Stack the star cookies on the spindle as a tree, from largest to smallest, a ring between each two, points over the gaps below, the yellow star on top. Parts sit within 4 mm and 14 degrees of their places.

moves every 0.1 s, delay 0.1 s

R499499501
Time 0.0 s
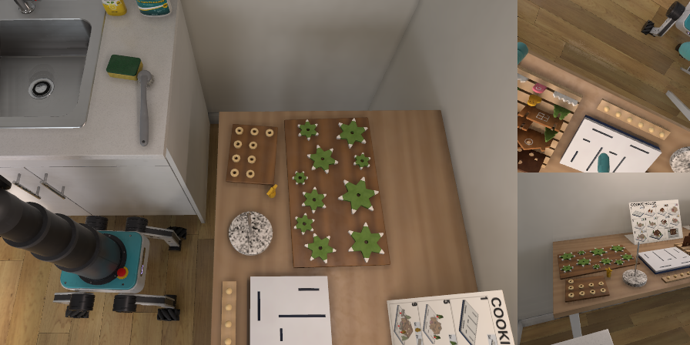C568 R445704205500600500502500600175t500404700i583548700m417548700e363617174

B501499503
B503495510
B506489519
B509484529
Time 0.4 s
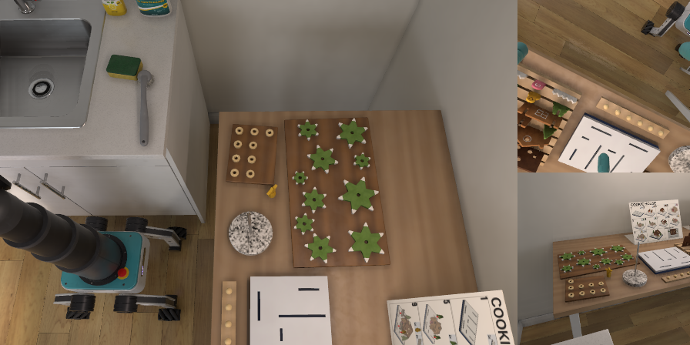C568 R447704206500600500500500600175t500404700i583548700m417548700e365617174

B513479539
B516474548
B519470557
B521467564
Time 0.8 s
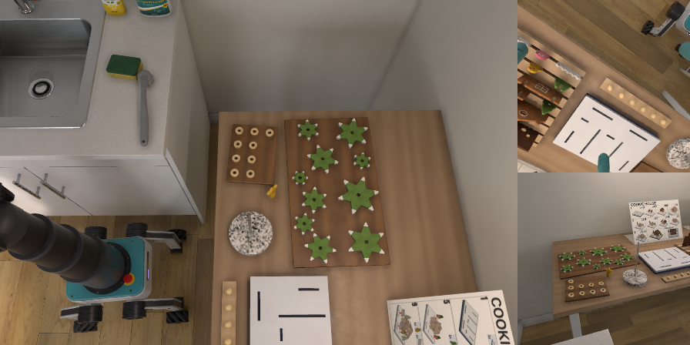C568 R466704210500600501488500599175t500404700i583548700m417548700e385618168

R499498502 B524464570
B526462575
B527460580
B528458583
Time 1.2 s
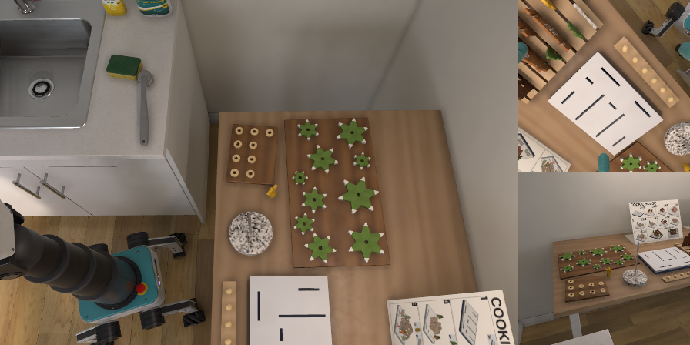C568 R496704222500600501468499595175t500404700i583548700m417548700e423617165

B529457584
B529457584
B528458583
B528459581
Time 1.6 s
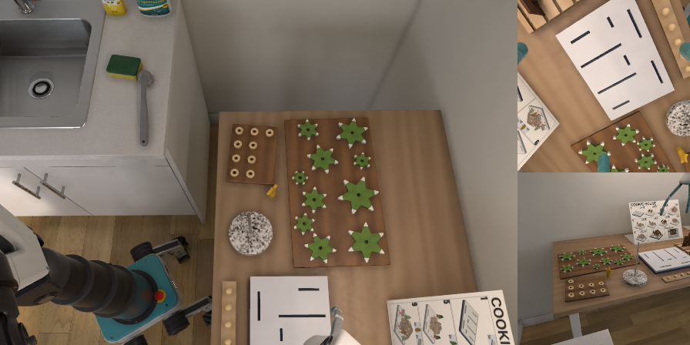C568 R527704244500600501446499584175t500404700i583548700m417548700e470617171

B527460578
B525463573
B522466567
B520469561
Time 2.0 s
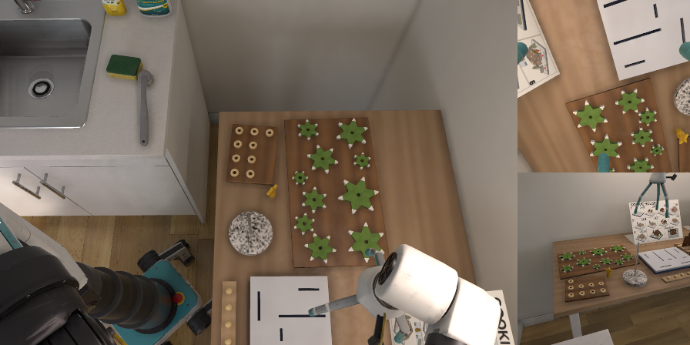C568 R550704270500600500429499570175t500404700i583548700m417548700e511617187

B518472553
B515477544
B511482535
B507487526
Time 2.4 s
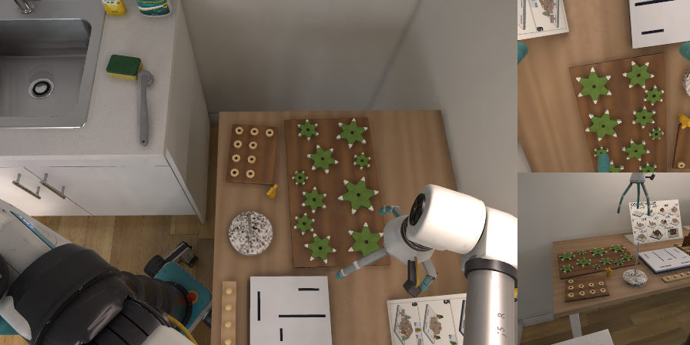C568 R562704290500600500419499559175t500404700i583548700m417548700e537616204

B504492515
hold
hold
hold
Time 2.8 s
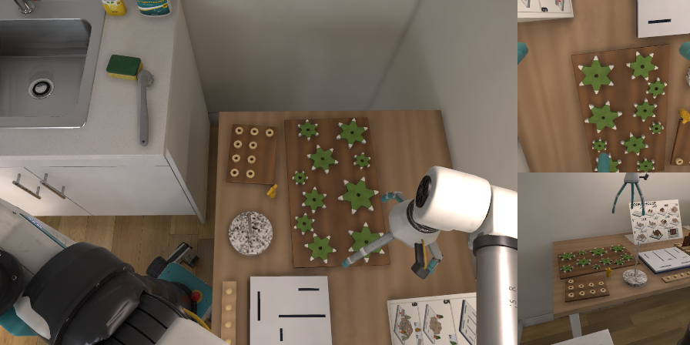C568 R564704295500600500417499556175t500404700i583548700m417548700e545617210

hold
hold
hold
hold
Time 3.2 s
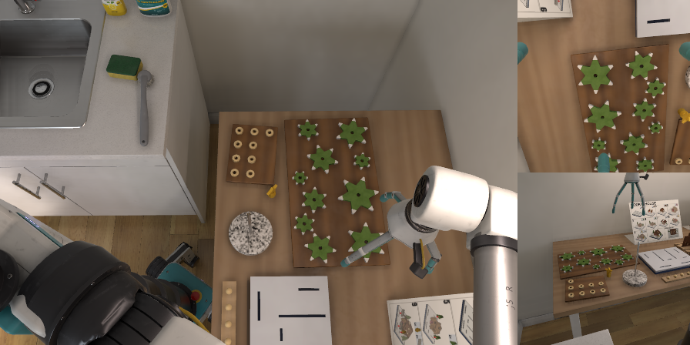C568 R563704295500600500417500556175t500404700i583548700m417548700e545617209

hold
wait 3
R499499499
R500500497500501500500
R502501495501502500500
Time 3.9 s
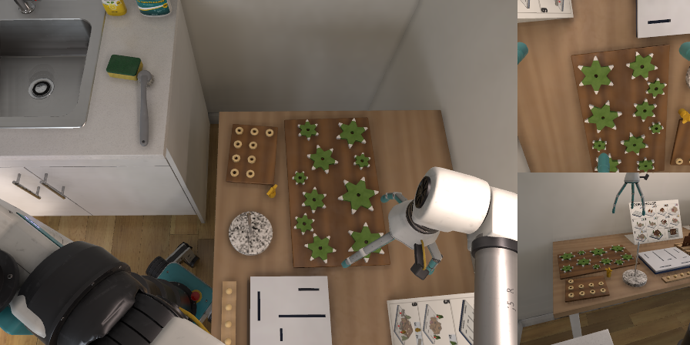C568 R564704295500600501417499556175t500404700i583548700m417548700e545617209

R504501494501503501500e498509491
R505502492502503501500
R506503491501504501500e497510490
R507505490502504501500e497514488
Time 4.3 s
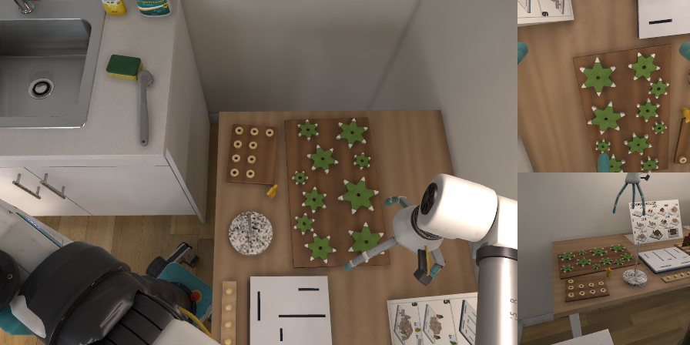C568 R566705293499600502419498558175t500404700i583548700m417548700e544619207

R507507490502504502500
R507509490503505502500e497519487
R507512490503505503500
R506514492503505503500
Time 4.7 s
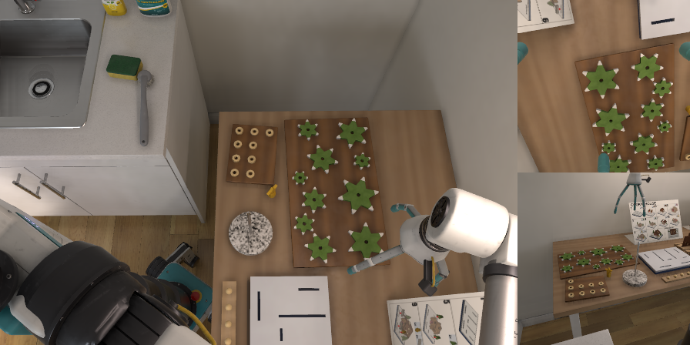C568 R568708290497600505422495562175t500404700i583548700m417548700e544624203

R505516494503504504500e498528492
R503518498503504504500e499529494
R502520501503503505500e500531497
R500520505504502505500
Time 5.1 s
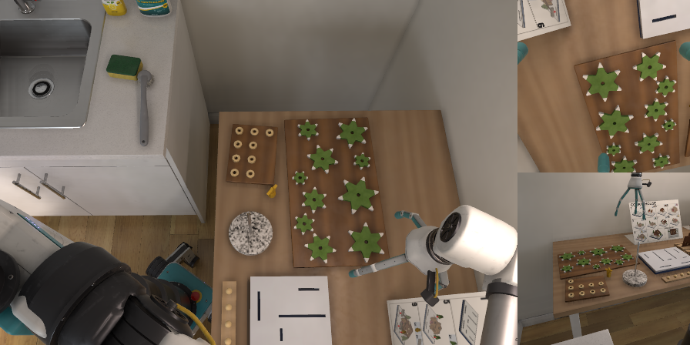C568 R570713288493599508425489566175t500404700i583548700m417548700e543631200

R498522509503501505500e503532503
R496522514503500505500
R494523519503499505500
R493520525503497505500
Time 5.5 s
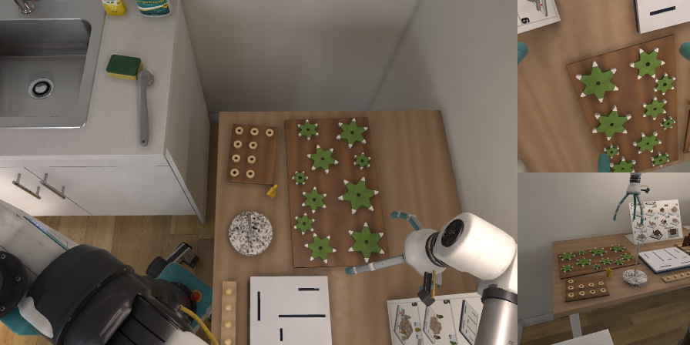C568 R569720291487598512427483566175t500404700i583548700m417548700e543639201

R491520530504496504500
R490518534503495503500
R489516536503494503500
R489513538502493502500
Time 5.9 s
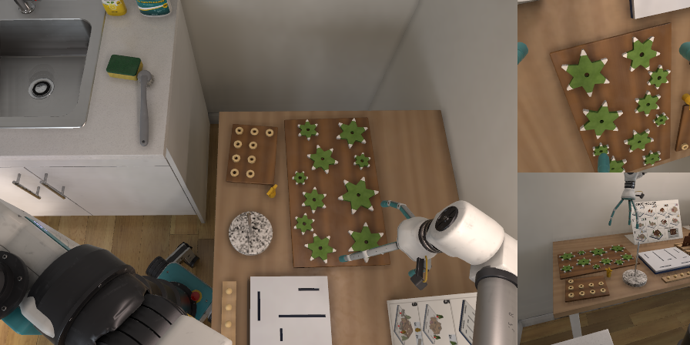C568 R567727300482597513425478562175t500404700i583548700m417548700e547627211

R488510540502492501500
R489507540501491500500
R490503540501491498500
R491500539500490497500
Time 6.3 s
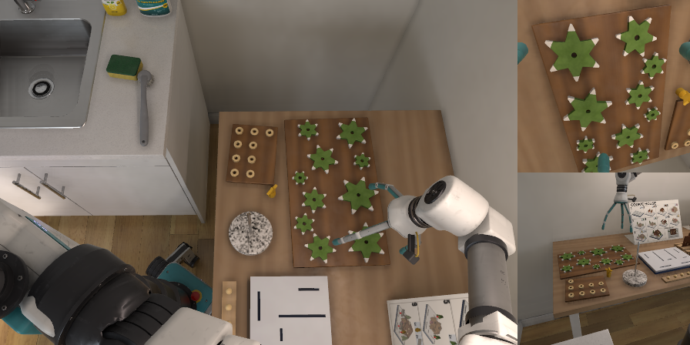C568 R564730312479597512420476555175t500404700i583548700m417548700e550621226

R493497538499490496500
R495494536499490495500
R497491534498491495500
R499489531498492494500
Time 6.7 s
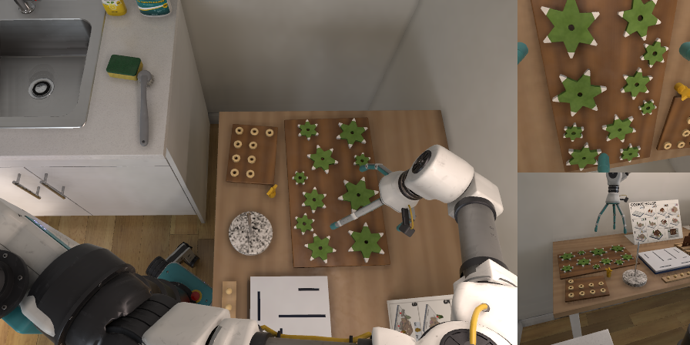C568 R562730323482598509414480547175t500404700i583548700m417548700e551616240

R500487527498492493500
R502486524498493493500
R503486521498493493500
R504485519497494493500
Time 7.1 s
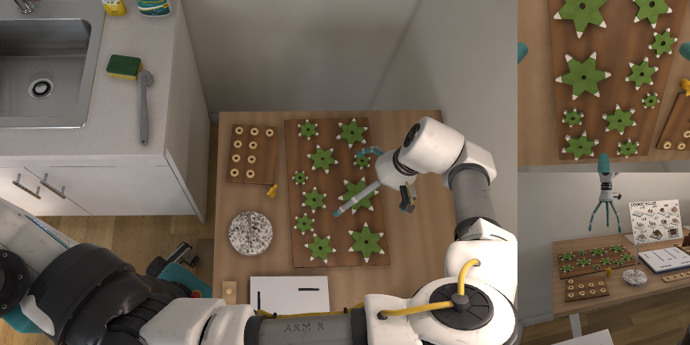C568 R563726332488599506409487540175t500404700i583548700m417548700e550612251

R505485517497495493500
R505485514497496493500
R505487511498497494500
R504488508498497495500
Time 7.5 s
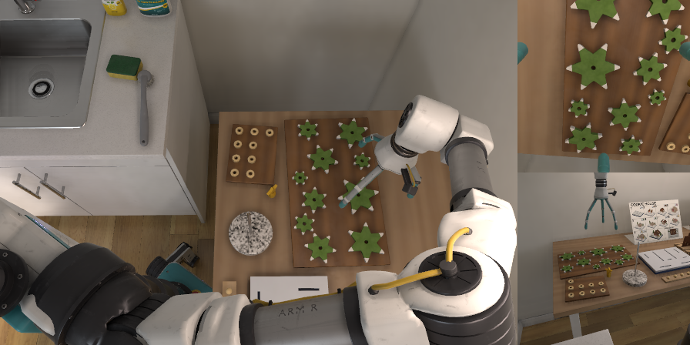C568 R565722337495600502406495535175t500404700i583548700m417548700e548608258

R504490506499498496500
R502492504499498497500
hold
R499497501
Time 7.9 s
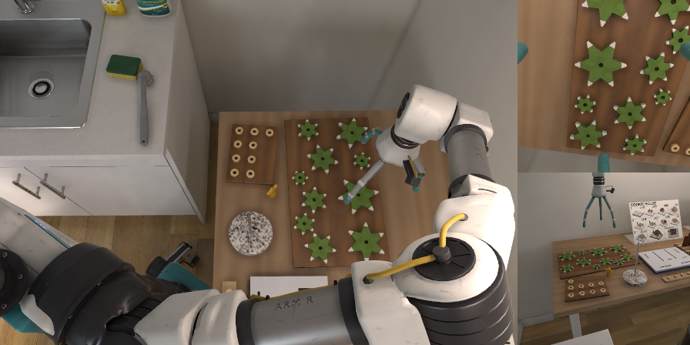C568 R567720339499600501405499532175t500404700i583548700m417548700e547606262

hold
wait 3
R497497500
hold
hold
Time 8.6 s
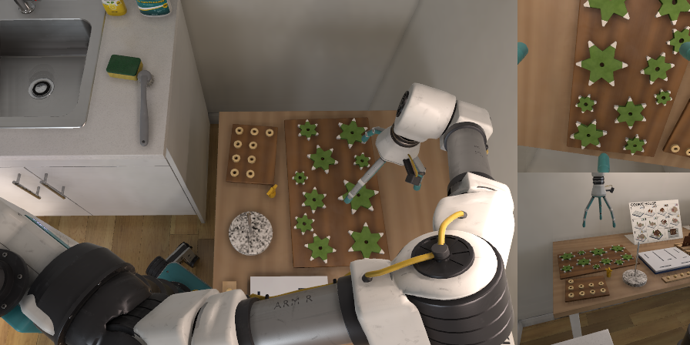C568 R567719339500600500405499532175t500404700i583548700m417548700e546605262

hold
R498498499
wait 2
R498500500
R498505500e497501505
R498513500e494503509
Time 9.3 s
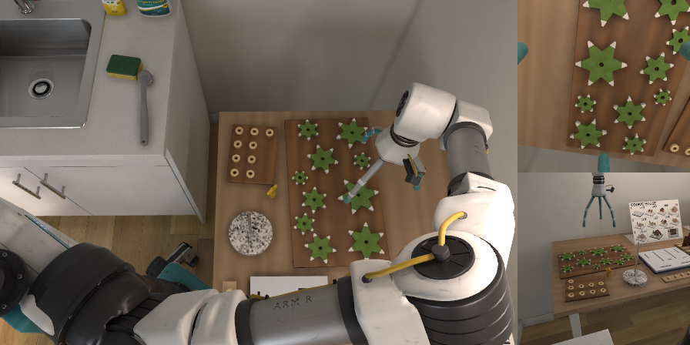C568 R567719339500600500405499532175t500404700i583548700m417548700e546605262

R498522500e492507513
R498529499e492513514
R499531499e494518512
R499529500e495520510
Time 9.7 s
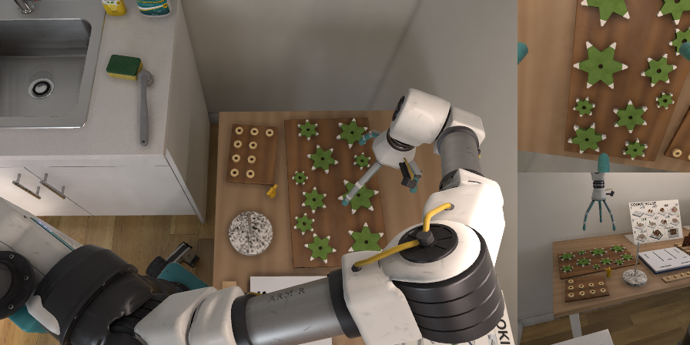C568 R567725339499600500405499532175t500404700i583548700m417548700e544606265

R499526500e496521507
R498526500e496522507
R498527499e496523507
R499525499e495522507
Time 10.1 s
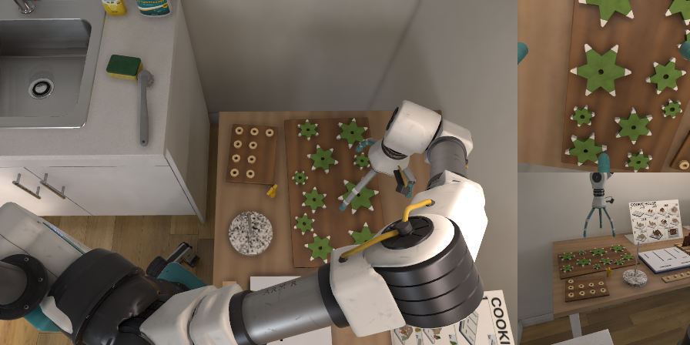C568 R567734339499600500405499532175t500404700i583548700m417548700e542611269

R499519500e494517506
R499509500
R498502500
hold
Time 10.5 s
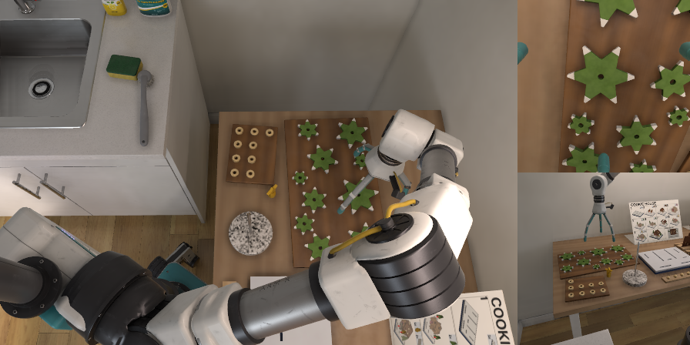C568 R567741339500600500405499532175t500404700i583548700m417548700e539616271

hold
hold
R499501500t500501500i499500500m501500500
R499502501t500507502i492495503m508495503
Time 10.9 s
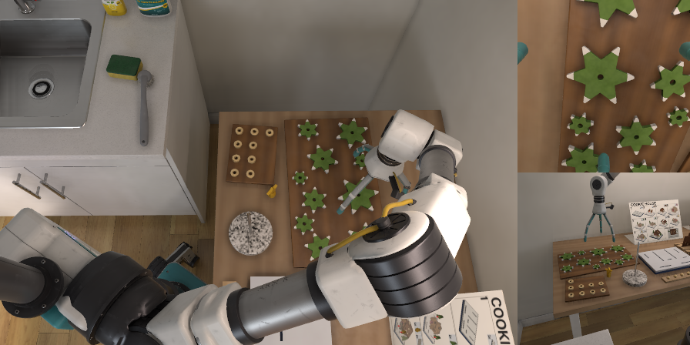C568 R567741339500600500405499532175t500404700i583548700m417548700e539616271

R499504501t500502500i498499500m502499500e507510498
R499506502t500506499i495497499m505497499
R499508502500501500500t500505500i498499500m502499500e510516497
R500511503t500514503i482490504m518490504
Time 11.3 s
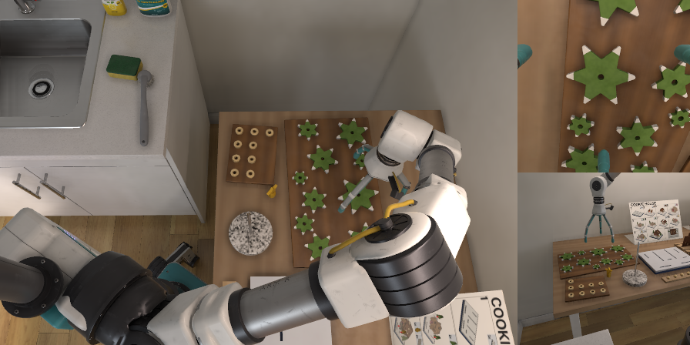C568 R567743339500600500405499532167t500410700i578545700m422545700e540618271

R500513504t500501500i499500500m501500500e511519500
R500514504t500504499i497498498m503498498
R500515503500501500500t500505498i499499497m501499497e510520500
R499516503t500509499i494496498m506496498
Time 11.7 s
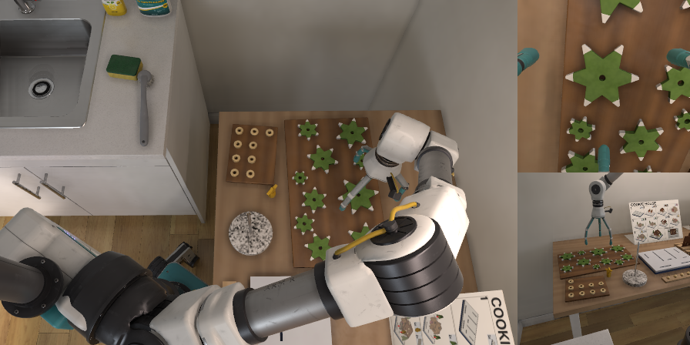C568 R568747341499600500406499533153t500417700i571541700m429541700e542622271

R499516503t500510499i491495499m509495499e510520500
R500514504500501499500t500511500i491495500m510495500
R500514504t500512500i489494500m511494500
R500513504t500513500i489494500m511494500e506516503
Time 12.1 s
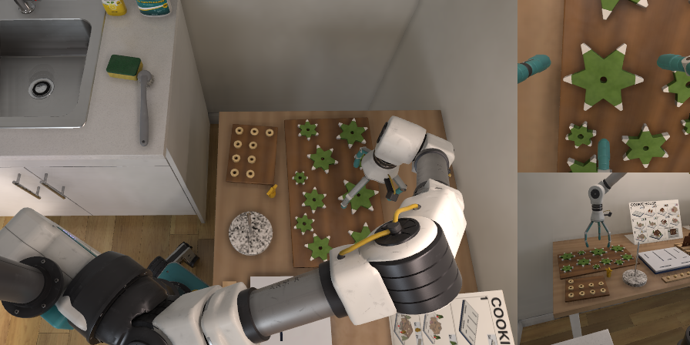C568 R568752342500600500406500534126t500431700i560535699m440535699e545627272

R500512503501501500500t500512500i490494500m510494500
R500510502t500506500i492495500m508495500
R499507501t500522498i473484497m527484497
R498504501t500504500i497498500m503498500
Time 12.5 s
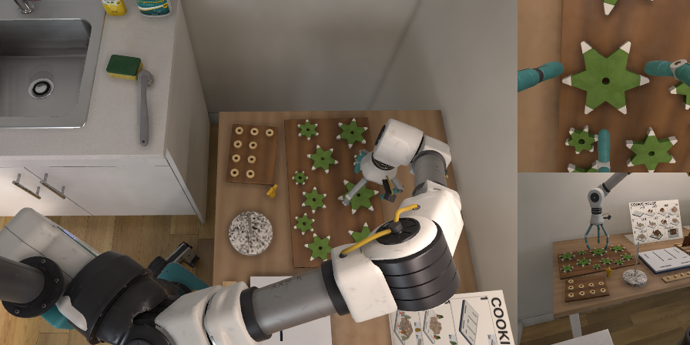C568 R568756343499600501406499535098t500444700i548528699m453528699e546630273

R498502501t500513499i487492499m513492499
Rt500491501i511507501m488507501
hold
hold
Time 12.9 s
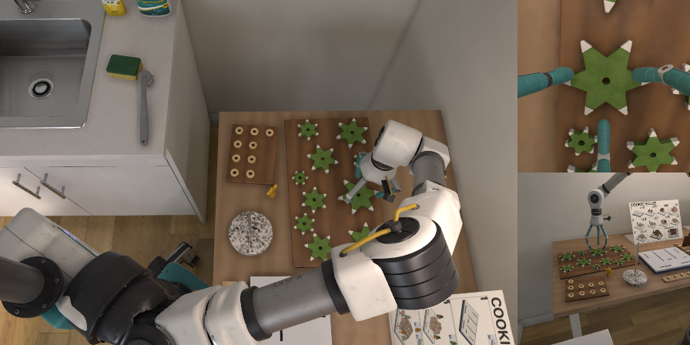C568 R568758343499600501406499535079t500453699i539522699m461522699e546631274

Rt500498500
hold
Rt500501500i499499500m501499500
R498502499i500499500
R497506498t500503500i498499500m503499500
R497513497t500508500i490494500m510494500
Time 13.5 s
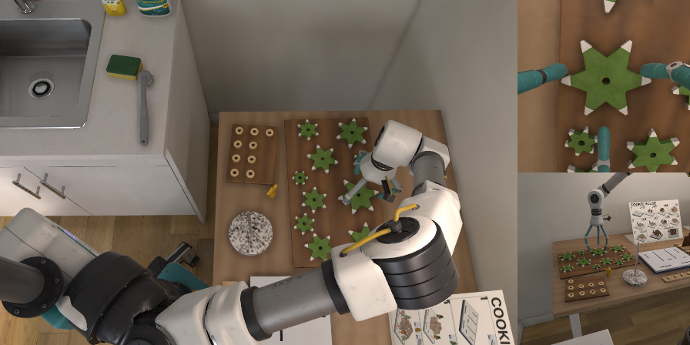C568 R568758343500600501406499535091t500448700i544526699m455526699e546631274

R497518496t500502500i498499500m502499500
R497517497
R498514498
R498509499
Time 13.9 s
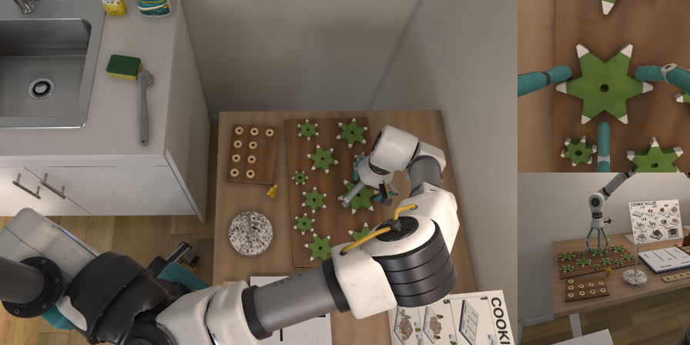C568 R568763342499600501406499535082t500452700i541523699m459523699e547634275

R498506499
R498503500
hold
hold
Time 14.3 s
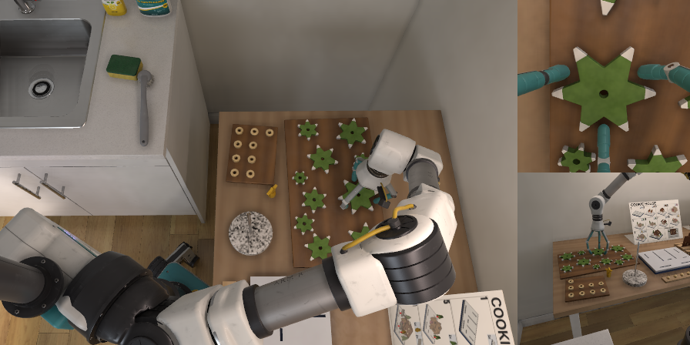C568 R568765342500600501406499535085t500451699i542524699m458524699e547635275

R498501499
R499502499
Ri501501501
hold
Rm499501501
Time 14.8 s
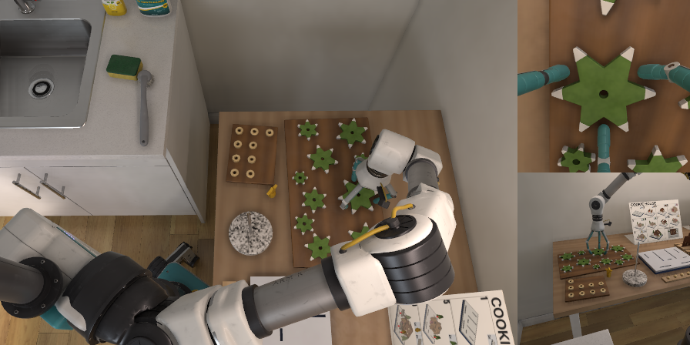C568 R568765342500600501406499535085t500451699i542524699m458524699e547635276

hold
Rt500499500
hold
Rt500501500i500500501m500499500
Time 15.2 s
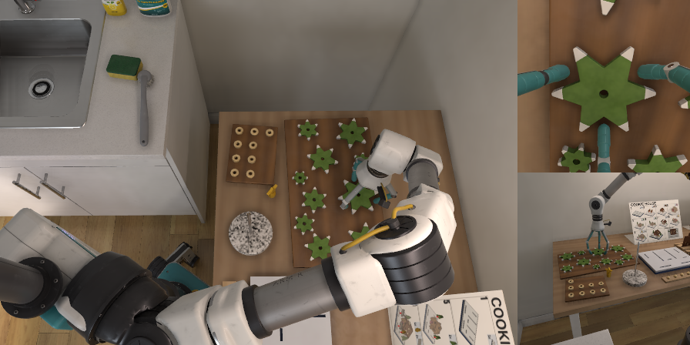C568 R568765342499600501406499535085t500451699i542524699m458524700e547635276

R498501499t500505500i494497500m506496500
R498499498t500510499i488493499m512493499
Rt500513499i484491498m516491498
Rt500513499i484491498m515492498
Rt500498501i505503501m495503501
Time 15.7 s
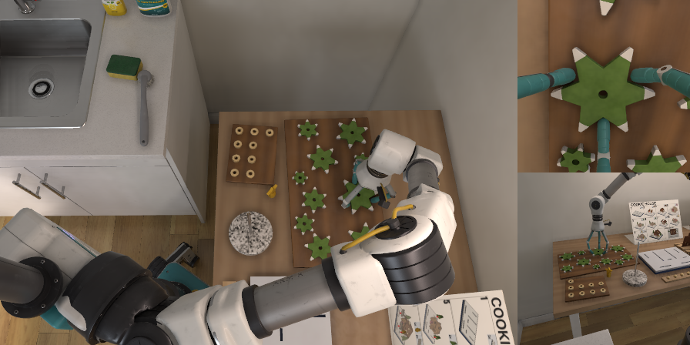C568 R568766342499600501406499535063t500460699i532518699m468518699e547635275

Rt500495501i507505501m493505501
Rt500493501i508505501m492505501
R498499500t500505500i494497500m506497500
Rt500512498i485492498m515491498
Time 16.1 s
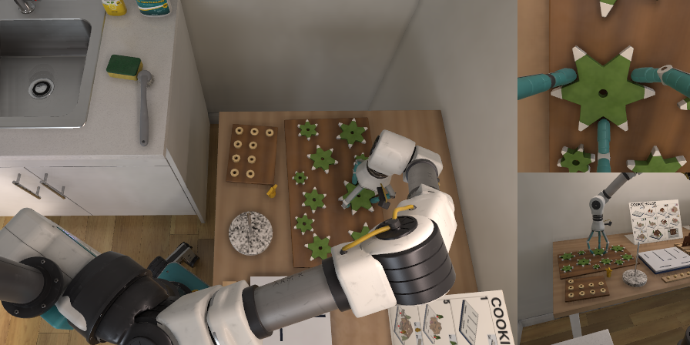C568 R568765342500600501406499535072t500458700i537521699m463521699e547635275

Rt500516498i480489497m520488497
hold
Ri486492497m514492497
Rt500509498
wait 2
R499496500
R499492500
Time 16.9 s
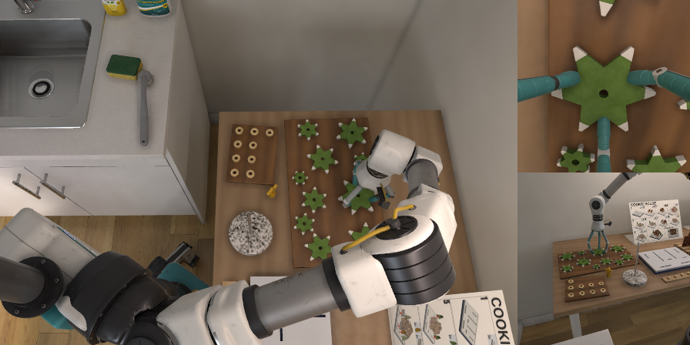C568 R567765342499600501406499535058t500464699i531518699m469518699e547635275

R499487500
R499483500
R499477500
R499471500
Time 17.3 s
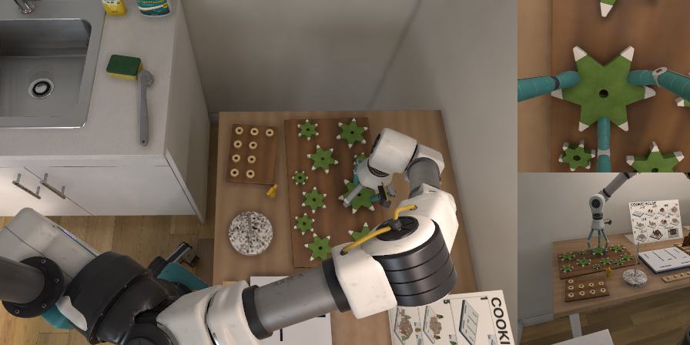C568 R568763342499600501406499535058t500464699i531518699m469518699e547633274

R498459498e500489482
R497448494499499500500
R493442485499497500500e498480464
R489441475499494500500
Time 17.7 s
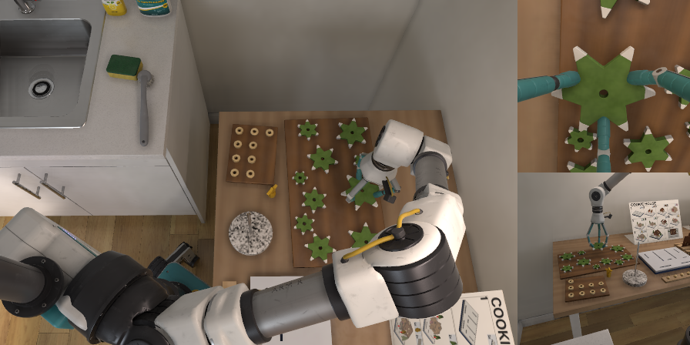C568 R568752342500600501406499535058t500464699i531518699m469518699e546629270

R484442466500492500500
R482444459500491500500
R481445456500490500500
R480445455499490500500
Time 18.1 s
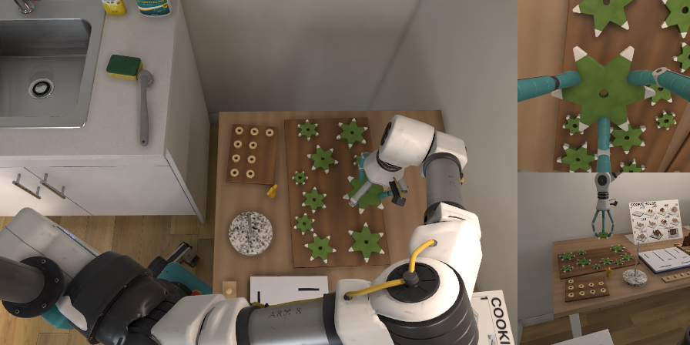C568 R564734333500600501404500528058t500464699i530518699m469518699e544620255

R481445457499490500500
R482445457499490500500
R482446457499490500500
R482449457499490501500e487502445
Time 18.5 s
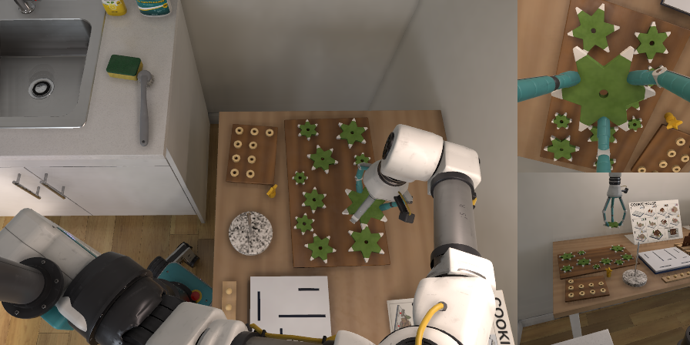C568 R559718319500600502402500518058t500465699i530518699m469518699e540614236

R484455461498491501500
R486463467499492501500m514493497
R490473476499494500500
R493481484499496500500
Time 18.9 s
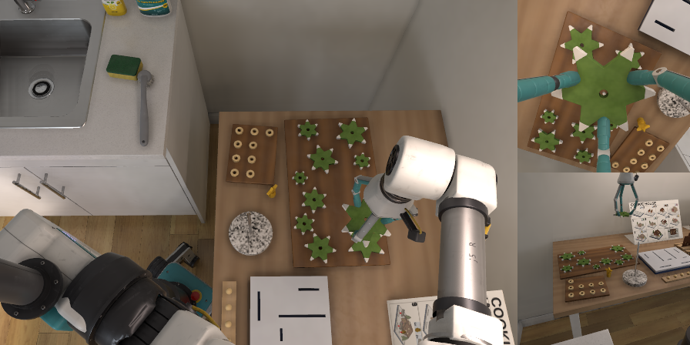C568 R555703306500600501400499508058t500465699i530518699m469518699e536614220

R495489491
hold
R498496499
hold
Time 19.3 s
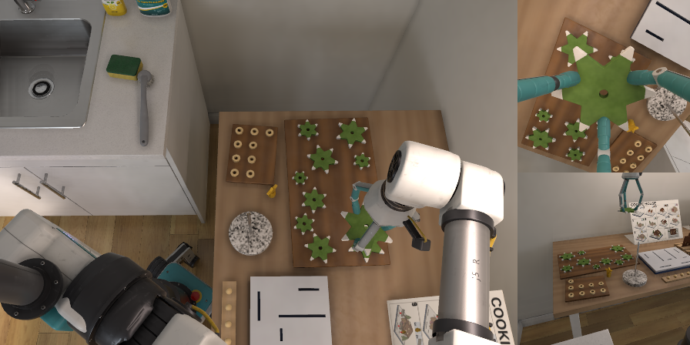C568 R553699302499600501400499504058t500465699i531518699m469518699e534614216

hold
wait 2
R499499499
R499499496
R501498492500501500500
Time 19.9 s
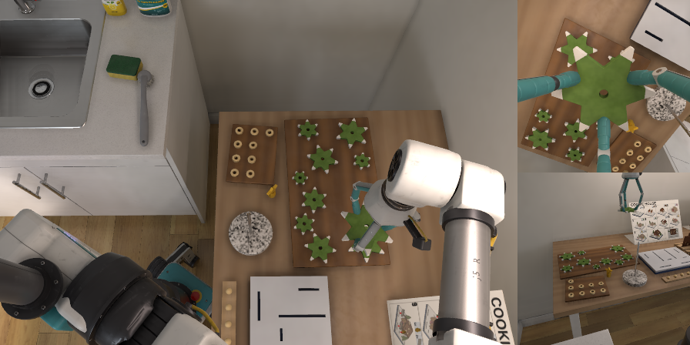C568 R553699302499600500400499504058t500465699i531518699m469518699e534614216

R502498488500503500500
R503498484500504500500
R503499480500505500500
R503500476500506500500
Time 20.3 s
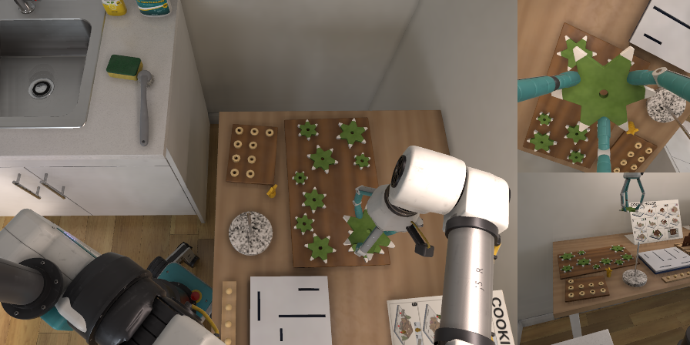C568 R555699299499600501400499506058t500465699i531518699m469518699e534616213

R503501473500507500500e499522473
R501504472499507499500
R499507472499507499500e501532471
R497511473499507500500e503540472
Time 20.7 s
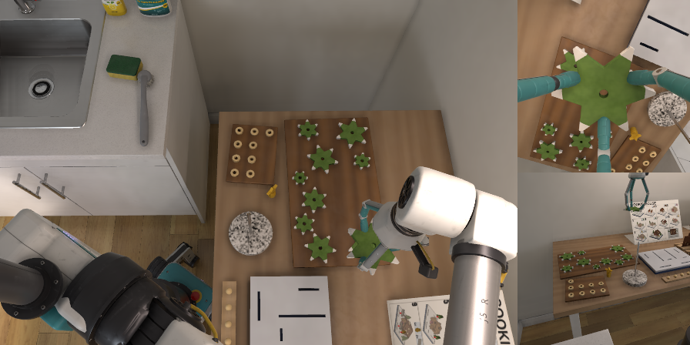C568 R556699291499600501401499513058t500465699i531518699m469518699e533621206

R494514477500506500500e508552473
R491516482e514562479
R489516490499503500500e518569487
R489514496499501500500e520571497
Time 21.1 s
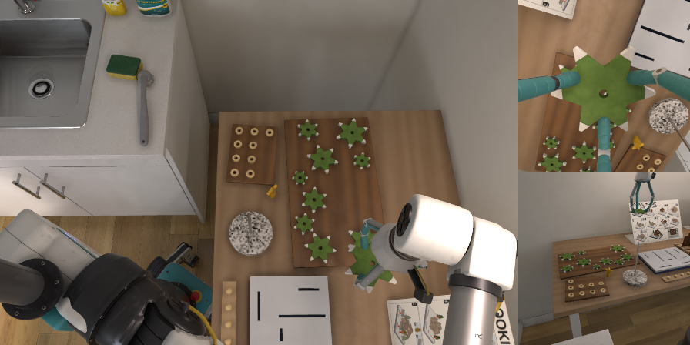C568 R555703284500600501402499520058t500465699i531518699m470518699e534634197

R490512501e519565504
R490508504e515553507
R489507506499498500500e512540509
R489507508
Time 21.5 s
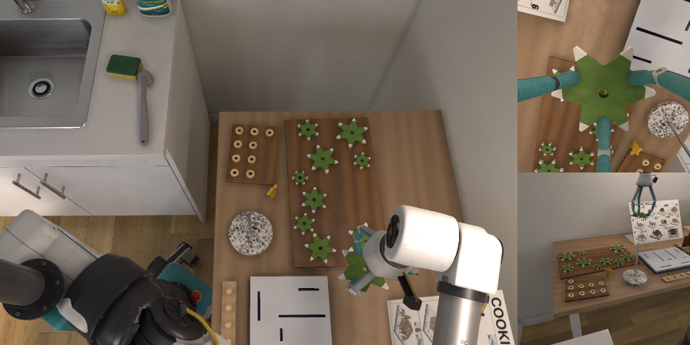C568 R553708282499600501402499521058t500465699i531518699m470518699e540655197

R489506511499497500500e508522510
R488505513500496500500e508516511
R487504516500495500500e508512513
R486503518500495500500e508509515
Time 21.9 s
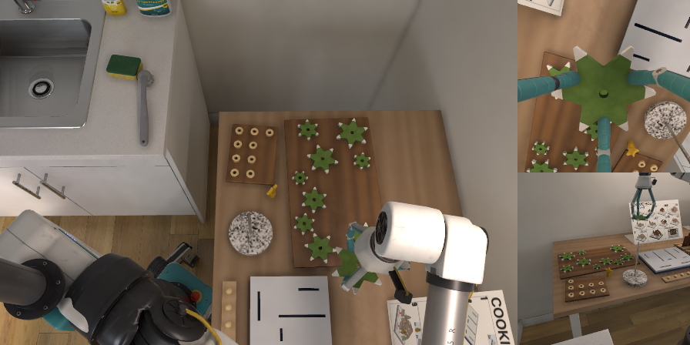C568 R550710285499600501402499518058t500465699i531518699m470518699e544665201

R487501521500494500500e509506517
R487499521500494500500e509503518
R488497521500493499500e509500518
R488494520500494499500t500508499i485493496m515493496e509498517
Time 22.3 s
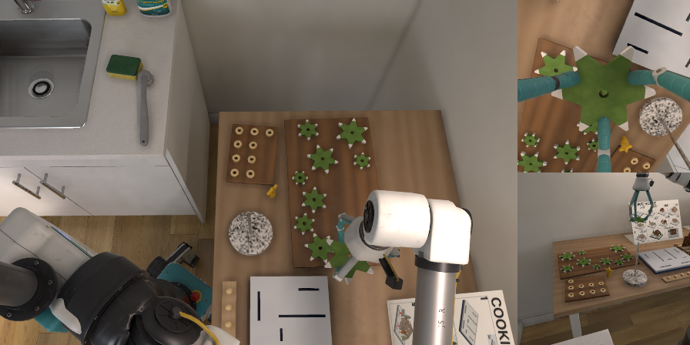C568 R546712290499600500401499512058t500465699i531518699m470518699e547669208

R489493519500494500500
R490492517500495500500e507496514
R492492515500495500500
R493491513500496500500e504493509
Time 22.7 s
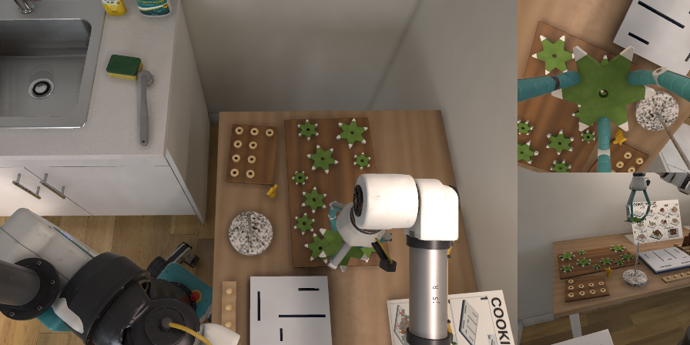C568 R543710296499600500400499506058t500464699i530518699m470518699e550670215

R494492510501496500500
R495493508
R496495505500498500500
R497496503
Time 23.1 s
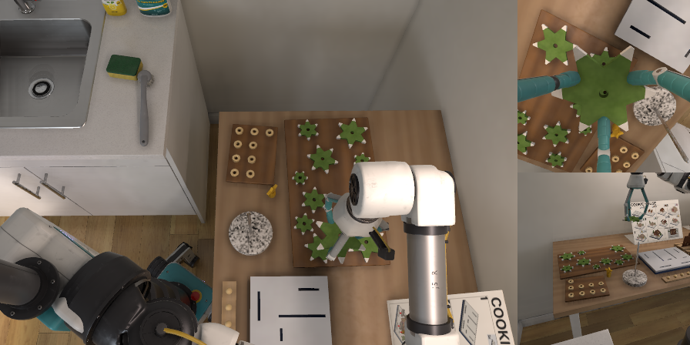C568 R542708300500600501400500501058t500464699i530518699m470518699e552668219

hold
hold
hold
R494499501
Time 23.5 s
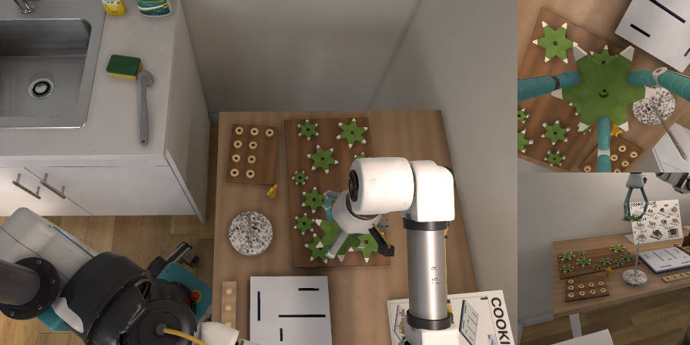C568 R541708301499600500400499500058t500464699i530518699m470518699e552668220

R489500503
R481501505
R472503508
R461506512
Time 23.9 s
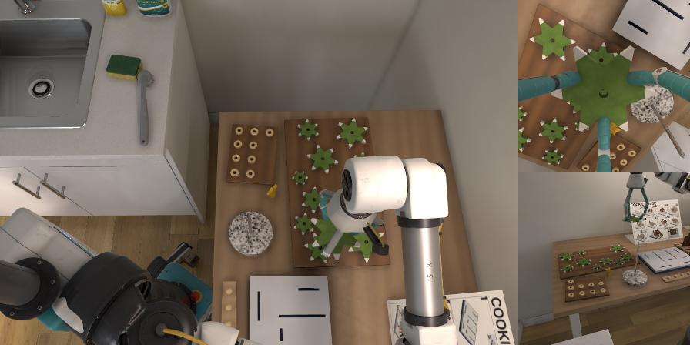C568 R538708302499600500400499501058t500464699i530518699m470518699e552669222

R452508516e506504522
R447509518
R445508518e506497530
R449507516e506495529
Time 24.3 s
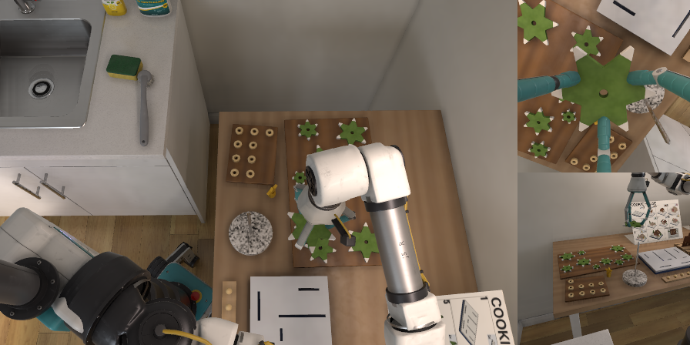C568 R524711306500600500400500500058t500464699i530518699m470518699e554670229

R455505514
R465504510e503495519
R476501507
R486500503
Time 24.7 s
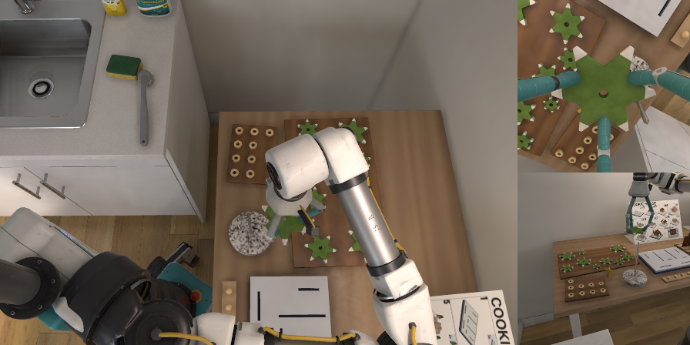C568 R511713310500600500400500501058t500465699i530518699m470518699e556669240

hold
R496499500
hold
hold
R495498500
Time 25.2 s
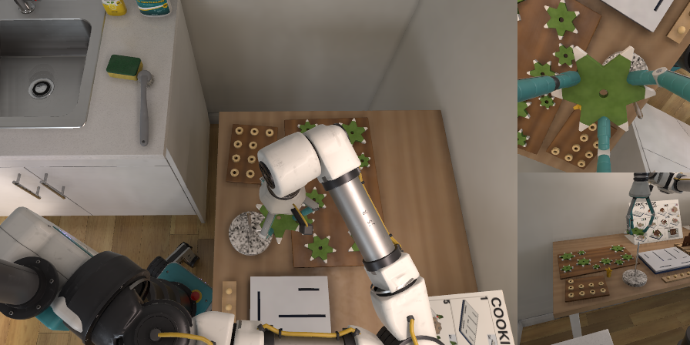C568 R509713311499600500400499500058t500465699i530518699m470518699e556668243

R491498501
R483499503e501494507
R474499506e501490514
R465500508
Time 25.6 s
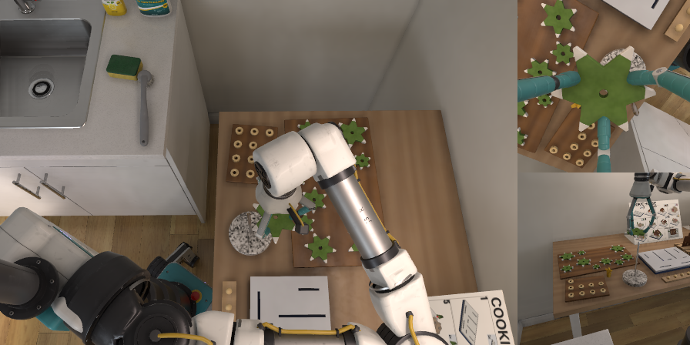C568 R506713311499600500400499500058t500464699i530518699m470518699e556668244

R460500508
R461503507e500492528
R468504506e500489520
R479505504
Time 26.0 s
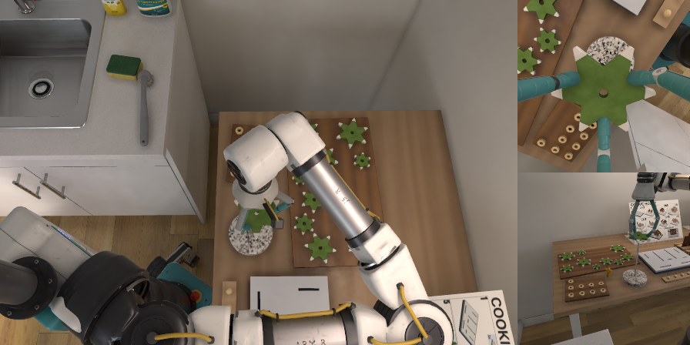C568 R495714314500600500400500500058t500465699i530518699m470518699e556666255

R488505503
R495504501
hold
hold
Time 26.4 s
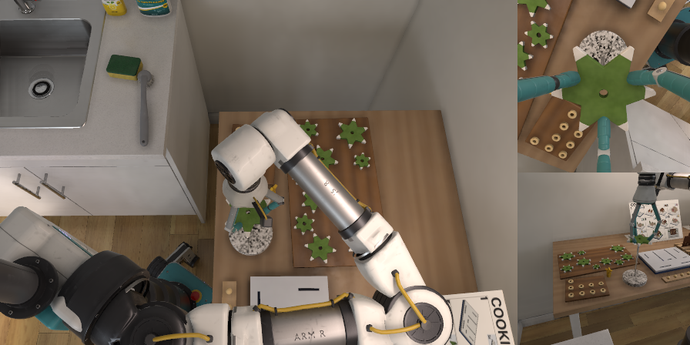C568 R492716315500600500400500500058t500465699i530518699m470518699e556663259

R498500500
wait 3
R499499500
R500500501
R500502501
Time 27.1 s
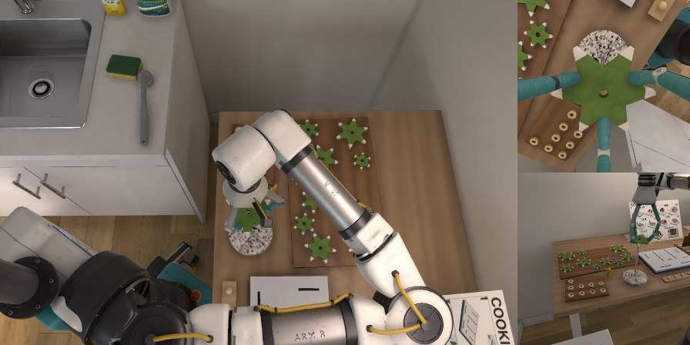C568 R492716315499600500400499500058t500465699i530518699m470518699e556664259

R500504501
R499505501
R498505500
R498505500
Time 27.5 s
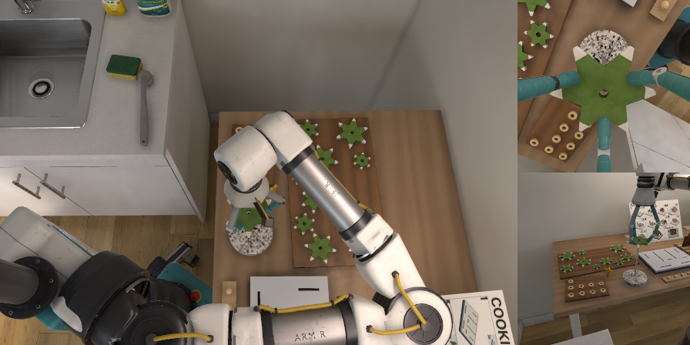C568 R492717315499600500400499500058t500465699i530518699m470518699e556664258

R498505499
R498505500
R498505500
hold
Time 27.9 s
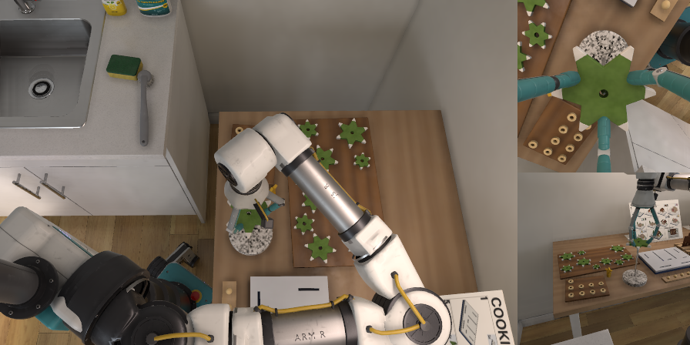C568 R492719315499600500400499500058t500464699i531517699m470518699e556665258

hold
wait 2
R499502500
R499505500
R499509500
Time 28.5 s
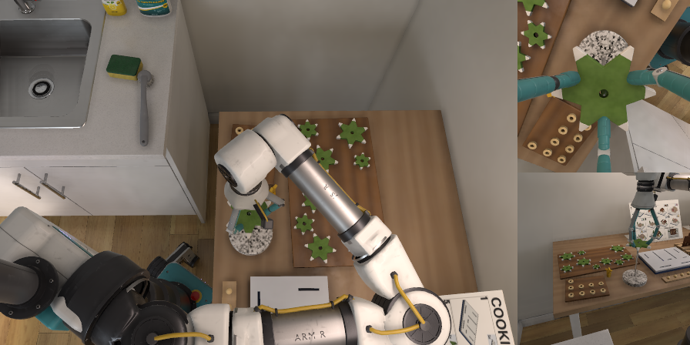C568 R492720315499600500400499500058t500464699i531517699m470518699e556666258

R499512499
R499516500
R499518500
R499519500
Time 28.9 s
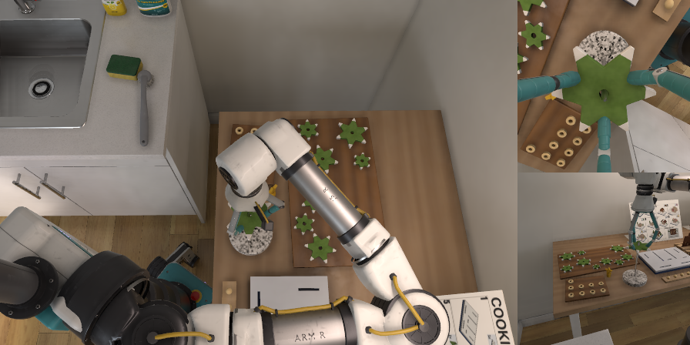C568 R492724315499600500400499500058t500465699i531518699m470518699e556667257

R498519500
R498519499
R498519499
R498519498
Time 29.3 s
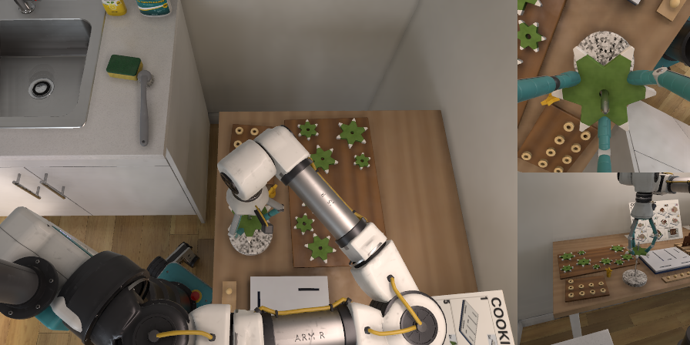C568 R492730315499600500400499500058t500465699i531518699m470518699e556670256

R498519498e500505490
R498519500
R499520501
R499521501
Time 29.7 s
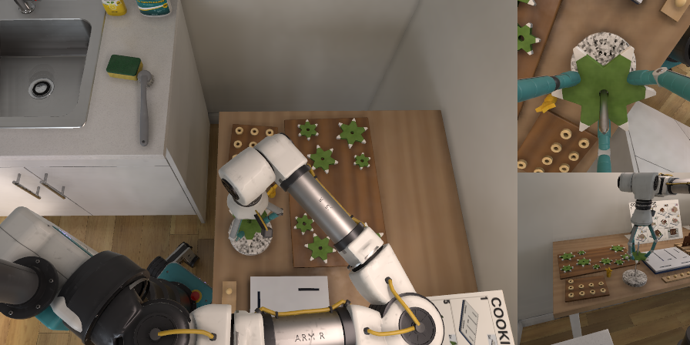C568 R492736315499600500400499500058t500465699i531518699m470518699e556673255

R499521501
R498520499
R498520498
R497519498
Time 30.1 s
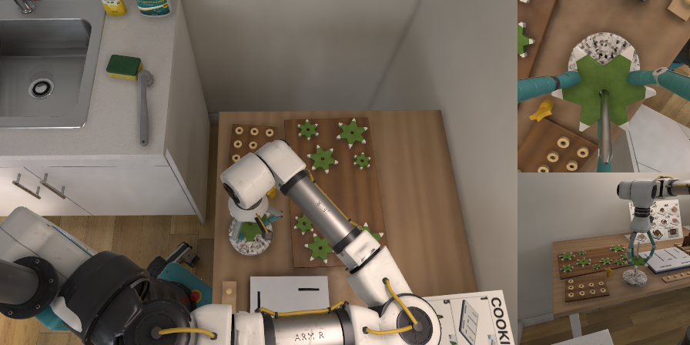C568 R492743315499600500400499500058t500465699i531518699m470518699e555675254

R498519499m513492497
R498517499
R498515500
hold
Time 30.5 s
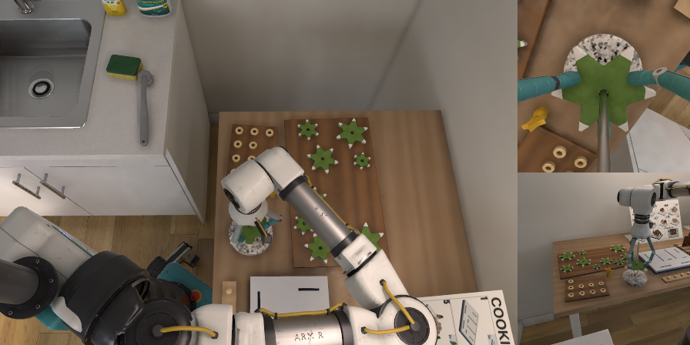C568 R492749315499600500400499500058t500465699i530518699m470517699e555678254

hold
hold
Rm515494497
R499499499
hold
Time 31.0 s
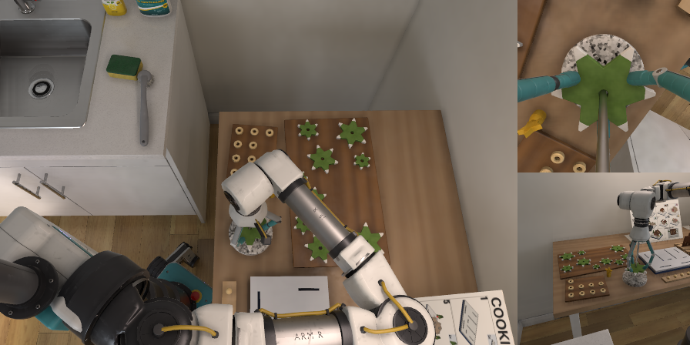C568 R492752315499600500400499500058t500465699i530518699m470517699e555680254

Rt500506499i489494498m511495498
Rt500502500i496498500m504498500
Rt500499500i501500500m499500500
Rt500499500i501501500m499500500
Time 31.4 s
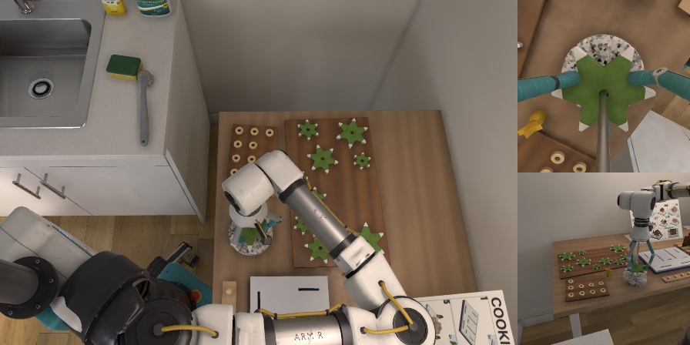C568 R492752315499600500400499500060t500463699i531518699m468518699e555680253

R498499500t500498500i502501500m499501500
Rt500497500i502501500m498501500
Rt500495500i504502500m496503500
Rm496503500
Rm497502500
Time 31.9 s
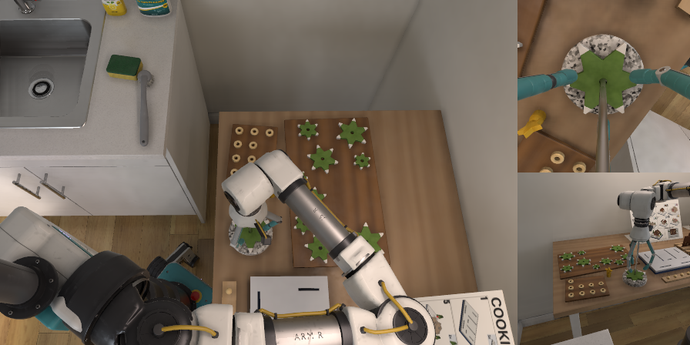C568 R492752315499600500400499500068t500459699i534520699m465520699e555680253

Ri502501500
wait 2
R499496500
R499491501
R500482502
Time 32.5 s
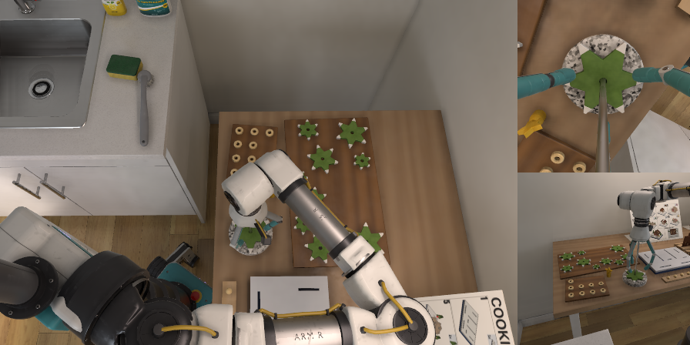C568 R492752315499600500400499500072t500458699i536521699m463521699e555680253

R500474502
R500463503
R499455502e503479502
R498447501
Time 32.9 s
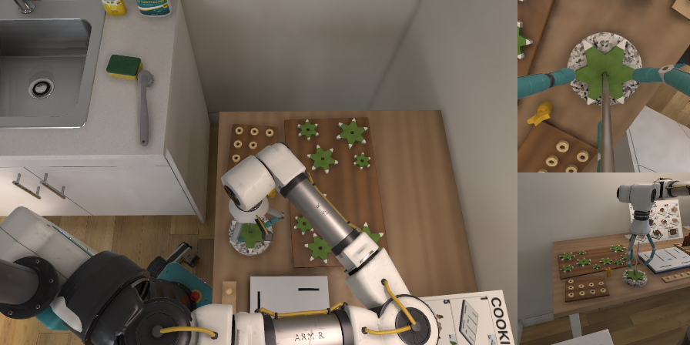C568 R492744315499600500400499500072t500458699i536521699m463521699e555677254

R497443499
R496441499
R496444498
R497450499
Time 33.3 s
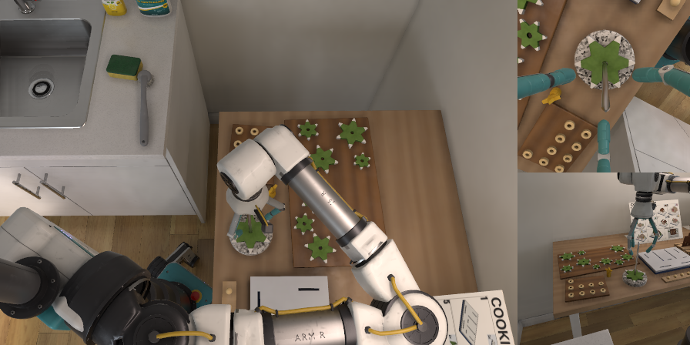C568 R492726315499600501400499501072t500458699i536521699m463521699e556669257

R497458500
R497469500
R497478500
hold
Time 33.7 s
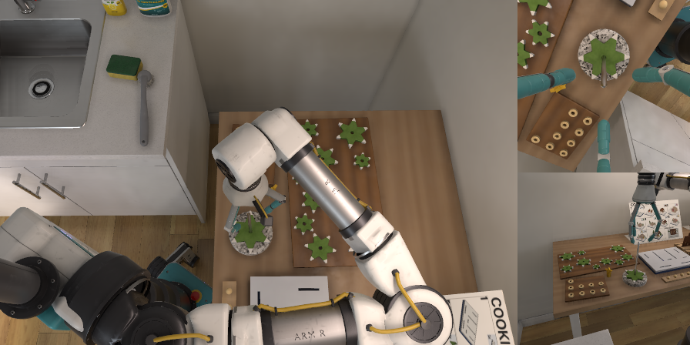C568 R492714315499600501400499500072t500458699i536521699m463521699e556663259

hold
hold
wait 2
R499499503
R499499508500499500500t500502500i499499500m502499500
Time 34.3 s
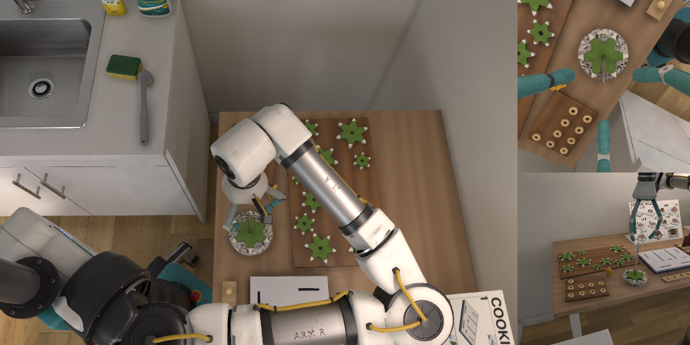C568 R492712315499600500400499500072t500458699i536521699m463521699e556662260

R499499516t500504500i495497500m506497499
R499500526500498500500t500502500i499499500m502499500
R498500538500498500500t500501500i498499500m502499500e496494524
R498502547500497499500t500506499i493496499m507496499e494487529
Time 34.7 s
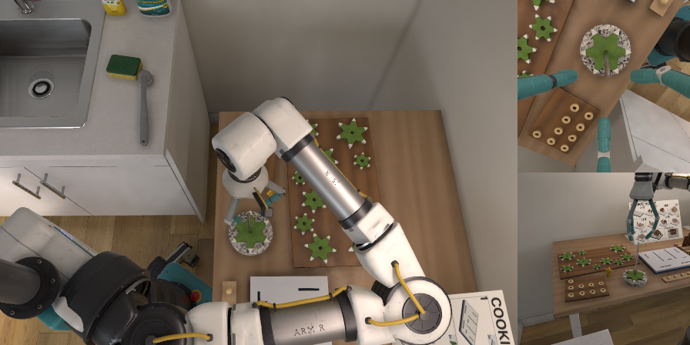C568 R492712319499600500400499499064t500461699i534520699m467519699e555662263

R498508554501496499500t500504500i496498500m503498500
R498517556501496499500t500504501i497498501m504498501
R498531552501496500500t500503501i498499501m502499501
R499542546501496500500t500502500i497498500m503498500e493518526
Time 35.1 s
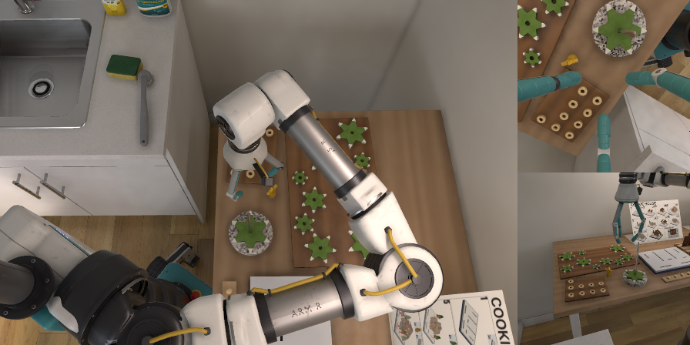C568 R491714335500600500400500496056t500465699i530517699m471517699e552660275

R499550539501496500500t500507498i490494498m509494498
R499553534501496500500t500504500i497498500m504498500
R499554531501496500500t500504501i497498501m503498501
R499556528501496499500t500502501i498499501m502499501
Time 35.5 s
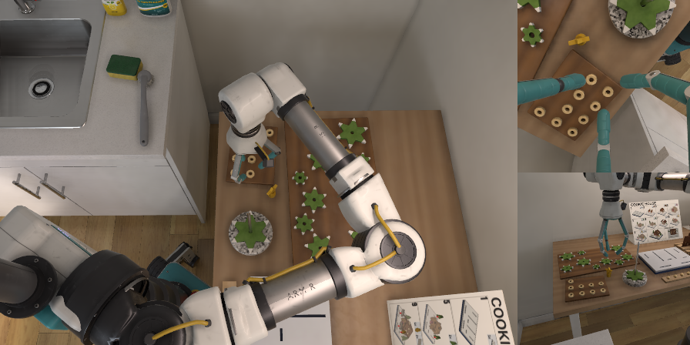C568 R491728348499600500400499492041t500471698i523513698m478513698e550666283

R499556523501496499500t500504500
R499555519i497498499m504498499
R499549513501498500500t500507498i492495497m508495497
R499542508t500501500i499500500m501499500
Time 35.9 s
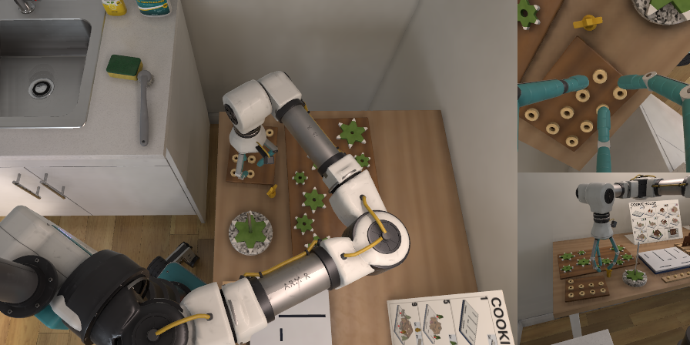C568 R491746356500600499401500487036t500475699i521512699m480512699e547674288

R499531503t500504499i495497499m504497499
R499521500t500498501i504502502m496503502
R499511499m497502501
hold
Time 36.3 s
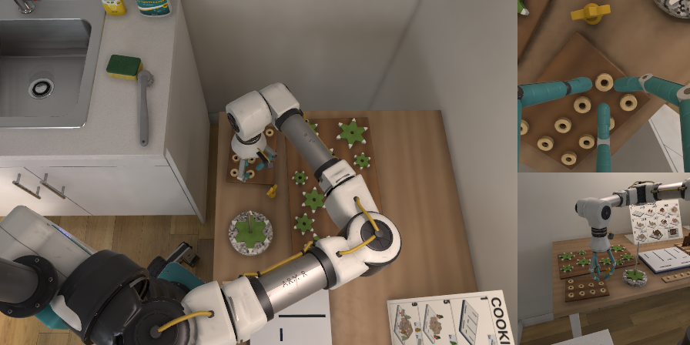C568 R491758358499600500401499486027t500479698i517510698m484509698e546680289

hold
hold
hold
R498503500
R498506500
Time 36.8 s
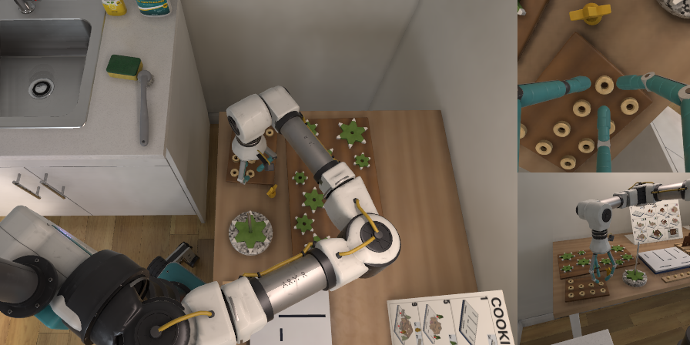C568 R492759358499600500401499486034t500477699i520511699m480511699e546681289

R497511500
R497512501
R497512500e500503500
R498510500
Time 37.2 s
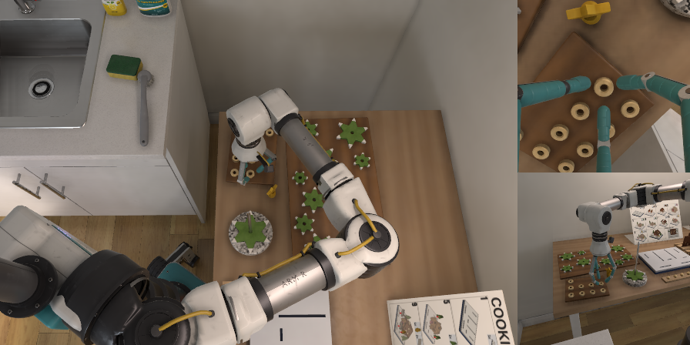C568 R491762358499600500401499486034t500477699i520511699m480511699e546682289

R498509499
R498506500
R498504500
hold
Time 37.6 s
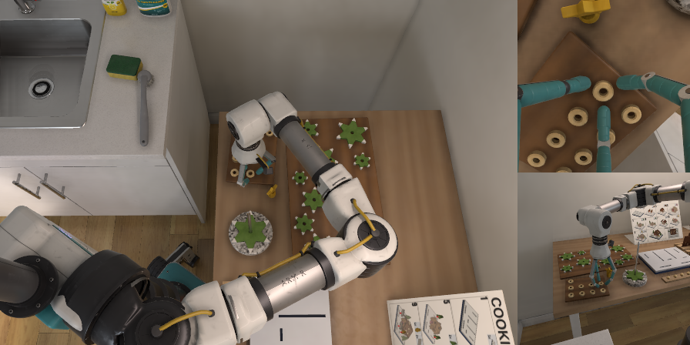C568 R491765358499600500401499486034t500477699i520511699m480511699e545683289

hold
Ri499500500m501500500
Rt500504499i494497498m506497498
Rt500509498i488494497m511494497
Rt500511497i486492496m513492496
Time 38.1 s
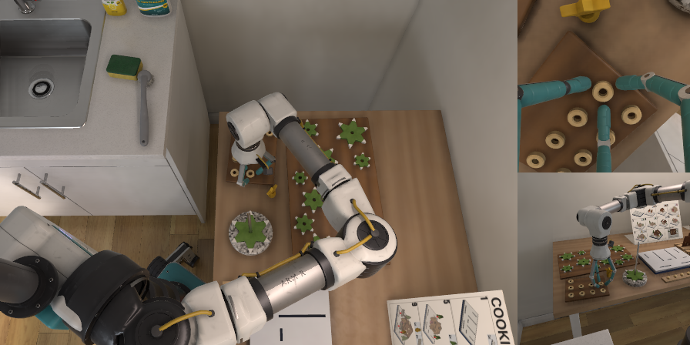C568 R491766358499600500401499486028t500478699i517510698m483510698e545683289

Rt500509498i489494497m510494497
Rt500508498m509494497
Rt500508498m510494497
hold
hold
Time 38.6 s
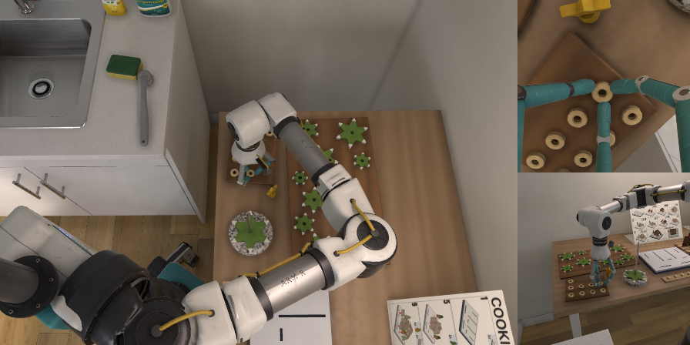C568 R491766358499600500401499486019t500482698i513507698m487508698e545683289

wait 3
R499500499
hold
hold
R499496499
R499492499
R499484500
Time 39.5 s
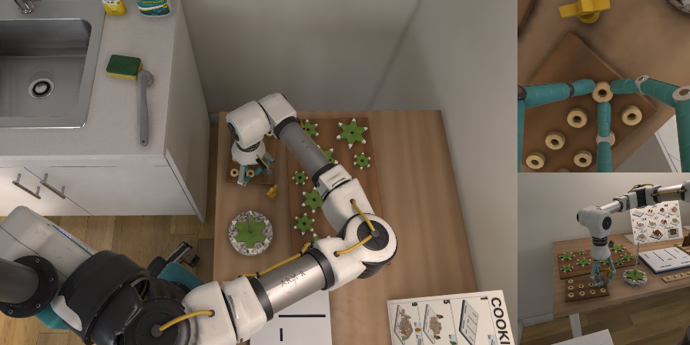C568 R491766358499600500401499486019t500483698i513507698m487508698e545683289

R499476500
R500466500
R500457497
R500449490500501500500
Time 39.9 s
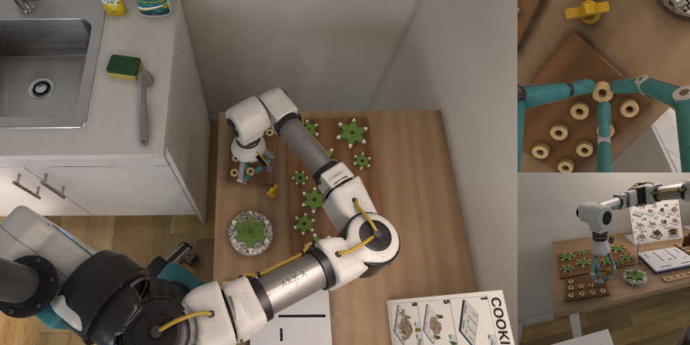C568 R491760358499600501401499486019t500483698i513507698m487508698e546680289

R500442483500503500500
R499439478500504500500
R497438474499504500500
R496438472499505500500i491495497m510492496
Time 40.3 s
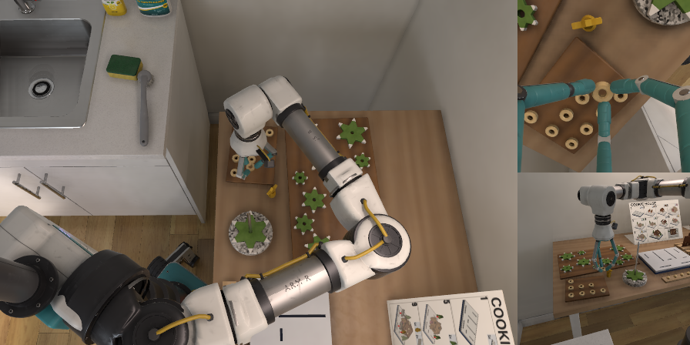C568 R492743354499600501401499489019t500483698i513507698m487508698e548673286

R495438470499505500500e507470483
R496440468499505500500
R496443466499504500500
R498452459499504500500
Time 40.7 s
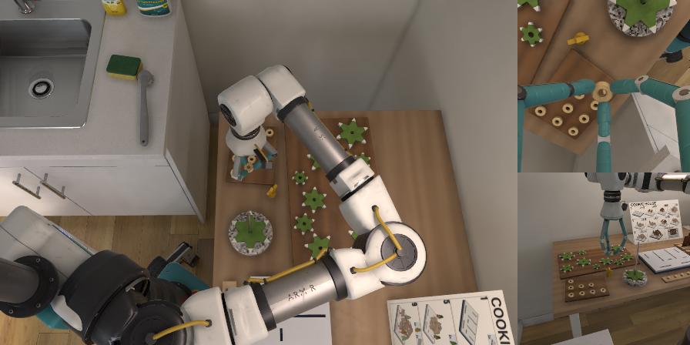C568 R491724345499600501400499494019t500482698i513507698m487507698e551664281

R499462451499504499500
R500477444
R500490441499503500500
R501500446
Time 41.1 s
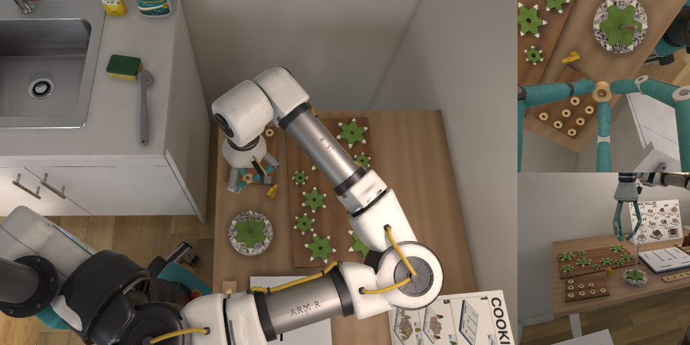C568 R491712332500600501400500498019t500482698i513507698m487507698e553658272

R501505455
R499510470499501500500
R498514484
R497514495
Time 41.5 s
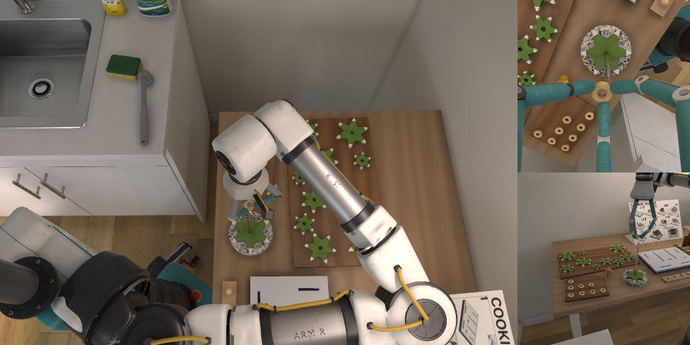C568 R492712316499600501400499500019t500482698i513507698m487507698e556659259

R498512499
hold
hold
hold
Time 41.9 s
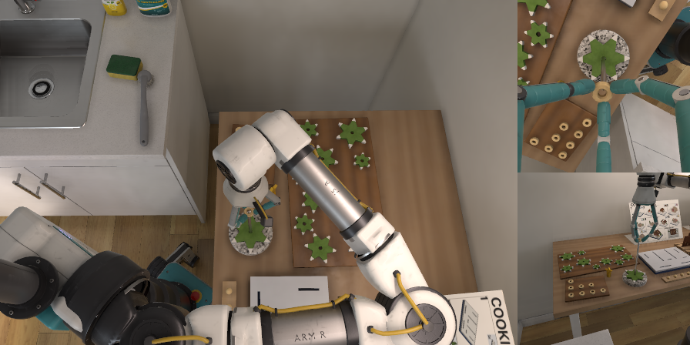C568 R492717315499600500400499500019t500482698i513507698m487507698e556661258

hold
R498501500
R498503500
R498506500
R498508500
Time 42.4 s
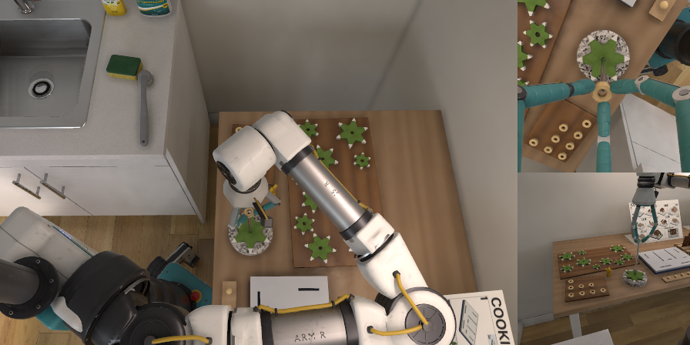C568 R492717315499600500400499500019t500482698i513507698m487507698e556661258

R498511500
R498513500
R499516500
R499518500
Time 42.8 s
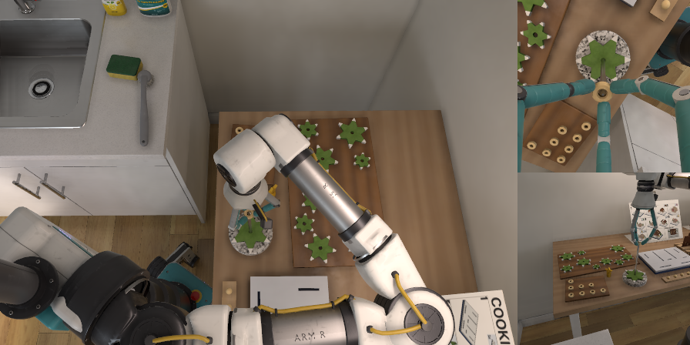C568 R492721315499600500400499500019t500482698i513507698m487508698e556663258

R499520500e501506490
R498520500
R498521500
R498521500
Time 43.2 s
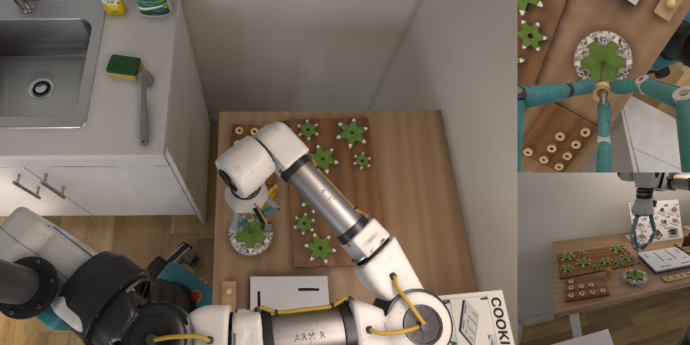C568 R492727315499600500400499500019t500483698i513507698m487508698e556665257

R499522500
R499522500
R499522500
R499522499
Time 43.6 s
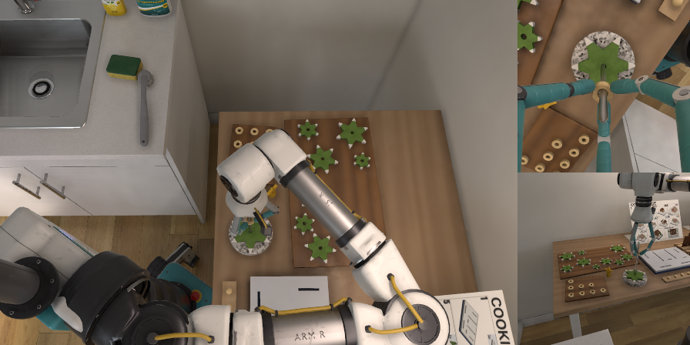C568 R492734315499600500400499500019t500483698i513507698m487508698e556668256

R498522499
R498522499
R498521500
R499521500
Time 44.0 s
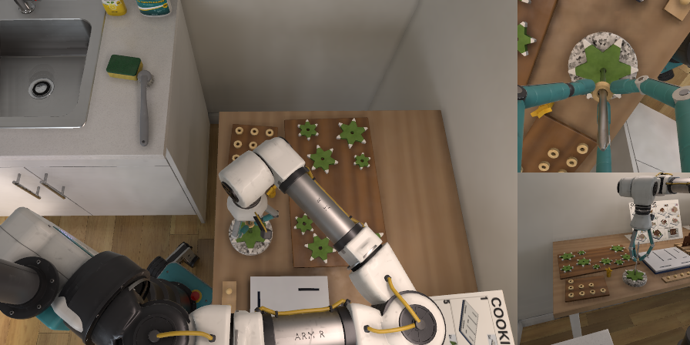C568 R492741315499600500400499500019t500482698i513507698m487508698e556672255

R499521501
R499521501
R499518501
R499515500t500507499
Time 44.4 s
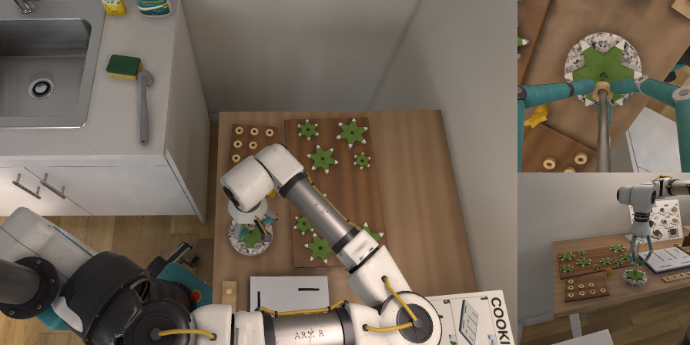C568 R492748315499600500400499500019t500483698i513507698m487508698e556675255

R499509500
hold
hold
hold
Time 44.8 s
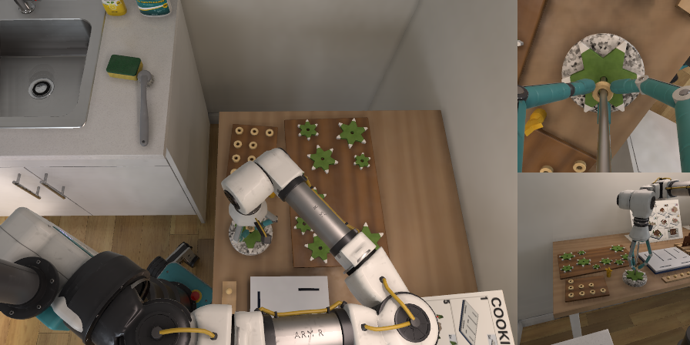C568 R492752315499600500400499500019t500483699i513507698m488508698e555677255

hold
Rt500503499i495497498m505496498
Rt500499500i500500501m501500500
Ri501501500m499500500
Rt500498500i501501500m498501500
R498499500t500498500i501501499
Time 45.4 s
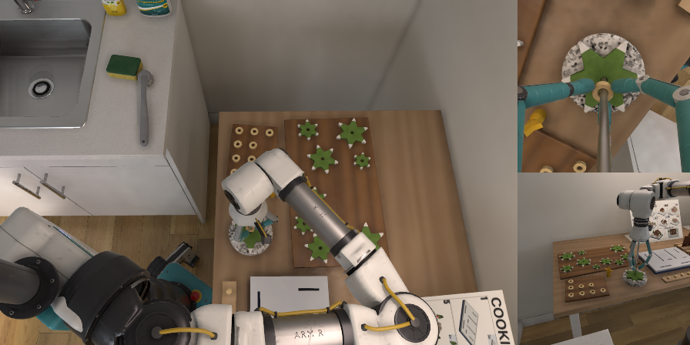C568 R492752315499600500400499500021t500481699i514508699m487509698e555677254

Rt500497500i502501500m498501500
Rt500499500
Rt500499500i502501500m497501500
R499498500i503501501m497501501
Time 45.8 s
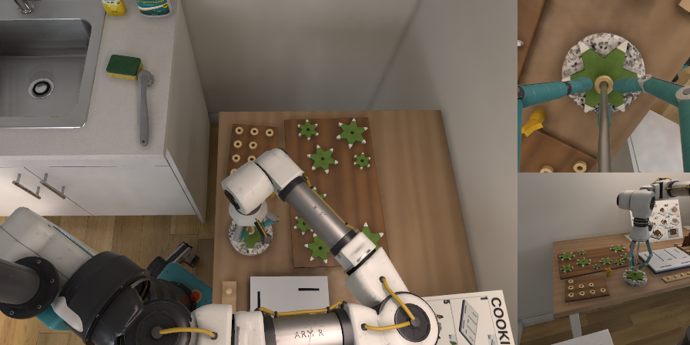C568 R492752315499600500400499500026t500479699i516510698m485510698e555677255

R499495500t500498501i503502501m497501501
R499488500i503501501m497501501
R498480499
R497470499
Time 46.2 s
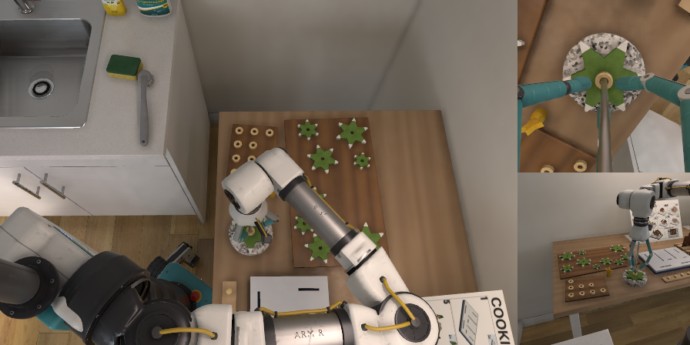C568 R492751315499600500400499500032t500477700i519511699m481511699e555676255

R498460499i501501500e502480497
R498451500
R497444500
R497442500
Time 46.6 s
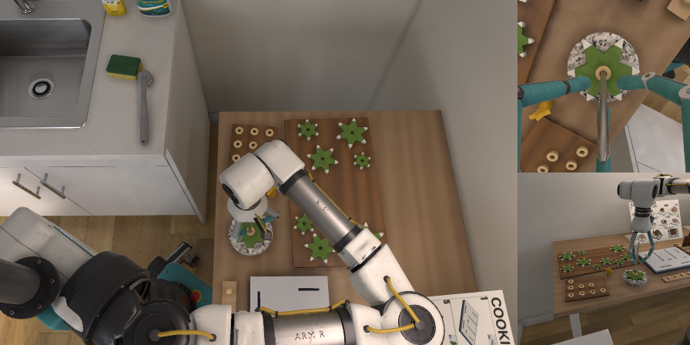C568 R492740315500600500400500500034t500477700i520512699m480511699e556671255

R498442499500500500500
R499447499
R499454500
R498464501
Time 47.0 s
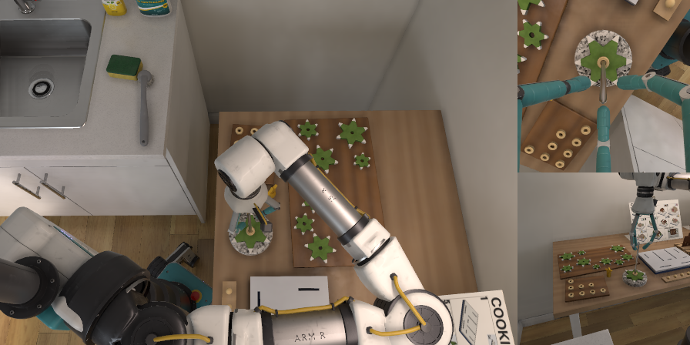C568 R492723315499600501400499500034t500477700i520512699m480511699e556664257

R498474501
R498483501
hold
R498495500
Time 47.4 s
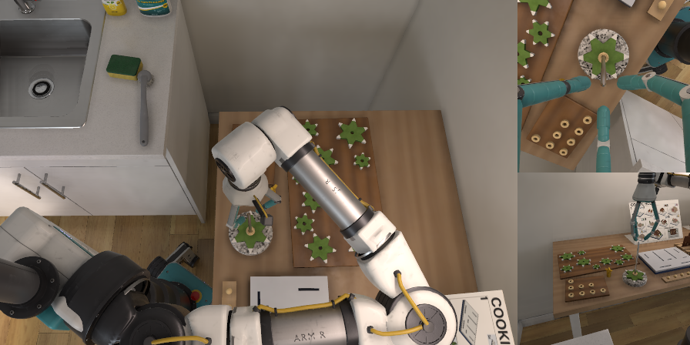C568 R492713315499600501400499500034t500477700i520512699m480511699e556660258

hold
hold
hold
R502499499m499501500
R507499499t500498499i502501500m498502500
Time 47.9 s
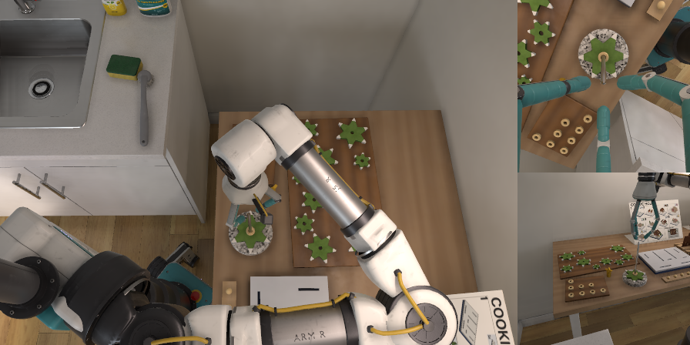C568 R492712315499600500400499500034t500477700i520512699m480511699e556659259

R517499498e501500474
R528500497500501500500t500497500m498501500
R541501496t500496500i503502500m497502500
R552503494500502499500m497502500
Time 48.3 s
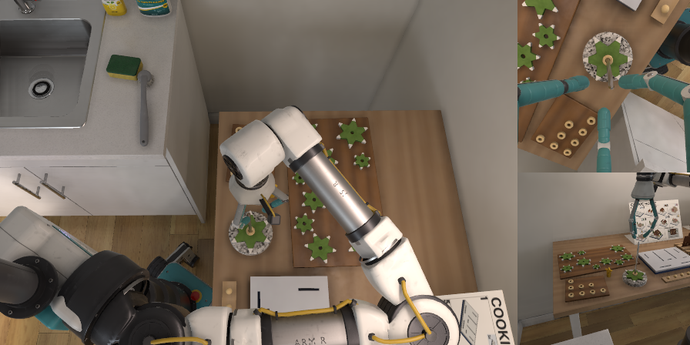C568 R496712315499600500400499500038t500475699i522513699m478513699e556659254

R560505493t500496500i504502500m496502500
R565508493500502499500
R564515493t500496500i504502500m496502500
R562523494500502499500
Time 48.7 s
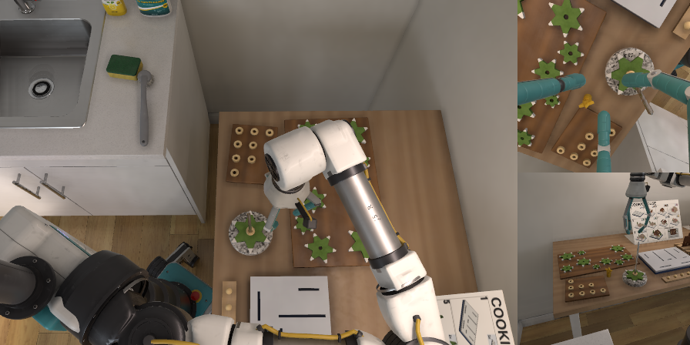C568 R514714314499600500400499502047t500470699i526515699m474515699e556661239

R560529494t500495500i504502500m496502500
R558533494t500497500
R557534494501501499500t500496500i504502500m496502500
R555535494501501499500
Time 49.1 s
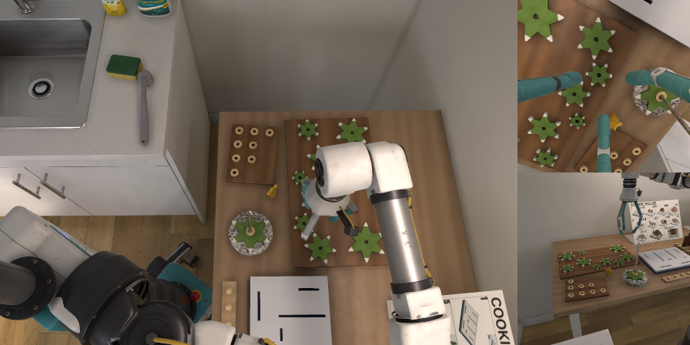C568 R533722312499600500400499504057t500465699i530517699m470517699e554664228

R554536495501502499500t500496500i504502500m496502500
R554537495
R554537495500502499500t500496500i503502500m496502500
R553539494
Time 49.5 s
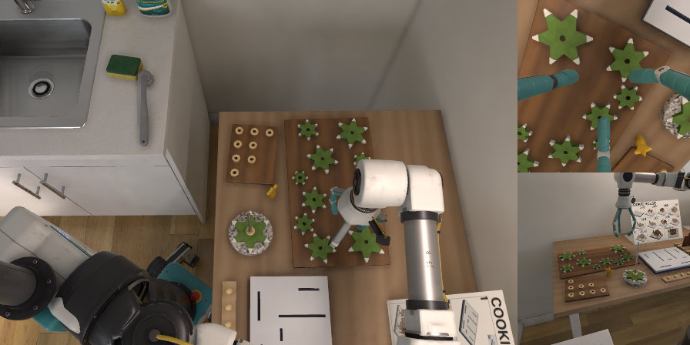C568 R551733311499600501400499505065t500461699i534519699m466519699e553666223

R548542493t500497500i503502500m497502500
R541544493
R526544495
R513540497
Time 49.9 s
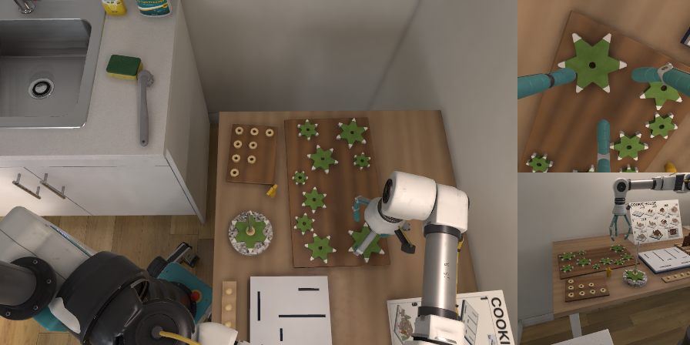C568 R566747309499600500400499506072t500458699i537521699m463521699e552669222

R503531499
R499521500
R498512500
R498505500
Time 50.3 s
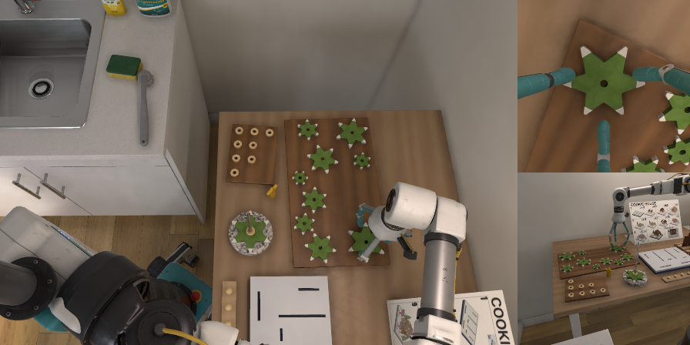C568 R570758309499600500400499506073t500458699i537521699m463521699e552671223

hold
hold
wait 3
R498498500500501500500
hold
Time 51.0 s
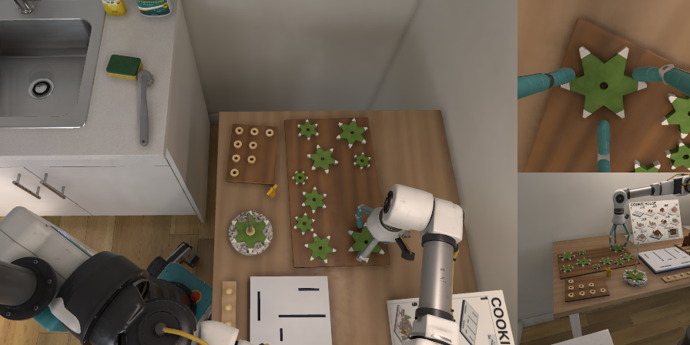C568 R570759309500600500400500506073t500458699i537521699m463521699e552672223

hold
hold
R499502500
R499507499
R499512499
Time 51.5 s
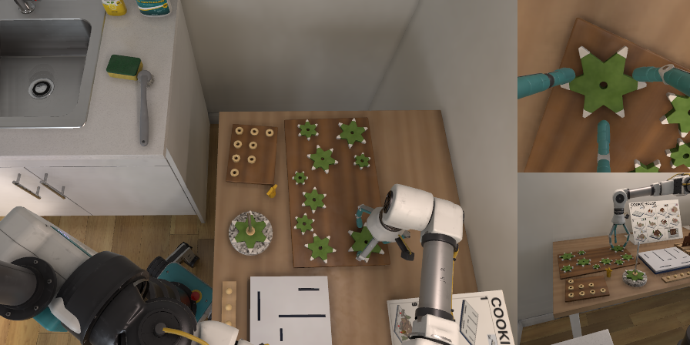C568 R570759309499600500400499507073t500458699i537521699m463521699e552672223

R499514500
R499513500
R499510500
R499506500
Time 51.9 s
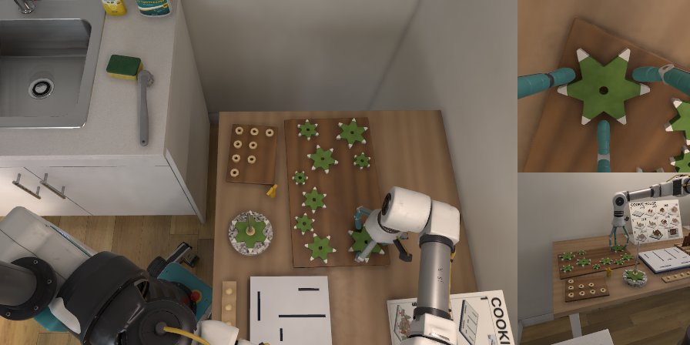C568 R570764309499600500400499507073t500458699i537521699m463521699e552673224

hold
hold
Rt500502500i498499500m502499500
Ri497499500m503499500
Rt500506499i492495499m508495499
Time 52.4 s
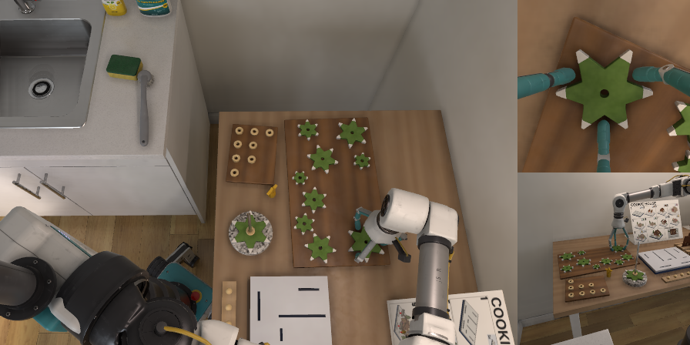C568 R570765309499600500400499507073t500458699i537521699m463521699e552673224

Rt500511499i486492498m514492498
Rt500512498i485492497m515491497
Rt500498501i503502501m497502501
Rt500500501i500500501m500500501
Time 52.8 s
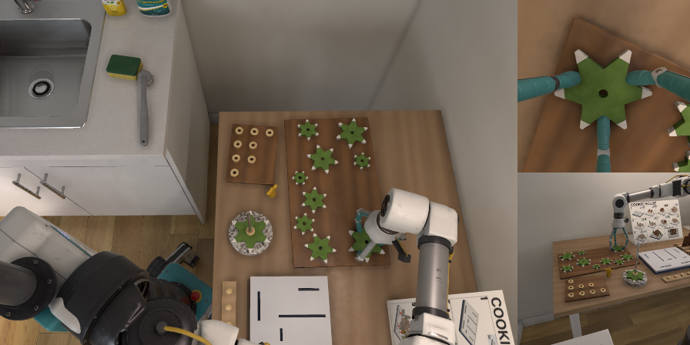C568 R570766309499600500400499507055t500465698i529517698m471517698e552674224

Rt500504500i494496500m506497500
Rt500510499i487493498m513493498
Rt500511498i485492497m515492497
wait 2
R499495500
R499491499
R499482499
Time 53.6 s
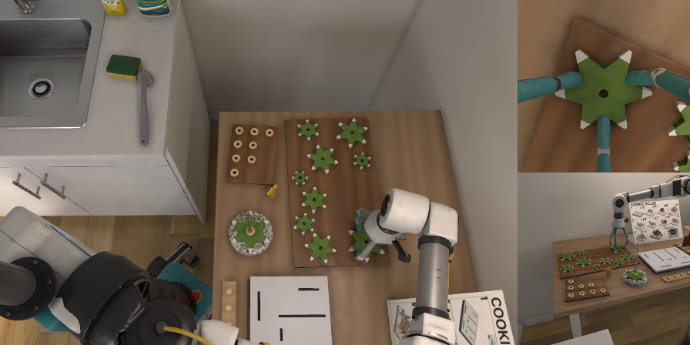C568 R570765309499600500400499507054t500466699i529517699m471517699e552673224

R498473499
R495462500500499500500
R491454501500497500500
R478451502500494500500
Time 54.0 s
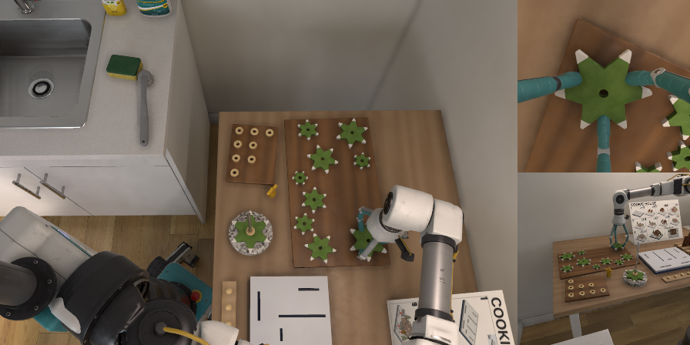C568 R570759309500600500400499507054t500466699i529517699m471517699e552672223

R464452503500491500500
R453454503500488500500
R448456504500487500500
R445458504499486500500
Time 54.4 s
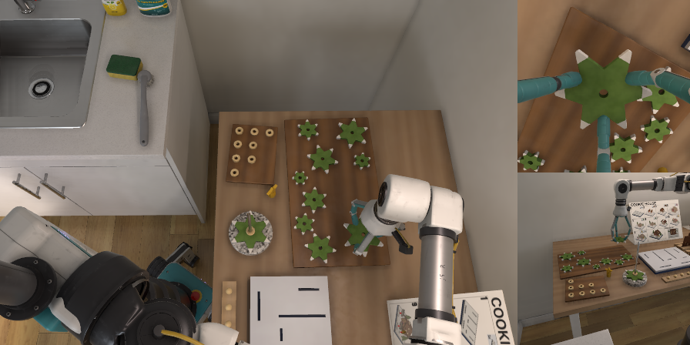C568 R562744309500600501400500499054t500466699i529517699m471517699e552669221

R443459504499486500500
R443458502499486500500
R444456501500486500500
R445456502500485501500e504490513
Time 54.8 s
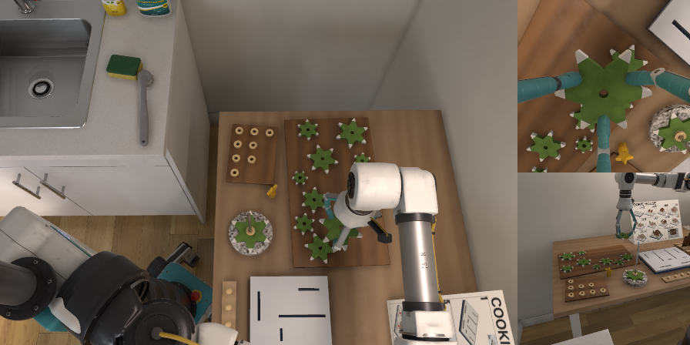C568 R545732310500600501401500484054t500466699i529517699m471517699e553667223

R446456504500485501500
R444459505499485501500
R441462507499486501500
R437470507499488500500
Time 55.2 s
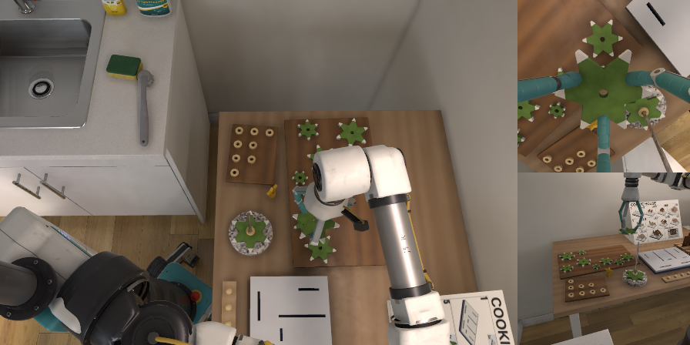C568 R529718311500600501405500469054t500466699i529516699m471517699e554664229

R434479507500489500500
R434488506500490500500
R436494505500491501500
R443499504499493501500
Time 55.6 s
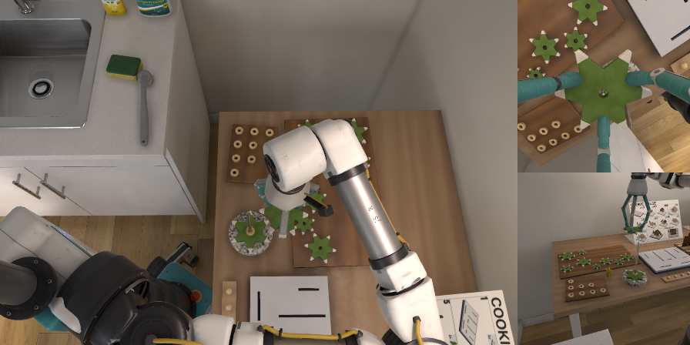C568 R509711313500600501410501457054t500466699i529516699m471517699e556662244

R452504504499494501500
R468509503
R482513502e500504505
R492514500
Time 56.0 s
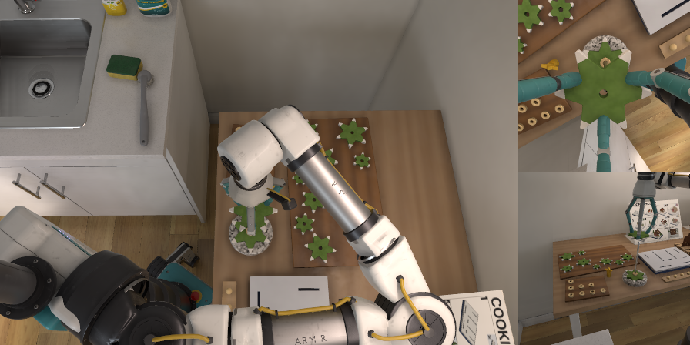C568 R494712315500600500413500451054t500466699i529516699m471517699e556662258

R497513500
hold
R498504500501500500500
hold
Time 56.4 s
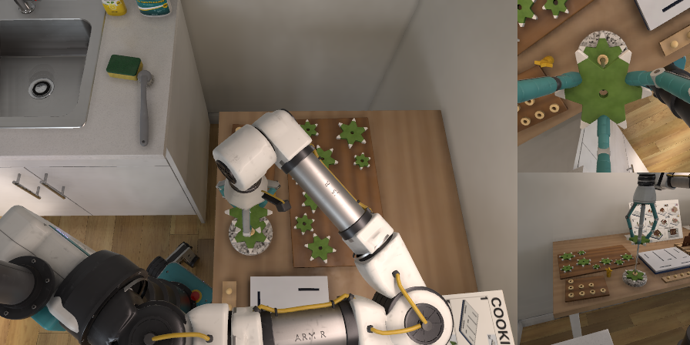C568 R492716315499600500413499450054t500466699i529516699m471517699e556663258

hold
hold
hold
R499501501
R499503501
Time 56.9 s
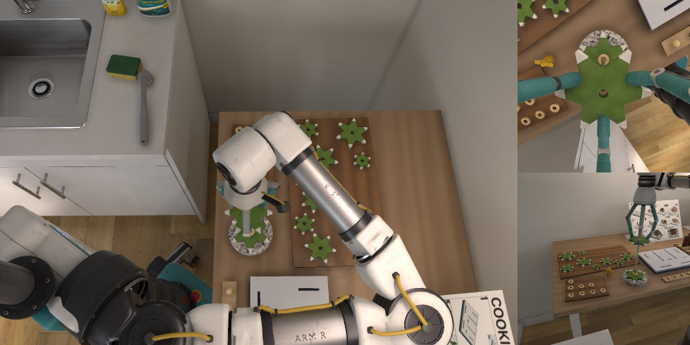C568 R492717315499600501413500450054t500466699i529516699m471517699e556664258

R499506501
R499509501
R499511500
R499514500
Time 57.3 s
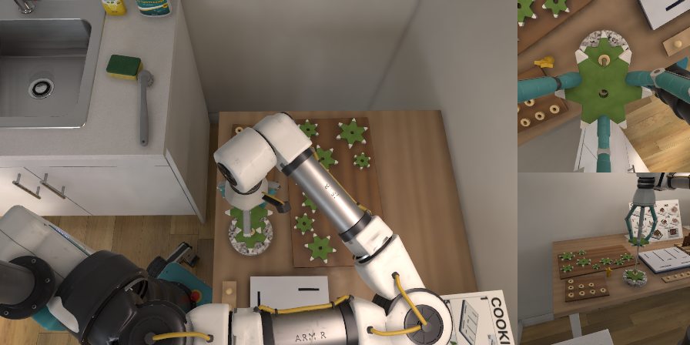C568 R492718315499600500413499450054t500467699i529517699m471517699e556664258

R498517500
R498520500t500508498m513491496
R498521500
R498521501
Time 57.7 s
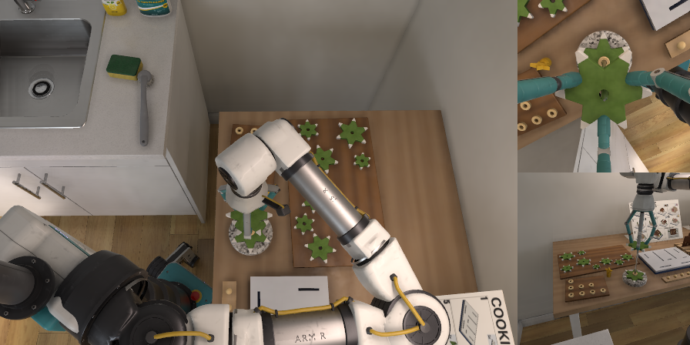C568 R492723315499600500413499450054t500467699i529517699m471517699e556667257

R499521501
R499521501
R499521501
R499521500
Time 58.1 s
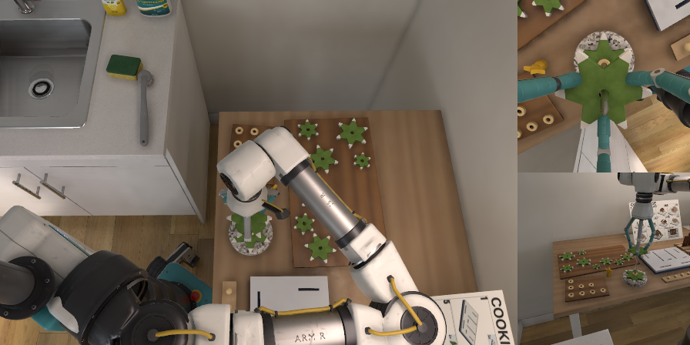C568 R492730315499600500413499450054t500467699i529517699m471517699e556670256

R499522501
R499522501
R499521501
R499521501
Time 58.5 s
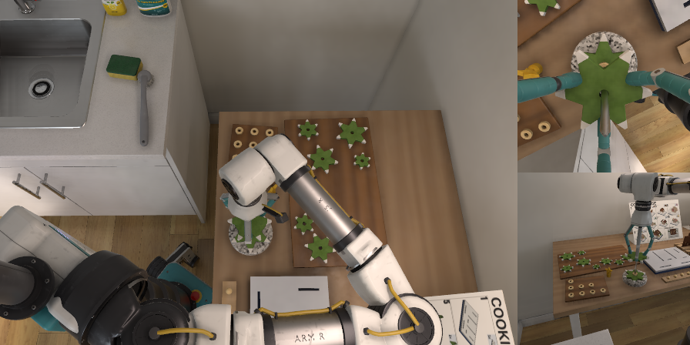C568 R492737315499600500413499450054t500467698i529517699m471517699e555674255

R499521501
R499521501
R499522500
R499521500
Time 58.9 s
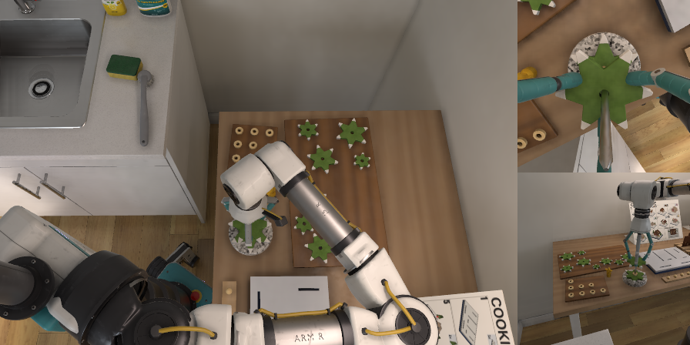C568 R492744315499600500413499450054t500467698i529517699m472517699e555677254

R498519500e500505493
R499516500
hold
hold
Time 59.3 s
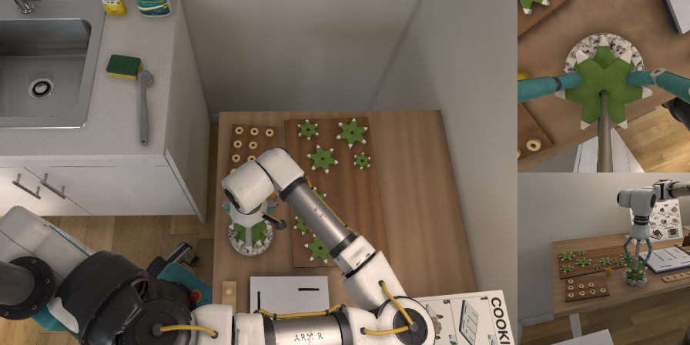C568 R492751315499600500413499450054t500467698i529517699m471517699e555679253

R499501500
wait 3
Rt500504500i493496499m506495499
Rt500501500i500500501m500500501
Rt500499500i501500500m499500500
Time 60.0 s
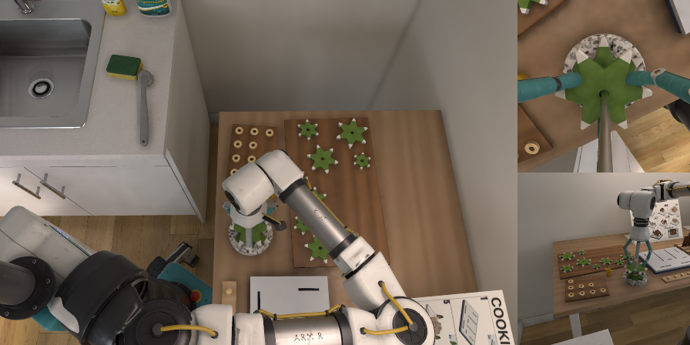C568 R492752315499600500413500450054t500467699i529517699m471517699e555679253

Rt500498500i501501500m499501500
Rt500497500i502501499m498500499
Rt500497500m498501500
R498499499t500495500i505502500m495502500
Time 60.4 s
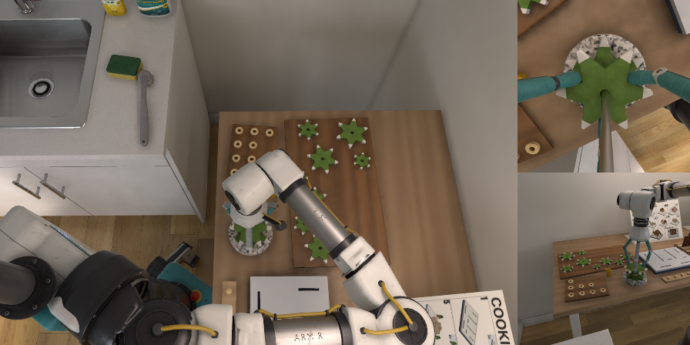C568 R492752315499600500413500450059t500464699i531519700m470518699e555679253

hold
hold
Rt500499501
R498498500
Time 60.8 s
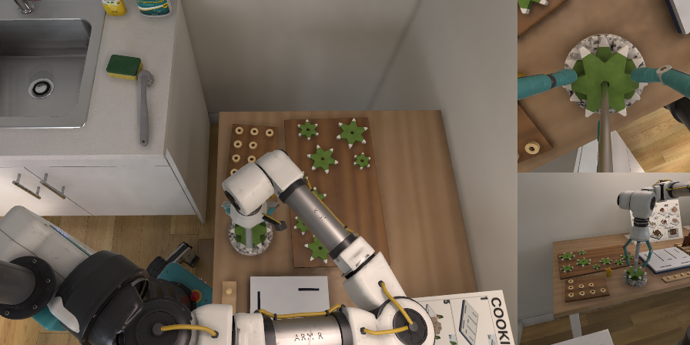C568 R492752315499600501413500450069t500459699i536520700m465520699e555679253

R499494500
R498487500
R498479500
R498468500
R498458501
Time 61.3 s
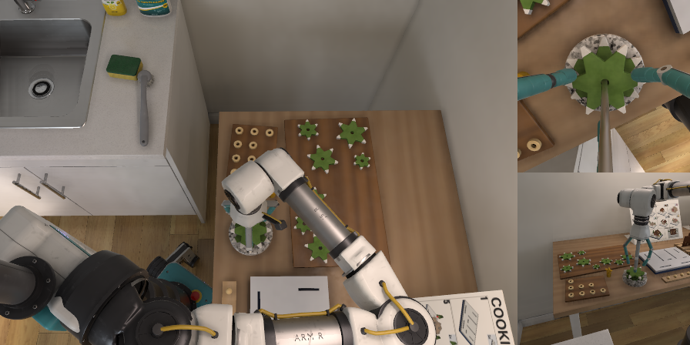C568 R492749315499600501413500450069t500459700i536520700m465520699e555678253

R498449501
R498444500
R498442500e502473504
R498443500
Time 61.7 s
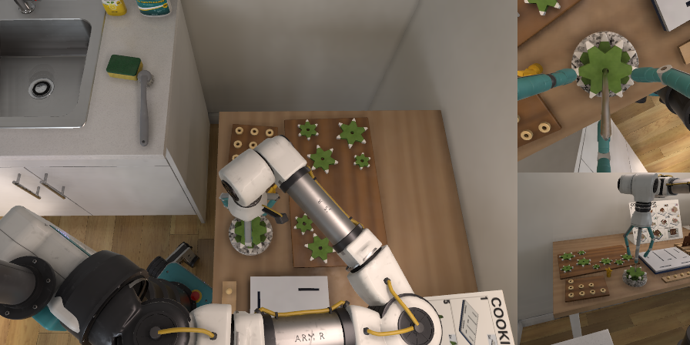C568 R492735315499600501413500450069t500459700i536520700m465520699e555673255

R497448500
R497454500
R498463499
R499473499
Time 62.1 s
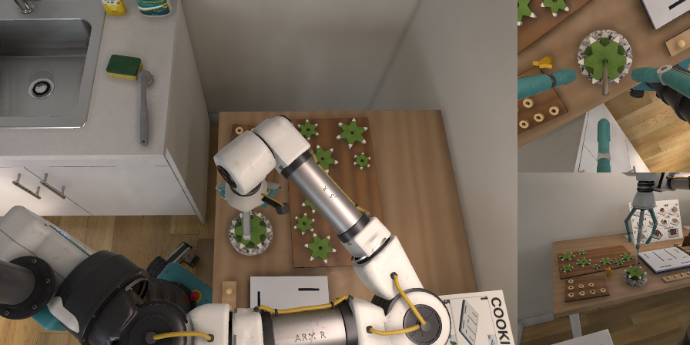C568 R492719315499600501413500450069t500459700i536520700m465520699e556665258

R499483499
hold
hold
hold
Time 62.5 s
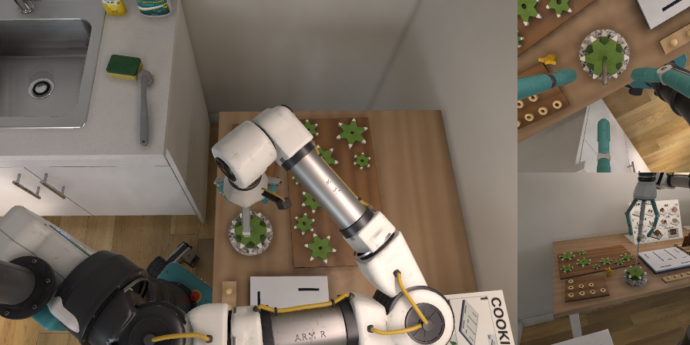C568 R492712315499600501413500450069t500459700i536520700m465520699e556662259

hold
R497499503i499500500
R496498508500501500500t500501500
R494498518500503500500t500505499i494496499m506497499
R492498527500505500500t500502500i498499500m502499500
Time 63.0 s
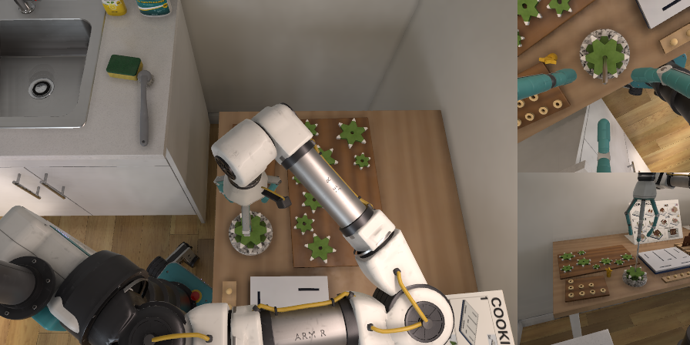C568 R492712316499600501413500450069t500459700i535521700m465520699e556662260

R489500539500507500500t500503500i497498500m503498500
R487503548500508500500t500507499i492496499m507496499
R486509554500510500500t500504500i497498500m503498501e489495544
R486518555500511499500t500504499i495497499m505497499
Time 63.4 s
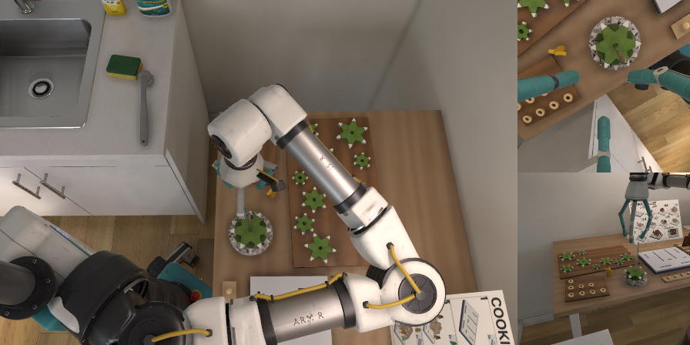C568 R489712326499600500410499456058t500464699i531518699m469518699e554662271

R487530551501512499500t500500501i500500501m500500501
R487541545501512500500t500502500i497499500m502499500
R488549538501512500500t500506499i493496499m507496499
R488553533501512500500t500504500i497498500m503498500
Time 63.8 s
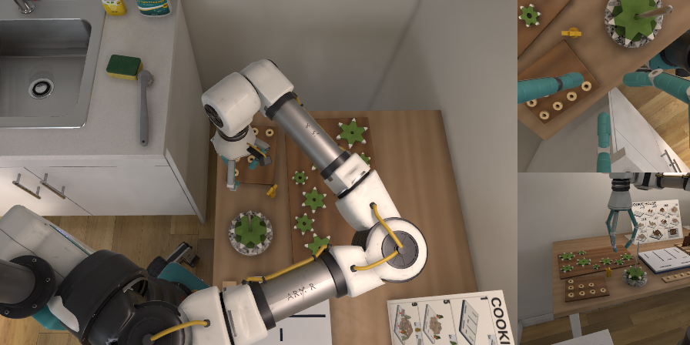C568 R485720342499600500406499467050t500468699i527515699m473516699e549663285

R489556530501511500500t500504501i497498501m503498501
R489558529501511500500t500502501i498499501m502499501
R492558525501510500500t500504500
R493557521501508500500t500504499i495497499m505497499
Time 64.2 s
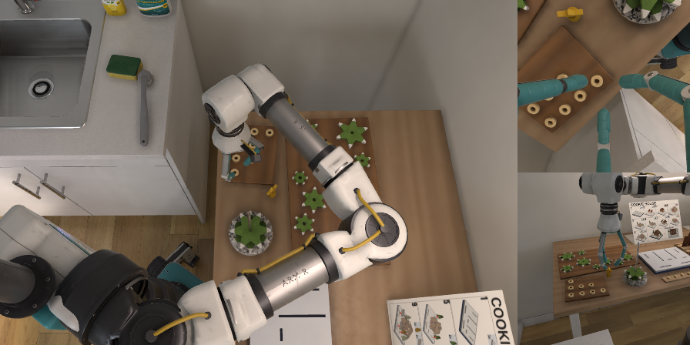C568 R482737352499600500402499479040t500473700i522513700m477513700e545672292

R495551513t500502500i499500500m501499500
R496543507t500503499i496498499m504498499
R497531503501501499500t500500501i502501501m499501501e498512499
R497521501i502501500
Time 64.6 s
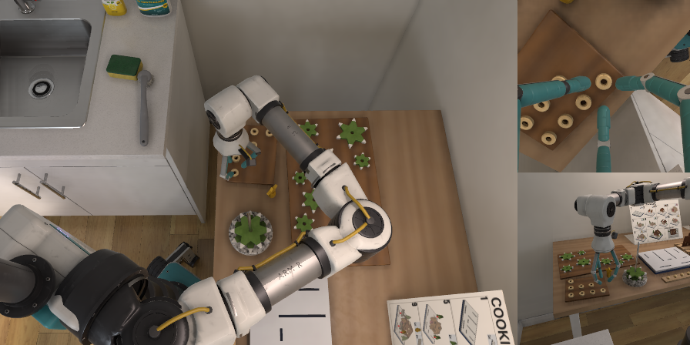C568 R481754358499600500401499486032t500477699i519511699m481511699e542680295

Rt500499501
R498505500i501500500m499500500
hold
hold
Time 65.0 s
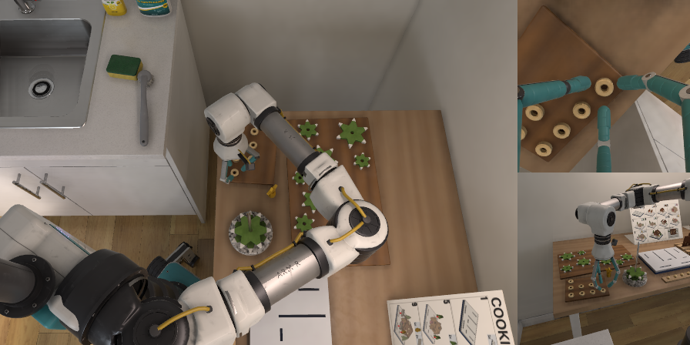C568 R480759358500600500401500486034t500477700i520512699m480512700e542682295

hold
R498501500
R496504501
R495509502
R495512502
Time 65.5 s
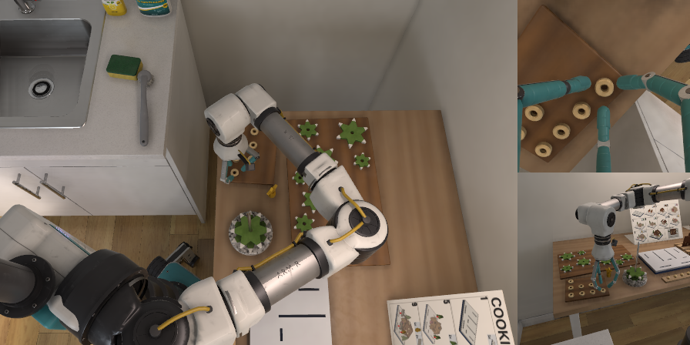C568 R480760358500600501401500486034t500477700i520512700m480511700e542682295

R496512502
R498510501
R498508500
R499506500
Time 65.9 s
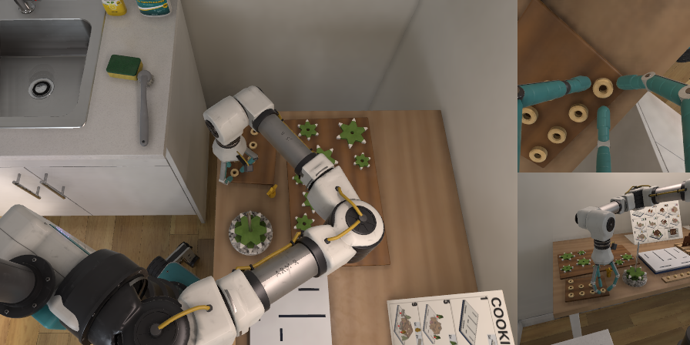C568 R479764359500600500401500486034t500477700i520512700m480511700e541684296

hold
hold
hold
Rt500503500i497499500m502499500
Rt500505499i495497499m505497499
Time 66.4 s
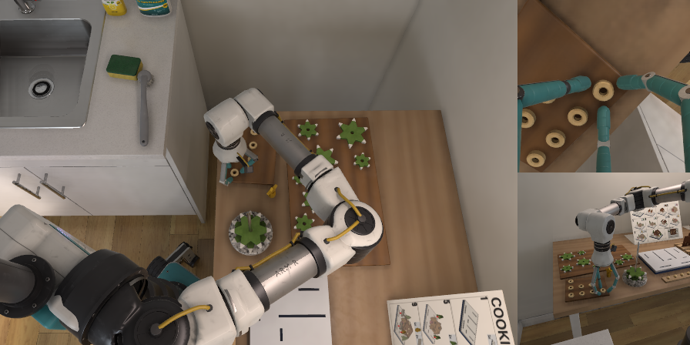C568 R479765359500600501401500486034t500477700i520512700m480511700e540685296

Rt500509497i490494497m511494497
Rt500512496i486492495m515491495
Rt500501501i500500501m500500501
Rt500500501i499500500m501499500
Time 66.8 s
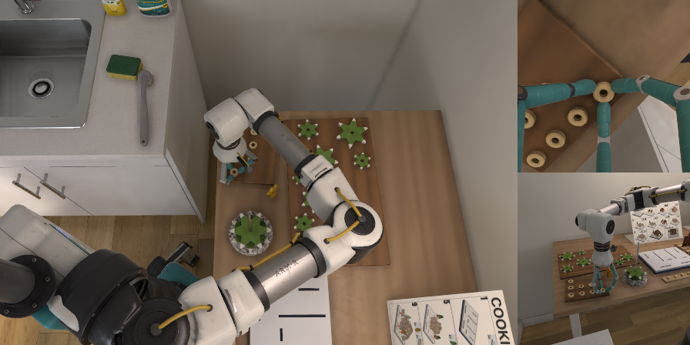C568 R479765359500600501401500486019t500484698i514508698m486508698e540685296

Rt500504499i494496498m507496498
Rt500509496i488493495m513492495
hold
Rt500509497i488494496
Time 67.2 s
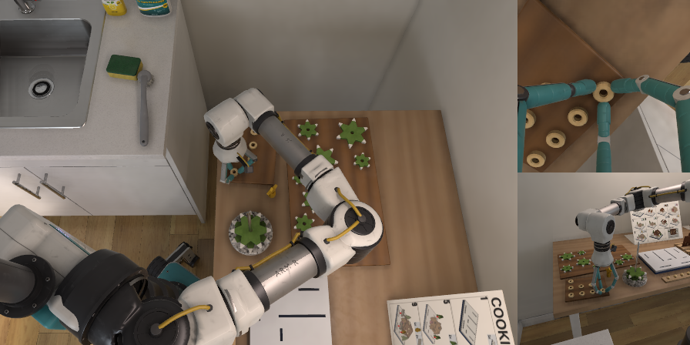C568 R479765359500600501401500486019t500484698i513508698m486508699e540685296

Rt500509498i489494497
hold
hold
hold
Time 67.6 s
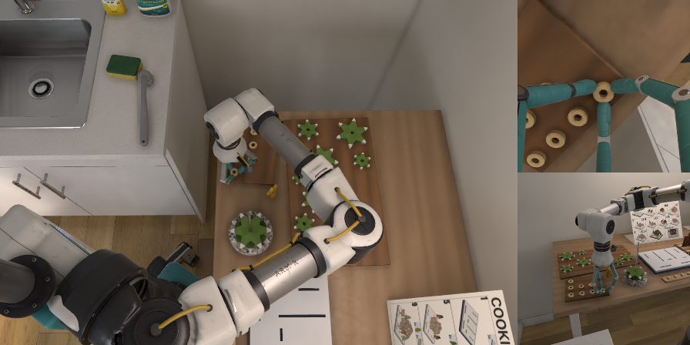C568 R479765359500600501401500486019t500484698i513508698m486508699e540685296

R498496500
R498491500
R498483499
R498476499
R499466497
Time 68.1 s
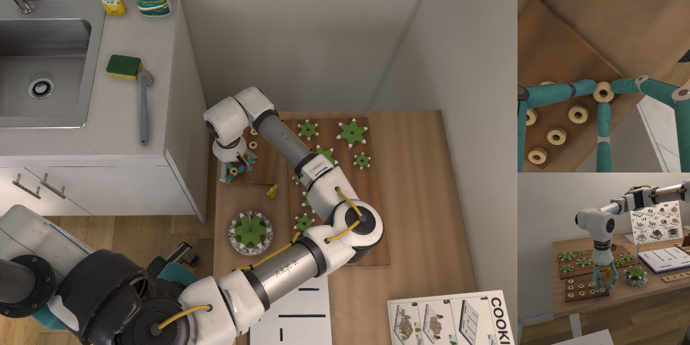C568 R479763359500600501401500486019t500484698i513508698m486508699e541684296

R500457494500501500500
R503448488500502500500
R505443480499503500500
R506440474500504500500
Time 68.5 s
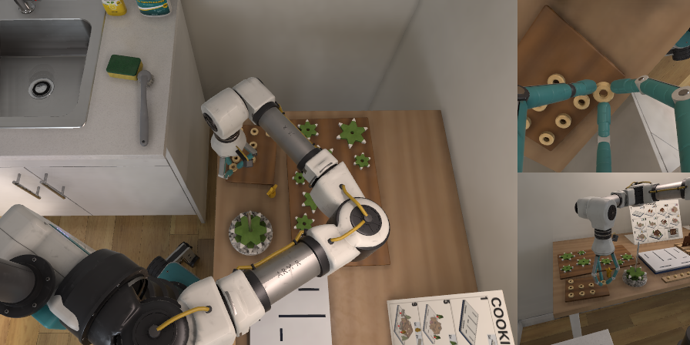C568 R480752358500600501401500487019t500484698i513508698m486508699e542679295

R506440470499504500500m512491495
R507439469499504500500
R509438469499504500500e513468475
R509439468499505500500
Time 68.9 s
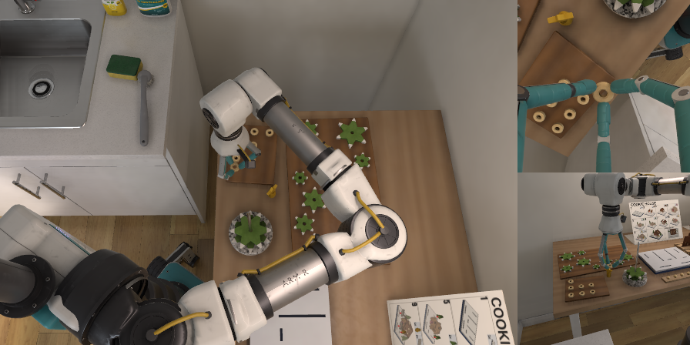C568 R482734350499600501400500491019t500484698i513508698m486508698e546671290

R508442466499505500500
R509453458499505500500e513470463
R512466450
R514479444500503500500
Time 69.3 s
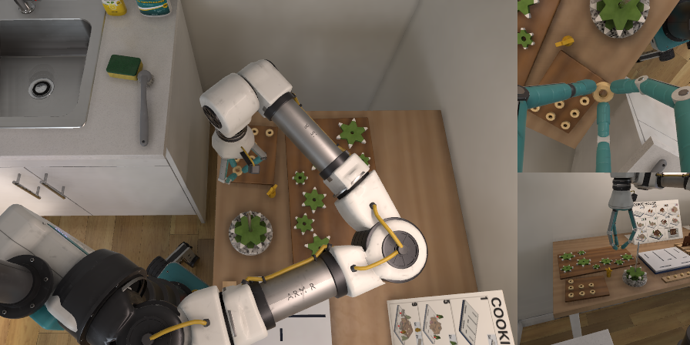C568 R485716339499600501400499496019t500484698i513508698m486508698e550661282

R514490442
R512497449499502500500
R508504459499502500500
R504509473e504500466
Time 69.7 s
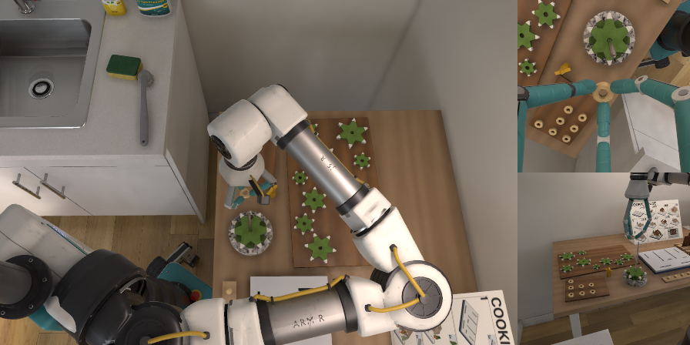C568 R491711322499600502400499499019t500484698i513508698m486508698e555657265

R500514486
R499514494
R498511498
R498507499
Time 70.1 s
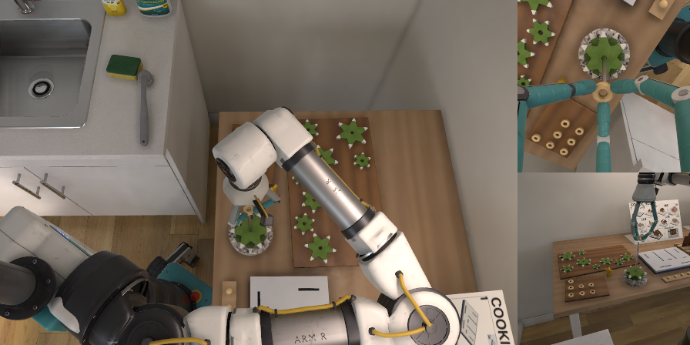C568 R492715315499600501400499500019t500484698i513508698m486508698e556658257

hold
R498501500
hold
hold
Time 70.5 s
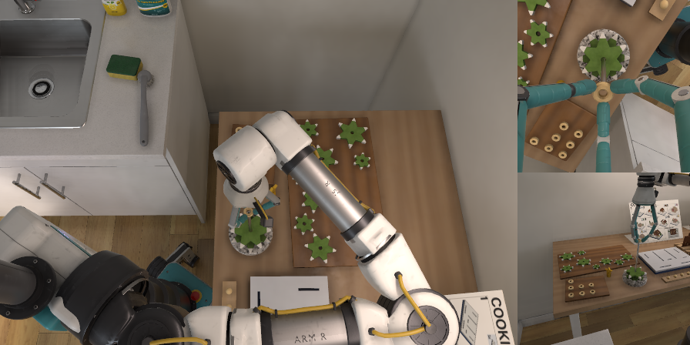C568 R492717315499600501400499500019t500484698i513508698m486508698e556659257

hold
R499501499
R499503499
R499506499
R499509499
R499511499
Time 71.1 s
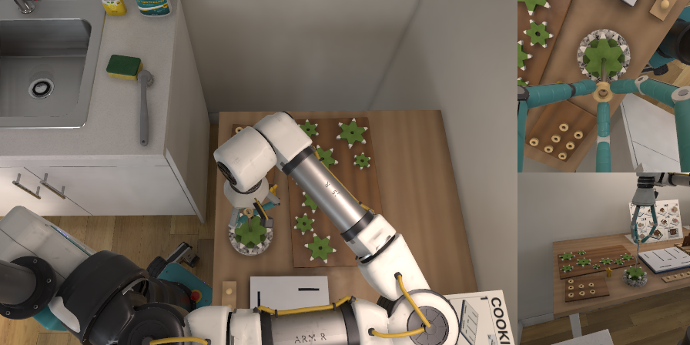C568 R492718315499600501400499500019t500484698i513508698m486508698e556659257

R499514499
R499516500
R498519501
R498520501i490493496
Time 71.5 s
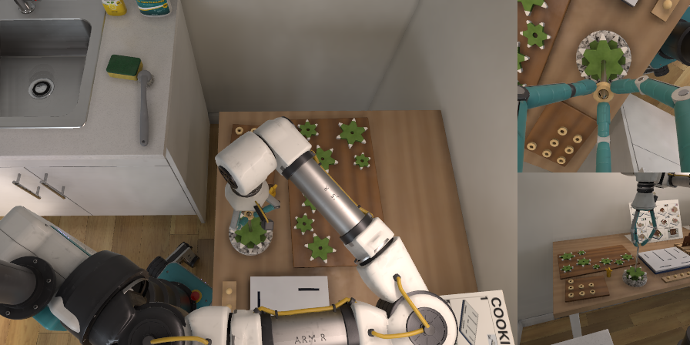C568 R492722315499600500400499500019t500484698i513508698m486508698e556661256

R499521500
R499521500
R498521499
R498522499t500507498i491494497m510493496
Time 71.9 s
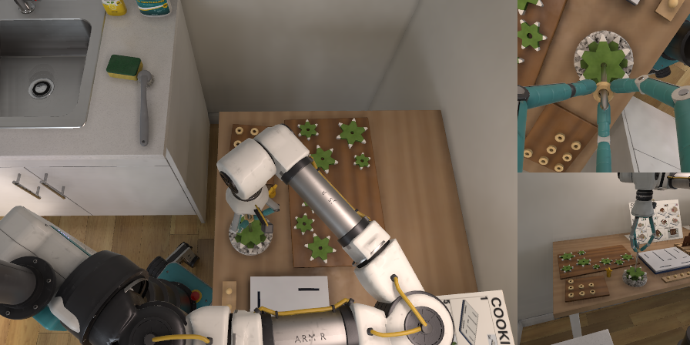C568 R492728315499600500400499500019t500484698i513507698m487508698e556664255

R497522499
R498522499i491495497
R498520499
R499520499
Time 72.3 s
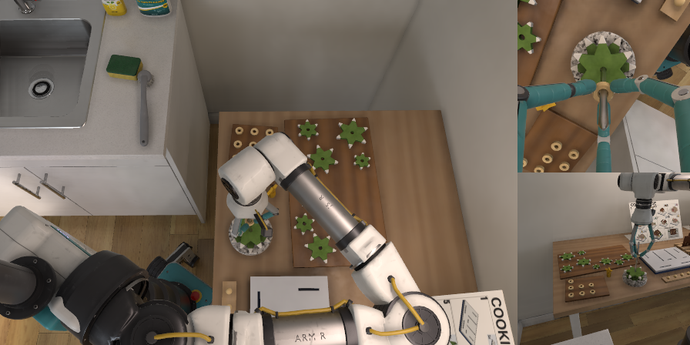C568 R492736315499600500400499500019t500484698i513507698m487508698e556668255

R499520499
R498521499e500506494
R498522499
R498522500
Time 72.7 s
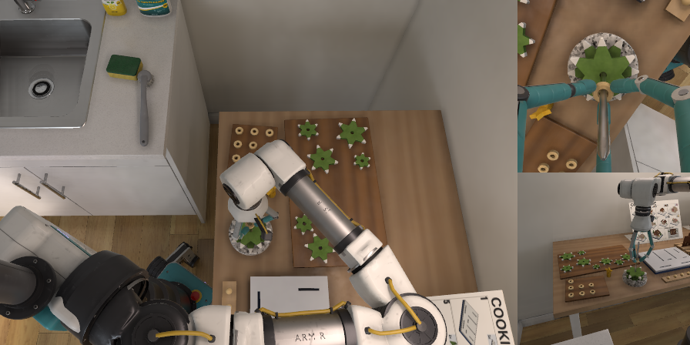C568 R492742315499600500400499500019t500484698i513507698m486508698e556671254

R498521500m510492496
R498519500
R499515499
R499510499t500508498i490494496m511491496
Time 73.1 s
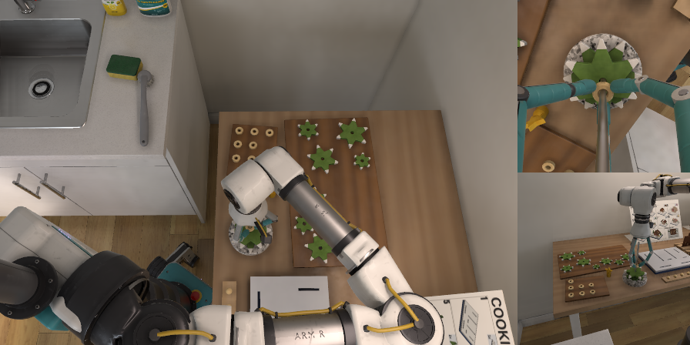C568 R492749315499600500400499500019t500484698i513507698m486508698e556673254

hold
Rt500509497i489494496
Rm512492495
hold
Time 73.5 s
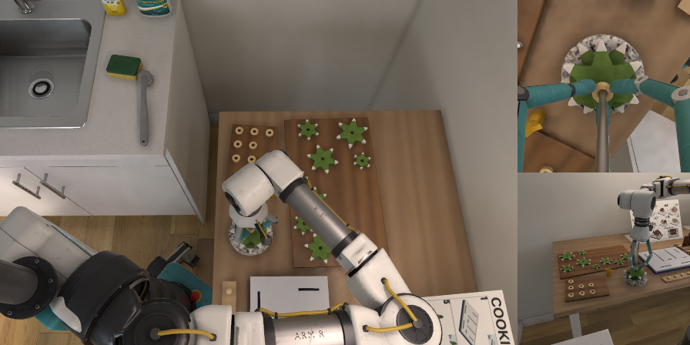C568 R492752314499600501400499500019t500483699i512507698m486507699e556674254

hold
Rt500504499i495497499m507496498
Rt500499500i500499500m500499500
Ri501500500m499500500
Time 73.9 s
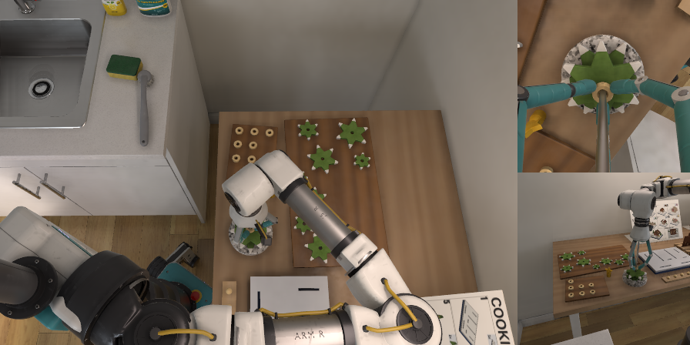C568 R492752314499600501400499500019t500484698i512508698m486507699e556674254

Rt500498500i501501500m498501500
Rt500498500i502501500
Rt500497500i502501500m498501500
Rt500498500i503501500m498501500
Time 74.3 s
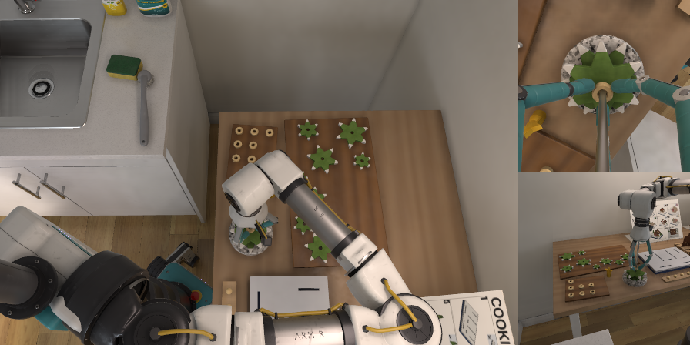C568 R492752314499600501400499500023t500481699i514509699m483508699e556674253

R498499500i503502500m498502500
Rt500499500i503502500m498502500
Rt500498501i503502501
R498497500
R499494501
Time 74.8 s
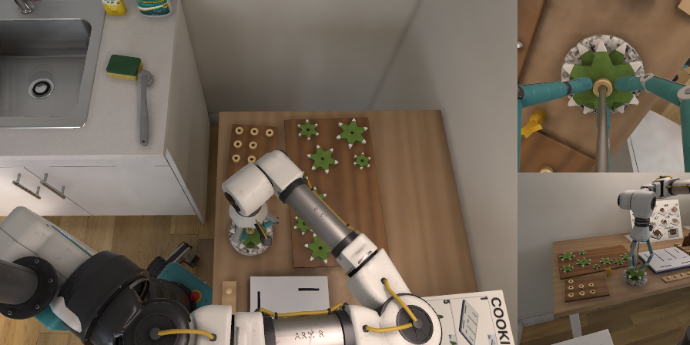C568 R492752314499600501400499500031t500478699i518511699m481511699e556674254

R499487501i501500500m499501500
R499479500
R498468499
R497458499
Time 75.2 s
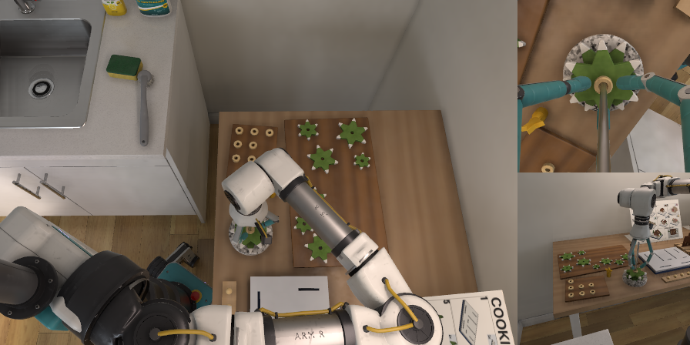C568 R492749315499600501400499500033t500477700i520511700m480511699e556673254

R497450499
R498444499
R499441500e501473500
R499441500
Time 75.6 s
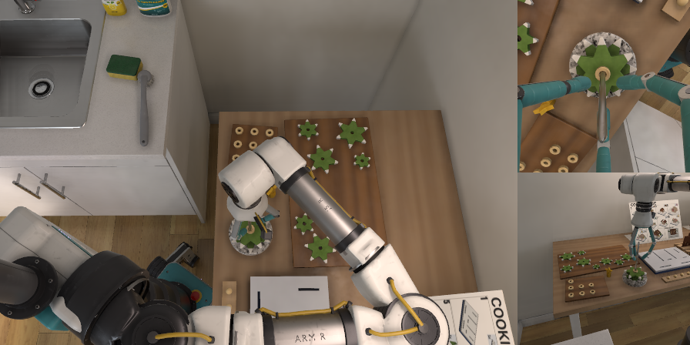C568 R492735314499600501400499500034t500477700i520511699m479512699e556668254

R498446500
R497453499
R497464498
R498475499
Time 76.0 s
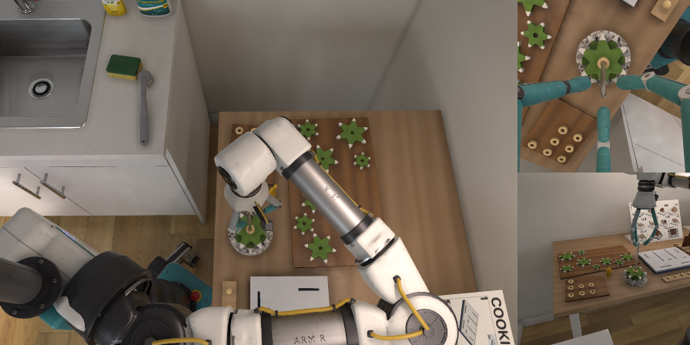C568 R492718314499600501400499500034t500477700i520511699m479512699e556660256

R499484500
hold
hold
hold
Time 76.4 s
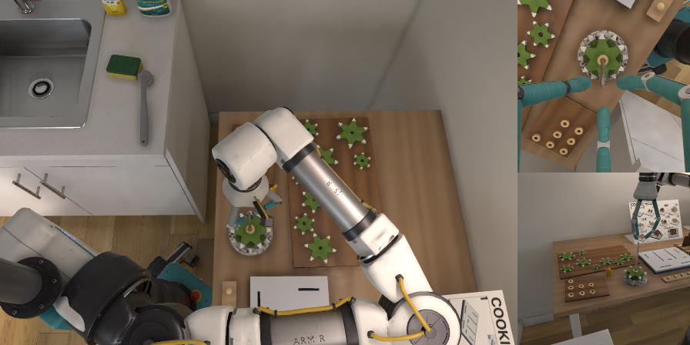C568 R492712314499600501400499500034t500477700i520511699m479512699e556657256

hold
R501499503t500499500
R505500507t500497500i502501500m498501500
R512499515500502499500
R520499523i502502500m498501500
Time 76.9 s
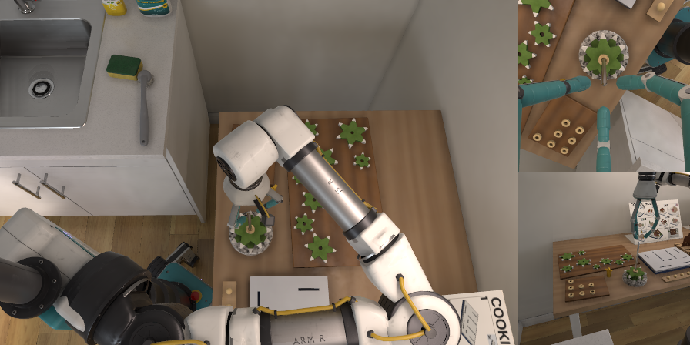C568 R493712315499600501400499500035t500476700i520512699m479512699e556657257

R531499532500504500500t500497500i503502500m498502500
R540501539500504500500
R546504544500505500500t500496500i504502500m497502500
R548509547500505499500t500498500i502501500
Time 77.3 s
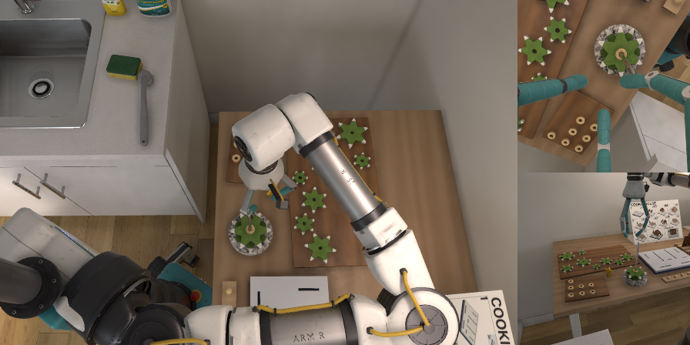C568 R501712324499600500400499504042t500472700i524514700m476514699e556658258

R547514547501504499500t500497500i503502500m497502500
R546520547501504499500i502501500e499507513
R545523546501503499500t500497500i503501500m497501500
R545524545501503499500i502501500m498501500
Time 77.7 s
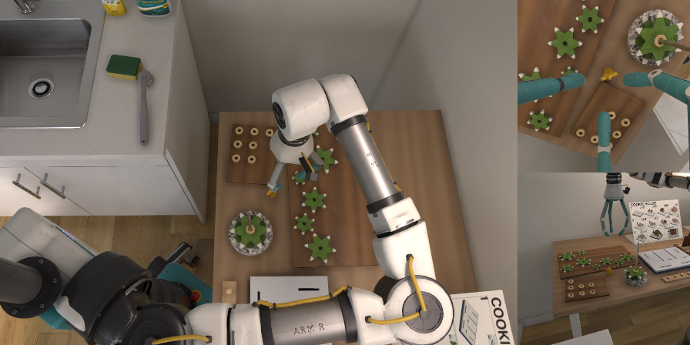C568 R516716338499600500400499508050t500469700i527516700m473516699e555661262

R545525545501503499500t500497500i502501500m497501500
R545526545501503499500i502501500
R544527545501503499500t500497500i502502500m498501500
R544526546i502501500m498501500
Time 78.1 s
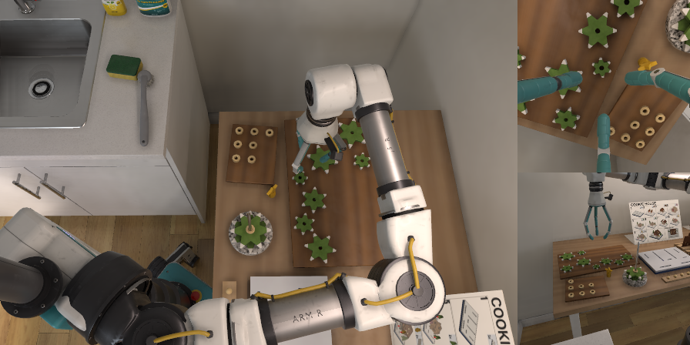C568 R530724353499600500401499512055t500466700i529517700m470517699e554663269

R544525546501503499500t500498500i502502500m498502500
R545525545501503499500t500498500i502501500m498502500
R545526545501503499500t500497500i503501500m497502500
R544527545501503498500i502501500
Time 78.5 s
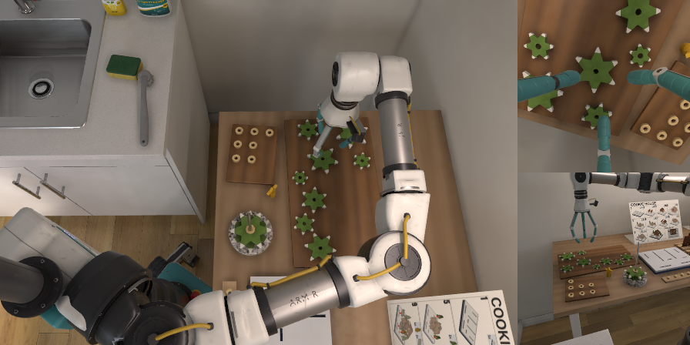C568 R544732367498600500401498514061t500463700i532518700m468519699e551666280

R543526545501503498500t500498500i503501500m497501500
R541526545501503498500t500498500i502502500
R537531541t500498500m498501500
R532537536501502499500i501501500
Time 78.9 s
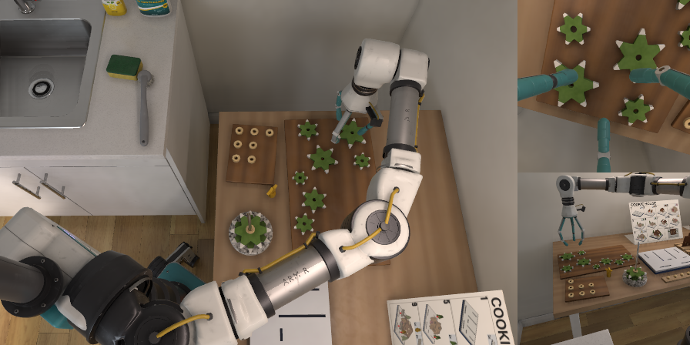C568 R558741382499600500402499517067t500460700i534520700m465520699e545669294

R522541524
R513540513
R505533504
R501524501
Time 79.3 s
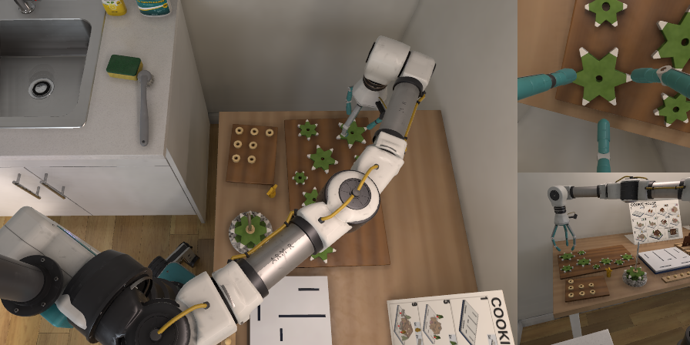C568 R566753391498600500402498519069t500459700i535521699m464520699e536674308

R500513500
hold
hold
hold
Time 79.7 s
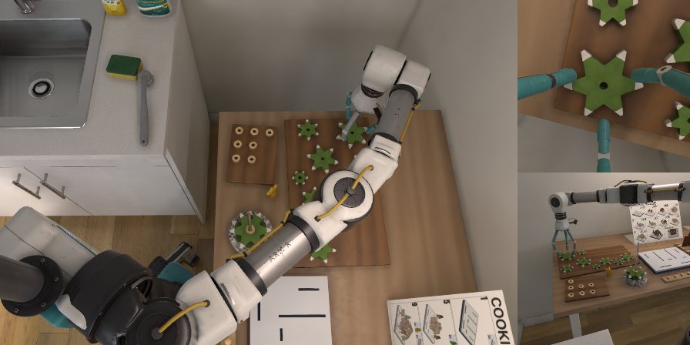C568 R567759392499600500402499519069t500459700i535521699m464520699e535677309

hold
R498502499
R498506499
R498512499
R497514500
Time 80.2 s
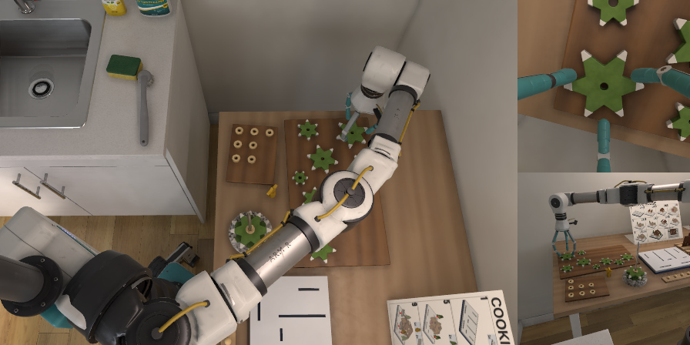C568 R567760392499600501402499519069t500459700i535521699m464520699e535678308

R497514500
R498511500
hold
hold
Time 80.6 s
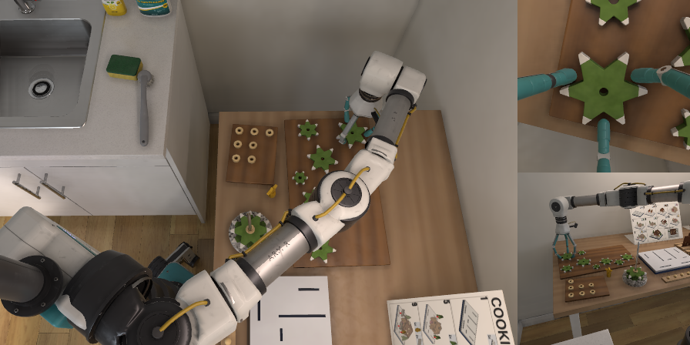C568 R567765392499600500402499519069t500459700i535521699m464520699e534680309

hold
Rt500503500i498498500m502499500
Rt500502500i497498500
Rt500507499i492495499m508495499
R498500499t500511498i486492498m513492498
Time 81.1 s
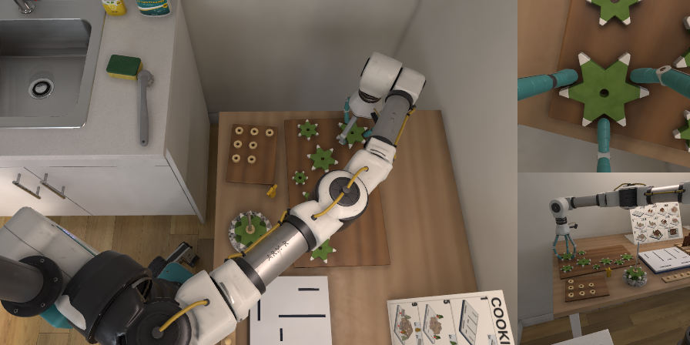C568 R567765392499600500402499519066t500461700i534520699m466520699e534680310

Rt500513498i485491497m515492497
Rt500511498i487492497m513493497
Rt500511498i487493497
hold
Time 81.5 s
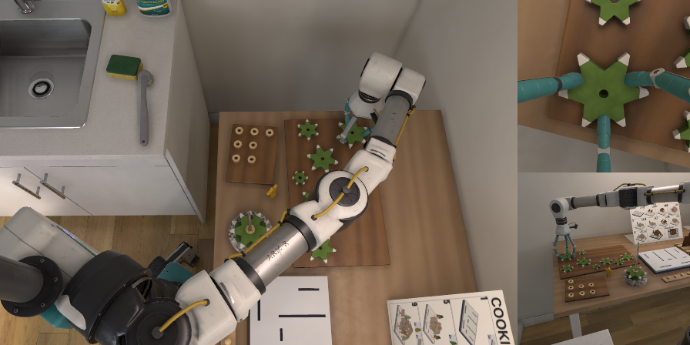C568 R567766392499600500402499519051t500468698i528516698m473516698e534681310

hold
R498495499i487493497m512492497
R498491499
R499483499
R499474497
R496462495
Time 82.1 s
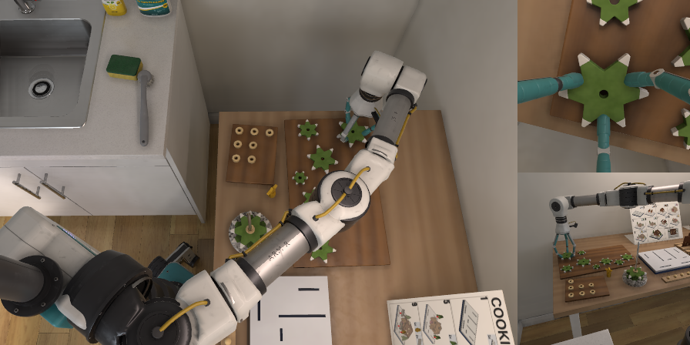C568 R567763392499600501402499519051t500468698i527516699m472516698e534680309

R491454491
R480452481500499500500
R468456469500498500500
R461462462500497500500
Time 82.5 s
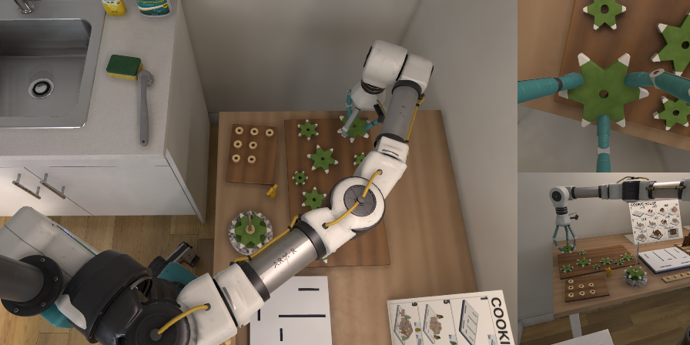C568 R565750389500600501402500519051t500468698i527516699m472516698e539674304

R458466458500497500500m513493497
R456468456499496501500e521487454
R455468454
R453468453499496501500
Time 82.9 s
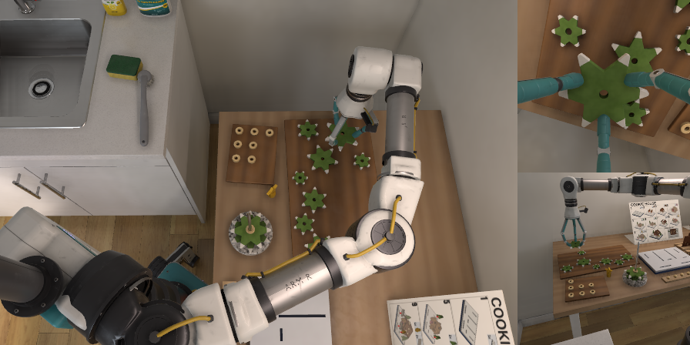C568 R553740376501600502401500515051t500468698i527516699m473516698e548670288

R450467453499497501500
R449468454499496501500
R449469454499497501500
R451469455499496501500
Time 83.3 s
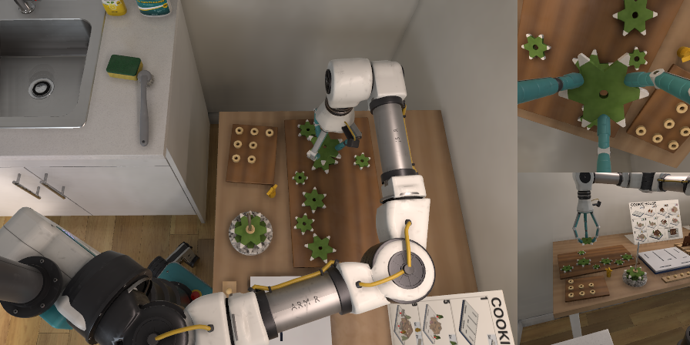C568 R538730362500600501401500512051t500469698i527516699m473516698e553666275

R454469456
R454469456499496501500
R453470457
R453470456499496501500e502488479
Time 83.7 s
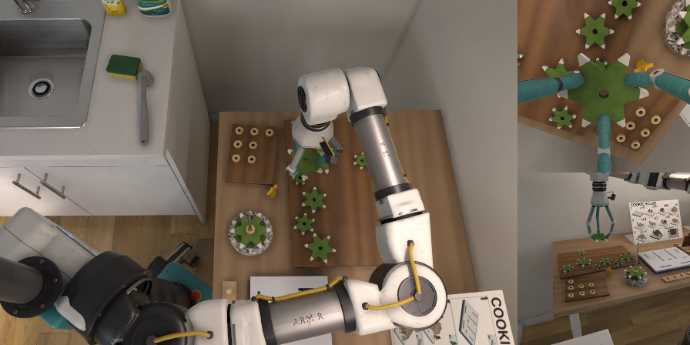C568 R524721348500600502400500508050t500469698i527516699m473516698e555663267

R452473456
R452477454499496500500
R451484453
R453491453499497500500
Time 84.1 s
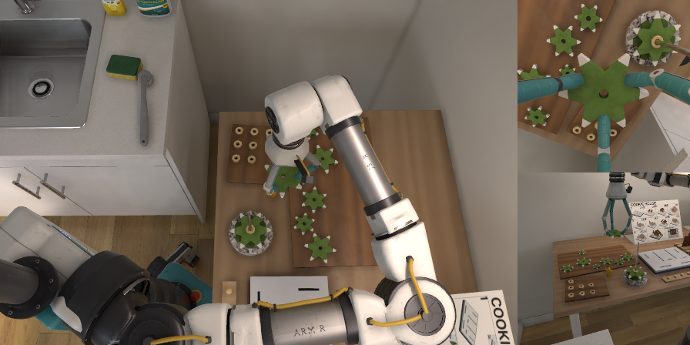C568 R510713334500600501400500504050t500469698i527516699m473516698e555659261

R454496455499497501500
R458501459499497501500e501498488
R463503465
R475508476
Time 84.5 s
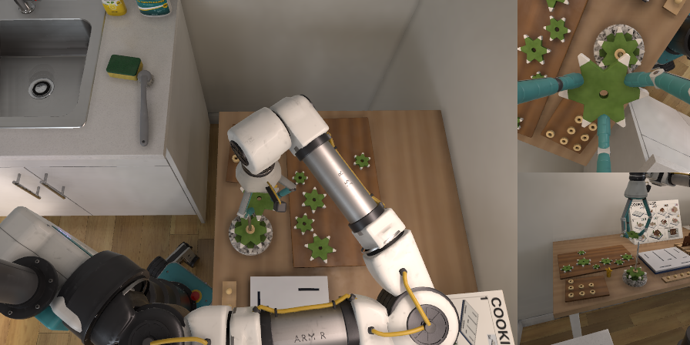C568 R497712320500600501400500501050t500469698i527516699m473516698e556658258

R485512486499499501500
R494513494
R498511498
R498507499t500509498i486494497m513493497
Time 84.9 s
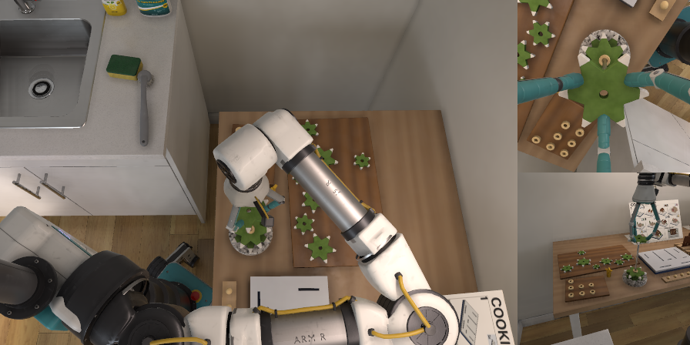C568 R492716315499600501400499500050t500469698i527516699m473516698e556659257

hold
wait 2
R499499500
hold
hold
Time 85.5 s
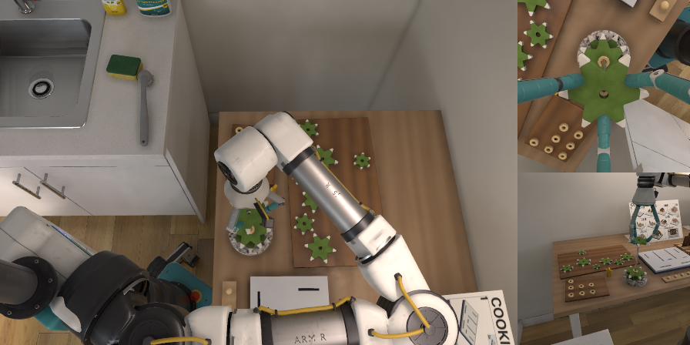C568 R492717315499600500400499500050t500469698i527517699m472516698e556660256

R498501500
R498503499t500508499i487492497m513494497
R498506499
R498508500
R498510500
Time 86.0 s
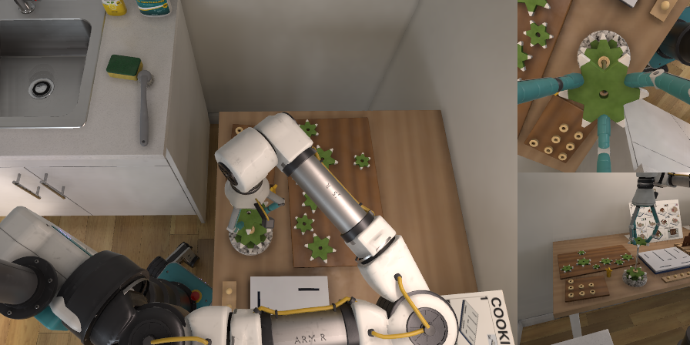C568 R492718315499600500400499500050t500469699i527516699m473516698e556660256

R498513500
R498516500
R498518500
R498520500
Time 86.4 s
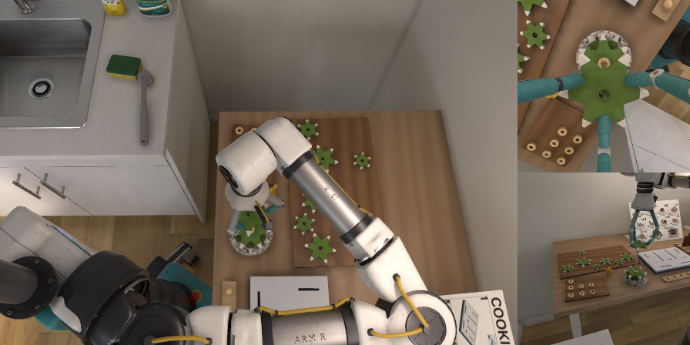C568 R492722315499600500400499500050t500469699i527516699m473516698e556662256

R499521500
R499521500
R499521500
R499521500
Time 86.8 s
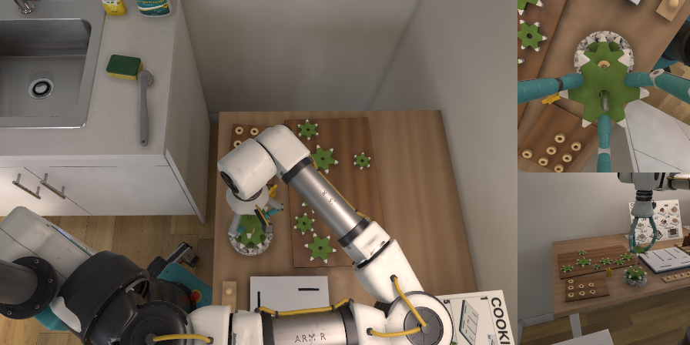C568 R492729315499600500400499500050t500469699i527516699m473516698e556665255

R499521500
R499521499
R498520499
R497520499i486494497m513493497
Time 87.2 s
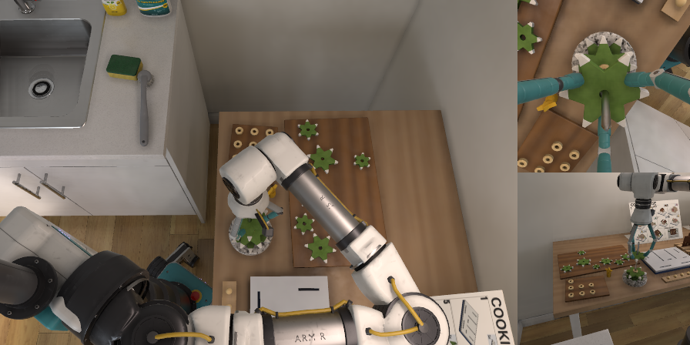C568 R492736315499600500400499500050t500469699i527516699m473517698e556669255

R497520500
R498521500
R498522501
R498522501e500507495
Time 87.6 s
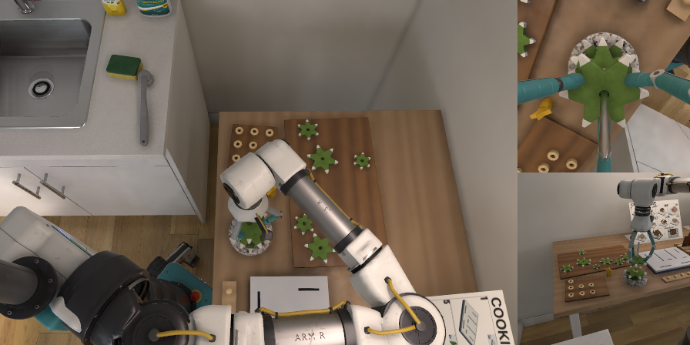C568 R492742315499600500400499500050t500469699i527517699m473516698e556672254

R498522500
R498519500
R498515500
R498510500
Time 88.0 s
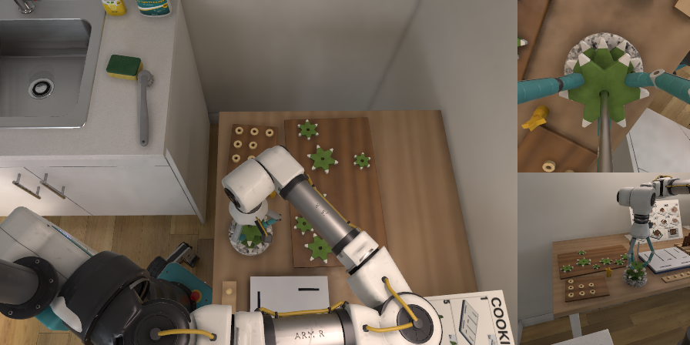C568 R492749315499600500400499500050t500469699i527517699m473516698e556674254

hold
hold
hold
hold
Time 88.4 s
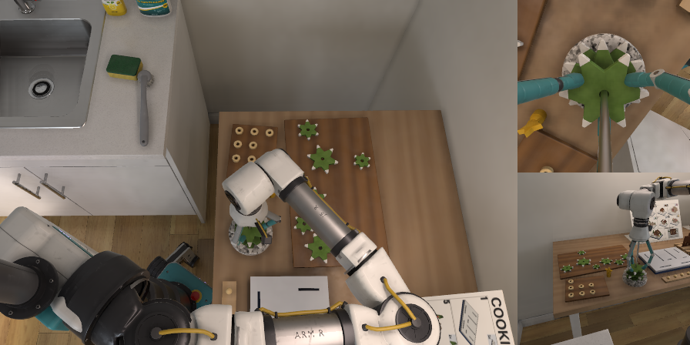C568 R492752315499600500400499500050t500469699i527517699m473516698e555676254

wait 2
Rt500504500i493497499m507497499
Rt500501500i500500501m500500501
Rt500499500i501501500m499501500
Rt500498500i501501500m499501500
Ri501501499m498501499
Rt500497500i502502500m498501500
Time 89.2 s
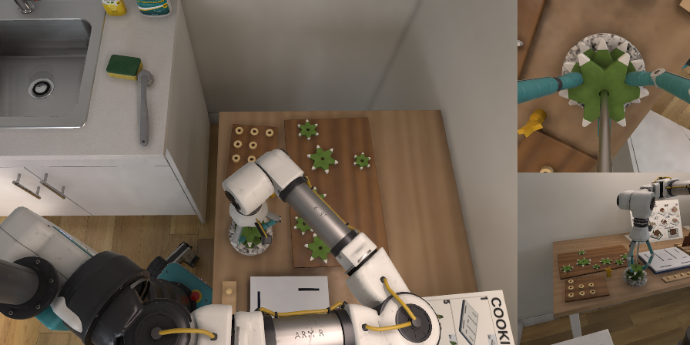C568 R492752315499600500400499500054t500467699i529517699m471517699e555676254

Rt500495500i504503500m496502500
Ri504502500
Ri503501500
Rt500499500m498501500
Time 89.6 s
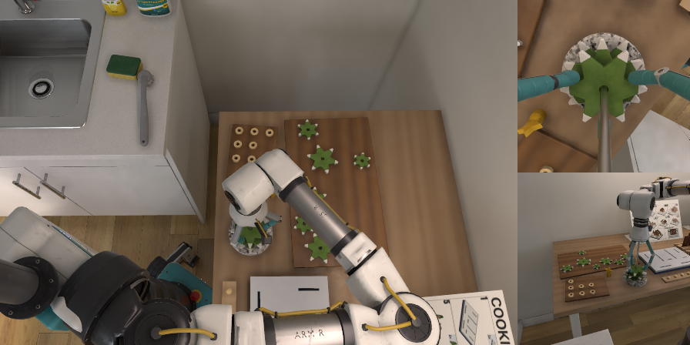C568 R492752315499600500400499500062t500462699i532520699m468519699e555676254

R499497499m499500501
R499494499m499500501
R499487500
R499479500
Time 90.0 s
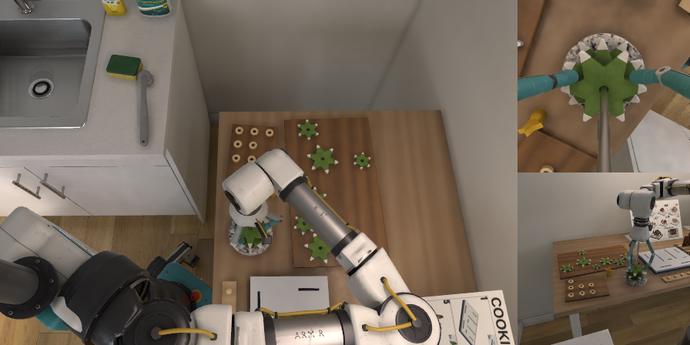C568 R492751315499600500400499500065t500461699i533520699m466519700e555675254

R498468500
R498458499
R497449499
R497443499e501474500
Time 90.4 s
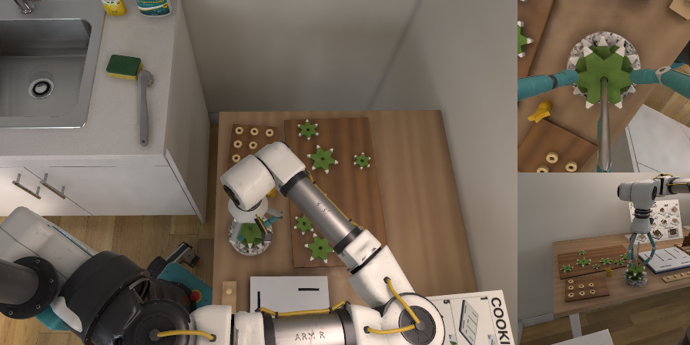C568 R492742315499600501400499500065t500461699i533520699m466519700e556672254

R498441500
R498441501
R499446501
R498454500
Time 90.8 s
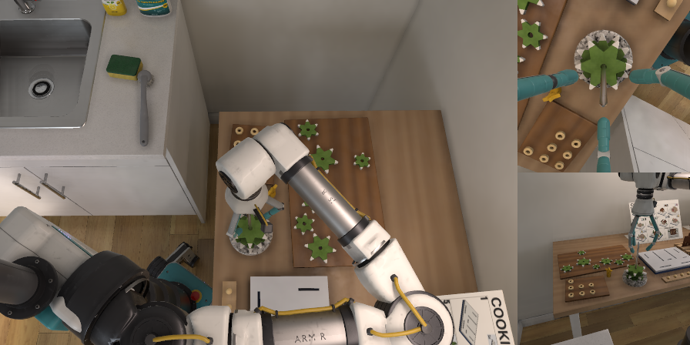C568 R492724315499600501400499500065t500461699i533520699m466519700e556664256

R498464500
R498474499
R499483500
R499490500
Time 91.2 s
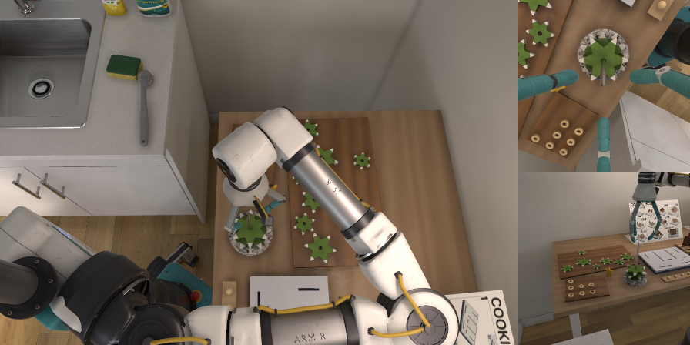C568 R492713315499600501400499500065t500461699i533520699m466519700e556659257

hold
hold
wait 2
R499499503
R499499509t500501501i499499501m501499500
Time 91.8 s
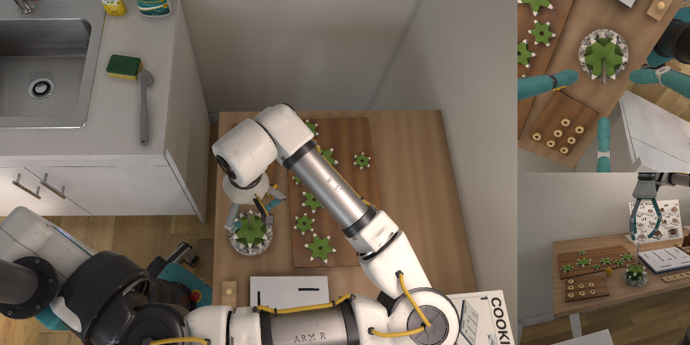C568 R492711315499600500400499500065t500461699i533520699m466519700e556658258

R499499520500499499500t500504500i495497500m506497499
R498499531500498499500t500502500i499499500m502499500
R498500545500497500500t500503500i497498500m503498500e495498533
R498503555500497500500t500507499i493495499m507496499
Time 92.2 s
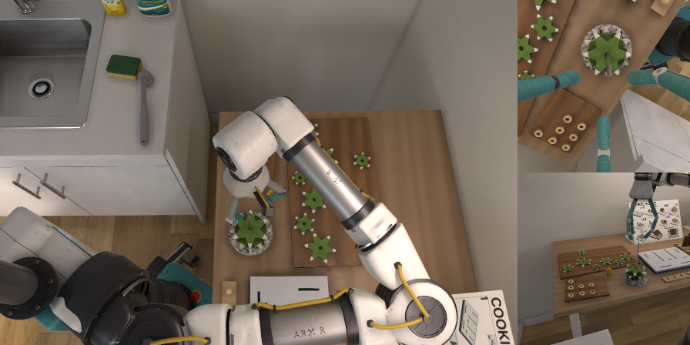C568 R492711320499600500400499499058t500464699i530518699m470517699e555658262

R498510560501496500500t500500501i500499500m501500500
R498520561501496499500t500504499i495497499m506497499
R498532558501496499500t500501501i499500501m500500501
R498542554501496499500t500504500i496498500m504498500
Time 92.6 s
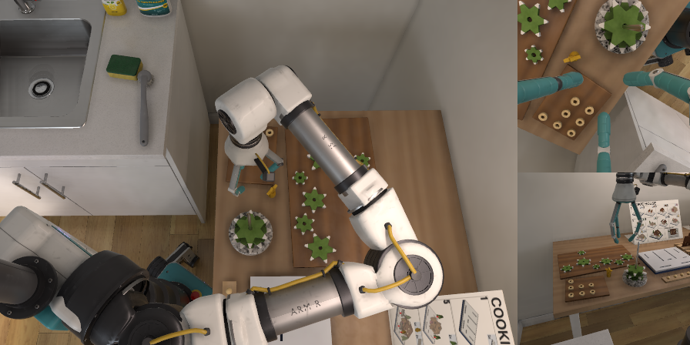C568 R492714337499600500400499496052t500467700i528516699m473516699e552658276

R499548550501496500500t500507499i491495499m508495499
R499552546501496500500t500504500i497498500m503498500
R501552545501496500500t500503500i498499500m502499500
R502551545501496499500t500506499i494497499m506497499
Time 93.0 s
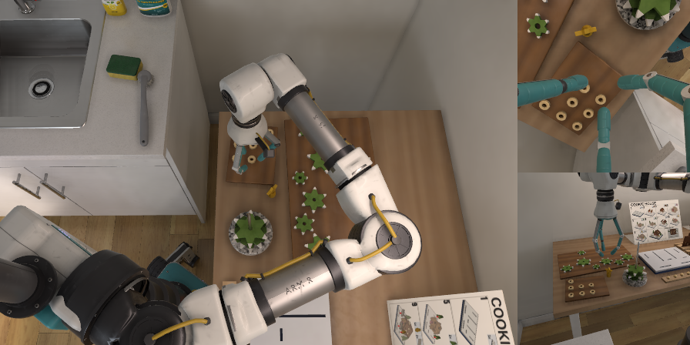C568 R492728354499600499400499491035t500474699i520511698m480512698e548665287

R502553542501496499500t500499500i501500500m499500500
R501555535t500503499i495497499m504497499
R499553523t500499501i503502501m497501501
R497547511502499500500
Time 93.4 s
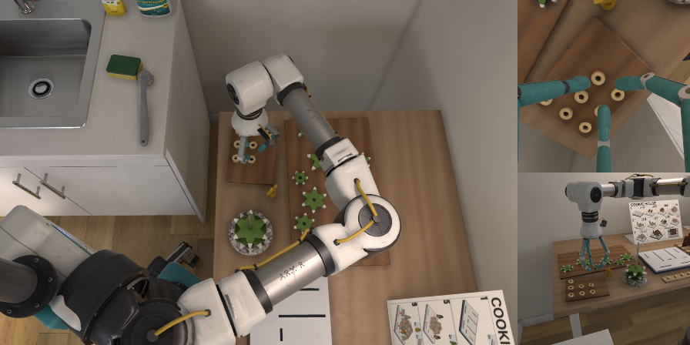C568 R492745367500600499401499487033t500476699i519511698m481511698e543673296

R497535503e498515499
R498524499
R499513499
R499506500500500500500
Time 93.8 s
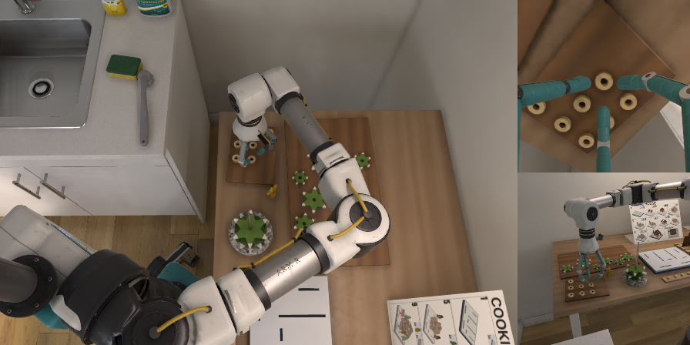C568 R492758370499600500401499486034t500477699i520512699m480511699e542679297

hold
hold
hold
R498501499
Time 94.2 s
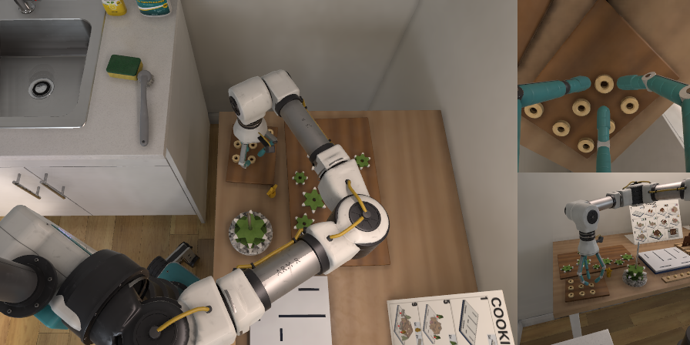C568 R492759370499600500401499486034t500477699i520512699m480511699e542679297

R498504499
R499509499
R499512498
R500512498
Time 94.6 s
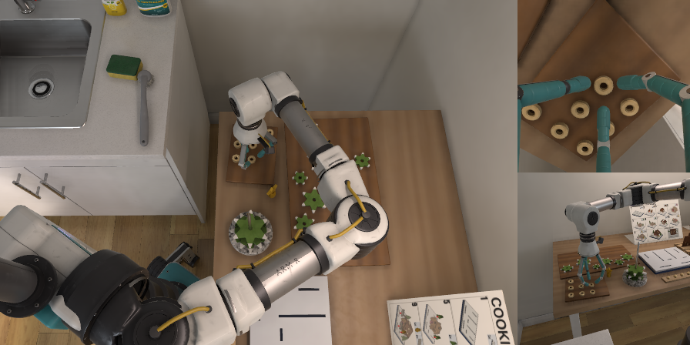C568 R492761370499600500401499486034t500477699i520512699m480511699e542680297

R499510498
R499507499
R498506499
hold
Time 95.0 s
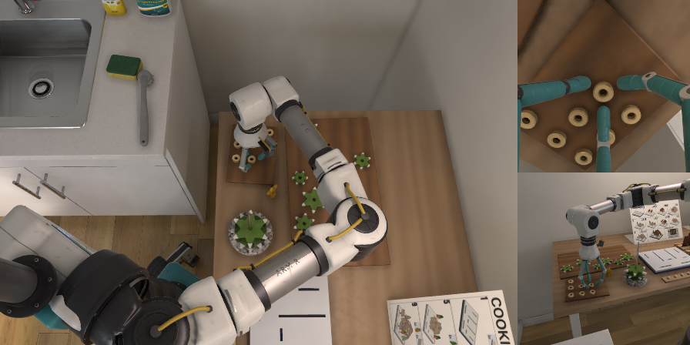C568 R492765369499600500401499486034t500477699i520512699m480511699e541682297

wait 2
Rt500502500i498499500m502499500
Rt500503499i497498499m503498499
Rt500507498i492495498m508495498
Rt500511497i487492496m513493496
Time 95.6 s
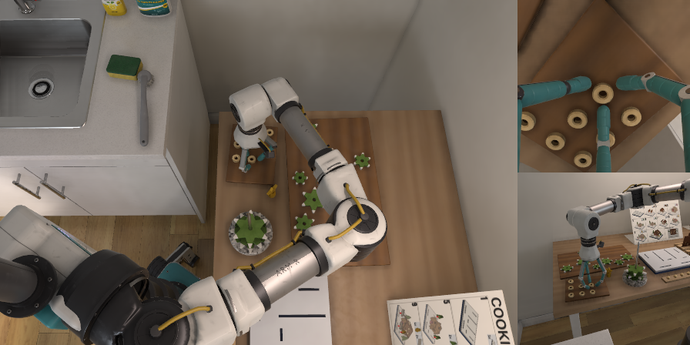C568 R492765369499600500401499486031t500478699i519511699m481510699e541682296

Ri488493496m512494496
Rt500508498i490495497m510494497
Ri491495497
Rt500506499i493496498m507495498
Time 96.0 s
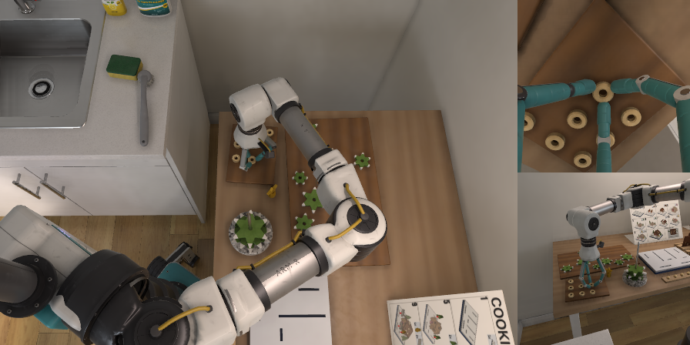C568 R492765369499600500401499486019t500483698i513508697m487508698e541682296

Rm508495497
hold
hold
R499495500
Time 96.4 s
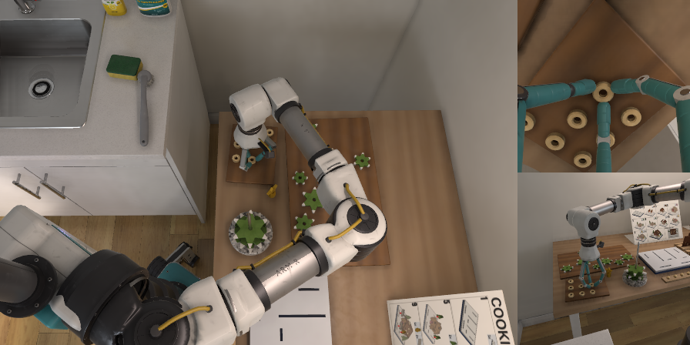C568 R492765369499600500401499486019t500483698i513508698m487508698e541682296

R499491500
R499482501
R499474500
R500462498
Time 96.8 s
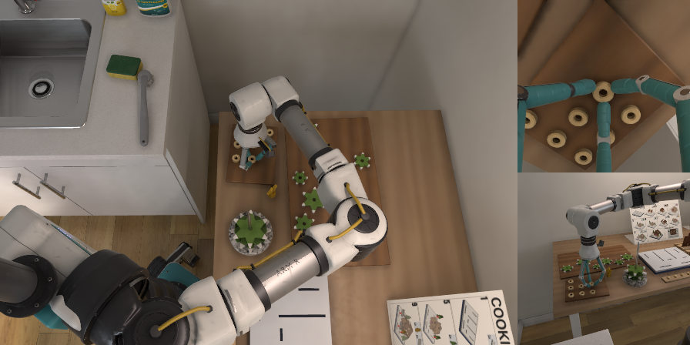C568 R492764369499600500401499486019t500483698i513508698m487508698e542681296

R500453492500501500500
R499445483500502500500
R497442473500503500500
R496441464500504500500
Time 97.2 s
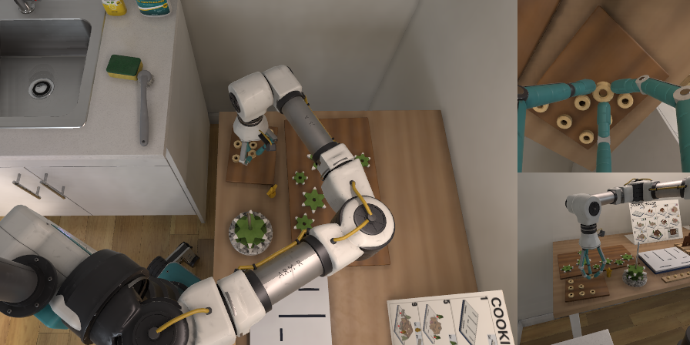C568 R492751368499600501401499487019t500483698i513508698m487508698e543676295

R496441459499504500500t500507498i492496498m508494497
R497442455499504500500t500508497i491495497m509493496
R497443454499504500500e513472470
R497444454499504500500
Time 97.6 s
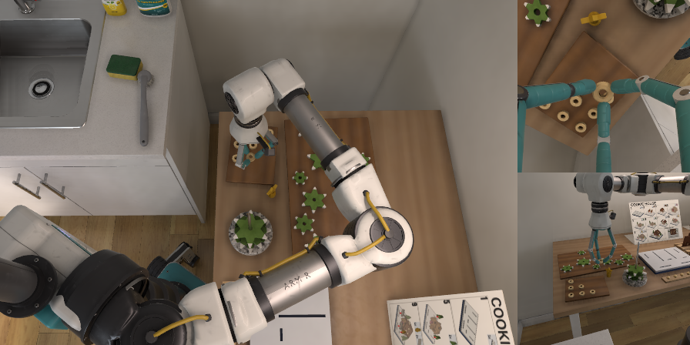C568 R492733356499600501400499491019t500483698i513508698m486508698e548668288

R497445455499504500500t500507498
R497452452499504500500
R497463447499504500500
R498477442499504500500
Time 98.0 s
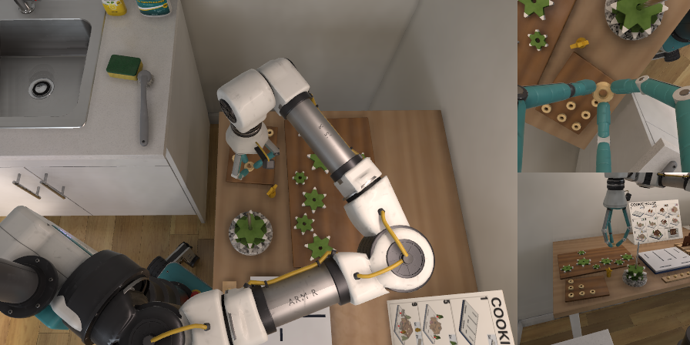C568 R492716342499600501400499496019t500484698i513508698m486508698e551659278

R499489439
R499497444499502500500
R499503453
R498509469499501500500
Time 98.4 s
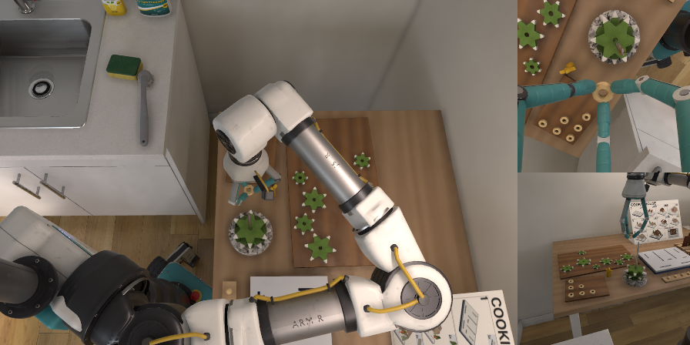C568 R492711324499600501400500499019t500484698i513508698m486508698e555657265

R498514483
R497516493
R497514497
hold
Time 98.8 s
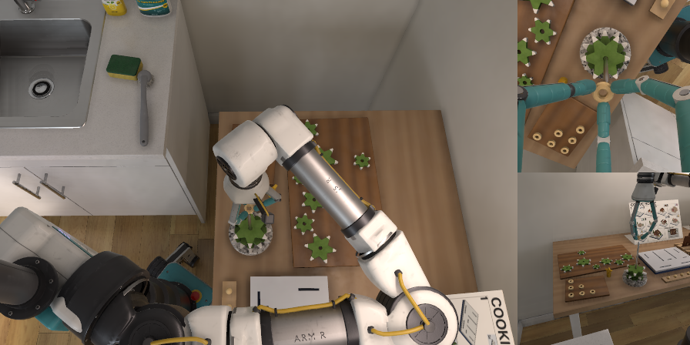C568 R492714316499600501400499500019t500484698i513508698m486508698e556659258

R498504499
hold
hold
hold
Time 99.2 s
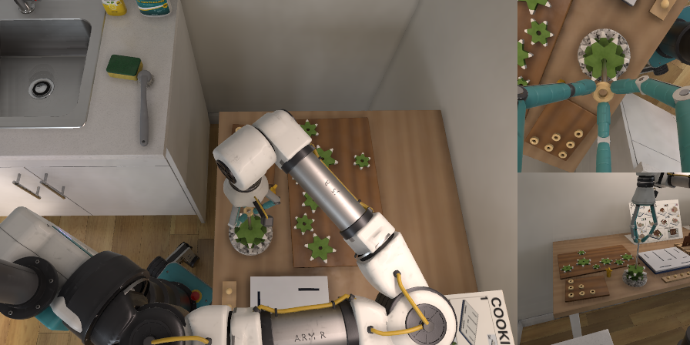C568 R492717316499600501400499500019t500484698i513508698m486508698e556661258

hold
R499499498
R499500497
R499503496
R498506496
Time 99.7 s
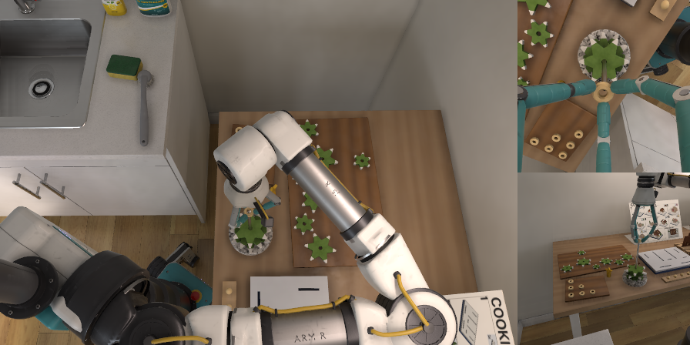C568 R492717315499600501400499500019t500484698i513508698m486508698e556661257

R498510497
R497512498
R497516500e500505493
R498519500
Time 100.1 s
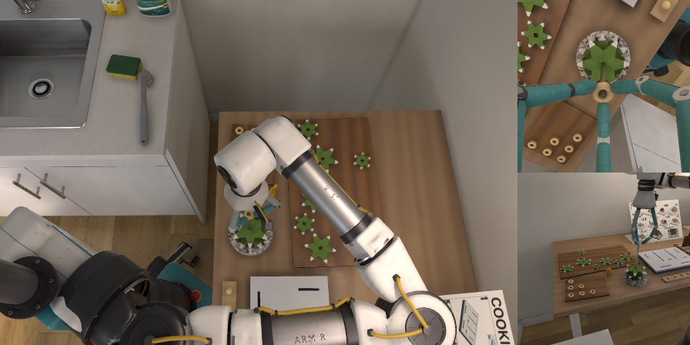C568 R492720314499600501400499500019t500484698i513508698m486508698e556662256

R498522500
R498523500
R498523500
R500522500
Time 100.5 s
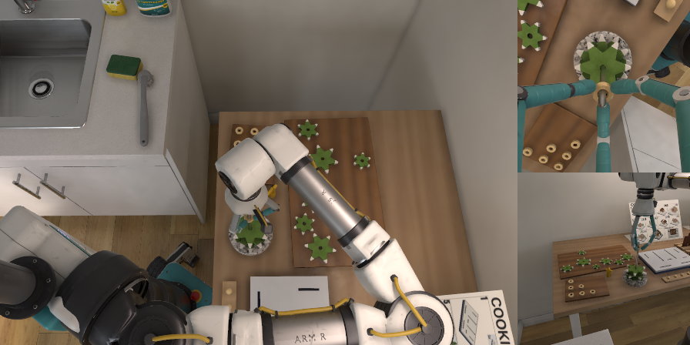C568 R492727315499600500400499500019t500483698i513508698m486508698e556664256

R500521501
R500521501
R500522501
R499524500
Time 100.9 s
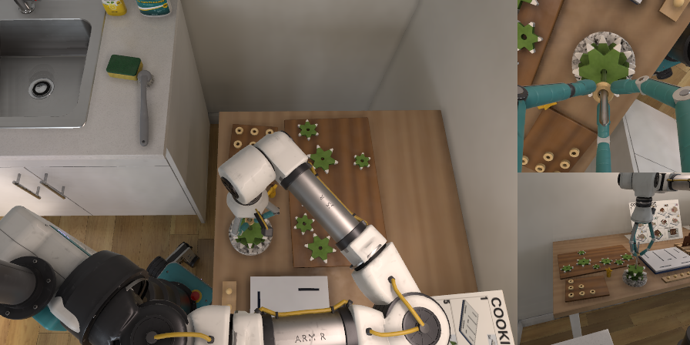C568 R492734315499600500400499500019t500484698i513508698m486508698e556668255

R499524499
R499524499
R499523499
R499523499i492493497
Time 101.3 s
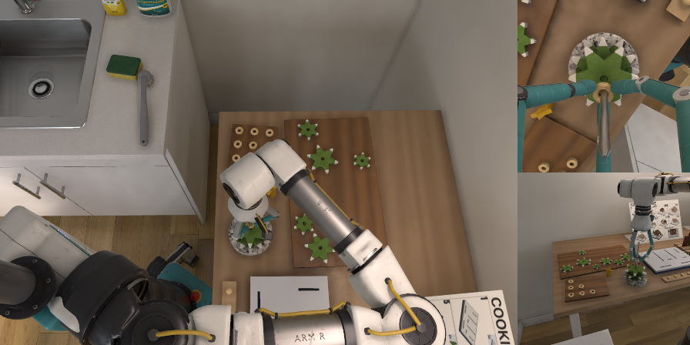C568 R492742315499600500400499500019t500484698i513508698m486508698e556671254

R499522499
R499521500
R498517500e500505497
R498513500
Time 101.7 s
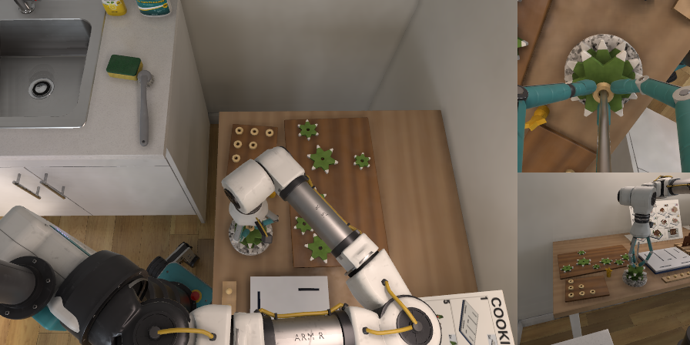C568 R492749315499600500400499500019t500484698i513508698m486508698e555675253

hold
R498503500
hold
hold
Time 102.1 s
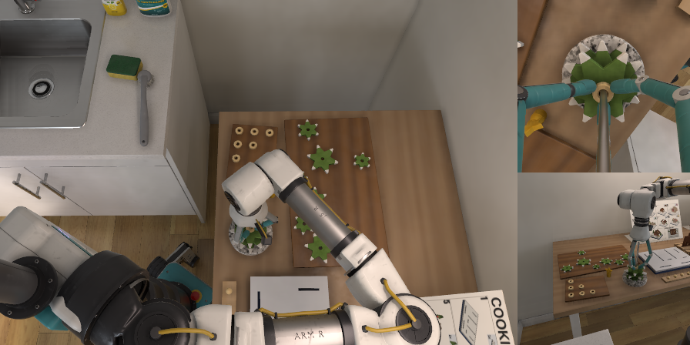C568 R492752315499600501400499500019t500484698i513507698m486508698e555675254

hold
Ri491495497m510492497
Rt500506499i494496498m507494498
Rt500502499i498499499m502498499
Rt500499500i501500500m500501500
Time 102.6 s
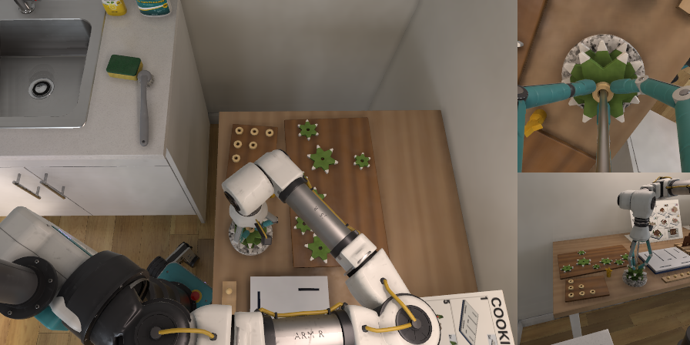C568 R492752315499600501400499500019t500483698i513508698m486508698e555675254

Rm499501500
Rt500498500i502501500m499501500
Rt500498500i502501500m498501500
hold
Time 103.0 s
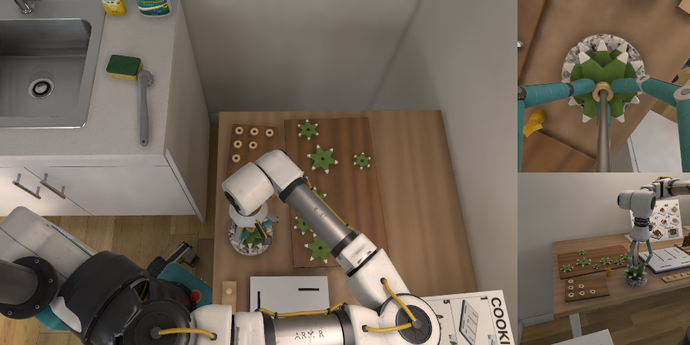C568 R492752315499600501400499500022t500482698i514508698m485509698e555675254

Rt500499500i503501500m498501500
Rt500498501i503502501m497501501
R499496500t500497501i503502501m497501501
R499491500i502502501m498501501
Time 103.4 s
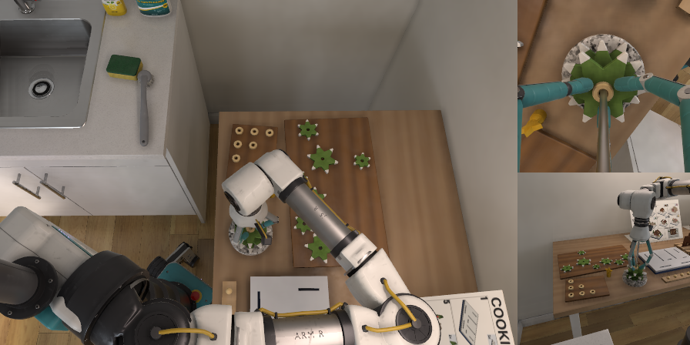C568 R492752315499600501400499500029t500479699i518510698m482510699e555675254

R499483500i502501501
R498474499m499501500
R497463499
R496454499
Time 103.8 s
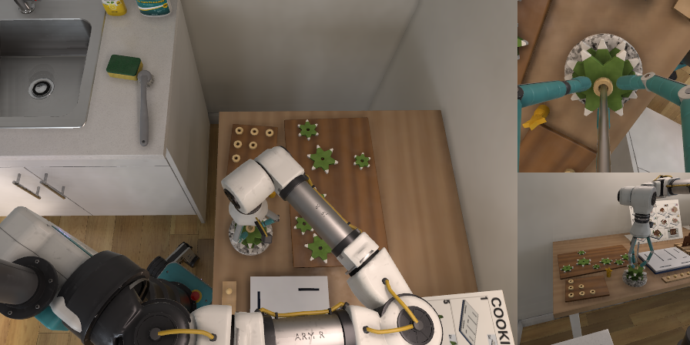C568 R492747315499600501400499500033t500477699i520511700m480511699e556674254

R496447500
R497442500e501473502
R497441500
R497443500
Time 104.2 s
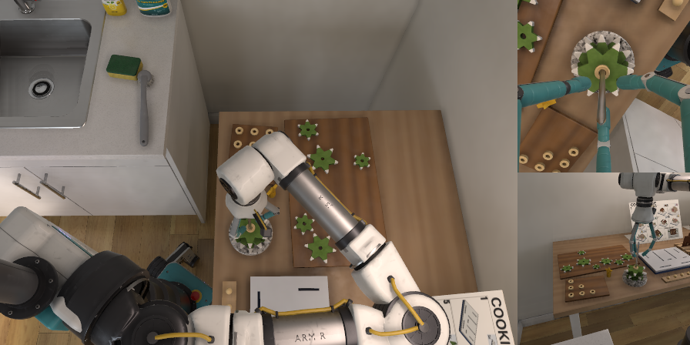C568 R492731315499600501400499500033t500477699i520511700m480511699e556668255

R497449499
R498457499
R498468499
R498478500
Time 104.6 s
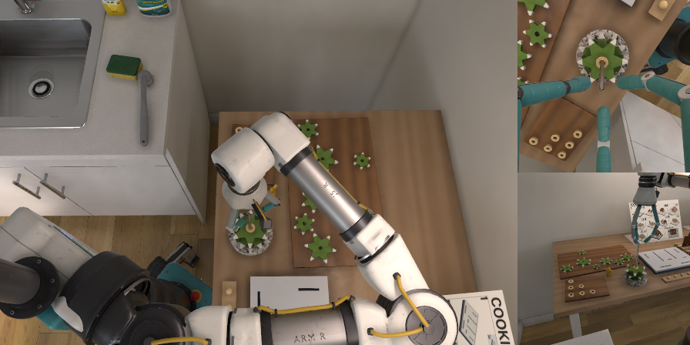C568 R491715315499600501400499500033t500477699i520511700m480511699e556660257

R499487500
hold
hold
hold
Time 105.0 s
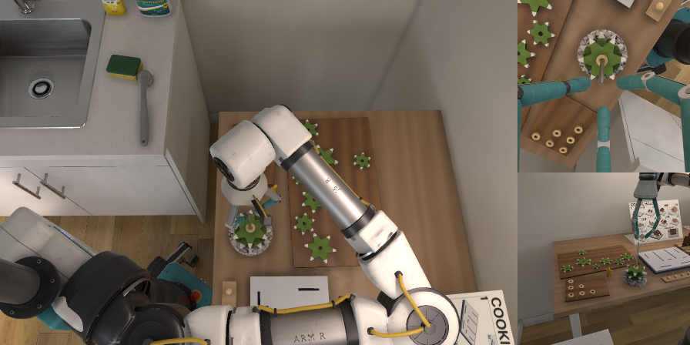C568 R491711314499600501400499500033t500477699i520511700m480511699e556658258

hold
R501499503t500499500
R505499507500499500500t500498500i502501500m498501500
R513499514500498500500
R521499520500497500500t500497500i503502500m497502500
R530500529500496500500t500497500
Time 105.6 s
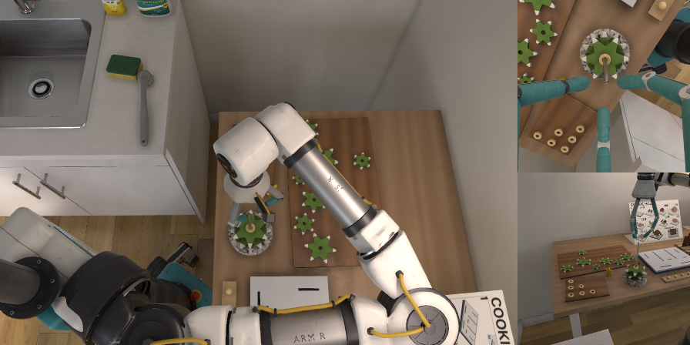C568 R493711316499600501400499499037t500476699i522512700m479512699e556658258

R536502537500494499500t500497500i502501500m498502500
R540507543500493499500t500497500i503502500m497502500
R541512545500493499500t500497500
R540520544501494499500t500497500i503502500m497501500
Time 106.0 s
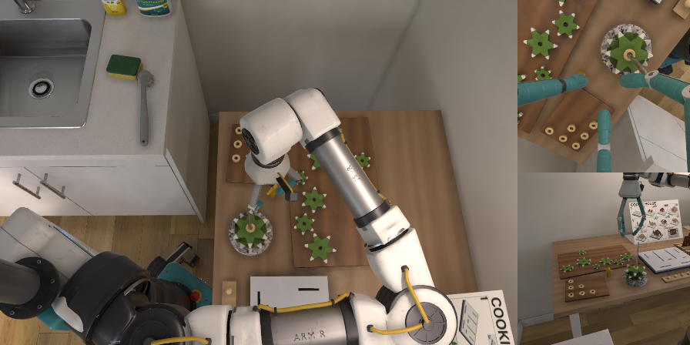C568 R503712327499600500400499494043t500472699i524514700m476514699e556660259

R539526541501494499500t500497500i502501500m498501500
R537531538501494499500t500497500i503501500m497501500e499511508
R536535537501494499500i502501500m497501500
R536536537501494499500t500497500i503502500m497502500
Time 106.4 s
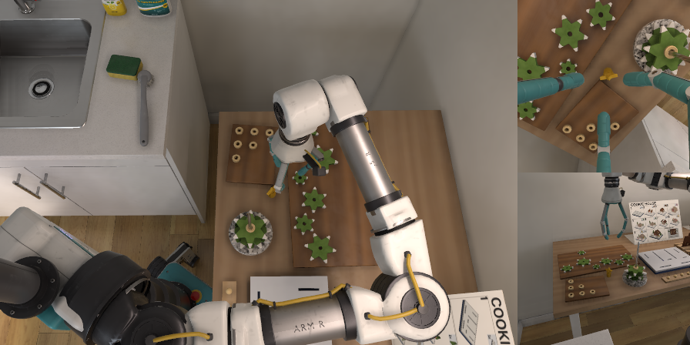C568 R516719340499600500401499487051t500468699i527516700m473516699e555663264

R537538538501495499500
R537537540501495499500t500497500i503502500m498502500
R537536541501495499500t500497500m498501500
R538537541501494499500t500497500i503502500m497502500
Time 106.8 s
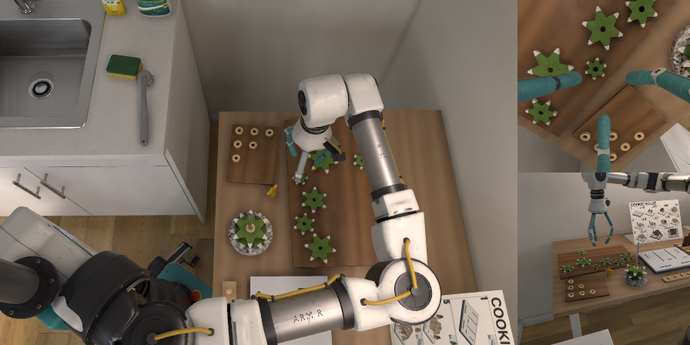C568 R528731352499600500402499481057t500465699i530517700m470518699e554667269

R537539539501494499500
R533543535501495499500t500498500i502501500m497501500
R527545530501496499500
R518544520
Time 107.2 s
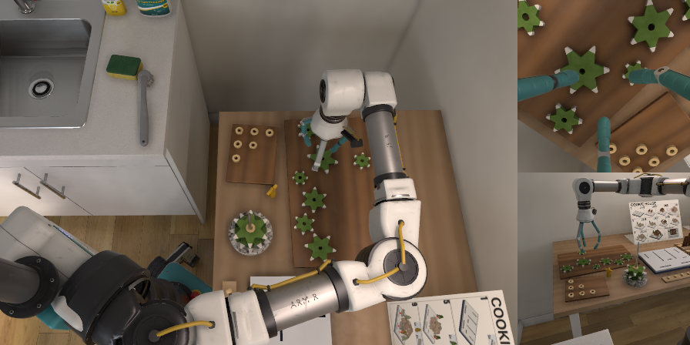C568 R539743365499600500403499475064t500462699i533519700m467519699e552672278

R509540511
R503530504
R499520501
R498511500
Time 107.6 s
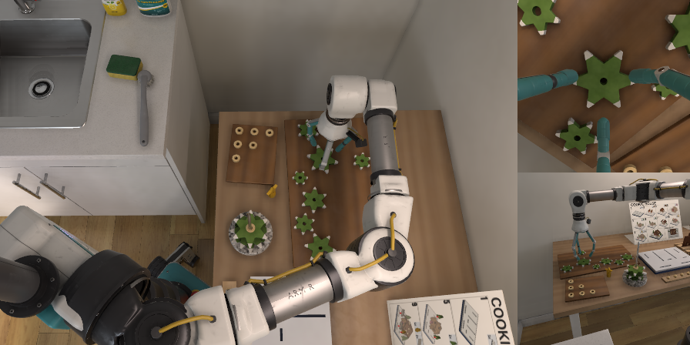C568 R544756370499600500404499473065t500461699i533519700m466519699e549678282

hold
hold
hold
hold
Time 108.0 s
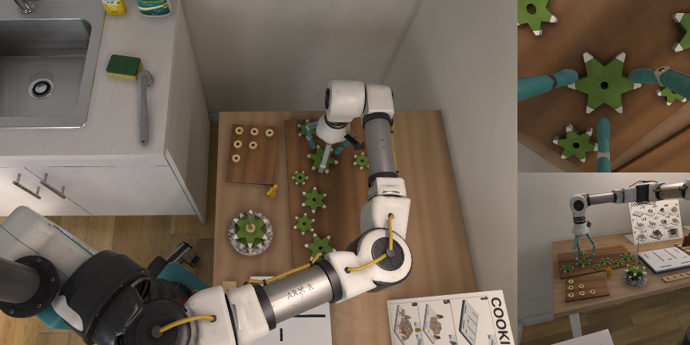C568 R544760370499600500404500473065t500461699i533519700m466519699e549679282

R499502499
R499506499
R499511498
R498513498
R498513499
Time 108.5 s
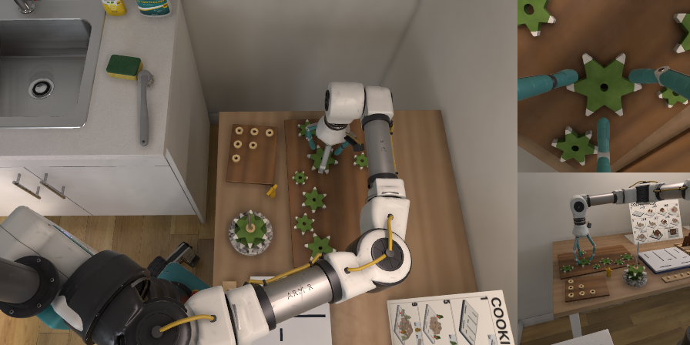C568 R544761370499600500404500473065t500461699i533519700m466519699e549680282

R499510500
R499506500
hold
hold
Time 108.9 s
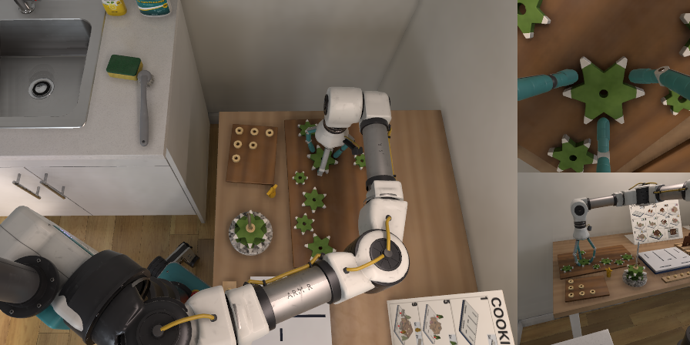C568 R544765370499600500404500473065t500461699i533519700m466519699e549682282

Rt500502500i497499500m502499500
Ri497498500m503499500
Rt500506500i491495499m508496499
Rt500510498i486492497m513493497
Rt500512498i485491497m514492497
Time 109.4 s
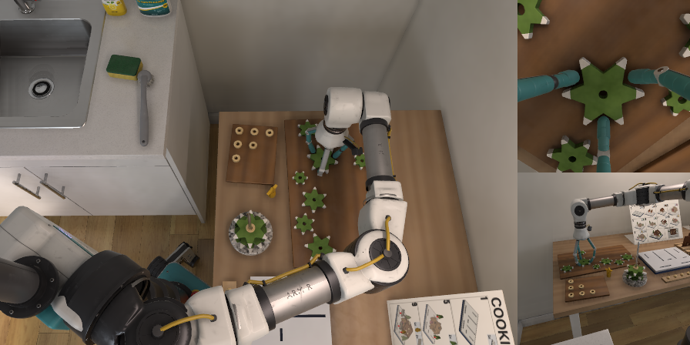C568 R544765370499600500404499473059t500464699i531518699m469518699e549682282

Rt500498501i504502501m497502501
Rt500499501i500500501m500501501
Rt500504500i494497500m506497500
Rt500509498i488493497m512493497
Rt500510498i486492497m513492497
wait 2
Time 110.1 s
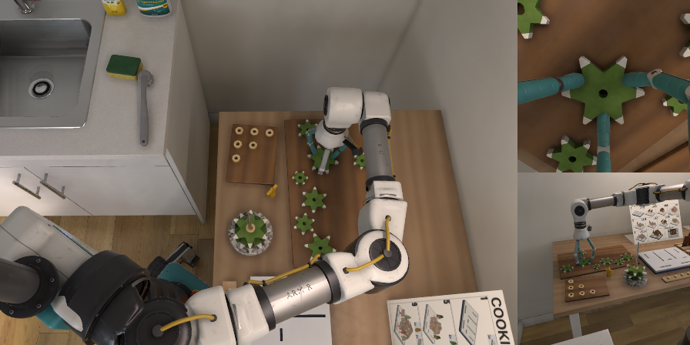C568 R544765370499600500404499473047t500469699i526514699m474514699e549682282

R498496500m512494497
R498491500
R499483499
R499475499
R498465497
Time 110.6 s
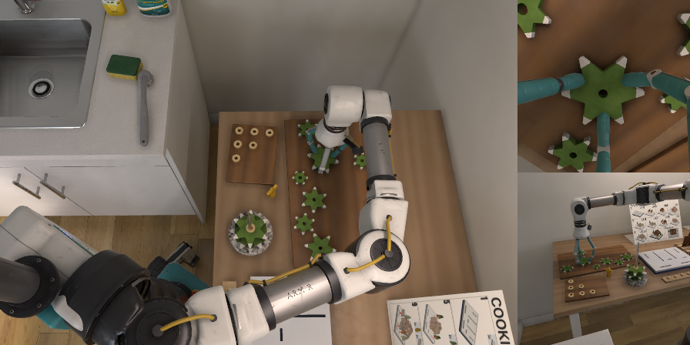C568 R544763370499600500404500473047t500469699i526514699m474515699e549681282

R495456494500499500500
R487452485500498500500e508478487
R478451476500496500500
R470453468500495500500
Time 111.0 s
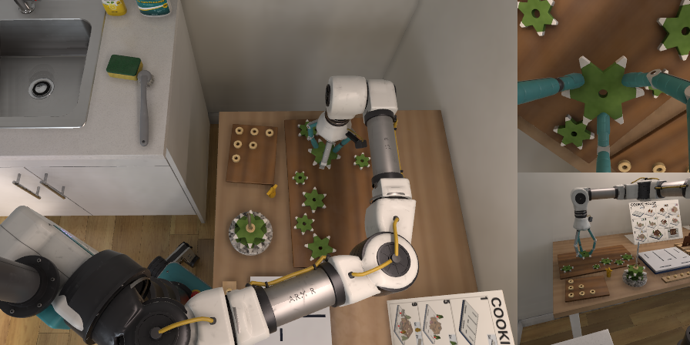C568 R542750368500600501404500472047t500469699i526514699m474515699e551676279

R467455464499494500500
R464457464499494500500
R462458464499494500500
R461458465499494501500
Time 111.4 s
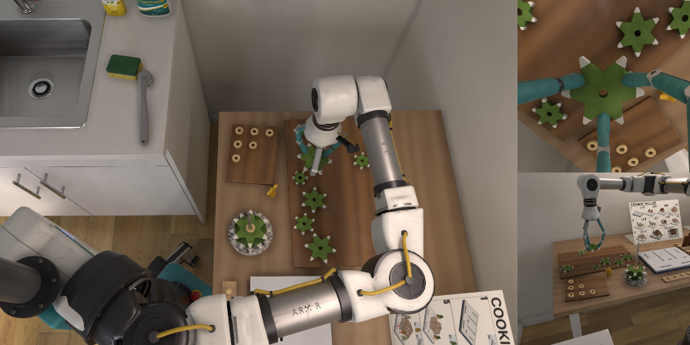C568 R533737357500600501406500466047t500469699i526514699m474515699e554670272

R461457464499494501500
R461457463499494501500
R461458460499494500500
R460459459499494500500
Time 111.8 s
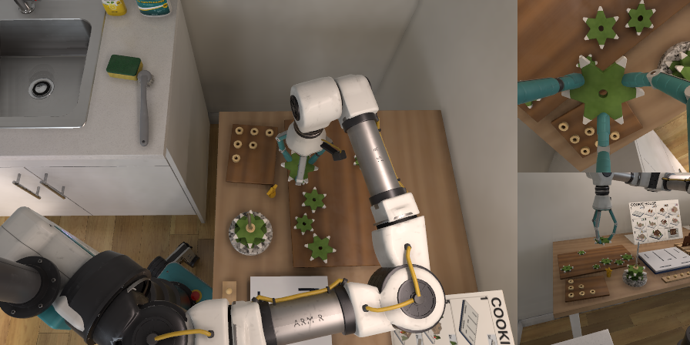C568 R521724346499600501408500460047t500469699i525514699m474515699e555665266

R459463458499494500500e502484482
R458470458499495500500
R456479457499495501500
R455488456499496501500
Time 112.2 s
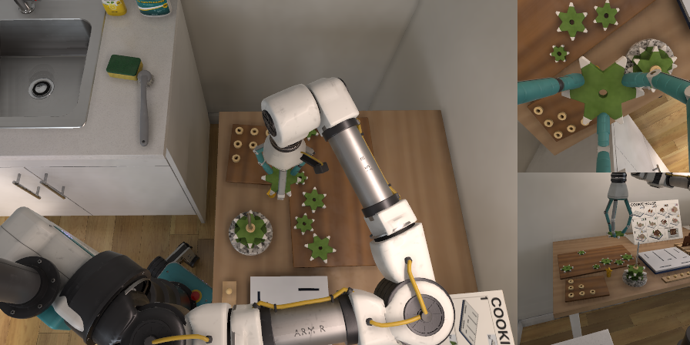C568 R509713333500600501411501455047t500469699i525514699m474514699e555660261

R454494456499496501500i487493496m513495497
R459499461
R467503467499497500500
R478509478
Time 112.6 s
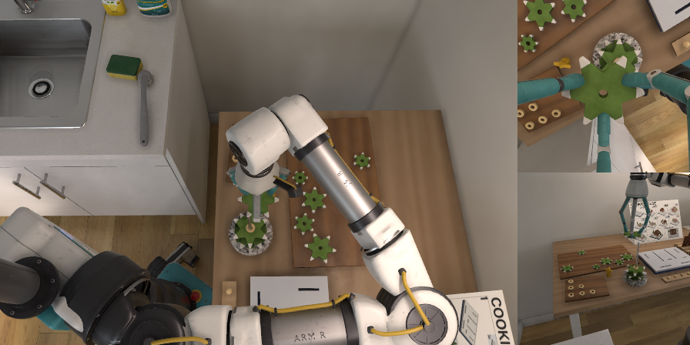C568 R496711319500600501413500451047t500470699i526514699m474515699e556659258

R488513487
R493513494
R496511498
R497507500
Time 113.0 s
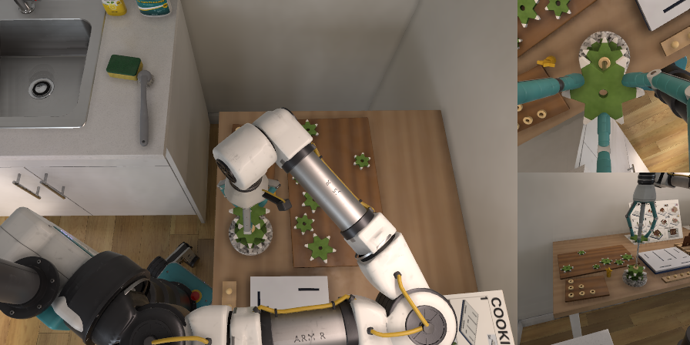C568 R493715315500600500413500450047t500470699i526514699m474515699e556660258

hold
hold
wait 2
R498501499
R498503499
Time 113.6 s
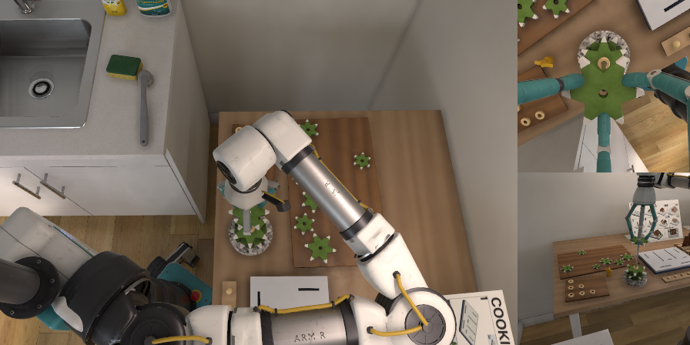C568 R492717315499600500413500450047t500470699i526514699m474515699e556661258

R498506499
R498509500
R498513500
R498516501
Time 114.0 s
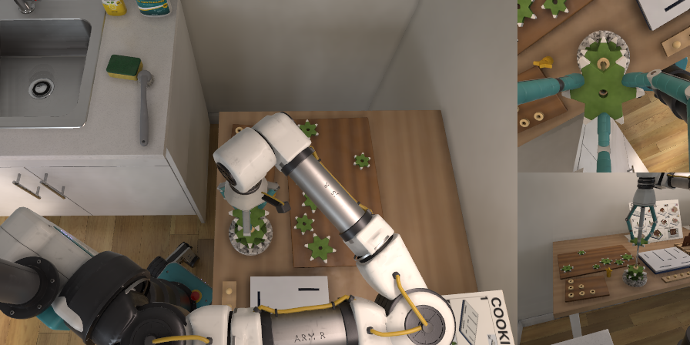C568 R492718315499600500413499450047t500470699i526514699m474515699e556662257

R498518500
R499520501e501507490
R498522500
R498522500
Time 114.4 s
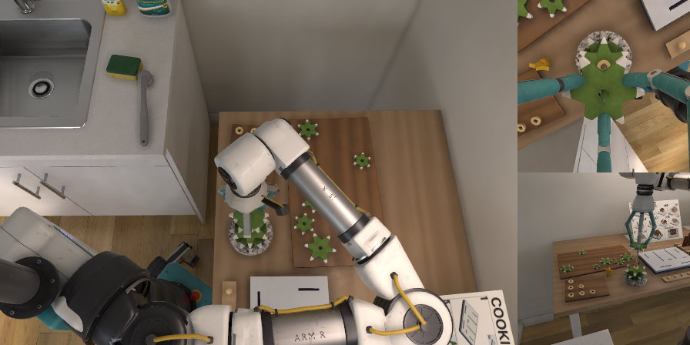C568 R492724315499600500413499450047t500470699i526514699m475515699e556665257

R497523500
R497523499
R498523499
R498522499i485493496m512493497
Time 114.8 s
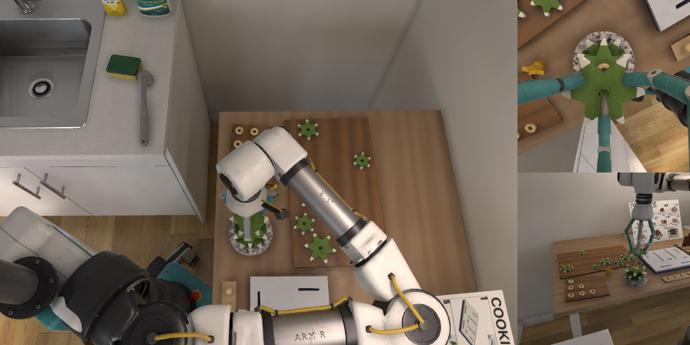C568 R492731315500600500413499450047t500470699i526514699m475515699e556667256

R499522499501500500500
R499523499
R499523500
R499522501
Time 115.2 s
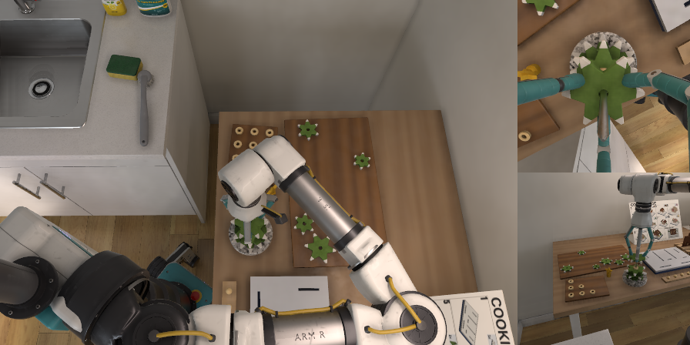C568 R492739315499600500413500450047t500470699i525515699m474515699e556671255

R500521501
R500520501
R499516500
R499512500
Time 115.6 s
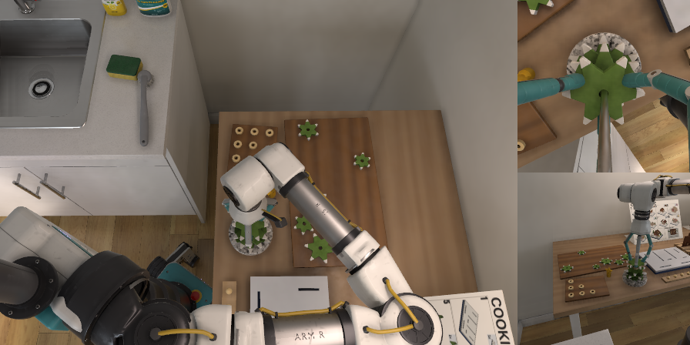C568 R492746315499600500413499450047t500470699i525515699m474515699e556674254

R499507500
hold
hold
hold
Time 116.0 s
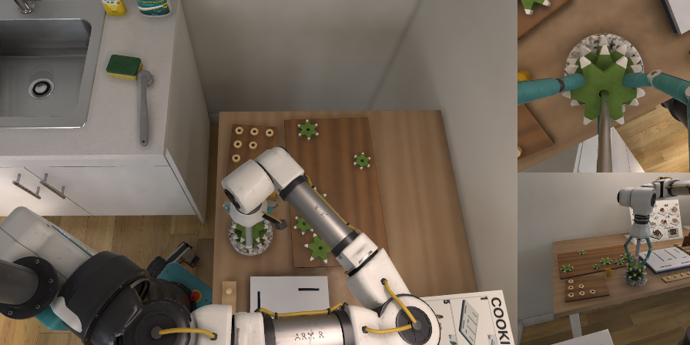C568 R492749315499600500413500450047t500470699i525515699m474515699e555676254

Rt500505499i490494497m510495498
Rt500502499i497498499m503498499
Rt500499500i501500500m499500500
Rt500499500i501501500m499500500
Rt500498500i501501500m498501500
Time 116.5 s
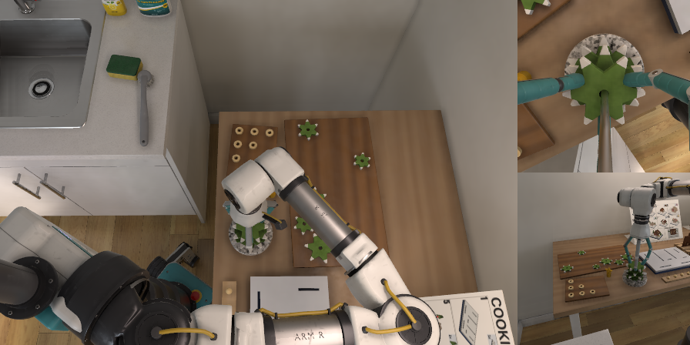C568 R492749315499600501413500450049t500469699i527516699m473516699e555676254

Rt500497500i502501500m498501500
Rt500495500i505503500m495502500
Rm496502500
hold
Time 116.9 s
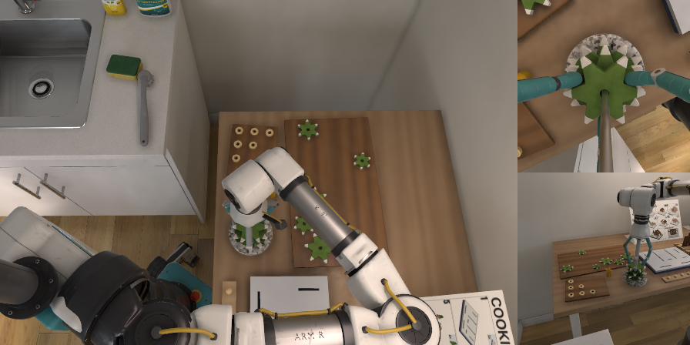C568 R492749315499600501413500450057t500465699i530518699m470517699e555676254

Rt500499501
Rt500499501
R498495499
R498490499
R498480500
R498469500
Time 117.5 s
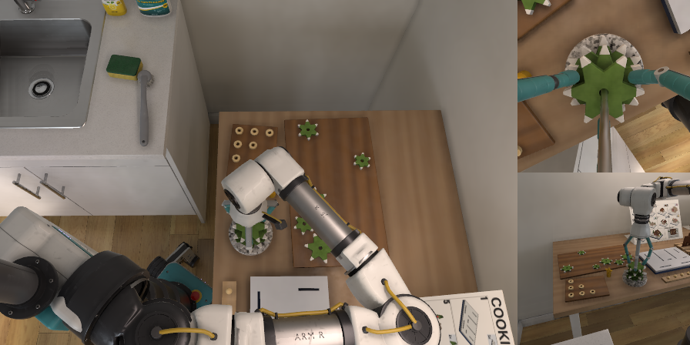C568 R492748315499600501413500450061t500463700i532519699m468518699e555675254

R497456500
R497445500
R498437500
R498435499
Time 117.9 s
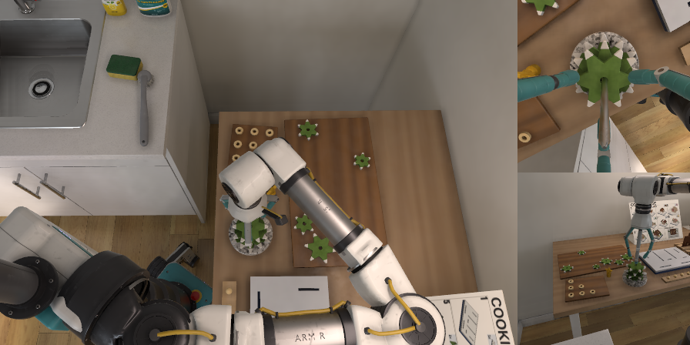C568 R492737315499600501413500450061t500463700i532519699m468518699e556671255

R498440499e500472502
R498449499
R498461499499500500500
R498473499
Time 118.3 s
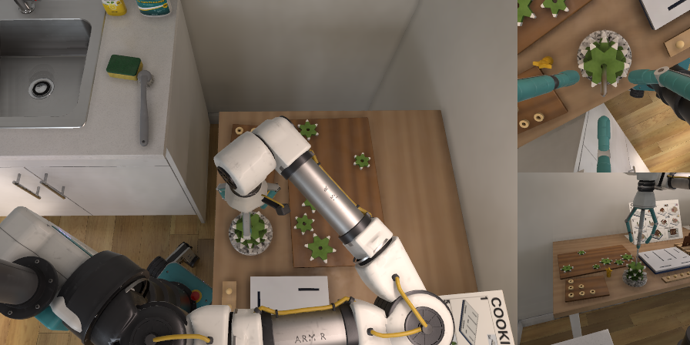C568 R492718315499600501413500450061t500463700i532519699m468518699e556662257

hold
R498492500
hold
hold
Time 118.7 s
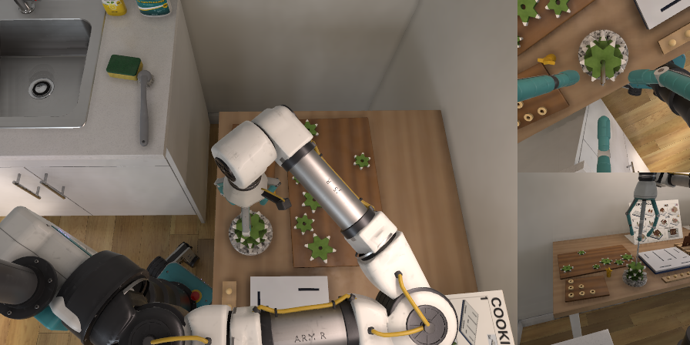C568 R492712315499600500413499450061t500463700i532519699m468518699e556659258

hold
R498499504500501500500
R497498509t500502500i499499501m501499501
R495499520500503500500t500505499i495497500m505497500
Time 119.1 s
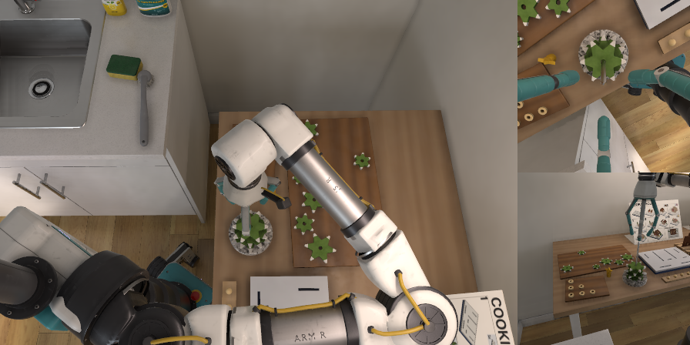C568 R492712315499600500413499451061t500463700i532519699m468518699e556659258

R492500531500505500500t500502500i499499500m501499500
R490501545500507500500t500503500i497498500m503498500
R488503555500509499500t500506499i493496498m507496498
R487511561500510499500t500501500i499500500m501500500
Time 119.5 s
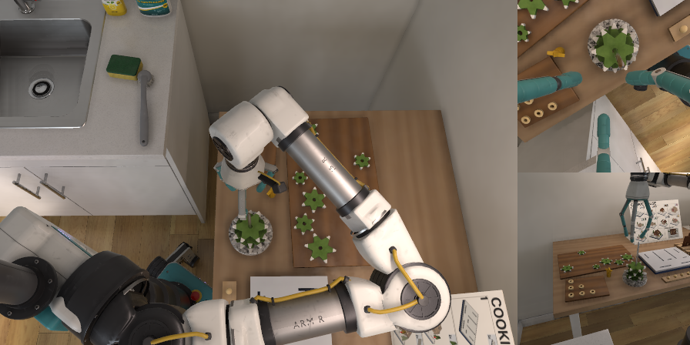C568 R490712325499600500411499455054t500467699i529517699m471516699e554659267

R487520563501511499500t500505499i494497499m506497499
R487531558501511500500t500500501i500500501m499500501
R488539553501512500500t500502500i497498500m503498500e487516535
R489546549501511500500t500506499i492495499m508495499
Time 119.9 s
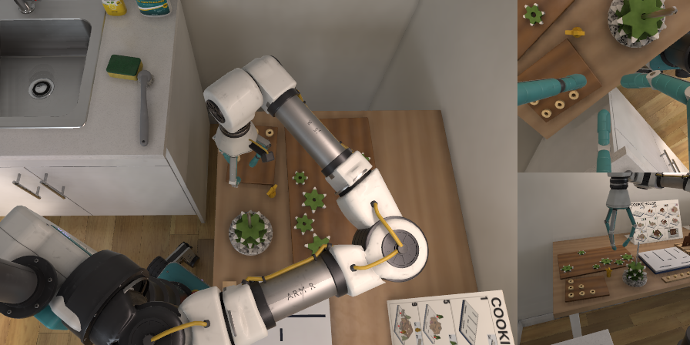C568 R486718344499600499406499466044t500471699i524514699m476514699e550661284

R490549547501511500500t500504500i497498500m503499500
R490552547501511500500i498499500m502499500
R490553546501511499500t500506499i494496499m506497499
R491555542501510499500t500500501i501500501m499500501
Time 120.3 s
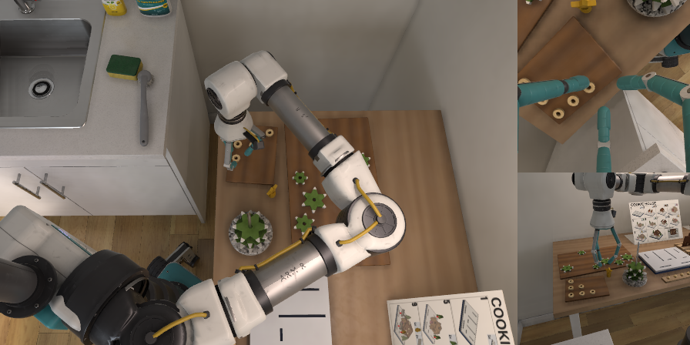C568 R483734359499600499403499477035t500475699i520512699m480512699e545667295

R492556536501508499500t500504499i495497499m504497499
R494552525t500498501i504502501m496502501
R496546514502503500500
R497535505
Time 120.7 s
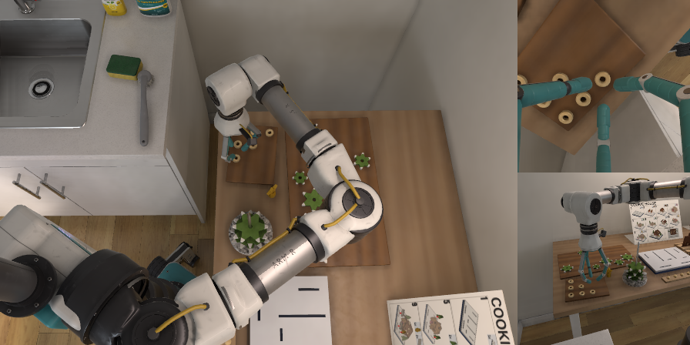C568 R481751370500600499401499486030t500478699i518510699m482510698e539676303

R498524501
R498513499
hold
hold
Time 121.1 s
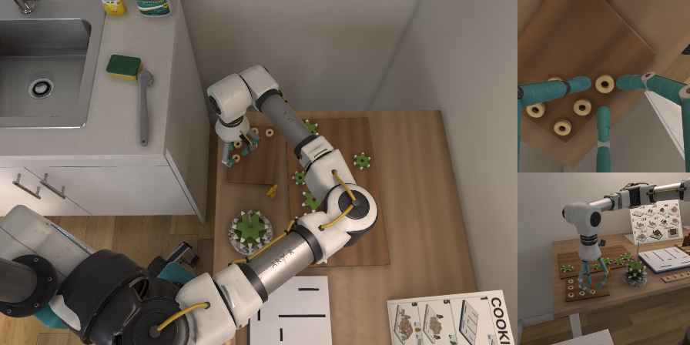C568 R481759371499600501401499486034t500477699i520511699m480511699e538681303

hold
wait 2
R498502499
R498505499
R498509499
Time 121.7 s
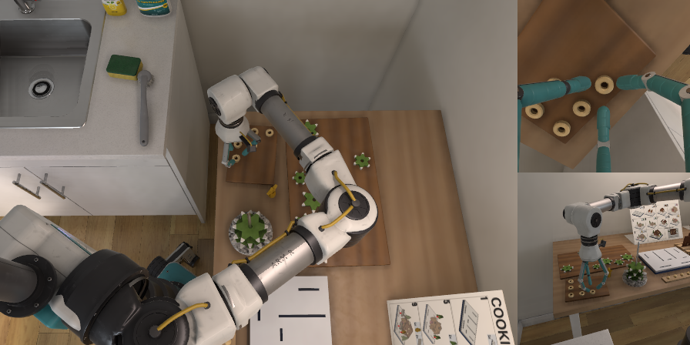C568 R481759370499600501401499486034t500477699i520511699m480511699e538681303

R498512500
R498512500
R498511500
R499508500
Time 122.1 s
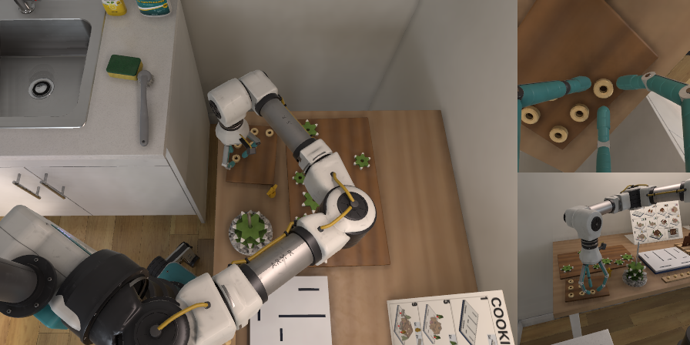C568 R481763370499600501401499486034t500477699i520511699m480511699e537683303

R499507499
hold
hold
hold
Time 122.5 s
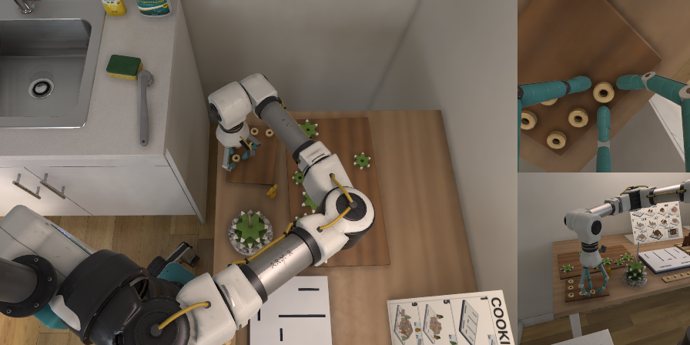C568 R481765370499600501401499486034t500477699i520511699m480511699e537684302

Rt500502500i498499500m501499500
Ri497499500m503499500
Rt500507498i492496498m508496498
Rt500511497i487493496m513493496
Rt500511497i487493496m513493496
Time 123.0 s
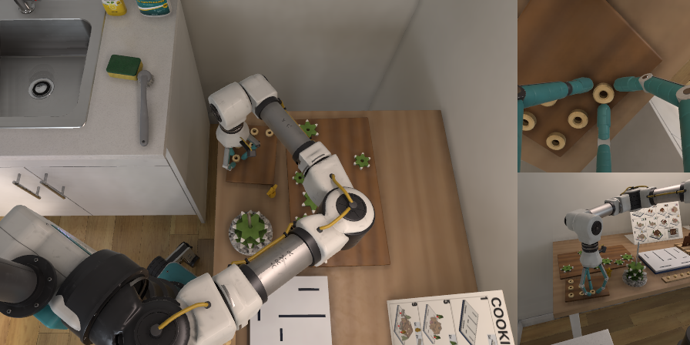C568 R481765370499600501401499486023t500482698i515509698m485509698e537684302

Ri490494497m510494497
Rt500508498
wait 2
R498496501m510493497
R498491501
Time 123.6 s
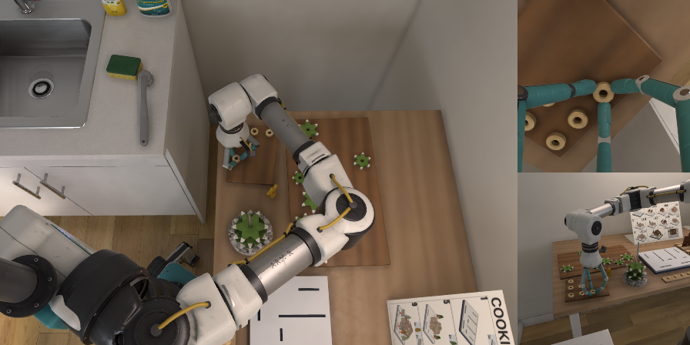C568 R481766370499600501401499486019t500484698i513508698m487508698e537684302

R498484501
R498477501
R498467499
R499459496
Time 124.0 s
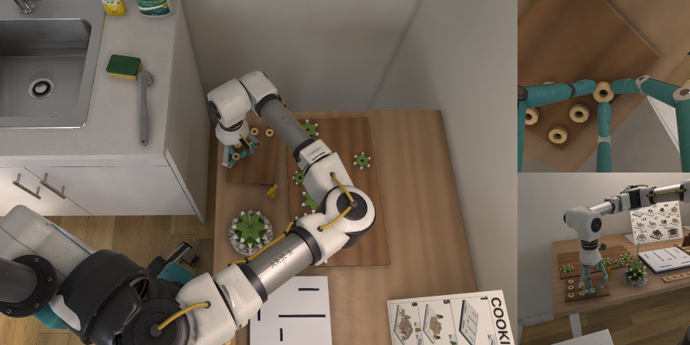C568 R480762370499600501401499486019t500484698i513508698m487508698e537683303

R500452486500501500500e510475493
R502449476499502500500
R505448467499504500500
R507447462499504500500
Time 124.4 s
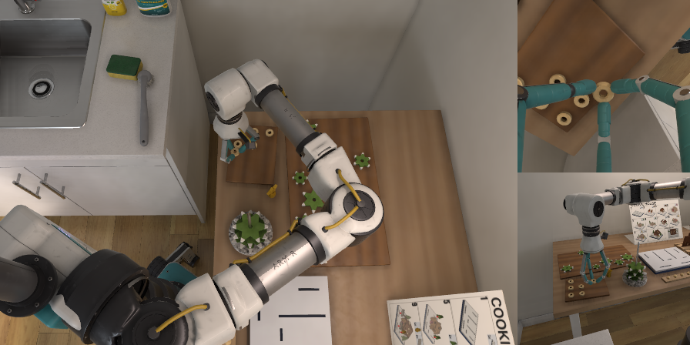C568 R481749367499600501401499487019t500484698i513508698m487508698e540676301

R508448460499504500500
R507449459499504500500
R507449459499504500500
R507448458499504500500
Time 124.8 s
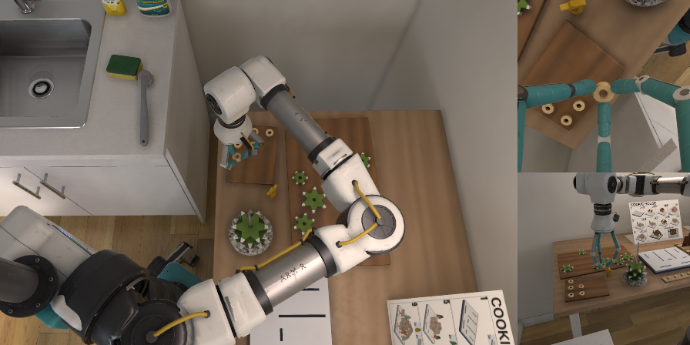C568 R484733356499600501400499491019t500484698i513508698m487508698e545668293

R507449456499504500500
R507453454499504500500
R508463449499504499500
R509475445
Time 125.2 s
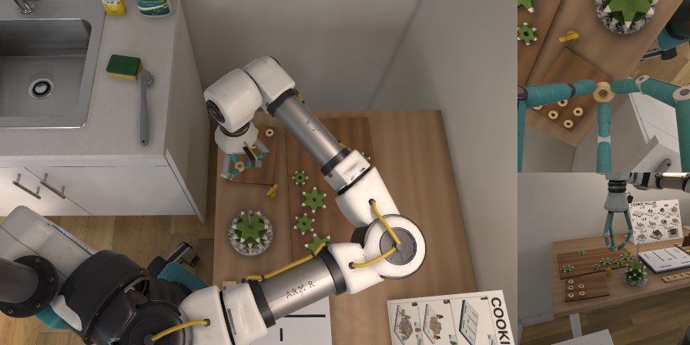C568 R486717342499600501400499496019t500484698i513508698m487508698e550661283

R510486443499503500500
R510494444
R508501451499502500500e509501447
R505506461t500507498i491495497m510492495
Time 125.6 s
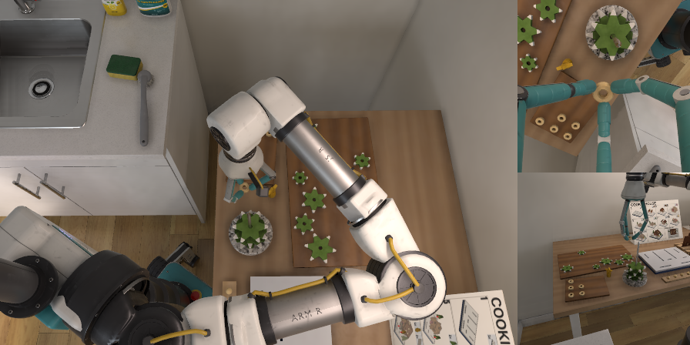C568 R490711326499600501400499499019t500484698i513508698m487508698e554659268

R502510475
R499513487
R499513495
R499510499
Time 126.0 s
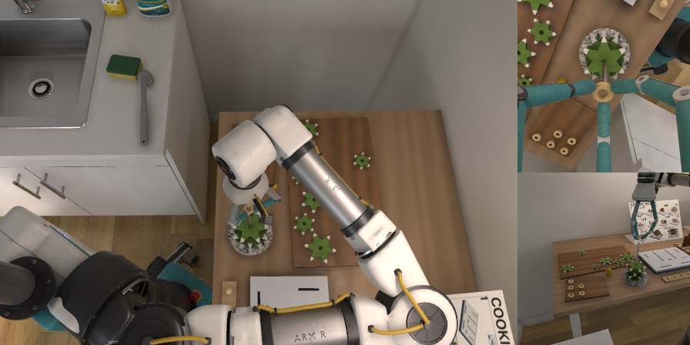C568 R492714315500600501400500500019t500483698i513508698m487508698e556660258

R498506499
R498503499
hold
hold
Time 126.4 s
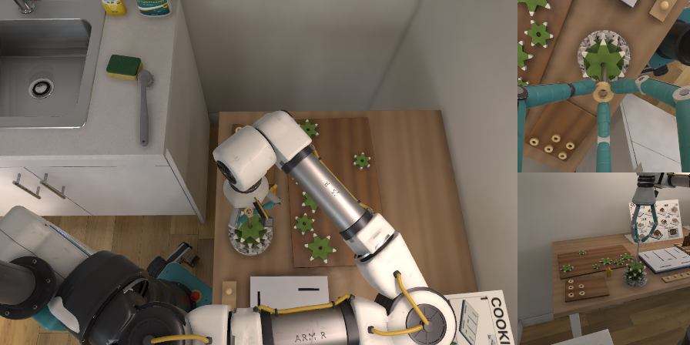C568 R492717315500600500400500500019t500483698i513508698m487508698e556661258

hold
R498501499
R498503499
R498506499
R499508499
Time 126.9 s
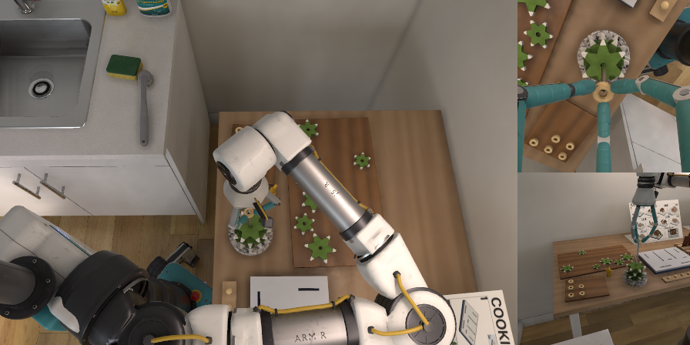C568 R492717315500600500400500500019t500483698i513508698m487508698e556661257

R498512499
R498515500
R498517500
R498518500
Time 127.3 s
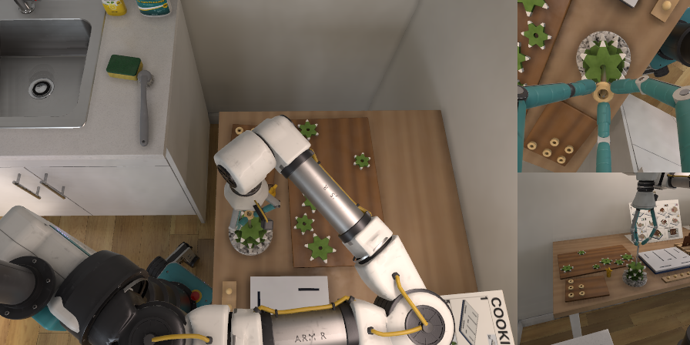C568 R492721315500600500400500500019t500483698i513508698m487508698e556663257

R497519499
R497520498
R498521498
R498521499
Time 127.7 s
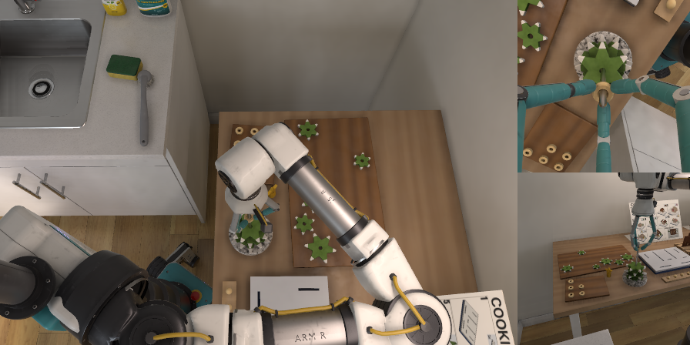C568 R492727315500600500400500500019t500483698i513508698m487508698e556666256

R498521500
R499520501
R499520501
R499520501
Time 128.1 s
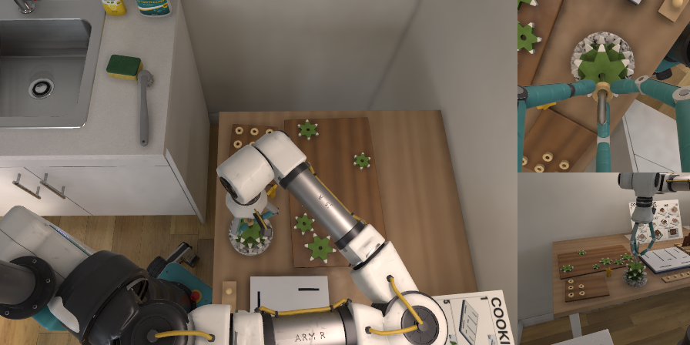C568 R492734315500600500400500500019t500483698i513508698m486507698e556669255

R499520501
R499520501
R499520501
R498519501
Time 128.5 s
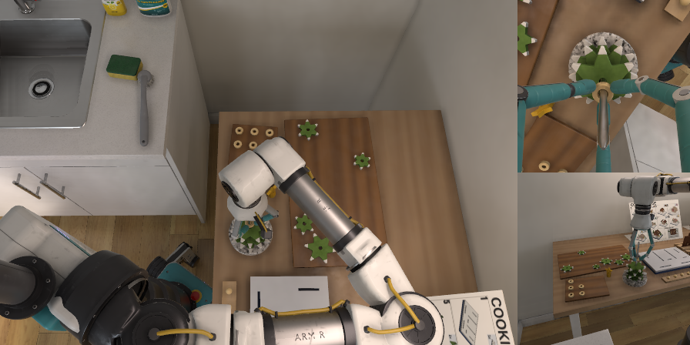C568 R492740315500600500400500500019t500483698i513508698m486507698e555673255

R498516500
R498511500
R498507500m510494497
hold
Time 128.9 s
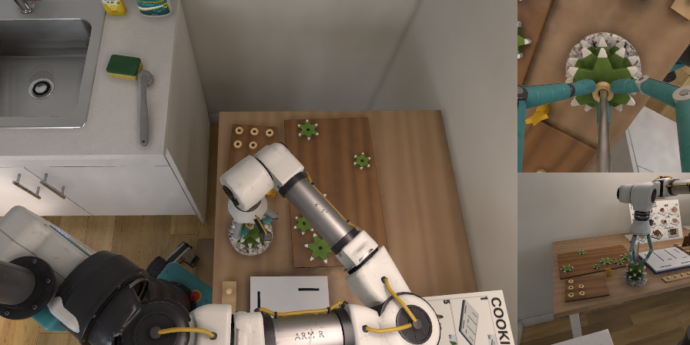C568 R492746315500600500400500500019t500483698i513508698m487508698e555675255

hold
hold
hold
Rt500504499i496497499m505496498
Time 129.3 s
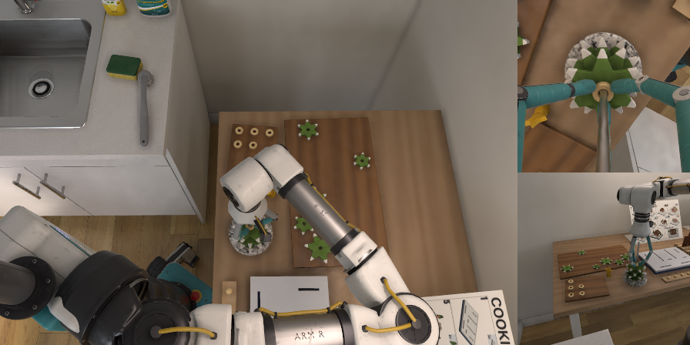C568 R492747315500600500400500500019t500483698i513508698m487508698e555676254

Rt500501500i499500500m500500501
Rt500499500i501501500m499500500
Rt500498500i501501500m499501500
Rt500498500i502501500m498501500
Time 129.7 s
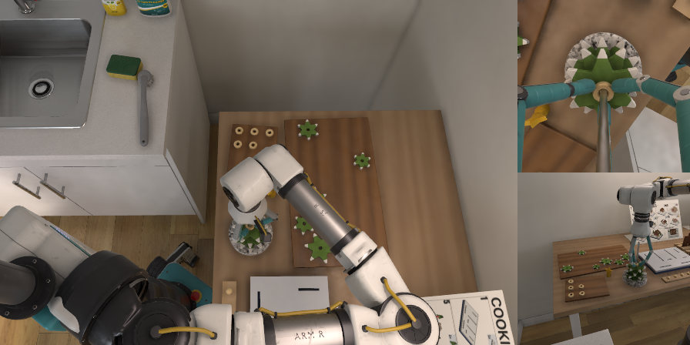C568 R492747315500600500400500500022t500482698i515508698m486509699e555676254

Rt500498500m498501500
hold
Rt500498500i503502500m497501500
R499497500t500498501i503502501m497501501
R499493500t500498501i503502501m497501501
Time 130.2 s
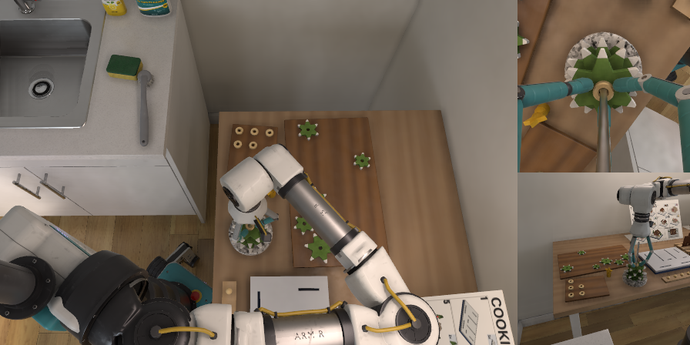C568 R492747315500600500400500500027t500480698i517510698m483510699e555676254

R499485500t500498501i502501501m498501501e502490495
R499476500
R499464500
R500453500
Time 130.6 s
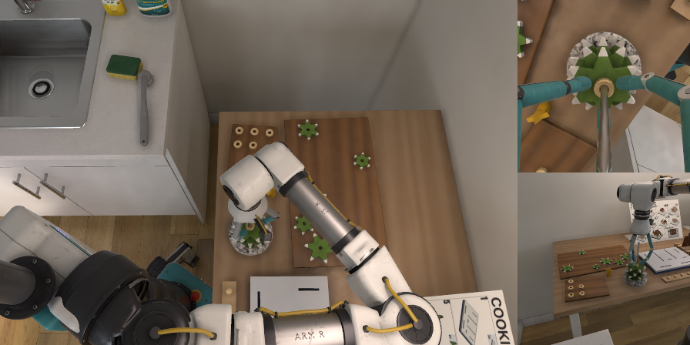C568 R492744315500600500400500500033t500477699i520511700m481511700e555674255

R499444500
R498440499500500500500
R497441499
R498447500
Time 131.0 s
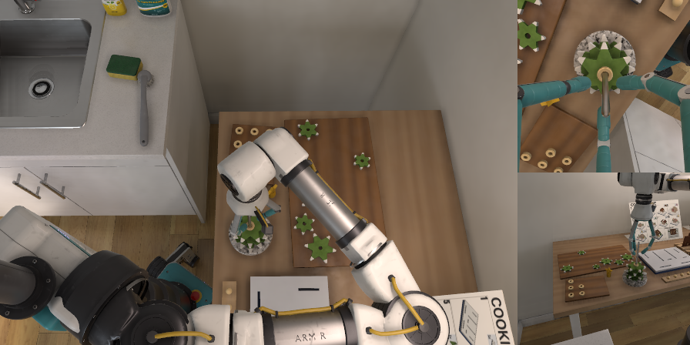C568 R492728315500600501400500500033t500477699i520511700m480511700e556667256

R499458500e500480500
R499469500
R499481499
R499489499
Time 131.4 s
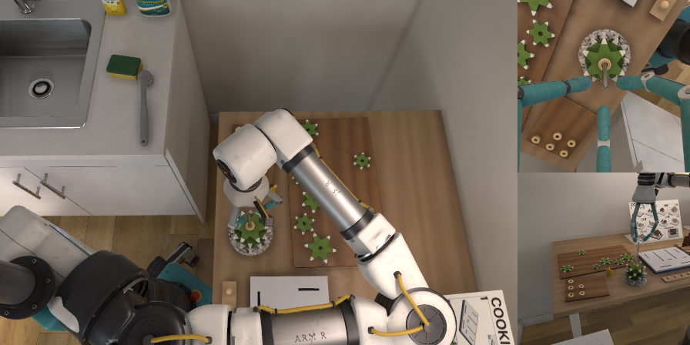C568 R492714315500600501400500500033t500477699i520511700m480511700e556660258

hold
hold
hold
hold
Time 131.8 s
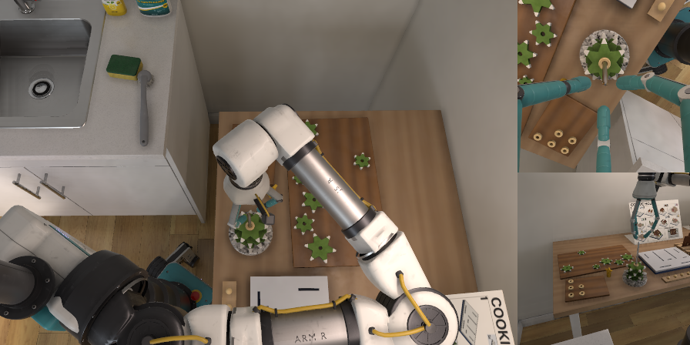C568 R492712315500600500400500500033t500477699i520511700m480511700e556659258

R502499499500501500500
R507500498500503500500t500498500i502501500m498501500
R516500496500505500500
R526500493500508500500t500498500i502501500m498501500
R538501490500512500500t500498500i502501500m498501500
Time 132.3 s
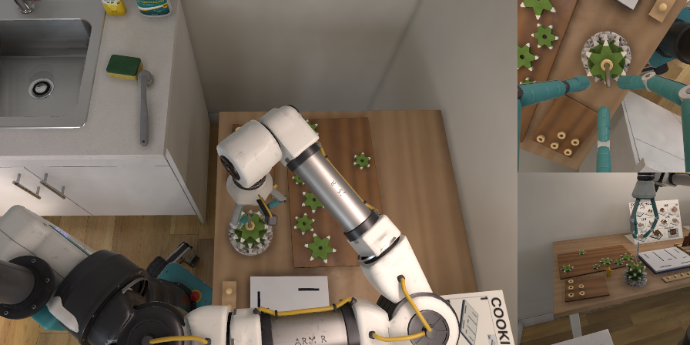C568 R495712315499600500400499503036t500475700i521512700m479512700e556659255

R547503487500515500500t500498500i502501500m498501500
R551510486500518499500t500496500i504502500m496502500
R552518486500520499500t500498500i502501500m498501500
R548529488500521499500t500496500i504502500m496502500
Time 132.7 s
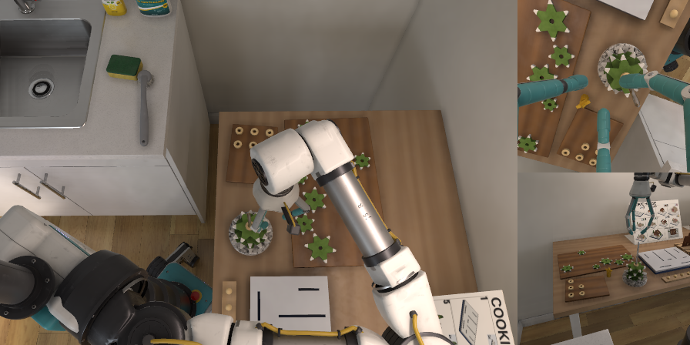C568 R508713312499600501401499517042t500473700i524514700m477513700e556661241

R545539489500521499500t500498500i502501500m498501500
R541547489500521499500t500495500i504503500m496503500
R539551489500521499500t500498500i502501500m498501500
R538553490500521499500t500495500i504503500m496503500
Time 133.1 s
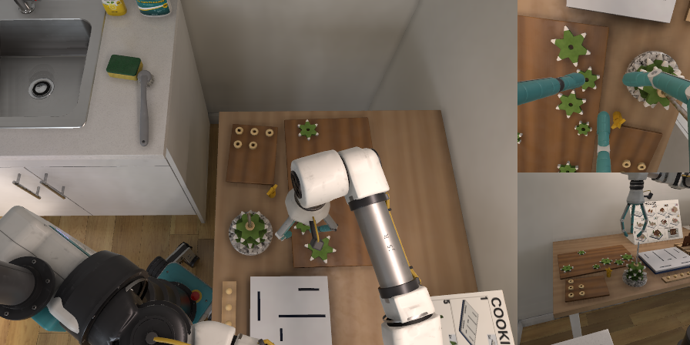C568 R523724308499600500408499538050t500469700i527516700m473515700e554664227

R536553491500520499500t500498500i502501500m498501500
R531554492500517499500t500496500i504502500m496502500
R525554494500514499500
R515551496501509499500
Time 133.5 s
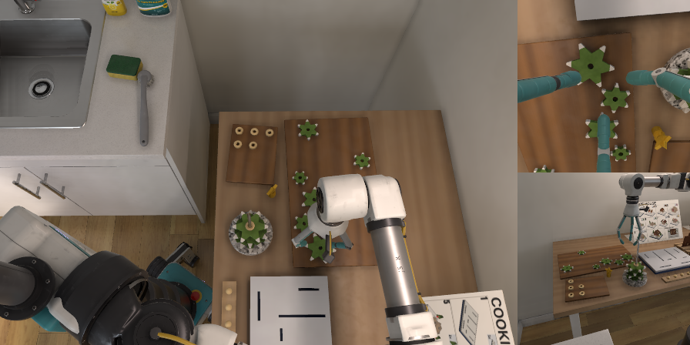C568 R535741306500600500418500557058t500465700i530518700m470518700e552667220

R508546497
R502535498
R499524499500501500500
hold
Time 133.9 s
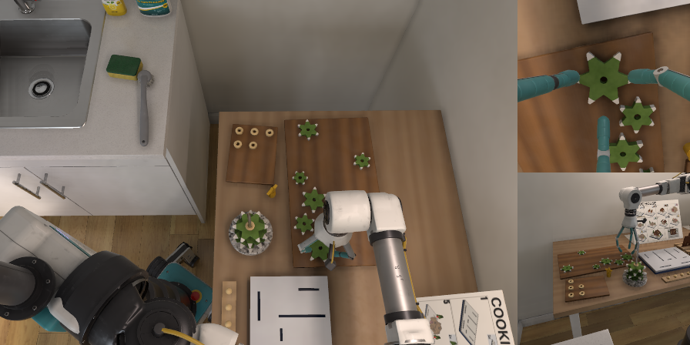C568 R539756305500600500423500563062t500463700i532519700m468518700e551670218

R498505500
hold
hold
hold
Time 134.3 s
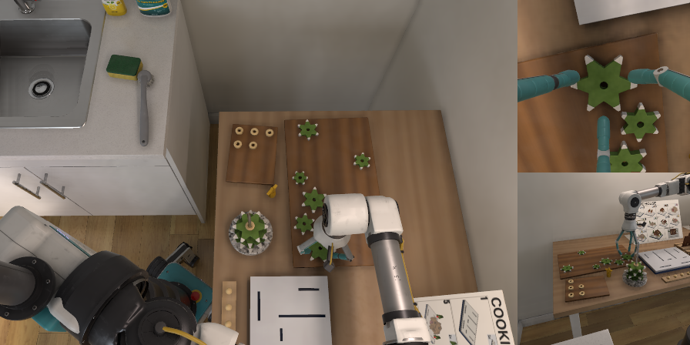C568 R539759305500600500423500564062t500463700i532519700m468518700e551671219

R499502500
R499506499
R499512499
R499515499
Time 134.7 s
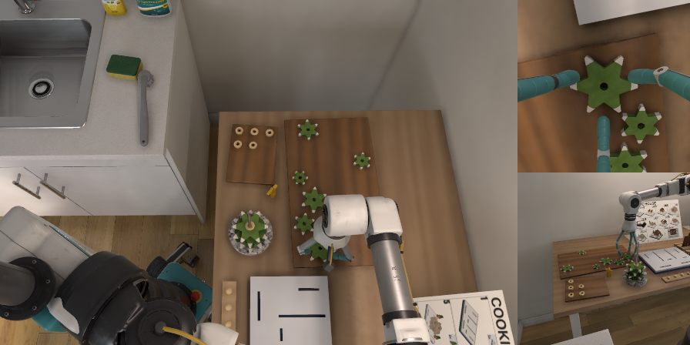C568 R539760305500600500423500564062t500463700i532519700m468518700e551671219

R499514500e500500500
R499511500
hold
hold
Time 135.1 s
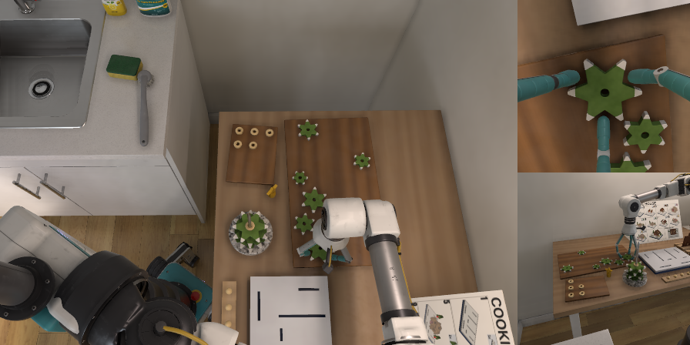C568 R539765305500600500423500564062t500463700i532519700m468518700e551672219

hold
Rt500503500i497499500m503499500
Ri496498499m504498499
Rt500507498i491495498m509495498
Rt500511498i486492497m515492497
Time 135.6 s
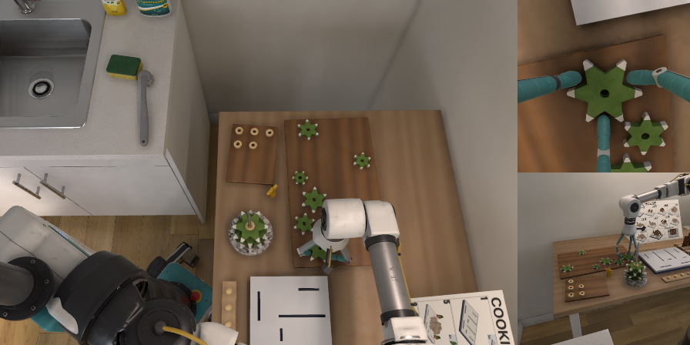C568 R539765305500600500423500564056t500465700i530517699m470517699e551671220

Rt500512497i486492497m514492497
Rt500510499i488493498m512493498
hold
Ri488494497
Rm512494497
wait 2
R498495500
R498490500
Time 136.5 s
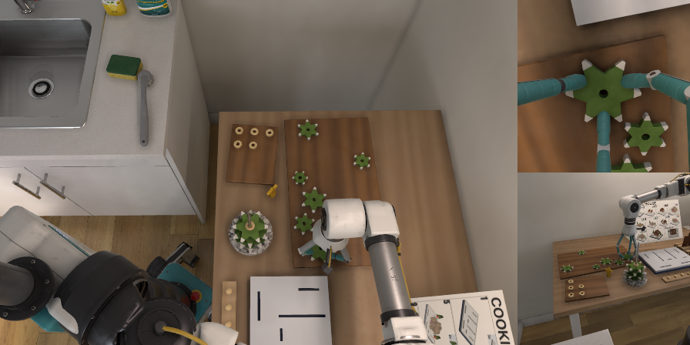C568 R539765304500600500423500564043t500472699i524514699m476514699e551671220

R498483501
R497476501
R496465501500499500500
R494455503500497500500
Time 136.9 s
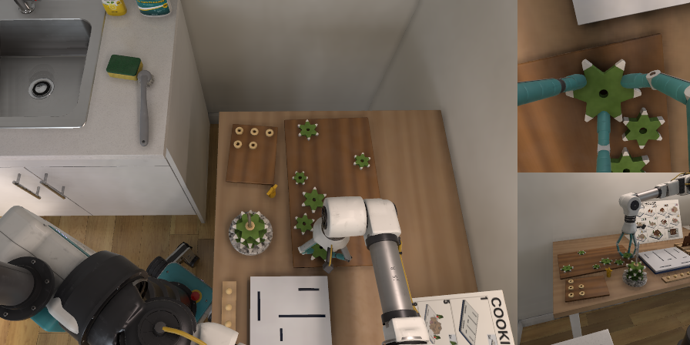C568 R539762305500600500423500564043t500472699i524514699m476514699e551671219

R488446504500492500500
R480441505500486500500
R473440506500481500500
R468440507500478500500
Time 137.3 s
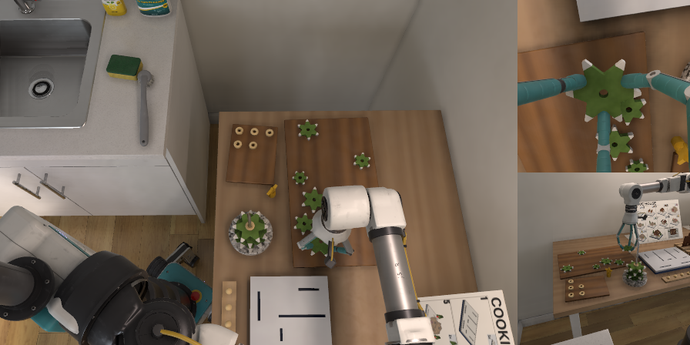C568 R536747306500600501419499559043t500472699i524514699m476514699e551668219

R464440508500477500500
R462439509499476500500
R462439509499476500500
R460443509499477500500
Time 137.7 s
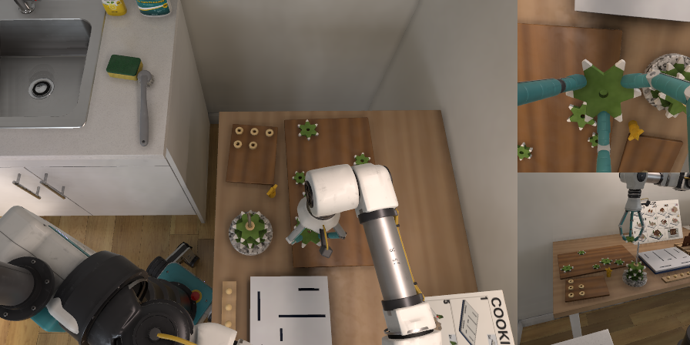C568 R526729308500600501407499538043t500472699i524514699m476514699e553665224

R454453509499479500500
R446466510500481500500
R440480512500484500500
R439491513500487500500
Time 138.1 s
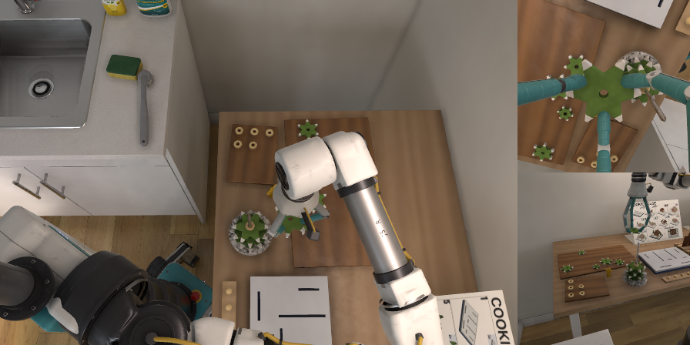C568 R513713311500600501401500515043t500472699i524514699m476514699e556663238

R444500512500490500500
R453505510500492501500
R469511506
R483515502
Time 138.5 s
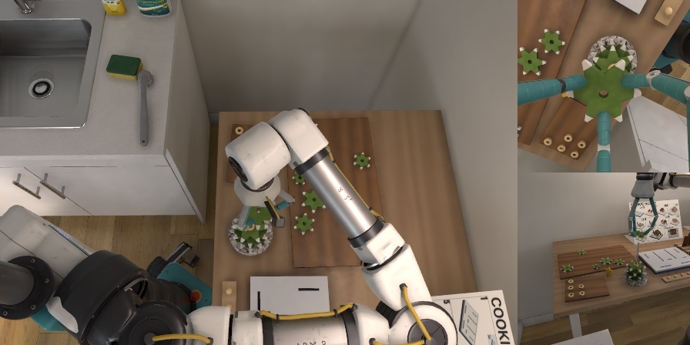C568 R496712315500600501400500502043t500472699i524514699m476514699e556663255

R492514500
R496511499500500500500e501495491
Ri487495497m513494497
R498503500
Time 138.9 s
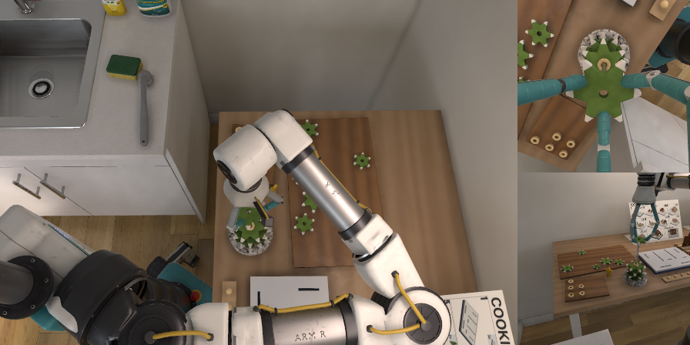C568 R492716315499600501400499500043t500472699i524514699m476514699e556665258

hold
hold
hold
hold
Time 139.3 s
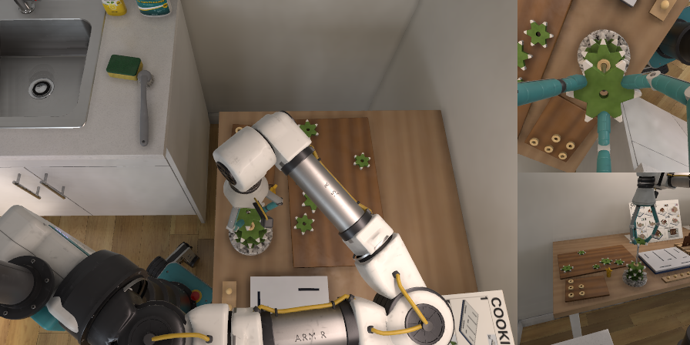C568 R492717315499600501400499500043t500472699i524515699m476514699e556663258

R499500500
R499503500
R499506499
R498508499
R498512500
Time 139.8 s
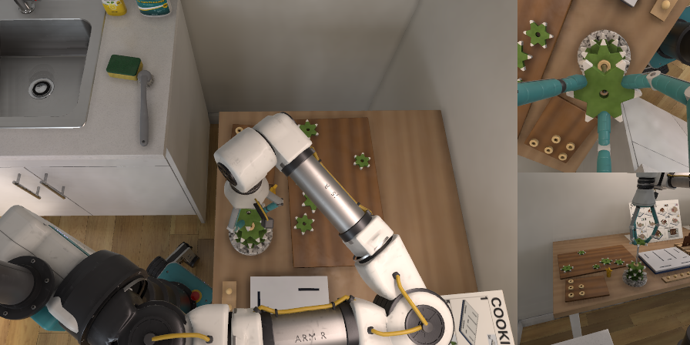C568 R492718315499600501400499500043t500472699i524515699m476514699e556663257

R498515500
R498518501
R498519501
R498520501
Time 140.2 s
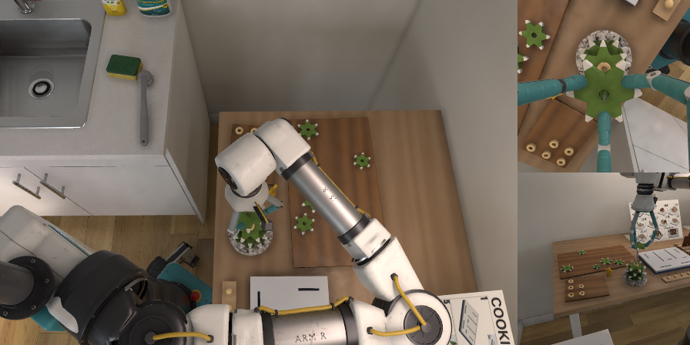C568 R492723315499600500400499500043t500473699i524515699m476514699e556665257

R499521500
R499521500
R498522499
R498521499
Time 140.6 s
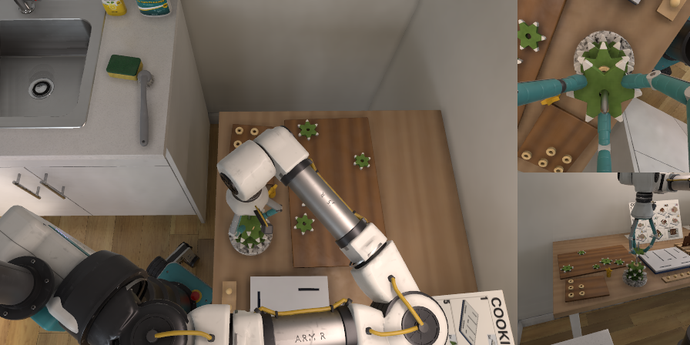C568 R492730315499600500400499500043t500473699i524515699m476514699e556669256

R498522499
R498522499
R498523499
R498522499
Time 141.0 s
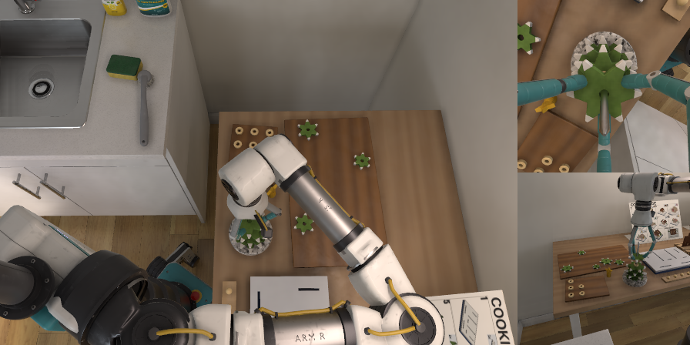C568 R492737315499600500400499500043t500473699i524515699m476514699e555672255

R499521500
R498517499
R499512500
R498507500
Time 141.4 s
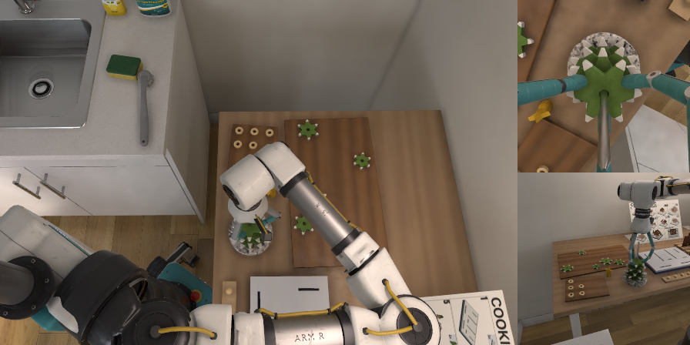C568 R492744315499600500400499500043t500473699i524515699m476514699e555675254

hold
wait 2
Rt500504499i493497498m507497498
Rt500501500i500500501m500500501
Rt500499500i501501500m499500500
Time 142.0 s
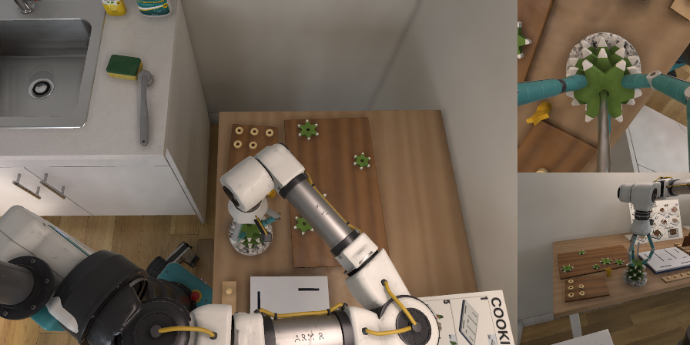C568 R492745315499600501400499500043t500472699i524515699m476514699e555676254

Rt500497500i503502500m497501500
Rt500496500i503502500m496502500
Rt500494500i505502500m495503500
Rt500495501m495503501
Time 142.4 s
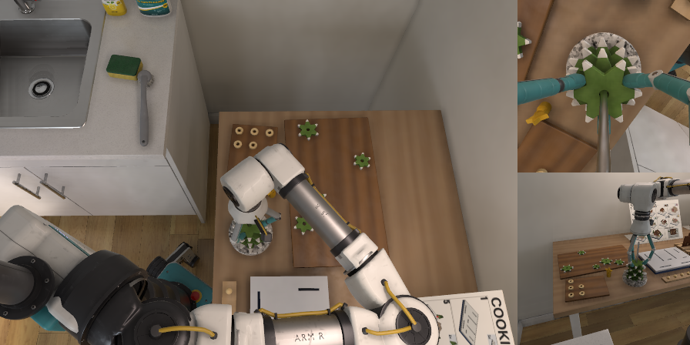C568 R492745315499600501400499500048t500470699i526516699m474516699e555676254

Rt500496501i504501501
hold
hold
R499497500
R499494500
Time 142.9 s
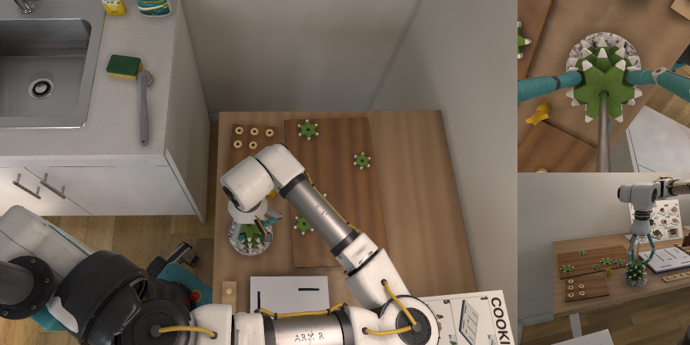C568 R492745315499600501400499500058t500465700i531518700m470518700e555676254

R499487500
R499478500
R499466500e502482498
R498455500
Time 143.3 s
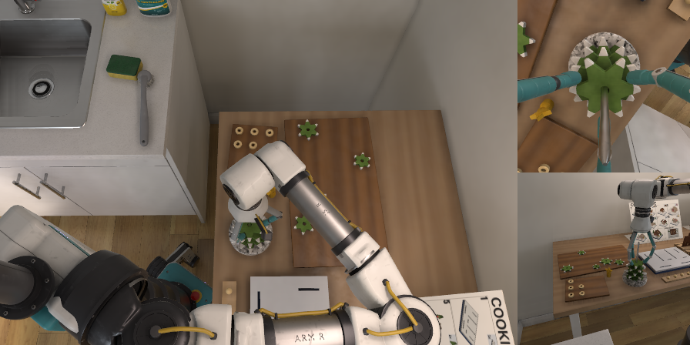C568 R492741315499600501400499500058t500465700i531518700m470518700e555675254

R498446499
R498441498
R499443497
R500450498
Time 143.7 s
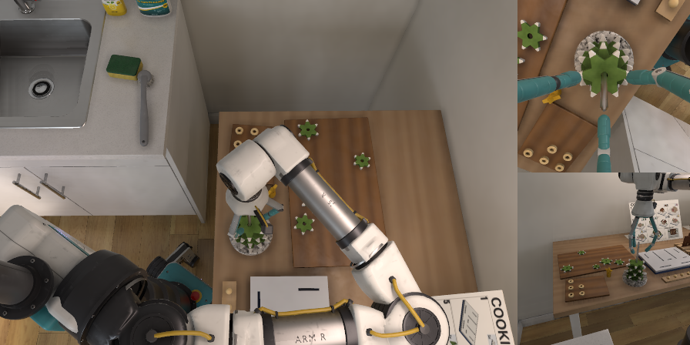C568 R492725315500600501400500500058t500465700i531518700m470518700e556668255

R499461499
R499473500
R498483500
hold
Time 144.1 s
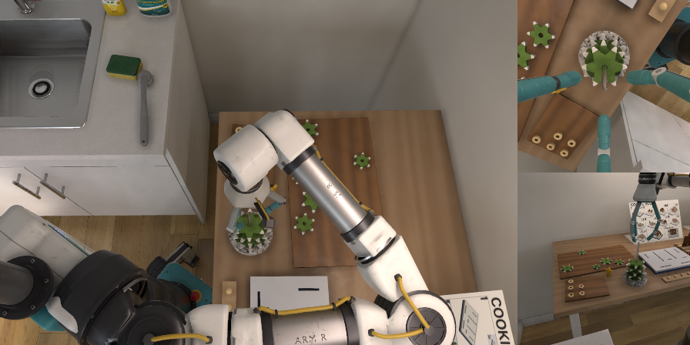C568 R493714314499600501400499500058t500465700i531518700m470518700e556662257

R498495500
hold
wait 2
R499499504
R499499510t500501500i498499500m501499500
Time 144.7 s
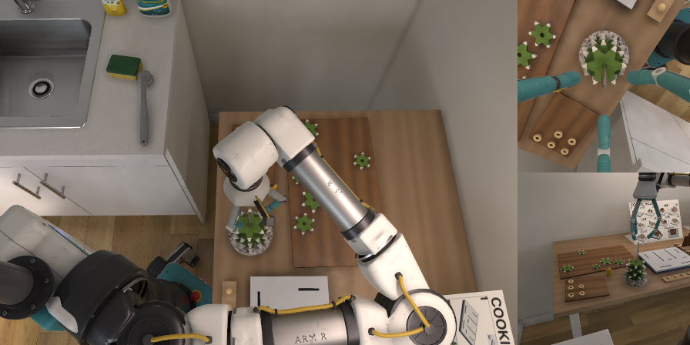C568 R493712314499600501400499500058t500465700i531518700m470518700e556661258

R499498521500499500500i499499500
R499498532500498500500t500503500i498499500m502498500
R498498545500497500500t500504499i494497499m505497499
R499500555500497500500t500502500i497499500m502499500
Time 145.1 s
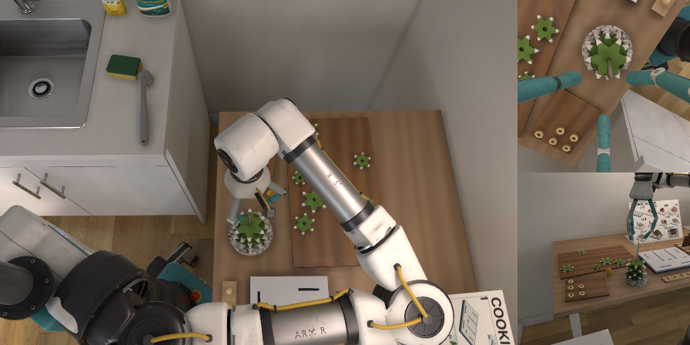C568 R493712319499600501400499500055t500466700i530517700m471517700e555661262

R500506562500496499500t500503500i496498499m504498499
R501513565500496499500t500507499i492495498m509495498
R502523562501496499500t500501500i499499500m501499500
R502531557501497500500t500504499i494496499m505497499e490497530
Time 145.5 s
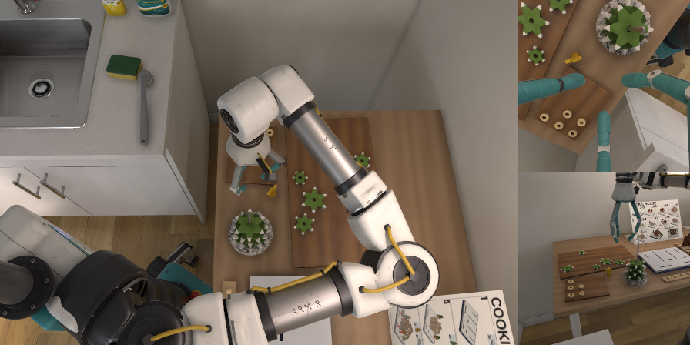C568 R493713337499600500400499496043t500471699i524514699m476514699e552662277

R501538553501497500500t500499501i503502501m497502501
R501542551502497500500t500501501i500500501m500500501
R499544550501497499500t500501500i498499500m502499500
R497545550501497499500t500506498i491495498m509495498
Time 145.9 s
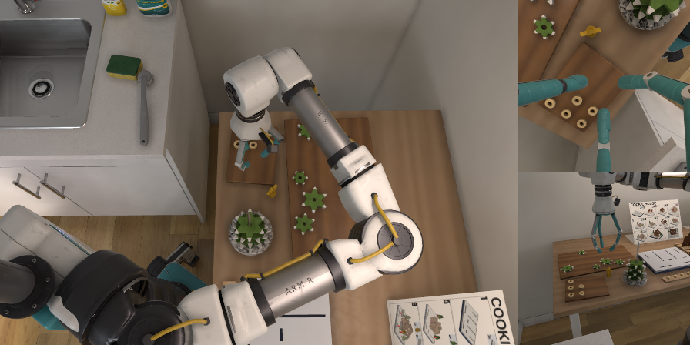C568 R493724355499600499400499492040t500473699i522513699m477513699e548663287

R496544550501496499500t500502500i499499500m501499500
R496545549t500505499i496498499m504498499
R498546544502497500500t500499502i504502502m497502502
R499548536t500500501
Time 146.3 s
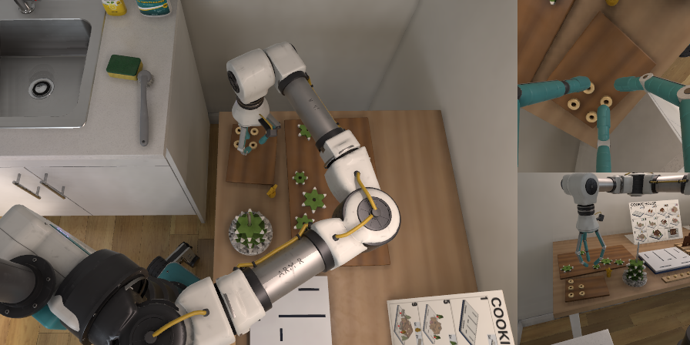C568 R493738371499600499401499489031t500476699i518510699m481511699e542669298

R500546524501498500500i503502501
R500541513
R500532505
R499522502
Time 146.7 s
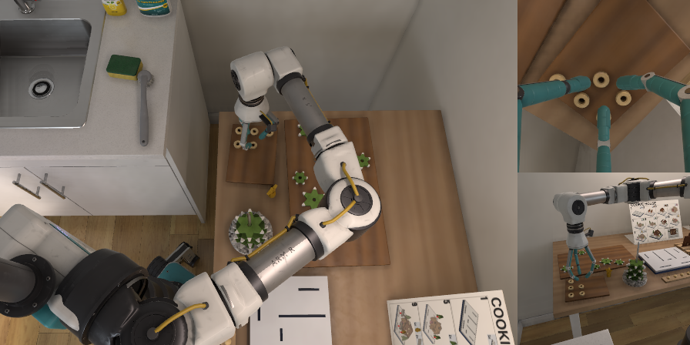C568 R493753380499600499401499486034t500476700i520512700m480511700e537676304

R499513501
hold
hold
hold
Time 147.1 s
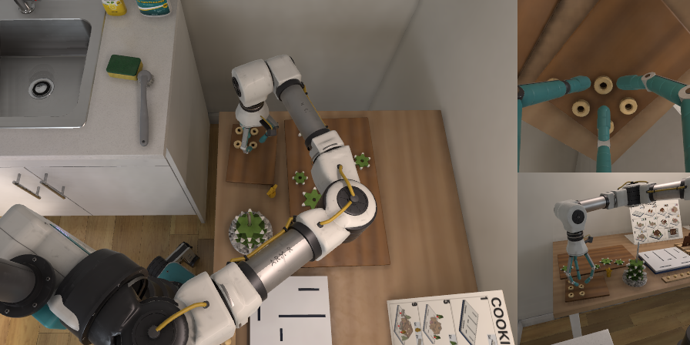C568 R493759381499600500401499486034t500476700i520512699m480511700e537679304

hold
R498501499
R498504500
R498509500
R498512501
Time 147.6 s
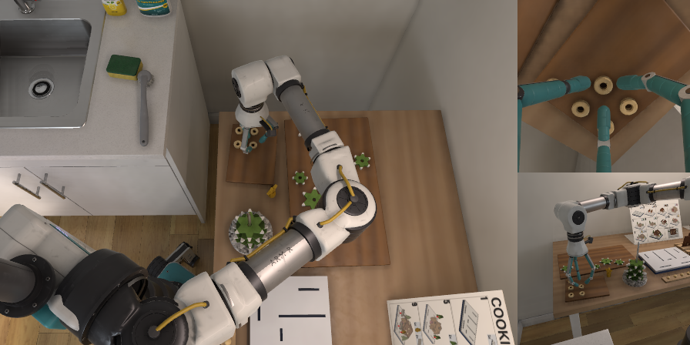C568 R493759381499600500401499486034t500476700i520512699m480512700e537679304

R499512501
R499511501
R499508500
R498507500
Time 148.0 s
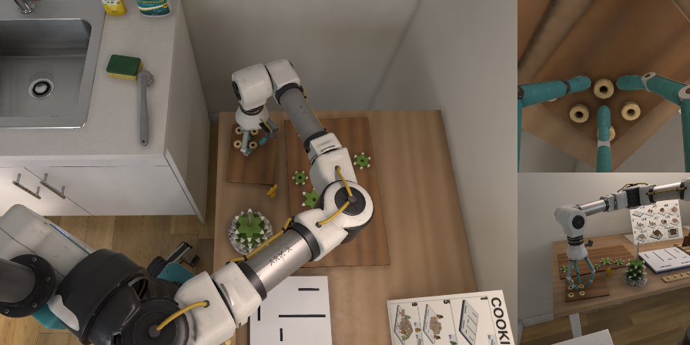C568 R493763381499600500401499486034t500476700i520512699m480511700e536681304

hold
hold
hold
Rt500503500i498499500m502499500
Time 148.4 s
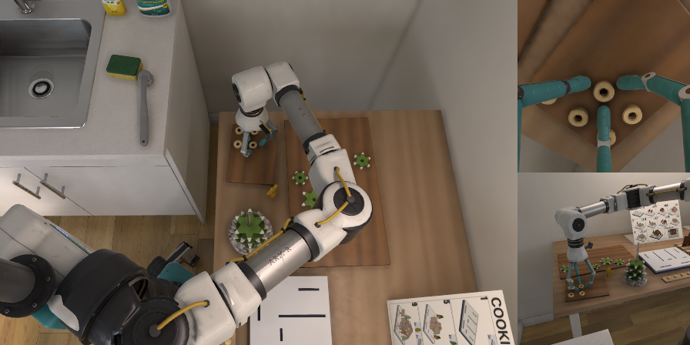C568 R493765381499600500401499486034t500476700i520512699m480511700e536682304

Rt500505499i495497499m505497499
Rt500509498i490494497m511494497
Rt500501500i499499500m501500500
Rt500501501i500500501m500500501
Rt500502500i498499500m502498500
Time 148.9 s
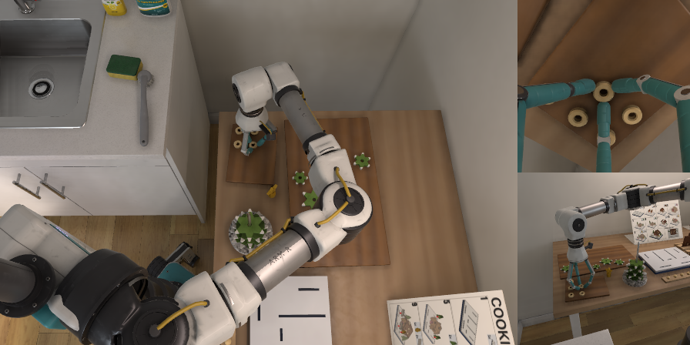C568 R493765381499600500401499486021t500482699i515508698m486508699e536682304

Rt500507498i491495497m510494497
Rt500511496i486492495m515491495
hold
Rm513492495
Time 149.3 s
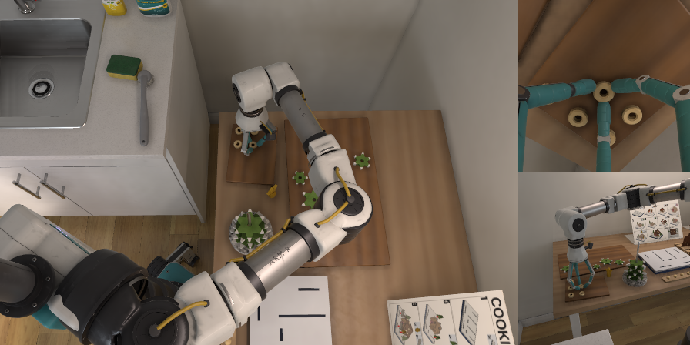C568 R493765381499600500401499486019t500484699i514508698m487508699e536682304

hold
hold
R499495500
R499491500
R499483501
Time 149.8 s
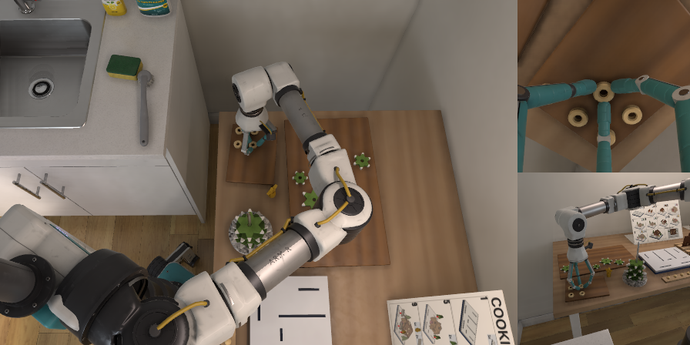C568 R493765381499600500401499486019t500484698i513508698m487508699e536682304

R499475500
R499463498
R499454492500501500500
R499448480500502500500
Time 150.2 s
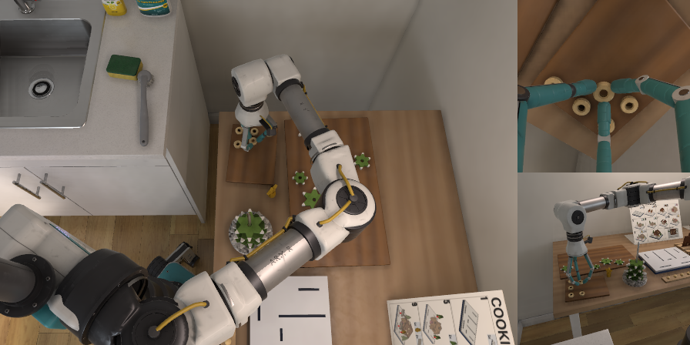C568 R493757381499600500401499486019t500484698i513508698m487508699e536679304

R498447467500503500500
R498448457500503500500
R498450452500503500500
R499452449499503500500
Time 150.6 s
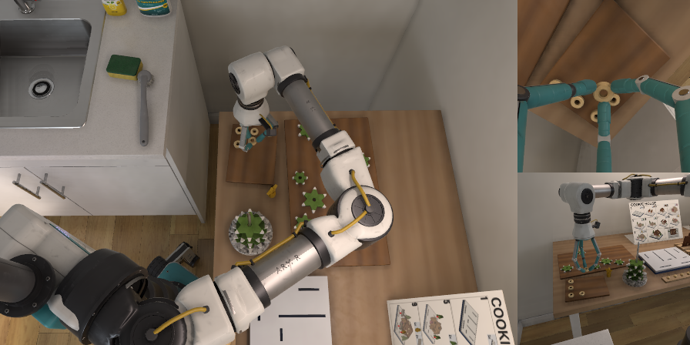C568 R493741372499600501401499489019t500484698i513508698m487508699e541672299

R498453449499504500500
R499454449499504500500m513490494
R498453449499504500500
R498454448499504500500
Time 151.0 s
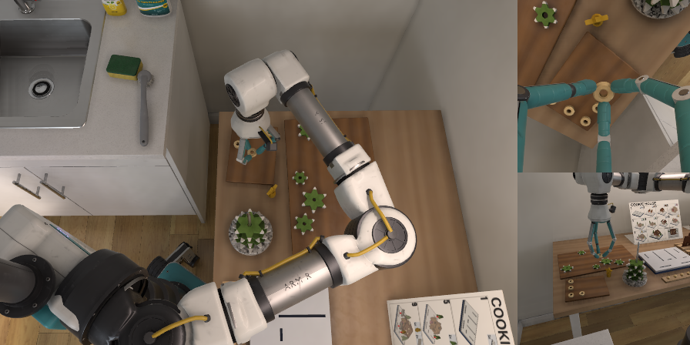C568 R493727356499600502400499493018t500484699i513508698m487508699e548666288

R497456447
R497463442499503500500e512482459
R496471439499503500500
R496481436499503500500
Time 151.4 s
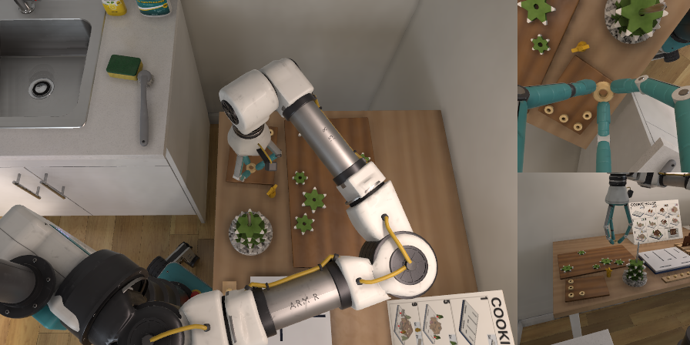C568 R493714339499600502400500497018t500484699i513507698m487507699e552660278

R495490437499503500500
R495498444
R496504455
R497510470498501500500
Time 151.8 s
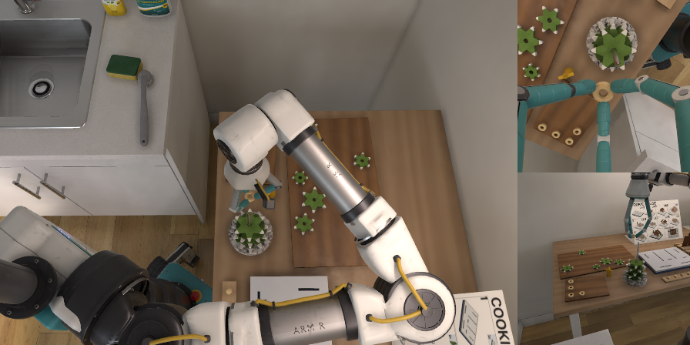C568 R493711320500600502400500500018t500484699i513507698m487507699e555658263

R498514484
R498515494
R499512498
hold
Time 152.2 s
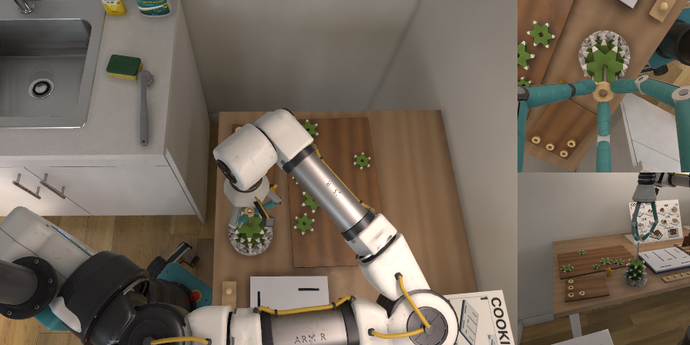C568 R492715315500600500400500500018t500484699i513507698m487507699e556660257

R499503500
hold
hold
hold
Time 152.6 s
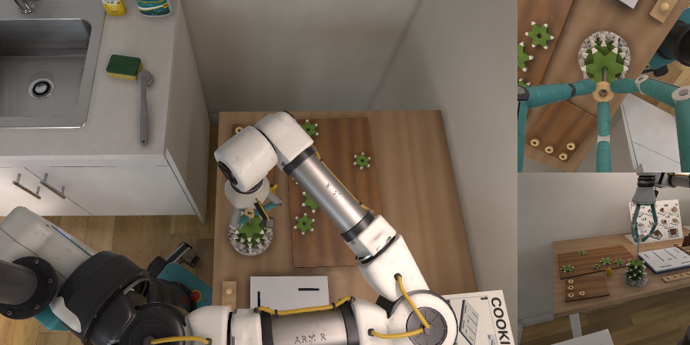C568 R493717315500600500400500500018t500484699i513507698m487507699e556661257

hold
R497500499
R496501500
R496504500
R496508500
R497511500
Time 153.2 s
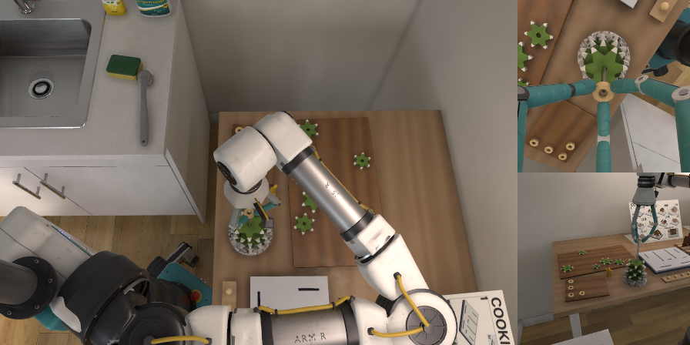C568 R492717315500600500400500500018t500484699i513507698m487507699e556661257

R498513500
R499516500
R499519501
R499520500
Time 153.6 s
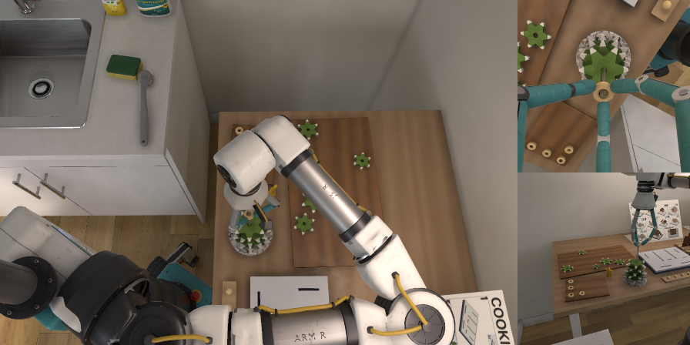C568 R492721315500600500400500500018t500484699i513507698m487507699e556663257

R499521500
R498521500
R498521500501500500500
R497522500
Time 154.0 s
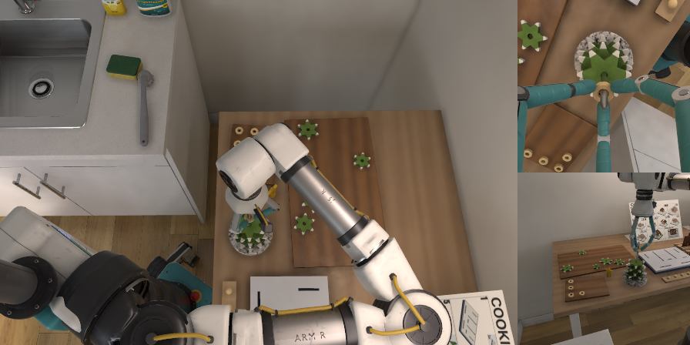C568 R492728315500600500400500500018t500484699i513508698m487507699e556666256

R497522499
R497522499
R497521499
R498520500
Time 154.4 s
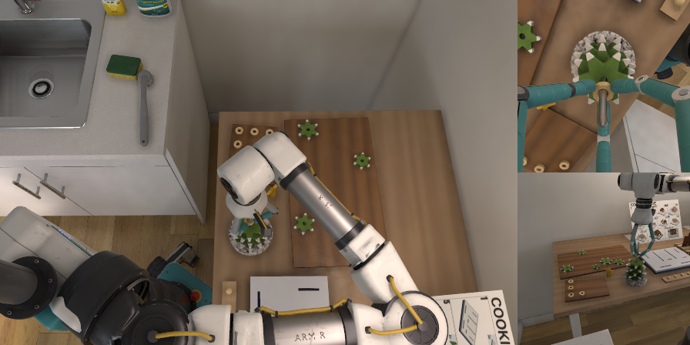C568 R492735315499600501400499500018t500484699i513507698m487507699e556670255

R499519500
R499516501t500509498i489494497
R498512500
hold
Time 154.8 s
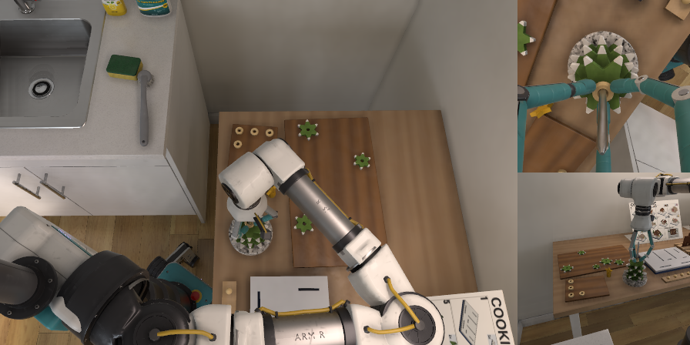C568 R492741315499600501400499500018t500483699i513507698m487507699e556673255

hold
Rt500509497i491495496m510492496
hold
Ri490495496m511495496
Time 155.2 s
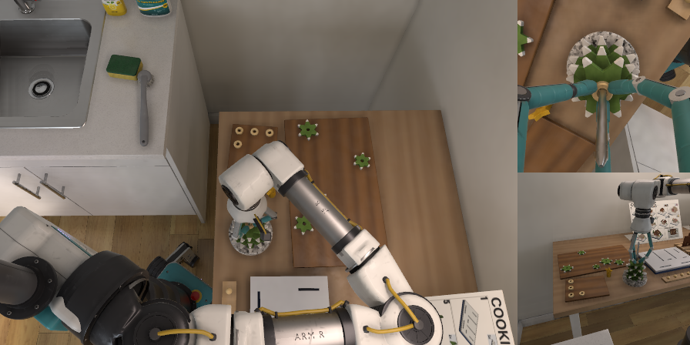C568 R492743315500600501400500500013t500485698i511505698m489505698e556673255

hold
Rm510494497
R498500501t500504499i495498498m505496498
Rt500496501i504503501m496501501
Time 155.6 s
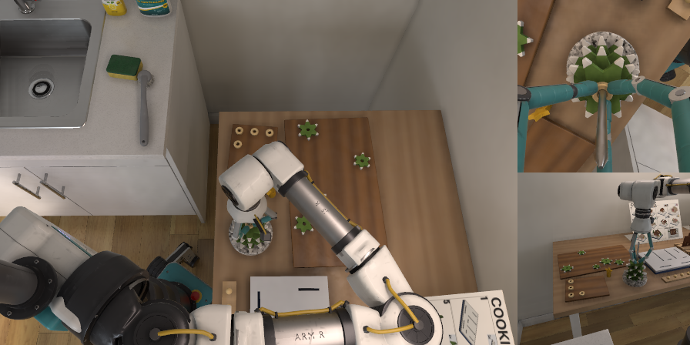C568 R492743315500600501400500500012t500486698i510505698m491507698e556673255

Rt500491502i510506502m490504502
Rt500491502i510507502m489504502
Rt500493501m491504501
Ri505504501m494503501
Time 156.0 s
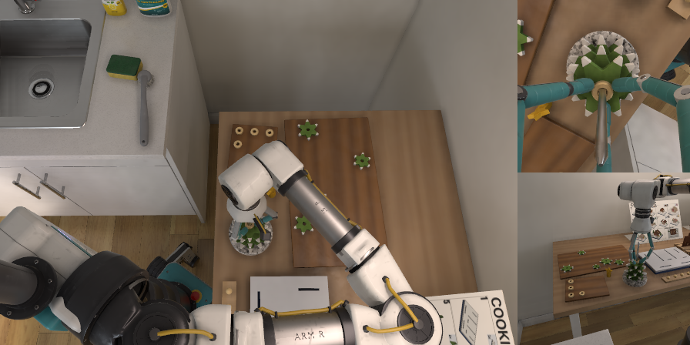C568 R491743315500600501400500500026t500480699i517509699m484510699e556673255

Rt500497500m495502501
Ri503502501
R499498499m498501500
R499493499m501500499
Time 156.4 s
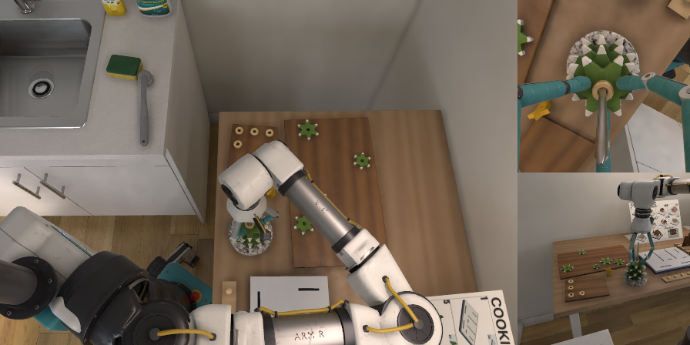C568 R491743315500600501400500500035t500477699i520511699m478512700e556673255

R499484499m502499499e501490495
R499473500t500503499i496498499m505498499
R499462500t500508498i490494497m509495498
R499453499t500500501i499499500m500500501
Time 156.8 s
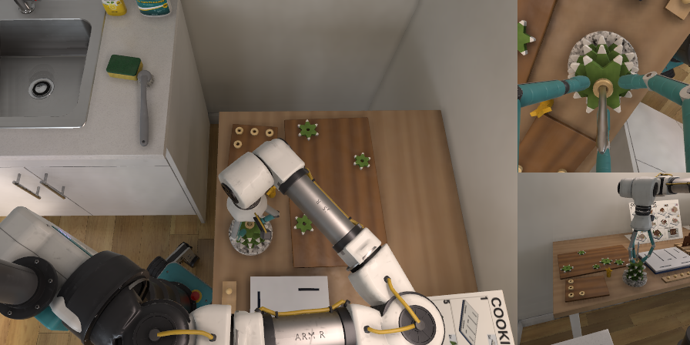C568 R492739315499600501400499500035t500476699i521512700m480512699e556671255

R498447499t500498501
R499444499
R499449500t500499500
R498456501
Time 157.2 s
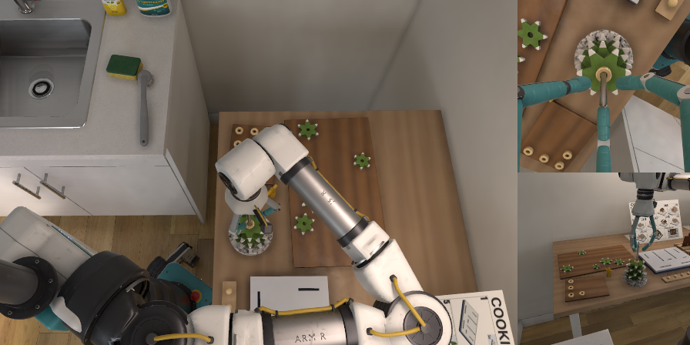C568 R492725315499600501400499500033t500477700i520511700m480511700e556665256

R497468500
R497478500
hold
hold
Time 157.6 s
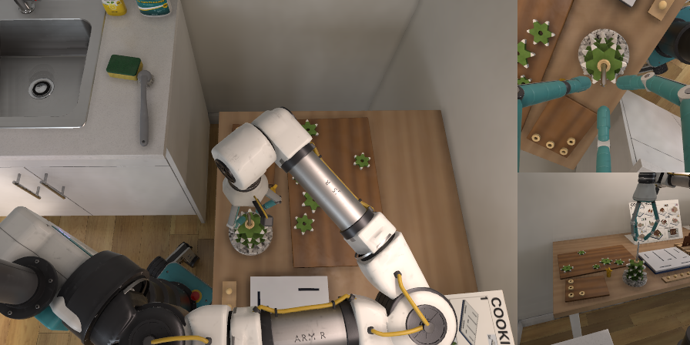C568 R492713315499600501400499500033t500477700i520511700m480511700e556660258

hold
hold
R501499501500499500500
R505499503500497500500t500498500i501501500m499501500
R514500507500493500500e501500487
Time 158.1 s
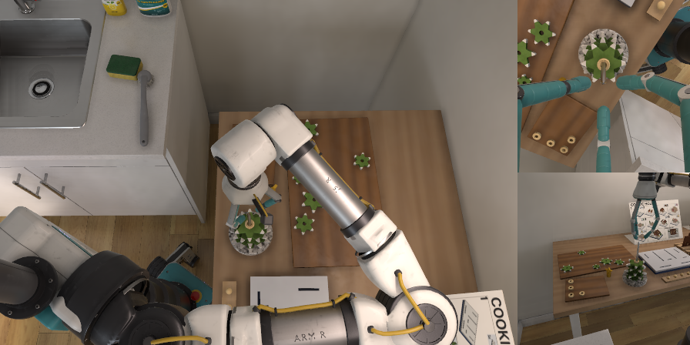C568 R492712315499600501400499500033t500477700i520511700m480511700e556659258

R523500512500490500500t500498500i502501500m498501500
R534501518500485499500t500498500i502501500m498501500
R542502522500482500500t500498500i502501500
R546506523500479499500t500498500i502501500m498501500
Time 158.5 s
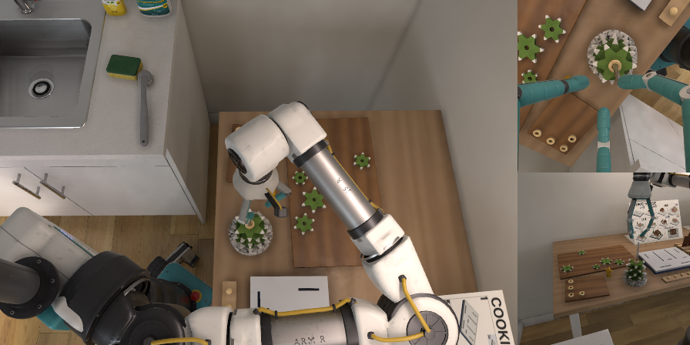C568 R498712318499600501400499491038t500474700i522513700m478513700e556660256

R546511522500477500500t500498500i502501500
R543519520500476499500t500497500i503502500m497502500
R539526519501476499500t500498500i502501500
R535534517501476499500t500497500i503502500m497502500e500512490
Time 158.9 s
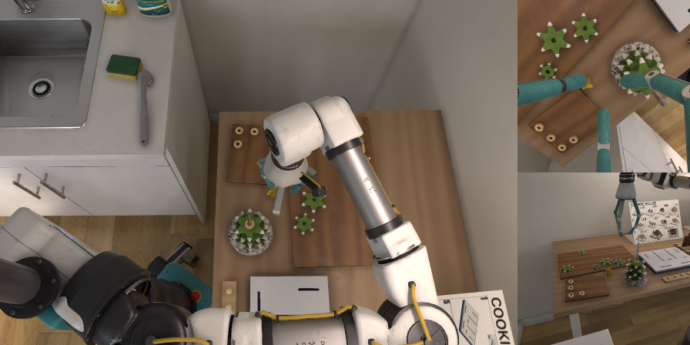C568 R512715326499600500405499468043t500472700i524514700m476514700e556663252

R533539517501476499500
R530543517501476499500t500497500i503502500m498501500
R529545517501476499500
R528546517500477499500t500497500i502501500m497501500
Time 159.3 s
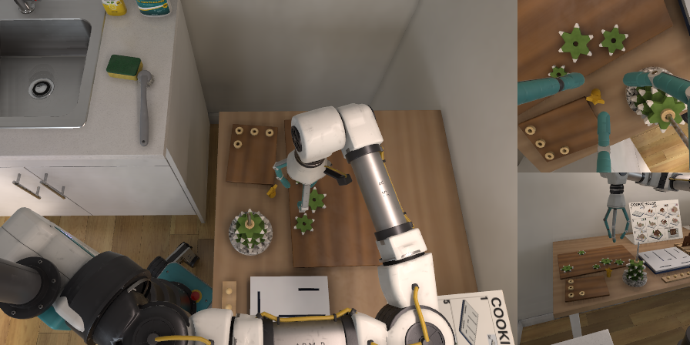C568 R524727331499600500417499445050t500468700i527516700m473516700e556667251

R527546516500477499500
R525550514501479499500t500498500i502501500m497502500
R521552510501481500500
R514550506501487500500t500499500e497515498
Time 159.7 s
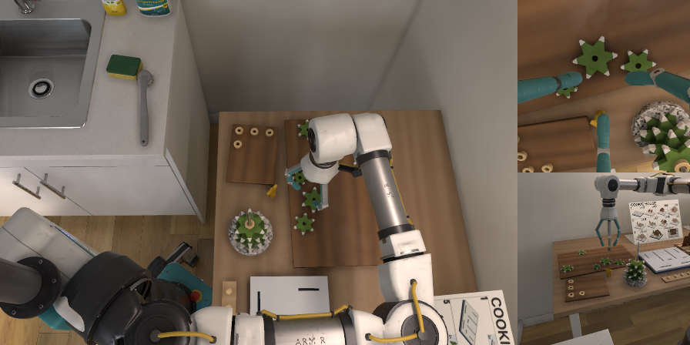C568 R532741337499600499433499426056t500466700i529517700m470517700e556672252

R507544503
R502533502501497499500
R500524501
R499513500
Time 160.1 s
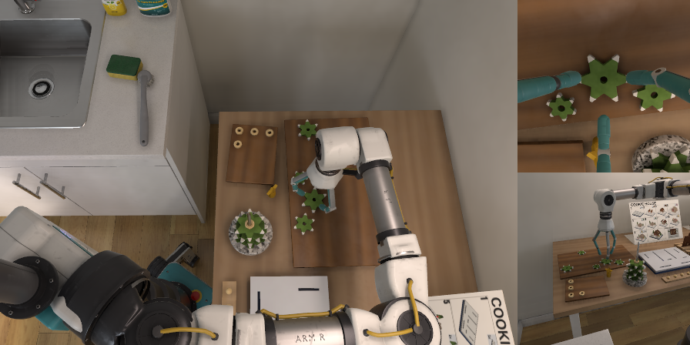C568 R536756339499600499442499419058t500465700i530518700m469518700e555676253

hold
hold
hold
hold
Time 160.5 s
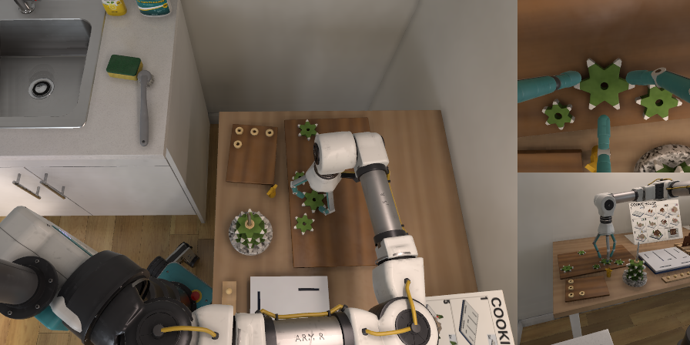C568 R537760339499600500442500419058t500465700i530518700m469518700e555678253

R498502500
R498506500
R498510499
R499512499
R499512499
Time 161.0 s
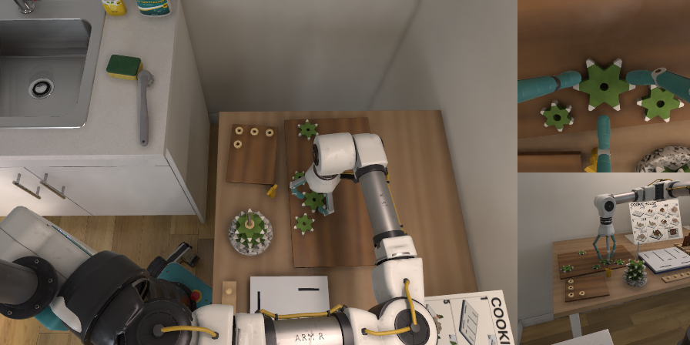C568 R536761339499600500442500419058t500465700i530518700m469518700e555678253

R500510499
hold
hold
hold
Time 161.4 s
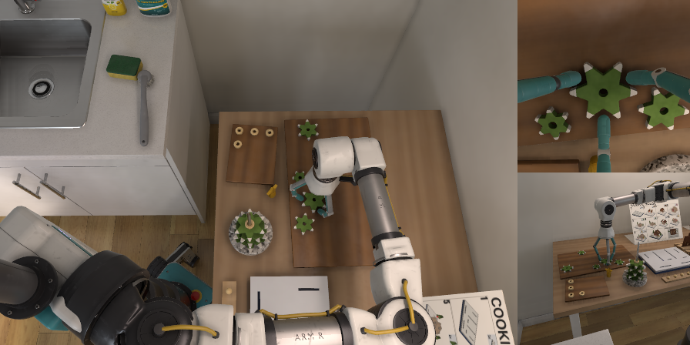C568 R537765338499600500442500419058t500465700i530518700m469518700e555680253

Rt500503500i497498500m503498500
Rt500503499i496498499m504498499
Rt500507499i490494498m510494498
Rt500511497i486492496m515492496
R498499500t500511498i486492497m514492497
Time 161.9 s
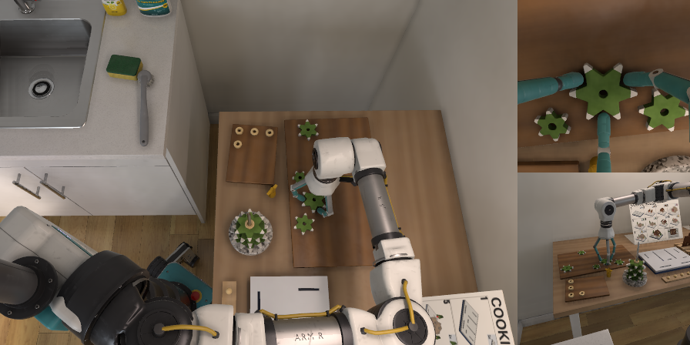C568 R537765338499600500442500419049t500468699i526515699m474515699e555680253

Rt500498501i504503501m497502501
Rt500498501i500501501m500500501
Rt500503500i494497499m506497499
Rt500509498i488493497m512493497
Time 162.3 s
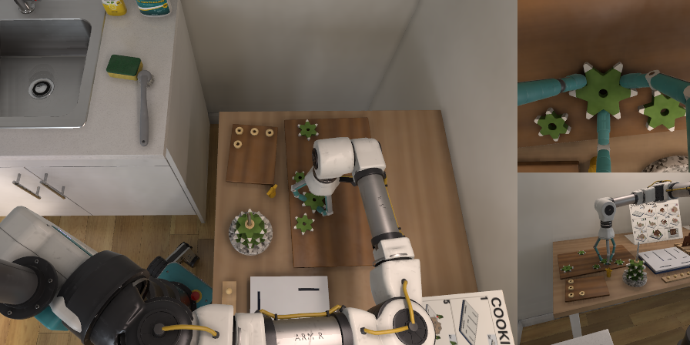C568 R537765338499600500442500419044t500471699i524514699m476514699e555680253

Rt500510498i486492496m514492496
Rm513493496
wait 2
R498495500
R498490500i487494496
R498482500
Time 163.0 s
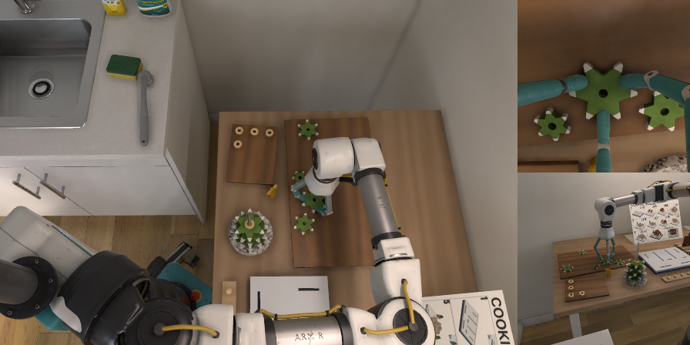C568 R537765339499600500442500419040t500473699i523513699m478512699e555680253

R498474500
R498464499
R495456497500502500500
R488448494500505500500
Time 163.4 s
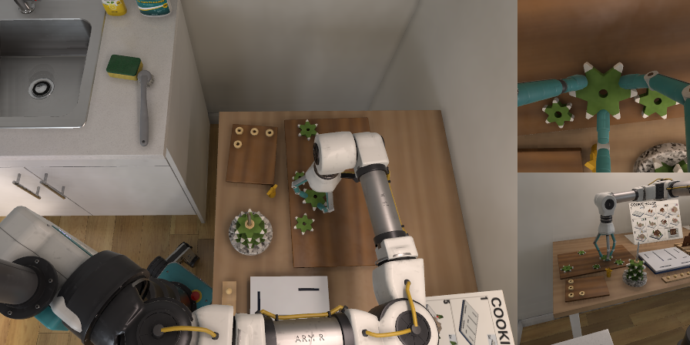C568 R536757339499600500442500419039t500473699i522513699m478512699e555678252

R480444489499509500500
R472441486499512500500
R467440485499513500500e502478496
R464441483499514500500
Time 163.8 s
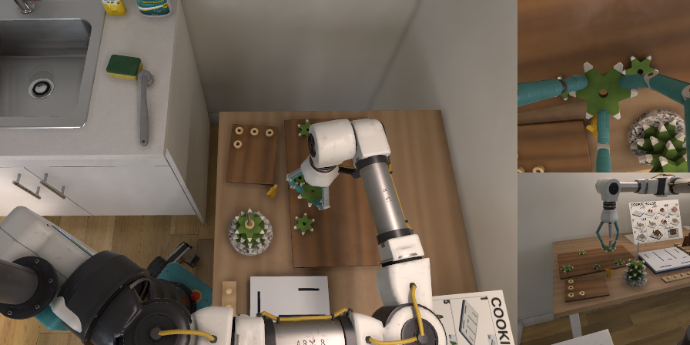C568 R531740335499600500434500425039t500473699i522513699m478512699e556672251

R464442483500514500500
R464443482499514500500
R463445482499514500500
R457453479499513501500
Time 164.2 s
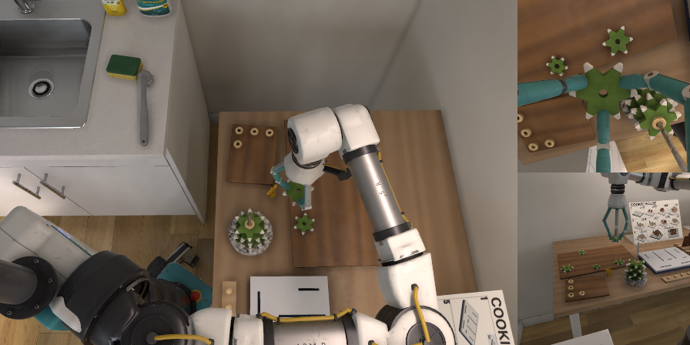C568 R520723330500600501424500435039t500473699i522513699m478512699e556666251

R450463475499512501500
R445477472499510500500
R443488471500508500500e500492508
R448497474499506500500
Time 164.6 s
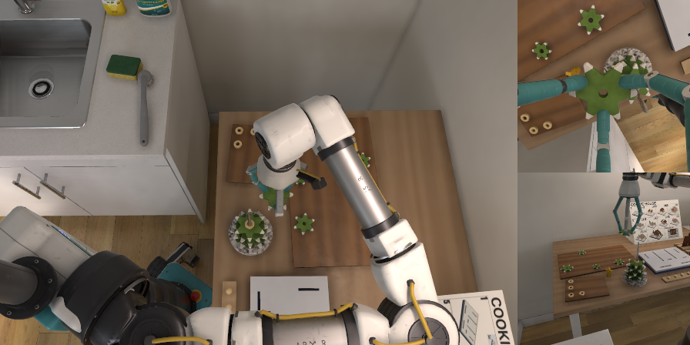C568 R506712322500600501416500445039t500473699i522513699m478512699e556661254

R457502478499505501500
R471508485
R483513492m514494496
R492514496
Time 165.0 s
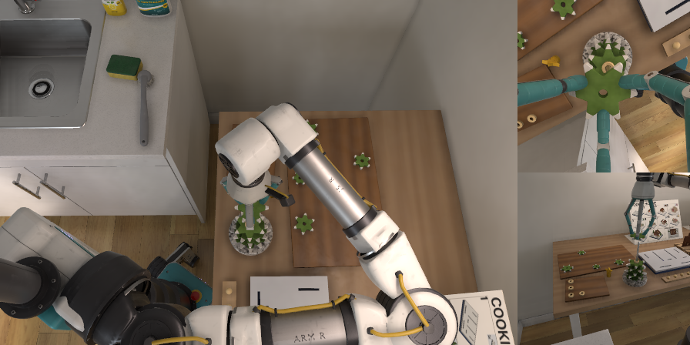C568 R493713316500600500414500450039t500473699i522513699m478512699e556660258

R497512498
hold
hold
R498500500
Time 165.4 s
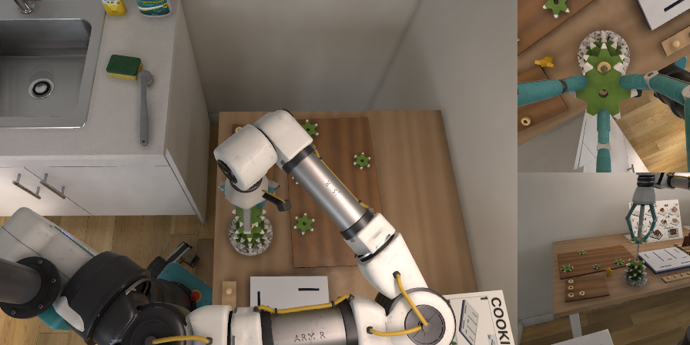C568 R492716315499600500413499450039t500473699i522513699m478513699e556662258

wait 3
R498500499
R497502499i487495497m513494496
R498506498
R498509498
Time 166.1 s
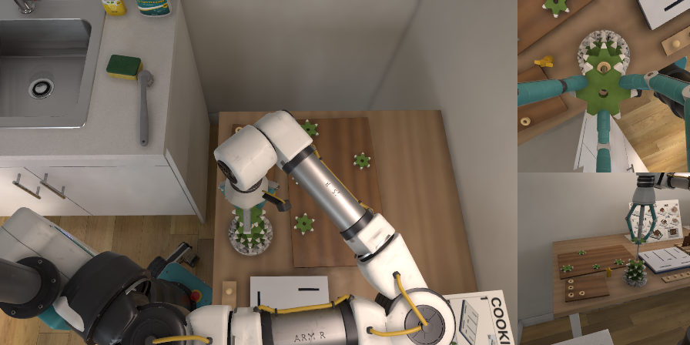C568 R492717315499600500413499450039t500473699i522513699m478513699e556662258

R498512499
R498514499
R498517500
R499519500
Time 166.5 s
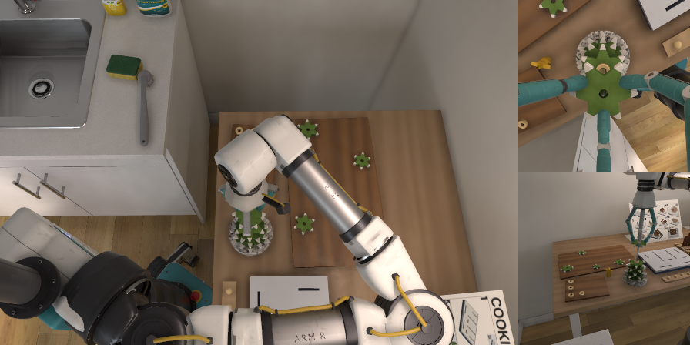C568 R492720315499600500413499450039t500474699i522513699m478513699e556664257

R499521500
R499522499
R498522499
R497522499
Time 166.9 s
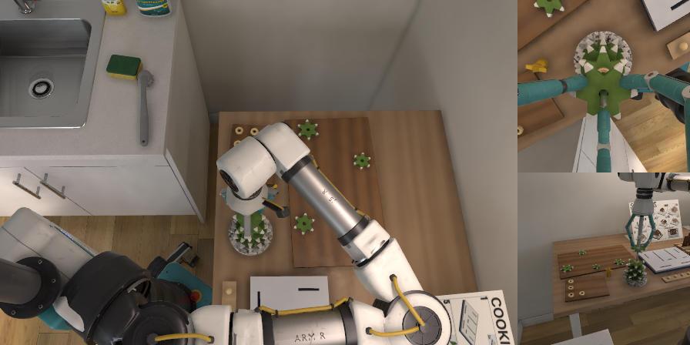C568 R492727315499600500413499450039t500474699i522513699m478513699e556667256

R497522500
R497522500
R498521500
R498520500
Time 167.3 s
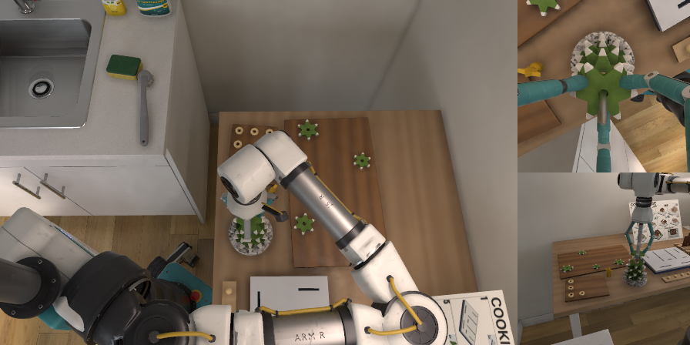C568 R492734315499600500413499450039t500474699i522513699m478513699e556670256

R498516500
R498512501
hold
hold
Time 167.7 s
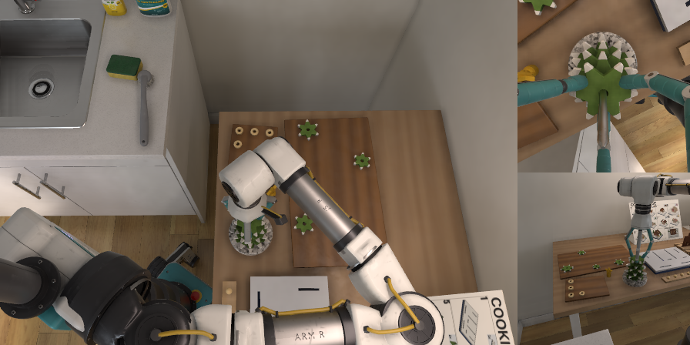C568 R492740315499600500413499450039t500474699i522513699m478513699e556673255

hold
Rt500508498i486495496m514494496
Rt500508498m513494497
Ri486495496
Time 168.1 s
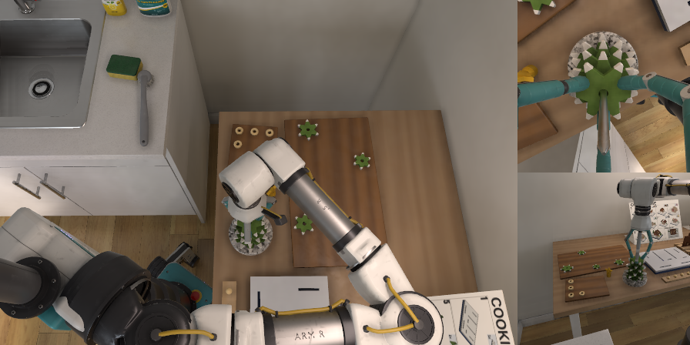C568 R492741315499600500413499450035t500476698i520512698m480511698e556673255

Rt500506499i489496498m510496498
Rt500502500i496499499m503499499
Rt500499500i501500500m499500500
Rt500498500i501501500m499501500
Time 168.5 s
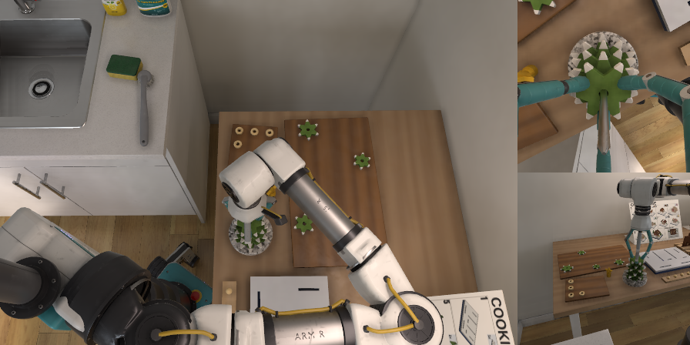C568 R492741315499600500413499450035t500476698i520512699m480512699e556673255

Rt500498500i502501500m498501500
Rt500498500i502502500m498501500
Rt500495500i506504500m495503500
Rt500495500m494503500
Rt500495501i505502501m495503501
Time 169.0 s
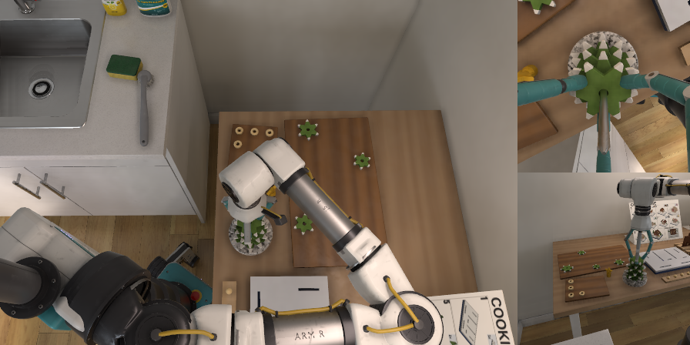C568 R492741315499600500413499450042t500472698i524514699m477513699e556673255

hold
hold
R499496499
R498491499
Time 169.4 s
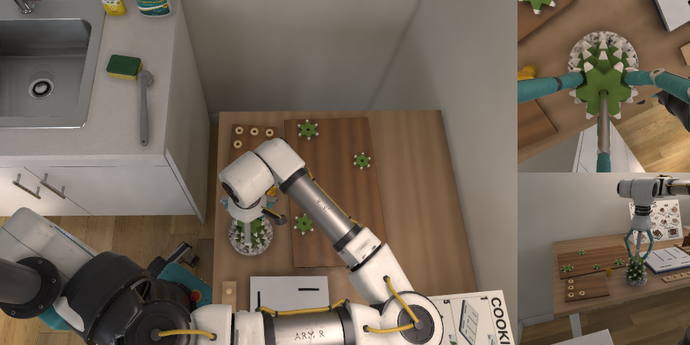C568 R492741315499600500413499450053t500467699i529516700m472516700e556673255

R498483499m499500500
R498475498e501486495
R498465498
R498456499
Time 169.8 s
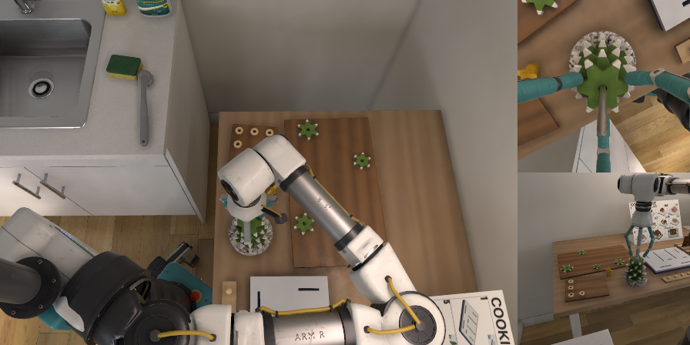C568 R492736315499600500413499450054t500467699i529516700m471516700e556672256

R497451499
R496449500
R497453500
R498460500
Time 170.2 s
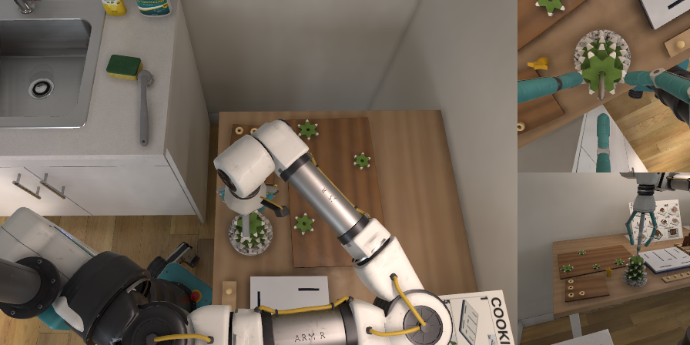C568 R491721314499600500413499450054t500467699i529516700m471516700e556665257

R499471499
R499480500
hold
R499494500
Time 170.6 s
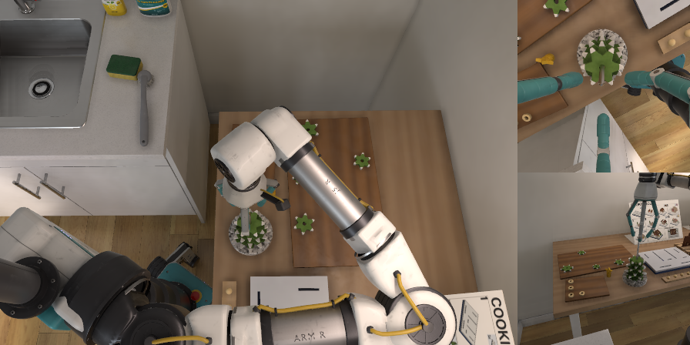C568 R492712314499600500413499450054t500467699i529516700m471516700e556661258

hold
hold
hold
R498499504500501499500
R497499509500502499500t500501500i498499500m502500500
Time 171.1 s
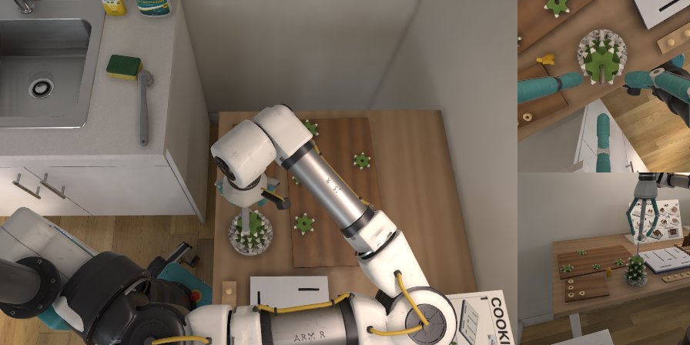C568 R492712314499600500413499450054t500467699i529516700m471516700e556660259

R495499519500503500500i499500500m501500500
R494499530500505500500t500502500i498499500m502499500
R493500543501507500500t500504500i494497499m506497499
R491503554501508500500t500502500i498499500m502499500e492497542
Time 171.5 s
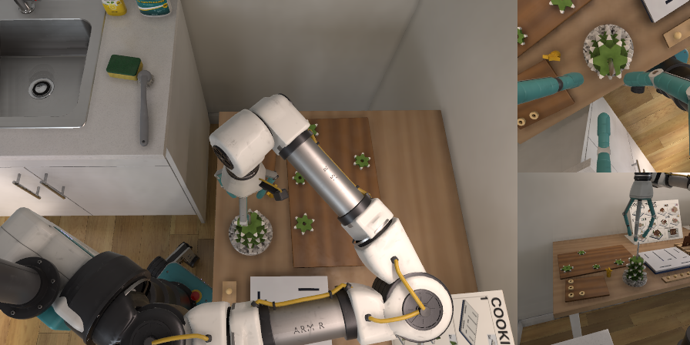C568 R491712320499600500412499453051t500468699i527516700m472516700e555660264

R490508560501509500500t500503499i496498499m504498499
R490515562500510500500t500501500i500499500m499500500
R490523561500510500500t500504499i494497499m505497499
R490531559501510499500t500500501i500500501m501499501
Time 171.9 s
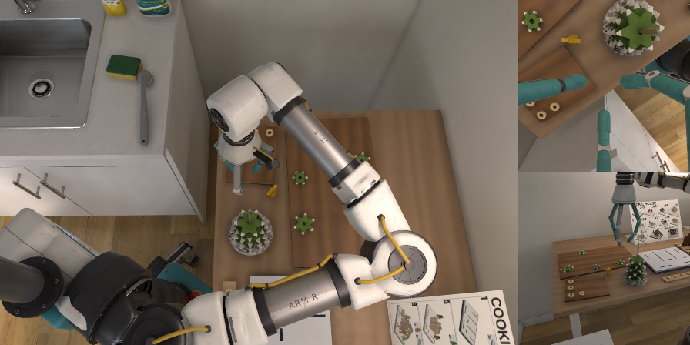C568 R488715339499600499407499462043t500472699i523513699m476514699e552659278

R490537556501509499500t500502500i497499500m503498500
R491540554501509499500t500506499i493496498m507496498
R491541553501509500500t500501500i499499500m501499500
R492542552501509500500t500504499i494496499m506497499
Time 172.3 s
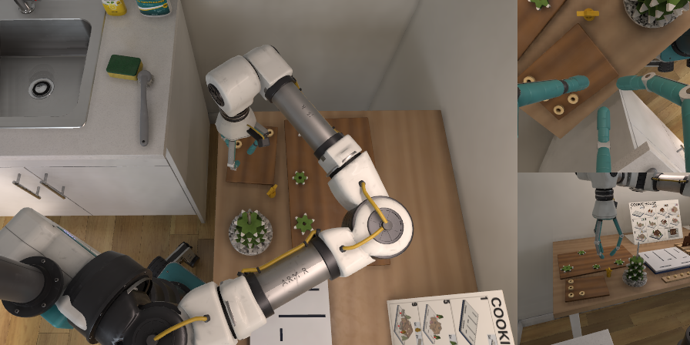C568 R485726356499600499404499472031t500477698i518510698m482511698e546664292

R492542552502509500500t500499501i504502501m497502501
R493543551502509499500t500501501i502501501m499501501
R494546546501508499500m497502501
R495548539501507499500
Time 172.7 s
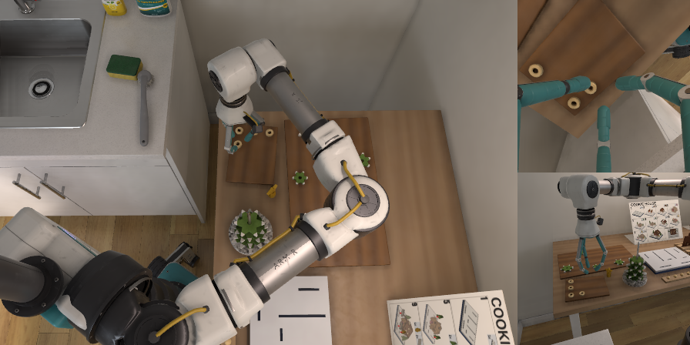C568 R483739373499600500402499481033t500476699i520511699m480511699e540670303

R496547527
R497543516
R498534507
R498524502
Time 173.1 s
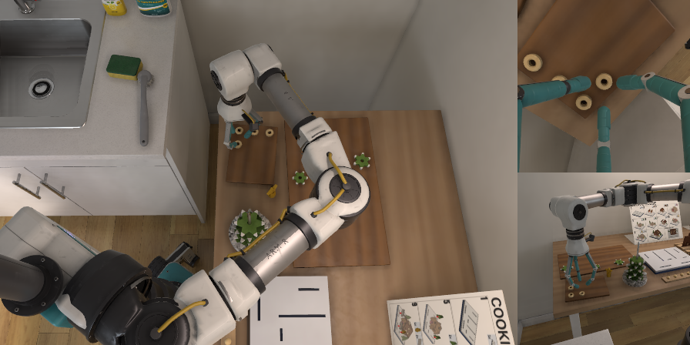C568 R482754381500600500401500486034t500477700i520512700m480512699e534677310

hold
R498506500
hold
hold
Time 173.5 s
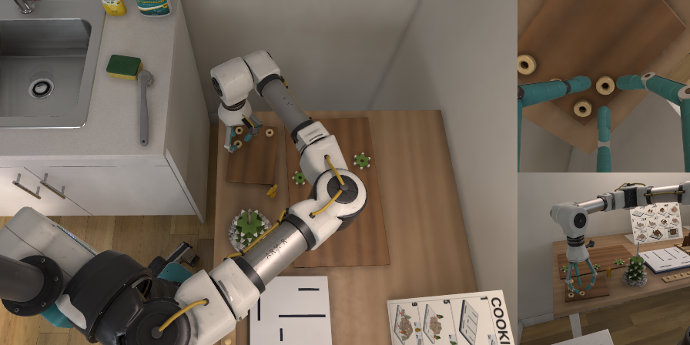C568 R482759382500600500401500486034t500477700i520512700m480512699e534680310

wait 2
R498502500
R498505500
R497510501
R496514501
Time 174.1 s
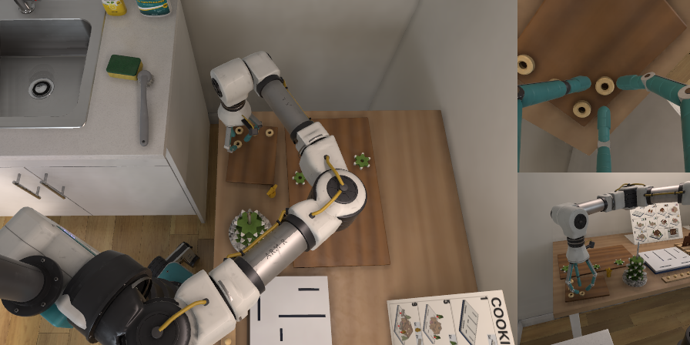C568 R482760382500600500401500486034t500477700i520512700m480512699e533681310

R496514501
R497512501
R498508500
R498506500
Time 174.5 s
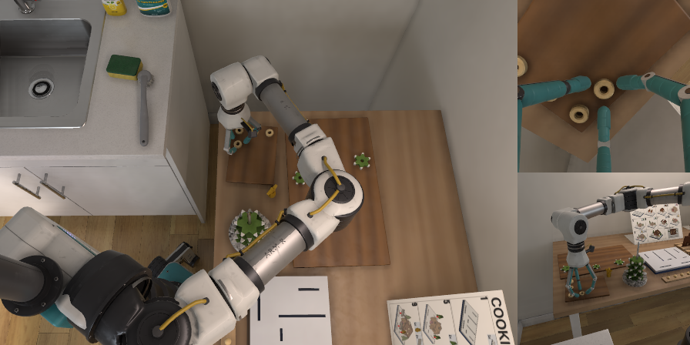C568 R481764382500600500401500486034t500477700i520512700m480512699e533683311

hold
hold
hold
Rt500502500i498499500m501499500
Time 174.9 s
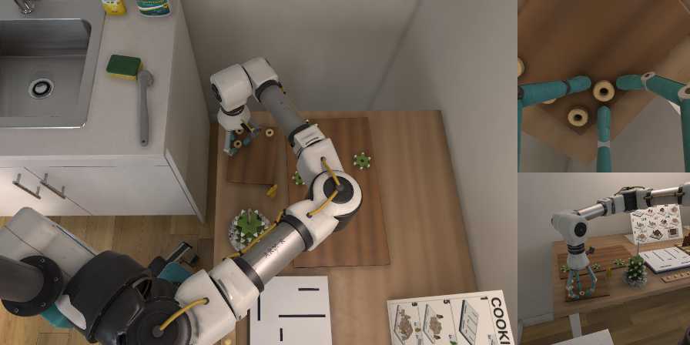C568 R481765382500600500401500486034t500477700i520511700m480512699e532684311

Rt500506498i493496498m506496498
Rt500510497i487493496m512493496
Rt500511496i485492495m514492495
Rt500509498m510494497
hold
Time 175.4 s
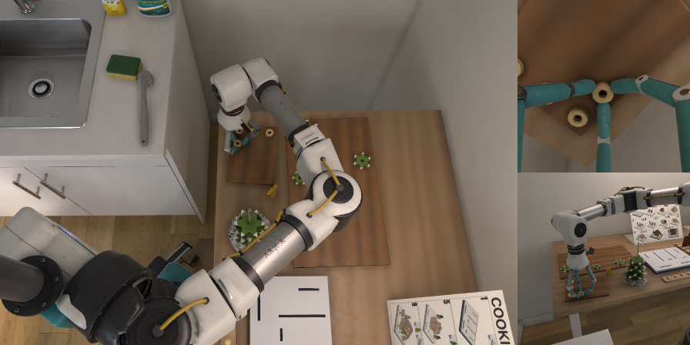C568 R481766382500600500401500486019t500483698i513507698m486508697e532684311

Rm510494497
Ri491494497
hold
hold
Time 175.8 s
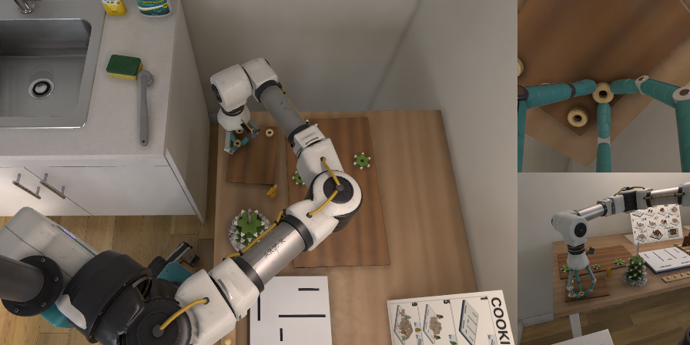C568 R481766382500600500401500486019t500484698i513507698m486508698e532684311

R499495500
R499491499
R499483499
R499475498
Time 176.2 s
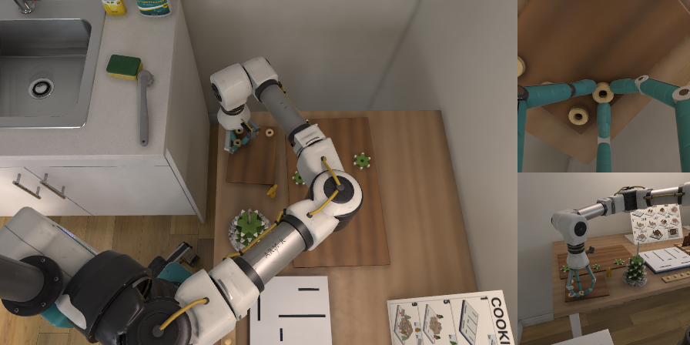C568 R481764382500600500401500486019t500484698i513507698m486508698e532684311

R499463495500501500500
R500454490
R503450478500502500500
R505450466500502500500
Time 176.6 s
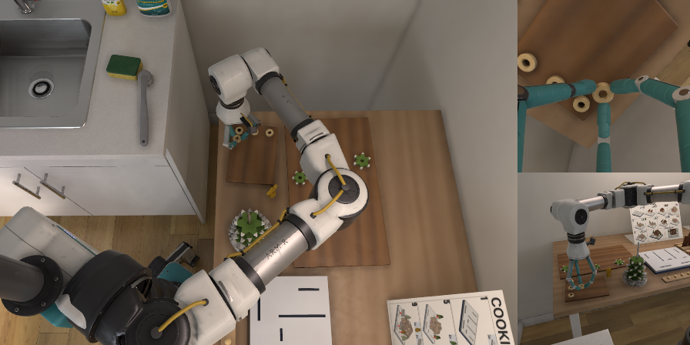C568 R481754381500600501401500487019t500484698i513507698m486508698e534679310

R506451457500503500500
R505451451499503500500
R505451449499504500500
R505451448499504500500
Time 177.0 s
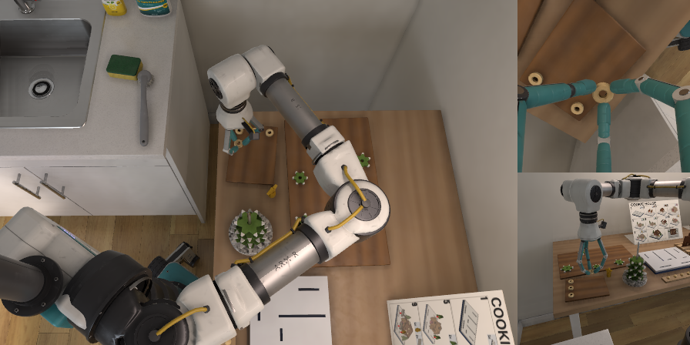C568 R484738368500600501401500490019t500484698i513507698m486508698e541672302

R505452448499504500500
R504452448499504500500
R505453448
R506455448499503500500
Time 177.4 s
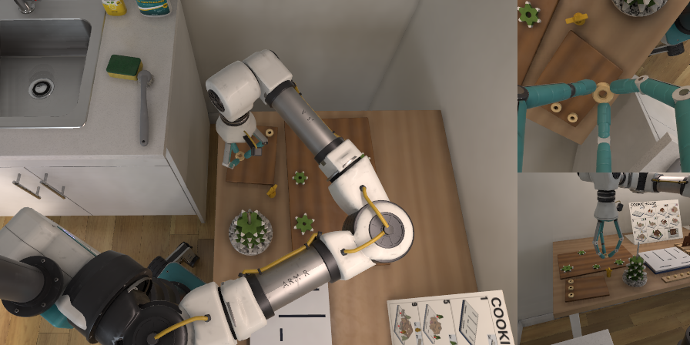C568 R486724352500600502400500494019t500484698i513507698m486508698e547665291

R507462445499503500500
R507471441499503500500e515487451
R508482439499503500500
R509491438499503500500
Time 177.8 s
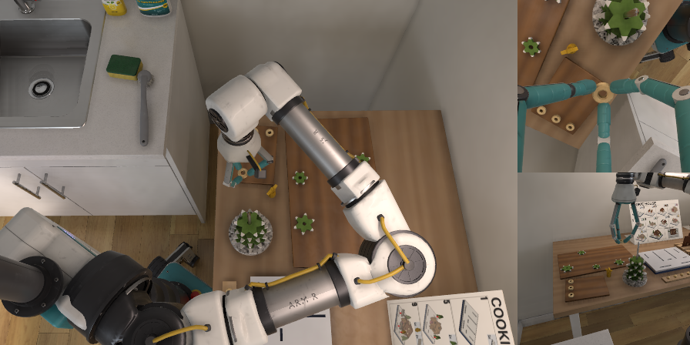C568 R489712335499600502400500497019t500484698i513507698m486508698e552660278

R508499444
R506503453499502500500
R503509469
R500512483
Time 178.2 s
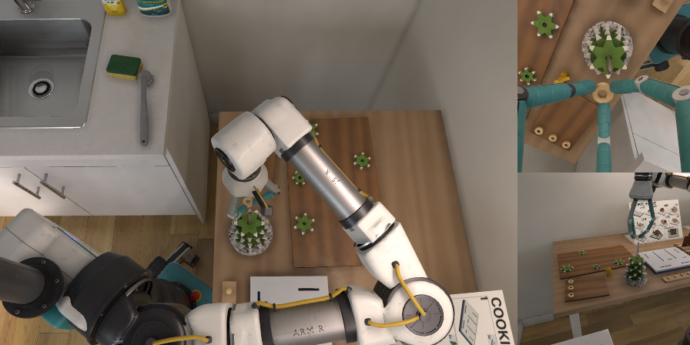C568 R492712318499600502400499500019t500484698i513507698m486508698e555660262

R499513493i491495497m509493497
R498512497
R498508499499500500500
hold
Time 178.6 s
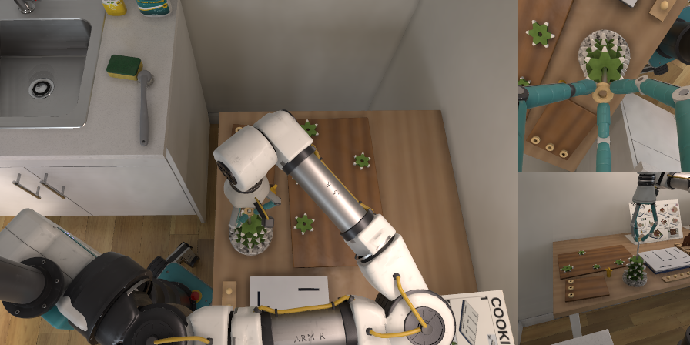C568 R492716315499600501400499500019t500484698i512507698m486508698e556662258

hold
hold
hold
R497501499
R497503498
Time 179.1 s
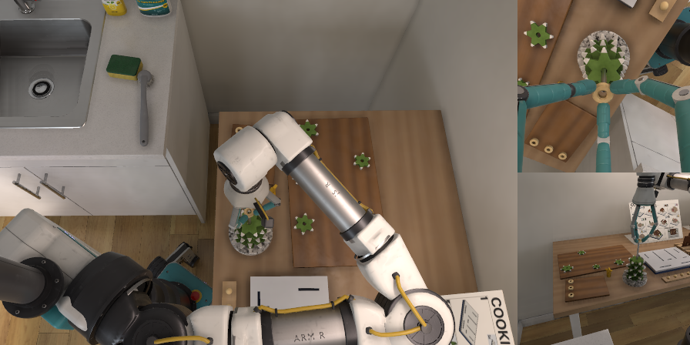C568 R492717315499600500400499500019t500484698i512507698m486508698e556663258

R496506498
R497509498
R498512499
R499515499
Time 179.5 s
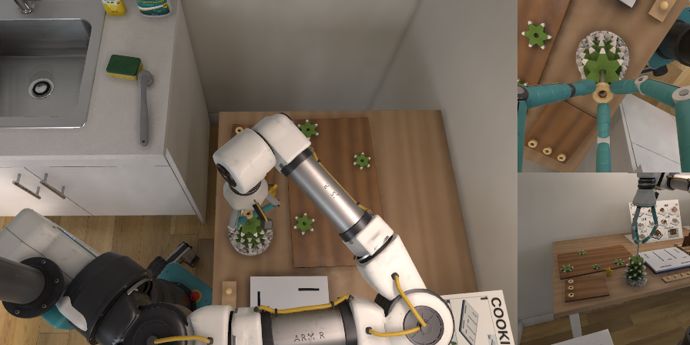C568 R492719314499600500400499500019t500484698i512507698m486508698e556663258

R498518499
R498520500i493495498m511493496
R498521501
R498521501
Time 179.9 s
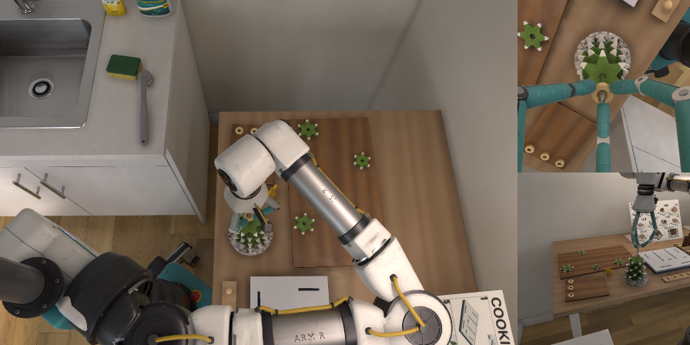C568 R492724314499600500400499500019t500484698i512507698m485508698e556666257

R498522500
R498522500e500508492
R497522500
R498521500
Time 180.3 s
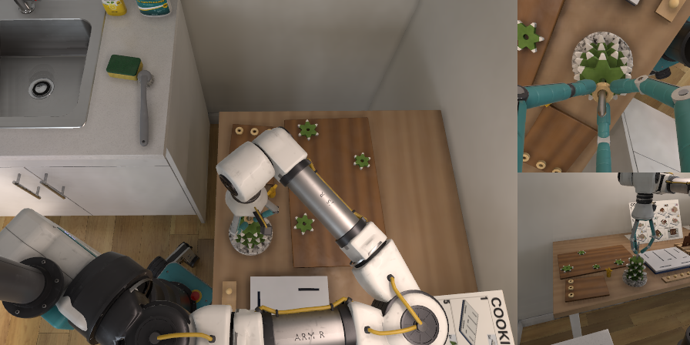C568 R492731315499600500400499500019t500484698i513507698m486508698e556669256

R498518500
R498514500
R498509499
hold
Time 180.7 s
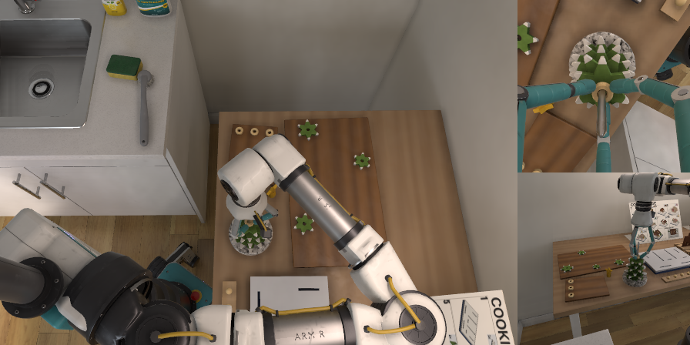C568 R492737315499600500400499500019t500483698i513507698m486508698e556672256

hold
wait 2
Rt500504499i496498499m505497499
Rt500501500i500500501m500500501
Rt500499500i501501500m499500500
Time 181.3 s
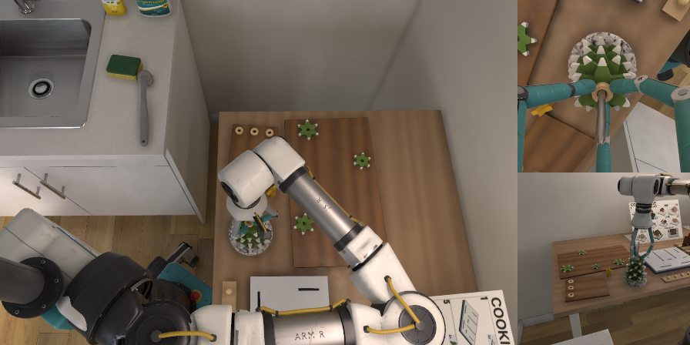C568 R492739314499600500400499500019t500483698i513507698m486508698e556672256

Rt500498500i502501500m499501500
Rt500498499m498501499
Rt500498500i502501500
Rt500498500i502501500m498501500
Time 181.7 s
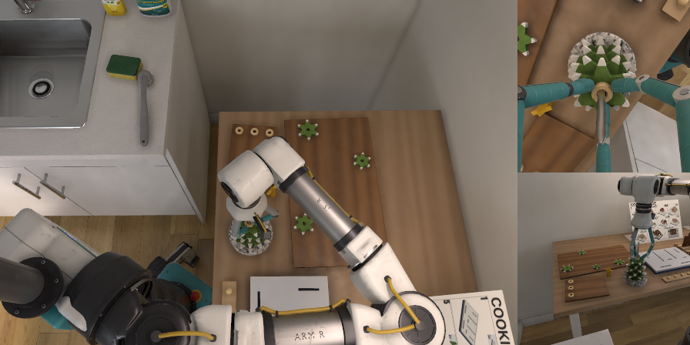C568 R492739314499600500400499500023t500481698i514508698m484509698e556672256

Ri502501500m499501500
R499497500i502501500
R500493500i502501500
R500484500i502501500
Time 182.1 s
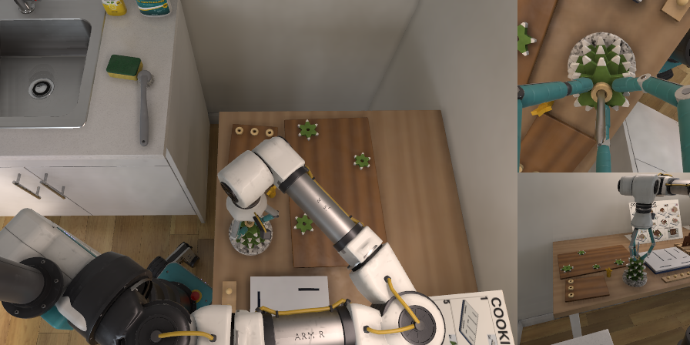C568 R491739314499600500400499500027t500479698i516509698m483510698e556672256

R500474500t500499501i503502501m499501501
R499462500t500498501m498501501
R498451499i502502501
R498446499
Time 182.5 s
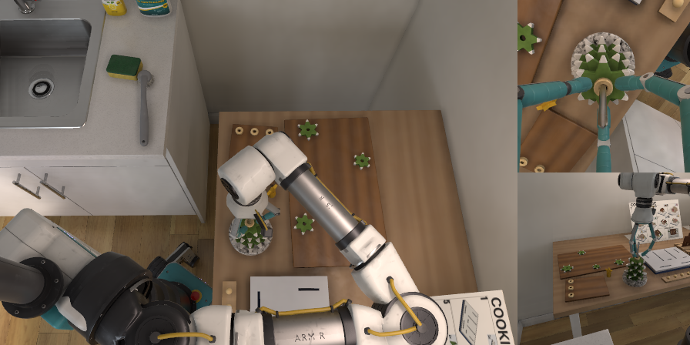C568 R492732314499600500400499500031t500478699i519510699m482511699e556670256

R497448499t500499500m499501500e499476500
R498457499
R498468500
R498481499
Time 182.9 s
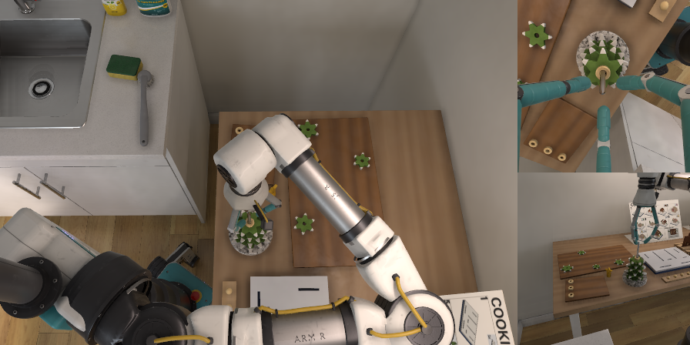C568 R492716314499600501400499500033t500477699i520511699m480511699e556662257

R499489500
hold
hold
hold
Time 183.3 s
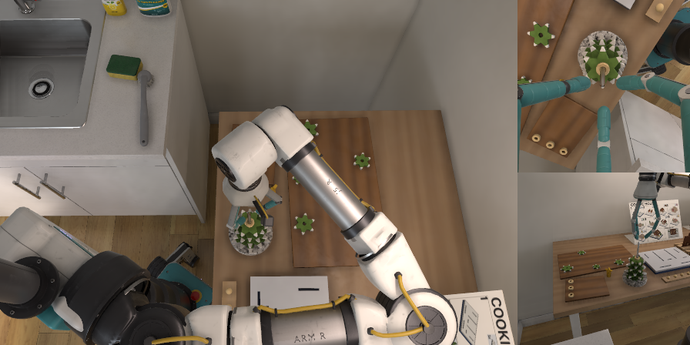C568 R492712314499600500400499500033t500477699i520511699m480512699e556660258

R498499500
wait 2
R500499504
R503499508t500499500i502501500m498501500
R508499516
R513499524t500498500i502501500
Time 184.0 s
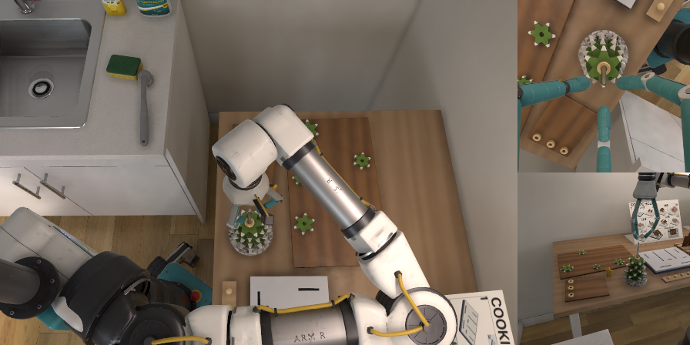C568 R492712315499600500400499500034t500476699i520512699m480512699e556660258

R519498535500499500500
R524499544t500497500i502501500m498501500
R527503551
R528509555501499499500t500498500i502501500m497501500
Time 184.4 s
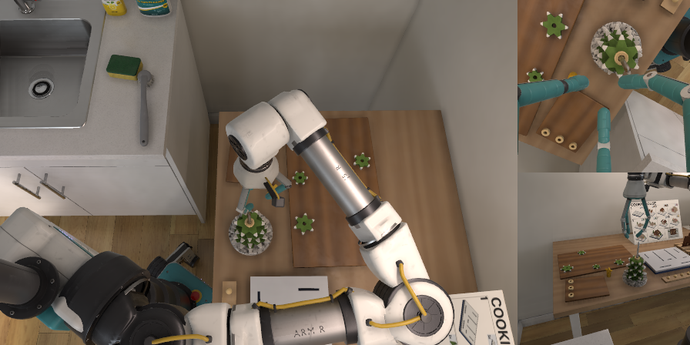C568 R498712324499600500400499500038t500474699i522513699m478513699e555661262

R529516557501499499500t500499500
R529522557t500498500i502501500m498501500
R529527555501499499500
R528531554501499499500t500498500i502501500m499501500e494510524
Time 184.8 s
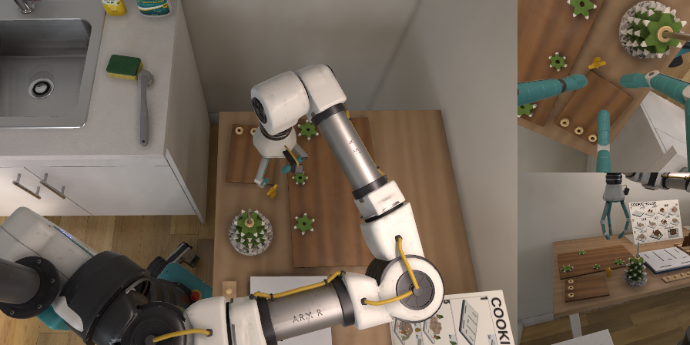C568 R507716342499600500400499499044t500472699i524514699m475514699e554663271

R525533553
R524534552501499499500t500498500i502501500m498501500
R525533552t500499500
R526532551t500498500i502501500
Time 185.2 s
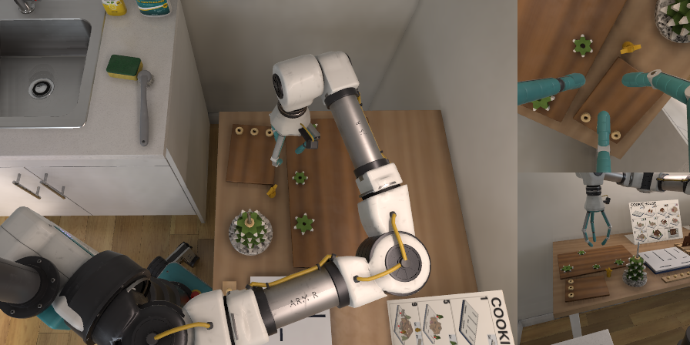C568 R515726359499600499400499498048t500470699i526515700m474515699e551666280

R528531551501499499500t500499500m499501500
R529531551t500498500m499501500
R530531551t500499500
R530532551501499499500t500499500i501501500m498501500
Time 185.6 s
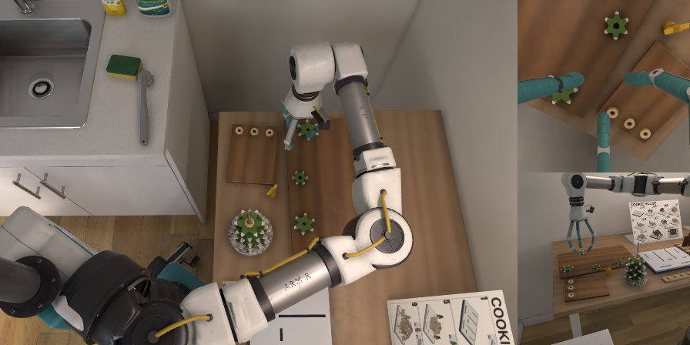C568 R524736375499600499400499497051t500468699i528516700m472516699e547670291

R527535546
R523538540
R515539527
R507538516
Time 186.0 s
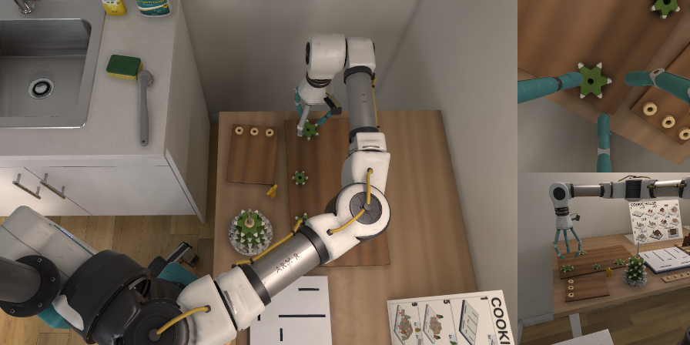C568 R533747390499600499400499496054t500467699i529517700m471517699e540674302

R501530507
R499523502
hold
hold
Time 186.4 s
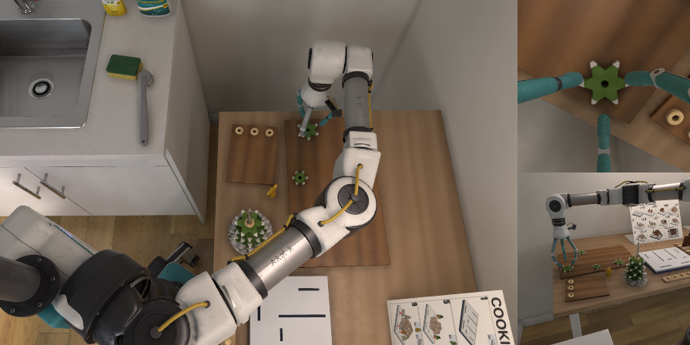C568 R535758394499600500400499496054t500467699i529517700m471517699e536679306

R498501499
hold
hold
hold
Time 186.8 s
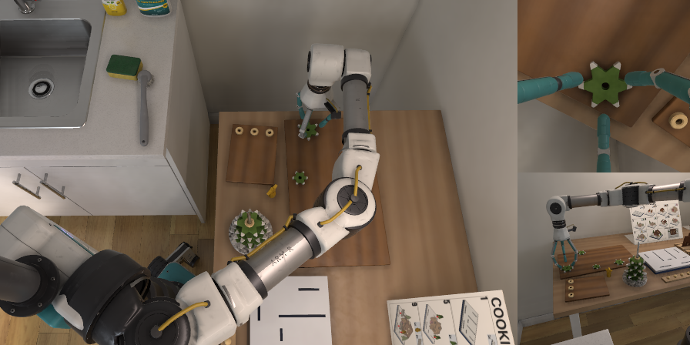C568 R535759394500600500400500496054t500467699i529517700m471517699e536680306

R497503499
R497508499
R496513499
R496514499
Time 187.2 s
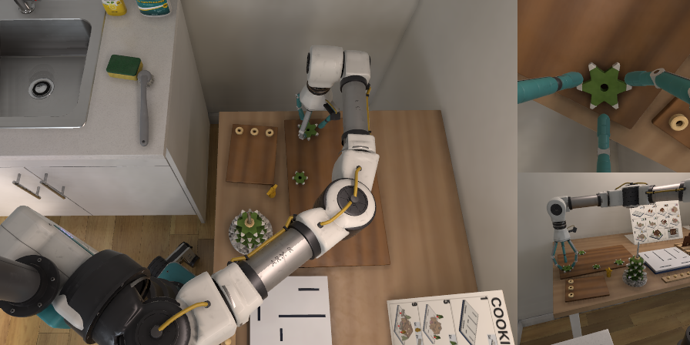C568 R534761394500600500400500496054t500467699i529517700m471517699e536680305

R497513500
R497510500
R498506500
hold
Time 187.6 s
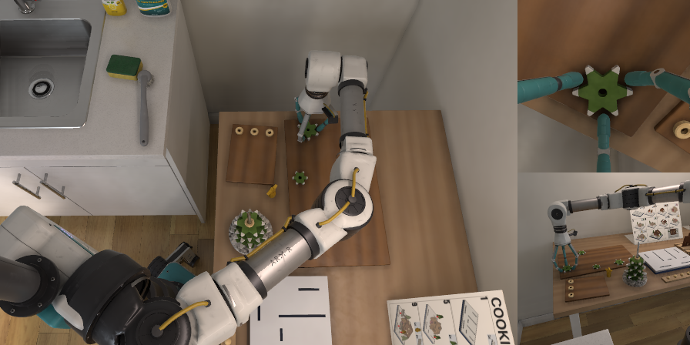C568 R534765394499600500400499496054t500467699i529517700m471517699e536682306

hold
Rt500504500i496498500m504498500
hold
Rt500505500
Rt500505500i496497500m504498500
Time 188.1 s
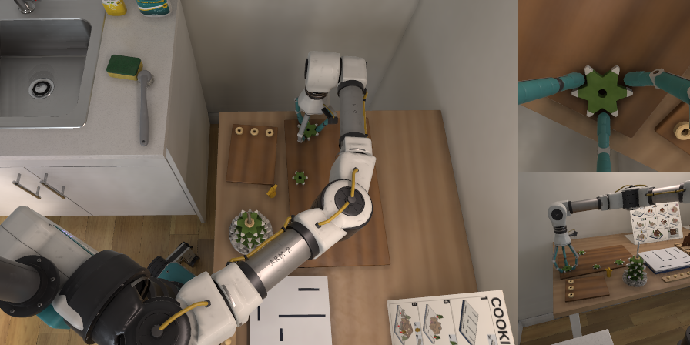C568 R534765394499600500400499496049t500470699i527516699m473516699e536683306

Rt500505500i496497500
Rt500505500m503498500
Rt500505500i496498500m503498500
Rt500505500i496498500m503498500
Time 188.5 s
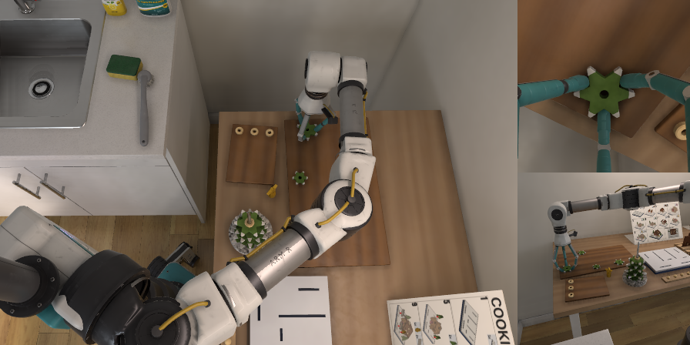C568 R534765394500600500400500496040t500475700i523514699m477513699e536683306

Rt500501500i499499500m500499500
Rt500505498i494496498m506496498
Rt500509497i489493497m511493497
R499498499t500512497i486492496m514492496
R499494499t500511497
R499488499
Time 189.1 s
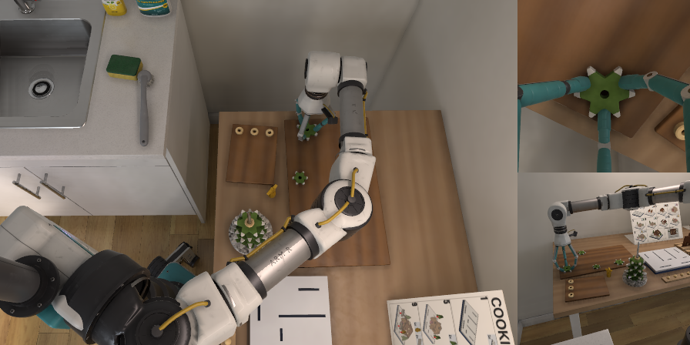C568 R534765394500600500400500496036t500477699i521513699m479513699e536683306

R498479500i488492496m512491496
R497470499
R495460496
R491454488
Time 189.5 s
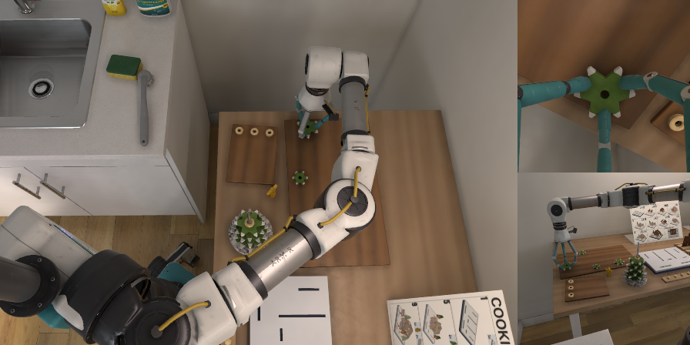C568 R534759394500600500400500496036t500477699i521513699m479513699e536680305

R485454476
R479456464
R474459455500501500500
R471460450
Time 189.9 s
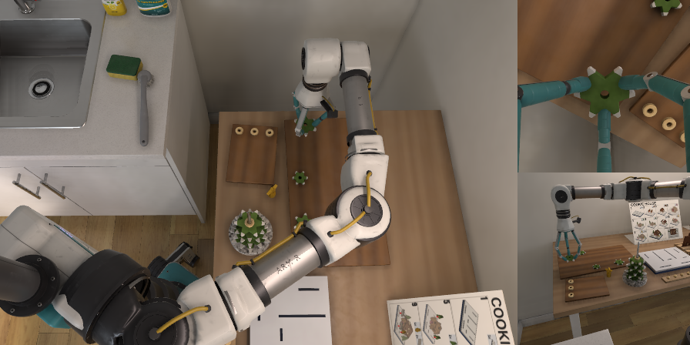C568 R530746387500600501400500496036t500477699i521513699m479513699e541675300

R470461448
R470463447499501501500
R472464449
R472464449499501501500
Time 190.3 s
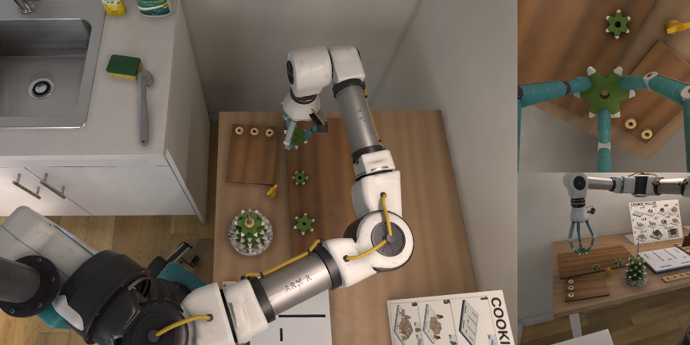C568 R521734371500600502400500497035t500477699i521513699m479513699e548670288

R471463450e511485469
R470463449499501500500
R470462448
R469464448
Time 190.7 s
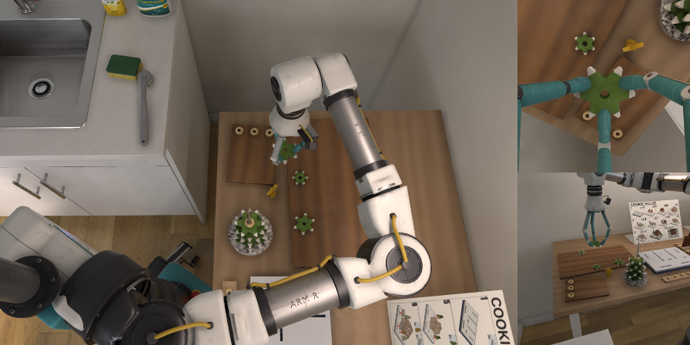C568 R513723355500600502400500498035t500477699i521513699m479513699e552666278

R469467448499501501500
R469473447
R469480445
R469487444498501500500i489491496m511490496
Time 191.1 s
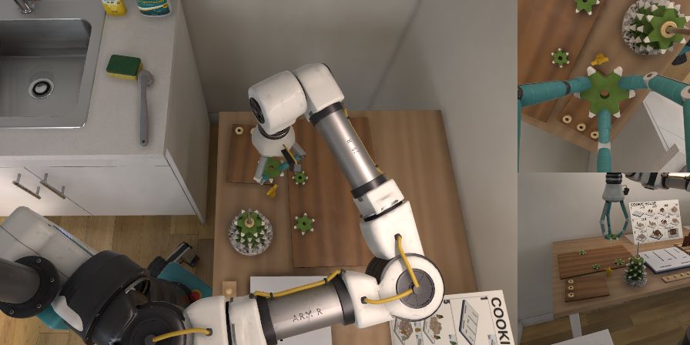C568 R504714339500600502400500499035t500477699i521513699m479513699e554662270

R467494444
R470499448e503497473
R475503454499501501500
R482507466
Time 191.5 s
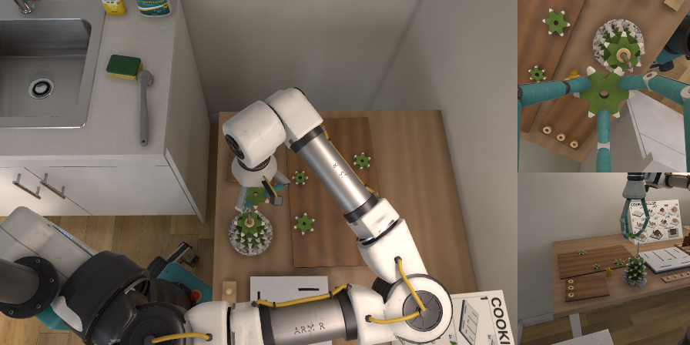C568 R495712322500600501400500500035t500477699i521512699m479512699e555661263

R489512479
R494514490
R498512497
R499508499
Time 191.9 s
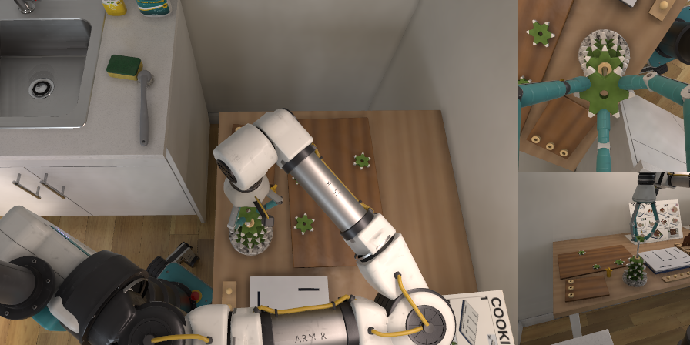C568 R492715315499600501400499500035t500477699i521512699m479512699e556662258

hold
hold
hold
hold
R498502501
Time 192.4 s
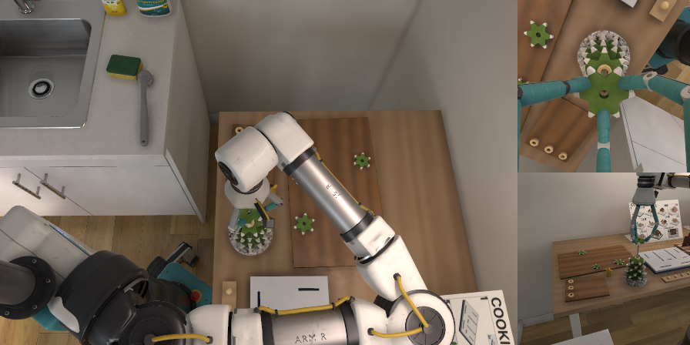C568 R492717315499600500400499500035t500477699i521512699m479512699e556663257

R498505501
R497508501i490490496
R497510501
R497513501
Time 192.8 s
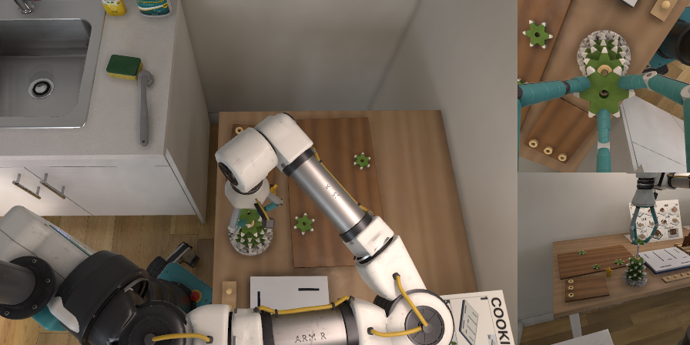C568 R492719315499600500400499500035t500477699i521512699m479512699e556663257

R498517501
R499520500
R499521500i489492497m510491497
R498522500
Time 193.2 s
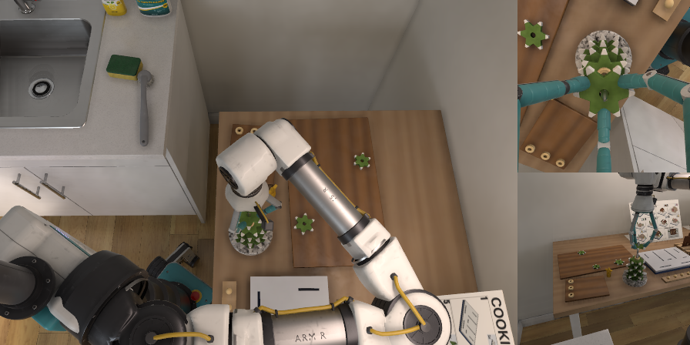C568 R492724315499600500400499500035t500476699i522511699m480512698e556666257

R498522500
R499521500
R499520500
R500517500
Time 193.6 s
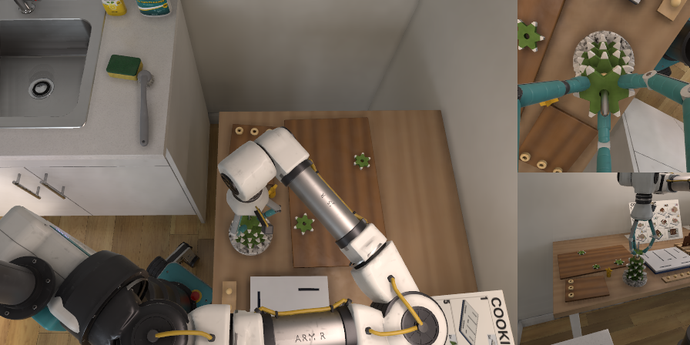C568 R492731315499600500400499500035t500477699i522511699m480512699e556669256

R500513500
R500508500i488493496m509490496
hold
R499501500
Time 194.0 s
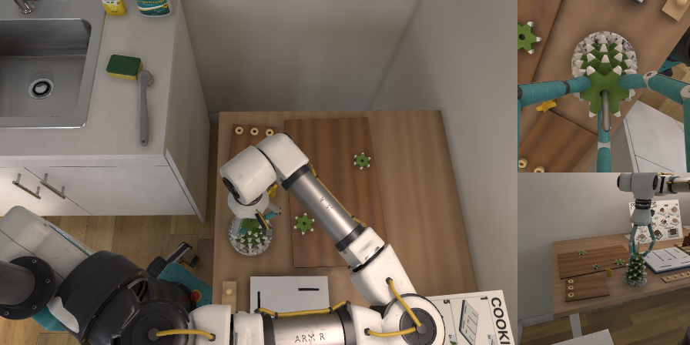C568 R492735315499600500400499500035t500477699i522512699m479512699e556671255

hold
hold
Rt500505499i495496499m505495499
Rt500501500i500500501m500501500
Rt500499500i501501500m499501500
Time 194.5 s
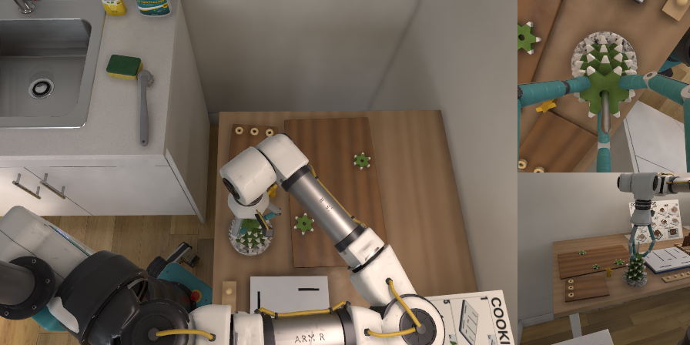C568 R492736315499600500400499500036t500477699i522513699m479512699e556672254

Rt500498500i501501500m498500500
Rt500497500i501501499m498500500
Rt500497500i502501500m497500500
Rt500495500i504502500m495502500
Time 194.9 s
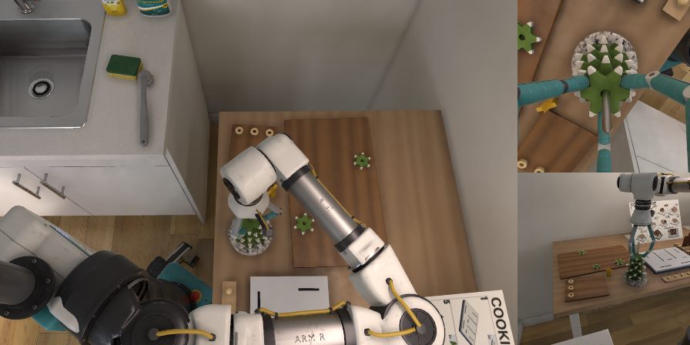C568 R493736315499600500400499500041t500474699i524514699m477514699e556672254

hold
Rt500497500i502501500m498501500
Ri501500500
R498497500t500499500
R498494500
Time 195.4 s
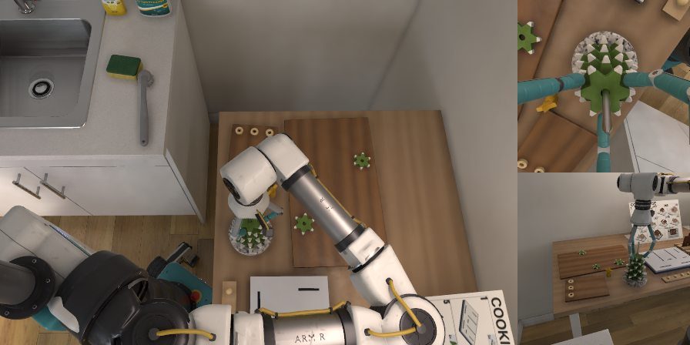C568 R493736315499600500400499500050t500469699i527516699m473516699e556672254

R498486500
R498477500
R498466501
R498457501
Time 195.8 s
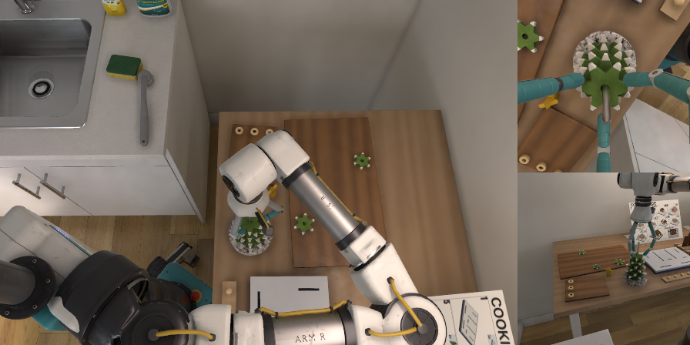C568 R492732315499600501400499500050t500469699i527516699m473516699e556670255

R498453501e501477503
R498454499
R497461499
R497471498
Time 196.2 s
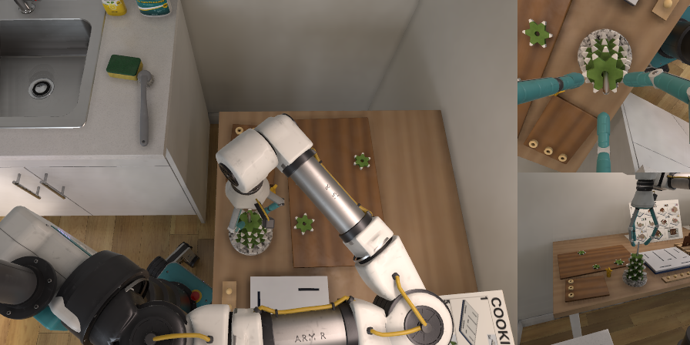C568 R492718315499600501400499500050t500469699i527516699m473515699e556664257

R497481499
hold
hold
hold
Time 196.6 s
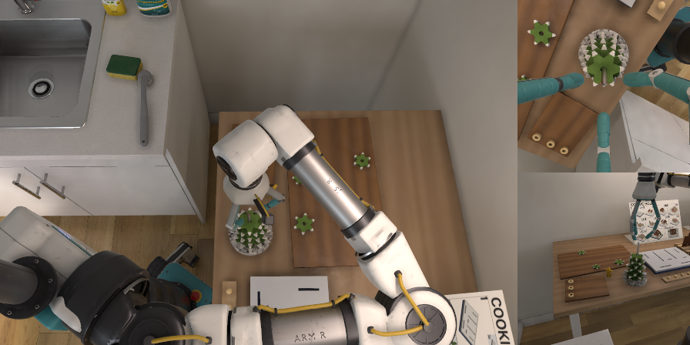C568 R492712315499600500400499500050t500469699i527516699m473515699e556661258

hold
R498499504
R499499509
R502498519500499499500t500504499i495497499m505497499
R504498529500498499500t500501500i499499500m501500500
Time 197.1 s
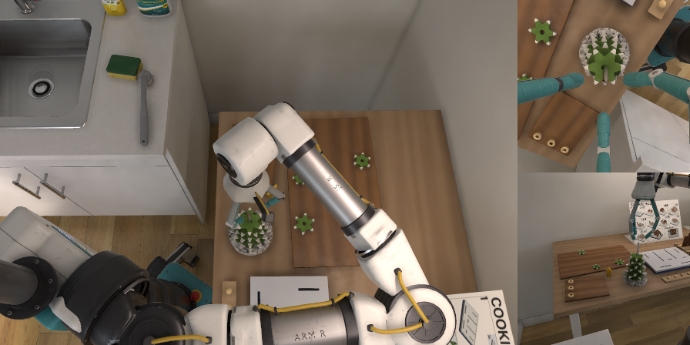C568 R492712317499600500400499500050t500469699i527516699m473515699e556660259

R507499542500497499500t500502500i497498500m503498500
R508501552500497500500t500506499i492496498m507496498
R510506559500497500500t500500501i499500500m500500501
R511511561501497500500t500504499i495497499m505497499
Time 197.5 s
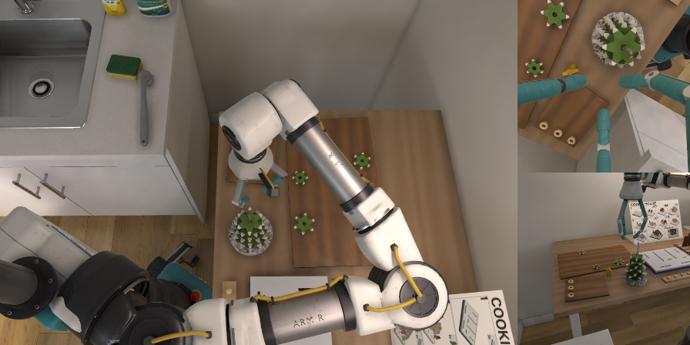C568 R495712329499600500400499497037t500474698i521512698m479512698e554661268

R511518560501497499500t500498501i504502502m497502502
R510524558501497499500i502501501
R508531557501497499500t500499501
R507536557501497500500t500501500i500500501m500500501
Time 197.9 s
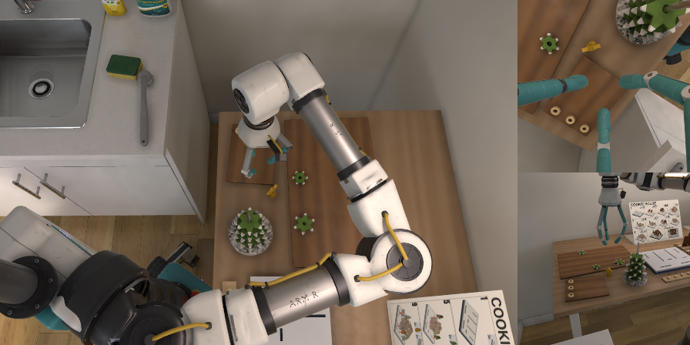C568 R498718348499600500400499494041t500473699i523513699m477513699e551663279

R508537557501497500500t500503499i495497499m505497499
R509537556501497500500t500502500i499499500m502499500
R510536556501497499500t500503500i496498499m504497499
R510536555501497499500t500507499i492495498m508495498
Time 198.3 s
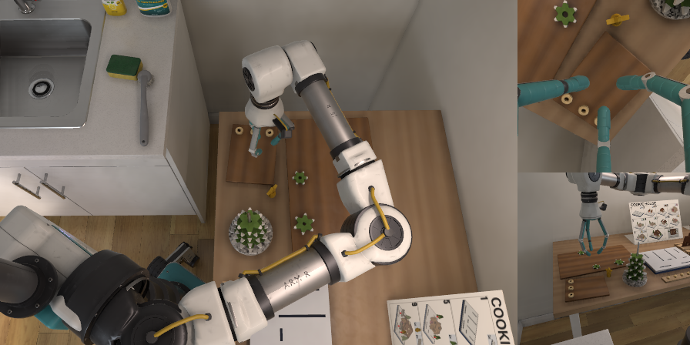C568 R501729366499600499400499491035t500475699i520512699m480512699e547668290

R510537553501497499500t500500501i499499500m501499500
R509537551t500499501i502501501m498501501
R508542546502498499500t500497501m495503501
R506546540502498499500
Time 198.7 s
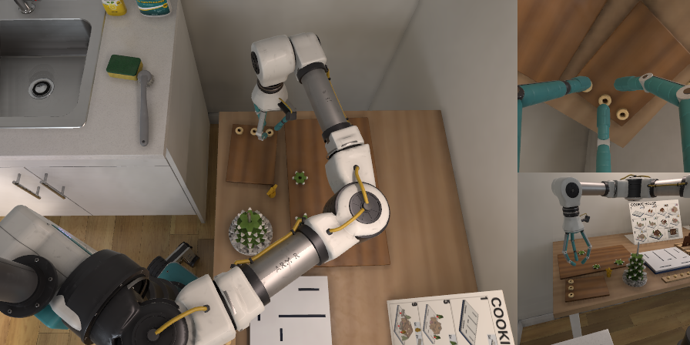C568 R504741383499600499401499488031t500477700i519511699m481510699e540673301

R504546527m499501500
R502541514
R500531505
R499521501
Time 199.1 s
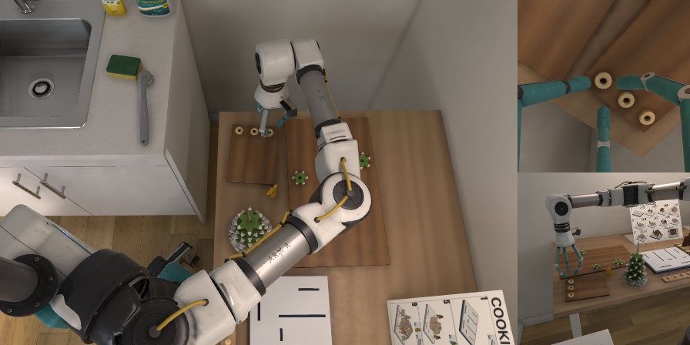C568 R506755391499600500401499486034t500477700i520511700m480511699e535679308

R498511500
hold
hold
R498500499
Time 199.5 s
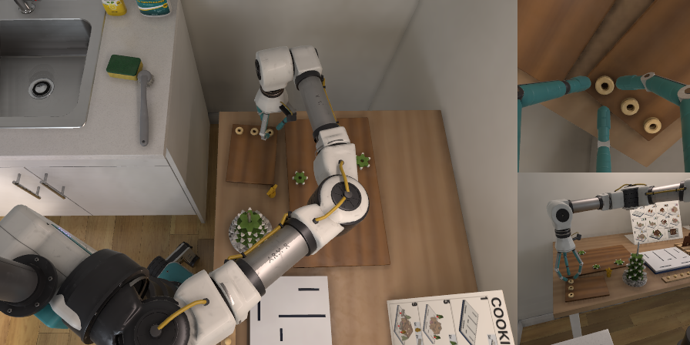C568 R506759392500600501401500486034t500477700i520511700m480512699e534681308

hold
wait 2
R499501500
R498503501
R498508501
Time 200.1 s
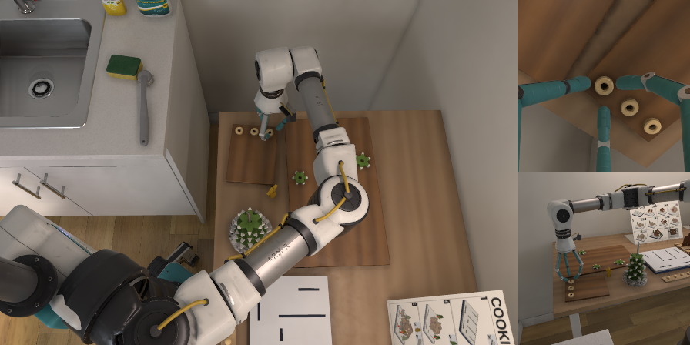C568 R505760392500600501401500486034t500477700i520511700m480512699e534682307

R498511501
R498513500
R499511499
R499509499
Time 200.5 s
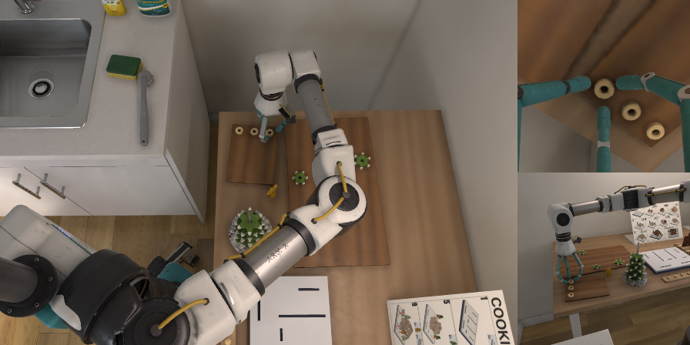C568 R505763392500600501401500486034t500477700i520511700m480512699e533683308

R499507499
hold
R498502499
Rt500503500i498499500m502499500
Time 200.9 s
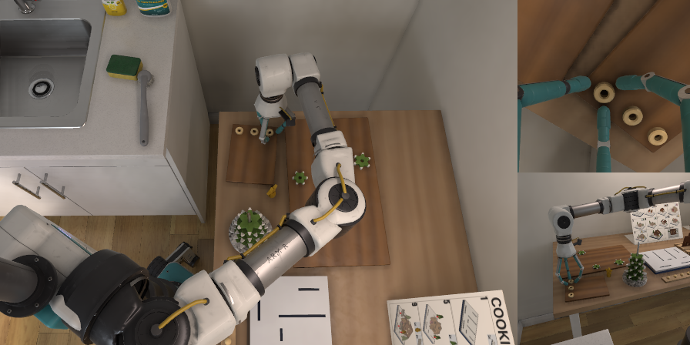C568 R505765392500600501401500487033t500477700i520511699m480511699e533684308

Rt500504499i496498499m504498499
Rt500507498i491495498m509495498
Rt500507498
R498501499
hold
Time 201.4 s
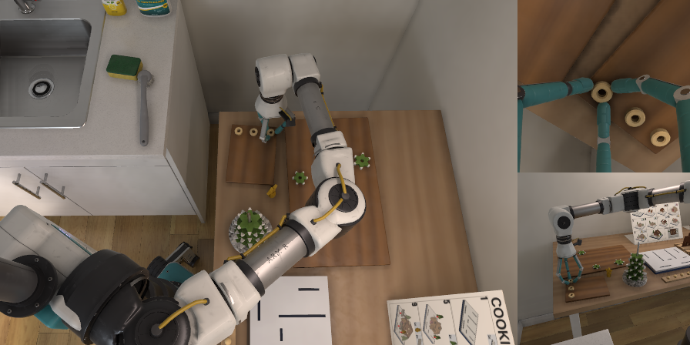C568 R506766392500600501401500487021t500480698i513507698m486508698e533684307

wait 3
R498497499
R497492499
R497484500t500507499i495497499m505497499
R497474500t500507499i493496498m507496498
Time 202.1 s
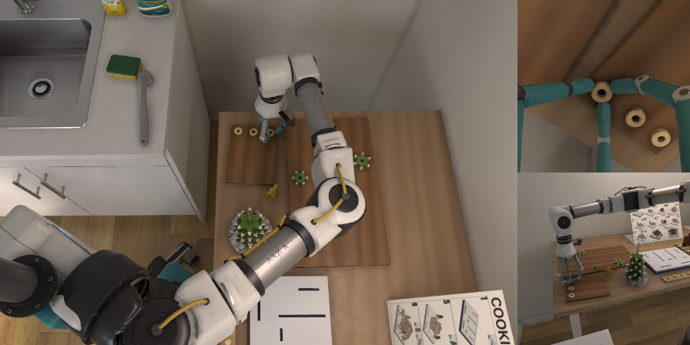C568 R505765391500600501401500486020t500481698i513507698m486508698e533684307

R497464498t500508498i491495497m509494497e505481500
R497457493m509494497
R495453479500501500500t500506499i493496498m507495498
R492453464499502500500
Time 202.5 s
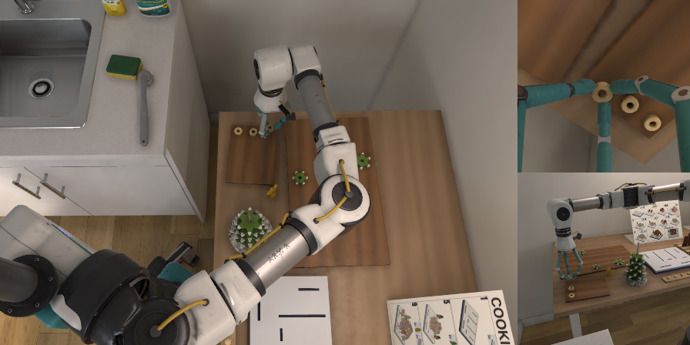C568 R505756391500600501401500486019t500483698i512507698m487508698e535679307

R490453453499503500500
R489453449499503500500t500506498m508495497
R489455447499503500500t500508497i491495496m509494496
R488455447499503500500t500509497i490494496m511493496
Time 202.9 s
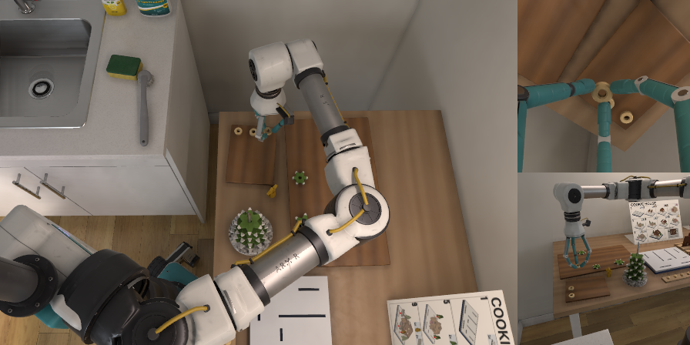C568 R503742379500600501401500489019t500482699i512507698m487508699e541673299

R488457447499503500500i489494495
R488459446499503500500i489494496
R489460446499503501500
R489460445499504501500m512492495
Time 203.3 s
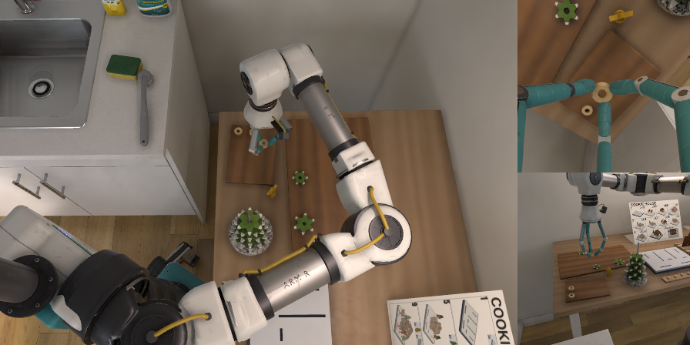C568 R500729363500600501400500492018t500483699i512507698m487508698e547668289

R490460444
R490462443499503500500e512476461
R489469441499503500500e511473458
R487477439499503500500
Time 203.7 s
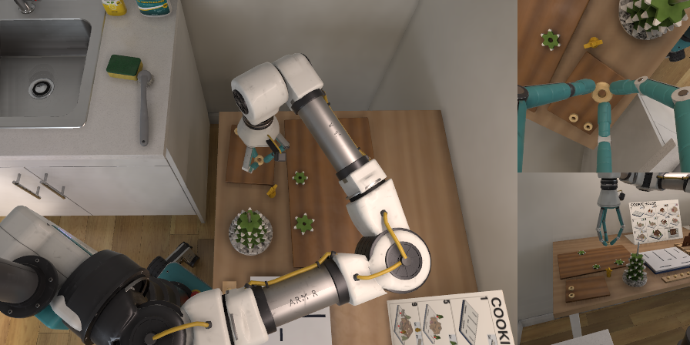C568 R497717346499600501400500496018t500483699i512507698m487508698e552663278

R485486438499503500500
R485491439
R487497446499502500500
R489503455
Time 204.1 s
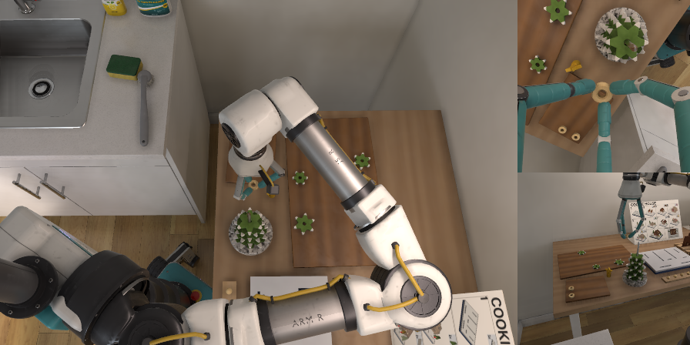C568 R494711327500600502400500499018t500483699i512507698m487508698e555657266

R492510470
R495514484
R497515494
R498512498
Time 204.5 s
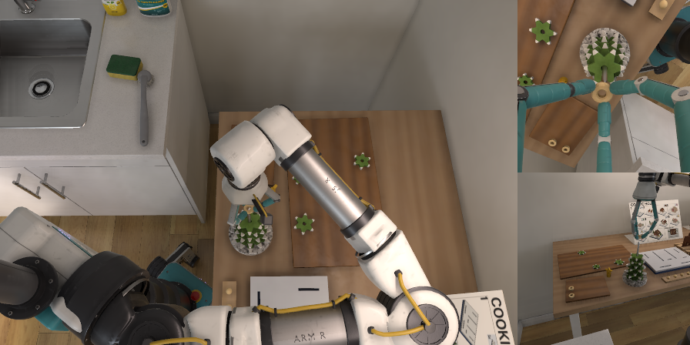C568 R492713315500600501400500500018t500483699i512507698m487508698e556658258

R498508499499500500500
Ri489495496
hold
hold
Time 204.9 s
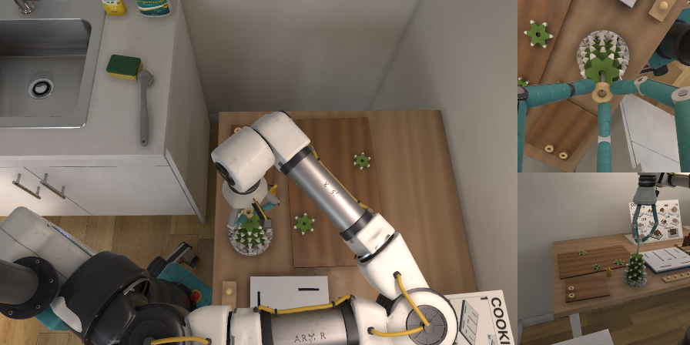C568 R492716315500600500400500500018t500483699i512508698m487508698e556660257

hold
R499501500
R499503500
R498506499
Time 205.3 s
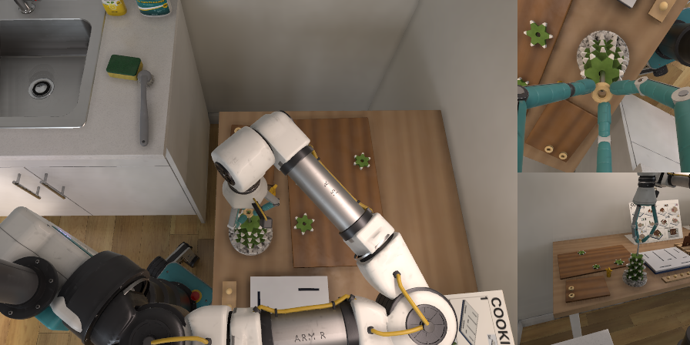C568 R492717315500600500400500500018t500483699i511508698m487508698e556660258

R498509499
R498512499e501504490
R498515499
R498517500
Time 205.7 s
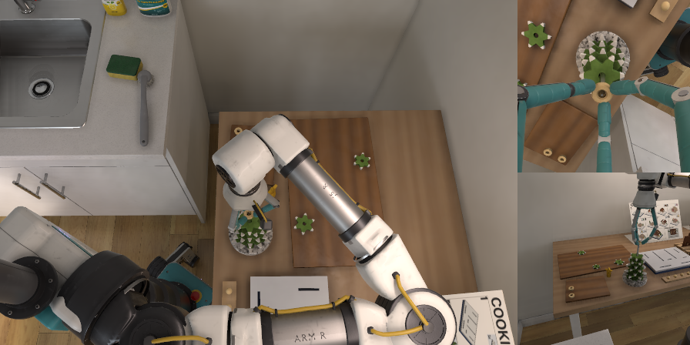C568 R492720314500600500400500500018t500483699i511508698m487508698e556661257

R498519500
R499520500
R498520500
R499520499
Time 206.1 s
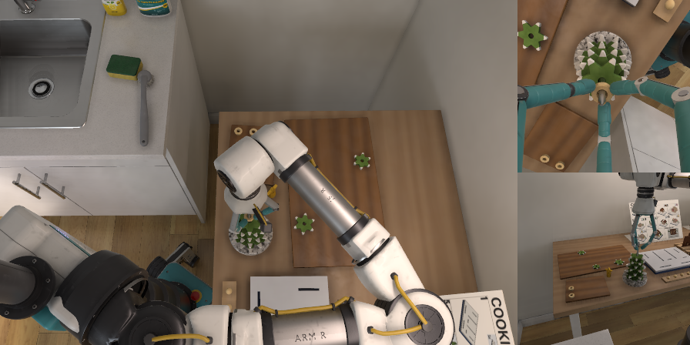C568 R492726315500600500400500500018t500483699i511508698m487508698e556663256

R499519500
R499516500
R499512500
R499507500
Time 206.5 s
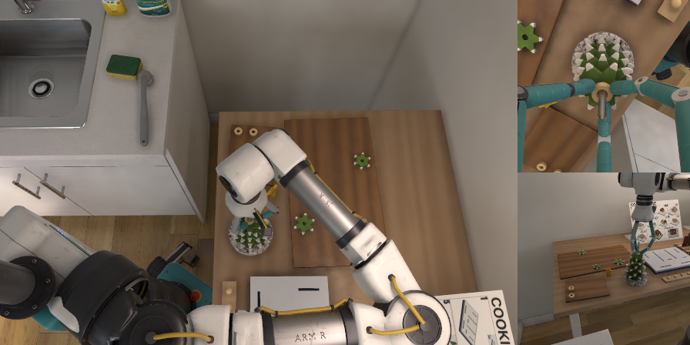C568 R492732315500600500400500500018t500483699i511508698m487508698e556666256

hold
hold
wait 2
Rt500504499i495497499m506496498
Rt500499500i500500501m500500501
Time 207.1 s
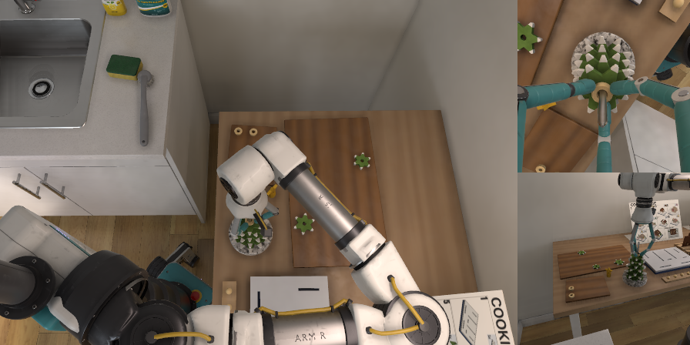C568 R492734315500600500400500500018t500483699i511508698m487508698e556667255

Ri501500500m499500500
Rt500498500i501501500m499501500
Rt500498500i502501499m498501499
Rt500497500
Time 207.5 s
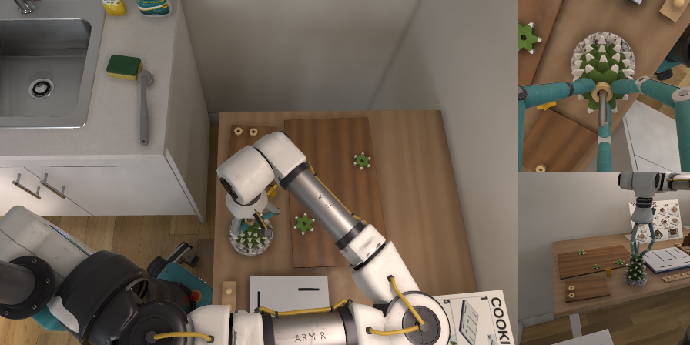C568 R492734315500600500400500500022t500481699i513509698m485509699e556667255

Rt500498500i502501500m498501500
Ri504502500m497501500
R498498500t500499500i504502501m497501501
R498494500i504502501m497501501
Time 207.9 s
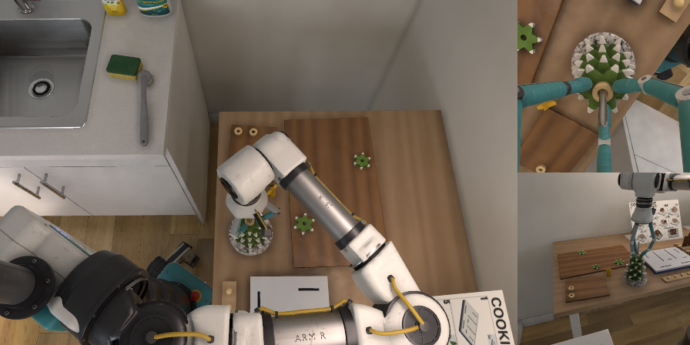C568 R492734315500600500400500500027t500478699i515510698m483511698e556667255

R498488500t500499501i503501501
R498479500t500499501
R497469499m499500500
R497460499
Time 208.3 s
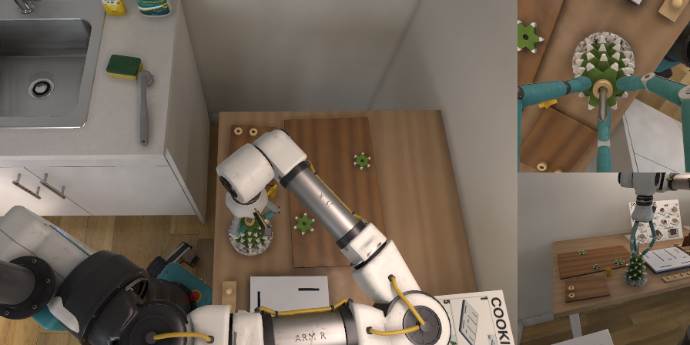C568 R492731314500600500400500500033t500477700i520512699m481511699e556666255

R497455500
R498457500
R499463501
R499473501
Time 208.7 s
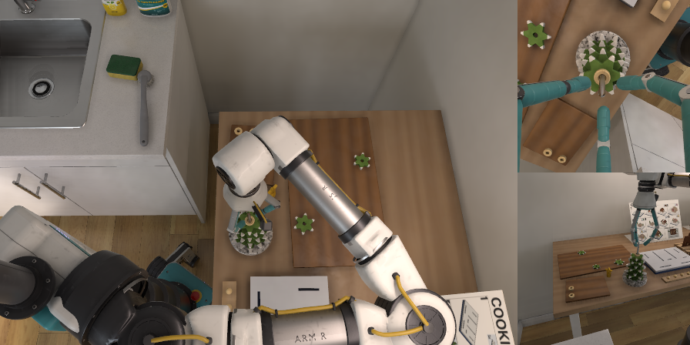C568 R492719314500600501400500500034t500477700i520512699m480511699e556661257

R499482500
hold
hold
hold
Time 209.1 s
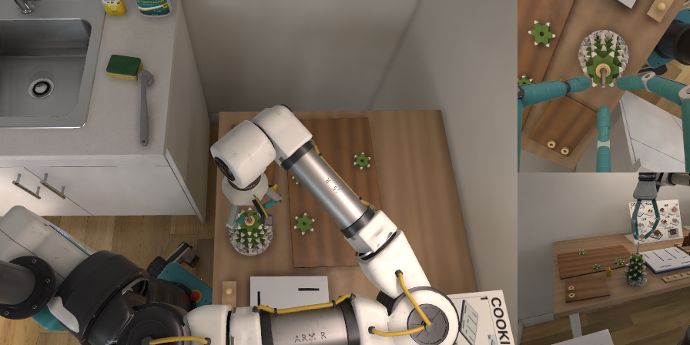C568 R492712315500600500400500500034t500477700i520512699m480511699e556658258

hold
R501499501500499500500
R506499501500497500500t500499500i501500500m499501500
R515500502500494500500
R525500503500491500500t500498500i502501500m498501500
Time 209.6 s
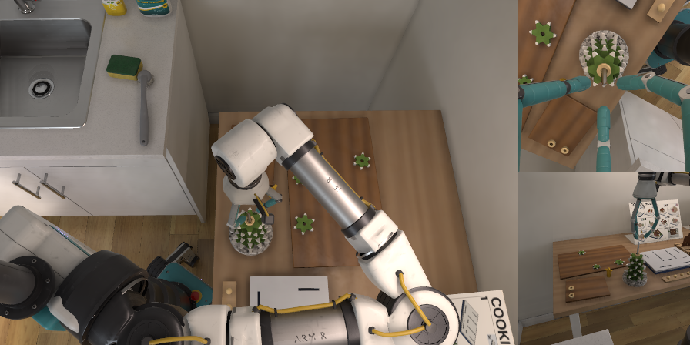C568 R493711315500600500400500499034t500477700i520512699m480512699e556658258

R534500506500486500500
R542502508500483500500t500498500i502501500m498501500
R545506509500480500500
R545512508501479499500t500498500i502501500m498501500
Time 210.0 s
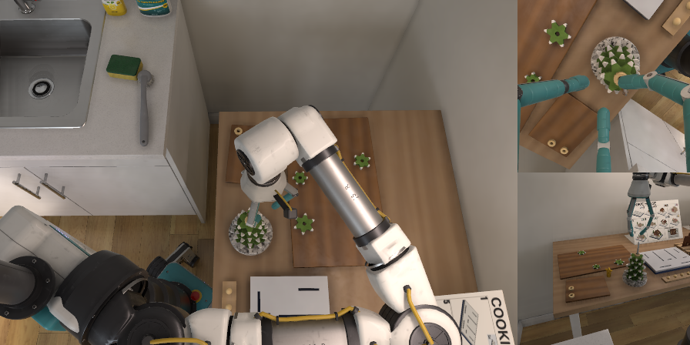C568 R502712317499600500401499486038t500475700i522513699m478513699e556660251

R541520506501478499500
R535526504501477499500t500498500i502501500m498501500
R528533501500477499500e498509477
R522539500500477499500t500498500i502501500m498501500
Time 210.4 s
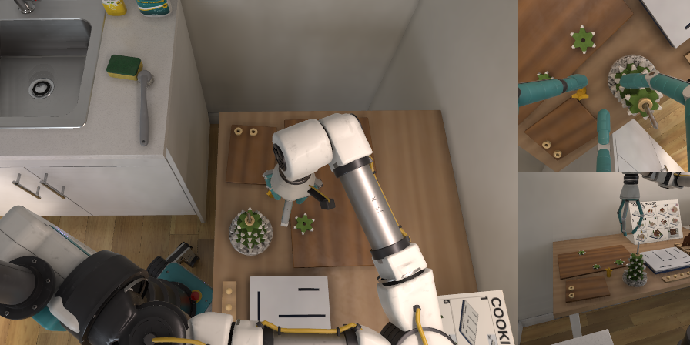C568 R516717319499600500407499464043t500472700i524514699m476514700e556663243

R519543501500477499500
R518546502501477500500t500498500i502501500m498501500
R517547503501477500500
R517548504500478500500t500498500i502501500
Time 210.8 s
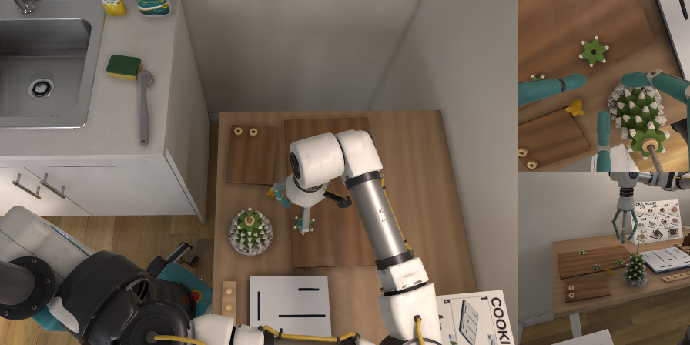C568 R523730320499600500418499442047t500470700i526515699m474515700e556666239

R514550504500480499500m499501500
R512552504500483499500
R507549502501488499500
R504542500
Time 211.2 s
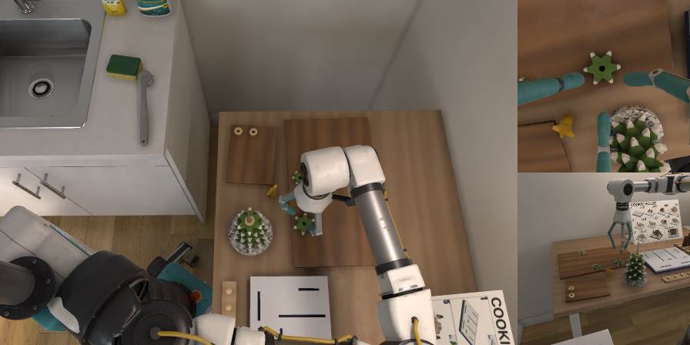C568 R528746321499600499433499426050t500468700i528516699m473516700e555671238

R500531499
R499521499e499503497
R498511500
hold
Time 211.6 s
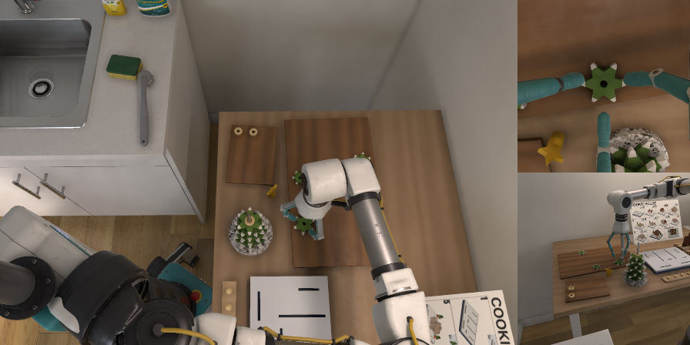C568 R529758321499600500438499422051t500468700i528516699m473516700e555675237

R498501500500500500500
hold
hold
hold
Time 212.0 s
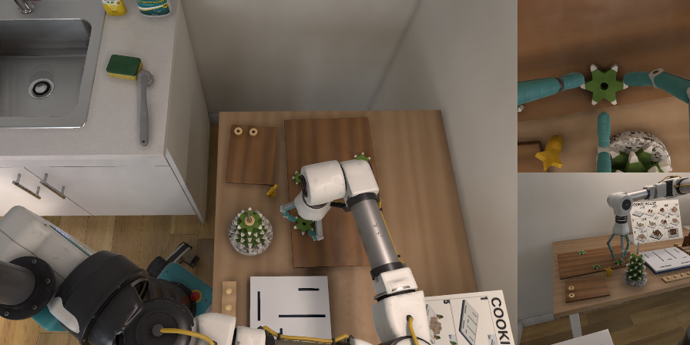C568 R529759321499600500438500422051t500468700i528516699m473516700e555674238

R498501500
R498504500
R498509499
R497512499
R497513499
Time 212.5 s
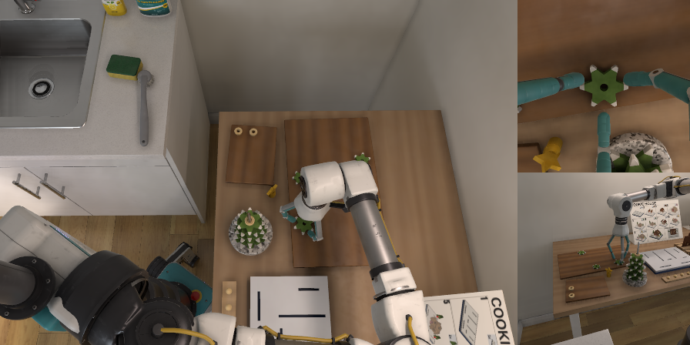C568 R529761321499600500438499422051t500468700i528516699m473516700e555675238

R497512499
R498510499
R498508500
hold
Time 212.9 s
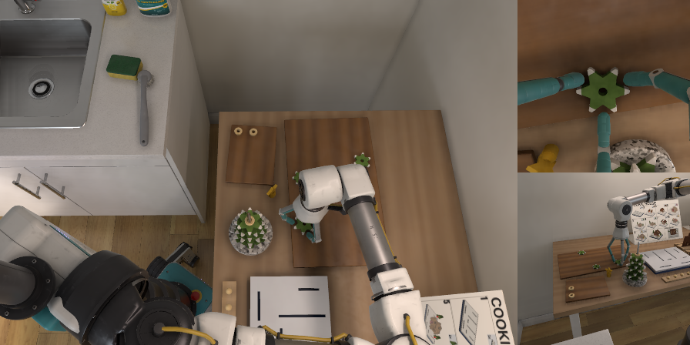C568 R529765321499600500438499422051t500468700i528516699m473516700e554676238

R498502500
hold
Rt500505500i496498500m504497500
hold
Rt500506500
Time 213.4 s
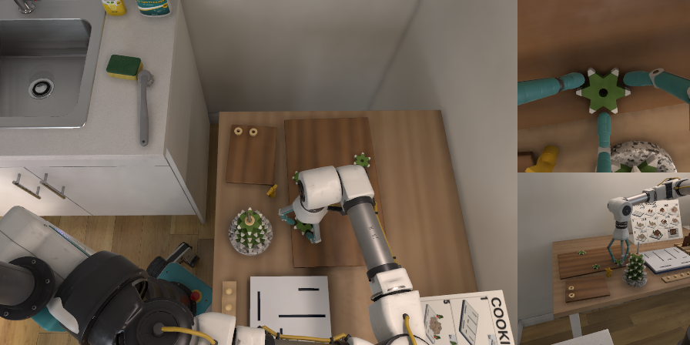C568 R529765321499600500438500422050t500469700i528516699m473516699e554677238

Rt500506500i496498500m504497500
Rt500506500i496498500m504497500
hold
Rt500506499i496498500m504498500
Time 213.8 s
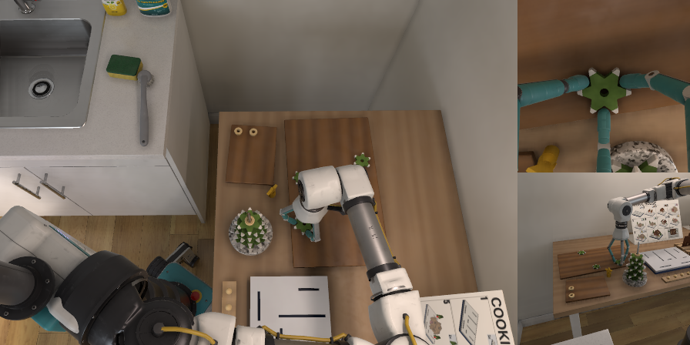C568 R529765321500600501438500422038t500475700i523513699m478513699e554677238

Ri496498500m504498500
Rt500501500i501500500m500500501
Rt500504499i495497499m505497499
Rt500509498i490495497m511495497
R499500499t500512496i485492495m515492495
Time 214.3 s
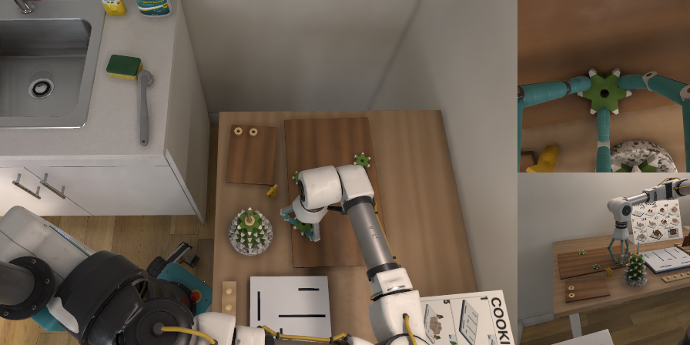C568 R529765321499600500438500422034t500477700i521512699m479511699e554677238

R499496499i487492496
R499490499
R499482499
R499471500
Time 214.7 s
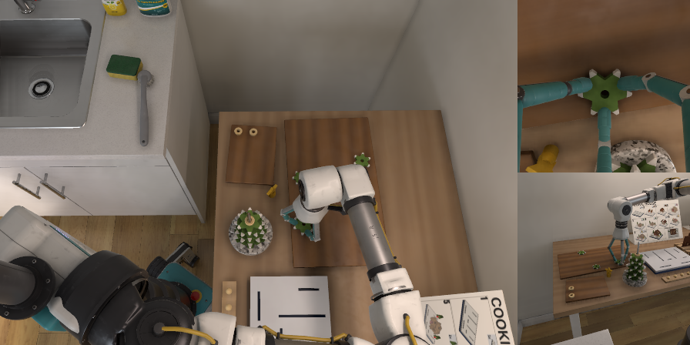C568 R529764321499600500438499422032t500479699i520512699m481512699e554677238

R498461501
R495451500500503500500
R491444499500506500500
R486439497500509500500
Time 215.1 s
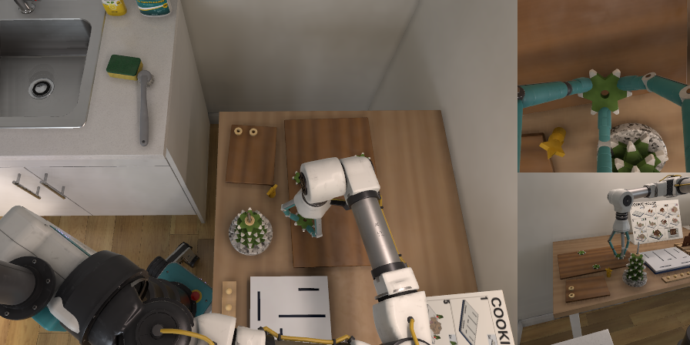C568 R528753321499600500437500423032t500479699i520512699m481512699e555674237

R483439496499511500500
R481438496499512500500e502480503
R480437497499513500500
R476436498499514500500
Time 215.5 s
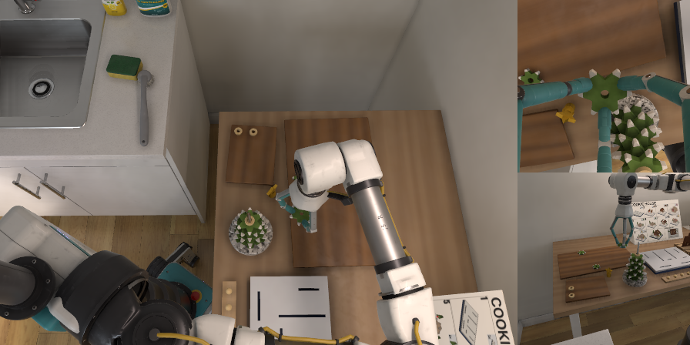C568 R524734320499600500428500430032t500479699i520512699m481512699e555669238

R472437498499514500500
R464445497500513500500t500509498i487492496m513490496
R455459495500511500500
R447474492500509500500
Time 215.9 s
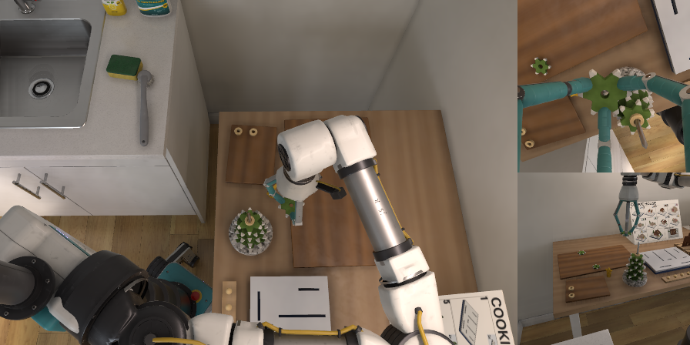C568 R515716320500600501419500442031t500479699i519512699m481512699e556662243

R442486490499507500500
R445495490499506501500
R452502492
R465507494500503501500
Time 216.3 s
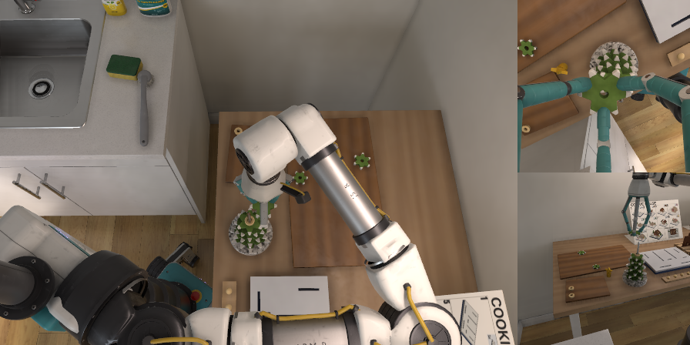C568 R499711317500600501414500448031t500479699i519512699m481511699e556660253

R478512496e500500504
R489513498500501500500
R496513499
R498508500
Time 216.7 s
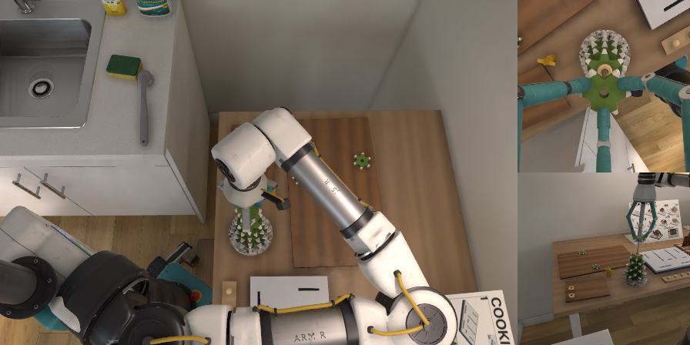C568 R492715315500600501413500450031t500479699i519512699m481511699e556660258

R499505500
hold
hold
hold
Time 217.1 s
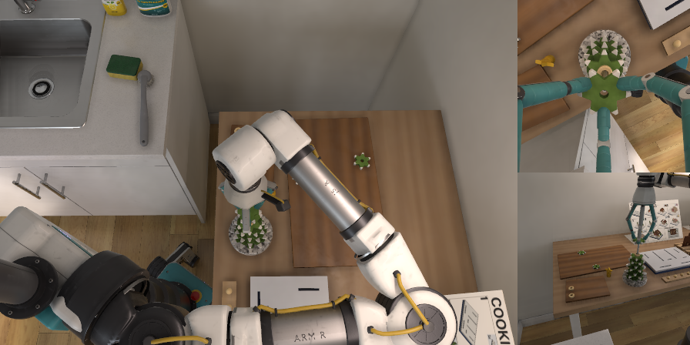C568 R492717315500600500413500450031t500479699i519512699m481511699e556660258

hold
R499500499
R499501498
R500504498
R499506498i489492496
R499509500
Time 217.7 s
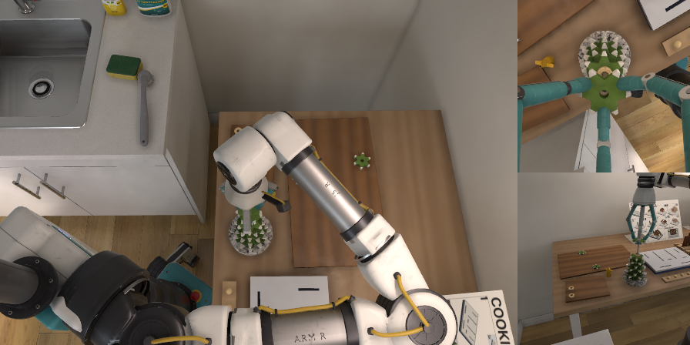C568 R492717315500600500413500450031t500479699i519512699m481511699e556661257

R499511500
R499514501
R499517500
R499519500
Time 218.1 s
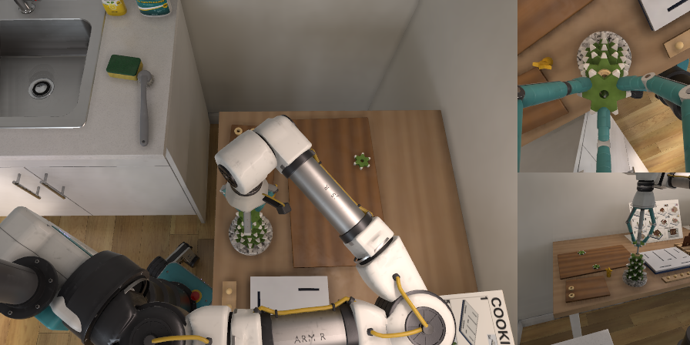C568 R493721315499600500413500450031t500479699i519512699m481511699e556662256

R499520500
R498519500
R498518500
R498514500
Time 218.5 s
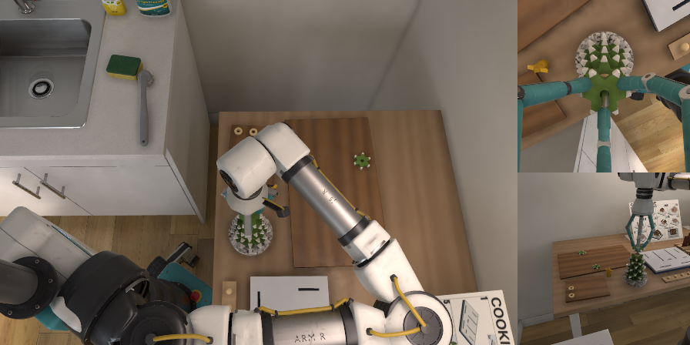C568 R493727315499600500413500450031t500479699i519512699m481511699e556665256

R498510500
R498506500
hold
hold
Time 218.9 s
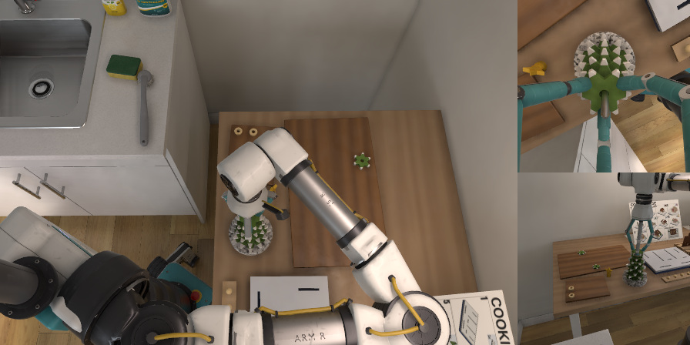C568 R492731315500600500413500450031t500478699i519511699m481511699e556667256

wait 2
Rt500505499i494496498m506495498
Rt500501500i500500501m500500501
Rt500499500i501501500m499501500
Rt500498500i501501500m499501500
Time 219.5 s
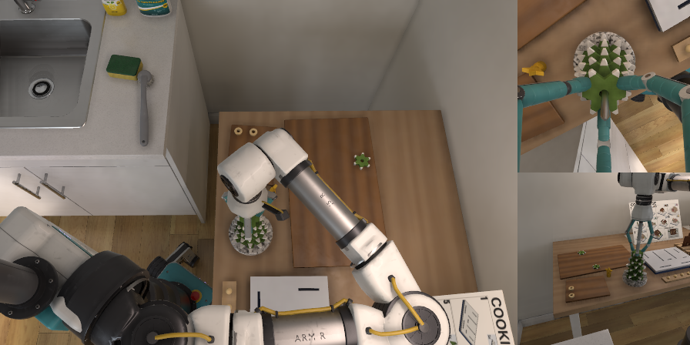C568 R492731315500600500413500450033t500478699i520512699m480511699e556668256

Ri502501499m498501499
Rt500497500i502501500m498501500
Rt500495500i505502500m495502500
Rt500495500i503502500
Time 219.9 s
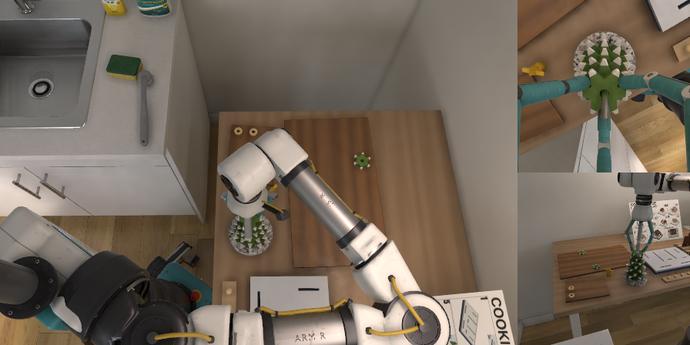C568 R492731315500600500413500450038t500475699i522513699m478513699e556668256

hold
Ri501500500
R498497499
R498495499
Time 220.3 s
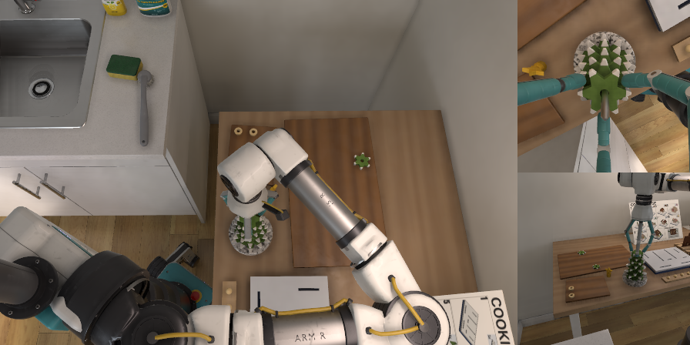C568 R492731315500600500413500450046t500471699i525515699m474515700e556668256

R498489499
R498481499
R499471499
R499463499i500501501
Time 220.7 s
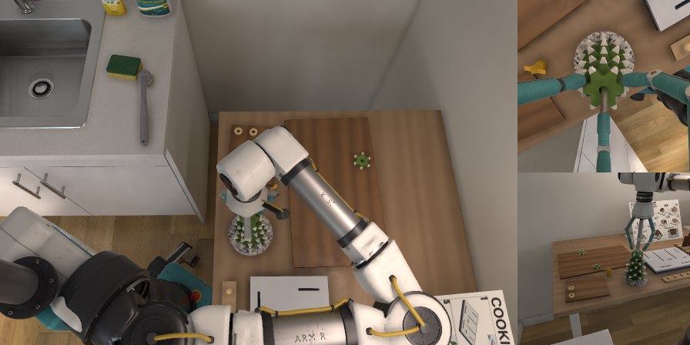C568 R492728315499600501413500450046t500471699i526514699m474515700e556667256

R499460499
R499462499e500482497
R499468499
R498477499
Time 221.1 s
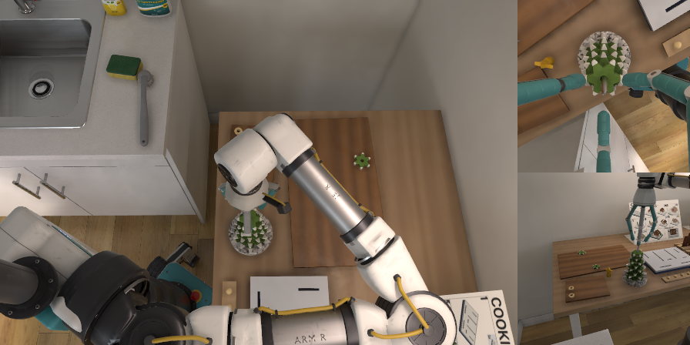C568 R493716315499600501413500450047t500471699i526515700m474515700e556662256

R498485500
hold
hold
hold
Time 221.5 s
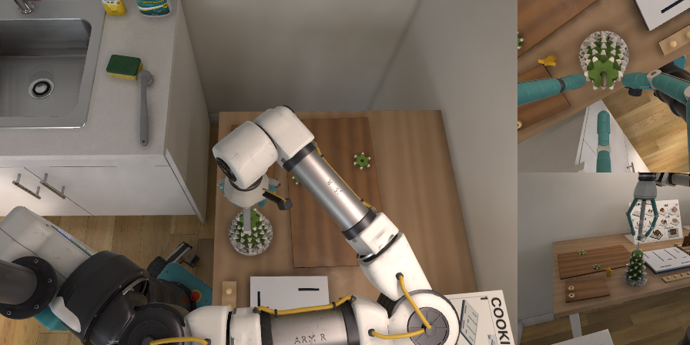C568 R493712315499600500413500450047t500471699i526515700m474515700e556658257

hold
R498499503
R498499509500501500500i499499500m501500500
R499498519
R500498529500502500500
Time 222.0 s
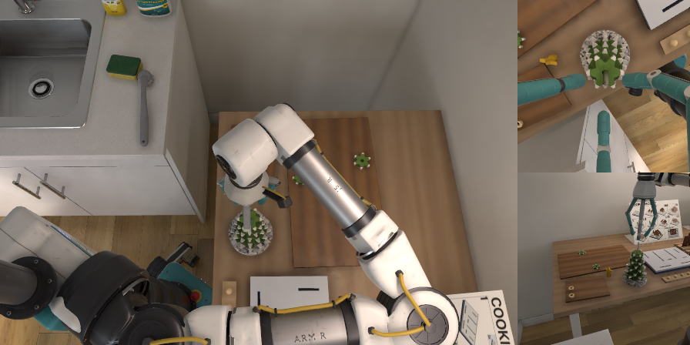C568 R493712316499600500413500450046t500471699i525515700m475515700e556658258

R501499541500502500500t500505499i494496498m506496499
R501502551500503500500t500502500i499499500m501499500
R501507559500503500500t500504499i494497499m505497499
R501513563500504500500t500499501i501501501m499500501
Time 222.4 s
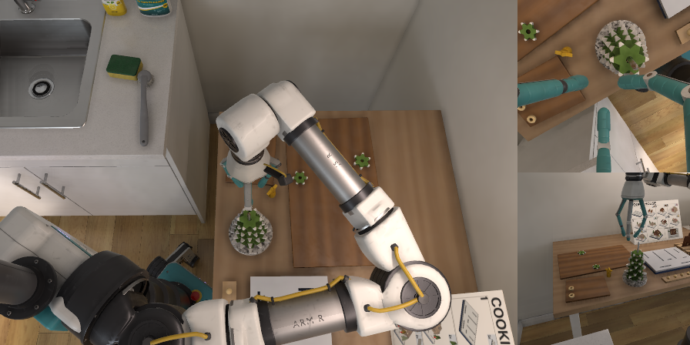C568 R493712329499600500412499452039t500473699i522512699m478513699e554658267

R500518562i501501500m499501500
R500523559501503499500i502501500m499501500e489507537
R500529557501503499500t500501500
R500533556502503499500
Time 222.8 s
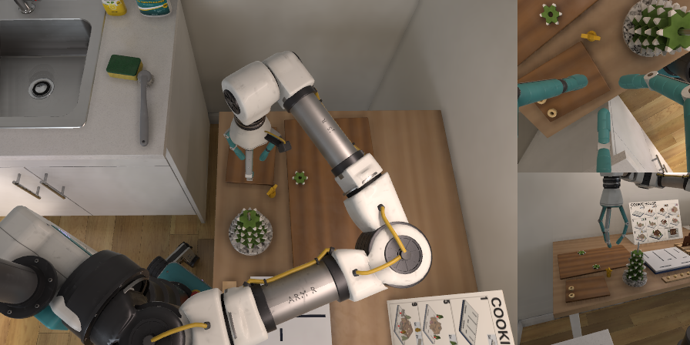C568 R493718348499600499410499456040t500473700i522513699m478513699e550661281

R499535557501503499500t500506499i494496499m506496499
R497536557501503500500t500502500i499499501m501499501
R497537558501503500500t500504499i496498499m504498499
R498537558t500499501i502501501m498501501
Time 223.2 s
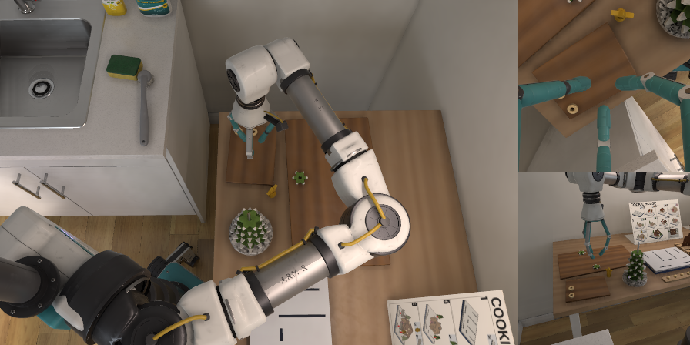C568 R493729366499600499409499458033t500477699i519511699m481511699e545664294

R500538557502503499500t500499500
R501539554502503499500t500499501i502501501m498501501
R501542548
R500545540501502499500
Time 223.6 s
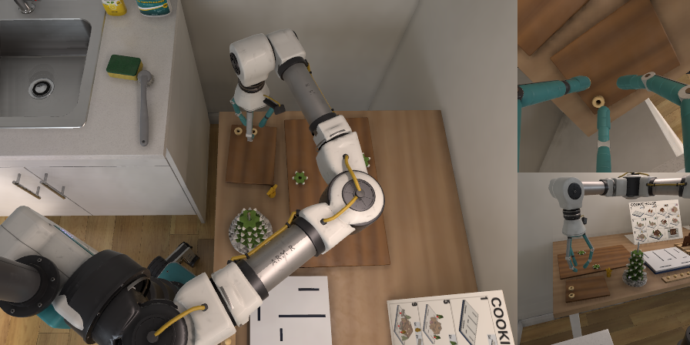C568 R493741383499600499408499461034t500476700i520512700m480512700e538670305

R499544527
R499542514
R499532504
R499523500
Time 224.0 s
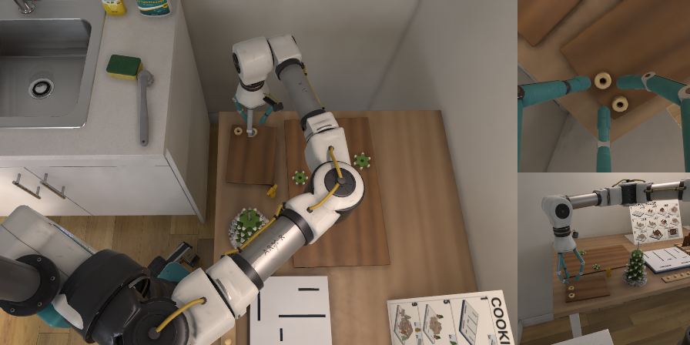C568 R493755392499600499407499463034t500477700i520512700m480512700e532676312

hold
hold
R499501500
hold
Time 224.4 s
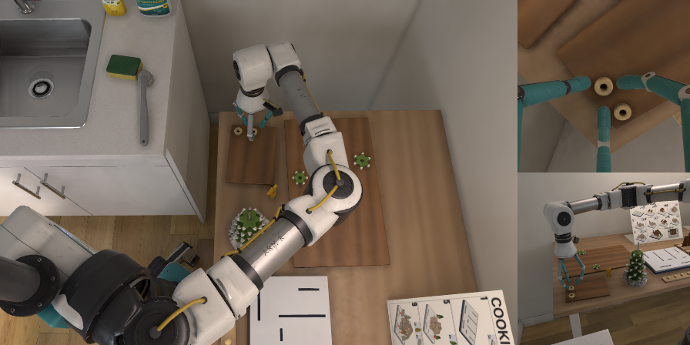C568 R493759392500600500407500463034t500477700i520512700m480512700e531679312

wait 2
R498501501
R498504501
R497509502
R497512501
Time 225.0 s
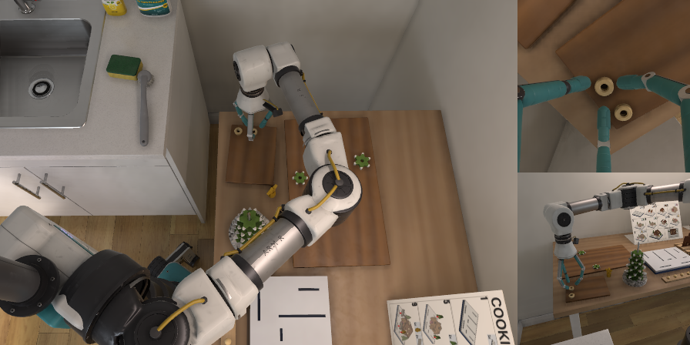C568 R493760392500600500407500462034t500477700i520512700m480512700e531680312

R497513500
R498511500
R499509500
R500506500
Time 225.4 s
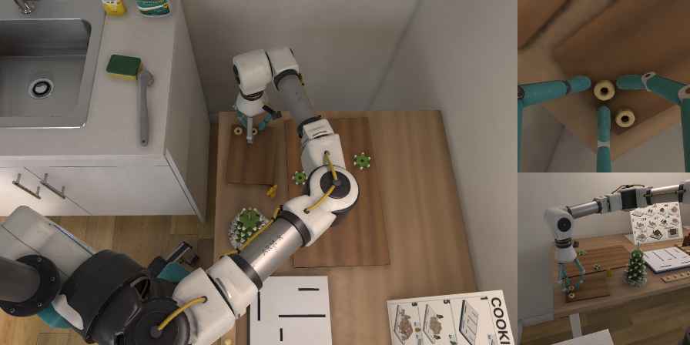C568 R493764392500600500407500463034t500477700i520512700m480512700e530682312

hold
R499501500
Rt500503500i497499500m503498500
Rt500505499i495497499m505497499
Rt500509497i489494497m510494497
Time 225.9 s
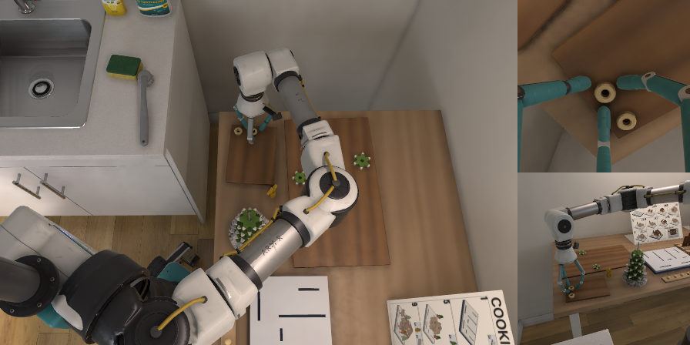C568 R493765393500600500407500463034t500477700i520512700m480512700e530682312

Rt500513496i485491495m514492495
Ri489493496
Rt500509498i489494497m510494497
hold
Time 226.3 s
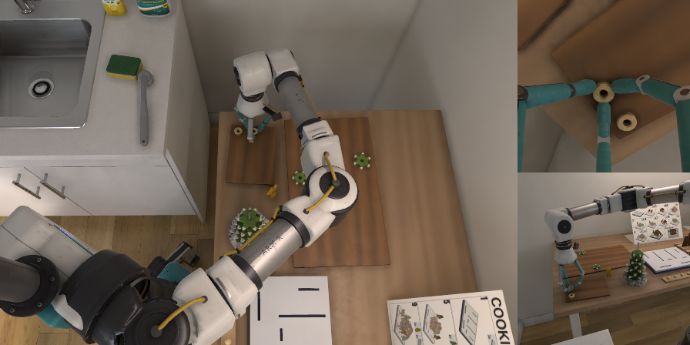C568 R493766393500600500407500462019t500484698i514508698m487508698e530683313

hold
hold
R499496500
R499491500
R500483499
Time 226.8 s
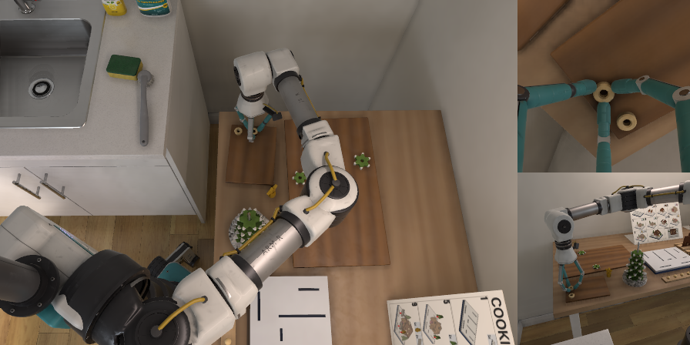C568 R493765393500600500407500462019t500484698i513509699m487508698e530683313

R500475499i490492496
R499464496500501500500t500506498i492493496m508496497
R498456491500502500500t500504499i494495497m506497498
R499451478500504500500
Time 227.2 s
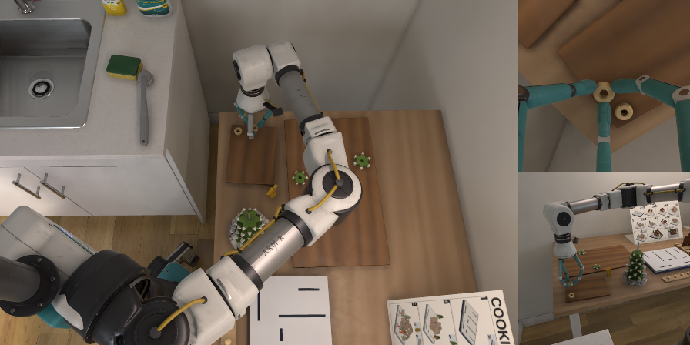C568 R494758392500600500407500463019t500484698i514508698m487508698e531680312

R499450465500506500500
R498452454500507500500
R498454449499508500500
R497456446499508500500t500507498i491495497m508495497
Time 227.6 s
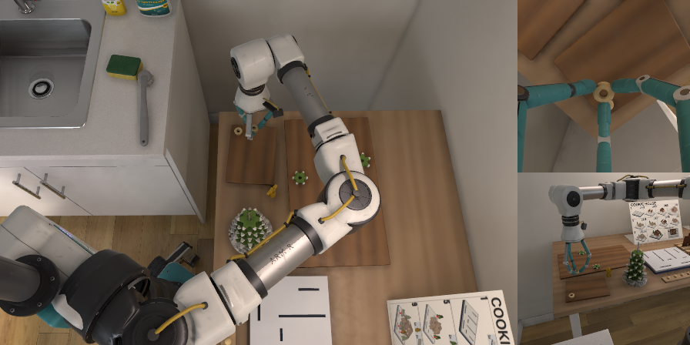C568 R494743382500600501405500469019t500484699i514508698m487508698e537673306

R496458445499509500500t500508498i490494497m509495497
R497459444499509500500t500509497i489493496m510494496
R498460444499509500500
R498460444499509501500
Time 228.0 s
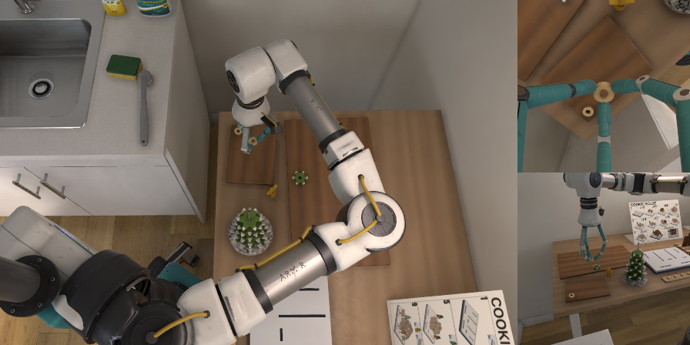C568 R493730365500600501403500478019t500484698i514508698m487508698e545667295

R497461444499509500500t500508498
R495462443499509500500
R494464442498509500500
R494470440498508500500
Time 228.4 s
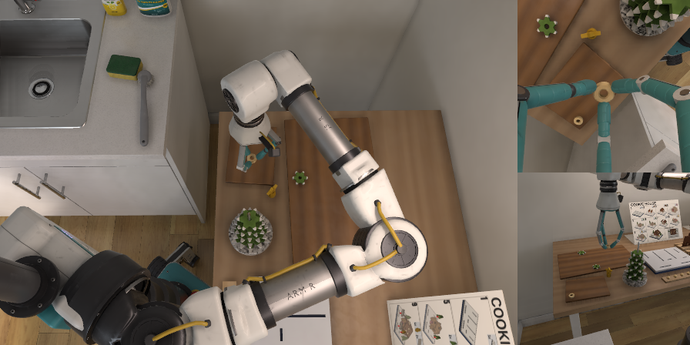C568 R493718348500600502401500487019t500484698i514508698m487508698e550662284

R495478438499508500500e512489454
R495486437499507500500
R495493437499506500500
R496499445499505501500
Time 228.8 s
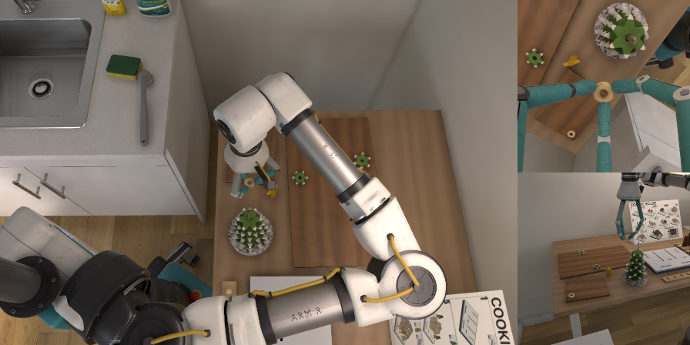C568 R492711329500600502400500496019t500484698i514508698m487508698e554658271

R497504456499504501500
R498509473
R498513486
R498514496499501500500
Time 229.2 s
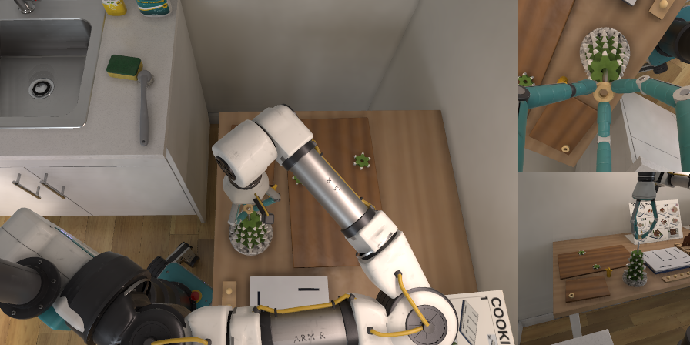C568 R492713315499600501400499500019t500484698i514508698m487508698e556659258

R498512499
R498507500
hold
hold
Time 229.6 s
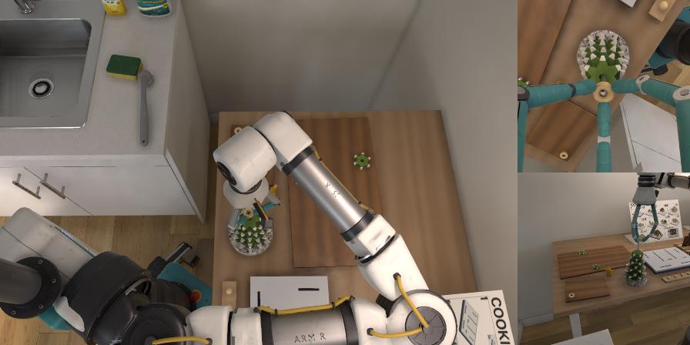C568 R492717315499600501400499500019t500484698i514508698m487508698e556661257

hold
R499501500
R499504500
R499506500
R499508500
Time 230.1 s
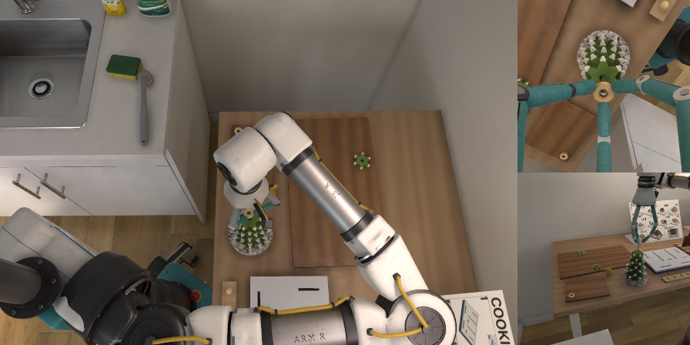C568 R492718315499600500400499500019t500484698i514508698m487508698e556661257

R499511500
R499514501
R499516500
R499518500
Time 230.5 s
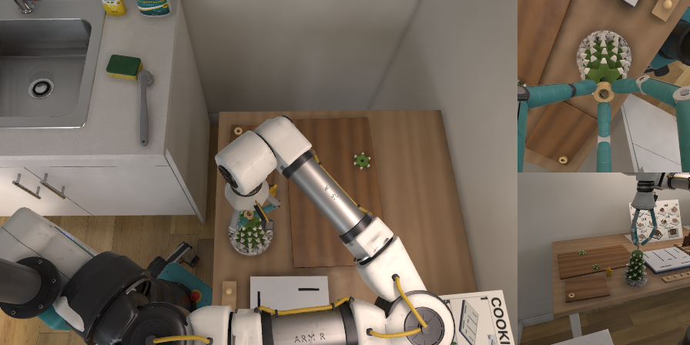C568 R492721315499600500400499500019t500484698i514508698m487508698e556663257

R499518499
R499517499i490492496m509494497
R499514500
R499510500
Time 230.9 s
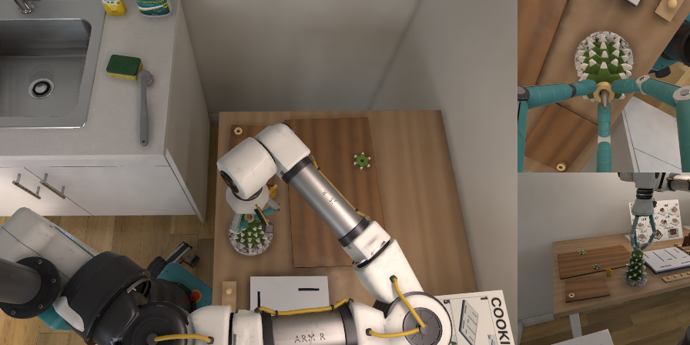C568 R492727315499600500400499500019t500484698i514508698m487508698e556666256

R499506500
hold
hold
hold
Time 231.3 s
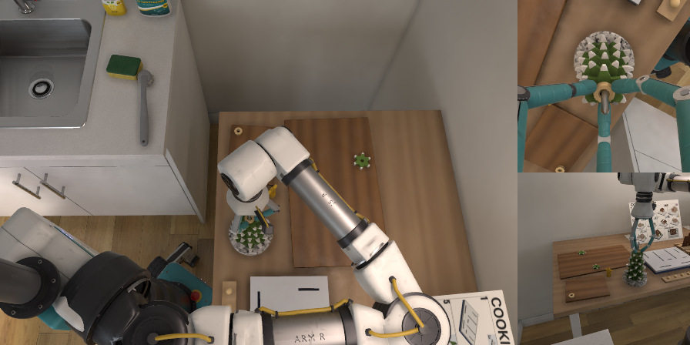C568 R492729315499600501400499500019t500485698i514508698m487508698e556667255

hold
Rt500504499i495496498m505497499
Rt500499500i500500501m500500501
Ri501500500m499500500
Rt500498500i501500500m499500500
Rt500498500i502501499m498501499
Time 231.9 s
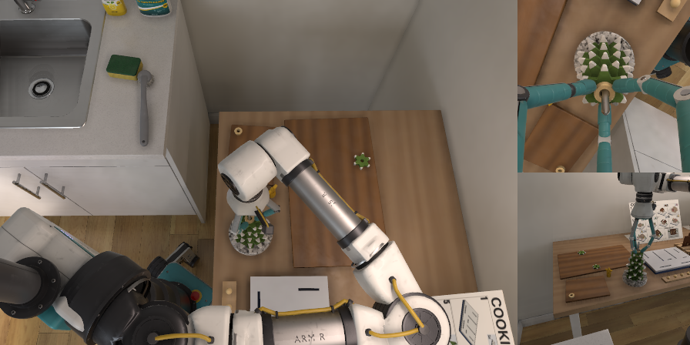C568 R492729315499600501400499500022t500483699i515509699m486509699e556667255

Rt500497500m498501500
Ri502501500m497501500
Rt500497500i502501500m497501500
Rt500497501i503501501m497501501
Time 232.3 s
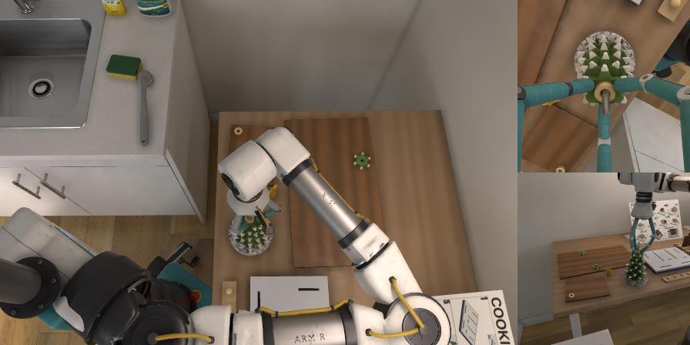C568 R493729315499600501400499500027t500480699i517511698m483510699e556667255

hold
R498497500m498501501
R498492500t500499500
R498484500
R498473500e500486498
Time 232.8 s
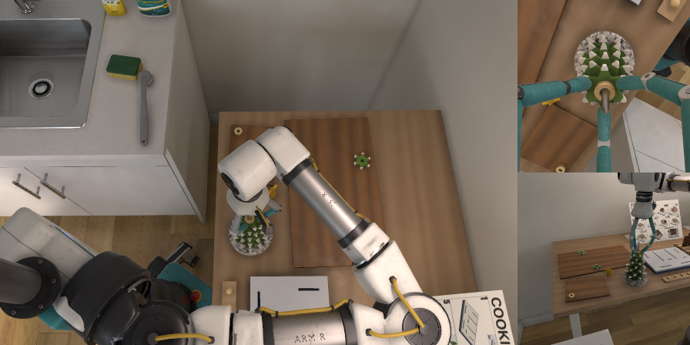C568 R493728315499600501400499500033t500477700i520511699m480512700e556667255

R498465500
R498459500
R498462499
R497470500
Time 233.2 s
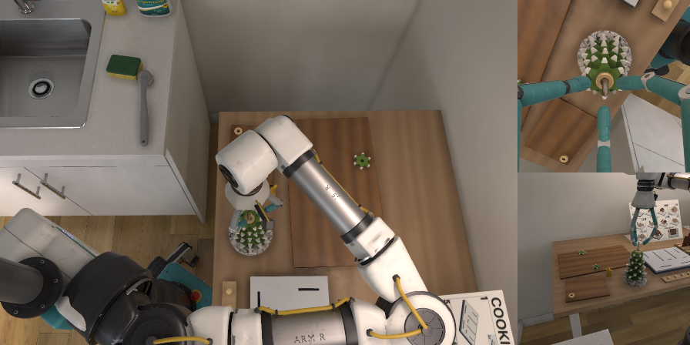C568 R493718315499600501400499500033t500477699i520511699m480512700e556662256

R497480500
hold
hold
hold
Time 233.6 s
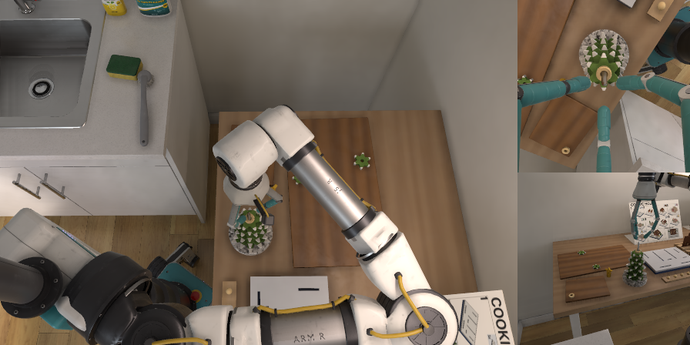C568 R492712315499600501400499500033t500477699i520511699m480512700e556659258

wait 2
R502499502
R507499505t500499500i501501500m499500500
R517499511500501500500
R526499517500502500500t500498500i502501500m498501500
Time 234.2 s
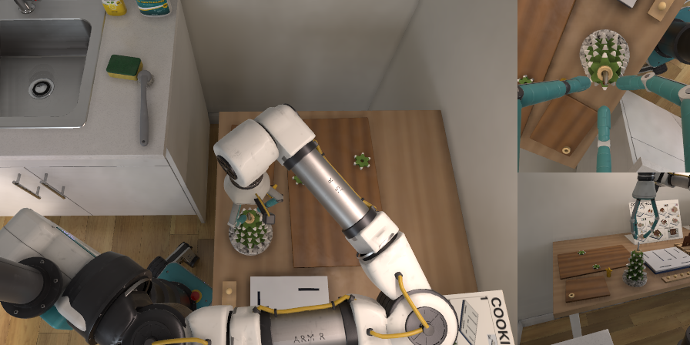C568 R493712315499600501400499500034t500476699i520511699m480512700e556659257

R538499524500504499500t500499500
R546501530500504499500t500499500i502501500
R553505534500504499500
R556511535500504499500t500499500m499501500
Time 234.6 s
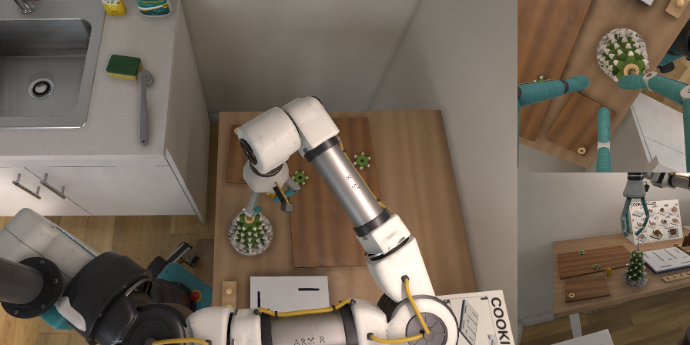C568 R503712322499600500400499503038t500475699i522513699m478513700e556660255

R556517535501504499500
R554521535501504499500t500499500i501500500m499501500
R553525534501503499500t500499500e500508504
R552527534501503499500t500499500i501501500m499500500
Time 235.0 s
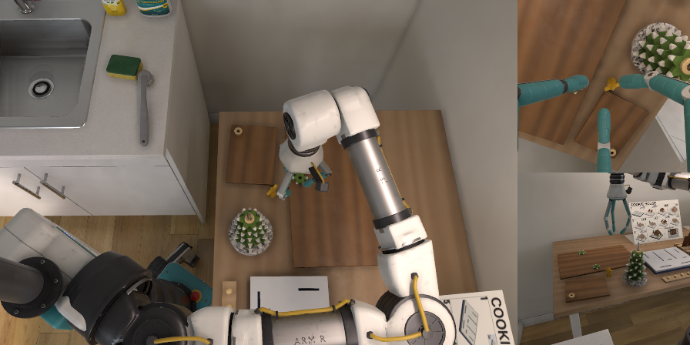C568 R520716333499600500400499508040t500474700i523513699m477513700e556663256

R552529534501503499500t500499500
R552529534501503499500t500499500i501501500m499501500
R553530533500503499500t500499500
R552530533500503499500t500499500m499501500
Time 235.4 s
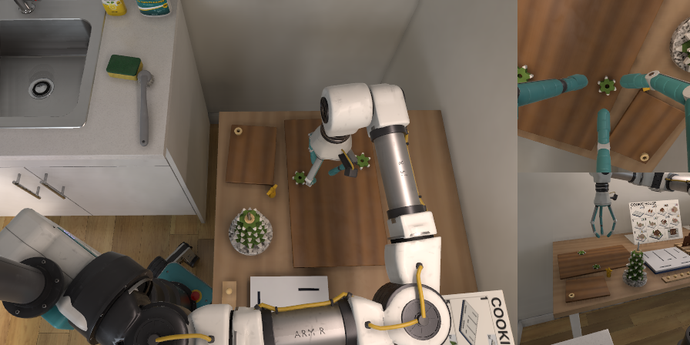C568 R537725344499600500401499511042t500473700i524514699m476514700e556666259

R550531533501503499500i501500500
R548531534501503499500t500499500m499500500
R549529534
R549527535501503499500t500499500i501501500m499500500
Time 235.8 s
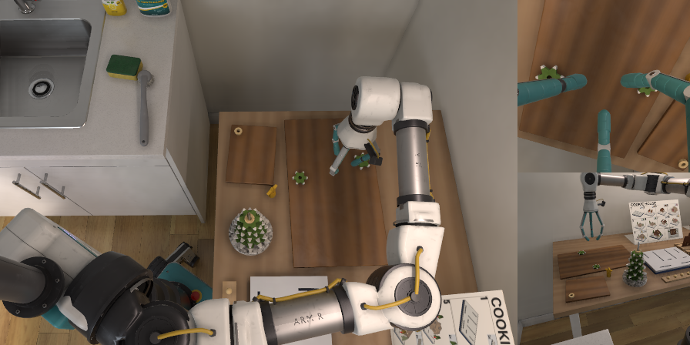C568 R553735355498600500401498514044t500472700i525514699m476514700e555670267

R546532532
R540538527501502498500
R528543519
R516543512501501498500
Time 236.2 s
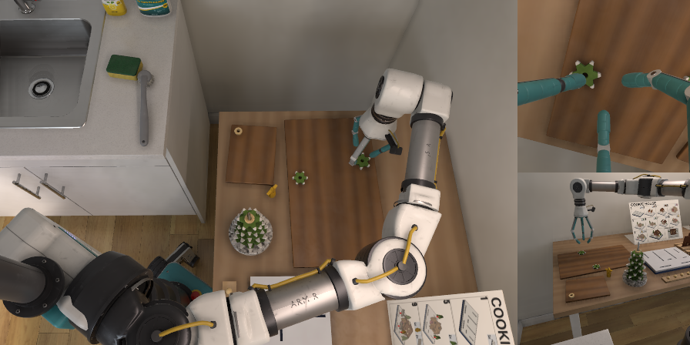C568 R568745366498600500401498516046t500471700i525515699m475514700e552673278

R506535506
R502526501
R500514500
hold
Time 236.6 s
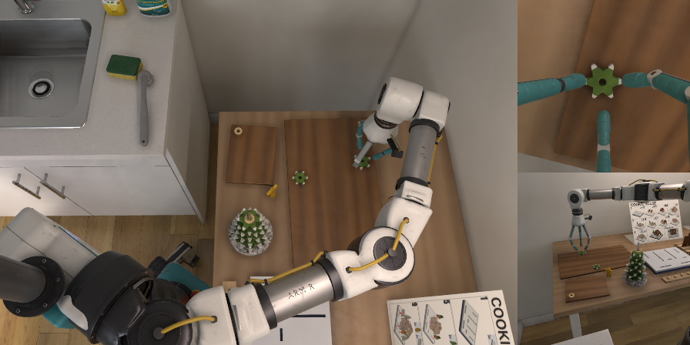C568 R572757369499600500401499517046t500471700i526515699m475514700e550678283

R499501500
hold
hold
R499502499
R499506499
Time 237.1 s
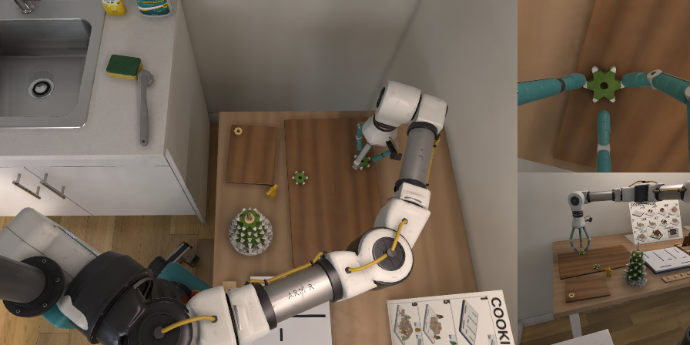C568 R573759369500600501401500517046t500471700i526515699m475514700e550679282

R499511499
R499514500
R498514500
R498511500
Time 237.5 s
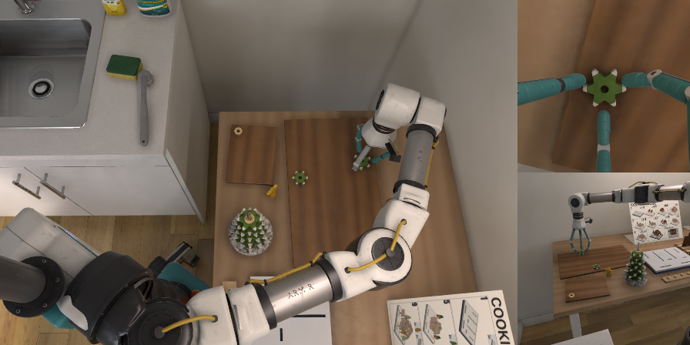C568 R573762369500600501401500517046t500471700i526515699m475514700e550681283

R498506500
hold
hold
Rt500505500i496498500m504498500
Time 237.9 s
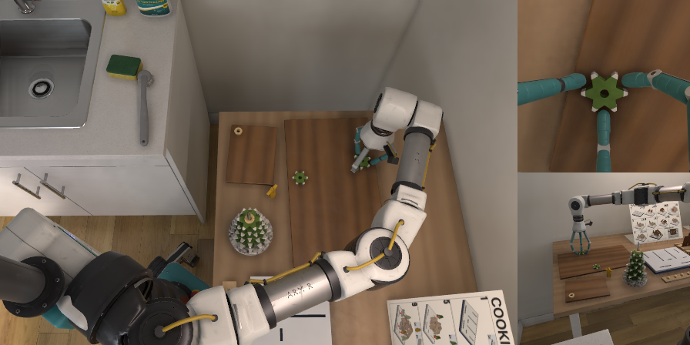C568 R573765369500600501401500517046t500471700i526515699m475514700e549682283

Rt500505499i495497499m506497499
Rt500509498i489494497m511494497
Rt500511497i486491496m516491496
Rt500510498i488493497
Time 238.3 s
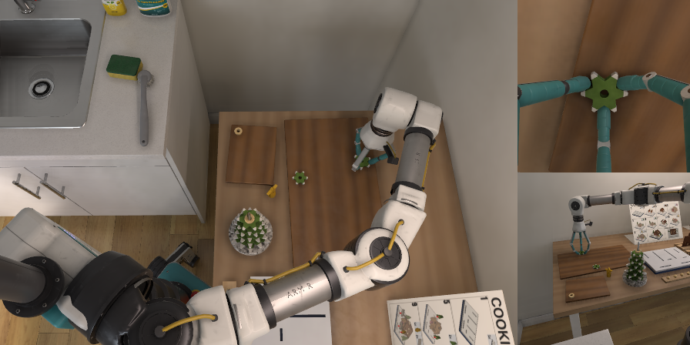C568 R573766369500600501401500517031t500478698i519511698m482511698e549682283

Rt500509498i489494497
Rm511494497
hold
Ri489495497
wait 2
R498495499
R498490499
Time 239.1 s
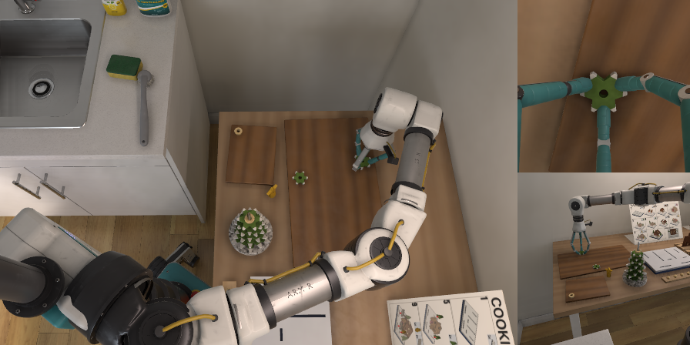C568 R573766369500600501401500517028t500479698i518510698m483510698e549682283

R498481499
R498473499
R494462497
R488455494
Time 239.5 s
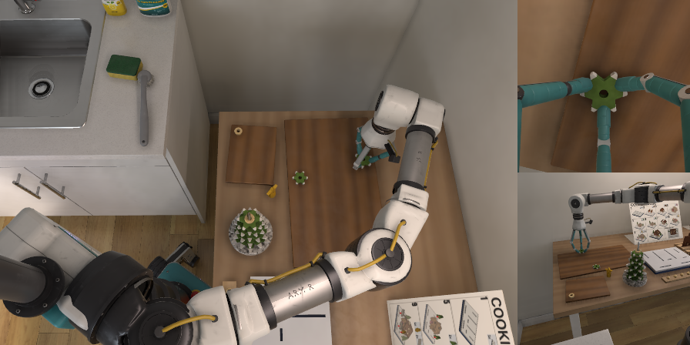C568 R573762369500600501401500517028t500479698i518510698m483510699e550680282

R476452485500499500500e508478480
R464454477499498500500
R454458470499497500500
R449461466499496501500
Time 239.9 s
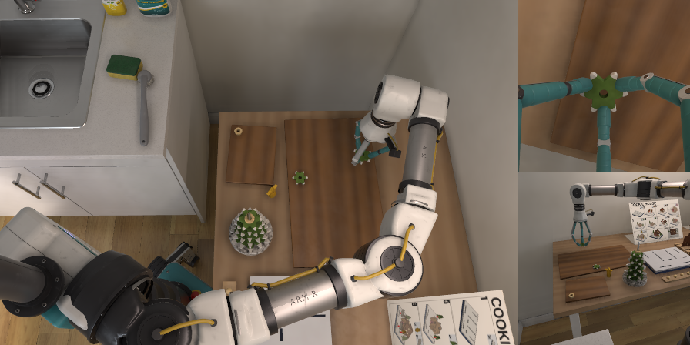C568 R568748365500600501401500517028t500479698i518510698m483510699e552674277

R447463465
R446464464500496501500
R447465464
R448465465499496501500
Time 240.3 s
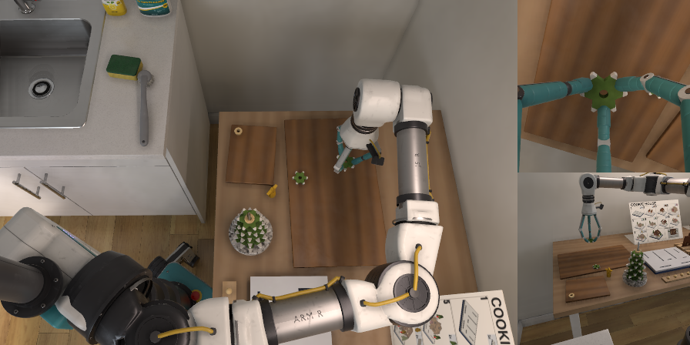C568 R552737355500600501401500513028t500479698i518510698m483510699e555670266

R449464466499497501500
R448465468499496501500
R449465468
R449467467499496500500
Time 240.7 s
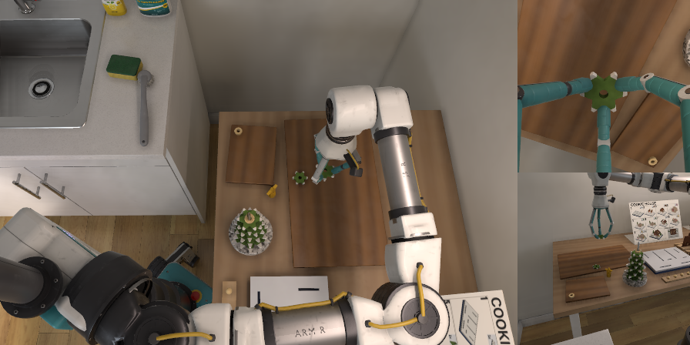C568 R537726344500600501400500509028t500479698i518510698m483510699e556667258

R448467467t500507498i489495497m512494496e500487488
R446467467499496501500
R444471467499497501500
R442479466499497501500
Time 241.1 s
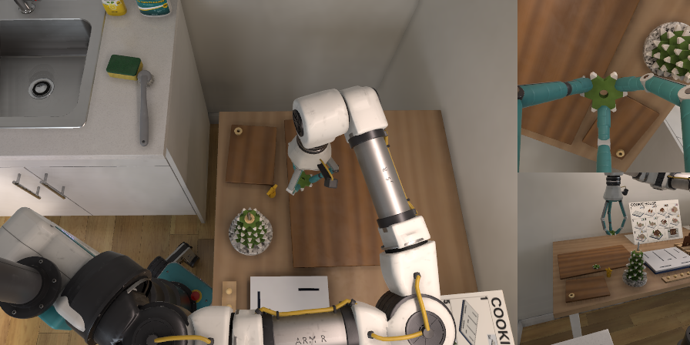C568 R521716334500600501400500506028t500480698i518510698m483510698e556663255

R441487465499497501500
R441494464499497500500e500494500
R446499466499497500500
R454502471
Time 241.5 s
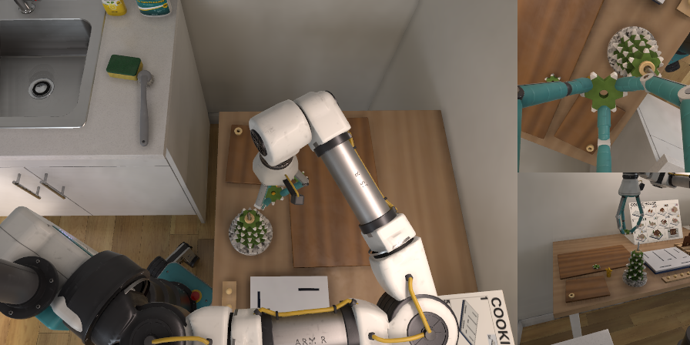C568 R504711323500600501400500502028t500480698i518510698m483510698e556660256

R469508481
R483513490
R492514496
R497513498500500501500
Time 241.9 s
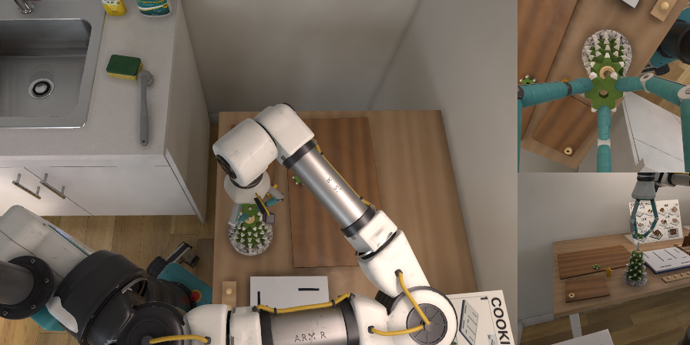C568 R493713315500600501400500501028t500480698i518510698m483510698e556660258

hold
Rt500506499i488496497
R498501500
hold
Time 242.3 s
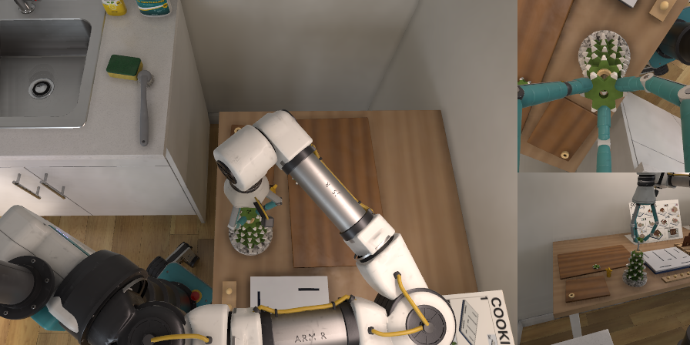C568 R492716315500600501400500501028t500480698i518511698m483510698e556662257

hold
hold
R499500499
R499502498
R499506498
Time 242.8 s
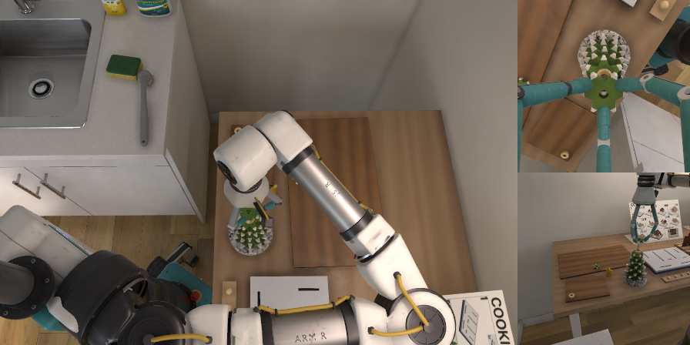C568 R492717315499600501400499501028t500480698i517511698m483510699e556662257

R499509499
R498512500
R498514500
R498517499
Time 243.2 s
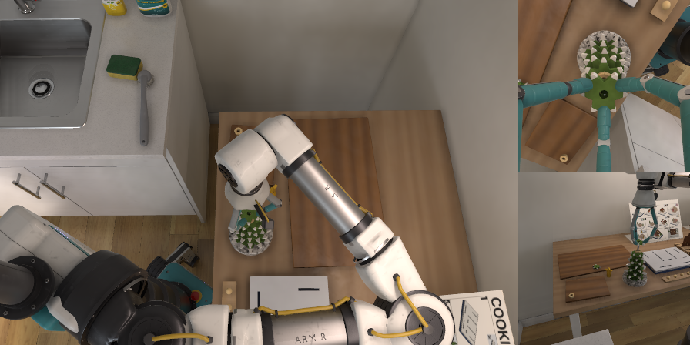C568 R492720315499600500400499501028t500480698i517511698m483510699e556663256

R498518499
R498516499i489494496m513494495
R498513500
R498508499
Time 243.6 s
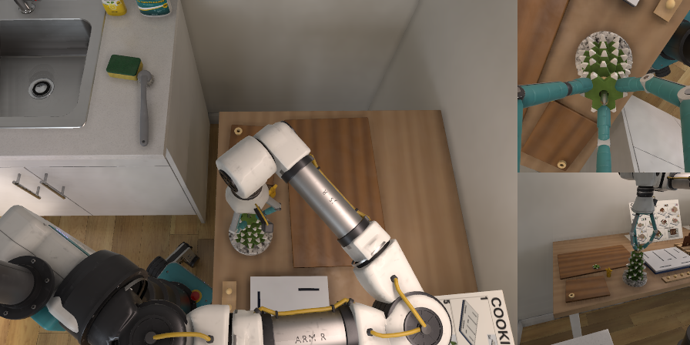C568 R492725315499600501400499501028t500480699i517511698m483510698e556666256

hold
hold
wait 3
Rt500503499i494498498m507497498
Rt500499500i500500501m501500500
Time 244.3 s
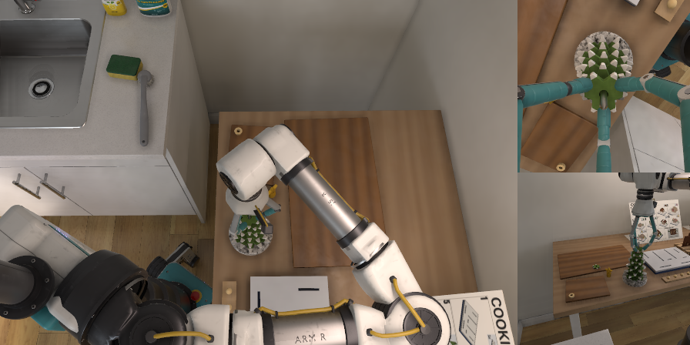C568 R492727315499600501400499501028t500480699i517510698m483510698e556667255

Ri501500500m499500500
Rt500498500i502501500m499501500
Rt500498500m498501500
Rt500497500i503501500m498502500
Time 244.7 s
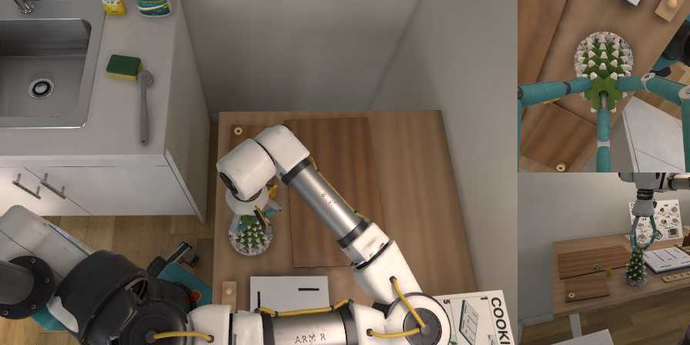C568 R492727314499600501400499501032t500478699i519511698m481511698e556667255

Ri502501500
Rt500498500m499501500
R499497500t500498500i502501500m498501500
R499493500t500498501i502501501m498501501
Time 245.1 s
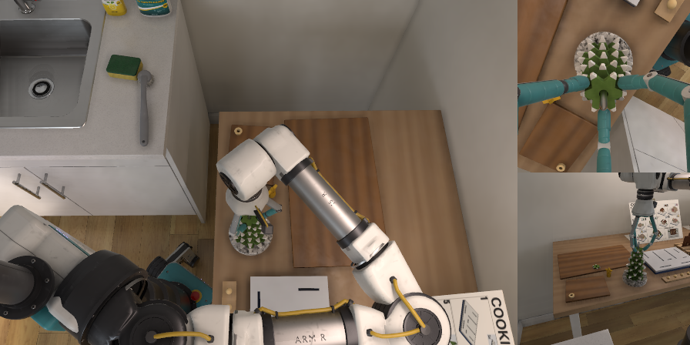C568 R492727314499600501400499501037t500475699i521512698m479513699e556667255

R499486500i502501501m498501501
R499477500
R499470500t500499500m499500500
R498465500
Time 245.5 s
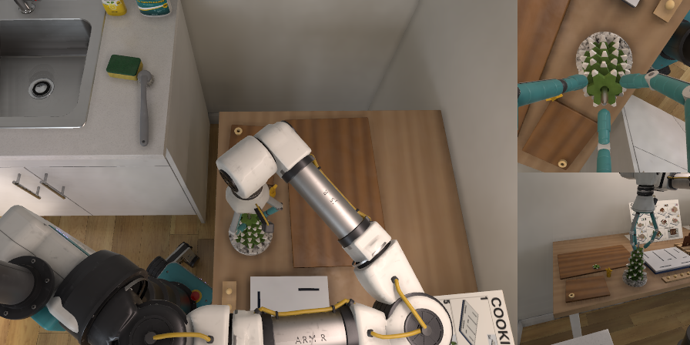C568 R493723314499600501400499501042t500473700i523514699m477514699e556665255

R498467500
R498474500
R498483500i501500500
hold
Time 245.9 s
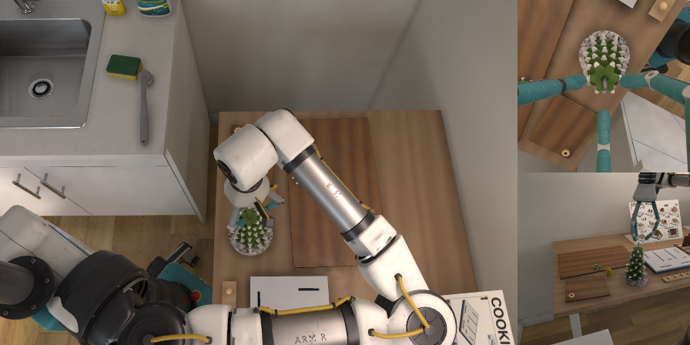C568 R492713315499600501400499501042t500472700i523514699m476514699e556661257

hold
hold
hold
R497498504500499500500
R496498510500498500500t500501500i499500500m501500500
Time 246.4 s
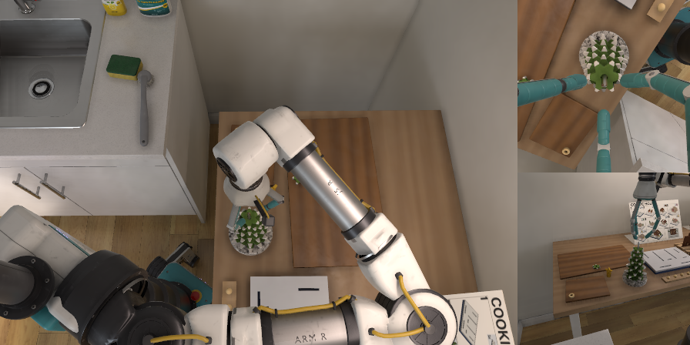C568 R492712314499600501400499501043t500472700i524514699m476514699e556660258

R494499520500497500500
R493500530500495500500
R492500543500493500500
R492501553500492500500e492499543
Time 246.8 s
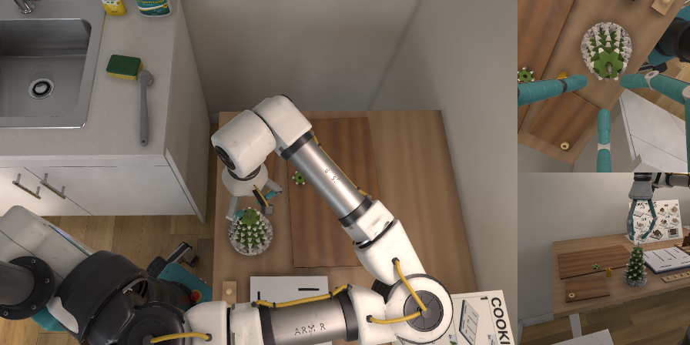C568 R491712321499600500400499497041t500473700i523514699m477514699e555661263

R491505560500491499500t500505499i494497499m505496499
R490510562501491499500t500502500i499499500m501499500
R490518562501491499500t500504499i495497499m505497499
R491525561501491500500t500499501i502501501m499501501
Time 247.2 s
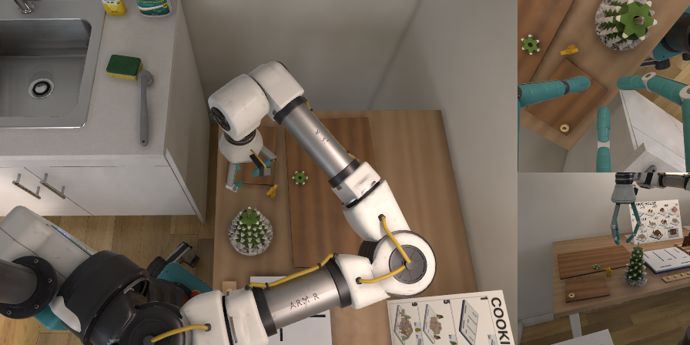C568 R489714339499600500401499487035t500476699i520512699m479512699e551661279

R493532559501492500500
R494535557501492500500
R493535556501492500500
R491534555501492499500t500501500i499499500
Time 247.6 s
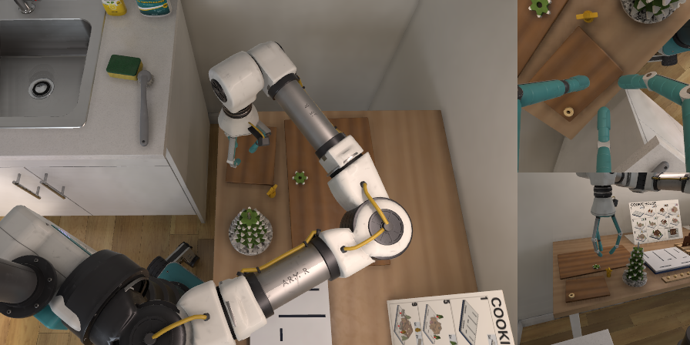C568 R487724357499600499402499479037t500475700i522513700m479512700e546665292

R489534555501493499500
R489534555502493499500m501500500
R490535555502493500500
R492536554501493500500
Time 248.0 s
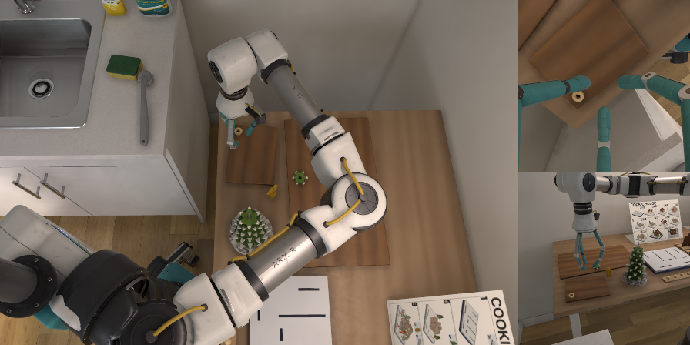C568 R484735375499600499404499471035t500476700i521512700m479512700e538669304

R494540550501493500500
R495545542501494500500
R496546529
R496542516
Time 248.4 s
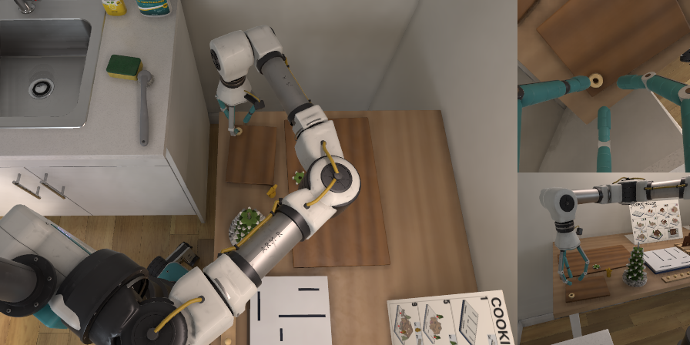C568 R482747390499600499407499464035t500476700i521512700m480512700e529675314

R497533507
R498523503
R499513501
hold
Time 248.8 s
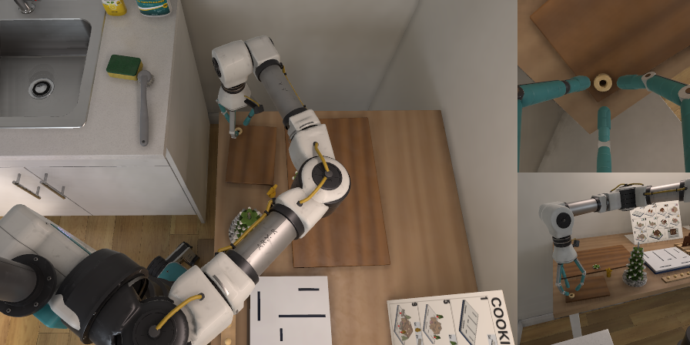C568 R481758393499600500407499463035t500476700i521512700m480512700e526680316

hold
hold
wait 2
R499502500
R499504500
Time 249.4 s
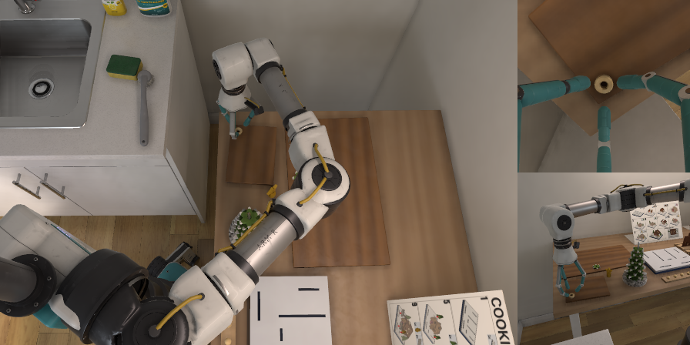C568 R482759393499600500407499463035t500476700i521512700m480512700e526681316

R499509500
R499513499
R499514499
R499512499
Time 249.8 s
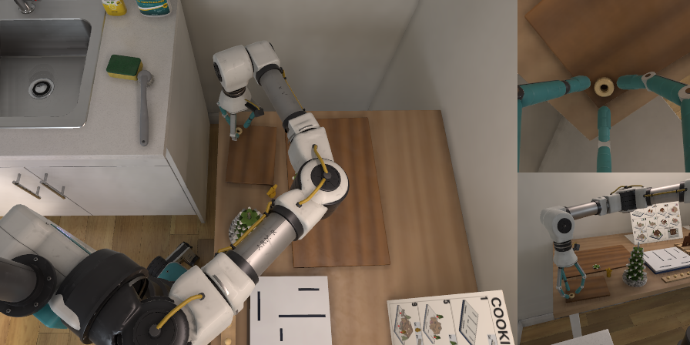C568 R482762393499600500407499463035t500476700i521512700m480512700e526682316

R499508500
R499506500
hold
hold
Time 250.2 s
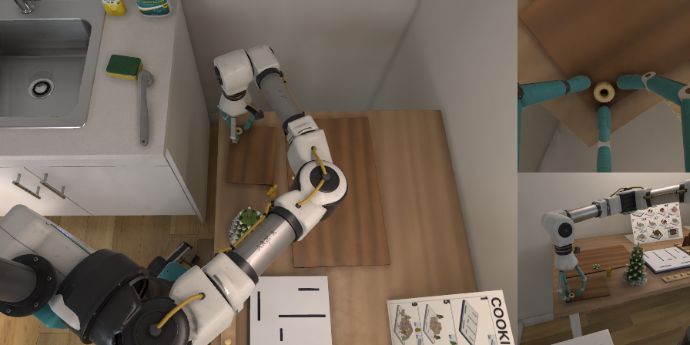C568 R482765393499600500407499463035t500476700i521512700m480512700e526684316

R498500500
Rt500503499i497499499m502498499
Rt500507498i492495498m508495498
Rt500511497i487493496m513492496
Rt500510497i487492496m513492496
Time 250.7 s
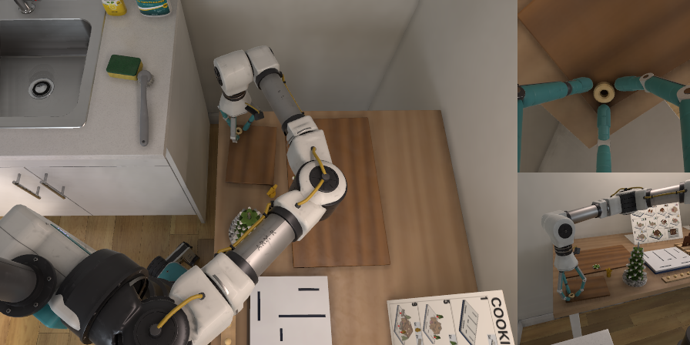C568 R482766393499600500407499463024t500481698i516509698m484509698e525684316

Rt500509498i489494497m511494497
hold
Rt500505499i494496498m505497498
hold
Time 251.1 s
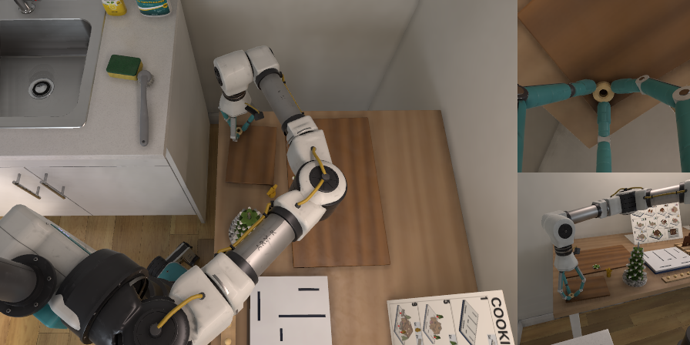C568 R482766393499600500407499463019t500484698i514508698m487508698e525684316

Rm506496498
hold
hold
R499496500
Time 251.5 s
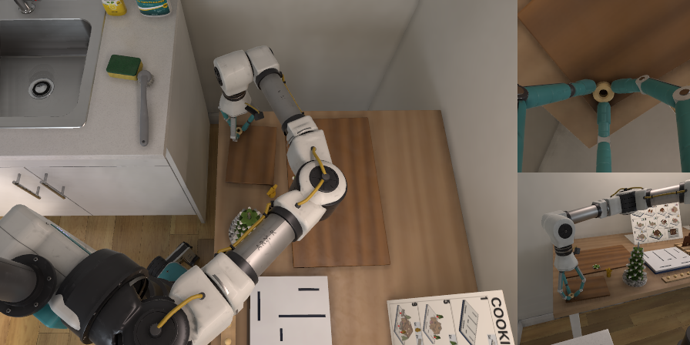C568 R482766393499600500407499463019t500483698i514508698m487508698e525684316

R499491500
R499483499
R499476498
R500465495
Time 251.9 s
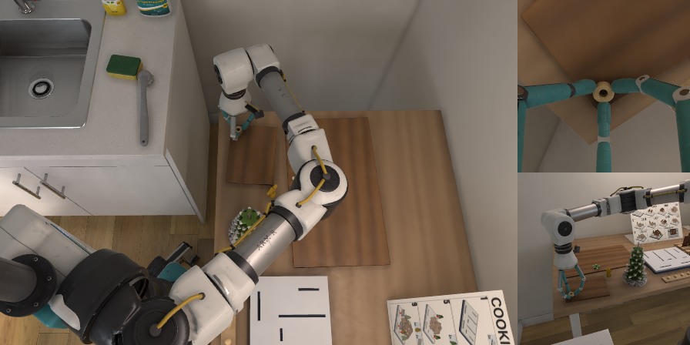C568 R482763393499600500407499463019t500483698i514508698m487508698e526683316

R501456491500501499500
R502453479500503500500
R502453467500505500500
R502455456499507500500
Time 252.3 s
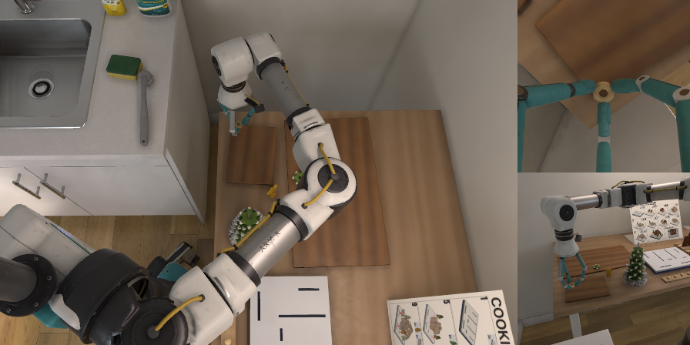C568 R482750390499600501406500465019t500483698i514508698m487508698e529678315

R502454450499508500500
R503454446499509500500t500506499i491494497m509496497
R505454445499509500500t500507498i490493496m510495496
R506456444499509500500t500508498
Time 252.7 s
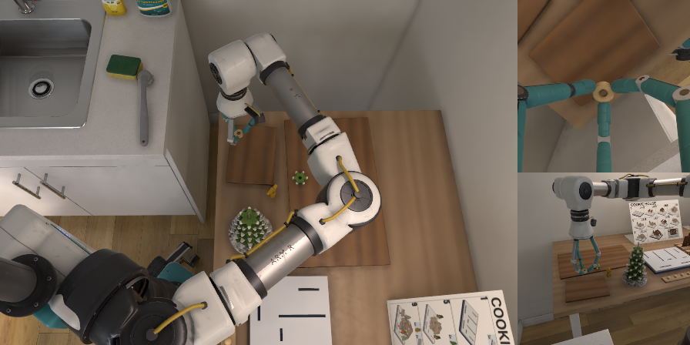C568 R484736375499600501404500473019t500483698i514508698m487508698e537672306

R507458444499509500500i489493496
R507460444499509500500m509494497
R507460445499509500500
R506461443499509500500e519475458
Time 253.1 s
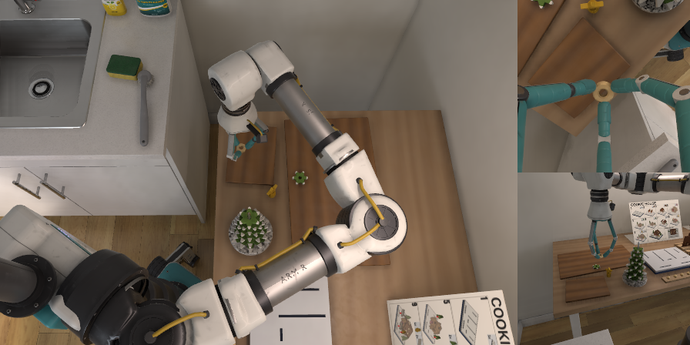C568 R487724357499600501402500482019t500483698i514508698m487508698e545667294

R504463442499509500500e518470455
R505471439498508500500
R505478438498508500500
R505487436498507500500
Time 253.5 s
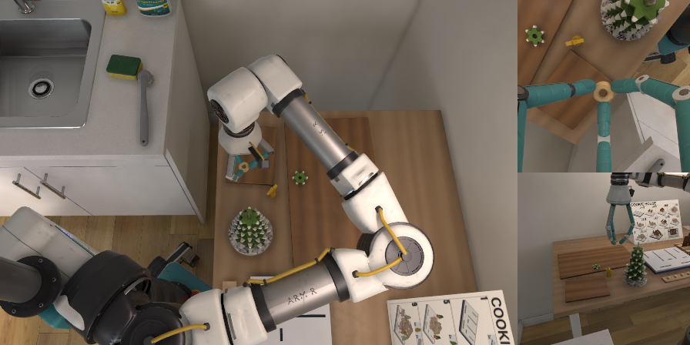C568 R489713339500600502400500492019t500483698i514508698m487508698e551659281

R504494438499506500500
R503500445499505500500e509501446
R503504456499504500500
R502510472499503500500
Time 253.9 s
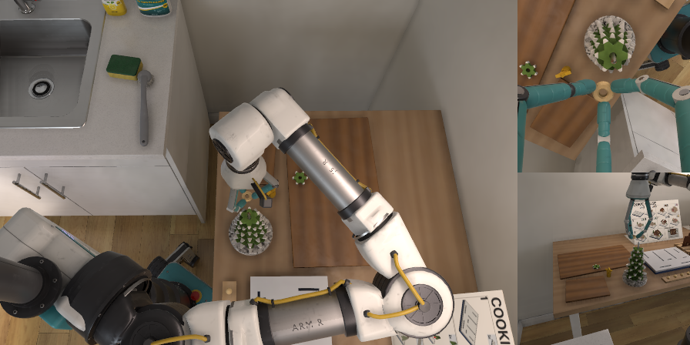C568 R491711321500600501400500498019t500483698i514508698m487508698e555657265

R501512486
R499513495
R499511498
R498507499
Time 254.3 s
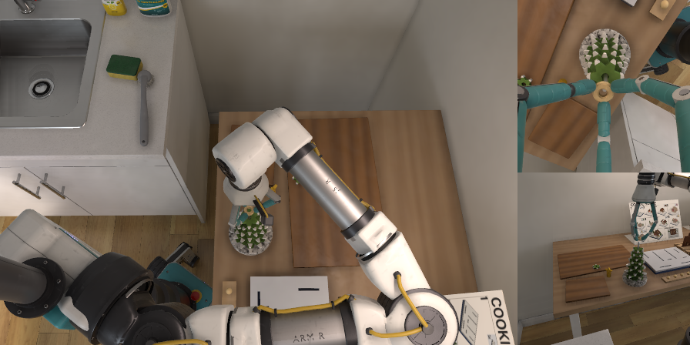C568 R492715316500600501400500500019t500483698i514508698m487508698e556659258

hold
hold
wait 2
R498501499
R498502498
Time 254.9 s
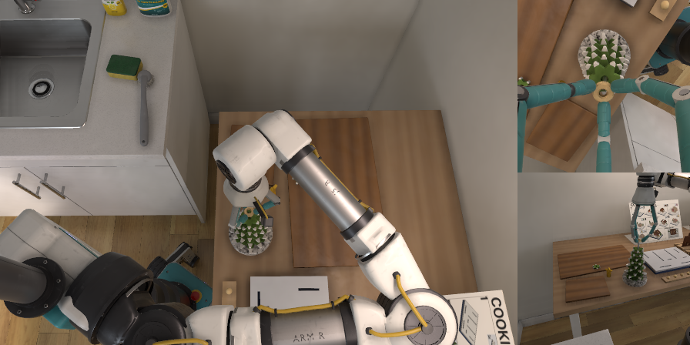C568 R492717315500600500400500500019t500483698i514508698m487508698e556660257

R498505497
R498507498
R498509498
R498510499
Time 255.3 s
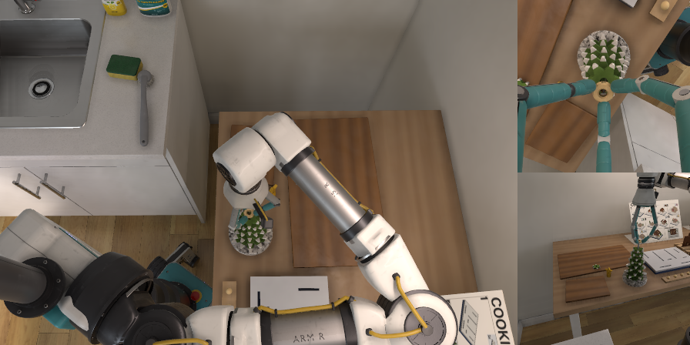C568 R492718315500600500400500500019t500483698i514508698m487508698e556660257

R498510499
R498510499
R498510499
R498510500
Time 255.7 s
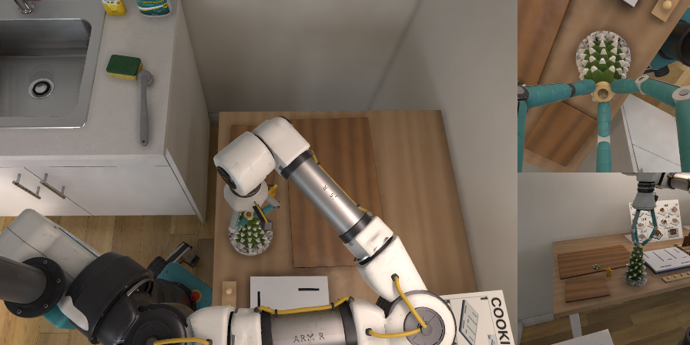C568 R492721315500600500400500500019t500483698i513508698m487508698e556662257

R498509500t500505499i495495498m505497499
R498508500
R498505500t500505498
Rm506497498
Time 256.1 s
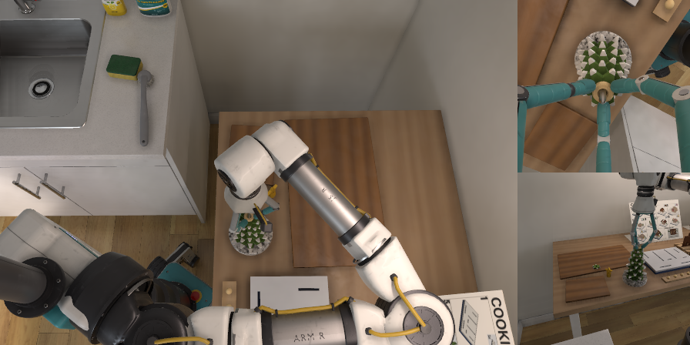C568 R492725315500600500400500500019t500483699i514508698m487508699e556663256

hold
Rt500506498i493495497m507497497
Rt500508498i491494497m508496497
Rt500509498i490493496m509495497
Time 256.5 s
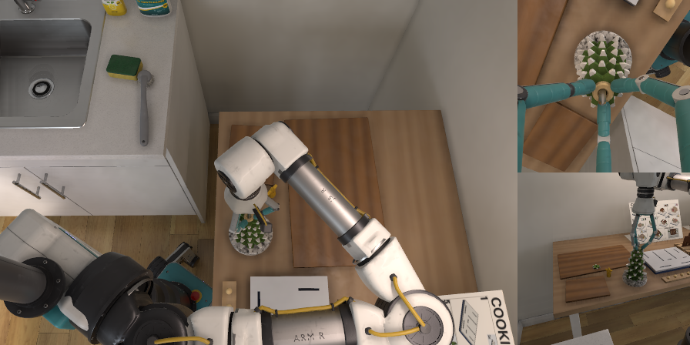C568 R492725315500600501400500500019t500483698i514507698m487508698e556664256

Rt500507498i492495497m507496498
Rt500502499i497498499m502499499
Rt500499500i501500500m499500500
Rt500498500i502501500m499501500
Rt500498500i502501500m498501500
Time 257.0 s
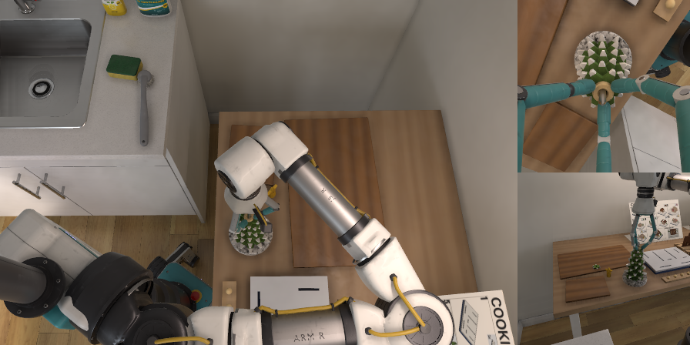C568 R492725315500600500400500500020t500482698i514508698m487508698e556664256

Rt500497500i502501500m498501500
Rt500498500i502501500m498501500
Rt500499500
Rt500501500i502501501m498501501
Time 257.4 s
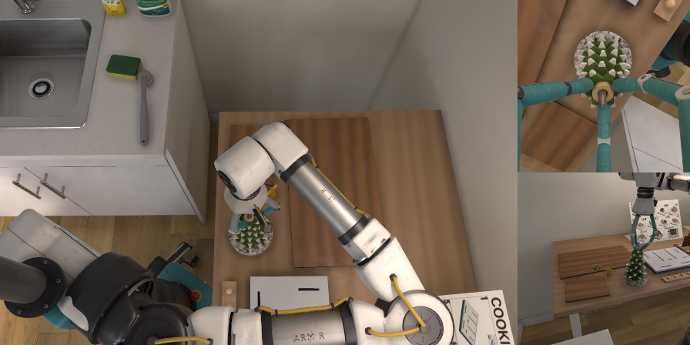C568 R492725315500600500400500500025t500479698i516509698m485509698e556664256

R499496500i501500500
R499491500
R499483500
R499475500t500499500i501501500m498501500
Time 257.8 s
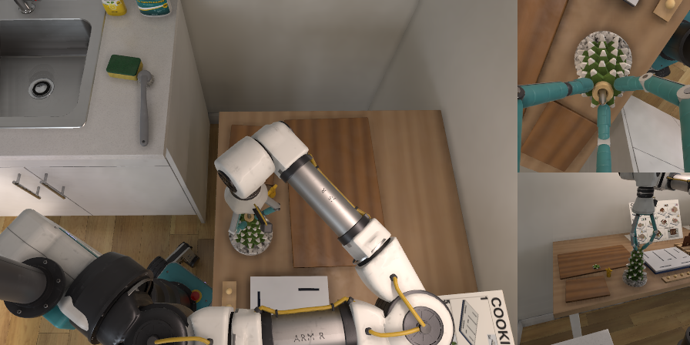C568 R492725315500600500400500500027t500480698i518509698m483510699e556664256

R498470500t500498501i502502501
R498468499t500497501m497501500
R498473499m498501501
R498480499i501501501
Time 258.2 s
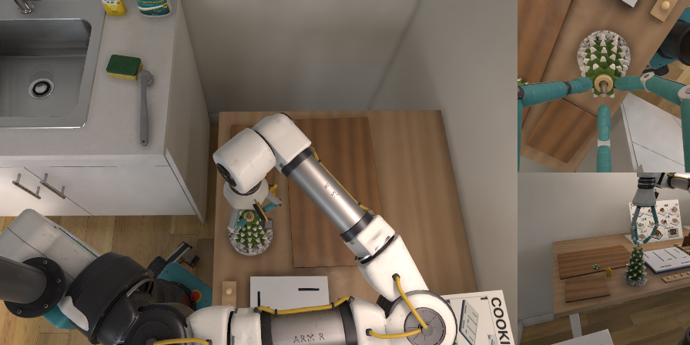C568 R492717315500600501400500500031t500478699i519511699m481511699e556660257

R498488500
hold
R498497500
hold
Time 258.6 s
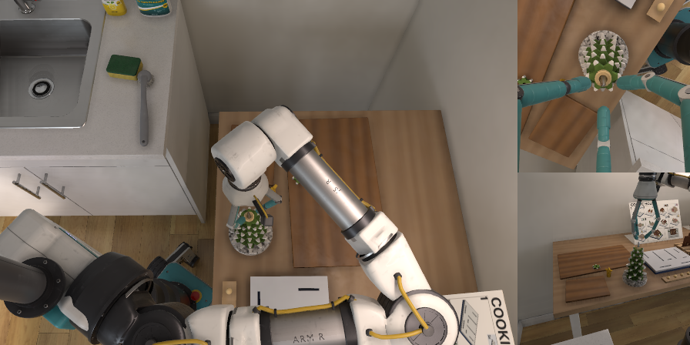C568 R492712315500600501400500500034t500477699i520512700m480512700e556658258

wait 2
R501499503500499500500
R505499507500498500500t500499501i501500500
R512499514500496500500
R519500521500494500500t500499500m499501500
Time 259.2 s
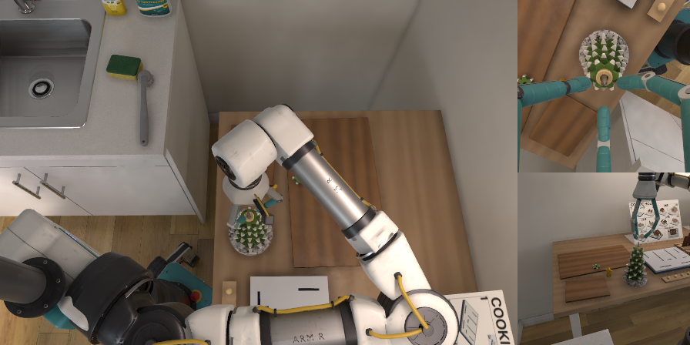C568 R492712315500600500400500499034t500477699i520512700m480512700e556658258

R528501531500491500500e500504499
R534503538500488500500t500498500i501501500m498501500
R540509544500486500500
R542516546501484499500t500498500i501501500
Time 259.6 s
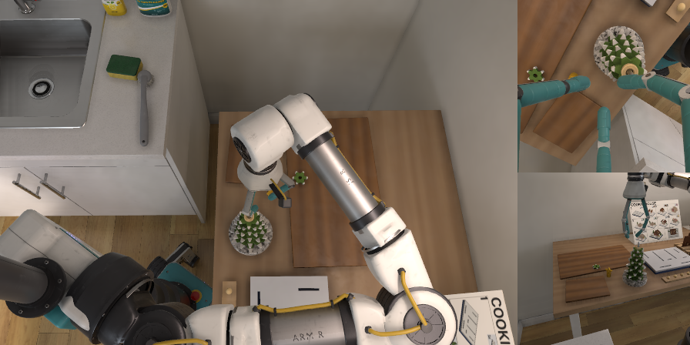C568 R500712323499600500400499491036t500476700i521512700m479512700e556659259

R539528543501484499500
R533539538501484499500i501501500m499501500
R530547535501484499500e500519508
R528552534501485499500t500499500i501501500m499501500
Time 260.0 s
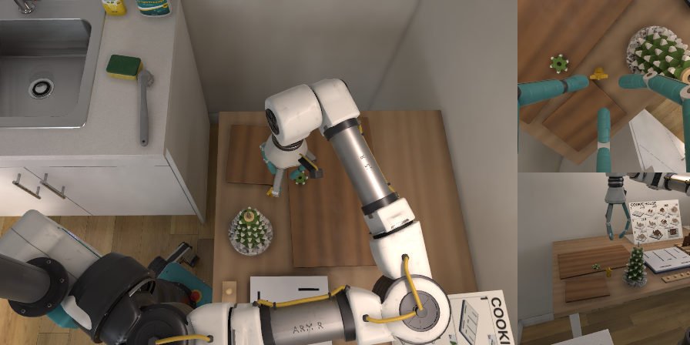C568 R512719337499600500403499474039t500474700i522513700m478513700e556664263

R528553535501485499500
R527555533501485499500
R525557530501486499500
R521558525501489499500
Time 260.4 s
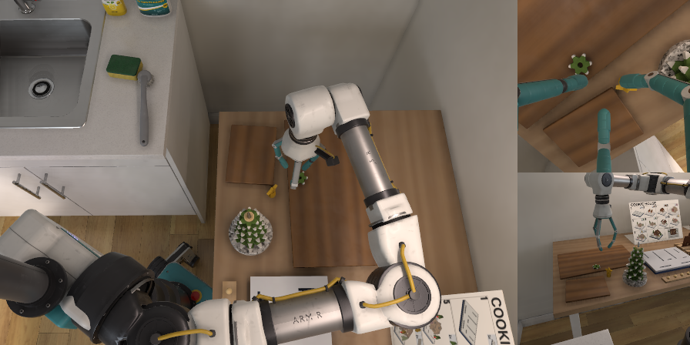C568 R521736348499600499409499459041t500473700i523514700m477514700e555670267

R515554516501492499500
R509547509
R503535504
R500524501
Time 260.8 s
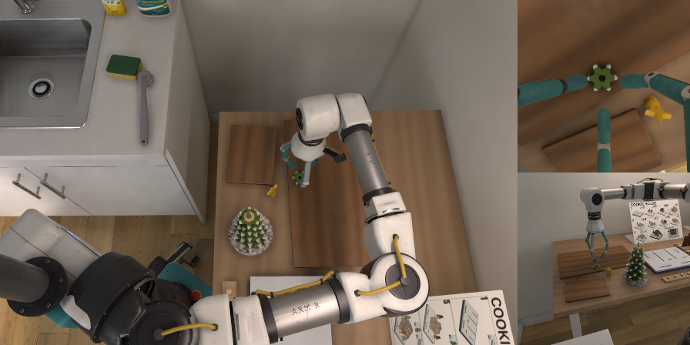C568 R527753355499600499414499450041t500473700i523514700m477514700e554677271

hold
R498505500
R498501500
hold
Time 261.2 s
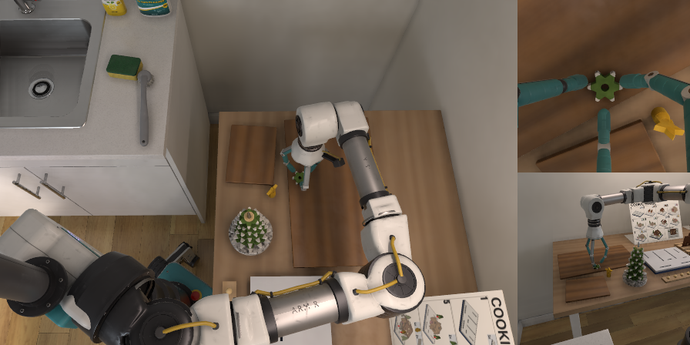C568 R528759355499600500414499449041t500473700i523514700m477514700e554680271

hold
hold
R497502500
R496506499
R496511499
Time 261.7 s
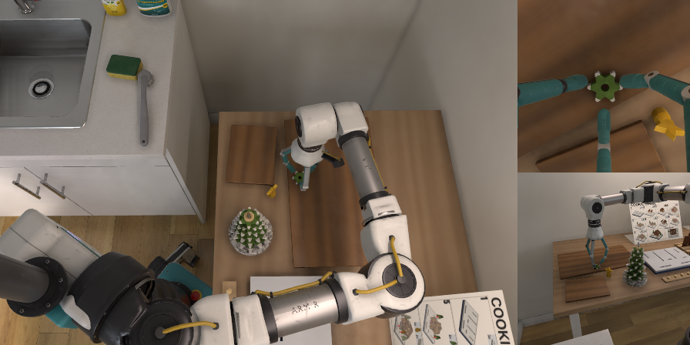C568 R528760355499600500414500449041t500473700i523514700m477514700e554680271

R496513499
R497512499
R497509500
R498506500
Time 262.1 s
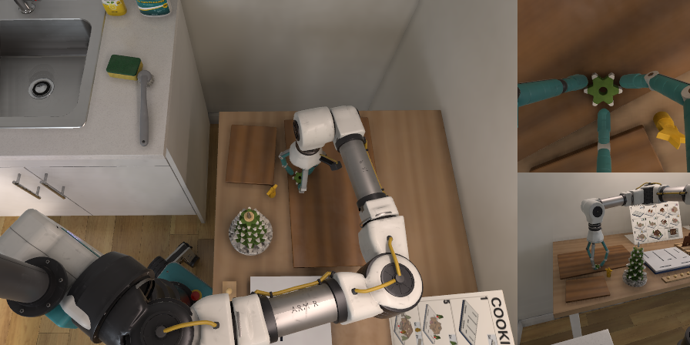C568 R527764355499600500414500449041t500473700i523514700m477514700e553682271

hold
hold
Rt500503500i497498500m503498500
Rt500503499i496497499m504497499
Rt500507498i490494497m510494497
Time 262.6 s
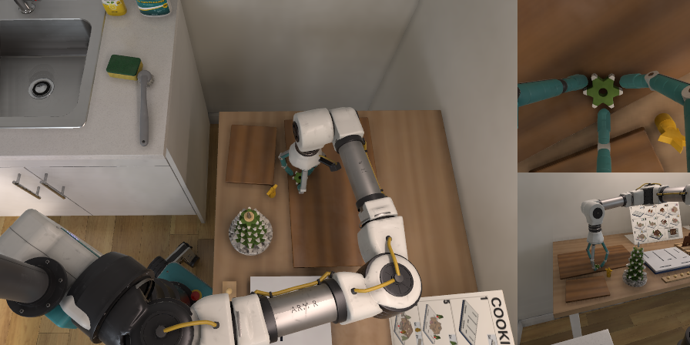C568 R527765355499600500414500449041t500473700i523514700m477514700e553682271

Rt500511497i485491495m514492495
Rt500510497m512493496
R498498499t500509498i489494497m511494497
hold
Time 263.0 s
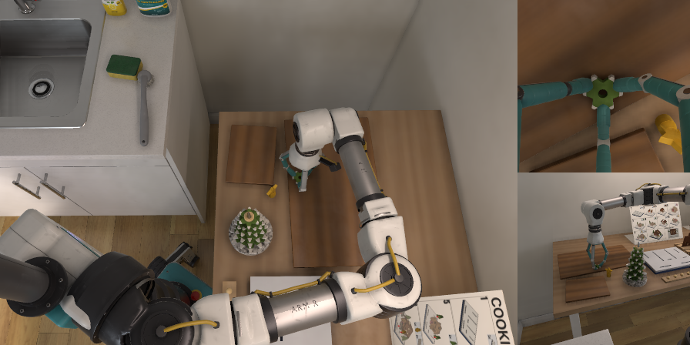C568 R527766355499600500414500449025t500480698i516509698m484509698e553683271

hold
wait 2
R498495500
R498490500
R498482500
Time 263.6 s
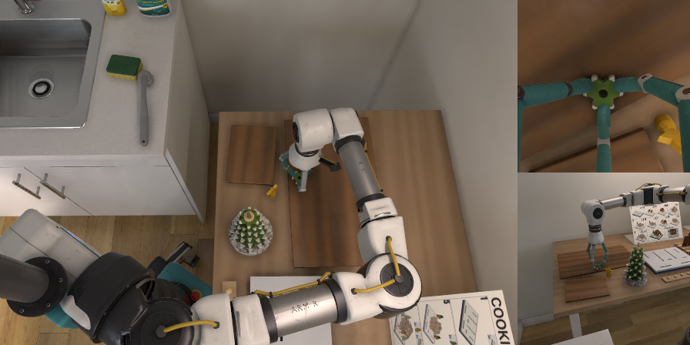C568 R527765355499600500414500449025t500481698i516509698m484509698e553683271

R499474500
R498463498
R495453495
R489446489
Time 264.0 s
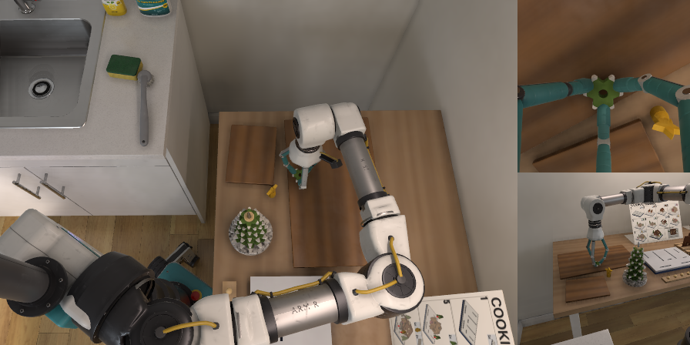C568 R527759355499600500414500449025t500481698i516509698m484509698e554680271

R482442482
R476440476i488495496
R473439472
R472439471499501500500e502474486
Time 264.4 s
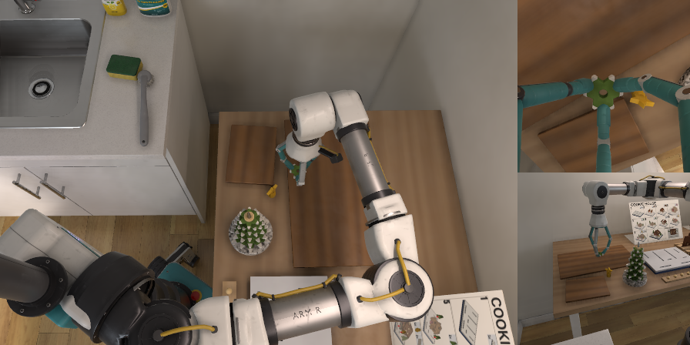C568 R523742351500600501414500449025t500481698i516509698m484509698e555674268

R472440470m512495496
R471442471
R470448469
R467456464
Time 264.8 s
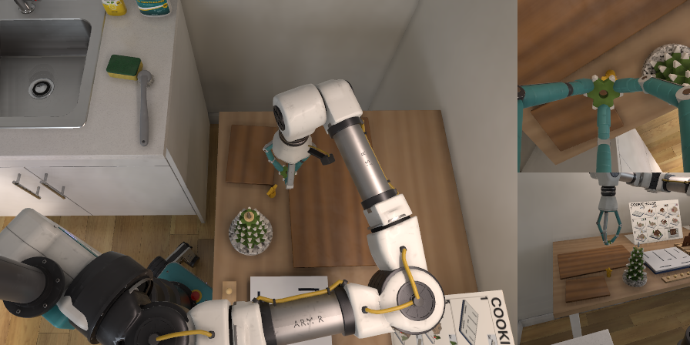C568 R514723341500600501413500450024t500481698i516510698m484509698e555665265

R462466457
R458478452
R456488450e501493481
R460496455
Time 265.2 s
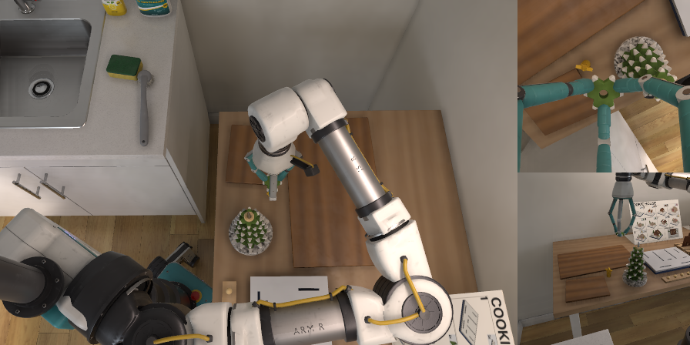C568 R504712329500600501413500450024t500481698i516510698m484509698e555661262

R467502462
R477509475
R487514486
R493516494
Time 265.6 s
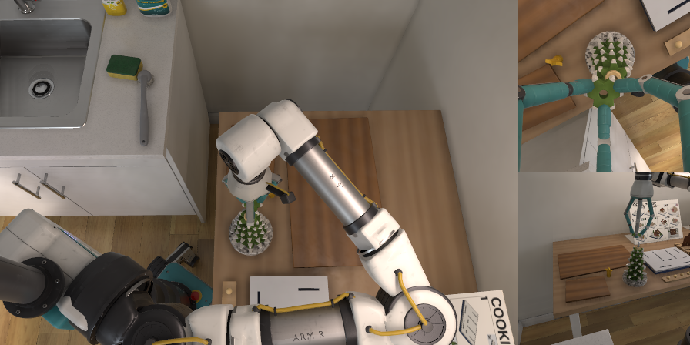C568 R494712317500600501413500450024t500481698i516510698m484509698e556659259

R497513498
R498508500
hold
R498501500
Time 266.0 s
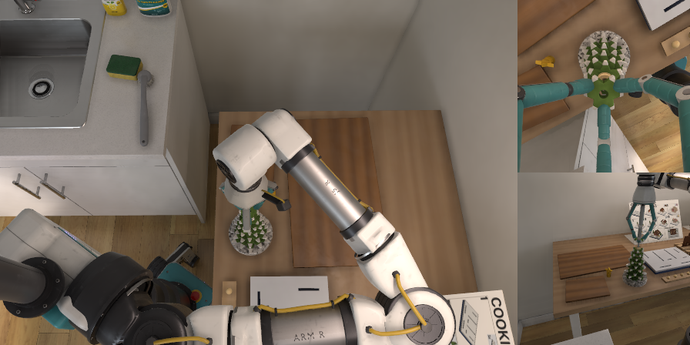C568 R492716315500600500413500450024t500481698i516510698m484509698e556662258

hold
hold
Rt500506499m513495496
hold
R499501499
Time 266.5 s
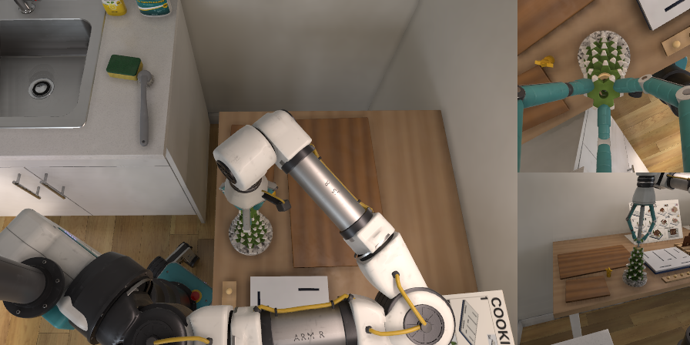C568 R492717315499600500413499450024t500481698i516510698m484510698e556662258

R499504499
R498507499
R498508499
R498509500
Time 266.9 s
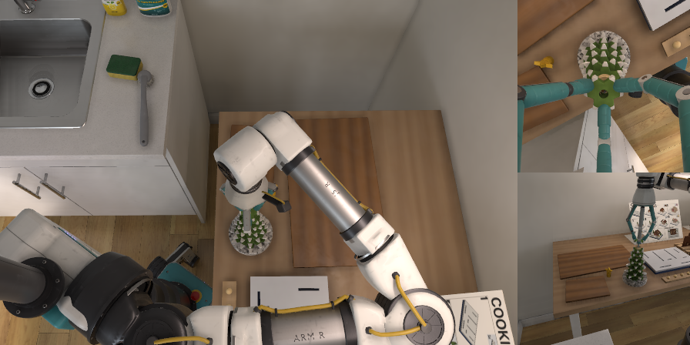C568 R492718315499600500413499450024t500481698i516509698m484510698e556662258

R498510500
R498510500
R498509499
hold
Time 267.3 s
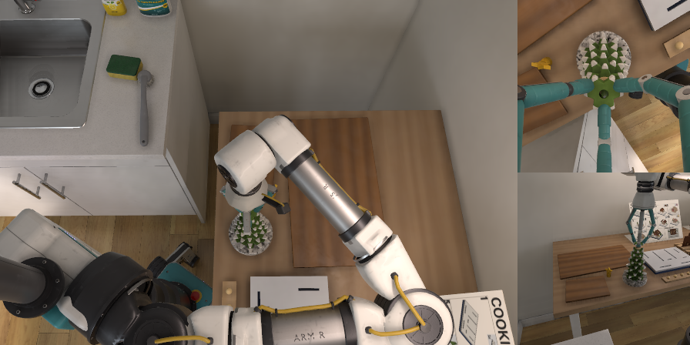C568 R492721315499600500413499450024t500481698i516509698m485510698e556664257

hold
R499500500
hold
hold
hold
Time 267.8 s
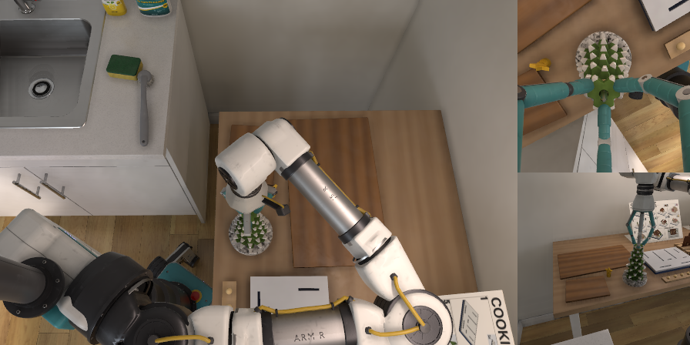C568 R492723315499600500413499450024t500481698i516510698m485510698e556665257

Rt500503499i494498498m506497498
R498499500t500499500i500500501m500499500
Ri501500500m499500500
Rt500498500i501500500m499501500
Rt500498500i501501499m499501500
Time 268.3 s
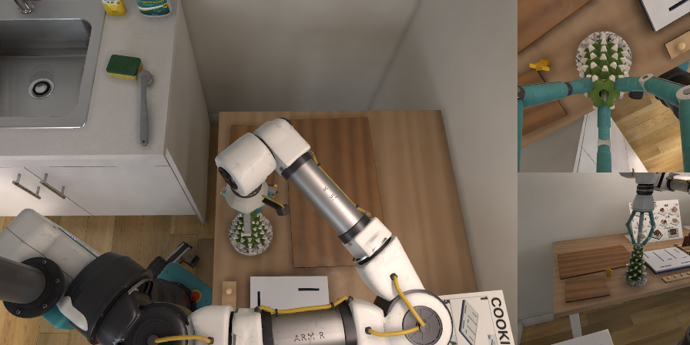C568 R492723315499600500413499450027t500480698i517510699m483510698e556665257

Rt500497500i502501500m498501500
Rt500498500
Ri502501500m498501500
R498497500t500498501i502501501m498501501
R498495500i502501501m498501501
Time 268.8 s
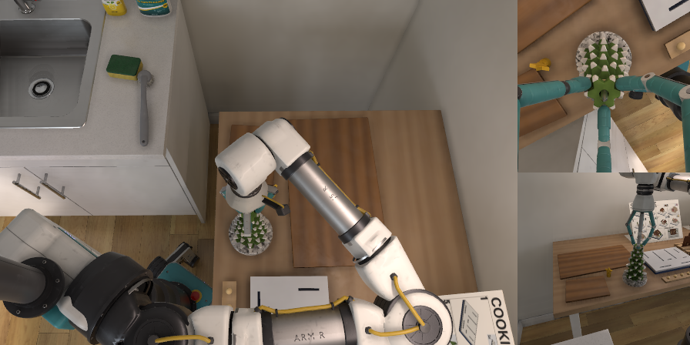C568 R492723315499600500413499450032t500477698i519511698m481511698e556665257

R499489499t500498501i502501501m498501501
R499482499
R499476500
R499474500m499500500
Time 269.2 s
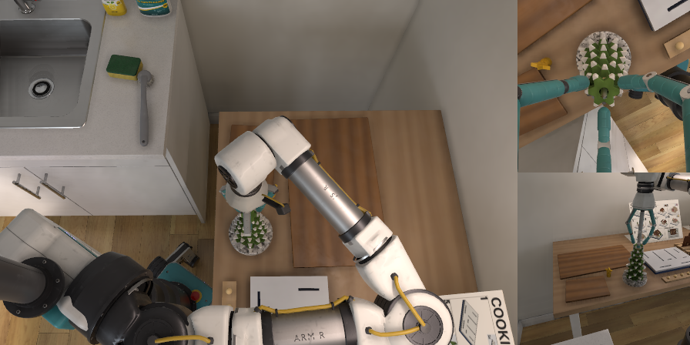C568 R492720315499600500413500450037t500475700i521512699m479513699e556664257

R498476501
R498481500
R498488500
R498493499
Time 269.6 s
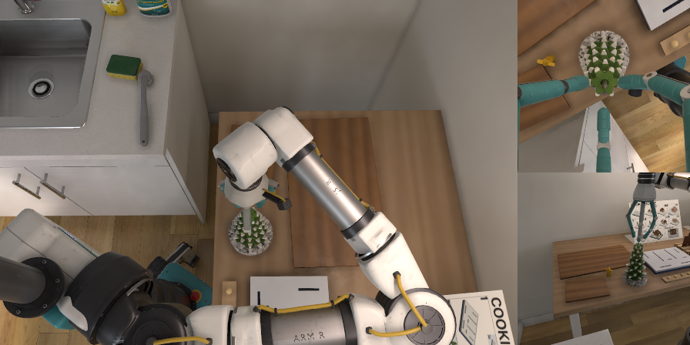C568 R492713315499600500413500450038t500475700i521513699m478513700e556661258

R498496500
hold
hold
hold
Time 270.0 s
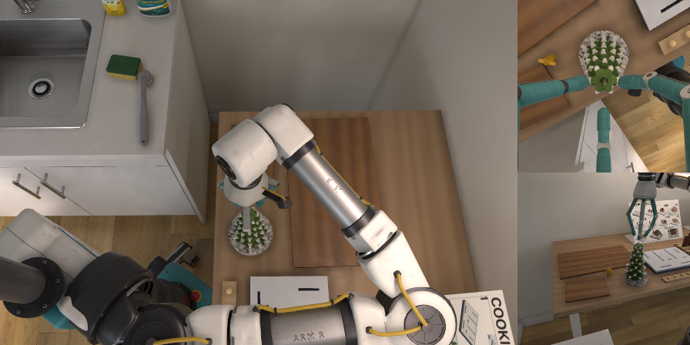C568 R492712315499600500413499450038t500475700i521513699m478513700e556660259

R500499503
R503499508t500498500i502501500m499501500
R508499518
R513500529t500498500i502501500m498501500
R519503540500499500500
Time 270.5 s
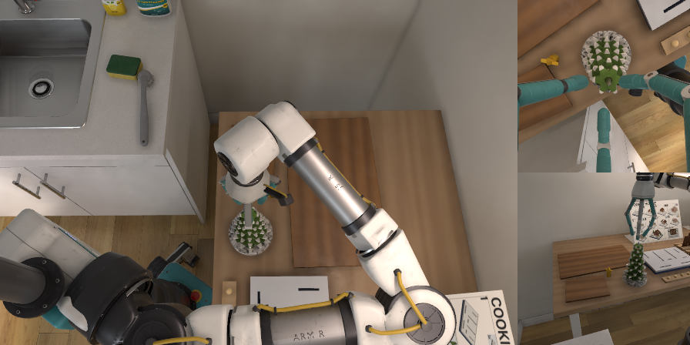C568 R494712317499600500413499450040t500473700i523513699m477513700e556660260

R523509548501498500500t500498500i502501500m498501500e498505515
R523523547
R521537542501498499500t500498500i502501500m498501500
R517551535501498499500t500498500i502501500
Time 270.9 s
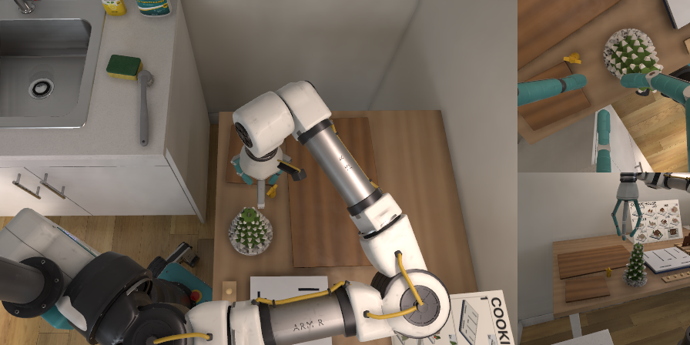C568 R500714330499600500414499449045t500471700i525514699m475514700e555662265

R514559529501497499500t500498500i502501500m498501500
R511563523
R509563517
R506558510
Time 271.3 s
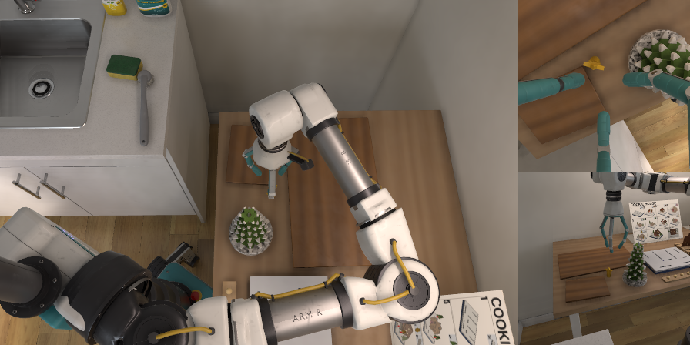C568 R505731341499600500415499447049t500469700i527515700m473515700e554669269

R504550505501499500500e501519496
R501537502
R499526501
R498513501
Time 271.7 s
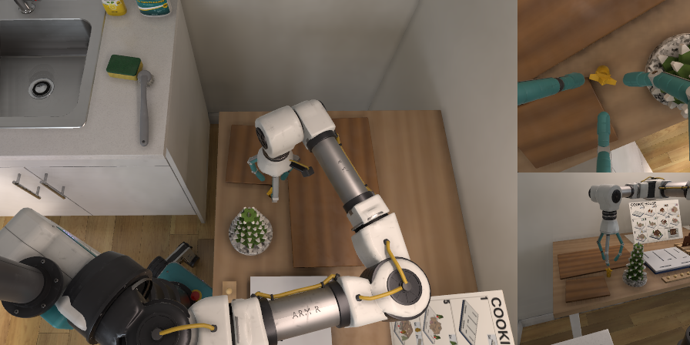C568 R507748343499600500416499446049t500469700i527516700m473515700e554676269

hold
hold
hold
hold
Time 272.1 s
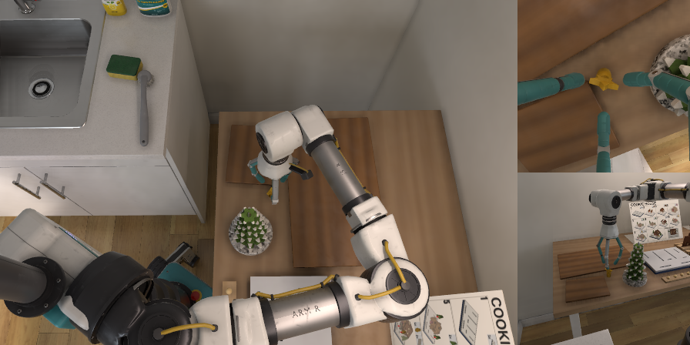C568 R507752344499600500416499446049t500469700i527516700m473515700e554678269

hold
R498503500
R497507500
R497513500
R497516500
R498518500
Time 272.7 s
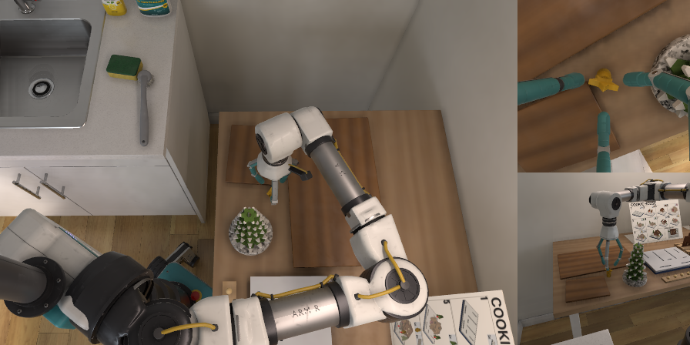C568 R507754344499600500416499446049t500469700i527516700m473515700e554678269

R499518499t500501500i499499500m501499500
R499515499
R499512499t500503500i498499500m502499500
R499508500t500504499i495497499m505497499
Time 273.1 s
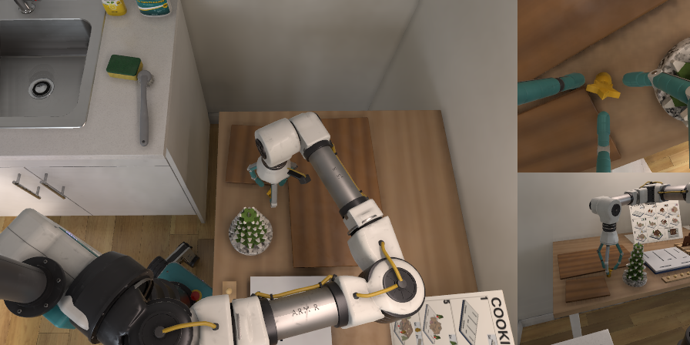C568 R507759344499600500416499446048t500470700i526515700m474515700e554681269

R499506501t500502500i498499500m502499500
R499504501t500503499i496498499m504498499
R499504501t500507499i492496498m508496498
R499504500t500501500i499500500m501500500
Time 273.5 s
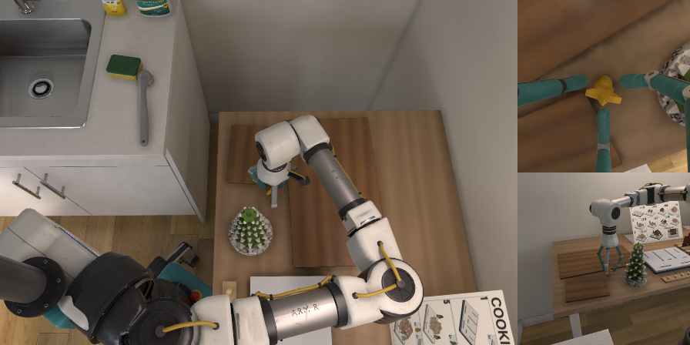C568 R507762344499600500416499446041t500473699i523513699m477513699e554682269

R499504499t500503499i496498499m505497499
R499504499t500499501i502501502m498501502
R499505499t500503500i496498500m504498500
R498506499t500506499i492495498m507496498
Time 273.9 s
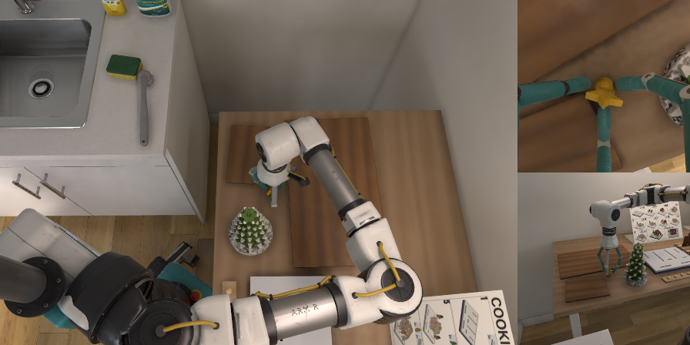C568 R507764344499600500416499446031t500477698i519511698m482510698e553683269

R498507500t500499500i501501500m498501500
R498507500t500497501
R499507500
hold
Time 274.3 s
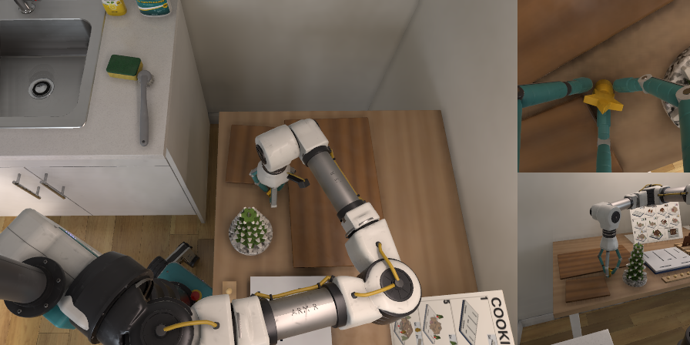C568 R507766344499600500416499446030t500477699i518511699m482511699e553684269

hold
hold
hold
Rt500503500i499499500m502499500
Rt500502500
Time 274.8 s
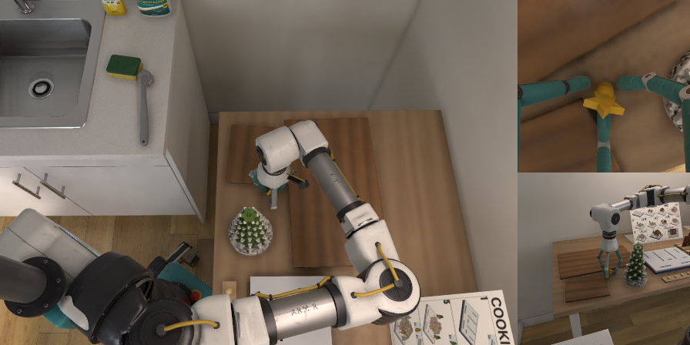C568 R507767344499600501416499446034t500477700i520512699m480512699e553685269

Rt500506498i493495498m508496498
Rt500502500i498498500m502499500
Rt500504499i497498499m504498499
Rt500499501i502501501m498501501
Rt500501500i498499500m502498500
Rt500505499i492496498m507495498
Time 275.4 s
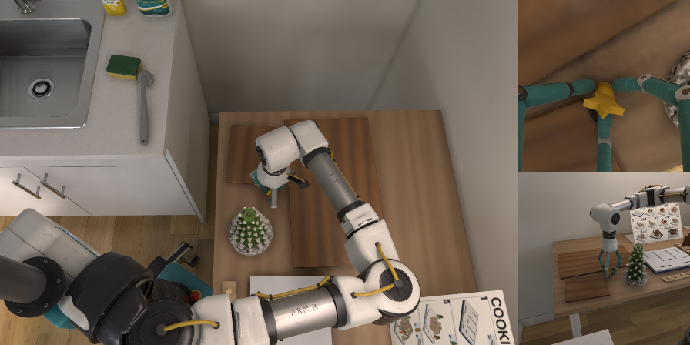C568 R507767344499600501416499446023t500482699i516509698m485509698e553685269

Rt500504501i498499501m502498501
Rt500503501i502502501m498501501
Rt500501500i498499500m503499500
Rt500505497i492495497m510495496
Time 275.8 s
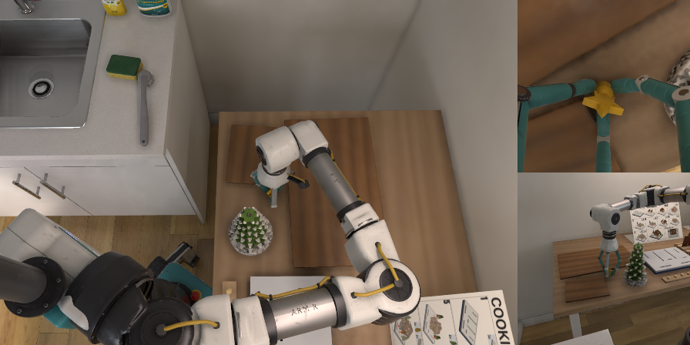C568 R507767344499600501416499446020t500484700i514508699m486508699e553685269

Rt500508496i487492495m514492495
Rm512494496
Ri487494496m511494496
hold
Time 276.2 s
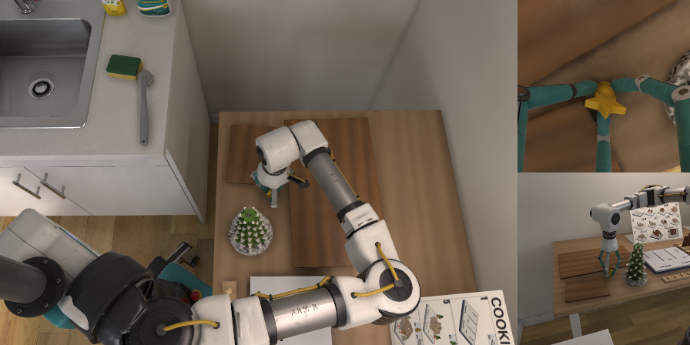C568 R507767344499600501416499446017t500486698i514507699m488507699e553685269

hold
R498495500
R498490500
R498483500
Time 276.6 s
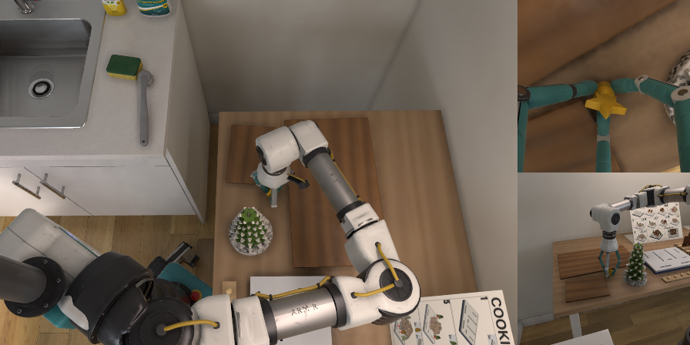C568 R507767344499600500416499446017t500486698i513507699m487507699e553685269

R498476499
R498467499500499499500
R497458498499497499500
R496449497499492500500
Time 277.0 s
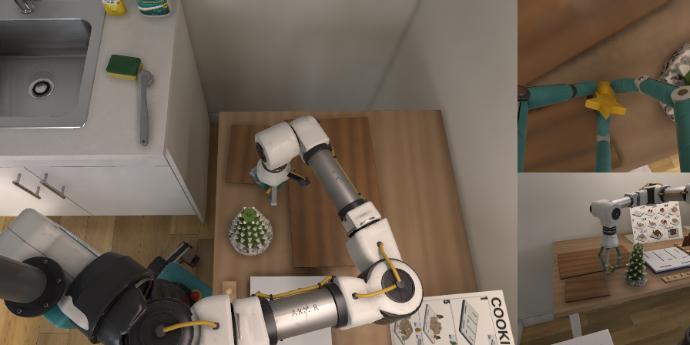C568 R507761344499600501416500446017t500486698i513507699m487507699e554682269

R495442495499487500500e503474498
R494439493499482500500
R493438492499479500500
R493439492498477501500
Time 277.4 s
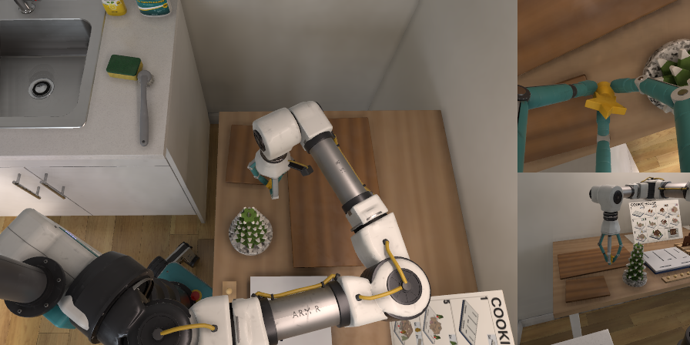C568 R506745342499600500423500437017t500486698i513507699m487507699e554675269

R493439492498477501500
R494441492498477501500
R494442490498477501500
R490450481499478501500t500506499i487495495e500478493
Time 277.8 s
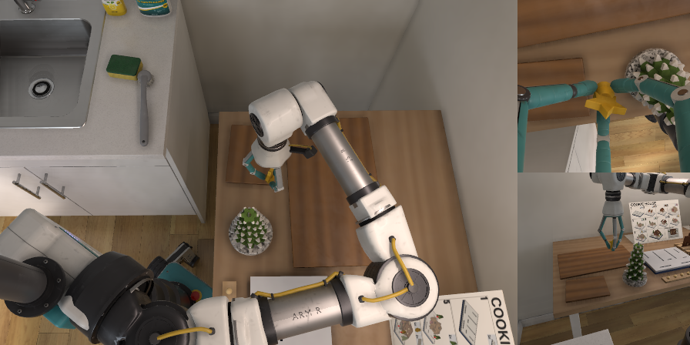C568 R504726340499600498440498420017t500486698i513507699m487507699e554667270

R484459469499479501500e501475484
R477472456499482500500e503476474
R472483448499485500500
R472494448499488500500
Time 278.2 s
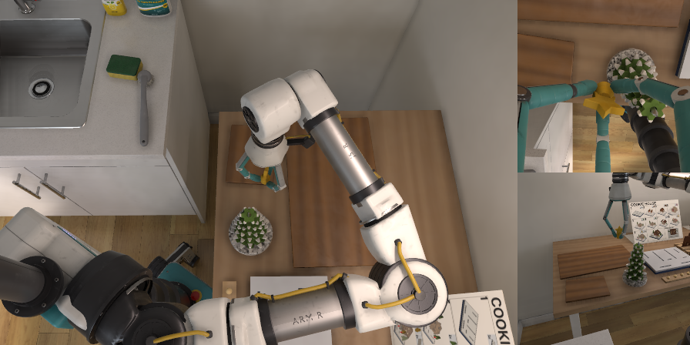C568 R501712332498600497460497408017t500485699i513507699m487506699e554659267

R475499455499491501500
R482504468499494501500
R487509480
R493511491
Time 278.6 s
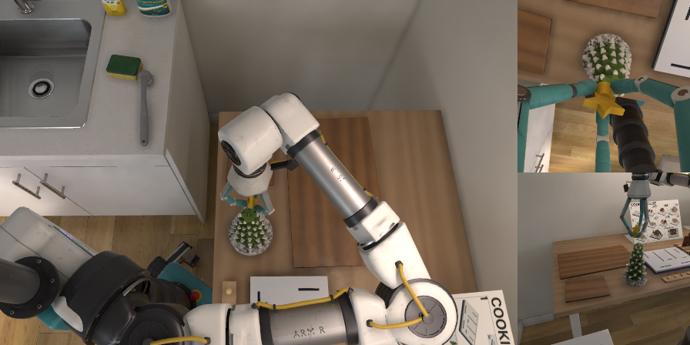C568 R494711318499600497471497404017t500485699i513507698m487506699e555658260

R496510496
R498506499
hold
hold
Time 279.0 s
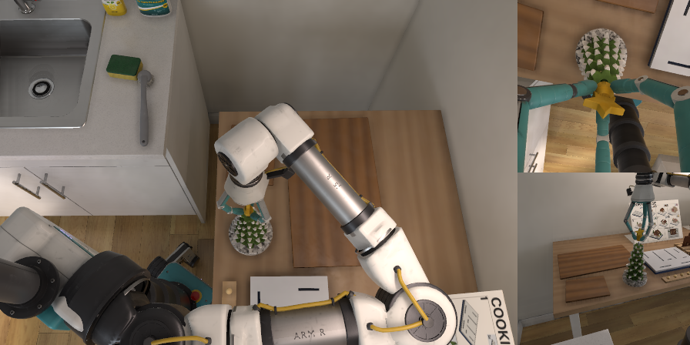C568 R492715315498600496472496404017t500485699i513507698m487506699e556659259

Rt500506498i488494496
hold
hold
R498500499
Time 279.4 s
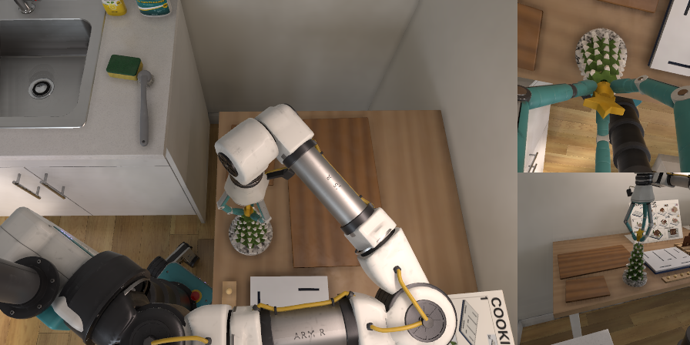C568 R492715315498600496472496404017t500485699i513507699m487506699e556660259

R499502499
R499503499
R499504499
R498504499
R498505499
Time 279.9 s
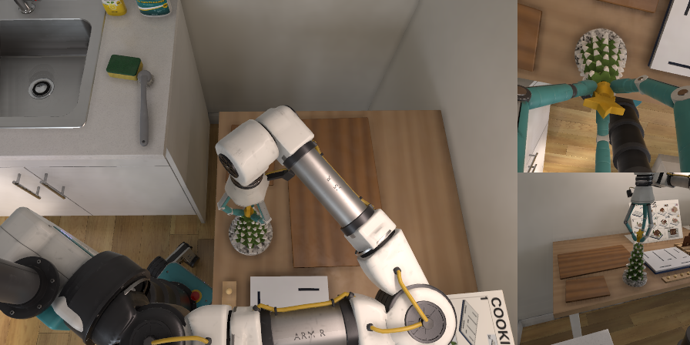C568 R492716315498600496472496404017t500485699i513507699m487506699e556660259

R499505499
R499505500
R499505500
R498505500
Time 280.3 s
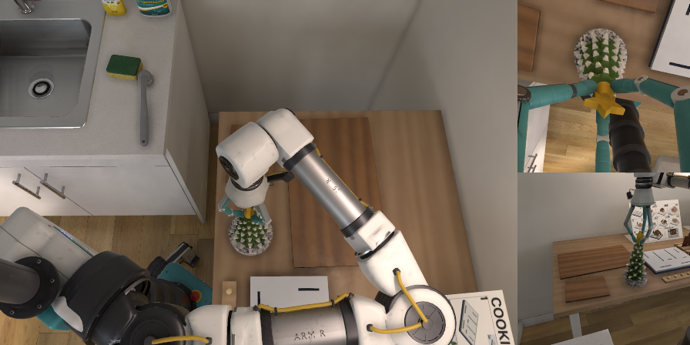C568 R493718315498600496472496404017t500485699i513507699m487506699e556661258

R498505500
R498504499
hold
hold
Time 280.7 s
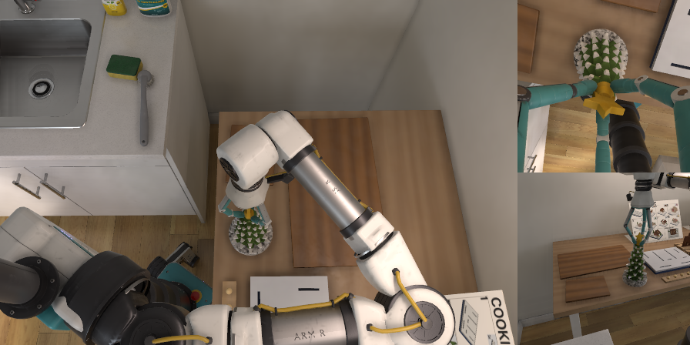C568 R492720315498600496472496404017t500485699i513507699m487506699e556662258

R498500500i488493495m512495496
hold
hold
Rt500507498i488494496m512495496
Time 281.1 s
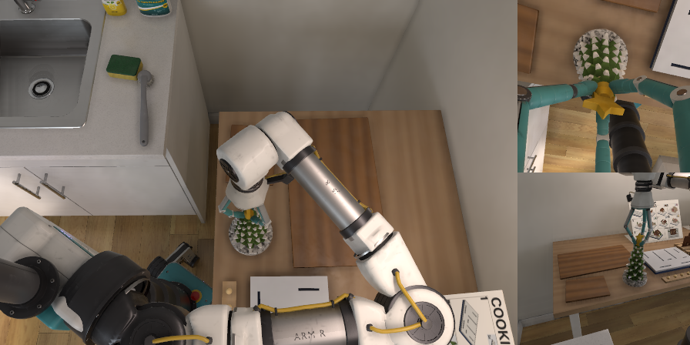C568 R492720315498600496472496404014t500486698i512506698m488505698e556662258

Rt500506499i491496497m509496497
Rt500502499i497499499m503499499
Rt500499500i501500500m499500500
Rt500498500i501500500m499501500
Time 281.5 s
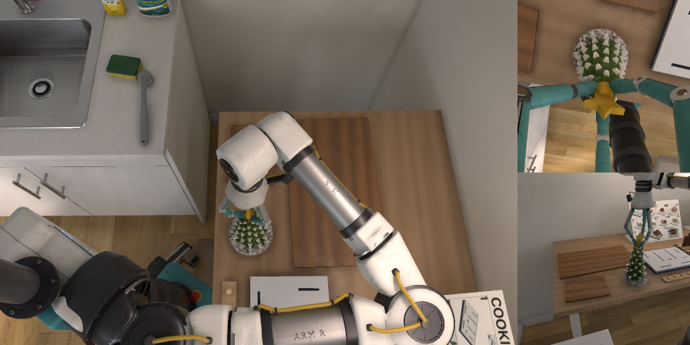C568 R492720315498600496472496404014t500486699i512506698m488506698e556662258

Rt500498500i501501500m498501500
Rt500497500i502501500m498501500
Rt500496500i503502500m497502500
Ri503502500m496503500
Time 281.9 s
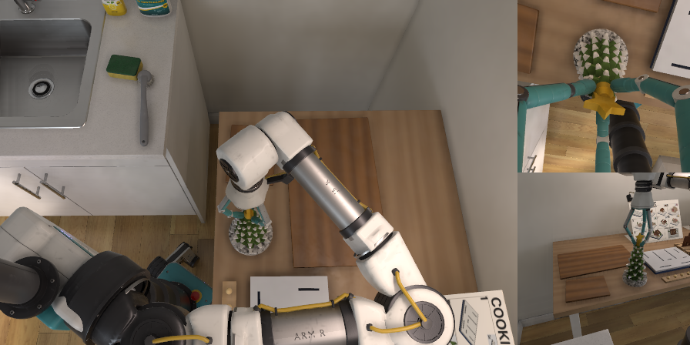C568 R492720315498600496472496404020t500483698i515507698m485507699e556662258

Rt500497501i503503501
Rt500498501i503502501m497502501
Rt500496501i504503501m496503501
Rt500491500i508505500m492505500
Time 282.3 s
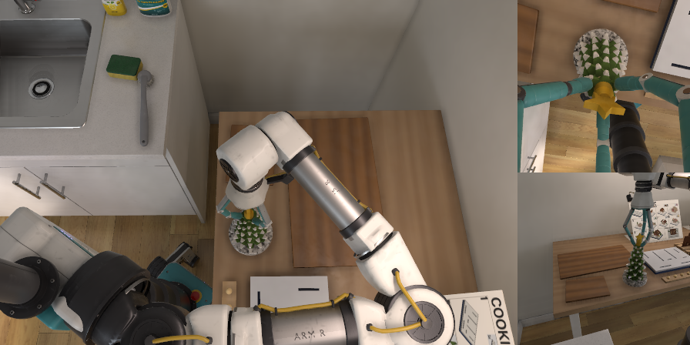C568 R492720315498600496472496404029t500479699i518510699m481510699e556662258

Rt500487500i511507500m490507500
Rt500490500m492505500
hold
hold
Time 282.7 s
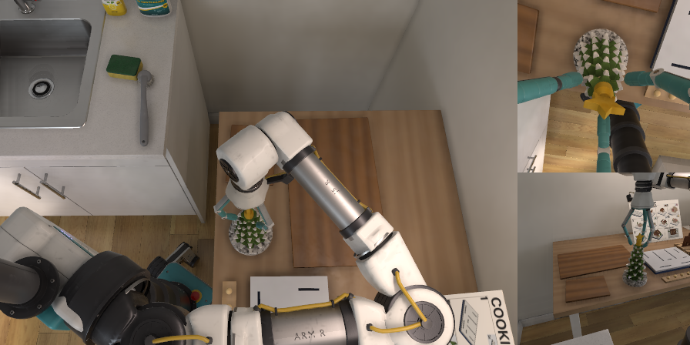C568 R492720315498600496472496404054t500466699i529517699m471516699e556662258

Rt500499500i501501500m498501500
R499497500
R499493500t500497500i502501500m497502500
R500486500t500497500i503501500m497502500
R500479500501500499500
R499471499502500499500t500495500i505503500m496503500
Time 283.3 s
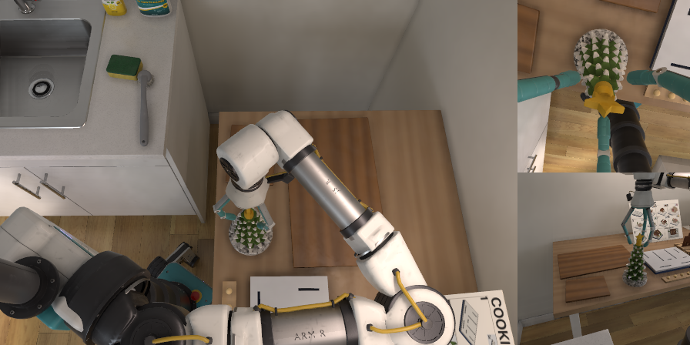C568 R493719315498600496472496404060t500463700i531518699m468518699e556662258

R498465499t500497500i502502500m498501500
R498464499502500499500t500494500i505503500m495503500
R499467500502500499500t500498500i502501500m498501500
R499475500t500496500i504502500m496502500
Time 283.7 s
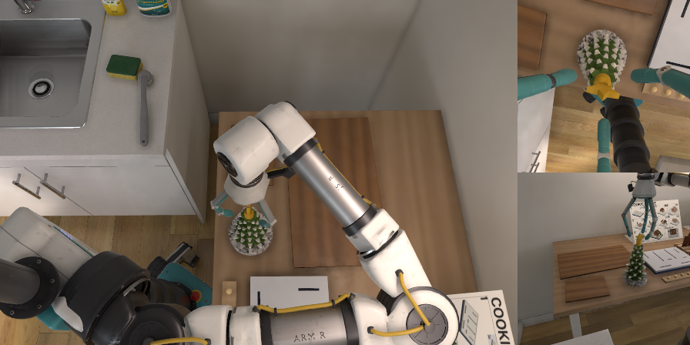C568 R493709315499600498472498404069t500459699i535520699m465520699e556658258

R498482500
hold
hold
hold
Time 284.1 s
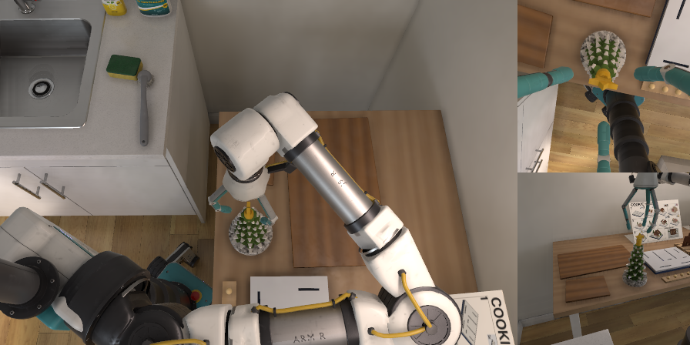C568 R493703315500600500472499404077t500455699i539522699m461522699e555655259

R498498500
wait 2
R502498499t500498500i502501500m498501500
R507498498t500497500
R517497497t500495500i504503500m496503500
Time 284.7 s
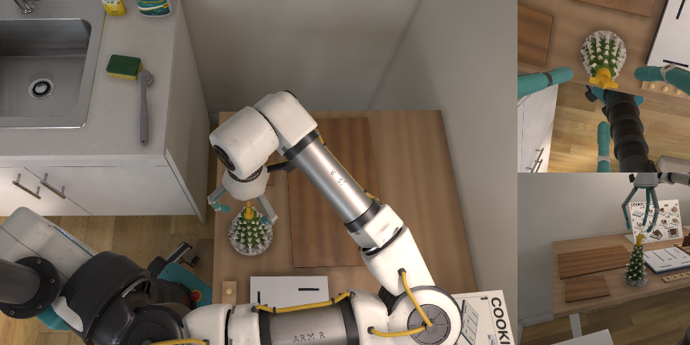C568 R493703315500600499472499404078t500455699i539522699m461522699e555654259

R527497495t500498500i502501500m498501500
R538496493t500494500i506504500m494504500
R546496492t500498500i503501500m497501500e500506452
R547497493t500493500i507504500m493504500
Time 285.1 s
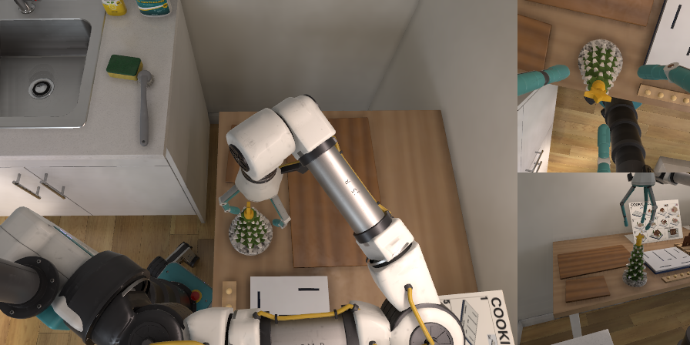C568 R500702314499600500472499404086t500450699i543525699m457525699e556656252

R545497494t500498500i502501500m498501500
R540497494t500493500i506504500m494504500
R537498494t500498500i502501500m498501500
R535499494t500493500i506504500m494504500
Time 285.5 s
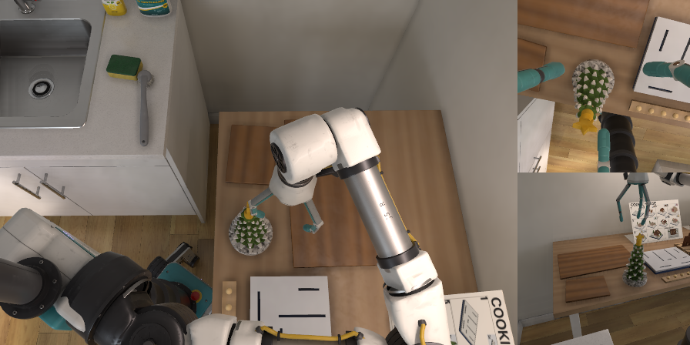C568 R515701312499600500472499404098t500445700i548528699m452528699e556657240

R535500495t500498500i502501500m498501500
R535500496t500493500i506504500m494504500
R534499496t500498500i502501500m498501500
R532498496t500493500i506504500m494504500
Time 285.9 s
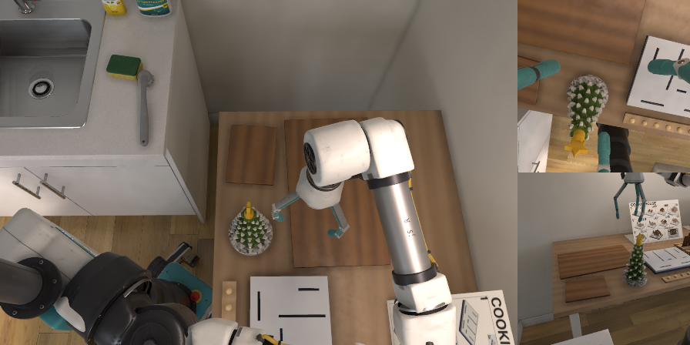C568 R527701311499600500472499404110t500439700i553531699m447531699e555659234

R530498496t500498500i502501500m498501500e496500482
R526499496t500493500i507503500m493503500
R521499496t500498500i502501500m498501500
R515499497t500493500i507504500m493504500
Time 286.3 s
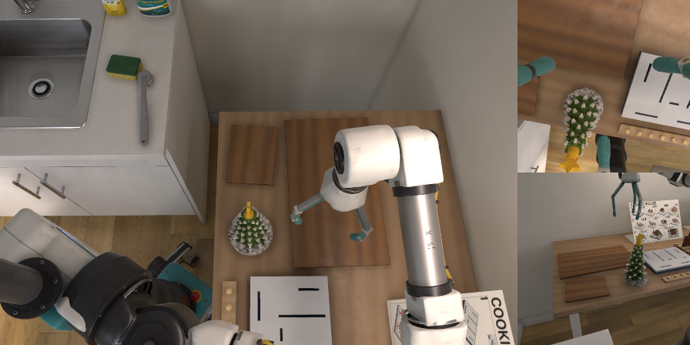C568 R537701310499600499472499404121t500433700i558534699m442534699e554659229

R511499498t500489500i509505500m491505500
R506499498t500484500i514508500m486508500
Rt500483500i515509500m485509500
Rt500484500i515509500m485509500
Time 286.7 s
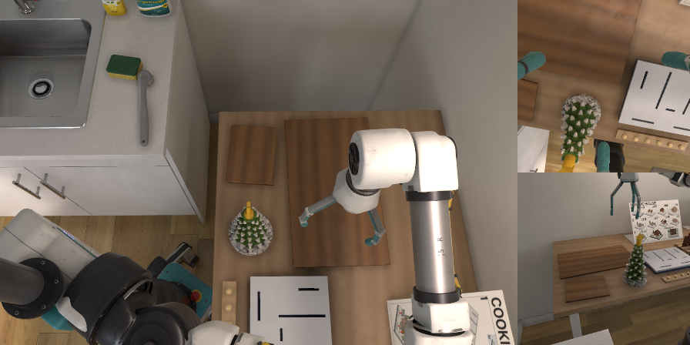C568 R541702309499600499472499404147t500420700i569540700m431540700e554659228

hold
Ri504502500m496502500
hold
hold
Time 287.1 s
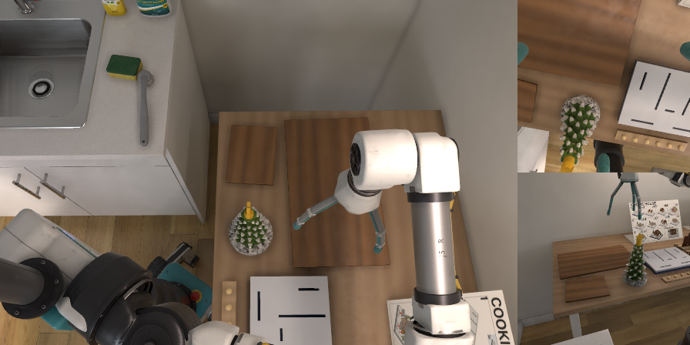C568 R542702309500600499472499404175t500404700i584548700m416548700e554659227

hold
hold
hold
hold
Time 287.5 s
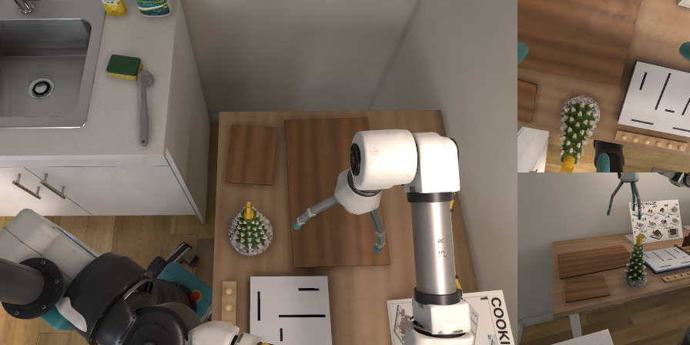C568 R542702309500600500472499404175t500404700i583548700m417548700e554659227

hold
hold
hold
hold
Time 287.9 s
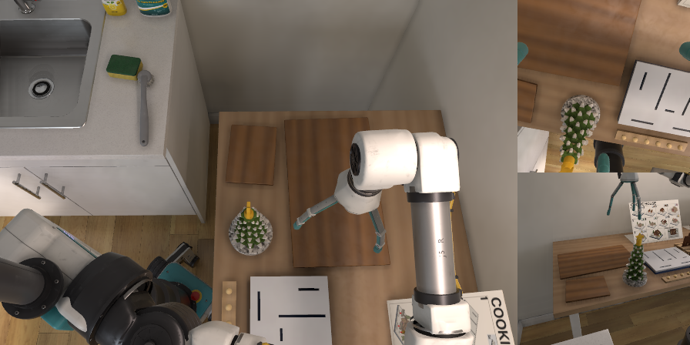C568 R542702309500600500472499404175t500404700i583548700m417548700e554659227

done
